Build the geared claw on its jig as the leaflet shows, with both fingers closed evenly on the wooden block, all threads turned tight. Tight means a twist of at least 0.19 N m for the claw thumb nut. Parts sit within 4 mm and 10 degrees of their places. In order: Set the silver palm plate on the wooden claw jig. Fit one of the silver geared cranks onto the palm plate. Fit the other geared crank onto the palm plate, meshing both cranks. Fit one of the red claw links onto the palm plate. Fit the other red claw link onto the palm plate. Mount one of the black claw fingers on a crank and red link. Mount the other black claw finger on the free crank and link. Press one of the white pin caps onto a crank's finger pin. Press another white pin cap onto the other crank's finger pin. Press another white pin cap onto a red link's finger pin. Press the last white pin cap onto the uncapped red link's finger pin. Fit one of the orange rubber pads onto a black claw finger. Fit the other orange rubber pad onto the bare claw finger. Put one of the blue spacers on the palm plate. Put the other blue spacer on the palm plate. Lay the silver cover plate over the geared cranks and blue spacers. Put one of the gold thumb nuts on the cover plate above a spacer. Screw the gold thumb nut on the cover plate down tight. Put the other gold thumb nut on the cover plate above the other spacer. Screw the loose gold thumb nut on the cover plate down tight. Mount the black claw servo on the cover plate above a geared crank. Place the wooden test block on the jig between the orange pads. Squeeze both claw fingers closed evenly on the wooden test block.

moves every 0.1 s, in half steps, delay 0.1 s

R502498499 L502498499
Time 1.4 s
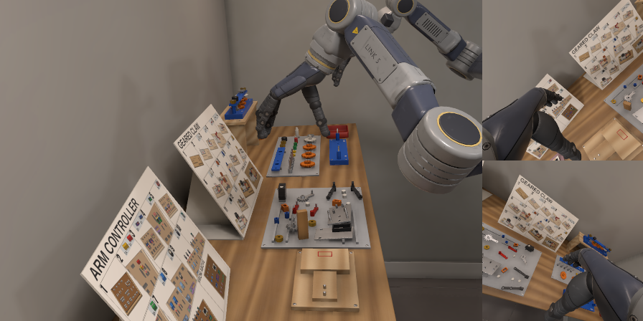C518 R577566596500600500406500534096t515488623i521606624m504606625r487607622l472604602e661561610 L520565479500600500594500466096t515512623i521394624m504394625r487393622l472396602e563556406

L509498482
L519496457
L528496435
L534498421e536514433
L537500413e551500422
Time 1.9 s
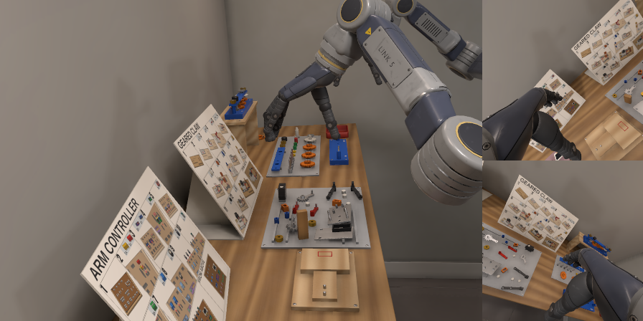C518 R577566596500600500406500534096t515488623i521606624m504606625r487607622l472604602e661561610 L524565469500600500594500467096t515512623i521394624m504394625r487393622l472396602e566558400

L538500410e556506423
L538500410e564504426
R502500499 L540500409e572502429
L542498408e570514439
L541500406e580514441
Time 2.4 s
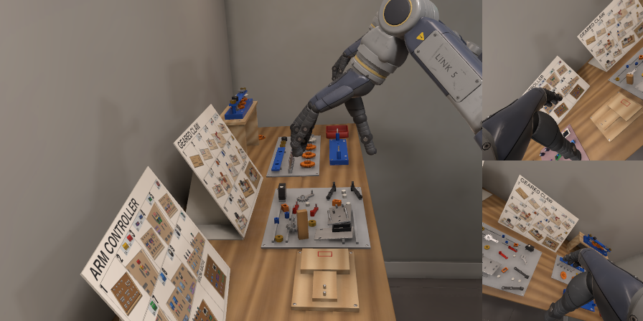C518 R577566596500600500406500534096t515488623i521606624m504606625r487607622l472604602e661561610 L534565445500600500594500467096t515512623i521394624m504394625r487393622l472396602e583559379

L539500407e585506447
L540500409e581516456
L534500423
L525500443
L515500466
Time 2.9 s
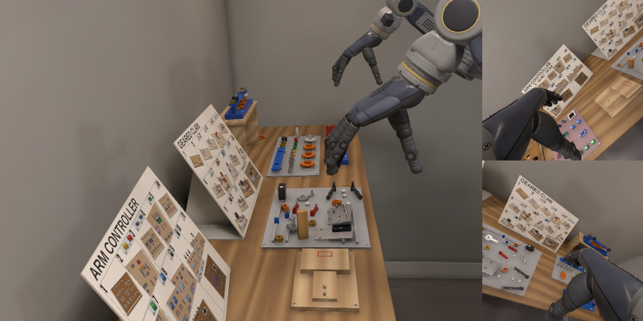C518 R577566595500600500406500534096t515488623i521606624m504606625r487607622l472604602e661561610 L544565422500600500594500466096t515512623i521394624m504394625r487393622l472396602e604564366

hold
hold
hold
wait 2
L504498498
hold
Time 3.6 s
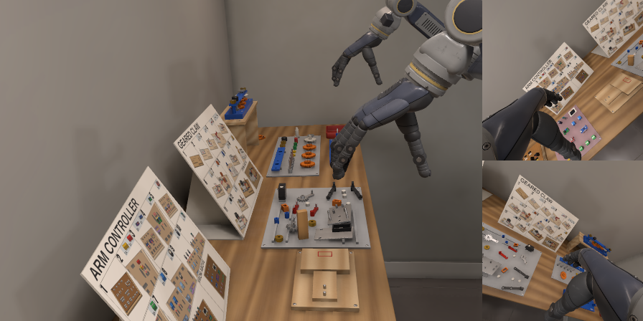C518 R577566595500600500406500534096t515488623i521606624m504606625r487607622l472604602e661561610 L545565419500600500594500466096t515512623i521394624m504394625r487393622l472396602e607566365

hold
hold
B505502506
B516507521
B529514539
B536519550
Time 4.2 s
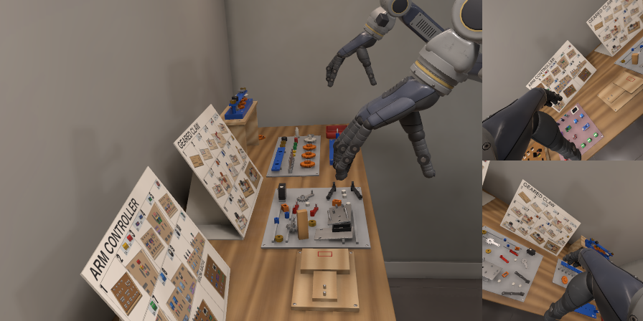C518 R569566592499600500404499530096t515488623i521606624m504606625r487607622l472604602e654561609 L545564414499600500596500471096t515512623i521394624m504394625r487393622l472396602e607566363

B537519549
L498502494 B529514539
B515507521
hold
hold
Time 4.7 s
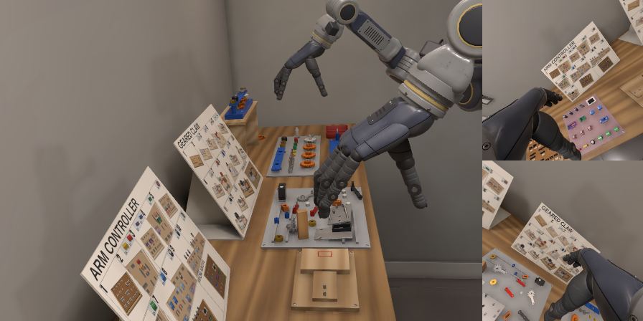C518 R535566573501600500401501516096t515488623i521606624m504606625r487607622l472604602e617561603 L536566393501600501599499484096t515512623i521394624m504394625r487393622l472396602e607566352

hold
hold
hold
hold
hold
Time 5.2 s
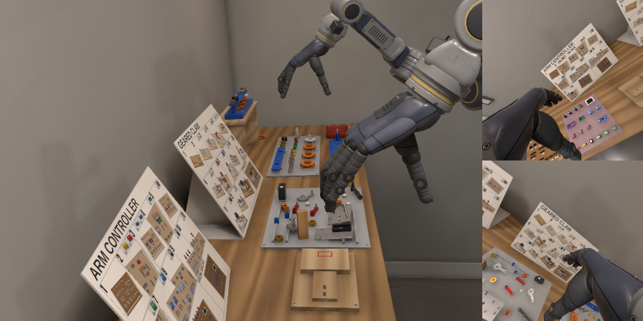C518 R537566574500600500401500517096t515488623i521606624m504606625r487607622l472604602e618561603 L537565395501600500599499483096t515512623i521394624m504394625r487393622l472396602e607566353

hold
hold
hold
E498507
E495520
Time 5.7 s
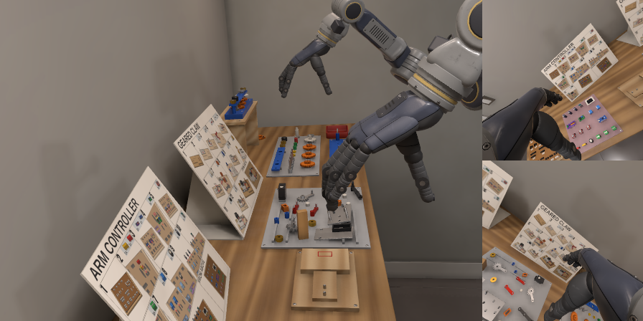C518 R538566574500600500401500517096t515488623i521606624m504606625r487607622l472604602e618561603 L538565395500600500599500483096t515512623i521394624m504394625r487393622l472396602e607566353

E493528
E494523
hold
hold
hold
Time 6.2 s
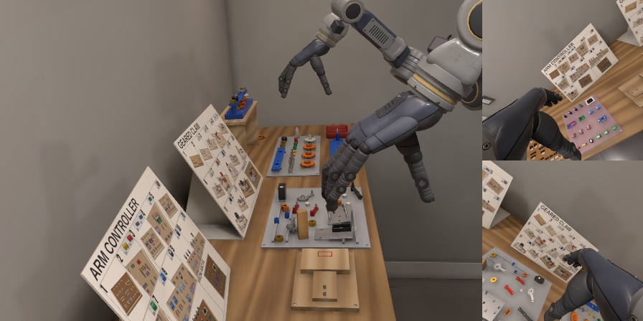C518 R538566574500600500401500517096t515488623i521606624m504606625r487607622l472604602e618561603 L538565395500600500599500484096t515512623i521394624m504394625r487393622l472396602e607566353

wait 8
R504498501
hold
hold
hold
Rm500499500
Ri498500500m500485500r500492501l500499501
Ri496500500m500453485r500462496l502480507
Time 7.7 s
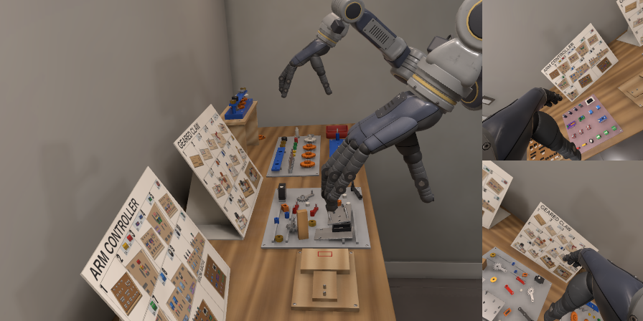C518 R538566574500600500401500517096t515488623i521606624m504606625r487607622l472604602e618561603 L538565395500600500599500484096t515512623i521394624m504394625r487393622l472396602e607566353

Ri495500500m501445465r502437471l505448498
Rm502459453r502447450l507438471
Ri498500500m502483465r502474452l505459452
Rm501495483r501496473l502486462
Rl500500483
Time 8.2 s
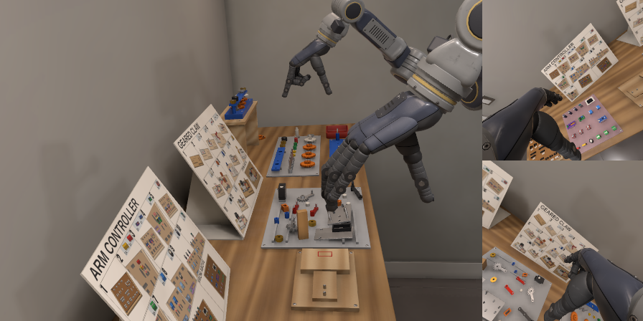C518 R538566574500600500401500517072t515488623i516604624m506545580r489540576l479538578e618561603 L538565395500600500599500483096t515512623i521394624m504394625r487393622l472396602e607566353

Rm500499498
R504492494499492498500t500501500r500500499l500501498
R507482483499478496500i500499500r500500499l501501499
R514478470496462495500t500505502i500495502l501501499
R518486458496444493500t500501501i500499501
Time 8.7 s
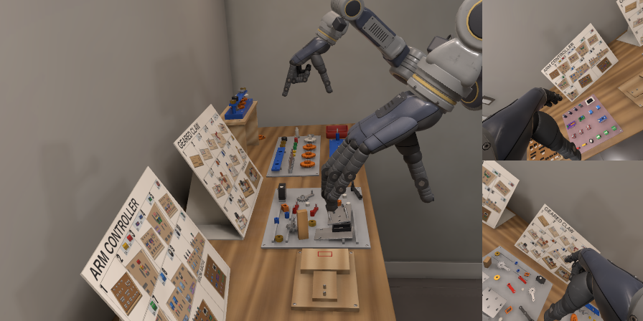C518 R538564573502600499400502509070t515489623i515605624m506543574r490540567l478539560e617560603 L538565395500600500599500483096t515512623i521394624m504394625r487393622l472396602e607566353

R520494452493432492500t500502501i500498501e479508492
R521496449493428492500e484494495 Le498498501
R521508449491428492500t500505501i500497501
R521526447489428491500t500512502i500490502m500500498r500500498l500500498e484508495 Le500498500
R518552452487436492500t500504501i500496501m500501500r500500499l500500499e488524495
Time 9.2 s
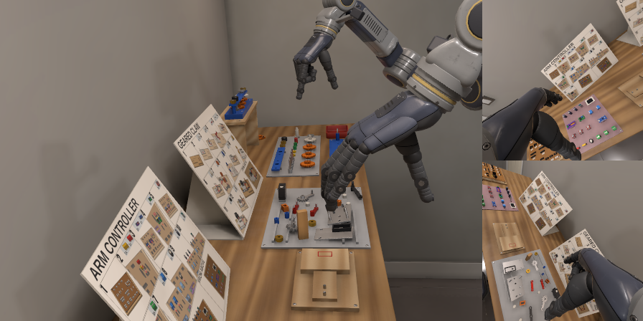C518 R544563560510599498414507450065t515492624i516601625m506543574r490540566l479539560e611562601 L538565395500600500599500483096t515512623i521394624m504394625r487393622l472396602e607566353

R516578463490450495500t500511502i500488502m500500498r500500498l500500498e487554494
R513596475492464496500t500495499i500504499m500500501r500500501l500500501e496572493
R511598482495474497500e504568492
R508594487495482497500e510564493
R506588492496488499500e514560491
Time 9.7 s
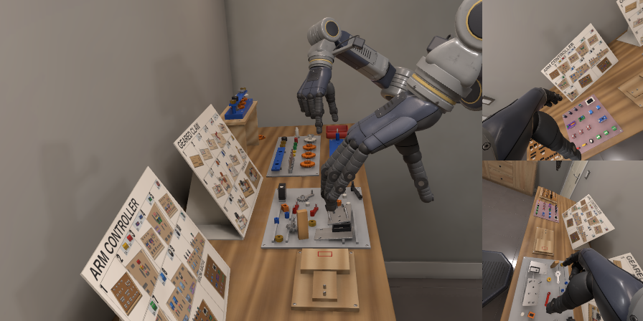C518 R547584550517598495444506417057t515497625i515596626m506543574r490540565l479539559e610575600 L538565395500600500599500483096t515512623i521394624m504394625r487393622l472396602e608566353

R504584494498492501500t500501500i500498500e516554491
R505580496500494500500t500506501i500493501m500500498r500500498l500500498
R504576499500496500500t500501500i500498500m501500500r499500500l500499500
R502572499498496501500t500498499i500504499m500500501r500500501
R504570499r500500501
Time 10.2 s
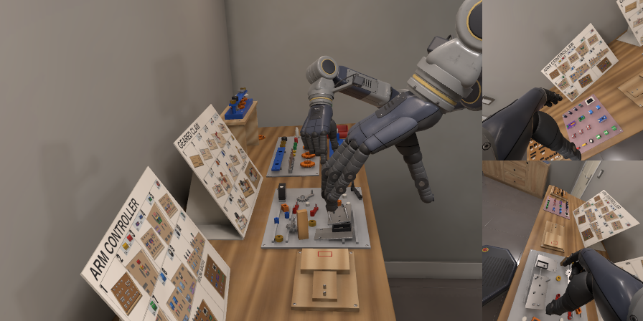C518 R548607549518598495451504413055t515498625i516594626m506543573r490540565l478539559e614590597 L538565395500600500599500484096t515512623i521394624m504394625r487393622l472396602e608566353

R504566499l501500500e516530491
R502562499
R502558499
R502554499
R503546501
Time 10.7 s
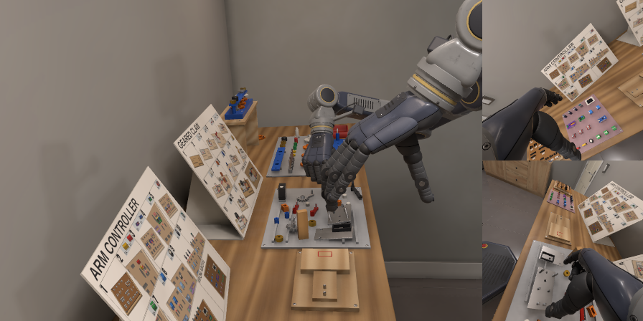C518 R548626548518598494452504412062t515495624i515599625m506543575r490540566l479539559e619600594 L538565395500600500599500483096t515512623i521394624m504394625r487393622l472396602e608566353

R503532501
hold
R502502499
hold
hold
R502514499
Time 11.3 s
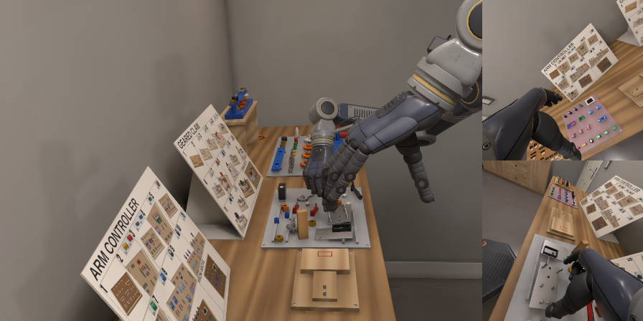C518 R548633548518598494452504412062t515495624i515599625m506543575r490540566l479539559e620604592 L538565395500600500599500484096t515512623i521394624m504394625r487393622l472396602e608566353

R503530497499498498500e503506495
R506538498
R506534500
R506520500
hold
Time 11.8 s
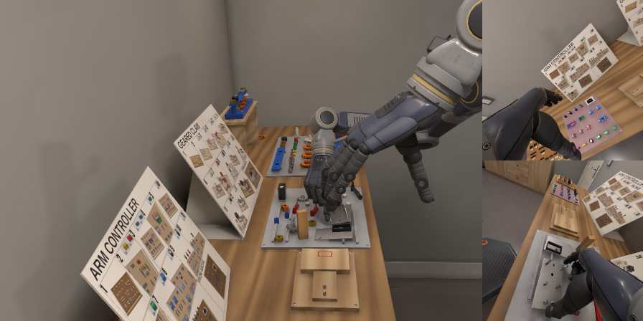C518 R549640548519598494453504412062t515495624i516599625m506543575r490540566l479539559e622606590 L538565395500600500599500484096t515512623i521394624m504394625r487393622l472396602e608566353

hold
hold
Rt500509500i500491500
Rt500503501i500497501
Rt500508501i500493501m500500498r500500498l500501499
Rt500504500i500496500m500500499r500500501l500501500
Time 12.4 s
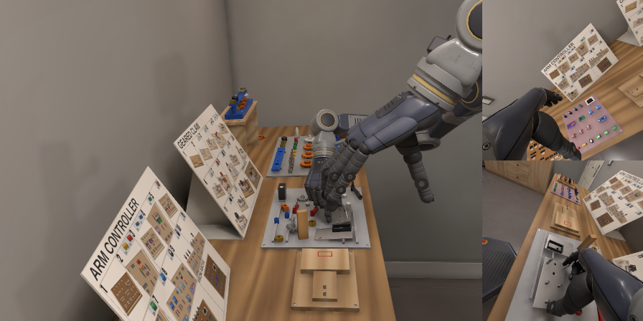C518 R549641548519598494453504412055t515499625i515595626m506543575r490540566l479539559e622606590 L538565395500600500599500484096t515512623i521394624m504394625r487393622l472396602e608566353

Ri500493499r500500501
Rt500498500i500503500m500500501r500500501l500500501
Rt500503501i500499501m500500499r500500498l500500499
Rt500506501i500496501m500500497r500500497l500500497
Rt500509500i500492500r500500497l501500497
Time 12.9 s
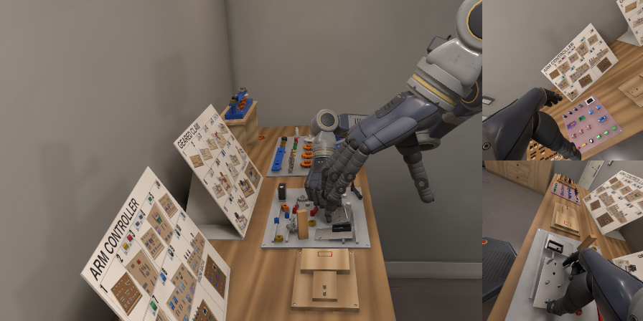C518 R549641548519598494453504412051t515502625i515592626m506543573r490540565l479540559e622606590 L538565395500600500599500483096t515512623i521394624m504394625r487393622l472396602e608566353

Rm500500497r500500497
Rm500500497r500500497l501501498
Ri500494500m500500497r500500497l500500498
Rt500506500i500494500m500500497r500500497l500500498
Rt500503500i500497500m500500499r500500499
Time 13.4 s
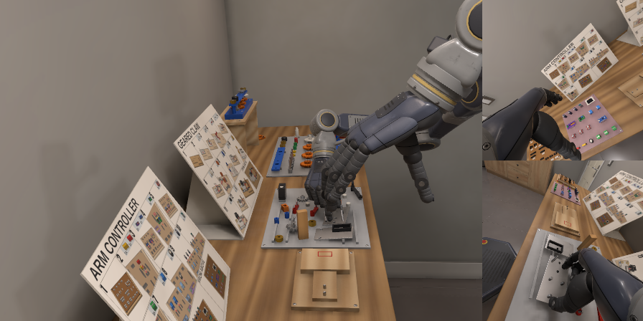C518 R549641548519598494453504412041t515509625i515585626m506544568r490540561l479540555e622606590 L538565395500600500599500483096t515512623i521394624m504394625r487393622l472396602e608566353

Rt500497500i500504500m500500502r500500502l500500502
Rt500490500i499511500m500500506r500500504l500500502
Rt500488499i499512499m500500506
Ri500508499r500500502l500500502
Rm500500502r500500502
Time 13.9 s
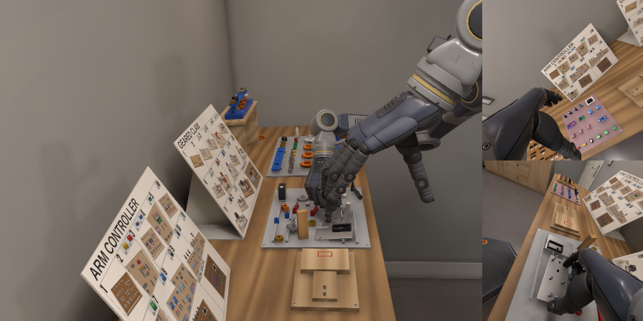C518 R549641548519598494453504412053t515501625i515594626m506543573r490540563l478540556e622606590 L538565395500600500599500484096t515512623i521394624m504394625r487393622l472396602e608566353

R502488499r500500502l500500502
R502468499
R502458499l500500501
R500460500
R501472502
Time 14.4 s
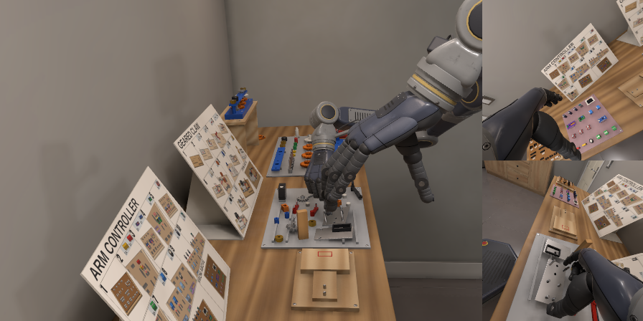C518 R549634548519598494453504412057t515498624i515596625m506543574r490540566l478540559e621605591 L538565395500600500599500484096t515512623i521394624m504394625r487393622l472396602e608566353

R503486501
Rl501499501
hold
R502500499
R503496497499494503500t500498500i500501500
R508486493497480503500e489488506
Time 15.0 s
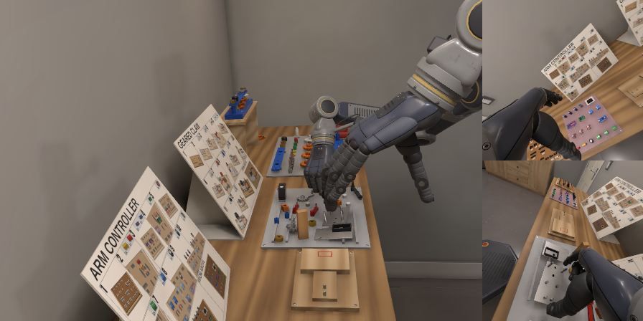C518 R549632548519598494453504412057t515498624i515596625m506543574r490540566l479539560e620603592 L538565395500600500599500483096t515512623i521394624m504394625r487393622l472396602e608566353

R512484492496464506500t500497500i500503500e480484504
R515494489492450507500e474490498
R515504489492452507500e475496495
R512514492496466506500
R509514495497480503500
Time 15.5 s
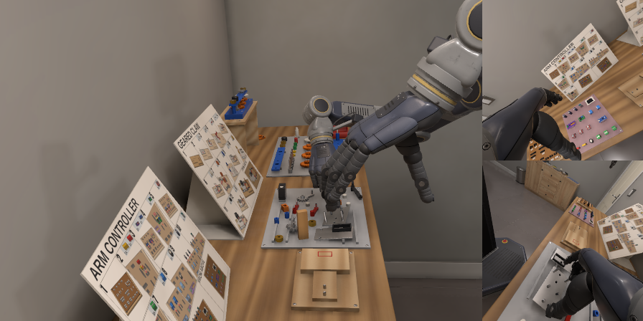C518 R552630545515599495485497401062t515495624i515599625m506543574r490540566l479539560e616601592 L538565395500600500599500484096t515512623i521394624m504394625r487393622l472396602e608566353

hold
R502502499500498500500
hold
hold
R502514499
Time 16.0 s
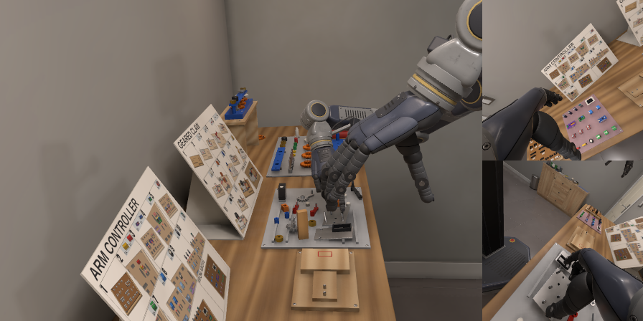C518 R552632544515599495494496400062t515495624i515599625m506543574r490540566l479539560e614601591 L538565395500600500599500483096t515512623i521394624m504394625r487393622l472396602e608566353

R502530499
R504536499
R504532499
R504520501
hold
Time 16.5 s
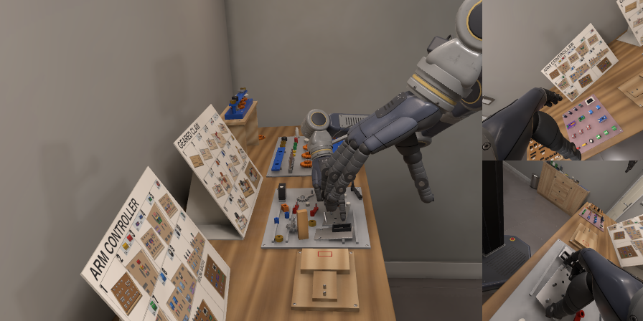C518 R553639544515599495494496400062t515495624i515599625m506543574r490540566l479539560e616605589 L538565395500600500599500483096t515512623i521394624m504394625r487393622l472396602e608566353

hold
hold
Rt500510500i500491500
Rt500504501i500497501
Rt500508501i500493501m500500498r500501499l500501498
Rt500505500i500496500m500501500r500501500l500501500
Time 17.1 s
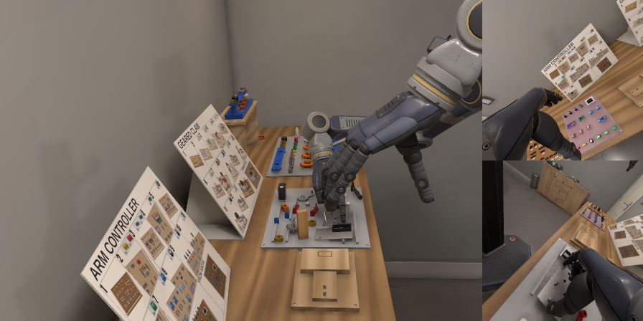C518 R553640544515599495494496400053t515501624i515593626m506543574r490540566l479539560e616605589 L538565395500600500599500484096t515512623i521394624m504394625r487393622l472396602e608566353

Rt500503499i500493499m500500501l500500501
Rt501500500i500502500m500500501l500499501
Rt500504501i500498501m500500498r500500499l500500498
Rt500507501i500497501m500500497r500500497
Rt500508500i500493500m500500497l501500497
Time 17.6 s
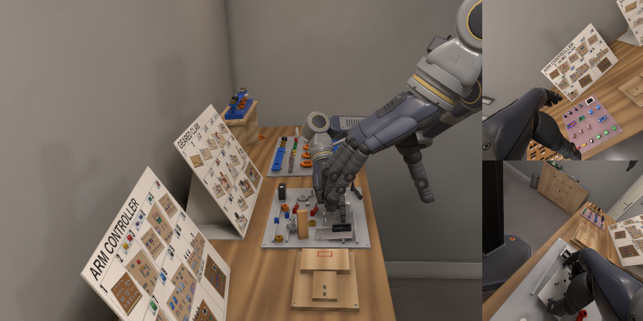C518 R553640544515599495494496400052t515502625i515592626m506544574r490541565l479539559e616605589 L538565395500600500599500483096t515512623i521394624m504394625r487393622l472396602e608566353

Rm500500497r500500497l501501497
Rm500500497r500500497
Rt501508500i501493500m500500497l500500498
Ri501492500m500500497r500500497l500500498
Rt500504500i500496500m500500499r500500499l500500499
Rt499500500i499500500m500500502r500500501l500500501
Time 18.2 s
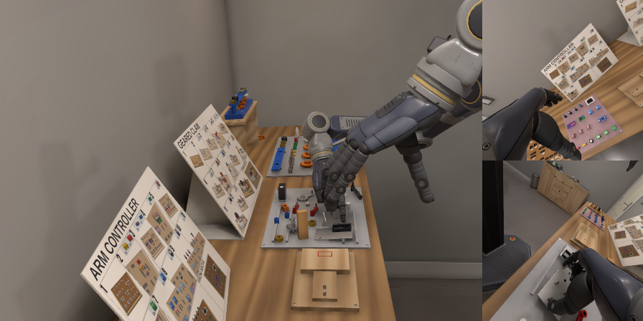C518 R553640544515599495494496400049t515504624i515591625m506544568r491540560l479540554e616605589 L538565395500600500599500483096t515512623i521394624m504394625r487393622l472396602e608566353

Rt499498500i499502500
Rt500497500i500503500
Rt500496500i500504500
Rt500493500i500505500m500500501r500500502l500500501
Rm500500503l500500502
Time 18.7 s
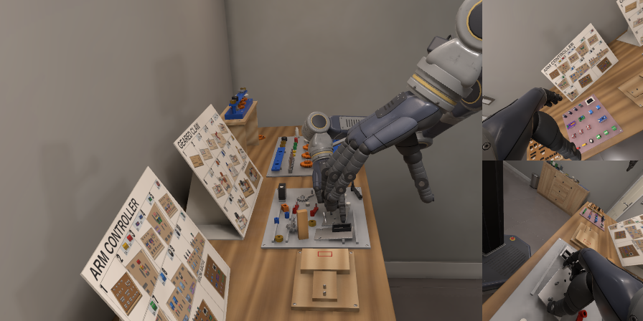C518 R553640544515599495494496400054t515500624i515594625m506544570r491540561l479540555e616605589 L538565395500600500599500483096t515512623i521394624m504394625r487393622l472396602e608566353

Rt500497500m500500503r499500503
Rm500500503l500500502
Rr500500502l500500502
Rr500500502
Rm500500501
Rl501499501
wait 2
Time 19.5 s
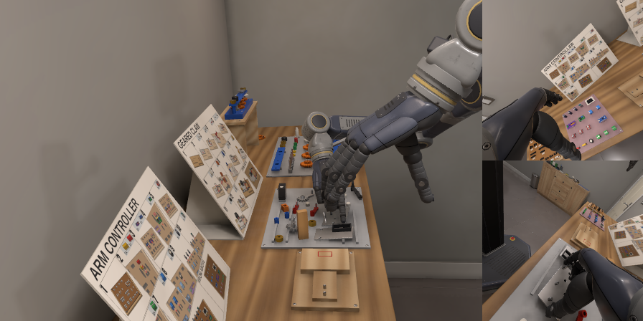C518 R553640544515599495494496400061t515495624i514598625m506544574r490540566l479539560e616605589 L538565395500600500599500483096t515512623i521394624m504394625r487393622l472396602e608566353

R500498500500502500500
R499498498
R501500497501502502500
R502500499
hold
hold
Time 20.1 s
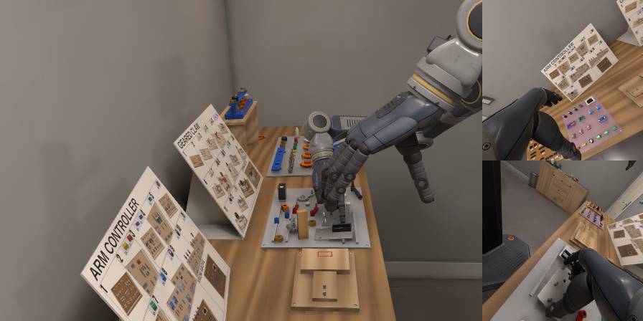C518 R553640544514599495493496400061t515495624i514598625m506544574r490540566l479539560e617605589 L538565395500600500599500483096t515512623i521394624m504394625r487393622l472396602e608566353

Rt500509500i500491500
Rt500503501i500497501
Rt501507501i501494501m500500498r500500498l500500498
Rt500503500i500497500m501500500r500500501l500501500
Rt500507499i500494499m500500501r500500501l500500501
Rt500499500i500502500m500500501r500500501l500500501
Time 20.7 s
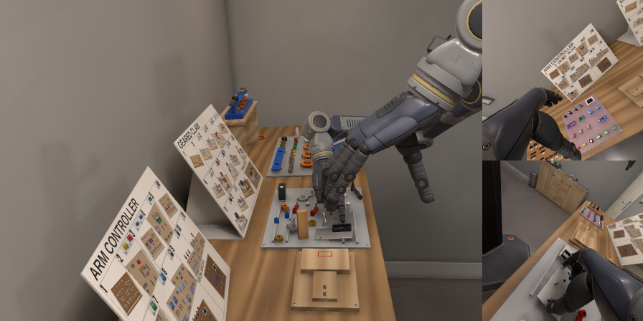C518 R553640544514599495493496400052t515501625i515591626m506544573r490540565l479539559e617605589 L538565395500600500599500483096t515512623i521394624m504394625r487393622l472396602e608566353

Rt500503501i500498501m500500497r500500497l500500498
R502498499i501496501l501500497
Rt500507500i500493500m500500497r500500497
Rm500500497r500500497l501501497
Ri500495500m500500497r500500497
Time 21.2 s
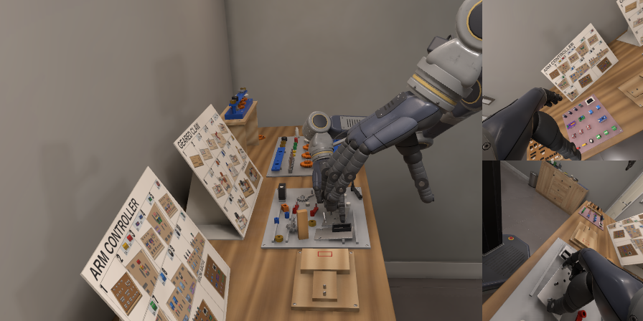C518 R553640544514599495493496400050t515502625i515590626m507544571r490540563l479539557e616605589 L538565395500600500599500484096t515512623i521394624m504394625r487393622l472396602e608566353

Rt501507500i501494500m500500497r500500497l500500498
Ri501493500m500500497r500500497l500500498
R501486496t500508500m500500497l500500498
R499460490e486480509
R493450464501498502500m500501497r500501498l500501498
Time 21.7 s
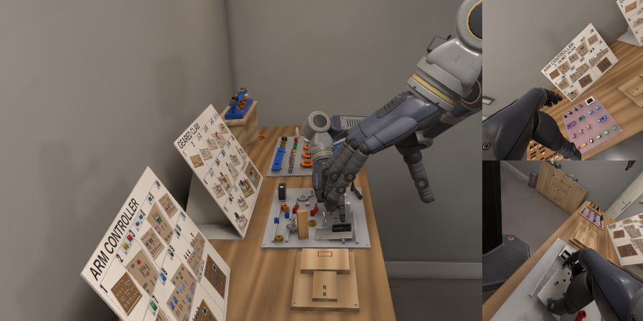C518 R553639543514599495493496400049t515503625i515590625m507544566r490540559l479540553e616605589 L538565395500600500599500483096t515512623i521394624m504394625r487393622l472396602e608566353

R485458427499494504500
R478474400500492506500
R475488388500494506500r500502499e436494472
R474496385500494506500e435492466
R474498386501492508500e432492457
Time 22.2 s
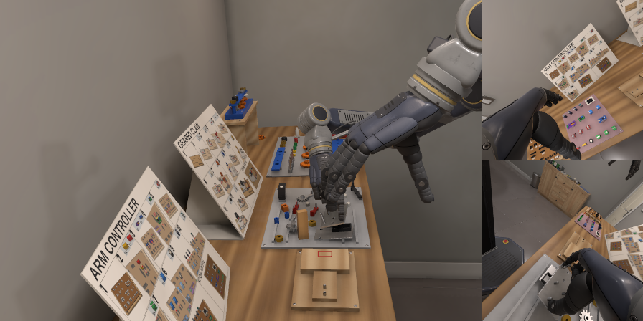C518 R547630523511599496497496400050t515503624i515590625m507545564r490541557l478541552e604602586 L538565395500600500599500484096t515512623i521394624m504394625r487393622l472396602e608566353

R474500386501492508500e432492450
R472500387501494508500e432490444
R472498387501494508500e434486437
R472498387499492509500e436482432
R476502392499492509500e441482428
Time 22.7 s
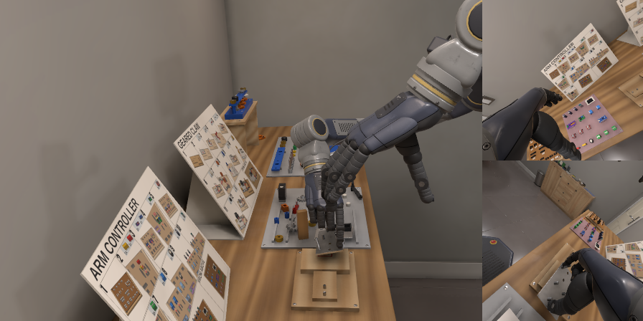C518 R539630492505600498505498400050t515503624i515590625m507545564r490542557l478541551e585599571 L538565395500600500599500484096t515512623i521394624m504394625r487393622l472396602e608566353

R477504400501494508500e450484428
R481510420500496506500e463490436
R487516447499496504500
R493516473
hold
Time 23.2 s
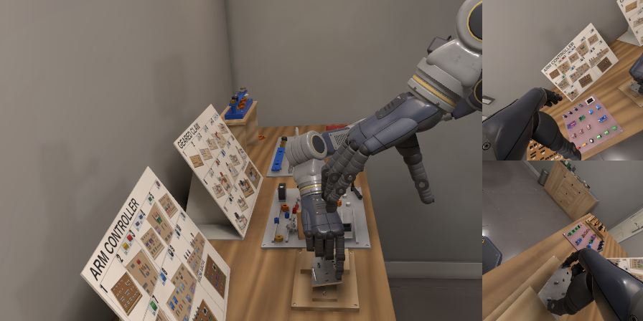C518 R533633467500600499511499401050t515503624i515590625m507545564r490542557l478541551e573595554 L538565394500600500599500484096t515512623i521394624m504394625r487393622l472396602e608566353

hold
hold
hold
hold
R503502501499500511500t502507501i500492501
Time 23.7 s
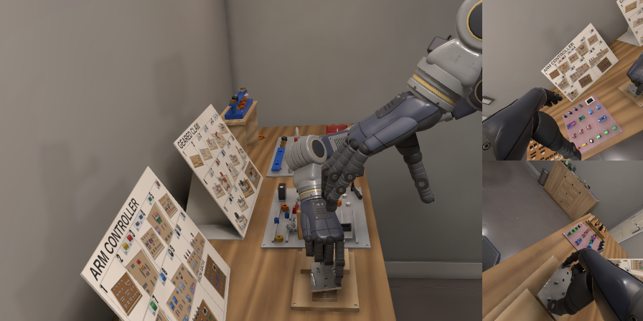C518 R533634466499600498511498401050t515503624i515590625m507545564r490542557l478541551e573595553 L538565395500600500599500483096t515512623i521394624m504394625r487393622l472396602e608566353

R504506501498502520500
R504508501497502522500
R504506501498500520500t499508500i500493500
R504502501500500513500
R504500501
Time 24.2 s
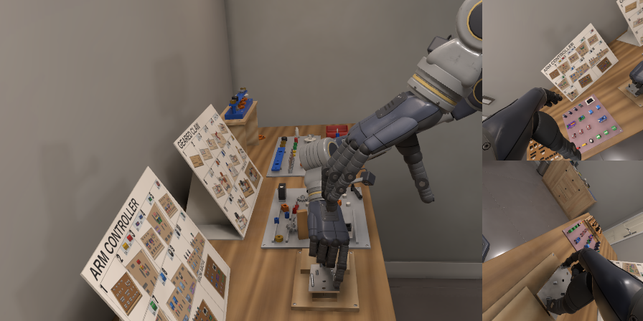C518 R533636466483599497511499401050t516503625i515590626m507545564r490542557l478541551e576598557 L538565395500600500599500483096t515512623i521394624m504394625r487393622l472396602e608566353

hold
hold
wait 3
R501500504
hold
hold
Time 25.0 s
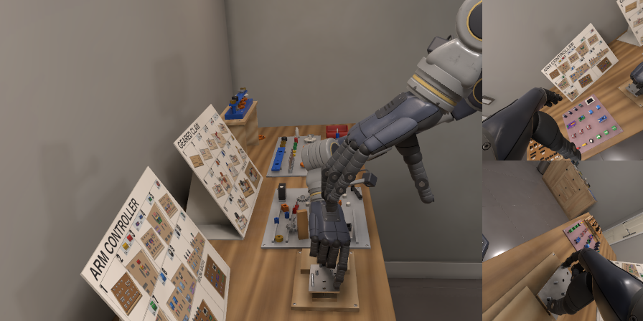C518 R533636466483598497511499401050t516503625i515590625m507545564r490542557l478541551e576599557 L538565394500600500599500483096t515512623i521394624m504394625r487393622l472396602e608566353

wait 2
R504498501499498503500
R504500501
R503504501
R503506501501500502500
R502508499
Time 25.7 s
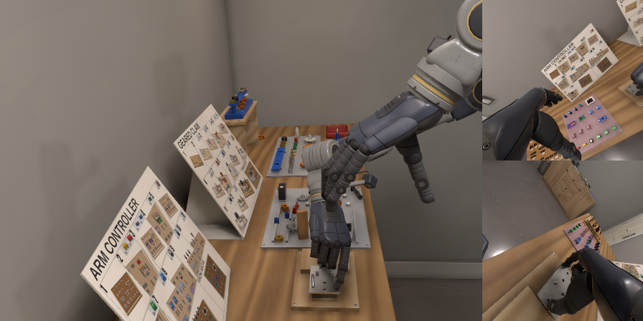C518 R533637466482598497511499401050t516503625i515590625m507545564r490542557l478541551e577599557 L538565395500600500599500483096t515512623i521394624m504394625r487393622l472396602e608566353

R503508501
R503506501
R503504501
R503502501
hold
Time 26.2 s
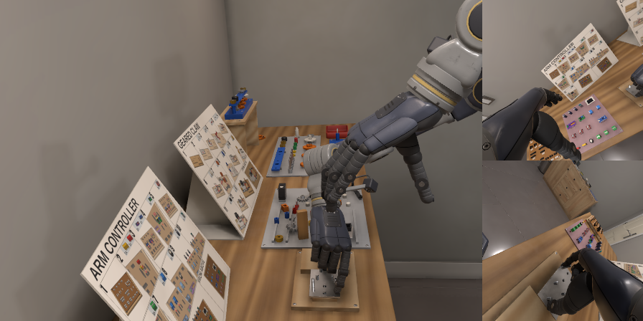C518 R533639466481598497511499401050t516503625i515590625m507545564r490542557l478541551e577600557 L538565395500600500599500483096t515512623i521394624m504394625r487393622l472396602e608566353

hold
Rt499504500i500496500
Rt500499500i500499500
Rt500498500i500501500
Rt500497500i500503500
Rt500496500i500504500
hold
Rt500495500
Rt500495499
R503488501t500499500m500499503r500499502l500499502
R503470501m500499506r500499504l500499504e490482503
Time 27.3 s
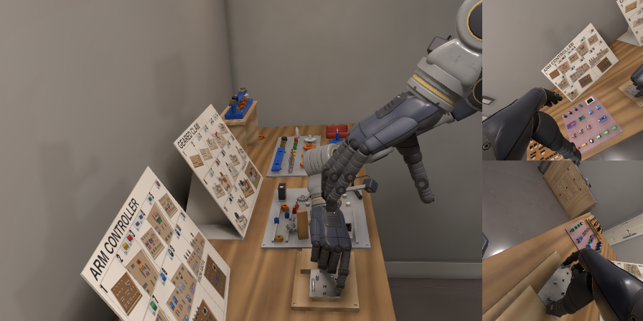C518 R533639466481598497511499401057t516498625i515595625m507545564r490542557l478541551e577601557 L538565395500600500599500483096t515512623i521394624m504394625r487393622l472396602e608566353

R503460501i500501500m500499507l500499503e489476504
R503462501m500500506r500499506l501499505e490480501
R503472501m500500505
Rr500499504l501500504
Rl500500502
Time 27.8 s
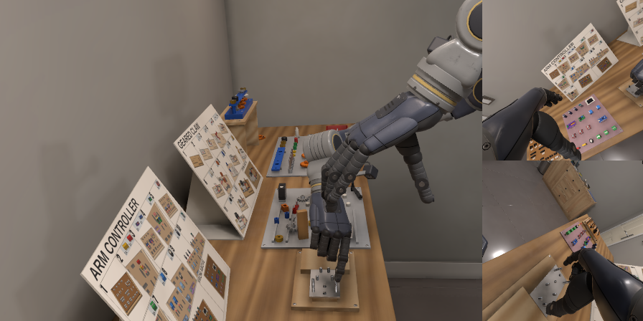C518 R533631466481598497511499401057t516498625i515596625m507543572r491540564l479539558e575596558 L538565394500600500599500484096t515512623i521394624m504394625r487393622l472396602e608566353

Rr499500502
hold
Rt499499500
R503498501t499497500i500503500
Rt500494499i501506499
Rt500492499i500508499
Rt500493499i500506499
hold
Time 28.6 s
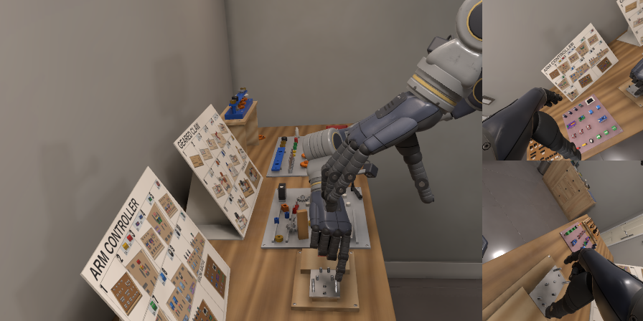C518 R533630466481598497511499401066t515492624i515602624m507543574r490540566l479539560e575596558 L538565395500600500599500484096t515512623i521394624m504394625r487393622l472396602e608566353

Ri500501500
hold
hold
R500476513498510501500t500501500i500499500
R497456530494522502500t500507501i500496501
R494458559490542503500i500495501
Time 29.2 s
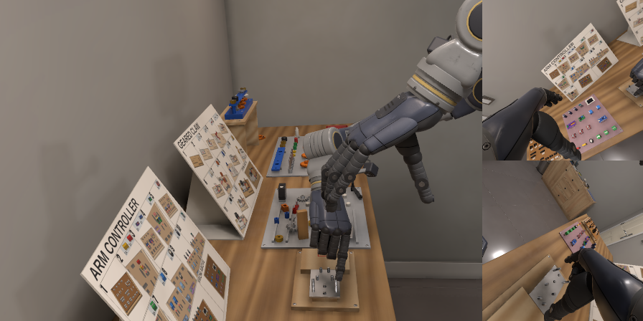C518 R533629467481598497509498400070t515489623i515604624m507543574r490540566l479539560e575596559 L538565394500600500599500484096t515512623i521394624m504394625r487393622l472396602e608566353

R491474583486560502500t500507502r500500499e554518569
R490488593484568503500t500509502i500496501m500500497r500500497l500500498
R488494594484570503500t500508500i500499499m500500501r501500500l501500500
R488498594482572502500t500508497i500496499m500500501r500500501l500500501
R488500594482572502500t500506493i500498498l500500501
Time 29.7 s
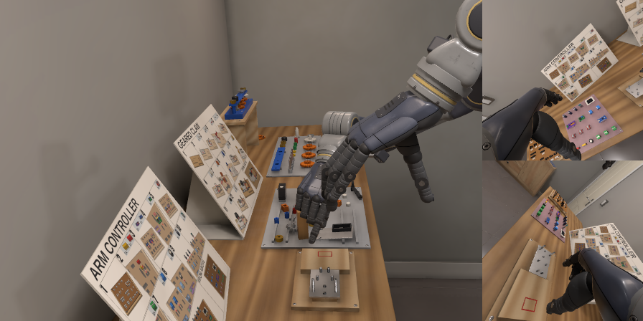C518 R529622488476597496456486411052t515501626i515593627m507543572r490540565l479539558e591602575 L538565395500600500599500483096t515512623i521394624m504394625r487393622l472396602e608566353

R488500594482570504500t500508487
R487500597482570504500t500506490i500495490
R487502597480572502500t501511488i500490484e563548486
R487506597480572502500t501507493i501489484
R488518592480568502500t501511495i501490490
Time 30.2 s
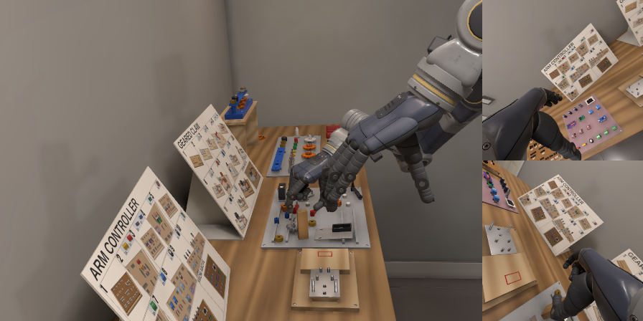C518 R525622514471596495412471462034t516514612i515583617m507543574r490540566l478539560e612617576 L538565395500600500599500484096t515512623i521394624m504394625r487393622l472396602e608566353

R490536585482562502500i502490497
R492558566485548500500t501504499i501493499
R494570542492530501500i500495500
R500566519496514499500t500499500i500496500e539524464
R502550508
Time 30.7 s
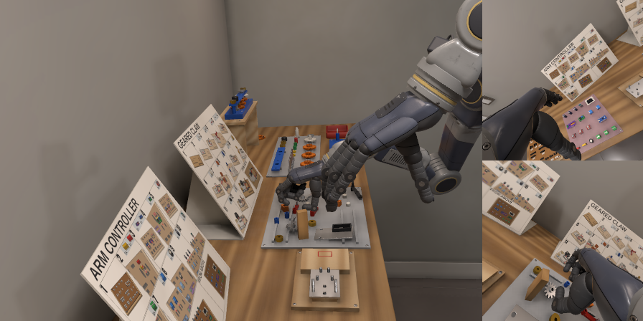C518 R522633533467594495406468513018t517524606i517569608m507544574r490540566l478539560e627630564 L538565395500600500599500483096t515512623i521394624m504394625r487393622l472396602e608566353

R503526503500502500500t500503500
R503508501t500501500
Rt500503499i500496499m500500498r500500498l501500498
Rt500500499i500499500m499500500r501500500l501500500
R500502500t500503499i500498499m500500499r500500499l500500499
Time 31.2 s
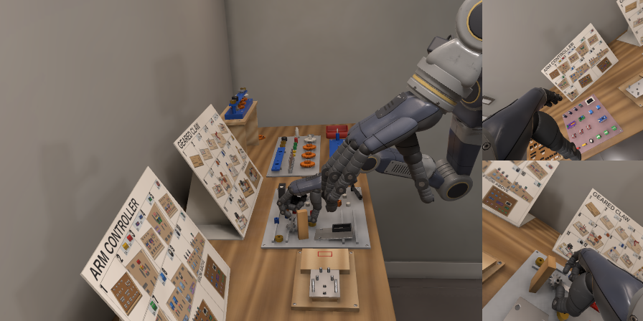C518 R522640534467594495407468516015t517525606i517566608m507544574r490540566l479539559e631632560 L538565395500600500599500484096t515512623i521394624m504394625r487393622l472396602e608566353

R496510499t501501500i500502500m500500501r500500501l500500501
R492518501
R492522501
R494520500
R498514501
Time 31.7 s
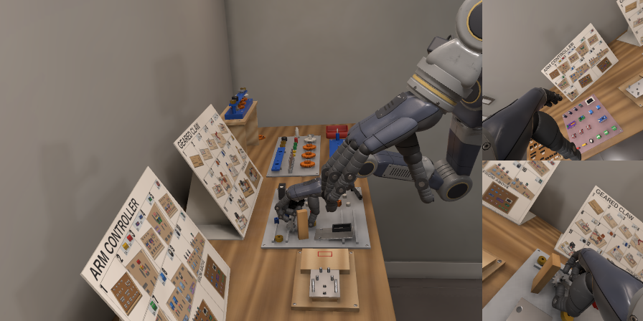C518 R520643534467594495407468516013t518527606i518566607m506543574r490540566l479539559e630632559 L538565395500600500599500483096t515512623i521394624m504394625r487393622l472396602e608566353

R502504499
hold
Rt500503501i500496500
Rt500504501i500495500
hold
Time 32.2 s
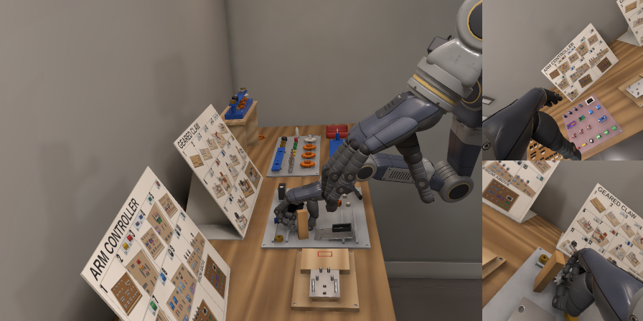C518 R520645534467594495407468516011t518528606i518565608m506543574r490540566l479539559e631632559 L538565395500600500599500483096t515512623i521394624m504394625r487393622l472396602e608566353

Rt500503500i501495500
Ri501495500
Rt500497500
Rt500500499i500499499
Rt500503498i500498498m500500499r500500499l500500499
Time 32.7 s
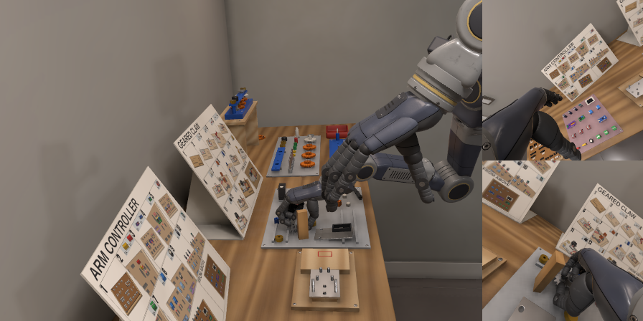C518 R520645534467594495407468516006t518530606i519559608m506543574r490540566l479539559e631632559 L538565395500600500599500484096t515512623i521394624m504394625r487393622l472396602e608566353

Rt500506498i500496498m500500497r500500497l501500497
Rt500506498i501494498
Rt500506498i501494498m500500497r500500497
Rm500500497r500500497l501500498
Rt501505499m500500497l500500498
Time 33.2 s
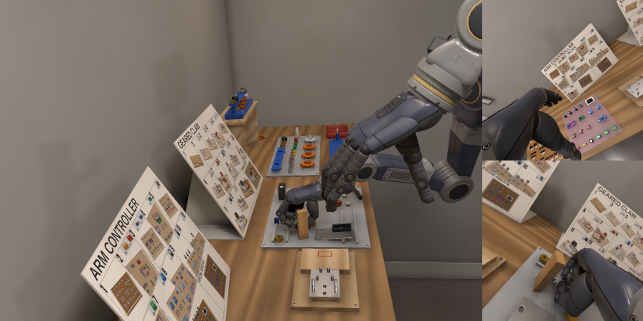C518 R520645534467594495407468516001t518534605i519557607m506544570r490540563l479539557e631632559 L538565395500600500599500484096t515512623i521394624m504394625r487393622l472396602e608566353

Rt500502500i500497499m500500497r500500497l500500498
Rt500501500m500500497r500500497l500500498
Rr500501498l500501498
Rm500501498
Rm500501500r500502500l500501500
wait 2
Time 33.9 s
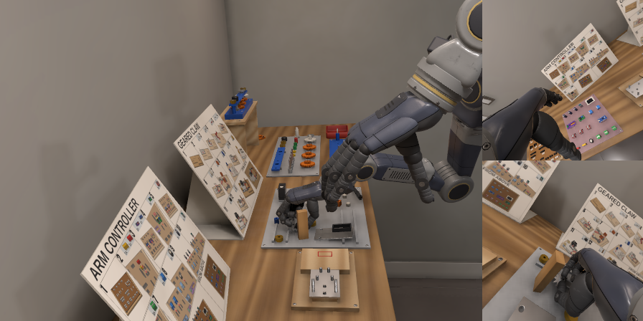C518 R520645534467594495407468516001t518534606i519557607m507544566r490541559l479540553e631632559 L538565395500600500599500483096t515512623i521394624m504394625r487393622l472396602e608566353

R501474502
R502446499
R503424491500502500500e452478534
R506416479499506498500e435470533
R513416454496514495500e413466517
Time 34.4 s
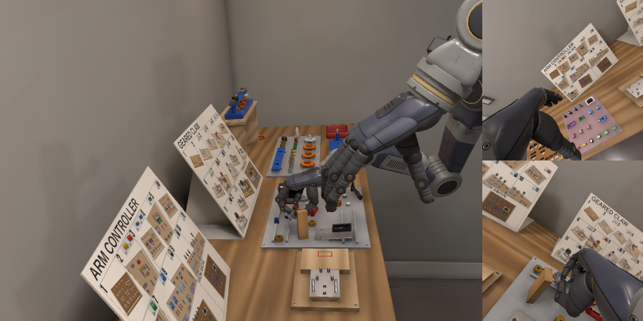C518 R520633532467594496407468517002t518534606i518557607m507545566r490542559l479541553e625630563 L538565395500600500599500483096t515512623i521394624m504394625r487393622l472396602e608566353

R517428427493522492500e393464494
R521456403492528488500e385466468
R523480390491532486500t501502498i501496498m500500499r499500499l500500499e386468440
R526494385491534486500t501503498m500500498r499501498l500501499e395468416
R527498388494534487500t500504498i501495497l500501498e413468404
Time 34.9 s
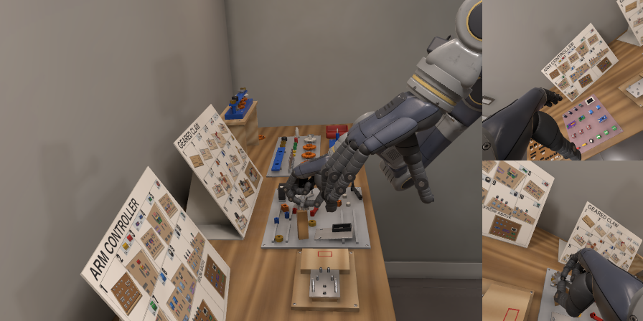C518 R525620509476597496411479541001t518534606i519557607m507545565r490542558l478541553e598621558 L538565395500600500599500484096t515512623i521394624m504394625r487393622l472396602e608566353

R521498420497524490500i501494497m500500498r500501498
R513498454498514494500t500505498
R510498472496508495500
R507492468495506497500t500503499i501496498e509520436
R507496470497508497500t500501500i500498499e540546403
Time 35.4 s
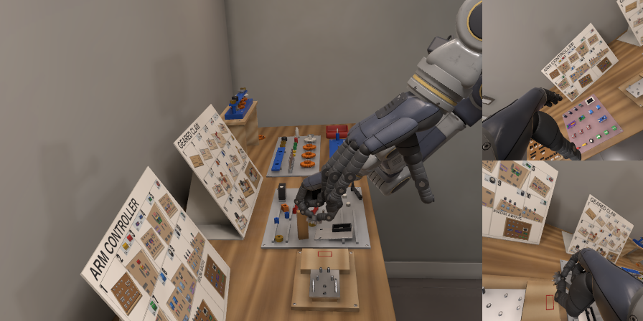C518 R529620491482598496419487557001t518535606i519557607m507545563r490543556l478542551e584615541 L538565395500600500599500484096t515512623i521394624m504394625r487393622l472396602e608565353

R510506474501508496500m500500501r500500501l501500501e544538408
R509506474501508497500t500502498i500497498e532520429
R508502472499510498500t500501499i501497499e526510431
R513514450498516494500m500500501e533504407
R519532422497524490500l500499501e541494390
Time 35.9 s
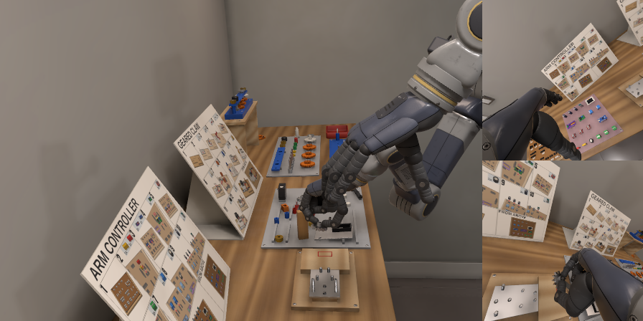C518 R531621483485599496424491564001t518534606i519557608m507545564r490543557l479542552e593623518 L538565395500600500599500484096t515512623i521394624m504394625r487393622l472396602e608566353

R518552425498522492500m500500501r500499501e542494415
R513568450499514496500t500502499i500497498e534504462
R510566478499508498500i500496498r500500499
R505552496t500503498i500495497m500500499l500501499
R503530501i501496498m500500498
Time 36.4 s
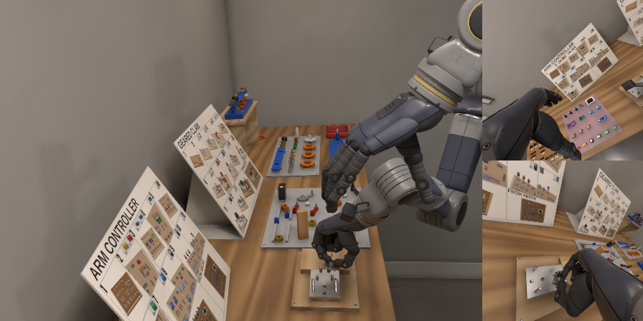C518 R534636469491600497434496575001t518534606i519557607m507545565r490542558l478541553e602623502 L538565394500600500599500484096t515512623i521394624m504394625r487393622l472396602e607565353

Rt500501499i501498498m500500499
Rm500500501
Rr500500501l501499501
Ri500497499
hold
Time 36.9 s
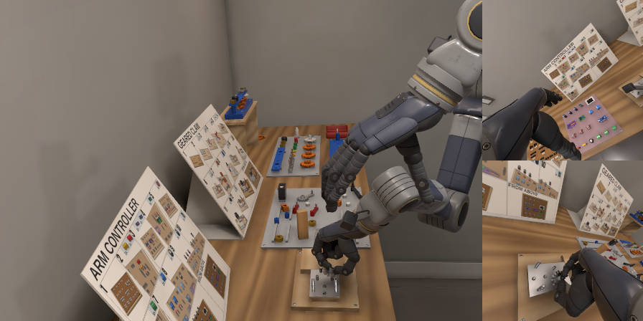C518 R534639469491599497433496575001t518535606i519557607m507545565r490542558l478541552e604625503 L538565394500600500599500484096t515512623i521394624m504394625r487393622l472396602e607565353

R501498502501498497500
R501498502507496489500
R501498502512496484500
R501498502515494482500
R501498502515492482500
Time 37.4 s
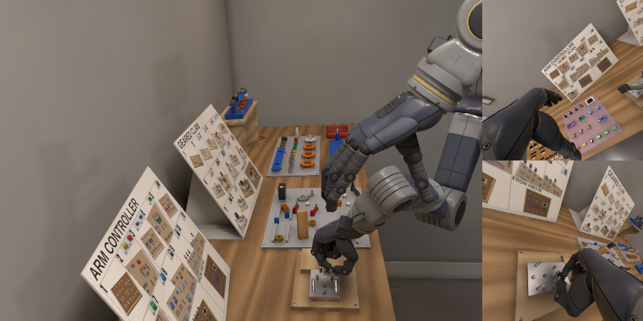C518 R534639469499600503431497573001t518535606i519557607m507545565r490542558l479541553e601623501 L538565394500600500599500484096t515512623i521394624m504394625r487393622l472396602e607565353

R501498502513494483500
R501498502510496486500
R501498502506498492500
hold
R503498501
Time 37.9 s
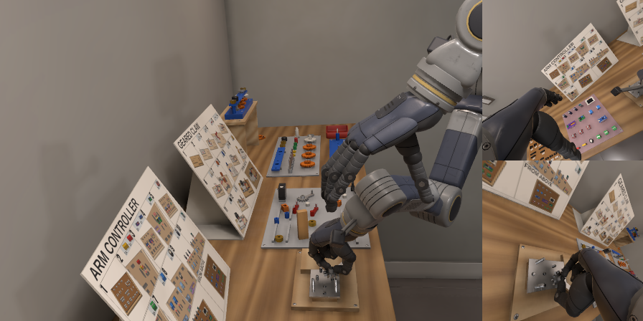C518 R534639469511599513428499569001t518534606i519557607m507545565r490542558l479541553e597618498 L538565394500600500599500483096t515512623i521394624m504394625r487393622l472396602e607565353

hold
R503498501498498501500
R503500501499494503500
R503502501499494503500
R503506501
R503510501
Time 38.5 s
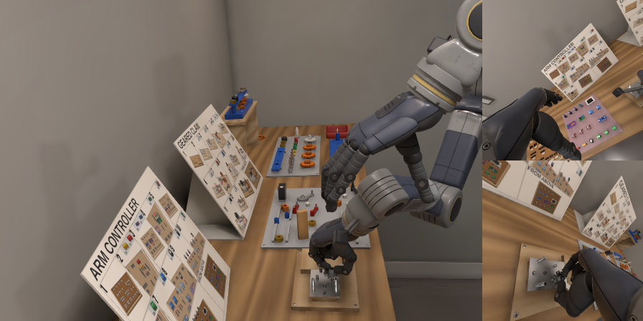C518 R535639469509599512426499567001t518534606i519557607m507545565r490542558l479541553e598619499 L538565395500600500599500483096t515512623i521394624m504394625r487393622l472396602e607565353

R503510501
R503510501
R503510501
R503508501
R503504501
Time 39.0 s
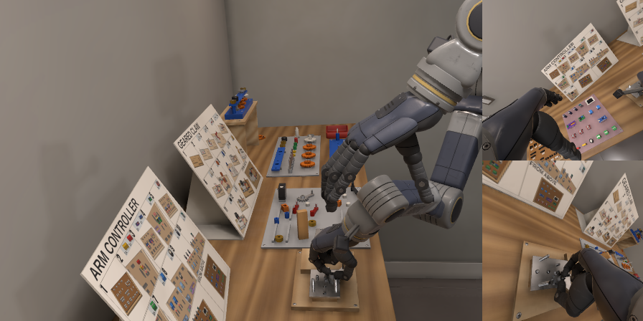C518 R535642469509599512426499567001t518534606i519557607m507545565r490542558l479541553e599620499 L538565394500600500599500483096t515512623i521394624m504394625r487393622l472396602e607565353

hold
Ri501496498m500500501
Rt500502499m499500500
Rt500501500i501497499m500500499
Rt500501500i500499500m500500499
Rt500499500i499501500
Rt500497500i499503500
Rt500496500i499504500
hold
Ri500503501
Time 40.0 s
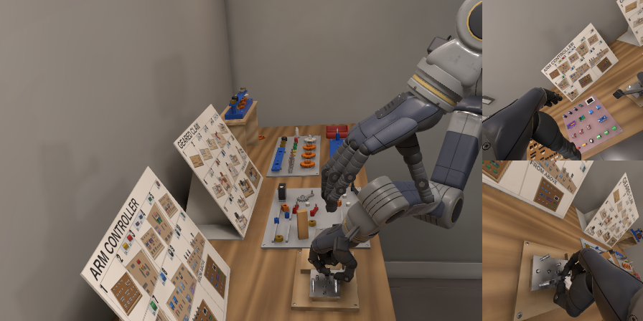C518 R535642469509599512426499567005t518532606i518559607m506544564r490542558l479541553e599620500 L538565394500600500599500484096t515512623i521394624m504394625r487393622l472396602e607566353

hold
R501488504i500502501
R502464506
R501440516i499502500m500499504r500500502l500500502e502490480
R501430544499504503500m500500506e522496470
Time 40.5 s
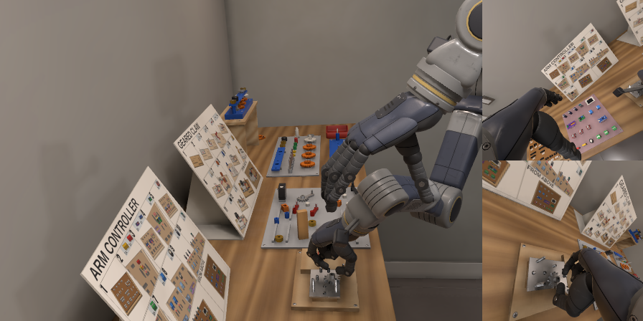C518 R535637470509599512426499567008t518530606i518562608m506544565r490542558l479541553e598619499 L538565395500600500599500483096t515512623i521394624m504394625r487393622l472396602e607565353

R503440575499506503500t500499500m500500506r500497504e529506480
R502466604499508503500i500501500m500500505r500498504l500500502e532518496
R500486620497510505500i500501500m500500502e537522503
R500494624497512505500m500500502r500500502e535518499
R502498625499512504500t500499500i500501500m500500502r500500502l500500502e522516510
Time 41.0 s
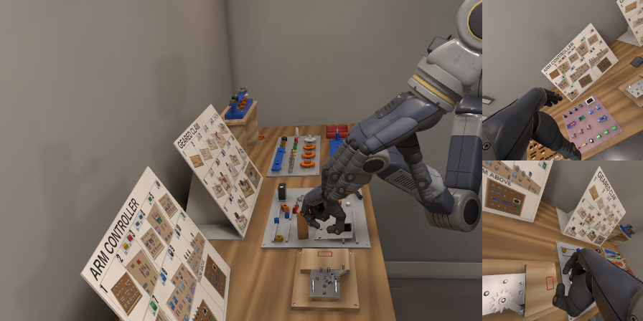C518 R534627494507599508431499572010t518529606i518565608m506544572r490540563l478540556e606622496 L538565395500600500599500484096t515512623i521394624m504394625r487393622l472396602e607565353

R502500625499510504500r500500502e506518525
R500500624499510504500t499499500i499501500r500500502e496516535
R500500624497510503500e490512535
R500500624497512503500t500499500i500501500l500499501e488508533
R500500624499512504500e484504530
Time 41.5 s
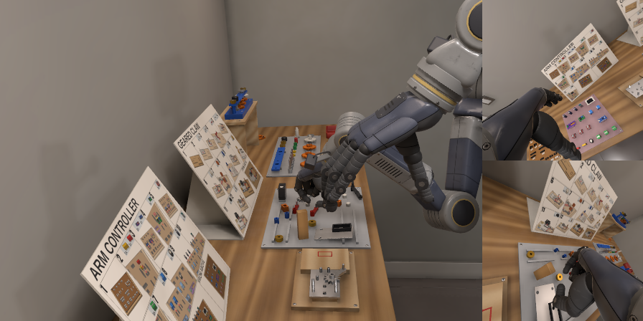C518 R534627528505600505438499579012t517528606i517566608m506544574r490540566l478540558e607626502 L538565395500600500599500483096t515512623i521394624m504394625r487393622l472396602e607565353

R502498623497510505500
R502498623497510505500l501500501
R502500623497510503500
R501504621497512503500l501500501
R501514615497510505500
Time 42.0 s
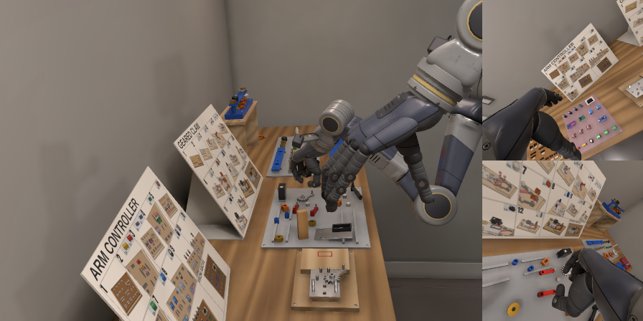C518 R533627562502600502447500585013t518527606i517567608m506544574r490540566l479540559e601626511 L538565395500600500599500484096t515512623i521394624m504394625r487393622l472396602e608566353

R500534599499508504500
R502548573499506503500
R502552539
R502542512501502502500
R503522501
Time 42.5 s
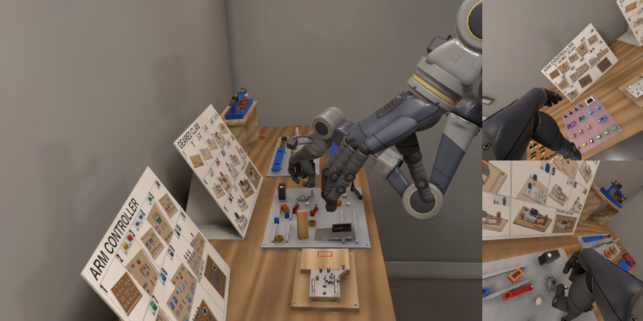C518 R533638581501600500452501588013t518527606i517567608m506544574r490540566l479539560e598626518 L538565395500600500599500483096t515512623i521394624m504394625r487393622l472396602e608566353

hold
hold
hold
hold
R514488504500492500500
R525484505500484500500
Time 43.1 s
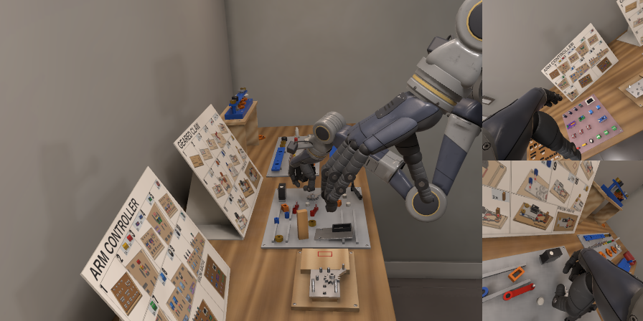C518 R533639581500600500451500587013t518527606i517567608m506544574r490540566l479539560e600628518 L538565395500600500599500484096t515512623i521394624m504394625r487393622l472396602e608566353

R536500507500478500500
R540522508500476500500
R527530506500484500500
R511526503
R502516499
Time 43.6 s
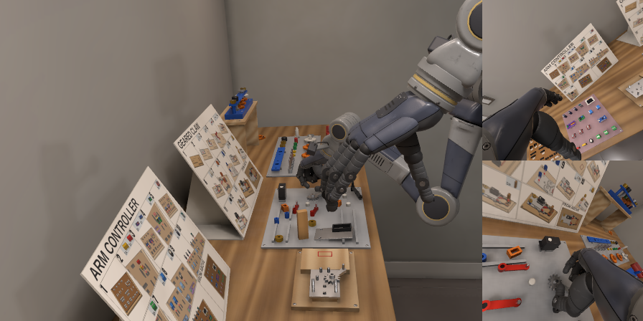C518 R541642582500600501437500578013t518527606i517567608m506544574r490540566l479539560e608632521 L538565395500600500599500483096t515512623i521394624m504394625r487393622l472396602e608566353

hold
hold
hold
R501514504498498501500
R501526504t500504500i501496500
R503520501i501495500
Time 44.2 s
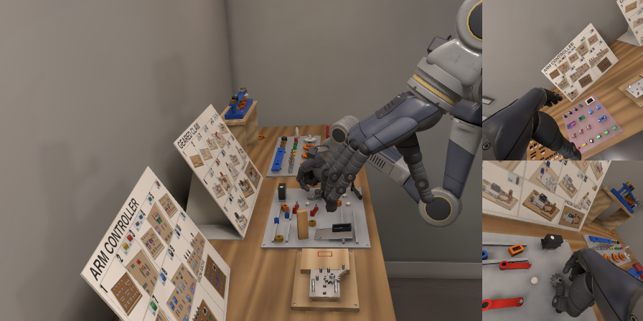C518 R541644582500600500437500578013t518527606i517567608m506544574r490540566l479539560e610632521 L538565394500600500599500484096t515512623i521394624m504394625r487393622l472396602e608566353

Ri500495500
R503502501t500502501i500496501
Rt500502501i500496501
Rt500501500i501496500
Rt500499499i500499499
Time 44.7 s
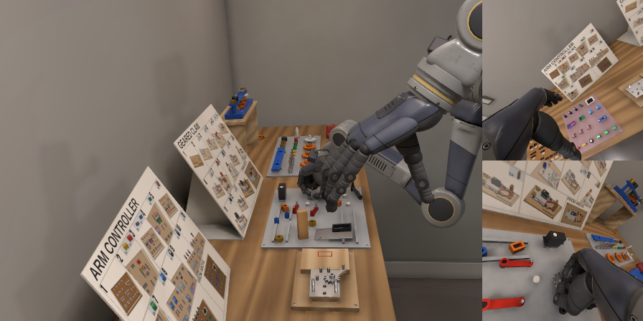C518 R540646582500600500437500577005t518532607i518560608m506544574r490540566l479539560e611633521 L538565394500600500599500484096t515512623i521394624m504394625r487393622l472396602e608566353

Rt500502498i500497498m500500499r500501498l500500499
Rt500503498m500500497r500500497l500500497
Rt500505498i500496499
Rt501505499i501496499m500500497r500500497l501500497
Rt500505499i501495499m500500497r500500497
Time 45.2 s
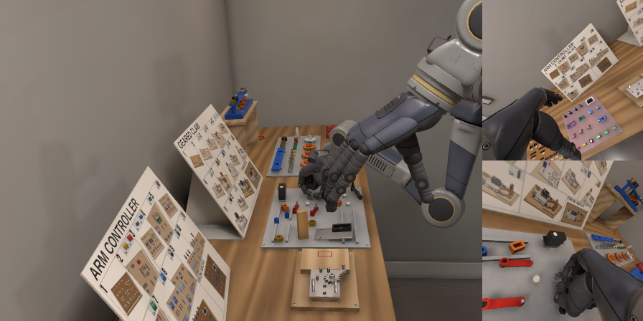C518 R541647582500600500437500577002t518534605i519557606m507544572r490540564l479540557e611633521 L538565395500600500599500483096t515512623i521394624m504394625r487393622l472396602e608566353

Rt500506498i501494498m500500497r500500497l501500498
R501496502m500500497r500500497l500500498
R500476500i501493497m500500497l500500498e480492492
R501450497500498500500m500500497r500501497l500500498e465486490
R500428485500494500500
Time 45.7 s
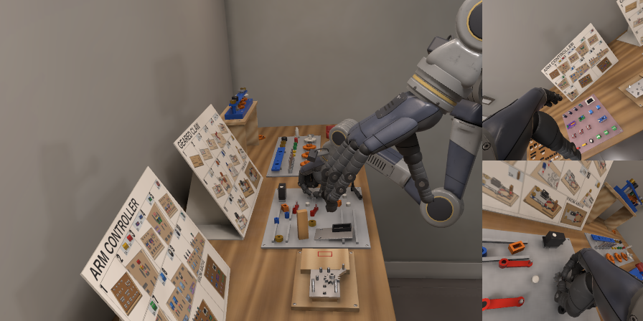C518 R540645582500600500437500577001t517534606i519557607m507544567r491540559l479540554e610632521 L538565395500600500599500484096t515512623i521394624m504394625r487393622l472396602e608566353

R498418469500490500500t501506497m500500497l500501498
R494428441500480500500
R492446415500470500500m500501498r499501499
R488470397500464500500
R487490387500462500500r499501499l500501499
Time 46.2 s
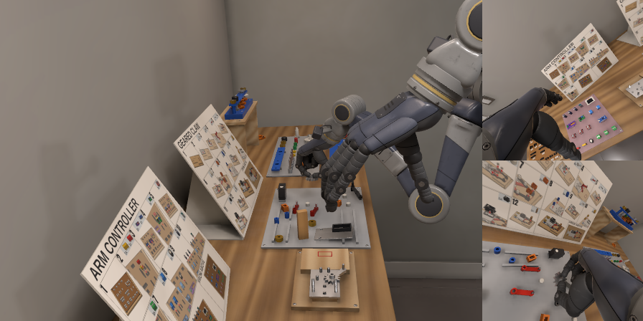C518 R539626570500600500426500567001t518534606i519557608m507544563r490541557l479541552e602628518 L538565395500600500599500484096t515512623i521394624m504394625r487393622l472396602e608566353

R487498382498460501500
R488498384498460501500
R486500385498460501500r500502499e518502477
R486500385498460501500
R487500382498460501500
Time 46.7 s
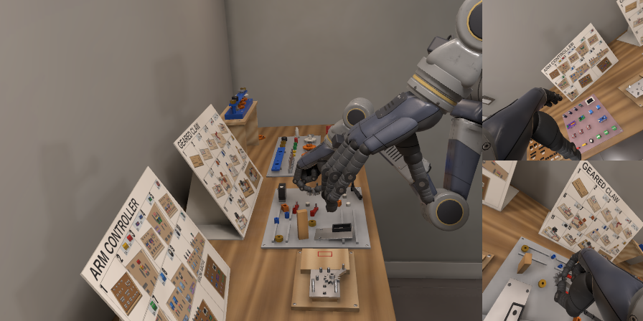C518 R535625538499600500406499535002t518534606i519557608m507545563r490542556l478542551e609630512 L538565395500600500599500484096t515512623i521394624m504394625r487393622l472396602e608566353

R488500384500460500500
R486500385500458500500
R486500385498460501500
R487498382498460501500
R488498384498460501500e491484471
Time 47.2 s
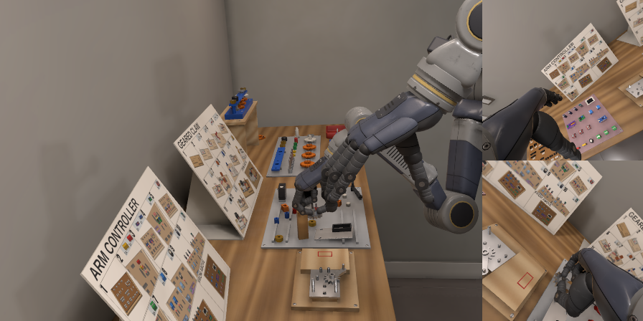C518 R531625505500600500400500498002t518534606i519557608m507545563r490543556l478542551e610629508 L538565395500600500599500484096t515512623i521394624m504394625r487393622l472396602e607566353

R487504387498460501500e493484471
R488512390498462501500
R490534409499468503500
R493552433499476503500
R497556463498488501500
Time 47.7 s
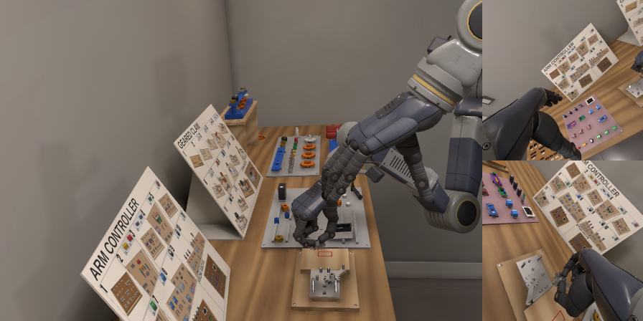C518 R527629475499600500407499463002t518534606i519557608m507545563r490543556l478542551e608626502 L538565394500600500599500484096t515512623i521394624m504394625r487393622l472396602e608565353

R501546489498496501500
R503526501
hold
R501500502
hold
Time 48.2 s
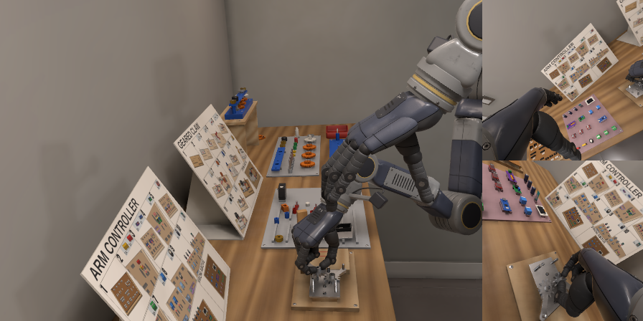C518 R526639469499600499410499457002t518534606i519557608m507545563r490543556l478542551e611628504 L538565395500600500599500483096t515512623i521394624m504394625r487393622l472396602e608565353

R501500504501500502500
R501498502504498505500
R500498500506496511500
R500500500506496513500
R503500501507496510500
R502498499504498507500
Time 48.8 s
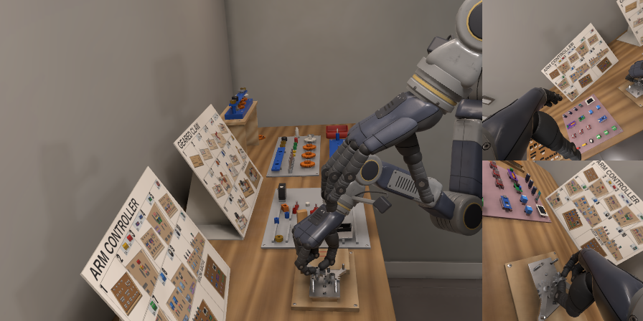C518 R525639470493600503411495455002t518534606i519557608m507545563r490543556l478542551e613629505 L538565394500600500599500483096t515512623i521394624m504394625r487393622l472396602e608565353

hold
Rt500505498i501493495
hold
hold
R501500504502502499500
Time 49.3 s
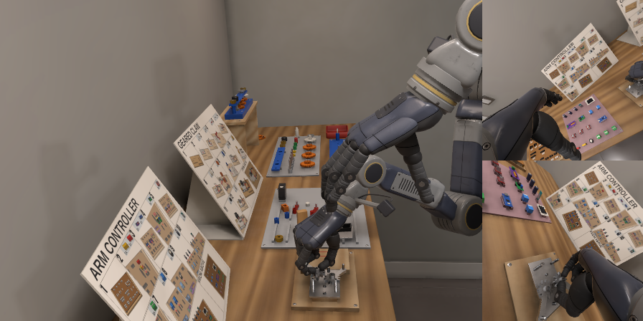C518 R525639469490599505411493454002t518534606i519557607m507545563r490543556l478542551e614630506 L538565394500600500599500483096t515512623i521394624m504394625r487393622l472396602e608565353

hold
R503504501
R503508501501500502500
R503510501
R503510501
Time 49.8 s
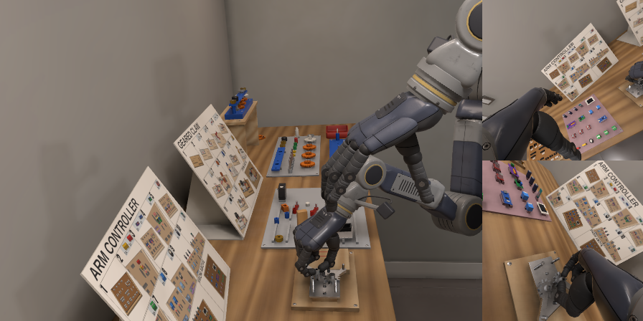C518 R525640470490599506411494455002t518534606i519557607m507545563r490543556l478542551e614630506 L538565394500600500599500483096t515512623i521394624m504394625r487393622l472396602e608565353

R503510501
R503508501
R503504501
R503502501
hold
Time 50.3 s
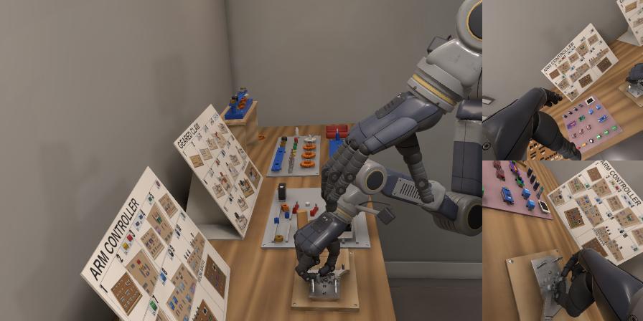C518 R525642470490599506411493455002t517534606i519557607m507545563r490543556l478542551e615631507 L538565395500600500599500483096t515512623i521394624m504394625r487393622l472396602e608565353

hold
Rt501503499i501496498
Rt500500501i500499500
Rt500498500i500501500
Rt500496501i500503500
Rt500495501i499504500
hold
Rt500497501
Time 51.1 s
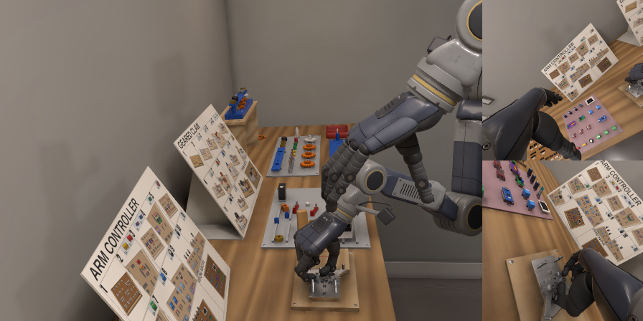C518 R525642469490599506411493455006t517531606i518560607m507545563r490543556l478542551e615631507 L538565394500600500599500483096t515512623i521394624m504394625r487393622l472396602e607565353

Rt500497500
R503486503
R503460503
R501432502t500500501i500502500m500499503r500499502l500499501
R500418500t500502501m500499507r500496504l501497503
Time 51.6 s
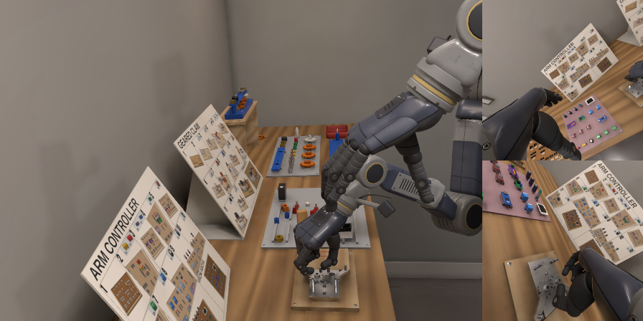C518 R525637470490599506411493455010t517528606i518561608m507545563r490543556l478542551e614630506 L538565395500600500599500483096t515512623i521394624m504394625r487393622l472396602e607565353

R503412501m500498507r500499505l501498505e462468460
R503412501m500500506r500499503e462462460
R503422501m500500505r500501505l500500502
R501438502l500501503
R501460504
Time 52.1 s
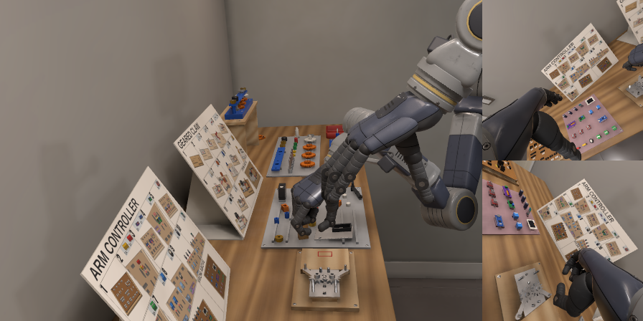C518 R525615470489599506411493455008t517530607i518563608m507543573r490541562l478539556e604622497 L538565394500600500599500483096t515512623i521394624m504394625r487393622l472396602e607565353

R503482501r500500502l500500503
R503496501
Rr500499501
Rr500499501
R503498501
R499492498498500501500
R497480490495500504500e490494501
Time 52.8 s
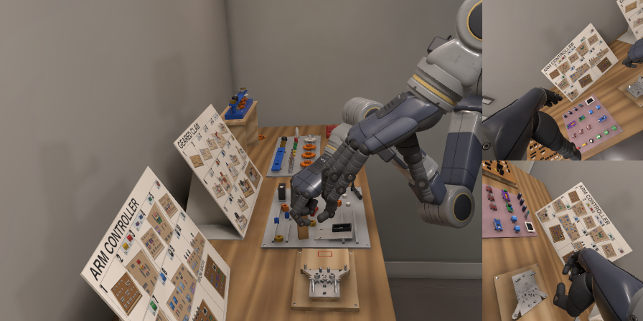C518 R525611470490599506411493455008t517530607i518563608m507543574r490540566l478539559e602619495 L538565395500600500599500483096t515512623i521394624m504394625r487393622l472396602e608565353

R493468485492498509500e483492505
R491454478491496511500e477490507
R491444471487496512500e470486510
R490434468486496515500e464482513
R491426465485494518500e460480519
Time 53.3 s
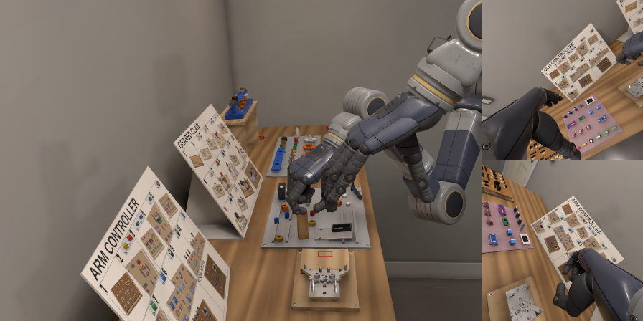C518 R523602464482598498413483454008t517530607i518563608m507543574r490540566l478539559e596616497 L538565394500600500599500484096t515512623i521394624m504394625r487393622l472396602e608565353

R497422463483490518500e456476527
R500424462484490516500e453474532
R505426463486490515500e449468537
R511434463488488514500e449466544
R516444463489486512500e451464549
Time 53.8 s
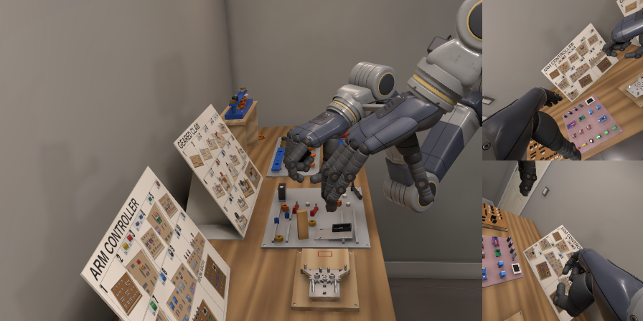C518 R521581453468593483421464451008t517530607i518563608m507543574r490540566l478539559e584609504 L538565395500600500599500483096t515512623i521394624m504394625r487393622l472396602e608565353

R517460469492488509500e453460555
R519478475497488503500e455458563
R519498481501490497500e460454565
R516516491504494494500e466454570
R511534501506496492500e471454572
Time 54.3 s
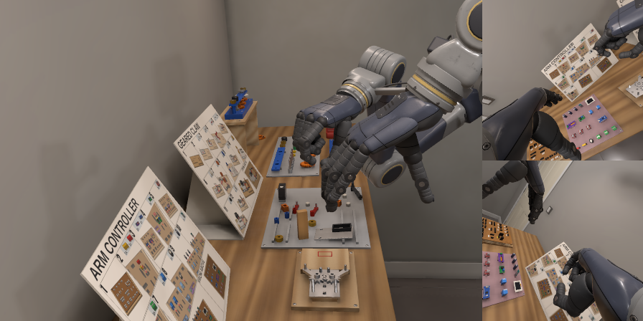C518 R525573444465591476429458444008t517530607i518563608m507543574r490540566l478539559e571598519 L538565395500600500599500483096t515512623i521394624m504394625r487393622l472396602e608565353

R508550512508498487500e477454572
R504560526511502482500e483452571
R499566536513508481500e490456566
R498570545512510479500e495456564
R497570551510512480500e499456563
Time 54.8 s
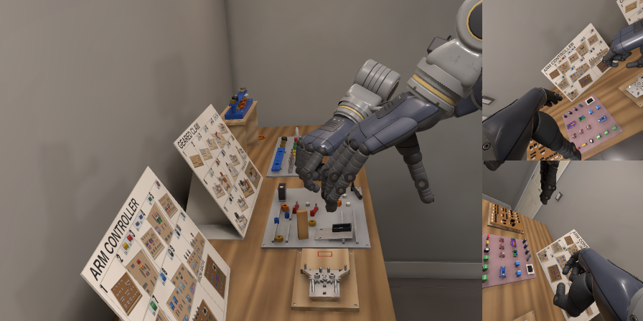C518 R526587448477596485423473442008t517530607i518563608m507543574r490540566l478539559e565585539 L538565395500600500599500483096t515512623i521394624m504394625r487393622l472396602e608566353

R497568558510516480500e503464554
R497560558510516480500e504466545
R496552554509514482500e505470536
R498544547508512487500e505476530
R500534540505512490500e505482522
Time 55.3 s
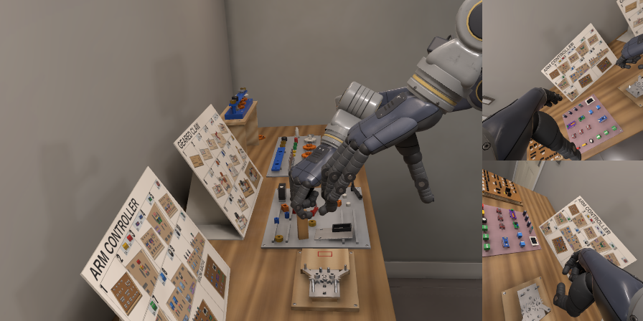C518 R525605463494600497413493451008t517530607i518563608m507543574r490540566l478539559e566576553 L538565395500600500599500483096t515512623i521394624m504394625r487393622l472396602e608565353

R502522531504510492500e504484520
R502510518503504495500e502492508
Re501498502
R503500501
hold
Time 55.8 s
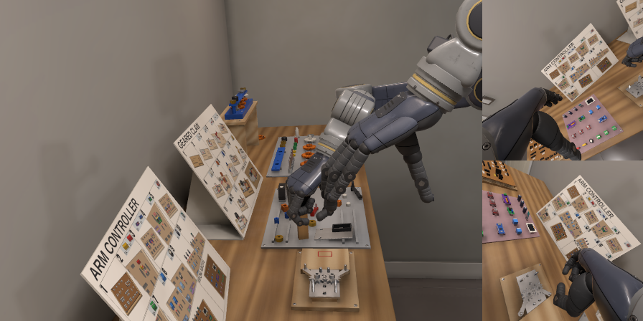C518 R525611470500600500410500457008t517530607i518563608m507543574r490540566l478539559e567572557 L538565395500600500599500484096t515512623i521394624m504394625r487393622l472396602e608565353

hold
R505484522500494500500
R508470544500484500500t500499500i500501500
R510474577498474501500
R513486601498464501500t500498500i499502500e558514595
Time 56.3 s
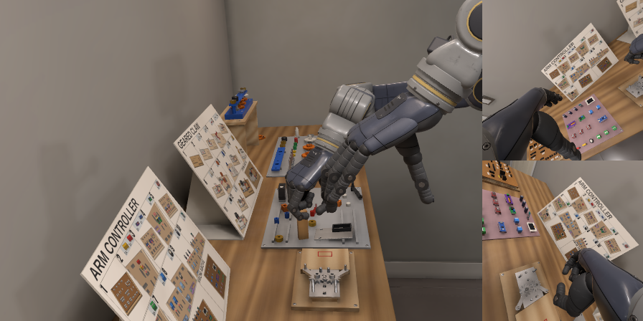C518 R526608474500600501412500452008t517530607i518564608m507543574r490540566l478539559e569572562 L538565394500600500599500484096t515512623i521394624m504394625r487393622l472396602e608566353

R516496615500458500500e570518595
R516498615499458498500t500498500e575526583
R515498613499458498500t500499500i500501500e571530565
R516500615500458500500t500499500i500501500e567528552
R516500615502458499500e559524540
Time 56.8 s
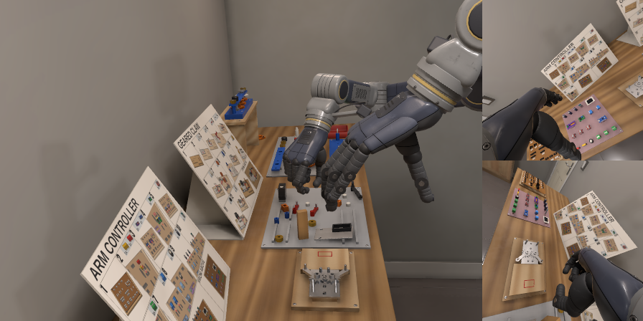C518 R529607503500600500435500424012t517528607i517566608m507543574r490540566l478539559e588578585 L538565395500600500599500483096t515512623i521394624m504394625r487393622l472396602e608566353

R514500615502456499500e549518528
R514500615500456500500e538510521
R515504613499458498500e531504517
R515522605501460497500
R513544592502464499500
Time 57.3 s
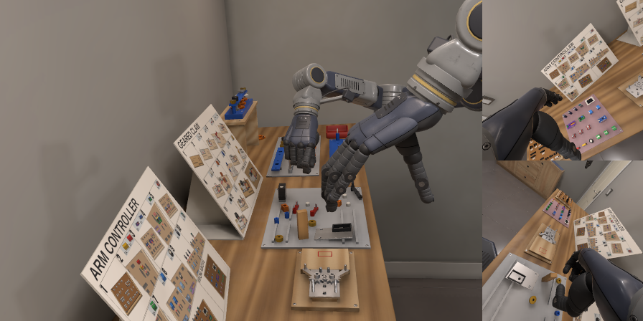C518 R533607535499600499470499405012t517528607i517566608m507543574r490540566l478539559e601582594 L538565395500600500599500484096t515512623i521394624m504394625r487393622l472396602e608566353

R510566570502474499500
R507580548502482499500e511526496
R505584528502490499500e511528494
R505578515502494499500e508530491
R502572508e505530488
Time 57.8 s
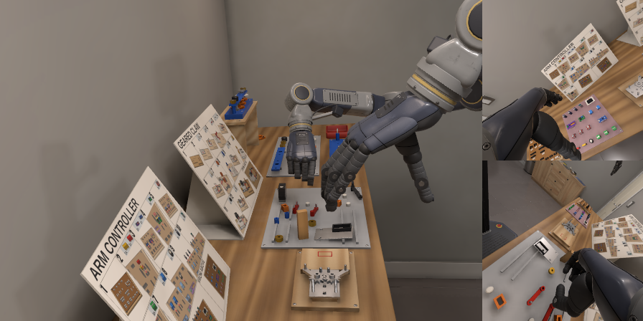C518 R535625552500600499492499400012t517528607i517566608m507543574r490540566l478539559e606589594 L538565395500600500599500483096t515512623i521394624m504394625r487393622l472396602e608566353

R501564504e505526488
R503554501e503522491
R503542501
R503522501
R502506499
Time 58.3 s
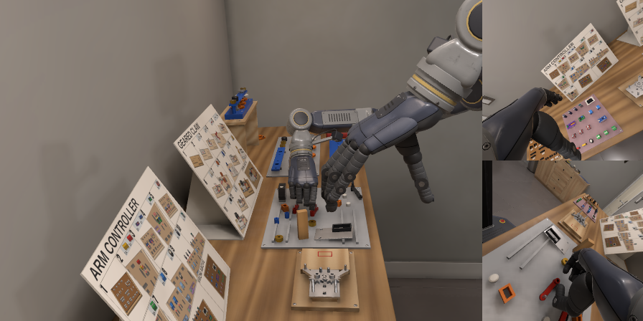C518 R535642553500600500493500400012t517528607i517566608m507543574r490540566l478539559e608596591 L538565395500600500599500484096t515512623i521394624m504394625r487393622l472396602e608566353

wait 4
R502498499
R501498497
hold
hold
hold
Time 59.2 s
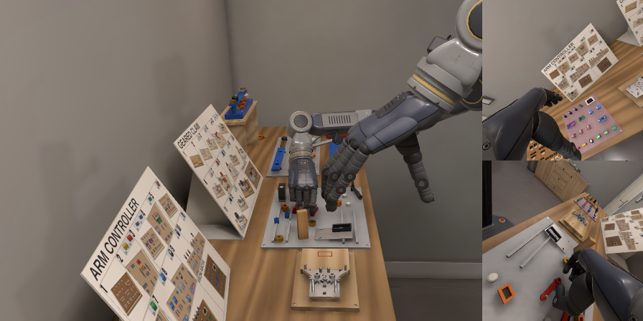C518 R535642553500600500493500400012t517528607i517566608m507543574r490540566l478539559e608597591 L538565395500600500599500484096t515512623i521394624m504394625r487393622l472396602e608566353

R502514499
R504528499t500504500i500496500
R504522499t500505500i500495500
Ri501495500
Ri501495500
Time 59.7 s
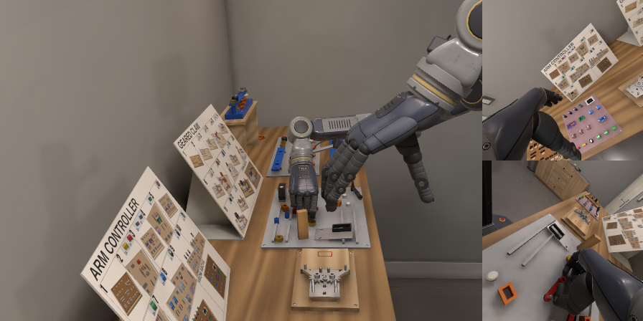C518 R535646552500600500493500400007t517531606i518563608m507543574r490540566l478539559e608599590 L538565395500600500599500483096t515512623i521394624m504394625r487393622l472396602e608566353

Rt500501500i501495500
Rt500501500i500495500
Rt500502500i500495500
Rt500503500i500499500
Rt500500499i500498499
Rt501503498i501496497m500500499r500500498l501500499
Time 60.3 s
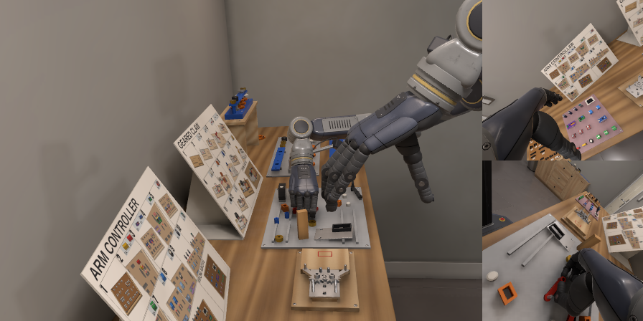C518 R535646552500600500493500400002t517534607i518557609m507543574r490540566l478539559e608599590 L538565395500600500599500483096t515512623i521394624m504394625r487393622l472396602e608566353

Rt501505497i502493496m500500497r500500497l501500497
Rt501506497
Rt500507497i501493496m500500497r500500497l501500497
Rm500500497r500500497
Rm500500497l501501498
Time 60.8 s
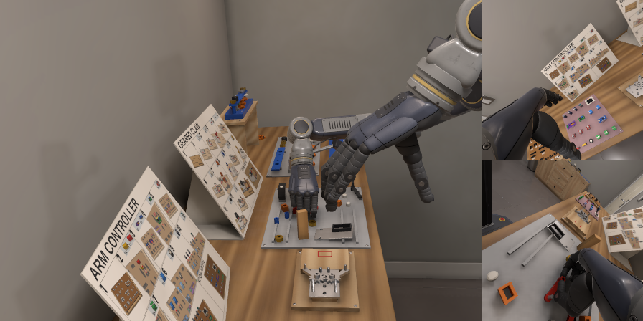C518 R535646552500600500493500400000t518534606i519556608m507543571r490540563l479539556e608599590 L538565395500600500599500483096t515512623i521394624m504394625r487393622l472396602e608566353

Rm500500497r500500497l500500498
hold
R503494501m500500497r500501497l500500498
R502472499
R501448496
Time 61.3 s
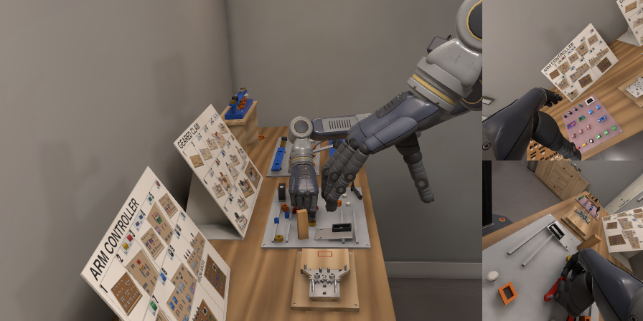C518 R535646552500600500493500400000t517535606i519556608m507543566r490540559l479540553e608599590 L538565395500600500599500483096t515512623i521394624m504394625r487393622l472396602e608566353

R502430480500504500500m500501498r499501498l500501499e491472511
R500422462500508500500e488470510
R500434433498512501500e486482502
R499454406498518501500m500501499r500502499l500501499e481494493
R499476391498522501500e474504485
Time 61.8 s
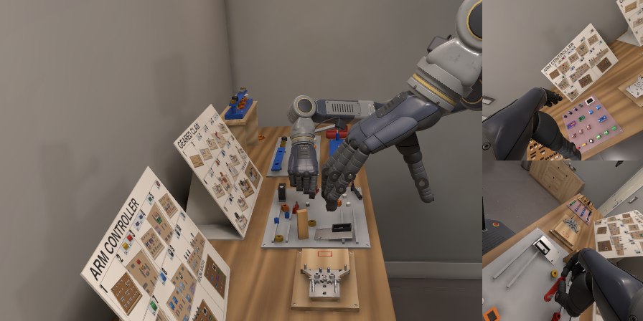C518 R535629544500600500487500401001t517535606i519556608m507544563r490542556l478541552e606593592 L538565395500600500599500484096t515512623i521394624m504394625r487393622l472396602e608566353

R497492385498522501500e470508478
R498500383498524501500e464508474
R498500383498524501500e457504470
R498500381498524501500e450500463
R498500383498524501500e446496456
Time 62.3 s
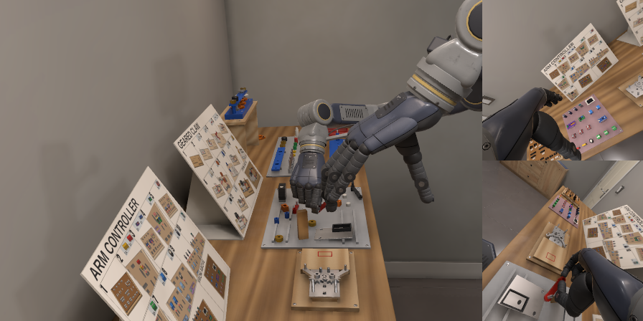C518 R533626512500600499467499406001t517535606i519556608m507545563r490543556l478542551e597594586 L538565395500600500599500484096t515512623i521394624m504394625r487393622l472396602e608566353

R498502383498524501500e441496447
R499510387499522503500e444500442
R499528404499520503500e457510444
R500546427498516501500e474520452
R501552458498510501500e492526469
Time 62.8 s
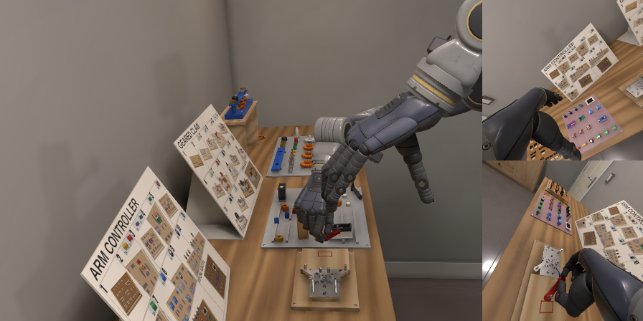C518 R532629481500600498448498415001t517535606i519556608m507545563r490543556l478542551e582593572 L538565394500600500599500484096t515512623i521394624m504394625r487393622l472396602e608566353

R501546485e504522486
R502526499e507514496
R501508504
hold
hold
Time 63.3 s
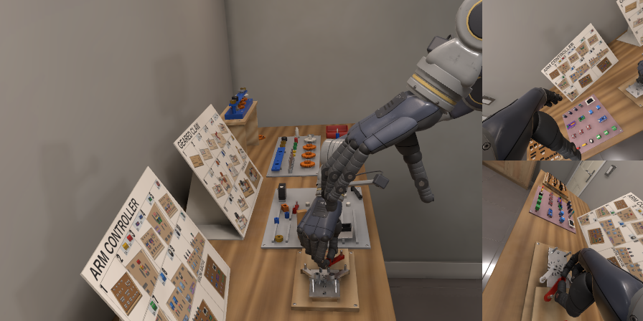C518 R532638475499600498444498417001t517535606i519556608m507545563r490543556l478542551e582598568 L538565395500600500599500483096t515512623i521394624m504394625r487393622l472396602e608565353

hold
hold
hold
R503498503
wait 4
R502500499496500501500
R502504499
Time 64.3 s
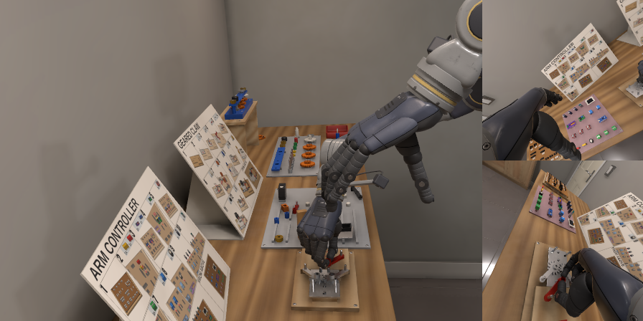C518 R532638476499600498444498417001t517535606i519556608m507545563r490543556l478542551e582598568 L538565395500600500599500484096t515512623i521394624m504394625r487393622l472396602e608566353

R501506502
R501508502
R503508501
R503508501
R503508501
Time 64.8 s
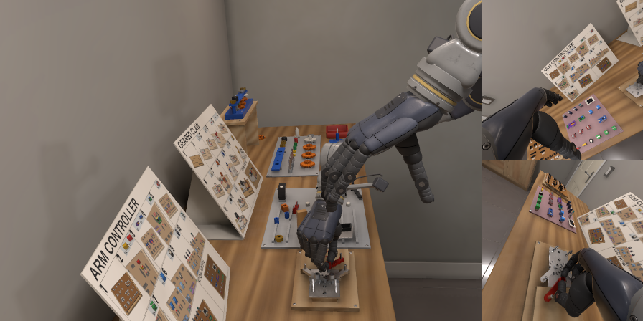C518 R532640475499600496444496417001t517535606i519556608m507545563r490543556l478542551e583599568 L538565395500600500599500483096t515512623i521394624m504394625r487393622l472396602e608566353

R503508501
R503506501
R503504501
hold
hold
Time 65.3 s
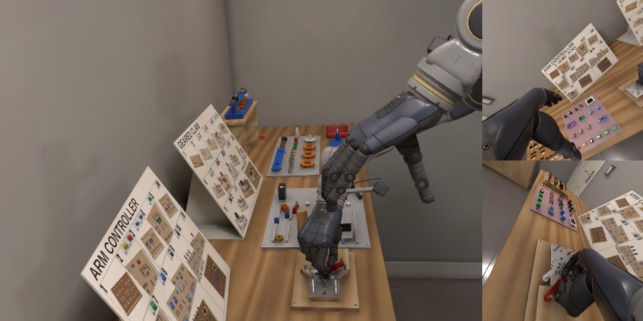C518 R532642475499600496444496417001t517535606i519556608m507545563r490543556l478542551e583601568 L538565395500600500599500483096t515512623i521394624m504394625r487393622l472396602e608566353

R501502502t501503499i501496498
Rt500499500i500499500
Rt500498500i500502500
Rt500497500i500503500
Rt500496501i500504500
Rt500495501i499505500
Ri499505501
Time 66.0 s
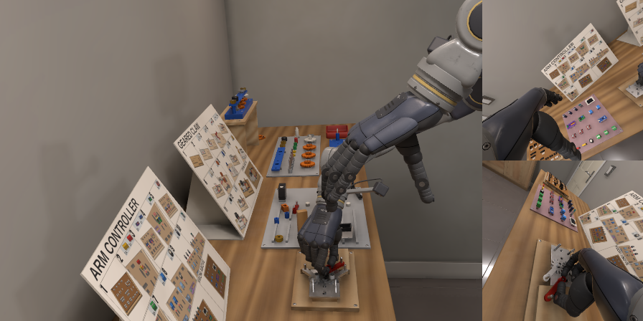C518 R532643475499600496444496417005t518532605i519558607m507545563r490543556l478542551e584601568 L538565395500600500599500483096t515512623i521394624m504394625r487393622l472396602e608566353

Rt500496501i499505501
R501486502i499505501
R501462504
R499440515500506500500t500501500i499505500m500499505r500498504l500498504
R499428536500514500500t500502500i500501500m500498507l500499503e498468528
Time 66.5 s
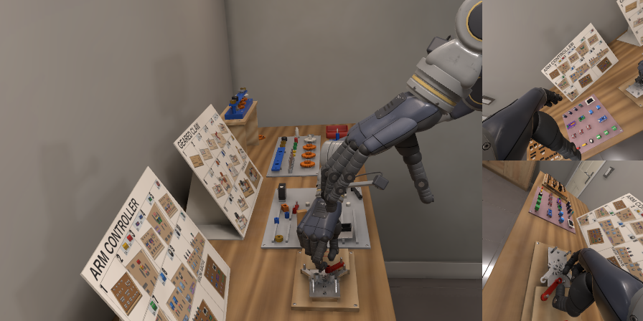C518 R532637476499600496444496417012t517527606i518564608m507545563r490543556l478542551e583599568 L537565394500600500599500483096t515512623i521394624m504394625r487393622l472396602e608566353

R498434566500522500500m500498507r500498507l501498506e514470544
R496458592501532502500m499500506r500500504e536486554
R491480610501540502500t500499500i500501500m499500505r500500504l500500503e554502556
R490492614501542502500t500499500i500501500r500500502l500500502e563510553
R490498614501540502500r500500502e565510546
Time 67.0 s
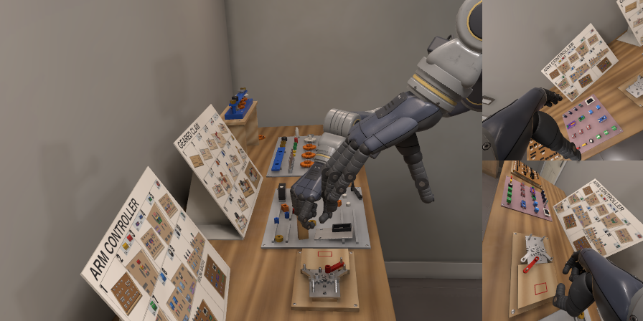C518 R530625498496600497423495436011t517529606i518565608m506543573r490541563l478540557e590595580 L538565395500600500599500484096t515512623i521394624m504394625r487393622l472396602e608566353

R490500614501540502500t500499500r500500502e565510540
R491500616501542502500i500501500l501500501e563510534
R493500616501542504500t500499500r500499501e561510527
R491500616501542504500e557510522
R491500616499542503500e552508517
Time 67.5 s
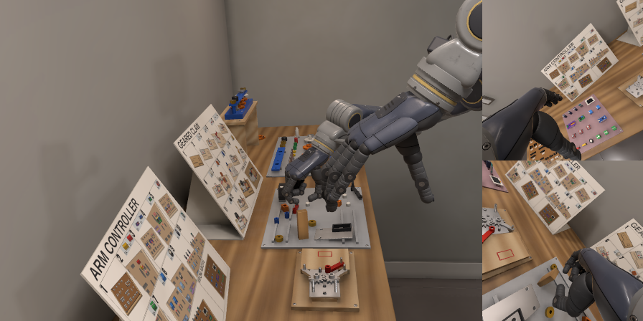C518 R527625530493600499405493471012t517528606i518567608m506543574r490540566l479539559e608598590 L538565395500600500599500484096t515512623i521394624m504394625r487393622l472396602e608566353

R492508612499540503500e547512510
R492522606501538504500e545518504
R492542587501532504500e541524495
R496560560499520503500
R500564534500512500500
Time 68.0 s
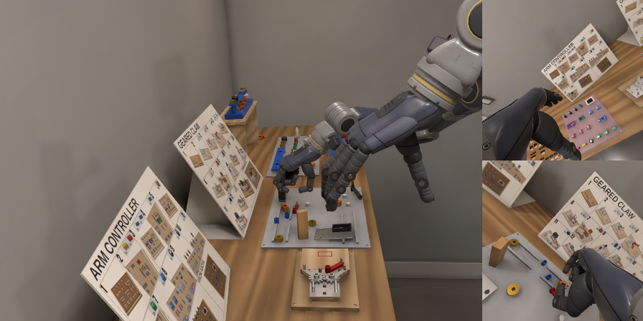C518 R524632557490599500401490505013t517528606i518567608m506543574r490540566l479539559e622602593 L538565395500600500599500483096t515512623i521394624m504394625r487393622l472396602e608566353

R502554512
R501536502
hold
R503502501
hold
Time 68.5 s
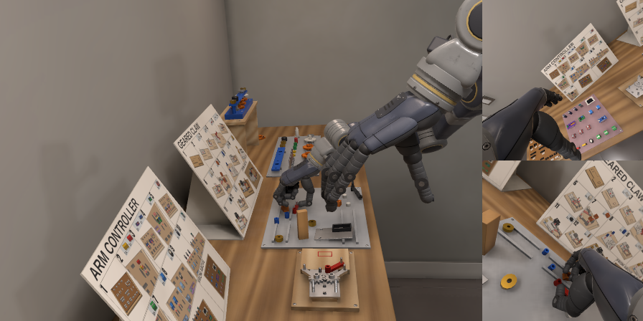C518 R524643560490600501401490508013t517528606i518567608m506543574r490540566l479539559e626608589 L538565395500600500599500484096t515512623i521394624m504394625r487393622l472396602e608566353

hold
R502500499
R502506499
R502510499
R502510499
R502510499498502501500
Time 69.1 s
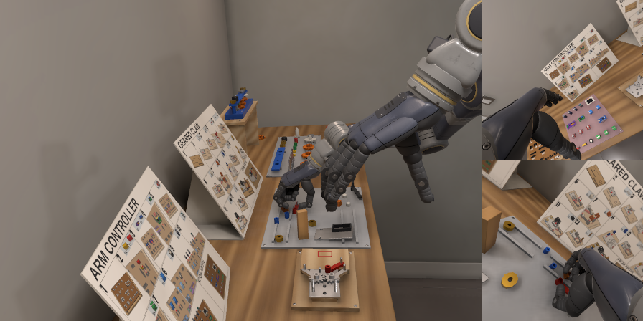C518 R524644560490599501401490508013t517528606i518567608m506543574r490540566l479539559e626609589 L538565395500600500599500483096t515512623i521394624m504394625r487393622l472396602e608566353

R503510501
R503508501
hold
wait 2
Rt500505500i500495500
hold
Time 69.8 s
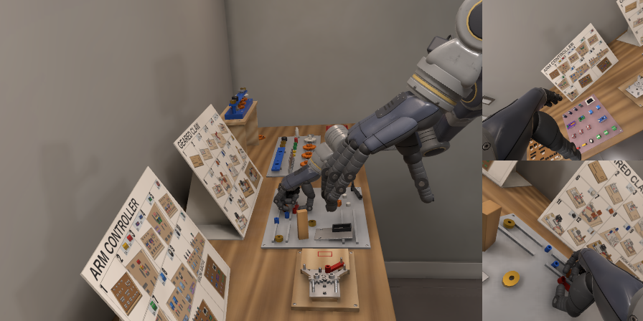C518 R524646560490599501401490509013t517528606i518567608m506543574r490540566l479539559e627610588 L538565395500600500599500483096t515512623i521394624m504394625r487393622l472396602e608566353

Ri500495500
Ri501494500
Rt500501500
Rt500501500i500499499
Rt500503500
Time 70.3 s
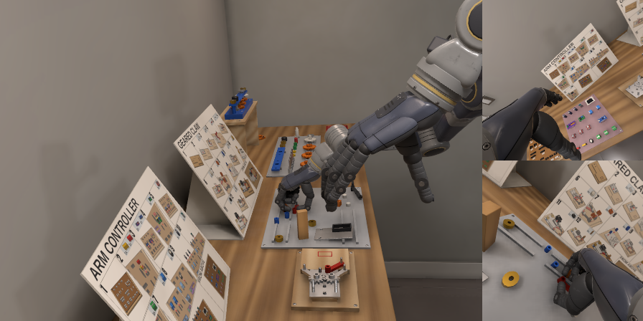C518 R524646560490599501401490509005t517533606i518561609m506543574r490540566l479539559e627610588 L538565395500600500599500484096t515512623i521394624m504394625r487393622l472396602e608566353

Rt500499499i500497498
Rt500501499i501494498m500500499r500500499l500500499
Rt501503498i502491497m501500497r500500497l500500497
Rt501506498i502490496
Rm500500497r500500497l501500497
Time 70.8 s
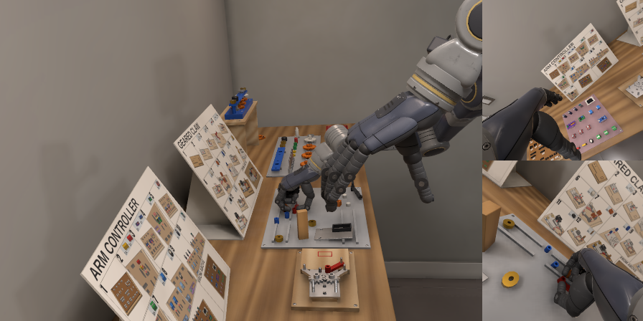C518 R524646560490599501401490509004t517533606i518561609m506543573r490540565l479539558e627610588 L538565395500600500599500484096t515512623i521394624m504394625r487393622l472396602e608566353

Ri501491495m500500497r500500497l501501498
Rt501506497m500500497r500500497l501501498
Rm500500497r500500497l500500498
Rm500500497r500500497l500500498
Rm500500497l500500498
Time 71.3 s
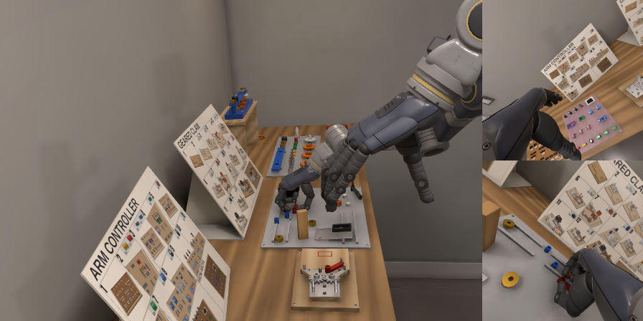C518 R524646560490599501401490509004t517533606i518561609m507543568r490540560l479540554e627610588 L538565395500600500599500484096t515512623i521394624m504394625r487393622l472396602e608566353

Rm500500497r500501498l500501498
hold
Rm500501498r500501499l500501499
Rr499501499l500501499
Rm500501499
Rm500501499r500501499
Rr500502499
hold
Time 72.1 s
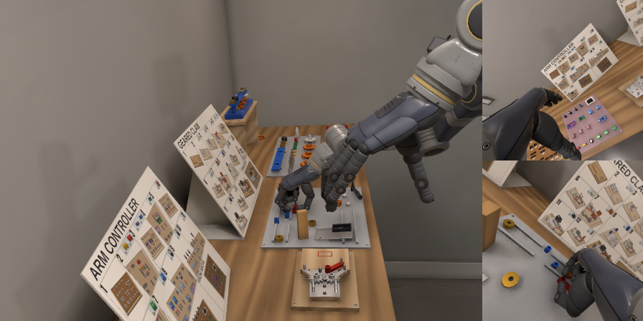C518 R524646560490599500401490509005t517533606i518561609m506545562r490543556l478542551e627610588 L538565395500600500599500484096t515512623i521394624m504394625r487393622l472396602e608566353

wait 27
R504476499e493486511
R503448497e485474518
R502426487501496502500t501505498i501494498e477468520
R502420472500492500500e470466518
R504430446500486500500i501496498e462470512
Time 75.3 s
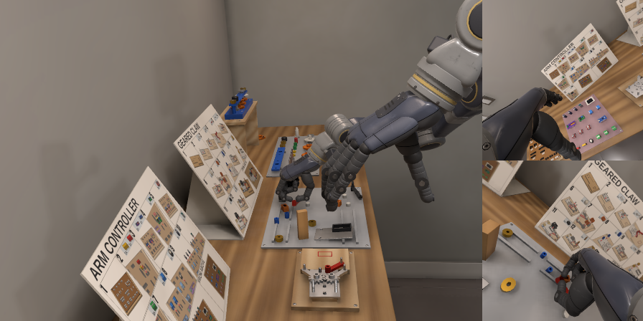C518 R524637559489599501401489508001t518535605i519557607m506545562r490543556l478542551e624606591 L538565395500600500599500483096t515512623i521394624m504394625r487393622l472396602e608566353

R505446418498478501500t500502499i501498499e455476504
R508468399498474501500m500500501l500500501e452486494
R507486391499472503500i500498499r500500501e451494484
R508496386499470503500t500504498i500497499m500500502e449500479
R508500386499470503500e448502475
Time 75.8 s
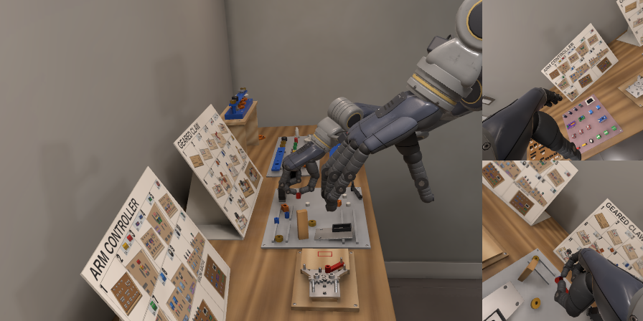C518 R525625536489599498401489488001t518535606i519556607m506545563r490543556l478542551e612600591 L538565395500600500599500483096t515512623i521394624m504394625r487393622l472396602e608566353

R508500386497470503500e444500470
R508498386497470503500i500496499e443498466
R508500386499470503500e439496461
R508500386499470504500i501496498e440496456
R508506388497470505500r500499501l501499501e445500453
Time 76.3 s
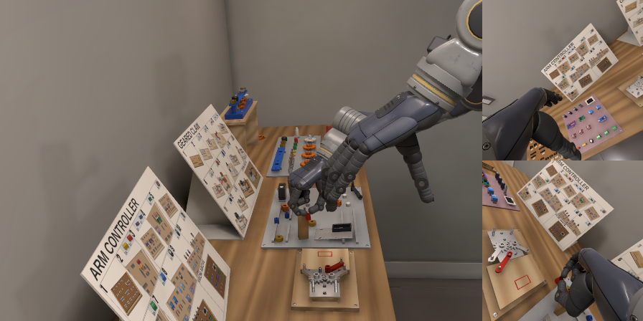C518 R526625504488599493409487460000t518535605i518556609m506545564r490543557l478542552e597600582 L538565395500600500599500484096t515512623i521394624m504394625r487393622l472396602e608566353

R508514394497472503500e453502450
R508534413499476503500t501505498i501495497r500500499l501500500e469512455
R507552437499482503500t501506498i501494497m500500499l500501499e489522466
R504554467499490503500t500507497e504526480
R503544489i501493496e512524492
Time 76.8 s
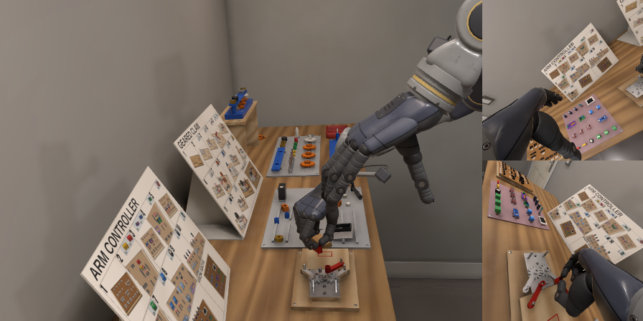C518 R528632478488599490422484440000t518535606i519556608m506545564r490543557l479541552e586602570 L538565394500600500599500483096t515512623i521394624m504394625r487393622l472396602e608566353

R502524499t500506497i501494497m500500499e510514499
Rt501504498i501496498e504504501
Rt501503498i501497498m500500501
Rm500499502r500500501l501499501
hold
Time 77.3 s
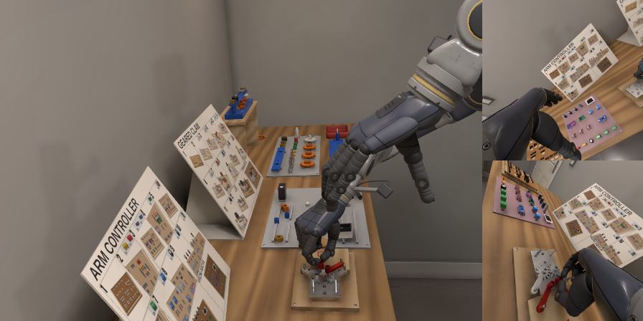C518 R528638476487599489423483439000t518535606i519556609m507545563r490543556l478542551e587605569 L538565395500600500599500484096t515512623i521394624m504394625r487393622l472396602e608566353

R501500502503494501500t500503499r500499502
R499500503506486504500m500500501l500500501
R498500501508482506500i500496498
R498500501509484503500t500504498
R498500501509484503500t500503499i500497499
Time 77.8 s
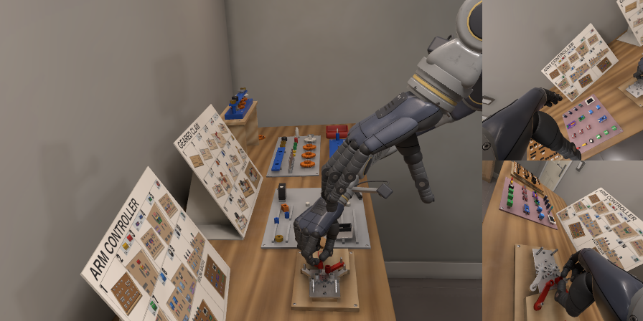C518 R527638476486599492428484432000t518535606i519556608m506544565r490542559l478541553e586602569 L538565395500600500599500484096t515512623i521394624m504394625r487393622l472396602e608566353

R498500501508486504500
R499498503505492503500
hold
R503498501
hold
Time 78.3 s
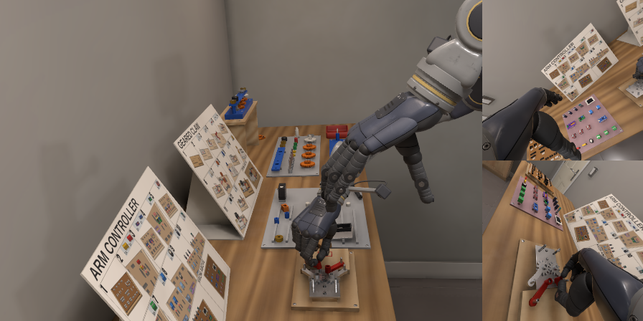C518 R526638477484599497436487425000t518535606i518556609m507544565r490542559l478541553e583599569 L538565395500600500599500483096t515512623i521394624m504394625r487393622l472396602e608566353

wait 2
R503502501504500513500
R505504503510504537500
R506502500511506541500i501496498e522534497
R504504499505502523500t500504498i501495497r500501499
R500508500t500503499i501496498m500500499l500500499
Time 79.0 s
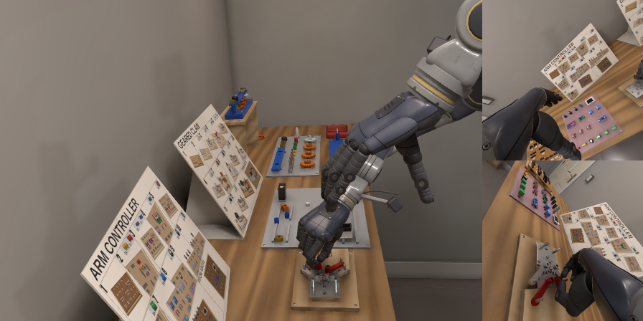C518 R526638477465594502437479425000t518536606i518557609m507544565r490542559l478541553e587604569 L538565395500600500599500483096t515512623i521394624m504394625r487393622l472396602e608566353

R501512502t501504499i501495497
R501512502m500501498r500500499
R501498502500500500500t501505498i501493496r499500498l500501499
Rt501506498
R500500500m500500499r500501499
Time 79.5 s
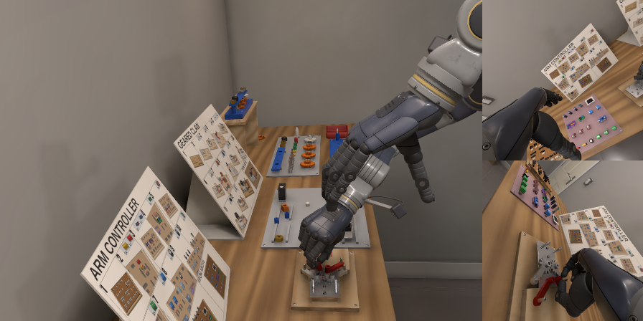C518 R526639477462592503438477425001t518535606i518556608m507545564r490542557l478541552e588605569 L538565395500600500599500483096t515512623i521394624m504394625r487393622l472396602e608566353

hold
hold
hold
R503494501502502499500
R503488503t501507497
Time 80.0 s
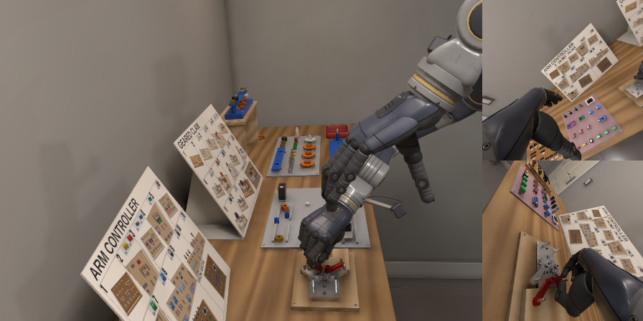C518 R526639477462592503438477425001t517535605i518556609m507545563r490543556l478542551e588605569 L538565395500600500599500484096t515512623i521394624m504394625r487393622l472396602e608566353

R503490503499502498500t501506497i501494496
R503494503t501504498i501496497
Rt501503499i501497498m500500501r500499501
Rt500503499m500499502l501499501
R503498501501500502500r500499502
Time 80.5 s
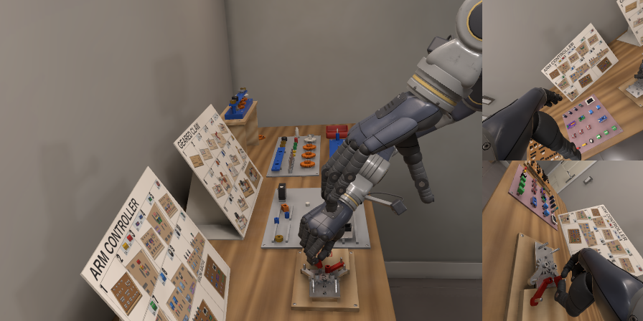C518 R526637477463593503437478425000t518535606i519556608m507545563r490543556l478542551e587604569 L538565394500600500599500484096t515512623i521394624m504394625r487393622l472396602e608566353

R503498501501498510500m500500502l501499501
R503498501500496519500
R503498501499496523500
R503500501499496523500
R502498499499496523500
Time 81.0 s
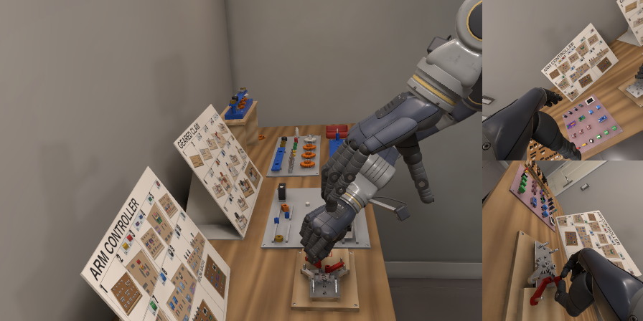C518 R526637477452588503442471424000t518535606i519556608m507545565r490542558l479541553e591608570 L538565394500600500599500483096t515512623i521394624m504394625r487393622l472396602e608566353

R502498499500498521500
R501500502500500513500
hold
hold
hold
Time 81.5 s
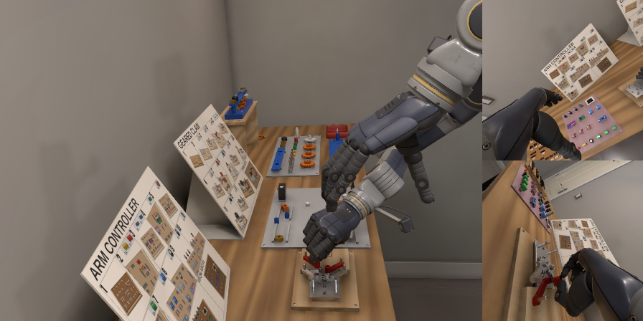C518 R525637477440580502448463423000t518535606i519556608m507545566r490542558l479541553e597613569 L538565394500600500599500483096t515512623i521394624m504394625r487393622l472396602e608566353

R503498501501502497500
R503500501503504495500
R503502501504506494500
R503504501
R503506501e496496501
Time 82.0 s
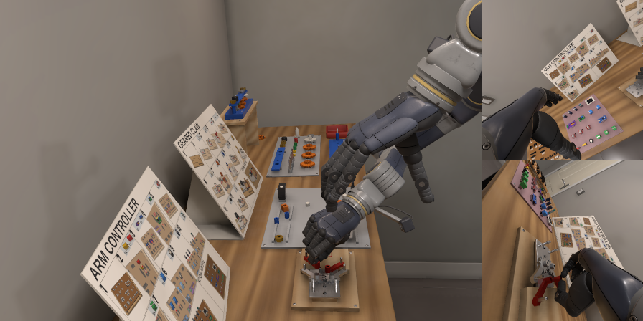C518 R525637477443582505444466424000t518535606i519556608m507545566r490542558l479541553e595613568 L538565394500600500599500484096t515512623i521394624m504394625r487393622l472396602e608566353

R503508503
R505510503l500500501
R504512501t501503499i501495497
R504514501t501503499i501493496m500500499r499501499l500501499
R504514501t501504499i501492496m500500498r499501498
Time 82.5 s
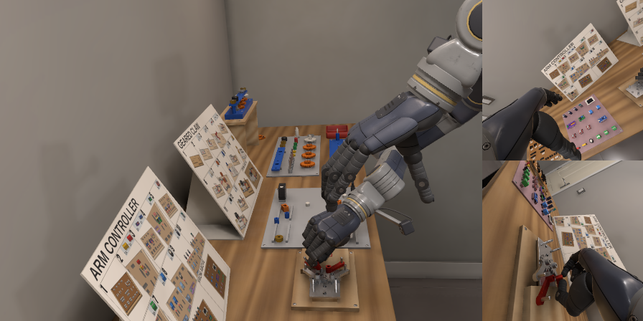C518 R525639477443582506444466424000t517537605i519558609m507545566r490542558l478541553e595613568 L538565395500600500599500483096t515512623i521394624m504394625r487393622l472396602e608566353

R503498501t501502500i501493496
Rm500500501r500499500l500500501
Rr500499502l501499502
Ri501495498m500499503
Rr500500502
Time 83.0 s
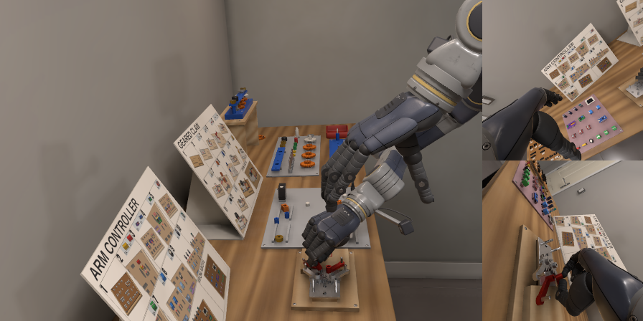C518 R525639477443582506444466424000t517538604i518557609m507545565r490542558l478541553e595613568 L538565395500600500599500483096t515512623i521394624m504394625r487393622l472396602e608566353

hold
R504498499
R505490496498498501500
R505480496
R504484499t501503499i501495497
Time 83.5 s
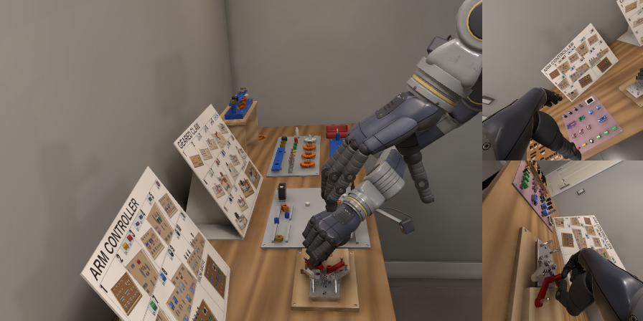C518 R526637477443582504445466424000t517538605i519553608m507544567r490542560l479541554e595613568 L538565395500600500599500483096t515512623i521394624m504394625r487393622l472396602e608566353

Rm500501499r500500499l500500499
Rt500503500i500497499m500501498r500500498
Rt500503499i500497498m500501497r500501497l500501498
Rt501504499i501496498
Rt501505498i501495497m500500498r500501498l500501498
hold
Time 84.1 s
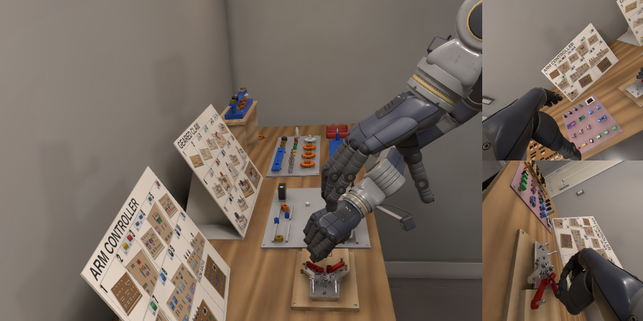C518 R526636476443582504445466424000t518540605i519551607m507545564r490543557l478542552e594612568 L538565395500600500599500483096t515512623i521394624m504394625r487393622l472396602e608566353

Rt500503499i500497499m500501498r500501498l500501498e521528487
Rt500501500i500499500m499500500r499500500l501500500e541550472
R503498501m500499502r500499502l501499502e547554464
Ri500498499m500499504r500499503l501498503e548550459
Rm500499504r500499503l501499503e547546458
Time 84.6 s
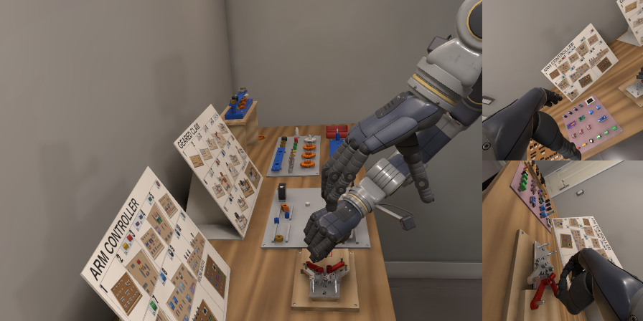C518 R526636476443582504445466424000t518540605i519552608m506544564r490542557l478541552e601620563 L538565395500600500599500483096t515512623i521394624m504394625r487393622l472396602e608565353

Rr500499502e544542454
Rm500500502e542538453
R503498501r500500501l500500501e540532454
Re536526455
Re532520456
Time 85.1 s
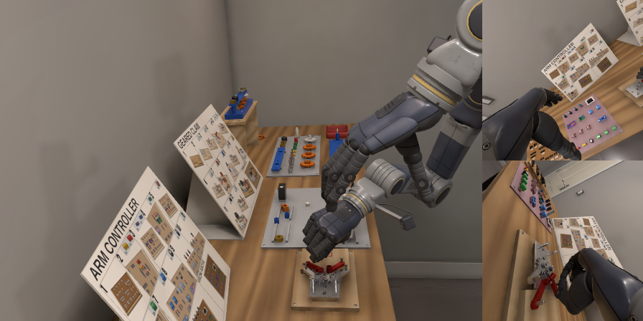C518 R526636476443582504445466424000t518540605i519551607m506544567r490542560l479541554e613631551 L538565394500600500599500483096t515512623i521394624m504394625r487393622l472396602e608566353

R504490511499500503500e529514467
R509472527499502504500e527510485
R513468555499506509500e551514488
R522480588498510513500
R525488605497512518500
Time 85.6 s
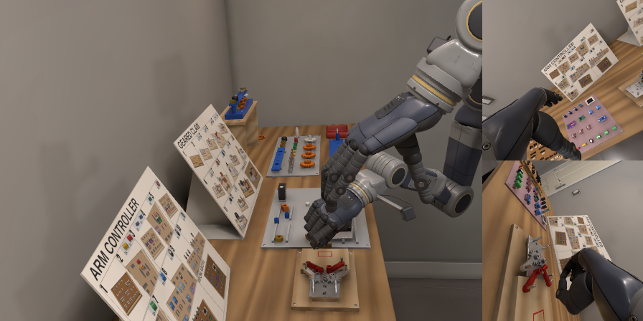C518 R528631485440579506444463426000t518540605i519551607m507544568r490542560l478541555e624636544 L537565395500600500599500483096t515512623i521394624m504394625r487393622l472396602e608566353

R527492609498512520500
R527498609498514520500e598482380
R526504614498512520500e565476416
R526506615498512520500
R526502620498512520500
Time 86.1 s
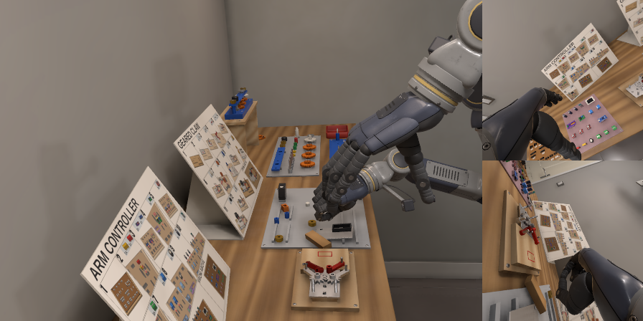C518 R534630515427568511444450434000t518540605i519551607m507544568r490542560l478541555e653635517 L538565394500600500599500484096t515512623i521394624m504394625r487393622l472396602e608565353

R526504614497510518500
R523506604497510518500
R519512586497508516500
R514518558497506511500
R509516535
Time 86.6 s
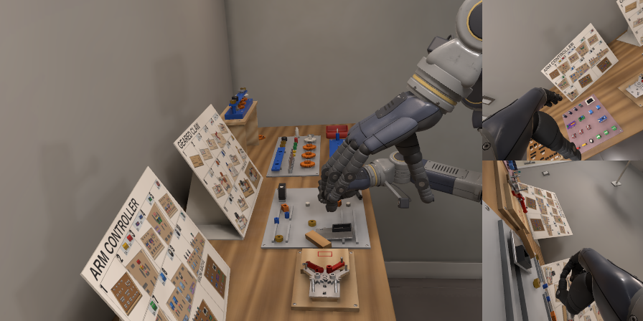C518 R540632543419556516447439441000t518540605i519551607m507544568r490542560l478541555e655633510 L538565395500600500599500483096t515512623i521394624m504394625r487393622l472396602e607566353

hold
R501502504
hold
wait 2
R502502499504498501500
R501504496508496499500
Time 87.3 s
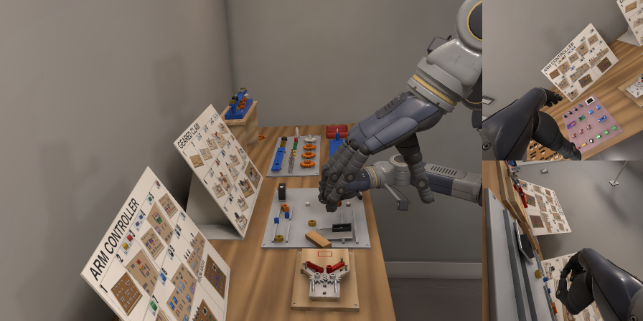C518 R540634545418555516447439441000t518540605i519551607m507544568r490542560l478541555e654633510 L538565394500600500599500484096t515512623i521394624m504394625r487393622l472396602e608566353

R499504496510494499500
R499502496512494498500
R501504496512494498500
R500504494511494496500
R501504496511496496500
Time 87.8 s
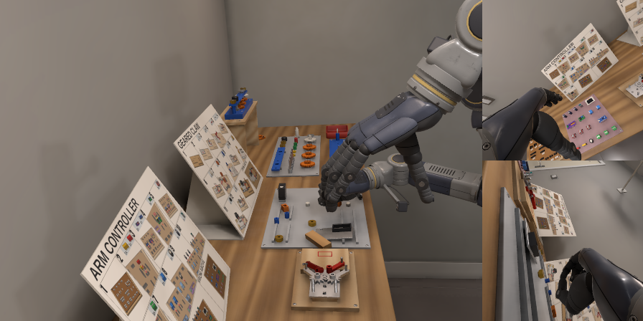C518 R539635544418554518450446433000t518540605i519551607m507544568r490542560l478541555e654633511 L538565395500600500599500483096t515512623i521394624m504394625r487393622l472396602e608566353

R501504496510496499500
hold
R502500499502498499500
hold
hold
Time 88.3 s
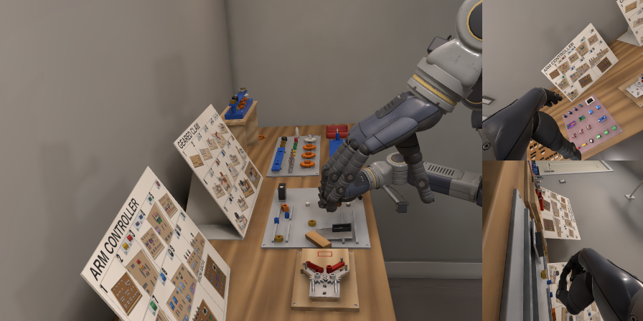C518 R539636543418555519451451428000t518540605i519551607m507544568r490542560l478541555e654634512 L538565394500600500599500484096t515512623i521394624m504394625r487393622l472396602e608566353

hold
Rt500499500i500502499m500500502r500499501l501499501
Rt500494502i499508500m500501503r500498503l500500502
Rt500491502i499511500m500501504r500498504l500500503
Rt500492502i499510501l500500503
Rt500496500m500500502r500500502
Rm500500502r500500502
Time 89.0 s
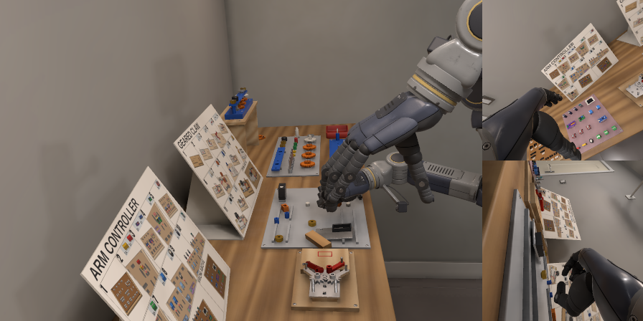C518 R539636543418555519451452428007t517532607i518562607m507545572r490539564l478540558e654634512 L538565395500600500599500483096t515512623i521394624m504394625r487393622l472396602e608566353

Rm500499502r500501501l500499501
R503498501499500498500t500499499r500501501
R503490501503496489500
R503482501505492475500t500498500i499501500
R504482501506486458500l501500500
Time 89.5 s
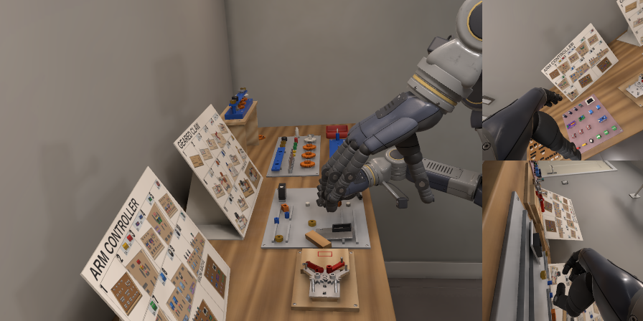C518 R539635543421559518450456426009t517530606i518564608m507544574r490540566l478539559e653634514 L538565394500600500599500484096t515512623i521394624m504394625r487393622l472396602e608566353

R504488501505480444500t500498500i500502500
R506492504503478438500
R506496504503476436500
R507500502499472437500t500499500
R505504503495472439500
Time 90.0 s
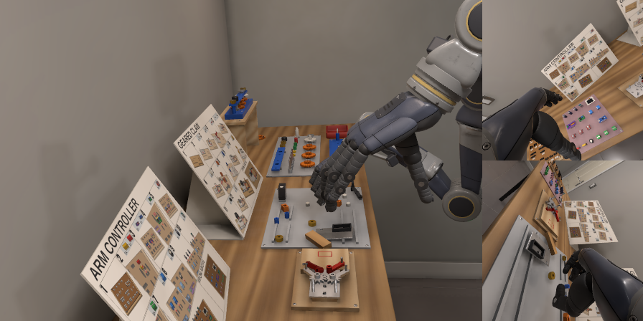C518 R541634542460591509451487414012t518528606i518566608m507544574r490540566l479539559e631637539 L537565395500600500599500483096t515512623i521394624m504394625r487393622l472396602e607566353

R505516503495474445500
R504528501494476454500
R504534501495484470500
R503532501496492487500
R503520501499498496500
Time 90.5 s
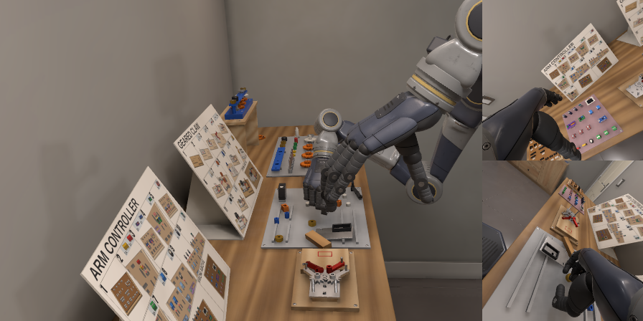C518 R544641542499600500466500406013t518527606i518566608m507544574r490540566l479539559e612630554 L537565395500600500599500484096t515512623i521394624m504394625r487393622l472396602e608566353

R502508499
hold
hold
R503482501e495494512
R503470501
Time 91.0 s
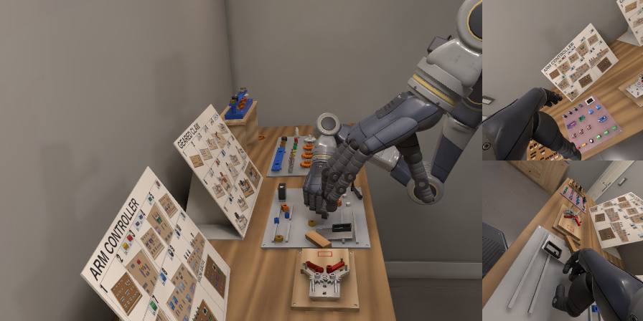C518 R544642542500600500467500406013t518527606i518566608m507544574r490540566l479539559e612630553 L538565395500600500599500484096t515512623i521394624m504394625r487393622l472396602e608566353

R503476501
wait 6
R503500501
hold
hold
hold
Rt500497505i498504506
Rt500487514i497516515
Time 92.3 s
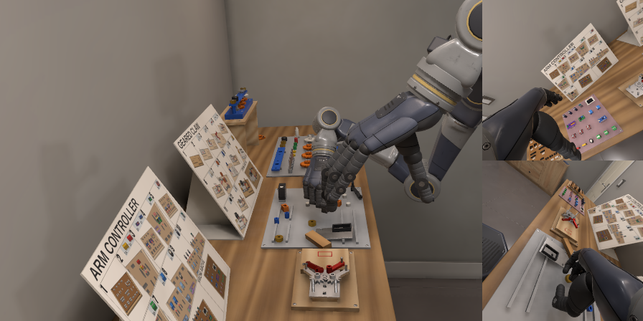C518 R544638542499600500466500406013t518527606i518566608m507544574r490540566l479539559e611629555 L538565395500600500599500483096t515512623i521394624m504394625r487393622l472396602e608566353

Rt499474518i497530516
Rt499467512i499533508
Rt499475503
Rt498487498i501509498
Rt499494498
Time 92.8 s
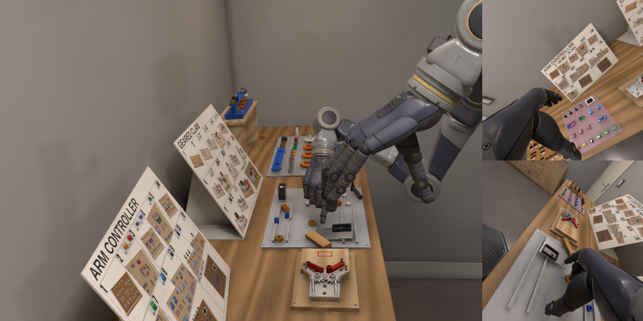C518 R544638542499600500466500406065t517494625i514604624m507544574r490540566l479539559e611629555 L538565395500600500599500484096t515512623i521394624m504394625r487393622l472396602e608566353

Rt499497499
Rt499502501i500499501
R500488494499506498500t499500500i500502499
R496468482499518498500t500503501i500499500
R491464465503536495500i500501500
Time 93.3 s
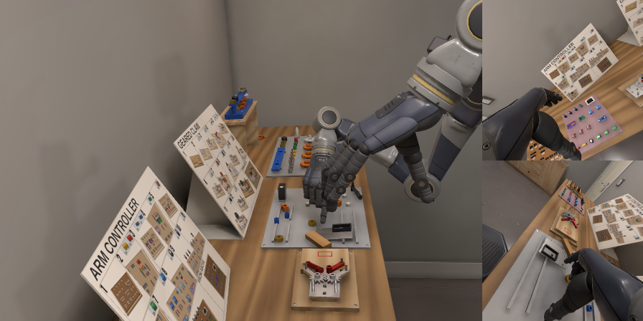C518 R544637542500600500465500406069t515489623i515603625m507544574r490540566l479539559e610629555 L538565395500600500599500483096t515512623i521394624m504394625r487393622l472396602e608566353

R485474448506554492500t500502501i500498501
R482484437506564492500t500503501i500497501
R481490433506570492500i500498501
R480496431508572491500t500503501i500498501
R480498431510572493500t500507501i500494501m500500499r500500499l500500499
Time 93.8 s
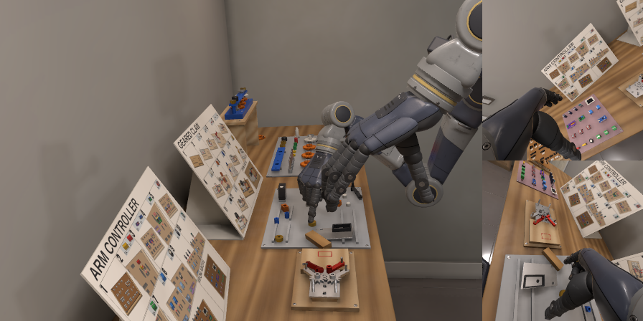C518 R539631528508600503424508435065t515493624i515601625m507544574r490540566l479539559e609630549 L538565395500600500599500484096t515512623i521394624m504394625r487393622l472396602e608566353

R482498430512570492500t500503500i500496500m500500501r500499500l500500501
R480498431514570491500i500497499m500500501r500499500
R480500431515572493500i500498499r500500501l500500501
R480500431517570495500t500500499i500497500
R484498444515558495500t500503499
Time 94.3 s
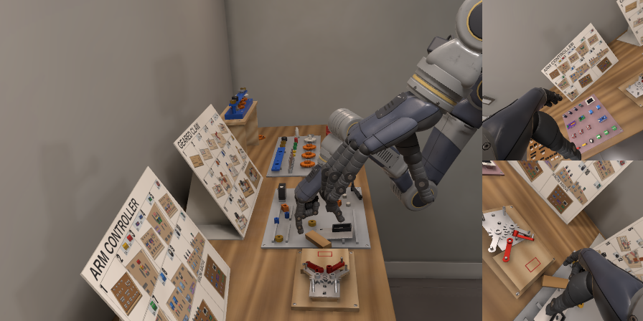C518 R534631508519598506402519498057t515497626i515595625m507544575r490540566l479539560e598627539 L538565395500600500599500484096t515512623i521394624m504394625r487393622l472396602e608566353

R490496463510540499500t500503501i500493501m500500499r500500499l500500499
R492498475508528499500t500502500i500497500e488492443
R491496478506524500500t500503500e509502405
R496500476506524498500t500500499l501500500e522500392
R498504475510526497500t500501499i500499500m500500501r500500501e517490408
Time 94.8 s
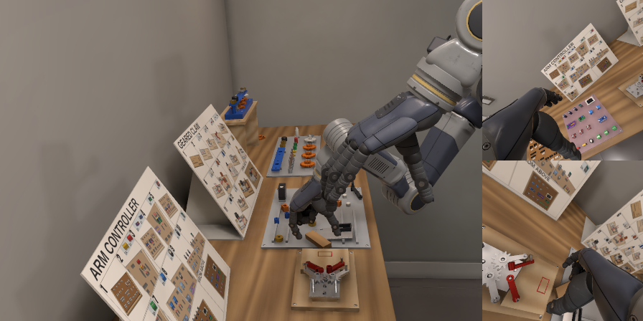C518 R530630497524597507409520537051t515501625i515589626m507544574r490540566l478539559e591622522 L538565395500600500599500483096t515512623i521394624m504394625r487393622l472396602e608566353

R490502461514540498500t500502500i500498500e505468398
R480502445520556496500t500504500i500496500e497440379
R482504438522558495500t500505500e489422388
R486506442522554497500e481414416
R490510457518542498500t500504500i500499500e477426449
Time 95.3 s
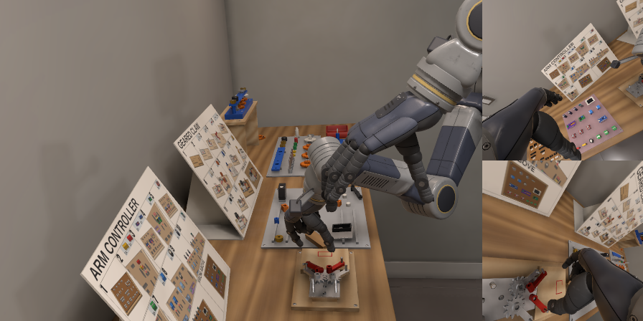C518 R527632485532594509433516573046t515504625i515586626m507544575r490540566l479539559e592611493 L538565394500600500599500484096t515512623i521394624m504394625r487393622l472396602e608565353

R495514472513528500500i500496500m500500499r500500499e477444474
R498512488506514500500t500501500i500499500
Rt500502500i500497500
Rt500501500i500502500
hold
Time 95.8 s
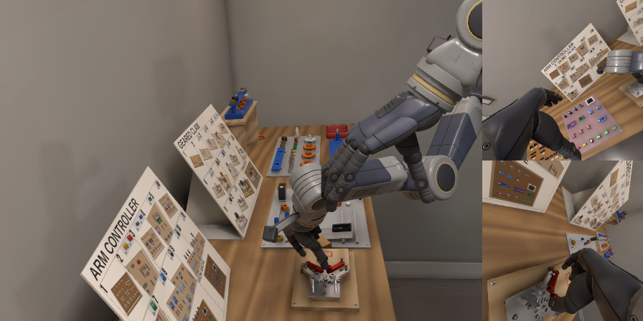C518 R525635478536593511452508588041t516508625i515584626m507544574r490540566l479539559e588598486 L538565395500600500599500483096t515512623i521394624m504394625r487393622l472396602e608565353

hold
R501504504
R501508504
R502510506
R502510506498500501500
R501510504
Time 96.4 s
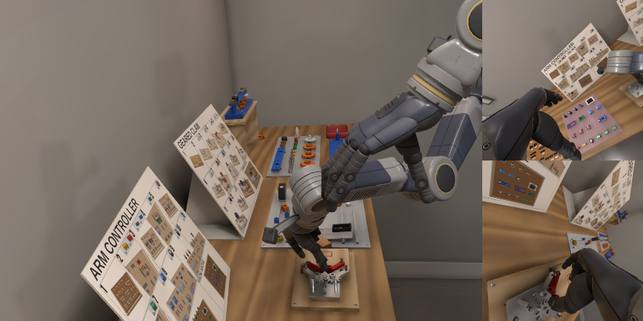C518 R525636478536593511452508587041t515509625i515585626m507544574r490540566l479539559e588599486 L538565394500600500599500484096t515512623i521394624m504394625r487393622l472396602e608565353

R503510501
R503510501
hold
hold
Rt499502500i500497500
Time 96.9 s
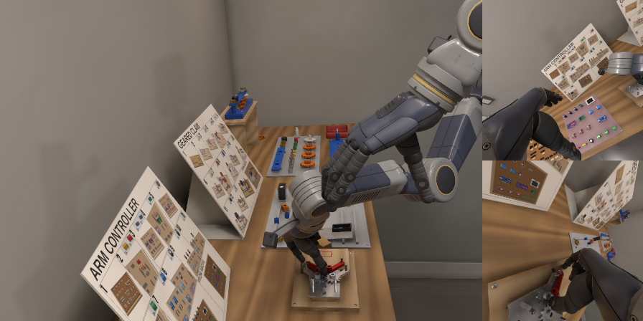C518 R525638478535593510452508587041t515509625i515585625m507544574r490540566l479539559e588600486 L538565394500600500599500484096t515512623i521394624m504394625r487393622l472396602e608565353

Rt499511500i500489500
Rt500503500i501496500
Rt501507499i501492499m500500497r500501498l500500498
Rt501507499i501492499r500500497
Rm500500497r500500497l501500497
R503500501t500507500i501492500m500500497r500500497
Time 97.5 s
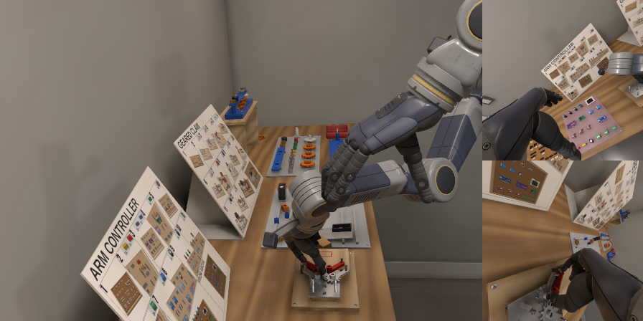C518 R525639478535593510452508587030t515516624i515578625m507544571r490540564l479539558e588600486 L538565395500600500599500483096t515512623i521394624m504394625r487393622l472396602e608565353

Rt501508499m500500497r500500497l501500498
Ri501492499m500500497r500500497l500500498
Rm500500497r500500497l500500498
hold
Rm500500497r500501498l500501498
R503494501
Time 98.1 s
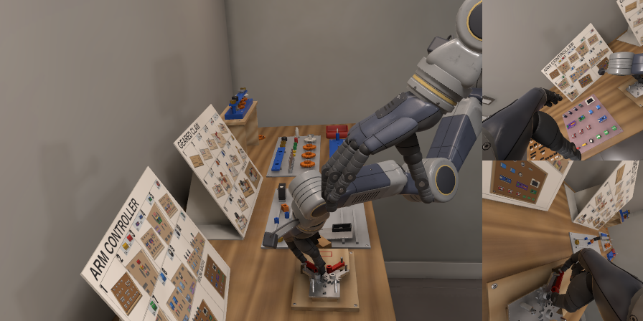C518 R525639478535593510452508587029t515517624i515578625m507544566r491540559l479539554e588600486 L538565395500600500599500483096t515512623i521394624m504394625r487393622l472396602e608565353

R503486501t501506500i501493500m500501499
R503480503497498503500r499502500l500501500
R505480509492498507500
R507488515481494514500t500506499i500494499m500500501
R507494523473492521500
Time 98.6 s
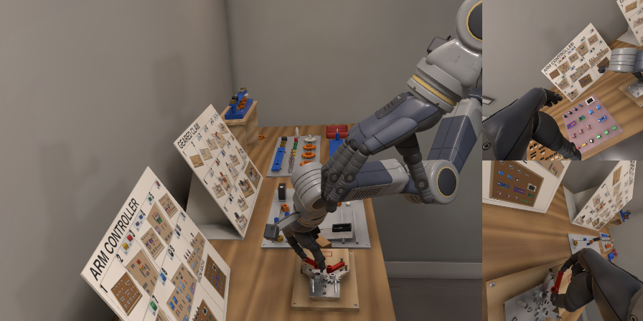C518 R525635479533594508451510587030t515516625i515577626m507545565r490542558l479541553e590602487 L538565394500600500599500483096t515512623i521394624m504394625r487393622l472396602e608565353

R509498527471490526500
R508498525471490528500
R507498523471490528500
R508500525471492528500
R510500524473492528500
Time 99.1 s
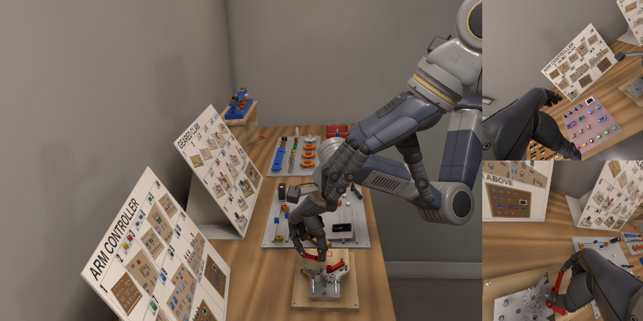C518 R525635484510598484440519578030t515516624i515577625m507545565r490542558l478541553e601618494 L538565395500600500599500483096t515512623i521394624m504394625r487393622l472396602e608565353

R508500525474490529500
R508500525472490532500
R508502525474492531500
R507502523474492531500
R507502523474492531500
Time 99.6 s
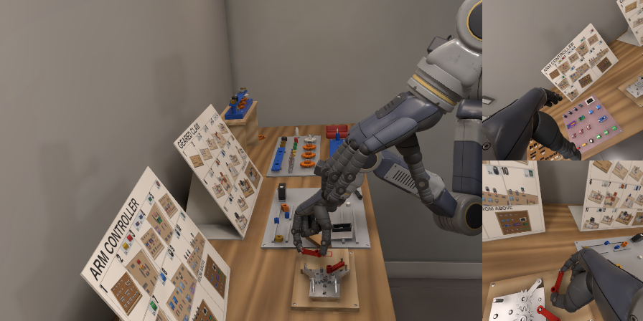C518 R526635489486590460428519567030t515516624i515577625m507545565r490542558l478541553e615630505 L538565395500600500599500483096t515512623i521394624m504394625r487393622l472396602e608565353

R507508523476492531500
R507516523478494530500
R508518518481496527500
R506520513485496519500
R502516508493498511500
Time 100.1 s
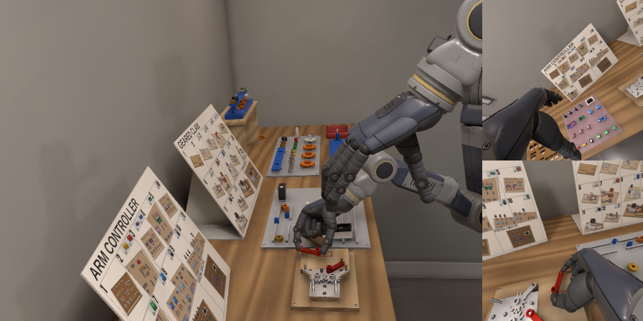C518 R527637494466573441420510559030t515516624i515577625m507545565r490542558l478541553e633637523 L538565395500600500599500483096t515512623i521394624m504394625r487393622l472396602e608566353

R501510504
hold
R503502501
R503502501498500501500
hold
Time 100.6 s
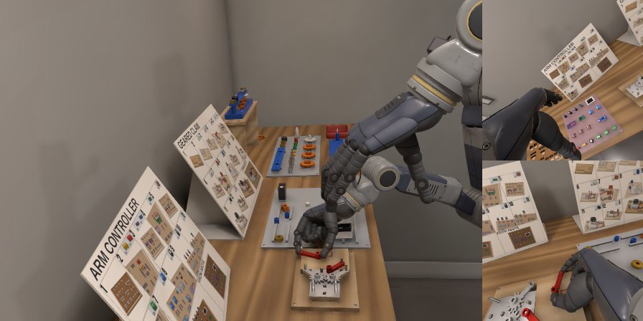C518 R527640495463570438419508558030t515516624i515577625m507545565r490542558l478541553e637638526 L538565394500600500599500484096t515512623i521394624m504394625r487393622l472396602e608566353

R501500504500500500500
hold
R503498501t500505500i501496500m500500501
Rt500502500i500498500m500500501
Rt500499500i500501500m500500499
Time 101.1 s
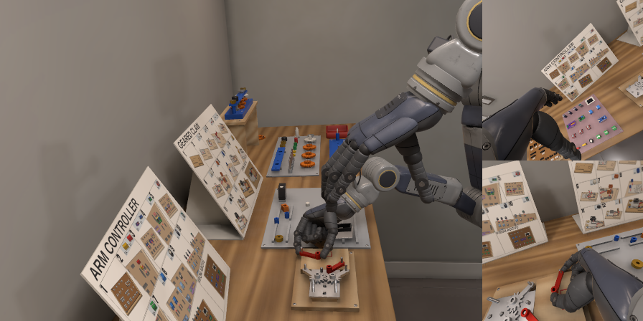C518 R527640495463569438419509558030t515516624i515577625m507545566r490542558l478541553e637638527 L538565394500600500599500483096t515512623i521394624m504394625r487393622l472396602e608566353

Rt500498500i500502500m500500499
Rt500497500i500503500
Rt500496500i500504500
Rt500496500m500499504r500500502l500500502
Rm500500506r500501503
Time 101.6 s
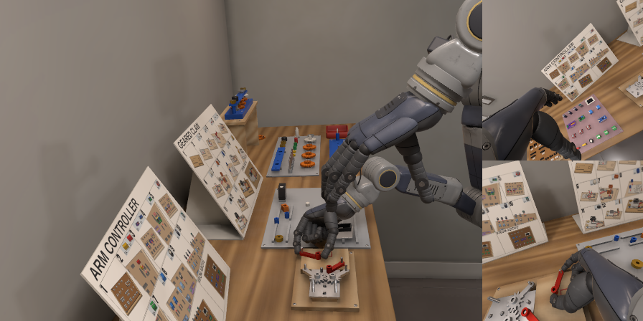C518 R527640495463569438419509558035t515513624i515581625m507545565r490542558l478541553e637638527 L538565395500600500599500483096t515512623i521394624m504394625r487393622l472396602e608566353

Ri500501500m500500506r500498506l501497503
Rm500500505l501498503
Rl500499504
Rr500500502
Rm500500501r500500502l500500502
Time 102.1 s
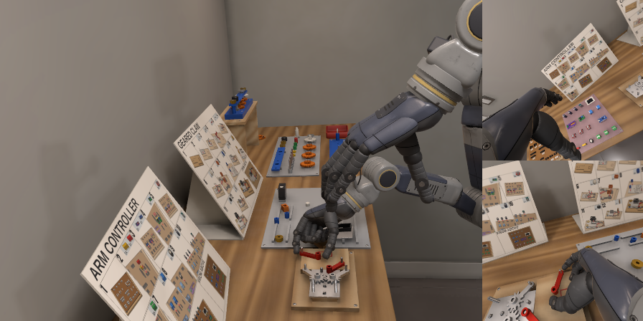C518 R527640495463569438419509558039t515510624i515583625m507544573r490540564l479539557e637638527 L538565395500600500599500483096t515512623i521394624m504394625r487393622l472396602e608566353

hold
hold
R503482501
R503466501
R503464501
R501470502
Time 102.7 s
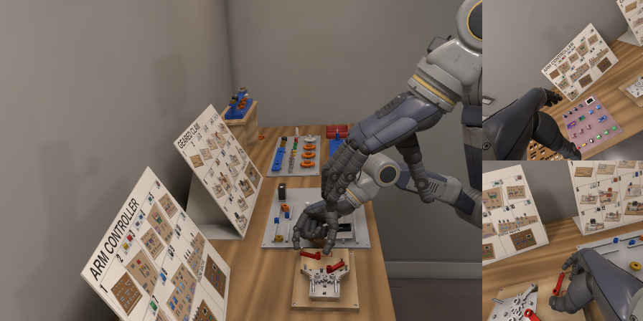C518 R527637495463569438419509558039t515510624i515583625m507544574r490540566l478539559e635638525 L538565395500600500599500483096t515512623i521394624m504394625r487393622l472396602e608566353

R501484502
R503494501
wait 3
Rt500498500i500504500
Rt500491501i500511501
Rt500483500i500517500
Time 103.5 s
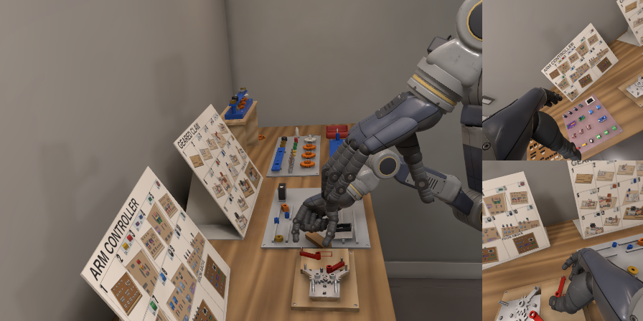C518 R527633495463569438419509558039t515510624i515584625m507544574r490540566l478539559e634638523 L538565395500600500599500483096t515512623i521394624m504394625r487393622l472396602e608566353

Rt500481498i501516498
Ri501511498
hold
hold
hold
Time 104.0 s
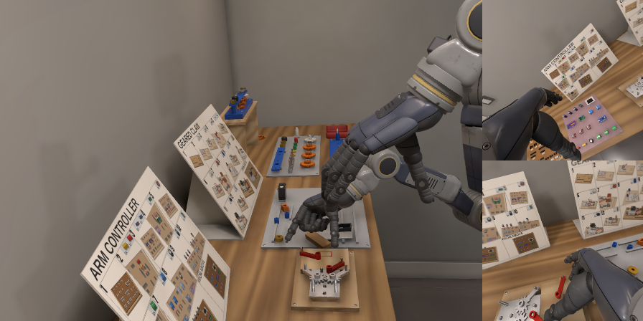C518 R527633495463569438419509558070t515489623i516604624m507544574r490540566l478539559e634638523 L538565395500600500599500483096t515512623i521394624m504394625r487393622l472396602e608566353

R502490499511488507500t500502501i500498501
R501484497525476513500t500508502i499492502
R503484495537462518500t500509502i499490502r500500499
R503490491544452519500t500505501i500495501r501500500
R504494492546446519500t500504500i500496500r501500500
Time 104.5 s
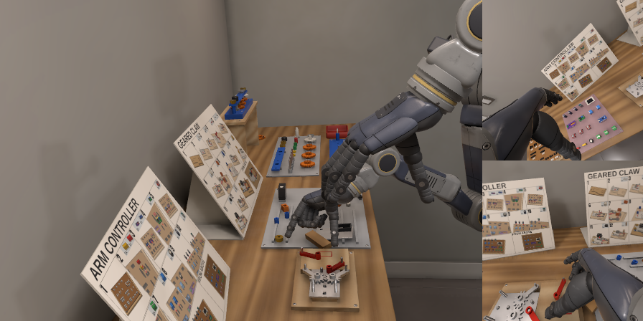C518 R527631494468577444410493543061t515495625i515598626m507544574r490540566l478539559e633637523 L538565395500600500599500483096t515512623i521394624m504394625r487393622l472396602e608566353

R504494492545440517500t500507499i500493498r500500501
R503496491545436515500t500509497i500489493r499500500
R503498491544436513500t500510491i500488487e454490473
R501498491543434509500t501512484i501491485e442484470
R503498491539432504500t501509495i500499502m500500499r500500499
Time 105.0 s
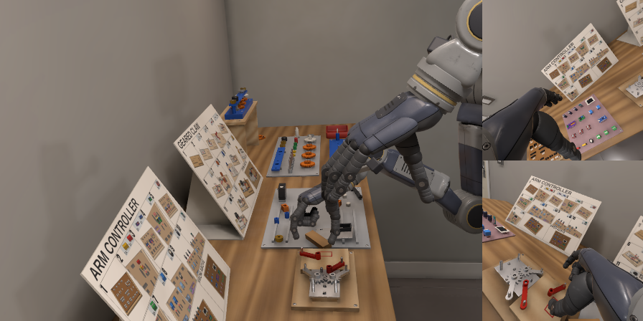C518 R528630492480592466406473481042t515506622i515584619m507544574r490540566l478539559e625636519 L538565395500600500599500484096t515512623i521394624m504394625r487393622l472396602e608566353

R502502493536432501500t499500498i500499497m499500500r501500500
R504508492535432497500t500506494i501491495r500500501
R504514492532436494500t501507491i502491491m500500501
R503522495527442491500t501508493i501492496
R503532497517458493500t501506498i501494499
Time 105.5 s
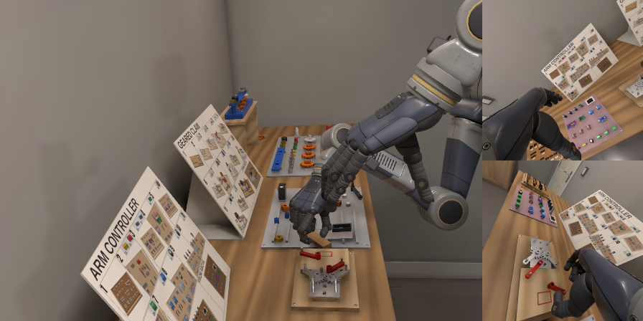C518 R529633490495599491438490422025t516519609i516573609m506544574r490540566l478539559e606630515 L538565395500600500599500484096t515512623i521394624m504394625r487393622l472396602e608566353

R501536497509476495500t500502500
R502524499504490499500t500501500i500497500r500500499
hold
Rt501503500i500499500
Rt500500499
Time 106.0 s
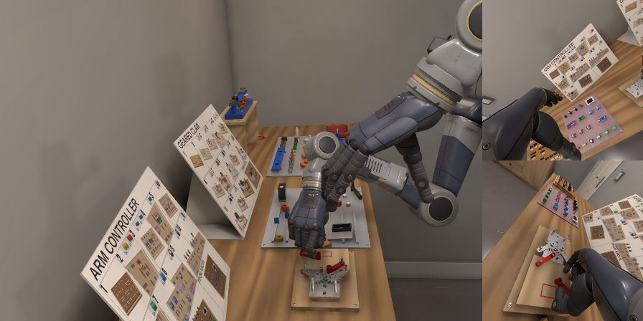C518 R529639490500600500456500410017t517523606i517567608m506544574r490540566l478539559e602628515 L538565395500600500599500483096t515512623i521394624m504394625r487393622l472396602e608565353

R503500501t500503500
R503512501t500501500i500498500
R503522501t501504499i501496498m500500498r500500498l501501498
R503516501t500501500i500499500m500499500r500500501l501500500
Rt500501500i500501500m500500501r500500501l500500501
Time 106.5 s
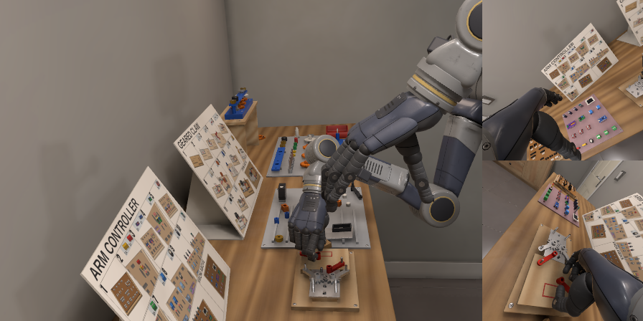C518 R529642490500600500456500410013t517526606i518565607m506544574r490540565l479539559e604629516 L538565394500600500599500483096t515512623i521394624m504394625r487393622l472396602e608565353

Rm500500501r500500501
Rt500503500i500496500
Rt500505500
hold
Rt500503500i500496500
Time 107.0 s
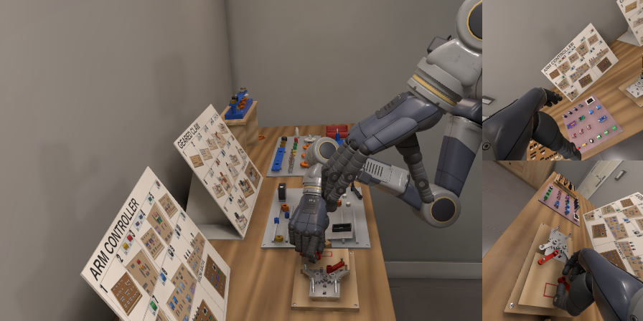C518 R529643490499600500456500410007t517531606i518562607m506543574r490540566l478539560e604629516 L538565394500600500599500484096t515512623i521394624m504394625r487393622l472396602e608565353

Rt500502500i500496500
Rt500502500i500496500
Rt500503500i500495500
Rt500503500
Rt500500499i500499499
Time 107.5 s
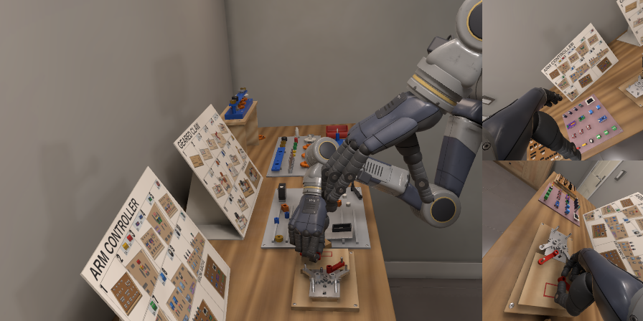C518 R529643490499600500456500410002t517534607i518557608m506543574r490540566l478539560e604629516 L538565394500600500599500484096t515512623i521394624m504394625r487393622l472396602e608565353

R503500501t501503498i501497498m500500498r500500498l501500498
Rt501505496i501495496m500500497r500500497
Rt501506497m500500497r500500497l501500497
Rt501507497i501493497m500500497r500500497
Rm500500497r500500497l501500497
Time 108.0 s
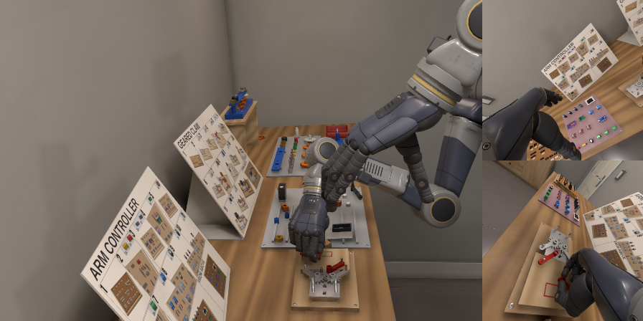C518 R529643490499600500456500410001t517534606i519557607m507544571r490540563l479539557e604629516 L538565395500600500599500483096t515512623i521394624m504394625r487393622l472396602e608565353

Rm500500497r500500497
Rm500500497r500500497l500500498
Rm500500497r500501497l500500498
R502496499
R501478491500508500500m500500497r500501498l500501498
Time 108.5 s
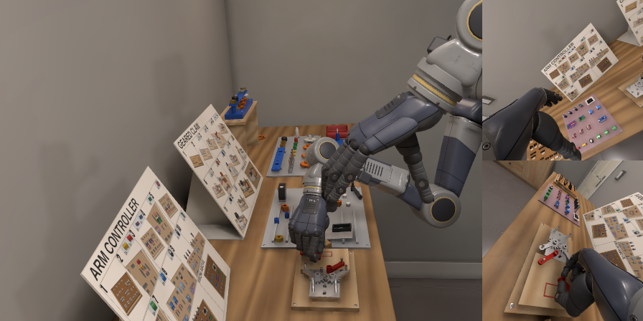C518 R529643490500600500456500410001t517534606i518557608m507544566r490540559l479539554e604629516 L538565394500600500599500484096t515512623i521394624m504394625r487393622l472396602e608565353

R502462479499518503500
R503470457497534503500
R503488442497546503500m500501498r500501499l500501499
R503502451497540503500
R502508468497528503500
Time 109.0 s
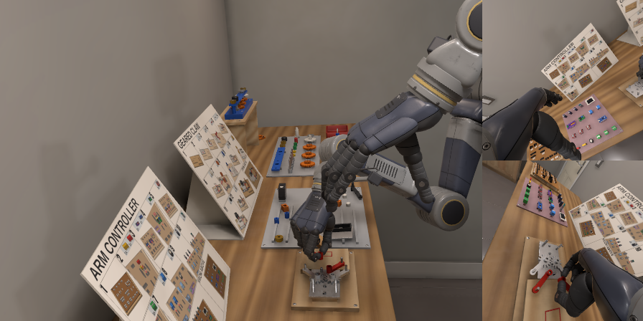C518 R529637479498600498433497426001t517534606i518557608m507544563r490541557l478541552e607629513 L538565394500600500599500483096t515512623i521394624m504394625r487393622l472396602e608565353

R501508485499514503500r499501499l500501499
hold
hold
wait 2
R503500503497500499500
R501502504496500499500
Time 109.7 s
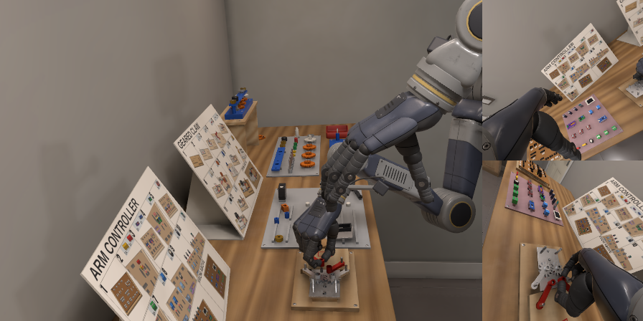C518 R529639476496600498427496432002t517534606i518557608m507545562r490542556l478542551e610631512 L538565395500600500599500483096t515512623i521394624m504394625r487393622l472396602e608565353

R501504504
R503508501
R503508501
R503508501
R503508501
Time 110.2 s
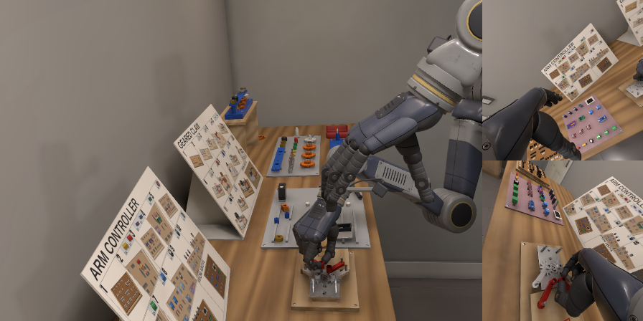C518 R529640476496600496427495432002t517534606i518557608m507545562r490542556l478542551e611631513 L538565395500600500599500483096t515512623i521394624m504394625r487393622l472396602e608565353

R503508501
R503508501
R503508501
hold
hold
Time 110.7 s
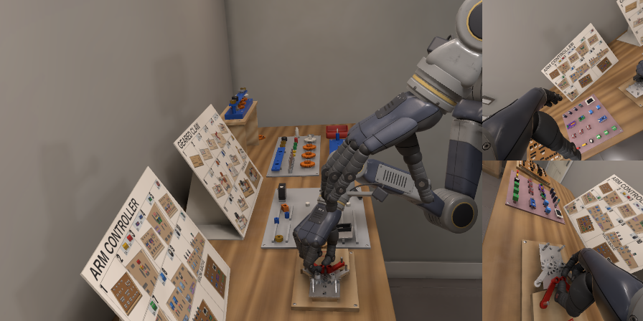C518 R529643476497600496427495432002t518534606i518557608m507545562r490542556l478542551e612632513 L538565395500600500599500483096t515512623i521394624m504394625r487393622l472396602e608565353

Rt500505498i501495497
Rt500502499i500498499
Rt500499500i500501500
Rt500497500i500502500
Rt500496502i499504500
Rt500495501i499504500
Rt500499500
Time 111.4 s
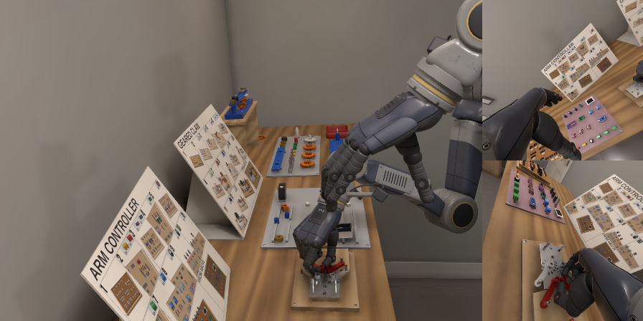C518 R529643476497600496427495432005t517532606i518559608m507545562r490542556l478542551e612632513 L538565395500600500599500483096t515512623i521394624m504394625r487393622l472396602e608565353

Rt500500499i499503500
R501496502i500502500
R501486502
R503474501i500502500m500500501r500500501l500500501e489492485
R503468501i500501500m500499506r500500503l500498504
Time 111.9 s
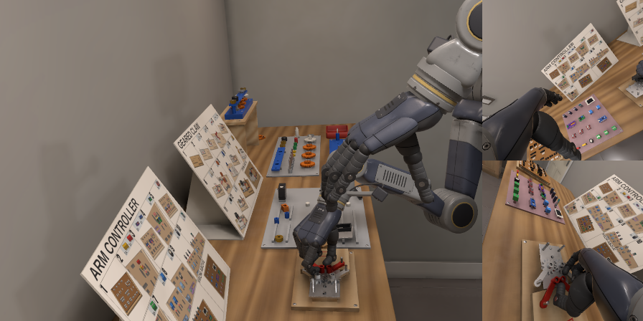C518 R529642476497600496427495432009t517530606i518563608m507545562r490542556l478542551e612631513 L538565395500600500599500484096t515512623i521394624m504394625r487393622l472396602e608565353

R503472501r500499503l500499503
Rm500500506r500498507l501499504
R501494502m500500506l501500503
Rr500500504l500500503
Rm500500504r500500502l500500502
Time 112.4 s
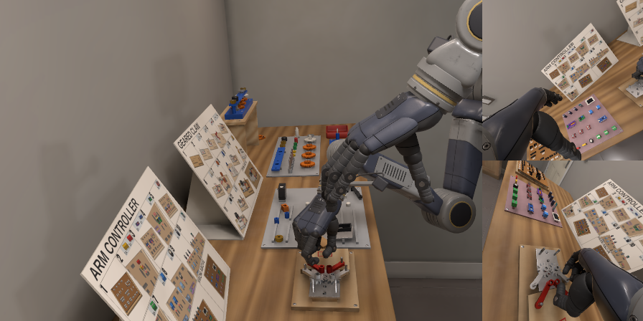C518 R529637476497600496427495432009t517530606i518564608m507544570r490540563l478540556e610630511 L538565395500600500599500484096t515512623i521394624m504394625r487393622l472396602e608565353

Rr500500502
Rt501497504i499504506m499500505
Rt501486514i500517515m498504522l501499501
Rt501472518i500530517m498528544
Rt500465512i506532509m500552544
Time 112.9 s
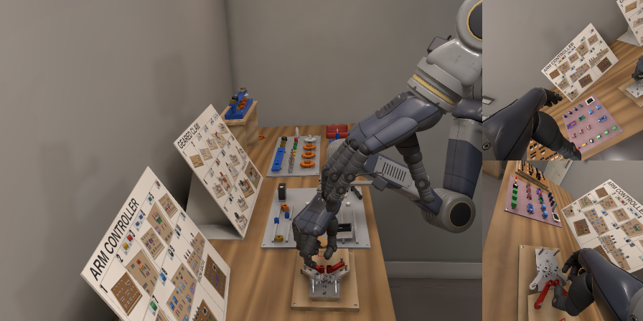C518 R529637476497600496427495432024t518522616i517576620m505544589r490540566l478540558e610630511 L538565395500600500599500484096t515512623i521394624m504394625r487393622l472396602e608565353

Rt498473504i506522501m501552527l500500501
Rt497486499i505508499m501537507
Rt497494498i502504499m501517500
hold
R503496503t499499500i500501500m500502500
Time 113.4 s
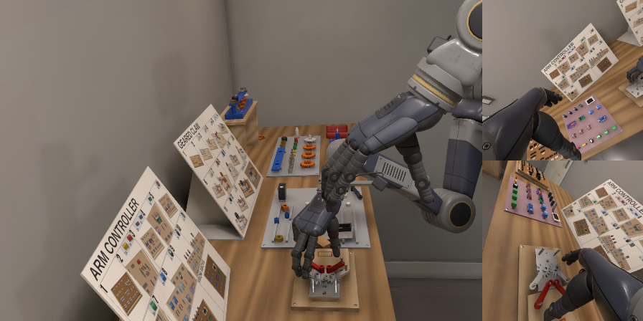C518 R529637476497600496427495432096t515489623i524604625m506605625r490540566l478539559e610630511 L538565394500600500599500484096t515512623i521394624m504394625r487393622l472396602e608565353

R509480514500502500500
R514464531500506500500t500505501i500495501m500496500
R526470561499512498500t500505501i500496501
R537484589499516498500t500508501i500494500m500496500
R542494604499518498500i500495500m500495500
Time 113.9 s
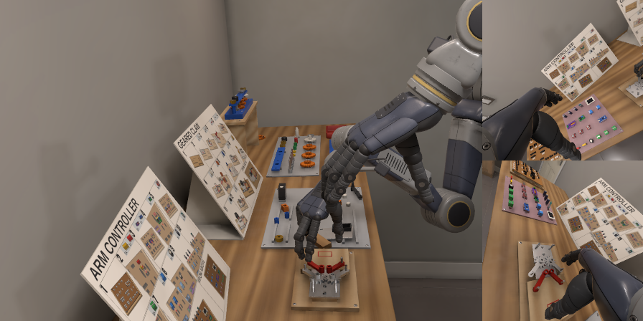C518 R533631486497600496423495437094t515493624i524601625m506602625r490540566l478539559e610630512 L538565394500600500599500483096t515512623i521394624m504394625r487393622l472396602e608565353

R543498608501518497500t500506500i500495500m500491500
R543500608501518497500t500505500i500495500m500495500
R543502608501518497500t500505500i500491500m500493500
R544502606501518497500t500506500i500495500m500495500
R544500606501518497500t500509500i500493500m500492500
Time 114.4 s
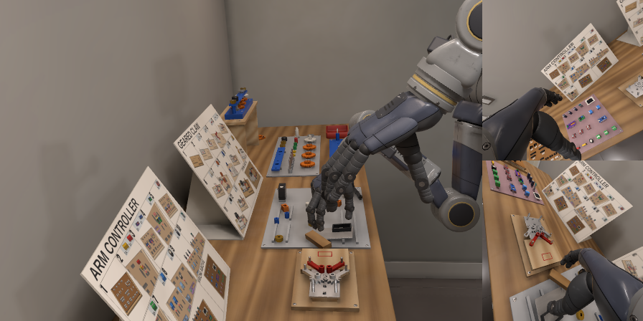C518 R544631515497600497413496451075t515502624i523590625m506593625r490540566l478539559e618635520 L538565395500600500599500483096t515512623i521394624m504394625r487393622l472396602e608566353

R543500608501520497500t500505500i500495500m500490500
R543500608501520497500t500508500i500492500
R542500606502518499500t500501500i500499500m501500500e494500506
R542500606502518499500t500506500i500498500m500499500r500500499l501500499
R542500606501518497500t500502500i500497500m500496500r501500500l501500500
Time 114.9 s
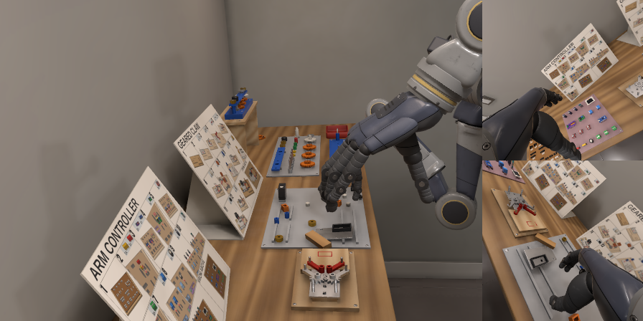C518 R556631544498600498405497468058t515510624i523583625m506584625r490540566l478539559e621636525 L538565395500600500599500484096t515512623i521394624m504394625r487393622l472396602e608566353

R544500606501518497500t500510500i500488500m500488500r500500501
R540500599501516497500t500511500i500488500m500488500r500500501
R535500590501516497500t500511500i500488500m500489500e484494536
R534504586502516499500t500510500i500492500m500492500e502498546
R536510585502516499500t500508500e503500541
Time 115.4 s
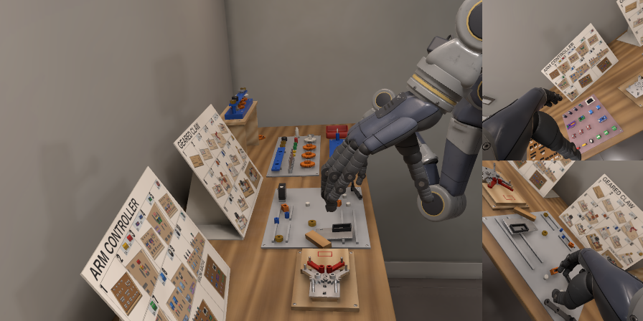C518 R566631571499600499401499484031t515523624i523569626m506569626r490540566l479539559e614634531 L538565395500600500599500483096t515512623i521394624m504394625r487393622l472396602e608566353

R531516572502512499500t500503500i500494500m500494500e500500527
R521522546502508499500t500504500i500496500
R510520524t500503499i500497499m500498499r500500499
R505510509500502500500t500503500i500499500m500499500
R503502501
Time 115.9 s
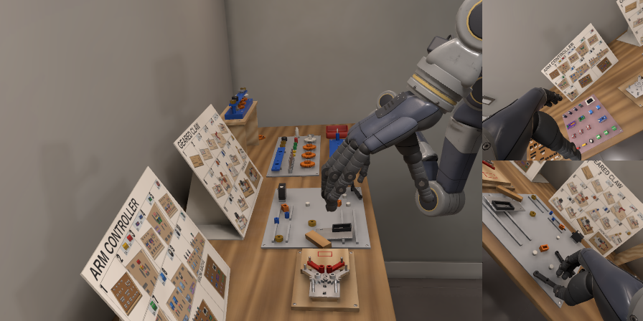C518 R571636585499600500400499492016t515531624i523562625m506563625r490540566l479539559e616635537 L538565395500600500599500484096t515512623i521394624m504394625r487393622l472396602e608566353

hold
hold
R502514499
R504528499
R504532499
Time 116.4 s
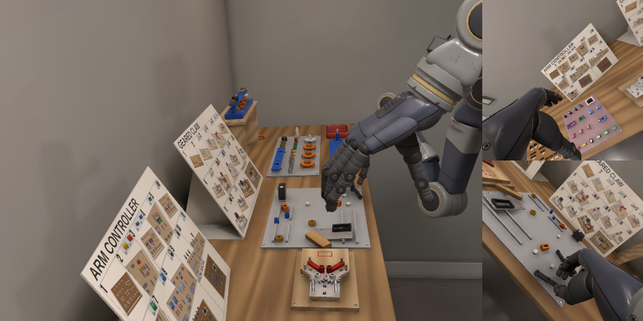C518 R572638584500600500400500492015t515532625i523562626m506562626r490540566l479539559e617635537 L538565395500600500599500483096t515512623i521394624m504394625r487393622l472396602e608566353

R502528499
R503516501500502500500
hold
R501500502
Rt500504500i500495500m500495500
Rt500505500i500494500m500494500
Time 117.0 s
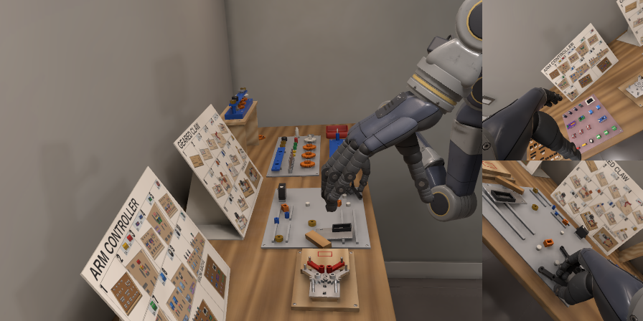C518 R572643584500600500400500493015t515532625i523562626m506562626r490540566l479539559e621636534 L538565395500600500599500483096t515512623i521394624m504394625r487393622l472396602e608566353

Rt500505500i500494500m500494500
Rt500505500i500494500m500494500
Rt500502499i500498499m500498499
Rt501509497i499496498m500496498
Rt501516494i498494497m499494496r500500497l500500497
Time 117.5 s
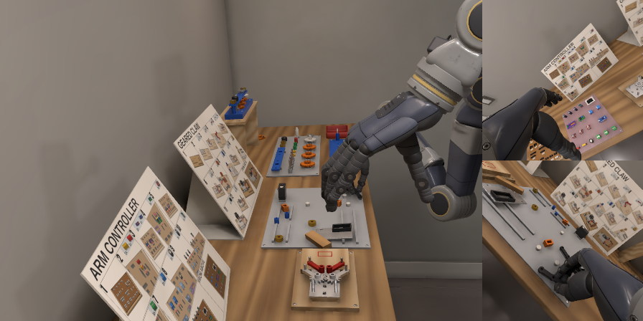C518 R572643584500600500400500493006t515535625i524556626m506556626r490540566l479539559e621636534 L538565395500600500599500484096t515512623i521394624m504394625r487393622l472396602e608566353

Rt502519493i498492497m499492496
Rr500500497
Ri499490497m500492496r500500497l501501498
Rl501501498
Rr500500497l500501498
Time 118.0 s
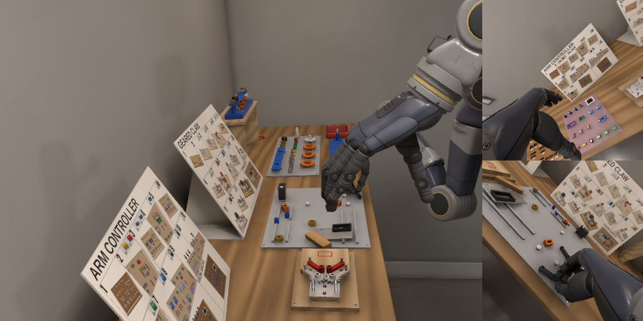C518 R572643584500600500400500493004t515537624i524556626m506556625r490540562l479540556e621636534 L538565395500600500599500483096t515512623i521394624m504394625r487393622l472396602e608566353

hold
R502496499r500501497l500500498
R500474494
R497452484r500501498l500501498
R487448454
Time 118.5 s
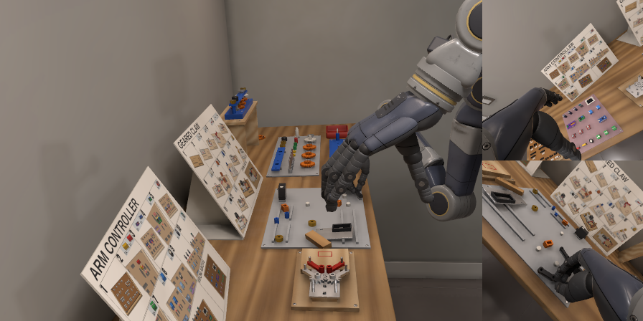C518 R571640584499600500400499493004t515537624i525555626m507556625r490541558l479541553e620636535 L538565395500600500599500483096t515512623i521394624m504394625r487393622l472396602e608566353

R477456421501500502500i497491496r499501499l500501499
R473474402
R470488392499502503500
R469496390497502505500r500501499l500500499
R469500390
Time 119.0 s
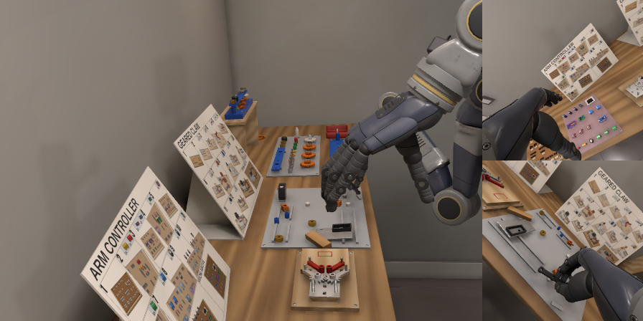C518 R565631562498600500400499494004t515537624i524555626m507556625r490542557l478542552e625637530 L538565395500600500599500484096t515512623i521394624m504394625r487393622l472396602e608566353

R469500390499500503500
R469500390499502504500
R469500390497502505500
R469498390
R467498391499500503500
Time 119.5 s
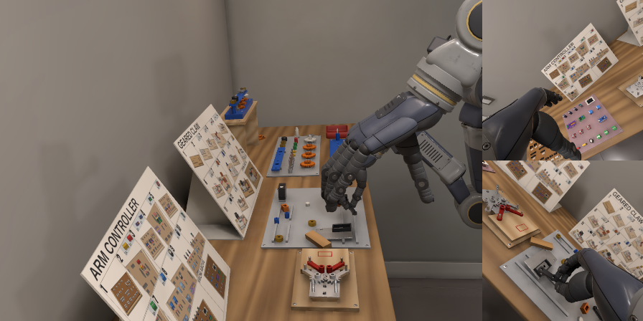C518 R556631532495600500400495495004t515537624i524555626m507556625r490543556l478542551e635638529 L538565395500600500599500483096t515512623i521394624m504394625r487393622l472396602e608566353

R467498391499502504500
R469500390
R470500392497500503500
R471502398497500505500
R475506409
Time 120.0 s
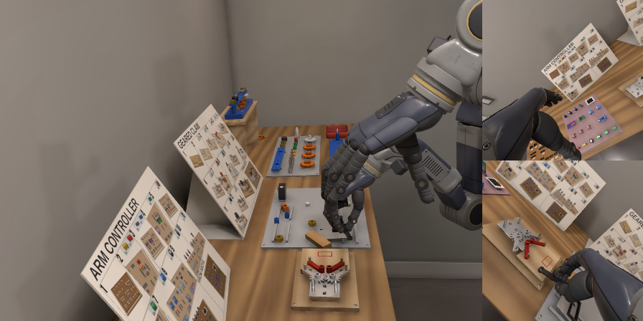C518 R546631501493600499400493496004t515537624i524555626m507556625r490543556l478542551e626637526 L538565394500600500599500484096t515512623i521394624m504394625r487393622l472396602e608566353

R482512437499502503500
R490518461
R497512484
R501504497
hold
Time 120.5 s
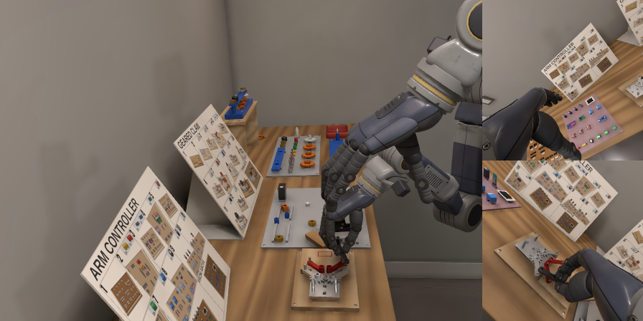C518 R541634485491600499400491497004t515537624i524555626m507556625r490543556l478542551e621636522 L538565394500600500599500484096t515512623i521394624m504394625r487393622l472396602e608565353

hold
R501500504492500502500
R501500508484500503500
R501500510482500502500
R501500508484500503500
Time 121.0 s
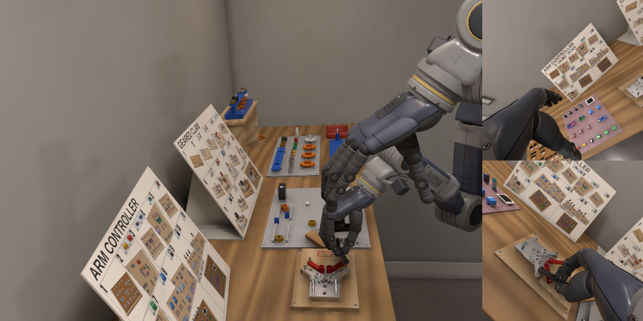C518 R541635486490599493401490497004t515537624i524555626m507556625r490543556l478542551e623636523 L538565394500600500599500483096t515512623i521394624m504394625r487393622l472396602e608565353

R501500504490498503500
hold
hold
hold
R503502501
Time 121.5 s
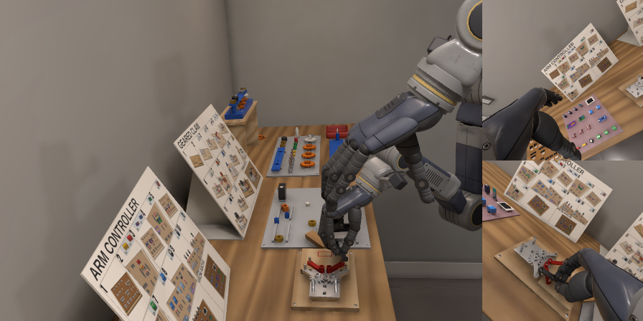C518 R541635486489598485401488497004t515537624i524555626m507556625r490543556l478542551e626637525 L538565394500600500599500484096t515512623i521394624m504394625r487393622l472396602e608566353

R503506501t503517494m499491496r500501500
R503508501
R503506501
R503504501
hold
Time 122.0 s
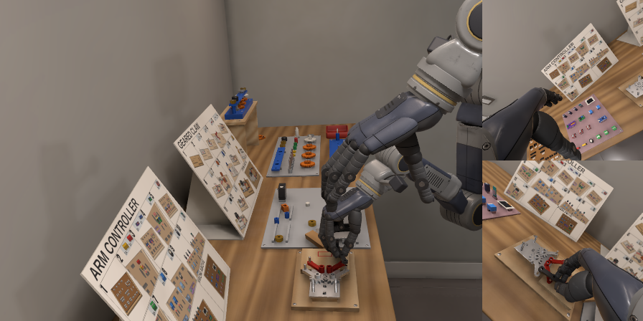C518 R541637486489598485401488497004t516537624i524555626m507555625r490543556l478542551e627637525 L538565395500600500599500483096t515512623i521394624m504394625r487393622l472396602e608566353

hold
hold
R504498501
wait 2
R502498499
R502498499508502498500
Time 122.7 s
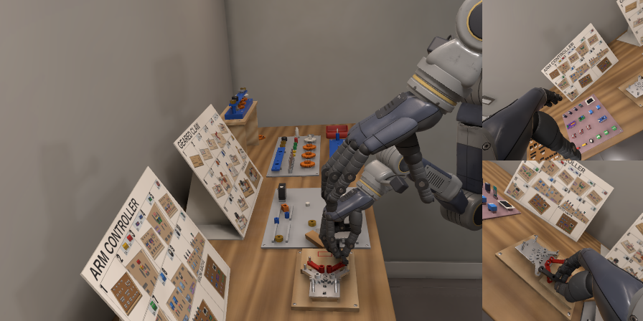C518 R541637486489598485401488497004t516537624i524555626m507555625r490543556l478542551e627637526 L538565395500600500599500483096t515512623i521394624m504394625r487393622l472396602e608565353

R501496497516502497500
R501496496518500496500
R501496497516498497500
R502500499510500499500
R503506501
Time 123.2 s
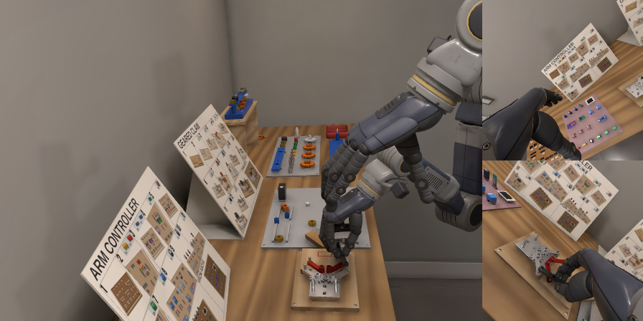C518 R541636486491600497400491496004t516537624i524555626m507555626r490543556l478542551e622636523 L538565394500600500599500484096t515512623i521394624m504394625r487393622l472396602e608566353

R503508501
R501508502
R501508502
R503508501
hold
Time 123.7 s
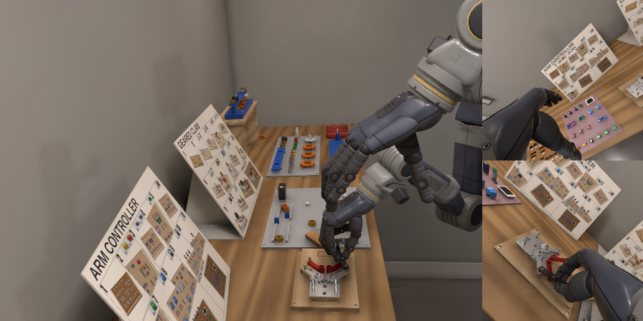C518 R541638486491600499400491497004t516536624i524555626m507555626r490543556l478542551e623636523 L538565395500600500599500483096t515512623i521394624m504394625r487393622l472396602e608565353

hold
Rt502513496i499494498m499493497
Rt501504499i500498499m500498499
Rt500499500i500501500m500501500
Rt500498500i500502500m500502500
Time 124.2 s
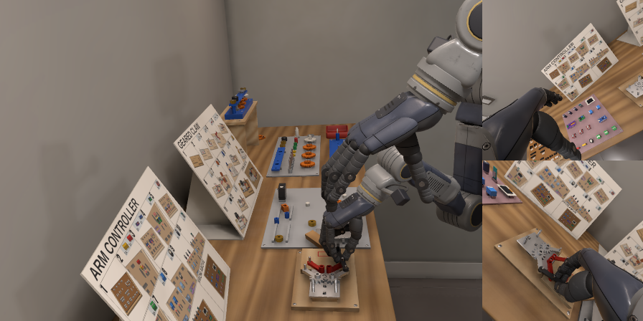C518 R541639485491600499400491497005t516536624i524556626m507556626r490543556l478542551e623636523 L538565395500600500599500483096t515512623i521394624m504394625r487393622l472396602e608565353

Rt500497500i500503500m500503500
Rt500496500i500504500m500504500
Rt500495500i500504500m500504500r500498503l501498504
Rt500495500r500499503l500499503
Rr500498506l501498506
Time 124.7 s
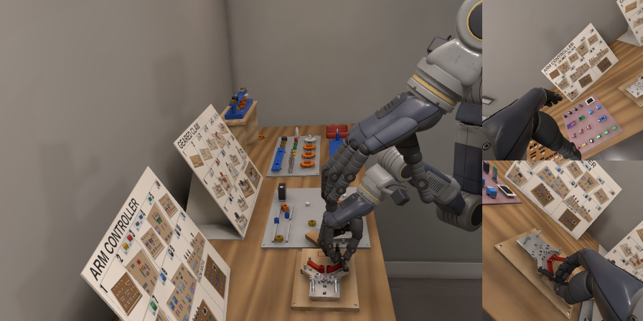C518 R541639485492600499400491497013t516533624i524561626m507561626r490543557l478541551e623636523 L538565394500600500599500484096t515512623i521394624m504394625r487393622l472396602e608566353

Rt499496500r500499503
R503496503r500500502l500500503
R502474508r500500502l500500502
R504452520500502500500t500502500m499500499
R509454554499506498500t500503500r500500502
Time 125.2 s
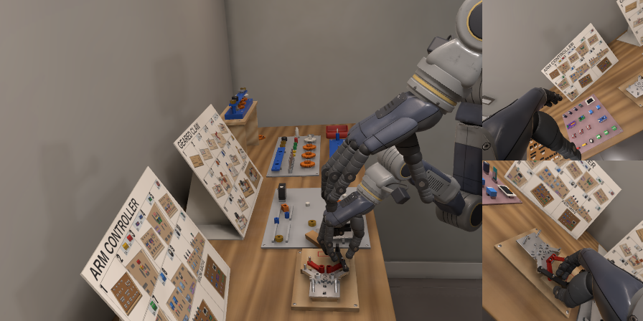C518 R542637486492600499400492497019t515528624i524562626m507562626r490541562l478540557e622636523 L538565395500600500599500483096t515512623i521394624m504394625r487393622l472396602e608566353

R514468590499512498500r500500502l501500501
R516484610499514498500t500502500
R516494617499514496500
R516500617499514496500r500499501l500500501
R516500615499514498500
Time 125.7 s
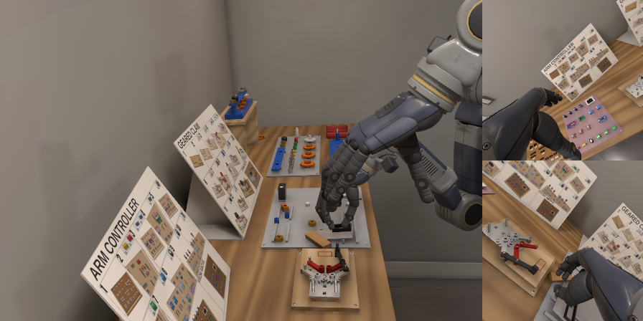C518 R545629509493600499400494507016t515531624i524562626m506562625r490541565l479539559e624637526 L538565395500600500599500483096t515512623i521394624m504394625r487393622l472396602e608565353

R518498616501516497500
R518500616501516497500
R516500617501514497500
R516500617499514496500e480498498
R516500617499516496500
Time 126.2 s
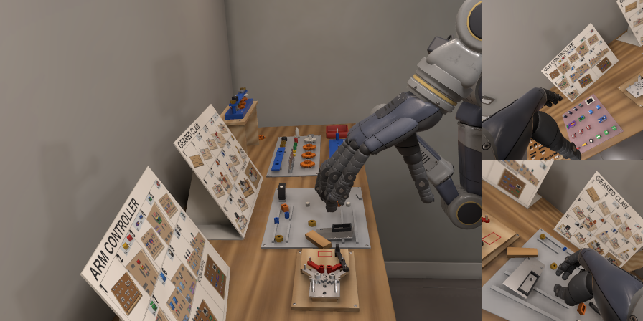C518 R549630541496600500402496521015t515532624i524562626m506562625r490540566l479539560e626637528 L538565394500600500599500484096t515512623i521394624m504394625r487393622l472396602e608566353

R516500615501516497500
R516500617501516497500
R518502614501514497500
R517508606501514497500
R515516594501512497500
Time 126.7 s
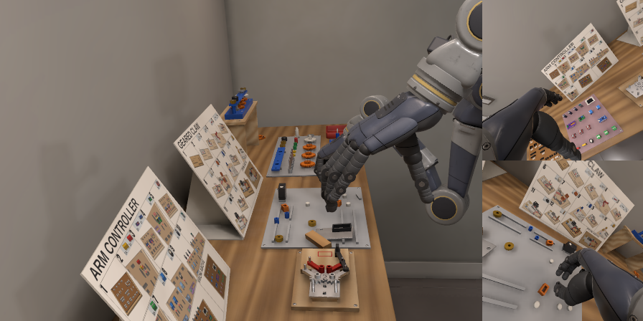C518 R553630572499600499406499534015t515532624i524562626m506562625r490540566l479539560e617635531 L538565395500600500599500484096t515512623i521394624m504394625r487393622l472396602e608566353

R510524564502508499500
R507528534
R504520513500502500500
hold
hold
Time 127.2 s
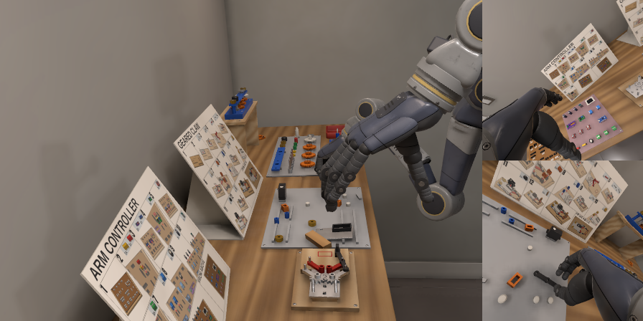C518 R555636587500600499408500540015t515532624i524562626m506562625r490540566l479539560e615635534 L538565395500600500599500483096t515512623i521394624m504394625r487393622l472396602e608566353

hold
hold
R502514499
R502528499
R502534499501502502500
R502530499
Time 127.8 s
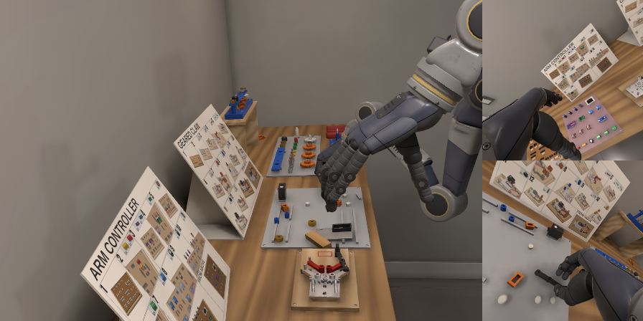C518 R555639587500600500409500541015t515532624i524562626m506562625r490540566l479539560e617635533 L538565395500600500599500483096t515512623i521394624m504394625r487393622l472396602e608566353

R503518501500500500500
R503506501
hold
Rt500503500i500495499m500497500
Rt500504500i500494499m500496500
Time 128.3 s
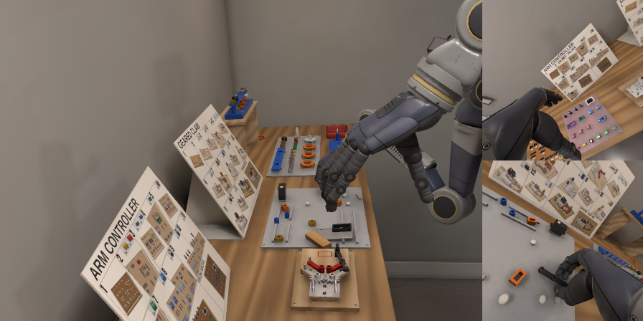C518 R555643587500600500409500541015t515532624i524562626m506562625r490540566l479539560e621636532 L538565395500600500599500484096t515512623i521394624m504394625r487393622l472396602e608566353

Ri500494500m500496500
Rt500504500i500496500m500496500
Rt500502500i499500500m500496500
Rt500499500m500498500
Rt501506498i499496499m500498499l500500499
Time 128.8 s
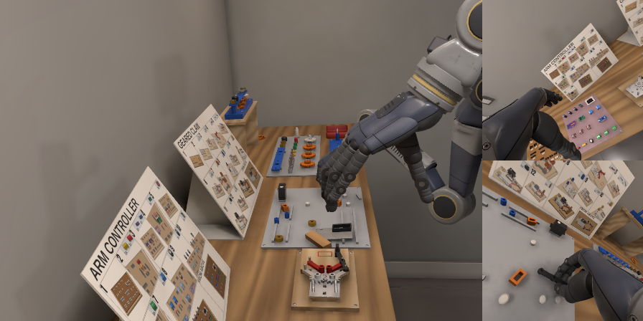C518 R555643587499600500409500541007t515535625i524556625m506557626r490540566l479539560e621636532 L538565395500600500599500483096t515512623i521394624m504394625r487393622l472396602e608566353

Rt501513496i499492498m500496497r500500497l500500497
Rt502518494i498491497m500494496l501500497
Rr500500497
Ri498491497m500493497r500500497l501501498
Rl501500498
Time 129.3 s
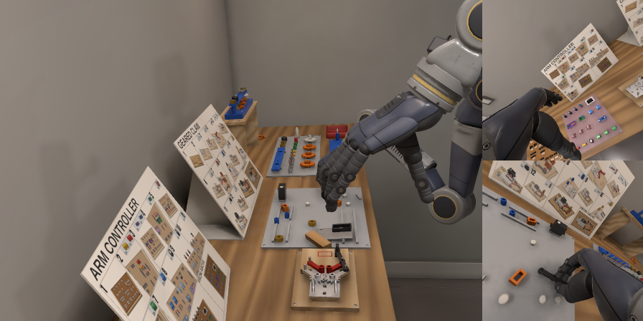C518 R555643587499600500409500541004t515537624i523555625m506556624r490540563l479539557e621636532 L538565395500600500599500483096t515512623i521394624m504394625r487393622l472396602e608566353

Rm499493497r500500497l500500498
R502494499r500500497l500500498
R501474496
R497452484r500501498l500501498
R487448454
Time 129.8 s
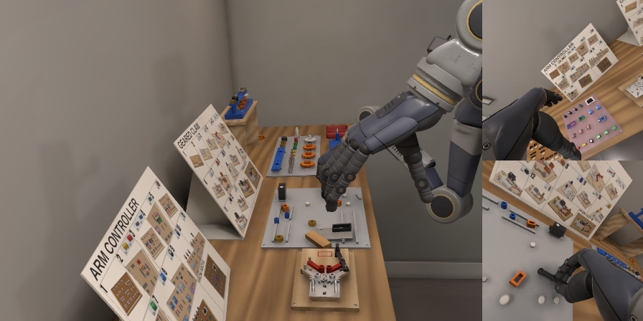C518 R555639586499600500409499541004t515536624i523555626m506556625r490540559l479540554e619636532 L538565395500600500599500483096t515512623i521394624m504394625r487393622l472396602e608566353

R479456423501500502500
R473474402501502502500i498491496r499501498l500501498
R470490392499502503500
R470496388499502503500
R471498390r500502499
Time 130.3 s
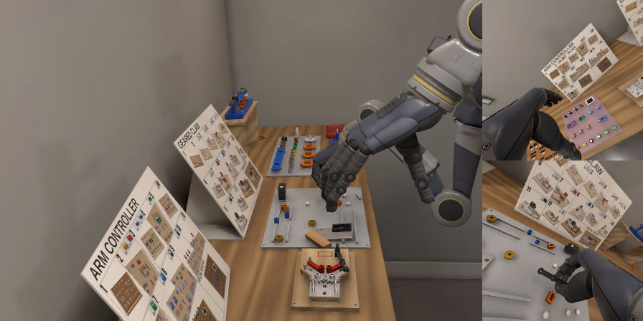C518 R548631562498600500409498542004t515536624i523555625m506556625r490541556l478541551e620636529 L538565394500600500599500484096t515512623i521394624m504394625r487393622l472396602e608566353

R469500390499502503500
R469500390
R469498390499500503500
R469498390499500503500
R469500390499502503500
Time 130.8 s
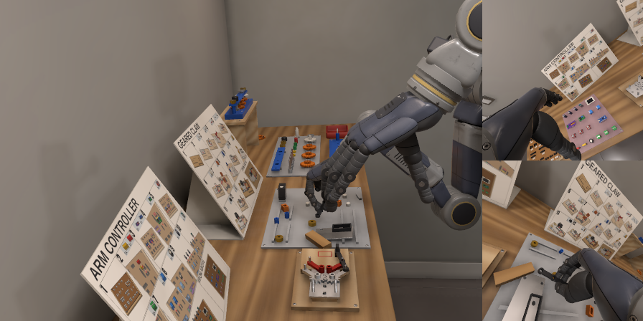C518 R539631532496600500410496543004t515536624i523555625m506556625r490543556l478542551e620636525 L538565394500600500599500484096t515512623i521394624m504394625r487393622l472396602e608566353

R469500390
R469498390501502502500e466484460
R472498392e467482456
R473502397499500503500
R476506411499500504500
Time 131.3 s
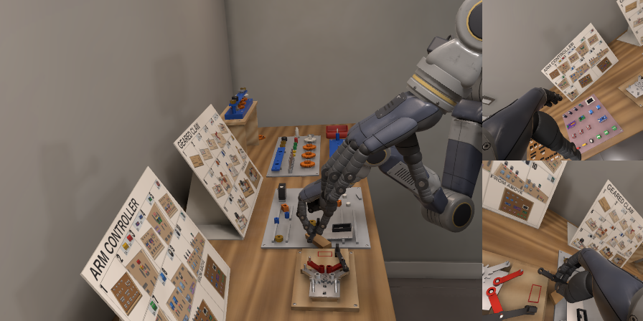C518 R530631501494600501411495545004t515536624i523555625m506556625r490543556l478542551e612632516 L538565394500600500599500484096t515512623i521394624m504394625r487393622l472396602e608565353

R484512436
R490518461
R496512482498500501500
hold
hold
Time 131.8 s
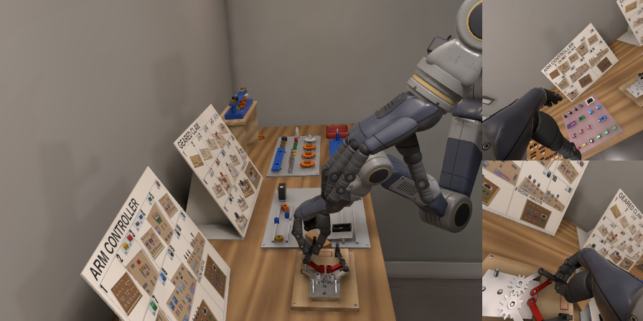C518 R526635488493600501411493545004t515536624i523555625m506556625r490543556l478542551e608629511 L538565395500600500599500483096t515512623i521394624m504394625r487393622l472396602e608565353

hold
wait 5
R501500504496502501500
R502500506490502501500
R502502508488502502500
R504502507488502502500
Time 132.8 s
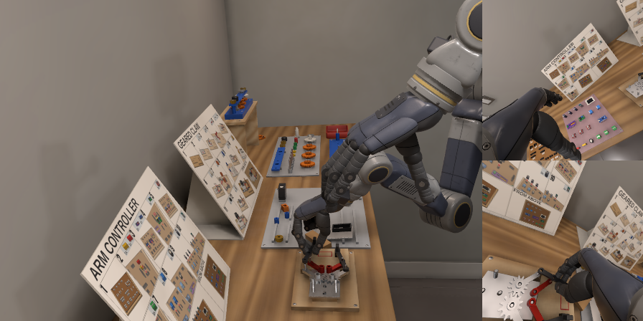C518 R526635488492600497411495546004t515536624i523555625m506556625r490543556l478542551e609630512 L538565394500600500599500484096t515512623i521394624m504394625r487393622l472396602e608565353

R504502505487500500500
R502500506488500502500
hold
R503500503
R503498501498500501500
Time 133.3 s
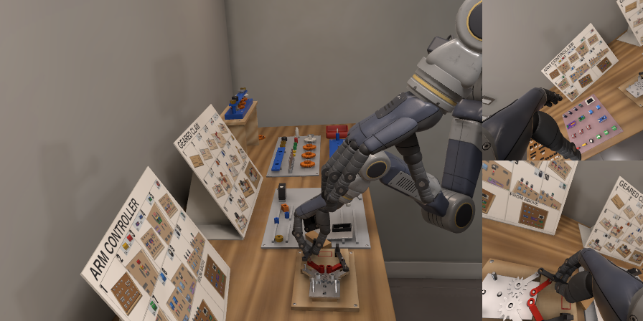C518 R526635489491599487412498547004t515536624i523555625m506556625r490543556l478542551e611631513 L538565395500600500599500483096t515512623i521394624m504394625r487393622l472396602e608565353

Ri498490496m500494497
hold
hold
R503504501
R503506501
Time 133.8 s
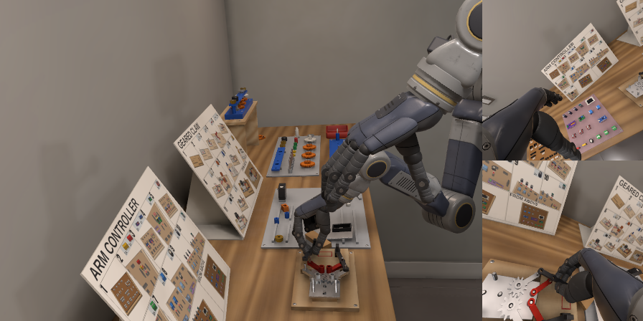C518 R526635489491599486412499547004t515536624i523555625m506556625r490543556l478542551e611631513 L538565395500600500599500484096t515512623i521394624m504394625r487393622l472396602e608565353

R503508501
R503506501
R503504501
hold
R501500502
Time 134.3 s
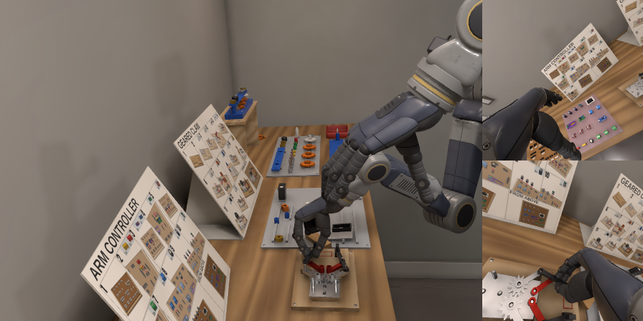C518 R526637489491599486412499547004t515536624i523555625m506556625r490543556l478542551e612632514 L538565395500600500599500483096t515512623i521394624m504394625r487393622l472396602e608565353

hold
R500498500
R500498500
hold
R501498502502500499500
R502496499508500498500
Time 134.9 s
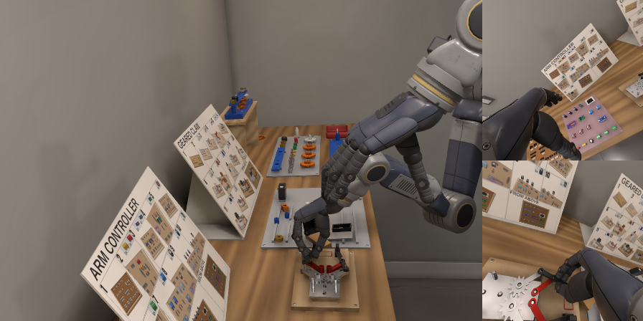C518 R526637489491599487412499547004t515536624i523555625m506556625r490543556l478542551e612632514 L538565394500600500599500483096t515512623i521394624m504394625r487393622l472396602e608565353

R501496497514500498500
R501496497518500496500
R501496497518500496500
R502500499512500498500
R503506501
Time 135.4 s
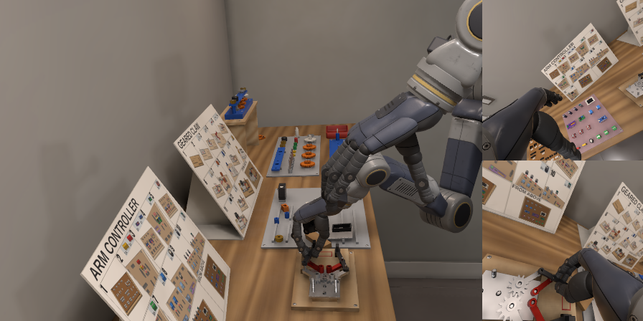C518 R526637489494600499412495547004t515536624i523555625m506556625r490543556l478542551e609630511 L538565394500600500599500484096t515512623i521394624m504394625r487393622l472396602e608565353

R503508501
R503508501
R503508501
R503508501
hold
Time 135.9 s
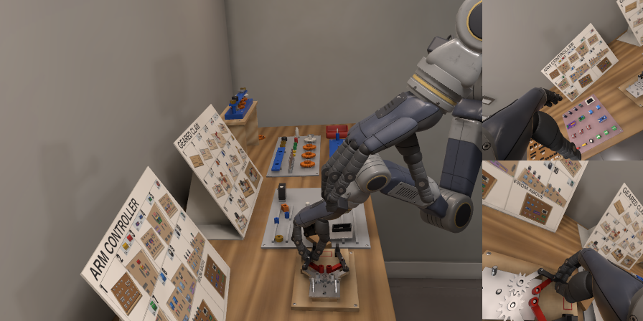C518 R526639489494600501412494547004t515536624i523555625m506556625r490543556l478542551e609630512 L538565395500600500599500483096t515512623i521394624m504394625r487393622l472396602e608565353

hold
hold
R503500501
R503498501
R505496503
R508496506
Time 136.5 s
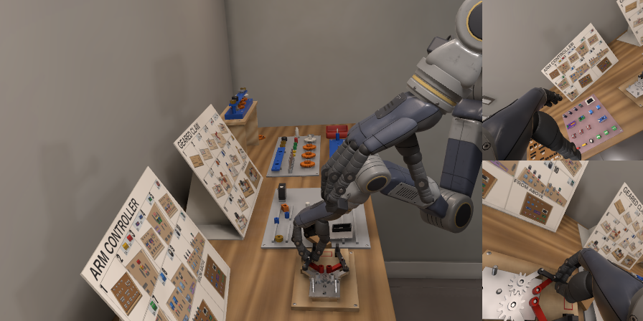C518 R526639489494600501412495547004t515537624i523555625m506556625r490543556l478542551e609630512 L538565395500600500599500483096t515512623i521394624m504394625r487393622l472396602e608565353

R513496506
R513496506
R512498505
R512500505
R514500504
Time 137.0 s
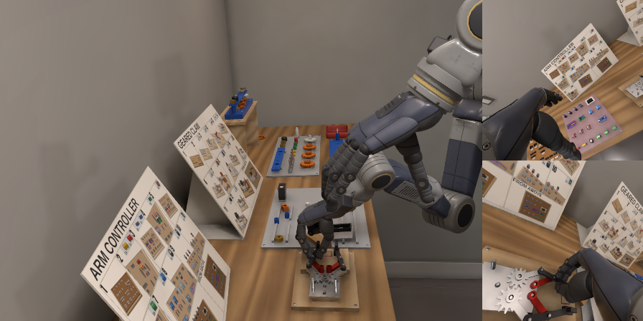C518 R528639490494600501412494547004t515537624i523555625m506556625r490543556l478542551e611631513 L538565395500600500599500484096t515512623i521394624m504394625r487393622l472396602e608565353

R514498504
R509500503
hold
hold
R503500501t502514495i499491497m499495498
Rt501507498i500496499m500498499
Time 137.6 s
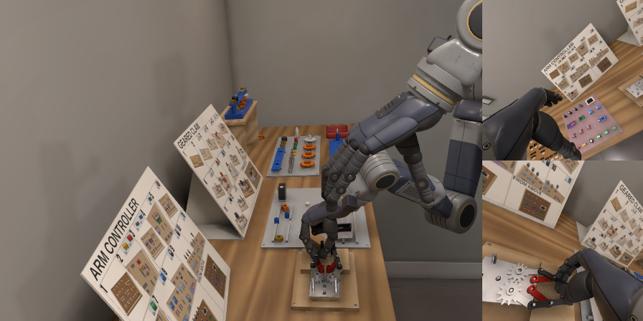C518 R530639490494600501412494547004t515536624i523555625m506556625r490543556l478542551e612632514 L538565395500600500599500483096t515512623i521394624m504394625r487393622l472396602e608565353

Rt500499500i499500500m500501500
Rt500498500i499502500m500502500
Rt500497500i500503500m500503500
Rt500497500i500503500m500503500
hold
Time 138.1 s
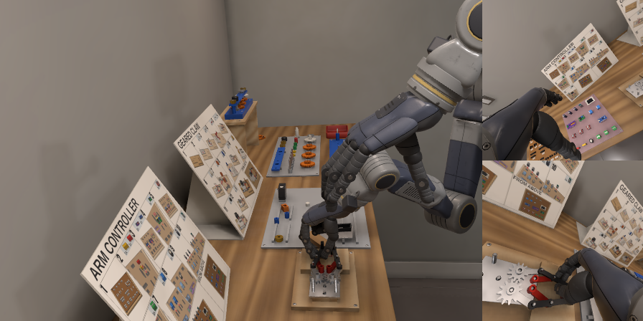C518 R530639490494600501412494547009t515534624i523557626m506559625r490543556l478542551e612632514 L538565395500600500599500483096t515512623i521394624m504394625r487393622l472396602e608565353

hold
hold
R503488501
R503474501
R503466501i500502500r500499502l500499501
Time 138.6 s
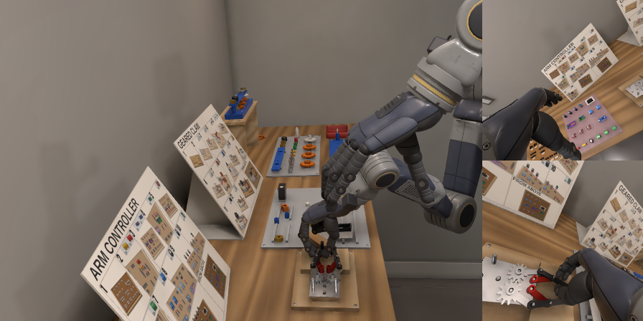C518 R530637490494600501412494547013t515532624i523559626m506561625r490543556l478542551e612632513 L538565395500600500599500483096t515512623i521394624m504394625r487393622l472396602e608565353

R501468502m500501500r500498506l500498505
R501480502r500499505l500499504
Rr500497505l500500504
R503498503r500498504l501499504
Rl501499504
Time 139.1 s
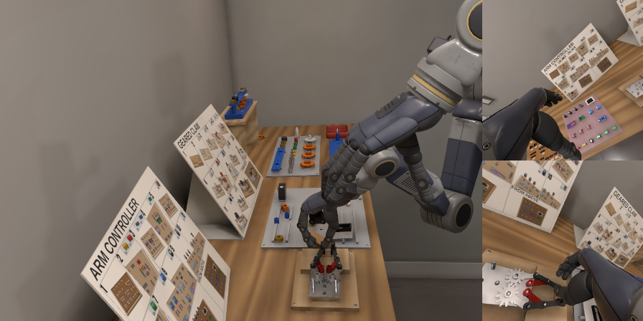C518 R530632490494600501412494547015t515532624i523561626m506562625r490540562l478540556e609630512 L538565394500600500599500483096t515512623i521394624m504394625r487393622l472396602e608565353

hold
Rt500498501i500504501m500499499
Rt500487502i500517502m499490491
Rt500472502i496531501m499482473r500500501
Rt500464499i496536498m500484459r500501501
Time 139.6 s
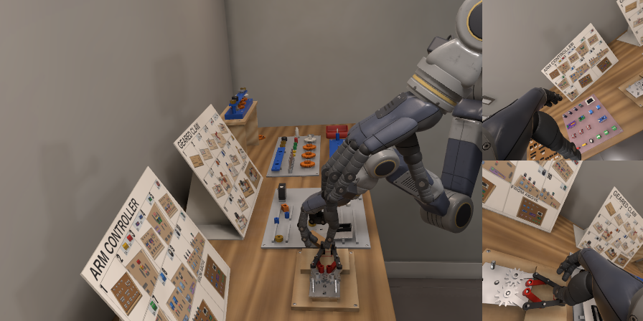C518 R530632490494600501412494547024t515524626i523572628m506555619r490539564l479539559e609630512 L538565394500600500599500483096t515512623i521394624m504394625r487393622l472396602e608565353

Rt500469497i493527496m501494466r500501501
Ri495514496m501499481r500501501
Rm500499493
Rm500500495
R503498501t500501500i499500500m500501496
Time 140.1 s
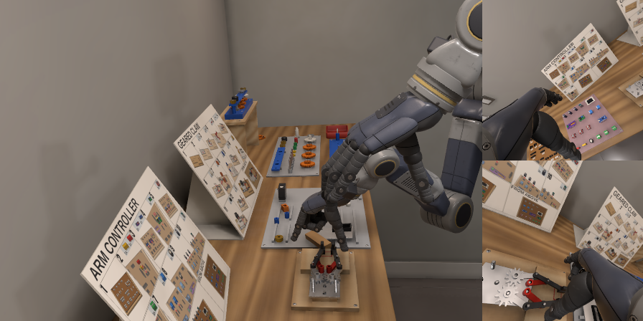C518 R530632490494600501412494547069t515489623i515603625m506542578r490540566l479539559e609630512 L538565395500600500599500483096t515512623i521394624m504394625r487393622l472396602e608565353

R503488516
R504474539t501504501i500498500
R504474572497502499500t500507501i500495501
R508484603t500508501i500493501
R509494619499502498500t500506500i500494500
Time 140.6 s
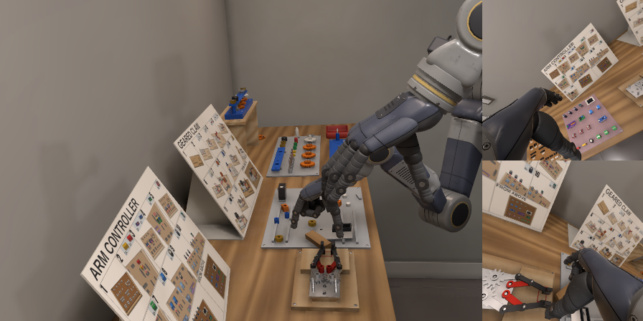C518 R531628501495600500412495547062t515495624i515599625m506544575r490540566l479539559e609630513 L538565394500600500599500484096t515512623i521394624m504394625r487393622l472396602e608565353

R510498623501502497500t500506500i500494500
R508500623t500508497i500490492
R507500622499500498500t500511490i500488487
R509500621499502496500t501513483i501488483
R508500623t501509485i501496491
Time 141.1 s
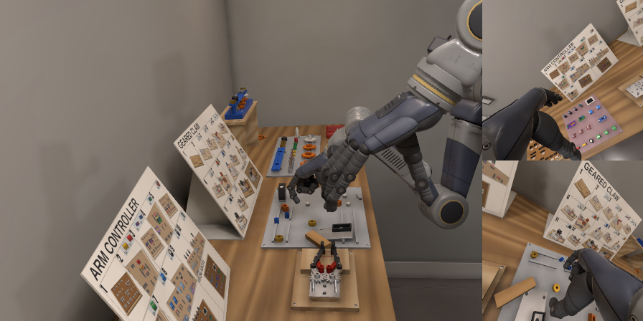C518 R533628535497600500412498548039t515509619i515582616m506544575r490540566l479539559e611633522 L538565395500600500599500483096t515512623i521394624m504394625r487393622l472396602e608566353

R507504622499502498500t501511491i501491495
R509508619t499501500i500499500
R508526604t499500500i500501499
R507550582502502499500t500504499i500496499
R506558551t501509498i501492499
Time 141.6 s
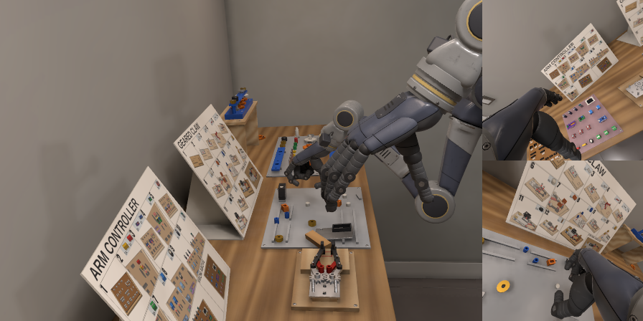C518 R534632565499600499413499549028t516517608i516577608m506544575r490540566l479539559e609632529 L538565395500600500599500484096t515512623i521394624m504394625r487393622l472396602e608566353

R503552522t501505499i501494500
R502534506500500500500i501495500
hold
R502502499
Rt501503500
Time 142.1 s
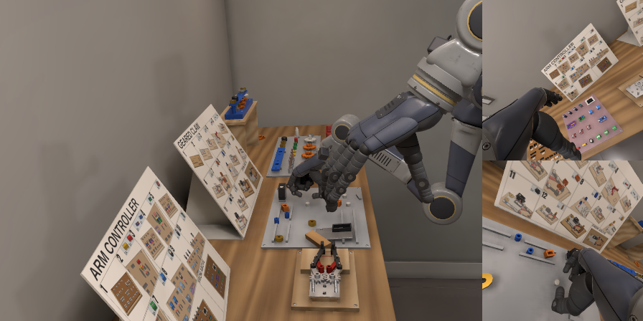C518 R535641570500600500413500550017t517523606i517568608m506544575r490540566l479539559e614634530 L538565395500600500599500484096t515512623i521394624m504394625r487393622l472396602e608566353

hold
Rt500500499i500498499
R503502501t500499500i500499500
R503514503t500501499i500498499
R501526504t500506499i500495498m500500497r500500498l500500498
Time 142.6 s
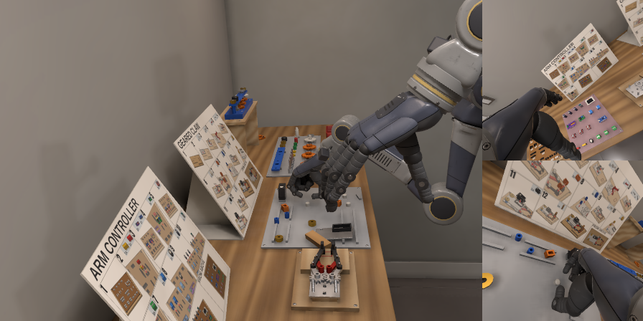C518 R535642570499600500413500550015t517525606i518566608m506544575r490540566l479539559e615635530 L538565395500600500599500483096t515512623i521394624m504394625r487393622l472396602e608566353

R503530501t500501500i500501500m500500499r500500499l500500499
R503524501t500500501m500500501r500500501l500500501
R503514501m500500502
Rr500500501
hold
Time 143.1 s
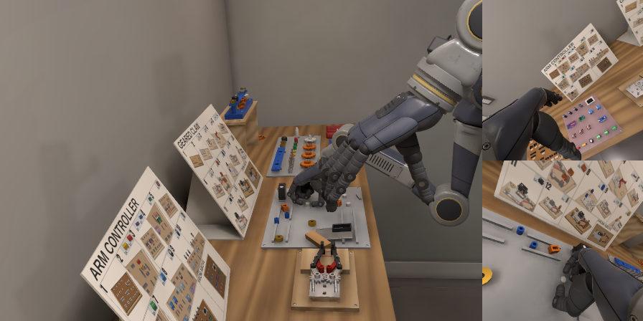C518 R535648570499600500413500550013t517527606i518567607m506543574r490540566l478539560e619636530 L538565395500600500599500483096t515512623i521394624m504394625r487393622l472396602e608566353

Rt500505500i500496501
hold
Ri500495500
Ri500495500
Rt500501500i500495500
Rt500501500i500495500
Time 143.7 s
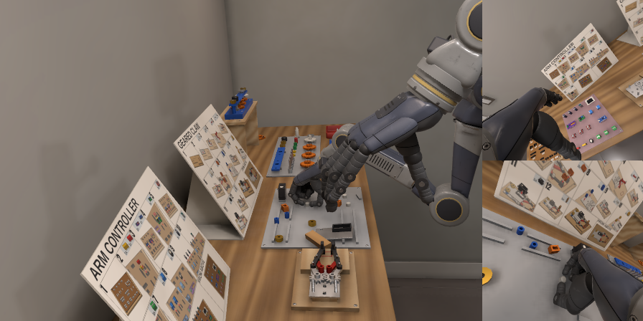C518 R535648570499600500413500550006t517532606i518562608m506543574r490540566l478539560e619636530 L538565395500600500599500483096t515512623i521394624m504394625r487393622l472396602e608566353

Rt500503500i500495500
Rt500503500i500495500
Rt500500499i500499499
Rt501507496i501494496m500500498r500500498l501500498
Rt502513492i503488492m500500497r500500497
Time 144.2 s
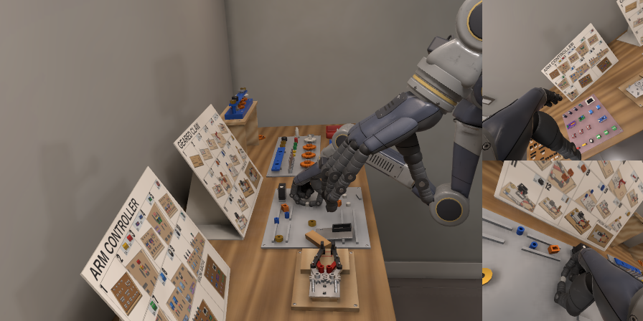C518 R535648570499600500413500550002t517533607i518557608m506543574r490540566l478539560e619636530 L538565394500600500599500484096t515512623i521394624m504394625r487393622l472396602e608566353

Rt502516491i503486491m500500497r500500497l501500497
Rm500500497r500500497
Rt502516491i503485491m500500497r500500497l501500497
Rm500500497r500500497
Rm500500497r500500497l500500498
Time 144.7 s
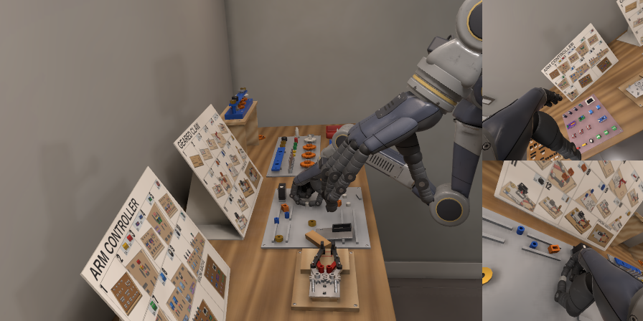C518 R535648570499600500413500550000t518535606i519557607m506544570r490540562l479539556e619636530 L538565395500600500599500483096t515512623i521394624m504394625r487393622l472396602e608566353

Rm500500497r500500497l500500498
R502492499
R503466495m500500497r500501498l500501498
R502444480
R504440448
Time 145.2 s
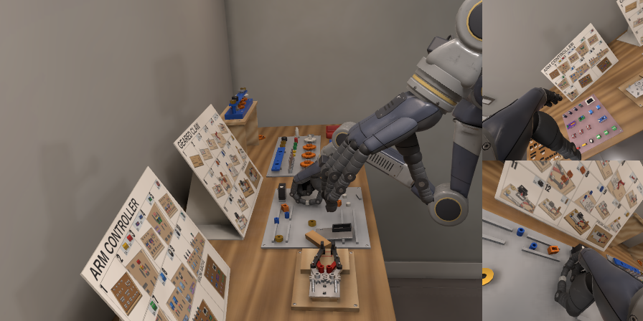C518 R535645570499600500413500550000t518535606i519557607m506544566r491540558l479540553e617635530 L538565395500600500599500483096t515512623i521394624m504394625r487393622l472396602e608566353

R505450417m500501498r499501499l500501499
R506470395502502499500
R507488384
R508498380r500501499l500501499
R508500380500502500500
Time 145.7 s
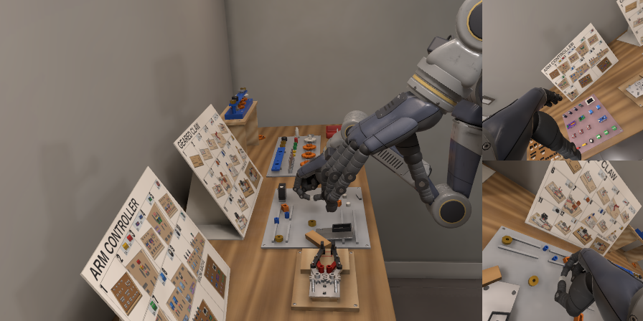C518 R536634546499600501414499550001t518535606i519557607m506545563r490541557l478541551e617635526 L538565394500600500599500484096t515512623i521394624m504394625r487393622l472396602e608566353

R508498380e500498473
R508498380500500500500
R508500380500500500500
R508500380
R508498380500502500500
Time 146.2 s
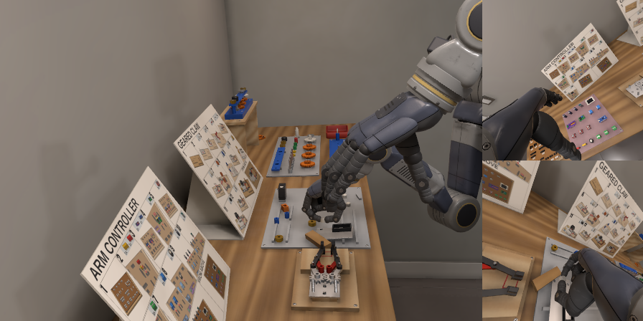C518 R538634513499600502414498551001t518535606i519557607m506545563r490542556l478542551e617634520 L538565394500600500599500483096t515512623i521394624m504394625r487393622l472396602e608566353

R507498384
R507502391500500500500
R507508403500500500500
R505516431
R505518463500500500500
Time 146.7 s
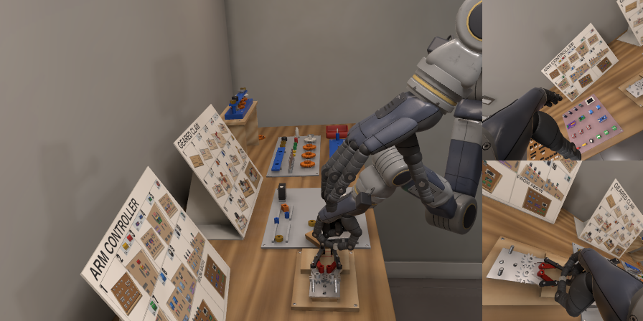C518 R539635482499600503415497552001t518535606i519557607m506545563r490542556l478542551e611630509 L538565394500600500599500484096t515512623i521394624m504394625r487393622l472396602e608565353

R504510486
hold
hold
hold
R501500502
R501502502
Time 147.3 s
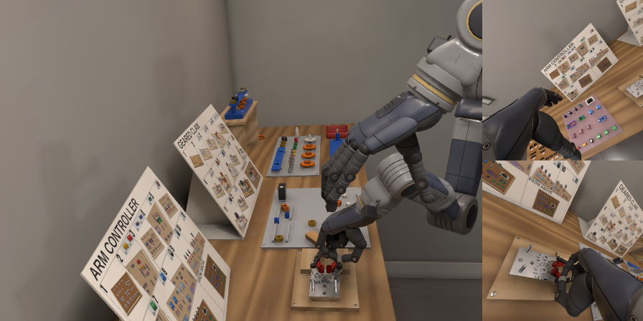C518 R539638477499600503415497552001t518535606i519557607m506545563r490542556l478542551e611629507 L538565395500600500599500483096t515512623i521394624m504394625r487393622l472396602e607565353

R499506503502500499500
R501508502
R503508501
hold
hold
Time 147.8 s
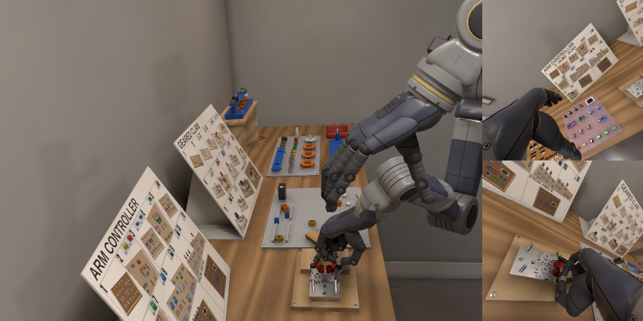C518 R539640477499600504415497552001t517535606i519557607m506545563r490542556l478542551e611630508 L538565395500600500599500483096t515512623i521394624m504394625r487393622l472396602e608565353

hold
hold
R501502502
R501506502
R503510501
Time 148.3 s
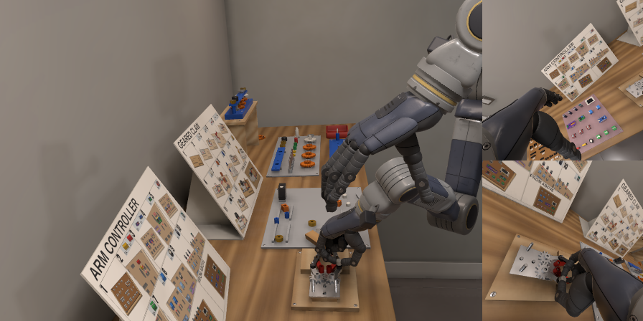C518 R539640477499600504415497552001t517535606i519557607m506545563r490542556l478542551e611630508 L538565395500600500599500483096t515512623i521394624m504394625r487393622l472396602e608565353

R503510501
R503512501
R503514501t503515492i503484490r500501500
hold
hold
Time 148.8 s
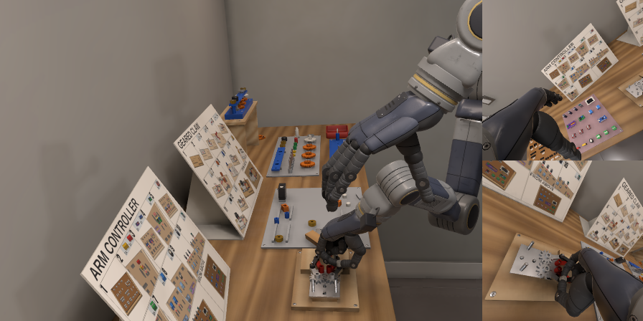C518 R539642477498600504415497552000t518536604i519557607m506545563r490543556l478542551e612630508 L538565395500600500599500483096t515512623i521394624m504394625r487393622l472396602e607565353

R501500502500500500500
hold
hold
hold
R503498501500500500500
hold
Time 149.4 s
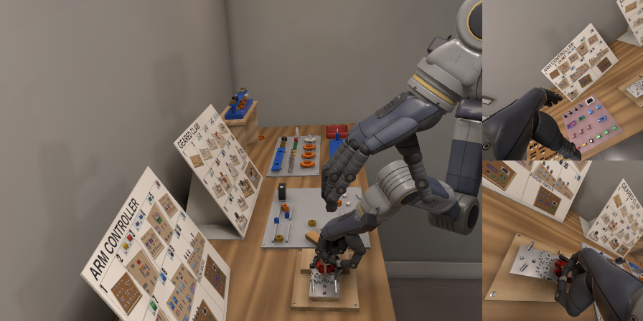C518 R539641477498600504415496552000t518536605i519556607m506545563r490543556l478542551e612630508 L538565395500600500599500483096t515512623i521394624m504394625r487393622l472396602e607565353

hold
hold
Rt502510496i503488494
Rt501503499i501496498
Rt500499500i500501500
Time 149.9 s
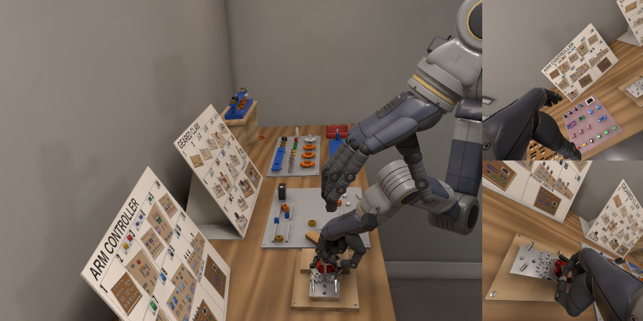C518 R539641477498600504415496552000t518535605i518556608m506545563r490543556l478542551e612630508 L538565394500600500599500484096t515512623i521394624m504394625r487393622l472396602e607565353

Rt500498501i500502500
Rt500497500i500503500
R501500502t500496500i500503500
hold
Rt500499500i499503500m500499503r500499502l500499502
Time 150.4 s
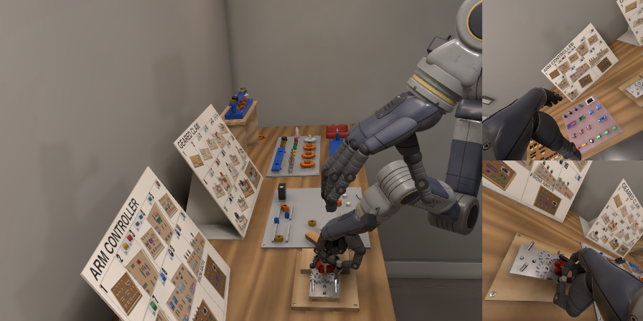C518 R539641477498600504415496552007t518531606i518560608m506545563r490543556l478542551e612630508 L538565394500600500599500483096t515512623i521394624m504394625r487393622l472396602e607565353

R503494501i499503500m500499507r500497504l500499503
R503476503m500498507r500498506l501498506
R507460515499500498500t500499501i500502500m500500506r500499504l500499503
R515462554499496498500m500500505
R522476594500490500500i500501500m500501504r500500502l500500502
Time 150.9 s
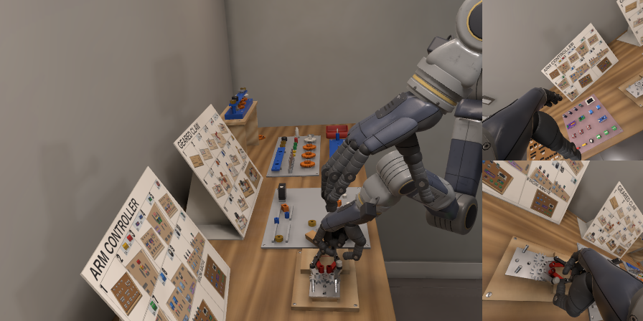C518 R540636479499600504414497552008t518530606i518564608m506543571r490540562l478540556e611629508 L538565394500600500599500484096t515512623i521394624m504394625r487393622l472396602e608565353

R526490614500488500500
R526496615499488498500t500499500i500501500r500500502
R526500615499488498500r500500502l500500502
R526500614498490501500t500499500r500500502
R526500615498490501500r500500502
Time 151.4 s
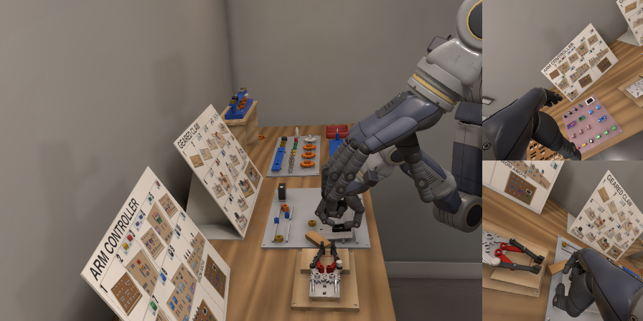C518 R546634510499600503409498542011t518529607i518565608m506544574r490540565l478540558e621636521 L538565395500600500599500483096t515512623i521394624m504394625r487393622l472396602e608565353

R526500615500488500500t500499500i500501500l501500501
R526500615500488500500l501499501
R528500615500490500500
R528500615500490500500t499499500
R526500615500488500500
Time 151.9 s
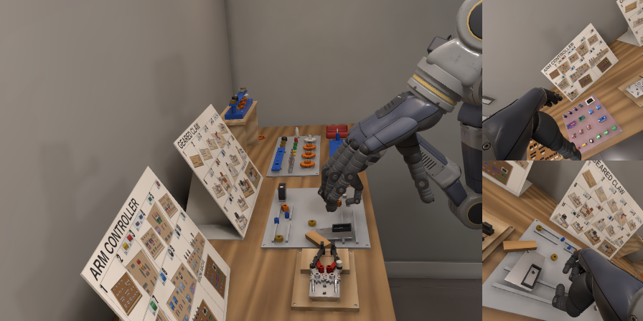C518 R553634541499600501405499532012t518528607i518566608m506544574r490540566l479539560e632638528 L538565395500600500599500483096t515512623i521394624m504394625r487393622l472396602e608566353

R526500615499488498500
R526500615499488498500
R526502615498488501500
R525508612498490501500
R523524600500490500500
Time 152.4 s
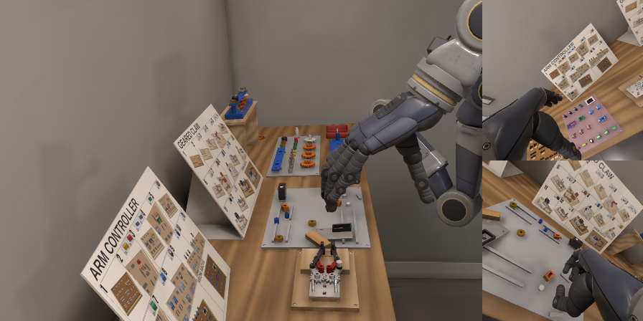C518 R560634572499600499402499522013t517527607i518566608m506544574r490540566l479539560e625637530 L538565395500600500599500484096t515512623i521394624m504394625r487393622l472396602e608566353

R519538578502492499500
R513544546
R506540519
R504524505500500500500
hold
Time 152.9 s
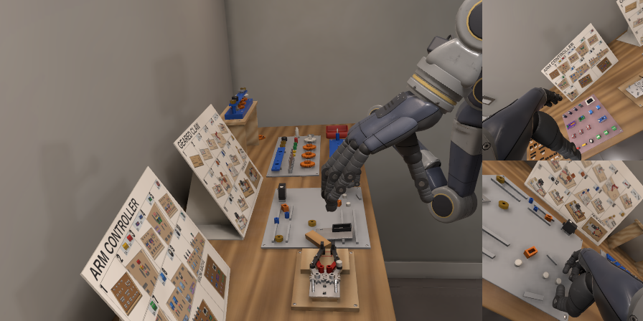C518 R563644587500600500402500517013t517527607i518566608m506544574r490540566l479539560e622636533 L538565395500600500599500483096t515512623i521394624m504394625r487393622l472396602e608566353

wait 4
R502500499
hold
hold
R500502500
R500512500
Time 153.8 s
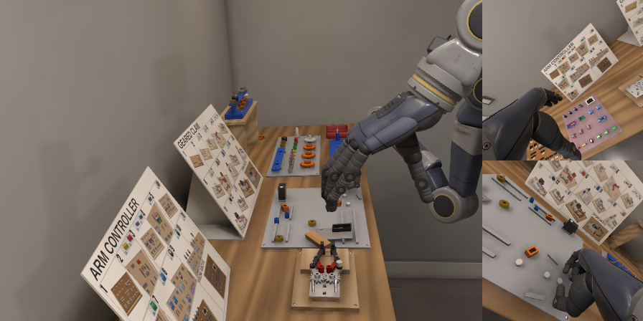C518 R563644587500600500401500517013t517527607i518566608m506544574r490540566l479539560e622636533 L538565395500600500599500483096t515512623i521394624m504394625r487393622l472396602e608566353

R503524501
R503518501
R503506501
hold
Rt501504500i500496500
Rt501505500i500495500
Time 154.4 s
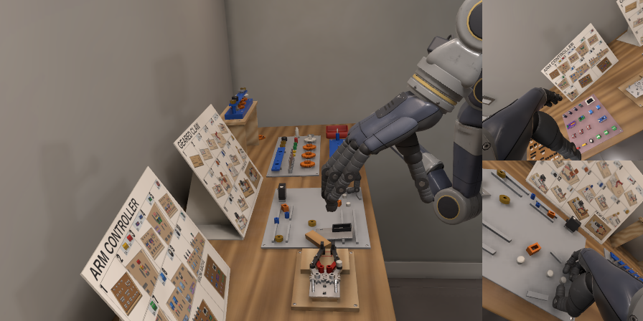C518 R563648587500600500401500517013t517527607i518566608m506544574r490540566l479539560e625637532 L538565395500600500599500484096t515512623i521394624m504394625r487393622l472396602e608566353

Ri500495500
Rt500503500i500495500
Ri501495500
Rt500502500i501495500
Rt500502500i501495500
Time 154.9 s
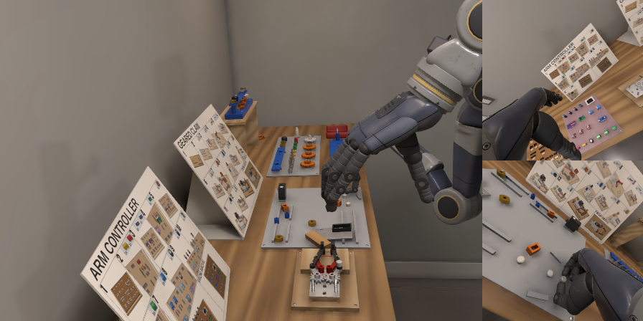C518 R563648587500600500401500517004t518533607i518559608m506544574r490540566l479539560e625637532 L538565395500600500599500484096t515512623i521394624m504394625r487393622l472396602e608566353

Rt500501499i500498499
Rt501508495i501493495m500500498r500500497l500500498
Rt502514491i503488491m500500497l501500497
Rt501511494i502490494m500500497r500500497
Rt501510495i502490495m500500497r500500497l501501497
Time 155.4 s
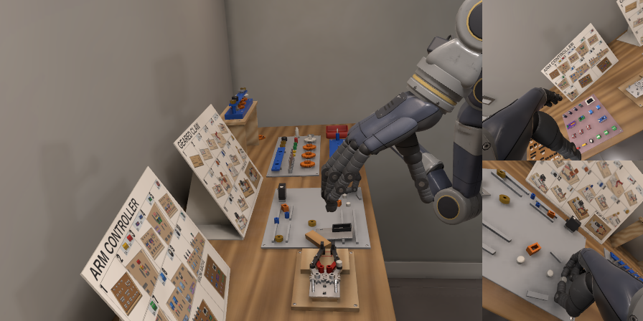C518 R563648587500600500401500517002t518534606i519557607m506544572r490540564l479539558e625637532 L538565395500600500599500483096t515512623i521394624m504394625r487393622l472396602e608566353

Rt500507497i501493497m500500497r500500497
Rm500500497r500500497l500500498
Rm500500497r500500497l500500498
R502496499m500500497l500500498
R501474496t501507496m500500497r500501497l500501498
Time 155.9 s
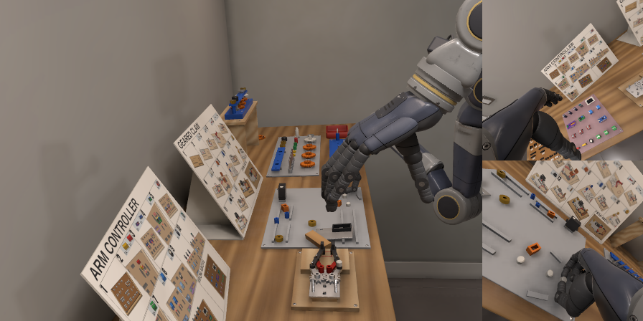C518 R563648587500600500402500517001t517534606i518557608m507544568r490540560l479539554e625637532 L538565395500600500599500483096t515512623i521394624m504394625r487393622l472396602e608566353

R496452489500498500500
R488442462501496502500m500500497l500501498
R478446431501494502500i502492496m500501498r499501499
R471464409500492500500t501508496i502491495l500501499
R465484398500492500500t501510495i502490494r499501499
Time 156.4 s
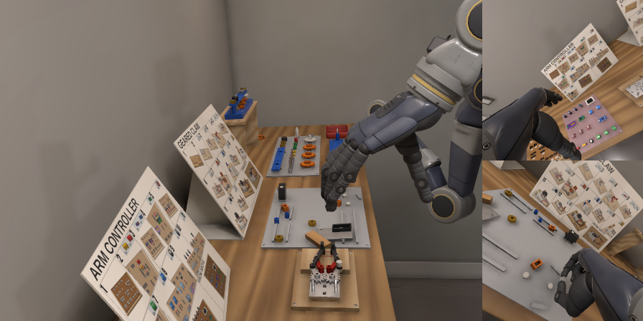C518 R560637578499600500401499515002t518534606i519557608m507544563r490541557l479541551e621636532 L538565395500600500599500484096t515512623i521394624m504394625r487393622l472396602e608566353

R463496392500492500500t502512494i502488493r500501499
R463500392499492503500t502513493i502487492
R463500392499492503500t502515492i503486491r500501499
R463498392501492502500t502517490i503484489
R463498392501492502500
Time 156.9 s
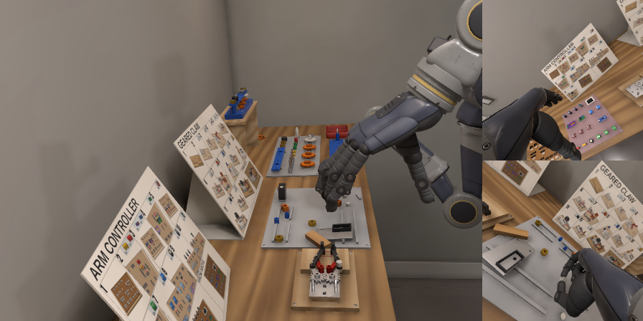C518 R549635549498600500400498507002t518534606i519556608m507545563r490542556l478542551e627637529 L538565395500600500599500484096t515512623i521394624m504394625r487393622l472396602e608566353

R463500392501492502500e484498484
R463500392499490503500
R463498392498490501500t503515492i502486491
R463498392500492500500t504515491i502485490
R463498392501492502500t503511494i501489493m500500499
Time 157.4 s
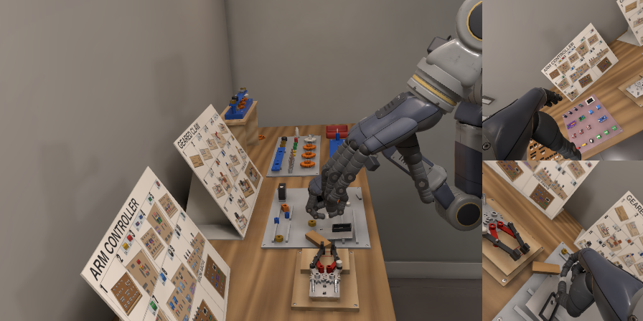C518 R539634519498600501400498499001t516534606i519556608m507545563r490543556l478542551e622636525 L538565394500600500599500484096t515512623i521394624m504394625r487393622l472396602e608566353

R463498392501492502500t502507496i501493495l500501499
R464498394499492503500t502508496i502492495
R468502401499492503500t501507496
R472506412501492502500t501509496i502491495
R480514437501494502500t501511494i502489493l500499501
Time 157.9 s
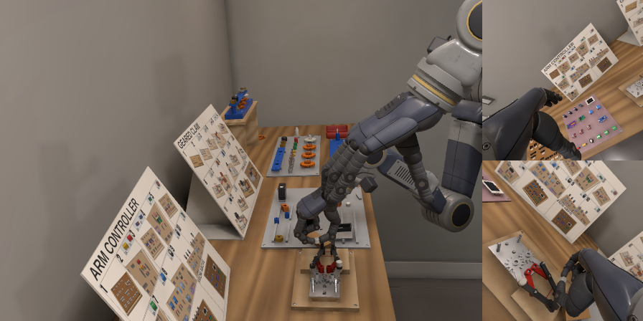C518 R528635489497600501400497492002t518534606i519556608m507545562r490543555l478542550e611632517 L538565394500600500599500484096t515512623i521394624m504394625r487393622l472396602e608566353

R488518462t501512493i502488492
R495512485t501514492i501486491
hold
Rt502514492
Rt502510495i501490494l501500500
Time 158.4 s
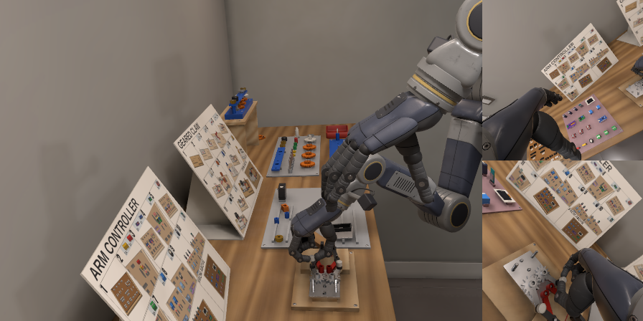C518 R525638479496600502401496489002t518534606i519556608m507545562r490543555l478542551e609631514 L538565395500600500599500483096t515512623i521394624m504394625r487393622l472396602e608565353

Rt502507497i501493496
hold
hold
R503498503i500492495
hold
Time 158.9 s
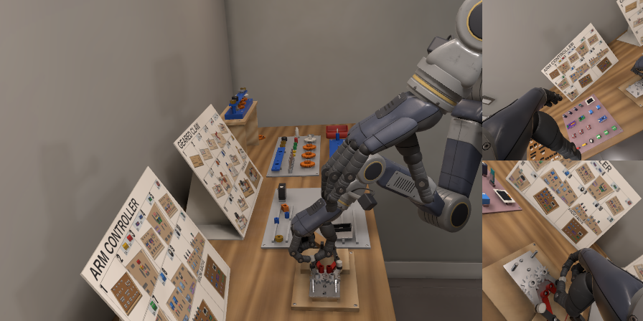C518 R525638479496600502401496489002t519534606i520556608m507545562r490543555l478542551e609631514 L538565394500600500599500483096t515512623i521394624m504394625r487393622l472396602e608565353

hold
R503500501t501508496
hold
R503500501504500501500t500508496
R501500502513500502500
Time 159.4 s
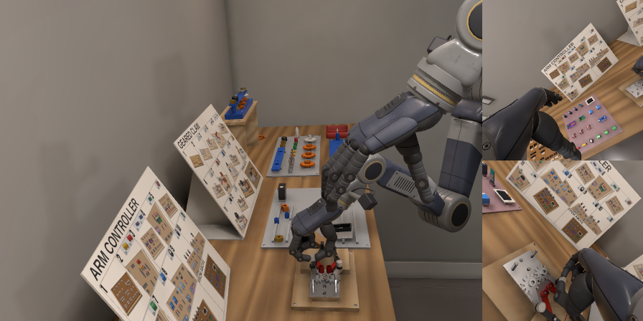C518 R525638479496600501401496489002t519534607i518556608m507545562r490543555l478542551e609631514 L538565394500600500599500484096t515512623i521394624m504394625r487393622l472396602e608566353

R500500500520498502500
R500500500521500502500
R502500499517500501500
hold
hold
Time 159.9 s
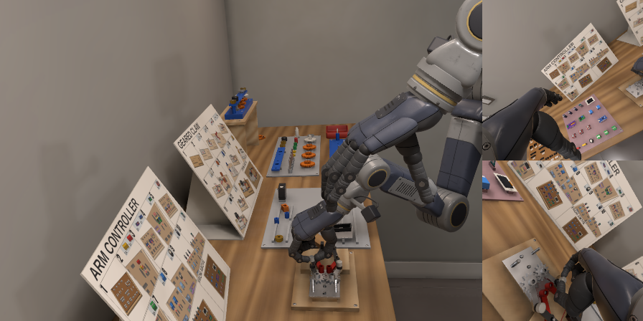C518 R524638480495598517401497488002t518534606i518556608m507545562r490543555l478542551e607630513 L538565394500600500599500484096t515512623i521394624m504394625r487393622l472396602e608566353

hold
R501498504501500502500
R501500504
R501504502
R503508501
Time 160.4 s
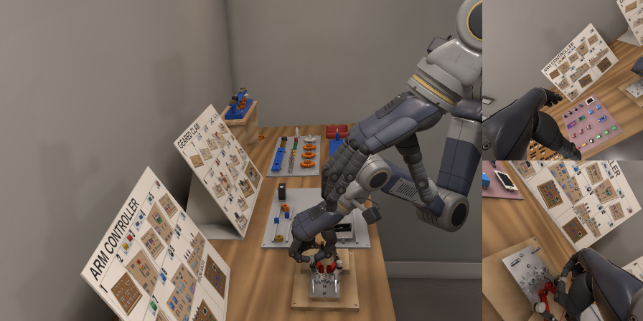C518 R524638480494598518401496488002t518534606i518556608m507545562r490543555l478542551e607630513 L538565395500600500599500483096t515512623i521394624m504394625r487393622l472396602e608565353

R503508501
hold
Rt500510495i502490493
Rt501511494i503488492
Rt501513493i503487491
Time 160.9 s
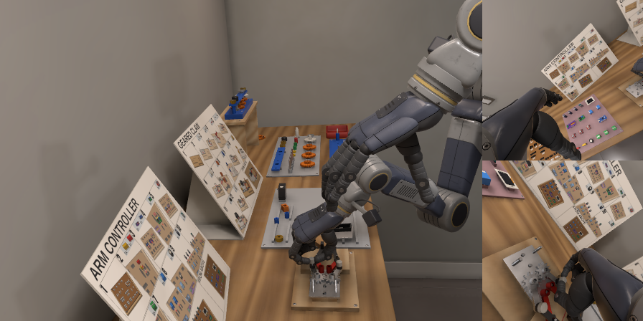C518 R524639480494598518401496488002t518534606i518556608m507545562r490543555l478542551e608630513 L538565394500600500599500484096t515512623i521394624m504394625r487393622l472396602e608565353

R503504503t502516492i504485490
R503508503t502516491i504484489
R501510504
R501508502t501512494i503488492
R501510502t501513493i503487491
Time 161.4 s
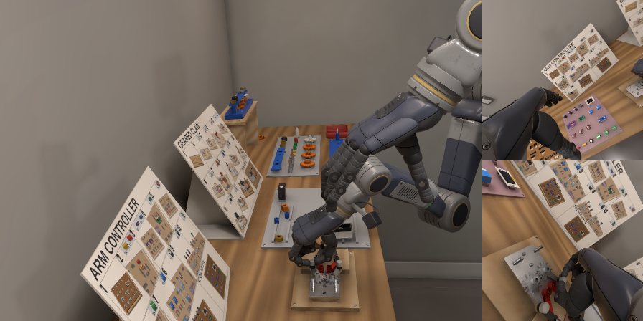C518 R524640480494598518401496488002t518534606i519556608m507545562r490543555l478542551e608630514 L538565394500600500599500483096t515512623i521394624m504394625r487393622l472396602e607565353

R501514504t501515492i503486490
R501516504t502516491i504484489
Rt502516492i503484490
hold
hold
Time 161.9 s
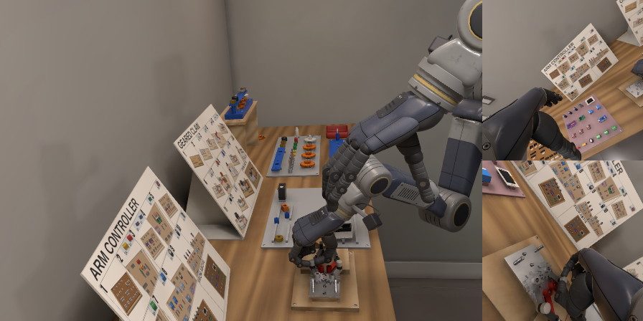C518 R524641480493598518401496488001t518534606i519556607m507545562r490543555l478542551e609631514 L538565394500600500599500483096t515512623i521394624m504394625r487393622l472396602e607565353

R501500502500500500500
hold
hold
hold
hold
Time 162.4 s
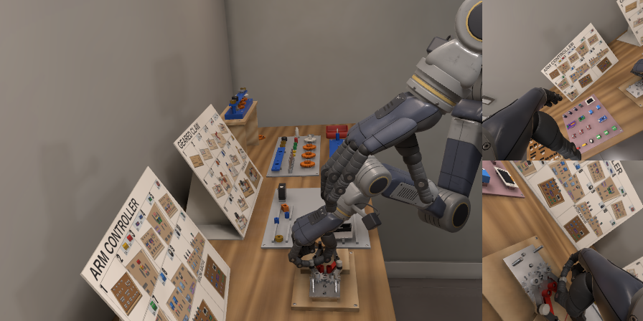C518 R524641480493598518401495488001t518534606i519556607m507545562r490543555l478542551e608631514 L538565394500600500599500483096t515512623i521394624m504394625r487393622l472396602e607566353

R503498501
hold
hold
hold
Rt502513493i502487491
Rt501505498i501495497
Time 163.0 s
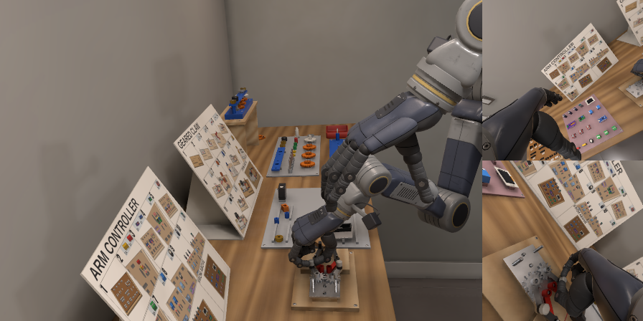C518 R524641480494598518401496488001t518535606i519556608m507545562r490543555l478542551e608630514 L538565395500600500599500484096t515512623i521394624m504394625r487393622l472396602e607565353

Rt500499500i500501500
Rt500498500i500502500
Rt500496500i500503500
Rt500495500i500504500
Ri499506500m500499505r500499502l500499501
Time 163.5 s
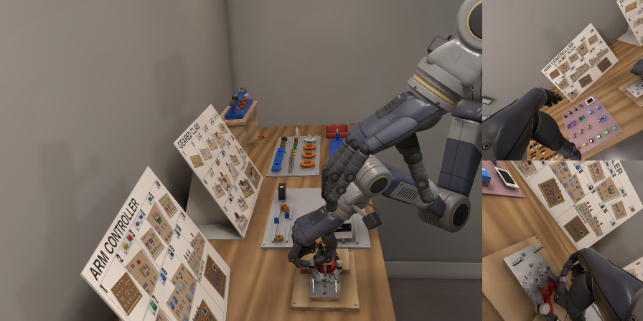C518 R524641480494598518401496488004t518532606i519558608m507545562r490543555l478542551e608630514 L538565394500600500599500484096t515512623i521394624m504394625r487393622l472396602e608565353

Rt500499500m500499506r500498506l501498505
R503496501t500501500m500500506r500499504l500499504
R504480505i499501500m500500506r500499507l500499503
R507460515500498500500m500500506l501498503
R520462550497494497500r500499505
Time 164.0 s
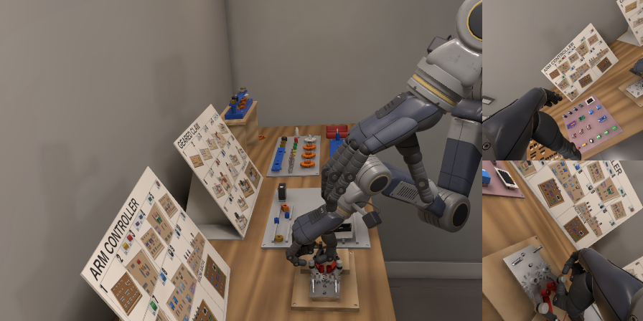C518 R524639480493598518401496488009t518530606i518564608m507544569r490541561l478540555e608630513 L538565395500600500599500483096t515512623i521394624m504394625r487393622l472396602e608565353

R537474589496490495500t500499500i500501500r500500502l501499502
R544488612494488496500r500500501l500500501
R546496618494486496500l500501501
R546500618494486496500
R545500616495488497500t499499500i499501500l500501501
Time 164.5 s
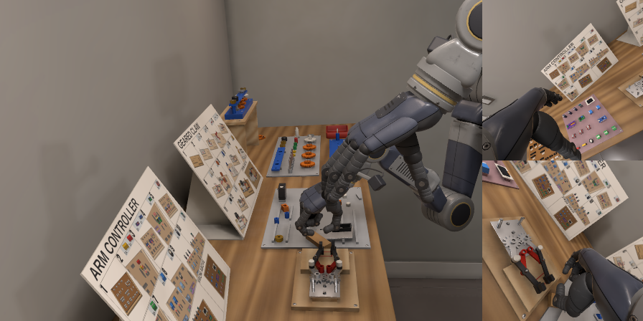C518 R533633503495599513402498479011t518529606i518565608m507544574r490540566l479538558e615634522 L538565395500600500599500483096t515512623i521394624m504394625r487393622l472396602e607565353

R545500616495488497500
R544500616496486495500t500498500i500502500
R544500616496486495500t500499500i500501500
R544500618494486496500
R546500618494486496500
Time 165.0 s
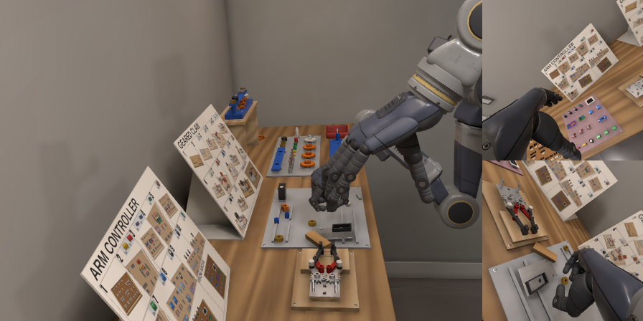C518 R545633534497600508406500467013t517527606i518567608m507544574r490540566l479539559e622637529 L538565395500600500599500484096t515512623i521394624m504394625r487393622l472396602e608566353

R545500614495486497500
R536500592495488497500
R526500567497492499500
R521502554497494499500
R521502552497494499500e486494530
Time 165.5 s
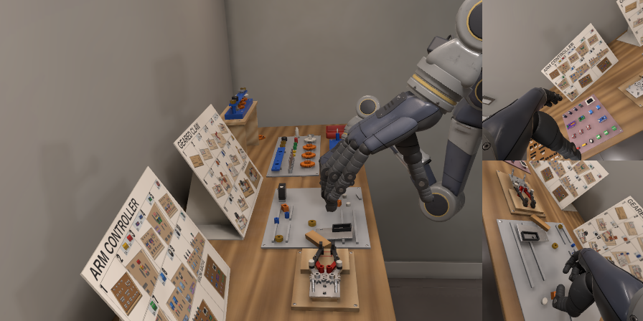C518 R555633561498600503410499456013t517527606i517567608m507544574r490540566l479539559e615635535 L538565395500600500599500484096t515512623i521394624m504394625r487393622l472396602e608566353

R523512560497494499500e503496543
R530530572497492497500e515498548
R528542567497492499500e517500532
R516546537
R506536511
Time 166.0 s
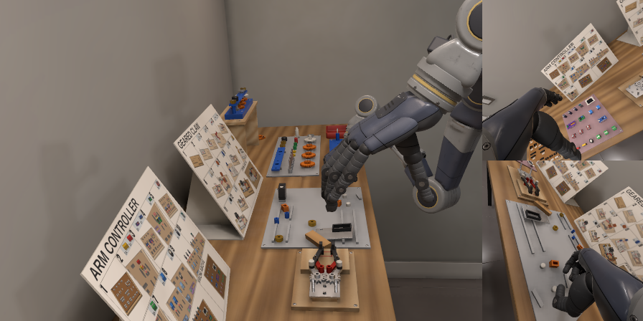C518 R562639577499600500413499450013t517527606i517567608m507544574r490540566l479539559e616634544 L538565395500600500599500483096t515512623i521394624m504394625r487393622l472396602e608566353

R503516501
hold
hold
R501500502
R501508502
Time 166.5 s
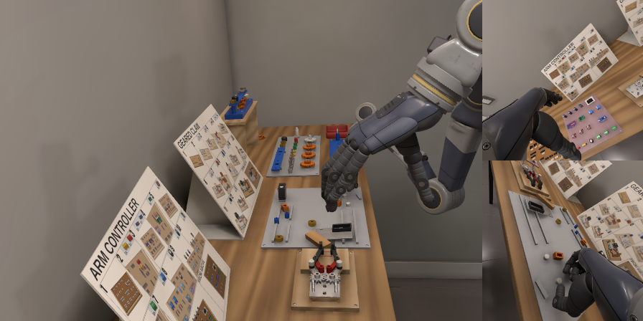C518 R562644579499600500414499450013t517527606i517567608m507544574r490540566l479539559e618635543 L538565395500600500599500484096t515512623i521394624m504394625r487393622l472396602e608566353

R502522499
R502524499
hold
R503502501
Rt500504500i500496500
R503500501499500498500t500505500i500495500
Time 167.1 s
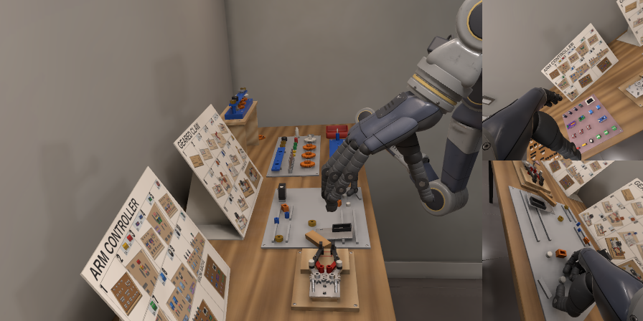C518 R562648579499600500414499450013t517527606i517566607m507544574r490540566l479539559e620635542 L538565395500600500599500484096t515512623i521394624m504394625r487393622l472396602e608566353

hold
Ri500495500
Rt500501500i500495500
Rt500502500
Rt500503500i500495500
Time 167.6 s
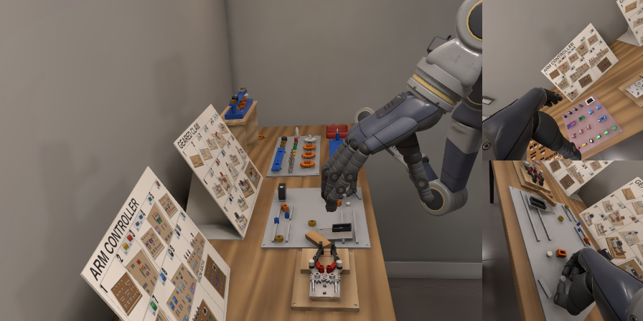C518 R562648579500600500414500450004t517532606i518559608m507544574r490540566l479539559e620635542 L538565395500600500599500483096t515512623i521394624m504394625r487393622l472396602e608566353

Rt501500500i500499500
Rt501505497i501495497m500500499r500500499l500500499
Rt501511493i502489493m500500497r500500497l501500497
Rt502516491i503486491
Rm500500497r500500497l501501497
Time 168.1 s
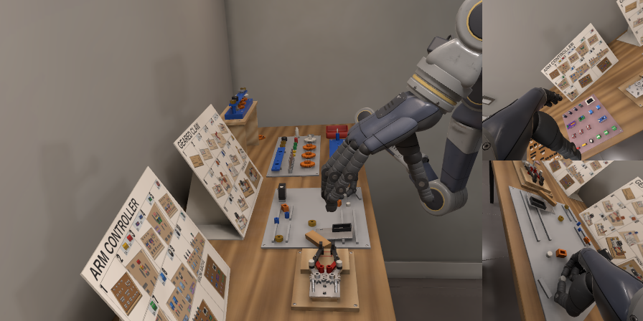C518 R562648579500600500414500450001t518534605i519557607m507544572r490540565l479539558e620635542 L538565395500600500599500483096t515512623i521394624m504394625r487393622l472396602e608566353

Rt501516492i503484491m500500497r500500497l501500498
Rm500500497l500500498
Rm500500497r500500497l500500498
R502496499t502516491m500500497l500500498
R501474496
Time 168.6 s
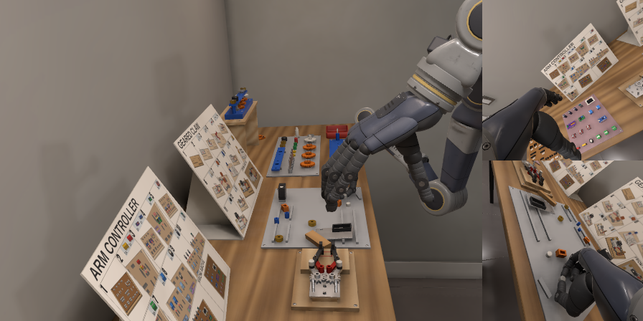C518 R562648579500600500414500450001t518535606i519557608m507544568r490540560l479540554e620635542 L538565395500600500599500484096t515512623i521394624m504394625r487393622l472396602e608566353

R497448484501502502500i503484489m500500497r500501498l500501498
R489438453501504502500
R483446419500506500500
R477468394498508501500m500501498r500501499l500501499
R473488383499508503500
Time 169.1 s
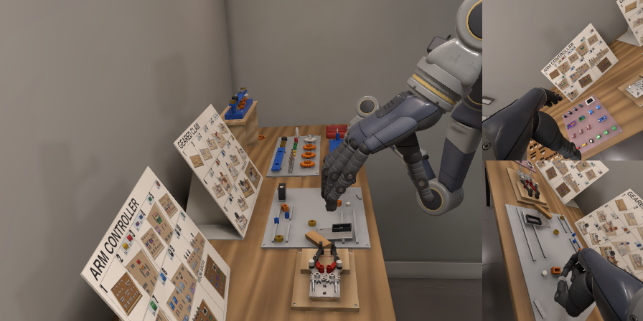C518 R560636569499600500412500452001t518535606i518557608m507544564r490541558l479541552e618635541 L538565395500600500599500484096t515512623i521394624m504394625r487393622l472396602e608566353

R472496381501510502500
R472498381499510503500r499501499
R472500381499510503500
R472500381499510503500
R472500381499508503500
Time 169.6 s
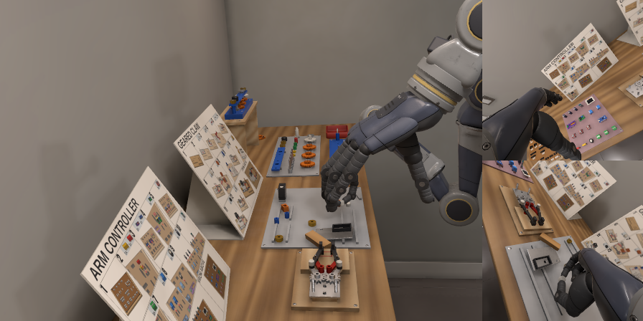C518 R551635536498600501408499460001t518535606i518557608m507545562r490542556l478541551e626637533 L538565395500600500599500484096t515512623i521394624m504394625r487393622l472396602e608566353

R472498381499508503500
R472498381499510503500
R472498381499510503500
R474502386499510503500
R478506398499508503500
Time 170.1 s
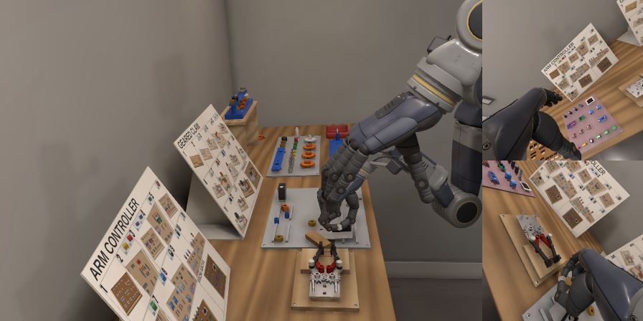C518 R543634502497600501405497468001t518535606i518557608m507545562r490542556l478541551e622637530 L538565395500600500599500484096t515512623i521394624m504394625r487393622l472396602e607566353

R484512425499506503500
R490518457
R496514482498502501500
R501504496
hold
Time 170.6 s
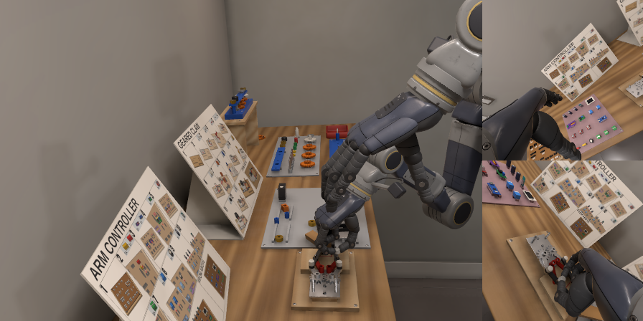C518 R539638485496600501404496473001t518535606i518557608m507545562r490542556l478541551e616635527 L538565394500600500599500484096t515512623i521394624m504394625r487393622l472396602e607566353

hold
hold
R503500503501500502500
R501504504
R501508502499500503500
R501508502
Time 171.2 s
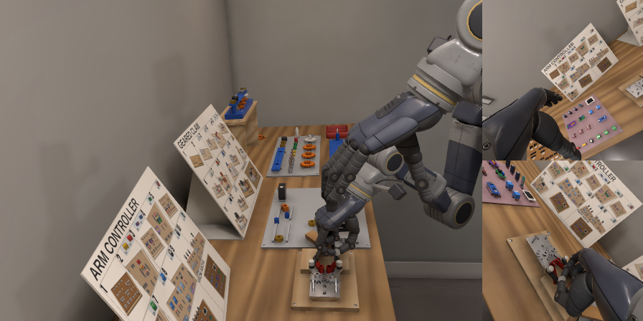C518 R539639485495600500404495473001t518535606i518557608m507545562r490542556l478541551e617635527 L538565394500600500599500484096t515512623i521394624m504394625r487393622l472396602e607566353

R503504501
hold
hold
R503504501
R503506501
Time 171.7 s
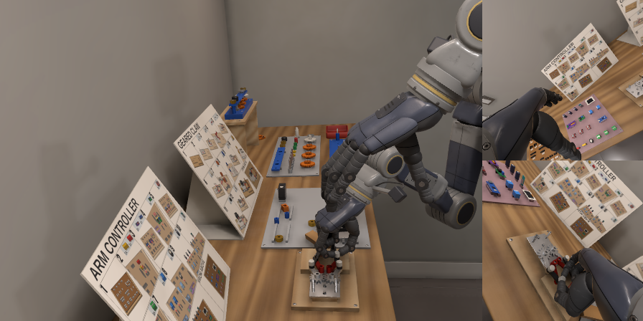C518 R538640485495600500404495473001t518535606i518557608m507545562r490542556l478541551e618636527 L538565394500600500599500484096t515512623i521394624m504394625r487393622l472396602e607566353

R503508501
R503508501
R503512501
R503514501t501515492r500501499
hold
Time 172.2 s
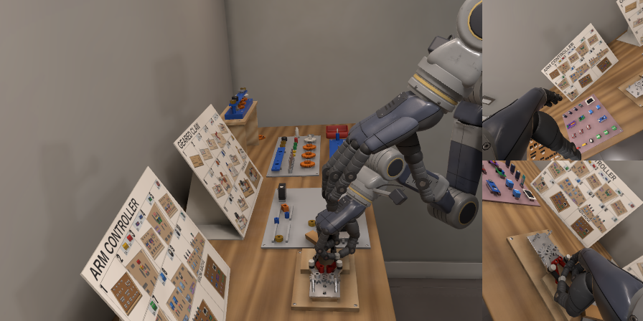C518 R538641484494600500404494473001t518534606i519557607m507545562r490542556l478541551e619636528 L538565395500600500599500484096t515512623i521394624m504394625r487393622l472396602e607566353

R503512501501500497500
hold
hold
R503504501
R504498501
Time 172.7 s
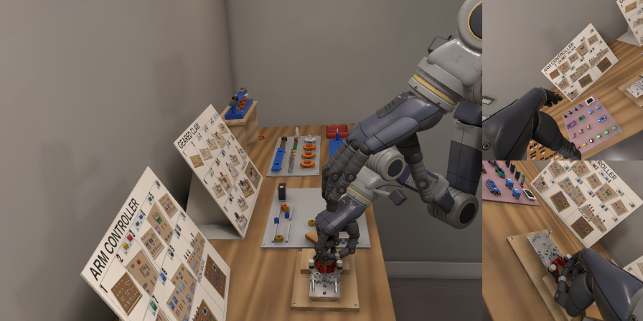C518 R538641484494600500404494473002t518534606i519556607m507545562r490543556l478541551e619636528 L538565395500600500599500483096t515512623i521394624m504394625r487393622l472396602e607566353

R508496498
R511498494
R514498491
R512498492t500514493i503486490
R507498496t500511495i503488492
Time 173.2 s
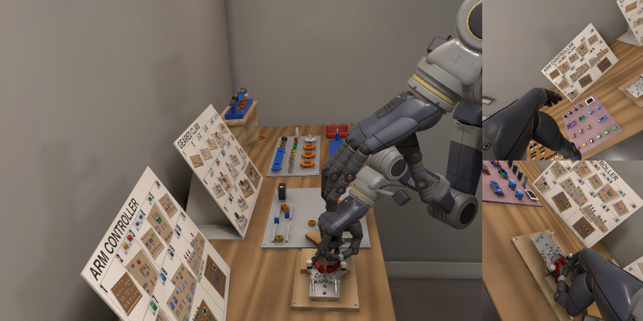C518 R540641483495600500404495474001t519535606i519556608m507545562r490543556l478541551e619636527 L538565395500600500599500484096t515512623i521394624m504394625r487393622l472396602e607566353

Rt499513494i503486491
Rt500515492i504485490
Ri504484489
Rt500512494i503488492
Rt500504498i501495498
Rt500499500i500501500
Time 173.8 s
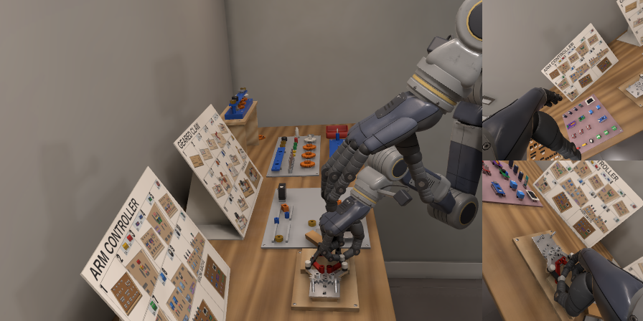C518 R541641483495600500404495474001t519535606i519556608m507545562r490543556l478541551e619636527 L538565395500600500599500483096t515512623i521394624m504394625r487393622l472396602e607566353

Rt500498500i500502500
Rt500497500i500503499
Rt500496500i500504499
Rt499496500i499505500m500499505r500498504l500500503
Rt499499500m500498507r500499504l500499503
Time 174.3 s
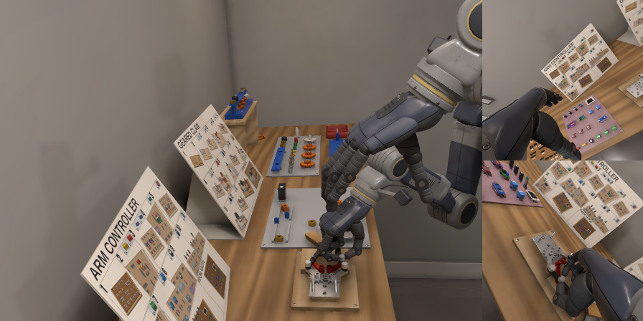C518 R541641482495600500404495473008t519530606i518561607m507545562r490543556l478541551e619636527 L538565394500600500599500484096t515512623i521394624m504394625r487393622l472396602e607566353

R503496503m500499508r500498507l501498506
R505478509500496500500m499500506r500499504l500499504
R507460523500492500500i500501500m499500505r500500503l500500503
R516464556500482500500m500500502r500500502l500500502
R525480591501472497500t500499500i500501500m500500502r500500502
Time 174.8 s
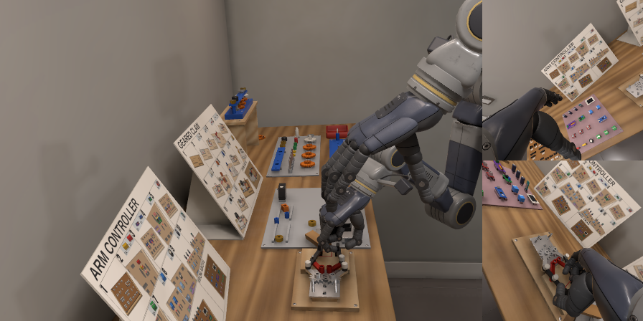C518 R542635486495600500405495469009t518530606i518564608m506543573r490541563l478540557e618636527 L538565394500600500599500484096t515512623i521394624m504394625r487393622l472396602e607566353

R528492607501466497500r500500502
R528498608501462497500t500498500i500501500r500500502l501500501
R528500608501462497500
R529500610501462497500i500501500r500499501
R529500610501462497500l500499501
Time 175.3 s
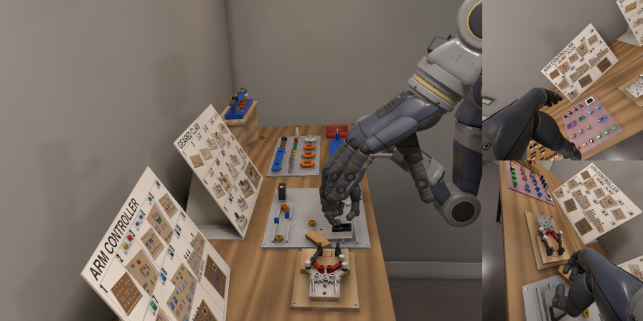C518 R549634515497600500420497440012t518528606i518566608m506543574r490541566l479540559e623637532 L538565395500600500599500483096t515512623i521394624m504394625r487393622l472396602e607566353

R527500605501464497500
R522500581502472499500
R516500558501482497500
R513498546501484497500e488492535
R510498545502484499500e502492560
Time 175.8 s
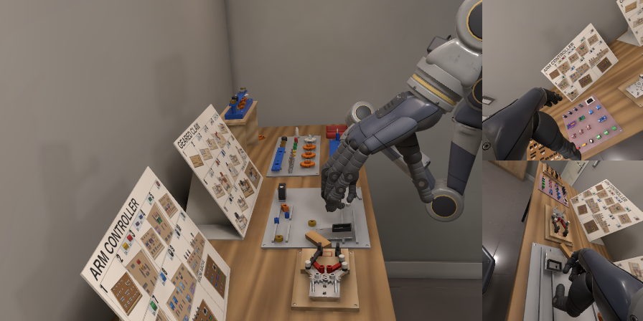C518 R555634537498600500439498421012t518528606i518566608m506543574r490540566l478539560e619636537 L538565395500600500599500483096t515512623i521394624m504394625r487393622l472396602e608566353

R513500548502484499500e512490572
R517504560499482498500e518484582
R519506574499478498500e522476589
R521514579499476498500e526474582
R522528575499476498500e526478561
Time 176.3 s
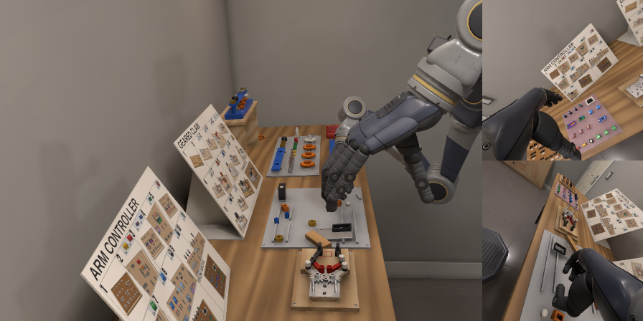C518 R558635553498600500455499411012t518528606i518566608m506543574r490540566l478539560e622632557 L538565395500600500599500484096t515512623i521394624m504394625r487393622l472396602e608566353

R520540561499480498500e523484539
R512542536500488500500e521492520
R504534513e518498509
hold
R502504499
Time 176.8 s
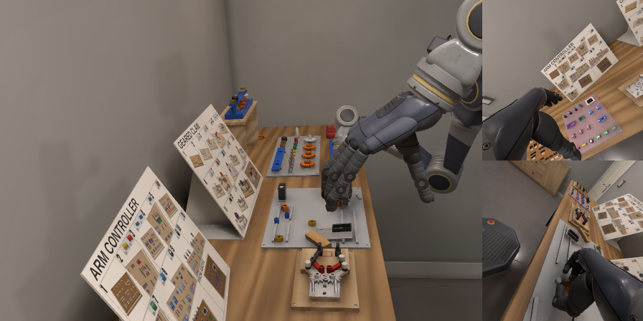C518 R561644564499600499466499406012t518528606i518566608m506543574r490540566l478539560e629629566 L538565395500600500599500483096t515512623i521394624m504394625r487393622l472396602e608566353

hold
hold
R502512499e508498504
R502524499t499504500i500496500e514498506
R504518501t499505500i500495500e511498503
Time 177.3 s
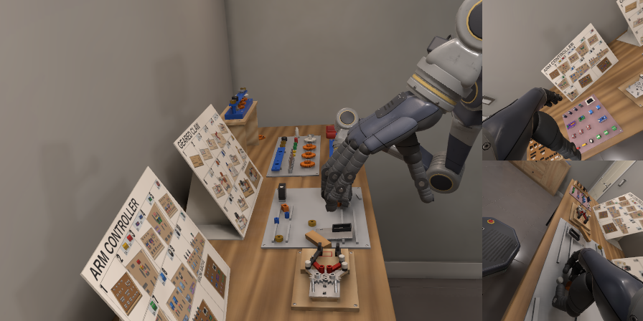C518 R561646563499600500466499406012t518528606i518566608m506543574r490540566l478539560e630629566 L538565395500600500599500483096t515512623i521394624m504394625r487393622l472396602e607566353

R502506499500500500500t500505500i501495500
R502500499i501495500
Ri500495500
R503500501t500501500i500495500
Rt500499500i500499500
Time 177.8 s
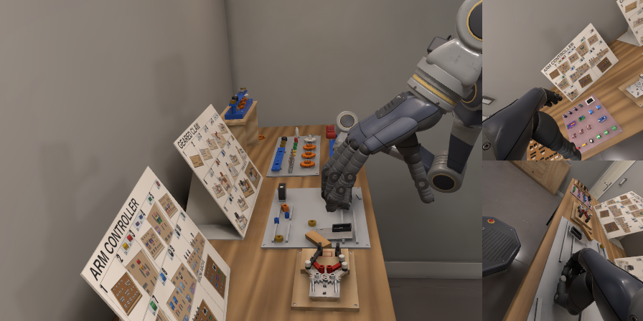C518 R561648563499600500466500406003t518533607i518559608m506543574r490540566l478539560e631629567 L538565395500600500599500484096t515512623i521394624m504394625r487393622l472396602e608566353

Rt501504497i501495497m500500499r500500498l500501499
Rt501511493i502490493m500500497r500500497l501500497
Rt502516491i503486491r500500497l501501497
Rt502514493m500500497r500500497
Rt501515492i503485491m500500497r500500497l501500497
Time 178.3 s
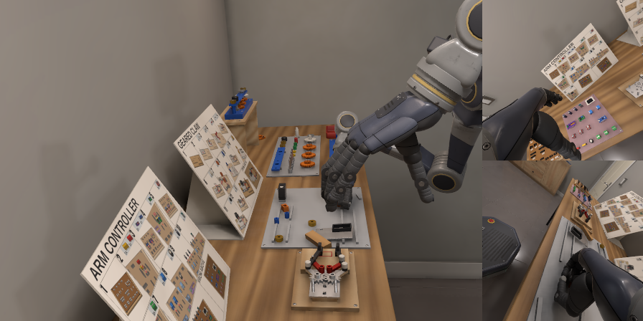C518 R562648563499600500466500406001t518535605i519557607m506543571r490540563l479539557e631629567 L538565395500600500599500483096t515512623i521394624m504394625r487393622l472396602e608566353

Rm500500497r500500497l500500498
Rt501515492i503484491m500500497r500500497l500500498
Rm500500497r500501497l500500498
hold
Rt501516491m500500497r500501498l500501498
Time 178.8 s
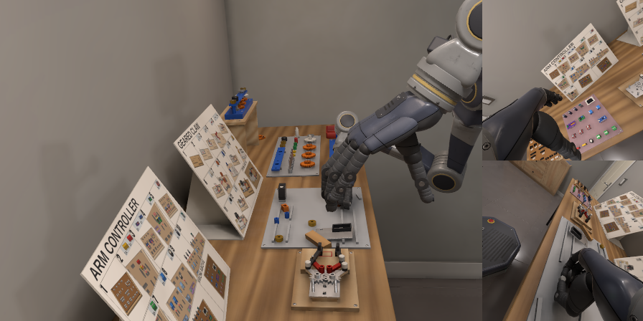C518 R561648563499600500466499406000t518535606i519557608m506543567r490540559l479540554e631629567 L538565395500600500599500484096t515512623i521394624m504394625r487393622l472396602e608566353

R502488499e500494513
R499464496500502500500e502482533
R491446480500512500500i503484489m500501498r500501499l500501499e505474541
R481442454500526500500e504478532
R470454428498538501500e498496507
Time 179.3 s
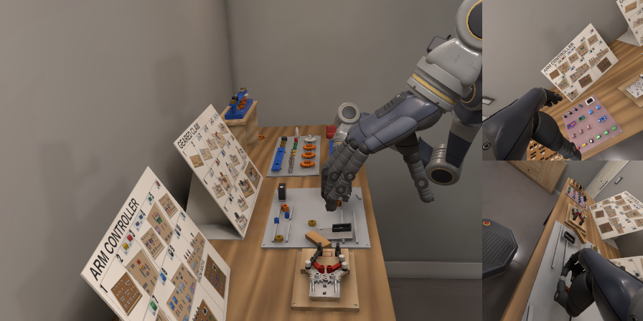C518 R560639560500600500460500408001t518535606i519557608m506544563r490541557l478541552e632625572 L538565395500600500599500483096t515512623i521394624m504394625r487393622l472396602e608566353

R461474410499548503500m500501500r499501499e488514476
R457488398499552503500
R456496396499554503500
R454498397499556503500
R455498399499556503500
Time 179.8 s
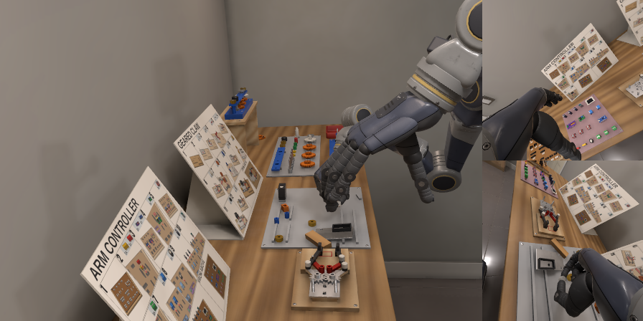C518 R548634534499600500423499436001t518535606i518557608m506545563r490542556l478541551e628628567 L538565395500600500599500484096t515512623i521394624m504394625r487393622l472396602e608566353

R455500399499556503500
R455502399499556503500
R455500399501556502500
R455500399499556503500
R456500403499554503500
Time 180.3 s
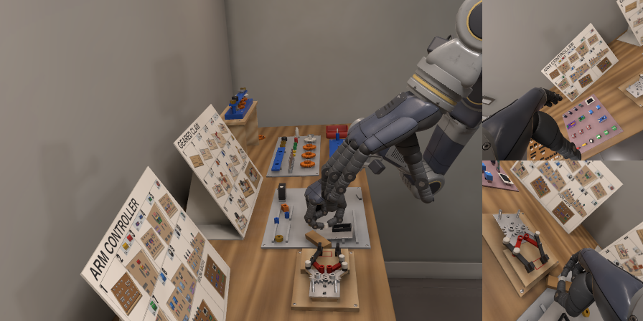C518 R536634506498600500402498483001t518535606i518557608m506545563r490542556l478541551e611628558 L538565395500600500599500484096t515512623i521394624m504394625r487393622l472396602e608566353

R461504410499548503500
R469510428499538504500
R481516454499526503500
R491514478499516503500
R498506492
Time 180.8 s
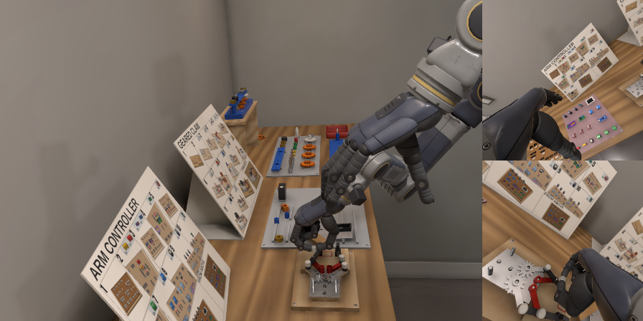C518 R527637487497600500402497518001t518535606i518557608m506545563r490542556l478541551e592622543 L538565394500600500599500484096t515512623i521394624m504394625r487393622l472396602e608566353

hold
hold
hold
R501502502
R499504503502500499500
R499506504504500499500
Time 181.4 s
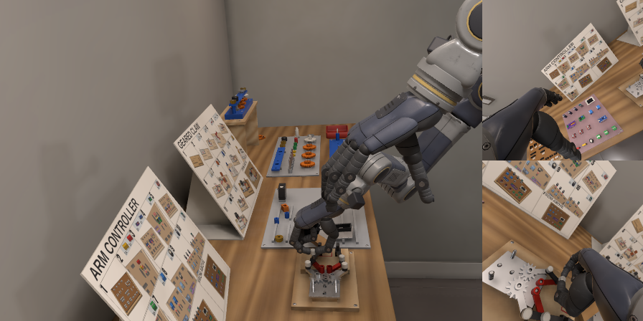C518 R526638486496600500402496520001t518535606i518557608m506545563r490542556l478541551e591622542 L538565394500600500599500483096t515512623i521394624m504394625r487393622l472396602e608566353

R503508501
R503508501
hold
Rt500515492r500501499
hold
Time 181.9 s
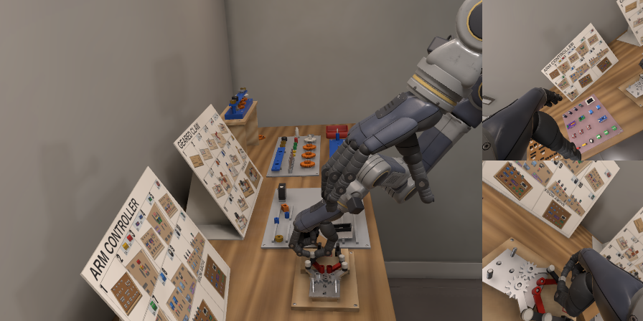C518 R526640486497600502402496520001t518535606i518557608m506545563r490542556l478541551e592622542 L538565394500600500599500484096t515512623i521394624m504394625r487393622l472396602e608566353

hold
R503504501
R503506501
R503508501
R503510501
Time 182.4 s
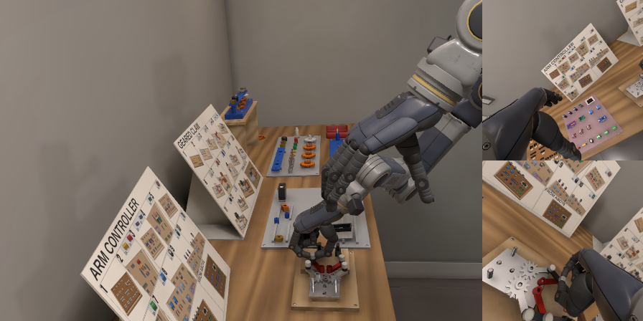C518 R526640486496600502402496520001t518535606i518557608m506545563r490543556l478541551e592622542 L538565395500600500599500483096t515512623i521394624m504394625r487393622l472396602e608566353

R503512501e500500506
R503516501
hold
hold
R503504501
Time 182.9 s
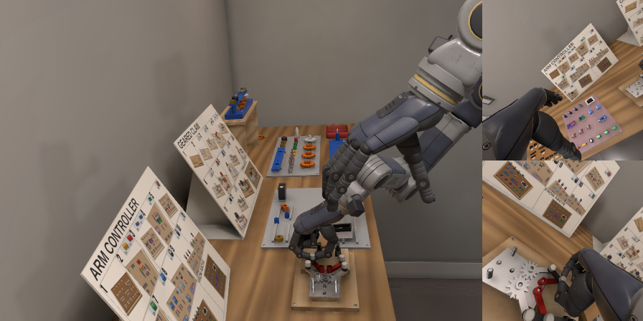C518 R526641486496600501402495520002t517534606i519557607m506545563r490543556l478541551e592622543 L538565394500600500599500483096t515512623i521394624m504394625r487393622l472396602e607566353

R503498501
R500496500
R496496499
R493498498
R492498496
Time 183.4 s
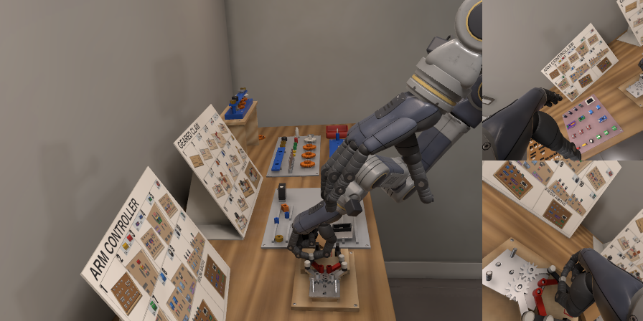C518 R525641486497600502402496520002t517534606i519557608m506545563r490543556l478541551e591621542 L538565395500600500599500483096t515512623i521394624m504394625r487393622l472396602e607566353

hold
hold
hold
Rt502508496i502491495
Rt501500500i500499500
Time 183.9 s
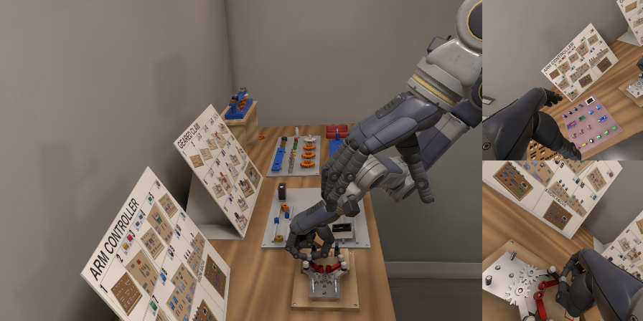C518 R524641485497600502402496520002t516534606i519557608m506545563r490543556l478541551e590621542 L538565395500600500599500483096t515512623i521394624m504394625r487393622l472396602e608566353

Rt500498500i500501500
Rt500497500i499503500
Rt500496501i500504499
Rt500495500i499506499m500499503r500499502l500500502
Rt501498500m500499507r501497503l500499504
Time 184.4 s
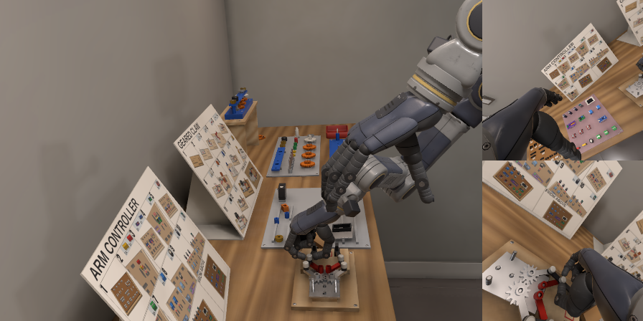C518 R524641485497600502402496520007t516531607i518560608m506545563r490543556l478541551e590621542 L538565394500600500599500484096t515512623i521394624m504394625r487393622l472396602e608566353

Rt501500499m500498507r500498506l500499503
R503488501m500499507r500499504l501498505
R503466501t501501500l501500503
R503454501r500500502l500500502
R503456501i500499500m500501502r500500502l500500502
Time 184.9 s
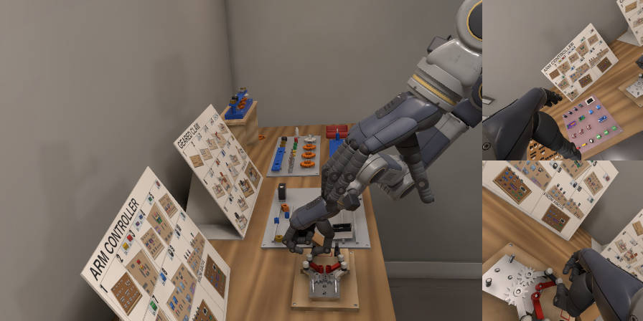C518 R524636485496600502402496520009t517530606i518564607m506543573r490541562l478540557e589620541 L538565395500600500599500483096t515512623i521394624m504394625r487393622l472396602e608566353

R503470501r500500502l501499502
R501486502r500500502l501499502
Rr500500502
Rr500500502
hold
Rt500499501i500501502m500500501
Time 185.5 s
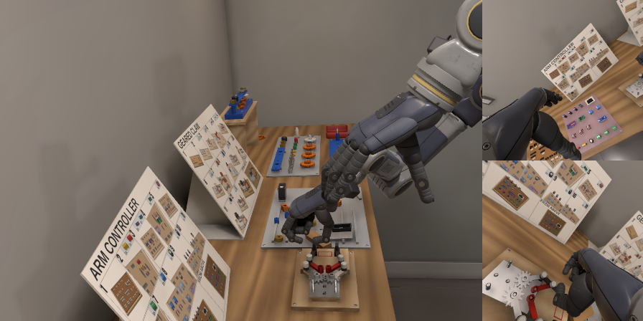C518 R524631485497600502402496520009t518530606i518564607m506544574r490540566l479539560e586617540 L538565395500600500599500483096t515512623i521394624m504394625r487393622l472396602e608566353

Rt500494508i499509511m499501510
Rt501480517i501524518m498511533
Rt501467516i504535514m498541547
Rt499469509i505530505m500554539
Rt497477500i505516498m502548517
Rt497489498m502527502
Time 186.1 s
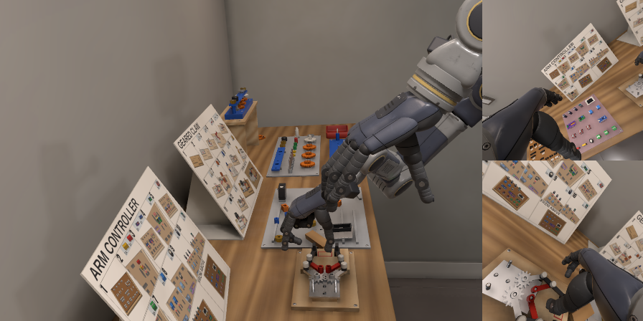C518 R524631485497600502402496520076t518499625i520600626m504579623r490540566l479539560e586617540 L538565395500600500599500483096t515512623i521394624m504394625r487393622l472396602e608566353

Ri502503499m501512499
hold
R507490510500496500500t500501501i501502500m500499500
R513476527500488500500m500498500
R522474554500478500500t500506502i500495501m500495500
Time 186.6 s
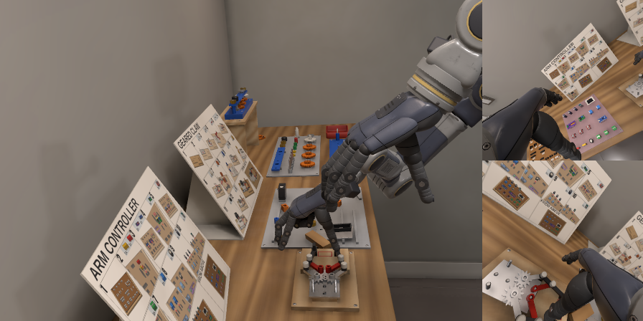C518 R524630486497600502402496518096t515488623i524604625m506606625r490540566l479539560e586617541 L538565394500600500599500484096t515512623i521394624m504394625r487393622l472396602e608566353

R533484582501466497500t500506501m500495500e550520570
R541494600501456497500t500506501i500495500m500490500e571526578
R542496606499454498500i500496500m500495500
R542498606499454498500t500510500i500490500m500490500
R540498607501454497500i500491500m500495500
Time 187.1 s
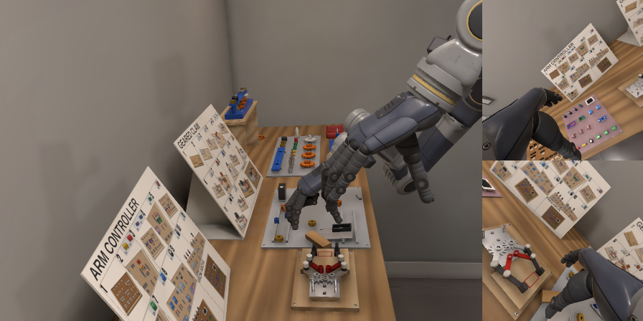C518 R533627508497600501401497486086t515495624i524597626m506596625r490540566l479539560e601624558 L538565395500600500599500483096t515512623i521394624m504394625r487393622l472396602e608566353

R540500607501454497500i500490500m500488500
R540500607499454498500t499505499i500497500m500495500
R540500607499454498500t499510500i500491500m500489500e548494537
R540500607501452497500t500511500i500491500m500495500e536484541
R540504607501452497500t500510500i500490500m500488500e527480540
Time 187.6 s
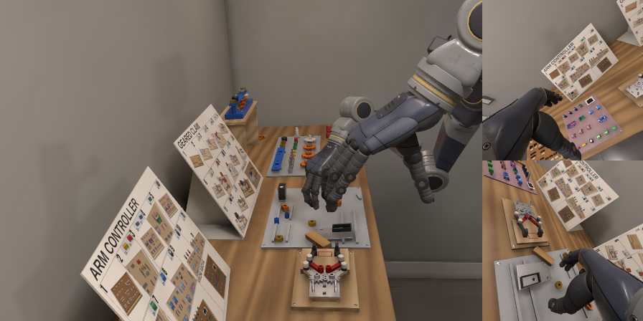C518 R543627536498600500416498445062t515508625i524585626m506584626r490540566l479539560e620627567 L538565395500600500599500484096t515512623i521394624m504394625r487393622l472396602e608566353

R542508604499454498500t500510500m500495500
R537518595499458498500t500510500i500494500m500493500
R531536578501466497500t500505500i500494500m500494500
R521548554501476497500t500504500i500494500
R510546526t500503499i500497499m500498499
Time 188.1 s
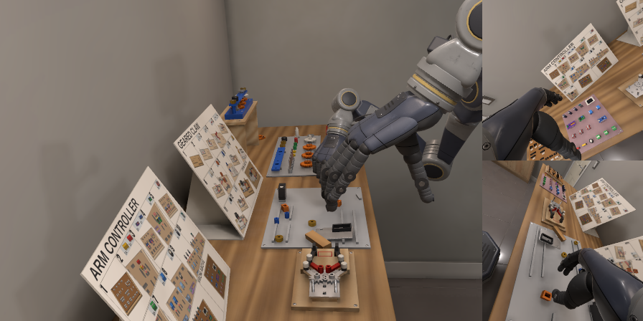C518 R553631563499600500444499417034t515523625i524572626m506572626r490540566l479539560e627623575 L538565395500600500599500483096t515512623i521394624m504394625r487393622l472396602e608566353

R504532507500496500500t501514497i499493498m500494498r500500498l500500498
R502514499t500504499i500497499m500498499r500499500l500500499
R502502499t501508498i500495499m500495499r500500498l500500498
Rt499494501i501503501m500502501r500500501l500500501
hold
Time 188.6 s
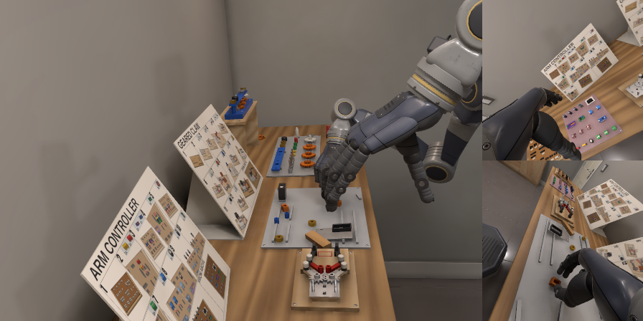C518 R555638566499600499449499414019t515531623i523565624m506566624r490540565l479539558e629624574 L538565395500600500599500484096t515512623i521394624m504394625r487393622l472396602e608566353

hold
Rt500497501r500500501
hold
hold
R501516497
R501530497t500505500i500496500m500496500
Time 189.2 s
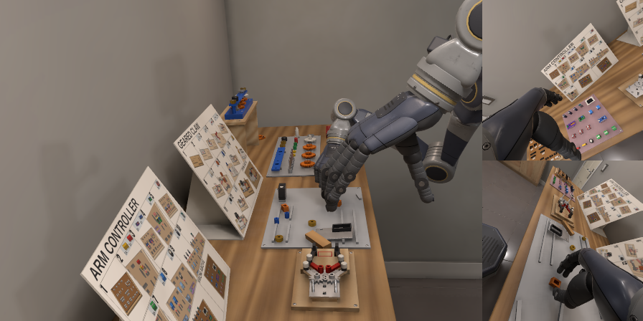C518 R555638566500600499449499414028t515525624i524568625m506568625r490540566l478539559e629624574 L538565395500600500599500483096t515512623i521394624m504394625r487393622l472396602e608566353

R502522499t500506500i500495500
R503508501i500495500m500495500
Rt500505500i500495500m500495500
Rt500504500i500495500m500495500
Rt500505500i500495500m500495500
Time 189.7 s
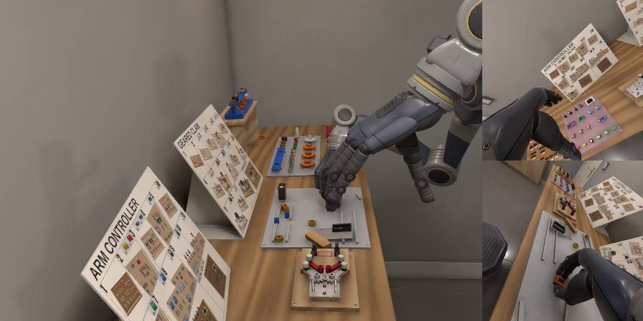C518 R555643566500600499449499414016t515531624i524562625m506562625r490540566l478539559e630625571 L538565395500600500599500483096t515512623i521394624m504394625r487393622l472396602e608566353

Rt500501500m501500500
Rt501511496i499495498m500496498r500500499l501500499
Rt502521491i498491496m499491495r500500497l501500497
Rt504529488i497488495m499487494
Rt504526489i497487495m499487494r500500497l501500497
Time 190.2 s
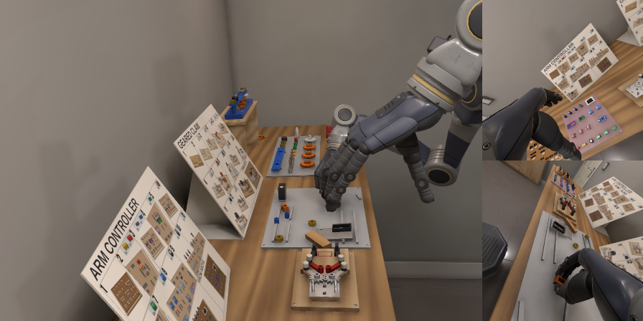C518 R555643566500600499449499414010t515535624i524559625m506560625r490540565l479539558e630625571 L538565395500600500599500484096t515512623i521394624m504394625r487393622l472396602e608566353

Rr500500497l501500497
Ri498486495r500500497
Rt503525489r500500497l500500498
Rr500500497l500500498
R502494499
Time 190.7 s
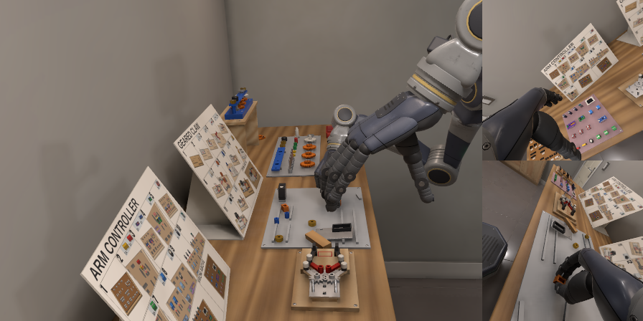C518 R555643566500600499449499414009t515536624i523560625m505559625r490540560l479539554e630625571 L538565395500600500599500483096t515512623i521394624m504394625r487393622l472396602e608566353

R501472497500502500500
R499450490500506500500r500501498l500501499
R495438466501516502500e489492512
R491438438501530502500e489500497
R486456410500542500500r499501499l500501499e490516474
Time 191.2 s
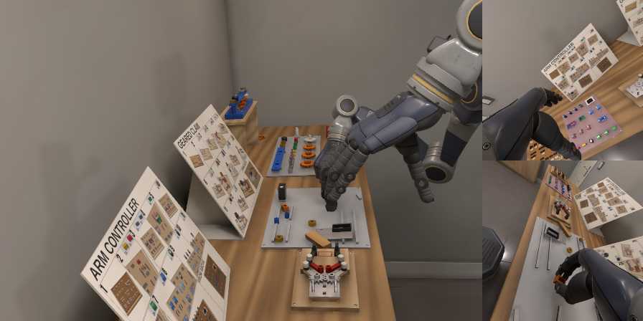C518 R554634562499600500444499417009t515536624i524560625m505559625r491540557l479540552e628624574 L538565395500600500599500484096t515512623i521394624m504394625r487393622l472396602e608566353

R483478394498552501500e492526454
R482492386498556501500e492530448
R482498384499556503500i498486494r500502499l500501500e484524450
R480500385499556503500
R480498387497556503500
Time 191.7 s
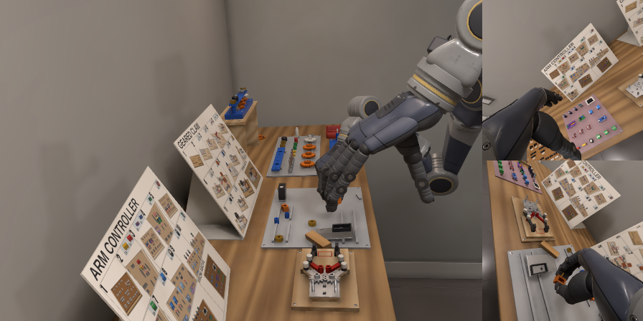C518 R549628534499600500412499452009t515536624i524559625m505559625r490542556l478541551e625630563 L538565395500600500599500484096t515512623i521394624m504394625r487393622l472396602e608566353

R480498387497556503500
R481500388496556501500
R483502394496554501500
R485506406499548503500
R489512432499534503500e443482459
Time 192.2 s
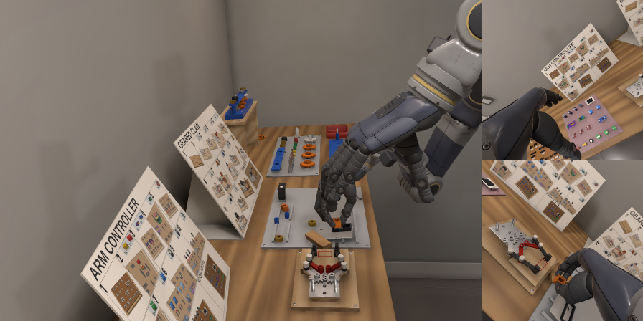C518 R543628503497600499400497502009t515536624i524559625m505559625r490543556l478542551e606628552 L538565395500600500599500484096t515512623i521394624m504394625r487393622l472396602e608566353

R495516458499522503500
R501512483
R503504497498502501500
hold
Rt502524490m500487494
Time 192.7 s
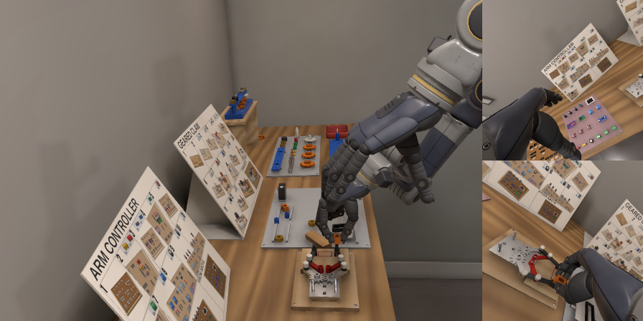C518 R541631492496600499402496520009t515536624i524559625m505559625r490543556l478542551e598625546 L538565395500600500599500483096t515512623i521394624m504394625r487393622l472396602e608566353

hold
R501500502499504498500
R499502503499506496500
R501504502499504496500
R501508502
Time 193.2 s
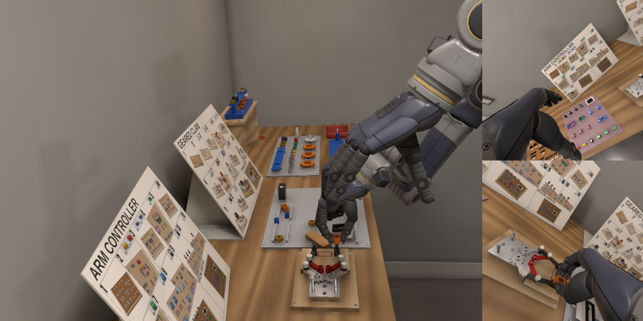C518 R541631492497600498403498522009t515536624i524559625m506560625r490543556l478542551e597625545 L538565394500600500599500484096t515512623i521394624m504394625r487393622l472396602e608566353

R503510501
R503510501
R503512501
R503514501
R503518501
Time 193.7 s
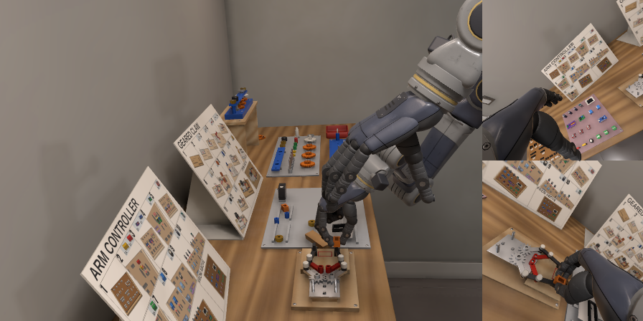C518 R541633492497600498403498523009t515535624i524559625m506559624r490543556l478542551e598626545 L538565394500600500599500484096t515512623i521394624m504394625r487393622l472396602e608566353

R501514502
R503510501
R503510501
R503514501
R503516501
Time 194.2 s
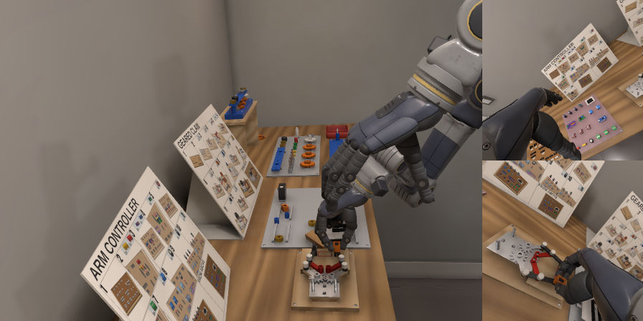C518 R541636492498600498403498523009t514535624i524559625m506559625r490543556l478542551e601627545 L538565394500600500599500483096t515512623i521394624m504394625r487393622l472396602e608566353

R503516501
Rt504526489
hold
hold
R501500502500500500500
hold
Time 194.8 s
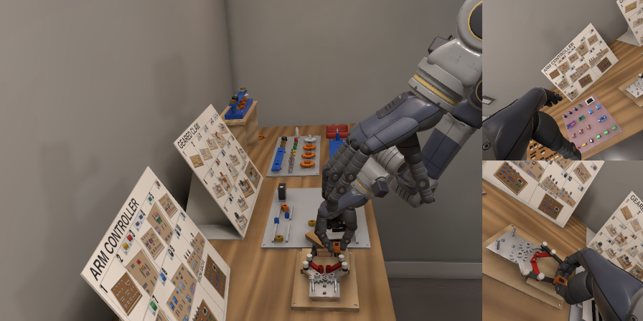C518 R541636492497600498403498523009t515535624i524558625m506559624r490543556l478542551e601627545 L538565395500600500599500483096t515512623i521394624m504394625r487393622l472396602e607566353

hold
hold
R503498501
hold
hold
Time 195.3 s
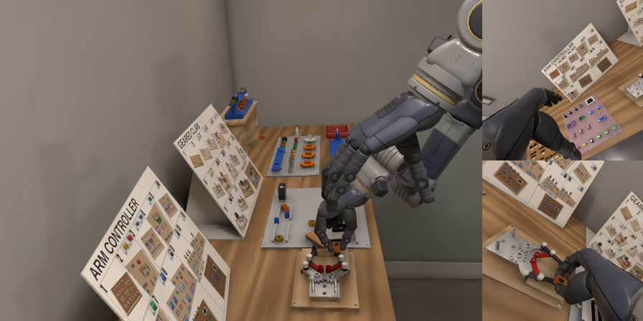C518 R541636492497600498403498523009t515535624i524559625m506559625r490543556l478542551e601627545 L538565394500600500599500484096t515512623i521394624m504394625r487393622l472396602e607566353

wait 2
Rt502513496i498494498m500493497
Rt500499500i500499500m500499500
Rt500499500i500501500m500501500
Rt500498500i501503500m500503500
Rt500498500i500504500m500504500
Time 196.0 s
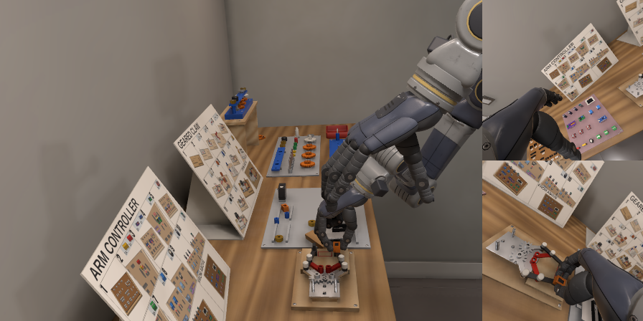C518 R541636492497600498403498523013t514532624i524559625m506560625r490543556l478542551e601627545 L538565395500600500599500484096t515512623i521394624m504394625r487393622l472396602e608566353

hold
Rt500498500r500499501l500499501
Rt500498500i500501500m500501500r500499502l500500503
R503494501r500498506l501498505
R505486503499500498500t501499500i500501500r500499504l500499503
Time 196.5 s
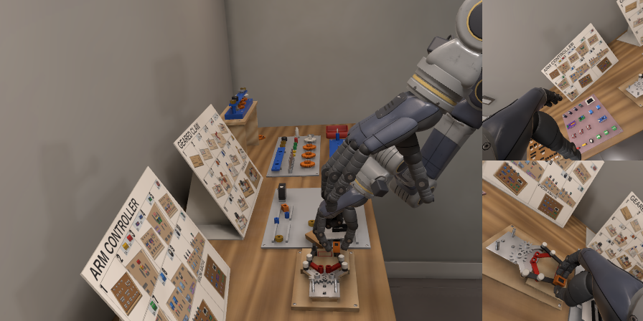C518 R541636492497600498403498523019t514530624i524564625m507564625r490542557l478541553e601627545 L538565395500600500599500483096t515512623i521394624m504394625r487393622l472396602e608566353

R505476503l501498504
R503470501r500500502
R503476501l501499503
R503488501r500500502
Rr500500502l500500502
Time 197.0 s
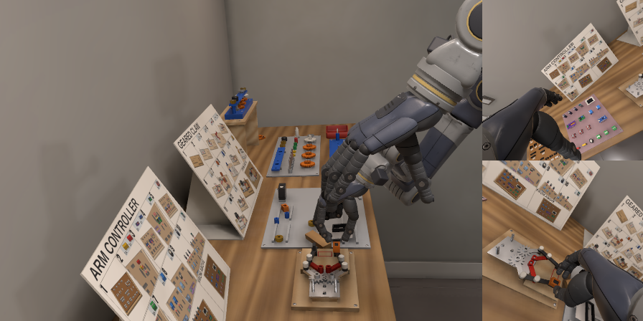C518 R541630492498600498403499523020t515529624i524564625m507564625r490541563l479539558e597625544 L538565394500600500599500484096t515512623i521394624m504394625r487393622l472396602e608566353

Rr500500502
Rr500500502
Rr500500502
hold
R503500503
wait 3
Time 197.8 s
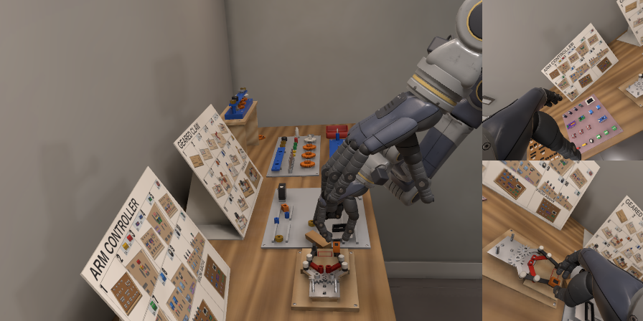C518 R541630492498600498403499523020t515529624i524564625m507564625r490541566l478539560e597625544 L538565395500600500599500483096t515512623i521394624m504394625r487393622l472396602e608566353

Rt500498501i500503501
Rt500490502i499513503m499494496
Rt500476502i498527502m498482477
Rt500467499i495532499m499480461
Rt500469497i492527496m499488463
Rm501499477
Rm501499490
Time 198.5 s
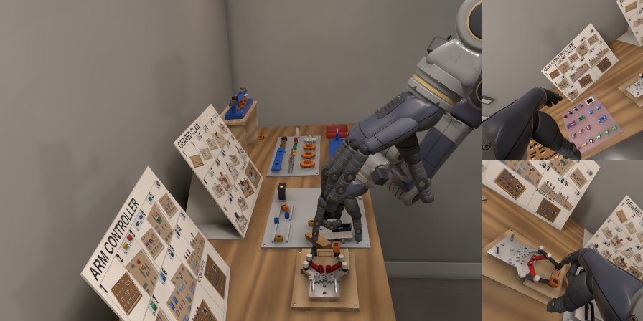C518 R541630492498600498403499523060t515497625i519599626m505543588r490541566l478539560e597625544 L538565395500600500599500484096t515512623i521394624m504394625r487393622l472396602e608566353

Rm501499494
Rm501499495
R497492511500492500500t500502500i500499500
R493478530501480502500
R485474557500462500500t500506501i499495501
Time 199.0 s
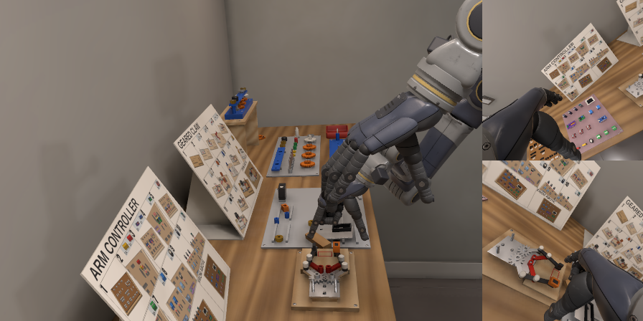C518 R541630493498600498402499521070t515489623i516605624m507543575r490541566l478539560e597625545 L538565394500600500599500483096t515512623i521394624m504394625r487393622l472396602e608566353

R475482586502442499500t500507502i500492502
R470492604503430501500t500514503i500485503m500500498r500500498l500501498e550500572
R470496608501426502500t500506500i500494500m499500500r500499500l501500500
R470498608500426500500t500507500i500494500
R469498607500426500500t500503500i500497500m499500500r499500500l501500500
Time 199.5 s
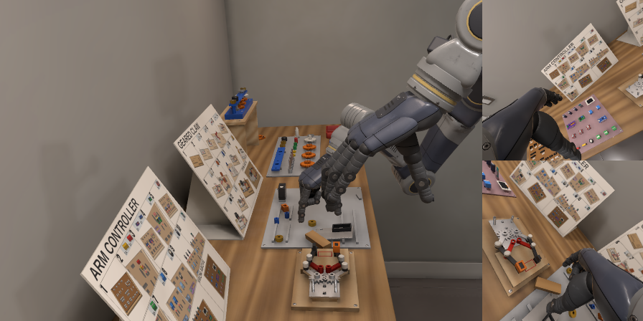C518 R534626516499600499405499468051t515501626i515591627m506543573r490540565l479539559e607625561 L538565395500600500599500483096t515512623i521394624m504394625r487393622l472396602e608566353

R469500607501424502500t500499499i500500499m500500501r500500501l500500501
R469500607501424502500t500506499i500493499l499500500
R469500607503426501500t500507499i500492499
R470500602503428501500t500511500i500488500
R472508595500432500500t500511500i500488500l501500500
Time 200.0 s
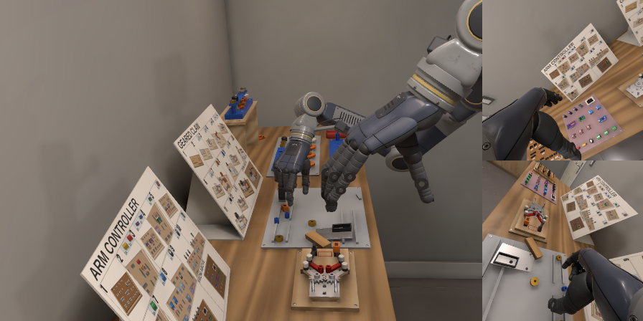C518 R524626545499600500448500414041t515507624i515584625m506543575r490540566l478539560e602612576 L538565395500600500599500484096t515512623i521394624m504394625r487393622l472396602e608566353

R475524586500438500500t500511500i500495500
R482536567500452500500i500495500
R491542538501472502500t500503499i500493499m500500499r500501499l500500499
R499536517503488501500t500499500i500499500l500501500
R502520506t500503499i500496499l500500499
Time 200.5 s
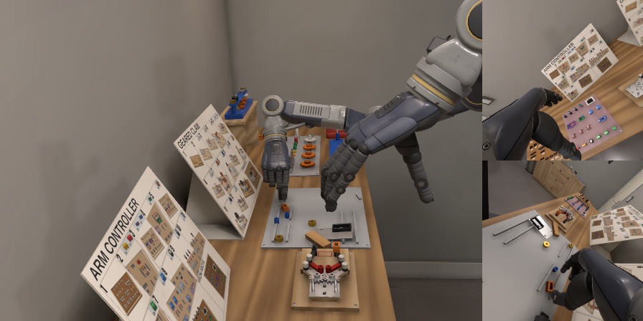C518 R518633565500600499495499400022t515521624i515572625m506543574r490540566l479539560e589596578 L537565395500600500599500484096t515512623i521394624m504394625r487393622l472396602e608566353

Rt501514498i501488498m500500498r500500498l500500498
R502500499t500502500i500499500m500500501r500499500l500499500
Rt499497501i499504501r500500501l500500501
Rt499493501
hold
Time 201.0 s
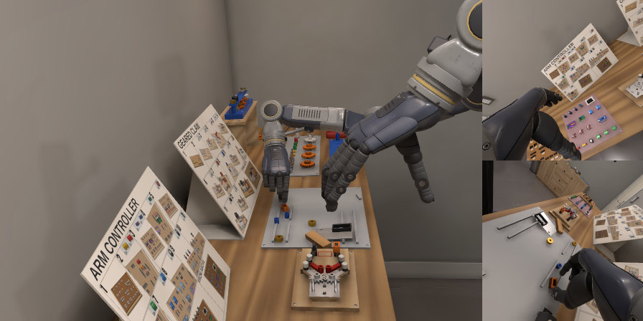C518 R518636565500600500497500400016t515525624i516569625m506543574r490540565l479539559e589596578 L538565395500600500599500484096t515512623i521394624m504394625r487393622l472396602e608566353

R504510499
R503524497i500501500
R503530497
R502528499
R503518501
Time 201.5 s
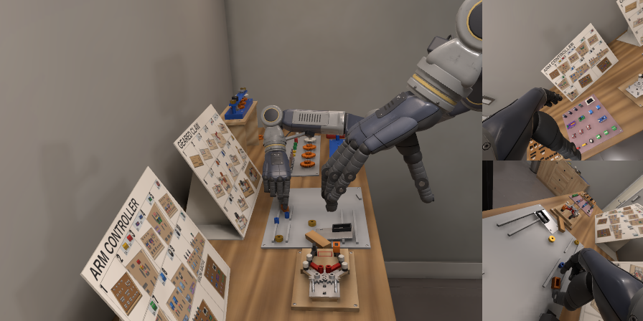C518 R518640565500600500496500400021t515521624i515572625m506543575r490540566l479539560e589598577 L538565395500600500599500484096t515512623i521394624m504394625r487393622l472396602e608566353

hold
hold
Rt500502500i500498500
Rt500510500i500489500
Rt500511500i500488500
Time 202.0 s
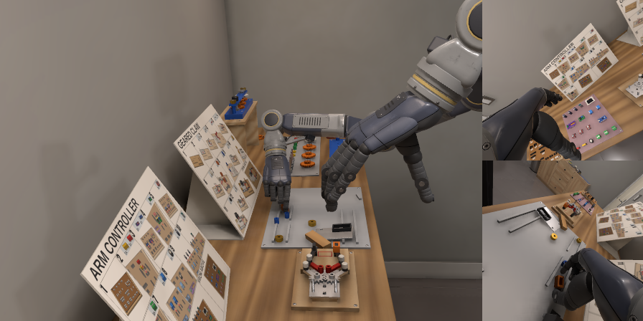C518 R518643565500600500496500400020t515522624i515571625m506543575r490540566l479539560e589598576 L538565395500600500599500484096t515512623i521394624m504394625r487393622l472396602e608566353

Rt500502500i500497499
Rt501510498i501490497m500500498r500500498l500500499
Rt502520493i503480492m500500497r500500497l501500497
Rt503528490i504475490
Rm500500497r500500497l501501497
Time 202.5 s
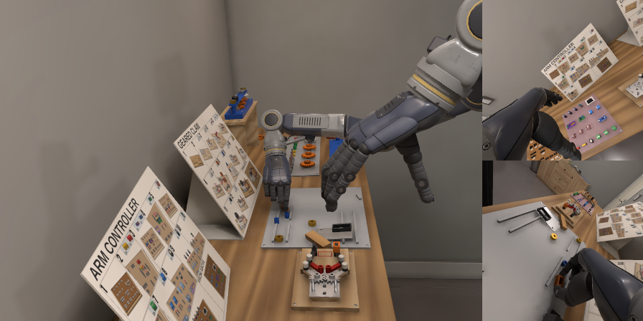C518 R518643565500600500496500400007t515531624i515562625m506543572r490540564l479539558e589598576 L538565395500600500599500483096t515512623i521394624m504394625r487393622l472396602e608566353

Ri505475490m500500497r500500497
Rm500500497l500500498
Rm500500497r500500497l500500498
Rm500500497l500500498
hold
Rm500500497r499501497l500501498
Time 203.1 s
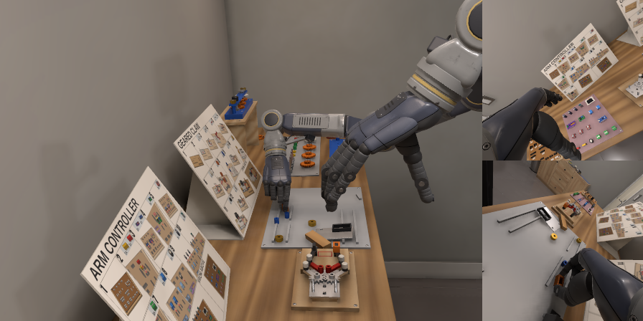C518 R518643565500600500496500400007t515531624i515562625m506544567r491540559l479540554e589598576 L538565395500600500599500483096t515512623i521394624m504394625r487393622l472396602e608566353

R502498499
Rt502526490m500500497l500501498
hold
Rm500501498r500502499l500501499
hold
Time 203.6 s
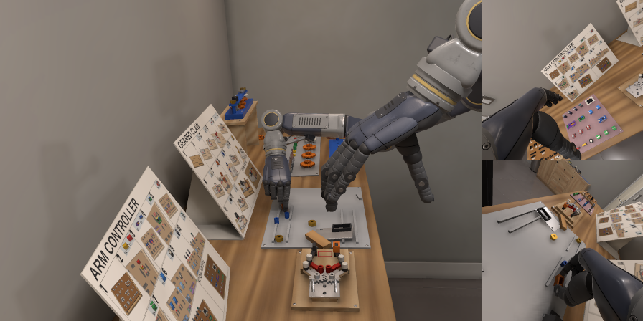C518 R518643565500600500496500400007t515531624i515562625m506544563r490541557l478541551e589598576 L538565395500600500599500484096t515512623i521394624m504394625r487393622l472396602e608566353

R504490499
R503468497500502500500
R505446488e502486512
R507436464500504500500
R511440438500506500500
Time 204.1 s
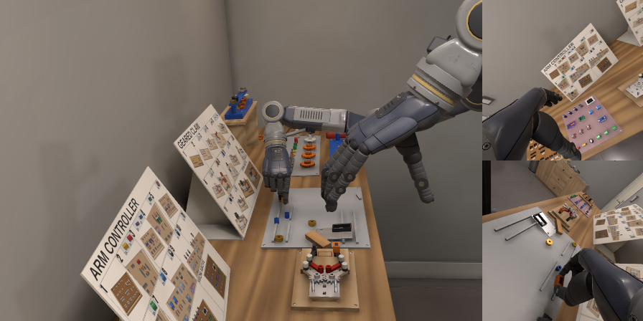C518 R519634563499600500495500400007t515531624i516562625m506545563r490543556l478542551e590597578 L538565395500600500599500483096t515512623i521394624m504394625r487393622l472396602e608566353

R516460411498510501500
R519482395498512501500
R519494389498512501500
R517498390500512500500e504532473
R517500390500512500500e500526473
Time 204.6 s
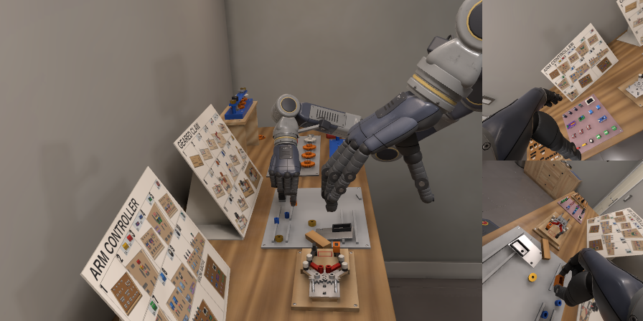C518 R523627536499600500485500401007t515531624i516562625m506545563r490543556l478542551e592605574 L538565395500600500599500484096t515512623i521394624m504394625r487393622l472396602e608566353

R519500389498512501500e497524470
R519498389498512501500
R518500393498512501500
R517504402498510501500
R516510417498508501500
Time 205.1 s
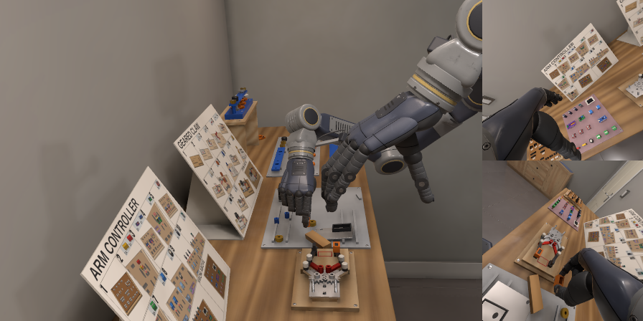C518 R527627506499600500474499403007t515531624i516562625m506545563r490543556l478542551e591611565 L538565395500600500599500484096t515512623i521394624m504394625r487393622l472396602e608566353

R511516444498506501500
R507516470501504502500
hold
R502502499498500501500
hold
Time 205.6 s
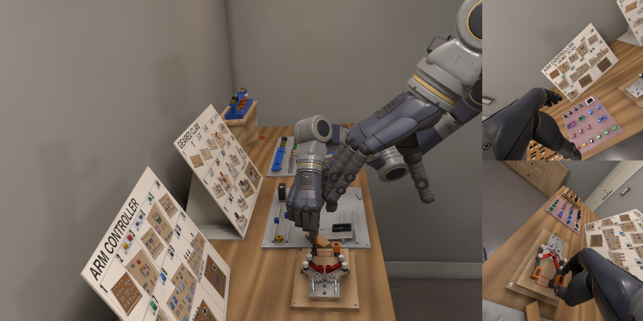C518 R529631495498600500470499404007t515531624i516562625m506545563r490543556l478542551e590614560 L538565395500600500599500483096t515512623i521394624m504394625r487393622l472396602e608566353

hold
hold
hold
R503498503
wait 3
R503500501502502499500
R502502499504504499500
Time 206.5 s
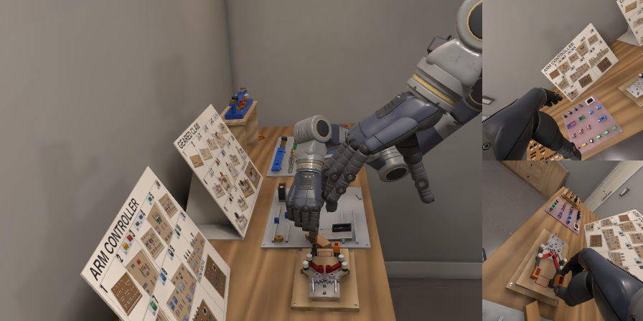C518 R529631495498600499471499404007t515531624i516562625m506545563r490543556l478542551e590614560 L538565395500600500599500484096t515512623i521394624m504394625r487393622l472396602e608566353

R502504499
R501506502502502499500
R501510502
R503510501
R503510501
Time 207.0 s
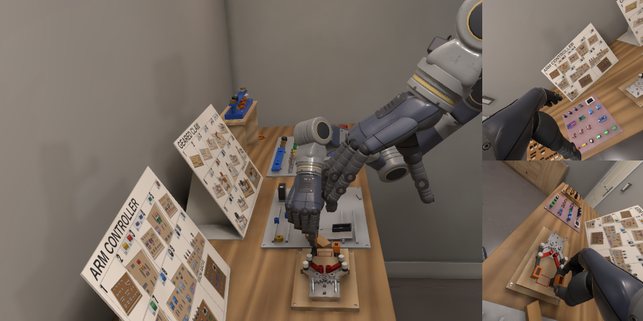C518 R528632495499600502468501405007t515531624i516562625m506545563r490543556l478542551e590615560 L538565394500600500599500484096t515512623i521394624m504394625r487393622l472396602e608566353

R503510501
R503510501
R503510501
R503510501
R503508501
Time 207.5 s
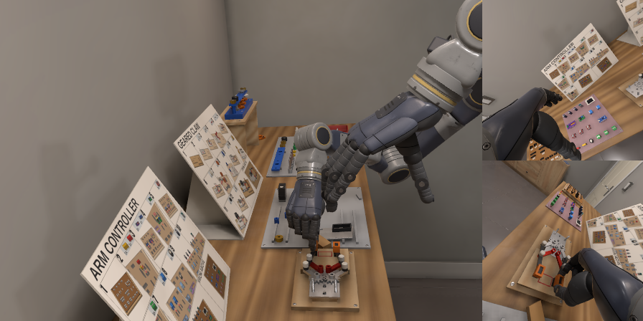C518 R529635495499600501468501405007t515531624i516562625m506545563r490543556l478542551e592616559 L538565395500600500599500483096t515512623i521394624m504394625r487393622l472396602e608566353

R503512501
R503516501
R503516501
hold
hold
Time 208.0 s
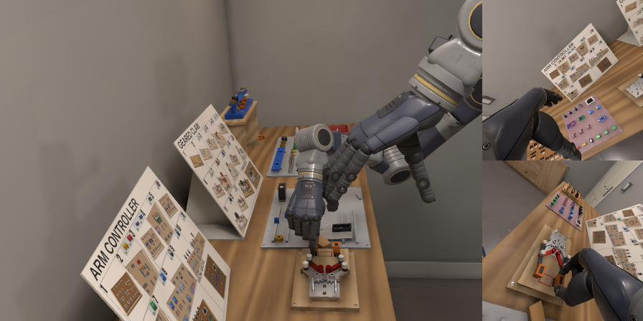C518 R529636495499600501468500405007t515531624i516562625m506545563r490543556l478542551e592616559 L538565395500600500599500483096t515512623i521394624m504394625r487393622l472396602e608566353

hold
R503514503500498500500
R503516503
R503518503
R503522503
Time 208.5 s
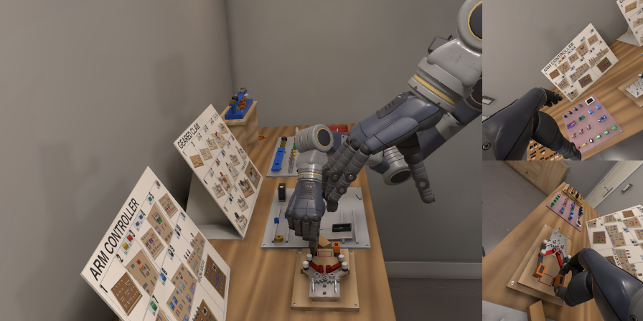C518 R529636495498600501469500405007t515531624i516562625m506545563r490543556l478542551e592617559 L538565394500600500599500483096t515512623i521394624m504394625r487393622l472396602e607566353

R503526503
R503528503
R503532503
R503534503
hold
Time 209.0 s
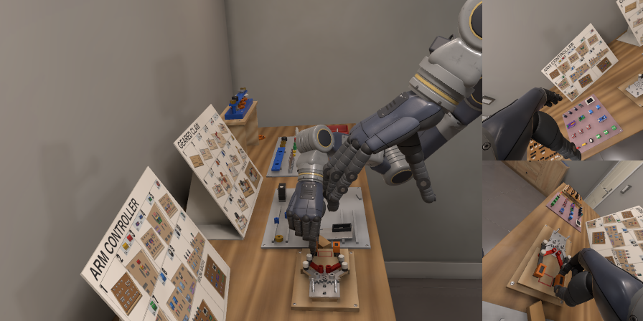C518 R528636495497600500469499405007t515531624i516562625m506545563r490543556l478542551e593617559 L538565394500600500599500484096t515512623i521394624m504394625r487393622l472396602e607566353

R499500503500500500500
R501500502501500497500
R501504502
hold
hold
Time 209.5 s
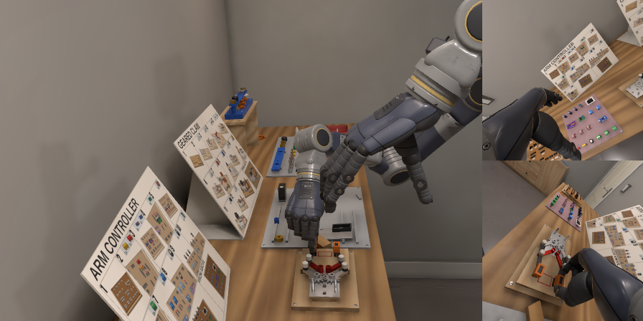C518 R528636495498600500469499405007t515531624i516562625m506545563r490543556l478542551e592617559 L537565395500600500599500483096t515512623i521394624m504394625r487393622l472396602e607566353

hold
R501500502
hold
R503500501
hold
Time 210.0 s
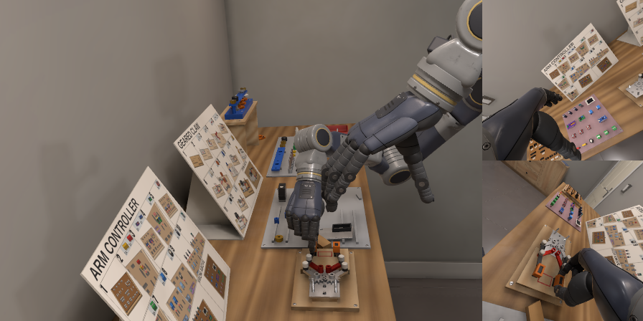C518 R528636495498600500469500405007t515531624i516562625m506545563r490543556l478542551e592617559 L538565395500600500599500484096t515512623i521394624m504394625r487393622l472396602e608566353

Rt503522492i504478491
Rt501510497i501490497
Rt500499500i499500500
Rt500498500i499502500
Rt500497500i500503500
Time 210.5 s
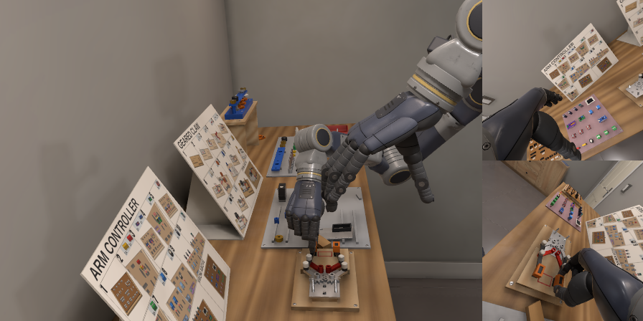C518 R528636495498600500469500405009t515530624i516563625m506545563r490543556l478542551e592617559 L538565395500600500599500483096t515512623i521394624m504394625r487393622l472396602e608566353

Rt500497500i500504500
Rt500496500i500504500m500499504r500498503l500499503
Rm500499506r500497504
R503498501m500500506r500498506l501498506
R503488501502500499500m500500506l500499503
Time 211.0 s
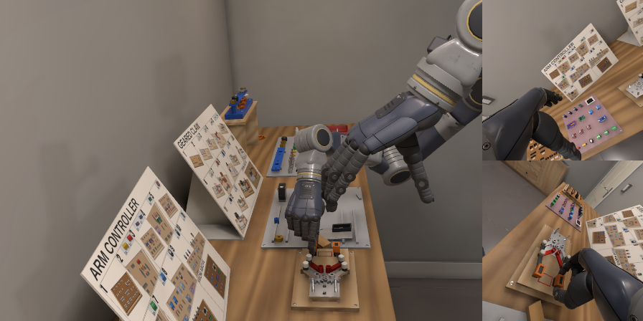C518 R528636495498600500469500405016t515525624i516568625m506544566r490541559l478541553e592617559 L538565395500600500599500483096t515512623i521394624m504394625r487393622l472396602e608566353

R505478503i499500500m500500502l500500503
R505472503m500500502r500500502l500500502
R503474501m500500502r500500502
R503484501m500500503r500500502
R503494501r500500502l501500501
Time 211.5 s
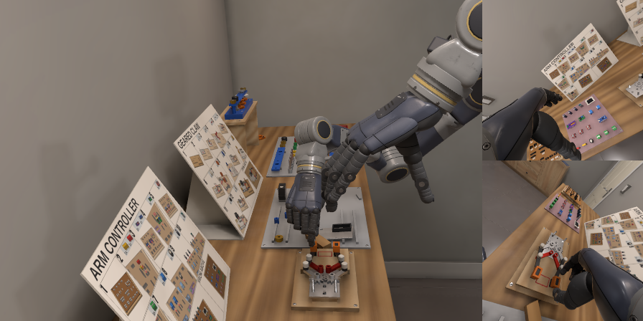C518 R529631495498600501469501405017t515525624i515569625m506544571r490540564l478540558e590615559 L538565395500600500599500484096t515512623i521394624m504394625r487393622l472396602e608566353

Rm500500502r500500502
hold
Rl500499501
Rt500497501i500504501m500500503
Rt500488502i500515502m499501516
R503498501t500475502i503525501m498519539
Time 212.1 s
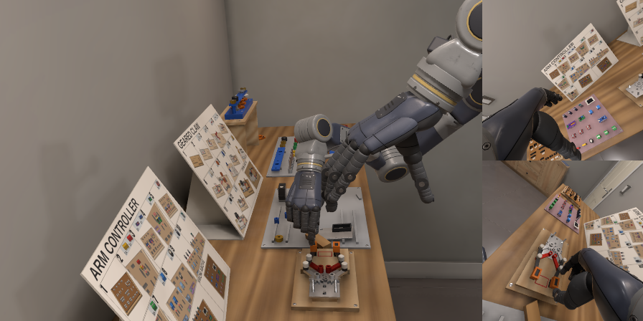C518 R529630495499600501469501405020t514523625i515572626m506543576r490540566l479539560e590614559 L538565395500600500599500483096t515512623i521394624m504394625r487393622l472396602e608566353

Rt501471499i505527499m497550546
Rt501476497i508521497m500559532
Rm502542512
Rm502520500
Rm501507499
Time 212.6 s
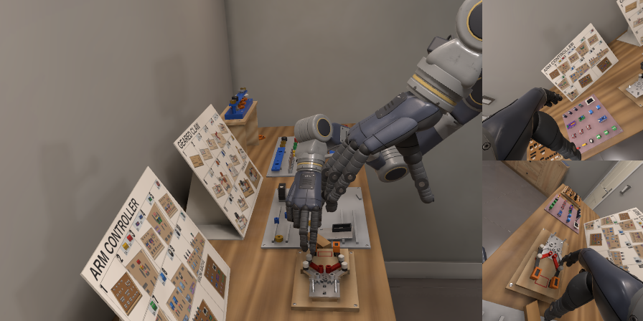C518 R529630495499600501469501405096t515489624i523604625m506602626r490540566l479539560e590614559 L538565395500600500599500484096t515512623i521394624m504394625r487393622l472396602e608566353

R501498504t500503501i501498501m500499500
R495488518500512500500t500507502
R488474540500528500500t500505501m500498500
R478474570498548501500t500505500i500492500m500492500
R468486598498566501500t499505500i500489500m500489500
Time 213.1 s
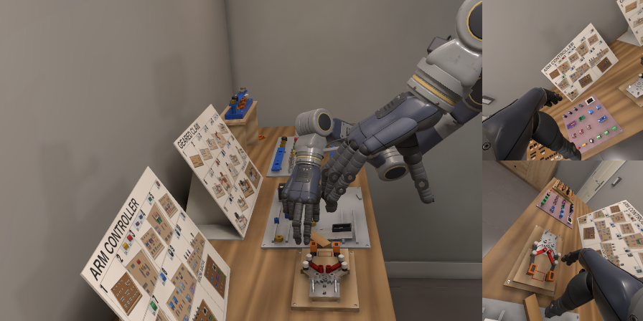C518 R526627501499600501455501411093t516494625i524602626m506603626r490540566l479539560e591614561 L538565394500600500599500484096t515512623i521394624m504394625r487393622l472396602e608566353

R464494610498576501500t499511500i500490500m500489500
R464498610498578501500t500511500i500490500m500489500
R464502610500578500500t500510500i500490500m500488500e522506516
R464506610500578500500t500510500i500490500m500488500e515502514
R467524599500570500500t500510500i500490500m500488500
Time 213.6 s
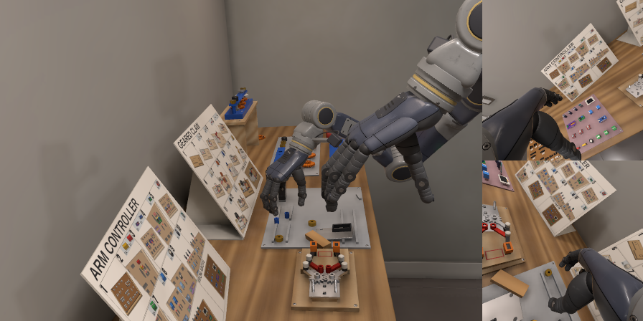C518 R516626531499600500407499462061t515508625i524583626m506584626r490540566l479539560e599618566 L538565395500600500599500484096t515512623i521394624m504394625r487393622l472396602e608566353

R472546583500560500500t500509500i500489500m500488500
R484554554502538499500t500509500i500487500m500488500
R495550523502516499500t500510500i500493500m501494500
R500534506t500504499i500497499
Rt501509498i499493498m500494498r500500499l500500499
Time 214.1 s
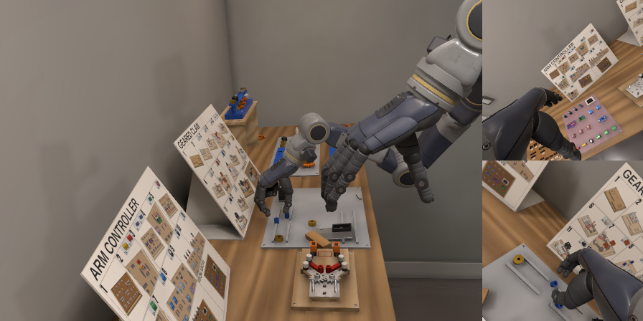C518 R511638546500600500400500499031t515523625i524568626m506568626r490540566l479539560e603621565 L538565395500600500599500483096t515512623i521394624m504394625r487393622l472396602e608566353

Rt500504500i500498500m500498500r500500499l501500500
Rt501509498i499495499m500495498l500500499
Rt500498501i500502501m500502501r500500501l500500501
Rt500499500
Rt499497501
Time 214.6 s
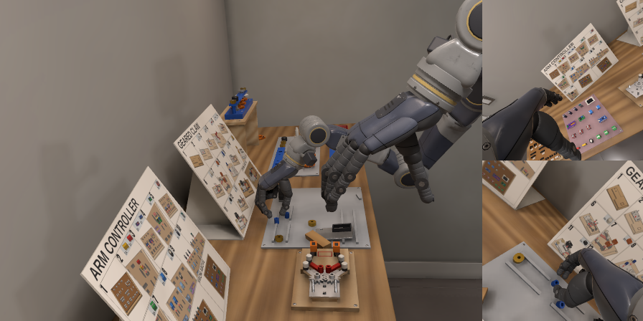C518 R511638546500600500400500499021t516529624i523565625m506565625r490540566l478539559e604622564 L538565395500600500599500483096t515512623i521394624m504394625r487393622l472396602e608566353

R502500499
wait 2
R503514501
R503526501t500505500i500495500m500495500
R501520502i500494500m500494500
Rt500505500i500494499m500494499
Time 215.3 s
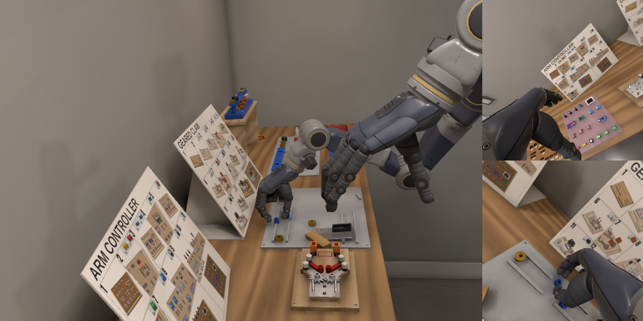C518 R511641546500600500400500499022t515528624i523565626m506565626r490540566l478539560e605623563 L538565395500600500599500483096t515512623i521394624m504394625r487393622l472396602e608566353

Rt500504500i500494499m500494499
R503498501t500504500i500495500m500494500
Rt500504500
Rt500504500i500496500m500495500
Rt500499500i500494500m500500499
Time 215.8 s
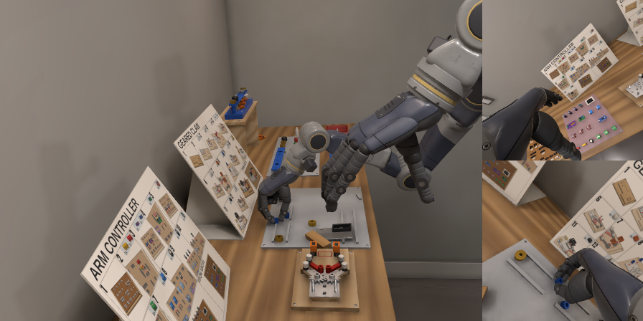C518 R511642546500600500400500499007t515534625i523557626m506556626r490540566l478539560e606623563 L538565395500600500599500484096t515512623i521394624m504394625r487393622l472396602e608566353

Rt500504499i500498499m500498499
Rt501511497i499496498m500495498r500500498l501500498
Rt502518494i498495497m499492497r500500497
Rt501513496i499496498m499494497l501500497
Ri499495498r500500497l501500497
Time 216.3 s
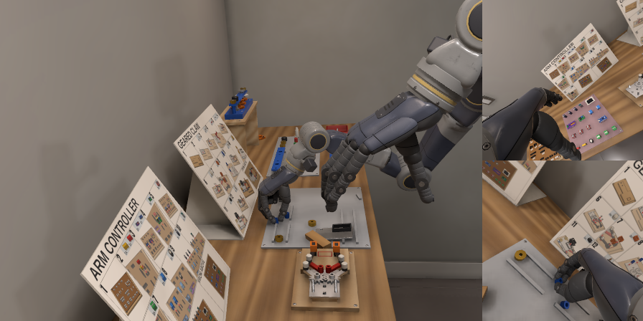C518 R511642546500600500400500499004t515536624i524555625m506555626r490540565l479539559e606623563 L538565395500600500599500483096t515512623i521394624m504394625r487393622l472396602e608566353

Ri499494498r500500497
Rr500500497l501500498
Rr500500497l500500498
hold
R502494499r500501497l500500498
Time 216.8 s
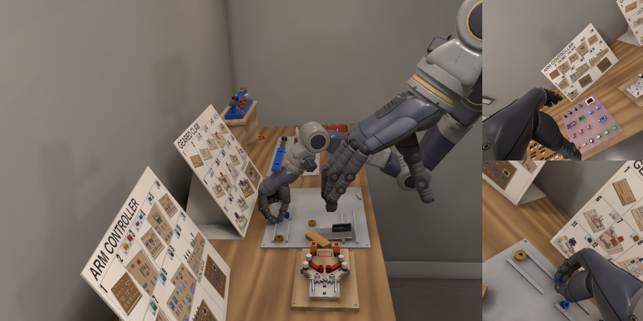C518 R511642546500600500400500499003t516537624i524555625m506555625r490540560l479539554e606623563 L538565395500600500599500483096t515512623i521394624m504394625r487393622l472396602e608566353

R503472497
R505446490
R511430467r500501498l500501499
R518432439e466478500
R526454410501500502500e469486489
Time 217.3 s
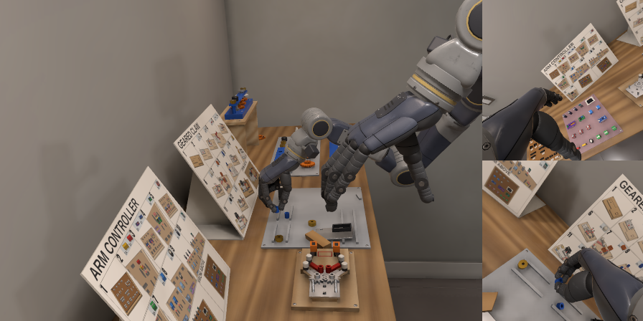C518 R512630540500600500400500499003t516537624i524555625m506555625r490541557l479540552e602621564 L538565395500600500599500483096t515512623i521394624m504394625r487393622l472396602e608566353

R530478392t500513495i498493497m500494497r499501499l500501499
R532492383t501514495i498492497m500493497
R534498382t501516494m500492496r499502499l500501499
R534500382501500502500i498492497
R534498382
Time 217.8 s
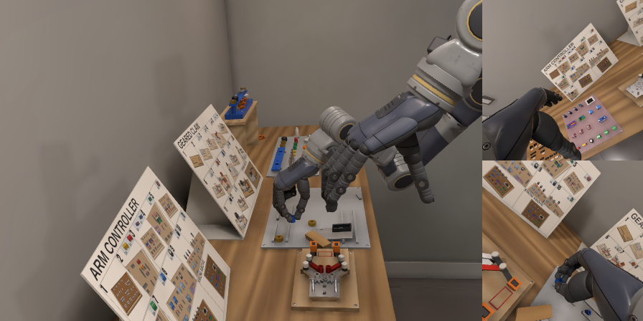C518 R520626510499600501400499499003t515537624i524555625m506555625r490543556l478541551e594620556 L538565394500600500599500484096t515512623i521394624m504394625r487393622l472396602e608566353

R534498382e463486449
R532500383e461482445
R532500385501498502500e463482436
R532500385e467480429
R532502389e472480427
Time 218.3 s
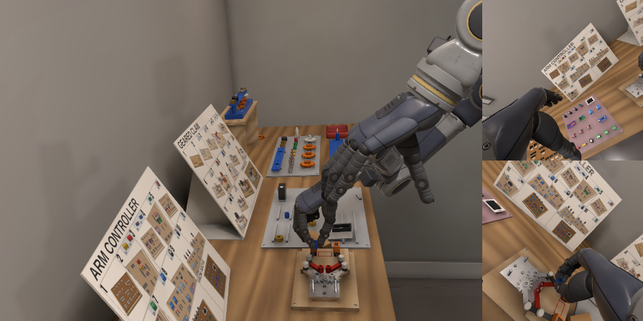C518 R528626477497600501400497498003t515537624i523555625m506555625r490543556l478541551e585616541 L538565394500600500599500484096t515512623i521394624m504394625r487393622l472396602e608566353

R529504400e480482431
R522512430499500503500t500513495i499493497m499493497e490490451
R514518458t500515495i498492497
R508514480t500513495i499493497
Rt500510497i499494498m500494498
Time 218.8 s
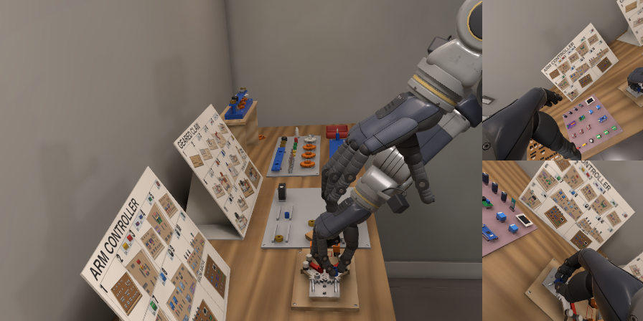C518 R534629457497600501400497499003t515537624i523555625m506555625r490543556l478541551e580613526 L538565394500600500599500484096t515512623i521394624m504394625r487393622l472396602e607566353

Rm500494497
hold
hold
hold
R501498504
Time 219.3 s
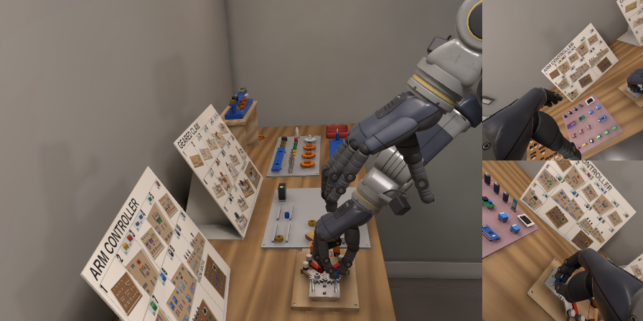C518 R534630457496600501400496498003t515536624i524554625m506554625r490543556l478541551e581613525 L538565394500600500599500483096t515512623i521394624m504394625r487393622l472396602e607566353

hold
hold
hold
R503500501503500501500
R503500501504500501500t501512496
R503502501504500501500
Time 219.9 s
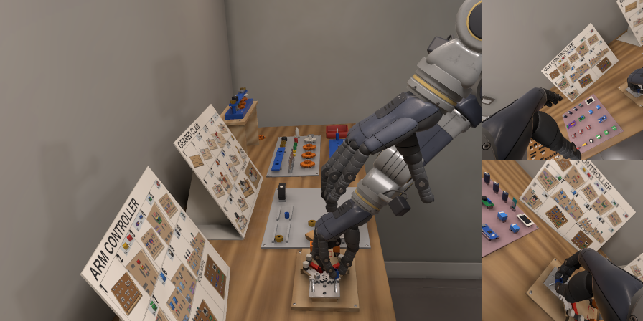C518 R534630457496600502400496498003t515536624i524554625m506554625r490543556l478541551e581613525 L538565395500600500599500483096t515512623i521394624m504394625r487393622l472396602e607566353

R503506501
R503508501
R503510501
R503510501
R503510501
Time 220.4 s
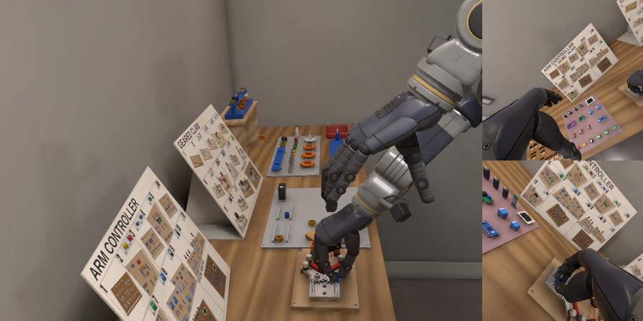C518 R534632457496600504400496498003t515536624i524554625m506555625r490543556l478541551e581613525 L538565395500600500599500483096t515512623i521394624m504394625r487393622l472396602e607566353

R503510501
R501510502
R501510502
R503510501
R503510503
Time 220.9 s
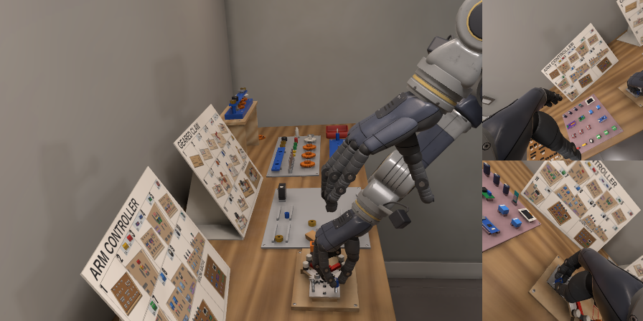C518 R534635457496600504400496498003t515536624i524554625m506555625r490543556l478541551e582615526 L538565395500600500599500483096t515512623i521394624m504394625r487393622l472396602e607566353

R503510503
R503510501
R503510501
R503506501
R501502502
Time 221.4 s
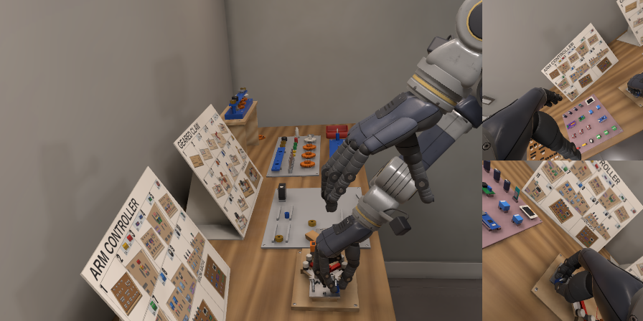C518 R534638457496600504400496498003t515536624i524554625m506555625r490543556l478541551e583616526 L538565394500600500599500483096t515512623i521394624m504394625r487393622l472396602e607566353

hold
hold
hold
Rt501506499i499497499m500497499
Rt500499500i500499500m500499500
Rt500499500i500502500m500502500
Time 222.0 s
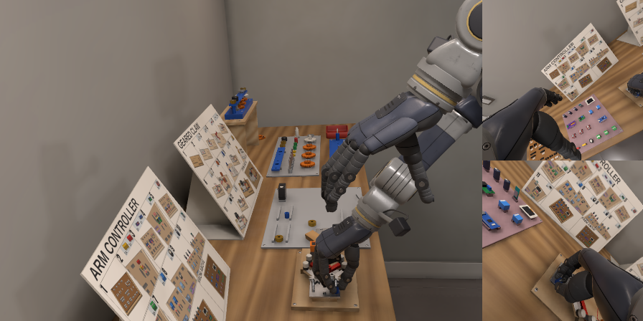C518 R534638457496600504400496498003t515536624i524554625m506555625r490543556l478541551e584616526 L538565395500600500599500483096t515512623i521394624m504394625r487393622l472396602e607566353

Rt500498500i500503500m500503500
Rt500497500i500504500m500504500
Rt500495500i500507500m500507500r500499502l500499501
Rt500497500r501497503l501497503
Rr500499505l501498505
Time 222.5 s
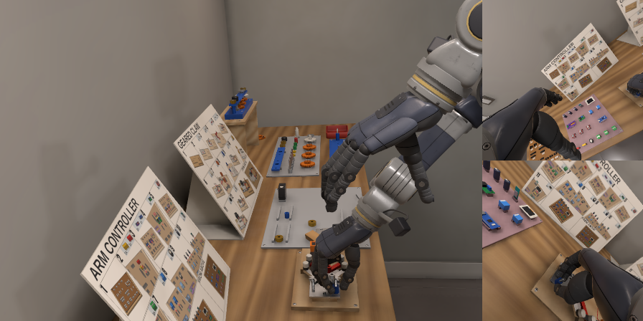C518 R534638457496600504400496498013t515532625i524559625m506560626r490543556l478541551e583616526 L538565394500600500599500483096t515512623i521394624m504394625r487393622l472396602e607566353

Rr500499503
Rr500501505
R503488501r500499505l500501503
R503470501
R503460501r500499503l500500502
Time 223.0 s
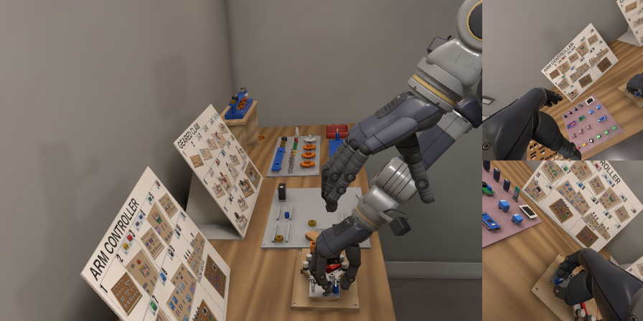C518 R534638457496600504400496498018t515530625i524563625m506563626r490541563l479539557e583616526 L538565395500600500599500483096t515512623i521394624m504394625r487393622l472396602e607566353

R503462501l500500501
R503474501
Rl501500501
R503496501
hold
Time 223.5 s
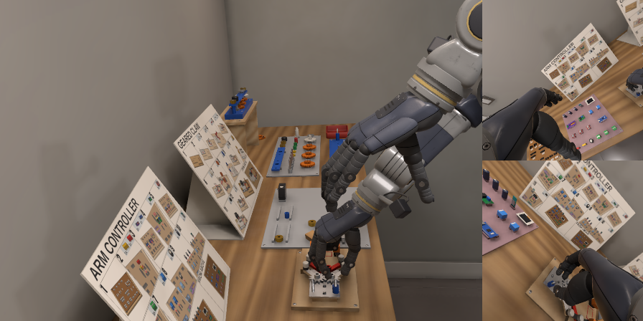C518 R534630457496600504400496498018t515530625i524563625m506563626r490540566l478540559e581613525 L538565394500600500599500483096t515512623i521394624m504394625r487393622l472396602e607566353

hold
Rt500499500i500502501m500499499
Rt500490502i499513503m499492494
Rt500475502i497527502m499481476
Rt500465500i494534499m500483462
Rt500468497i495529496m501491460
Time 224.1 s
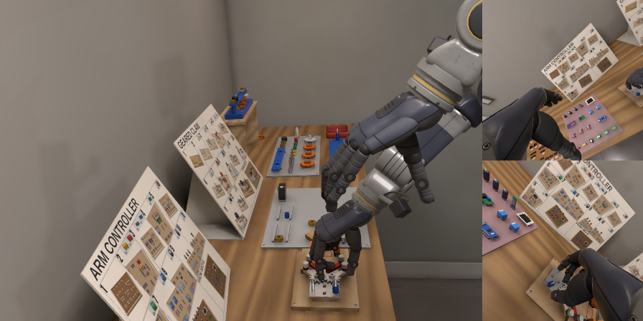C518 R534630457496600504400496498037t515514627i522583628m505548609r490540566l479539559e581613525 L538565395500600500599500483096t515512623i521394624m504394625r487393622l472396602e607566353

Ri494516496m501498477
Rm501499491
Rm500500495
hold
R500492513500496500500t500501500i499500500
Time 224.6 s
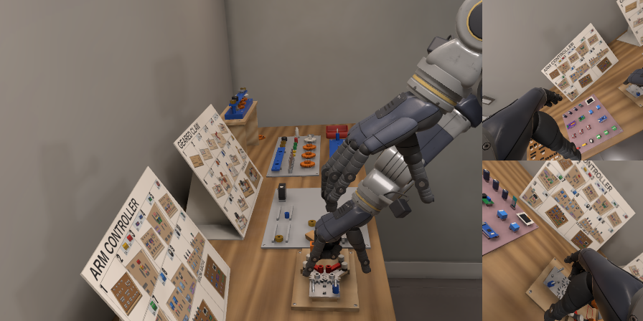C518 R534630457496600504400496498070t515488623i516604624m506543576r490540566l479539559e581613525 L538565395500600500599500483096t515512623i521394624m504394625r487393622l472396602e607566353

R497478530500488500500e495496531
R492474559499476498500t500506501i500495501
R486480593499462498500t500508502r500500499
R483492612501454496500t500507501i500498501
R483496617501454497500t500506500i500495500
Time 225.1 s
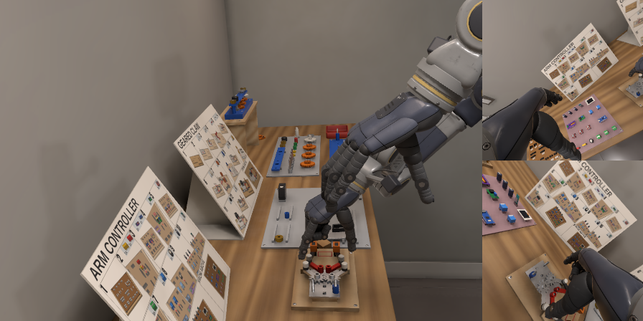C518 R531626472496600503403497476062t515495624i515599625m506544574r490540566l479539559e583615537 L538565394500600500599500483096t515512623i521394624m504394625r487393622l472396602e607566353

R483498617499452498500t500508499i500489498e545512588
R483500617499452498500t500504500
R481498617499452498500t500505498i500491491
R481498617501452496500t500506493
R483500617501452496500t500512485i500492487
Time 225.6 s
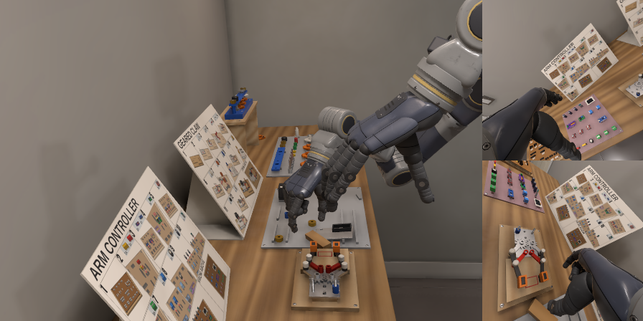C518 R526625504498600502423499436045t515504623i515585620m506544574r490540566l479539559e595618560 L538565395500600500599500484096t515512623i521394624m504394625r487393622l472396602e608566353

R483500617499450498500t500510485i500496492
R483498617499450498500t501510489i501491492
R483498617499452498500t500502499i501497498
R483508612499454498500t500500498i500499498
R484524608500456500500t501505499i501495500
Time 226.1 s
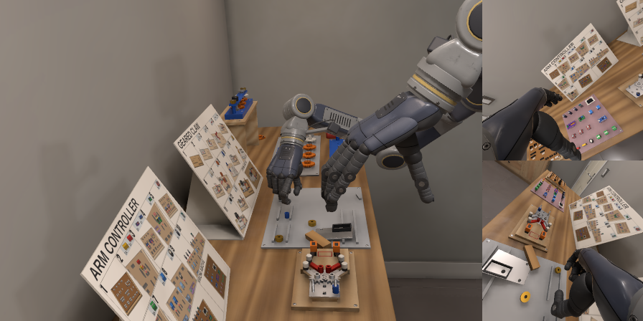C518 R520626536500600500459500409027t516517608i516576608m506544574r490540566l479539559e595610572 L538565395500600500599500484096t515512623i521394624m504394625r487393622l472396602e608566353

R488542588500462500500t501509498
R492560559500474500500t501506500i501495500e490480507
R495566531500486500500t500501500i500495500
R500556515t500499500
R503536503
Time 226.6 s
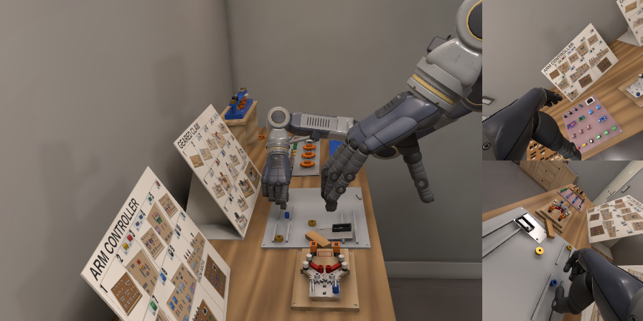C518 R517640553500600499483499401018t517524607i517569608m506544574r490540566l479539559e592604575 L538565395500600500599500483096t515512623i521394624m504394625r487393622l472396602e608566353

R502516499t500503500
Rt500502499i500497499
Rt500503500i500500499
R503498501t500502499i500497499
R503500501t501501500i500501500
R503506501
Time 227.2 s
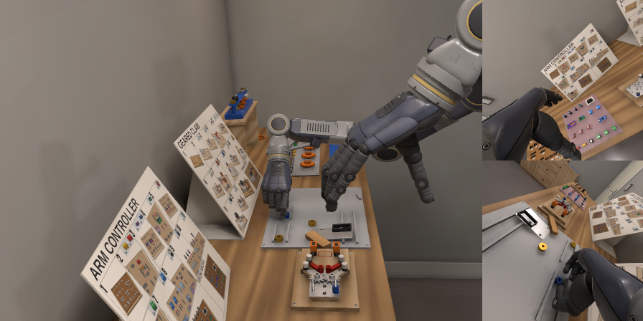C518 R517643553500600500483500401014t517526606i517567607m506544574r490540566l479539559e593605574 L538565395500600500599500483096t515512623i521394624m504394625r487393622l472396602e608566353

R504510499
R504510499
R504510501
R504510501
R502508499
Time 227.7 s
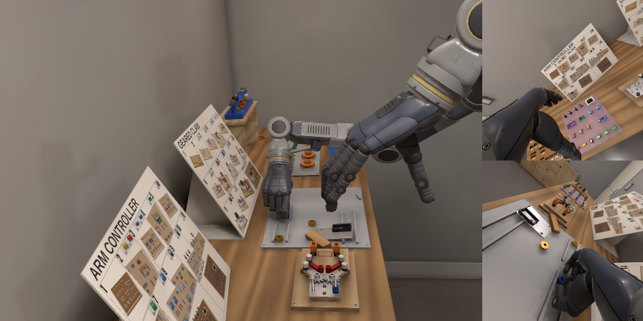C518 R518646553500600500483500401014t518527606i517567608m506544574r490540566l479539559e593606574 L538565395500600500599500483096t515512623i521394624m504394625r487393622l472396602e608566353

hold
hold
R503498501
hold
Rt500505500i501495500
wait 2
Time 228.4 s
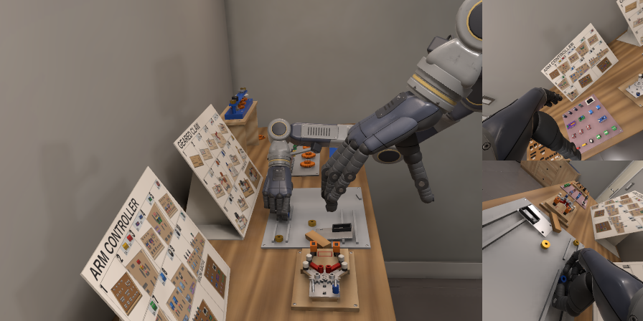C518 R518647553500600500483500402011t518529606i518565608m506544574r490540566l479539559e593607574 L538565395500600500599500483096t515512623i521394624m504394625r487393622l472396602e608566353

Ri500495500
Rt500501500i500495500
Rt500502500i500495500
Rt500503500i501495500
Rt500501500i500499500
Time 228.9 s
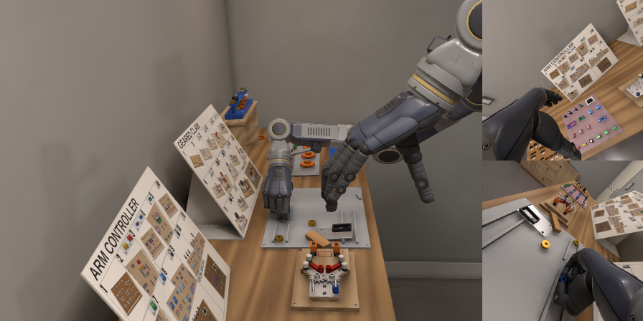C518 R518647553500600500483500402003t518533607i518558608m506544574r490540566l479539559e593607574 L538565395500600500599500484096t515512623i521394624m504394625r487393622l472396602e608566353

Rt500502498i500497498m500500499
Rt501506496i501494496m500500497r500500497l500500497
Rt501508496i502492495
Rm500500497r500500497
Rt500508497i501491496m500500497r500500497l501501498
Rm500500497l501501498
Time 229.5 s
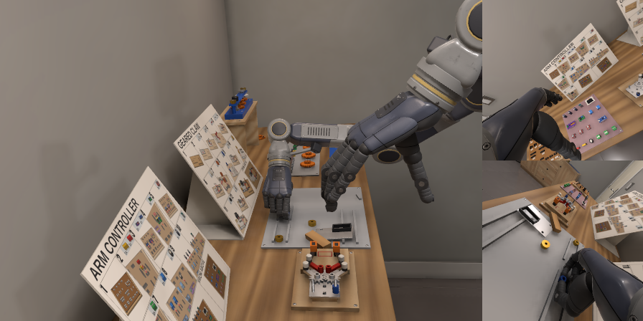C518 R518647553500600500483500402001t518534605i519557607m506544571r490540563l479540557e593607574 L538565395500600500599500483096t515512623i521394624m504394625r487393622l472396602e608566353

Rt500509496m500500497r500500497l500501498
Ri502491495m500500497r500500497l500500498
hold
Rm500500497r500501498l500501498
hold
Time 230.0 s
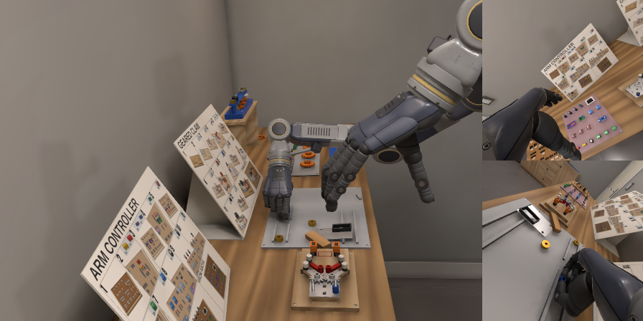C518 R518647553500600500483500402001t518534606i519557608m506544566r490540559l479540553e593607574 L538565395500600500599500484096t515512623i521394624m504394625r487393622l472396602e608566353

R502500499
Rm500501498r499501499l500500499
hold
hold
R503472497r500501499
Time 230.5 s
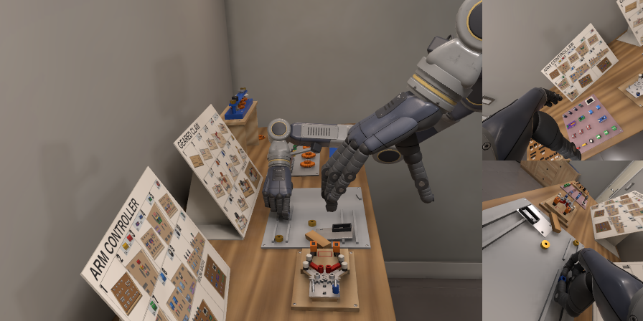C518 R518647553500600500483500402002t518534606i519557608m506545563r490541557l478541552e593607574 L538565395500600500599500483096t515512623i521394624m504394625r487393622l472396602e608566353

R503442491500502500500
R504428465501508502500
R505432436501516502500
R507454405500526500500e504518486
R508478386498532501500e507528477
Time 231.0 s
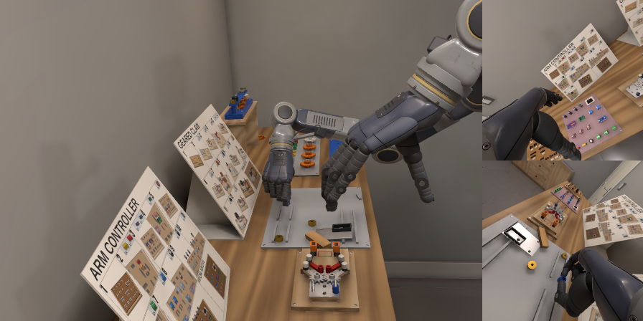C518 R518632543499600500474500403002t518534606i519557608m506545563r490542556l478541551e593606574 L538565395500600500599500483096t515512623i521394624m504394625r487393622l472396602e608566353

R507492378498532501500
R508498375499534503500
R508500375497534503500
R508498375496534501500
R508498375498534501500
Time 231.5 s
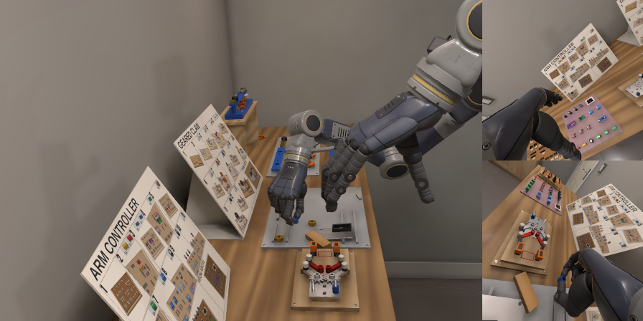C518 R520630509498600499445498416002t518534606i519557608m506545563r490542556l478541551e594614564 L538565395500600500599500484096t515512623i521394624m504394625r487393622l472396602e608566353

R509500377499534503500e474504452
R507500378497534503500e468498447
R507498378497534503500
R509500384496532501500
R509506396496528501500
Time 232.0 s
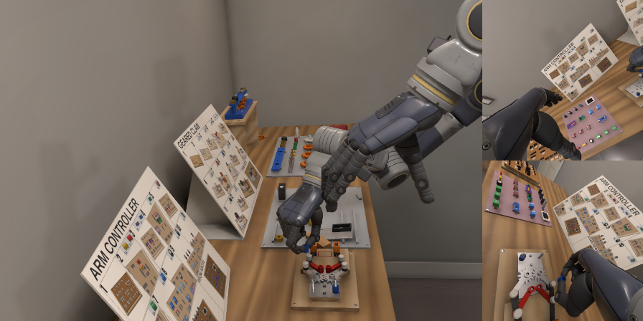C518 R521630474497600499422497438002t518534606i519557608m506545563r490542556l478541551e586615549 L538565395500600500599500483096t515512623i521394624m504394625r487393622l472396602e608566353

R505514425499522503500
R504518455499514503500
R504512480t501508496i501490494r500501499
R503504495500502500500
hold
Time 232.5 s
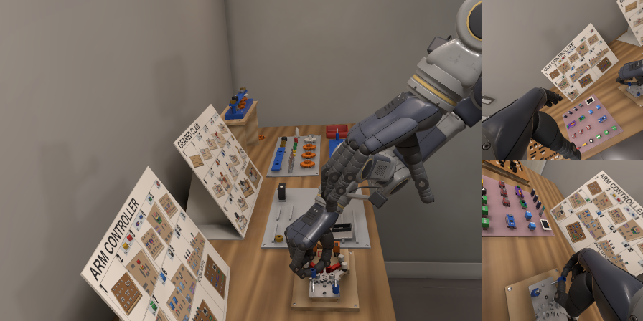C518 R522634459496600498414496449002t518534606i518557608m506545563r490543556l478541551e582614537 L538565395500600500599500483096t515512623i521394624m504394625r487393622l472396602e607566353

hold
R503498501498500501500
R501498502497500503500
R501500504496500506500
R503506503
R503510501
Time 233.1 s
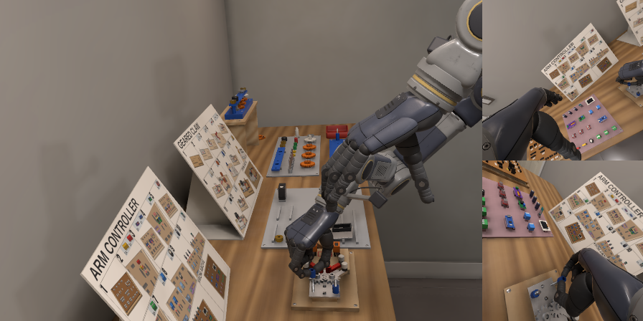C518 R522634459494600497414493450002t518534606i518557608m506545563r490543556l478541551e583615537 L538565394500600500599500484096t515512623i521394624m504394625r487393622l472396602e607566353

R501510502
R501510502
R503510503
R503510503
R503510501
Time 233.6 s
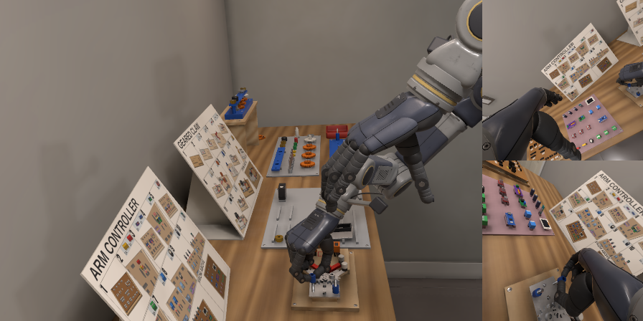C518 R522637459494600496414493450002t518534606i518557608m506545563r490543556l478541551e584617538 L538565394500600500599500484096t515512623i521394624m504394625r487393622l472396602e607566353

R503510501
R503510501
R503510501
R503510501
R501508502
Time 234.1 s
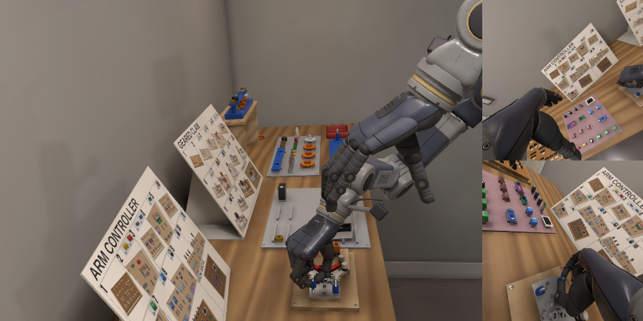C518 R522640459494600496414493450002t518534606i518557608m506545563r490543556l478541551e586618538 L538565394500600500599500483096t515512623i521394624m504394625r487393622l472396602e607566353

R501508502e499498504
R503510501
hold
hold
hold
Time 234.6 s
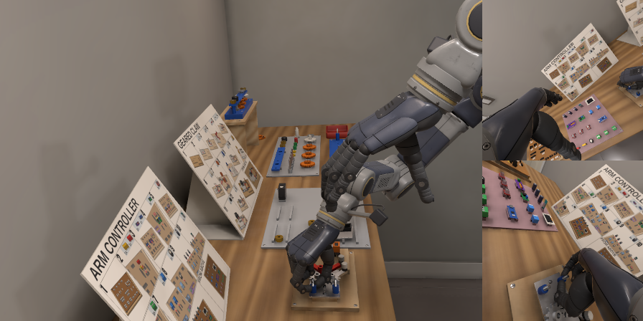C518 R522643459494600496414493450002t518534606i518557608m506545563r490543556l478541551e586618539 L538565395500600500599500484096t515512623i521394624m504394625r487393622l472396602e607566353

Rt500504498i501495497
Rt500500499i500499500
Rt500498500i500501500
Rt500497500i500503500
Rt500496501i500504500
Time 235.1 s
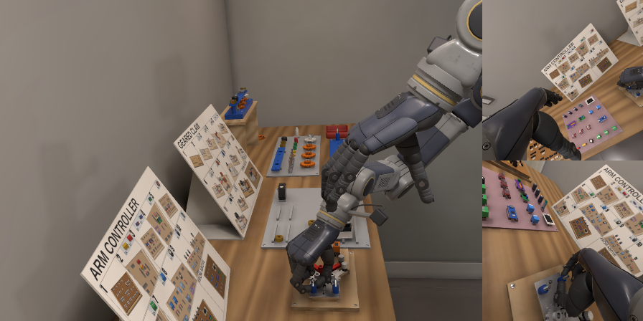C518 R522643459494600496414493450004t518533606i518558608m506545563r490543556l478541551e586618539 L538565395500600500599500483096t515512623i521394624m504394625r487393622l472396602e607566353

Rt500495500i499506499m500499503r500499502l500499502
Rt499498500m500499507r500497503l500499504
Rt499500500m500499508r500498506l500499503
R503488501i500501500m500500506r500499504l501499505
R503466501t500501500m500500505l501499504
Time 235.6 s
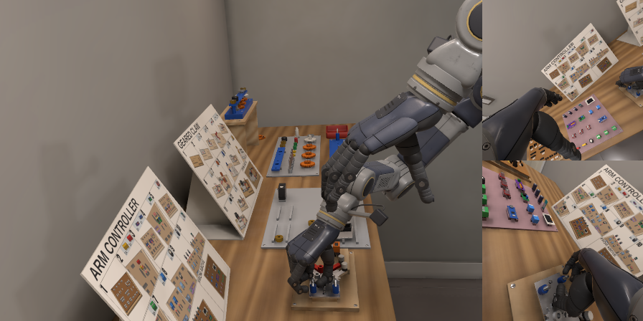C518 R522642459494600496414493450010t517529606i518564607m506543570r490540560l478540555e586618539 L538565394500600500599500483096t515512623i521394624m504394625r487393622l472396602e607566353

R503454501m500500502r500500502l501499504
R503454501m500500502r500500502l500500502
R503468501r500500502
R501484502r500500502
Rm500500501r500500502
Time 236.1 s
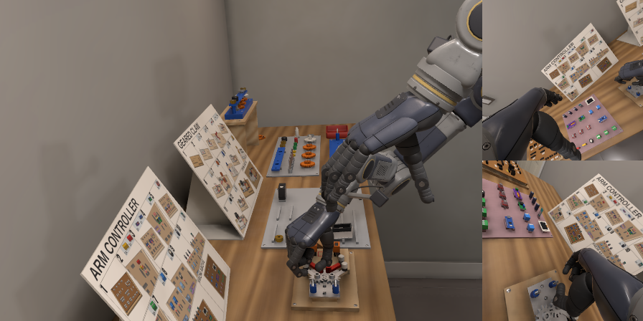C518 R522633459493600496414492450009t517530606i518565607m506543574r490540564l478539559e583615538 L538565394500600500599500483096t515512623i521394624m504394625r487393622l472396602e608566353

Rr500500502
hold
Rt500499502i500501503m500500501
Rt501493509i499509511m499501510
Rt501480517i500523517m498515535
Rt501467516i503535513m499537547
Rt500469508i506529505m499557537
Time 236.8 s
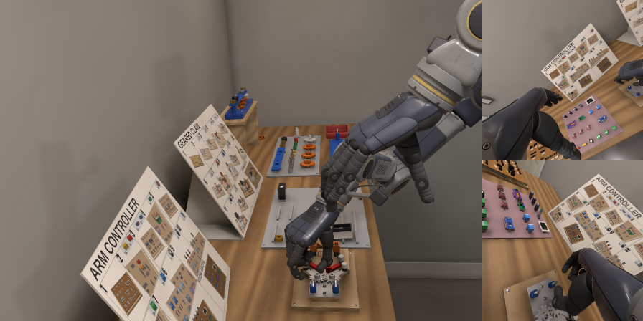C518 R522633459494600496414493450023t518522616i517576620m505544588r490540566l478539559e583615538 L538565395500600500599500483096t515512623i521394624m504394625r487393622l472396602e608566353

Rt497478500i506514500m502543516
Ri504505499m502526502
Rm501512499
Rt499498499
R506492511500502500500t499501500i500499500m500502500
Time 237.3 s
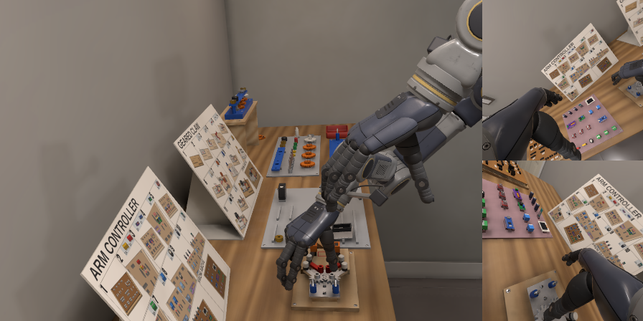C518 R522633459494600496414493450096t516489623i524605625m506603625r490540566l478539559e583615538 L538565395500600500599500484096t515512623i521394624m504394625r487393622l472396602e608566353

R514478529499510498500
R524472555499518496500t499506501i500498500
R538480585500528494500t500510502m500497500r500500499e526518536
R544492606501536491500t500505501r500500501e538526540
R546498611501538489500t500504500i500501499m500495500r500500501e546530538
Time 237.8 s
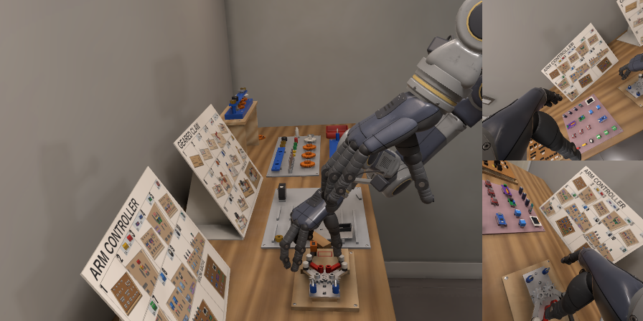C518 R526628471496600497408495462092t515494624i523598627m506604625r490540566l478539559e586617543 L538565394500600500599500483096t515512623i521394624m504394625r487393622l472396602e607566353

R548498611501538489500t500503500i500495499m500489500e550528532
R549498613503538491500t500504500m500495500e551526528
R549500613505538490500t500505500m500490500e550524526
R547502613505538490500i501495499m500495500r500500499e549522522
R546506609503536491500t500509500i501492499m500489500
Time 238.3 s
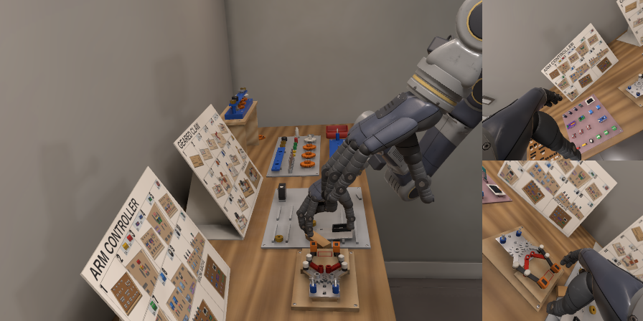C518 R539628501503600497400503497078t515501625i523592626m506594625r490540567l478539559e601626552 L538565395500600500599500483096t515512623i521394624m504394625r487393622l472396602e608566353

R542516600503534491500t500505500i500499500m500499500
R534526579506526492500t500501500i500499500m500498500
R522536548504514494500t500503500i500497500m500497500
R511532522503506497500t500505500i500495500
R504516507t500501500i500499500m500498500
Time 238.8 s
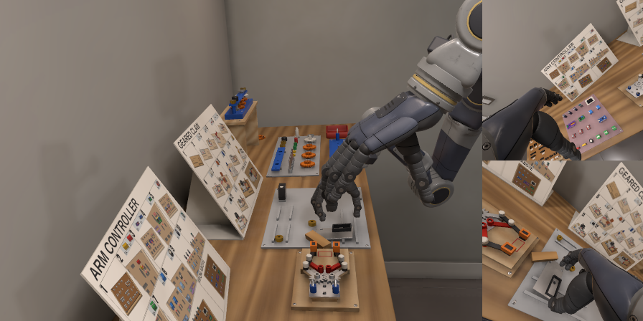C518 R549634524509600498403509523065t515507625i524587626m506587625r490540566l478539559e617632552 L538565395500600500599500483096t515512623i521394624m504394625r487393622l472396602e607566353

Rt500503500i500498500m500498500
R503500501500500500500t500509499i500495499m500494499r500500498l501500498
Rt500502500i500499500m500499500r500500501l501500500
R503504503t500498500r500500501
R503514503498500501500
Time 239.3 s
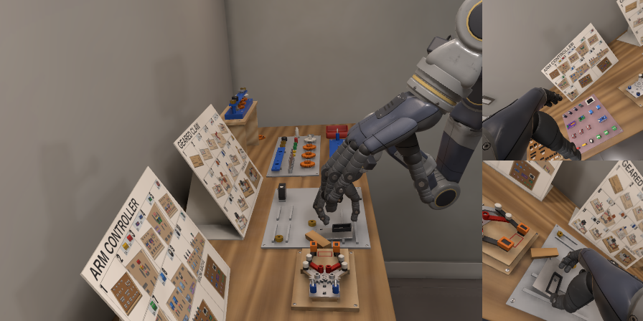C518 R549636525510599499403510524051t515515624i524581625m506580625r490540565l479539558e619633551 L538565395500600500599500483096t515512623i521394624m504394625r487393622l472396602e607566353

R505520503496500501500
R505520503
R503516501
R503508501
hold
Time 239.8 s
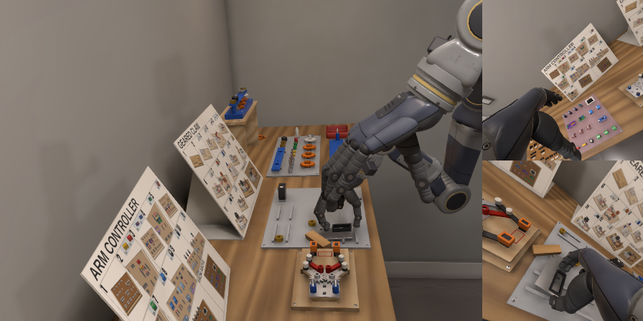C518 R550640525510599497403510524057t515511624i524583626m506583625r490540566l479539559e624635548 L538565395500600500599500483096t515512623i521394624m504394625r487393622l472396602e607566353

hold
Rt500508500i500493500m500492500
Rt500512500i500488500m500488500
Rt500503500i500499500m500499500
Rt501511498i499496499m500496499r500500498l500500499
Rt501522495i499491498m500491497r500500497l500500497
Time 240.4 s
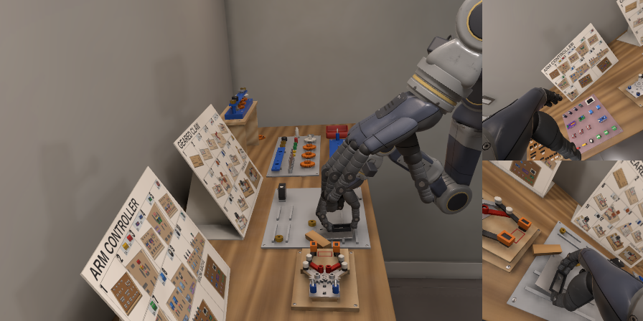C518 R550641525509600497403510524044t515517625i524576626m506576626r490540566l479539559e625635548 L538565395500600500599500483096t515512623i521394624m504394625r487393622l472396602e607566353

Rt502531491i499484497m500484495
Ri499484497r500500497l501500497
Rt503530491i498483496m499483495r500500497
Rr500500497l500501498
Rr500500497l500500498
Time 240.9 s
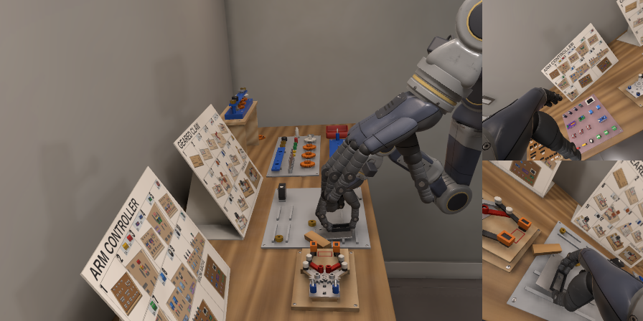C518 R550641525509600497403510524040t515521624i524576625m507576625r490540562l479539555e625635548 L538565395500600500599500483096t515512623i521394624m504394625r487393622l472396602e607566353

Ri499484497r500500497l500500498
hold
R505498503m500485496r500501498l500501498
R510498505
R515496508
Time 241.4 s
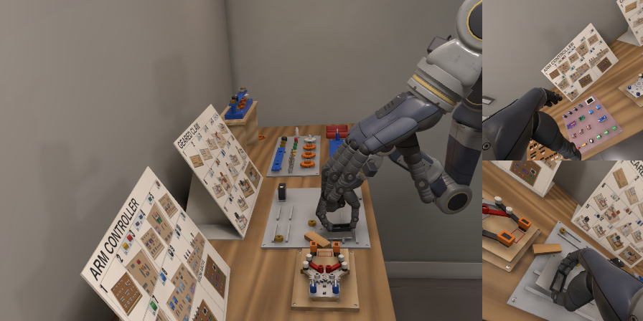C518 R550640525510600497403510524040t515520624i524575625m506575625r491540558l479540553e625635548 L538565395500600500599500484096t515512623i521394624m504394625r487393622l472396602e607566353

R520496508t502529492i499485497r499501499l500501499
R520496508
R519496507
R514488506t502527493i498486498m500486496r500501499
R506466498500496500500t502526493e467488534
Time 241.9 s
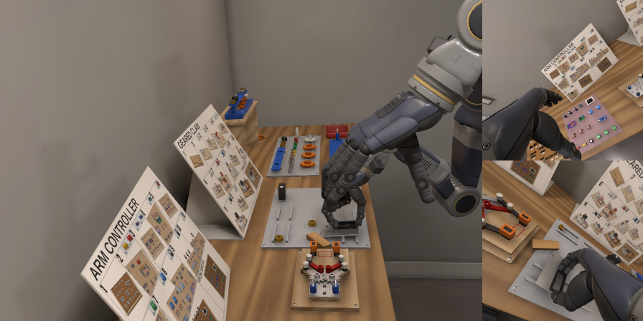C518 R554640527509600497403510524040t515520624i524575625m506575625r490541557l478542551e629637545 L538565395500600500599500483096t515512623i521394624m504394625r487393622l472396602e607566353

R495448485498486501500i498487497m499487496r500502499
R481444462497466503500t502525493
R470452438495446504500t501524494i499488498m499488497
R464470426495434504500t502526493i499487497m500487496
R460486420496430506500t502528492i499486497m500486496
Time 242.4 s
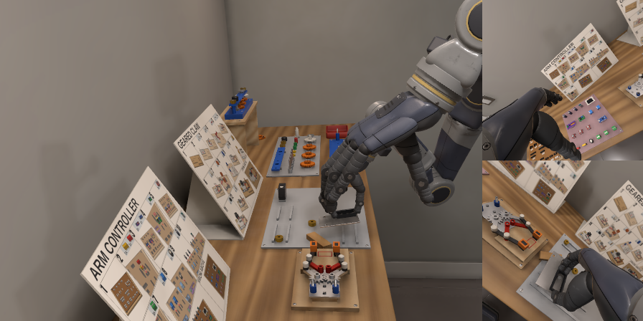C518 R551628519508600498400508500040t515520624i523575625m506575625r490543556l478542551e614631555 L538565395500600500599500483096t515512623i521394624m504394625r487393622l472396602e607566353

R459494419494428506500
R459498417494428506500
R459500419494428508500e445466505
R459500419494426508500
R459500419496428506500
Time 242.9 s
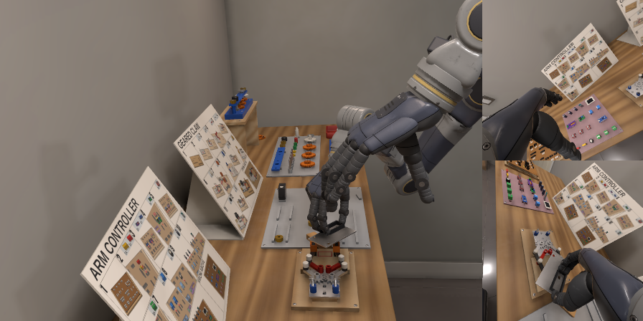C518 R539626496505600499423503437040t515520624i523575625m506575625r490543556l478542551e598622557 L538565395500600500599500484096t515512623i521394624m504394625r487393622l472396602e608566353

R460502420496430506500
R462506426496434506500
R467510437497444505500
R478516457497462505500
R488518476497478505500
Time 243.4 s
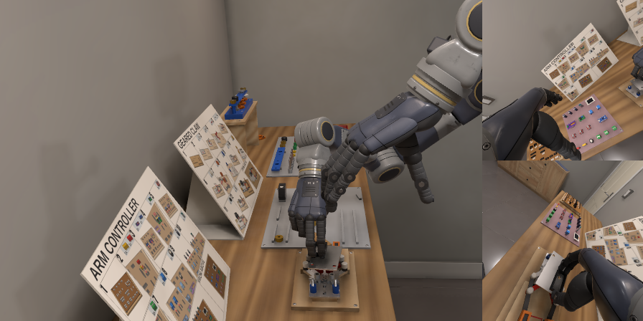C518 R528627475502600499475500403040t515520624i523575625m506575625r490543556l478542551e581610549 L538565394500600500599500484096t515512623i521394624m504394625r487393622l472396602e608566353

R495510491499490503500
hold
R503500503
hold
hold
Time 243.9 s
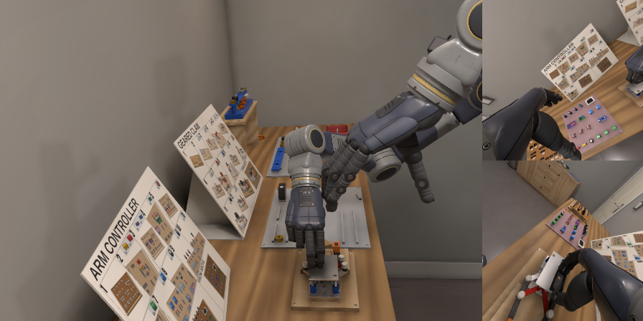C518 R526630472500600498485499401040t515520624i523575625m506575625r490543556l478542551e579609547 L538565395500600500599500483096t515512623i521394624m504394625r487393622l472396602e608566353

R503500501
R503502501498502501500
R503506501
R503508503
R503508501
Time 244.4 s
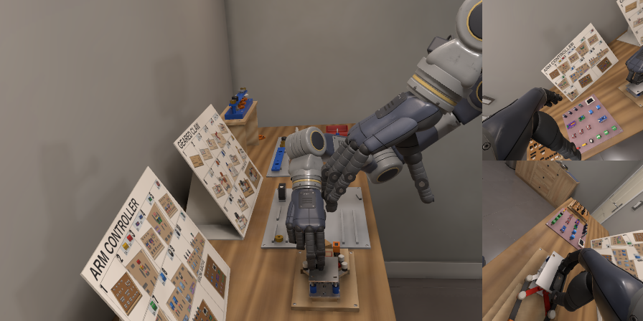C518 R527631472500600498484498401040t515520624i523575625m506575625r490543556l478542551e580609547 L538565395500600500599500484096t515512623i521394624m504394625r487393622l472396602e608566353

R503508501
R503510501
R503510501
R503508501
R503508501
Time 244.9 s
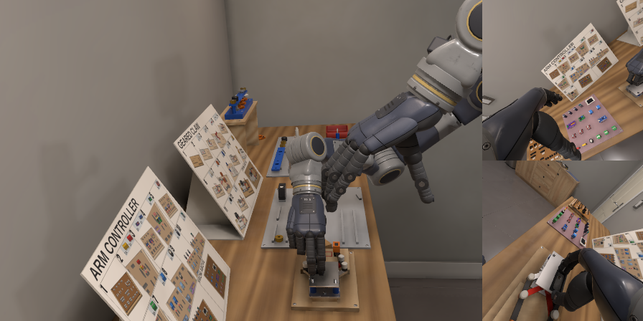C518 R527634471500600498484498401040t515520624i523575625m506575625r490543556l478542551e581611547 L538565394500600500599500484096t515512623i521394624m504394625r487393622l472396602e608566353

R501508502
R501506502t501527492
R503506503
hold
hold
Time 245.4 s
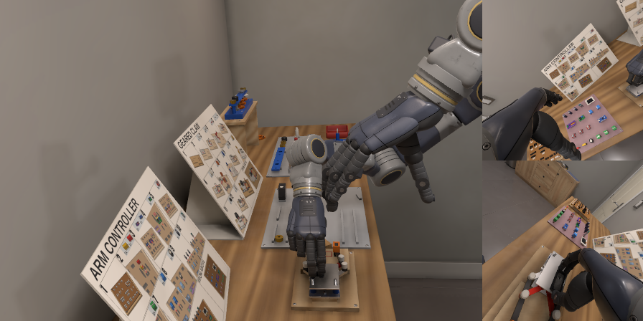C518 R527635471500600497484497401040t515520624i523575625m506575625r490543556l478542551e581611547 L538565394500600500599500484096t515512623i521394624m504394625r487393622l472396602e608566353

R501498502500500500500
hold
R503500501t502528492m500485495
hold
R503498501
hold
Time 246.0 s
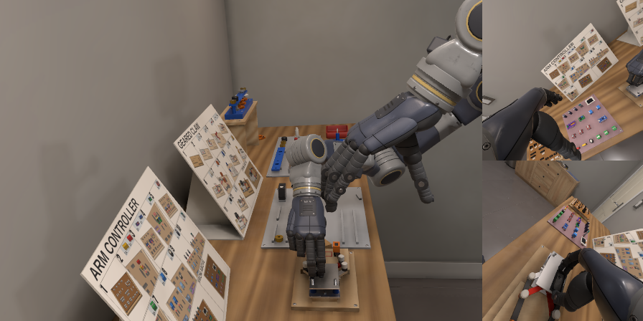C518 R527635472500600498484498401040t515520624i524575625m507575625r490543556l478542551e581611547 L538565395500600500599500483096t515512623i521394624m504394625r487393622l472396602e607566353

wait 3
Rt501516497i500492499m499492498
Rt500501500i500499500m500499500
Rt500499500i500501500m500501500
Rt500498500i500503500m500503500
Rt500497500i500504500m500504500
Rt500495500i500505500m500505500r500499502l500499501
Ri500502500m500502500r500498504l500499504
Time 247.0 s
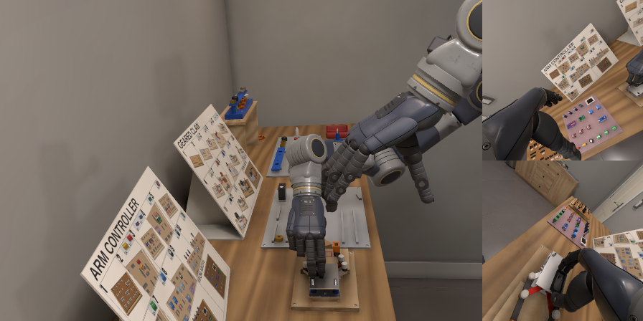C518 R527635472500600498484498401048t515516624i524579625m506579625r490543556l478542551e581611547 L538565395500600500599500483096t515512623i521394624m504394625r487393622l472396602e608566353

Rt500498500r500497505l500499503
R504488505i500499500m500499500r500499506l501499505
R505468515502500499500l500500503
R505458541502502499500t500503500i500499500m500499500r500500505l501499505
R509470581500506500500t501511499i499495500m500495499r500500502l501499502
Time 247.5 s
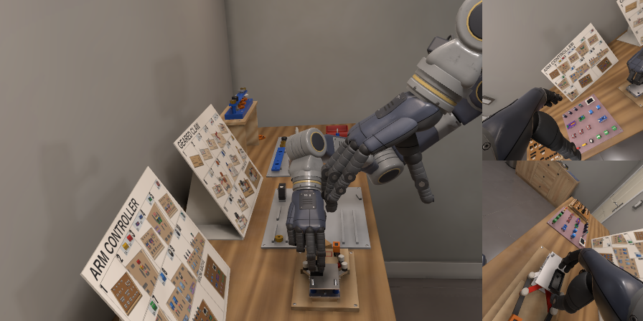C518 R527630474500600498484498401052t515513624i524580625m506580625r490541563l478540557e581610547 L538565394500600500599500484096t515512623i521394624m504394625r487393622l472396602e608566353

R513486611500510500500t500501500i500499500m500499500r500499502l501499502
R514494624500510500500t501509499i500495499m500495499r500500499l500500499
R515498625502510499500t500500501i500497500m500498501r500500501l500500501e545514555
R514500624502510499500t500505500i500497500m500497500r499500500e544508551
R514500622502508499500t501513498i499493500m500493499r500500498l500500498
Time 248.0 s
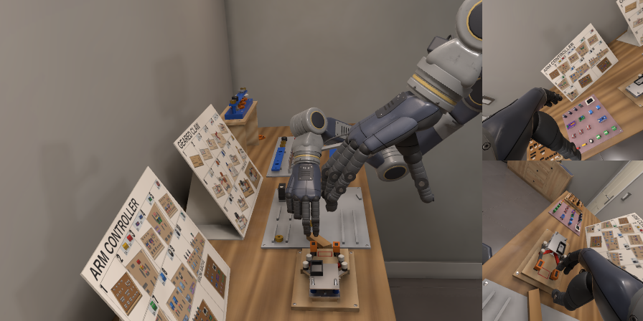C518 R530628504499600499475499403039t515521624i524575625m506575625r490540566l479539559e591614561 L538565395500600500599500483096t515512623i521394624m504394625r487393622l472396602e608566353

R514502624502508499500t500501500i500499500m500499500r500500501l500500501
R514512617501510497500t500507498i500495499m500495499r500500499l500500499
R511530601501508497500t499495501i501499500m500499501r500500502l500500502
R509544575502506499500t500504500i500497500m500497500r500500499l501500500
R506548540t501510498i499495499m500495499r500500497l501501498
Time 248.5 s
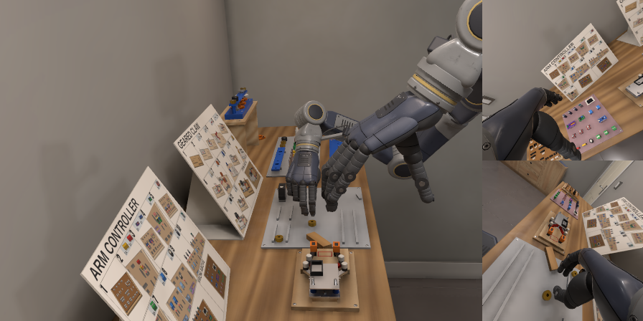C518 R533632535500600499467499406028t515527623i524570625m506570625r490540566l478539559e603617570 L538565395500600500599500484096t515512623i521394624m504394625r487393622l472396602e608566353

R502538514t500497500i500501500m500501500r500500501l501500500
R501518504t499493501m500502501l500500501
R503504501i501503501m500503501r500500502
hold
hold
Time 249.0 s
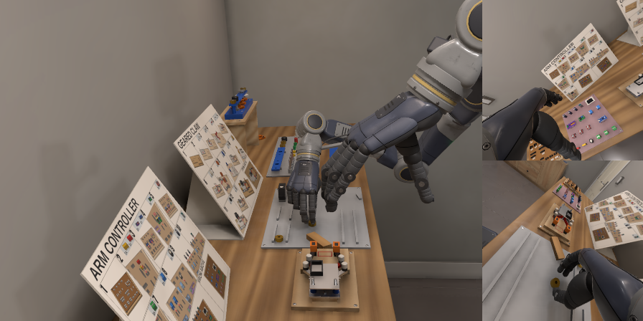C518 R533639538500600500466500406031t515524624i524570625m506570625r490540566l479539559e607620569 L538565395500600500599500484096t515512623i521394624m504394625r487393622l472396602e608566353

R502514499
R504528499t500505500i500496500m500496500
R504522501t500512500i500488500m500488500
Rt501504500i500498500m500498500
Rt501509498i499496499m500496498r500500498l500500498
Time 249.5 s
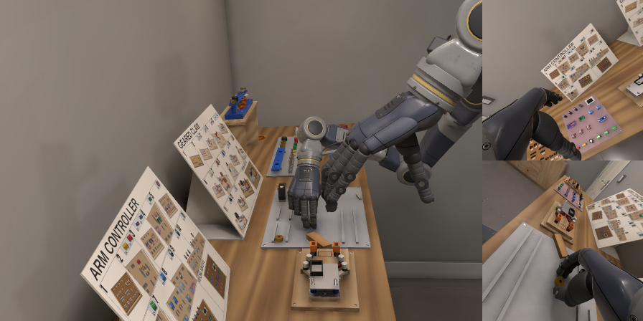C518 R533643538500600500466500406018t515531624i524563626m506563626r490540566l479539560e608622568 L538565395500600500599500483096t515512623i521394624m504394625r487393622l472396602e608566353

Rt500500499i500497500m500499500r500501500l501500500
Rt500506498i499494499m500494499r500500499l500500499
Rt501511497i499492498m499492498r500500497l500501498
Rt502517495i499493498m499491497r500500497l500500497
Rr500500497l501501497
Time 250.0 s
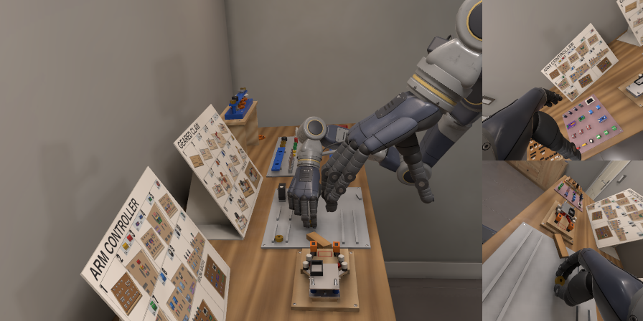C518 R533643538500600500466500406013t515533624i524560625m506561625r490540563l478540557e608622568 L538565395500600500599500483096t515512623i521394624m504394625r487393622l472396602e608566353

Ri499493498r500500497l501501498
Rl501501498
Rt501515495m500492496r500500497l500500498
Rl500500498
R502494499r500501497l500500498
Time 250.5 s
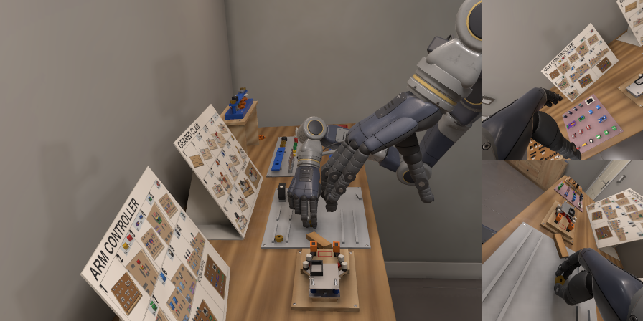C518 R533643538500600500466500406012t515534624i524560625m506561625r490540559l479540554e608622568 L538565395500600500599500483096t515512623i521394624m504394625r487393622l472396602e608566353

R501470497e491488511
R501444489l500501498e480480517
R502432466500498500500e470478510
R504432434498496501500r499501499e461478498
R503454405498494501500
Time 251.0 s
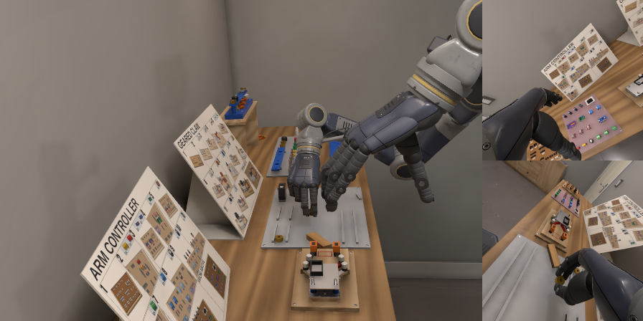C518 R533631532500600500467500405012t515534624i524560625m506561625r490541557l478541551e604618570 L538565395500600500599500483096t515512623i521394624m504394625r487393622l472396602e608566353

R501478386498492501500
R501492378498492501500
R502498375498492501500
R502500375498492501500
R503500377499492503500
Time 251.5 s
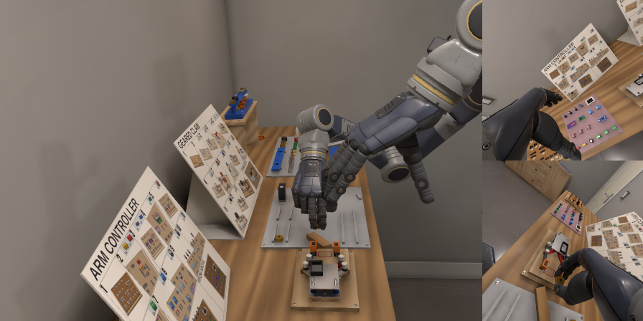C518 R533627500500600499474499403012t515534624i524560625m506561625r490542556l478542551e593616562 L538565395500600500599500484096t515512623i521394624m504394625r487393622l472396602e608566353

R503500377497492503500e458484453
R503498379496492501500
R503502386498492501500
R502506396499494503500
R501514424497496503500
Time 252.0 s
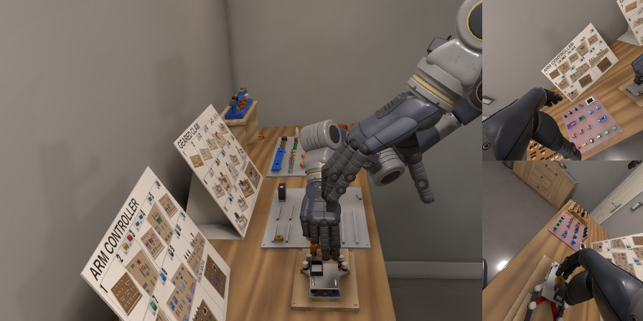C518 R534627467500600498482498402012t515534624i524560625m506561625r490542556l478542551e582611547 L538565394500600500599500484096t515512623i521394624m504394625r487393622l472396602e608566353

R502518453
R503512482
R501504497
hold
hold
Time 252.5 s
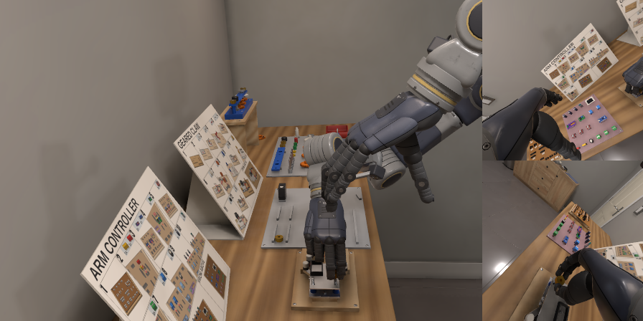C518 R534630458499600497483497401012t515534624i524560625m506561625r490542556l478542551e579611541 L538565395500600500599500483096t515512623i521394624m504394625r487393622l472396602e607566353

hold
R501498502499498498500
R501500502501498496500
R501504502501500496500i498492497r500501499
R503508501
R503508501
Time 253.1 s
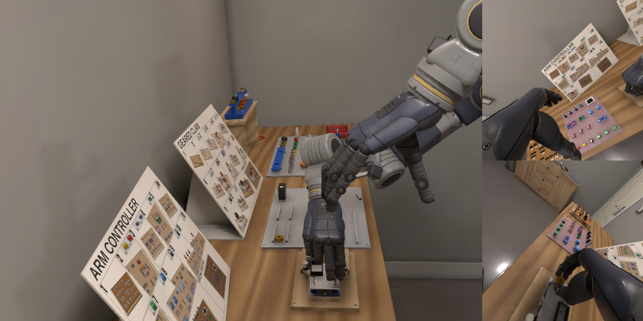C518 R533631457501600497484497401012t515534624i524560625m506561625r490542556l478542551e579610540 L538565394500600500599500484096t515512623i521394624m504394625r487393622l472396602e608566353

R503508501
R501508504
R501508504
hold
R503502501
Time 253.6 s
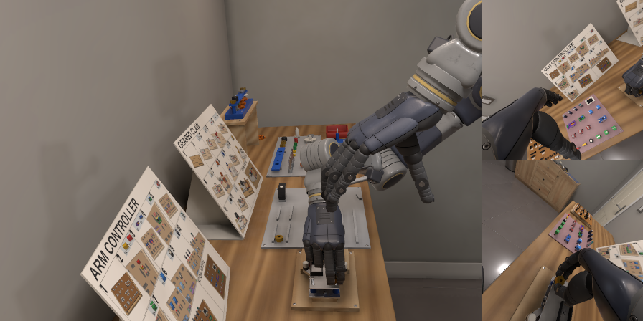C518 R533633458502600497484497401012t515534624i524560625m506561625r490543556l478542551e580611540 L538565394500600500599500484096t515512623i521394624m504394625r487393622l472396602e608566353

hold
hold
R500498500504544501500t501514496
R500498500507588502500
R502498499505604503500t501513496i499493498m500494498
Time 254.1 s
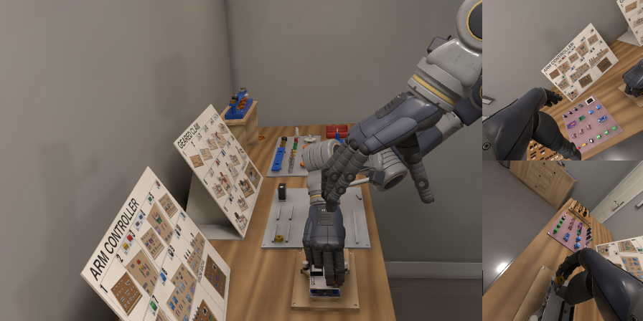C518 R533634457501600498471499404012t515533624i524560625m506561625r490543556l478542551e581613540 L538565395500600500599500483096t515512623i521394624m504394625r487393622l472396602e607566353

R500498500503606501500
R500498500500608500500t502513496e501506456
R500498500501610502500i498494498
R500498500501610502500
R500498500501610502500
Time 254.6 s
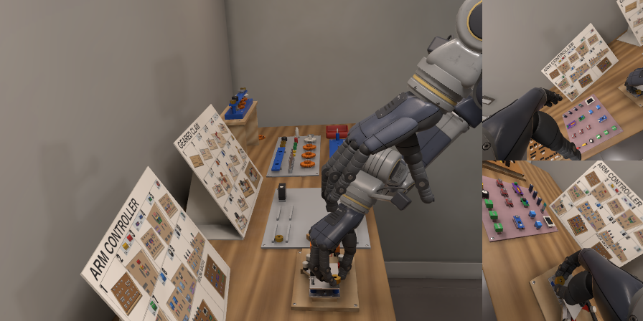C518 R534634457501600500404500472012t514533624i524559625m506561625r490543556l478542551e584617531 L538565395500600500599500484096t515512623i521394624m504394625r487393622l472396602e607566353

R500498500502610499500e485466408
R501498502502606499500t503511497i499496499m500495498
R501498502503574501500t501504499i500498499m500498499
R503498501502538499500t500499500i500501500m500501500
R499490496498520501500t500498500i500502500m500502500e526506456
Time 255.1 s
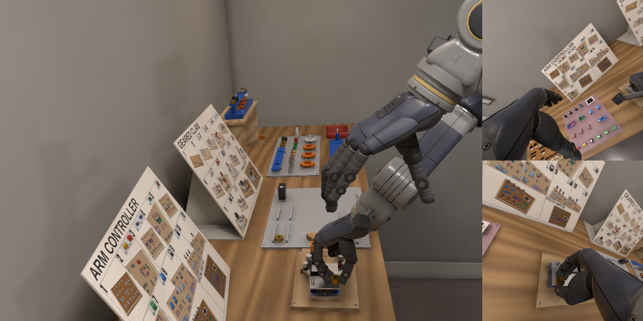C518 R533634457500600500420500560013t514532624i523559625m506561625r490543556l478542551e582610509 L538565394500600500599500484096t515512623i521394624m504394625r487393622l472396602e607565353

R499490496498516501500t501497500i500504500m500503500e560528432
R505504503502516499500e563526436
R508510506504516499500i500503500r500499502l500499502
R504504505502516499500i500502500l501498502e515496476
R501498504500516500500r500498506l501498505e515492474
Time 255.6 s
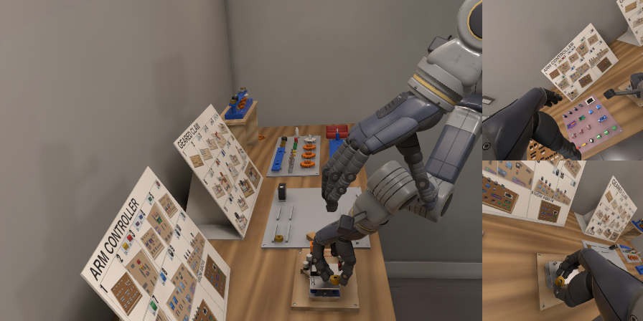C518 R533634457500600500432500573020t514529624i524563625m506565625r490542556l478541551e592614497 L538565394500600500599500483096t515512623i521394624m504394625r487393622l472396602e607565353

R503498501500516500500i500501500m500501500r500499504e514492472
R503500501501516502500t501499500e512492473
R502500499501516502500r500500502l500500502e514490472
R502498499500516500500r500500502e512486473
R503498501500516500500r500500502l500500502e509486476
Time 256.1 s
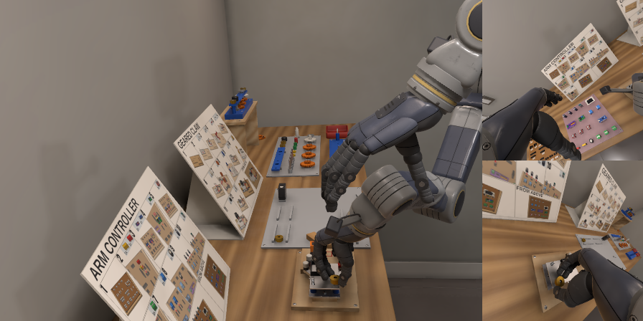C518 R533634457500600500444500583022t515528624i524565625m506566625r490541562l479539556e596612490 L538565394500600500599500483096t515512623i521394624m504394625r487393622l472396602e607565353

R503498501500484500500r500500502
R503498501500430500500r500500502l500500502
R504498505500394500500r500500502
R504498505500382500500
R503498503500382500500
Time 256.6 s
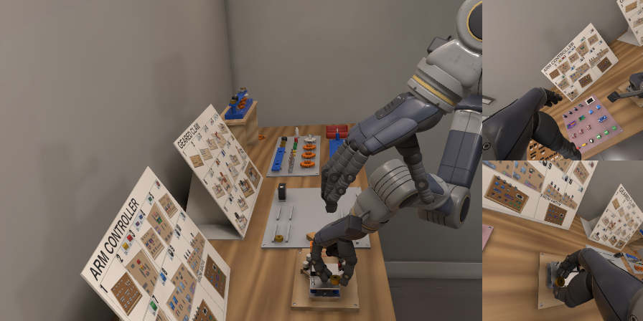C518 R533634457500600500416500555023t515528624i524565625m506566625r490541565l478539559e601619495 L538565394500600500599500483096t515512623i521394624m504394625r487393622l472396602e607565353

R503500501500382500500
R503500501500382500500
R503500503498382501500
R501498504497380499500e477496526
R499498503499380498500
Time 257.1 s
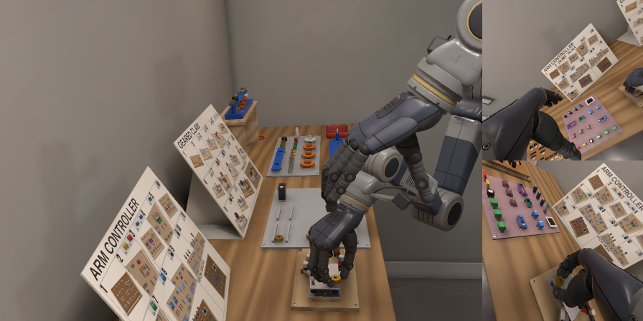C518 R534634457500600501414500449023t515528624i524565625m506566625r490541566l478539559e603628512 L538565394500600500599500484096t515512623i521394624m504394625r487393622l472396602e607566353

R498498501497382499500
R501498502497382499500
R501498504499380498500t500504500i500496500m500495500
R501498502499380498500
R501498502497434499500t500504500m500495500
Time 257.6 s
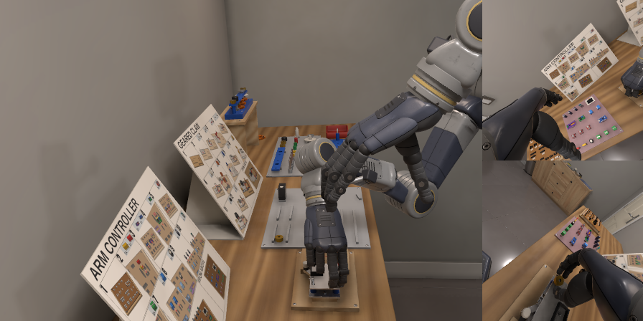C518 R533634457499600501509501400021t515529624i524564625m506565625r490541566l478539559e587617514 L538565395500600500599500484096t515512623i521394624m504394625r487393622l472396602e607566353

R503498503499530498500t500501500i500502500m500496500
R506500504500596500500t500504499i500498499m500499499
R506500504500618500500t501508497i499495498m500497498r500500497l501500498
R504498501500620500500t501513496i499493498m500495497
R502498499500618500500m500493497r500500497l501501497
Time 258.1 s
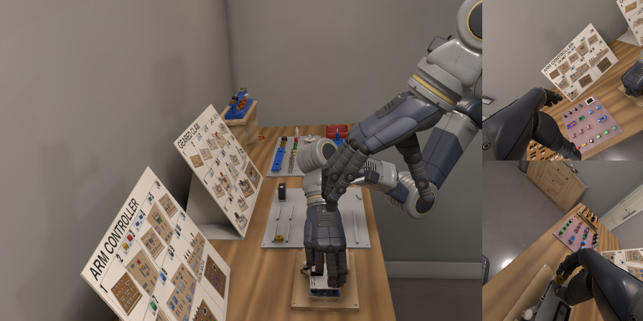C518 R533634458500600501481501402014t515533624i524563625m506561625r490541565l478539559e592622515 L538565395500600500599500483096t515512623i521394624m504394625r487393622l472396602e607566353

R501498497501618502500t502511497r500500497
R501498497501618502500i499494499l501500498
R502498499501618502500r500500497l500500498
R502498499501620502500l500500498
R501498497503620501500m499495498r500501497l500500498
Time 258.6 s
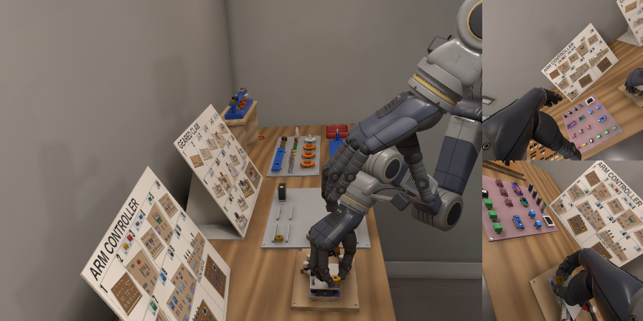C518 R534634457501600500404500473013t514533624i524562625m506560624r490541561l479540555e603628510 L538565395500600500599500483096t515512623i521394624m504394625r487393622l472396602e607566353

R499498498502620499500
R500496500500620500500t502506498i499498499m500498499r500500499
R498496501502620499500t501500500i500501500m501500500r500499501l500500501
R500496500502566499500t501499500i500502500m501502500
R502496499502470499500t501499500i500504500m500503500r500500501e512516511
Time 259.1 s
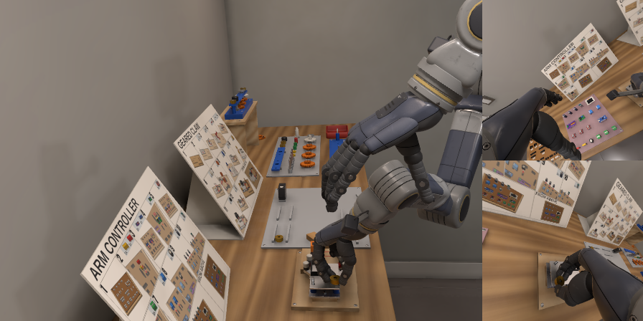C518 R533634457500600499435501576014t513531624i523561625m506560625r490541558l479540553e599615491 L538565394500600500599500484096t515512623i521394624m504394625r487393622l472396602e607566353

R503498503502404499500t501499500
R506496504502384499500m500501500
R505498503500380500500
R503498501500380500500
R503498501500380500500m500502500r500500502l500500501
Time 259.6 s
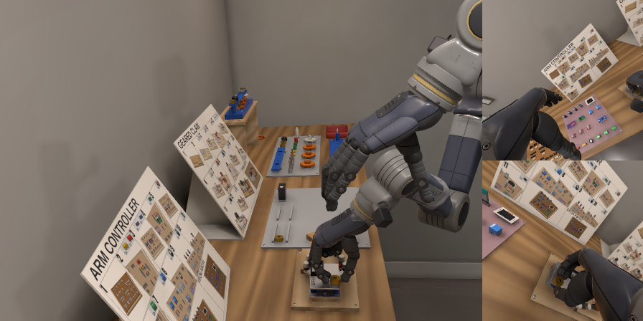C518 R533634457500600500401500513020t514529624i523565625m506563625r490541559l478540554e603625503 L538565395500600500599500483096t515512623i521394624m504394625r487393622l472396602e607565353

R503498501500380500500t501499500l500500502
R501498502497380499500m500502500r500499503
R501498502497380499500r500499503l500500502
R501498502497380499500r500500502
R500498500499380498500r500500502l500500502
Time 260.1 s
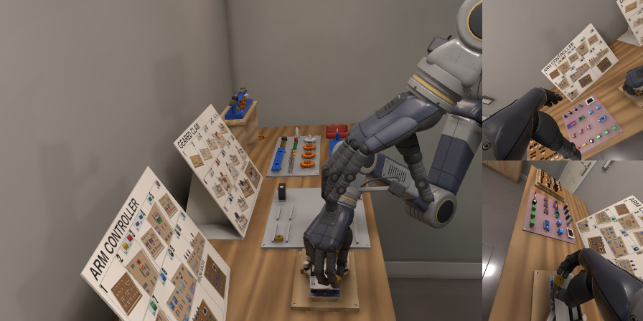C518 R533634457500600501445501417022t515528624i523565625m506565625r490540563l478540556e599626514 L538565395500600500599500484096t515512623i521394624m504394625r487393622l472396602e607566353

R500496500499380498500t500504500i500497500m500496500r500501503l501499503
R501496502497380499500
R501496504497434499500t500504500m500496500
R501496504497530499500t500499500i500501500
R505498503500596500500t500504499i500498499r500500499l500500499e563564507
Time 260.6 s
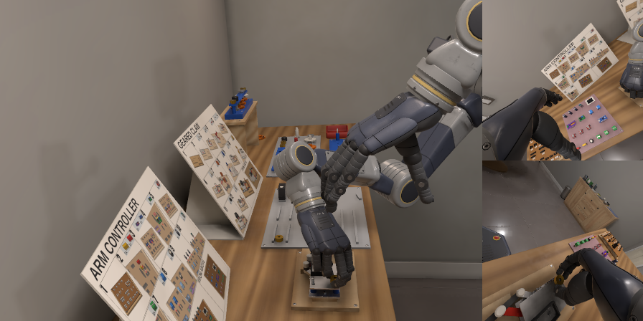C518 R533634457500600500538500407016t515531624i524563625m507562625r490541566l479539560e581611513 L537565394500600500599500484096t515512623i521394624m504394625r487393622l472396602e607566353

R505498503500616500500t501509497i499495498m500497498r500500497l500500497
R504498501500618500500t501513496i499494498m499495497l501500497
R502498499500620500500r500500497
R502498499501620502500i499494499m499494498r500500497l501501497
R502498499501618502500
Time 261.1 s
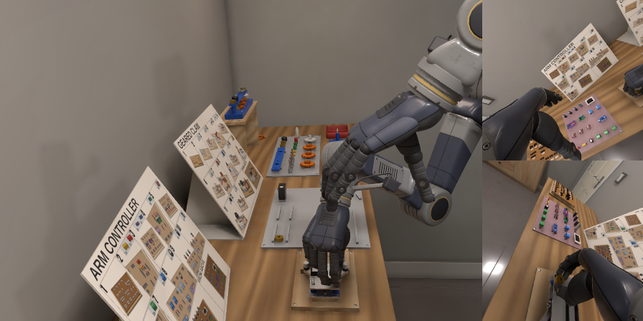C518 R533634457501600500440501420013t514534623i523563624m506561624r491540563l479539557e599626514 L538565395500600500599500484096t515512623i521394624m504394625r487393622l472396602e607566353

R501498497501618502500m500496499r499500497l500500498
R501498497501618502500t503511497r499500497l500500498
R499498498503620501500
R499498498502620499500r500501497l500501498
R499498498502620499500t501507498i500498499m500498499r500500499l500500499
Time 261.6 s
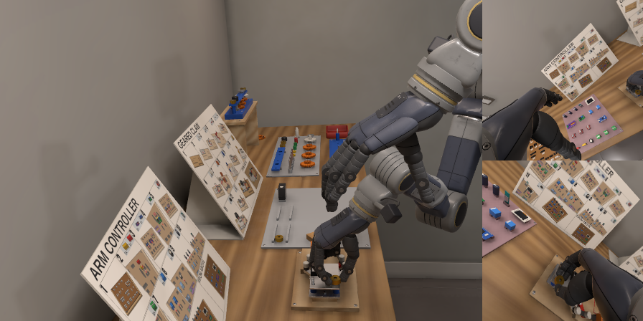C518 R534634457500600499402500518013t514533624i523561625m506560624r490540559l479540553e603625503 L538565395500600500599500484096t515512623i521394624m504394625r487393622l472396602e607566353

R498498501502620499500t500501500i500501500m500501500r500500501l500500501
R500496500503592501500t501499500i500502500m500502500
R502496499503544501500t502499499i500504500m500503500
Rt502499499i500502500
Rt501500500
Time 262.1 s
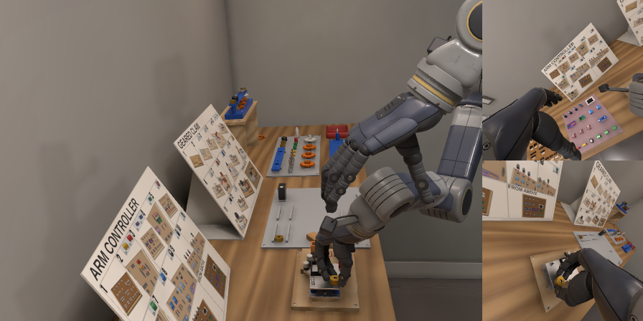C518 R533634457499600500450500587018t513530624i523563625m506562624r490540559l478540554e598610487 L537565394500600500599500484096t515512623i521394624m504394625r487393622l472396602e607565353

hold
hold
R503500501499450498500t500501500
R503500503499400498500
R506500506500384500500m500501500r500500501
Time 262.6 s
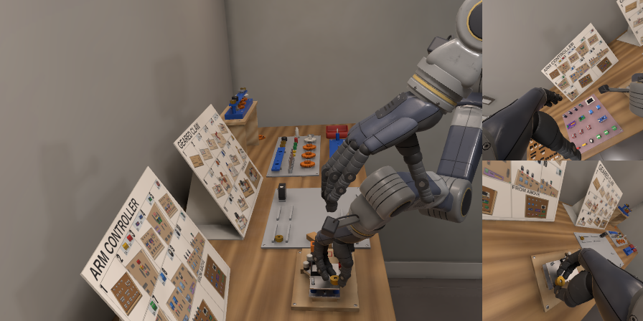C518 R533634456500600500438500579019t514530624i523564625m506563624r490540559l478540554e598613489 L538565394500600500599500483096t515512623i521394624m504394625r487393622l472396602e607565353

R506498504500382500500
R503500503500380500500
R503500501500382500500l501500501
R503498501500382500500t501499500r500500502l500500502
R501498502498382501500
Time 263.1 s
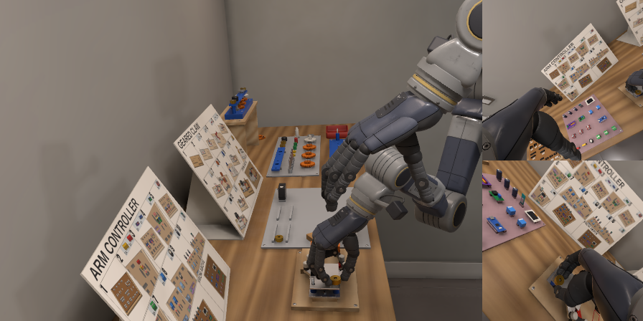C518 R534634457500600501402501480019t514530624i523564625m506564624r490540560l479540554e604627509 L538565395500600500599500483096t515512623i521394624m504394625r487393622l472396602e607566353

R499498504497382499500i500501500m500501500r500500502l500499502
R499500504497380499500i500501501m500501501r500500502l501499503
R499498503497380499500r500500502
R499498503499382498500t500503501i500498501m501497501r500500503l500500503e426442492
R501498502499382498500t500504500i500495500m501495500
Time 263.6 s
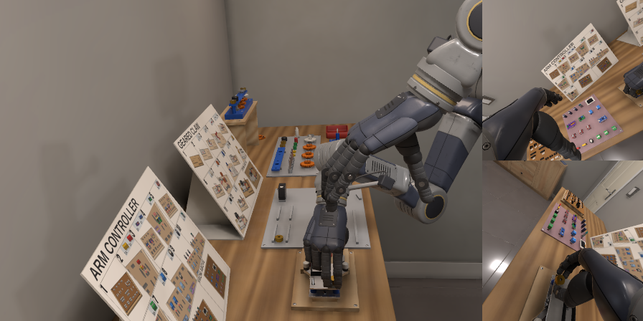C518 R533634457499600501476501403021t515529624i523565625m506565625r490540564l479539558e593623515 L538565395500600500599500484096t515512623i521394624m504394625r487393622l472396602e607566353

R503496501497396499500t500504500i500499500m500495500
R501496504497480499500t500501499i500498499m500499499
R503498503500570500500t500507498i500496498m500498498r500500499l501500499
R505500503500612500500t501512497i499493498m500496498r500500497l501500497
R505498503500618500500t502513496i499492498m500494498
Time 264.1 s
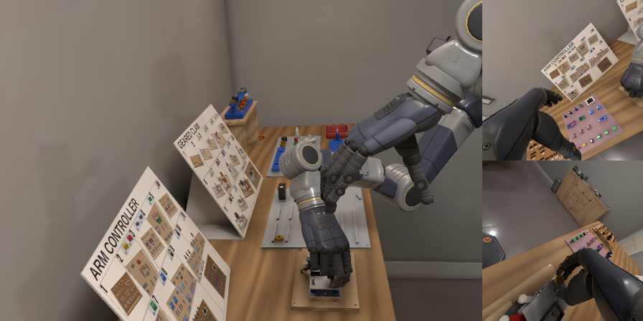C518 R533634457500600501515501401015t515532624i524563625m506561625r490540566l479539560e586617514 L537565394500600500599500483096t515512623i521394624m504394625r487393622l472396602e607566353

R504498501500618500500r500500497l501500497
R502500499501620502500r500500497l501501497
R501500497501620502500
R502498499501618502500r500500497l500500498
R502498499500618500500l500500498
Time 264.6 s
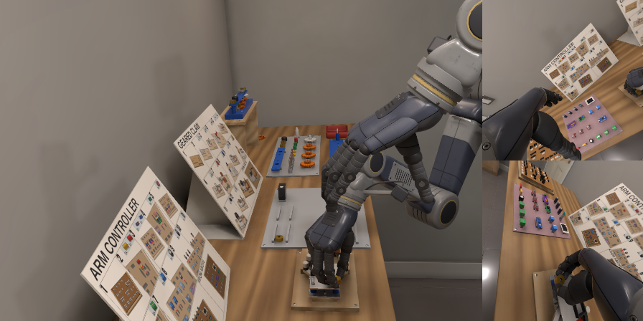C518 R534634457501600500417500444012t514534624i524561625m507561625r490540561l479540555e603628513 L538565394500600500599500484096t515512623i521394624m504394625r487393622l472396602e607566353

R502498499502620499500r500501497l500500498
R499498498503620501500
R500498500503620501500t502509497i499495498m499496498
R500498500502620499500t501504499i500499499m500499499r500499501
R500498500502602499500t501500500i500502500m500501500l500500501
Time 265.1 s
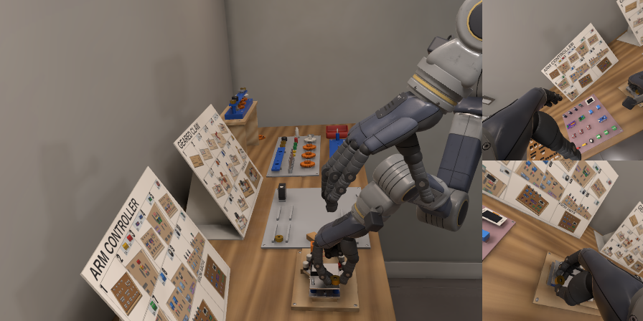C518 R534634457500600499413500550013t514533624i524560625m506560625r490541557l479540552e601621497 L538565394500600500599500484096t515512623i521394624m504394625r487393622l472396602e607566353

R503496501502520499500t501499500i500503501m501503501
R503496501502432499500t501498500i500504501m500503500
R504498505502390499500
R506498504500380500500
R503498503500380500500
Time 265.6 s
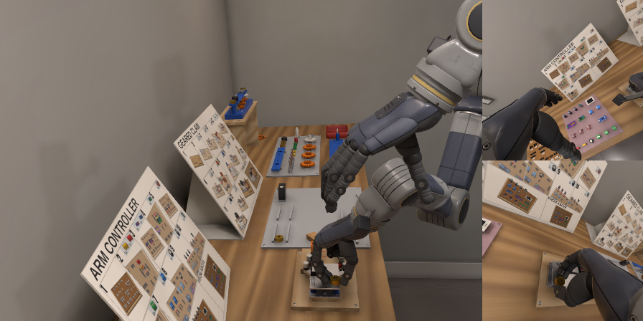C518 R533634457500600500411500546020t514530624i524565626m507564625r491540559l479540553e601621498 L538565395500600500599500483096t515512623i521394624m504394625r487393622l472396602e607565353

R502498499500380500500m500501501r500500502l500500501
R502498499499380498500t501499500l500499504
R501498502497382499500m500501500r499501504
R499498504498382501500r500501504l500500504e469488521
R499498503498380501500m500501500
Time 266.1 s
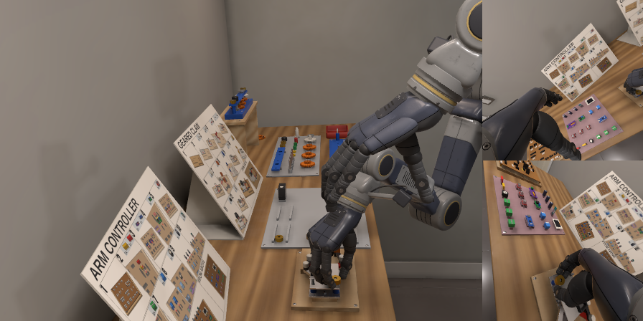C518 R534634457501600501420501439021t515529624i524565626m507565625r490540561l478539556e602628513 L538565394500600500599500484096t515512623i521394624m504394625r487393622l472396602e607566353

R500496500497380499500r500500502
R501496502499380498500t500503501i499494500m500496501r500500502l501500501
R501496502499380498500m500495500
R501496502497398499500t500504501i500494500m500494500
R501498504497480499500t500501499i500497499m500498499
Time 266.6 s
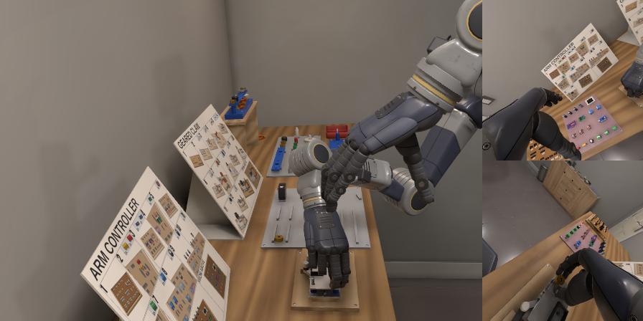C518 R533634457499600501520501402017t515531625i524562626m506562626r490541565l479539559e585615514 L538565394500600500599500484096t515512623i521394624m504394625r487393622l472396602e607566353

R503498503499568498500t500507498i499495498m500498499r500500499
R506500504499610498500t501512496i498493497m499496498r500500497l500500497
R505498503500620500500t502514496i498492497m499494497e575562499
R503498501500620500500m500493497r500500497
R502498499500618500500i499491497r500500497l501501498
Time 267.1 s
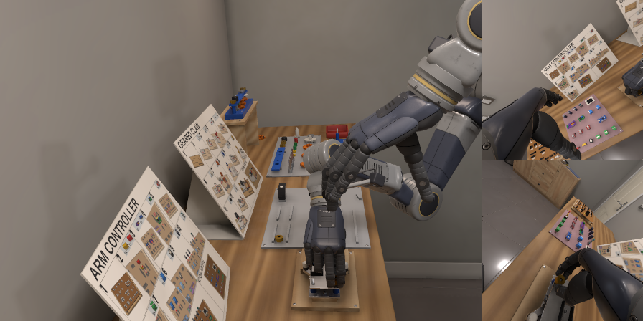C518 R534635458500600501470501404012t514534624i524561625m506561625r490541563l479539557e594624515 L538565395500600500599500484096t515512623i521394624m504394625r487393622l472396602e607566353

R502498499501618502500l501501498
R502498499501618502500t503512496r499500497l500501498
R502498499500618500500i498493498l500500498
R502496499500620500500t504512496r500501497l500500498
R502496499503620501500
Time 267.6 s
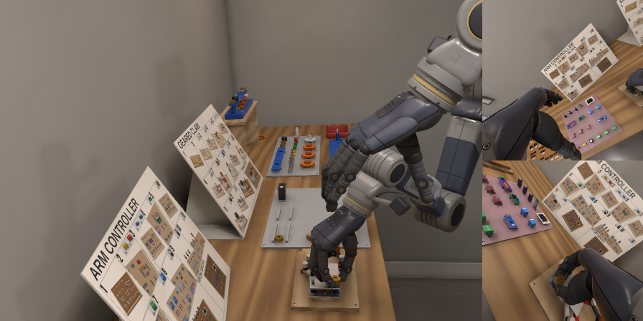C518 R534635457501600499401501484012t514533624i525560625m507560625r490541559l479540554e604628508 L538565395500600500599500483096t515512623i521394624m504394625r487393622l472396602e607566353

R501498497502620499500t503510497i498494498m499496498l500500499
R500498500502620499500t500504499i500498499m500499499r500500501
R500496500502604499500t499500500i500501500m500501500r499499501l500500501
R503494501502520499500t500499500i501503500m501503500
R503496501500430500500t501497500i500504500m500503500
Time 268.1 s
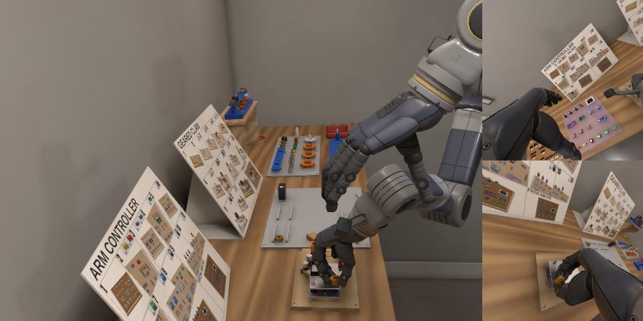C518 R533635457500600500440500580014t513531624i524560625m506561625r490541558l478540553e599614489 L538565394500600500599500484096t515512623i521394624m504394625r487393622l472396602e607566353

R506498504499388498500i500504500m500503500
R506496504502382499500
R504498501500380500500i500501500
R502500499499380498500t501500500i500501500r500500503l501499502
R501498502500382500500r500500504l501498503
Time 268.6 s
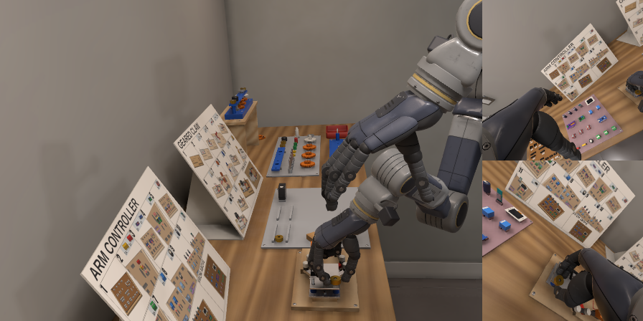C518 R534634457500600500400500502021t514529624i524565625m507565625r490540559l478540553e604626505 L538565395500600500599500483096t515512623i521394624m504394625r487393622l472396602e607566353

R501498502498382501500
R501498502497380499500m500501500l500500502
R501498502497380499500i499500500r500500502l500500502
R499496503497380499500
R499496503499380498500t501504500i499496500m500496500r500500503l500500502
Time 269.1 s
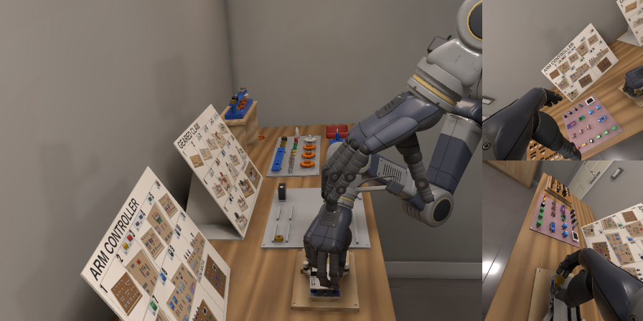C518 R534635457500600501455501411022t514528624i524565625m507566625r490540563l479539557e597625515 L538565395500600500599500484096t515512623i521394624m504394625r487393622l472396602e607566353

R501496502499380498500
R501496502497390497500t500504500i500495500m500495500
R501494504497432497500t500501500i500501500m499500500
R503494503499476498500t500504499i500497499m500498499
R505496503500496500500t501509497i499494498m500496498r500500497l501501498
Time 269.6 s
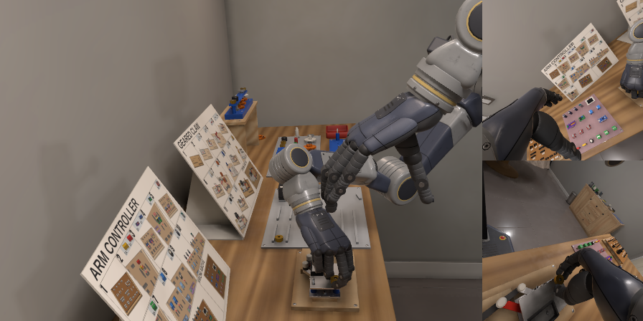C518 R533634457500600500547500412016t515532624i524563626m506562625r490540566l478539559e579609513 L537565394500600500599500484096t515512623i521394624m504394625r487393622l472396602e607566353

Rt501512496i499492498m500494498l501501497
R503498501500508500500t501507498i499495499m500497499r500500497
R503498501500550500500t502508497i499494498m500497498r500500497l501501498e532538502
R504498501501594502500t502507498i499495498m500497499l501501498
R506498500501614502500t502508498r500500497l500500498
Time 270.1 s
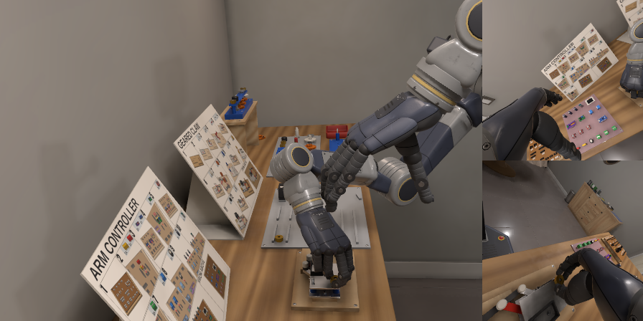C518 R533634457500600500535500406013t514533624i524562626m506561625r490540562l479540556e582612513 L537565394500600500599500483096t515512623i521394624m504394625r487393622l472396602e607566353

R504498501500618500500t502510498l500500498
R504498501500620500500t503511497i499494499m499496498r500501497l500500498
R504498499500620500500t503512496i499494498l500501498
R503498497501618502500t503512496i499492498m500494498r500501498l500501498
R503498497501618502500m500494498r500501498
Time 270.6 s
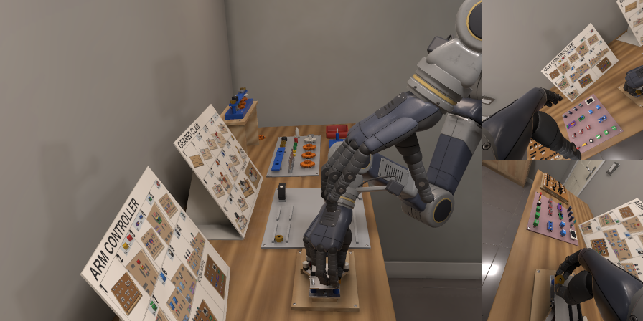C518 R534634458501600500432501427013t514534624i523562625m506561625r490541558l478540553e600627514 L538565395500600500599500483096t515512623i521394624m504394625r487393622l472396602e607566353

R503498497501618502500l500501499
R501498497503618501500
R501498497503620501500
R501498497503620501500t503510497i499495498m500496498r500501499
R499498498503620501500t501504499i500499499m500499499r500501500
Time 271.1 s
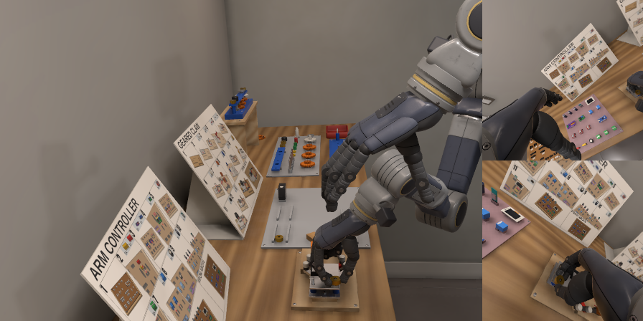C518 R534634457501600499404501529013t514533624i524561625m506560625r490542556l478542551e602624501 L538565395500600500599500484096t515512623i521394624m504394625r487393622l472396602e607566353

R500496500502604499500t500499500i500501500m500501500r500499500
R502496499502520499500t501499500i500503500m500503500r500499500
R503496501500430500500t501498500i500504500m500503500
R504498505500388500500i500503500
R506496504500382500500
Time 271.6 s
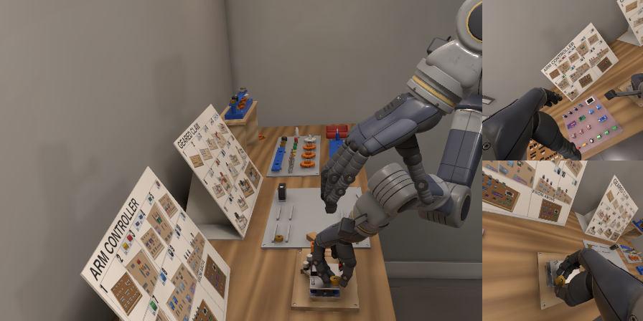C518 R533634457500600500423501564018t514531624i524564625m506563625r490542556l478542551e600618494 L537565394500600500599500484096t515512623i521394624m504394625r487393622l472396602e607566353

R504498501500382500500
R502498499500380500500m500501500r500499502l500499502
R501498502500380500500t501499500r500499504l500499503
R501498504498382501500l500500503
R501498502498382501500l500500503
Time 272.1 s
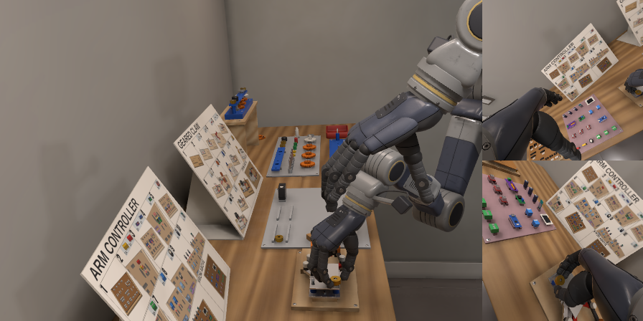C518 R534634457501600501409501458020t514530624i524565625m506565625r490541558l478541553e603628511 L538565394500600500599500484096t515512623i521394624m504394625r487393622l472396602e607566353

R499498503497380499500t500499500r500500502l501498503e451472510
R499498503499380498500l501498503
R500496500499382498500t500503501i500497501m500497501r500500506l501499504
R501496502499382498500i500496501m500496501r500500505
R499496504497398499500t500504500i500495500m500496500
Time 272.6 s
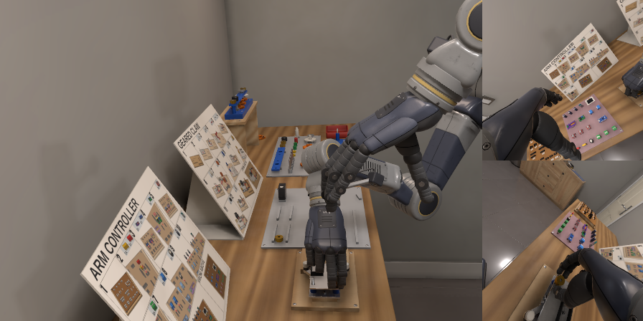C518 R534634457499600501498501400021t515529624i524565625m506564625r490540563l479539558e590619514 L538565394500600500599500484096t515512623i521394624m504394625r487393622l472396602e607566353

R501498504497480499500t500502499i500497499m500499499
R503500503500568500500t501506498i500496498m500497498r500500499l500500499
R505500503500610500500t501511497i499494498m500496498r500500497l500500497
R504498501498620501500t502513496i499493498m500494498
R504498499500620500500r500500497l501500497
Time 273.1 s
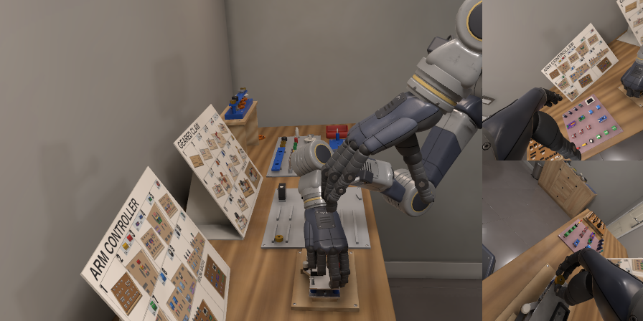C518 R533635457500600501493501400013t514533624i524561625m506561625r490540565l479540558e590620515 L538565395500600500599500483096t515512623i521394624m504394625r487393622l472396602e608566353

R502498499500618500500t503512496m500494498r500500497l501501498e559532481
R504498499501618502500i498493498l501501498
R504498499501620502500r500500497l500500498
R502498499503620501500l500500498
R502498499502618499500r500500497l500500498
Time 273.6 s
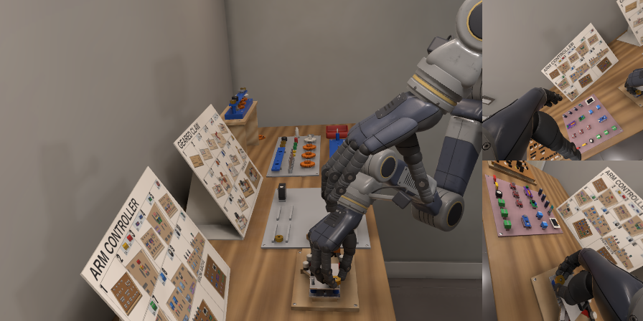C518 R534635457501600499407500463012t514534624i524561625m506561625r490540561l479540555e605628511 L538565394500600500599500484096t515512623i521394624m504394625r487393622l472396602e607566353

R501498497503618501500
R500496500503620501500t502509497i499494498m500496498l500500499
R500496500502620499500t501503499i500498499m500499499r500500501
R502496499502604499500t501500500i500501500m500501500l500500501
R502496499502520499500t500499500i500503500m500503500
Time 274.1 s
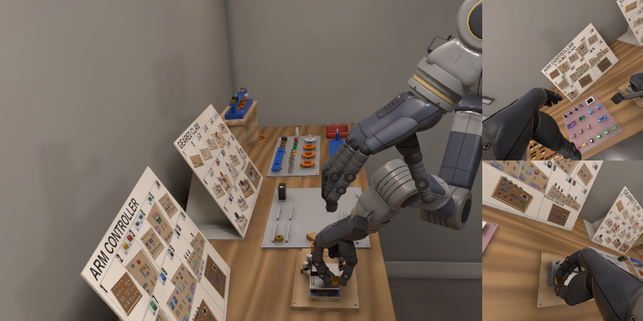C518 R533635457500600499427501568013t514532624i524560625m506560624r491540558l479540552e600617492 L538565394500600500599500484096t515512623i521394624m504394625r487393622l472396602e607565353

R503496501500430500500t501498500i500504500m500503500
R504498505500388500500
R506498504500382500500m500501500
R503498503500382500500
R503500501500380500500i500501500m500501500r500500502l500500502
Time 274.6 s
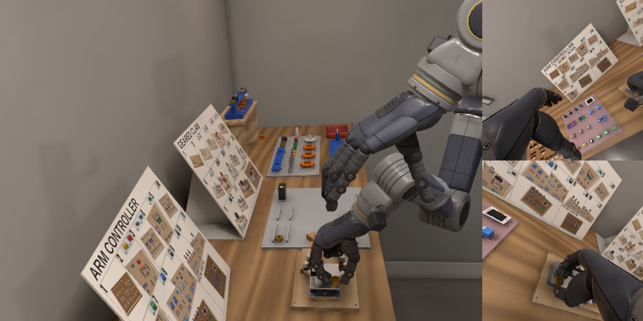C518 R534634457501600500403500524020t515530624i524565625m506564625r491540559l479540553e603624501 L538565395500600500599500483096t515512623i521394624m504394625r487393622l472396602e607565353

R503500501500380500500t500499500r500500504l500499504
R501498502498382501500
R501498502497382499500t500498500r499501503l501499503
R499498503497380499500r500500502l500500502
R499498503497380499500r500500502l500500502
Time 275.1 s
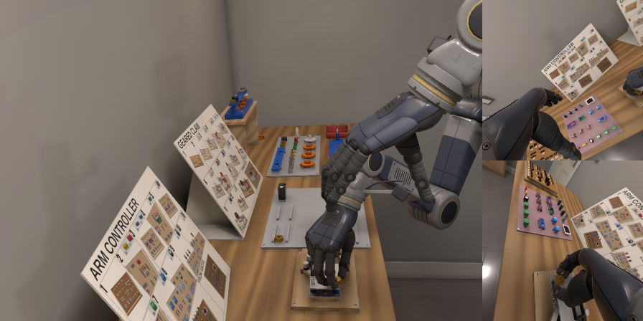C518 R534634457500600501436501423021t515529624i524566625m506565625r490540563l479539557e601627514 L538565395500600500599500484096t515512623i521394624m504394625r487393622l472396602e607566353

R501498502499380498500t500503500i499496500m500497500r500500502
R501498502499380498500m500496500
R501496502497398499500i500496500
R501496502497482499500t500503500i500496500m500496500
R503498503499570498500i501500500m500501500
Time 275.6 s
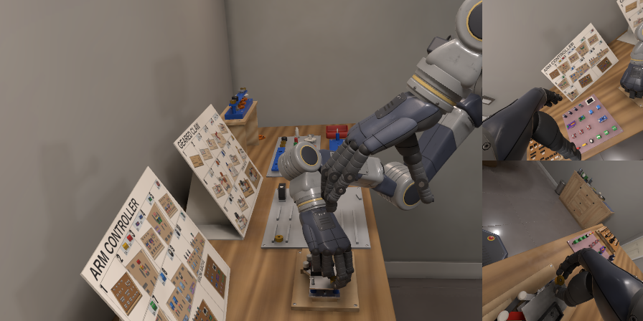C518 R533634457499600500537501407017t515531624i524563625m506562625r490541566l478539559e582612514 L537565394500600500599500484096t515512623i521394624m504394625r487393622l472396602e607566353

R506500504500610500500i499498499m500499499
R505500503500618500500t502508498i499496498m500496498r500500497l501500498e578562500
R503500501500620500500t502511496i498493498m499492497
R502500499500620500500i499494498r500500497l501500497
R502498499501618502500t501511497i499493498r500500497
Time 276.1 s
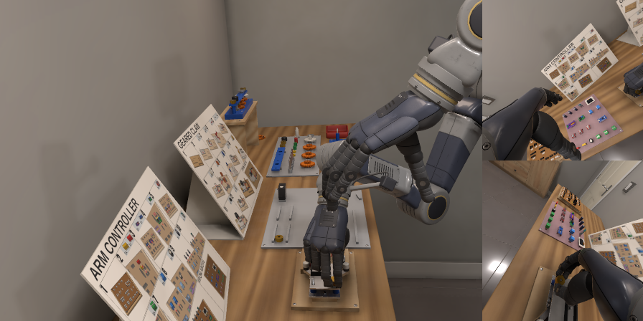C518 R534635457501600500450501413013t515534624i524561625m506562625r490541564l479539558e598626515 L538565395500600500599500484096t515512623i521394624m504394625r487393622l472396602e608566353

R503498501501618502500m500494498l501500498
R503498501500620500500r500500497l500500498
R500498500500620500500r500500497l500500498
R500498500503620501500
R501498502503620501500t501508498i499496499m500495499l500500499
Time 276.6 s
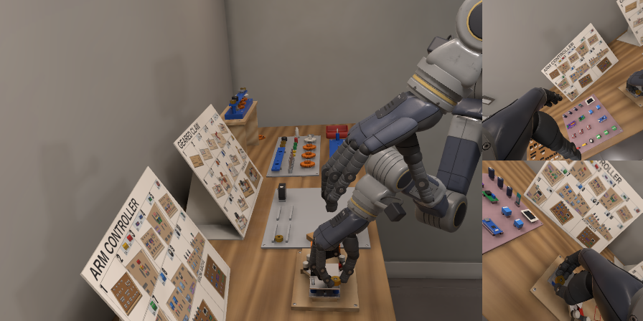C518 R534635457501600499400501507012t515534624i524560625m506561625r490540560l479539555e604626505 L538565395500600500599500483096t515512623i521394624m504394625r487393622l472396602e607566353

R501498502501618502500t500503499i500499500m500499500r500500501
R501498502500610500500t500499500i500501500m500501500l500500501
R503498501500570500500t500499500i500503500m500503500
Rt501498500i500503500m500503500
hold
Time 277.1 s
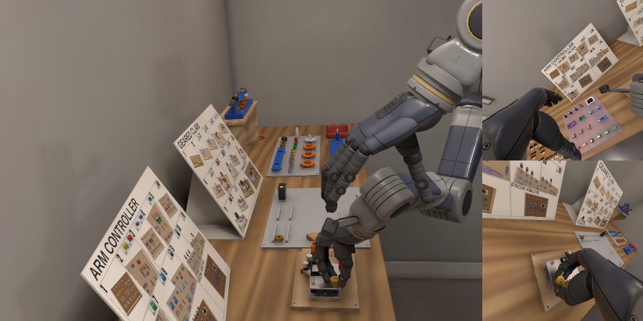C518 R534635457500600500450500586016t514532624i524561625m506563625r490540560l479539554e598610487 L537565394500600500599500484096t515512623i521394624m504394625r487393622l472396602e607565353

Ri500501500
R501498502500492500500
R499498503500450500500t500499500i500501500r500500502l500500502
R501498504500406500500t500498500i500502500m500501500r500500504l500500504
R504500505500386500500r500500504
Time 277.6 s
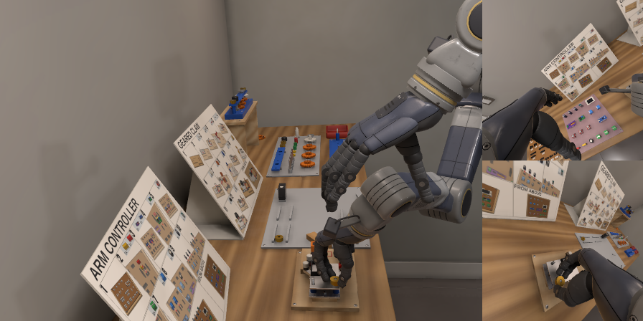C518 R533634457500600500438500578019t515530624i524564625m506565625r490540561l478539555e599613489 L538565394500600500599500483096t515512623i521394624m504394625r487393622l472396602e607565353

R504498505500382500500
R503498503500380500500r500500502
R503500501500380500500l501500501
R503500501498382501500
R501498504497382499500
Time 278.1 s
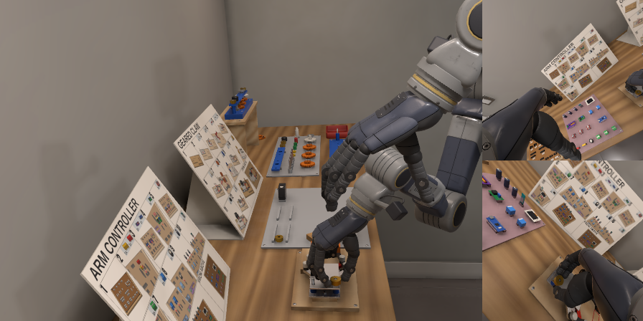C518 R534634457500600501402501479022t515528624i524565625m506566625r490540565l478539559e604627509 L538565395500600500599500483096t515512623i521394624m504394625r487393622l472396602e607566353

R499498504497382499500i499500500
R499498503497380499500
R499498503497380499500
R499498503497382499500t500503500i500497500m500496500
R501498502499382498500t500504500i500496500m500495500
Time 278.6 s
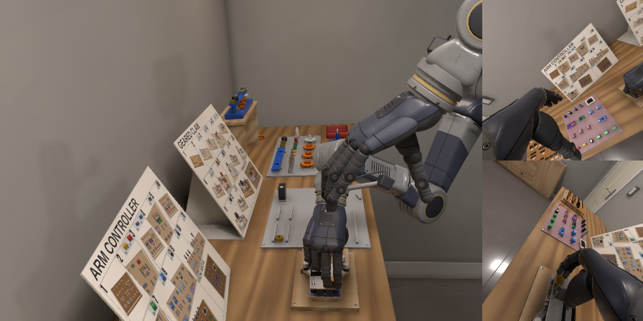C518 R533634458500600501476501403022t515528624i523566625m506566625r490540566l479539559e593623516 L538565395500600500599500484096t515512623i521394624m504394625r487393622l472396602e607566353

R501498502499398498500i500496500m500495500
R503498503497480499500t500503500i500501500m501500500
R505500503500568500500t500503501m500501500e547550504
R506500504500610500500t500499500i500499500m500499500
R505498503500620500500t501504498i500495499m500495498l500500499
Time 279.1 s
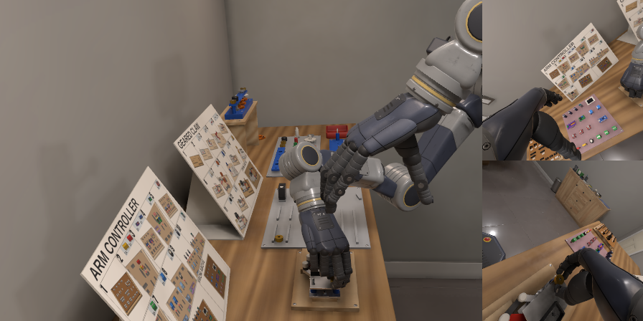C518 R533635457500600501515501401017t514532624i524564625m507562626r490540566l479539559e586616515 L537565394500600500599500483096t515512623i521394624m504394625r487393622l472396602e607566353

R502498499500622500500t501510496i499493498m500492497r500500497l500500497
R502500499501620502500t502513496i499492498m499491497
R503498501501618502500i499494498r500500497
R503498501501618502500m500494497r500500497l501501498
R502498499501620502500m500494497l501501498
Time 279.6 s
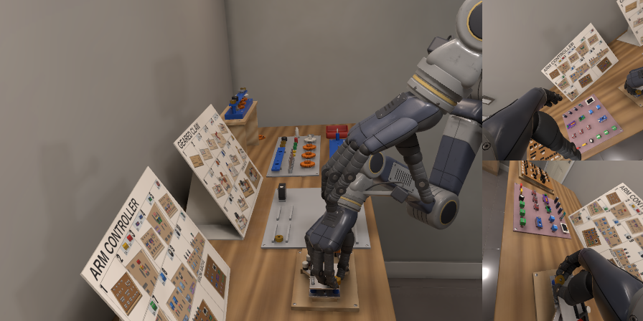C518 R534635458501600500417501443013t515534624i524562625m506560625r491540563l479539557e603628513 L538565394500600500599500484096t515512623i521394624m504394625r487393622l472396602e607566353

R500498500500620500500t501512496r499500497l500501498
R500498500500618500500
R500498500503620501500t501509497i499496499m500496498r500500498l500500499
R498498501502620499500t501503500i500499500m500499500r501500500l501500500
R500496500502604499500t501500500i500501500m500501500r501500501l501500501
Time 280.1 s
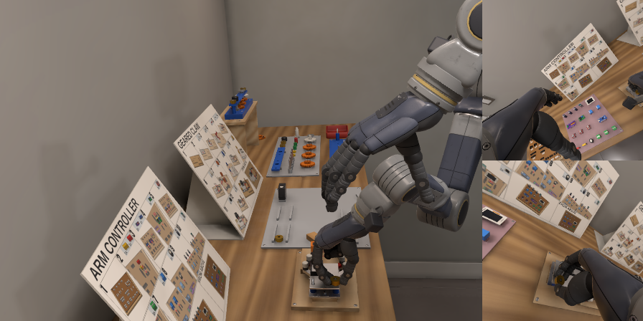C518 R534635457500600499413500550013t515533624i524561625m506560625r490540559l479540554e601621497 L538565394500600500599500484096t515512623i521394624m504394625r487393622l472396602e607566353

R501496502502520499500t501499500i500503500m500502500
R501496504500430500500t501499500i500504500m500503500
R504498505499390498500i500502500m500502500
R506498504500382500500
R503500503500380500500t500501499i500499500
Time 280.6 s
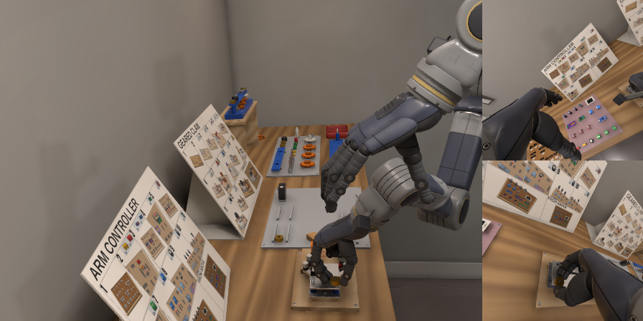C518 R533634457500600500411500546020t515529624i524565625m506563625r491540560l479540555e601621498 L538565395500600500599500483096t515512623i521394624m504394625r487393622l472396602e607565353

R503500501500380500500
R502500499500380500500t500499500i500500501m500502500r499500502l500500502
R501500502499380498500i500501500l500499502
R499498504497380499500t500498501i500501500l500499503
R499498503497380499500r500500502
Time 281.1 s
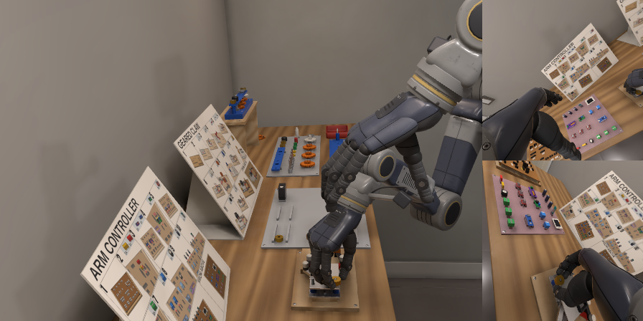C518 R534635458500600501420501440020t515529624i524564625m506565625r490540562l479540556e602628513 L538565394500600500599500484096t515512623i521394624m504394625r487393622l472396602e607566353

R501498502497380499500r500500502l500500502
R501496502497380499500t500505500i500497500m500496500r500500503l500500502e427444494
R501496502497380499500t500506500i500496500m500495500
R501496502497396499500i500501500m500495500
R501498502499480498500t500502499i499500499m500500499
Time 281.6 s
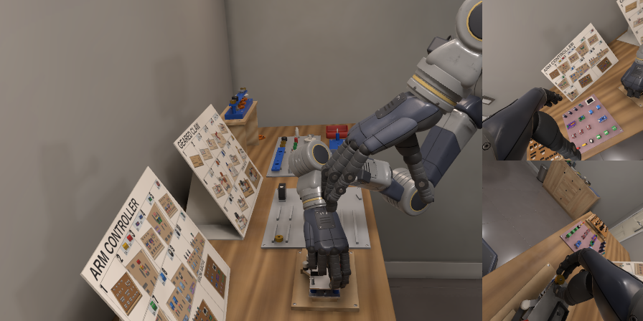C518 R533635457499600501521501402016t515532625i524563625m506562625r490540565l479539559e585616514 L538565394500600500599500484096t515512623i521394624m504394625r487393622l472396602e607566353

R503500503499570498500t500507498i499496499m500498499r500500499l500500499
R506500504498612501500t501512496i499493499m500496498r500500497l500500497
R505498503499620503500t502513496i499493499m500495498l501500497
R504498499500620500500t503512496i499492498m500493497r500500497
R503498497500620500500r500500497l501501498
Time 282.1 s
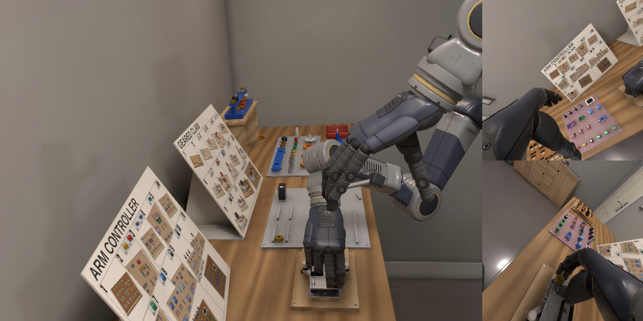C518 R533635458500600500471500404013t514535624i524564625m506561625r490540563l479539557e594624516 L538565395500600500599500483096t515512623i521394624m504394625r487393622l472396602e607566353

R501498497501620502500l501500498
R502498499501620502500r500500497l500500498e530504461
R502498499501620502500t503513496r500500497l500500498
R501498502501620502500t504511497i498494498m500496499l500500498
R499498504503620501500t506512497i496493498m500494498r500501498l500501498
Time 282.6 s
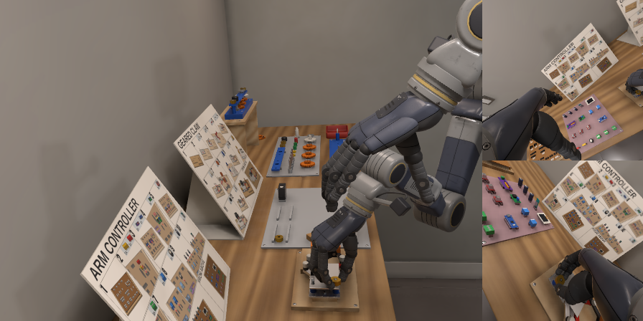C518 R534635457501600500401501484013t512534624i526563626m506561625r490540559l479540554e604627508 L538565394500600500599500484096t515512623i521394624m504394625r487393622l472396602e607566353

R498498507502622499500t506510497i497494498m500494498
R497500511502624499500t502503499i498499500m500496499r500500501l500500501
R499498504503612501500t496500499i502504501m500501500
R501496504503570501500t496500499i502505501m500503500
Rt497499499i502506500m500505500
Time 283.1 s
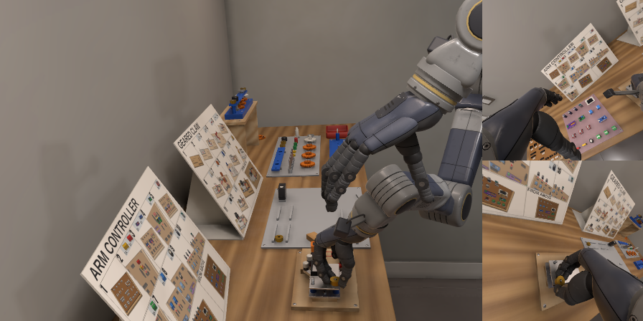C518 R533635457500600500441500581015t514531624i525561625m506561625r491540559l479540553e599613489 L538565395500600500599500483096t515512623i521394624m504394625r487393622l472396602e607565353

R503500503499504498500m500503500
Rm500501500
R503498501t500501500
R502498499500492500500
R502498499500450500500
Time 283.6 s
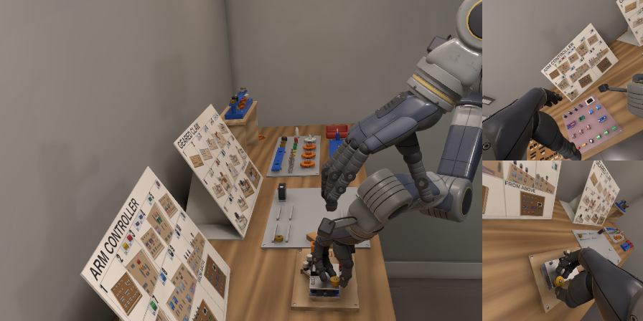C518 R533635457500600500451500587022t511529624i527567625m506565625r491540559l479540554e598610487 L538565395500600500599500483096t515512623i521394624m504394625r487393622l472396602e607565353

R503498501500406500500
R503498503500386500500
R503498503500382500500t501499500i499499500r500500502l500500501
R503500503500380500500
R503500503498380501500t501499500i499499500l500500501
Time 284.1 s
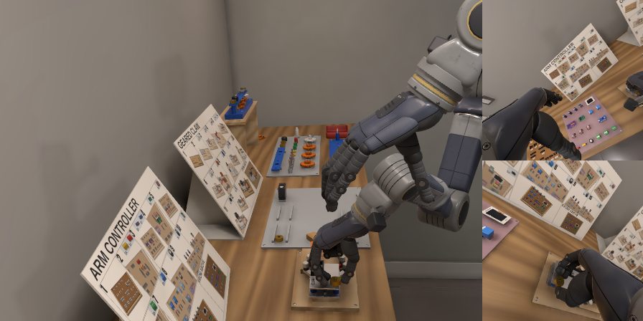C518 R533634457500600500403500524021t511530624i527567625m506565625r491540559l478540554e603624502 L538565395500600500599500483096t515512623i521394624m504394625r487393622l472396602e607565353

R503500501498382501500t502499500i498499500m500501500r500500502l501499502
R501500502499382498500l501499503
R501498504499382498500t502499500r500500502l501499503
R499498503497380499500i499500500r500500502l500500502
R499498503497380499500l500500502
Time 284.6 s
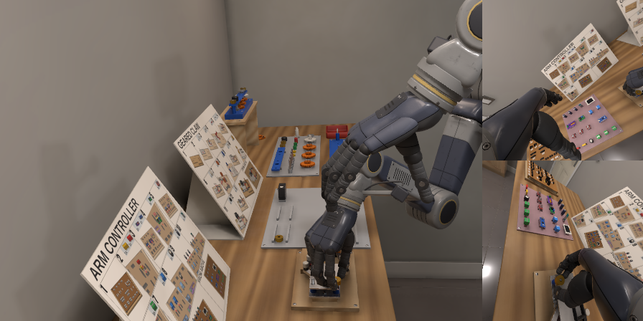C518 R534635457500600501436501423022t514528624i525566625m506566625r491540563l479539557e600627514 L538565395500600500599500484096t515512623i521394624m504394625r487393622l472396602e607566353

R499498503497382499500t501503500i499496500m500496500r499500503
R501498502499382498500i500495500
R501496502499396498500i500495500m500496500
R501498504497480499500t500503501i500501500m500496500
R503500503499570498500i500501500m500501500
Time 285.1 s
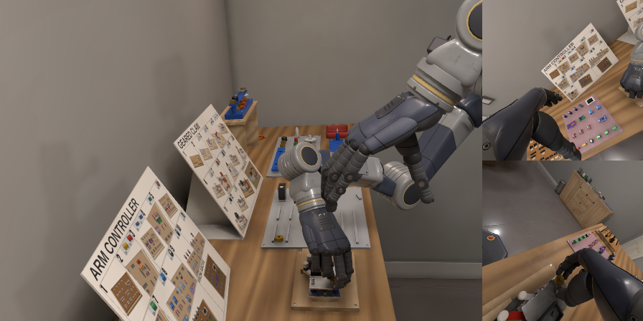C518 R533635457499600501537501407017t515531624i524563626m506562625r490540566l479539559e582611514 L538565394500600500599500484096t515512623i521394624m504394625r487393622l472396602e607566353

R506500504500612500500t500499500i499498500m501500500
R505500503500620500500t501503499i499494499m500498499r500501499e578564500
R504500501500620500500t502509497i499492498m500494498r500500497l500500498
R502500499500618500500t502513496i499492497m499492497
R503500501501618502500r500500497l501500497
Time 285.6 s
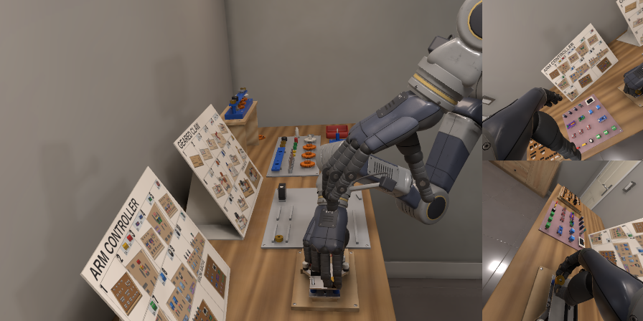C518 R534635457501600501450501413015t515532624i524561626m507562625r490540565l479539559e598626515 L538565395500600500599500484096t515512623i521394624m504394625r487393622l472396602e607566353

R503500501501620502500t501513496i499493498m499492497r500500497
R501500502501620502500l501501497
R500498500500620500500r500500497
R500498500500620500500l500500498
R501498502501620502500t503510497i499496499m500494498l500500499
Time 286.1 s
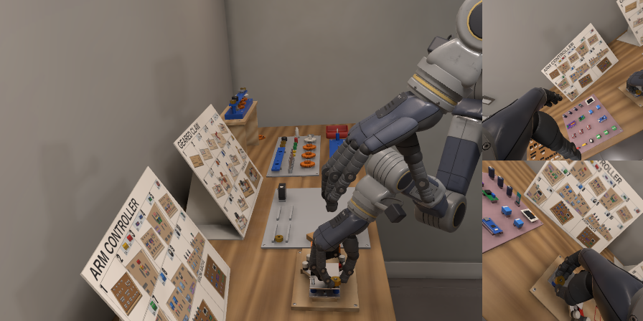C518 R534635457501600500400501507012t513533624i524559625m506561625r490540561l479540555e603626505 L538565395500600500599500483096t515512623i521394624m504394625r487393622l472396602e607566353

R501498502503620501500t502503499i500499499m500498499r500500501
R501498502502602499500t501499500i500501500m500501500l500500501
R501496502500518500500t502498500i500503500m500503500
R503496503498430501500t502497500i500504500m500503500
R504498505498390501500
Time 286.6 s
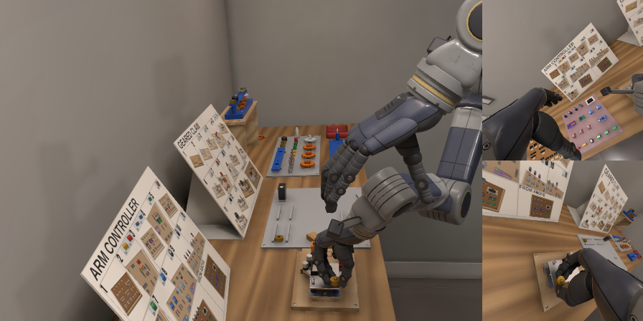C518 R533635457500600500436500577015t512531624i525560625m506562625r490540561l479540555e599614490 L537565394500600500599500484096t515512623i521394624m504394625r487393622l472396602e607565353

R504498505500382500500
R503500501500380500500i500502500m500501500r500500501l501500501
R502500499500380500500r500500502l500500502
R503498501498380501500i499502501
R501498504498382501500t501499501r500500502l500500502
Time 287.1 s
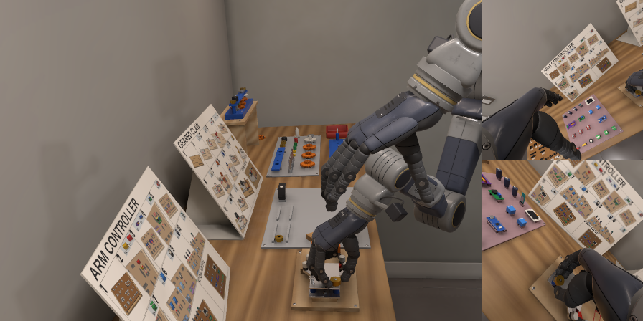C518 R534635457501600501402501480020t514529624i525564625m506565625r490540562l479540556e604627509 L538565395500600500599500483096t515512623i521394624m504394625r487393622l472396602e607566353

R501498504498382501500r500500502
R501498502497380499500r500500502l500500502
R498498501497380499500r500500502
R498498501497382499500t501505500i500495500m501496500r500501502l500499502
R501498502499382498500t500506500i500494500
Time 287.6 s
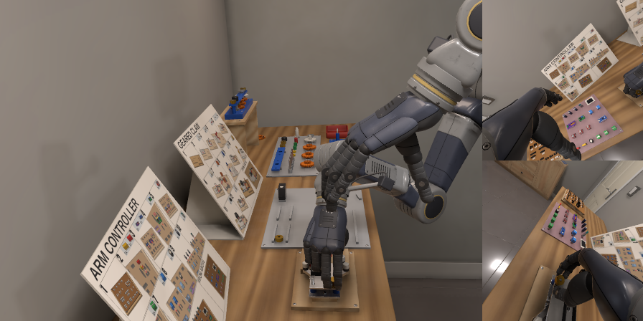C518 R533635457499600501476501403022t515528625i524565626m506565625r490540565l478540559e593623516 L538565395500600500599500484096t515512623i521394624m504394625r487393622l472396602e607566353

R501498504499396498500t500506500i500494500m500495500
R501498504497472499500t500502499i500497499m500499500
R503500503497556499500t499507498i499495498m500498499r500500498l501501498e539540502
R505500503500596500500t500513495i498493497m500496497r500500497
R504500501500602500500t501514495i498492497m499495497l501501497
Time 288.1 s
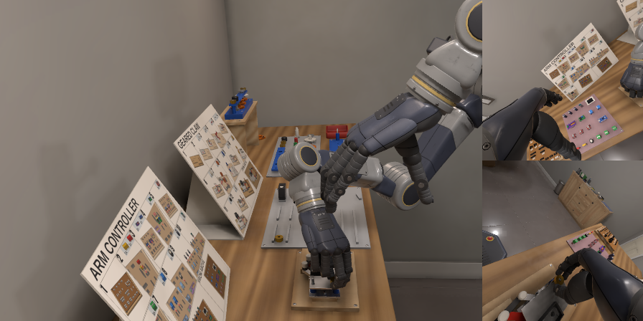C518 R533635457500600500520500402014t515532624i524561626m506561625r490540566l478539559e585616515 L537565394500600500599500483096t515512623i521394624m504394625r487393622l472396602e607566353

R503500501500602500500t504512496m499494497r500500497
R500498500500602500500t505508497i499495498m500495498
R496498501501604502500t504502500i499499500m501497500r500500501l500500501
R497498503501596502500t503499501i499503501m501500500
R501498502499560503500t502498500i499503500m500502500
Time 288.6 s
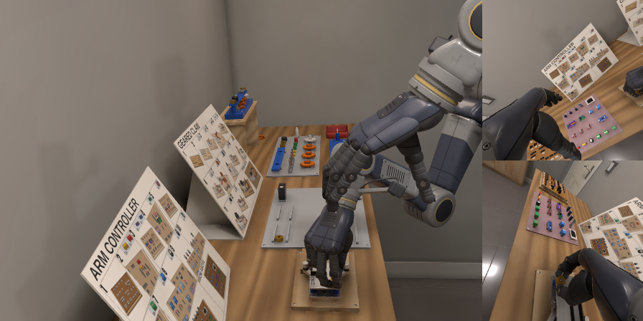C518 R534635457500600500431501427013t510534623i525560625m507562625r490540562l479540557e601627515 L538565394500600500599500484096t515512623i521394624m504394625r487393622l472396602e607566353

Rt502497500i500503500m500504500
R504500501500504500500m500502500
hold
Rt501499500i500502500l500500501
R503498501502492499500t502499500r500500501
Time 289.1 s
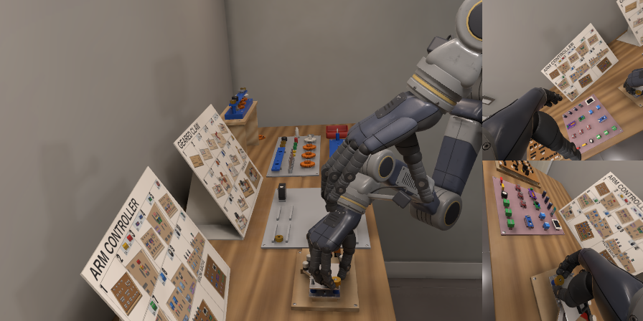C518 R533635457500600499414499448020t512530624i524564626m507565625r490540564l479540558e603628513 L538565395500600500599500483096t515512623i521394624m504394625r487393622l472396602e607566353

R500498500502456499500t502499501m500501501r500500502
R500498500500418500500l500499501
R501498502499402498500t501499500
R501498502499398498500
R501498502498398501500
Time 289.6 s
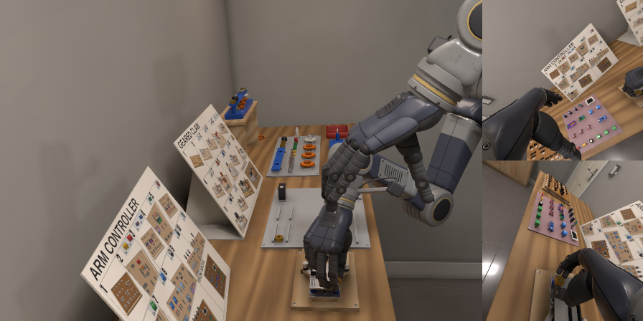C518 R533635457500600501450501413022t514529624i524566626m507565626r490540566l478539559e597625516 L538565395500600500599500484096t515512623i521394624m504394625r487393622l472396602e607566353

R501498502498398501500
R501496502497398499500
R501496502499406498500
R501498502498442501500
R503498501498480501500
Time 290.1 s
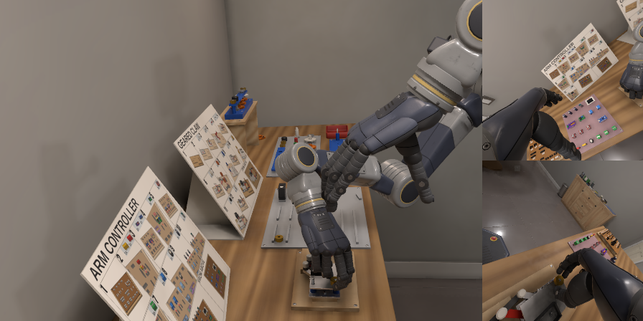C518 R533635457500600501541500409023t515528624i524566626m507566626r490540566l478539559e580610514 L538565394500600500599500484096t515512623i521394624m504394625r487393622l472396602e608566353

hold
R503498503
hold
hold
Rt500504501i500494500m500494500
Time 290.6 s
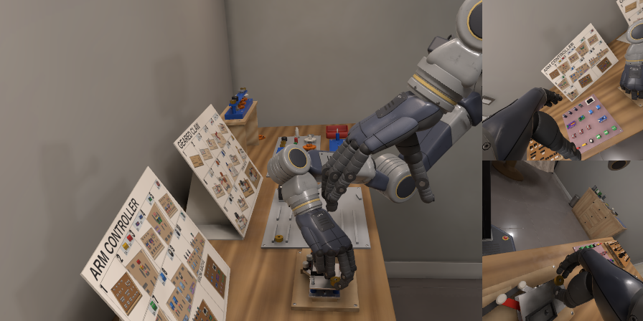C518 R533634457500600500549500413023t515528624i524566626m507566626r490540566l478539559e579608514 L538565395500600500599500483096t515512623i521394624m504394625r487393622l472396602e608566353

hold
Rt500504500i500494500m500494499
Rt500501499i499498499m500498499
Rt501506498i499496498m499496498r500500499l501500499
Rt501512496i498494497m499494497r500500497l501500497
R501498504t501514496i499492498m499493497
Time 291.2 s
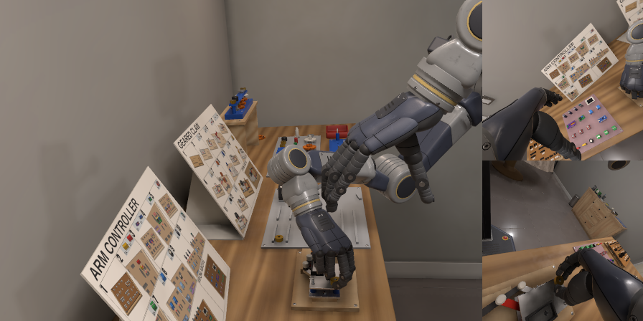C518 R533635457500600500549500413014t515532624i524562625m506560625r490540565l479539559e579608514 L538565394500600500599500484096t515512623i521394624m504394625r487393622l472396602e608566353

Rr500500497l501500497
Rr500500497l501501497
hold
R503498501500524500500i498492497r500500497l500500498
R503500501500570500500r499500497l500500498e545554509
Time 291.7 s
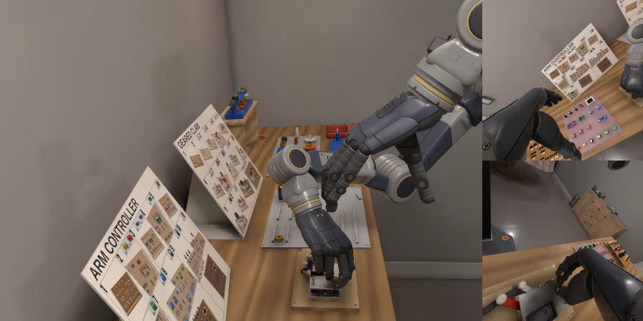C518 R533635457500600500547500412012t515534624i525561626m506560625r491540561l480540554e579608514 L538565394500600500599500484096t515512623i521394624m504394625r487393622l472396602e607566353

R503500501501602502500
R503500501501612502500
R504500501500612500500t506509498i498494499m500494498r500501498l500501499
R504500501500612500500t508510497i498493498
R504500501500612500500t510511497m500495498l500501499
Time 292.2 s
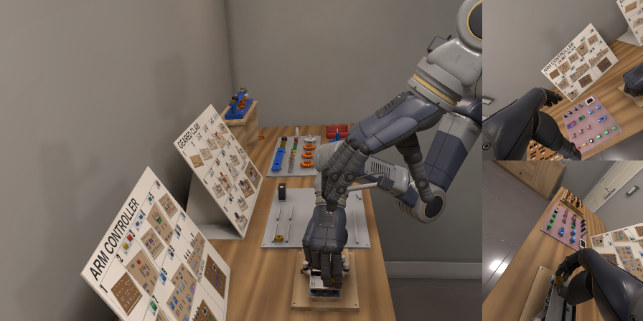C518 R533635457500600500455500411010t509534623i524560625m506559625r490541557l479540552e595624516 L538565395500600500599500483096t515512623i521394624m504394625r487393622l472396602e607566353

R504500501500612500500r500501499l500501499
R504500499500612500500t511512497
R502500499500614500500
R503500497502614499500t505506499i499496499m500498499
R503498495503612501500t501499500i500500501m500502501
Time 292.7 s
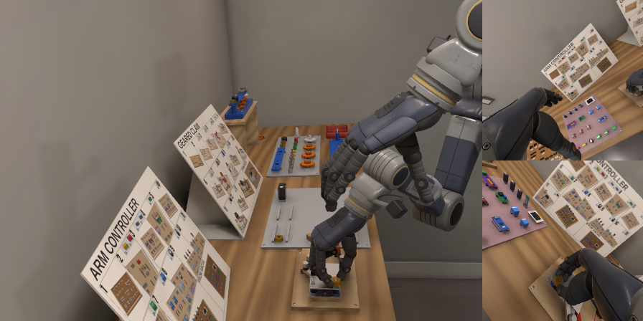C518 R533635458501600499400500496009t509535623i524560625m506557624r490542556l478541551e603627510 L538565395500600500599500483096t515512623i521394624m504394625r487393622l472396602e607566353

Rt502497500i500502500m500505501
R504498494502472499500t504496501i500504500m500506501
R504498499501408497500t503496500i500504499m500505500
R504498505500390500500
R502500506500388500500i500502500
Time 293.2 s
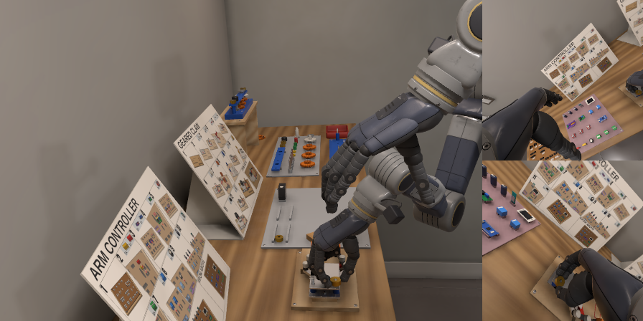C518 R534634457500600500400500491019t511530623i524564625m506563625r490542556l478541551e603626507 L538565394500600500599500484096t515512623i521394624m504394625r487393622l472396602e607566353

R501500502500386500500t502500500m500502500r500498503l501498502
R500500500499386498500t503500501r500499506l500498505
R501500502499386498500t503500501l500499504e456478512
R501498502497386499500r500500503l500499503
R501496502497386499500t502500500r500500502l500500502
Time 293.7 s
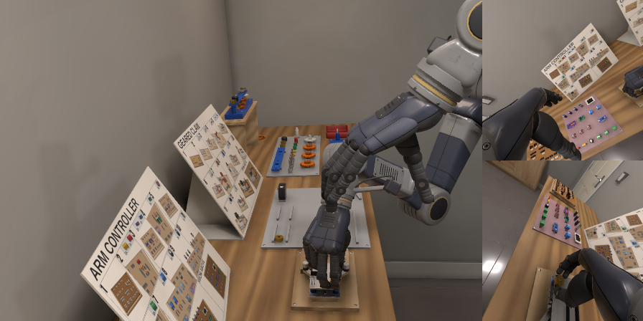C518 R533635457500600501460501409022t514529624i524565625m506566625r490540562l478540555e597626516 L538565394500600500599500484096t515512623i521394624m504394625r487393622l472396602e607566353

R501496504497388499500r500500502
R501498502499388498500r500500502l501500502
R503498501499412498500r500500502l501499502
R503496501497458499500r500500502l500500502
Rl500500502
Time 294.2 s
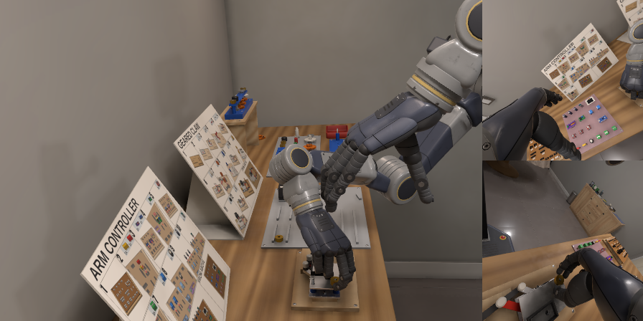C518 R533635457500600500548500412022t515529624i524565625m506566625r490540565l479539558e580609514 L537565394500600500599500484096t515512623i521394624m504394625r487393622l472396602e607566353

R503496503500500500500
R503498503
Rt500504500i500495500m500496500
R503498501
Ri500495500m500496500
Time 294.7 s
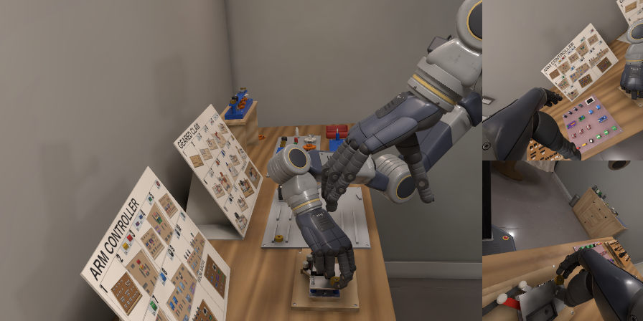C518 R533634457500600500549500413018t515530624i524563626m506564625r490540566l479539560e579608513 L538565395500600500599500483096t515512623i521394624m504394625r487393622l472396602e607566353

R503498503t500503500i499500499m500495500
Rt500499500
Rt500505499i499495499m500498499
R503500503500526500500t502515495i499489497m500494496r500500498l500500498
R503502503500574500500t503524491i498486496m500490494r500500497l501500497
R503500503500606500500t503521492i498488496m500490495
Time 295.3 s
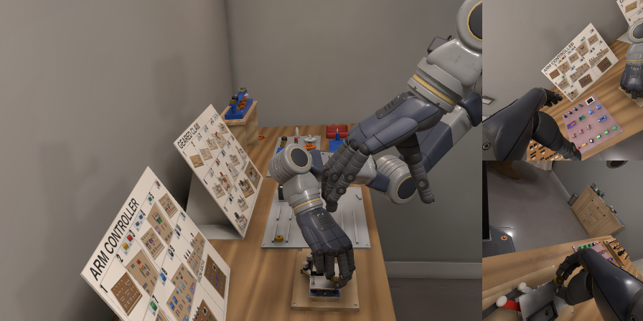C518 R533634457500600500542500409014t515532624i524561625m506561625r490540565l479539559e580610514 L538565394500600500599500484096t515512623i521394624m504394625r487393622l472396602e607566353

R503500503501618502500t504523491i497488496m499488495r500500497l501501497
R503500501501620502500t507523491m499487494r500500497e575554497
R501500502500620500500t510523491i497489496m499486494l501500498
R497498503498594501500t514523491m500485493r500500497l500500498
R497498505501546502500t516523491i498492497l500500498
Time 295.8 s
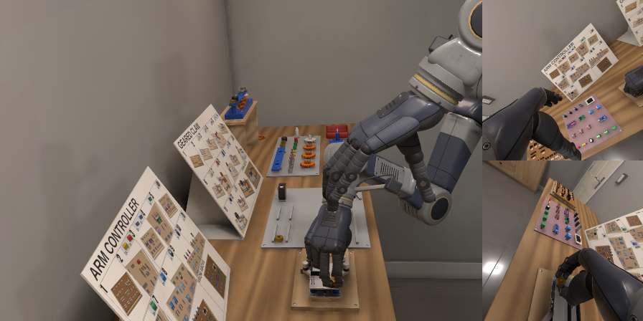C518 R534635457501600500441500419008t506536622i524556624m506562625r490540561l479540555e599626515 L538565394500600500599500484096t515512623i521394624m504394625r487393622l472396602e607565353

Rt509512497i499497499m500492497r500500499l500500499
Rt501500500i500501500m499500500r500500502l500500501
Rt501498500i500502500m499501500r500500502
Rt501497500i500504500m499502500
Rt501496500i500505500m499502499
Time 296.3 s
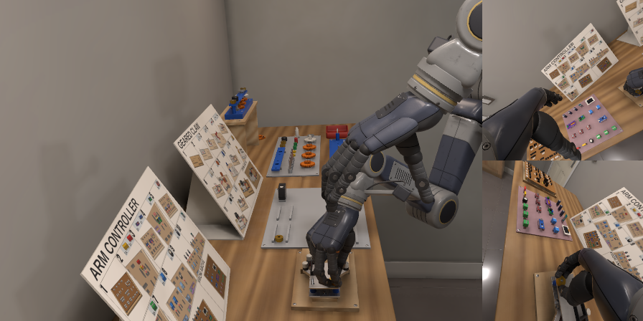C518 R534634457500600500426500432011t504535622i525556624m506565626r491540560l479540554e602628515 L538565394500600500599500483096t515512623i521394624m504394625r487393622l472396602e607565353

Rt501497500
hold
R501500502500500500500i499501500m500499500
Ri499500500
hold
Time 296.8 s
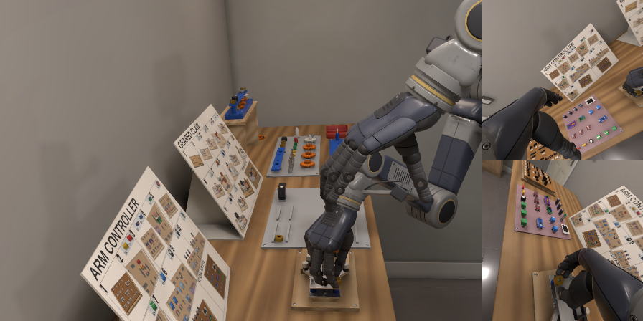C518 R533634458500600500426500433018t506531622i525562624m505566625r491540561l479540555e601628515 L537565395500600500599500483096t515512623i521394624m504394625r487393622l472396602e607565353

Ri499499500
Ri499498500
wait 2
R503498501500454500500
R503498501500406500500
R499498503500390500500i500498499
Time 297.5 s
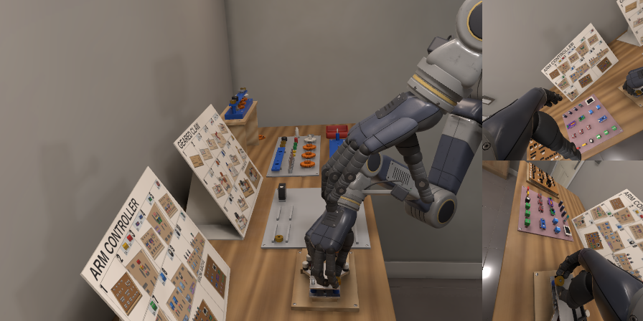C518 R534635457500600501436500423018t506531622i523561625m505565625r491540561l479540555e600627515 L538565394500600500599500483096t515512623i521394624m504394625r487393622l472396602e607566353

R501498502499388498500t509501502i500502500m501497500r499500505l500499505
R501498502499388498500m501496500
R501496504498396501500t507502502i500503501
R503494503497434499500t503499501m500496501
R503496501497476499500m500496500
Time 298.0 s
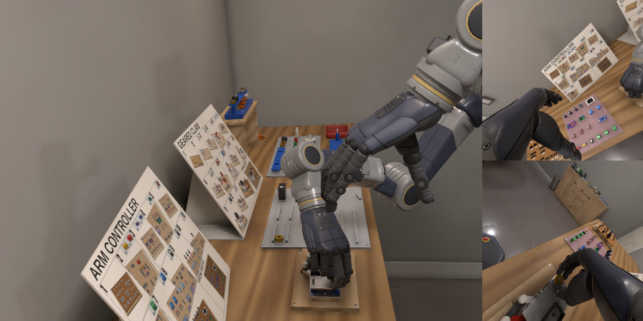C518 R533635457500600501532501405017t514531624i523564625m506562625r490540565l478539559e582613515 L538565395500600500599500484096t515512623i521394624m504394625r487393622l472396602e608566353

Rt501505498i500498499m500499499
R503498501500510500500t501513496i499494498m500496497r500501498l501501498
R503500503500550500500t501514496r500500497
R504500501501594502500t501513496i499495499m499494497l501501497e564568509
R505500503501616502500t503515496i499494499m499492497r500500497
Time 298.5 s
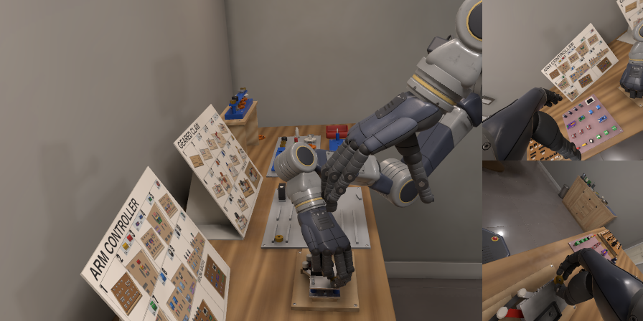C518 R533634457500600500527500404013t514534624i523563624m507561625r490540564l479540558e583614516 L537565395500600500599500483096t515512623i521394624m504394625r487393622l472396602e608566353

R504500501500620500500t506517494i499493498m499490496r500500497l501500498
R504500501500620500500t509519493i499491497m500490496l500500498
R503500501501612502500t510521492i498491497m500488495r500500497l500500498
R503498501499570503500t511523490i498489496m500486493l500500498
Rt508517494i498491497m500492496
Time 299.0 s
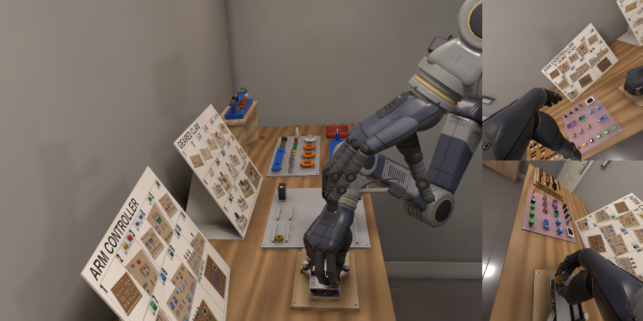C518 R533635458500600500427501431008t510537623i524562625m506558624r490540560l479540555e601628515 L538565394500600500599500484096t515512623i521394624m504394625r487393622l472396602e607566353

Rt504505499i499497499m499498499r500500501l500500501
Rt501498500i500501500m499502500
Rt501497500i500502500m500503500
Rt502497500i500503500m500504500
hold
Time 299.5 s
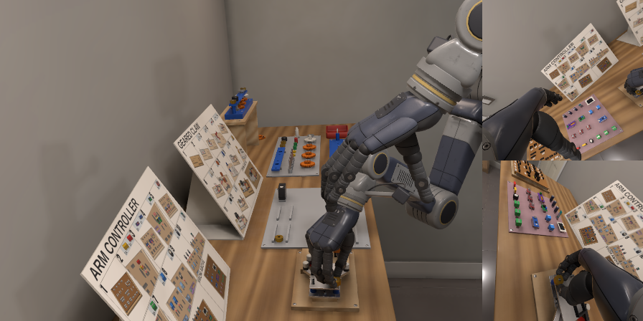C518 R533634458499600500421499439012t508535622i525563625m506560624r490540560l478540555e602628515 L538565395500600500599500483096t515512623i521394624m504394625r487393622l472396602e607566353

Rt502499500
Ri500498500
hold
hold
hold
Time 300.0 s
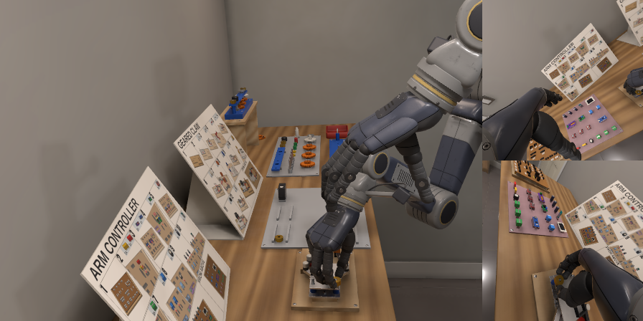C518 R534634457500600500421500439016t510533623i525563625m506563624r490540560l478540555e602628515 L538565395500600500599500483096t515512623i521394624m504394625r487393622l472396602e607566353

hold
R502500499499454498500
R502498499501408497500t501500501
R499496503500390500500
R499498503498388501500t505501502i499498501m501498501r500500506l501499505
R501498502498388501500t505503501i499497501m501497501
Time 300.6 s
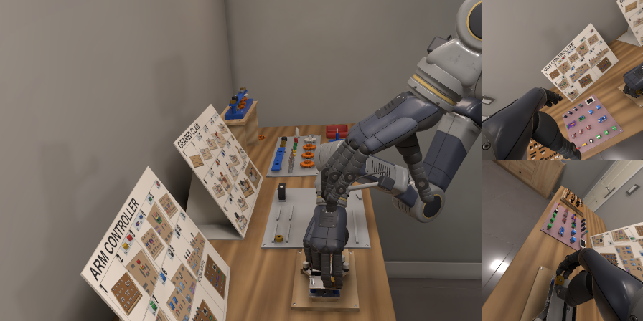C518 R533635457500600501474501404016t511532624i525563625m506563624r490540561l478540555e594624517 L538565395500600500599500484096t515512623i521394624m504394625r487393622l472396602e607566353

R501496502498396501500t503499500i499496500m500496500
R503496501497436499500t501506498i499497499m500498499
R503496501497478499500t500517494i499492497m499495497r500501498l500501498
R503498503t501527490i498488496m499491496r500500497l501500497
R503496501500508500500t502528489i498486495m500490496r500500497l501500497
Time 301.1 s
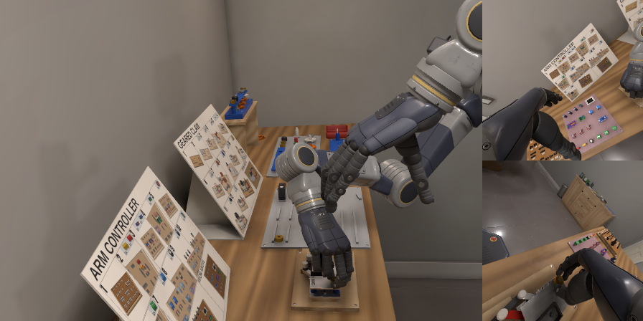C518 R533634457500600500533500406013t514533624i524562626m506560624r490541565l479539559e582612516 L538565394500600500599500484096t515512623i521394624m504394625r487393622l472396602e607566353

R503498501501550502500m500490495r500500497l501500497e534534500
R504500501501594502500i497485494m500489495r500500497
R506500500500616500500r500500497l500500498
R504498501500620500500t508525490r500500497l500500498
R503498501500620500500
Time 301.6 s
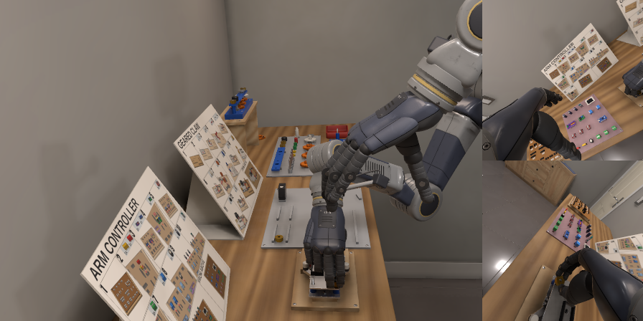C518 R534635457501600500465500406008t505537622i524559625m506561625r490540560l479539555e593623517 L538565395500600500599500483096t515512623i521394624m504394625r487393622l472396602e608566353

R501498502501612502500t516524490i498489496m499487494r500501497l500501498
R497498505501570502500
R498498507501526502500t515518494i499495498m499487494
Rt507505499i499499499m500495498r500500501
R501498504500502500500t500498500i499500499m500501500l500499501
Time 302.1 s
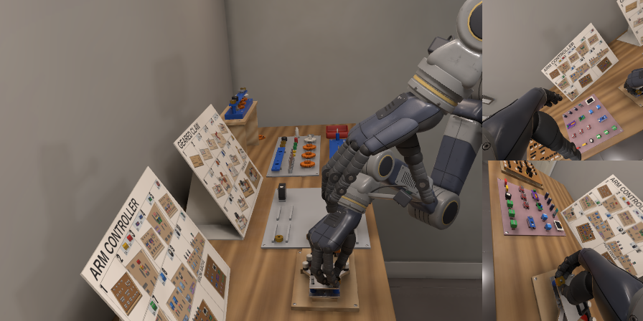C518 R534635457500600500416500446006t504538622i525558624m506560624r490541557l479540552e602628514 L538565394500600500599500484096t515512623i521394624m504394625r487393622l472396602e607565353

R503498501t498497500i499500499m500505501r500499501
Rt499496501i499501500m500506501
Rt500496501i499502500m500505501
Rt500497500m500502500
Rm500499500
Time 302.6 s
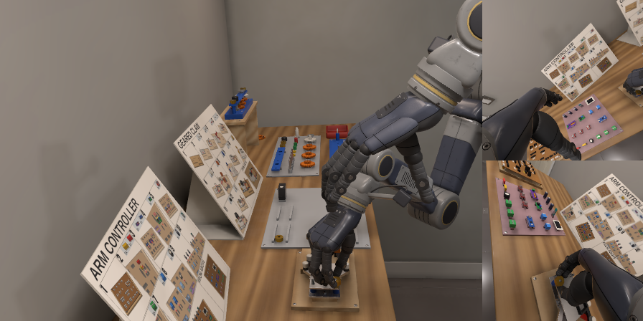C518 R534634457500600500415500447016t503533622i524561624m506567626r490540559l478539553e602628514 L538565394500600500599500483096t515512623i521394624m504394625r487393622l472396602e607566353

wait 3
Ri500499499
hold
hold
R503500501500450500500
R501500502502400499500t512501503i500505502m500496500r500500508l501500506
R497498503500382500500t512502503m500495500
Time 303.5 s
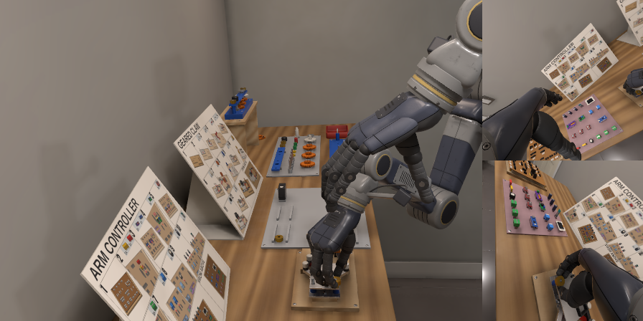C518 R534635457500600500424500435017t503532622i524561623m506566625r490540559l478539553e601628515 L538565394500600500599500483096t515512623i521394624m504394625r487393622l472396602e607566353

R499496503497388499500t510503502m500495500
R501496502497430499500t504501500m500495500
R503496501498474501500t502508498i500496499m500498499r500501500
R504498501498496501500t501518494i499491498m499494497r500500497l500500498
R504498501498506501500t501522492i499490497m499493496
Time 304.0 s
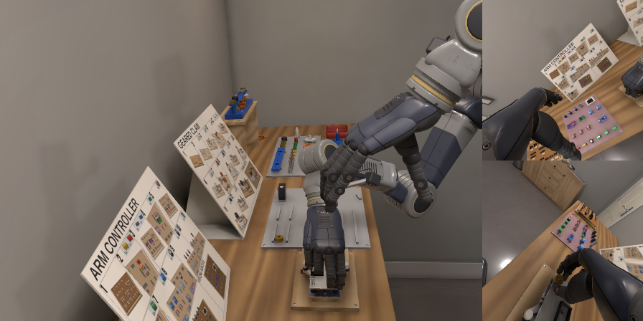C518 R533635457500600501489501401015t515532625i524566625m506560626r490540566l479539559e590620517 L537565394500600500599500483096t515512623i521394624m504394625r487393622l472396602e608566353

R504498499500528500500t501518493i499494498r500500497l501500497
R504498499500546500500t501519493i499493498m500492496r500500497
R504498499498536501500t502521491i498491497m500491495l501500498
R502498499t504524490i498490497m500489495r500500497l500500498
Rt506527489i498490497m500488494l500500498
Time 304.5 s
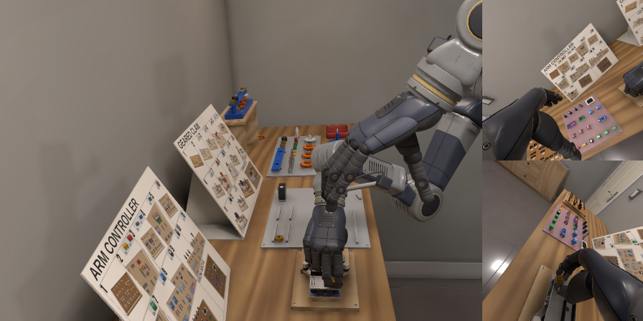C518 R533635458500600500467500406011t512535624i524562625m506560625r491540562l480539556e594624518 L538565395500600500599500483096t515512623i521394624m504394625r487393622l472396602e608566353

Rr499500497l500500498
R502498499500504500500l500500498
R502498499500524500500i498489496r500501498l500501498
R502498499500542500500
R502498499500532500500
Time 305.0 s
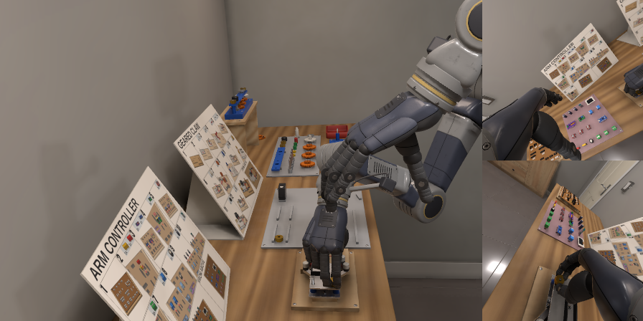C518 R533635458500600500455500411010t511536624i524562625m506560625r490540558l479540552e596625518 L538565395500600500599500483096t515512623i521394624m504394625r487393622l472396602e607566353

Rt509526489i498490497r499501499l500501499
hold
hold
R502498499501524502500t511526489m499487494r500501499l500501499
R502498499501544502500
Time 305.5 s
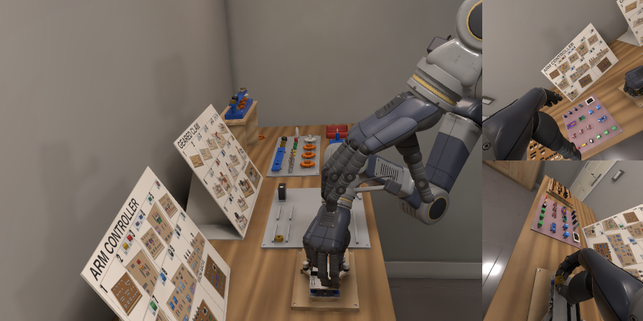C518 R533635457500600500445500416010t510536624i524561624m507560625r490541557l478541551e597626517 L538565395500600500599500483096t515512623i521394624m504394625r487393622l472396602e607566353

R502498499498532501500
hold
R504496499500502500500t512526489i498490496m499491496r500501499
hold
hold
R505498496500524500500
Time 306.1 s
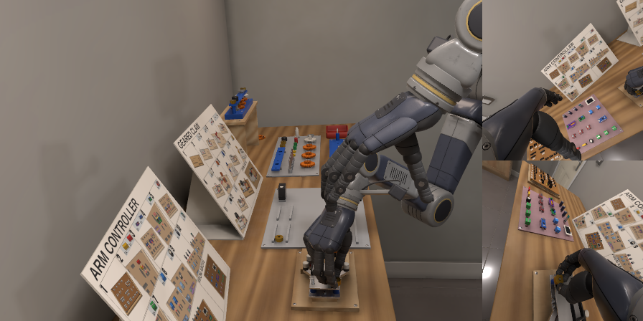C518 R533635458500600500430500428007t510537623i524562624m506557623r490543556l478542550e600627517 L538565395500600500599500483096t515512623i521394624m504394625r487393622l472396602e607566353

R505498496500544500500t513525489i497488496m500493496
R503496497500532500500
hold
hold
Rt516525489m500492496
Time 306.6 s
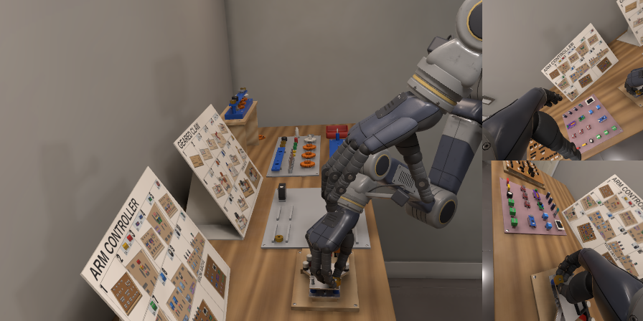C518 R533635458500600500417500444007t509538623i524561624m506557623r490543555l478542550e602628515 L538565395500600500599500484096t515512623i521394624m504394625r487393622l472396602e608566353

R503498501
hold
Rt517525489i497487495
hold
R503498501500500500500
Rt518525489
hold
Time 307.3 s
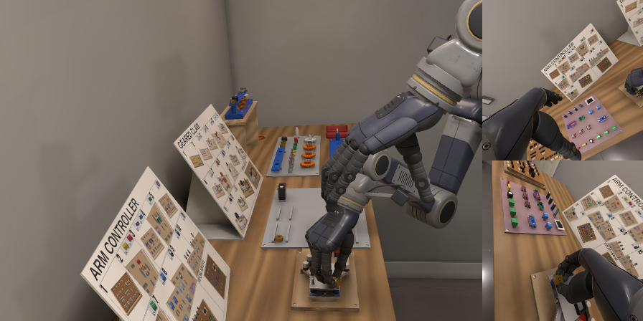C518 R533635458500600500418500443007t510538623i525562625m506557623r490543555l478542550e602628515 L538565395500600500599500484096t515512623i521394624m504394625r487393622l472396602e607566353

hold
Rt516525489m499493497
Rt509512497i498493498m500496499
Rt500499500i500499500m500501500
Rt500498500i500501500m501502500
Rt501497500i500503500m500503500
Rt501497500i500504500m500504500
Rt501497500i500504500m500504500
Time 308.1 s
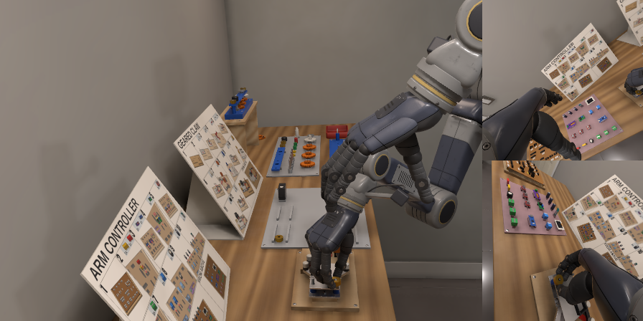C518 R533635458500600500417500444013t509534623i525564625m506559624r490543555l478542550e602628515 L538565394500600500599500484096t515512623i521394624m504394625r487393622l472396602e607566353

Ri500501500m500502500
Rt501499500i500498500
Rt503497500i499497500m500501500r500499502l500499501
Rt504496501i499499500m500502501r500498506l501498505
Rt504497501m500503501r500499505l500498504
Rm500502501r500498504l501498506
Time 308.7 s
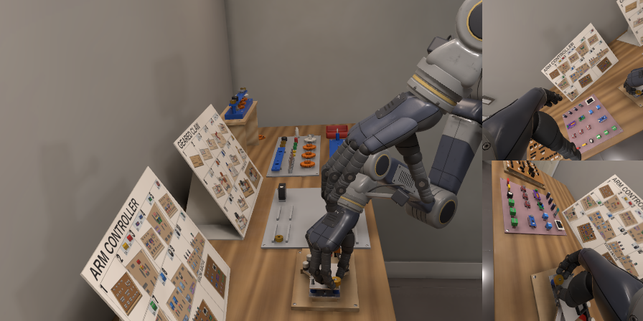C518 R533635458500600500417500444019t512530624i525565625m506563624r490541558l478541552e602628515 L538565394500600500599500484096t515512623i521394624m504394625r487393622l472396602e607566353

Rr500498503
R502498499500470500500r500499503l501500504
R503496495500422500500t501501500r500501504
R501496496500392500500t501505500i499496500m500496500r500501503l500500502
R499496498498382501500
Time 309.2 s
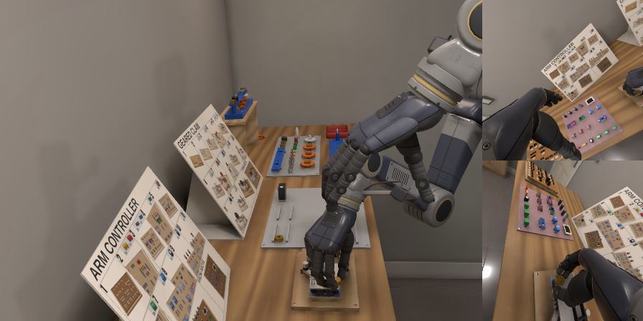C518 R534635457501600501435501424022t514529624i524565625m506565625r490540564l479539559e599627517 L538565394500600500599500484096t515512623i521394624m504394625r487393622l472396602e607566353

R500496500496412501500t501500500m500496500
R501494502496460501500t500499499i500496500m500496500
R503496501m500496500
Rt499500500i500496501
R503500501502532499500t500508498i500498499m500498499l500500499
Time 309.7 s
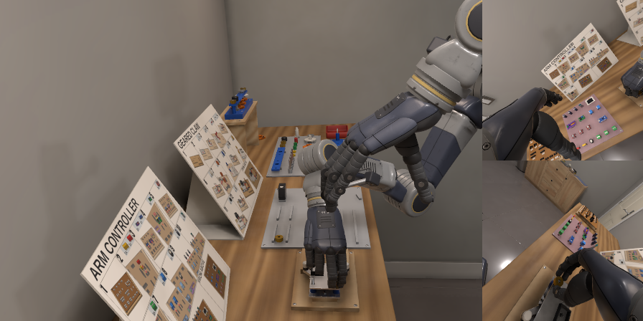C518 R533634457500600500492500400016t516529624i524560625m506559625r490540566l479539560e589620518 L538565394500600500599500483096t515512623i521394624m504394625r487393622l472396602e608566353

R503502501502580499500t502521494i499493497m500493496r500500497l500500497
R505502503500610500500t503529489i498489495m499489494l501500497
R504500501498616501500t505528489i497488495m499489494
R504498499499588503500t505512496i498494498m500493497r500500501l501500500
R504498499501540502500t505497501i500501501m501499500r500500502l499500502
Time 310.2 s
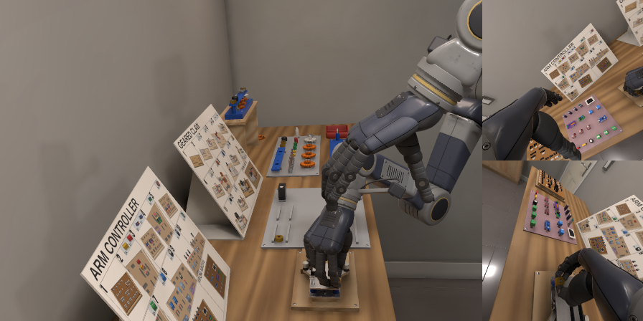C518 R533635457501600500428500430010t509534623i524558625m506559625r490540563l479539557e599627517 L538565395500600500599500483096t515512623i521394624m504394625r487393622l472396602e607566353

R502498499500510500500t507495501i500503500m501501500
R504498499t506495501i500504500m500502500
hold
hold
Rt501501500
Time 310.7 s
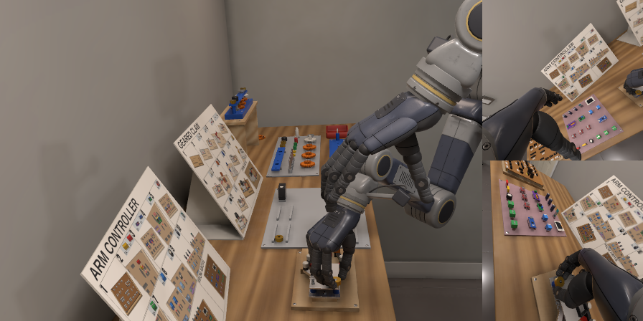C518 R533634457500600499417500445018t513528624i524562625m506561625r490540565l478539559e601628516 L538565395500600500599500483096t515512623i521394624m504394625r487393622l472396602e607566353

Rm500500499
hold
hold
Rm500499500
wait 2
R499476515500496500500
R490456535500488500500t500499500i500502500m499501499
R476462569500476500500i500504500m500503500
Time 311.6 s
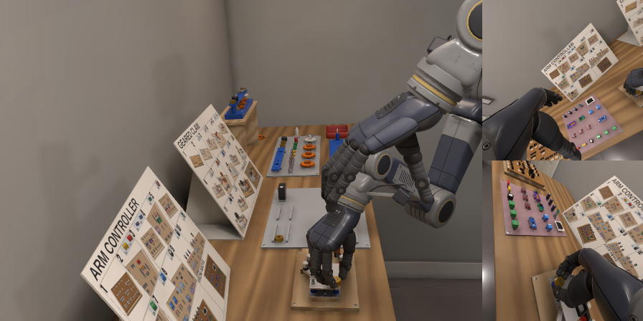C518 R533633457500600500418500443018t514529624i524562625m506562625r490540565l478539559e600627516 L538565394500600500599500483096t515512623i521394624m504394625r487393622l472396602e607566353

R467482601500464500500t500497500i500505500m500506500l501500500
R460492618500458500500i500504500m500506501r500500501
R458498618500458500500t501496501i500504501m500505501
R460500618500458500500
R460498618500458500500
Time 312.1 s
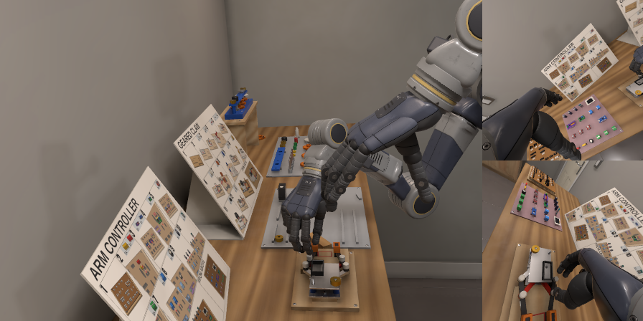C518 R524628483500600500440500420027t514526624i524568625m506568625r490540566l479539559e593624525 L538565395500600500599500483096t515512623i521394624m504394625r487393622l472396602e607566353

R460500618500458500500e455462542
R461506615500458500500
R466522603501462502500
R473540586501468502500
R485548553500480500500
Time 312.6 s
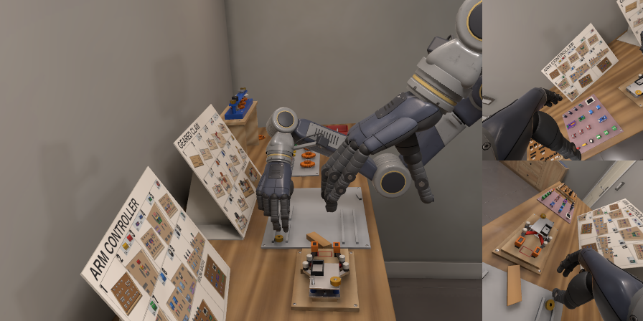C518 R513630514500600500474500403031t515524625i524570626m506569625r490540566l479539559e583615538 L538565395500600500599500484096t515512623i521394624m504394625r487393622l472396602e608566353

R495544523l500500501
R499526504503498501500
R503508501
hold
hold
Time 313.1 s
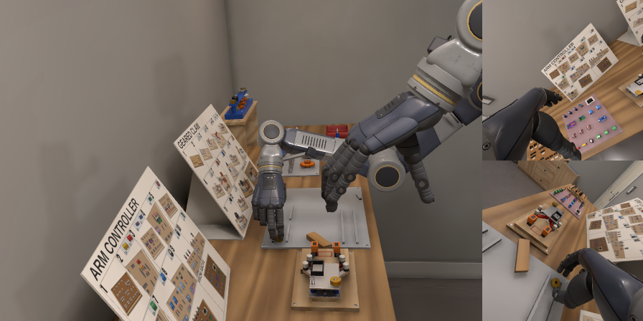C518 R510639521500600500484500401031t515524625i524570626m506569625r490540566l479539560e582613541 L538565394500600500599500484096t515512623i521394624m504394625r487393622l472396602e608566353

hold
R503504501
R503508501
R503510501
R503510501
R503510501
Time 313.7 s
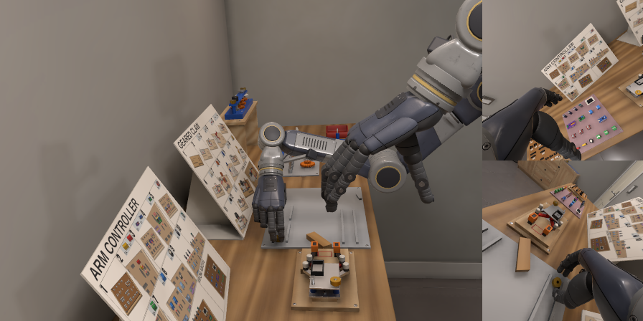C518 R510641521500600500483500401031t515524625i524570626m506569625r490540566l479539560e582614541 L538565395500600500599500483096t515512623i521394624m504394625r487393622l472396602e608566353

R503510501
R503506501
R503502501
hold
hold
Rt500502500i500497500m500499500
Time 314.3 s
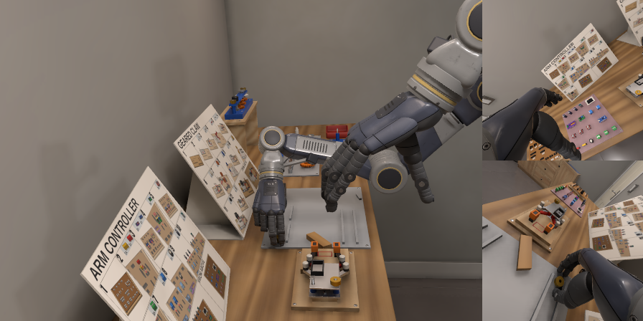C518 R510643521500600500483500401031t515524625i524570626m506569625r490540566l479539560e583615541 L538565395500600500599500484096t515512623i521394624m504394625r487393622l472396602e608566353

Rt500510500i500489500m500491500
Rt500504499i500497499m500498499
Rt501510498i499495499m500495499r500500498l500500498
Rt501515495i499493497m500493497r500500497
Rt502518495i499490497m500491497l501500497
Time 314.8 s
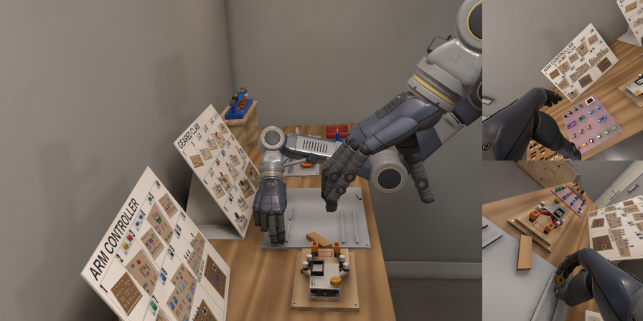C518 R510643521500600500483500401016t515532624i524563625m506564625r490540565l479539559e583615541 L538565395500600500599500483096t515512623i521394624m504394625r487393622l472396602e608566353

Rt501514496r500500497l501501497
Rr500500497
Ri498492498l500500498
Rt502514495r500500497l500500498
Rl500500498
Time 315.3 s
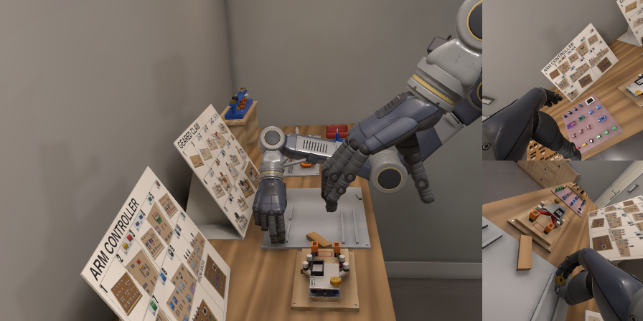C518 R510643521500600500483500401013t515534624i524561625m506562624r491540561l479540555e583615541 L538565395500600500599500484096t515512623i521394624m504394625r487393622l472396602e608566353

hold
R502482499r499501498l500501498
R503456497
R507436481498504501500
R513428454498508501500r500501498l500501499
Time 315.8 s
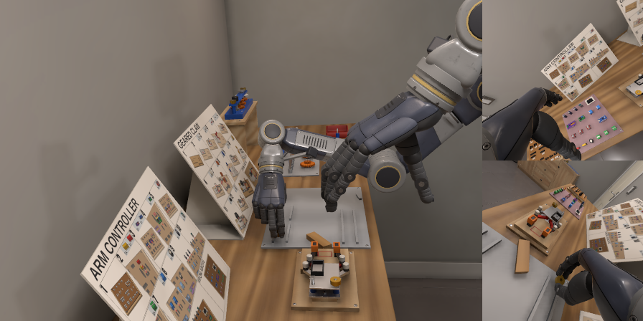C518 R511637520500600500483500401013t515534623i524561625m506563624r490541558l479541552e582614541 L538565395500600500599500483096t515512623i521394624m504394625r487393622l472396602e608566353

R517442423500514500500
R523468400499518498500
R525488389499518498500r500502499l500500499
R526496385500520500500
R526498385498520501500
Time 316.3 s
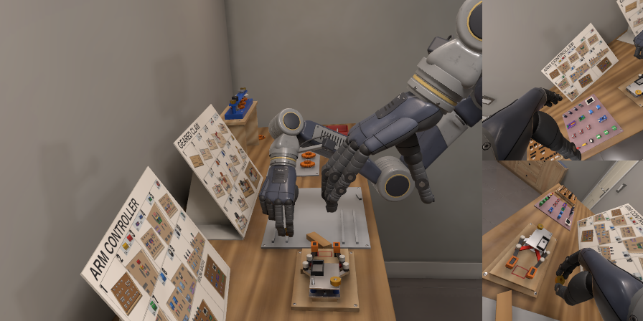C518 R516627495501600500469500405013t515534623i524561625m506563624r490543556l478542551e583616532 L538565394500600500599500484096t515512623i521394624m504394625r487393622l472396602e608566353

R528500384498520501500
R525502389498520501500
R523504396498518501500
R520508418498514501500
R515518447498510501500
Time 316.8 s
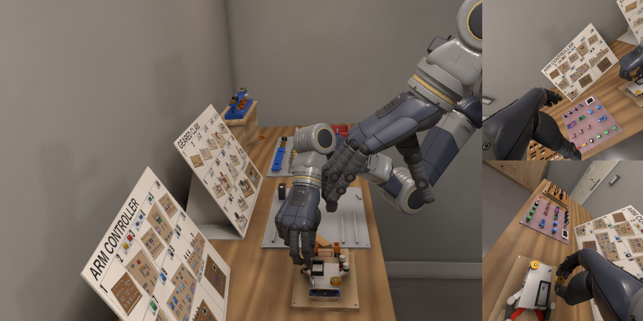C518 R522627465500600499452499412013t515534623i524561625m506563624r490543556l478542551e588619519 L538565394500600500599500483096t515512623i521394624m504394625r487393622l472396602e608566353

R509516474
R504506492
hold
hold
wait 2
R501500502497500499500
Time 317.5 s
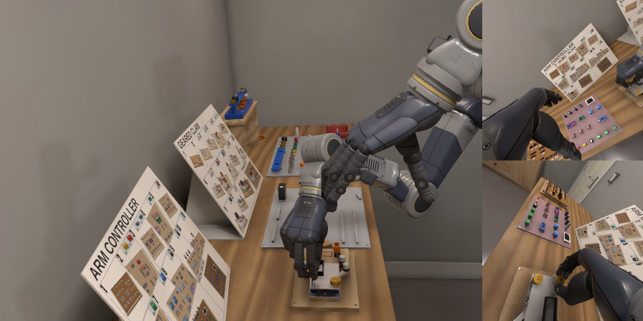C518 R523630459500600498449499414013t515534623i524561625m506563624r490543556l478542551e590620517 L538565395500600500599500483096t515512623i521394624m504394625r487393622l472396602e607566353

R501504502
R501506504
R503508501
R503510501
R503510501
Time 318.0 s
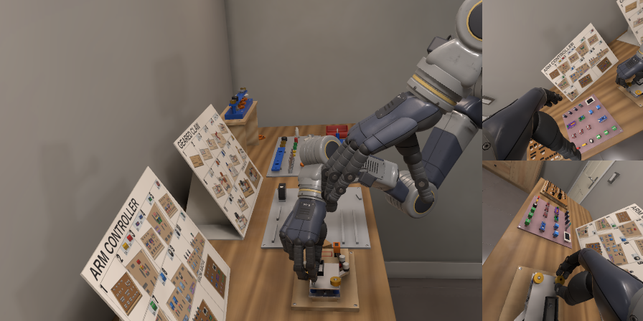C518 R523632459501600497449498414013t515534623i524561625m506563624r490543556l478542551e590621517 L538565395500600500599500484096t515512623i521394624m504394625r487393622l472396602e608566353

R503510501t503514496m499493498
R503506501
hold
hold
R502500499504546499500
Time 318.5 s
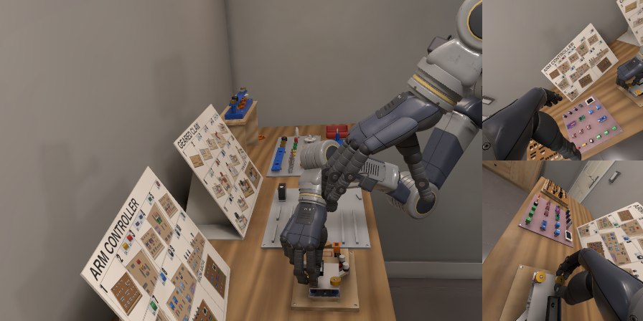C518 R523634459501600497449498414013t515534624i524561625m506562625r490543556l478542551e591621517 L538565395500600500599500483096t515512623i521394624m504394625r487393622l472396602e607566353

R503500497506592500500
R503500497505608503500t502513496i499493498m500495498
R502500499503610501500
R502500499501610502500i499494498
R502500499501610502500t502510497i499496499m500496499
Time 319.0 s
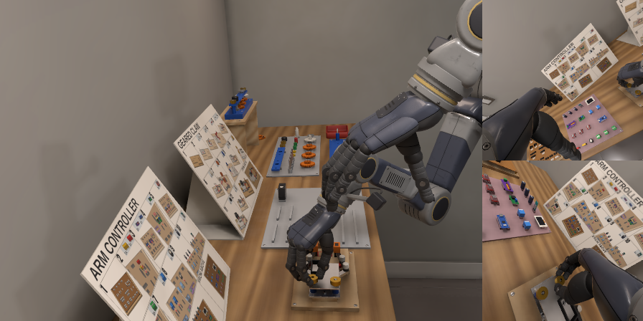C518 R523634459501600500404501471013t515534624i524561625m505562625r490543556l478542551e597624511 L538565395500600500599500483096t515512623i521394624m504394625r487393622l472396602e607566353

R502500499500610500500t501503499i500499499m500499499
R500500500500594500500t500499500i500501500m500501500
R503498501503514501500t501498500i500502500m500502500
R503498503502430499500t501497500i500503500m500502500
R504498505500390500500
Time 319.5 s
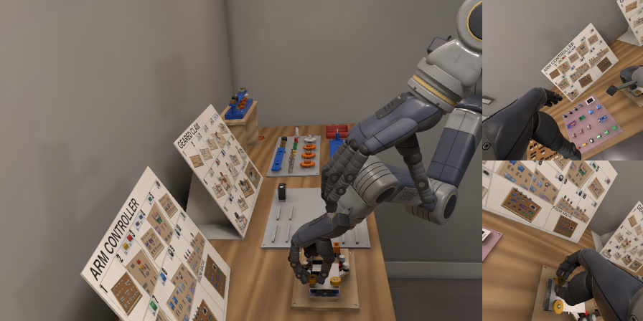C518 R523634458500600500409500542016t515532624i524561625m505564625r490543556l478542551e595618500 L537565394500600500599500484096t515512623i521394624m504394625r487393622l472396602e607566353

R504496505498382501500
R503498503500380500500i500501500r500499501l500499501
R501498502500380500500
R498498501498380501500m500499500
R499496503497380499500t500499500i500501500m501500500r500500503l500500503
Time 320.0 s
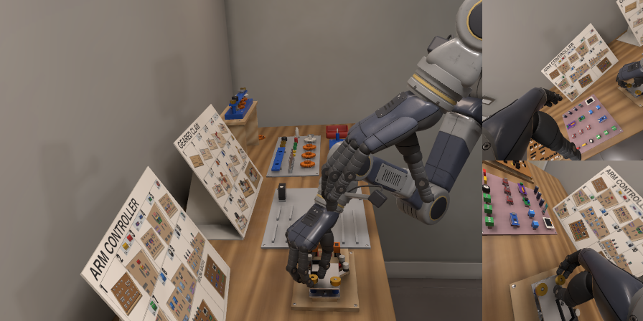C518 R523634459500600502420501439020t515530624i524564625m505565625r490542556l478541551e595624514 L538565395500600500599500483096t515512623i521394624m504394625r487393622l472396602e607566353

R499496504497380499500r500499503l501499503
R501496502497382499500t500503501i500497501m501497501r500498509l501498507
R501496502497392499500
R501496502497404499500t500504500i500496500m500496500
R503496501497444499500m500499499
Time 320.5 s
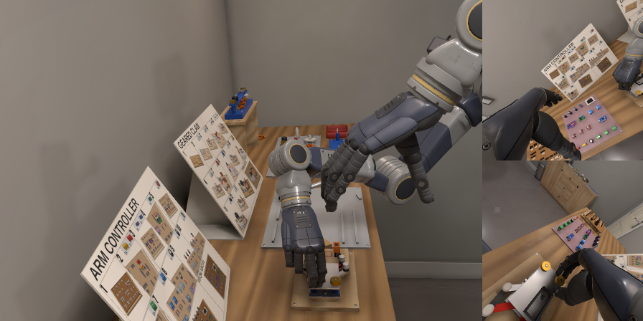C518 R523634459500600501517501401017t515531625i524563626m507563626r490540564l478539558e578608516 L538565395500600500599500484096t515512623i521394624m504394625r487393622l472396602e608566353

R503498501498516501500t500507498i499496499m500497499r500500499l500501500
R505498503501570502500t500511496i499495498m500496498r500500497l501501497
R505498503500598500500t500509497i499496499e562582511
R503500501498612501500t502509497r500500497
R503500501500618500500t503510497i499495498m499495498r500500497l500500498
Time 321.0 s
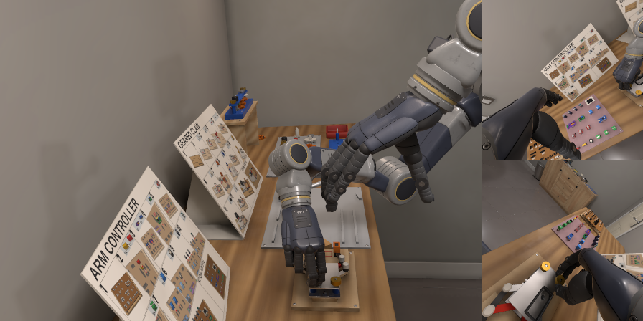C518 R523634459500600501496501400013t514533624i524561625m507561625r490540563l479540557e582613517 L538565395500600500599500483096t515512623i521394624m504394625r487393622l472396602e608566353

R504498499500618500500t503511497i499494498l500500498
R504498499501618502500t503513497m499494498r500500497l500500498
R504498499501618502500t503513496r500500497l500501498
R501498497503620501500i498493498m500494498l500501498
R501498497503620501500t503511497i499494498m500495498
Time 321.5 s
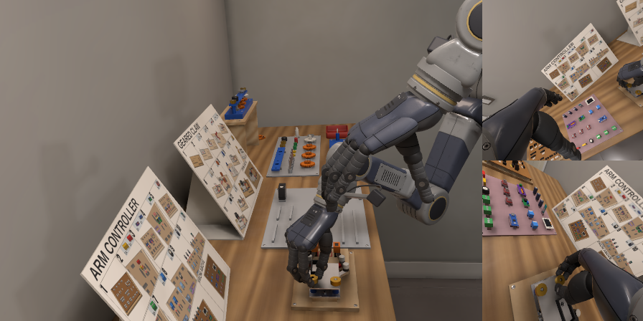C518 R523634459501600499409500459012t514534624i524561625m506561625r490540559l479540554e597624513 L538565395500600500599500483096t515512623i521394624m504394625r487393622l472396602e607566353

R501498497503620501500t501505499i500498499m500498499
R502496499503612501500t500499500i500501500m500501500r500500501l500499501
R502496499503538501500t500499500i500502500m500502500
R503496501502444499500t501497500i500503500m500503500
R502498506500394500500i500503500m500503500
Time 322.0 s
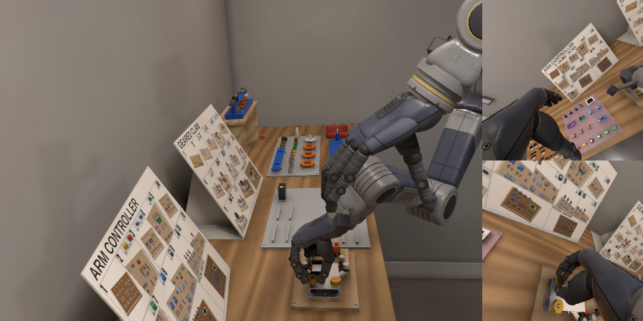C518 R523634458500600500410500544015t513532624i524562625m506563625r490540559l478540553e595618500 L537565394500600500599500484096t515512623i521394624m504394625r487393622l472396602e607566353

R504498505500382500500t500498500
R503498501500380500500m500501500
R500498500500380500500t500499500r500500502l500500502
R501500502500382500500r500500503
R501498502497380499500t501499500r500501503l500500503
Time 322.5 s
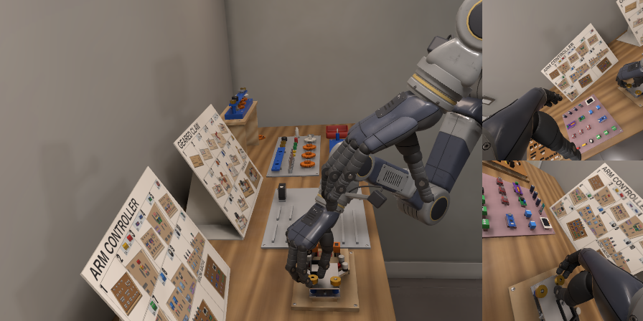C518 R523634459500600501418501443021t514530624i524565625m506565625r491540560l478540554e595624514 L538565395500600500599500483096t515512623i521394624m504394625r487393622l472396602e607566353

R501498502497380499500t501499500r500501503l500500503
R499498503497382499500t501502500i499498500m501498500r500500504l501499504
R501498502499390498500t500505500i499496500m501496500
R501496502499400498500i500496500m500496500
R503496501497430499500t500504500i500496500m500495500
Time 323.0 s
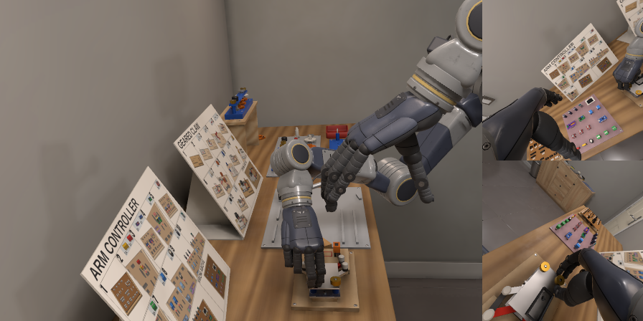C518 R522634459500600501513501401018t515531624i523563625m506563625r491540565l479539559e579609516 L538565395500600500599500484096t515512623i521394624m504394625r487393622l472396602e607566353

R503498503498500501500t500503499i500498499m500499499
R505500503501562502500t501508497i499496498m500498498r499500498l500501498
R505500503500596500500t501512496i499495498m500497498r500500497l501500497
R503500503500610500500t502512496m500495498r500500497l501500497e569576507
R504498501500616500500i499494498r500500497l501500497
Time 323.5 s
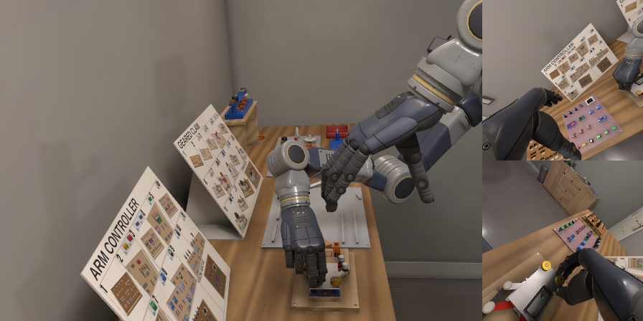C518 R523634459500600501501501400013t514533624i524562625m506561624r490540564l479539558e581612517 L538565395500600500599500483096t515512623i521394624m504394625r487393622l472396602e607566353

R504498499500620500500r500500497
R503498497501620502500t503511497r500500497l500500498
R504498499501618502500m499495498r500500497l500500498
R502498499501618502500
R501498497503620501500r500500498l500500498
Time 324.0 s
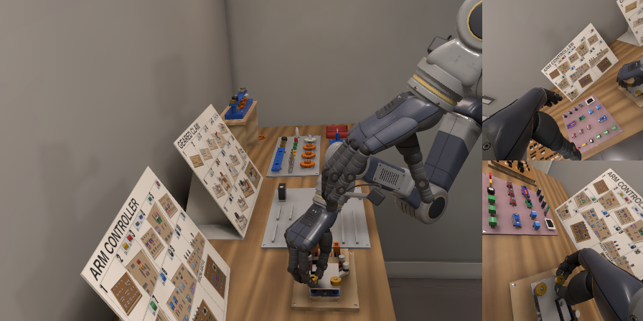C518 R523634459501600500411501455013t514534624i524562625m506561624r491540560l479539554e596624514 L538565394500600500599500484096t515512623i521394624m504394625r487393622l472396602e608566353

R501498497503620501500t501505498i499497499m500498499r500500499l500500499
R501498497503618501500t499500500i500501500m501500500r500500501l500500501
R502496499503556501500t500498500i500502500m501502500
R503496501502462499500t501498500i500503500m500503500
R501496504500402500500
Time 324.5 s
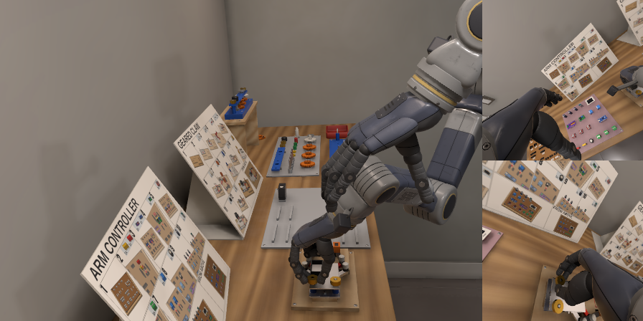C518 R523634458500600500411500545016t513532624i524563625m507563625r491540559l479539554e595617499 L538565394500600500599500484096t515512623i521394624m504394625r487393622l472396602e607565353

R504498505500382500500i500499500m500501500
R503498503500380500500i500499500
R501500502500380500500t500499500r500500501l500500501
R500500500500380500500
R501498502500380500500r500500502l500500501
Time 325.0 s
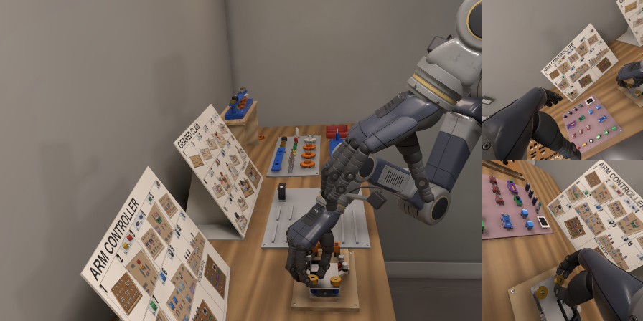C518 R523634459500600501415501447018t515531624i524564625m506564625r491540560l479539554e596624514 L538565395500600500599500483096t515512623i521394624m504394625r487393622l472396602e607566353

R501498502497380499500t500499500i500501500m500501500r500500502l500500502
R501498502497380499500t500499501i500501501m500501501r499501505l500500504
R501496502497388499500t500503501i500497501m500496501l500500504
R501496502499400498500
R501496504499412498500t500506500i500494500m500495500r500500501
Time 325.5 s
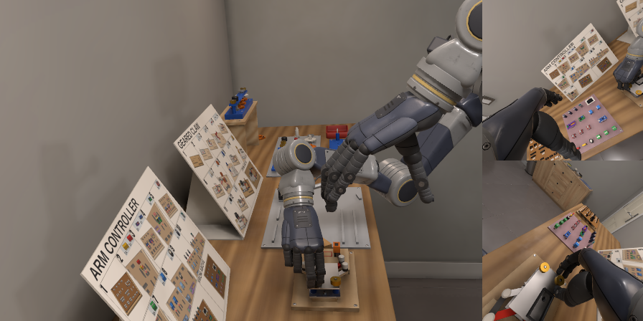C518 R523634459499600500509501400020t515530625i524564626m507564625r490540565l478539558e580610517 L538565395500600500599500484096t515512623i521394624m504394625r487393622l472396602e608566353

R503496503498446501500t501504499i499497499m500499499
R505498503498482501500t501508497i499495498m500498498r500500498l501500498
R503498503t501513495i498493497m499495497r500500497
Rt501513495r500500497l501501497
Rt501513496i499492497m500494498r500500497
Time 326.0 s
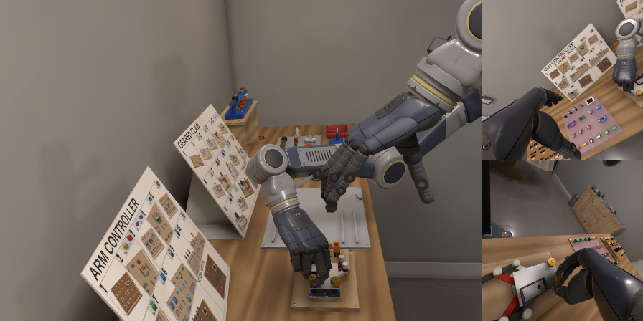C518 R522634459500600500549500413013t515534624i524562626m506561625r490540564l479539558e573598513 L538565394500600500599500484096t515512623i521394624m504394625r487393622l472396602e608565353

R503498501500506500500i499491497r500500497l501500498
R504498499500538500500t500512497r500500497l500500498
R506500498500572500500i498492498r500500497l500500498
R508500498500594500500
R506498500500608500500t503514495i498494498r500501497l500501498
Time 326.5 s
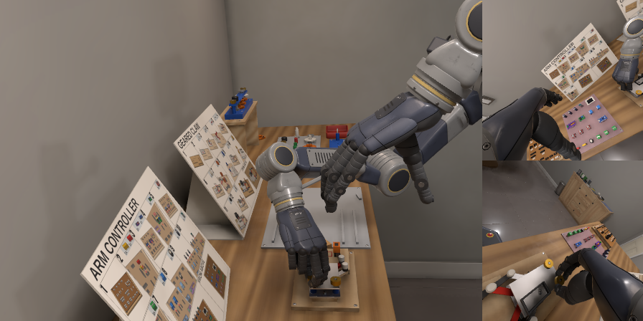C518 R523634459500600500523500403012t514533624i524560625m506560625r490540560l479540554e577607516 L537565395500600500599500483096t515512623i521394624m504394625r487393622l472396602e608566353

R506498498500616500500e569568499
R506500498500618500500
R506500498501618502500t504514496r500501499l500501498
R506500498503618501500
R503500497500618500500
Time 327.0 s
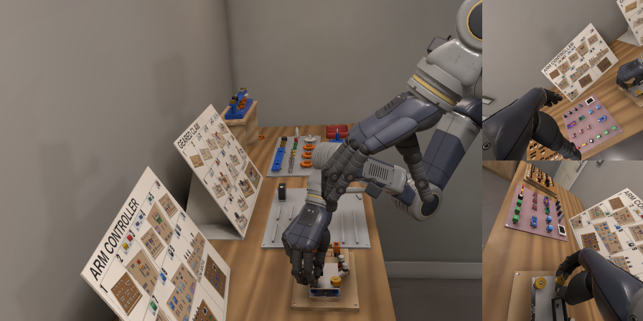C518 R523634459500600500426500433012t513534624i524561625m506561625r490541557l478541552e594623516 L538565395500600500599500484096t515512623i521394624m504394625r487393622l472396602e608566353

R503500497500618500500t504513496i499493498r499501499
R503498497503620501500t502507498i499496499m500496499r500501499
R503498497503620501500t500501500i500499500m500499500r500499500
R503496497503574501500t500499500i500501500m500501500r500499501
R504496499502480499500t500498500i500503500m500503500
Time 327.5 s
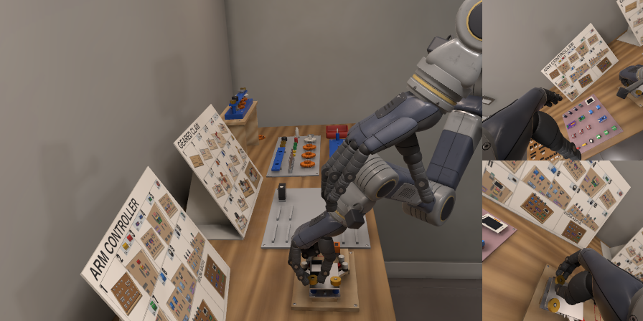C518 R523634459500600499407500538013t513533624i524561626m506561625r490542556l478542551e595619501 L538565395500600500599500483096t515512623i521394624m504394625r487393622l472396602e607566353

R504498501502408499500t501497500i500503500m500503500
R505498503502384499500
R503498503500382500500t500498500m500501499
R501500502500380500500m500500499
R501500502500380500500
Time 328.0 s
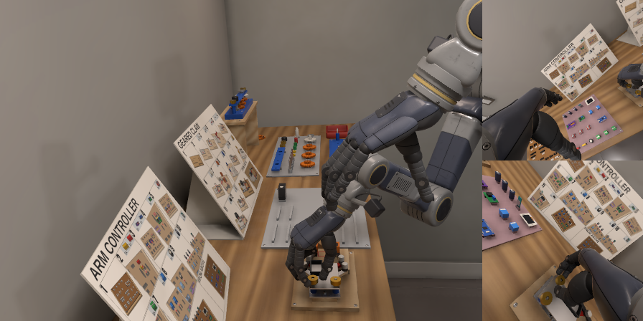C518 R524634459500600500404501471020t513530624i524565626m506566626r490541557l478542551e597624511 L538565395500600500599500483096t515512623i521394624m504394625r487393622l472396602e607565353

R501500502499380498500
R499498504497382499500t501499500r500499503l501498502
R499498504497382499500r500498503l501498505
R499498503499386498500t502500500i500494499m500496500r500499509l501498508
R501496502499396498500t501500500r500500507
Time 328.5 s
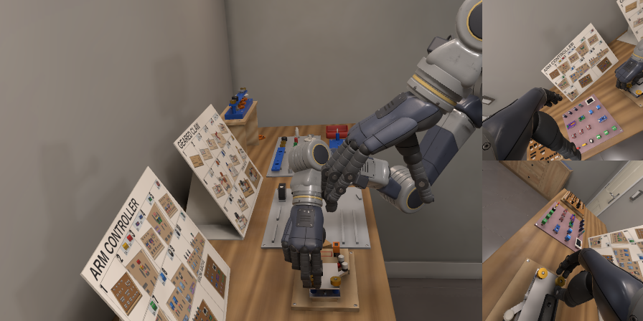C518 R523634459499600501484501401021t514529624i524565626m506566625r490540559l479540553e585616518 L538565395500600500599500484096t515512623i521394624m504394625r487393622l472396602e608566353

R503496501497410499500m500496500
R503498503498472501500i499501500m500496500
R503500503500546500500t500504499i499499500m500499500
R506502504500590500500t501510498i499496499m500498499r500500497l500500498
R505500503500608500500t502514496i499494498m500497497
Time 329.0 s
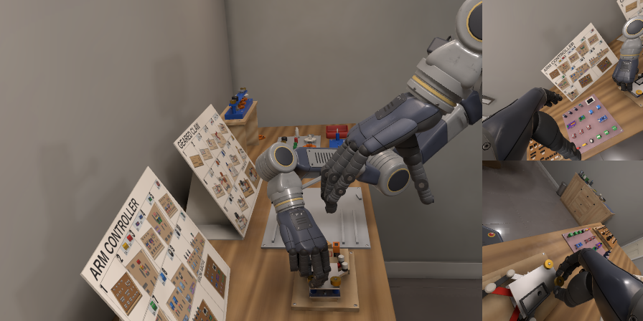C518 R523634458500600500525500403017t515529624i524561625m506560625r490540566l479539559e577606516 L537565394500600500599500484096t515512623i521394624m504394625r487393622l472396602e608566353

R504498501500616500500i499494498m500494497r500500497l501500497
R504498499500618500500t502511497i499494498m499492497r500500497e563554488
R503498497501618502500l501501498
R504498499501618502500r500500497l500500498
R504498499501618502500r500500497l500500498
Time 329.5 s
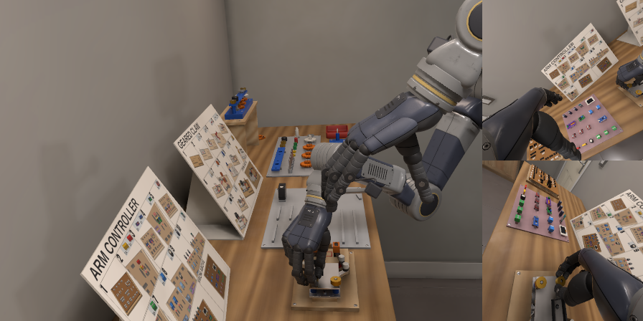C518 R523634459501600500427501431013t514532624i523559625m506561625r490540561l479539556e594623516 L538565394500600500599500484096t515512623i521394624m504394625r487393622l472396602e608566353

R504498499502620499500
R504498499502620499500t501506498i499497499m500495498
R504498499503620501500t500501500i500499500m500499500r500500501l500500501
R504498499503582501500t500499500i500501500m500501500
R506498498502490499500t500497500i500502500m500502500
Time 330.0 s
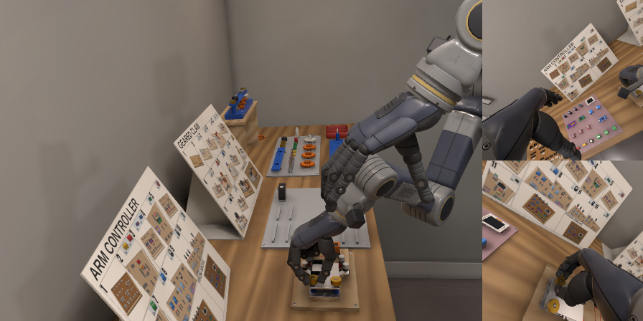C518 R523634459500600499407500536014t514532624i523559625m506562625r490540559l479539554e595619502 L538565395500600500599500483096t515512623i521394624m504394625r487393622l472396602e607566353

R504498501501414497500m500501499
R504498505502384499500t500499500
R504498505500380500500
R503498501500380500500
R502498499498380501500i500499499
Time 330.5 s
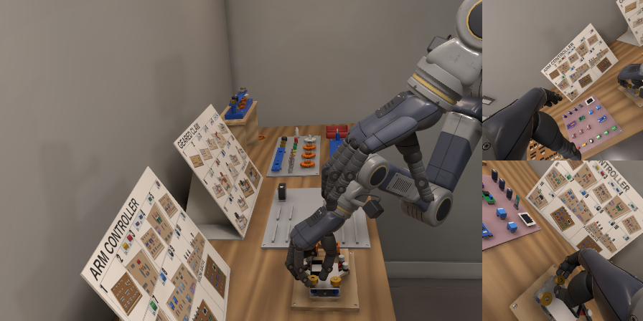C518 R523634459501600501404501473019t514530624i524562625m506565625r490540560l479539555e597624511 L538565395500600500599500483096t515512623i521394624m504394625r487393622l472396602e607565353

R501498502498380501500
R499498504497382499500
R499498503499382498500
R499498503499384498500t501503501i500498501m500496501r500500506l500500505
R501496502497394499500t501499501
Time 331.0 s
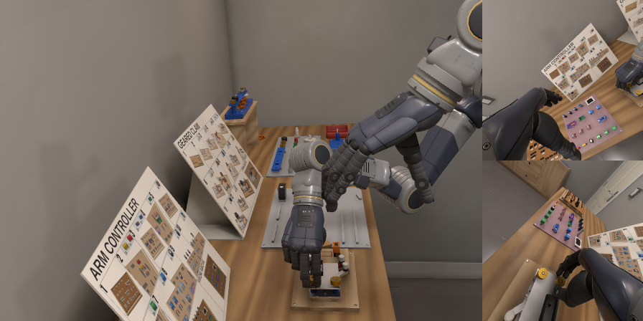C518 R523634459500600501482501402018t514530624i524561624m506564625r490540560l479539555e585616518 L538565395500600500599500484096t515512623i521394624m504394625r487393622l472396602e607566353

R501496502497406499500m500496500
R503496501498464501500t500504499i500500499m500499499
R503498501500540500500t500510497i499498499m500498498r500501498l500500499
R505502503500586500500t501514496i499496498m500497498r500500497l501500497
R505500503500606500500t502512497i499496499
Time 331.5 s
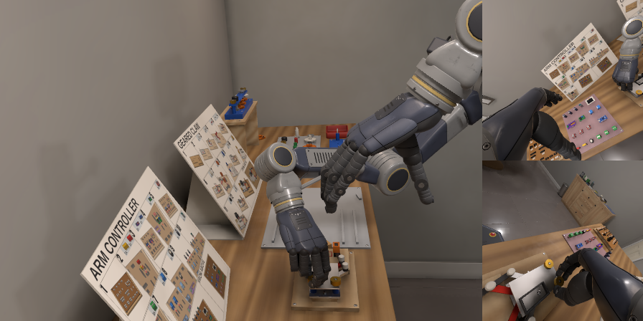C518 R523634459500600501527501404015t514530624i524560625m506560625r490540566l479539559e576606516 L537565394500600500599500484096t515512623i521394624m504394625r487393622l472396602e608566353

R506500500500616500500t503511497i499495498m500496498r500500497l501501497
R506500498500620500500t504512497i499494498m500494498r500500497 L502500499
R506500498500620500500l500500498
R506498498501620502500r500500497l500500498
R505498496501620502500t505511497l500500498
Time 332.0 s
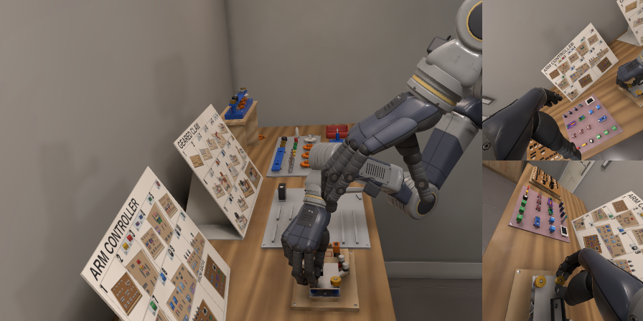C518 R523634459501600500429501429012t513533624i524560624m506561624r490540561l479540555e593623517 L538565394500600500599500484096t515512623i521394624m504394625r487393622l472396602e608566353

R505500496501620502500r500501497l500501498
R503500497501620502500t503507498i499496499m500496498r500500499l500500499
R503498497501620502500t500502500i500499500m500499500r500500501l500500501
R503498497503590501500t499499500i500501500m500501500
R504498499502502499500t500498500i500502500m500502500
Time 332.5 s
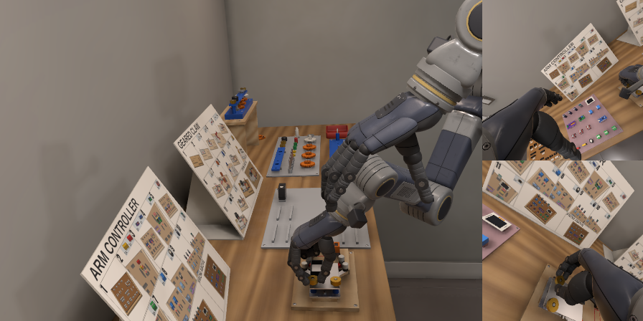C518 R523634459500600499406500533013t513533624i524561625m506561625r491540558l479540553e594619503 L538565395500600500599500483096t515512623i521394624m504394625r487393622l472396602e607566353

R504498501500420500500t500497500i500503500m500502500
R505498503500386500500i500502500
R503498503500382500500m500501500
R501498502500382500500i500499500
R501498502500382500500
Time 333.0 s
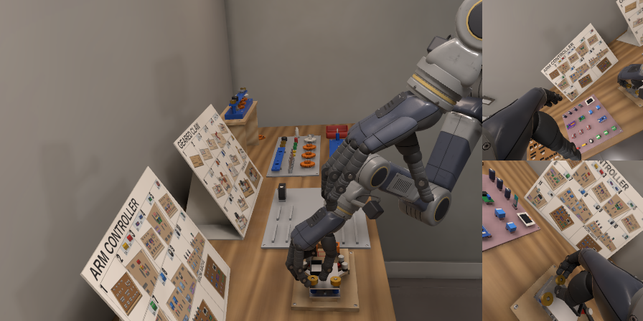C518 R524634459501600500403501475019t513530624i524564625m506565625r491540560l479540554e596624512 L538565395500600500599500483096t515512623i521394624m504394625r487393622l472396602e607566353

R501498502498380501500
R499498504497380499500
R499498504499382498500t501499500i500501500r500500502l500500502
R499496503497386499500t502500500i500496500m501496500r499500507l500499506
R499496503497394499500
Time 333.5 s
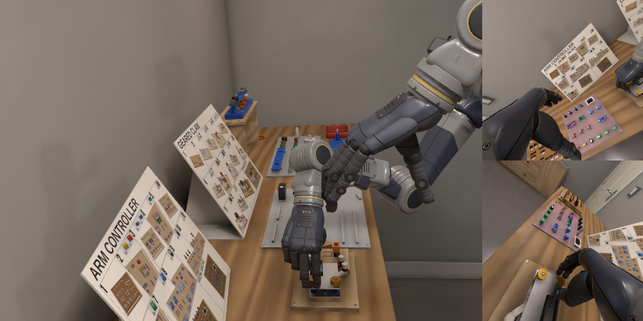C518 R523634459500600501480501402020t513529624i524563625m506565625r491540560l478540555e585616519 L538565395500600500599500484096t515512623i521394624m504394625r487393622l472396602e607566353

R501498502500404500500t501500500m500496500
R503496501500432500500t500502500i499500500m499500500r500500501
R503496503498470501500t501508498i499498499m500499499r500500498l501500498
Rt501513497i499495498m500496498r500500497
R503498503500500500500t501509498i500496499m500497499r500500497l501500497
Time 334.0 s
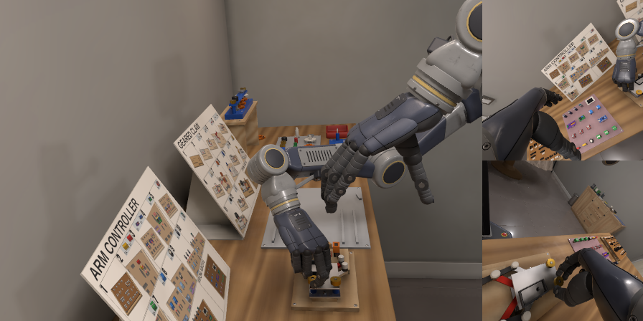C518 R523634458500600500549500413016t515530624i523561625m506561625r490540566l478539560e572598514 L538565394500600500599500484096t515512623i521394624m504394625r487393622l472396602e608566353

Rt501509498i499495499m500497499r500500497l501500497
Ri499494499r500500497
R504500501500524500500t501509498i499494498m500496499r500500497l500500498
R505500503500562500500r500500497l500500498
R505500503500586500500t502511497l500500498
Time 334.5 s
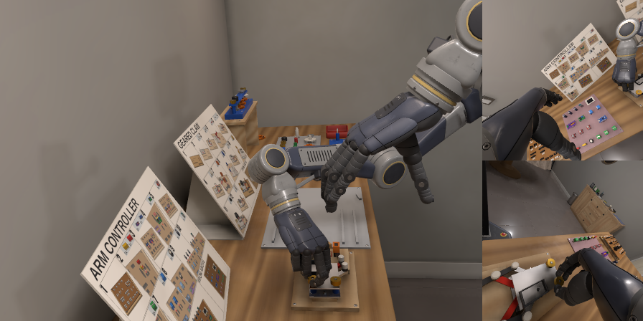C518 R523634459500600500543500410013t514531624i524560625m506559624r490540561l479540555e573600515 L538565394500600500599500483096t515512623i521394624m504394625r487393622l472396602e608566353

R505500503500602500500t503513496i499495498m500496498r500501497l500501498e566582515
R504500501500614500500t504514496i499494498m500495498l500501498
R506500500500618500500l500501498
R506500500501618502500r500501499
R506500498503618501500i498493498m499494497r500501499l500501499
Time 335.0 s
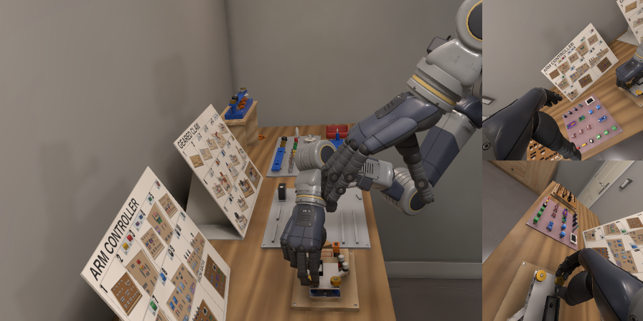C518 R523634459500600500450500413012t513533624i524560625m506560625r490541557l478541552e590621519 L538565395500600500599500483096t515512623i521394624m504394625r487393622l472396602e608566353

R506500498500618500500
R506500498500620500500
R505500496502620499500t503509497i499494498m500495498r500501499
R503500497503620501500t501503499i500498499m500498499r500501500
R504498499503602501500t500499500i500501500m500501500r500499500
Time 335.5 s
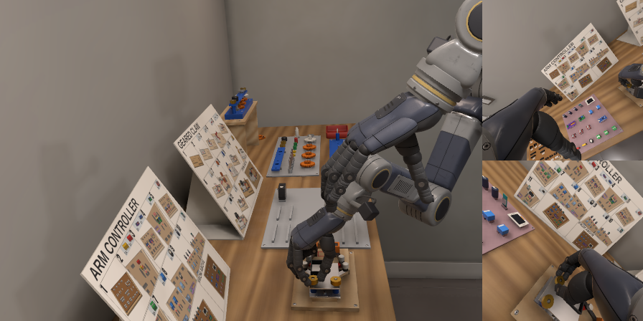C518 R523634459501600499400501507012t514533624i524560625m506561625r490542556l478542551e596622508 L538565395500600500599500483096t515512623i521394624m504394625r487393622l472396602e607566353

R506496498502520499500t500498500i500502500m500502500r500499501
R504498501502432499500t500496500i500503500m500503500
R504500505502388499500t500497500
R503498503500380500500
R503498501500382500500
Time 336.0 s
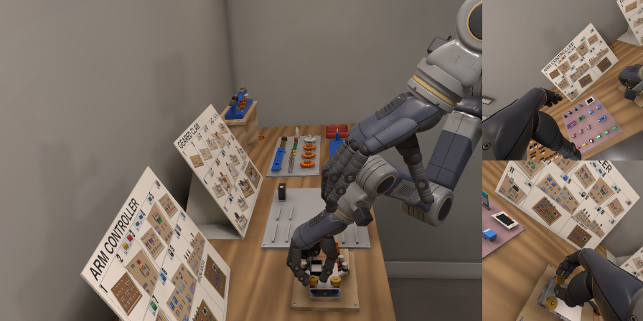C518 R523634459501600500400501502020t514530624i524564625m505565625r490541557l478542551e596622508 L538565395500600500599500483096t515512623i521394624m504394625r487393622l472396602e607566353

R503498501500382500500
R501500502498380501500
R499498503497380499500
R499498504499382498500i500501500r500500502l500499501
R501498504499384498500t501503501i500495500m501497501r500499509l501497508
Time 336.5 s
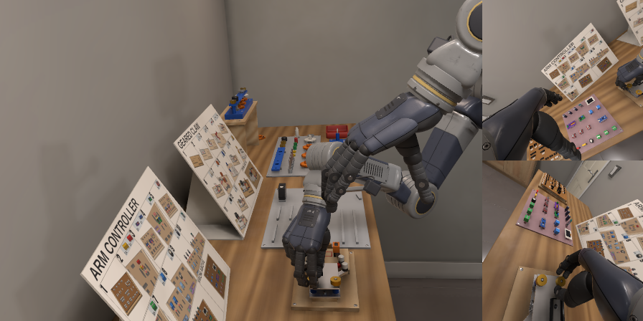C518 R523634459500600501455501411020t514530624i524565625m506565625r490541557l478542551e589620518 L538565394500600500599500484096t515512623i521394624m504394625r487393622l472396602e608566353

R501498502499392498500m501496501
R501496502499400498500t501504500i499494500m500495500
R503496501497446499500t500502499i499499499m500499499
R503498501498524501500t500508497i499497498m500498498r500500499l500501500
R505500503500578500500t501514496i499495498m500497498r500500497l501500498
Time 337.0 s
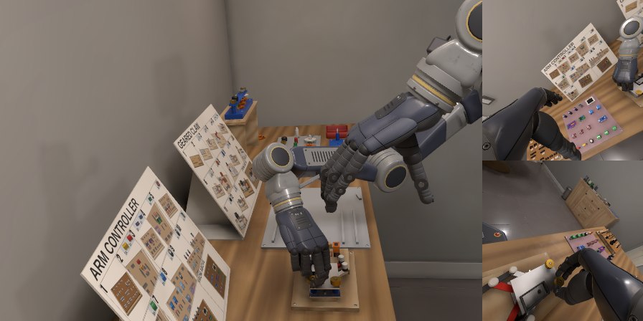C518 R523634459500600500540500408015t515530625i524560626m506561625r490540566l479539559e574602515 L537565394500600500599500484096t515512623i521394624m504394625r487393622l472396602e608566353

R505500503500604500500t502515496m500495498
R504500501500614500500i499494498r500500497l501500497
R504500499500618500500m500493497r500500497
R506500498501618502500i499493498l500500497
R506500498501618502500r500500497l500500498e545526469
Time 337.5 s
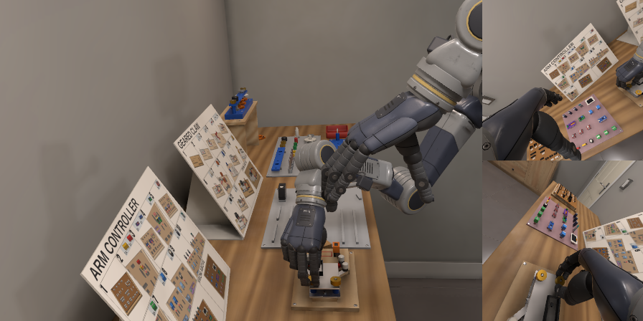C518 R523634459501600500450500413013t514533624i524560625m506561625r490540562l479539556e589620519 L538565395500600500599500483096t515512623i521394624m504394625r487393622l472396602e608566353

R504500499500620500500
R504500499502620499500r500501497l500501498
R504500499503620501500t503509497i499495498m499495498r500500498
R504498499503620501500t501503499i499498499m500498499r500500501l501500500
R504498499503604501500t500499500i500501500m500501500l500499501
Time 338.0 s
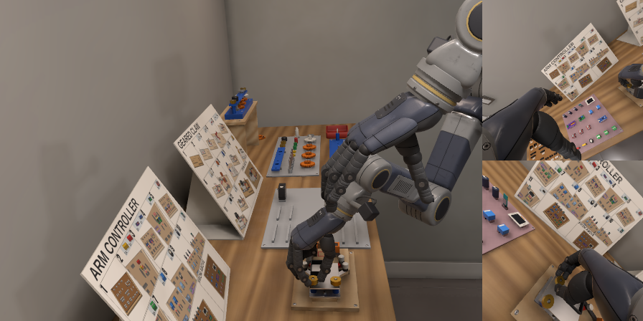C518 R523634459500600499400500507013t514533624i524560625m506561625r491540558l479540553e596622508 L538565394500600500599500484096t515512623i521394624m504394625r487393622l472396602e608566353

R504498499502520499500t499498500i500502500m501502500
R504498501502430499500t500497500i500503500m500503500l500500501
R506498504502390499500t500497500
R503498503500382500500i500501500
R503498501500380500500
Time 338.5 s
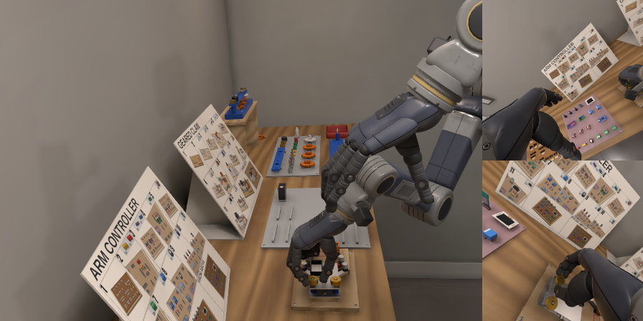C518 R524634459501600500400501502020t514530624i524564625m507566625r491540560l479539554e596622508 L538565395500600500599500483096t515512623i521394624m504394625r487393622l472396602e607565353

R501498502500380500500
R501498502498382501500
R499498503497382499500
R499498504499382498500i500501500m500499500r500500502l500500502
R499498504499382498500t501503500i499496500m500496500r499500506l500500505
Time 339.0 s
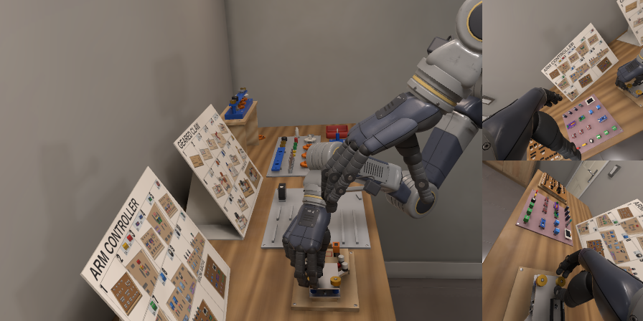C518 R523634458500600501455501411021t514529624i524564625m507566625r491540560l479539554e589620519 L538565394500600500599500484096t515512623i521394624m504394625r487393622l472396602e608566353

R501498502497390499500t501504500i499495500m500496500l500500505
R501496502497400499500m500495500
R503496501t500499500i500499500m500498500r500500501
R504498501500524500500t500505499i500498499m500499499
R505502503501580502500t500510497i499495498m499497498r500500497l500500497
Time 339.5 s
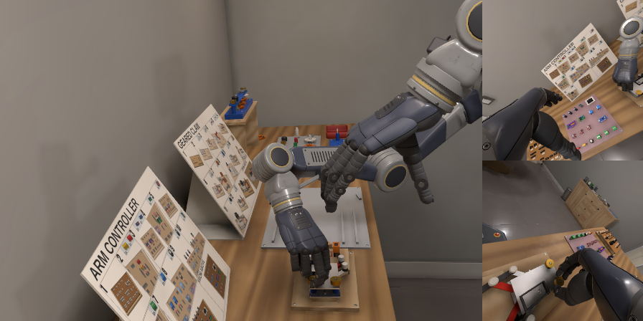C518 R523634459500600500540500408016t515530624i524561626m507561625r490540566l479539560e574601515 L537565394500600500599500484096t515512623i521394624m504394625r487393622l472396602e608566353

R505500503500604500500t501512497l501500497
R504500501500614500500i499496499m500496498r500500497
R504500499500618500500t503511497i499495499m500494498r500500497l501501498
R504500499500618500500t503511497i499495498m500493497l501500498
R504500499501618502500t503512497i499494498m500492497r500500497l500500498
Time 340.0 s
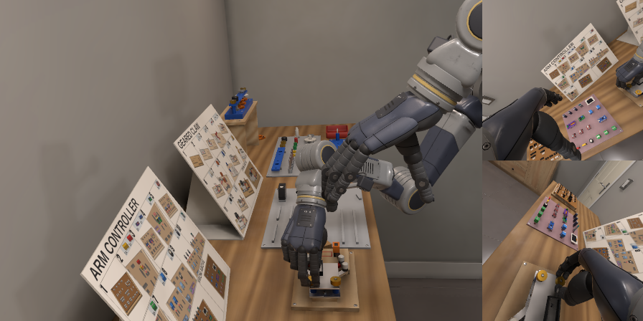C518 R523634459501600500450500413013t514532624i523559625m506562625r490540562l479539556e590620520 L538565395500600500599500483096t515512623i521394624m504394625r487393622l472396602e608566353

R504500501503620501500r500501497l500500498
R504498501502620499500l500500498
R504500499502620499500t502508498i499495499m499493498r500500498
R504500499503620501500t501502499i500498499m500497499r500499501l500500501
R504498499503602501500t500499500i500500499m500501500
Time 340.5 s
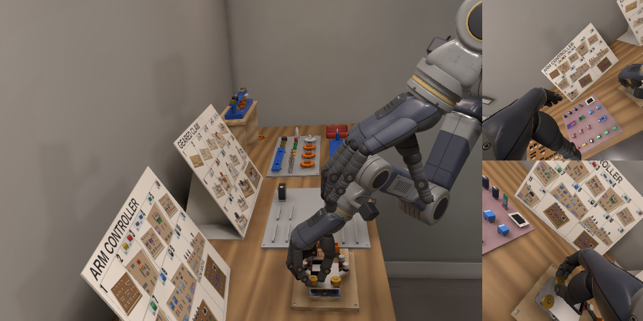C518 R523634459501600499400501507013t514533624i523560625m507562625r490541558l479540553e595622509 L537565394500600500599500483096t515512623i521394624m504394625r487393622l472396602e608566353

R506498500502520499500t500498500i500502500m500502500
R507498502502432499500t500497500i500502500m500502499
R506498504502390499500
R503498503502380499500
R501498502500380500500i499499499
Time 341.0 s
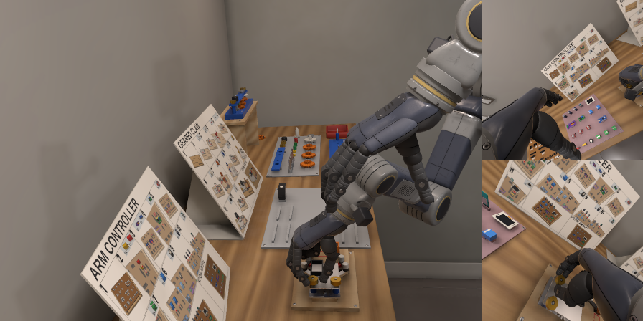C518 R524634459501600500400501503019t514530624i524563625m507566625r490540560l478540554e595622509 L538565395500600500599500483096t515512623i521394624m504394625r487393622l472396602e607565353

R500498500498380501500m500499500
R501498502498380501500
R499498504498380501500m500499500
R499498504500380500500i500502500r500500502l501500501
R499498503499382498500t501502501i501499501m499497501r500500506l501499505
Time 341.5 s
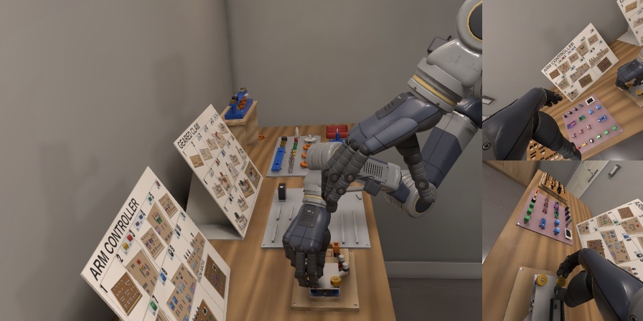C518 R524634459500600501455501411019t514530624i523562624m507565625r490540560l478540554e589620519 L538565394500600500599500484096t515512623i521394624m504394625r487393622l472396602e608566353

R499496503497392499500t501503501m499496501
R501496502497400499500t501499501
R503496501499426498500t500502500i499500500m500499500
R503494501500464500500t500507498i499498499m500498499r500501500
Rt501513496i499496499m500496498r500500497l500500498
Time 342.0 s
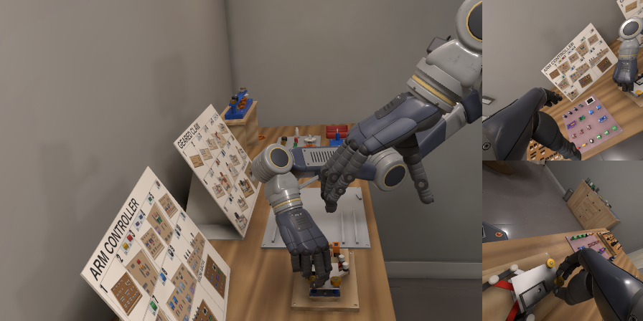C518 R523634459500600500545500411017t516529625i524562625m506561626r490540566l479539559e573599515 L537565394500600500599500484096t515512623i521394624m504394625r487393622l472396602e608566353

Rl501500497
Rt500511497i500496499m500496498r500500497
Rm500495498r500500497l501501497
R502500499500516500500r500500497
R502502499500552500500t500511497i499496499r500500497l500500498
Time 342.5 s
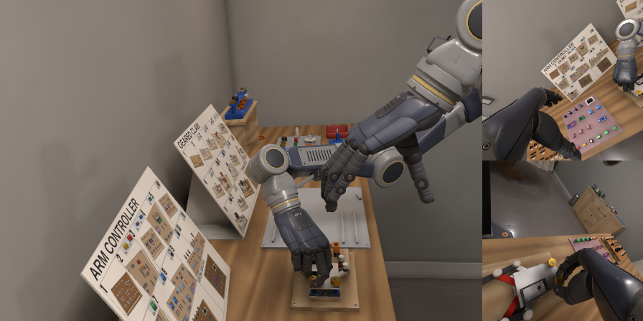C518 R523634459500600500549500413013t516532624i524560625m506561625r490540562l480539556e572598515 L538565395500600500599500483096t515512623i521394624m504394625r487393622l472396602e608566353

R503502501500582500500t500512497m500495498r500500497l500500498
R503502501500602500500t501514496i499496499m500494498l500500498
R504502501500614500500t501515495r500501498l500501498
R504502501501618502500
R504502499501620502500i499495498m499493497r499501499l500501499e560550483
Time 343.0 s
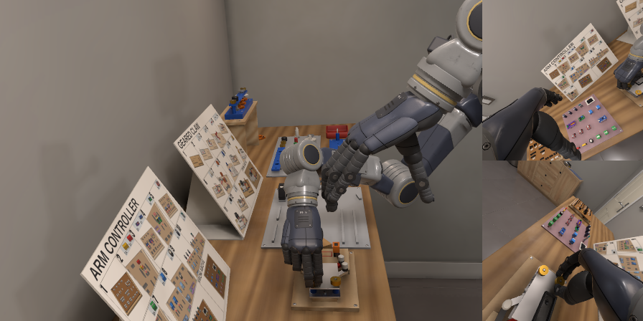C518 R523634459500600500475501403013t515533624i523559625m507561625r491540558l479540553e585616520 L538565395500600500599500484096t515512623i521394624m504394625r487393622l472396602e608566353

R504502499500620500500t503513496r499501499l500501499
R504502499500620500500
R504500501501620502500
R504500501503620501500t502511497i500496499m500494498r500501499l500501499
R504500499502620499500t501505499i500498500m500497499l500501500
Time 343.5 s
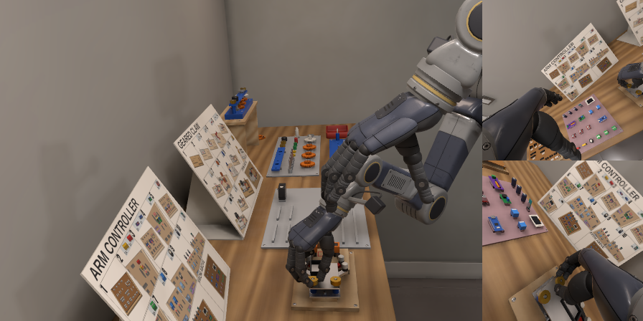C518 R523634458500600499402500480013t515533624i523560625m506562625r490541557l478541551e595623513 L538565394500600500599500483096t515512623i521394624m504394625r487393622l472396602e607566353

R504500499502614499500t499499500i499500500m500501500r500499500l500499500
R504500501503540501500t500498500i499501500m500501500r500499501l500499501
R504500501503444501500t500496500i500503500m500502500
R504500505500394500500
R504498505500382500500
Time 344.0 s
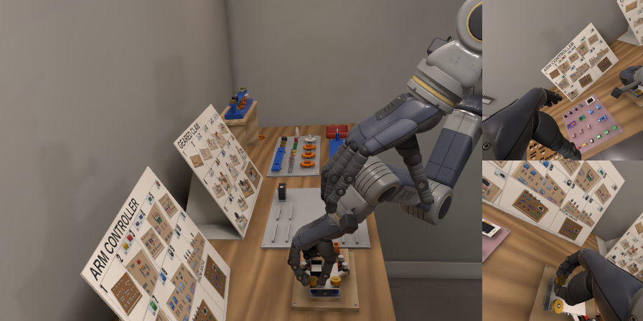C518 R523635458500600500404500528017t514531624i523562625m506564626r490541557l478541552e594619504 L537565394500600500599500484096t515512623i521394624m504394625r487393622l472396602e607566353

R503498503500382500500
R501498502500382500500i500499500
R499498503500380500500
R499498504497380499500i500501500r500500503l501499502
R499498504497382499500t501499500i500502500r500499504l501499504
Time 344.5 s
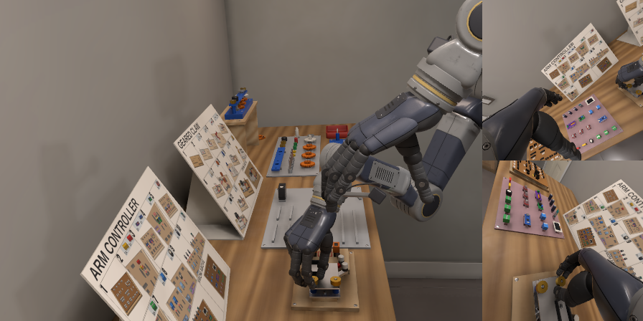C518 R523635458500600501433501426020t514529624i523563625m506565626r490541557l478541552e592623518 L538565394500600500599500484096t515512623i521394624m504394625r487393622l472396602e607566353

R499498504497382499500t501502500i500498500m500497500r500499508l501498507
R501496502499390498500t501505500i500496500m500494500
R501496502499402498500
R503496501497430499500t500501500m500498500
R503498501498500501500t500505498m500498498
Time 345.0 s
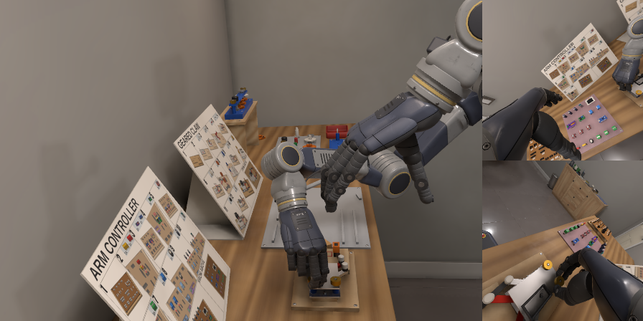C518 R523635459500600501530501405015t516531625i523561625m506561626r490540565l479539559e575604517 L537565395500600500599500484096t515512623i521394624m504394625r487393622l472396602e608566353

R503500503500562500500t499511496i499496498m500496497r500500498l500501498
R505500503500594500500t499513496r500500497l501500497
R504500501500610500500t501512497i499495498m500495498l501501497
R504498501500618500500t503512497r500500497l501501497
R504498499501618502500m500494498r500500497
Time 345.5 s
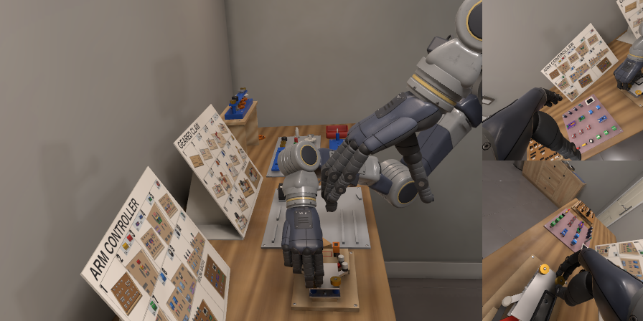C518 R523635459500600500479500402013t514533624i523560625m506560625r490540563l479539557e584616520 L538565395500600500599500483096t515512623i521394624m504394625r487393622l472396602e608566353

R504500499501618502500l500500498
R504498499500620500500i499494498r500500497l500500498
R504498499500620500500
R503500497503618501500t503510497l500500498
R503498497503618501500t501505499i500497500m500497499l500500499
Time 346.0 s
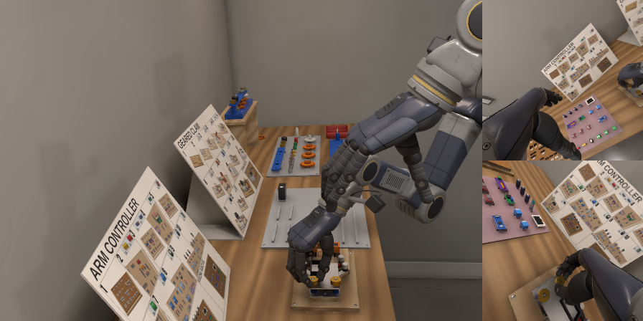C518 R523635459501600499403501476012t514533624i524560625m506561625r490540559l479540553e595624514 L538565395500600500599500484096t515512623i521394624m504394625r487393622l472396602e607566353

R503498497503620501500t500499500i500501500m500501500r500500501l500500501
R504498499503590501500t500498500i500502500m500502500
R504498499502540499500t501497500i500503500m500503500
hold
hold
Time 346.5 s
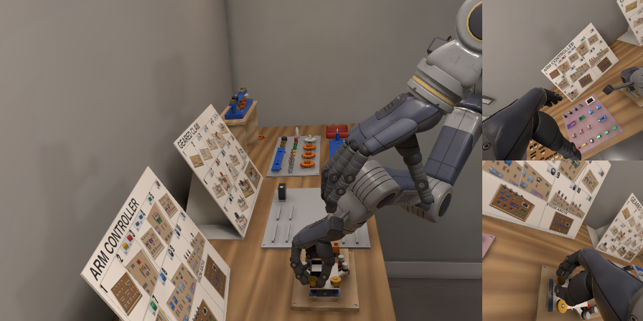C518 R523635458500600499418500557017t514531624i524563625m506564625r490540559l478540554e592615499 L537565394500600500599500484096t515512623i521394624m504394625r487393622l472396602e607566353

hold
R503498501
R503498501500490500500
R501498504500446500500
R501498508500402500500
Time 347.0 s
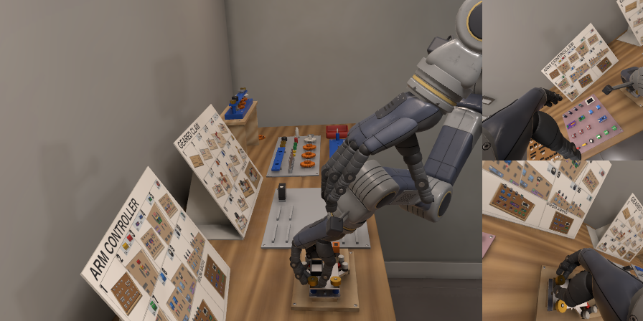C518 R523635458500600500416500555020t514530624i524564625m506565625r490540560l478540554e592615499 L538565394500600500599500483096t515512623i521394624m504394625r487393622l472396602e607566353

R502498508500384500500
R503498503500382500500r500500502l500500502
R501498502498382501500t500499500i500501500m500501500r500501504l501499502
R501498502498380501500l501499502
R501498502498380501500r500500502l500500502
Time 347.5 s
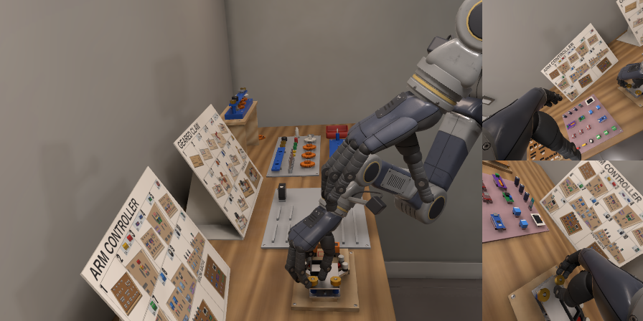C518 R523635459501600501410501457020t514530624i524564625m506565625r490540561l479540555e595624516 L538565395500600500599500483096t515512623i521394624m504394625r487393622l472396602e607566353

R499498503497382499500r500500502l500500502
R499498504497382499500r500500502
R501496504497384499500t501504500i500495500m500495500r500500502l500500503
R501496502497394499500l500500502
R501496502499402498500i499500500m500495500
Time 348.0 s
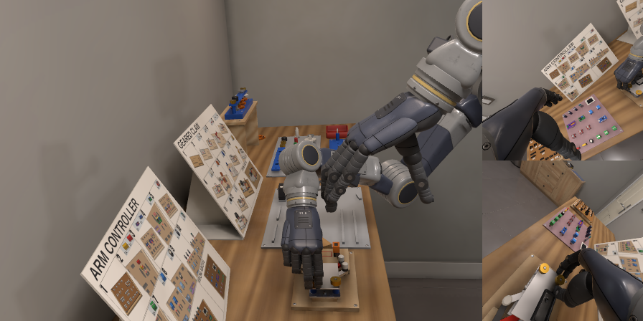C518 R523635459500600501499501400020t514530624i524565625m506565625r490540565l479539558e581612520 L538565395500600500599500484096t515512623i521394624m504394625r487393622l472396602e607566353

R503496501500448500500t500499501i499499500m500499500
R503498503498524501500t500504499i499495499m500498499l500500499
R505500503498576501500t501509497i499493498m500496498r500500497l501500497
R506500504500600500500t501508497i500495498m500497498
R503500503500612500500t502509497m500497498r500500497l501501497
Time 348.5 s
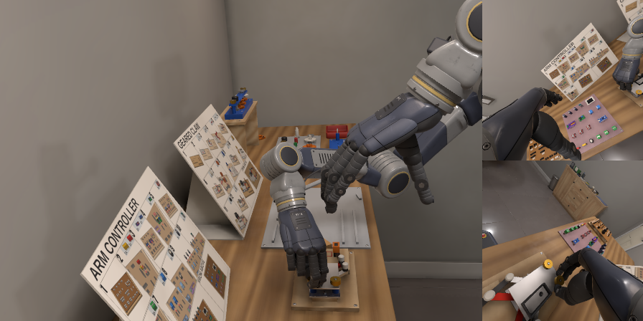C518 R523635459500600500514500401014t514532624i523561625m506560625r490540565l479539558e578609519 L538565394500600500599500483096t515512623i521394624m504394625r487393622l472396602e607566353

R504500499500618500500t503509498i499495499m500495498r500500497l501500498
R504498499500620500500t503510497i499494498l500500498
R504498499501618502500t503512497i499493498m500494498r500500497l500500498
R504500499503618501500i499493498r500500497l500500498
R504498499503620501500l500501498
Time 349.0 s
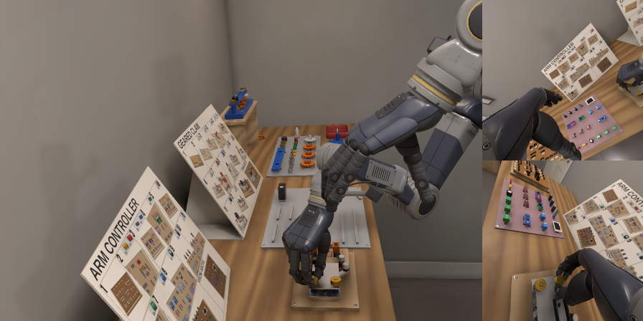C518 R523635459501600500419500442013t514533624i524561625m506560625r491540560l479540554e593624519 L538565395500600500599500483096t515512623i521394624m504394625r487393622l472396602e607566353

R503498497503620501500t502509497i499495498m500496498
R501498497501618502500t501503499i499498499m500498499r500500501l500500501
R501498497501608502500t500499500i500501500m500501500
R502496499503530501500t500498500i500502500m500502500
R503496501502438499500t501498500i500503500m500503500
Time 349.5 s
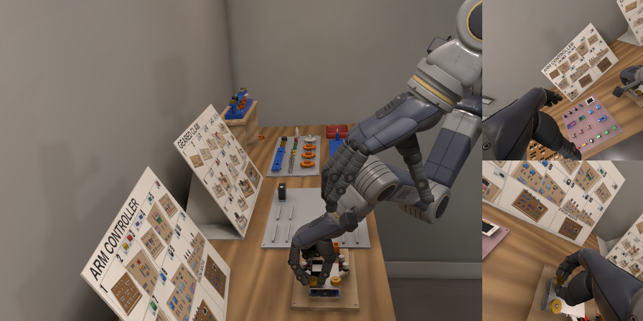C518 R523635459500600499411500545015t513532624i524561625m507561625r491540559l479540554e592617503 L538565394500600500599500484096t515512623i521394624m504394625r487393622l472396602e607566353

R504498505501392497500
R504498505500382500500i500502500
R503498501500380500500t501499500m500501500r500500502l500500502
R500498500500380500500
R500498500500380500500m500501500r500500502
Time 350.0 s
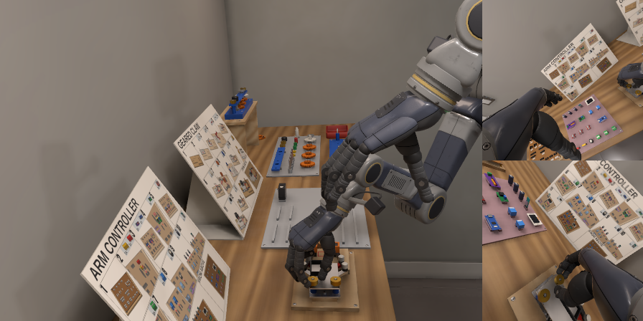C518 R523635459501600500408501461020t514530624i524565625m507564625r491540560l479540554e595624516 L538565395500600500599500483096t515512623i521394624m504394625r487393622l472396602e607566353

R499498503498380501500r500500502l500500501
R499498504497380499500
R499498504497380499500t501502501i500498501m500497501r499500504l500499504
R501498502497390499500t500503501i500496501m500496501
R502496499497402499500t500504500i500498500m500495500
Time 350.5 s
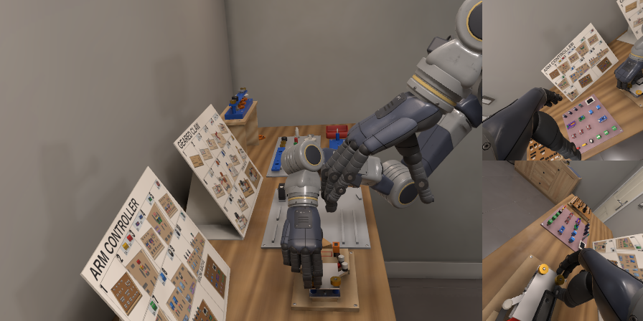C518 R523635459500600501495501400020t515529624i524565625m507565625r491540564l478539557e581613521 L538565395500600500599500484096t515512623i521394624m504394625r487393622l472396602e607566353

R504498501499436498500t500501499i499497499m500498499
R503498503500508500500t501505498i499497498m500497498r500501499l501500499
R505500503500566500500t501510497i499494498m499496498r500500497l501500497
R506500504500596500500
R505498503500610500500t502511497m500495498r500500497l501500497
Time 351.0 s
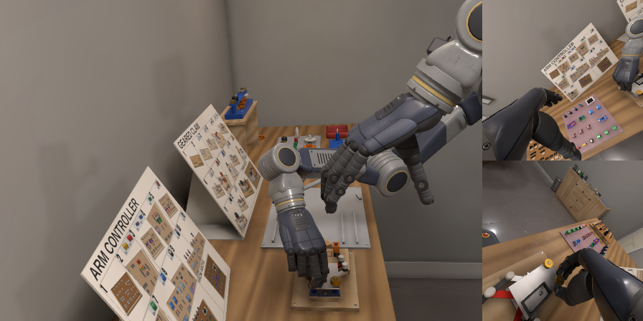C518 R522635459500600500518500402015t514532624i524561625m506561625r490540565l479539559e577608519 L537565394500600500599500483096t515512623i521394624m504394625r487393622l472396602e607566353

R504498499500618500500t504512497i499495499m500494498r500500497l501501497
R504500499501620502500t504512497m500493497
R502498499501618502500r500500497l500500498
R502498499501618502500t505511497m500492497r500501497l500500498
R502500499501620502500l500500498
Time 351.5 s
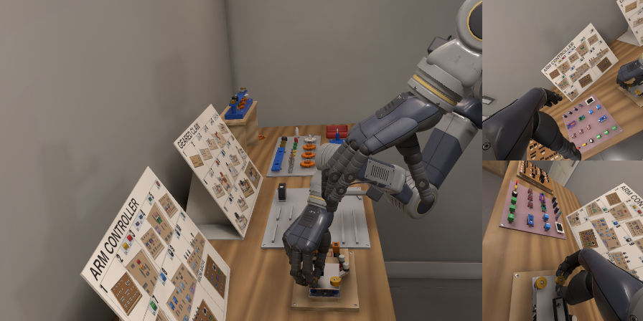C518 R523635459501600500422500438012t512534624i524560625m506562625r490540561l479540555e593623520 L538565394500600500599500484096t515512623i521394624m504394625r487393622l472396602e608566353

R500498500502620499500t506510497m499493497r500500498
R500498500502620499500t503504499i499499500m499497499r500499500
R501498502501620502500t501500500i500501500m499500500r500500501l500500501
R501496497501584502500t502498500i500502500m501503500
R503496497503536501500t503497500i500502499m501505500r500500501
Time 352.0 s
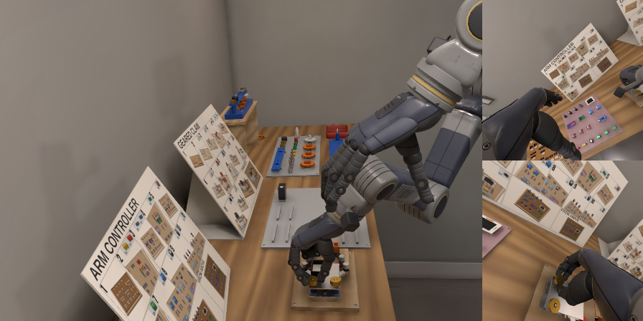C518 R523635459500600499410501544012t508534623i524561625m506561625r490540559l479540553e592617503 L538565395500600500599500483096t515512623i521394624m504394625r487393622l472396602e607566353

Ri500502500
hold
R503500501500498500500i500501500
R501500502499464498500t502498501r500500502l500500502
R501502504499416498500t503498501i499501500
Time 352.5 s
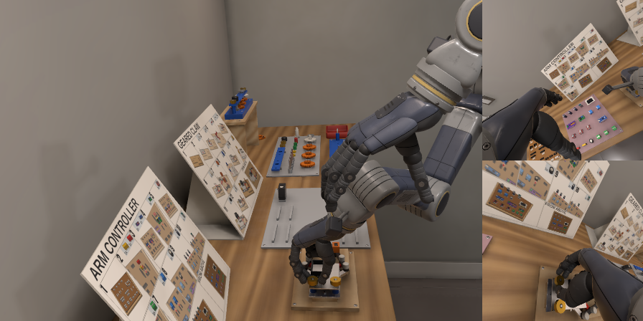C518 R523635459499600500418499557019t511531623i524564625m507565625r490540559l478540554e591614500 L538565395500600500599500483096t515512623i521394624m504394625r487393622l472396602e607566353

R502500506500388500500t503498501
R504498505498382501500r500500502l500500502
R503500503498380501500t501499500r500500502
R501500502498380501500r500500502
R499500503500380500500t500499500r500500502l501500502
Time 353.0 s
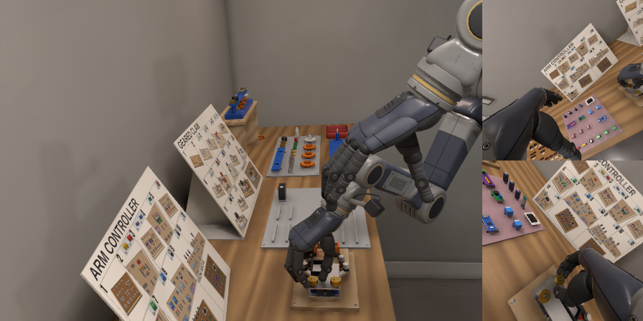C518 R523635459500600501406501465021t515529624i523565625m507565625r490540563l478540557e595624516 L538565395500600500599500483096t515512623i521394624m504394625r487393622l472396602e607566353

R499498504498380501500r500500502
R499498504497382499500
R499498504497382499500
R501498502497388499500
R501498502497400499500t499499500
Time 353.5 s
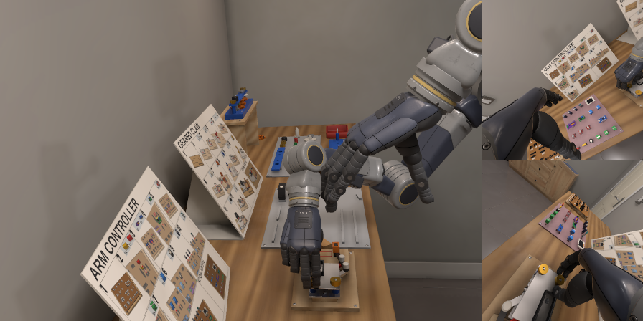C518 R523635459500600501491501400022t515529624i523565625m507565625r490540565l479540559e582614521 L538565395500600500599500484096t515512623i521394624m504394625r487393622l472396602e607566353

R503498501499416498500
R505498503499450498500
Ri501500500
R503498503498498501500r500501501l500500501
hold
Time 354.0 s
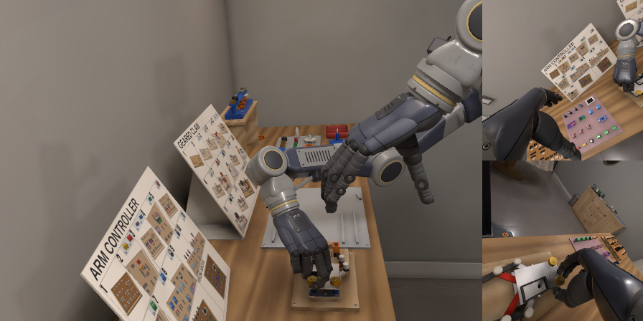C518 R522635459501600500549500413023t515528624i524565625m507565625r490540565l479540559e572598516 L538565394500600500599500484096t515512623i521394624m504394625r487393622l472396602e608566353

hold
R502498499t500504500i499496500m500496500
R503496497
Rt500504500i500495500m500496500
Rt500504500i500495500m500496500
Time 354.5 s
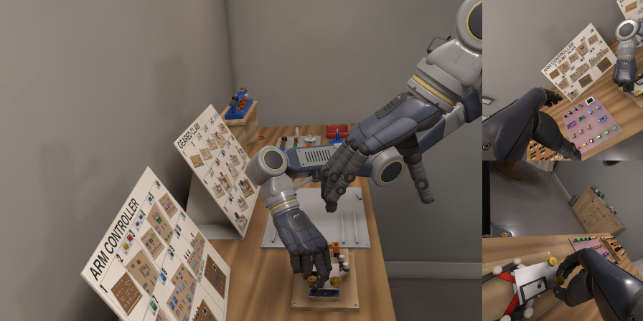C518 R522635459500600500549499413018t515530624i524563625m507563625r490540566l479540560e572598516 L538565394500600500599500483096t515512623i521394624m504394625r487393622l472396602e608566353

Rt500499500i500497500m500496500
R503500501501506502500t501504499i499498499m499498499
R503500501501536502500t502515495i499493497m499494497r500500498l500500498
R503500503500570500500t503526490i498489495m499491495r500500497
R503500503500590500500t503522492i498489496m500493496l501500497
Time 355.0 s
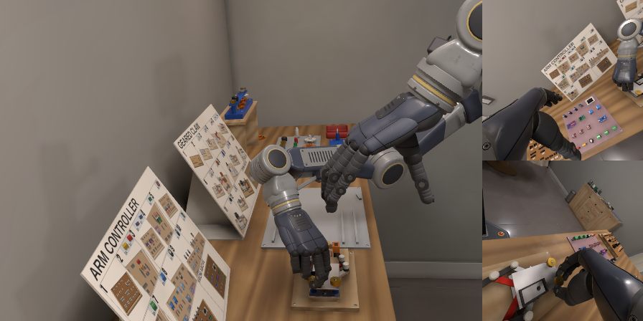C518 R522635459500600500539500408013t515531624i524560625m506559624r490541566l479540559e573602517 L538565394500600500599500484096t515512623i521394624m504394625r487393622l472396602e608566353

R503500501500604500500t505520493i498491497m500493497r500500497
R502500499500614500500t507517495r500500497l501501498
R504500501500618500500t510518494m499491496l500500498
R506498498498602501500t512520493i497489496m499491496r500500497l500500498
R504498499499556503500t516522492i497487495m499490495l500500498
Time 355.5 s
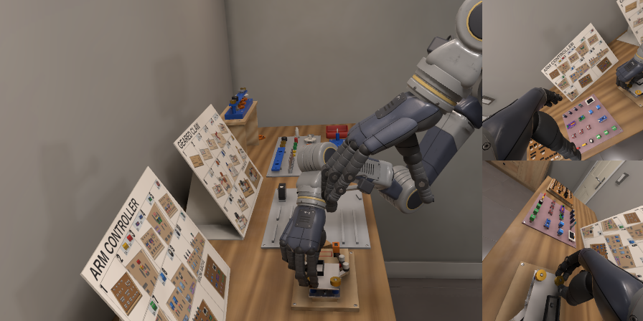C518 R523635459500600500445500417008t506536622i525559625m506559624r491540561l479540555e589621522 L538565394500600500599500484096t515512623i521394624m504394625r487393622l472396602e608566353

Rt511513496i498493497m500493497
R502498499502502499500t503502500i500499500m500499500r500500501l500500501
Rt501499500i500503500m500501500
Rt501498500i500504500m500502500
R504498501t502497500i500504500m500504500r500500501
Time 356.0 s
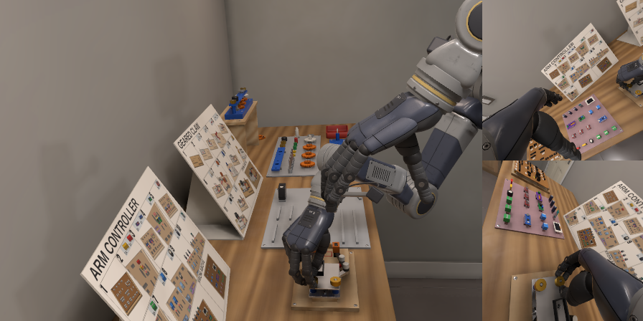C518 R523635459500600500426500433010t504534622i525559625m506560625r491540560l479540555e592623521 L537565395500600500599500483096t515512623i521394624m504394625r487393622l472396602e607566353

Ri500503500
Rt501498500m500501500
hold
Rt504498501i499501500m500501500r500500502l500500502
Rt506498502i499502501l500499502
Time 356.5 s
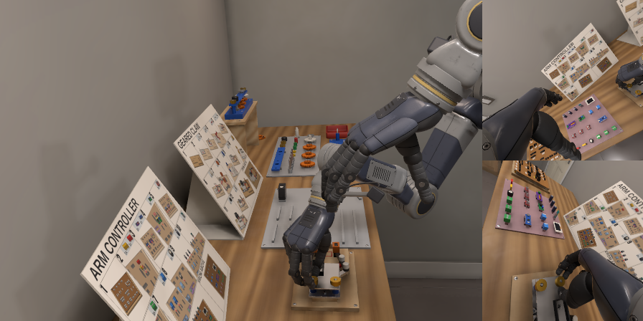C518 R523635459500600500426500433017t506531622i525563625m506563624r491540561l479540555e592623521 L538565394500600500599500484096t515512623i521394624m504394625r487393622l472396602e607566353

Rt507498502r499500503l500499503
Rt505499501m500501501
Rt503499500r500500502
Rt502499500r500500502l500500501
hold
hold
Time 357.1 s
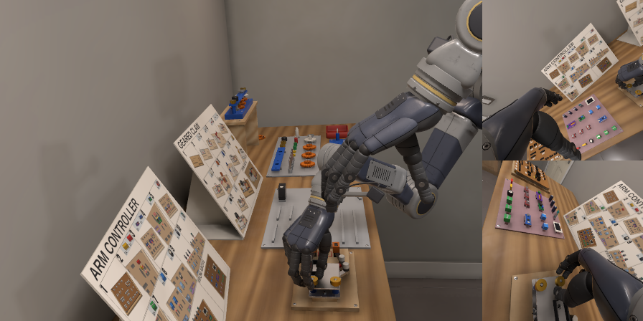C518 R523635459500600500426500433022t515528624i524565626m506565625r490540566l478539559e592623521 L538565394500600500599500483096t515512623i521394624m504394625r487393622l472396602e607566353

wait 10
R503498501500454500500
R501498502500406500500
R497498505500390500500
R499498503500390500500t500504500i499495500m501495500
R501498502497392499500t500505500i499494500
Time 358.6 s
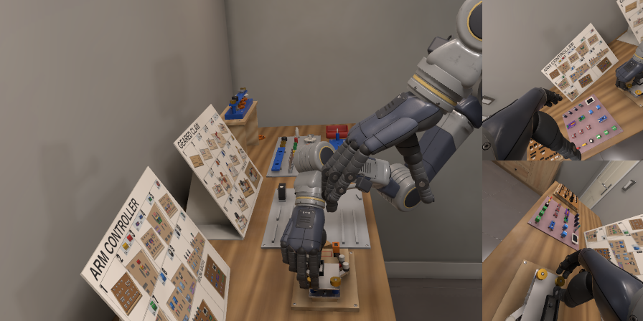C518 R523635459500600501472501404022t515528624i524565626m506565625r490540566l478539559e584617522 L538565395500600500599500484096t515512623i521394624m504394625r487393622l472396602e607566353

R503496501497398499500i500494500m500494500
R503496501497432499500t500502499i500496498m500498499
Rt501513496i499489496m499495497r500500498l501500499
R506498506500494500500t501524491i498483494m499491495r500500497l501501497
R506498506500502500500t502529489i497480494m499490495r500500497
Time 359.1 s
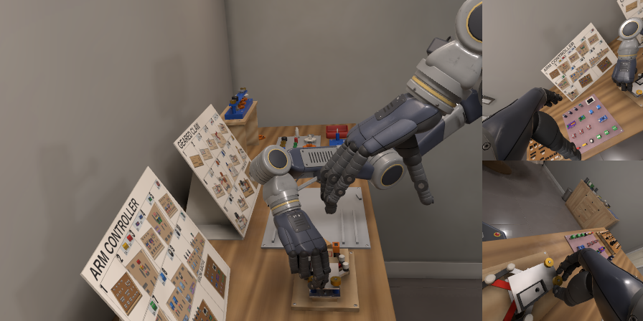C518 R522635458500600500541499409018t516530624i524567626m506558624r490540566l478539559e573600517 L537565394500600500599500484096t515512623i521394624m504394625r487393622l472396602e608566353

R506500504502532499500r500500497l501500497
R506502504502572499500i498479493r500500497l500500498
R508502504502598499500m500493497r500500497l500500498
R511502501502610499500t504523490m500496498r500500497l500501498e568578510
R510500499500616500500t507524490i497482494m500494498r500501497l500501498
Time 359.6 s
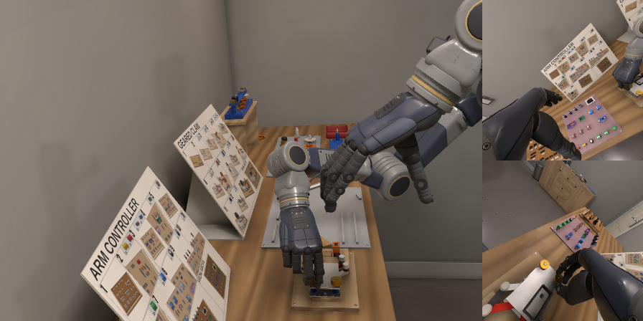C518 R522635459500600500496500400007t513536623i524563626m505552621r490540561l479540555e580612522 L537565395500600500599500483096t515512623i521394624m504394625r487393622l472396602e607566353

R511500496500620500500
R510500497500598500500t512523491i496486495m500490496r500501498l500501498
R508500498498552501500t515521491i496485494m500493496r500501498
R508500498t510510497i497492497m500497498r500500499
Rt501499500i500499500m500501500r500500501l500499501
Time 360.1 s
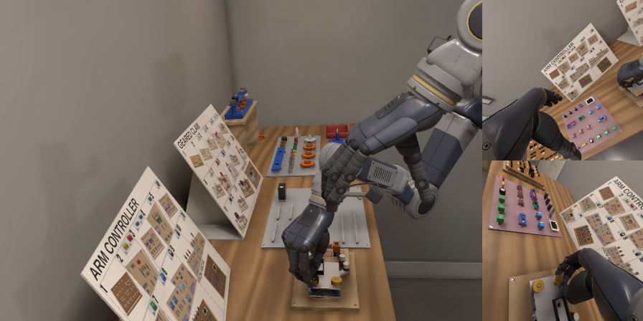C518 R522635460500600500421499438000t507541621i525560625m506551622r490541557l478541552e592623520 L538565395500600500599500483096t515512623i521394624m504394625r487393622l472396602e608566353

Rt501497500i500502500m500502500
Rt501496500i500503500m500503500r500500501
R507500496t502496500i500504500m500504500
Rt504493501i500505500m500508501r500499502l501500502
Rt507492503i499505500m500511503r500499504l500500503
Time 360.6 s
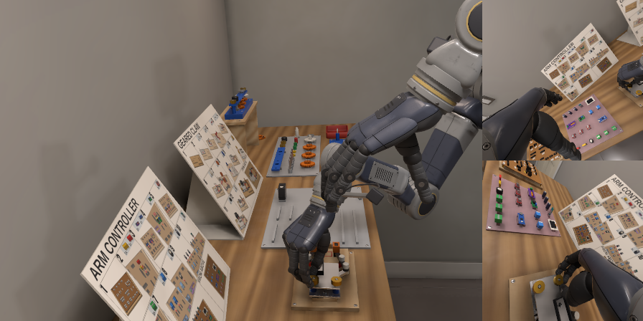C518 R522635460500600500421500439007t506536621i525563625m506554622r490541558l478540553e593623520 L538565395500600500599500483096t515512623i521394624m504394625r487393622l472396602e608566353

Rt509492503m501512503l500500503
Rt506496502i499500500m501510503r500499503l500500503
Rm501503501r500500502
Rt500501500m500499500r500500502l500500502
Rm500497500r500500502
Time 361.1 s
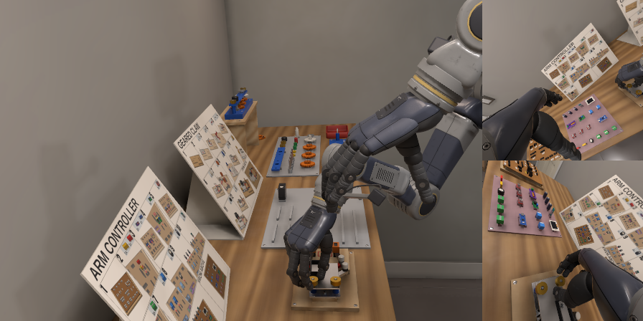C518 R523635459500600500421500439025t515527624i524566625m506569625r491539563l478540557e593623520 L538565394500600500599500484096t515512623i521394624m504394625r487393622l472396602e608566353

Rl500500501
Rr500501502l501499502
hold
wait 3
R503498501500454500500
R503498501502408499500
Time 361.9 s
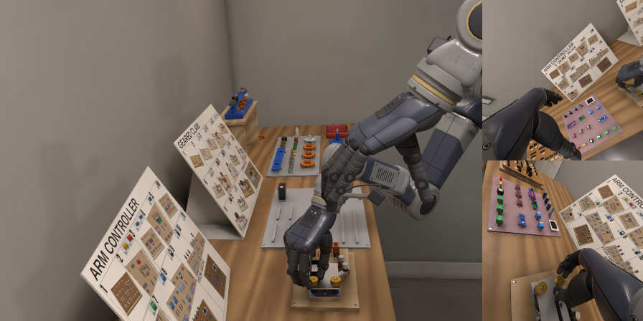C518 R523635459500600500421500439023t515528624i524566625m506566625r491540566l479539560e593623520 L538565394500600500599500483096t515512623i521394624m504394625r487393622l472396602e607566353

R499498503500390500500
R499498503497388499500t500503500i500496500m500495500
R501496502497390499500t500504500
R501496502498398501500i500495500m500494500
R503496501498434501500t500498500i500495500m500499500
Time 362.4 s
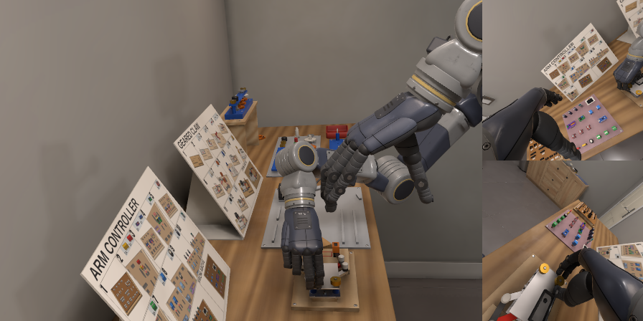C518 R523635459500600501504501400018t515530624i524563625m506563626r491540566l479539560e579610521 L537565395500600500599500484096t515512623i521394624m504394625r487393622l472396602e607566353

R503496501498476501500i500495500m500501500
Rt501509498i499497499m500496498l500500499
R503498503500504500500t502519495i498494497m499491496r500500497l500500497
R503502503500540500500t501514497i498496498m499493498
R503502501500584500500t501514495i499493497m499493497l501500497
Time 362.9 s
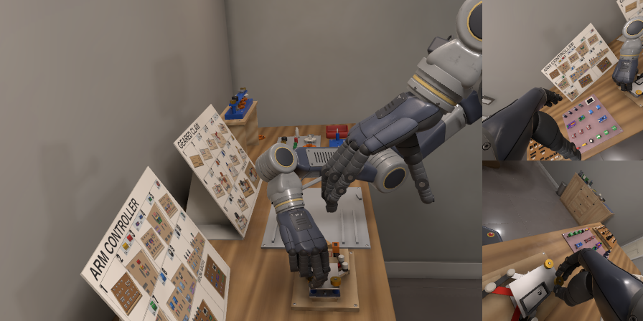C518 R523634459500600500532500405013t515532624i524560625m506559625r491540565l479539559e574603519 L538565395500600500599500484096t515512623i521394624m504394625r487393622l472396602e608566353

R504500501500608500500t503517494i498491497m500492497r499500497l501501498
R503500501500616500500t506520493i498490497m500490496l501501498
R504500501500620500500t509523492i498491497m500488495r500500497l500500498
R506500500500618500500t512525491i498490496m499486493r500500497l500500498
R506498498499584503500t515524491l500500498
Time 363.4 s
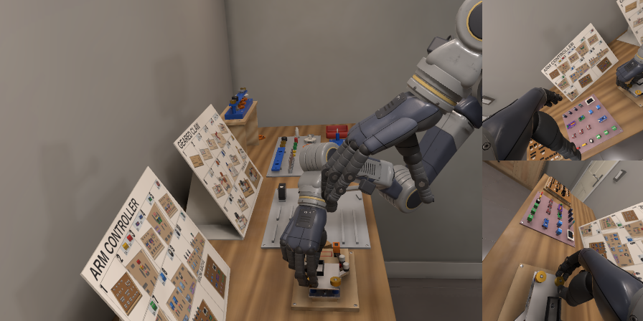C518 R523635459501600500442501419009t506534623i524558625m506559625r490540561l479540555e589621523 L538565394500600500599500484096t515512623i521394624m504394625r487393622l472396602e608566353

R503498501501538502500t514522492m499486493r500500498
Rt506510497i499497499m500493497r500501500
Rt499500500i500502501m501499500r500500501l500500501
R501498502501502502500t500498500i500503501m500501500
Rt501497500i500504500m500502499
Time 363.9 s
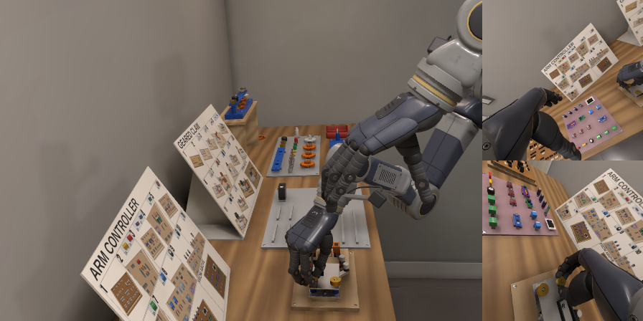C518 R523635458500600500416500446010t505534623i524556624m506562626r490541559l479540553e592623520 L538565394500600500599500484096t515512623i521394624m504394625r487393622l472396602e607566353

Rt501497500i500504500m500503500
Rt501497500i500503500m500502500
Rt500499500
Rt504499501i500502501m500501500r500500502l500500502
Rt506499501i500503500r500500504
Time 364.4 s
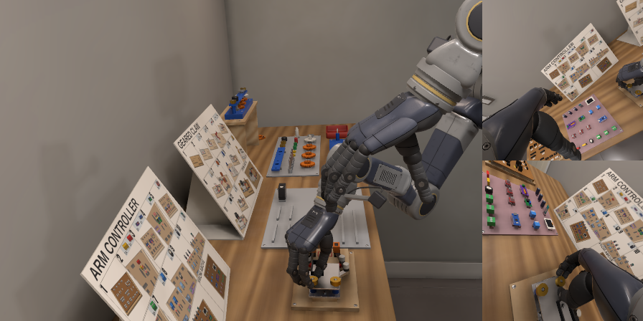C518 R523635459500600500415500447019t506530623i524562625m506565626r490540560l478540554e593623520 L538565395500600500599500483096t515512623i521394624m504394625r487393622l472396602e607566353

Rt507499501r500500504
Rt505499501i500502500r500501503l500500502
Rr500500502
Rt502500500r500500502l500500502
Rt501500500
Rl501499502
hold
R501500504500474500500
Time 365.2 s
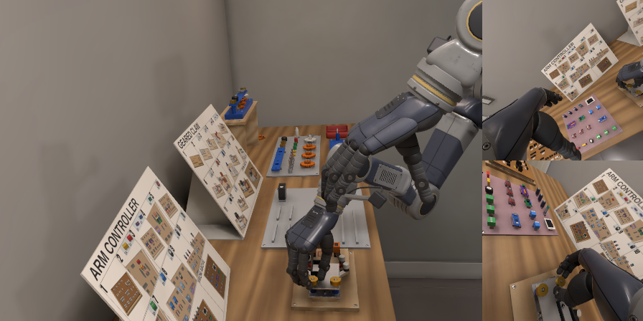C518 R523635459500600500415500447022t515528624i524566625m506566626r490540566l478540558e593623520 L538565394500600500599500483096t515512623i521394624m504394625r487393622l472396602e607566353

R501498504500430500500
R499498504500400500500
R499498504499390498500
R499498503499388498500t500505500i500496500m500494499
R501498502498388501500
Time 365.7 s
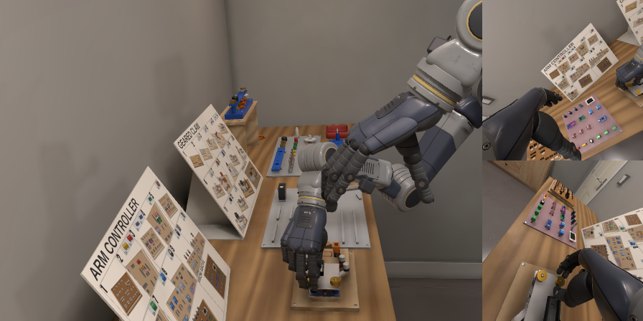C518 R523635459500600501465501406022t515528624i524566625m506566626r490540566l479539559e585617523 L538565395500600500599500484096t515512623i521394624m504394625r487393622l472396602e607566353

R503496501498414501500i500495500m500494500
R503496501497458499500t500501500i500499500m499500500
Rt501511497i499496499m500496498r500500499l500500499
Rt502521492i498491496m500492495r500500497l500500497
R503500501500528500500t502528488i498487495m500488494
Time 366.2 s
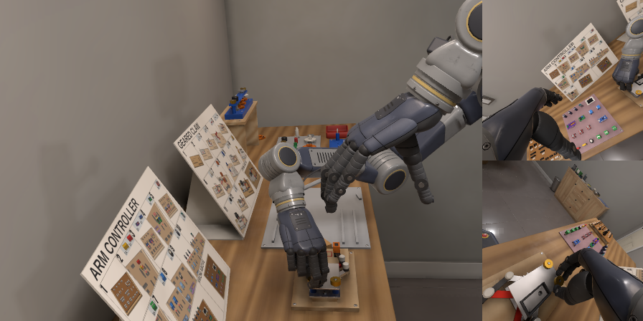C518 R523635459500600500525500403015t516531625i524562625m506560625r490540566l479539559e575605521 L538565394500600500599500484096t515512623i521394624m504394625r487393622l472396602e608566353

R504502501501576502500t502526489r500500497l501500497
R504500501501608502500t503523491i498489496m499489495r500500497l501501498e565576513
R504500501500618500500t506526490i497489496m498487495l501501498
R504500499500620500500t510526490m498486494r500500497l500500498
R504500499500620500500t514525490i498491497m499485493l500500498
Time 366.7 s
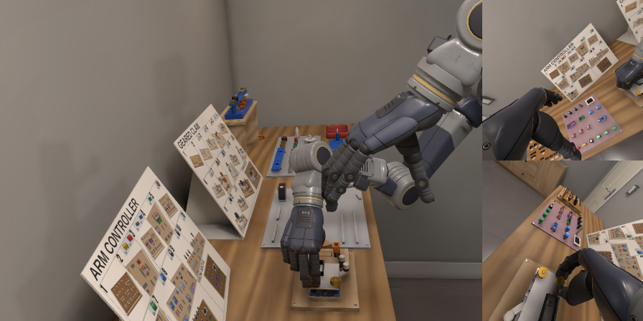C518 R523635459500600500457501410010t507535623i524558624m507561625r491540561l479540555e587619523 L538565395500600500599500484096t515512623i521394624m504394625r487393622l472396602e608566353

R504498499499594503500t517524490r500500497l500500498
R503496501501548502500t520524490l500501498
Rt510513497i499496499m499491497r500500499l500500499
Rt499500500i500501500m499498500r500500501l500500501
Rt498499500i500502500m499500500
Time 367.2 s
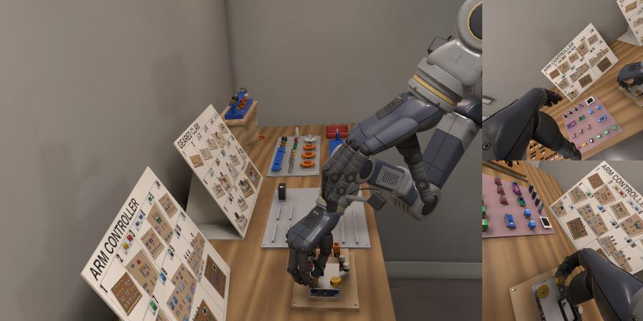C518 R523635459500600500411500454009t505536622i524557624m507562625r491540558l479540552e593623519 L538565394500600500599500484096t515512623i521394624m504394625r487393622l472396602e608566353

Rt499498499i500503499m499501499
Rt500497500i499503500m500503499r500500501
Rt500497500i499503500
hold
Rt503497500i500501500r500500501l500500501
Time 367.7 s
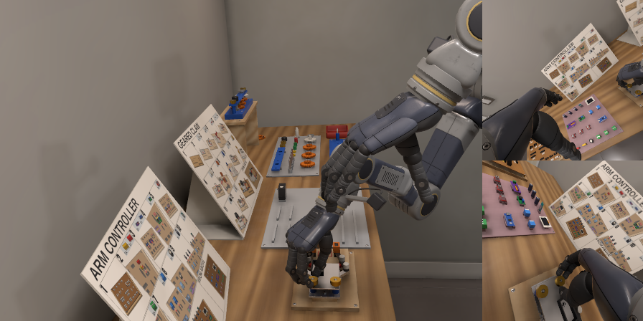C518 R523635459500600500411500454017t503532622i524562624m506565625r491540560l479540553e593623519 L538565395500600500599500483096t515512623i521394624m504394625r487393622l472396602e608566353

Rt507497501i500501500r500500503l500500503
Rt508497502i500502501r499501503
Rt507498501r499501503l500500503
Rt505499501m500501500r500501503
Ri500501500r500500502l500500502
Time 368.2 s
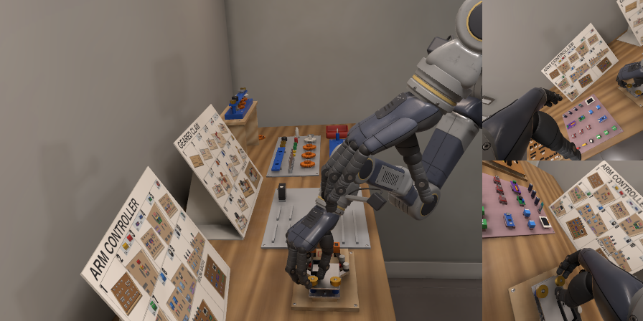C518 R523635459500600500411500454022t512528624i524565625m506565625r490541563l478540557e593623519 L538565394500600500599500483096t515512623i521394624m504394625r487393622l472396602e608566353

Rr500500502
Rt501500500l500500501
R503500501500474500500
R501498504500426500500l500499501
R499498504500392500500
R499498504498382501500
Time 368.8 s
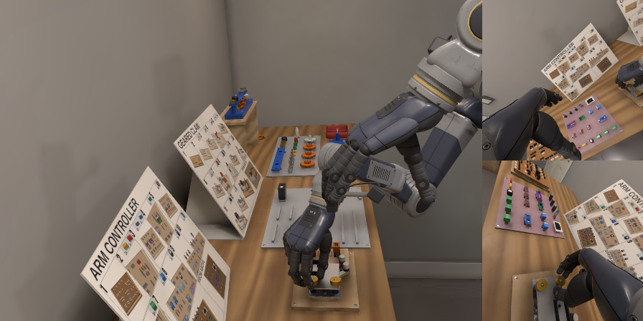C518 R523635459500600501433501426023t515528624i524566625m506566625r490541566l478539559e591622521 L538565394500600500599500484096t515512623i521394624m504394625r487393622l472396602e608566353

R499498503498382501500l501500501
R499498503497384499500
R501496502497406499500
R503496501497452499500
hold
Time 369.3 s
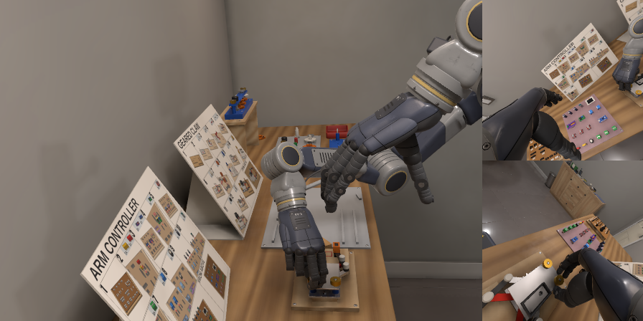C518 R522635459500600500523500403023t515528624i524566625m506566625r490541566l479539560e576606521 L537565394500600500599500484096t515512623i521394624m504394625r487393622l472396602e608566353

R505498503
hold
Rt500504500i500496500m500496500
hold
Rt500504500i500496500m500496500
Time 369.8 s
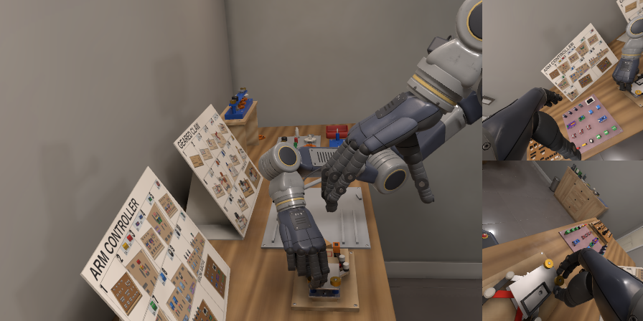C518 R522635459500600500525500403019t515530624i524564625m506564625r490541566l479539560e575605521 L538565395500600500599500483096t515512623i521394624m504394625r487393622l472396602e608566353

Rt500504500i500496500m500496500
Rt500499500i499500500m500496500
Rt500501500i500499500m501500500
Rt501510497i499495498m500497498r500500499l500500499
Rt502520493i499491497m500493496r500500497l500500497
Rt502517494l501500497
Rt502519494i498491497m499492497r500500497
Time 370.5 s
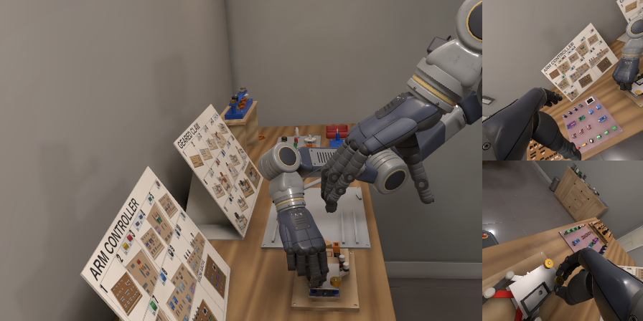C518 R522635459501600500524500403012t515533624i524561625m506560624r490541564l479539558e575605521 L538565395500600500599500483096t515512623i521394624m504394625r487393622l472396602e608566353

Rr500500497l501501498
Rt502519494i498490497l500500498
Rt502519493r500500497l500500498
R503498501501520502500t502520492m500492496l500500498
R503500501501566502500t502521492i498490496m500491496r500501497l500501498
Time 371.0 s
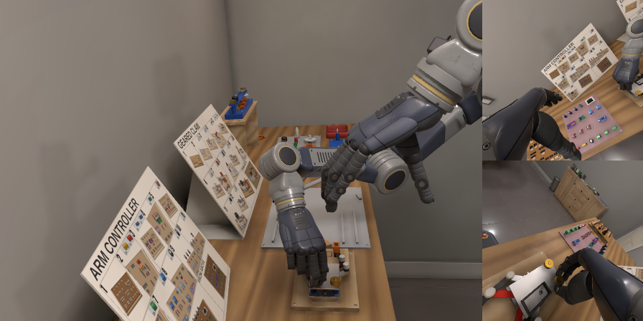C518 R522635459500600500523500403011t515534624i524560625m505559625r490540560l479540555e575605521 L538565395500600500599500483096t515512623i521394624m504394625r487393622l472396602e608566353

R503502501500602500500t503524490i498488495m500490495l500501498
R503500501500616500500t506525489i497488495m500489494r500501498l500501498
R503500501501618502500t510525490m500487494r500501498l500501498
R502500499501618502500t513524490
R504498499501602502500
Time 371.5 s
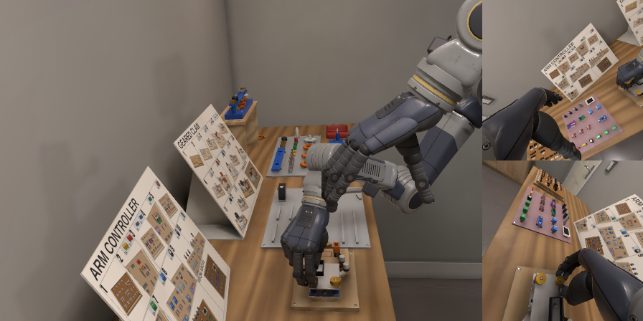C518 R523635459500600500433500426008t506537622i524559624m507560624r490542557l478541551e589620524 L538565394500600500599500484096t515512623i521394624m504394625r487393622l472396602e608566353

R504496501501556502500t518523491i498488495r499501499
R508500498500516500500t511522492i498487496
hold
R507500496
R503498501500500500500t512518493i497485495m499492497
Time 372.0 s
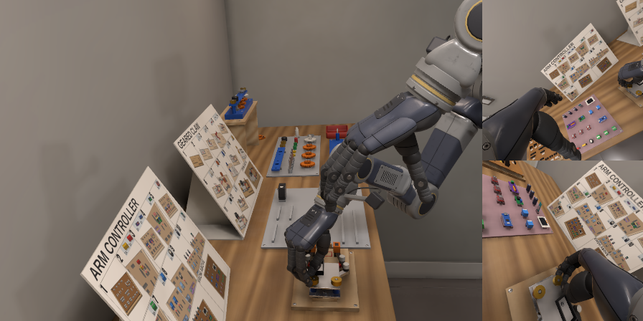C518 R522635460500600499411499455000t505544620i524559625m507553622r490543556l478542551e593623521 L537565395500600500599500483096t515512623i521394624m504394625r487393622l472396602e607566353

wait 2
Rt512518492i496484494m499492496
R503498501500500500500
hold
Rm499492496
Rt512517491m499493496
Rm499492496
Rt512511494i498488495m500496497r500500501l500500501
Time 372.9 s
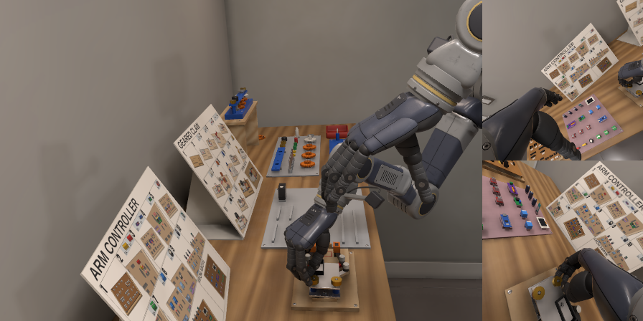C518 R522634460499600498411499455000t505544620i524558625m505554624r490543556l478542551e593623521 L538565394500600500599500484096t515512623i521394624m504394625r487393622l472396602e608566353

Rt510497500i499498498m501505500r500498506l500499503
Rt507485503i500506500m501513502r500498505l501498507
Rt507483504i500508500m501513503r500498508
Rt509483504i499507500m500509502
Rt508490503i499503500m500503500r500500504l500499502
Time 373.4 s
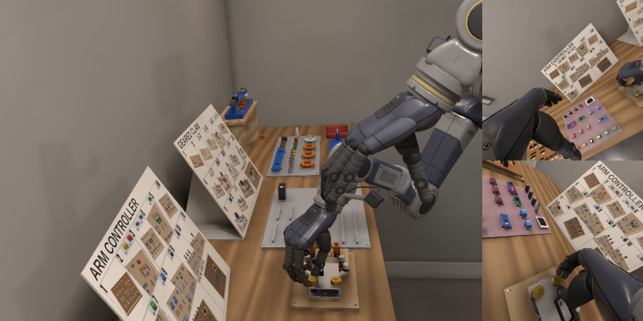C518 R522634460499600499411499455021t511530623i524564625m506566626r490540563l479539558e593623521 L538565395500600500599500483096t515512623i521394624m504394625r487393622l472396602e608566353

Rt503498501l500500502
Rt500502500m500499499
Rt499504500m500499500
hold
hold
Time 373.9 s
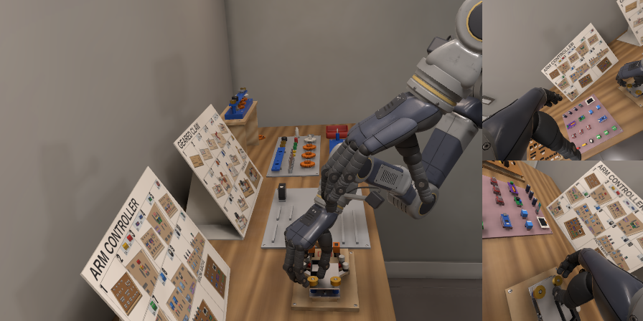C518 R522634460499600499411499455025t516527624i523566625m506567625r490540566l478539560e593623521 L538565395500600500599500484096t515512623i521394624m504394625r487393622l472396602e608566353

Rm500499499
R503500501500496500500
R506502498504462499500m500499500
R510504493504420499500
R511502494500394500500
R506502498497384499500m500499500
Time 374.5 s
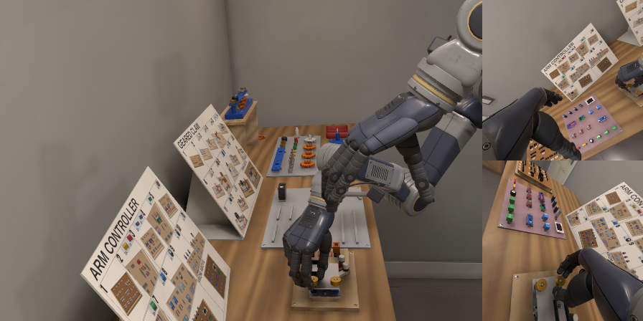C518 R523635458500600501435501424023t516528624i523566625m506565625r490540566l478539560e590622523 L538565394500600500599500484096t515512623i521394624m504394625r487393622l472396602e608566353

R501500502497382499500t499504500i500492500m500495500
R499500503498384501500i500491500m500495500
R499500503498412501500i500495500m500495500
R501502502498458501500t497500500i500498500m500499500
R503502503500488500500t496511497i499492497m500496498r500500499l501500499
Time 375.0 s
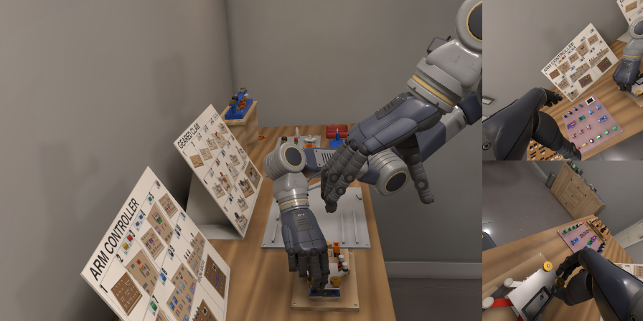C518 R523635458500600500523500403018t519529625i524564627m506560625r490540566l478539560e576606522 L537565394500600500599500484096t515512623i521394624m504394625r487393622l472396602e608566353

Rt497523492i498486495m499491495r500500497l501500497
Rt500530488i498482493m499488494
Ri498481493r500500497l501500497
Rt499528489i498480493r500500497l501500498
Rt495526489i497480492m500490495l500500498
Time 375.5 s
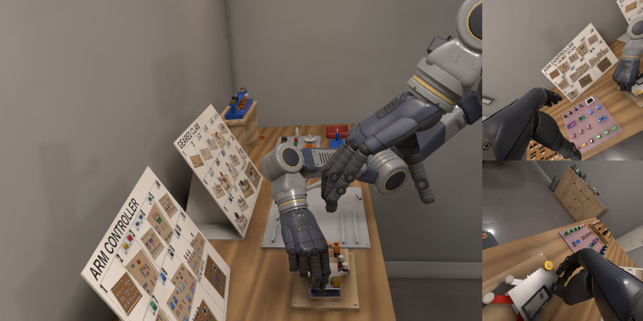C518 R523635458500600500524500403013t522533624i524564626m505557624r490540562l479540556e575605521 L538565394500600500599500483096t515512623i521394624m504394625r487393622l472396602e608566353

Rr500500497l500500498
hold
Rr500501497l500501498
R501502504500524500500
R501502504502570499500t493525490i498480493r500501498l500501498
R503502503503602501500
R503502501501614502500i498484494m500487494r500501498l500501498
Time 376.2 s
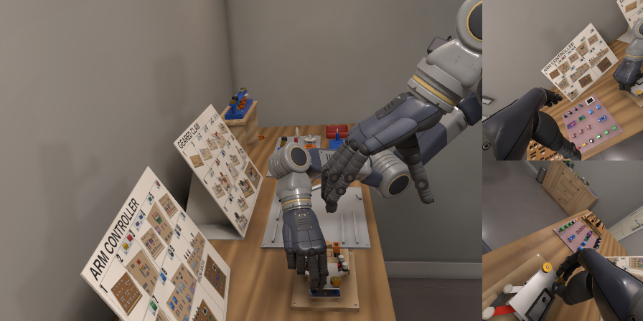C518 R523635458501600500501500400012t520534624i523561626m506559624r490541558l478541553e579611524 L538565394500600500599500483096t515512623i521394624m504394625r487393622l472396602e608566353

R501502502500618500500t500525489i498487495
R500504500500620500500t505525489i499495498m499482492r500501499
R501502502501600502500
R501500502500494500500t513526489i500498499m497484493r499502500
Rt509523491m496480491
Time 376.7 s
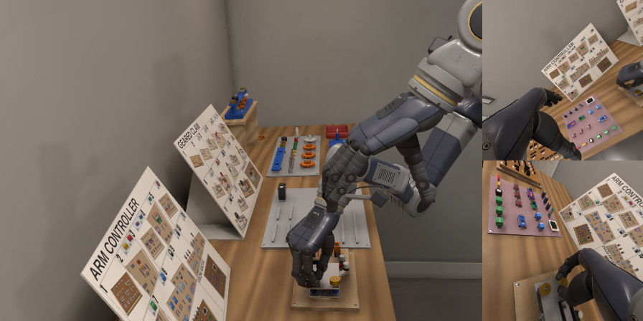C518 R524635457500600499415500448006t512536622i522551622m509563626r490542556l478542551e592623521 L538565394500600500599500484096t515512623i521394624m504394625r487393622l472396602e607566353

R498500507t505520492i499494498m497479490
hold
Rt498517492m496485494
R503498503500500500500i498490496
Rt498518492
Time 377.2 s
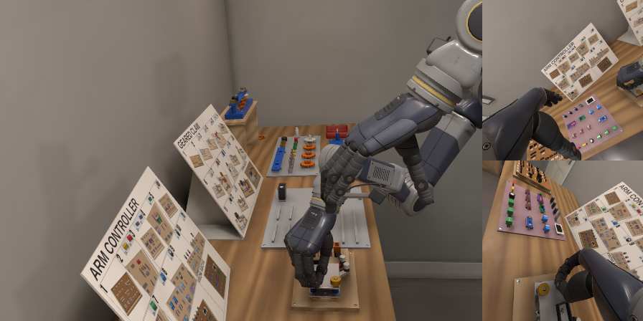C518 R524635457501600500426500432000t520543621i522553624m510557624r489543556l478542551e590622523 L537565394500600500599500484096t515512623i521394624m504394625r487393622l472396602e607566353

Rm498486494
Ri499489496
hold
Rt499514493i499491496m500488494r500499500l500500501
Rt498502499i499499499m501497498r501498503l500500503
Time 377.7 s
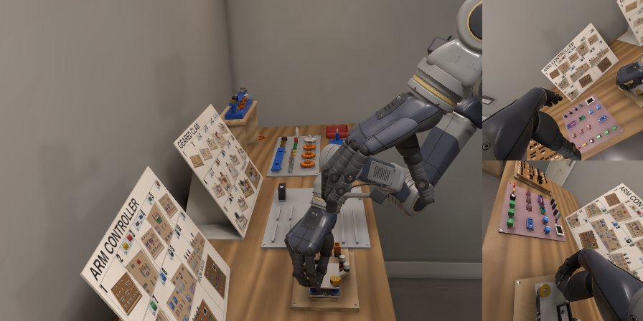C518 R524635456500600499427500432000t519545621i523554624m505556625r489543556l478542551e590621523 L538565394500600500599500484096t515512623i521394624m504394625r487393622l472396602e607565353

Rt496487503i500509501m501506500r500498507l501498506
Rt496482503i501512501m501509500r500498508l501498507
Rt495480504m500509501
Rt494484503m500506501r500499503l501499503
Rt497494501i500501500m500502500r500500502l500500501
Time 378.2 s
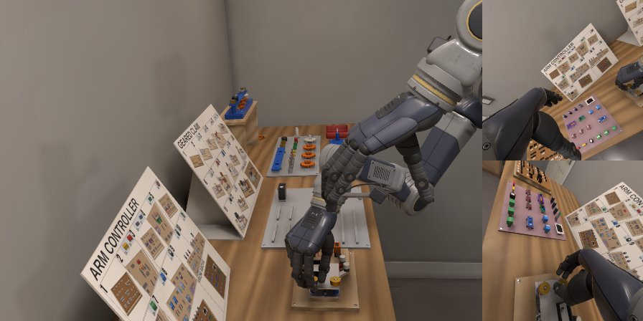C518 R524635457501600499426500432019t517531624i524565625m506564625r490540564l478540558e590622523 L538565395500600500599500483096t515512623i521394624m504394625r487393622l472396602e607565353

Rt499500500m500499500l500500501
Ri499499500
Rt501503500
hold
R503498501t501502500
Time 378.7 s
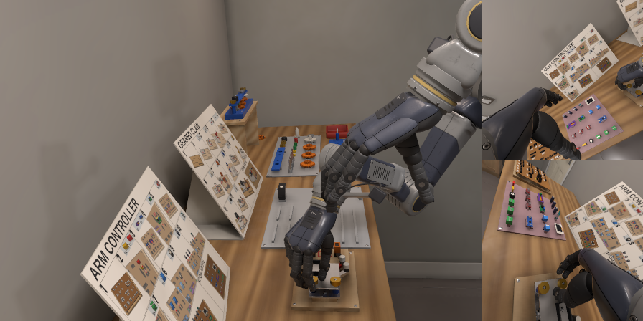C518 R524635457501600500426500432023t514527625i523565625m506565625r490540566l478539560e590622523 L538565395500600500599500484096t515512623i521394624m504394625r487393622l472396602e608566353

hold
R500498506500480500500t501500500i500501500m500501500
R497498516502442499500
R494498521502416499500t500499500
R497498511500406500500
R499498504498404501500
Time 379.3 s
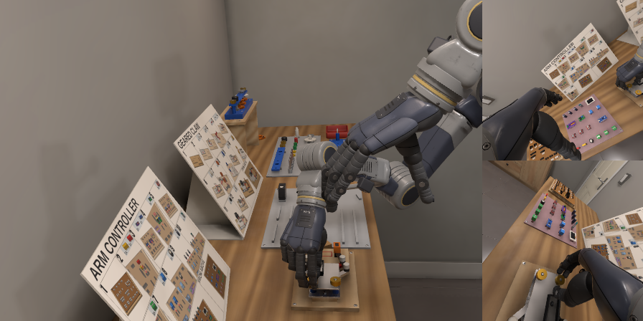C518 R523635460501600501464502407022t516529624i523566625m506566625r490540566l478539560e586618525 L538565395500600500599500484096t515512623i521394624m504394625r487393622l472396602e608566353

R501500504497404499500
R501498504497426499500
R503496501497466499500t499497500
R503498501500492500500t500499500
hold
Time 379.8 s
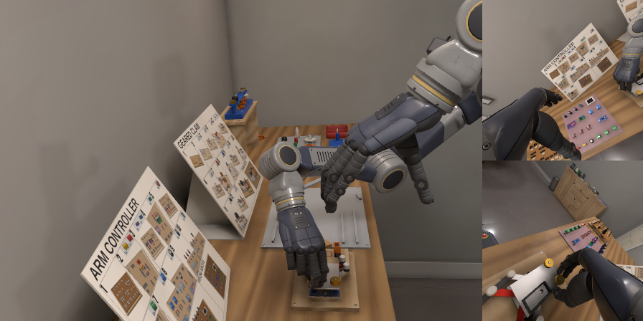C518 R522634460501600500524500403024t515527624i523566625m506566625r490540566l478539560e575605522 L537565394500600500599500484096t515512623i521394624m504394625r487393622l472396602e608566353

hold
R504500499t500503500i500499500m500499500
R506500498t501509498i500496499m500496499r500500498l501500499
R504500499t500505500i500495500m500495500r500499500l501500500
Rt500503500m500495500r500500501
Rt499496501i500497501m500501501r500500501
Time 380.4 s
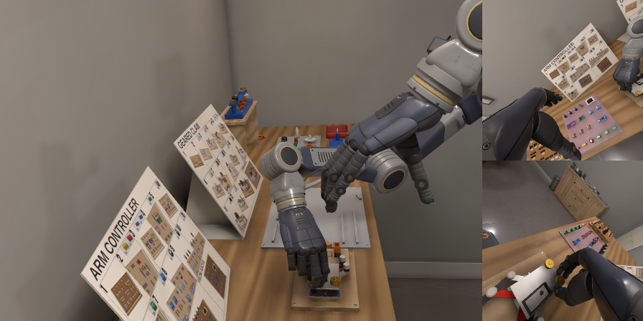C518 R523635459500600501524501403016t516532624i523563625m506564625r490540565l479539559e575605522 L538565394500600500599500483096t515512623i521394624m504394625r487393622l472396602e608566353

Ri500495500m500502500
Rt500506499i500497499m500496499r500500499
Rt502518494i499492496m500490496r500500497l500500498
Rt503528489i498488495m499485494l500500497
Rt502520493i498490497m499490496r500500497
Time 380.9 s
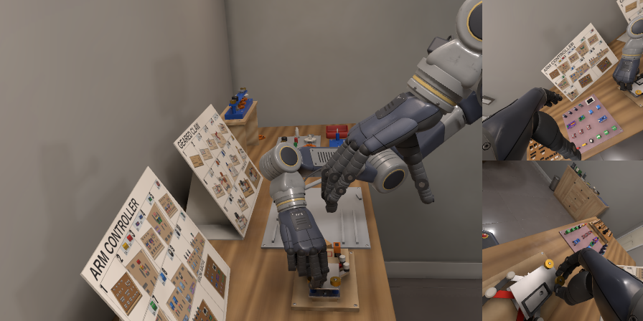C518 R523635459500600501524501403013t515533624i524560625m506562625r490540565l479539559e575605522 L538565394500600500599500484096t515512623i521394624m504394625r487393622l472396602e608566353

Rt501517494i498491497r500500497l501500497
Rr500500497
Rr500500497l501501498
Rr500500497l500500498
R503498501500508500500
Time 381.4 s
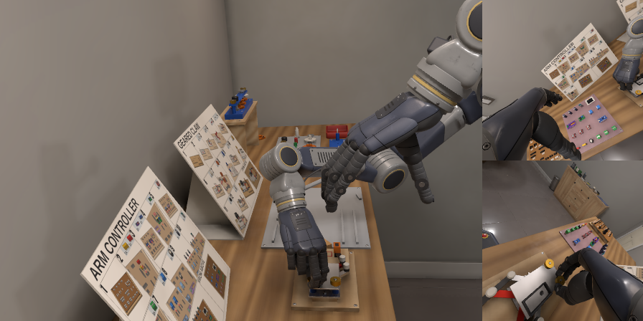C518 R523635459500600501524500403011t515534624i524559625m505561625r490540560l479540555e575605522 L538565394500600500599500483096t515512623i521394624m504394625r487393622l472396602e608566353

R503500501500548500500r500501497l500500498
R503502501501590502500
R505502503501612502500t504519493m500491496l500501498
R503502501501612502500t507522492i498491497m500488495r500501499
R499500503500460500500t511522492m500486494l500501499
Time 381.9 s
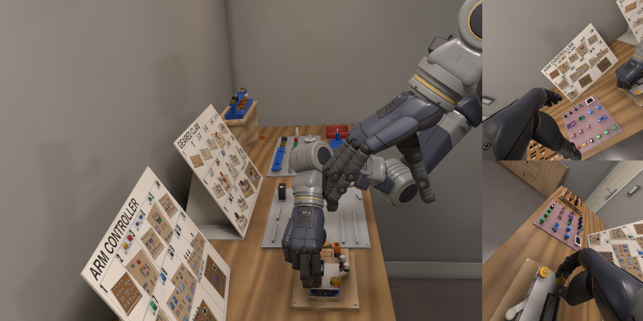C518 R524635459501600500459501409011t507535623i524557624m506563625r490541557l479540552e584616526 L538565395500600500599500484096t515512623i521394624m504394625r487393622l472396602e608566353

Rt513522492i498493497r500501499l500501499
Ri498495498r499501499
hold
Rt501521492i498492497r499501500
R503498501t500522491r500501500
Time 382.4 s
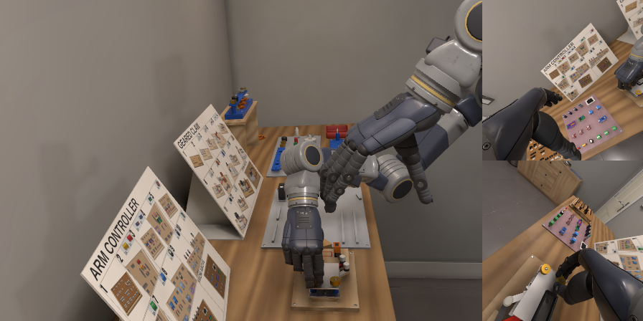C518 R523635459500600501486501401009t518535623i523558624m507561625r490542556l478542551e581613526 L537565395500600500599500483096t515512623i521394624m504394625r487393622l472396602e607566353

R503498501t500523491i498490497m499485494
hold
hold
Rt500516495i499494498m499490496
Rt500504499i500499499m500498499
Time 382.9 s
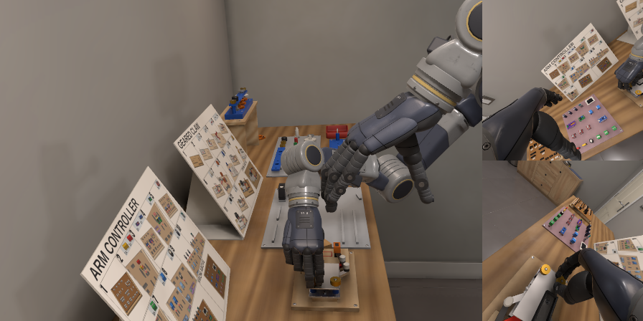C518 R523635459500600501486501401009t518535624i523557625m506561625r490543556l478542551e581613526 L538565395500600500599500483096t515512623i521394624m504394625r487393622l472396602e608566353

Rt500499500i500501500m500501500
Rt500498500i500503500m501503500
Rt500497500i500504500m500503500
Rt500496500i500504500m500504500
Ri500503500m500504500
Rm500501500
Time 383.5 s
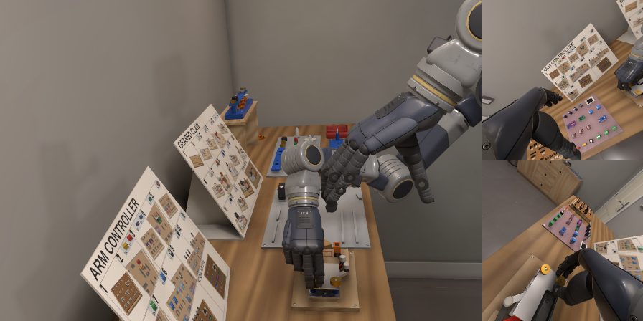C518 R523635459500600501486501401018t518531624i524561625m506565625r490543556l478542551e581613526 L538565394500600500599500483096t515512623i521394624m504394625r487393622l472396602e608566353

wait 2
Ri500501500r500499501l500499501
Rt499499500i500502500r500499502
Rt498499500i500503500r500498506l500499504
Rt498499500r500499504
Rl501499506
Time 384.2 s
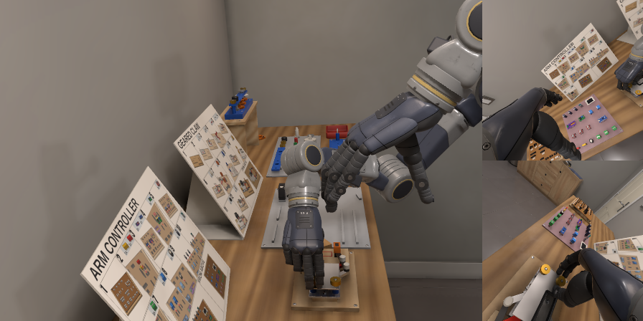C518 R523635459500600501486501401022t517528624i524565625m506566625r490541558l478540552e581613526 L538565394500600500599500483096t515512623i521394624m504394625r487393622l472396602e608566353

Rt499499500r500498503
R503494503l501499504
R501474510500504500500r500499503
R498454526500510500500t500499500i500501500m500501500
R497458564500522500500r500501501
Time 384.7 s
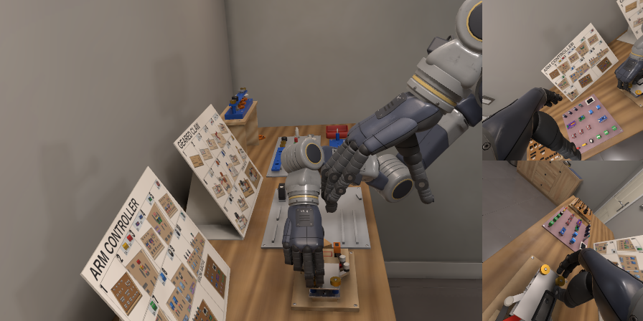C518 R523633460501600501484501401023t515528624i524566625m506566625r490539564l479539559e581613526 L538565394500600500599500484096t515512623i521394624m504394625r487393622l472396602e608566353

R499478601500536500500t500498500i500502500r500501501
R499492620500544500500m500501500r500501501
R500496624500544500500m500501500
R500498624500544500500r500500501
R497500623500546500500t500499501i500501501m500501500
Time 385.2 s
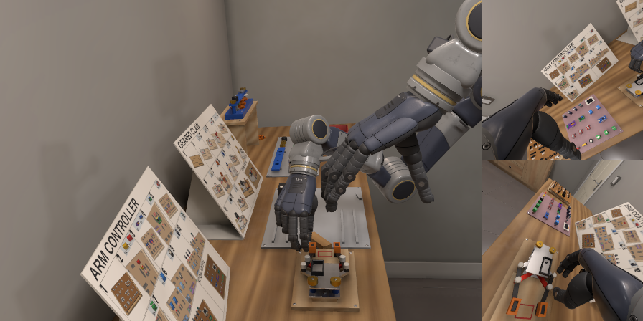C518 R522627486500600500454500411027t515526624i524568625m506568625r490540565l479539559e588620537 L538565395500600500599500483096t515512623i521394624m504394625r487393622l472396602e608566353

R497500623502546499500m500501500
R497500623502544499500t500499500i500501500m500502500
R497500623500544500500m500501500
R497500623500544500500t500499500i500501500m500501500
R499500622502546499500t500499500
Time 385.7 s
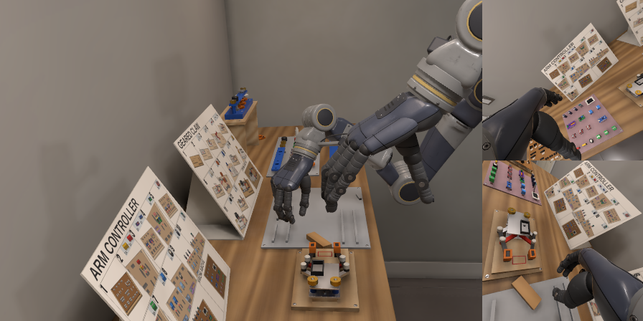C518 R521627519500600500421500439030t515525624i524569625m506570625r490540566l479539559e597625545 L538565394500600500599500484096t515512623i521394624m504394625r487393622l472396602e608566353

R499500622503546501500
R497498623501544502500
R497498623500544500500
R497500623500544500500
R499500620500544500500
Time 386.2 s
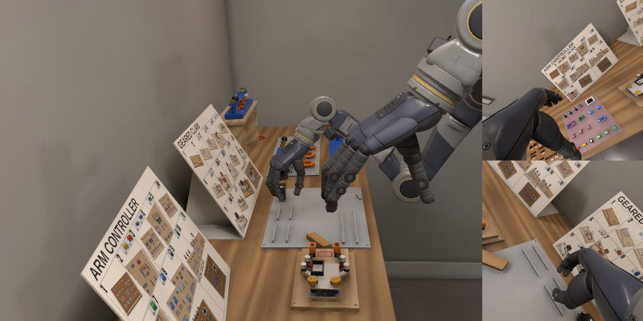C518 R520627553500600500403500478031t515524624i524570626m506570625r490540566l479539559e601626551 L538565395500600500599500484096t515512623i521394624m504394625r487393622l472396602e608566353

R499502614502542499500
R499506603502538499500
R499514576501528502500
R500518546501518502500
R502514520
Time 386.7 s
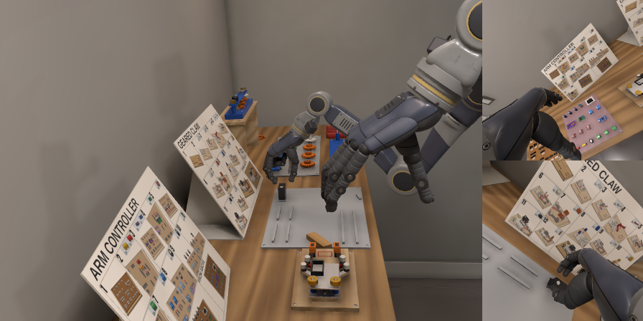C518 R519629581500600499401500514031t515524624i524570626m506570625r490540566l479539559e601624556 L538565395500600500599500484096t515512623i521394624m504394625r487393622l472396602e608566353

R502504506502502499500
hold
hold
R497510499501500502500
R496522499
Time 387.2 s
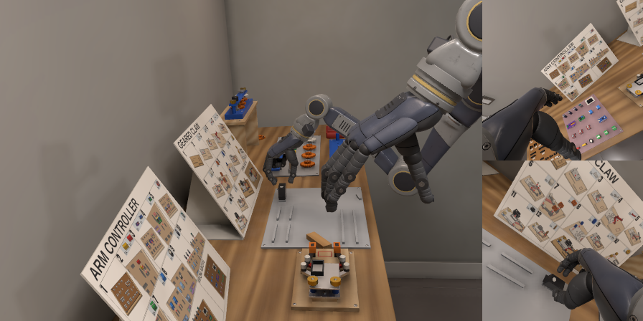C518 R519630584500600500402500517031t515524624i524570626m506570625r490540566l479539559e601624556 L538565395500600500599500483096t515512623i521394624m504394625r487393622l472396602e608566353

R497528499
R500526500
R502516499
hold
R503498501
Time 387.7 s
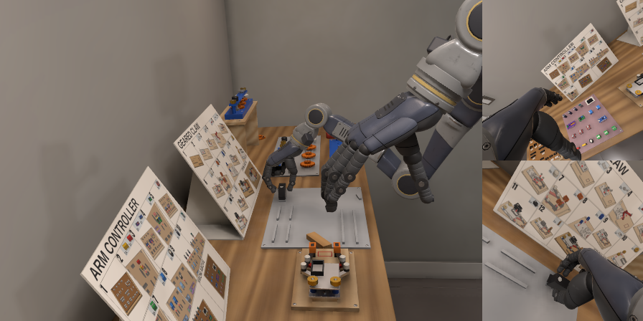C518 R518637584500600500402500517031t515524624i524570626m506570625r490540566l479539559e604626554 L538565395500600500599500483096t515512623i521394624m504394625r487393622l472396602e608566353

Rt500505500i500495500m500495500
Rt500512500i500488500m500488500
Rt501509498i499495499m500496499r500500499
Rt500502500i499496500m500497500r500501500
Rt501508498i499494498m500495498
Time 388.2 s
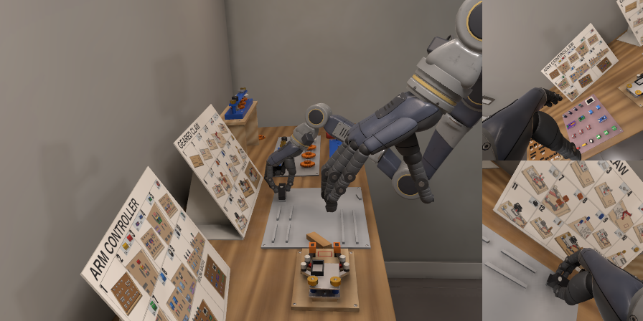C518 R518637584500600500402500517018t515531624i524563626m506564625r490540566l479539559e604626554 L538565395500600500599500484096t515512623i521394624m504394625r487393622l472396602e608566353

Rt502520493i498486496m499487495r500501498l500501498
Rt504533486i497482493m499483492r500500497l501500497
Rt504535484i497482493l501500497
Rr500500497l501500498
Rt504533485r500500497l500500498
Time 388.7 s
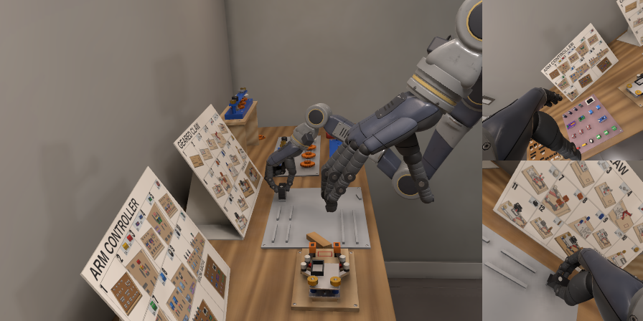C518 R518637584500600500402500517014t515532624i523561625m506561625r490540563l479539556e604626554 L538565395500600500599500484096t515512623i521394624m504394625r487393622l472396602e608566353

Rm499484492l500500498
Rr500500497l500500498
Rt504532486i497483494m499484493l500501498
R502494499t504531487i497484494m498485493r500501497l500501498
R501472497
R503448491t503529488i498485494m499486493l500501498
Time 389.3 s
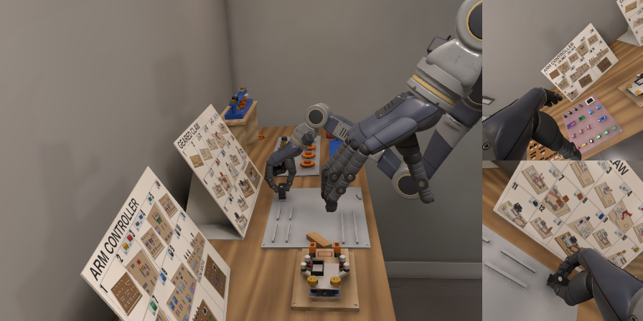C518 R518636584500600500402500518014t515532624i524561626m507561625r490541558l479540553e604626554 L538565395500600500599500483096t515512623i521394624m504394625r487393622l472396602e608566353

R505436465t503528488r499501498
R506438435m500487494l500501499
R509456409r499501499
R510478392
R511494385t503527489i497486495r500501500e503512470
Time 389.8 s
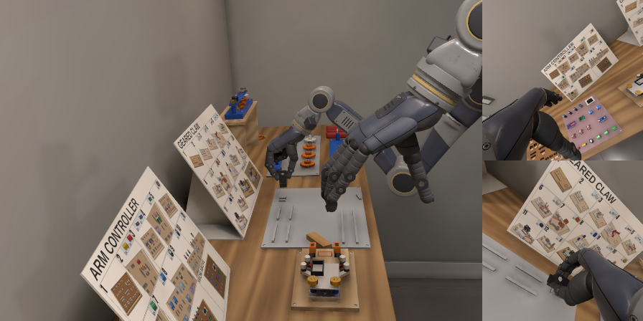C518 R519622570499600500402499518014t514532624i524561625m507561625r490542556l478541551e599624553 L538565395500600500599500484096t515512623i521394624m504394625r487393622l472396602e608566353

R511498385502502499500
R511500385
R509498384
R511500383
R511500383499500498500
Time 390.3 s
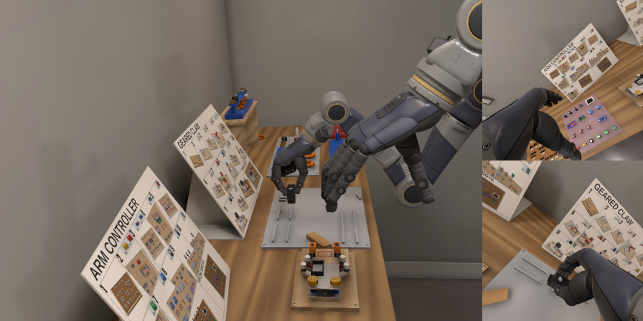C518 R521621538499600501402499519014t514532624i524561626m507561625r490543556l478542551e599627543 L538565395500600500599500483096t515512623i521394624m504394625r487393622l472396602e608566353

R511498385
R510498386500502500500
R511500385i498486495
R511498385
R511498385500500500500
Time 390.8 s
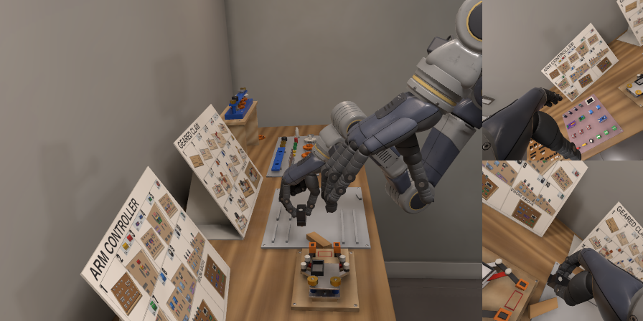C518 R524622506500600502402500520014t514532624i524561626m507561625r490543556l478542551e595625533 L538565394500600500599500484096t515512623i521394624m504394625r487393622l472396602e608566353

R510500386
R510502394500500500500
R510506407e480476456
R508512432
R506516458
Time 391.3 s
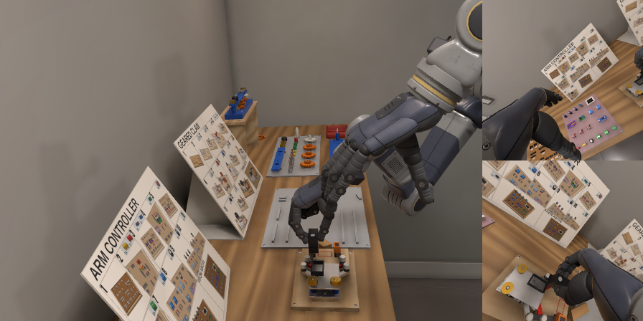C518 R526622476500600503402500520014t514532624i524561626m507561625r490543556l478542551e589620519 L538565394500600500599500484096t515512623i521394624m504394625r487393622l472396602e608566353

R505512482
R503504497
hold
R503498501500502500500
R503498501
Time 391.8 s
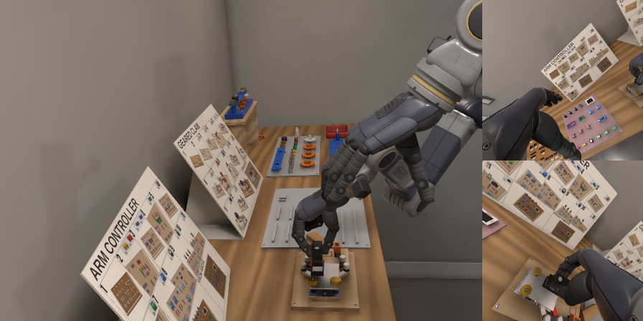C518 R527625470500600502402500520014t514532624i524561626m507561625r490543556l478542551e589619517 L538565395500600500599500483096t515512623i521394624m504394625r487393622l472396602e607566353

hold
hold
hold
R503498503
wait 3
R501500504
R499500504502504499500
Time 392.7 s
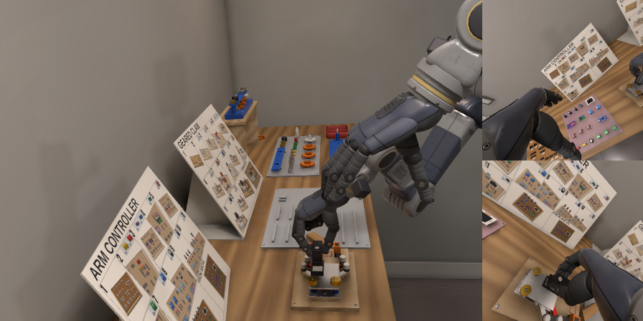C518 R527625470500600502402500521014t514532624i524561626m507561625r490543556l478542551e589619517 L538565394500600500599500484096t515512623i521394624m504394625r487393622l472396602e608566353

R499502503
R501506502
R503508501
R503508501
R503510501
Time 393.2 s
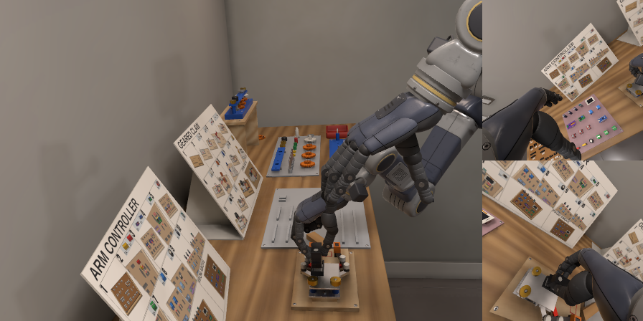C518 R526627471501600503403500522014t514532624i524561626m507561625r490543556l478542551e589619517 L538565394500600500599500483096t515512623i521394624m504394625r487393622l472396602e608566353

R503510501
R503510501
R503510503
R501512504
R502516506
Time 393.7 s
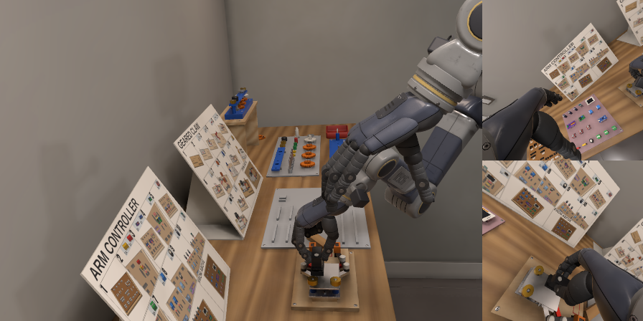C518 R527629470500600503403500522014t515532624i524561626m507561625r490543556l478542551e590620517 L538565394500600500599500484096t515512623i521394624m504394625r487393622l472396602e608566353

R502518506
R503516503
R503520503t504528489m499486494
R503524503t505529488i497486495
R503526503t505530487i497485494m499486493
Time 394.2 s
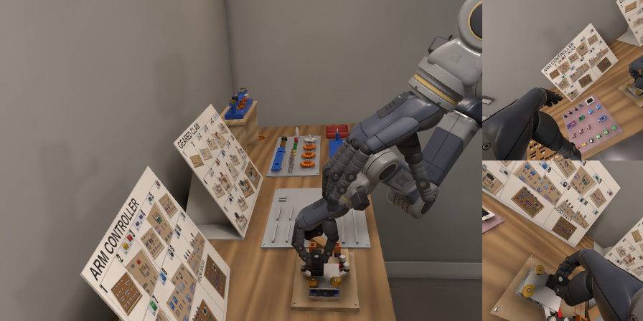C518 R526630470499600503403499522014t514532624i524561625m507561625r490543556l478542551e591621518 L538565394500600500599500483096t515512623i521394624m504394625r487393622l472396602e607566353

R501500502500500500500t504531487i497484494m499485493
R501500502501500497500t505531486
R501502502
hold
hold
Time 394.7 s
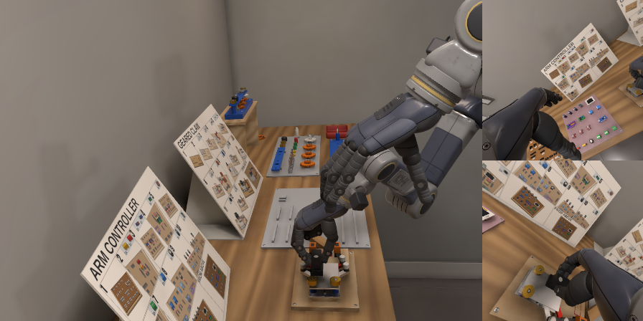C518 R526630470500600503403499522014t514532624i523560625m507561625r490543556l478542551e591621517 L537565394500600500599500483096t515512623i521394624m504394625r487393622l472396602e607566353

hold
Rt504527489i498486495m498487494
R503502503t502512497i499494498m499494498
Rt500499500i500501500m501500500
Rt500498500i500502500m501502500
Rt500497500i500503500m501503500
Rt500497500i500504500m500504500
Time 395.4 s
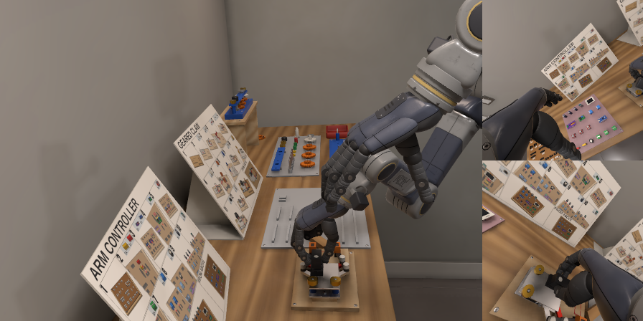C518 R526630471500600503403499522019t514529624i524562625m507563625r490543556l478542551e591621518 L538565394500600500599500484096t515512623i521394624m504394625r487393622l472396602e607566353

Rt501497500i500504500m500504500r500499502l500500502
Rm499502500r500498506l500499503
Rm499501500r500499505l501497504
R503484501l501498505
R503468501r500500502l500500503
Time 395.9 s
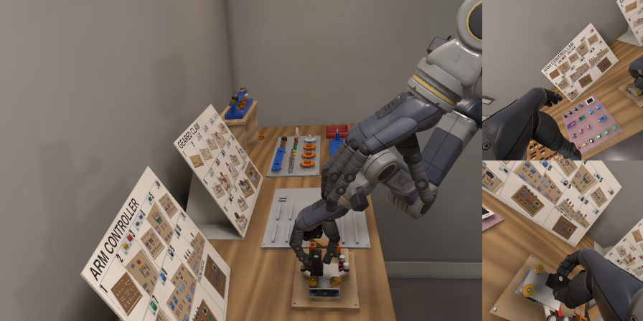C518 R526631471500600503403500522026t515526624i524567625m506567625r490541561l478539555e591621518 L538565394500600500599500483096t515512623i521394624m504394625r487393622l472396602e607566353

R503462501r500500502l500500503
R503468501r500500502
R503480501r500500502
R503490501r500500502l501500502
hold
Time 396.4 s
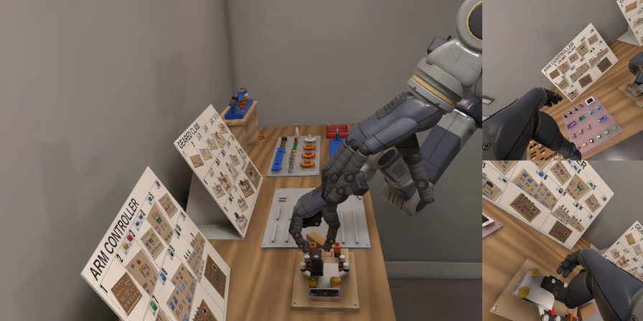C518 R527623471500600503403500522026t515526624i524567625m506567625r490541564l478539558e588618516 L538565394500600500599500484096t515512623i521394624m504394625r487393622l472396602e608566353

Rr500499501
Rr500499501
Rt500498501i500504501m500498499
Rt500487502i498516502m499487489
Rt500474501i495528501m499478472
Rt500469499i492532498m500479461
Rt500474497i494523496m501492465
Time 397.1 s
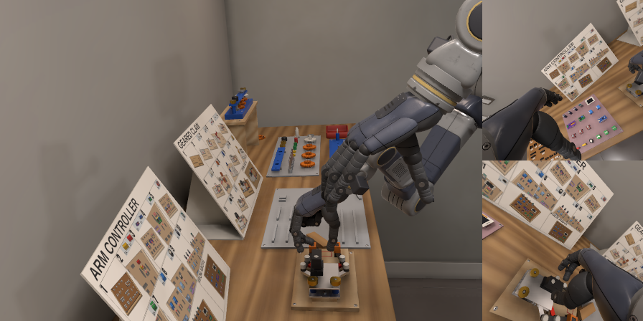C518 R526623471500600503403500522039t515514626i522583628m505553612r490540566l479539560e588618516 L538565394500600500599500483096t515512623i521394624m504394625r487393622l472396602e608566353

Ri496511497m501498481
Rm500499492
Rm500500495
Rt501502501i500498501
R503488516493496498500m500501498
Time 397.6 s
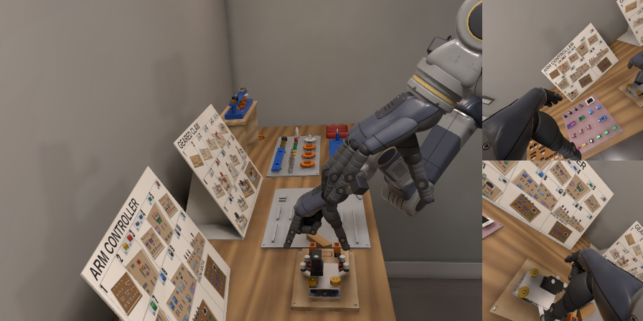C518 R526623471500600503403500522071t515488623i515605624m506543577r490540566l479539560e588618516 L538565394500600500599500483096t515512623i521394624m504394625r487393622l472396602e607566353

R503474537486488494500t500502501
R506478570471476488500t500505501i500494501
R509488600457466484500t500507501i500490501
R510496616450460487500t500512500i500486500
R509498619447460492500i500488500
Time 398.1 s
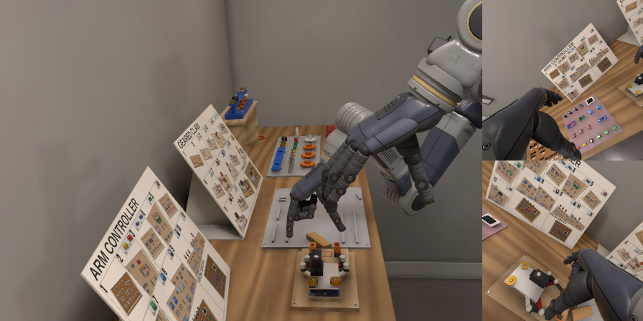C518 R528619484509598483401510505062t515493624i515597626m506544575r490540566l479539560e591622525 L538565394500600500599500483096t515512623i521394624m504394625r487393622l472396602e607566353

R508506617446462494500i500488500
R509512613446464496500t500506499i500488500
R508532598449470499500t500511500i500488500
R509552581457476503500t500512500i500495500
R507566554472484503500t500511500i500495500
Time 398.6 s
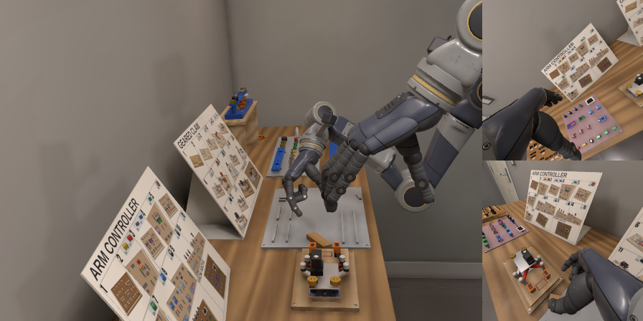C518 R530622513526579445406507466038t515508625i515577625m506544575r490540566l479539560e600628538 L538565395500600500599500484096t515512623i521394624m504394625r487393622l472396602e608566353

R505568530485492500500t500501500i500498500
R504560511494496500500t500508499i501487498m500500498r500500499l500500498
R503546503t500503500i500499500m500499500r500501500l500500499
R503528501t500504500i499501500r500500501
Rt500501500m500500501r500500501l500500501
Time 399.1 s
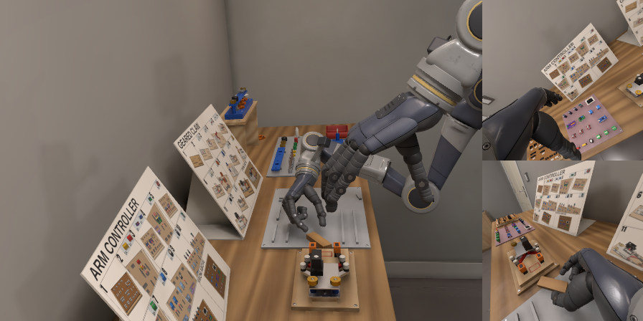C518 R531638520530570435409500458021t515520624i516567625m506544573r490540565l479539559e605630540 L538565394500600500599500484096t515512623i521394624m504394625r487393622l472396602e608566353

hold
hold
hold
R503512501501502504500
R503524501504504507500t500504500i500497500
R503518501t499512500i500489500
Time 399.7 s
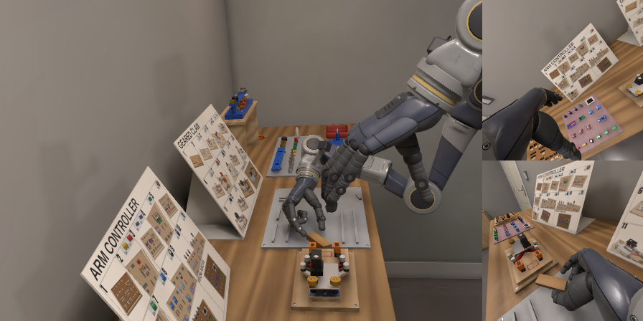C518 R531640520529571436409500458022t515521624i515572625m506543574r490540566l479539560e606631539 L538565395500600500599500483096t515512623i521394624m504394625r487393622l472396602e608566353

Ri500489500
R501500502t500503499i500497499r500500499
Rt501508497i501491497m500500498r500500498l500500498
Rt502517494i503484494m500500497r500500497l501500497
Rt502520494i503481494m500500497r500500497
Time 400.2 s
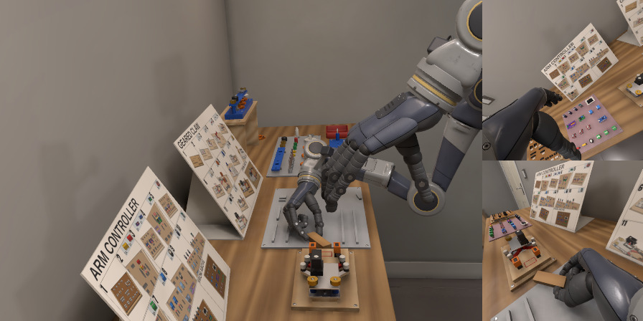C518 R531643520527573437409499460011t515529624i515565625m506544574r490540566l479539559e608632539 L538565395500600500599500484096t515512623i521394624m504394625r487393622l472396602e608566353

Rm500500497r500500497l501501497
Rm500500497r500500497
Rm500500497r500500497l500500498
Rm500500497r500500497l500500498
R503494501
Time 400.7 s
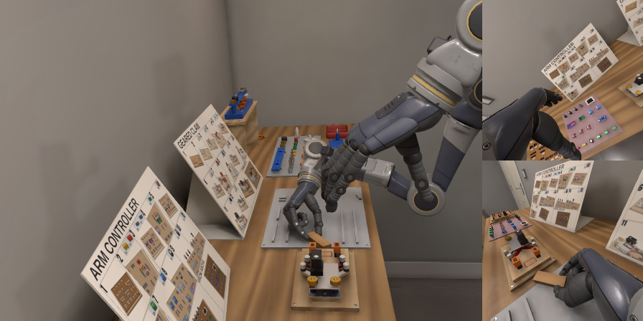C518 R531643520527573437409499460009t515530624i515564625m506544569r490540561l479540555e608632539 L538565395500600500599500484096t515512623i521394624m504394625r487393622l472396602e608566353

R503472501m500500497r500501497l500501498
R502446499502500499500
R502422493510502499500m500500497l500501498
R503410484520504498500r500501499
R505412471541506497500
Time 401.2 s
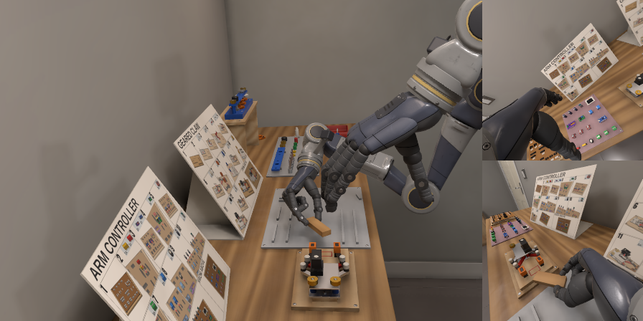C518 R531630519526576440408501461009t515530624i515564625m506544564r490541557l478541552e604630540 L538565395500600500599500483096t515512623i521394624m504394625r487393622l472396602e608566353

R507422458560512498500m500501498r499501499l500501499
R508442447571516498500
R508466447573518500500
R506482458560516504500e458468493
R504492467545512504500e464464526
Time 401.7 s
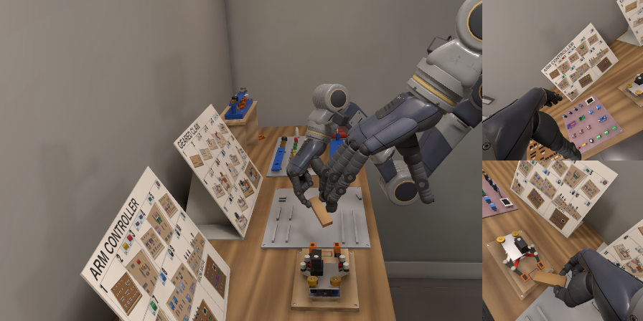C518 R532615509523597489404521480009t515530624i515564625m506545562r490542556l478542551e590622538 L538565394500600500599500484096t515512623i521394624m504394625r487393622l472396602e608566353

R506498473537510505500e456446560
R507500475537510505500e448424573
R508502472540510506500e436394562
R506504467544510507500e426366536
R508506466547512508500e427350500
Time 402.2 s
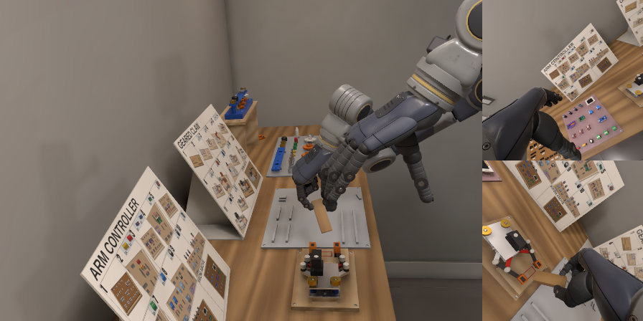C518 R533615502518595525402519498009t515530624i515564625m506545562r490542556l478542551e577604551 L538565395500600500599500483096t515512623i521394624m504394625r487393622l472396602e608566353

R509508463552514511500e432336452
R508510460557514515500e447338399
R505510465552512517500e470376379
R504510473538508515500e492426397
R504510486522504510500e501466437
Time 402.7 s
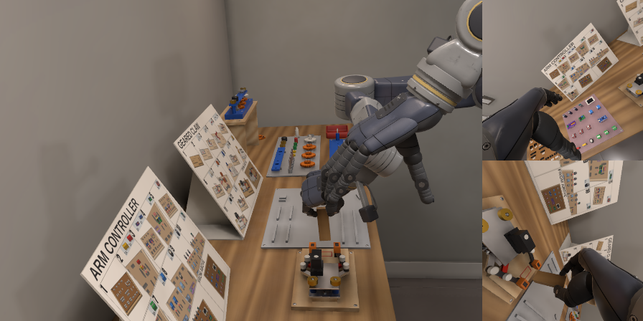C518 R534617493513574566401503516009t515530624i515564625m506545562r490542556l478542551e562564534 L538565394500600500599500484096t515512623i521394624m504394625r487393622l472396602e608565353

R503504497508502504500
hold
hold
hold
hold
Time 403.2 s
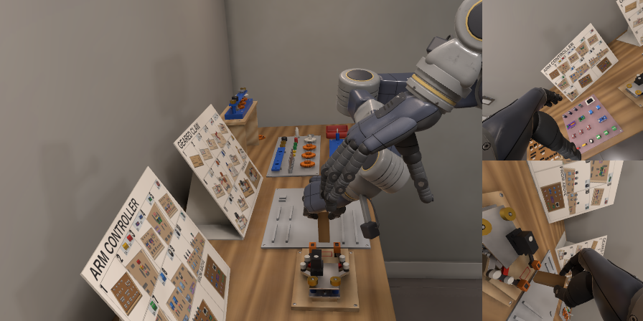C518 R534618492512570570402499518009t515530624i515564625m506545562r490542556l478542551e562559526 L538565395500600500599500483096t515512623i521394624m504394625r487393622l472396602e607566353

hold
R503500501
R503500501
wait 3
R503500501500496500500e501492496
R503502503500494500500e501486502
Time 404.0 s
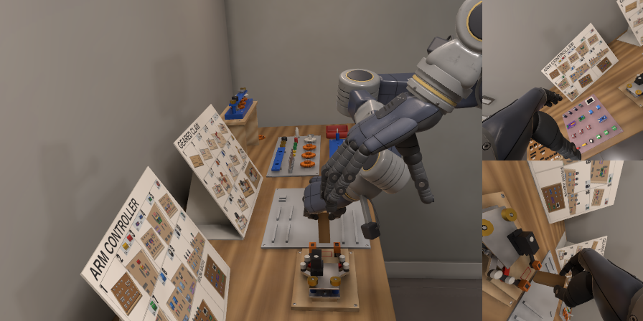C518 R534618492512570570402499517009t515530624i515564625m506545562r490542556l478542551e562559526 L538565394500600500599500484096t515512623i521394624m504394625r487393622l472396602e608566353

R505506503e501490496
R503508501e501490491
R503510501e501492491
R503508501e501494496
R503510501e501496496
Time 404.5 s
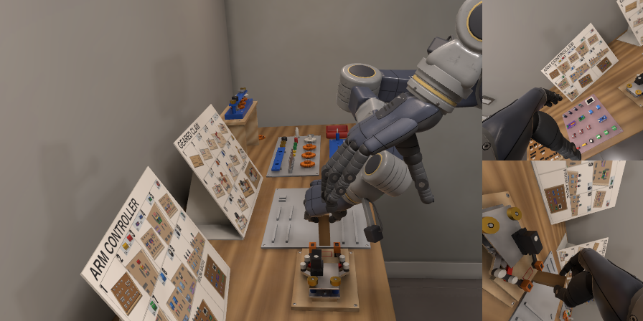C518 R534620492510570570401499515009t515530624i515564625m506545562r490542556l478542551e562556525 L538565394500600500599500484096t515512623i521394624m504394625r487393622l472396602e608566353

R503512501e501498496
R503510501e501496491
R503510501e501494491
R501510502e501498496
R501508502e501498496
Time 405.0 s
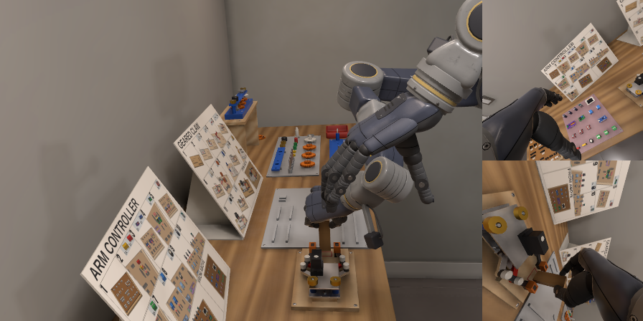C518 R534624492510570570401499515009t515530624i515564625m506545562r490542556l478542551e562555523 L538565394500600500599500484096t515512623i521394624m504394625r487393622l472396602e608566353

R503508501e501496491
R503508501e501496491
R503506501e501498496
R503504501e501498496
Re500502500
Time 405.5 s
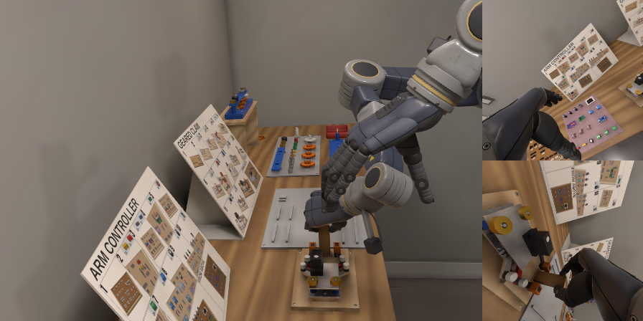C518 R534626492510570570401499515009t515530624i515564625m506545562r490542556l478542551e563554522 L538565394500600500599500483096t515512623i521394624m504394625r487393622l472396602e608566353

R503500501
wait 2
Rt501513496i502487496r500501500
Rt500504499i500496499r500501500
Rt500499500i500501500r500499500
Rt500498500i500502500r500499500
Rt500497500i500503500
hold
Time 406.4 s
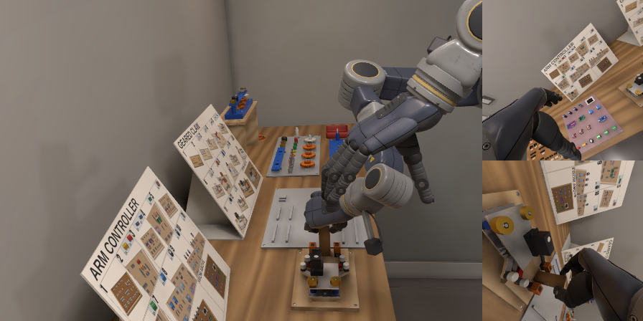C518 R534626492510570570401499515012t515528624i515566625m506545562r490542556l478542551e563555522 L538565394500600500599500483096t515512623i521394624m504394625r487393622l472396602e608566353

R501496502i500501500
R503480501t500499500i500501500m500499505r500500503l500498504
R503466501t500499500m500499506r500499504l500499503
R503464503i500501500m500500506r500499507l501498506e503474503
R501470504t500499500m500500504l501500503e506468498
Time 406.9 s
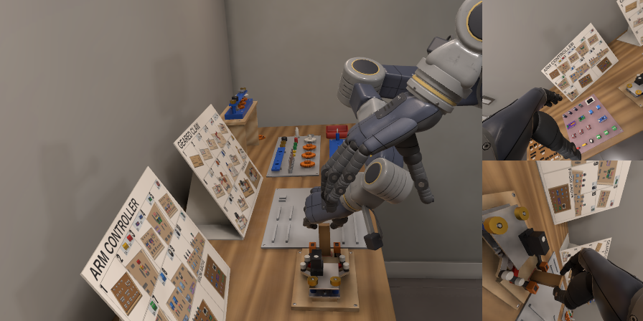C518 R534623492510570570401499515015t515526624i515568625m506544566r490541559l478541553e563553522 L538565394500600500599500483096t515512623i521394624m504394625r487393622l472396602e608566353

R501484502r500500504l500500503
R502494499m500500502r500500502l500500502
Rt501499501m500500502r500500502
Rm500500502
Rm500500502l501500501
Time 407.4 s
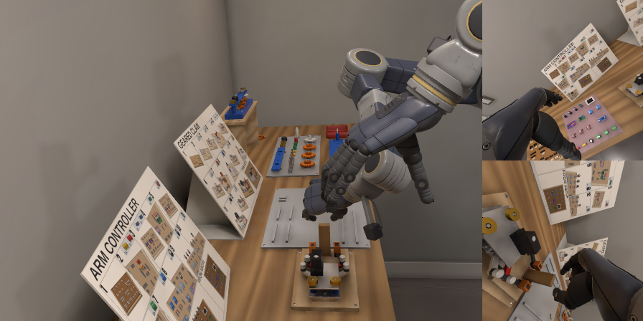C518 R534619492510570570401499515017t515524624i515569625m507544571r490540565l478540558e563548522 L538565394500600500599500483096t515512623i521394624m504394625r487393622l472396602e608566353

Rm500500502
R503498503m500500502l500499501
Rl500499501
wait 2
Ri500501501
Rt500495501i500507502m499500506
Rt499484502i500518502m499503523
Rt500472500i503527500m498525544
Rt500470497i507527497m499556543
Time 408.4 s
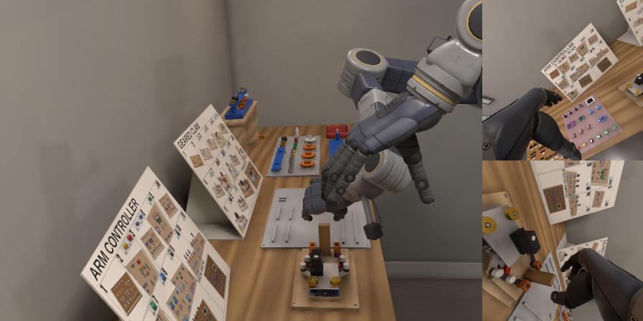C518 R534619492510570570401499515034t515514626i515582628m506544589r490540566l478539560e563548522 L538565394500600500599500483096t515512623i521394624m504394625r487393622l472396602e608566353

Rt500479496i508518496m499553526
Ri506509498m502537507
Rt500496499m502516500
hold
hold
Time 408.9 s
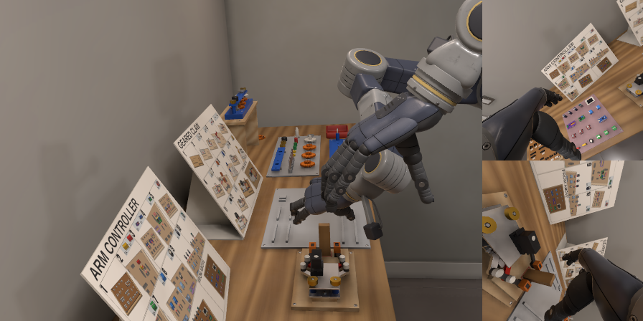C518 R534619492510570570401499515096t515488623i524606624m506604626r490540566l478539560e563548522 L538565394500600500599500483096t515512623i521394624m504394625r487393622l472396602e608566353

R502490506484500503500t500502501i500498501m500499500
R503482510464500505500t500506502i500494501m500496500
R502484514446502509500m500495500e507476601
R504490518432502511500t500507501i500496500m500495500e517484625
R504496518430502510500i500501499m500495500e526500634
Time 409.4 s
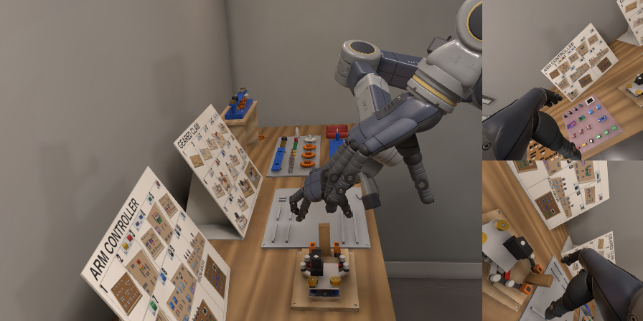C518 R534617493506589546401499516092t515493624i524597627m506602625r490540566l478539560e564545536 L538565394500600500599500483096t515512623i521394624m504394625r487393622l472396602e608566353

R505500515435502508500t500503500i500503498m500495500e533514624
R504508511450502508500t500503500i500504498m500496500
R502512508466502505500t500502500i500504498m500497500
R503508503484500501500
Rt500501500i500507498
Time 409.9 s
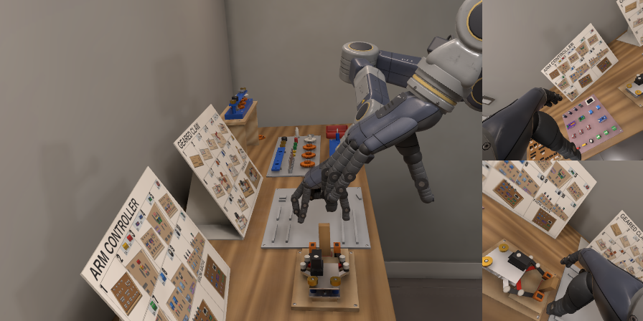C518 R534619494501600500402500517082t515499625i523595627m506595625r490540566l478539560e571548564 L538565395500600500599500483096t515512623i521394624m504394625r487393622l472396602e608566353

Rt500509501i500503499m500495500r500500498l500501498
Rt500500499i501503498m501500500r500500501l501500500
R503502503t500498499i501502498m500501500r500500501
R501520504t500495499i501504498l500500501
R501542502i500504498
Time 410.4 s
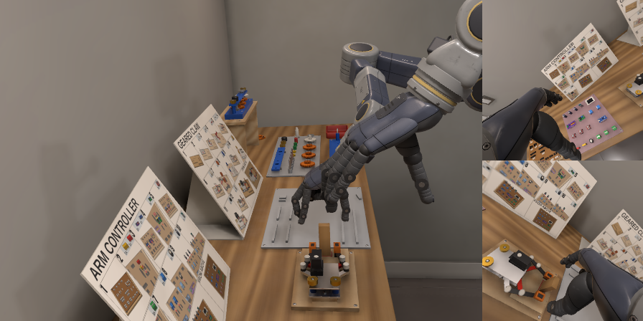C518 R534620494501600500401501517080t515500624i523595627m507594625r490540566l479539560e572549565 L538565394500600500599500484096t515512623i521394624m504394625r487393622l472396602e608566353

R500556500499500503500i500504498e491528490
R502560499i500506498
R503552501t500508501i500505499m500496500r500500499l501500499
R503544503t501500500i501507498m500501500r500500499l501500500
R503526503t500499500i501503498m500501500r500499500
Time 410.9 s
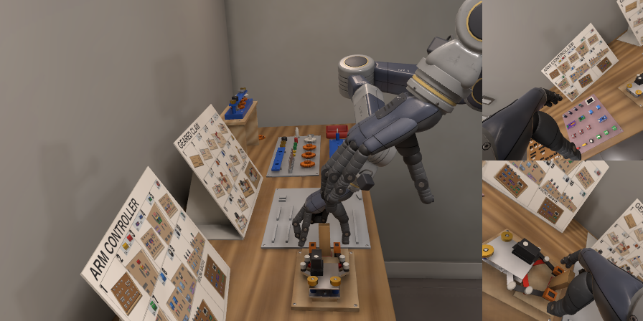C518 R534634494500600500401500517078t515502625i523597627m506593625r490540566l479539559e570557564 L538565394500600500599500483096t515512623i521394624m504394625r487393622l472396602e608566353

Ri500501499r500500501
Ri500501499
Rt500502500i500500498m500497500
Rt500511500i500497498m500488500
Rt500512500i500505499m500488500
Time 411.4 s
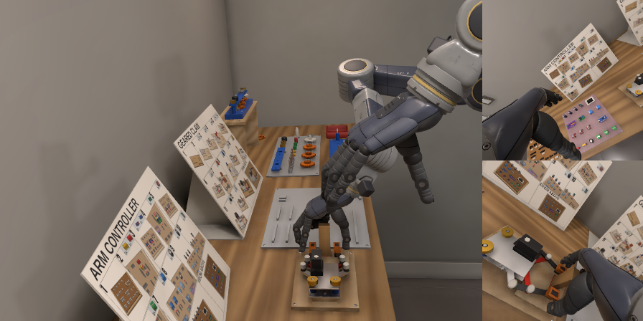C518 R534637494500600500401500517079t515501624i523595627m506593625r490540567l479539560e569559564 L538565394500600500599500483096t515512623i521394624m504394625r487393622l472396602e608566353

Rt500511500i500510499m500488500
Rt500510500m500495500
Rt500497500i500503499m500495500
Rt501501500i500498501m500498500r500500499
Rt501507499i500494502m500496499r500500497l500500498
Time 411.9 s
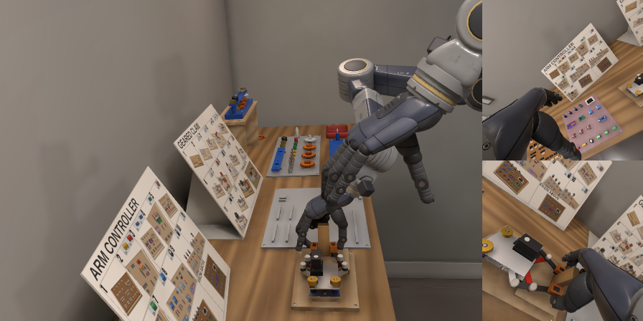C518 R534636494500600500401500517066t514511625i523604625m506580626r490540567l479539560e569559564 L538565395500600500599500483096t515512623i521394624m504394625r487393622l472396602e608566353

Rt501517498i500491502m500493498l500500497
Rt501518498i500491502m500492498r500500497
Rt502518497i500493501m500490498r500500497l501500497
Rt502515497i500492500m500492499r500500497
Rt502513497i500493499m500493499r500500497l501501498
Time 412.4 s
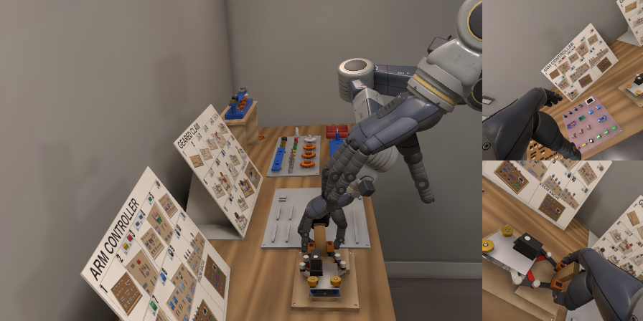C518 R535637494500600500401500517043t514524623i523591628m506572624r490540562l479539556e569559564 L538565395500600500599500483096t515512623i521394624m504394625r487393622l472396602e608566353

Rt502514497i500494499m500494499r500500497l500500498
Rt502515496i500493499m500495499l500500498
Rt502516497i499492500r500501497l500500498
Ri499491500l500501498
Rt503515497m501498500
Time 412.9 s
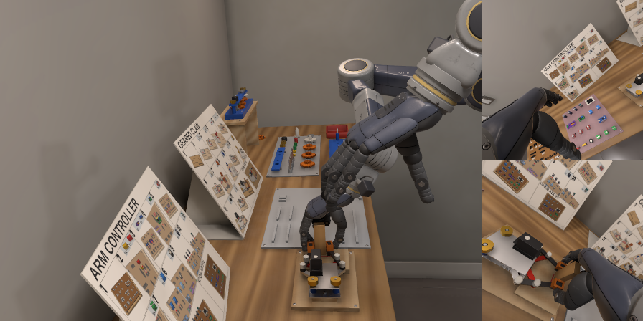C518 R535637494500600500402500517038t514525623i523590626m505566623r490540558l479540553e569559564 L538565395500600500599500483096t515512623i521394624m504394625r487393622l472396602e608566353

Rt501491501i501486500m501513503r500499508l500499507
Rt501489501i501484499m501515503r500499509
Rt501489500i500482498m501516502
Rt501496500i499484497m501509500r500500502
Ri499487498m500502500r500501500
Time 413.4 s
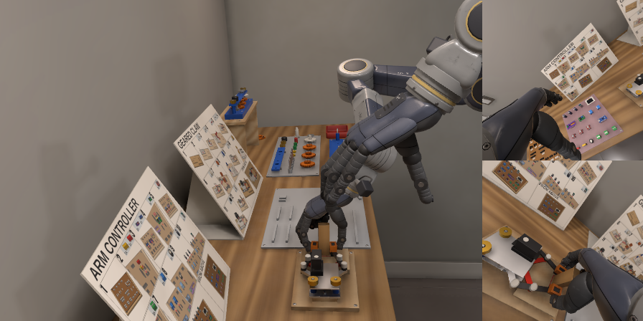C518 R534637494500600500402500518053t515511624i524578625m507581626r490540566l479539559e569559564 L537565395500600500599500484096t515512623i521394624m504394625r487393622l472396602e608566353

Rt501504500i500489498m500496500
Rt501507500m499494500
Rt500509500
Rt500510500i500492499
Rt500512500
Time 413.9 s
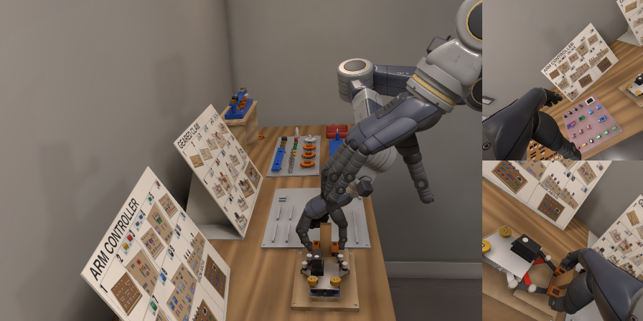C518 R534637495500600500402500518052t516509625i524575625m506577626r490541566l479539559e569559564 L538565395500600500599500483096t515512623i521394624m504394625r487393622l472396602e608566353

Rt500513500
Rt500514499
Rt500514499
R501500497t500515498
R499500498t500516498i499490498
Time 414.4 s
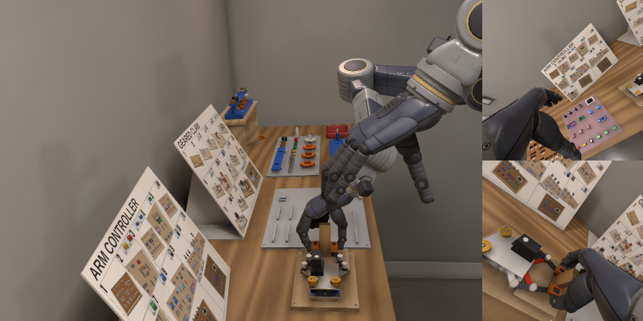C518 R534637495500600500402500518050t515512625i524577625m506577626r490541566l479539559e569559564 L538565395500600500599500483096t515512623i521394624m504394625r487393622l472396602e608566353

R499498498t500516498
Rt501516498i499488499
Rt502516498
Rt502517497i499487498m501499499
Rt502517498i499486498m501498499
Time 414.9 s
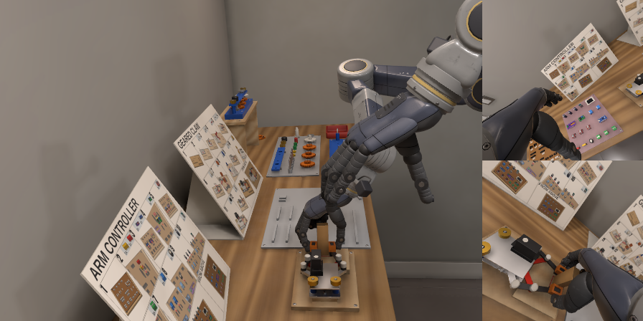C518 R533637494500600500402500518049t514514624i524579626m506578626r490541566l479539559e569559564 L538565395500600500599500483096t515512623i521394624m504394625r487393622l472396602e608566353

Rt503517497i499485497
Rt503518497
R506498498i498484497
R510498497t503519497i498483497m500497499
hold
Ri499482497
Rt503520497m500497500
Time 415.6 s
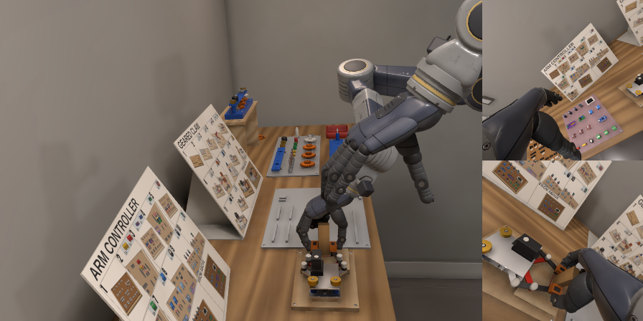C518 R534637494500600500402500518048t515515624i524579625m506577625r490541566l479539559e569560564 L538565395500600500599500483096t515512623i521394624m504394625r487393622l472396602e608566353

Ri499481497
Rt503521497i498480497
Rm500497500
Rt503519498i498482497m500500499
Rt502510499i499491498m501509499
Rt502509499i499492498m501511499
Rt502507499i499494499m501511500
Rt503505499i500494499m500504500
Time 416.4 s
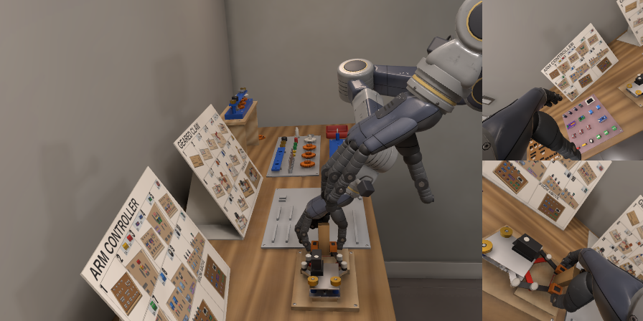C518 R534637494500600500402500517054t515515625i523580625m507586625r490541566l479539559e569560564 L538565395500600500599500484096t515512623i521394624m504394625r487393622l472396602e608566353

R504498499500500500500t503504500i500496500
Rt503502500i500497500
R502498499t502501500i500498500m499499500
Rt502500500i500499500
Rt501499500i501500500
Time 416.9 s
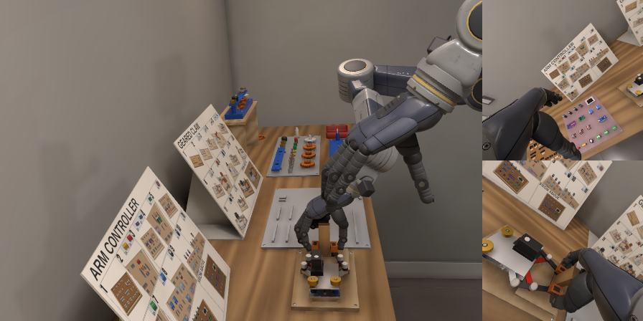C518 R534636494500600500402500517057t516513625i523581625m506588625r490541566l479539559e569560564 L538565395500600500599500484096t515512623i521394624m504394625r487393622l472396602e608566353

Rt501498500i501501500
Rt500497500i501502501
Rt500496500i500503501
Rt499496500i500504500
Rt499496500
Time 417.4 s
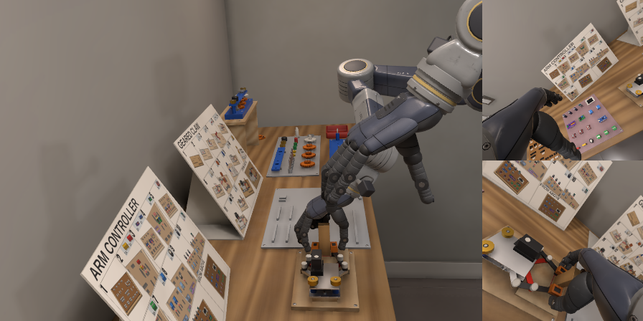C518 R534636494500600500402500517062t516509625i524584626m506588625r490541566l479539559e569560563 L538565394500600500599500484096t515512623i521394624m504394625r487393622l472396602e608566353

hold
Ri500501500
R503486501i500501500
R503466501e503476503
R503450501e505466503
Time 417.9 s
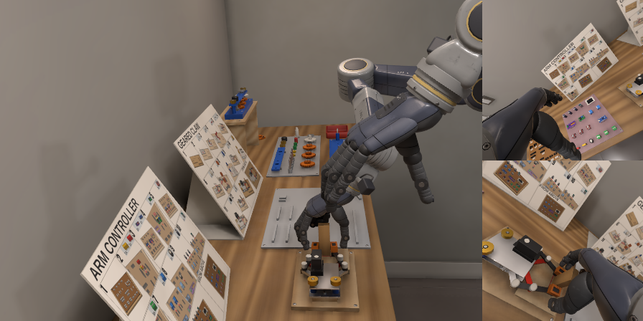C518 R534634494500600500402500517066t516506625i524587626m506588625r490541566l479539559e569559564 L538565394500600500599500483096t515512623i521394624m504394625r487393622l472396602e608566353

R503442501e507466508
R503436501e509464508
R501428504e511462509
R506422513e519456515
R512418525
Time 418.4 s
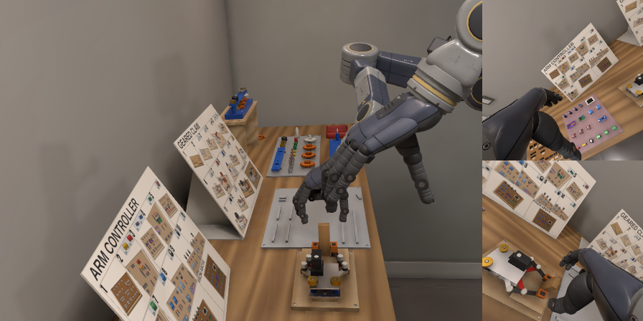C518 R534617494500600500402500517067t515506625i524587626m506588625r490541566l479539559e572549566 L538565394500600500599500484096t515512623i521394624m504394625r487393622l472396602e608566353

R525436553
R536462581
R543482593e572510588
R544490591e576534585
R536494573e564548568
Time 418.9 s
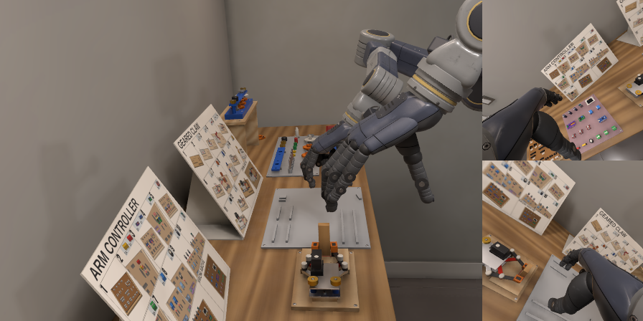C518 R543605513500600500402500517067t515506625i524587626m506588625r490541566l479539559e586543582 L538565395500600500599500483096t515512623i521394624m504394625r487393622l472396602e608566353

R525494553e551536547
R514496531
hold
hold
hold
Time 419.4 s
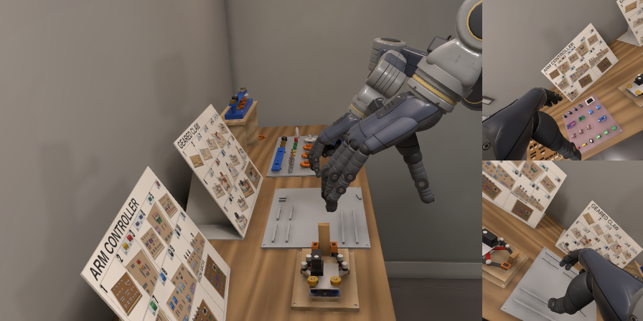C518 R547604522500600500401500517067t515506625i524587626m506588625r490541566l479539559e598550593 L538565395500600500599500484096t515512623i521394624m504394625r487393622l472396602e608566353

R494486481
R482474457i500501500m500501501
R469480428
R459494406e412488417
R458516402e418494407
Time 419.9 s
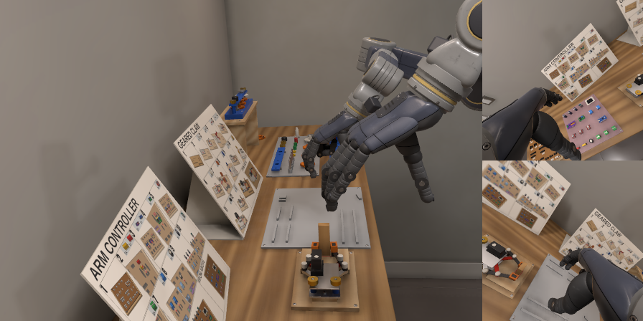C518 R542600511500600500402500517067t515506625i524588626m506589626r490541566l479539559e588548586 L538565395500600500599500484096t515512623i521394624m504394625r487393622l472396602e608566353

R464538413500500500500
R477560442
R491570471
R499564490e486528483
R501548497e493518492
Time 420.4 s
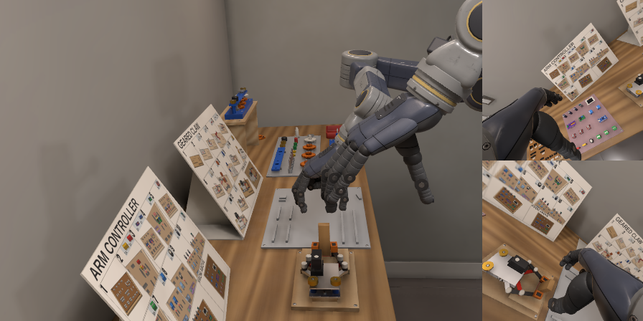C518 R534614493501600500402501517067t515506625i524588626m506589626r490541566l479539559e572553567 L538565394500600500599500484096t515512623i521394624m504394625r487393622l472396602e608566353

R503524501e498514501
R503506501
hold
hold
R501522502
R501546502t500505500i500498500m500497499
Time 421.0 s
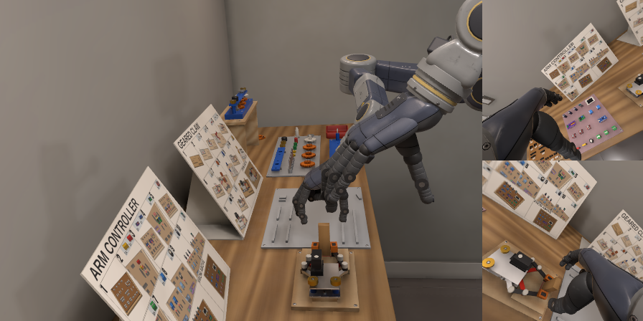C518 R534619493500600500402500517067t515506625i524588626m506589626r490541566l479539559e571556566 L538565394500600500599500484096t515512623i521394624m504394625r487393622l472396602e608566353

R500558500t499500500i500501500m500500499
R503558501t500505500i500498500m500497500e494530494
R504552501t500498500i500500499m501500500e498520492
R503542501
R503522501i500501500m500501500
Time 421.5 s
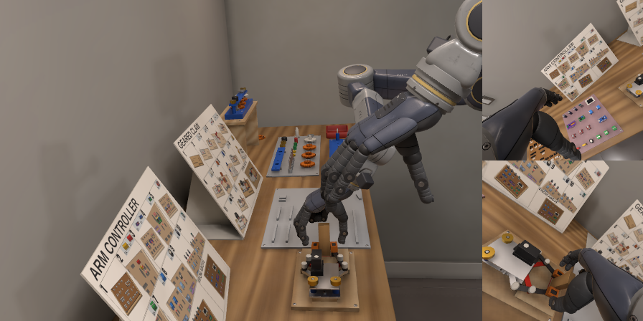C518 R534633493501600500402501517062t515509625i524587625m506586625r490541566l479539559e570563565 L538565395500600500599500483096t515512623i521394624m504394625r487393622l472396602e608566353

R503506501
hold
hold
Rt500503500i500496500m500496500
Rt500511500i500488500m500489500
Rt500505500i500498500m500498500
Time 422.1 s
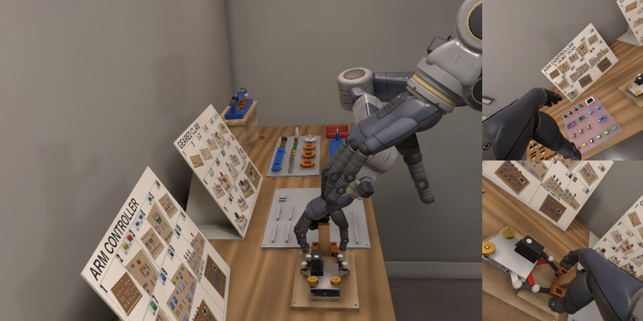C518 R534637493500600500402500517065t515507625i524587625m506587625r490541566l479539559e570565564 L538565394500600500599500484096t515512623i521394624m504394625r487393622l472396602e608566353

Rt500501500i500498500m500498500
Rt500502500i500498500m500498500
Rt501510499i499492500m500493499r500500498l500500499
Rt501518497i499490499m500490498r500500497l501500497
Rt501520497i499490499m500491498
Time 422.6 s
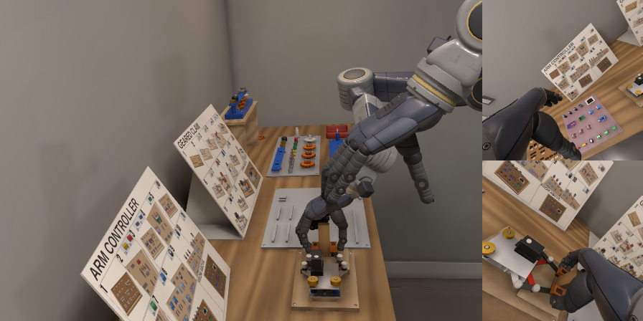C518 R534636493500600500402500517053t515512625i524580626m506580625r490541565l479539559e570565564 L538565394500600500599500483096t515512623i521394624m504394625r487393622l472396602e608566353

Rt502521496i499489498m500489497r500500497l501501497
Rt502520497i499488499m500488498r500500497l500500498
Rl500500498
Rr499500497l500500498
Ri500490498l500501498
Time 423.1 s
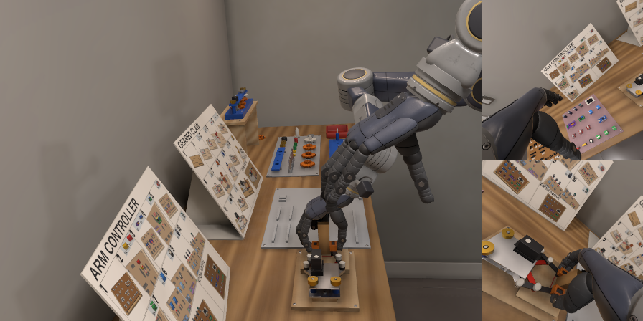C518 R534637493500600500402500518049t515514624i523578626m506578625r491540561l479539555e570565564 L538565395500600500599500483096t515512623i521394624m504394625r487393622l472396602e608566353

Rt502521496r500501497l500501498
Rr500501498l500501498
Rr500501498
Rr500501499l500501499
Rr500501499l500501499
Rr500501499
Rt502516498i499492499m500492498
Rt500505500i500497500m500497500
Rt500499500i500501500m500501500r500499501l500500501
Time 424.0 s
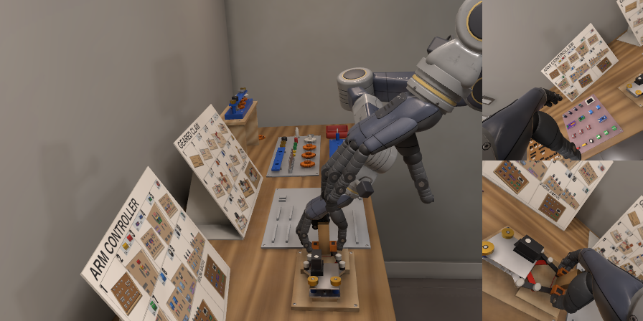C518 R534637493500600500402500518049t515514624i524578625m506578625r490542556l478542551e570565564 L538565395500600500599500483096t515512623i521394624m504394625r487393622l472396602e608566353

Rt500498500i500502500m500502500
Rt500497500i500503500m500504500
Rt500497500i500504500m500504500
Ri500504500m500504500r500499502l500500501
Rr500499506l501498505
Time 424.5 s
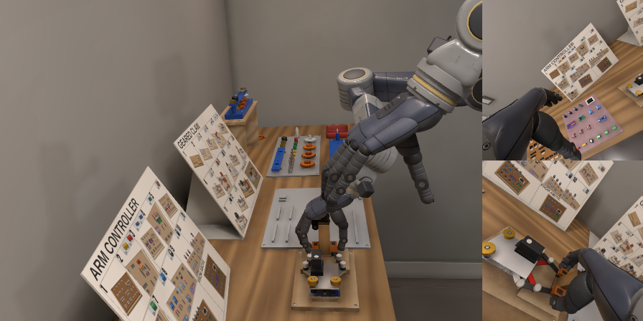C518 R534636493500600500402500517057t514510624i524582625m506582626r490541557l478542552e570565564 L538565394500600500599500484096t515512623i521394624m504394625r487393622l472396602e608566353

R501498504i500501500l501499503
R502490508r500500503l501497504
R503480510t501500500r500500502l501498503
R504474511r500500502
R505476509
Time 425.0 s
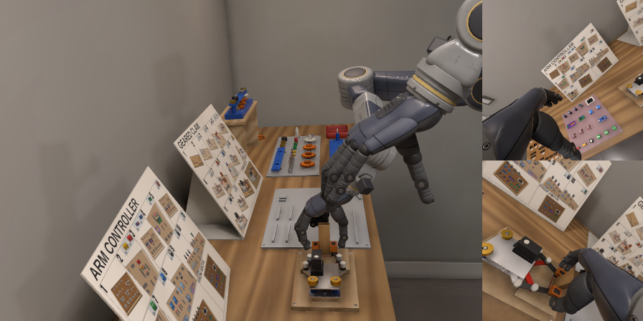C518 R534634494500600500402500517061t515509624i524584625m506585626r490540563l479539557e570564565 L538565394500600500599500483096t515512623i521394624m504394625r487393622l472396602e608566353

R504486505r500500502l500501501
hold
Rl500501501
R503498501t500504500i500496500m500495500l500500501
Rt500512500i500488500m500488500
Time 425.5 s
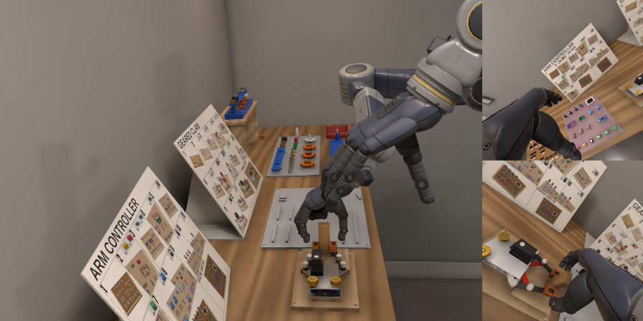C518 R534631495500600500402500517061t515509624i524584625m506584626r490540566l479539559e571563567 L538565394500600500599500483096t515512623i521394624m504394625r487393622l472396602e608566353

Rt500512500i500488500m500488500
Rt500511500i500488500m500487500
Rt500510500i500488500m500488500
Rt500510500i500494500m500494500
Rt500504500i500494500m500495500
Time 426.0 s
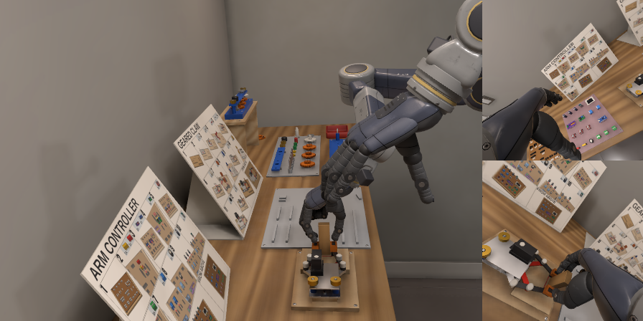C518 R534631495500600500402500517026t515525625i524566626m506565626r490540566l479539560e571563567 L538565394500600500599500483096t515512623i521394624m504394625r487393622l472396602e608566353

Rt500504500
Rt500503499i500497499m500497499
Rt501508498i499496499m500496498r500500498l500500498
Rt501511497i499494498m500495498r500500497l501500497
Rm500496498
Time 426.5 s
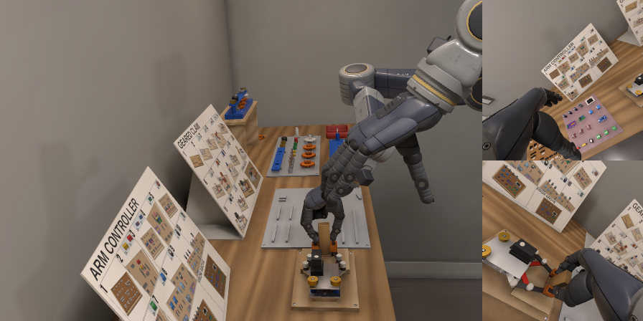C518 R534631495500600500402500517019t515529624i524564626m506562625r490540565l479539559e571563567 L538565394500600500599500483096t515512623i521394624m504394625r487393622l472396602e608566353

Rt501511497i499491498m500496499r500500497l501501497
Rr500500497
Rt503510497i498490497m500498500l500500498
Rt503508498i498492498m500500501r500500497l500500498
R503498501499508503500t503506499i498493498m500502501l500500498
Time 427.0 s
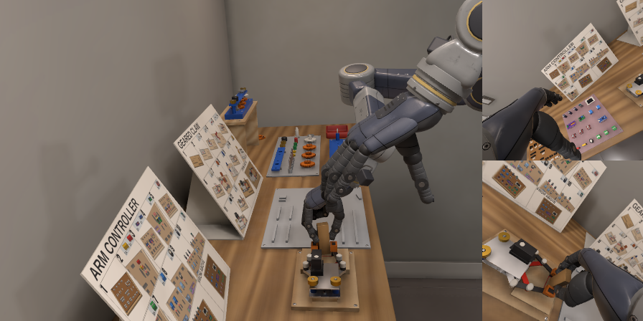C518 R534631495500600500402500517016t514530624i524564626m506558624r491540560l479540555e571563567 L538565394500600500599500484096t515512623i521394624m504394625r487393622l472396602e608566353

R504498499497516503500t503505499i499494498l500501498
R504498499497520503500t502504499m500503500r499501499e490502482
R504498499497522503500t502503500i499495499m500502501r499502500l500501500
R504500499497520503500r499501501l500500501
R504500499499516503500t502507499i498493498m500499500r500501501
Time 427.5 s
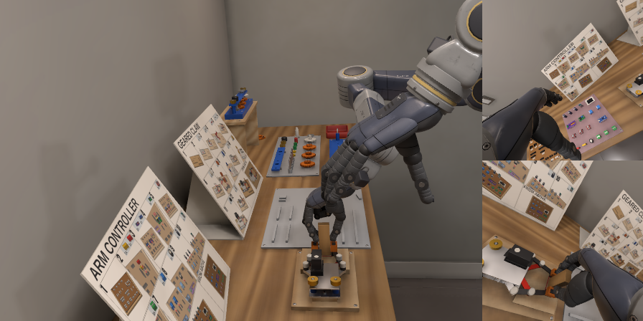C518 R535631494498600497406499533019t515529624i524564626m506561625r490541558l479541553e569563564 L538565394500600500599500483096t515512623i521394624m504394625r487393622l472396602e608566353

R502500499498508501500t502506498i499494498
R503500501t502504499m500500499
R503500501500500500500t502503499i499496499m500501500r500500501l500500501
Rt502504499i499495499
Rt502508498i499494498m500499500
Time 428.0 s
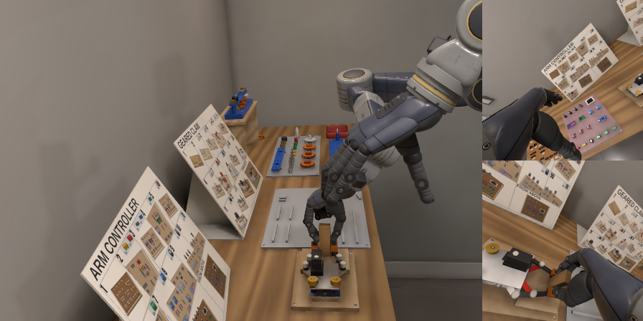C518 R535631494497600497408498538019t515528624i524564626m506561625r490541560l478540554e569565562 L538565395500600500599500483096t515512623i521394624m504394625r487393622l472396602e608566353

Rt501509498i499493498r500501499l501500499
Rt501508498i499494498r500500498
Rt501503500i499498500r500500499l500500499
Rt501499500i500501500m500501500r500500501l499500501
Rt501497500i500502500m500503500r500500501
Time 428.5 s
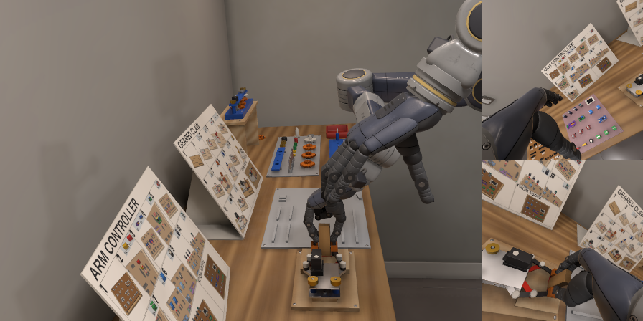C518 R535631494497600497407498538018t515529624i524564626m506560625r490542559l478540553e569565562 L538565394500600500599500484096t515512623i521394624m504394625r487393622l472396602e608566353

Rt500496500i500503500m500504500l500500501
Rt500496500i500504500m500505500
Rt500490500i500510500m500512500r500500502l501500501
Rt500483500i500517499m500519500l501499503
Rt500482500i500518499m500521500l501499504
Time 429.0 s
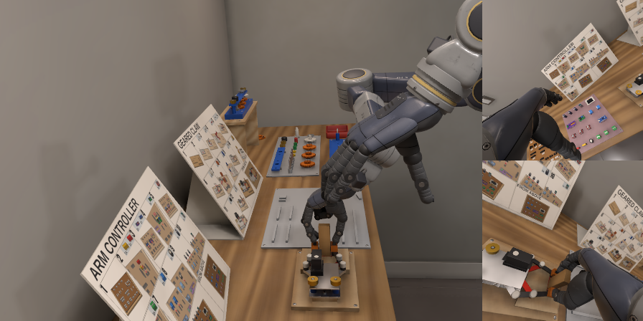C518 R535631494497600497407498538036t516521624i524573626m506570625r490542561l478540555e569565562 L538565394500600500599500483096t515512623i521394624m504394625r487393622l472396602e608566353

Rt500488500r500500502l501499503
Rl500500502
Rr500500502
Rr500500502l500500501
R501504502502488499500
R500510500503474497500r500499501
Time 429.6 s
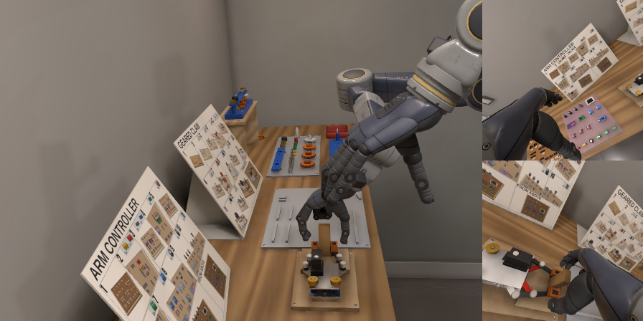C518 R535631494497600497407498538068t515505624i524588625m506588625r490542564l479539559e569565562 L538565394500600500599500483096t515512623i521394624m504394625r487393622l472396602e608566353

R500516500505472496500r500499501
R500520500503476497500e505498509
R501518502501484497500
R501510502
hold
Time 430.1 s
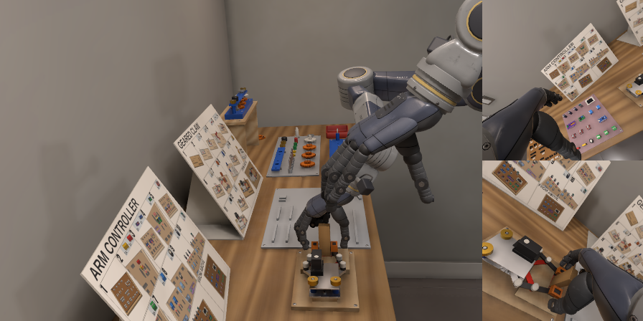C518 R534636494500600500402500518068t515505624i524588625m506588625r490541566l479539559e570565565 L538565395500600500599500483096t515512623i521394624m504394625r487393622l472396602e608566353

hold
R503500501t500502500i500496500m500498500
Rt500511500i500488500m500489500
Rt500512500m500488500
Ri500495500m500495500
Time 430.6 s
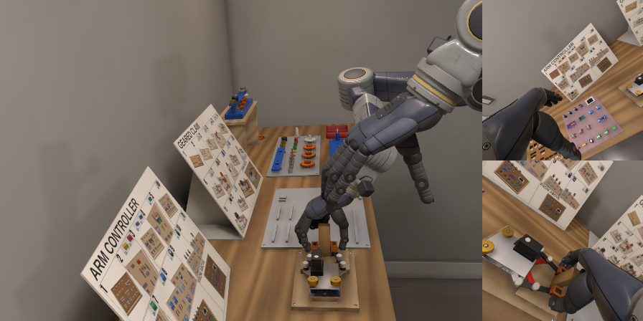C518 R534637494500600500401500517055t515511625i524580625m506582625r490541566l479539559e570565565 L538565394500600500599500484096t515512623i521394624m504394625r487393622l472396602e608566353

Rt500499500
Rt500505500i499497500m500498500l500500499
Rt501513499i499493500m500494499r500500497l500500497
Rt501521497i499490499m500490498l501500497
Ri499490499m500491498r500500497
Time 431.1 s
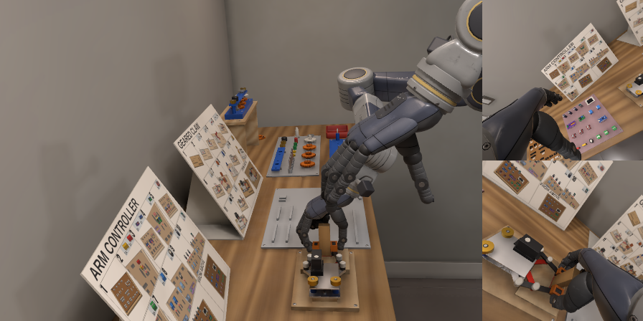C518 R534636494500600500402500517050t515513625i524579626m506578625r490541564l478539558e570565565 L538565394500600500599500483096t515512623i521394624m504394625r487393622l472396602e608566353

Rt502521496i499488498m500489497r500500497l501501498
Ri499487498l501501498
Rr500500497l500500498
Rm500489498r500500497l500500498
Ri499488498l500500498
Rr500501497l500501498
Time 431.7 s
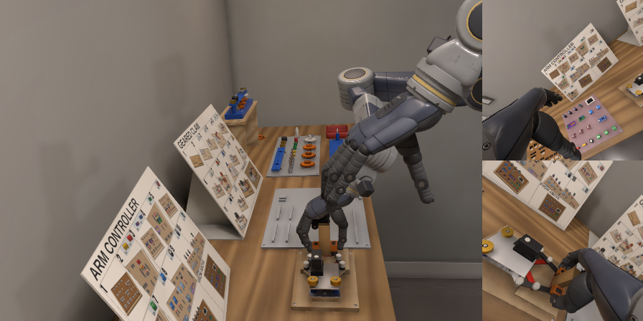C518 R534637494500600500402500517049t515514624i524578625m506578625r491540559l479540554e570565565 L538565395500600500599500483096t515512623i521394624m504394625r487393622l472396602e608566353

Rl500501498
Rm499490498
Rr499501499l500501499
hold
Rr499502499
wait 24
Rm500490497
hold
hold
hold
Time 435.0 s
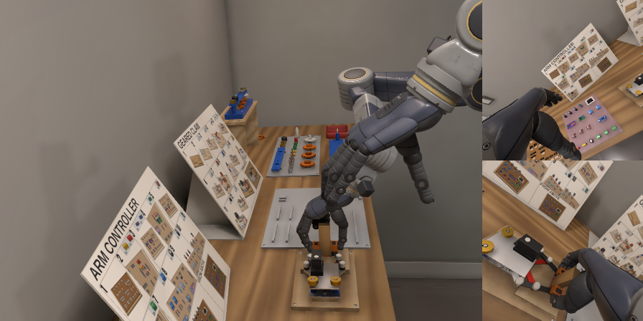C518 R534637494500600500402500517049t515513624i524577625m506577625r490543556l478542551e570565565 L538565395500600500599500484096t515512623i521394624m504394625r487393622l472396602e608566353

hold
hold
hold
hold
R501498502
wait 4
Rt501511499i500495499m500495499
Rt500501500i500500501m500499500
Rt500499500i500502500m500501500
Rt500498500i500503500m500503500
Rt500497500i500504500m500504500
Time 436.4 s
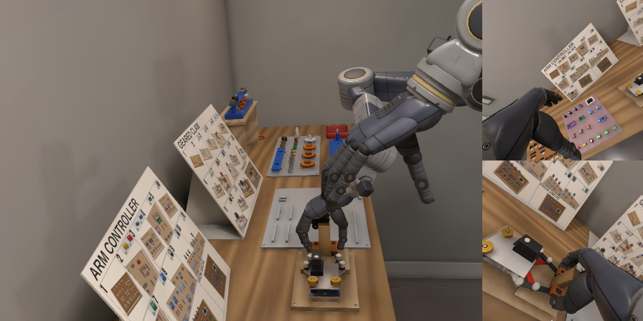C518 R534636494500600500401500517053t515511624i524579626m506579625r490543556l478542551e570565565 L538565394500600500599500484096t515512623i521394624m504394625r487393622l472396602e608566353

Rt500493500i500507500m500508500r500499502l500499501
Rt500495500i500506500r501497503l501497503
Rt500498500r500499505l501498505
Ri500502500r500499503l500499503
Rr500501505l500500502
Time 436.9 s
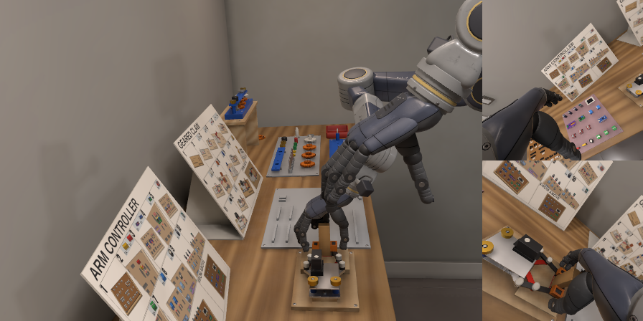C518 R534636494500600500402500517066t515506624i524587625m506587625r490541560l479539555e570565565 L538565394500600500599500484096t515512623i521394624m504394625r487393622l472396602e608566353

R501488502r500499505l500500502
R501470502
R503454501r500500502
R503444501r500500501l500500502e502468499
R503436501e503460503
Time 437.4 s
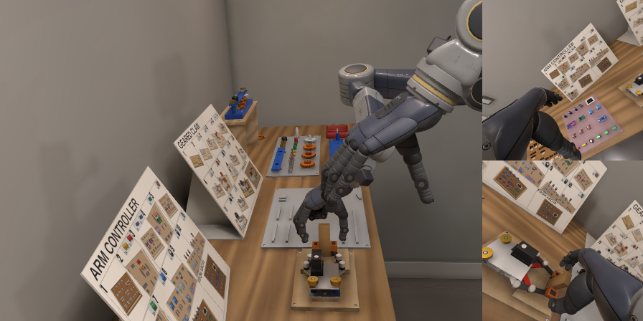C518 R534629494500600500402500517066t515506624i524587626m506587625r490540565l478539557e570563566 L538565395500600500599500483096t515512623i521394624m504394625r487393622l472396602e608566353

R503430501e505460503
R505424509l501500501e511458509
R512420524
R522430548
R535456577
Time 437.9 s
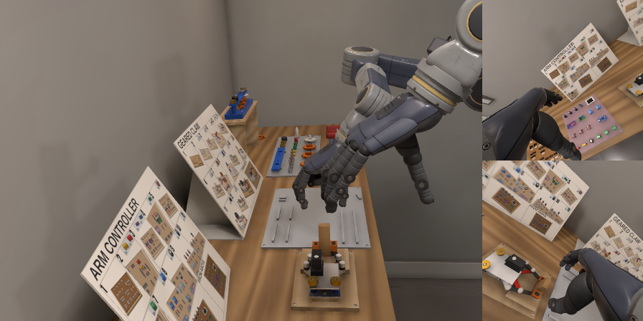C518 R535609497500600500401500517066t515506624i524587626m506587625r490540566l479539559e573551569 L537565394500600500599500483096t515512623i521394624m504394625r487393622l472396602e608566353

R542476592e572486582
R542488592e580492579
R537492576e575498564
R528496556
R517498534
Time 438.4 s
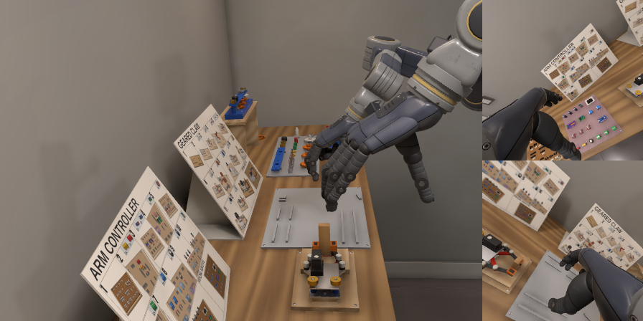C518 R545604519500600500401500517066t515506624i524587626m506587625r490540566l479539559e592548589 L538565395500600500599500484096t515512623i521394624m504394625r487393622l472396602e608566353

R507498515
hold
hold
hold
hold
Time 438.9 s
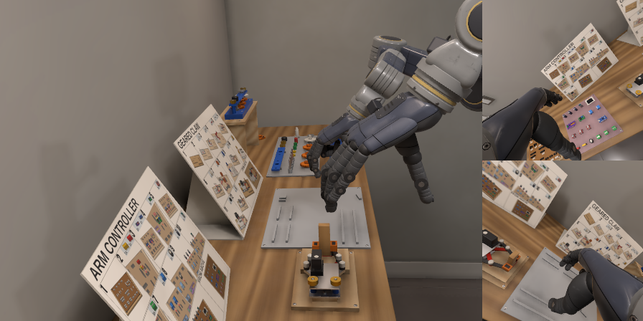C518 R546604522500600500401500517066t515506624i524587626m506587625r490540566l479539559e597549593 L538565395500600500599500483096t515512623i521394624m504394625r487393622l472396602e608566353

hold
hold
hold
hold
hold
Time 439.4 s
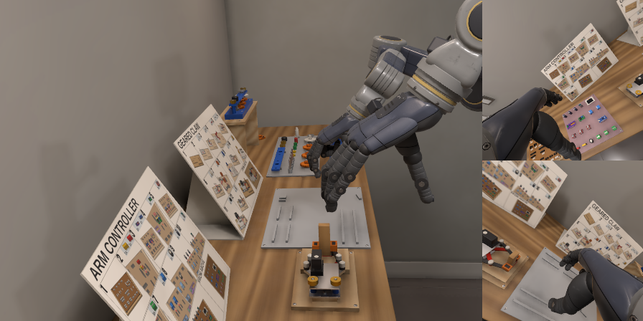C518 R546604522500600500401500517066t515506624i524587626m506587625r490540566l479539559e597549593 L538565395500600500599500483096t515512623i521394624m504394625r487393622l472396602e608566353

hold
hold
hold
hold
hold
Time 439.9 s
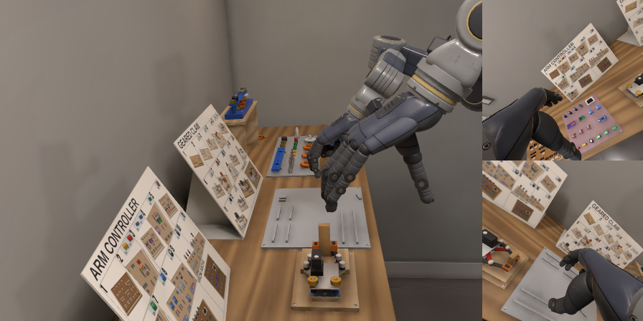C518 R546604522500600500401500517066t515506624i524587626m506587625r490540566l479539559e597549593 L538565395500600500599500483096t515512623i521394624m504394625r487393622l472396602e608566353

done
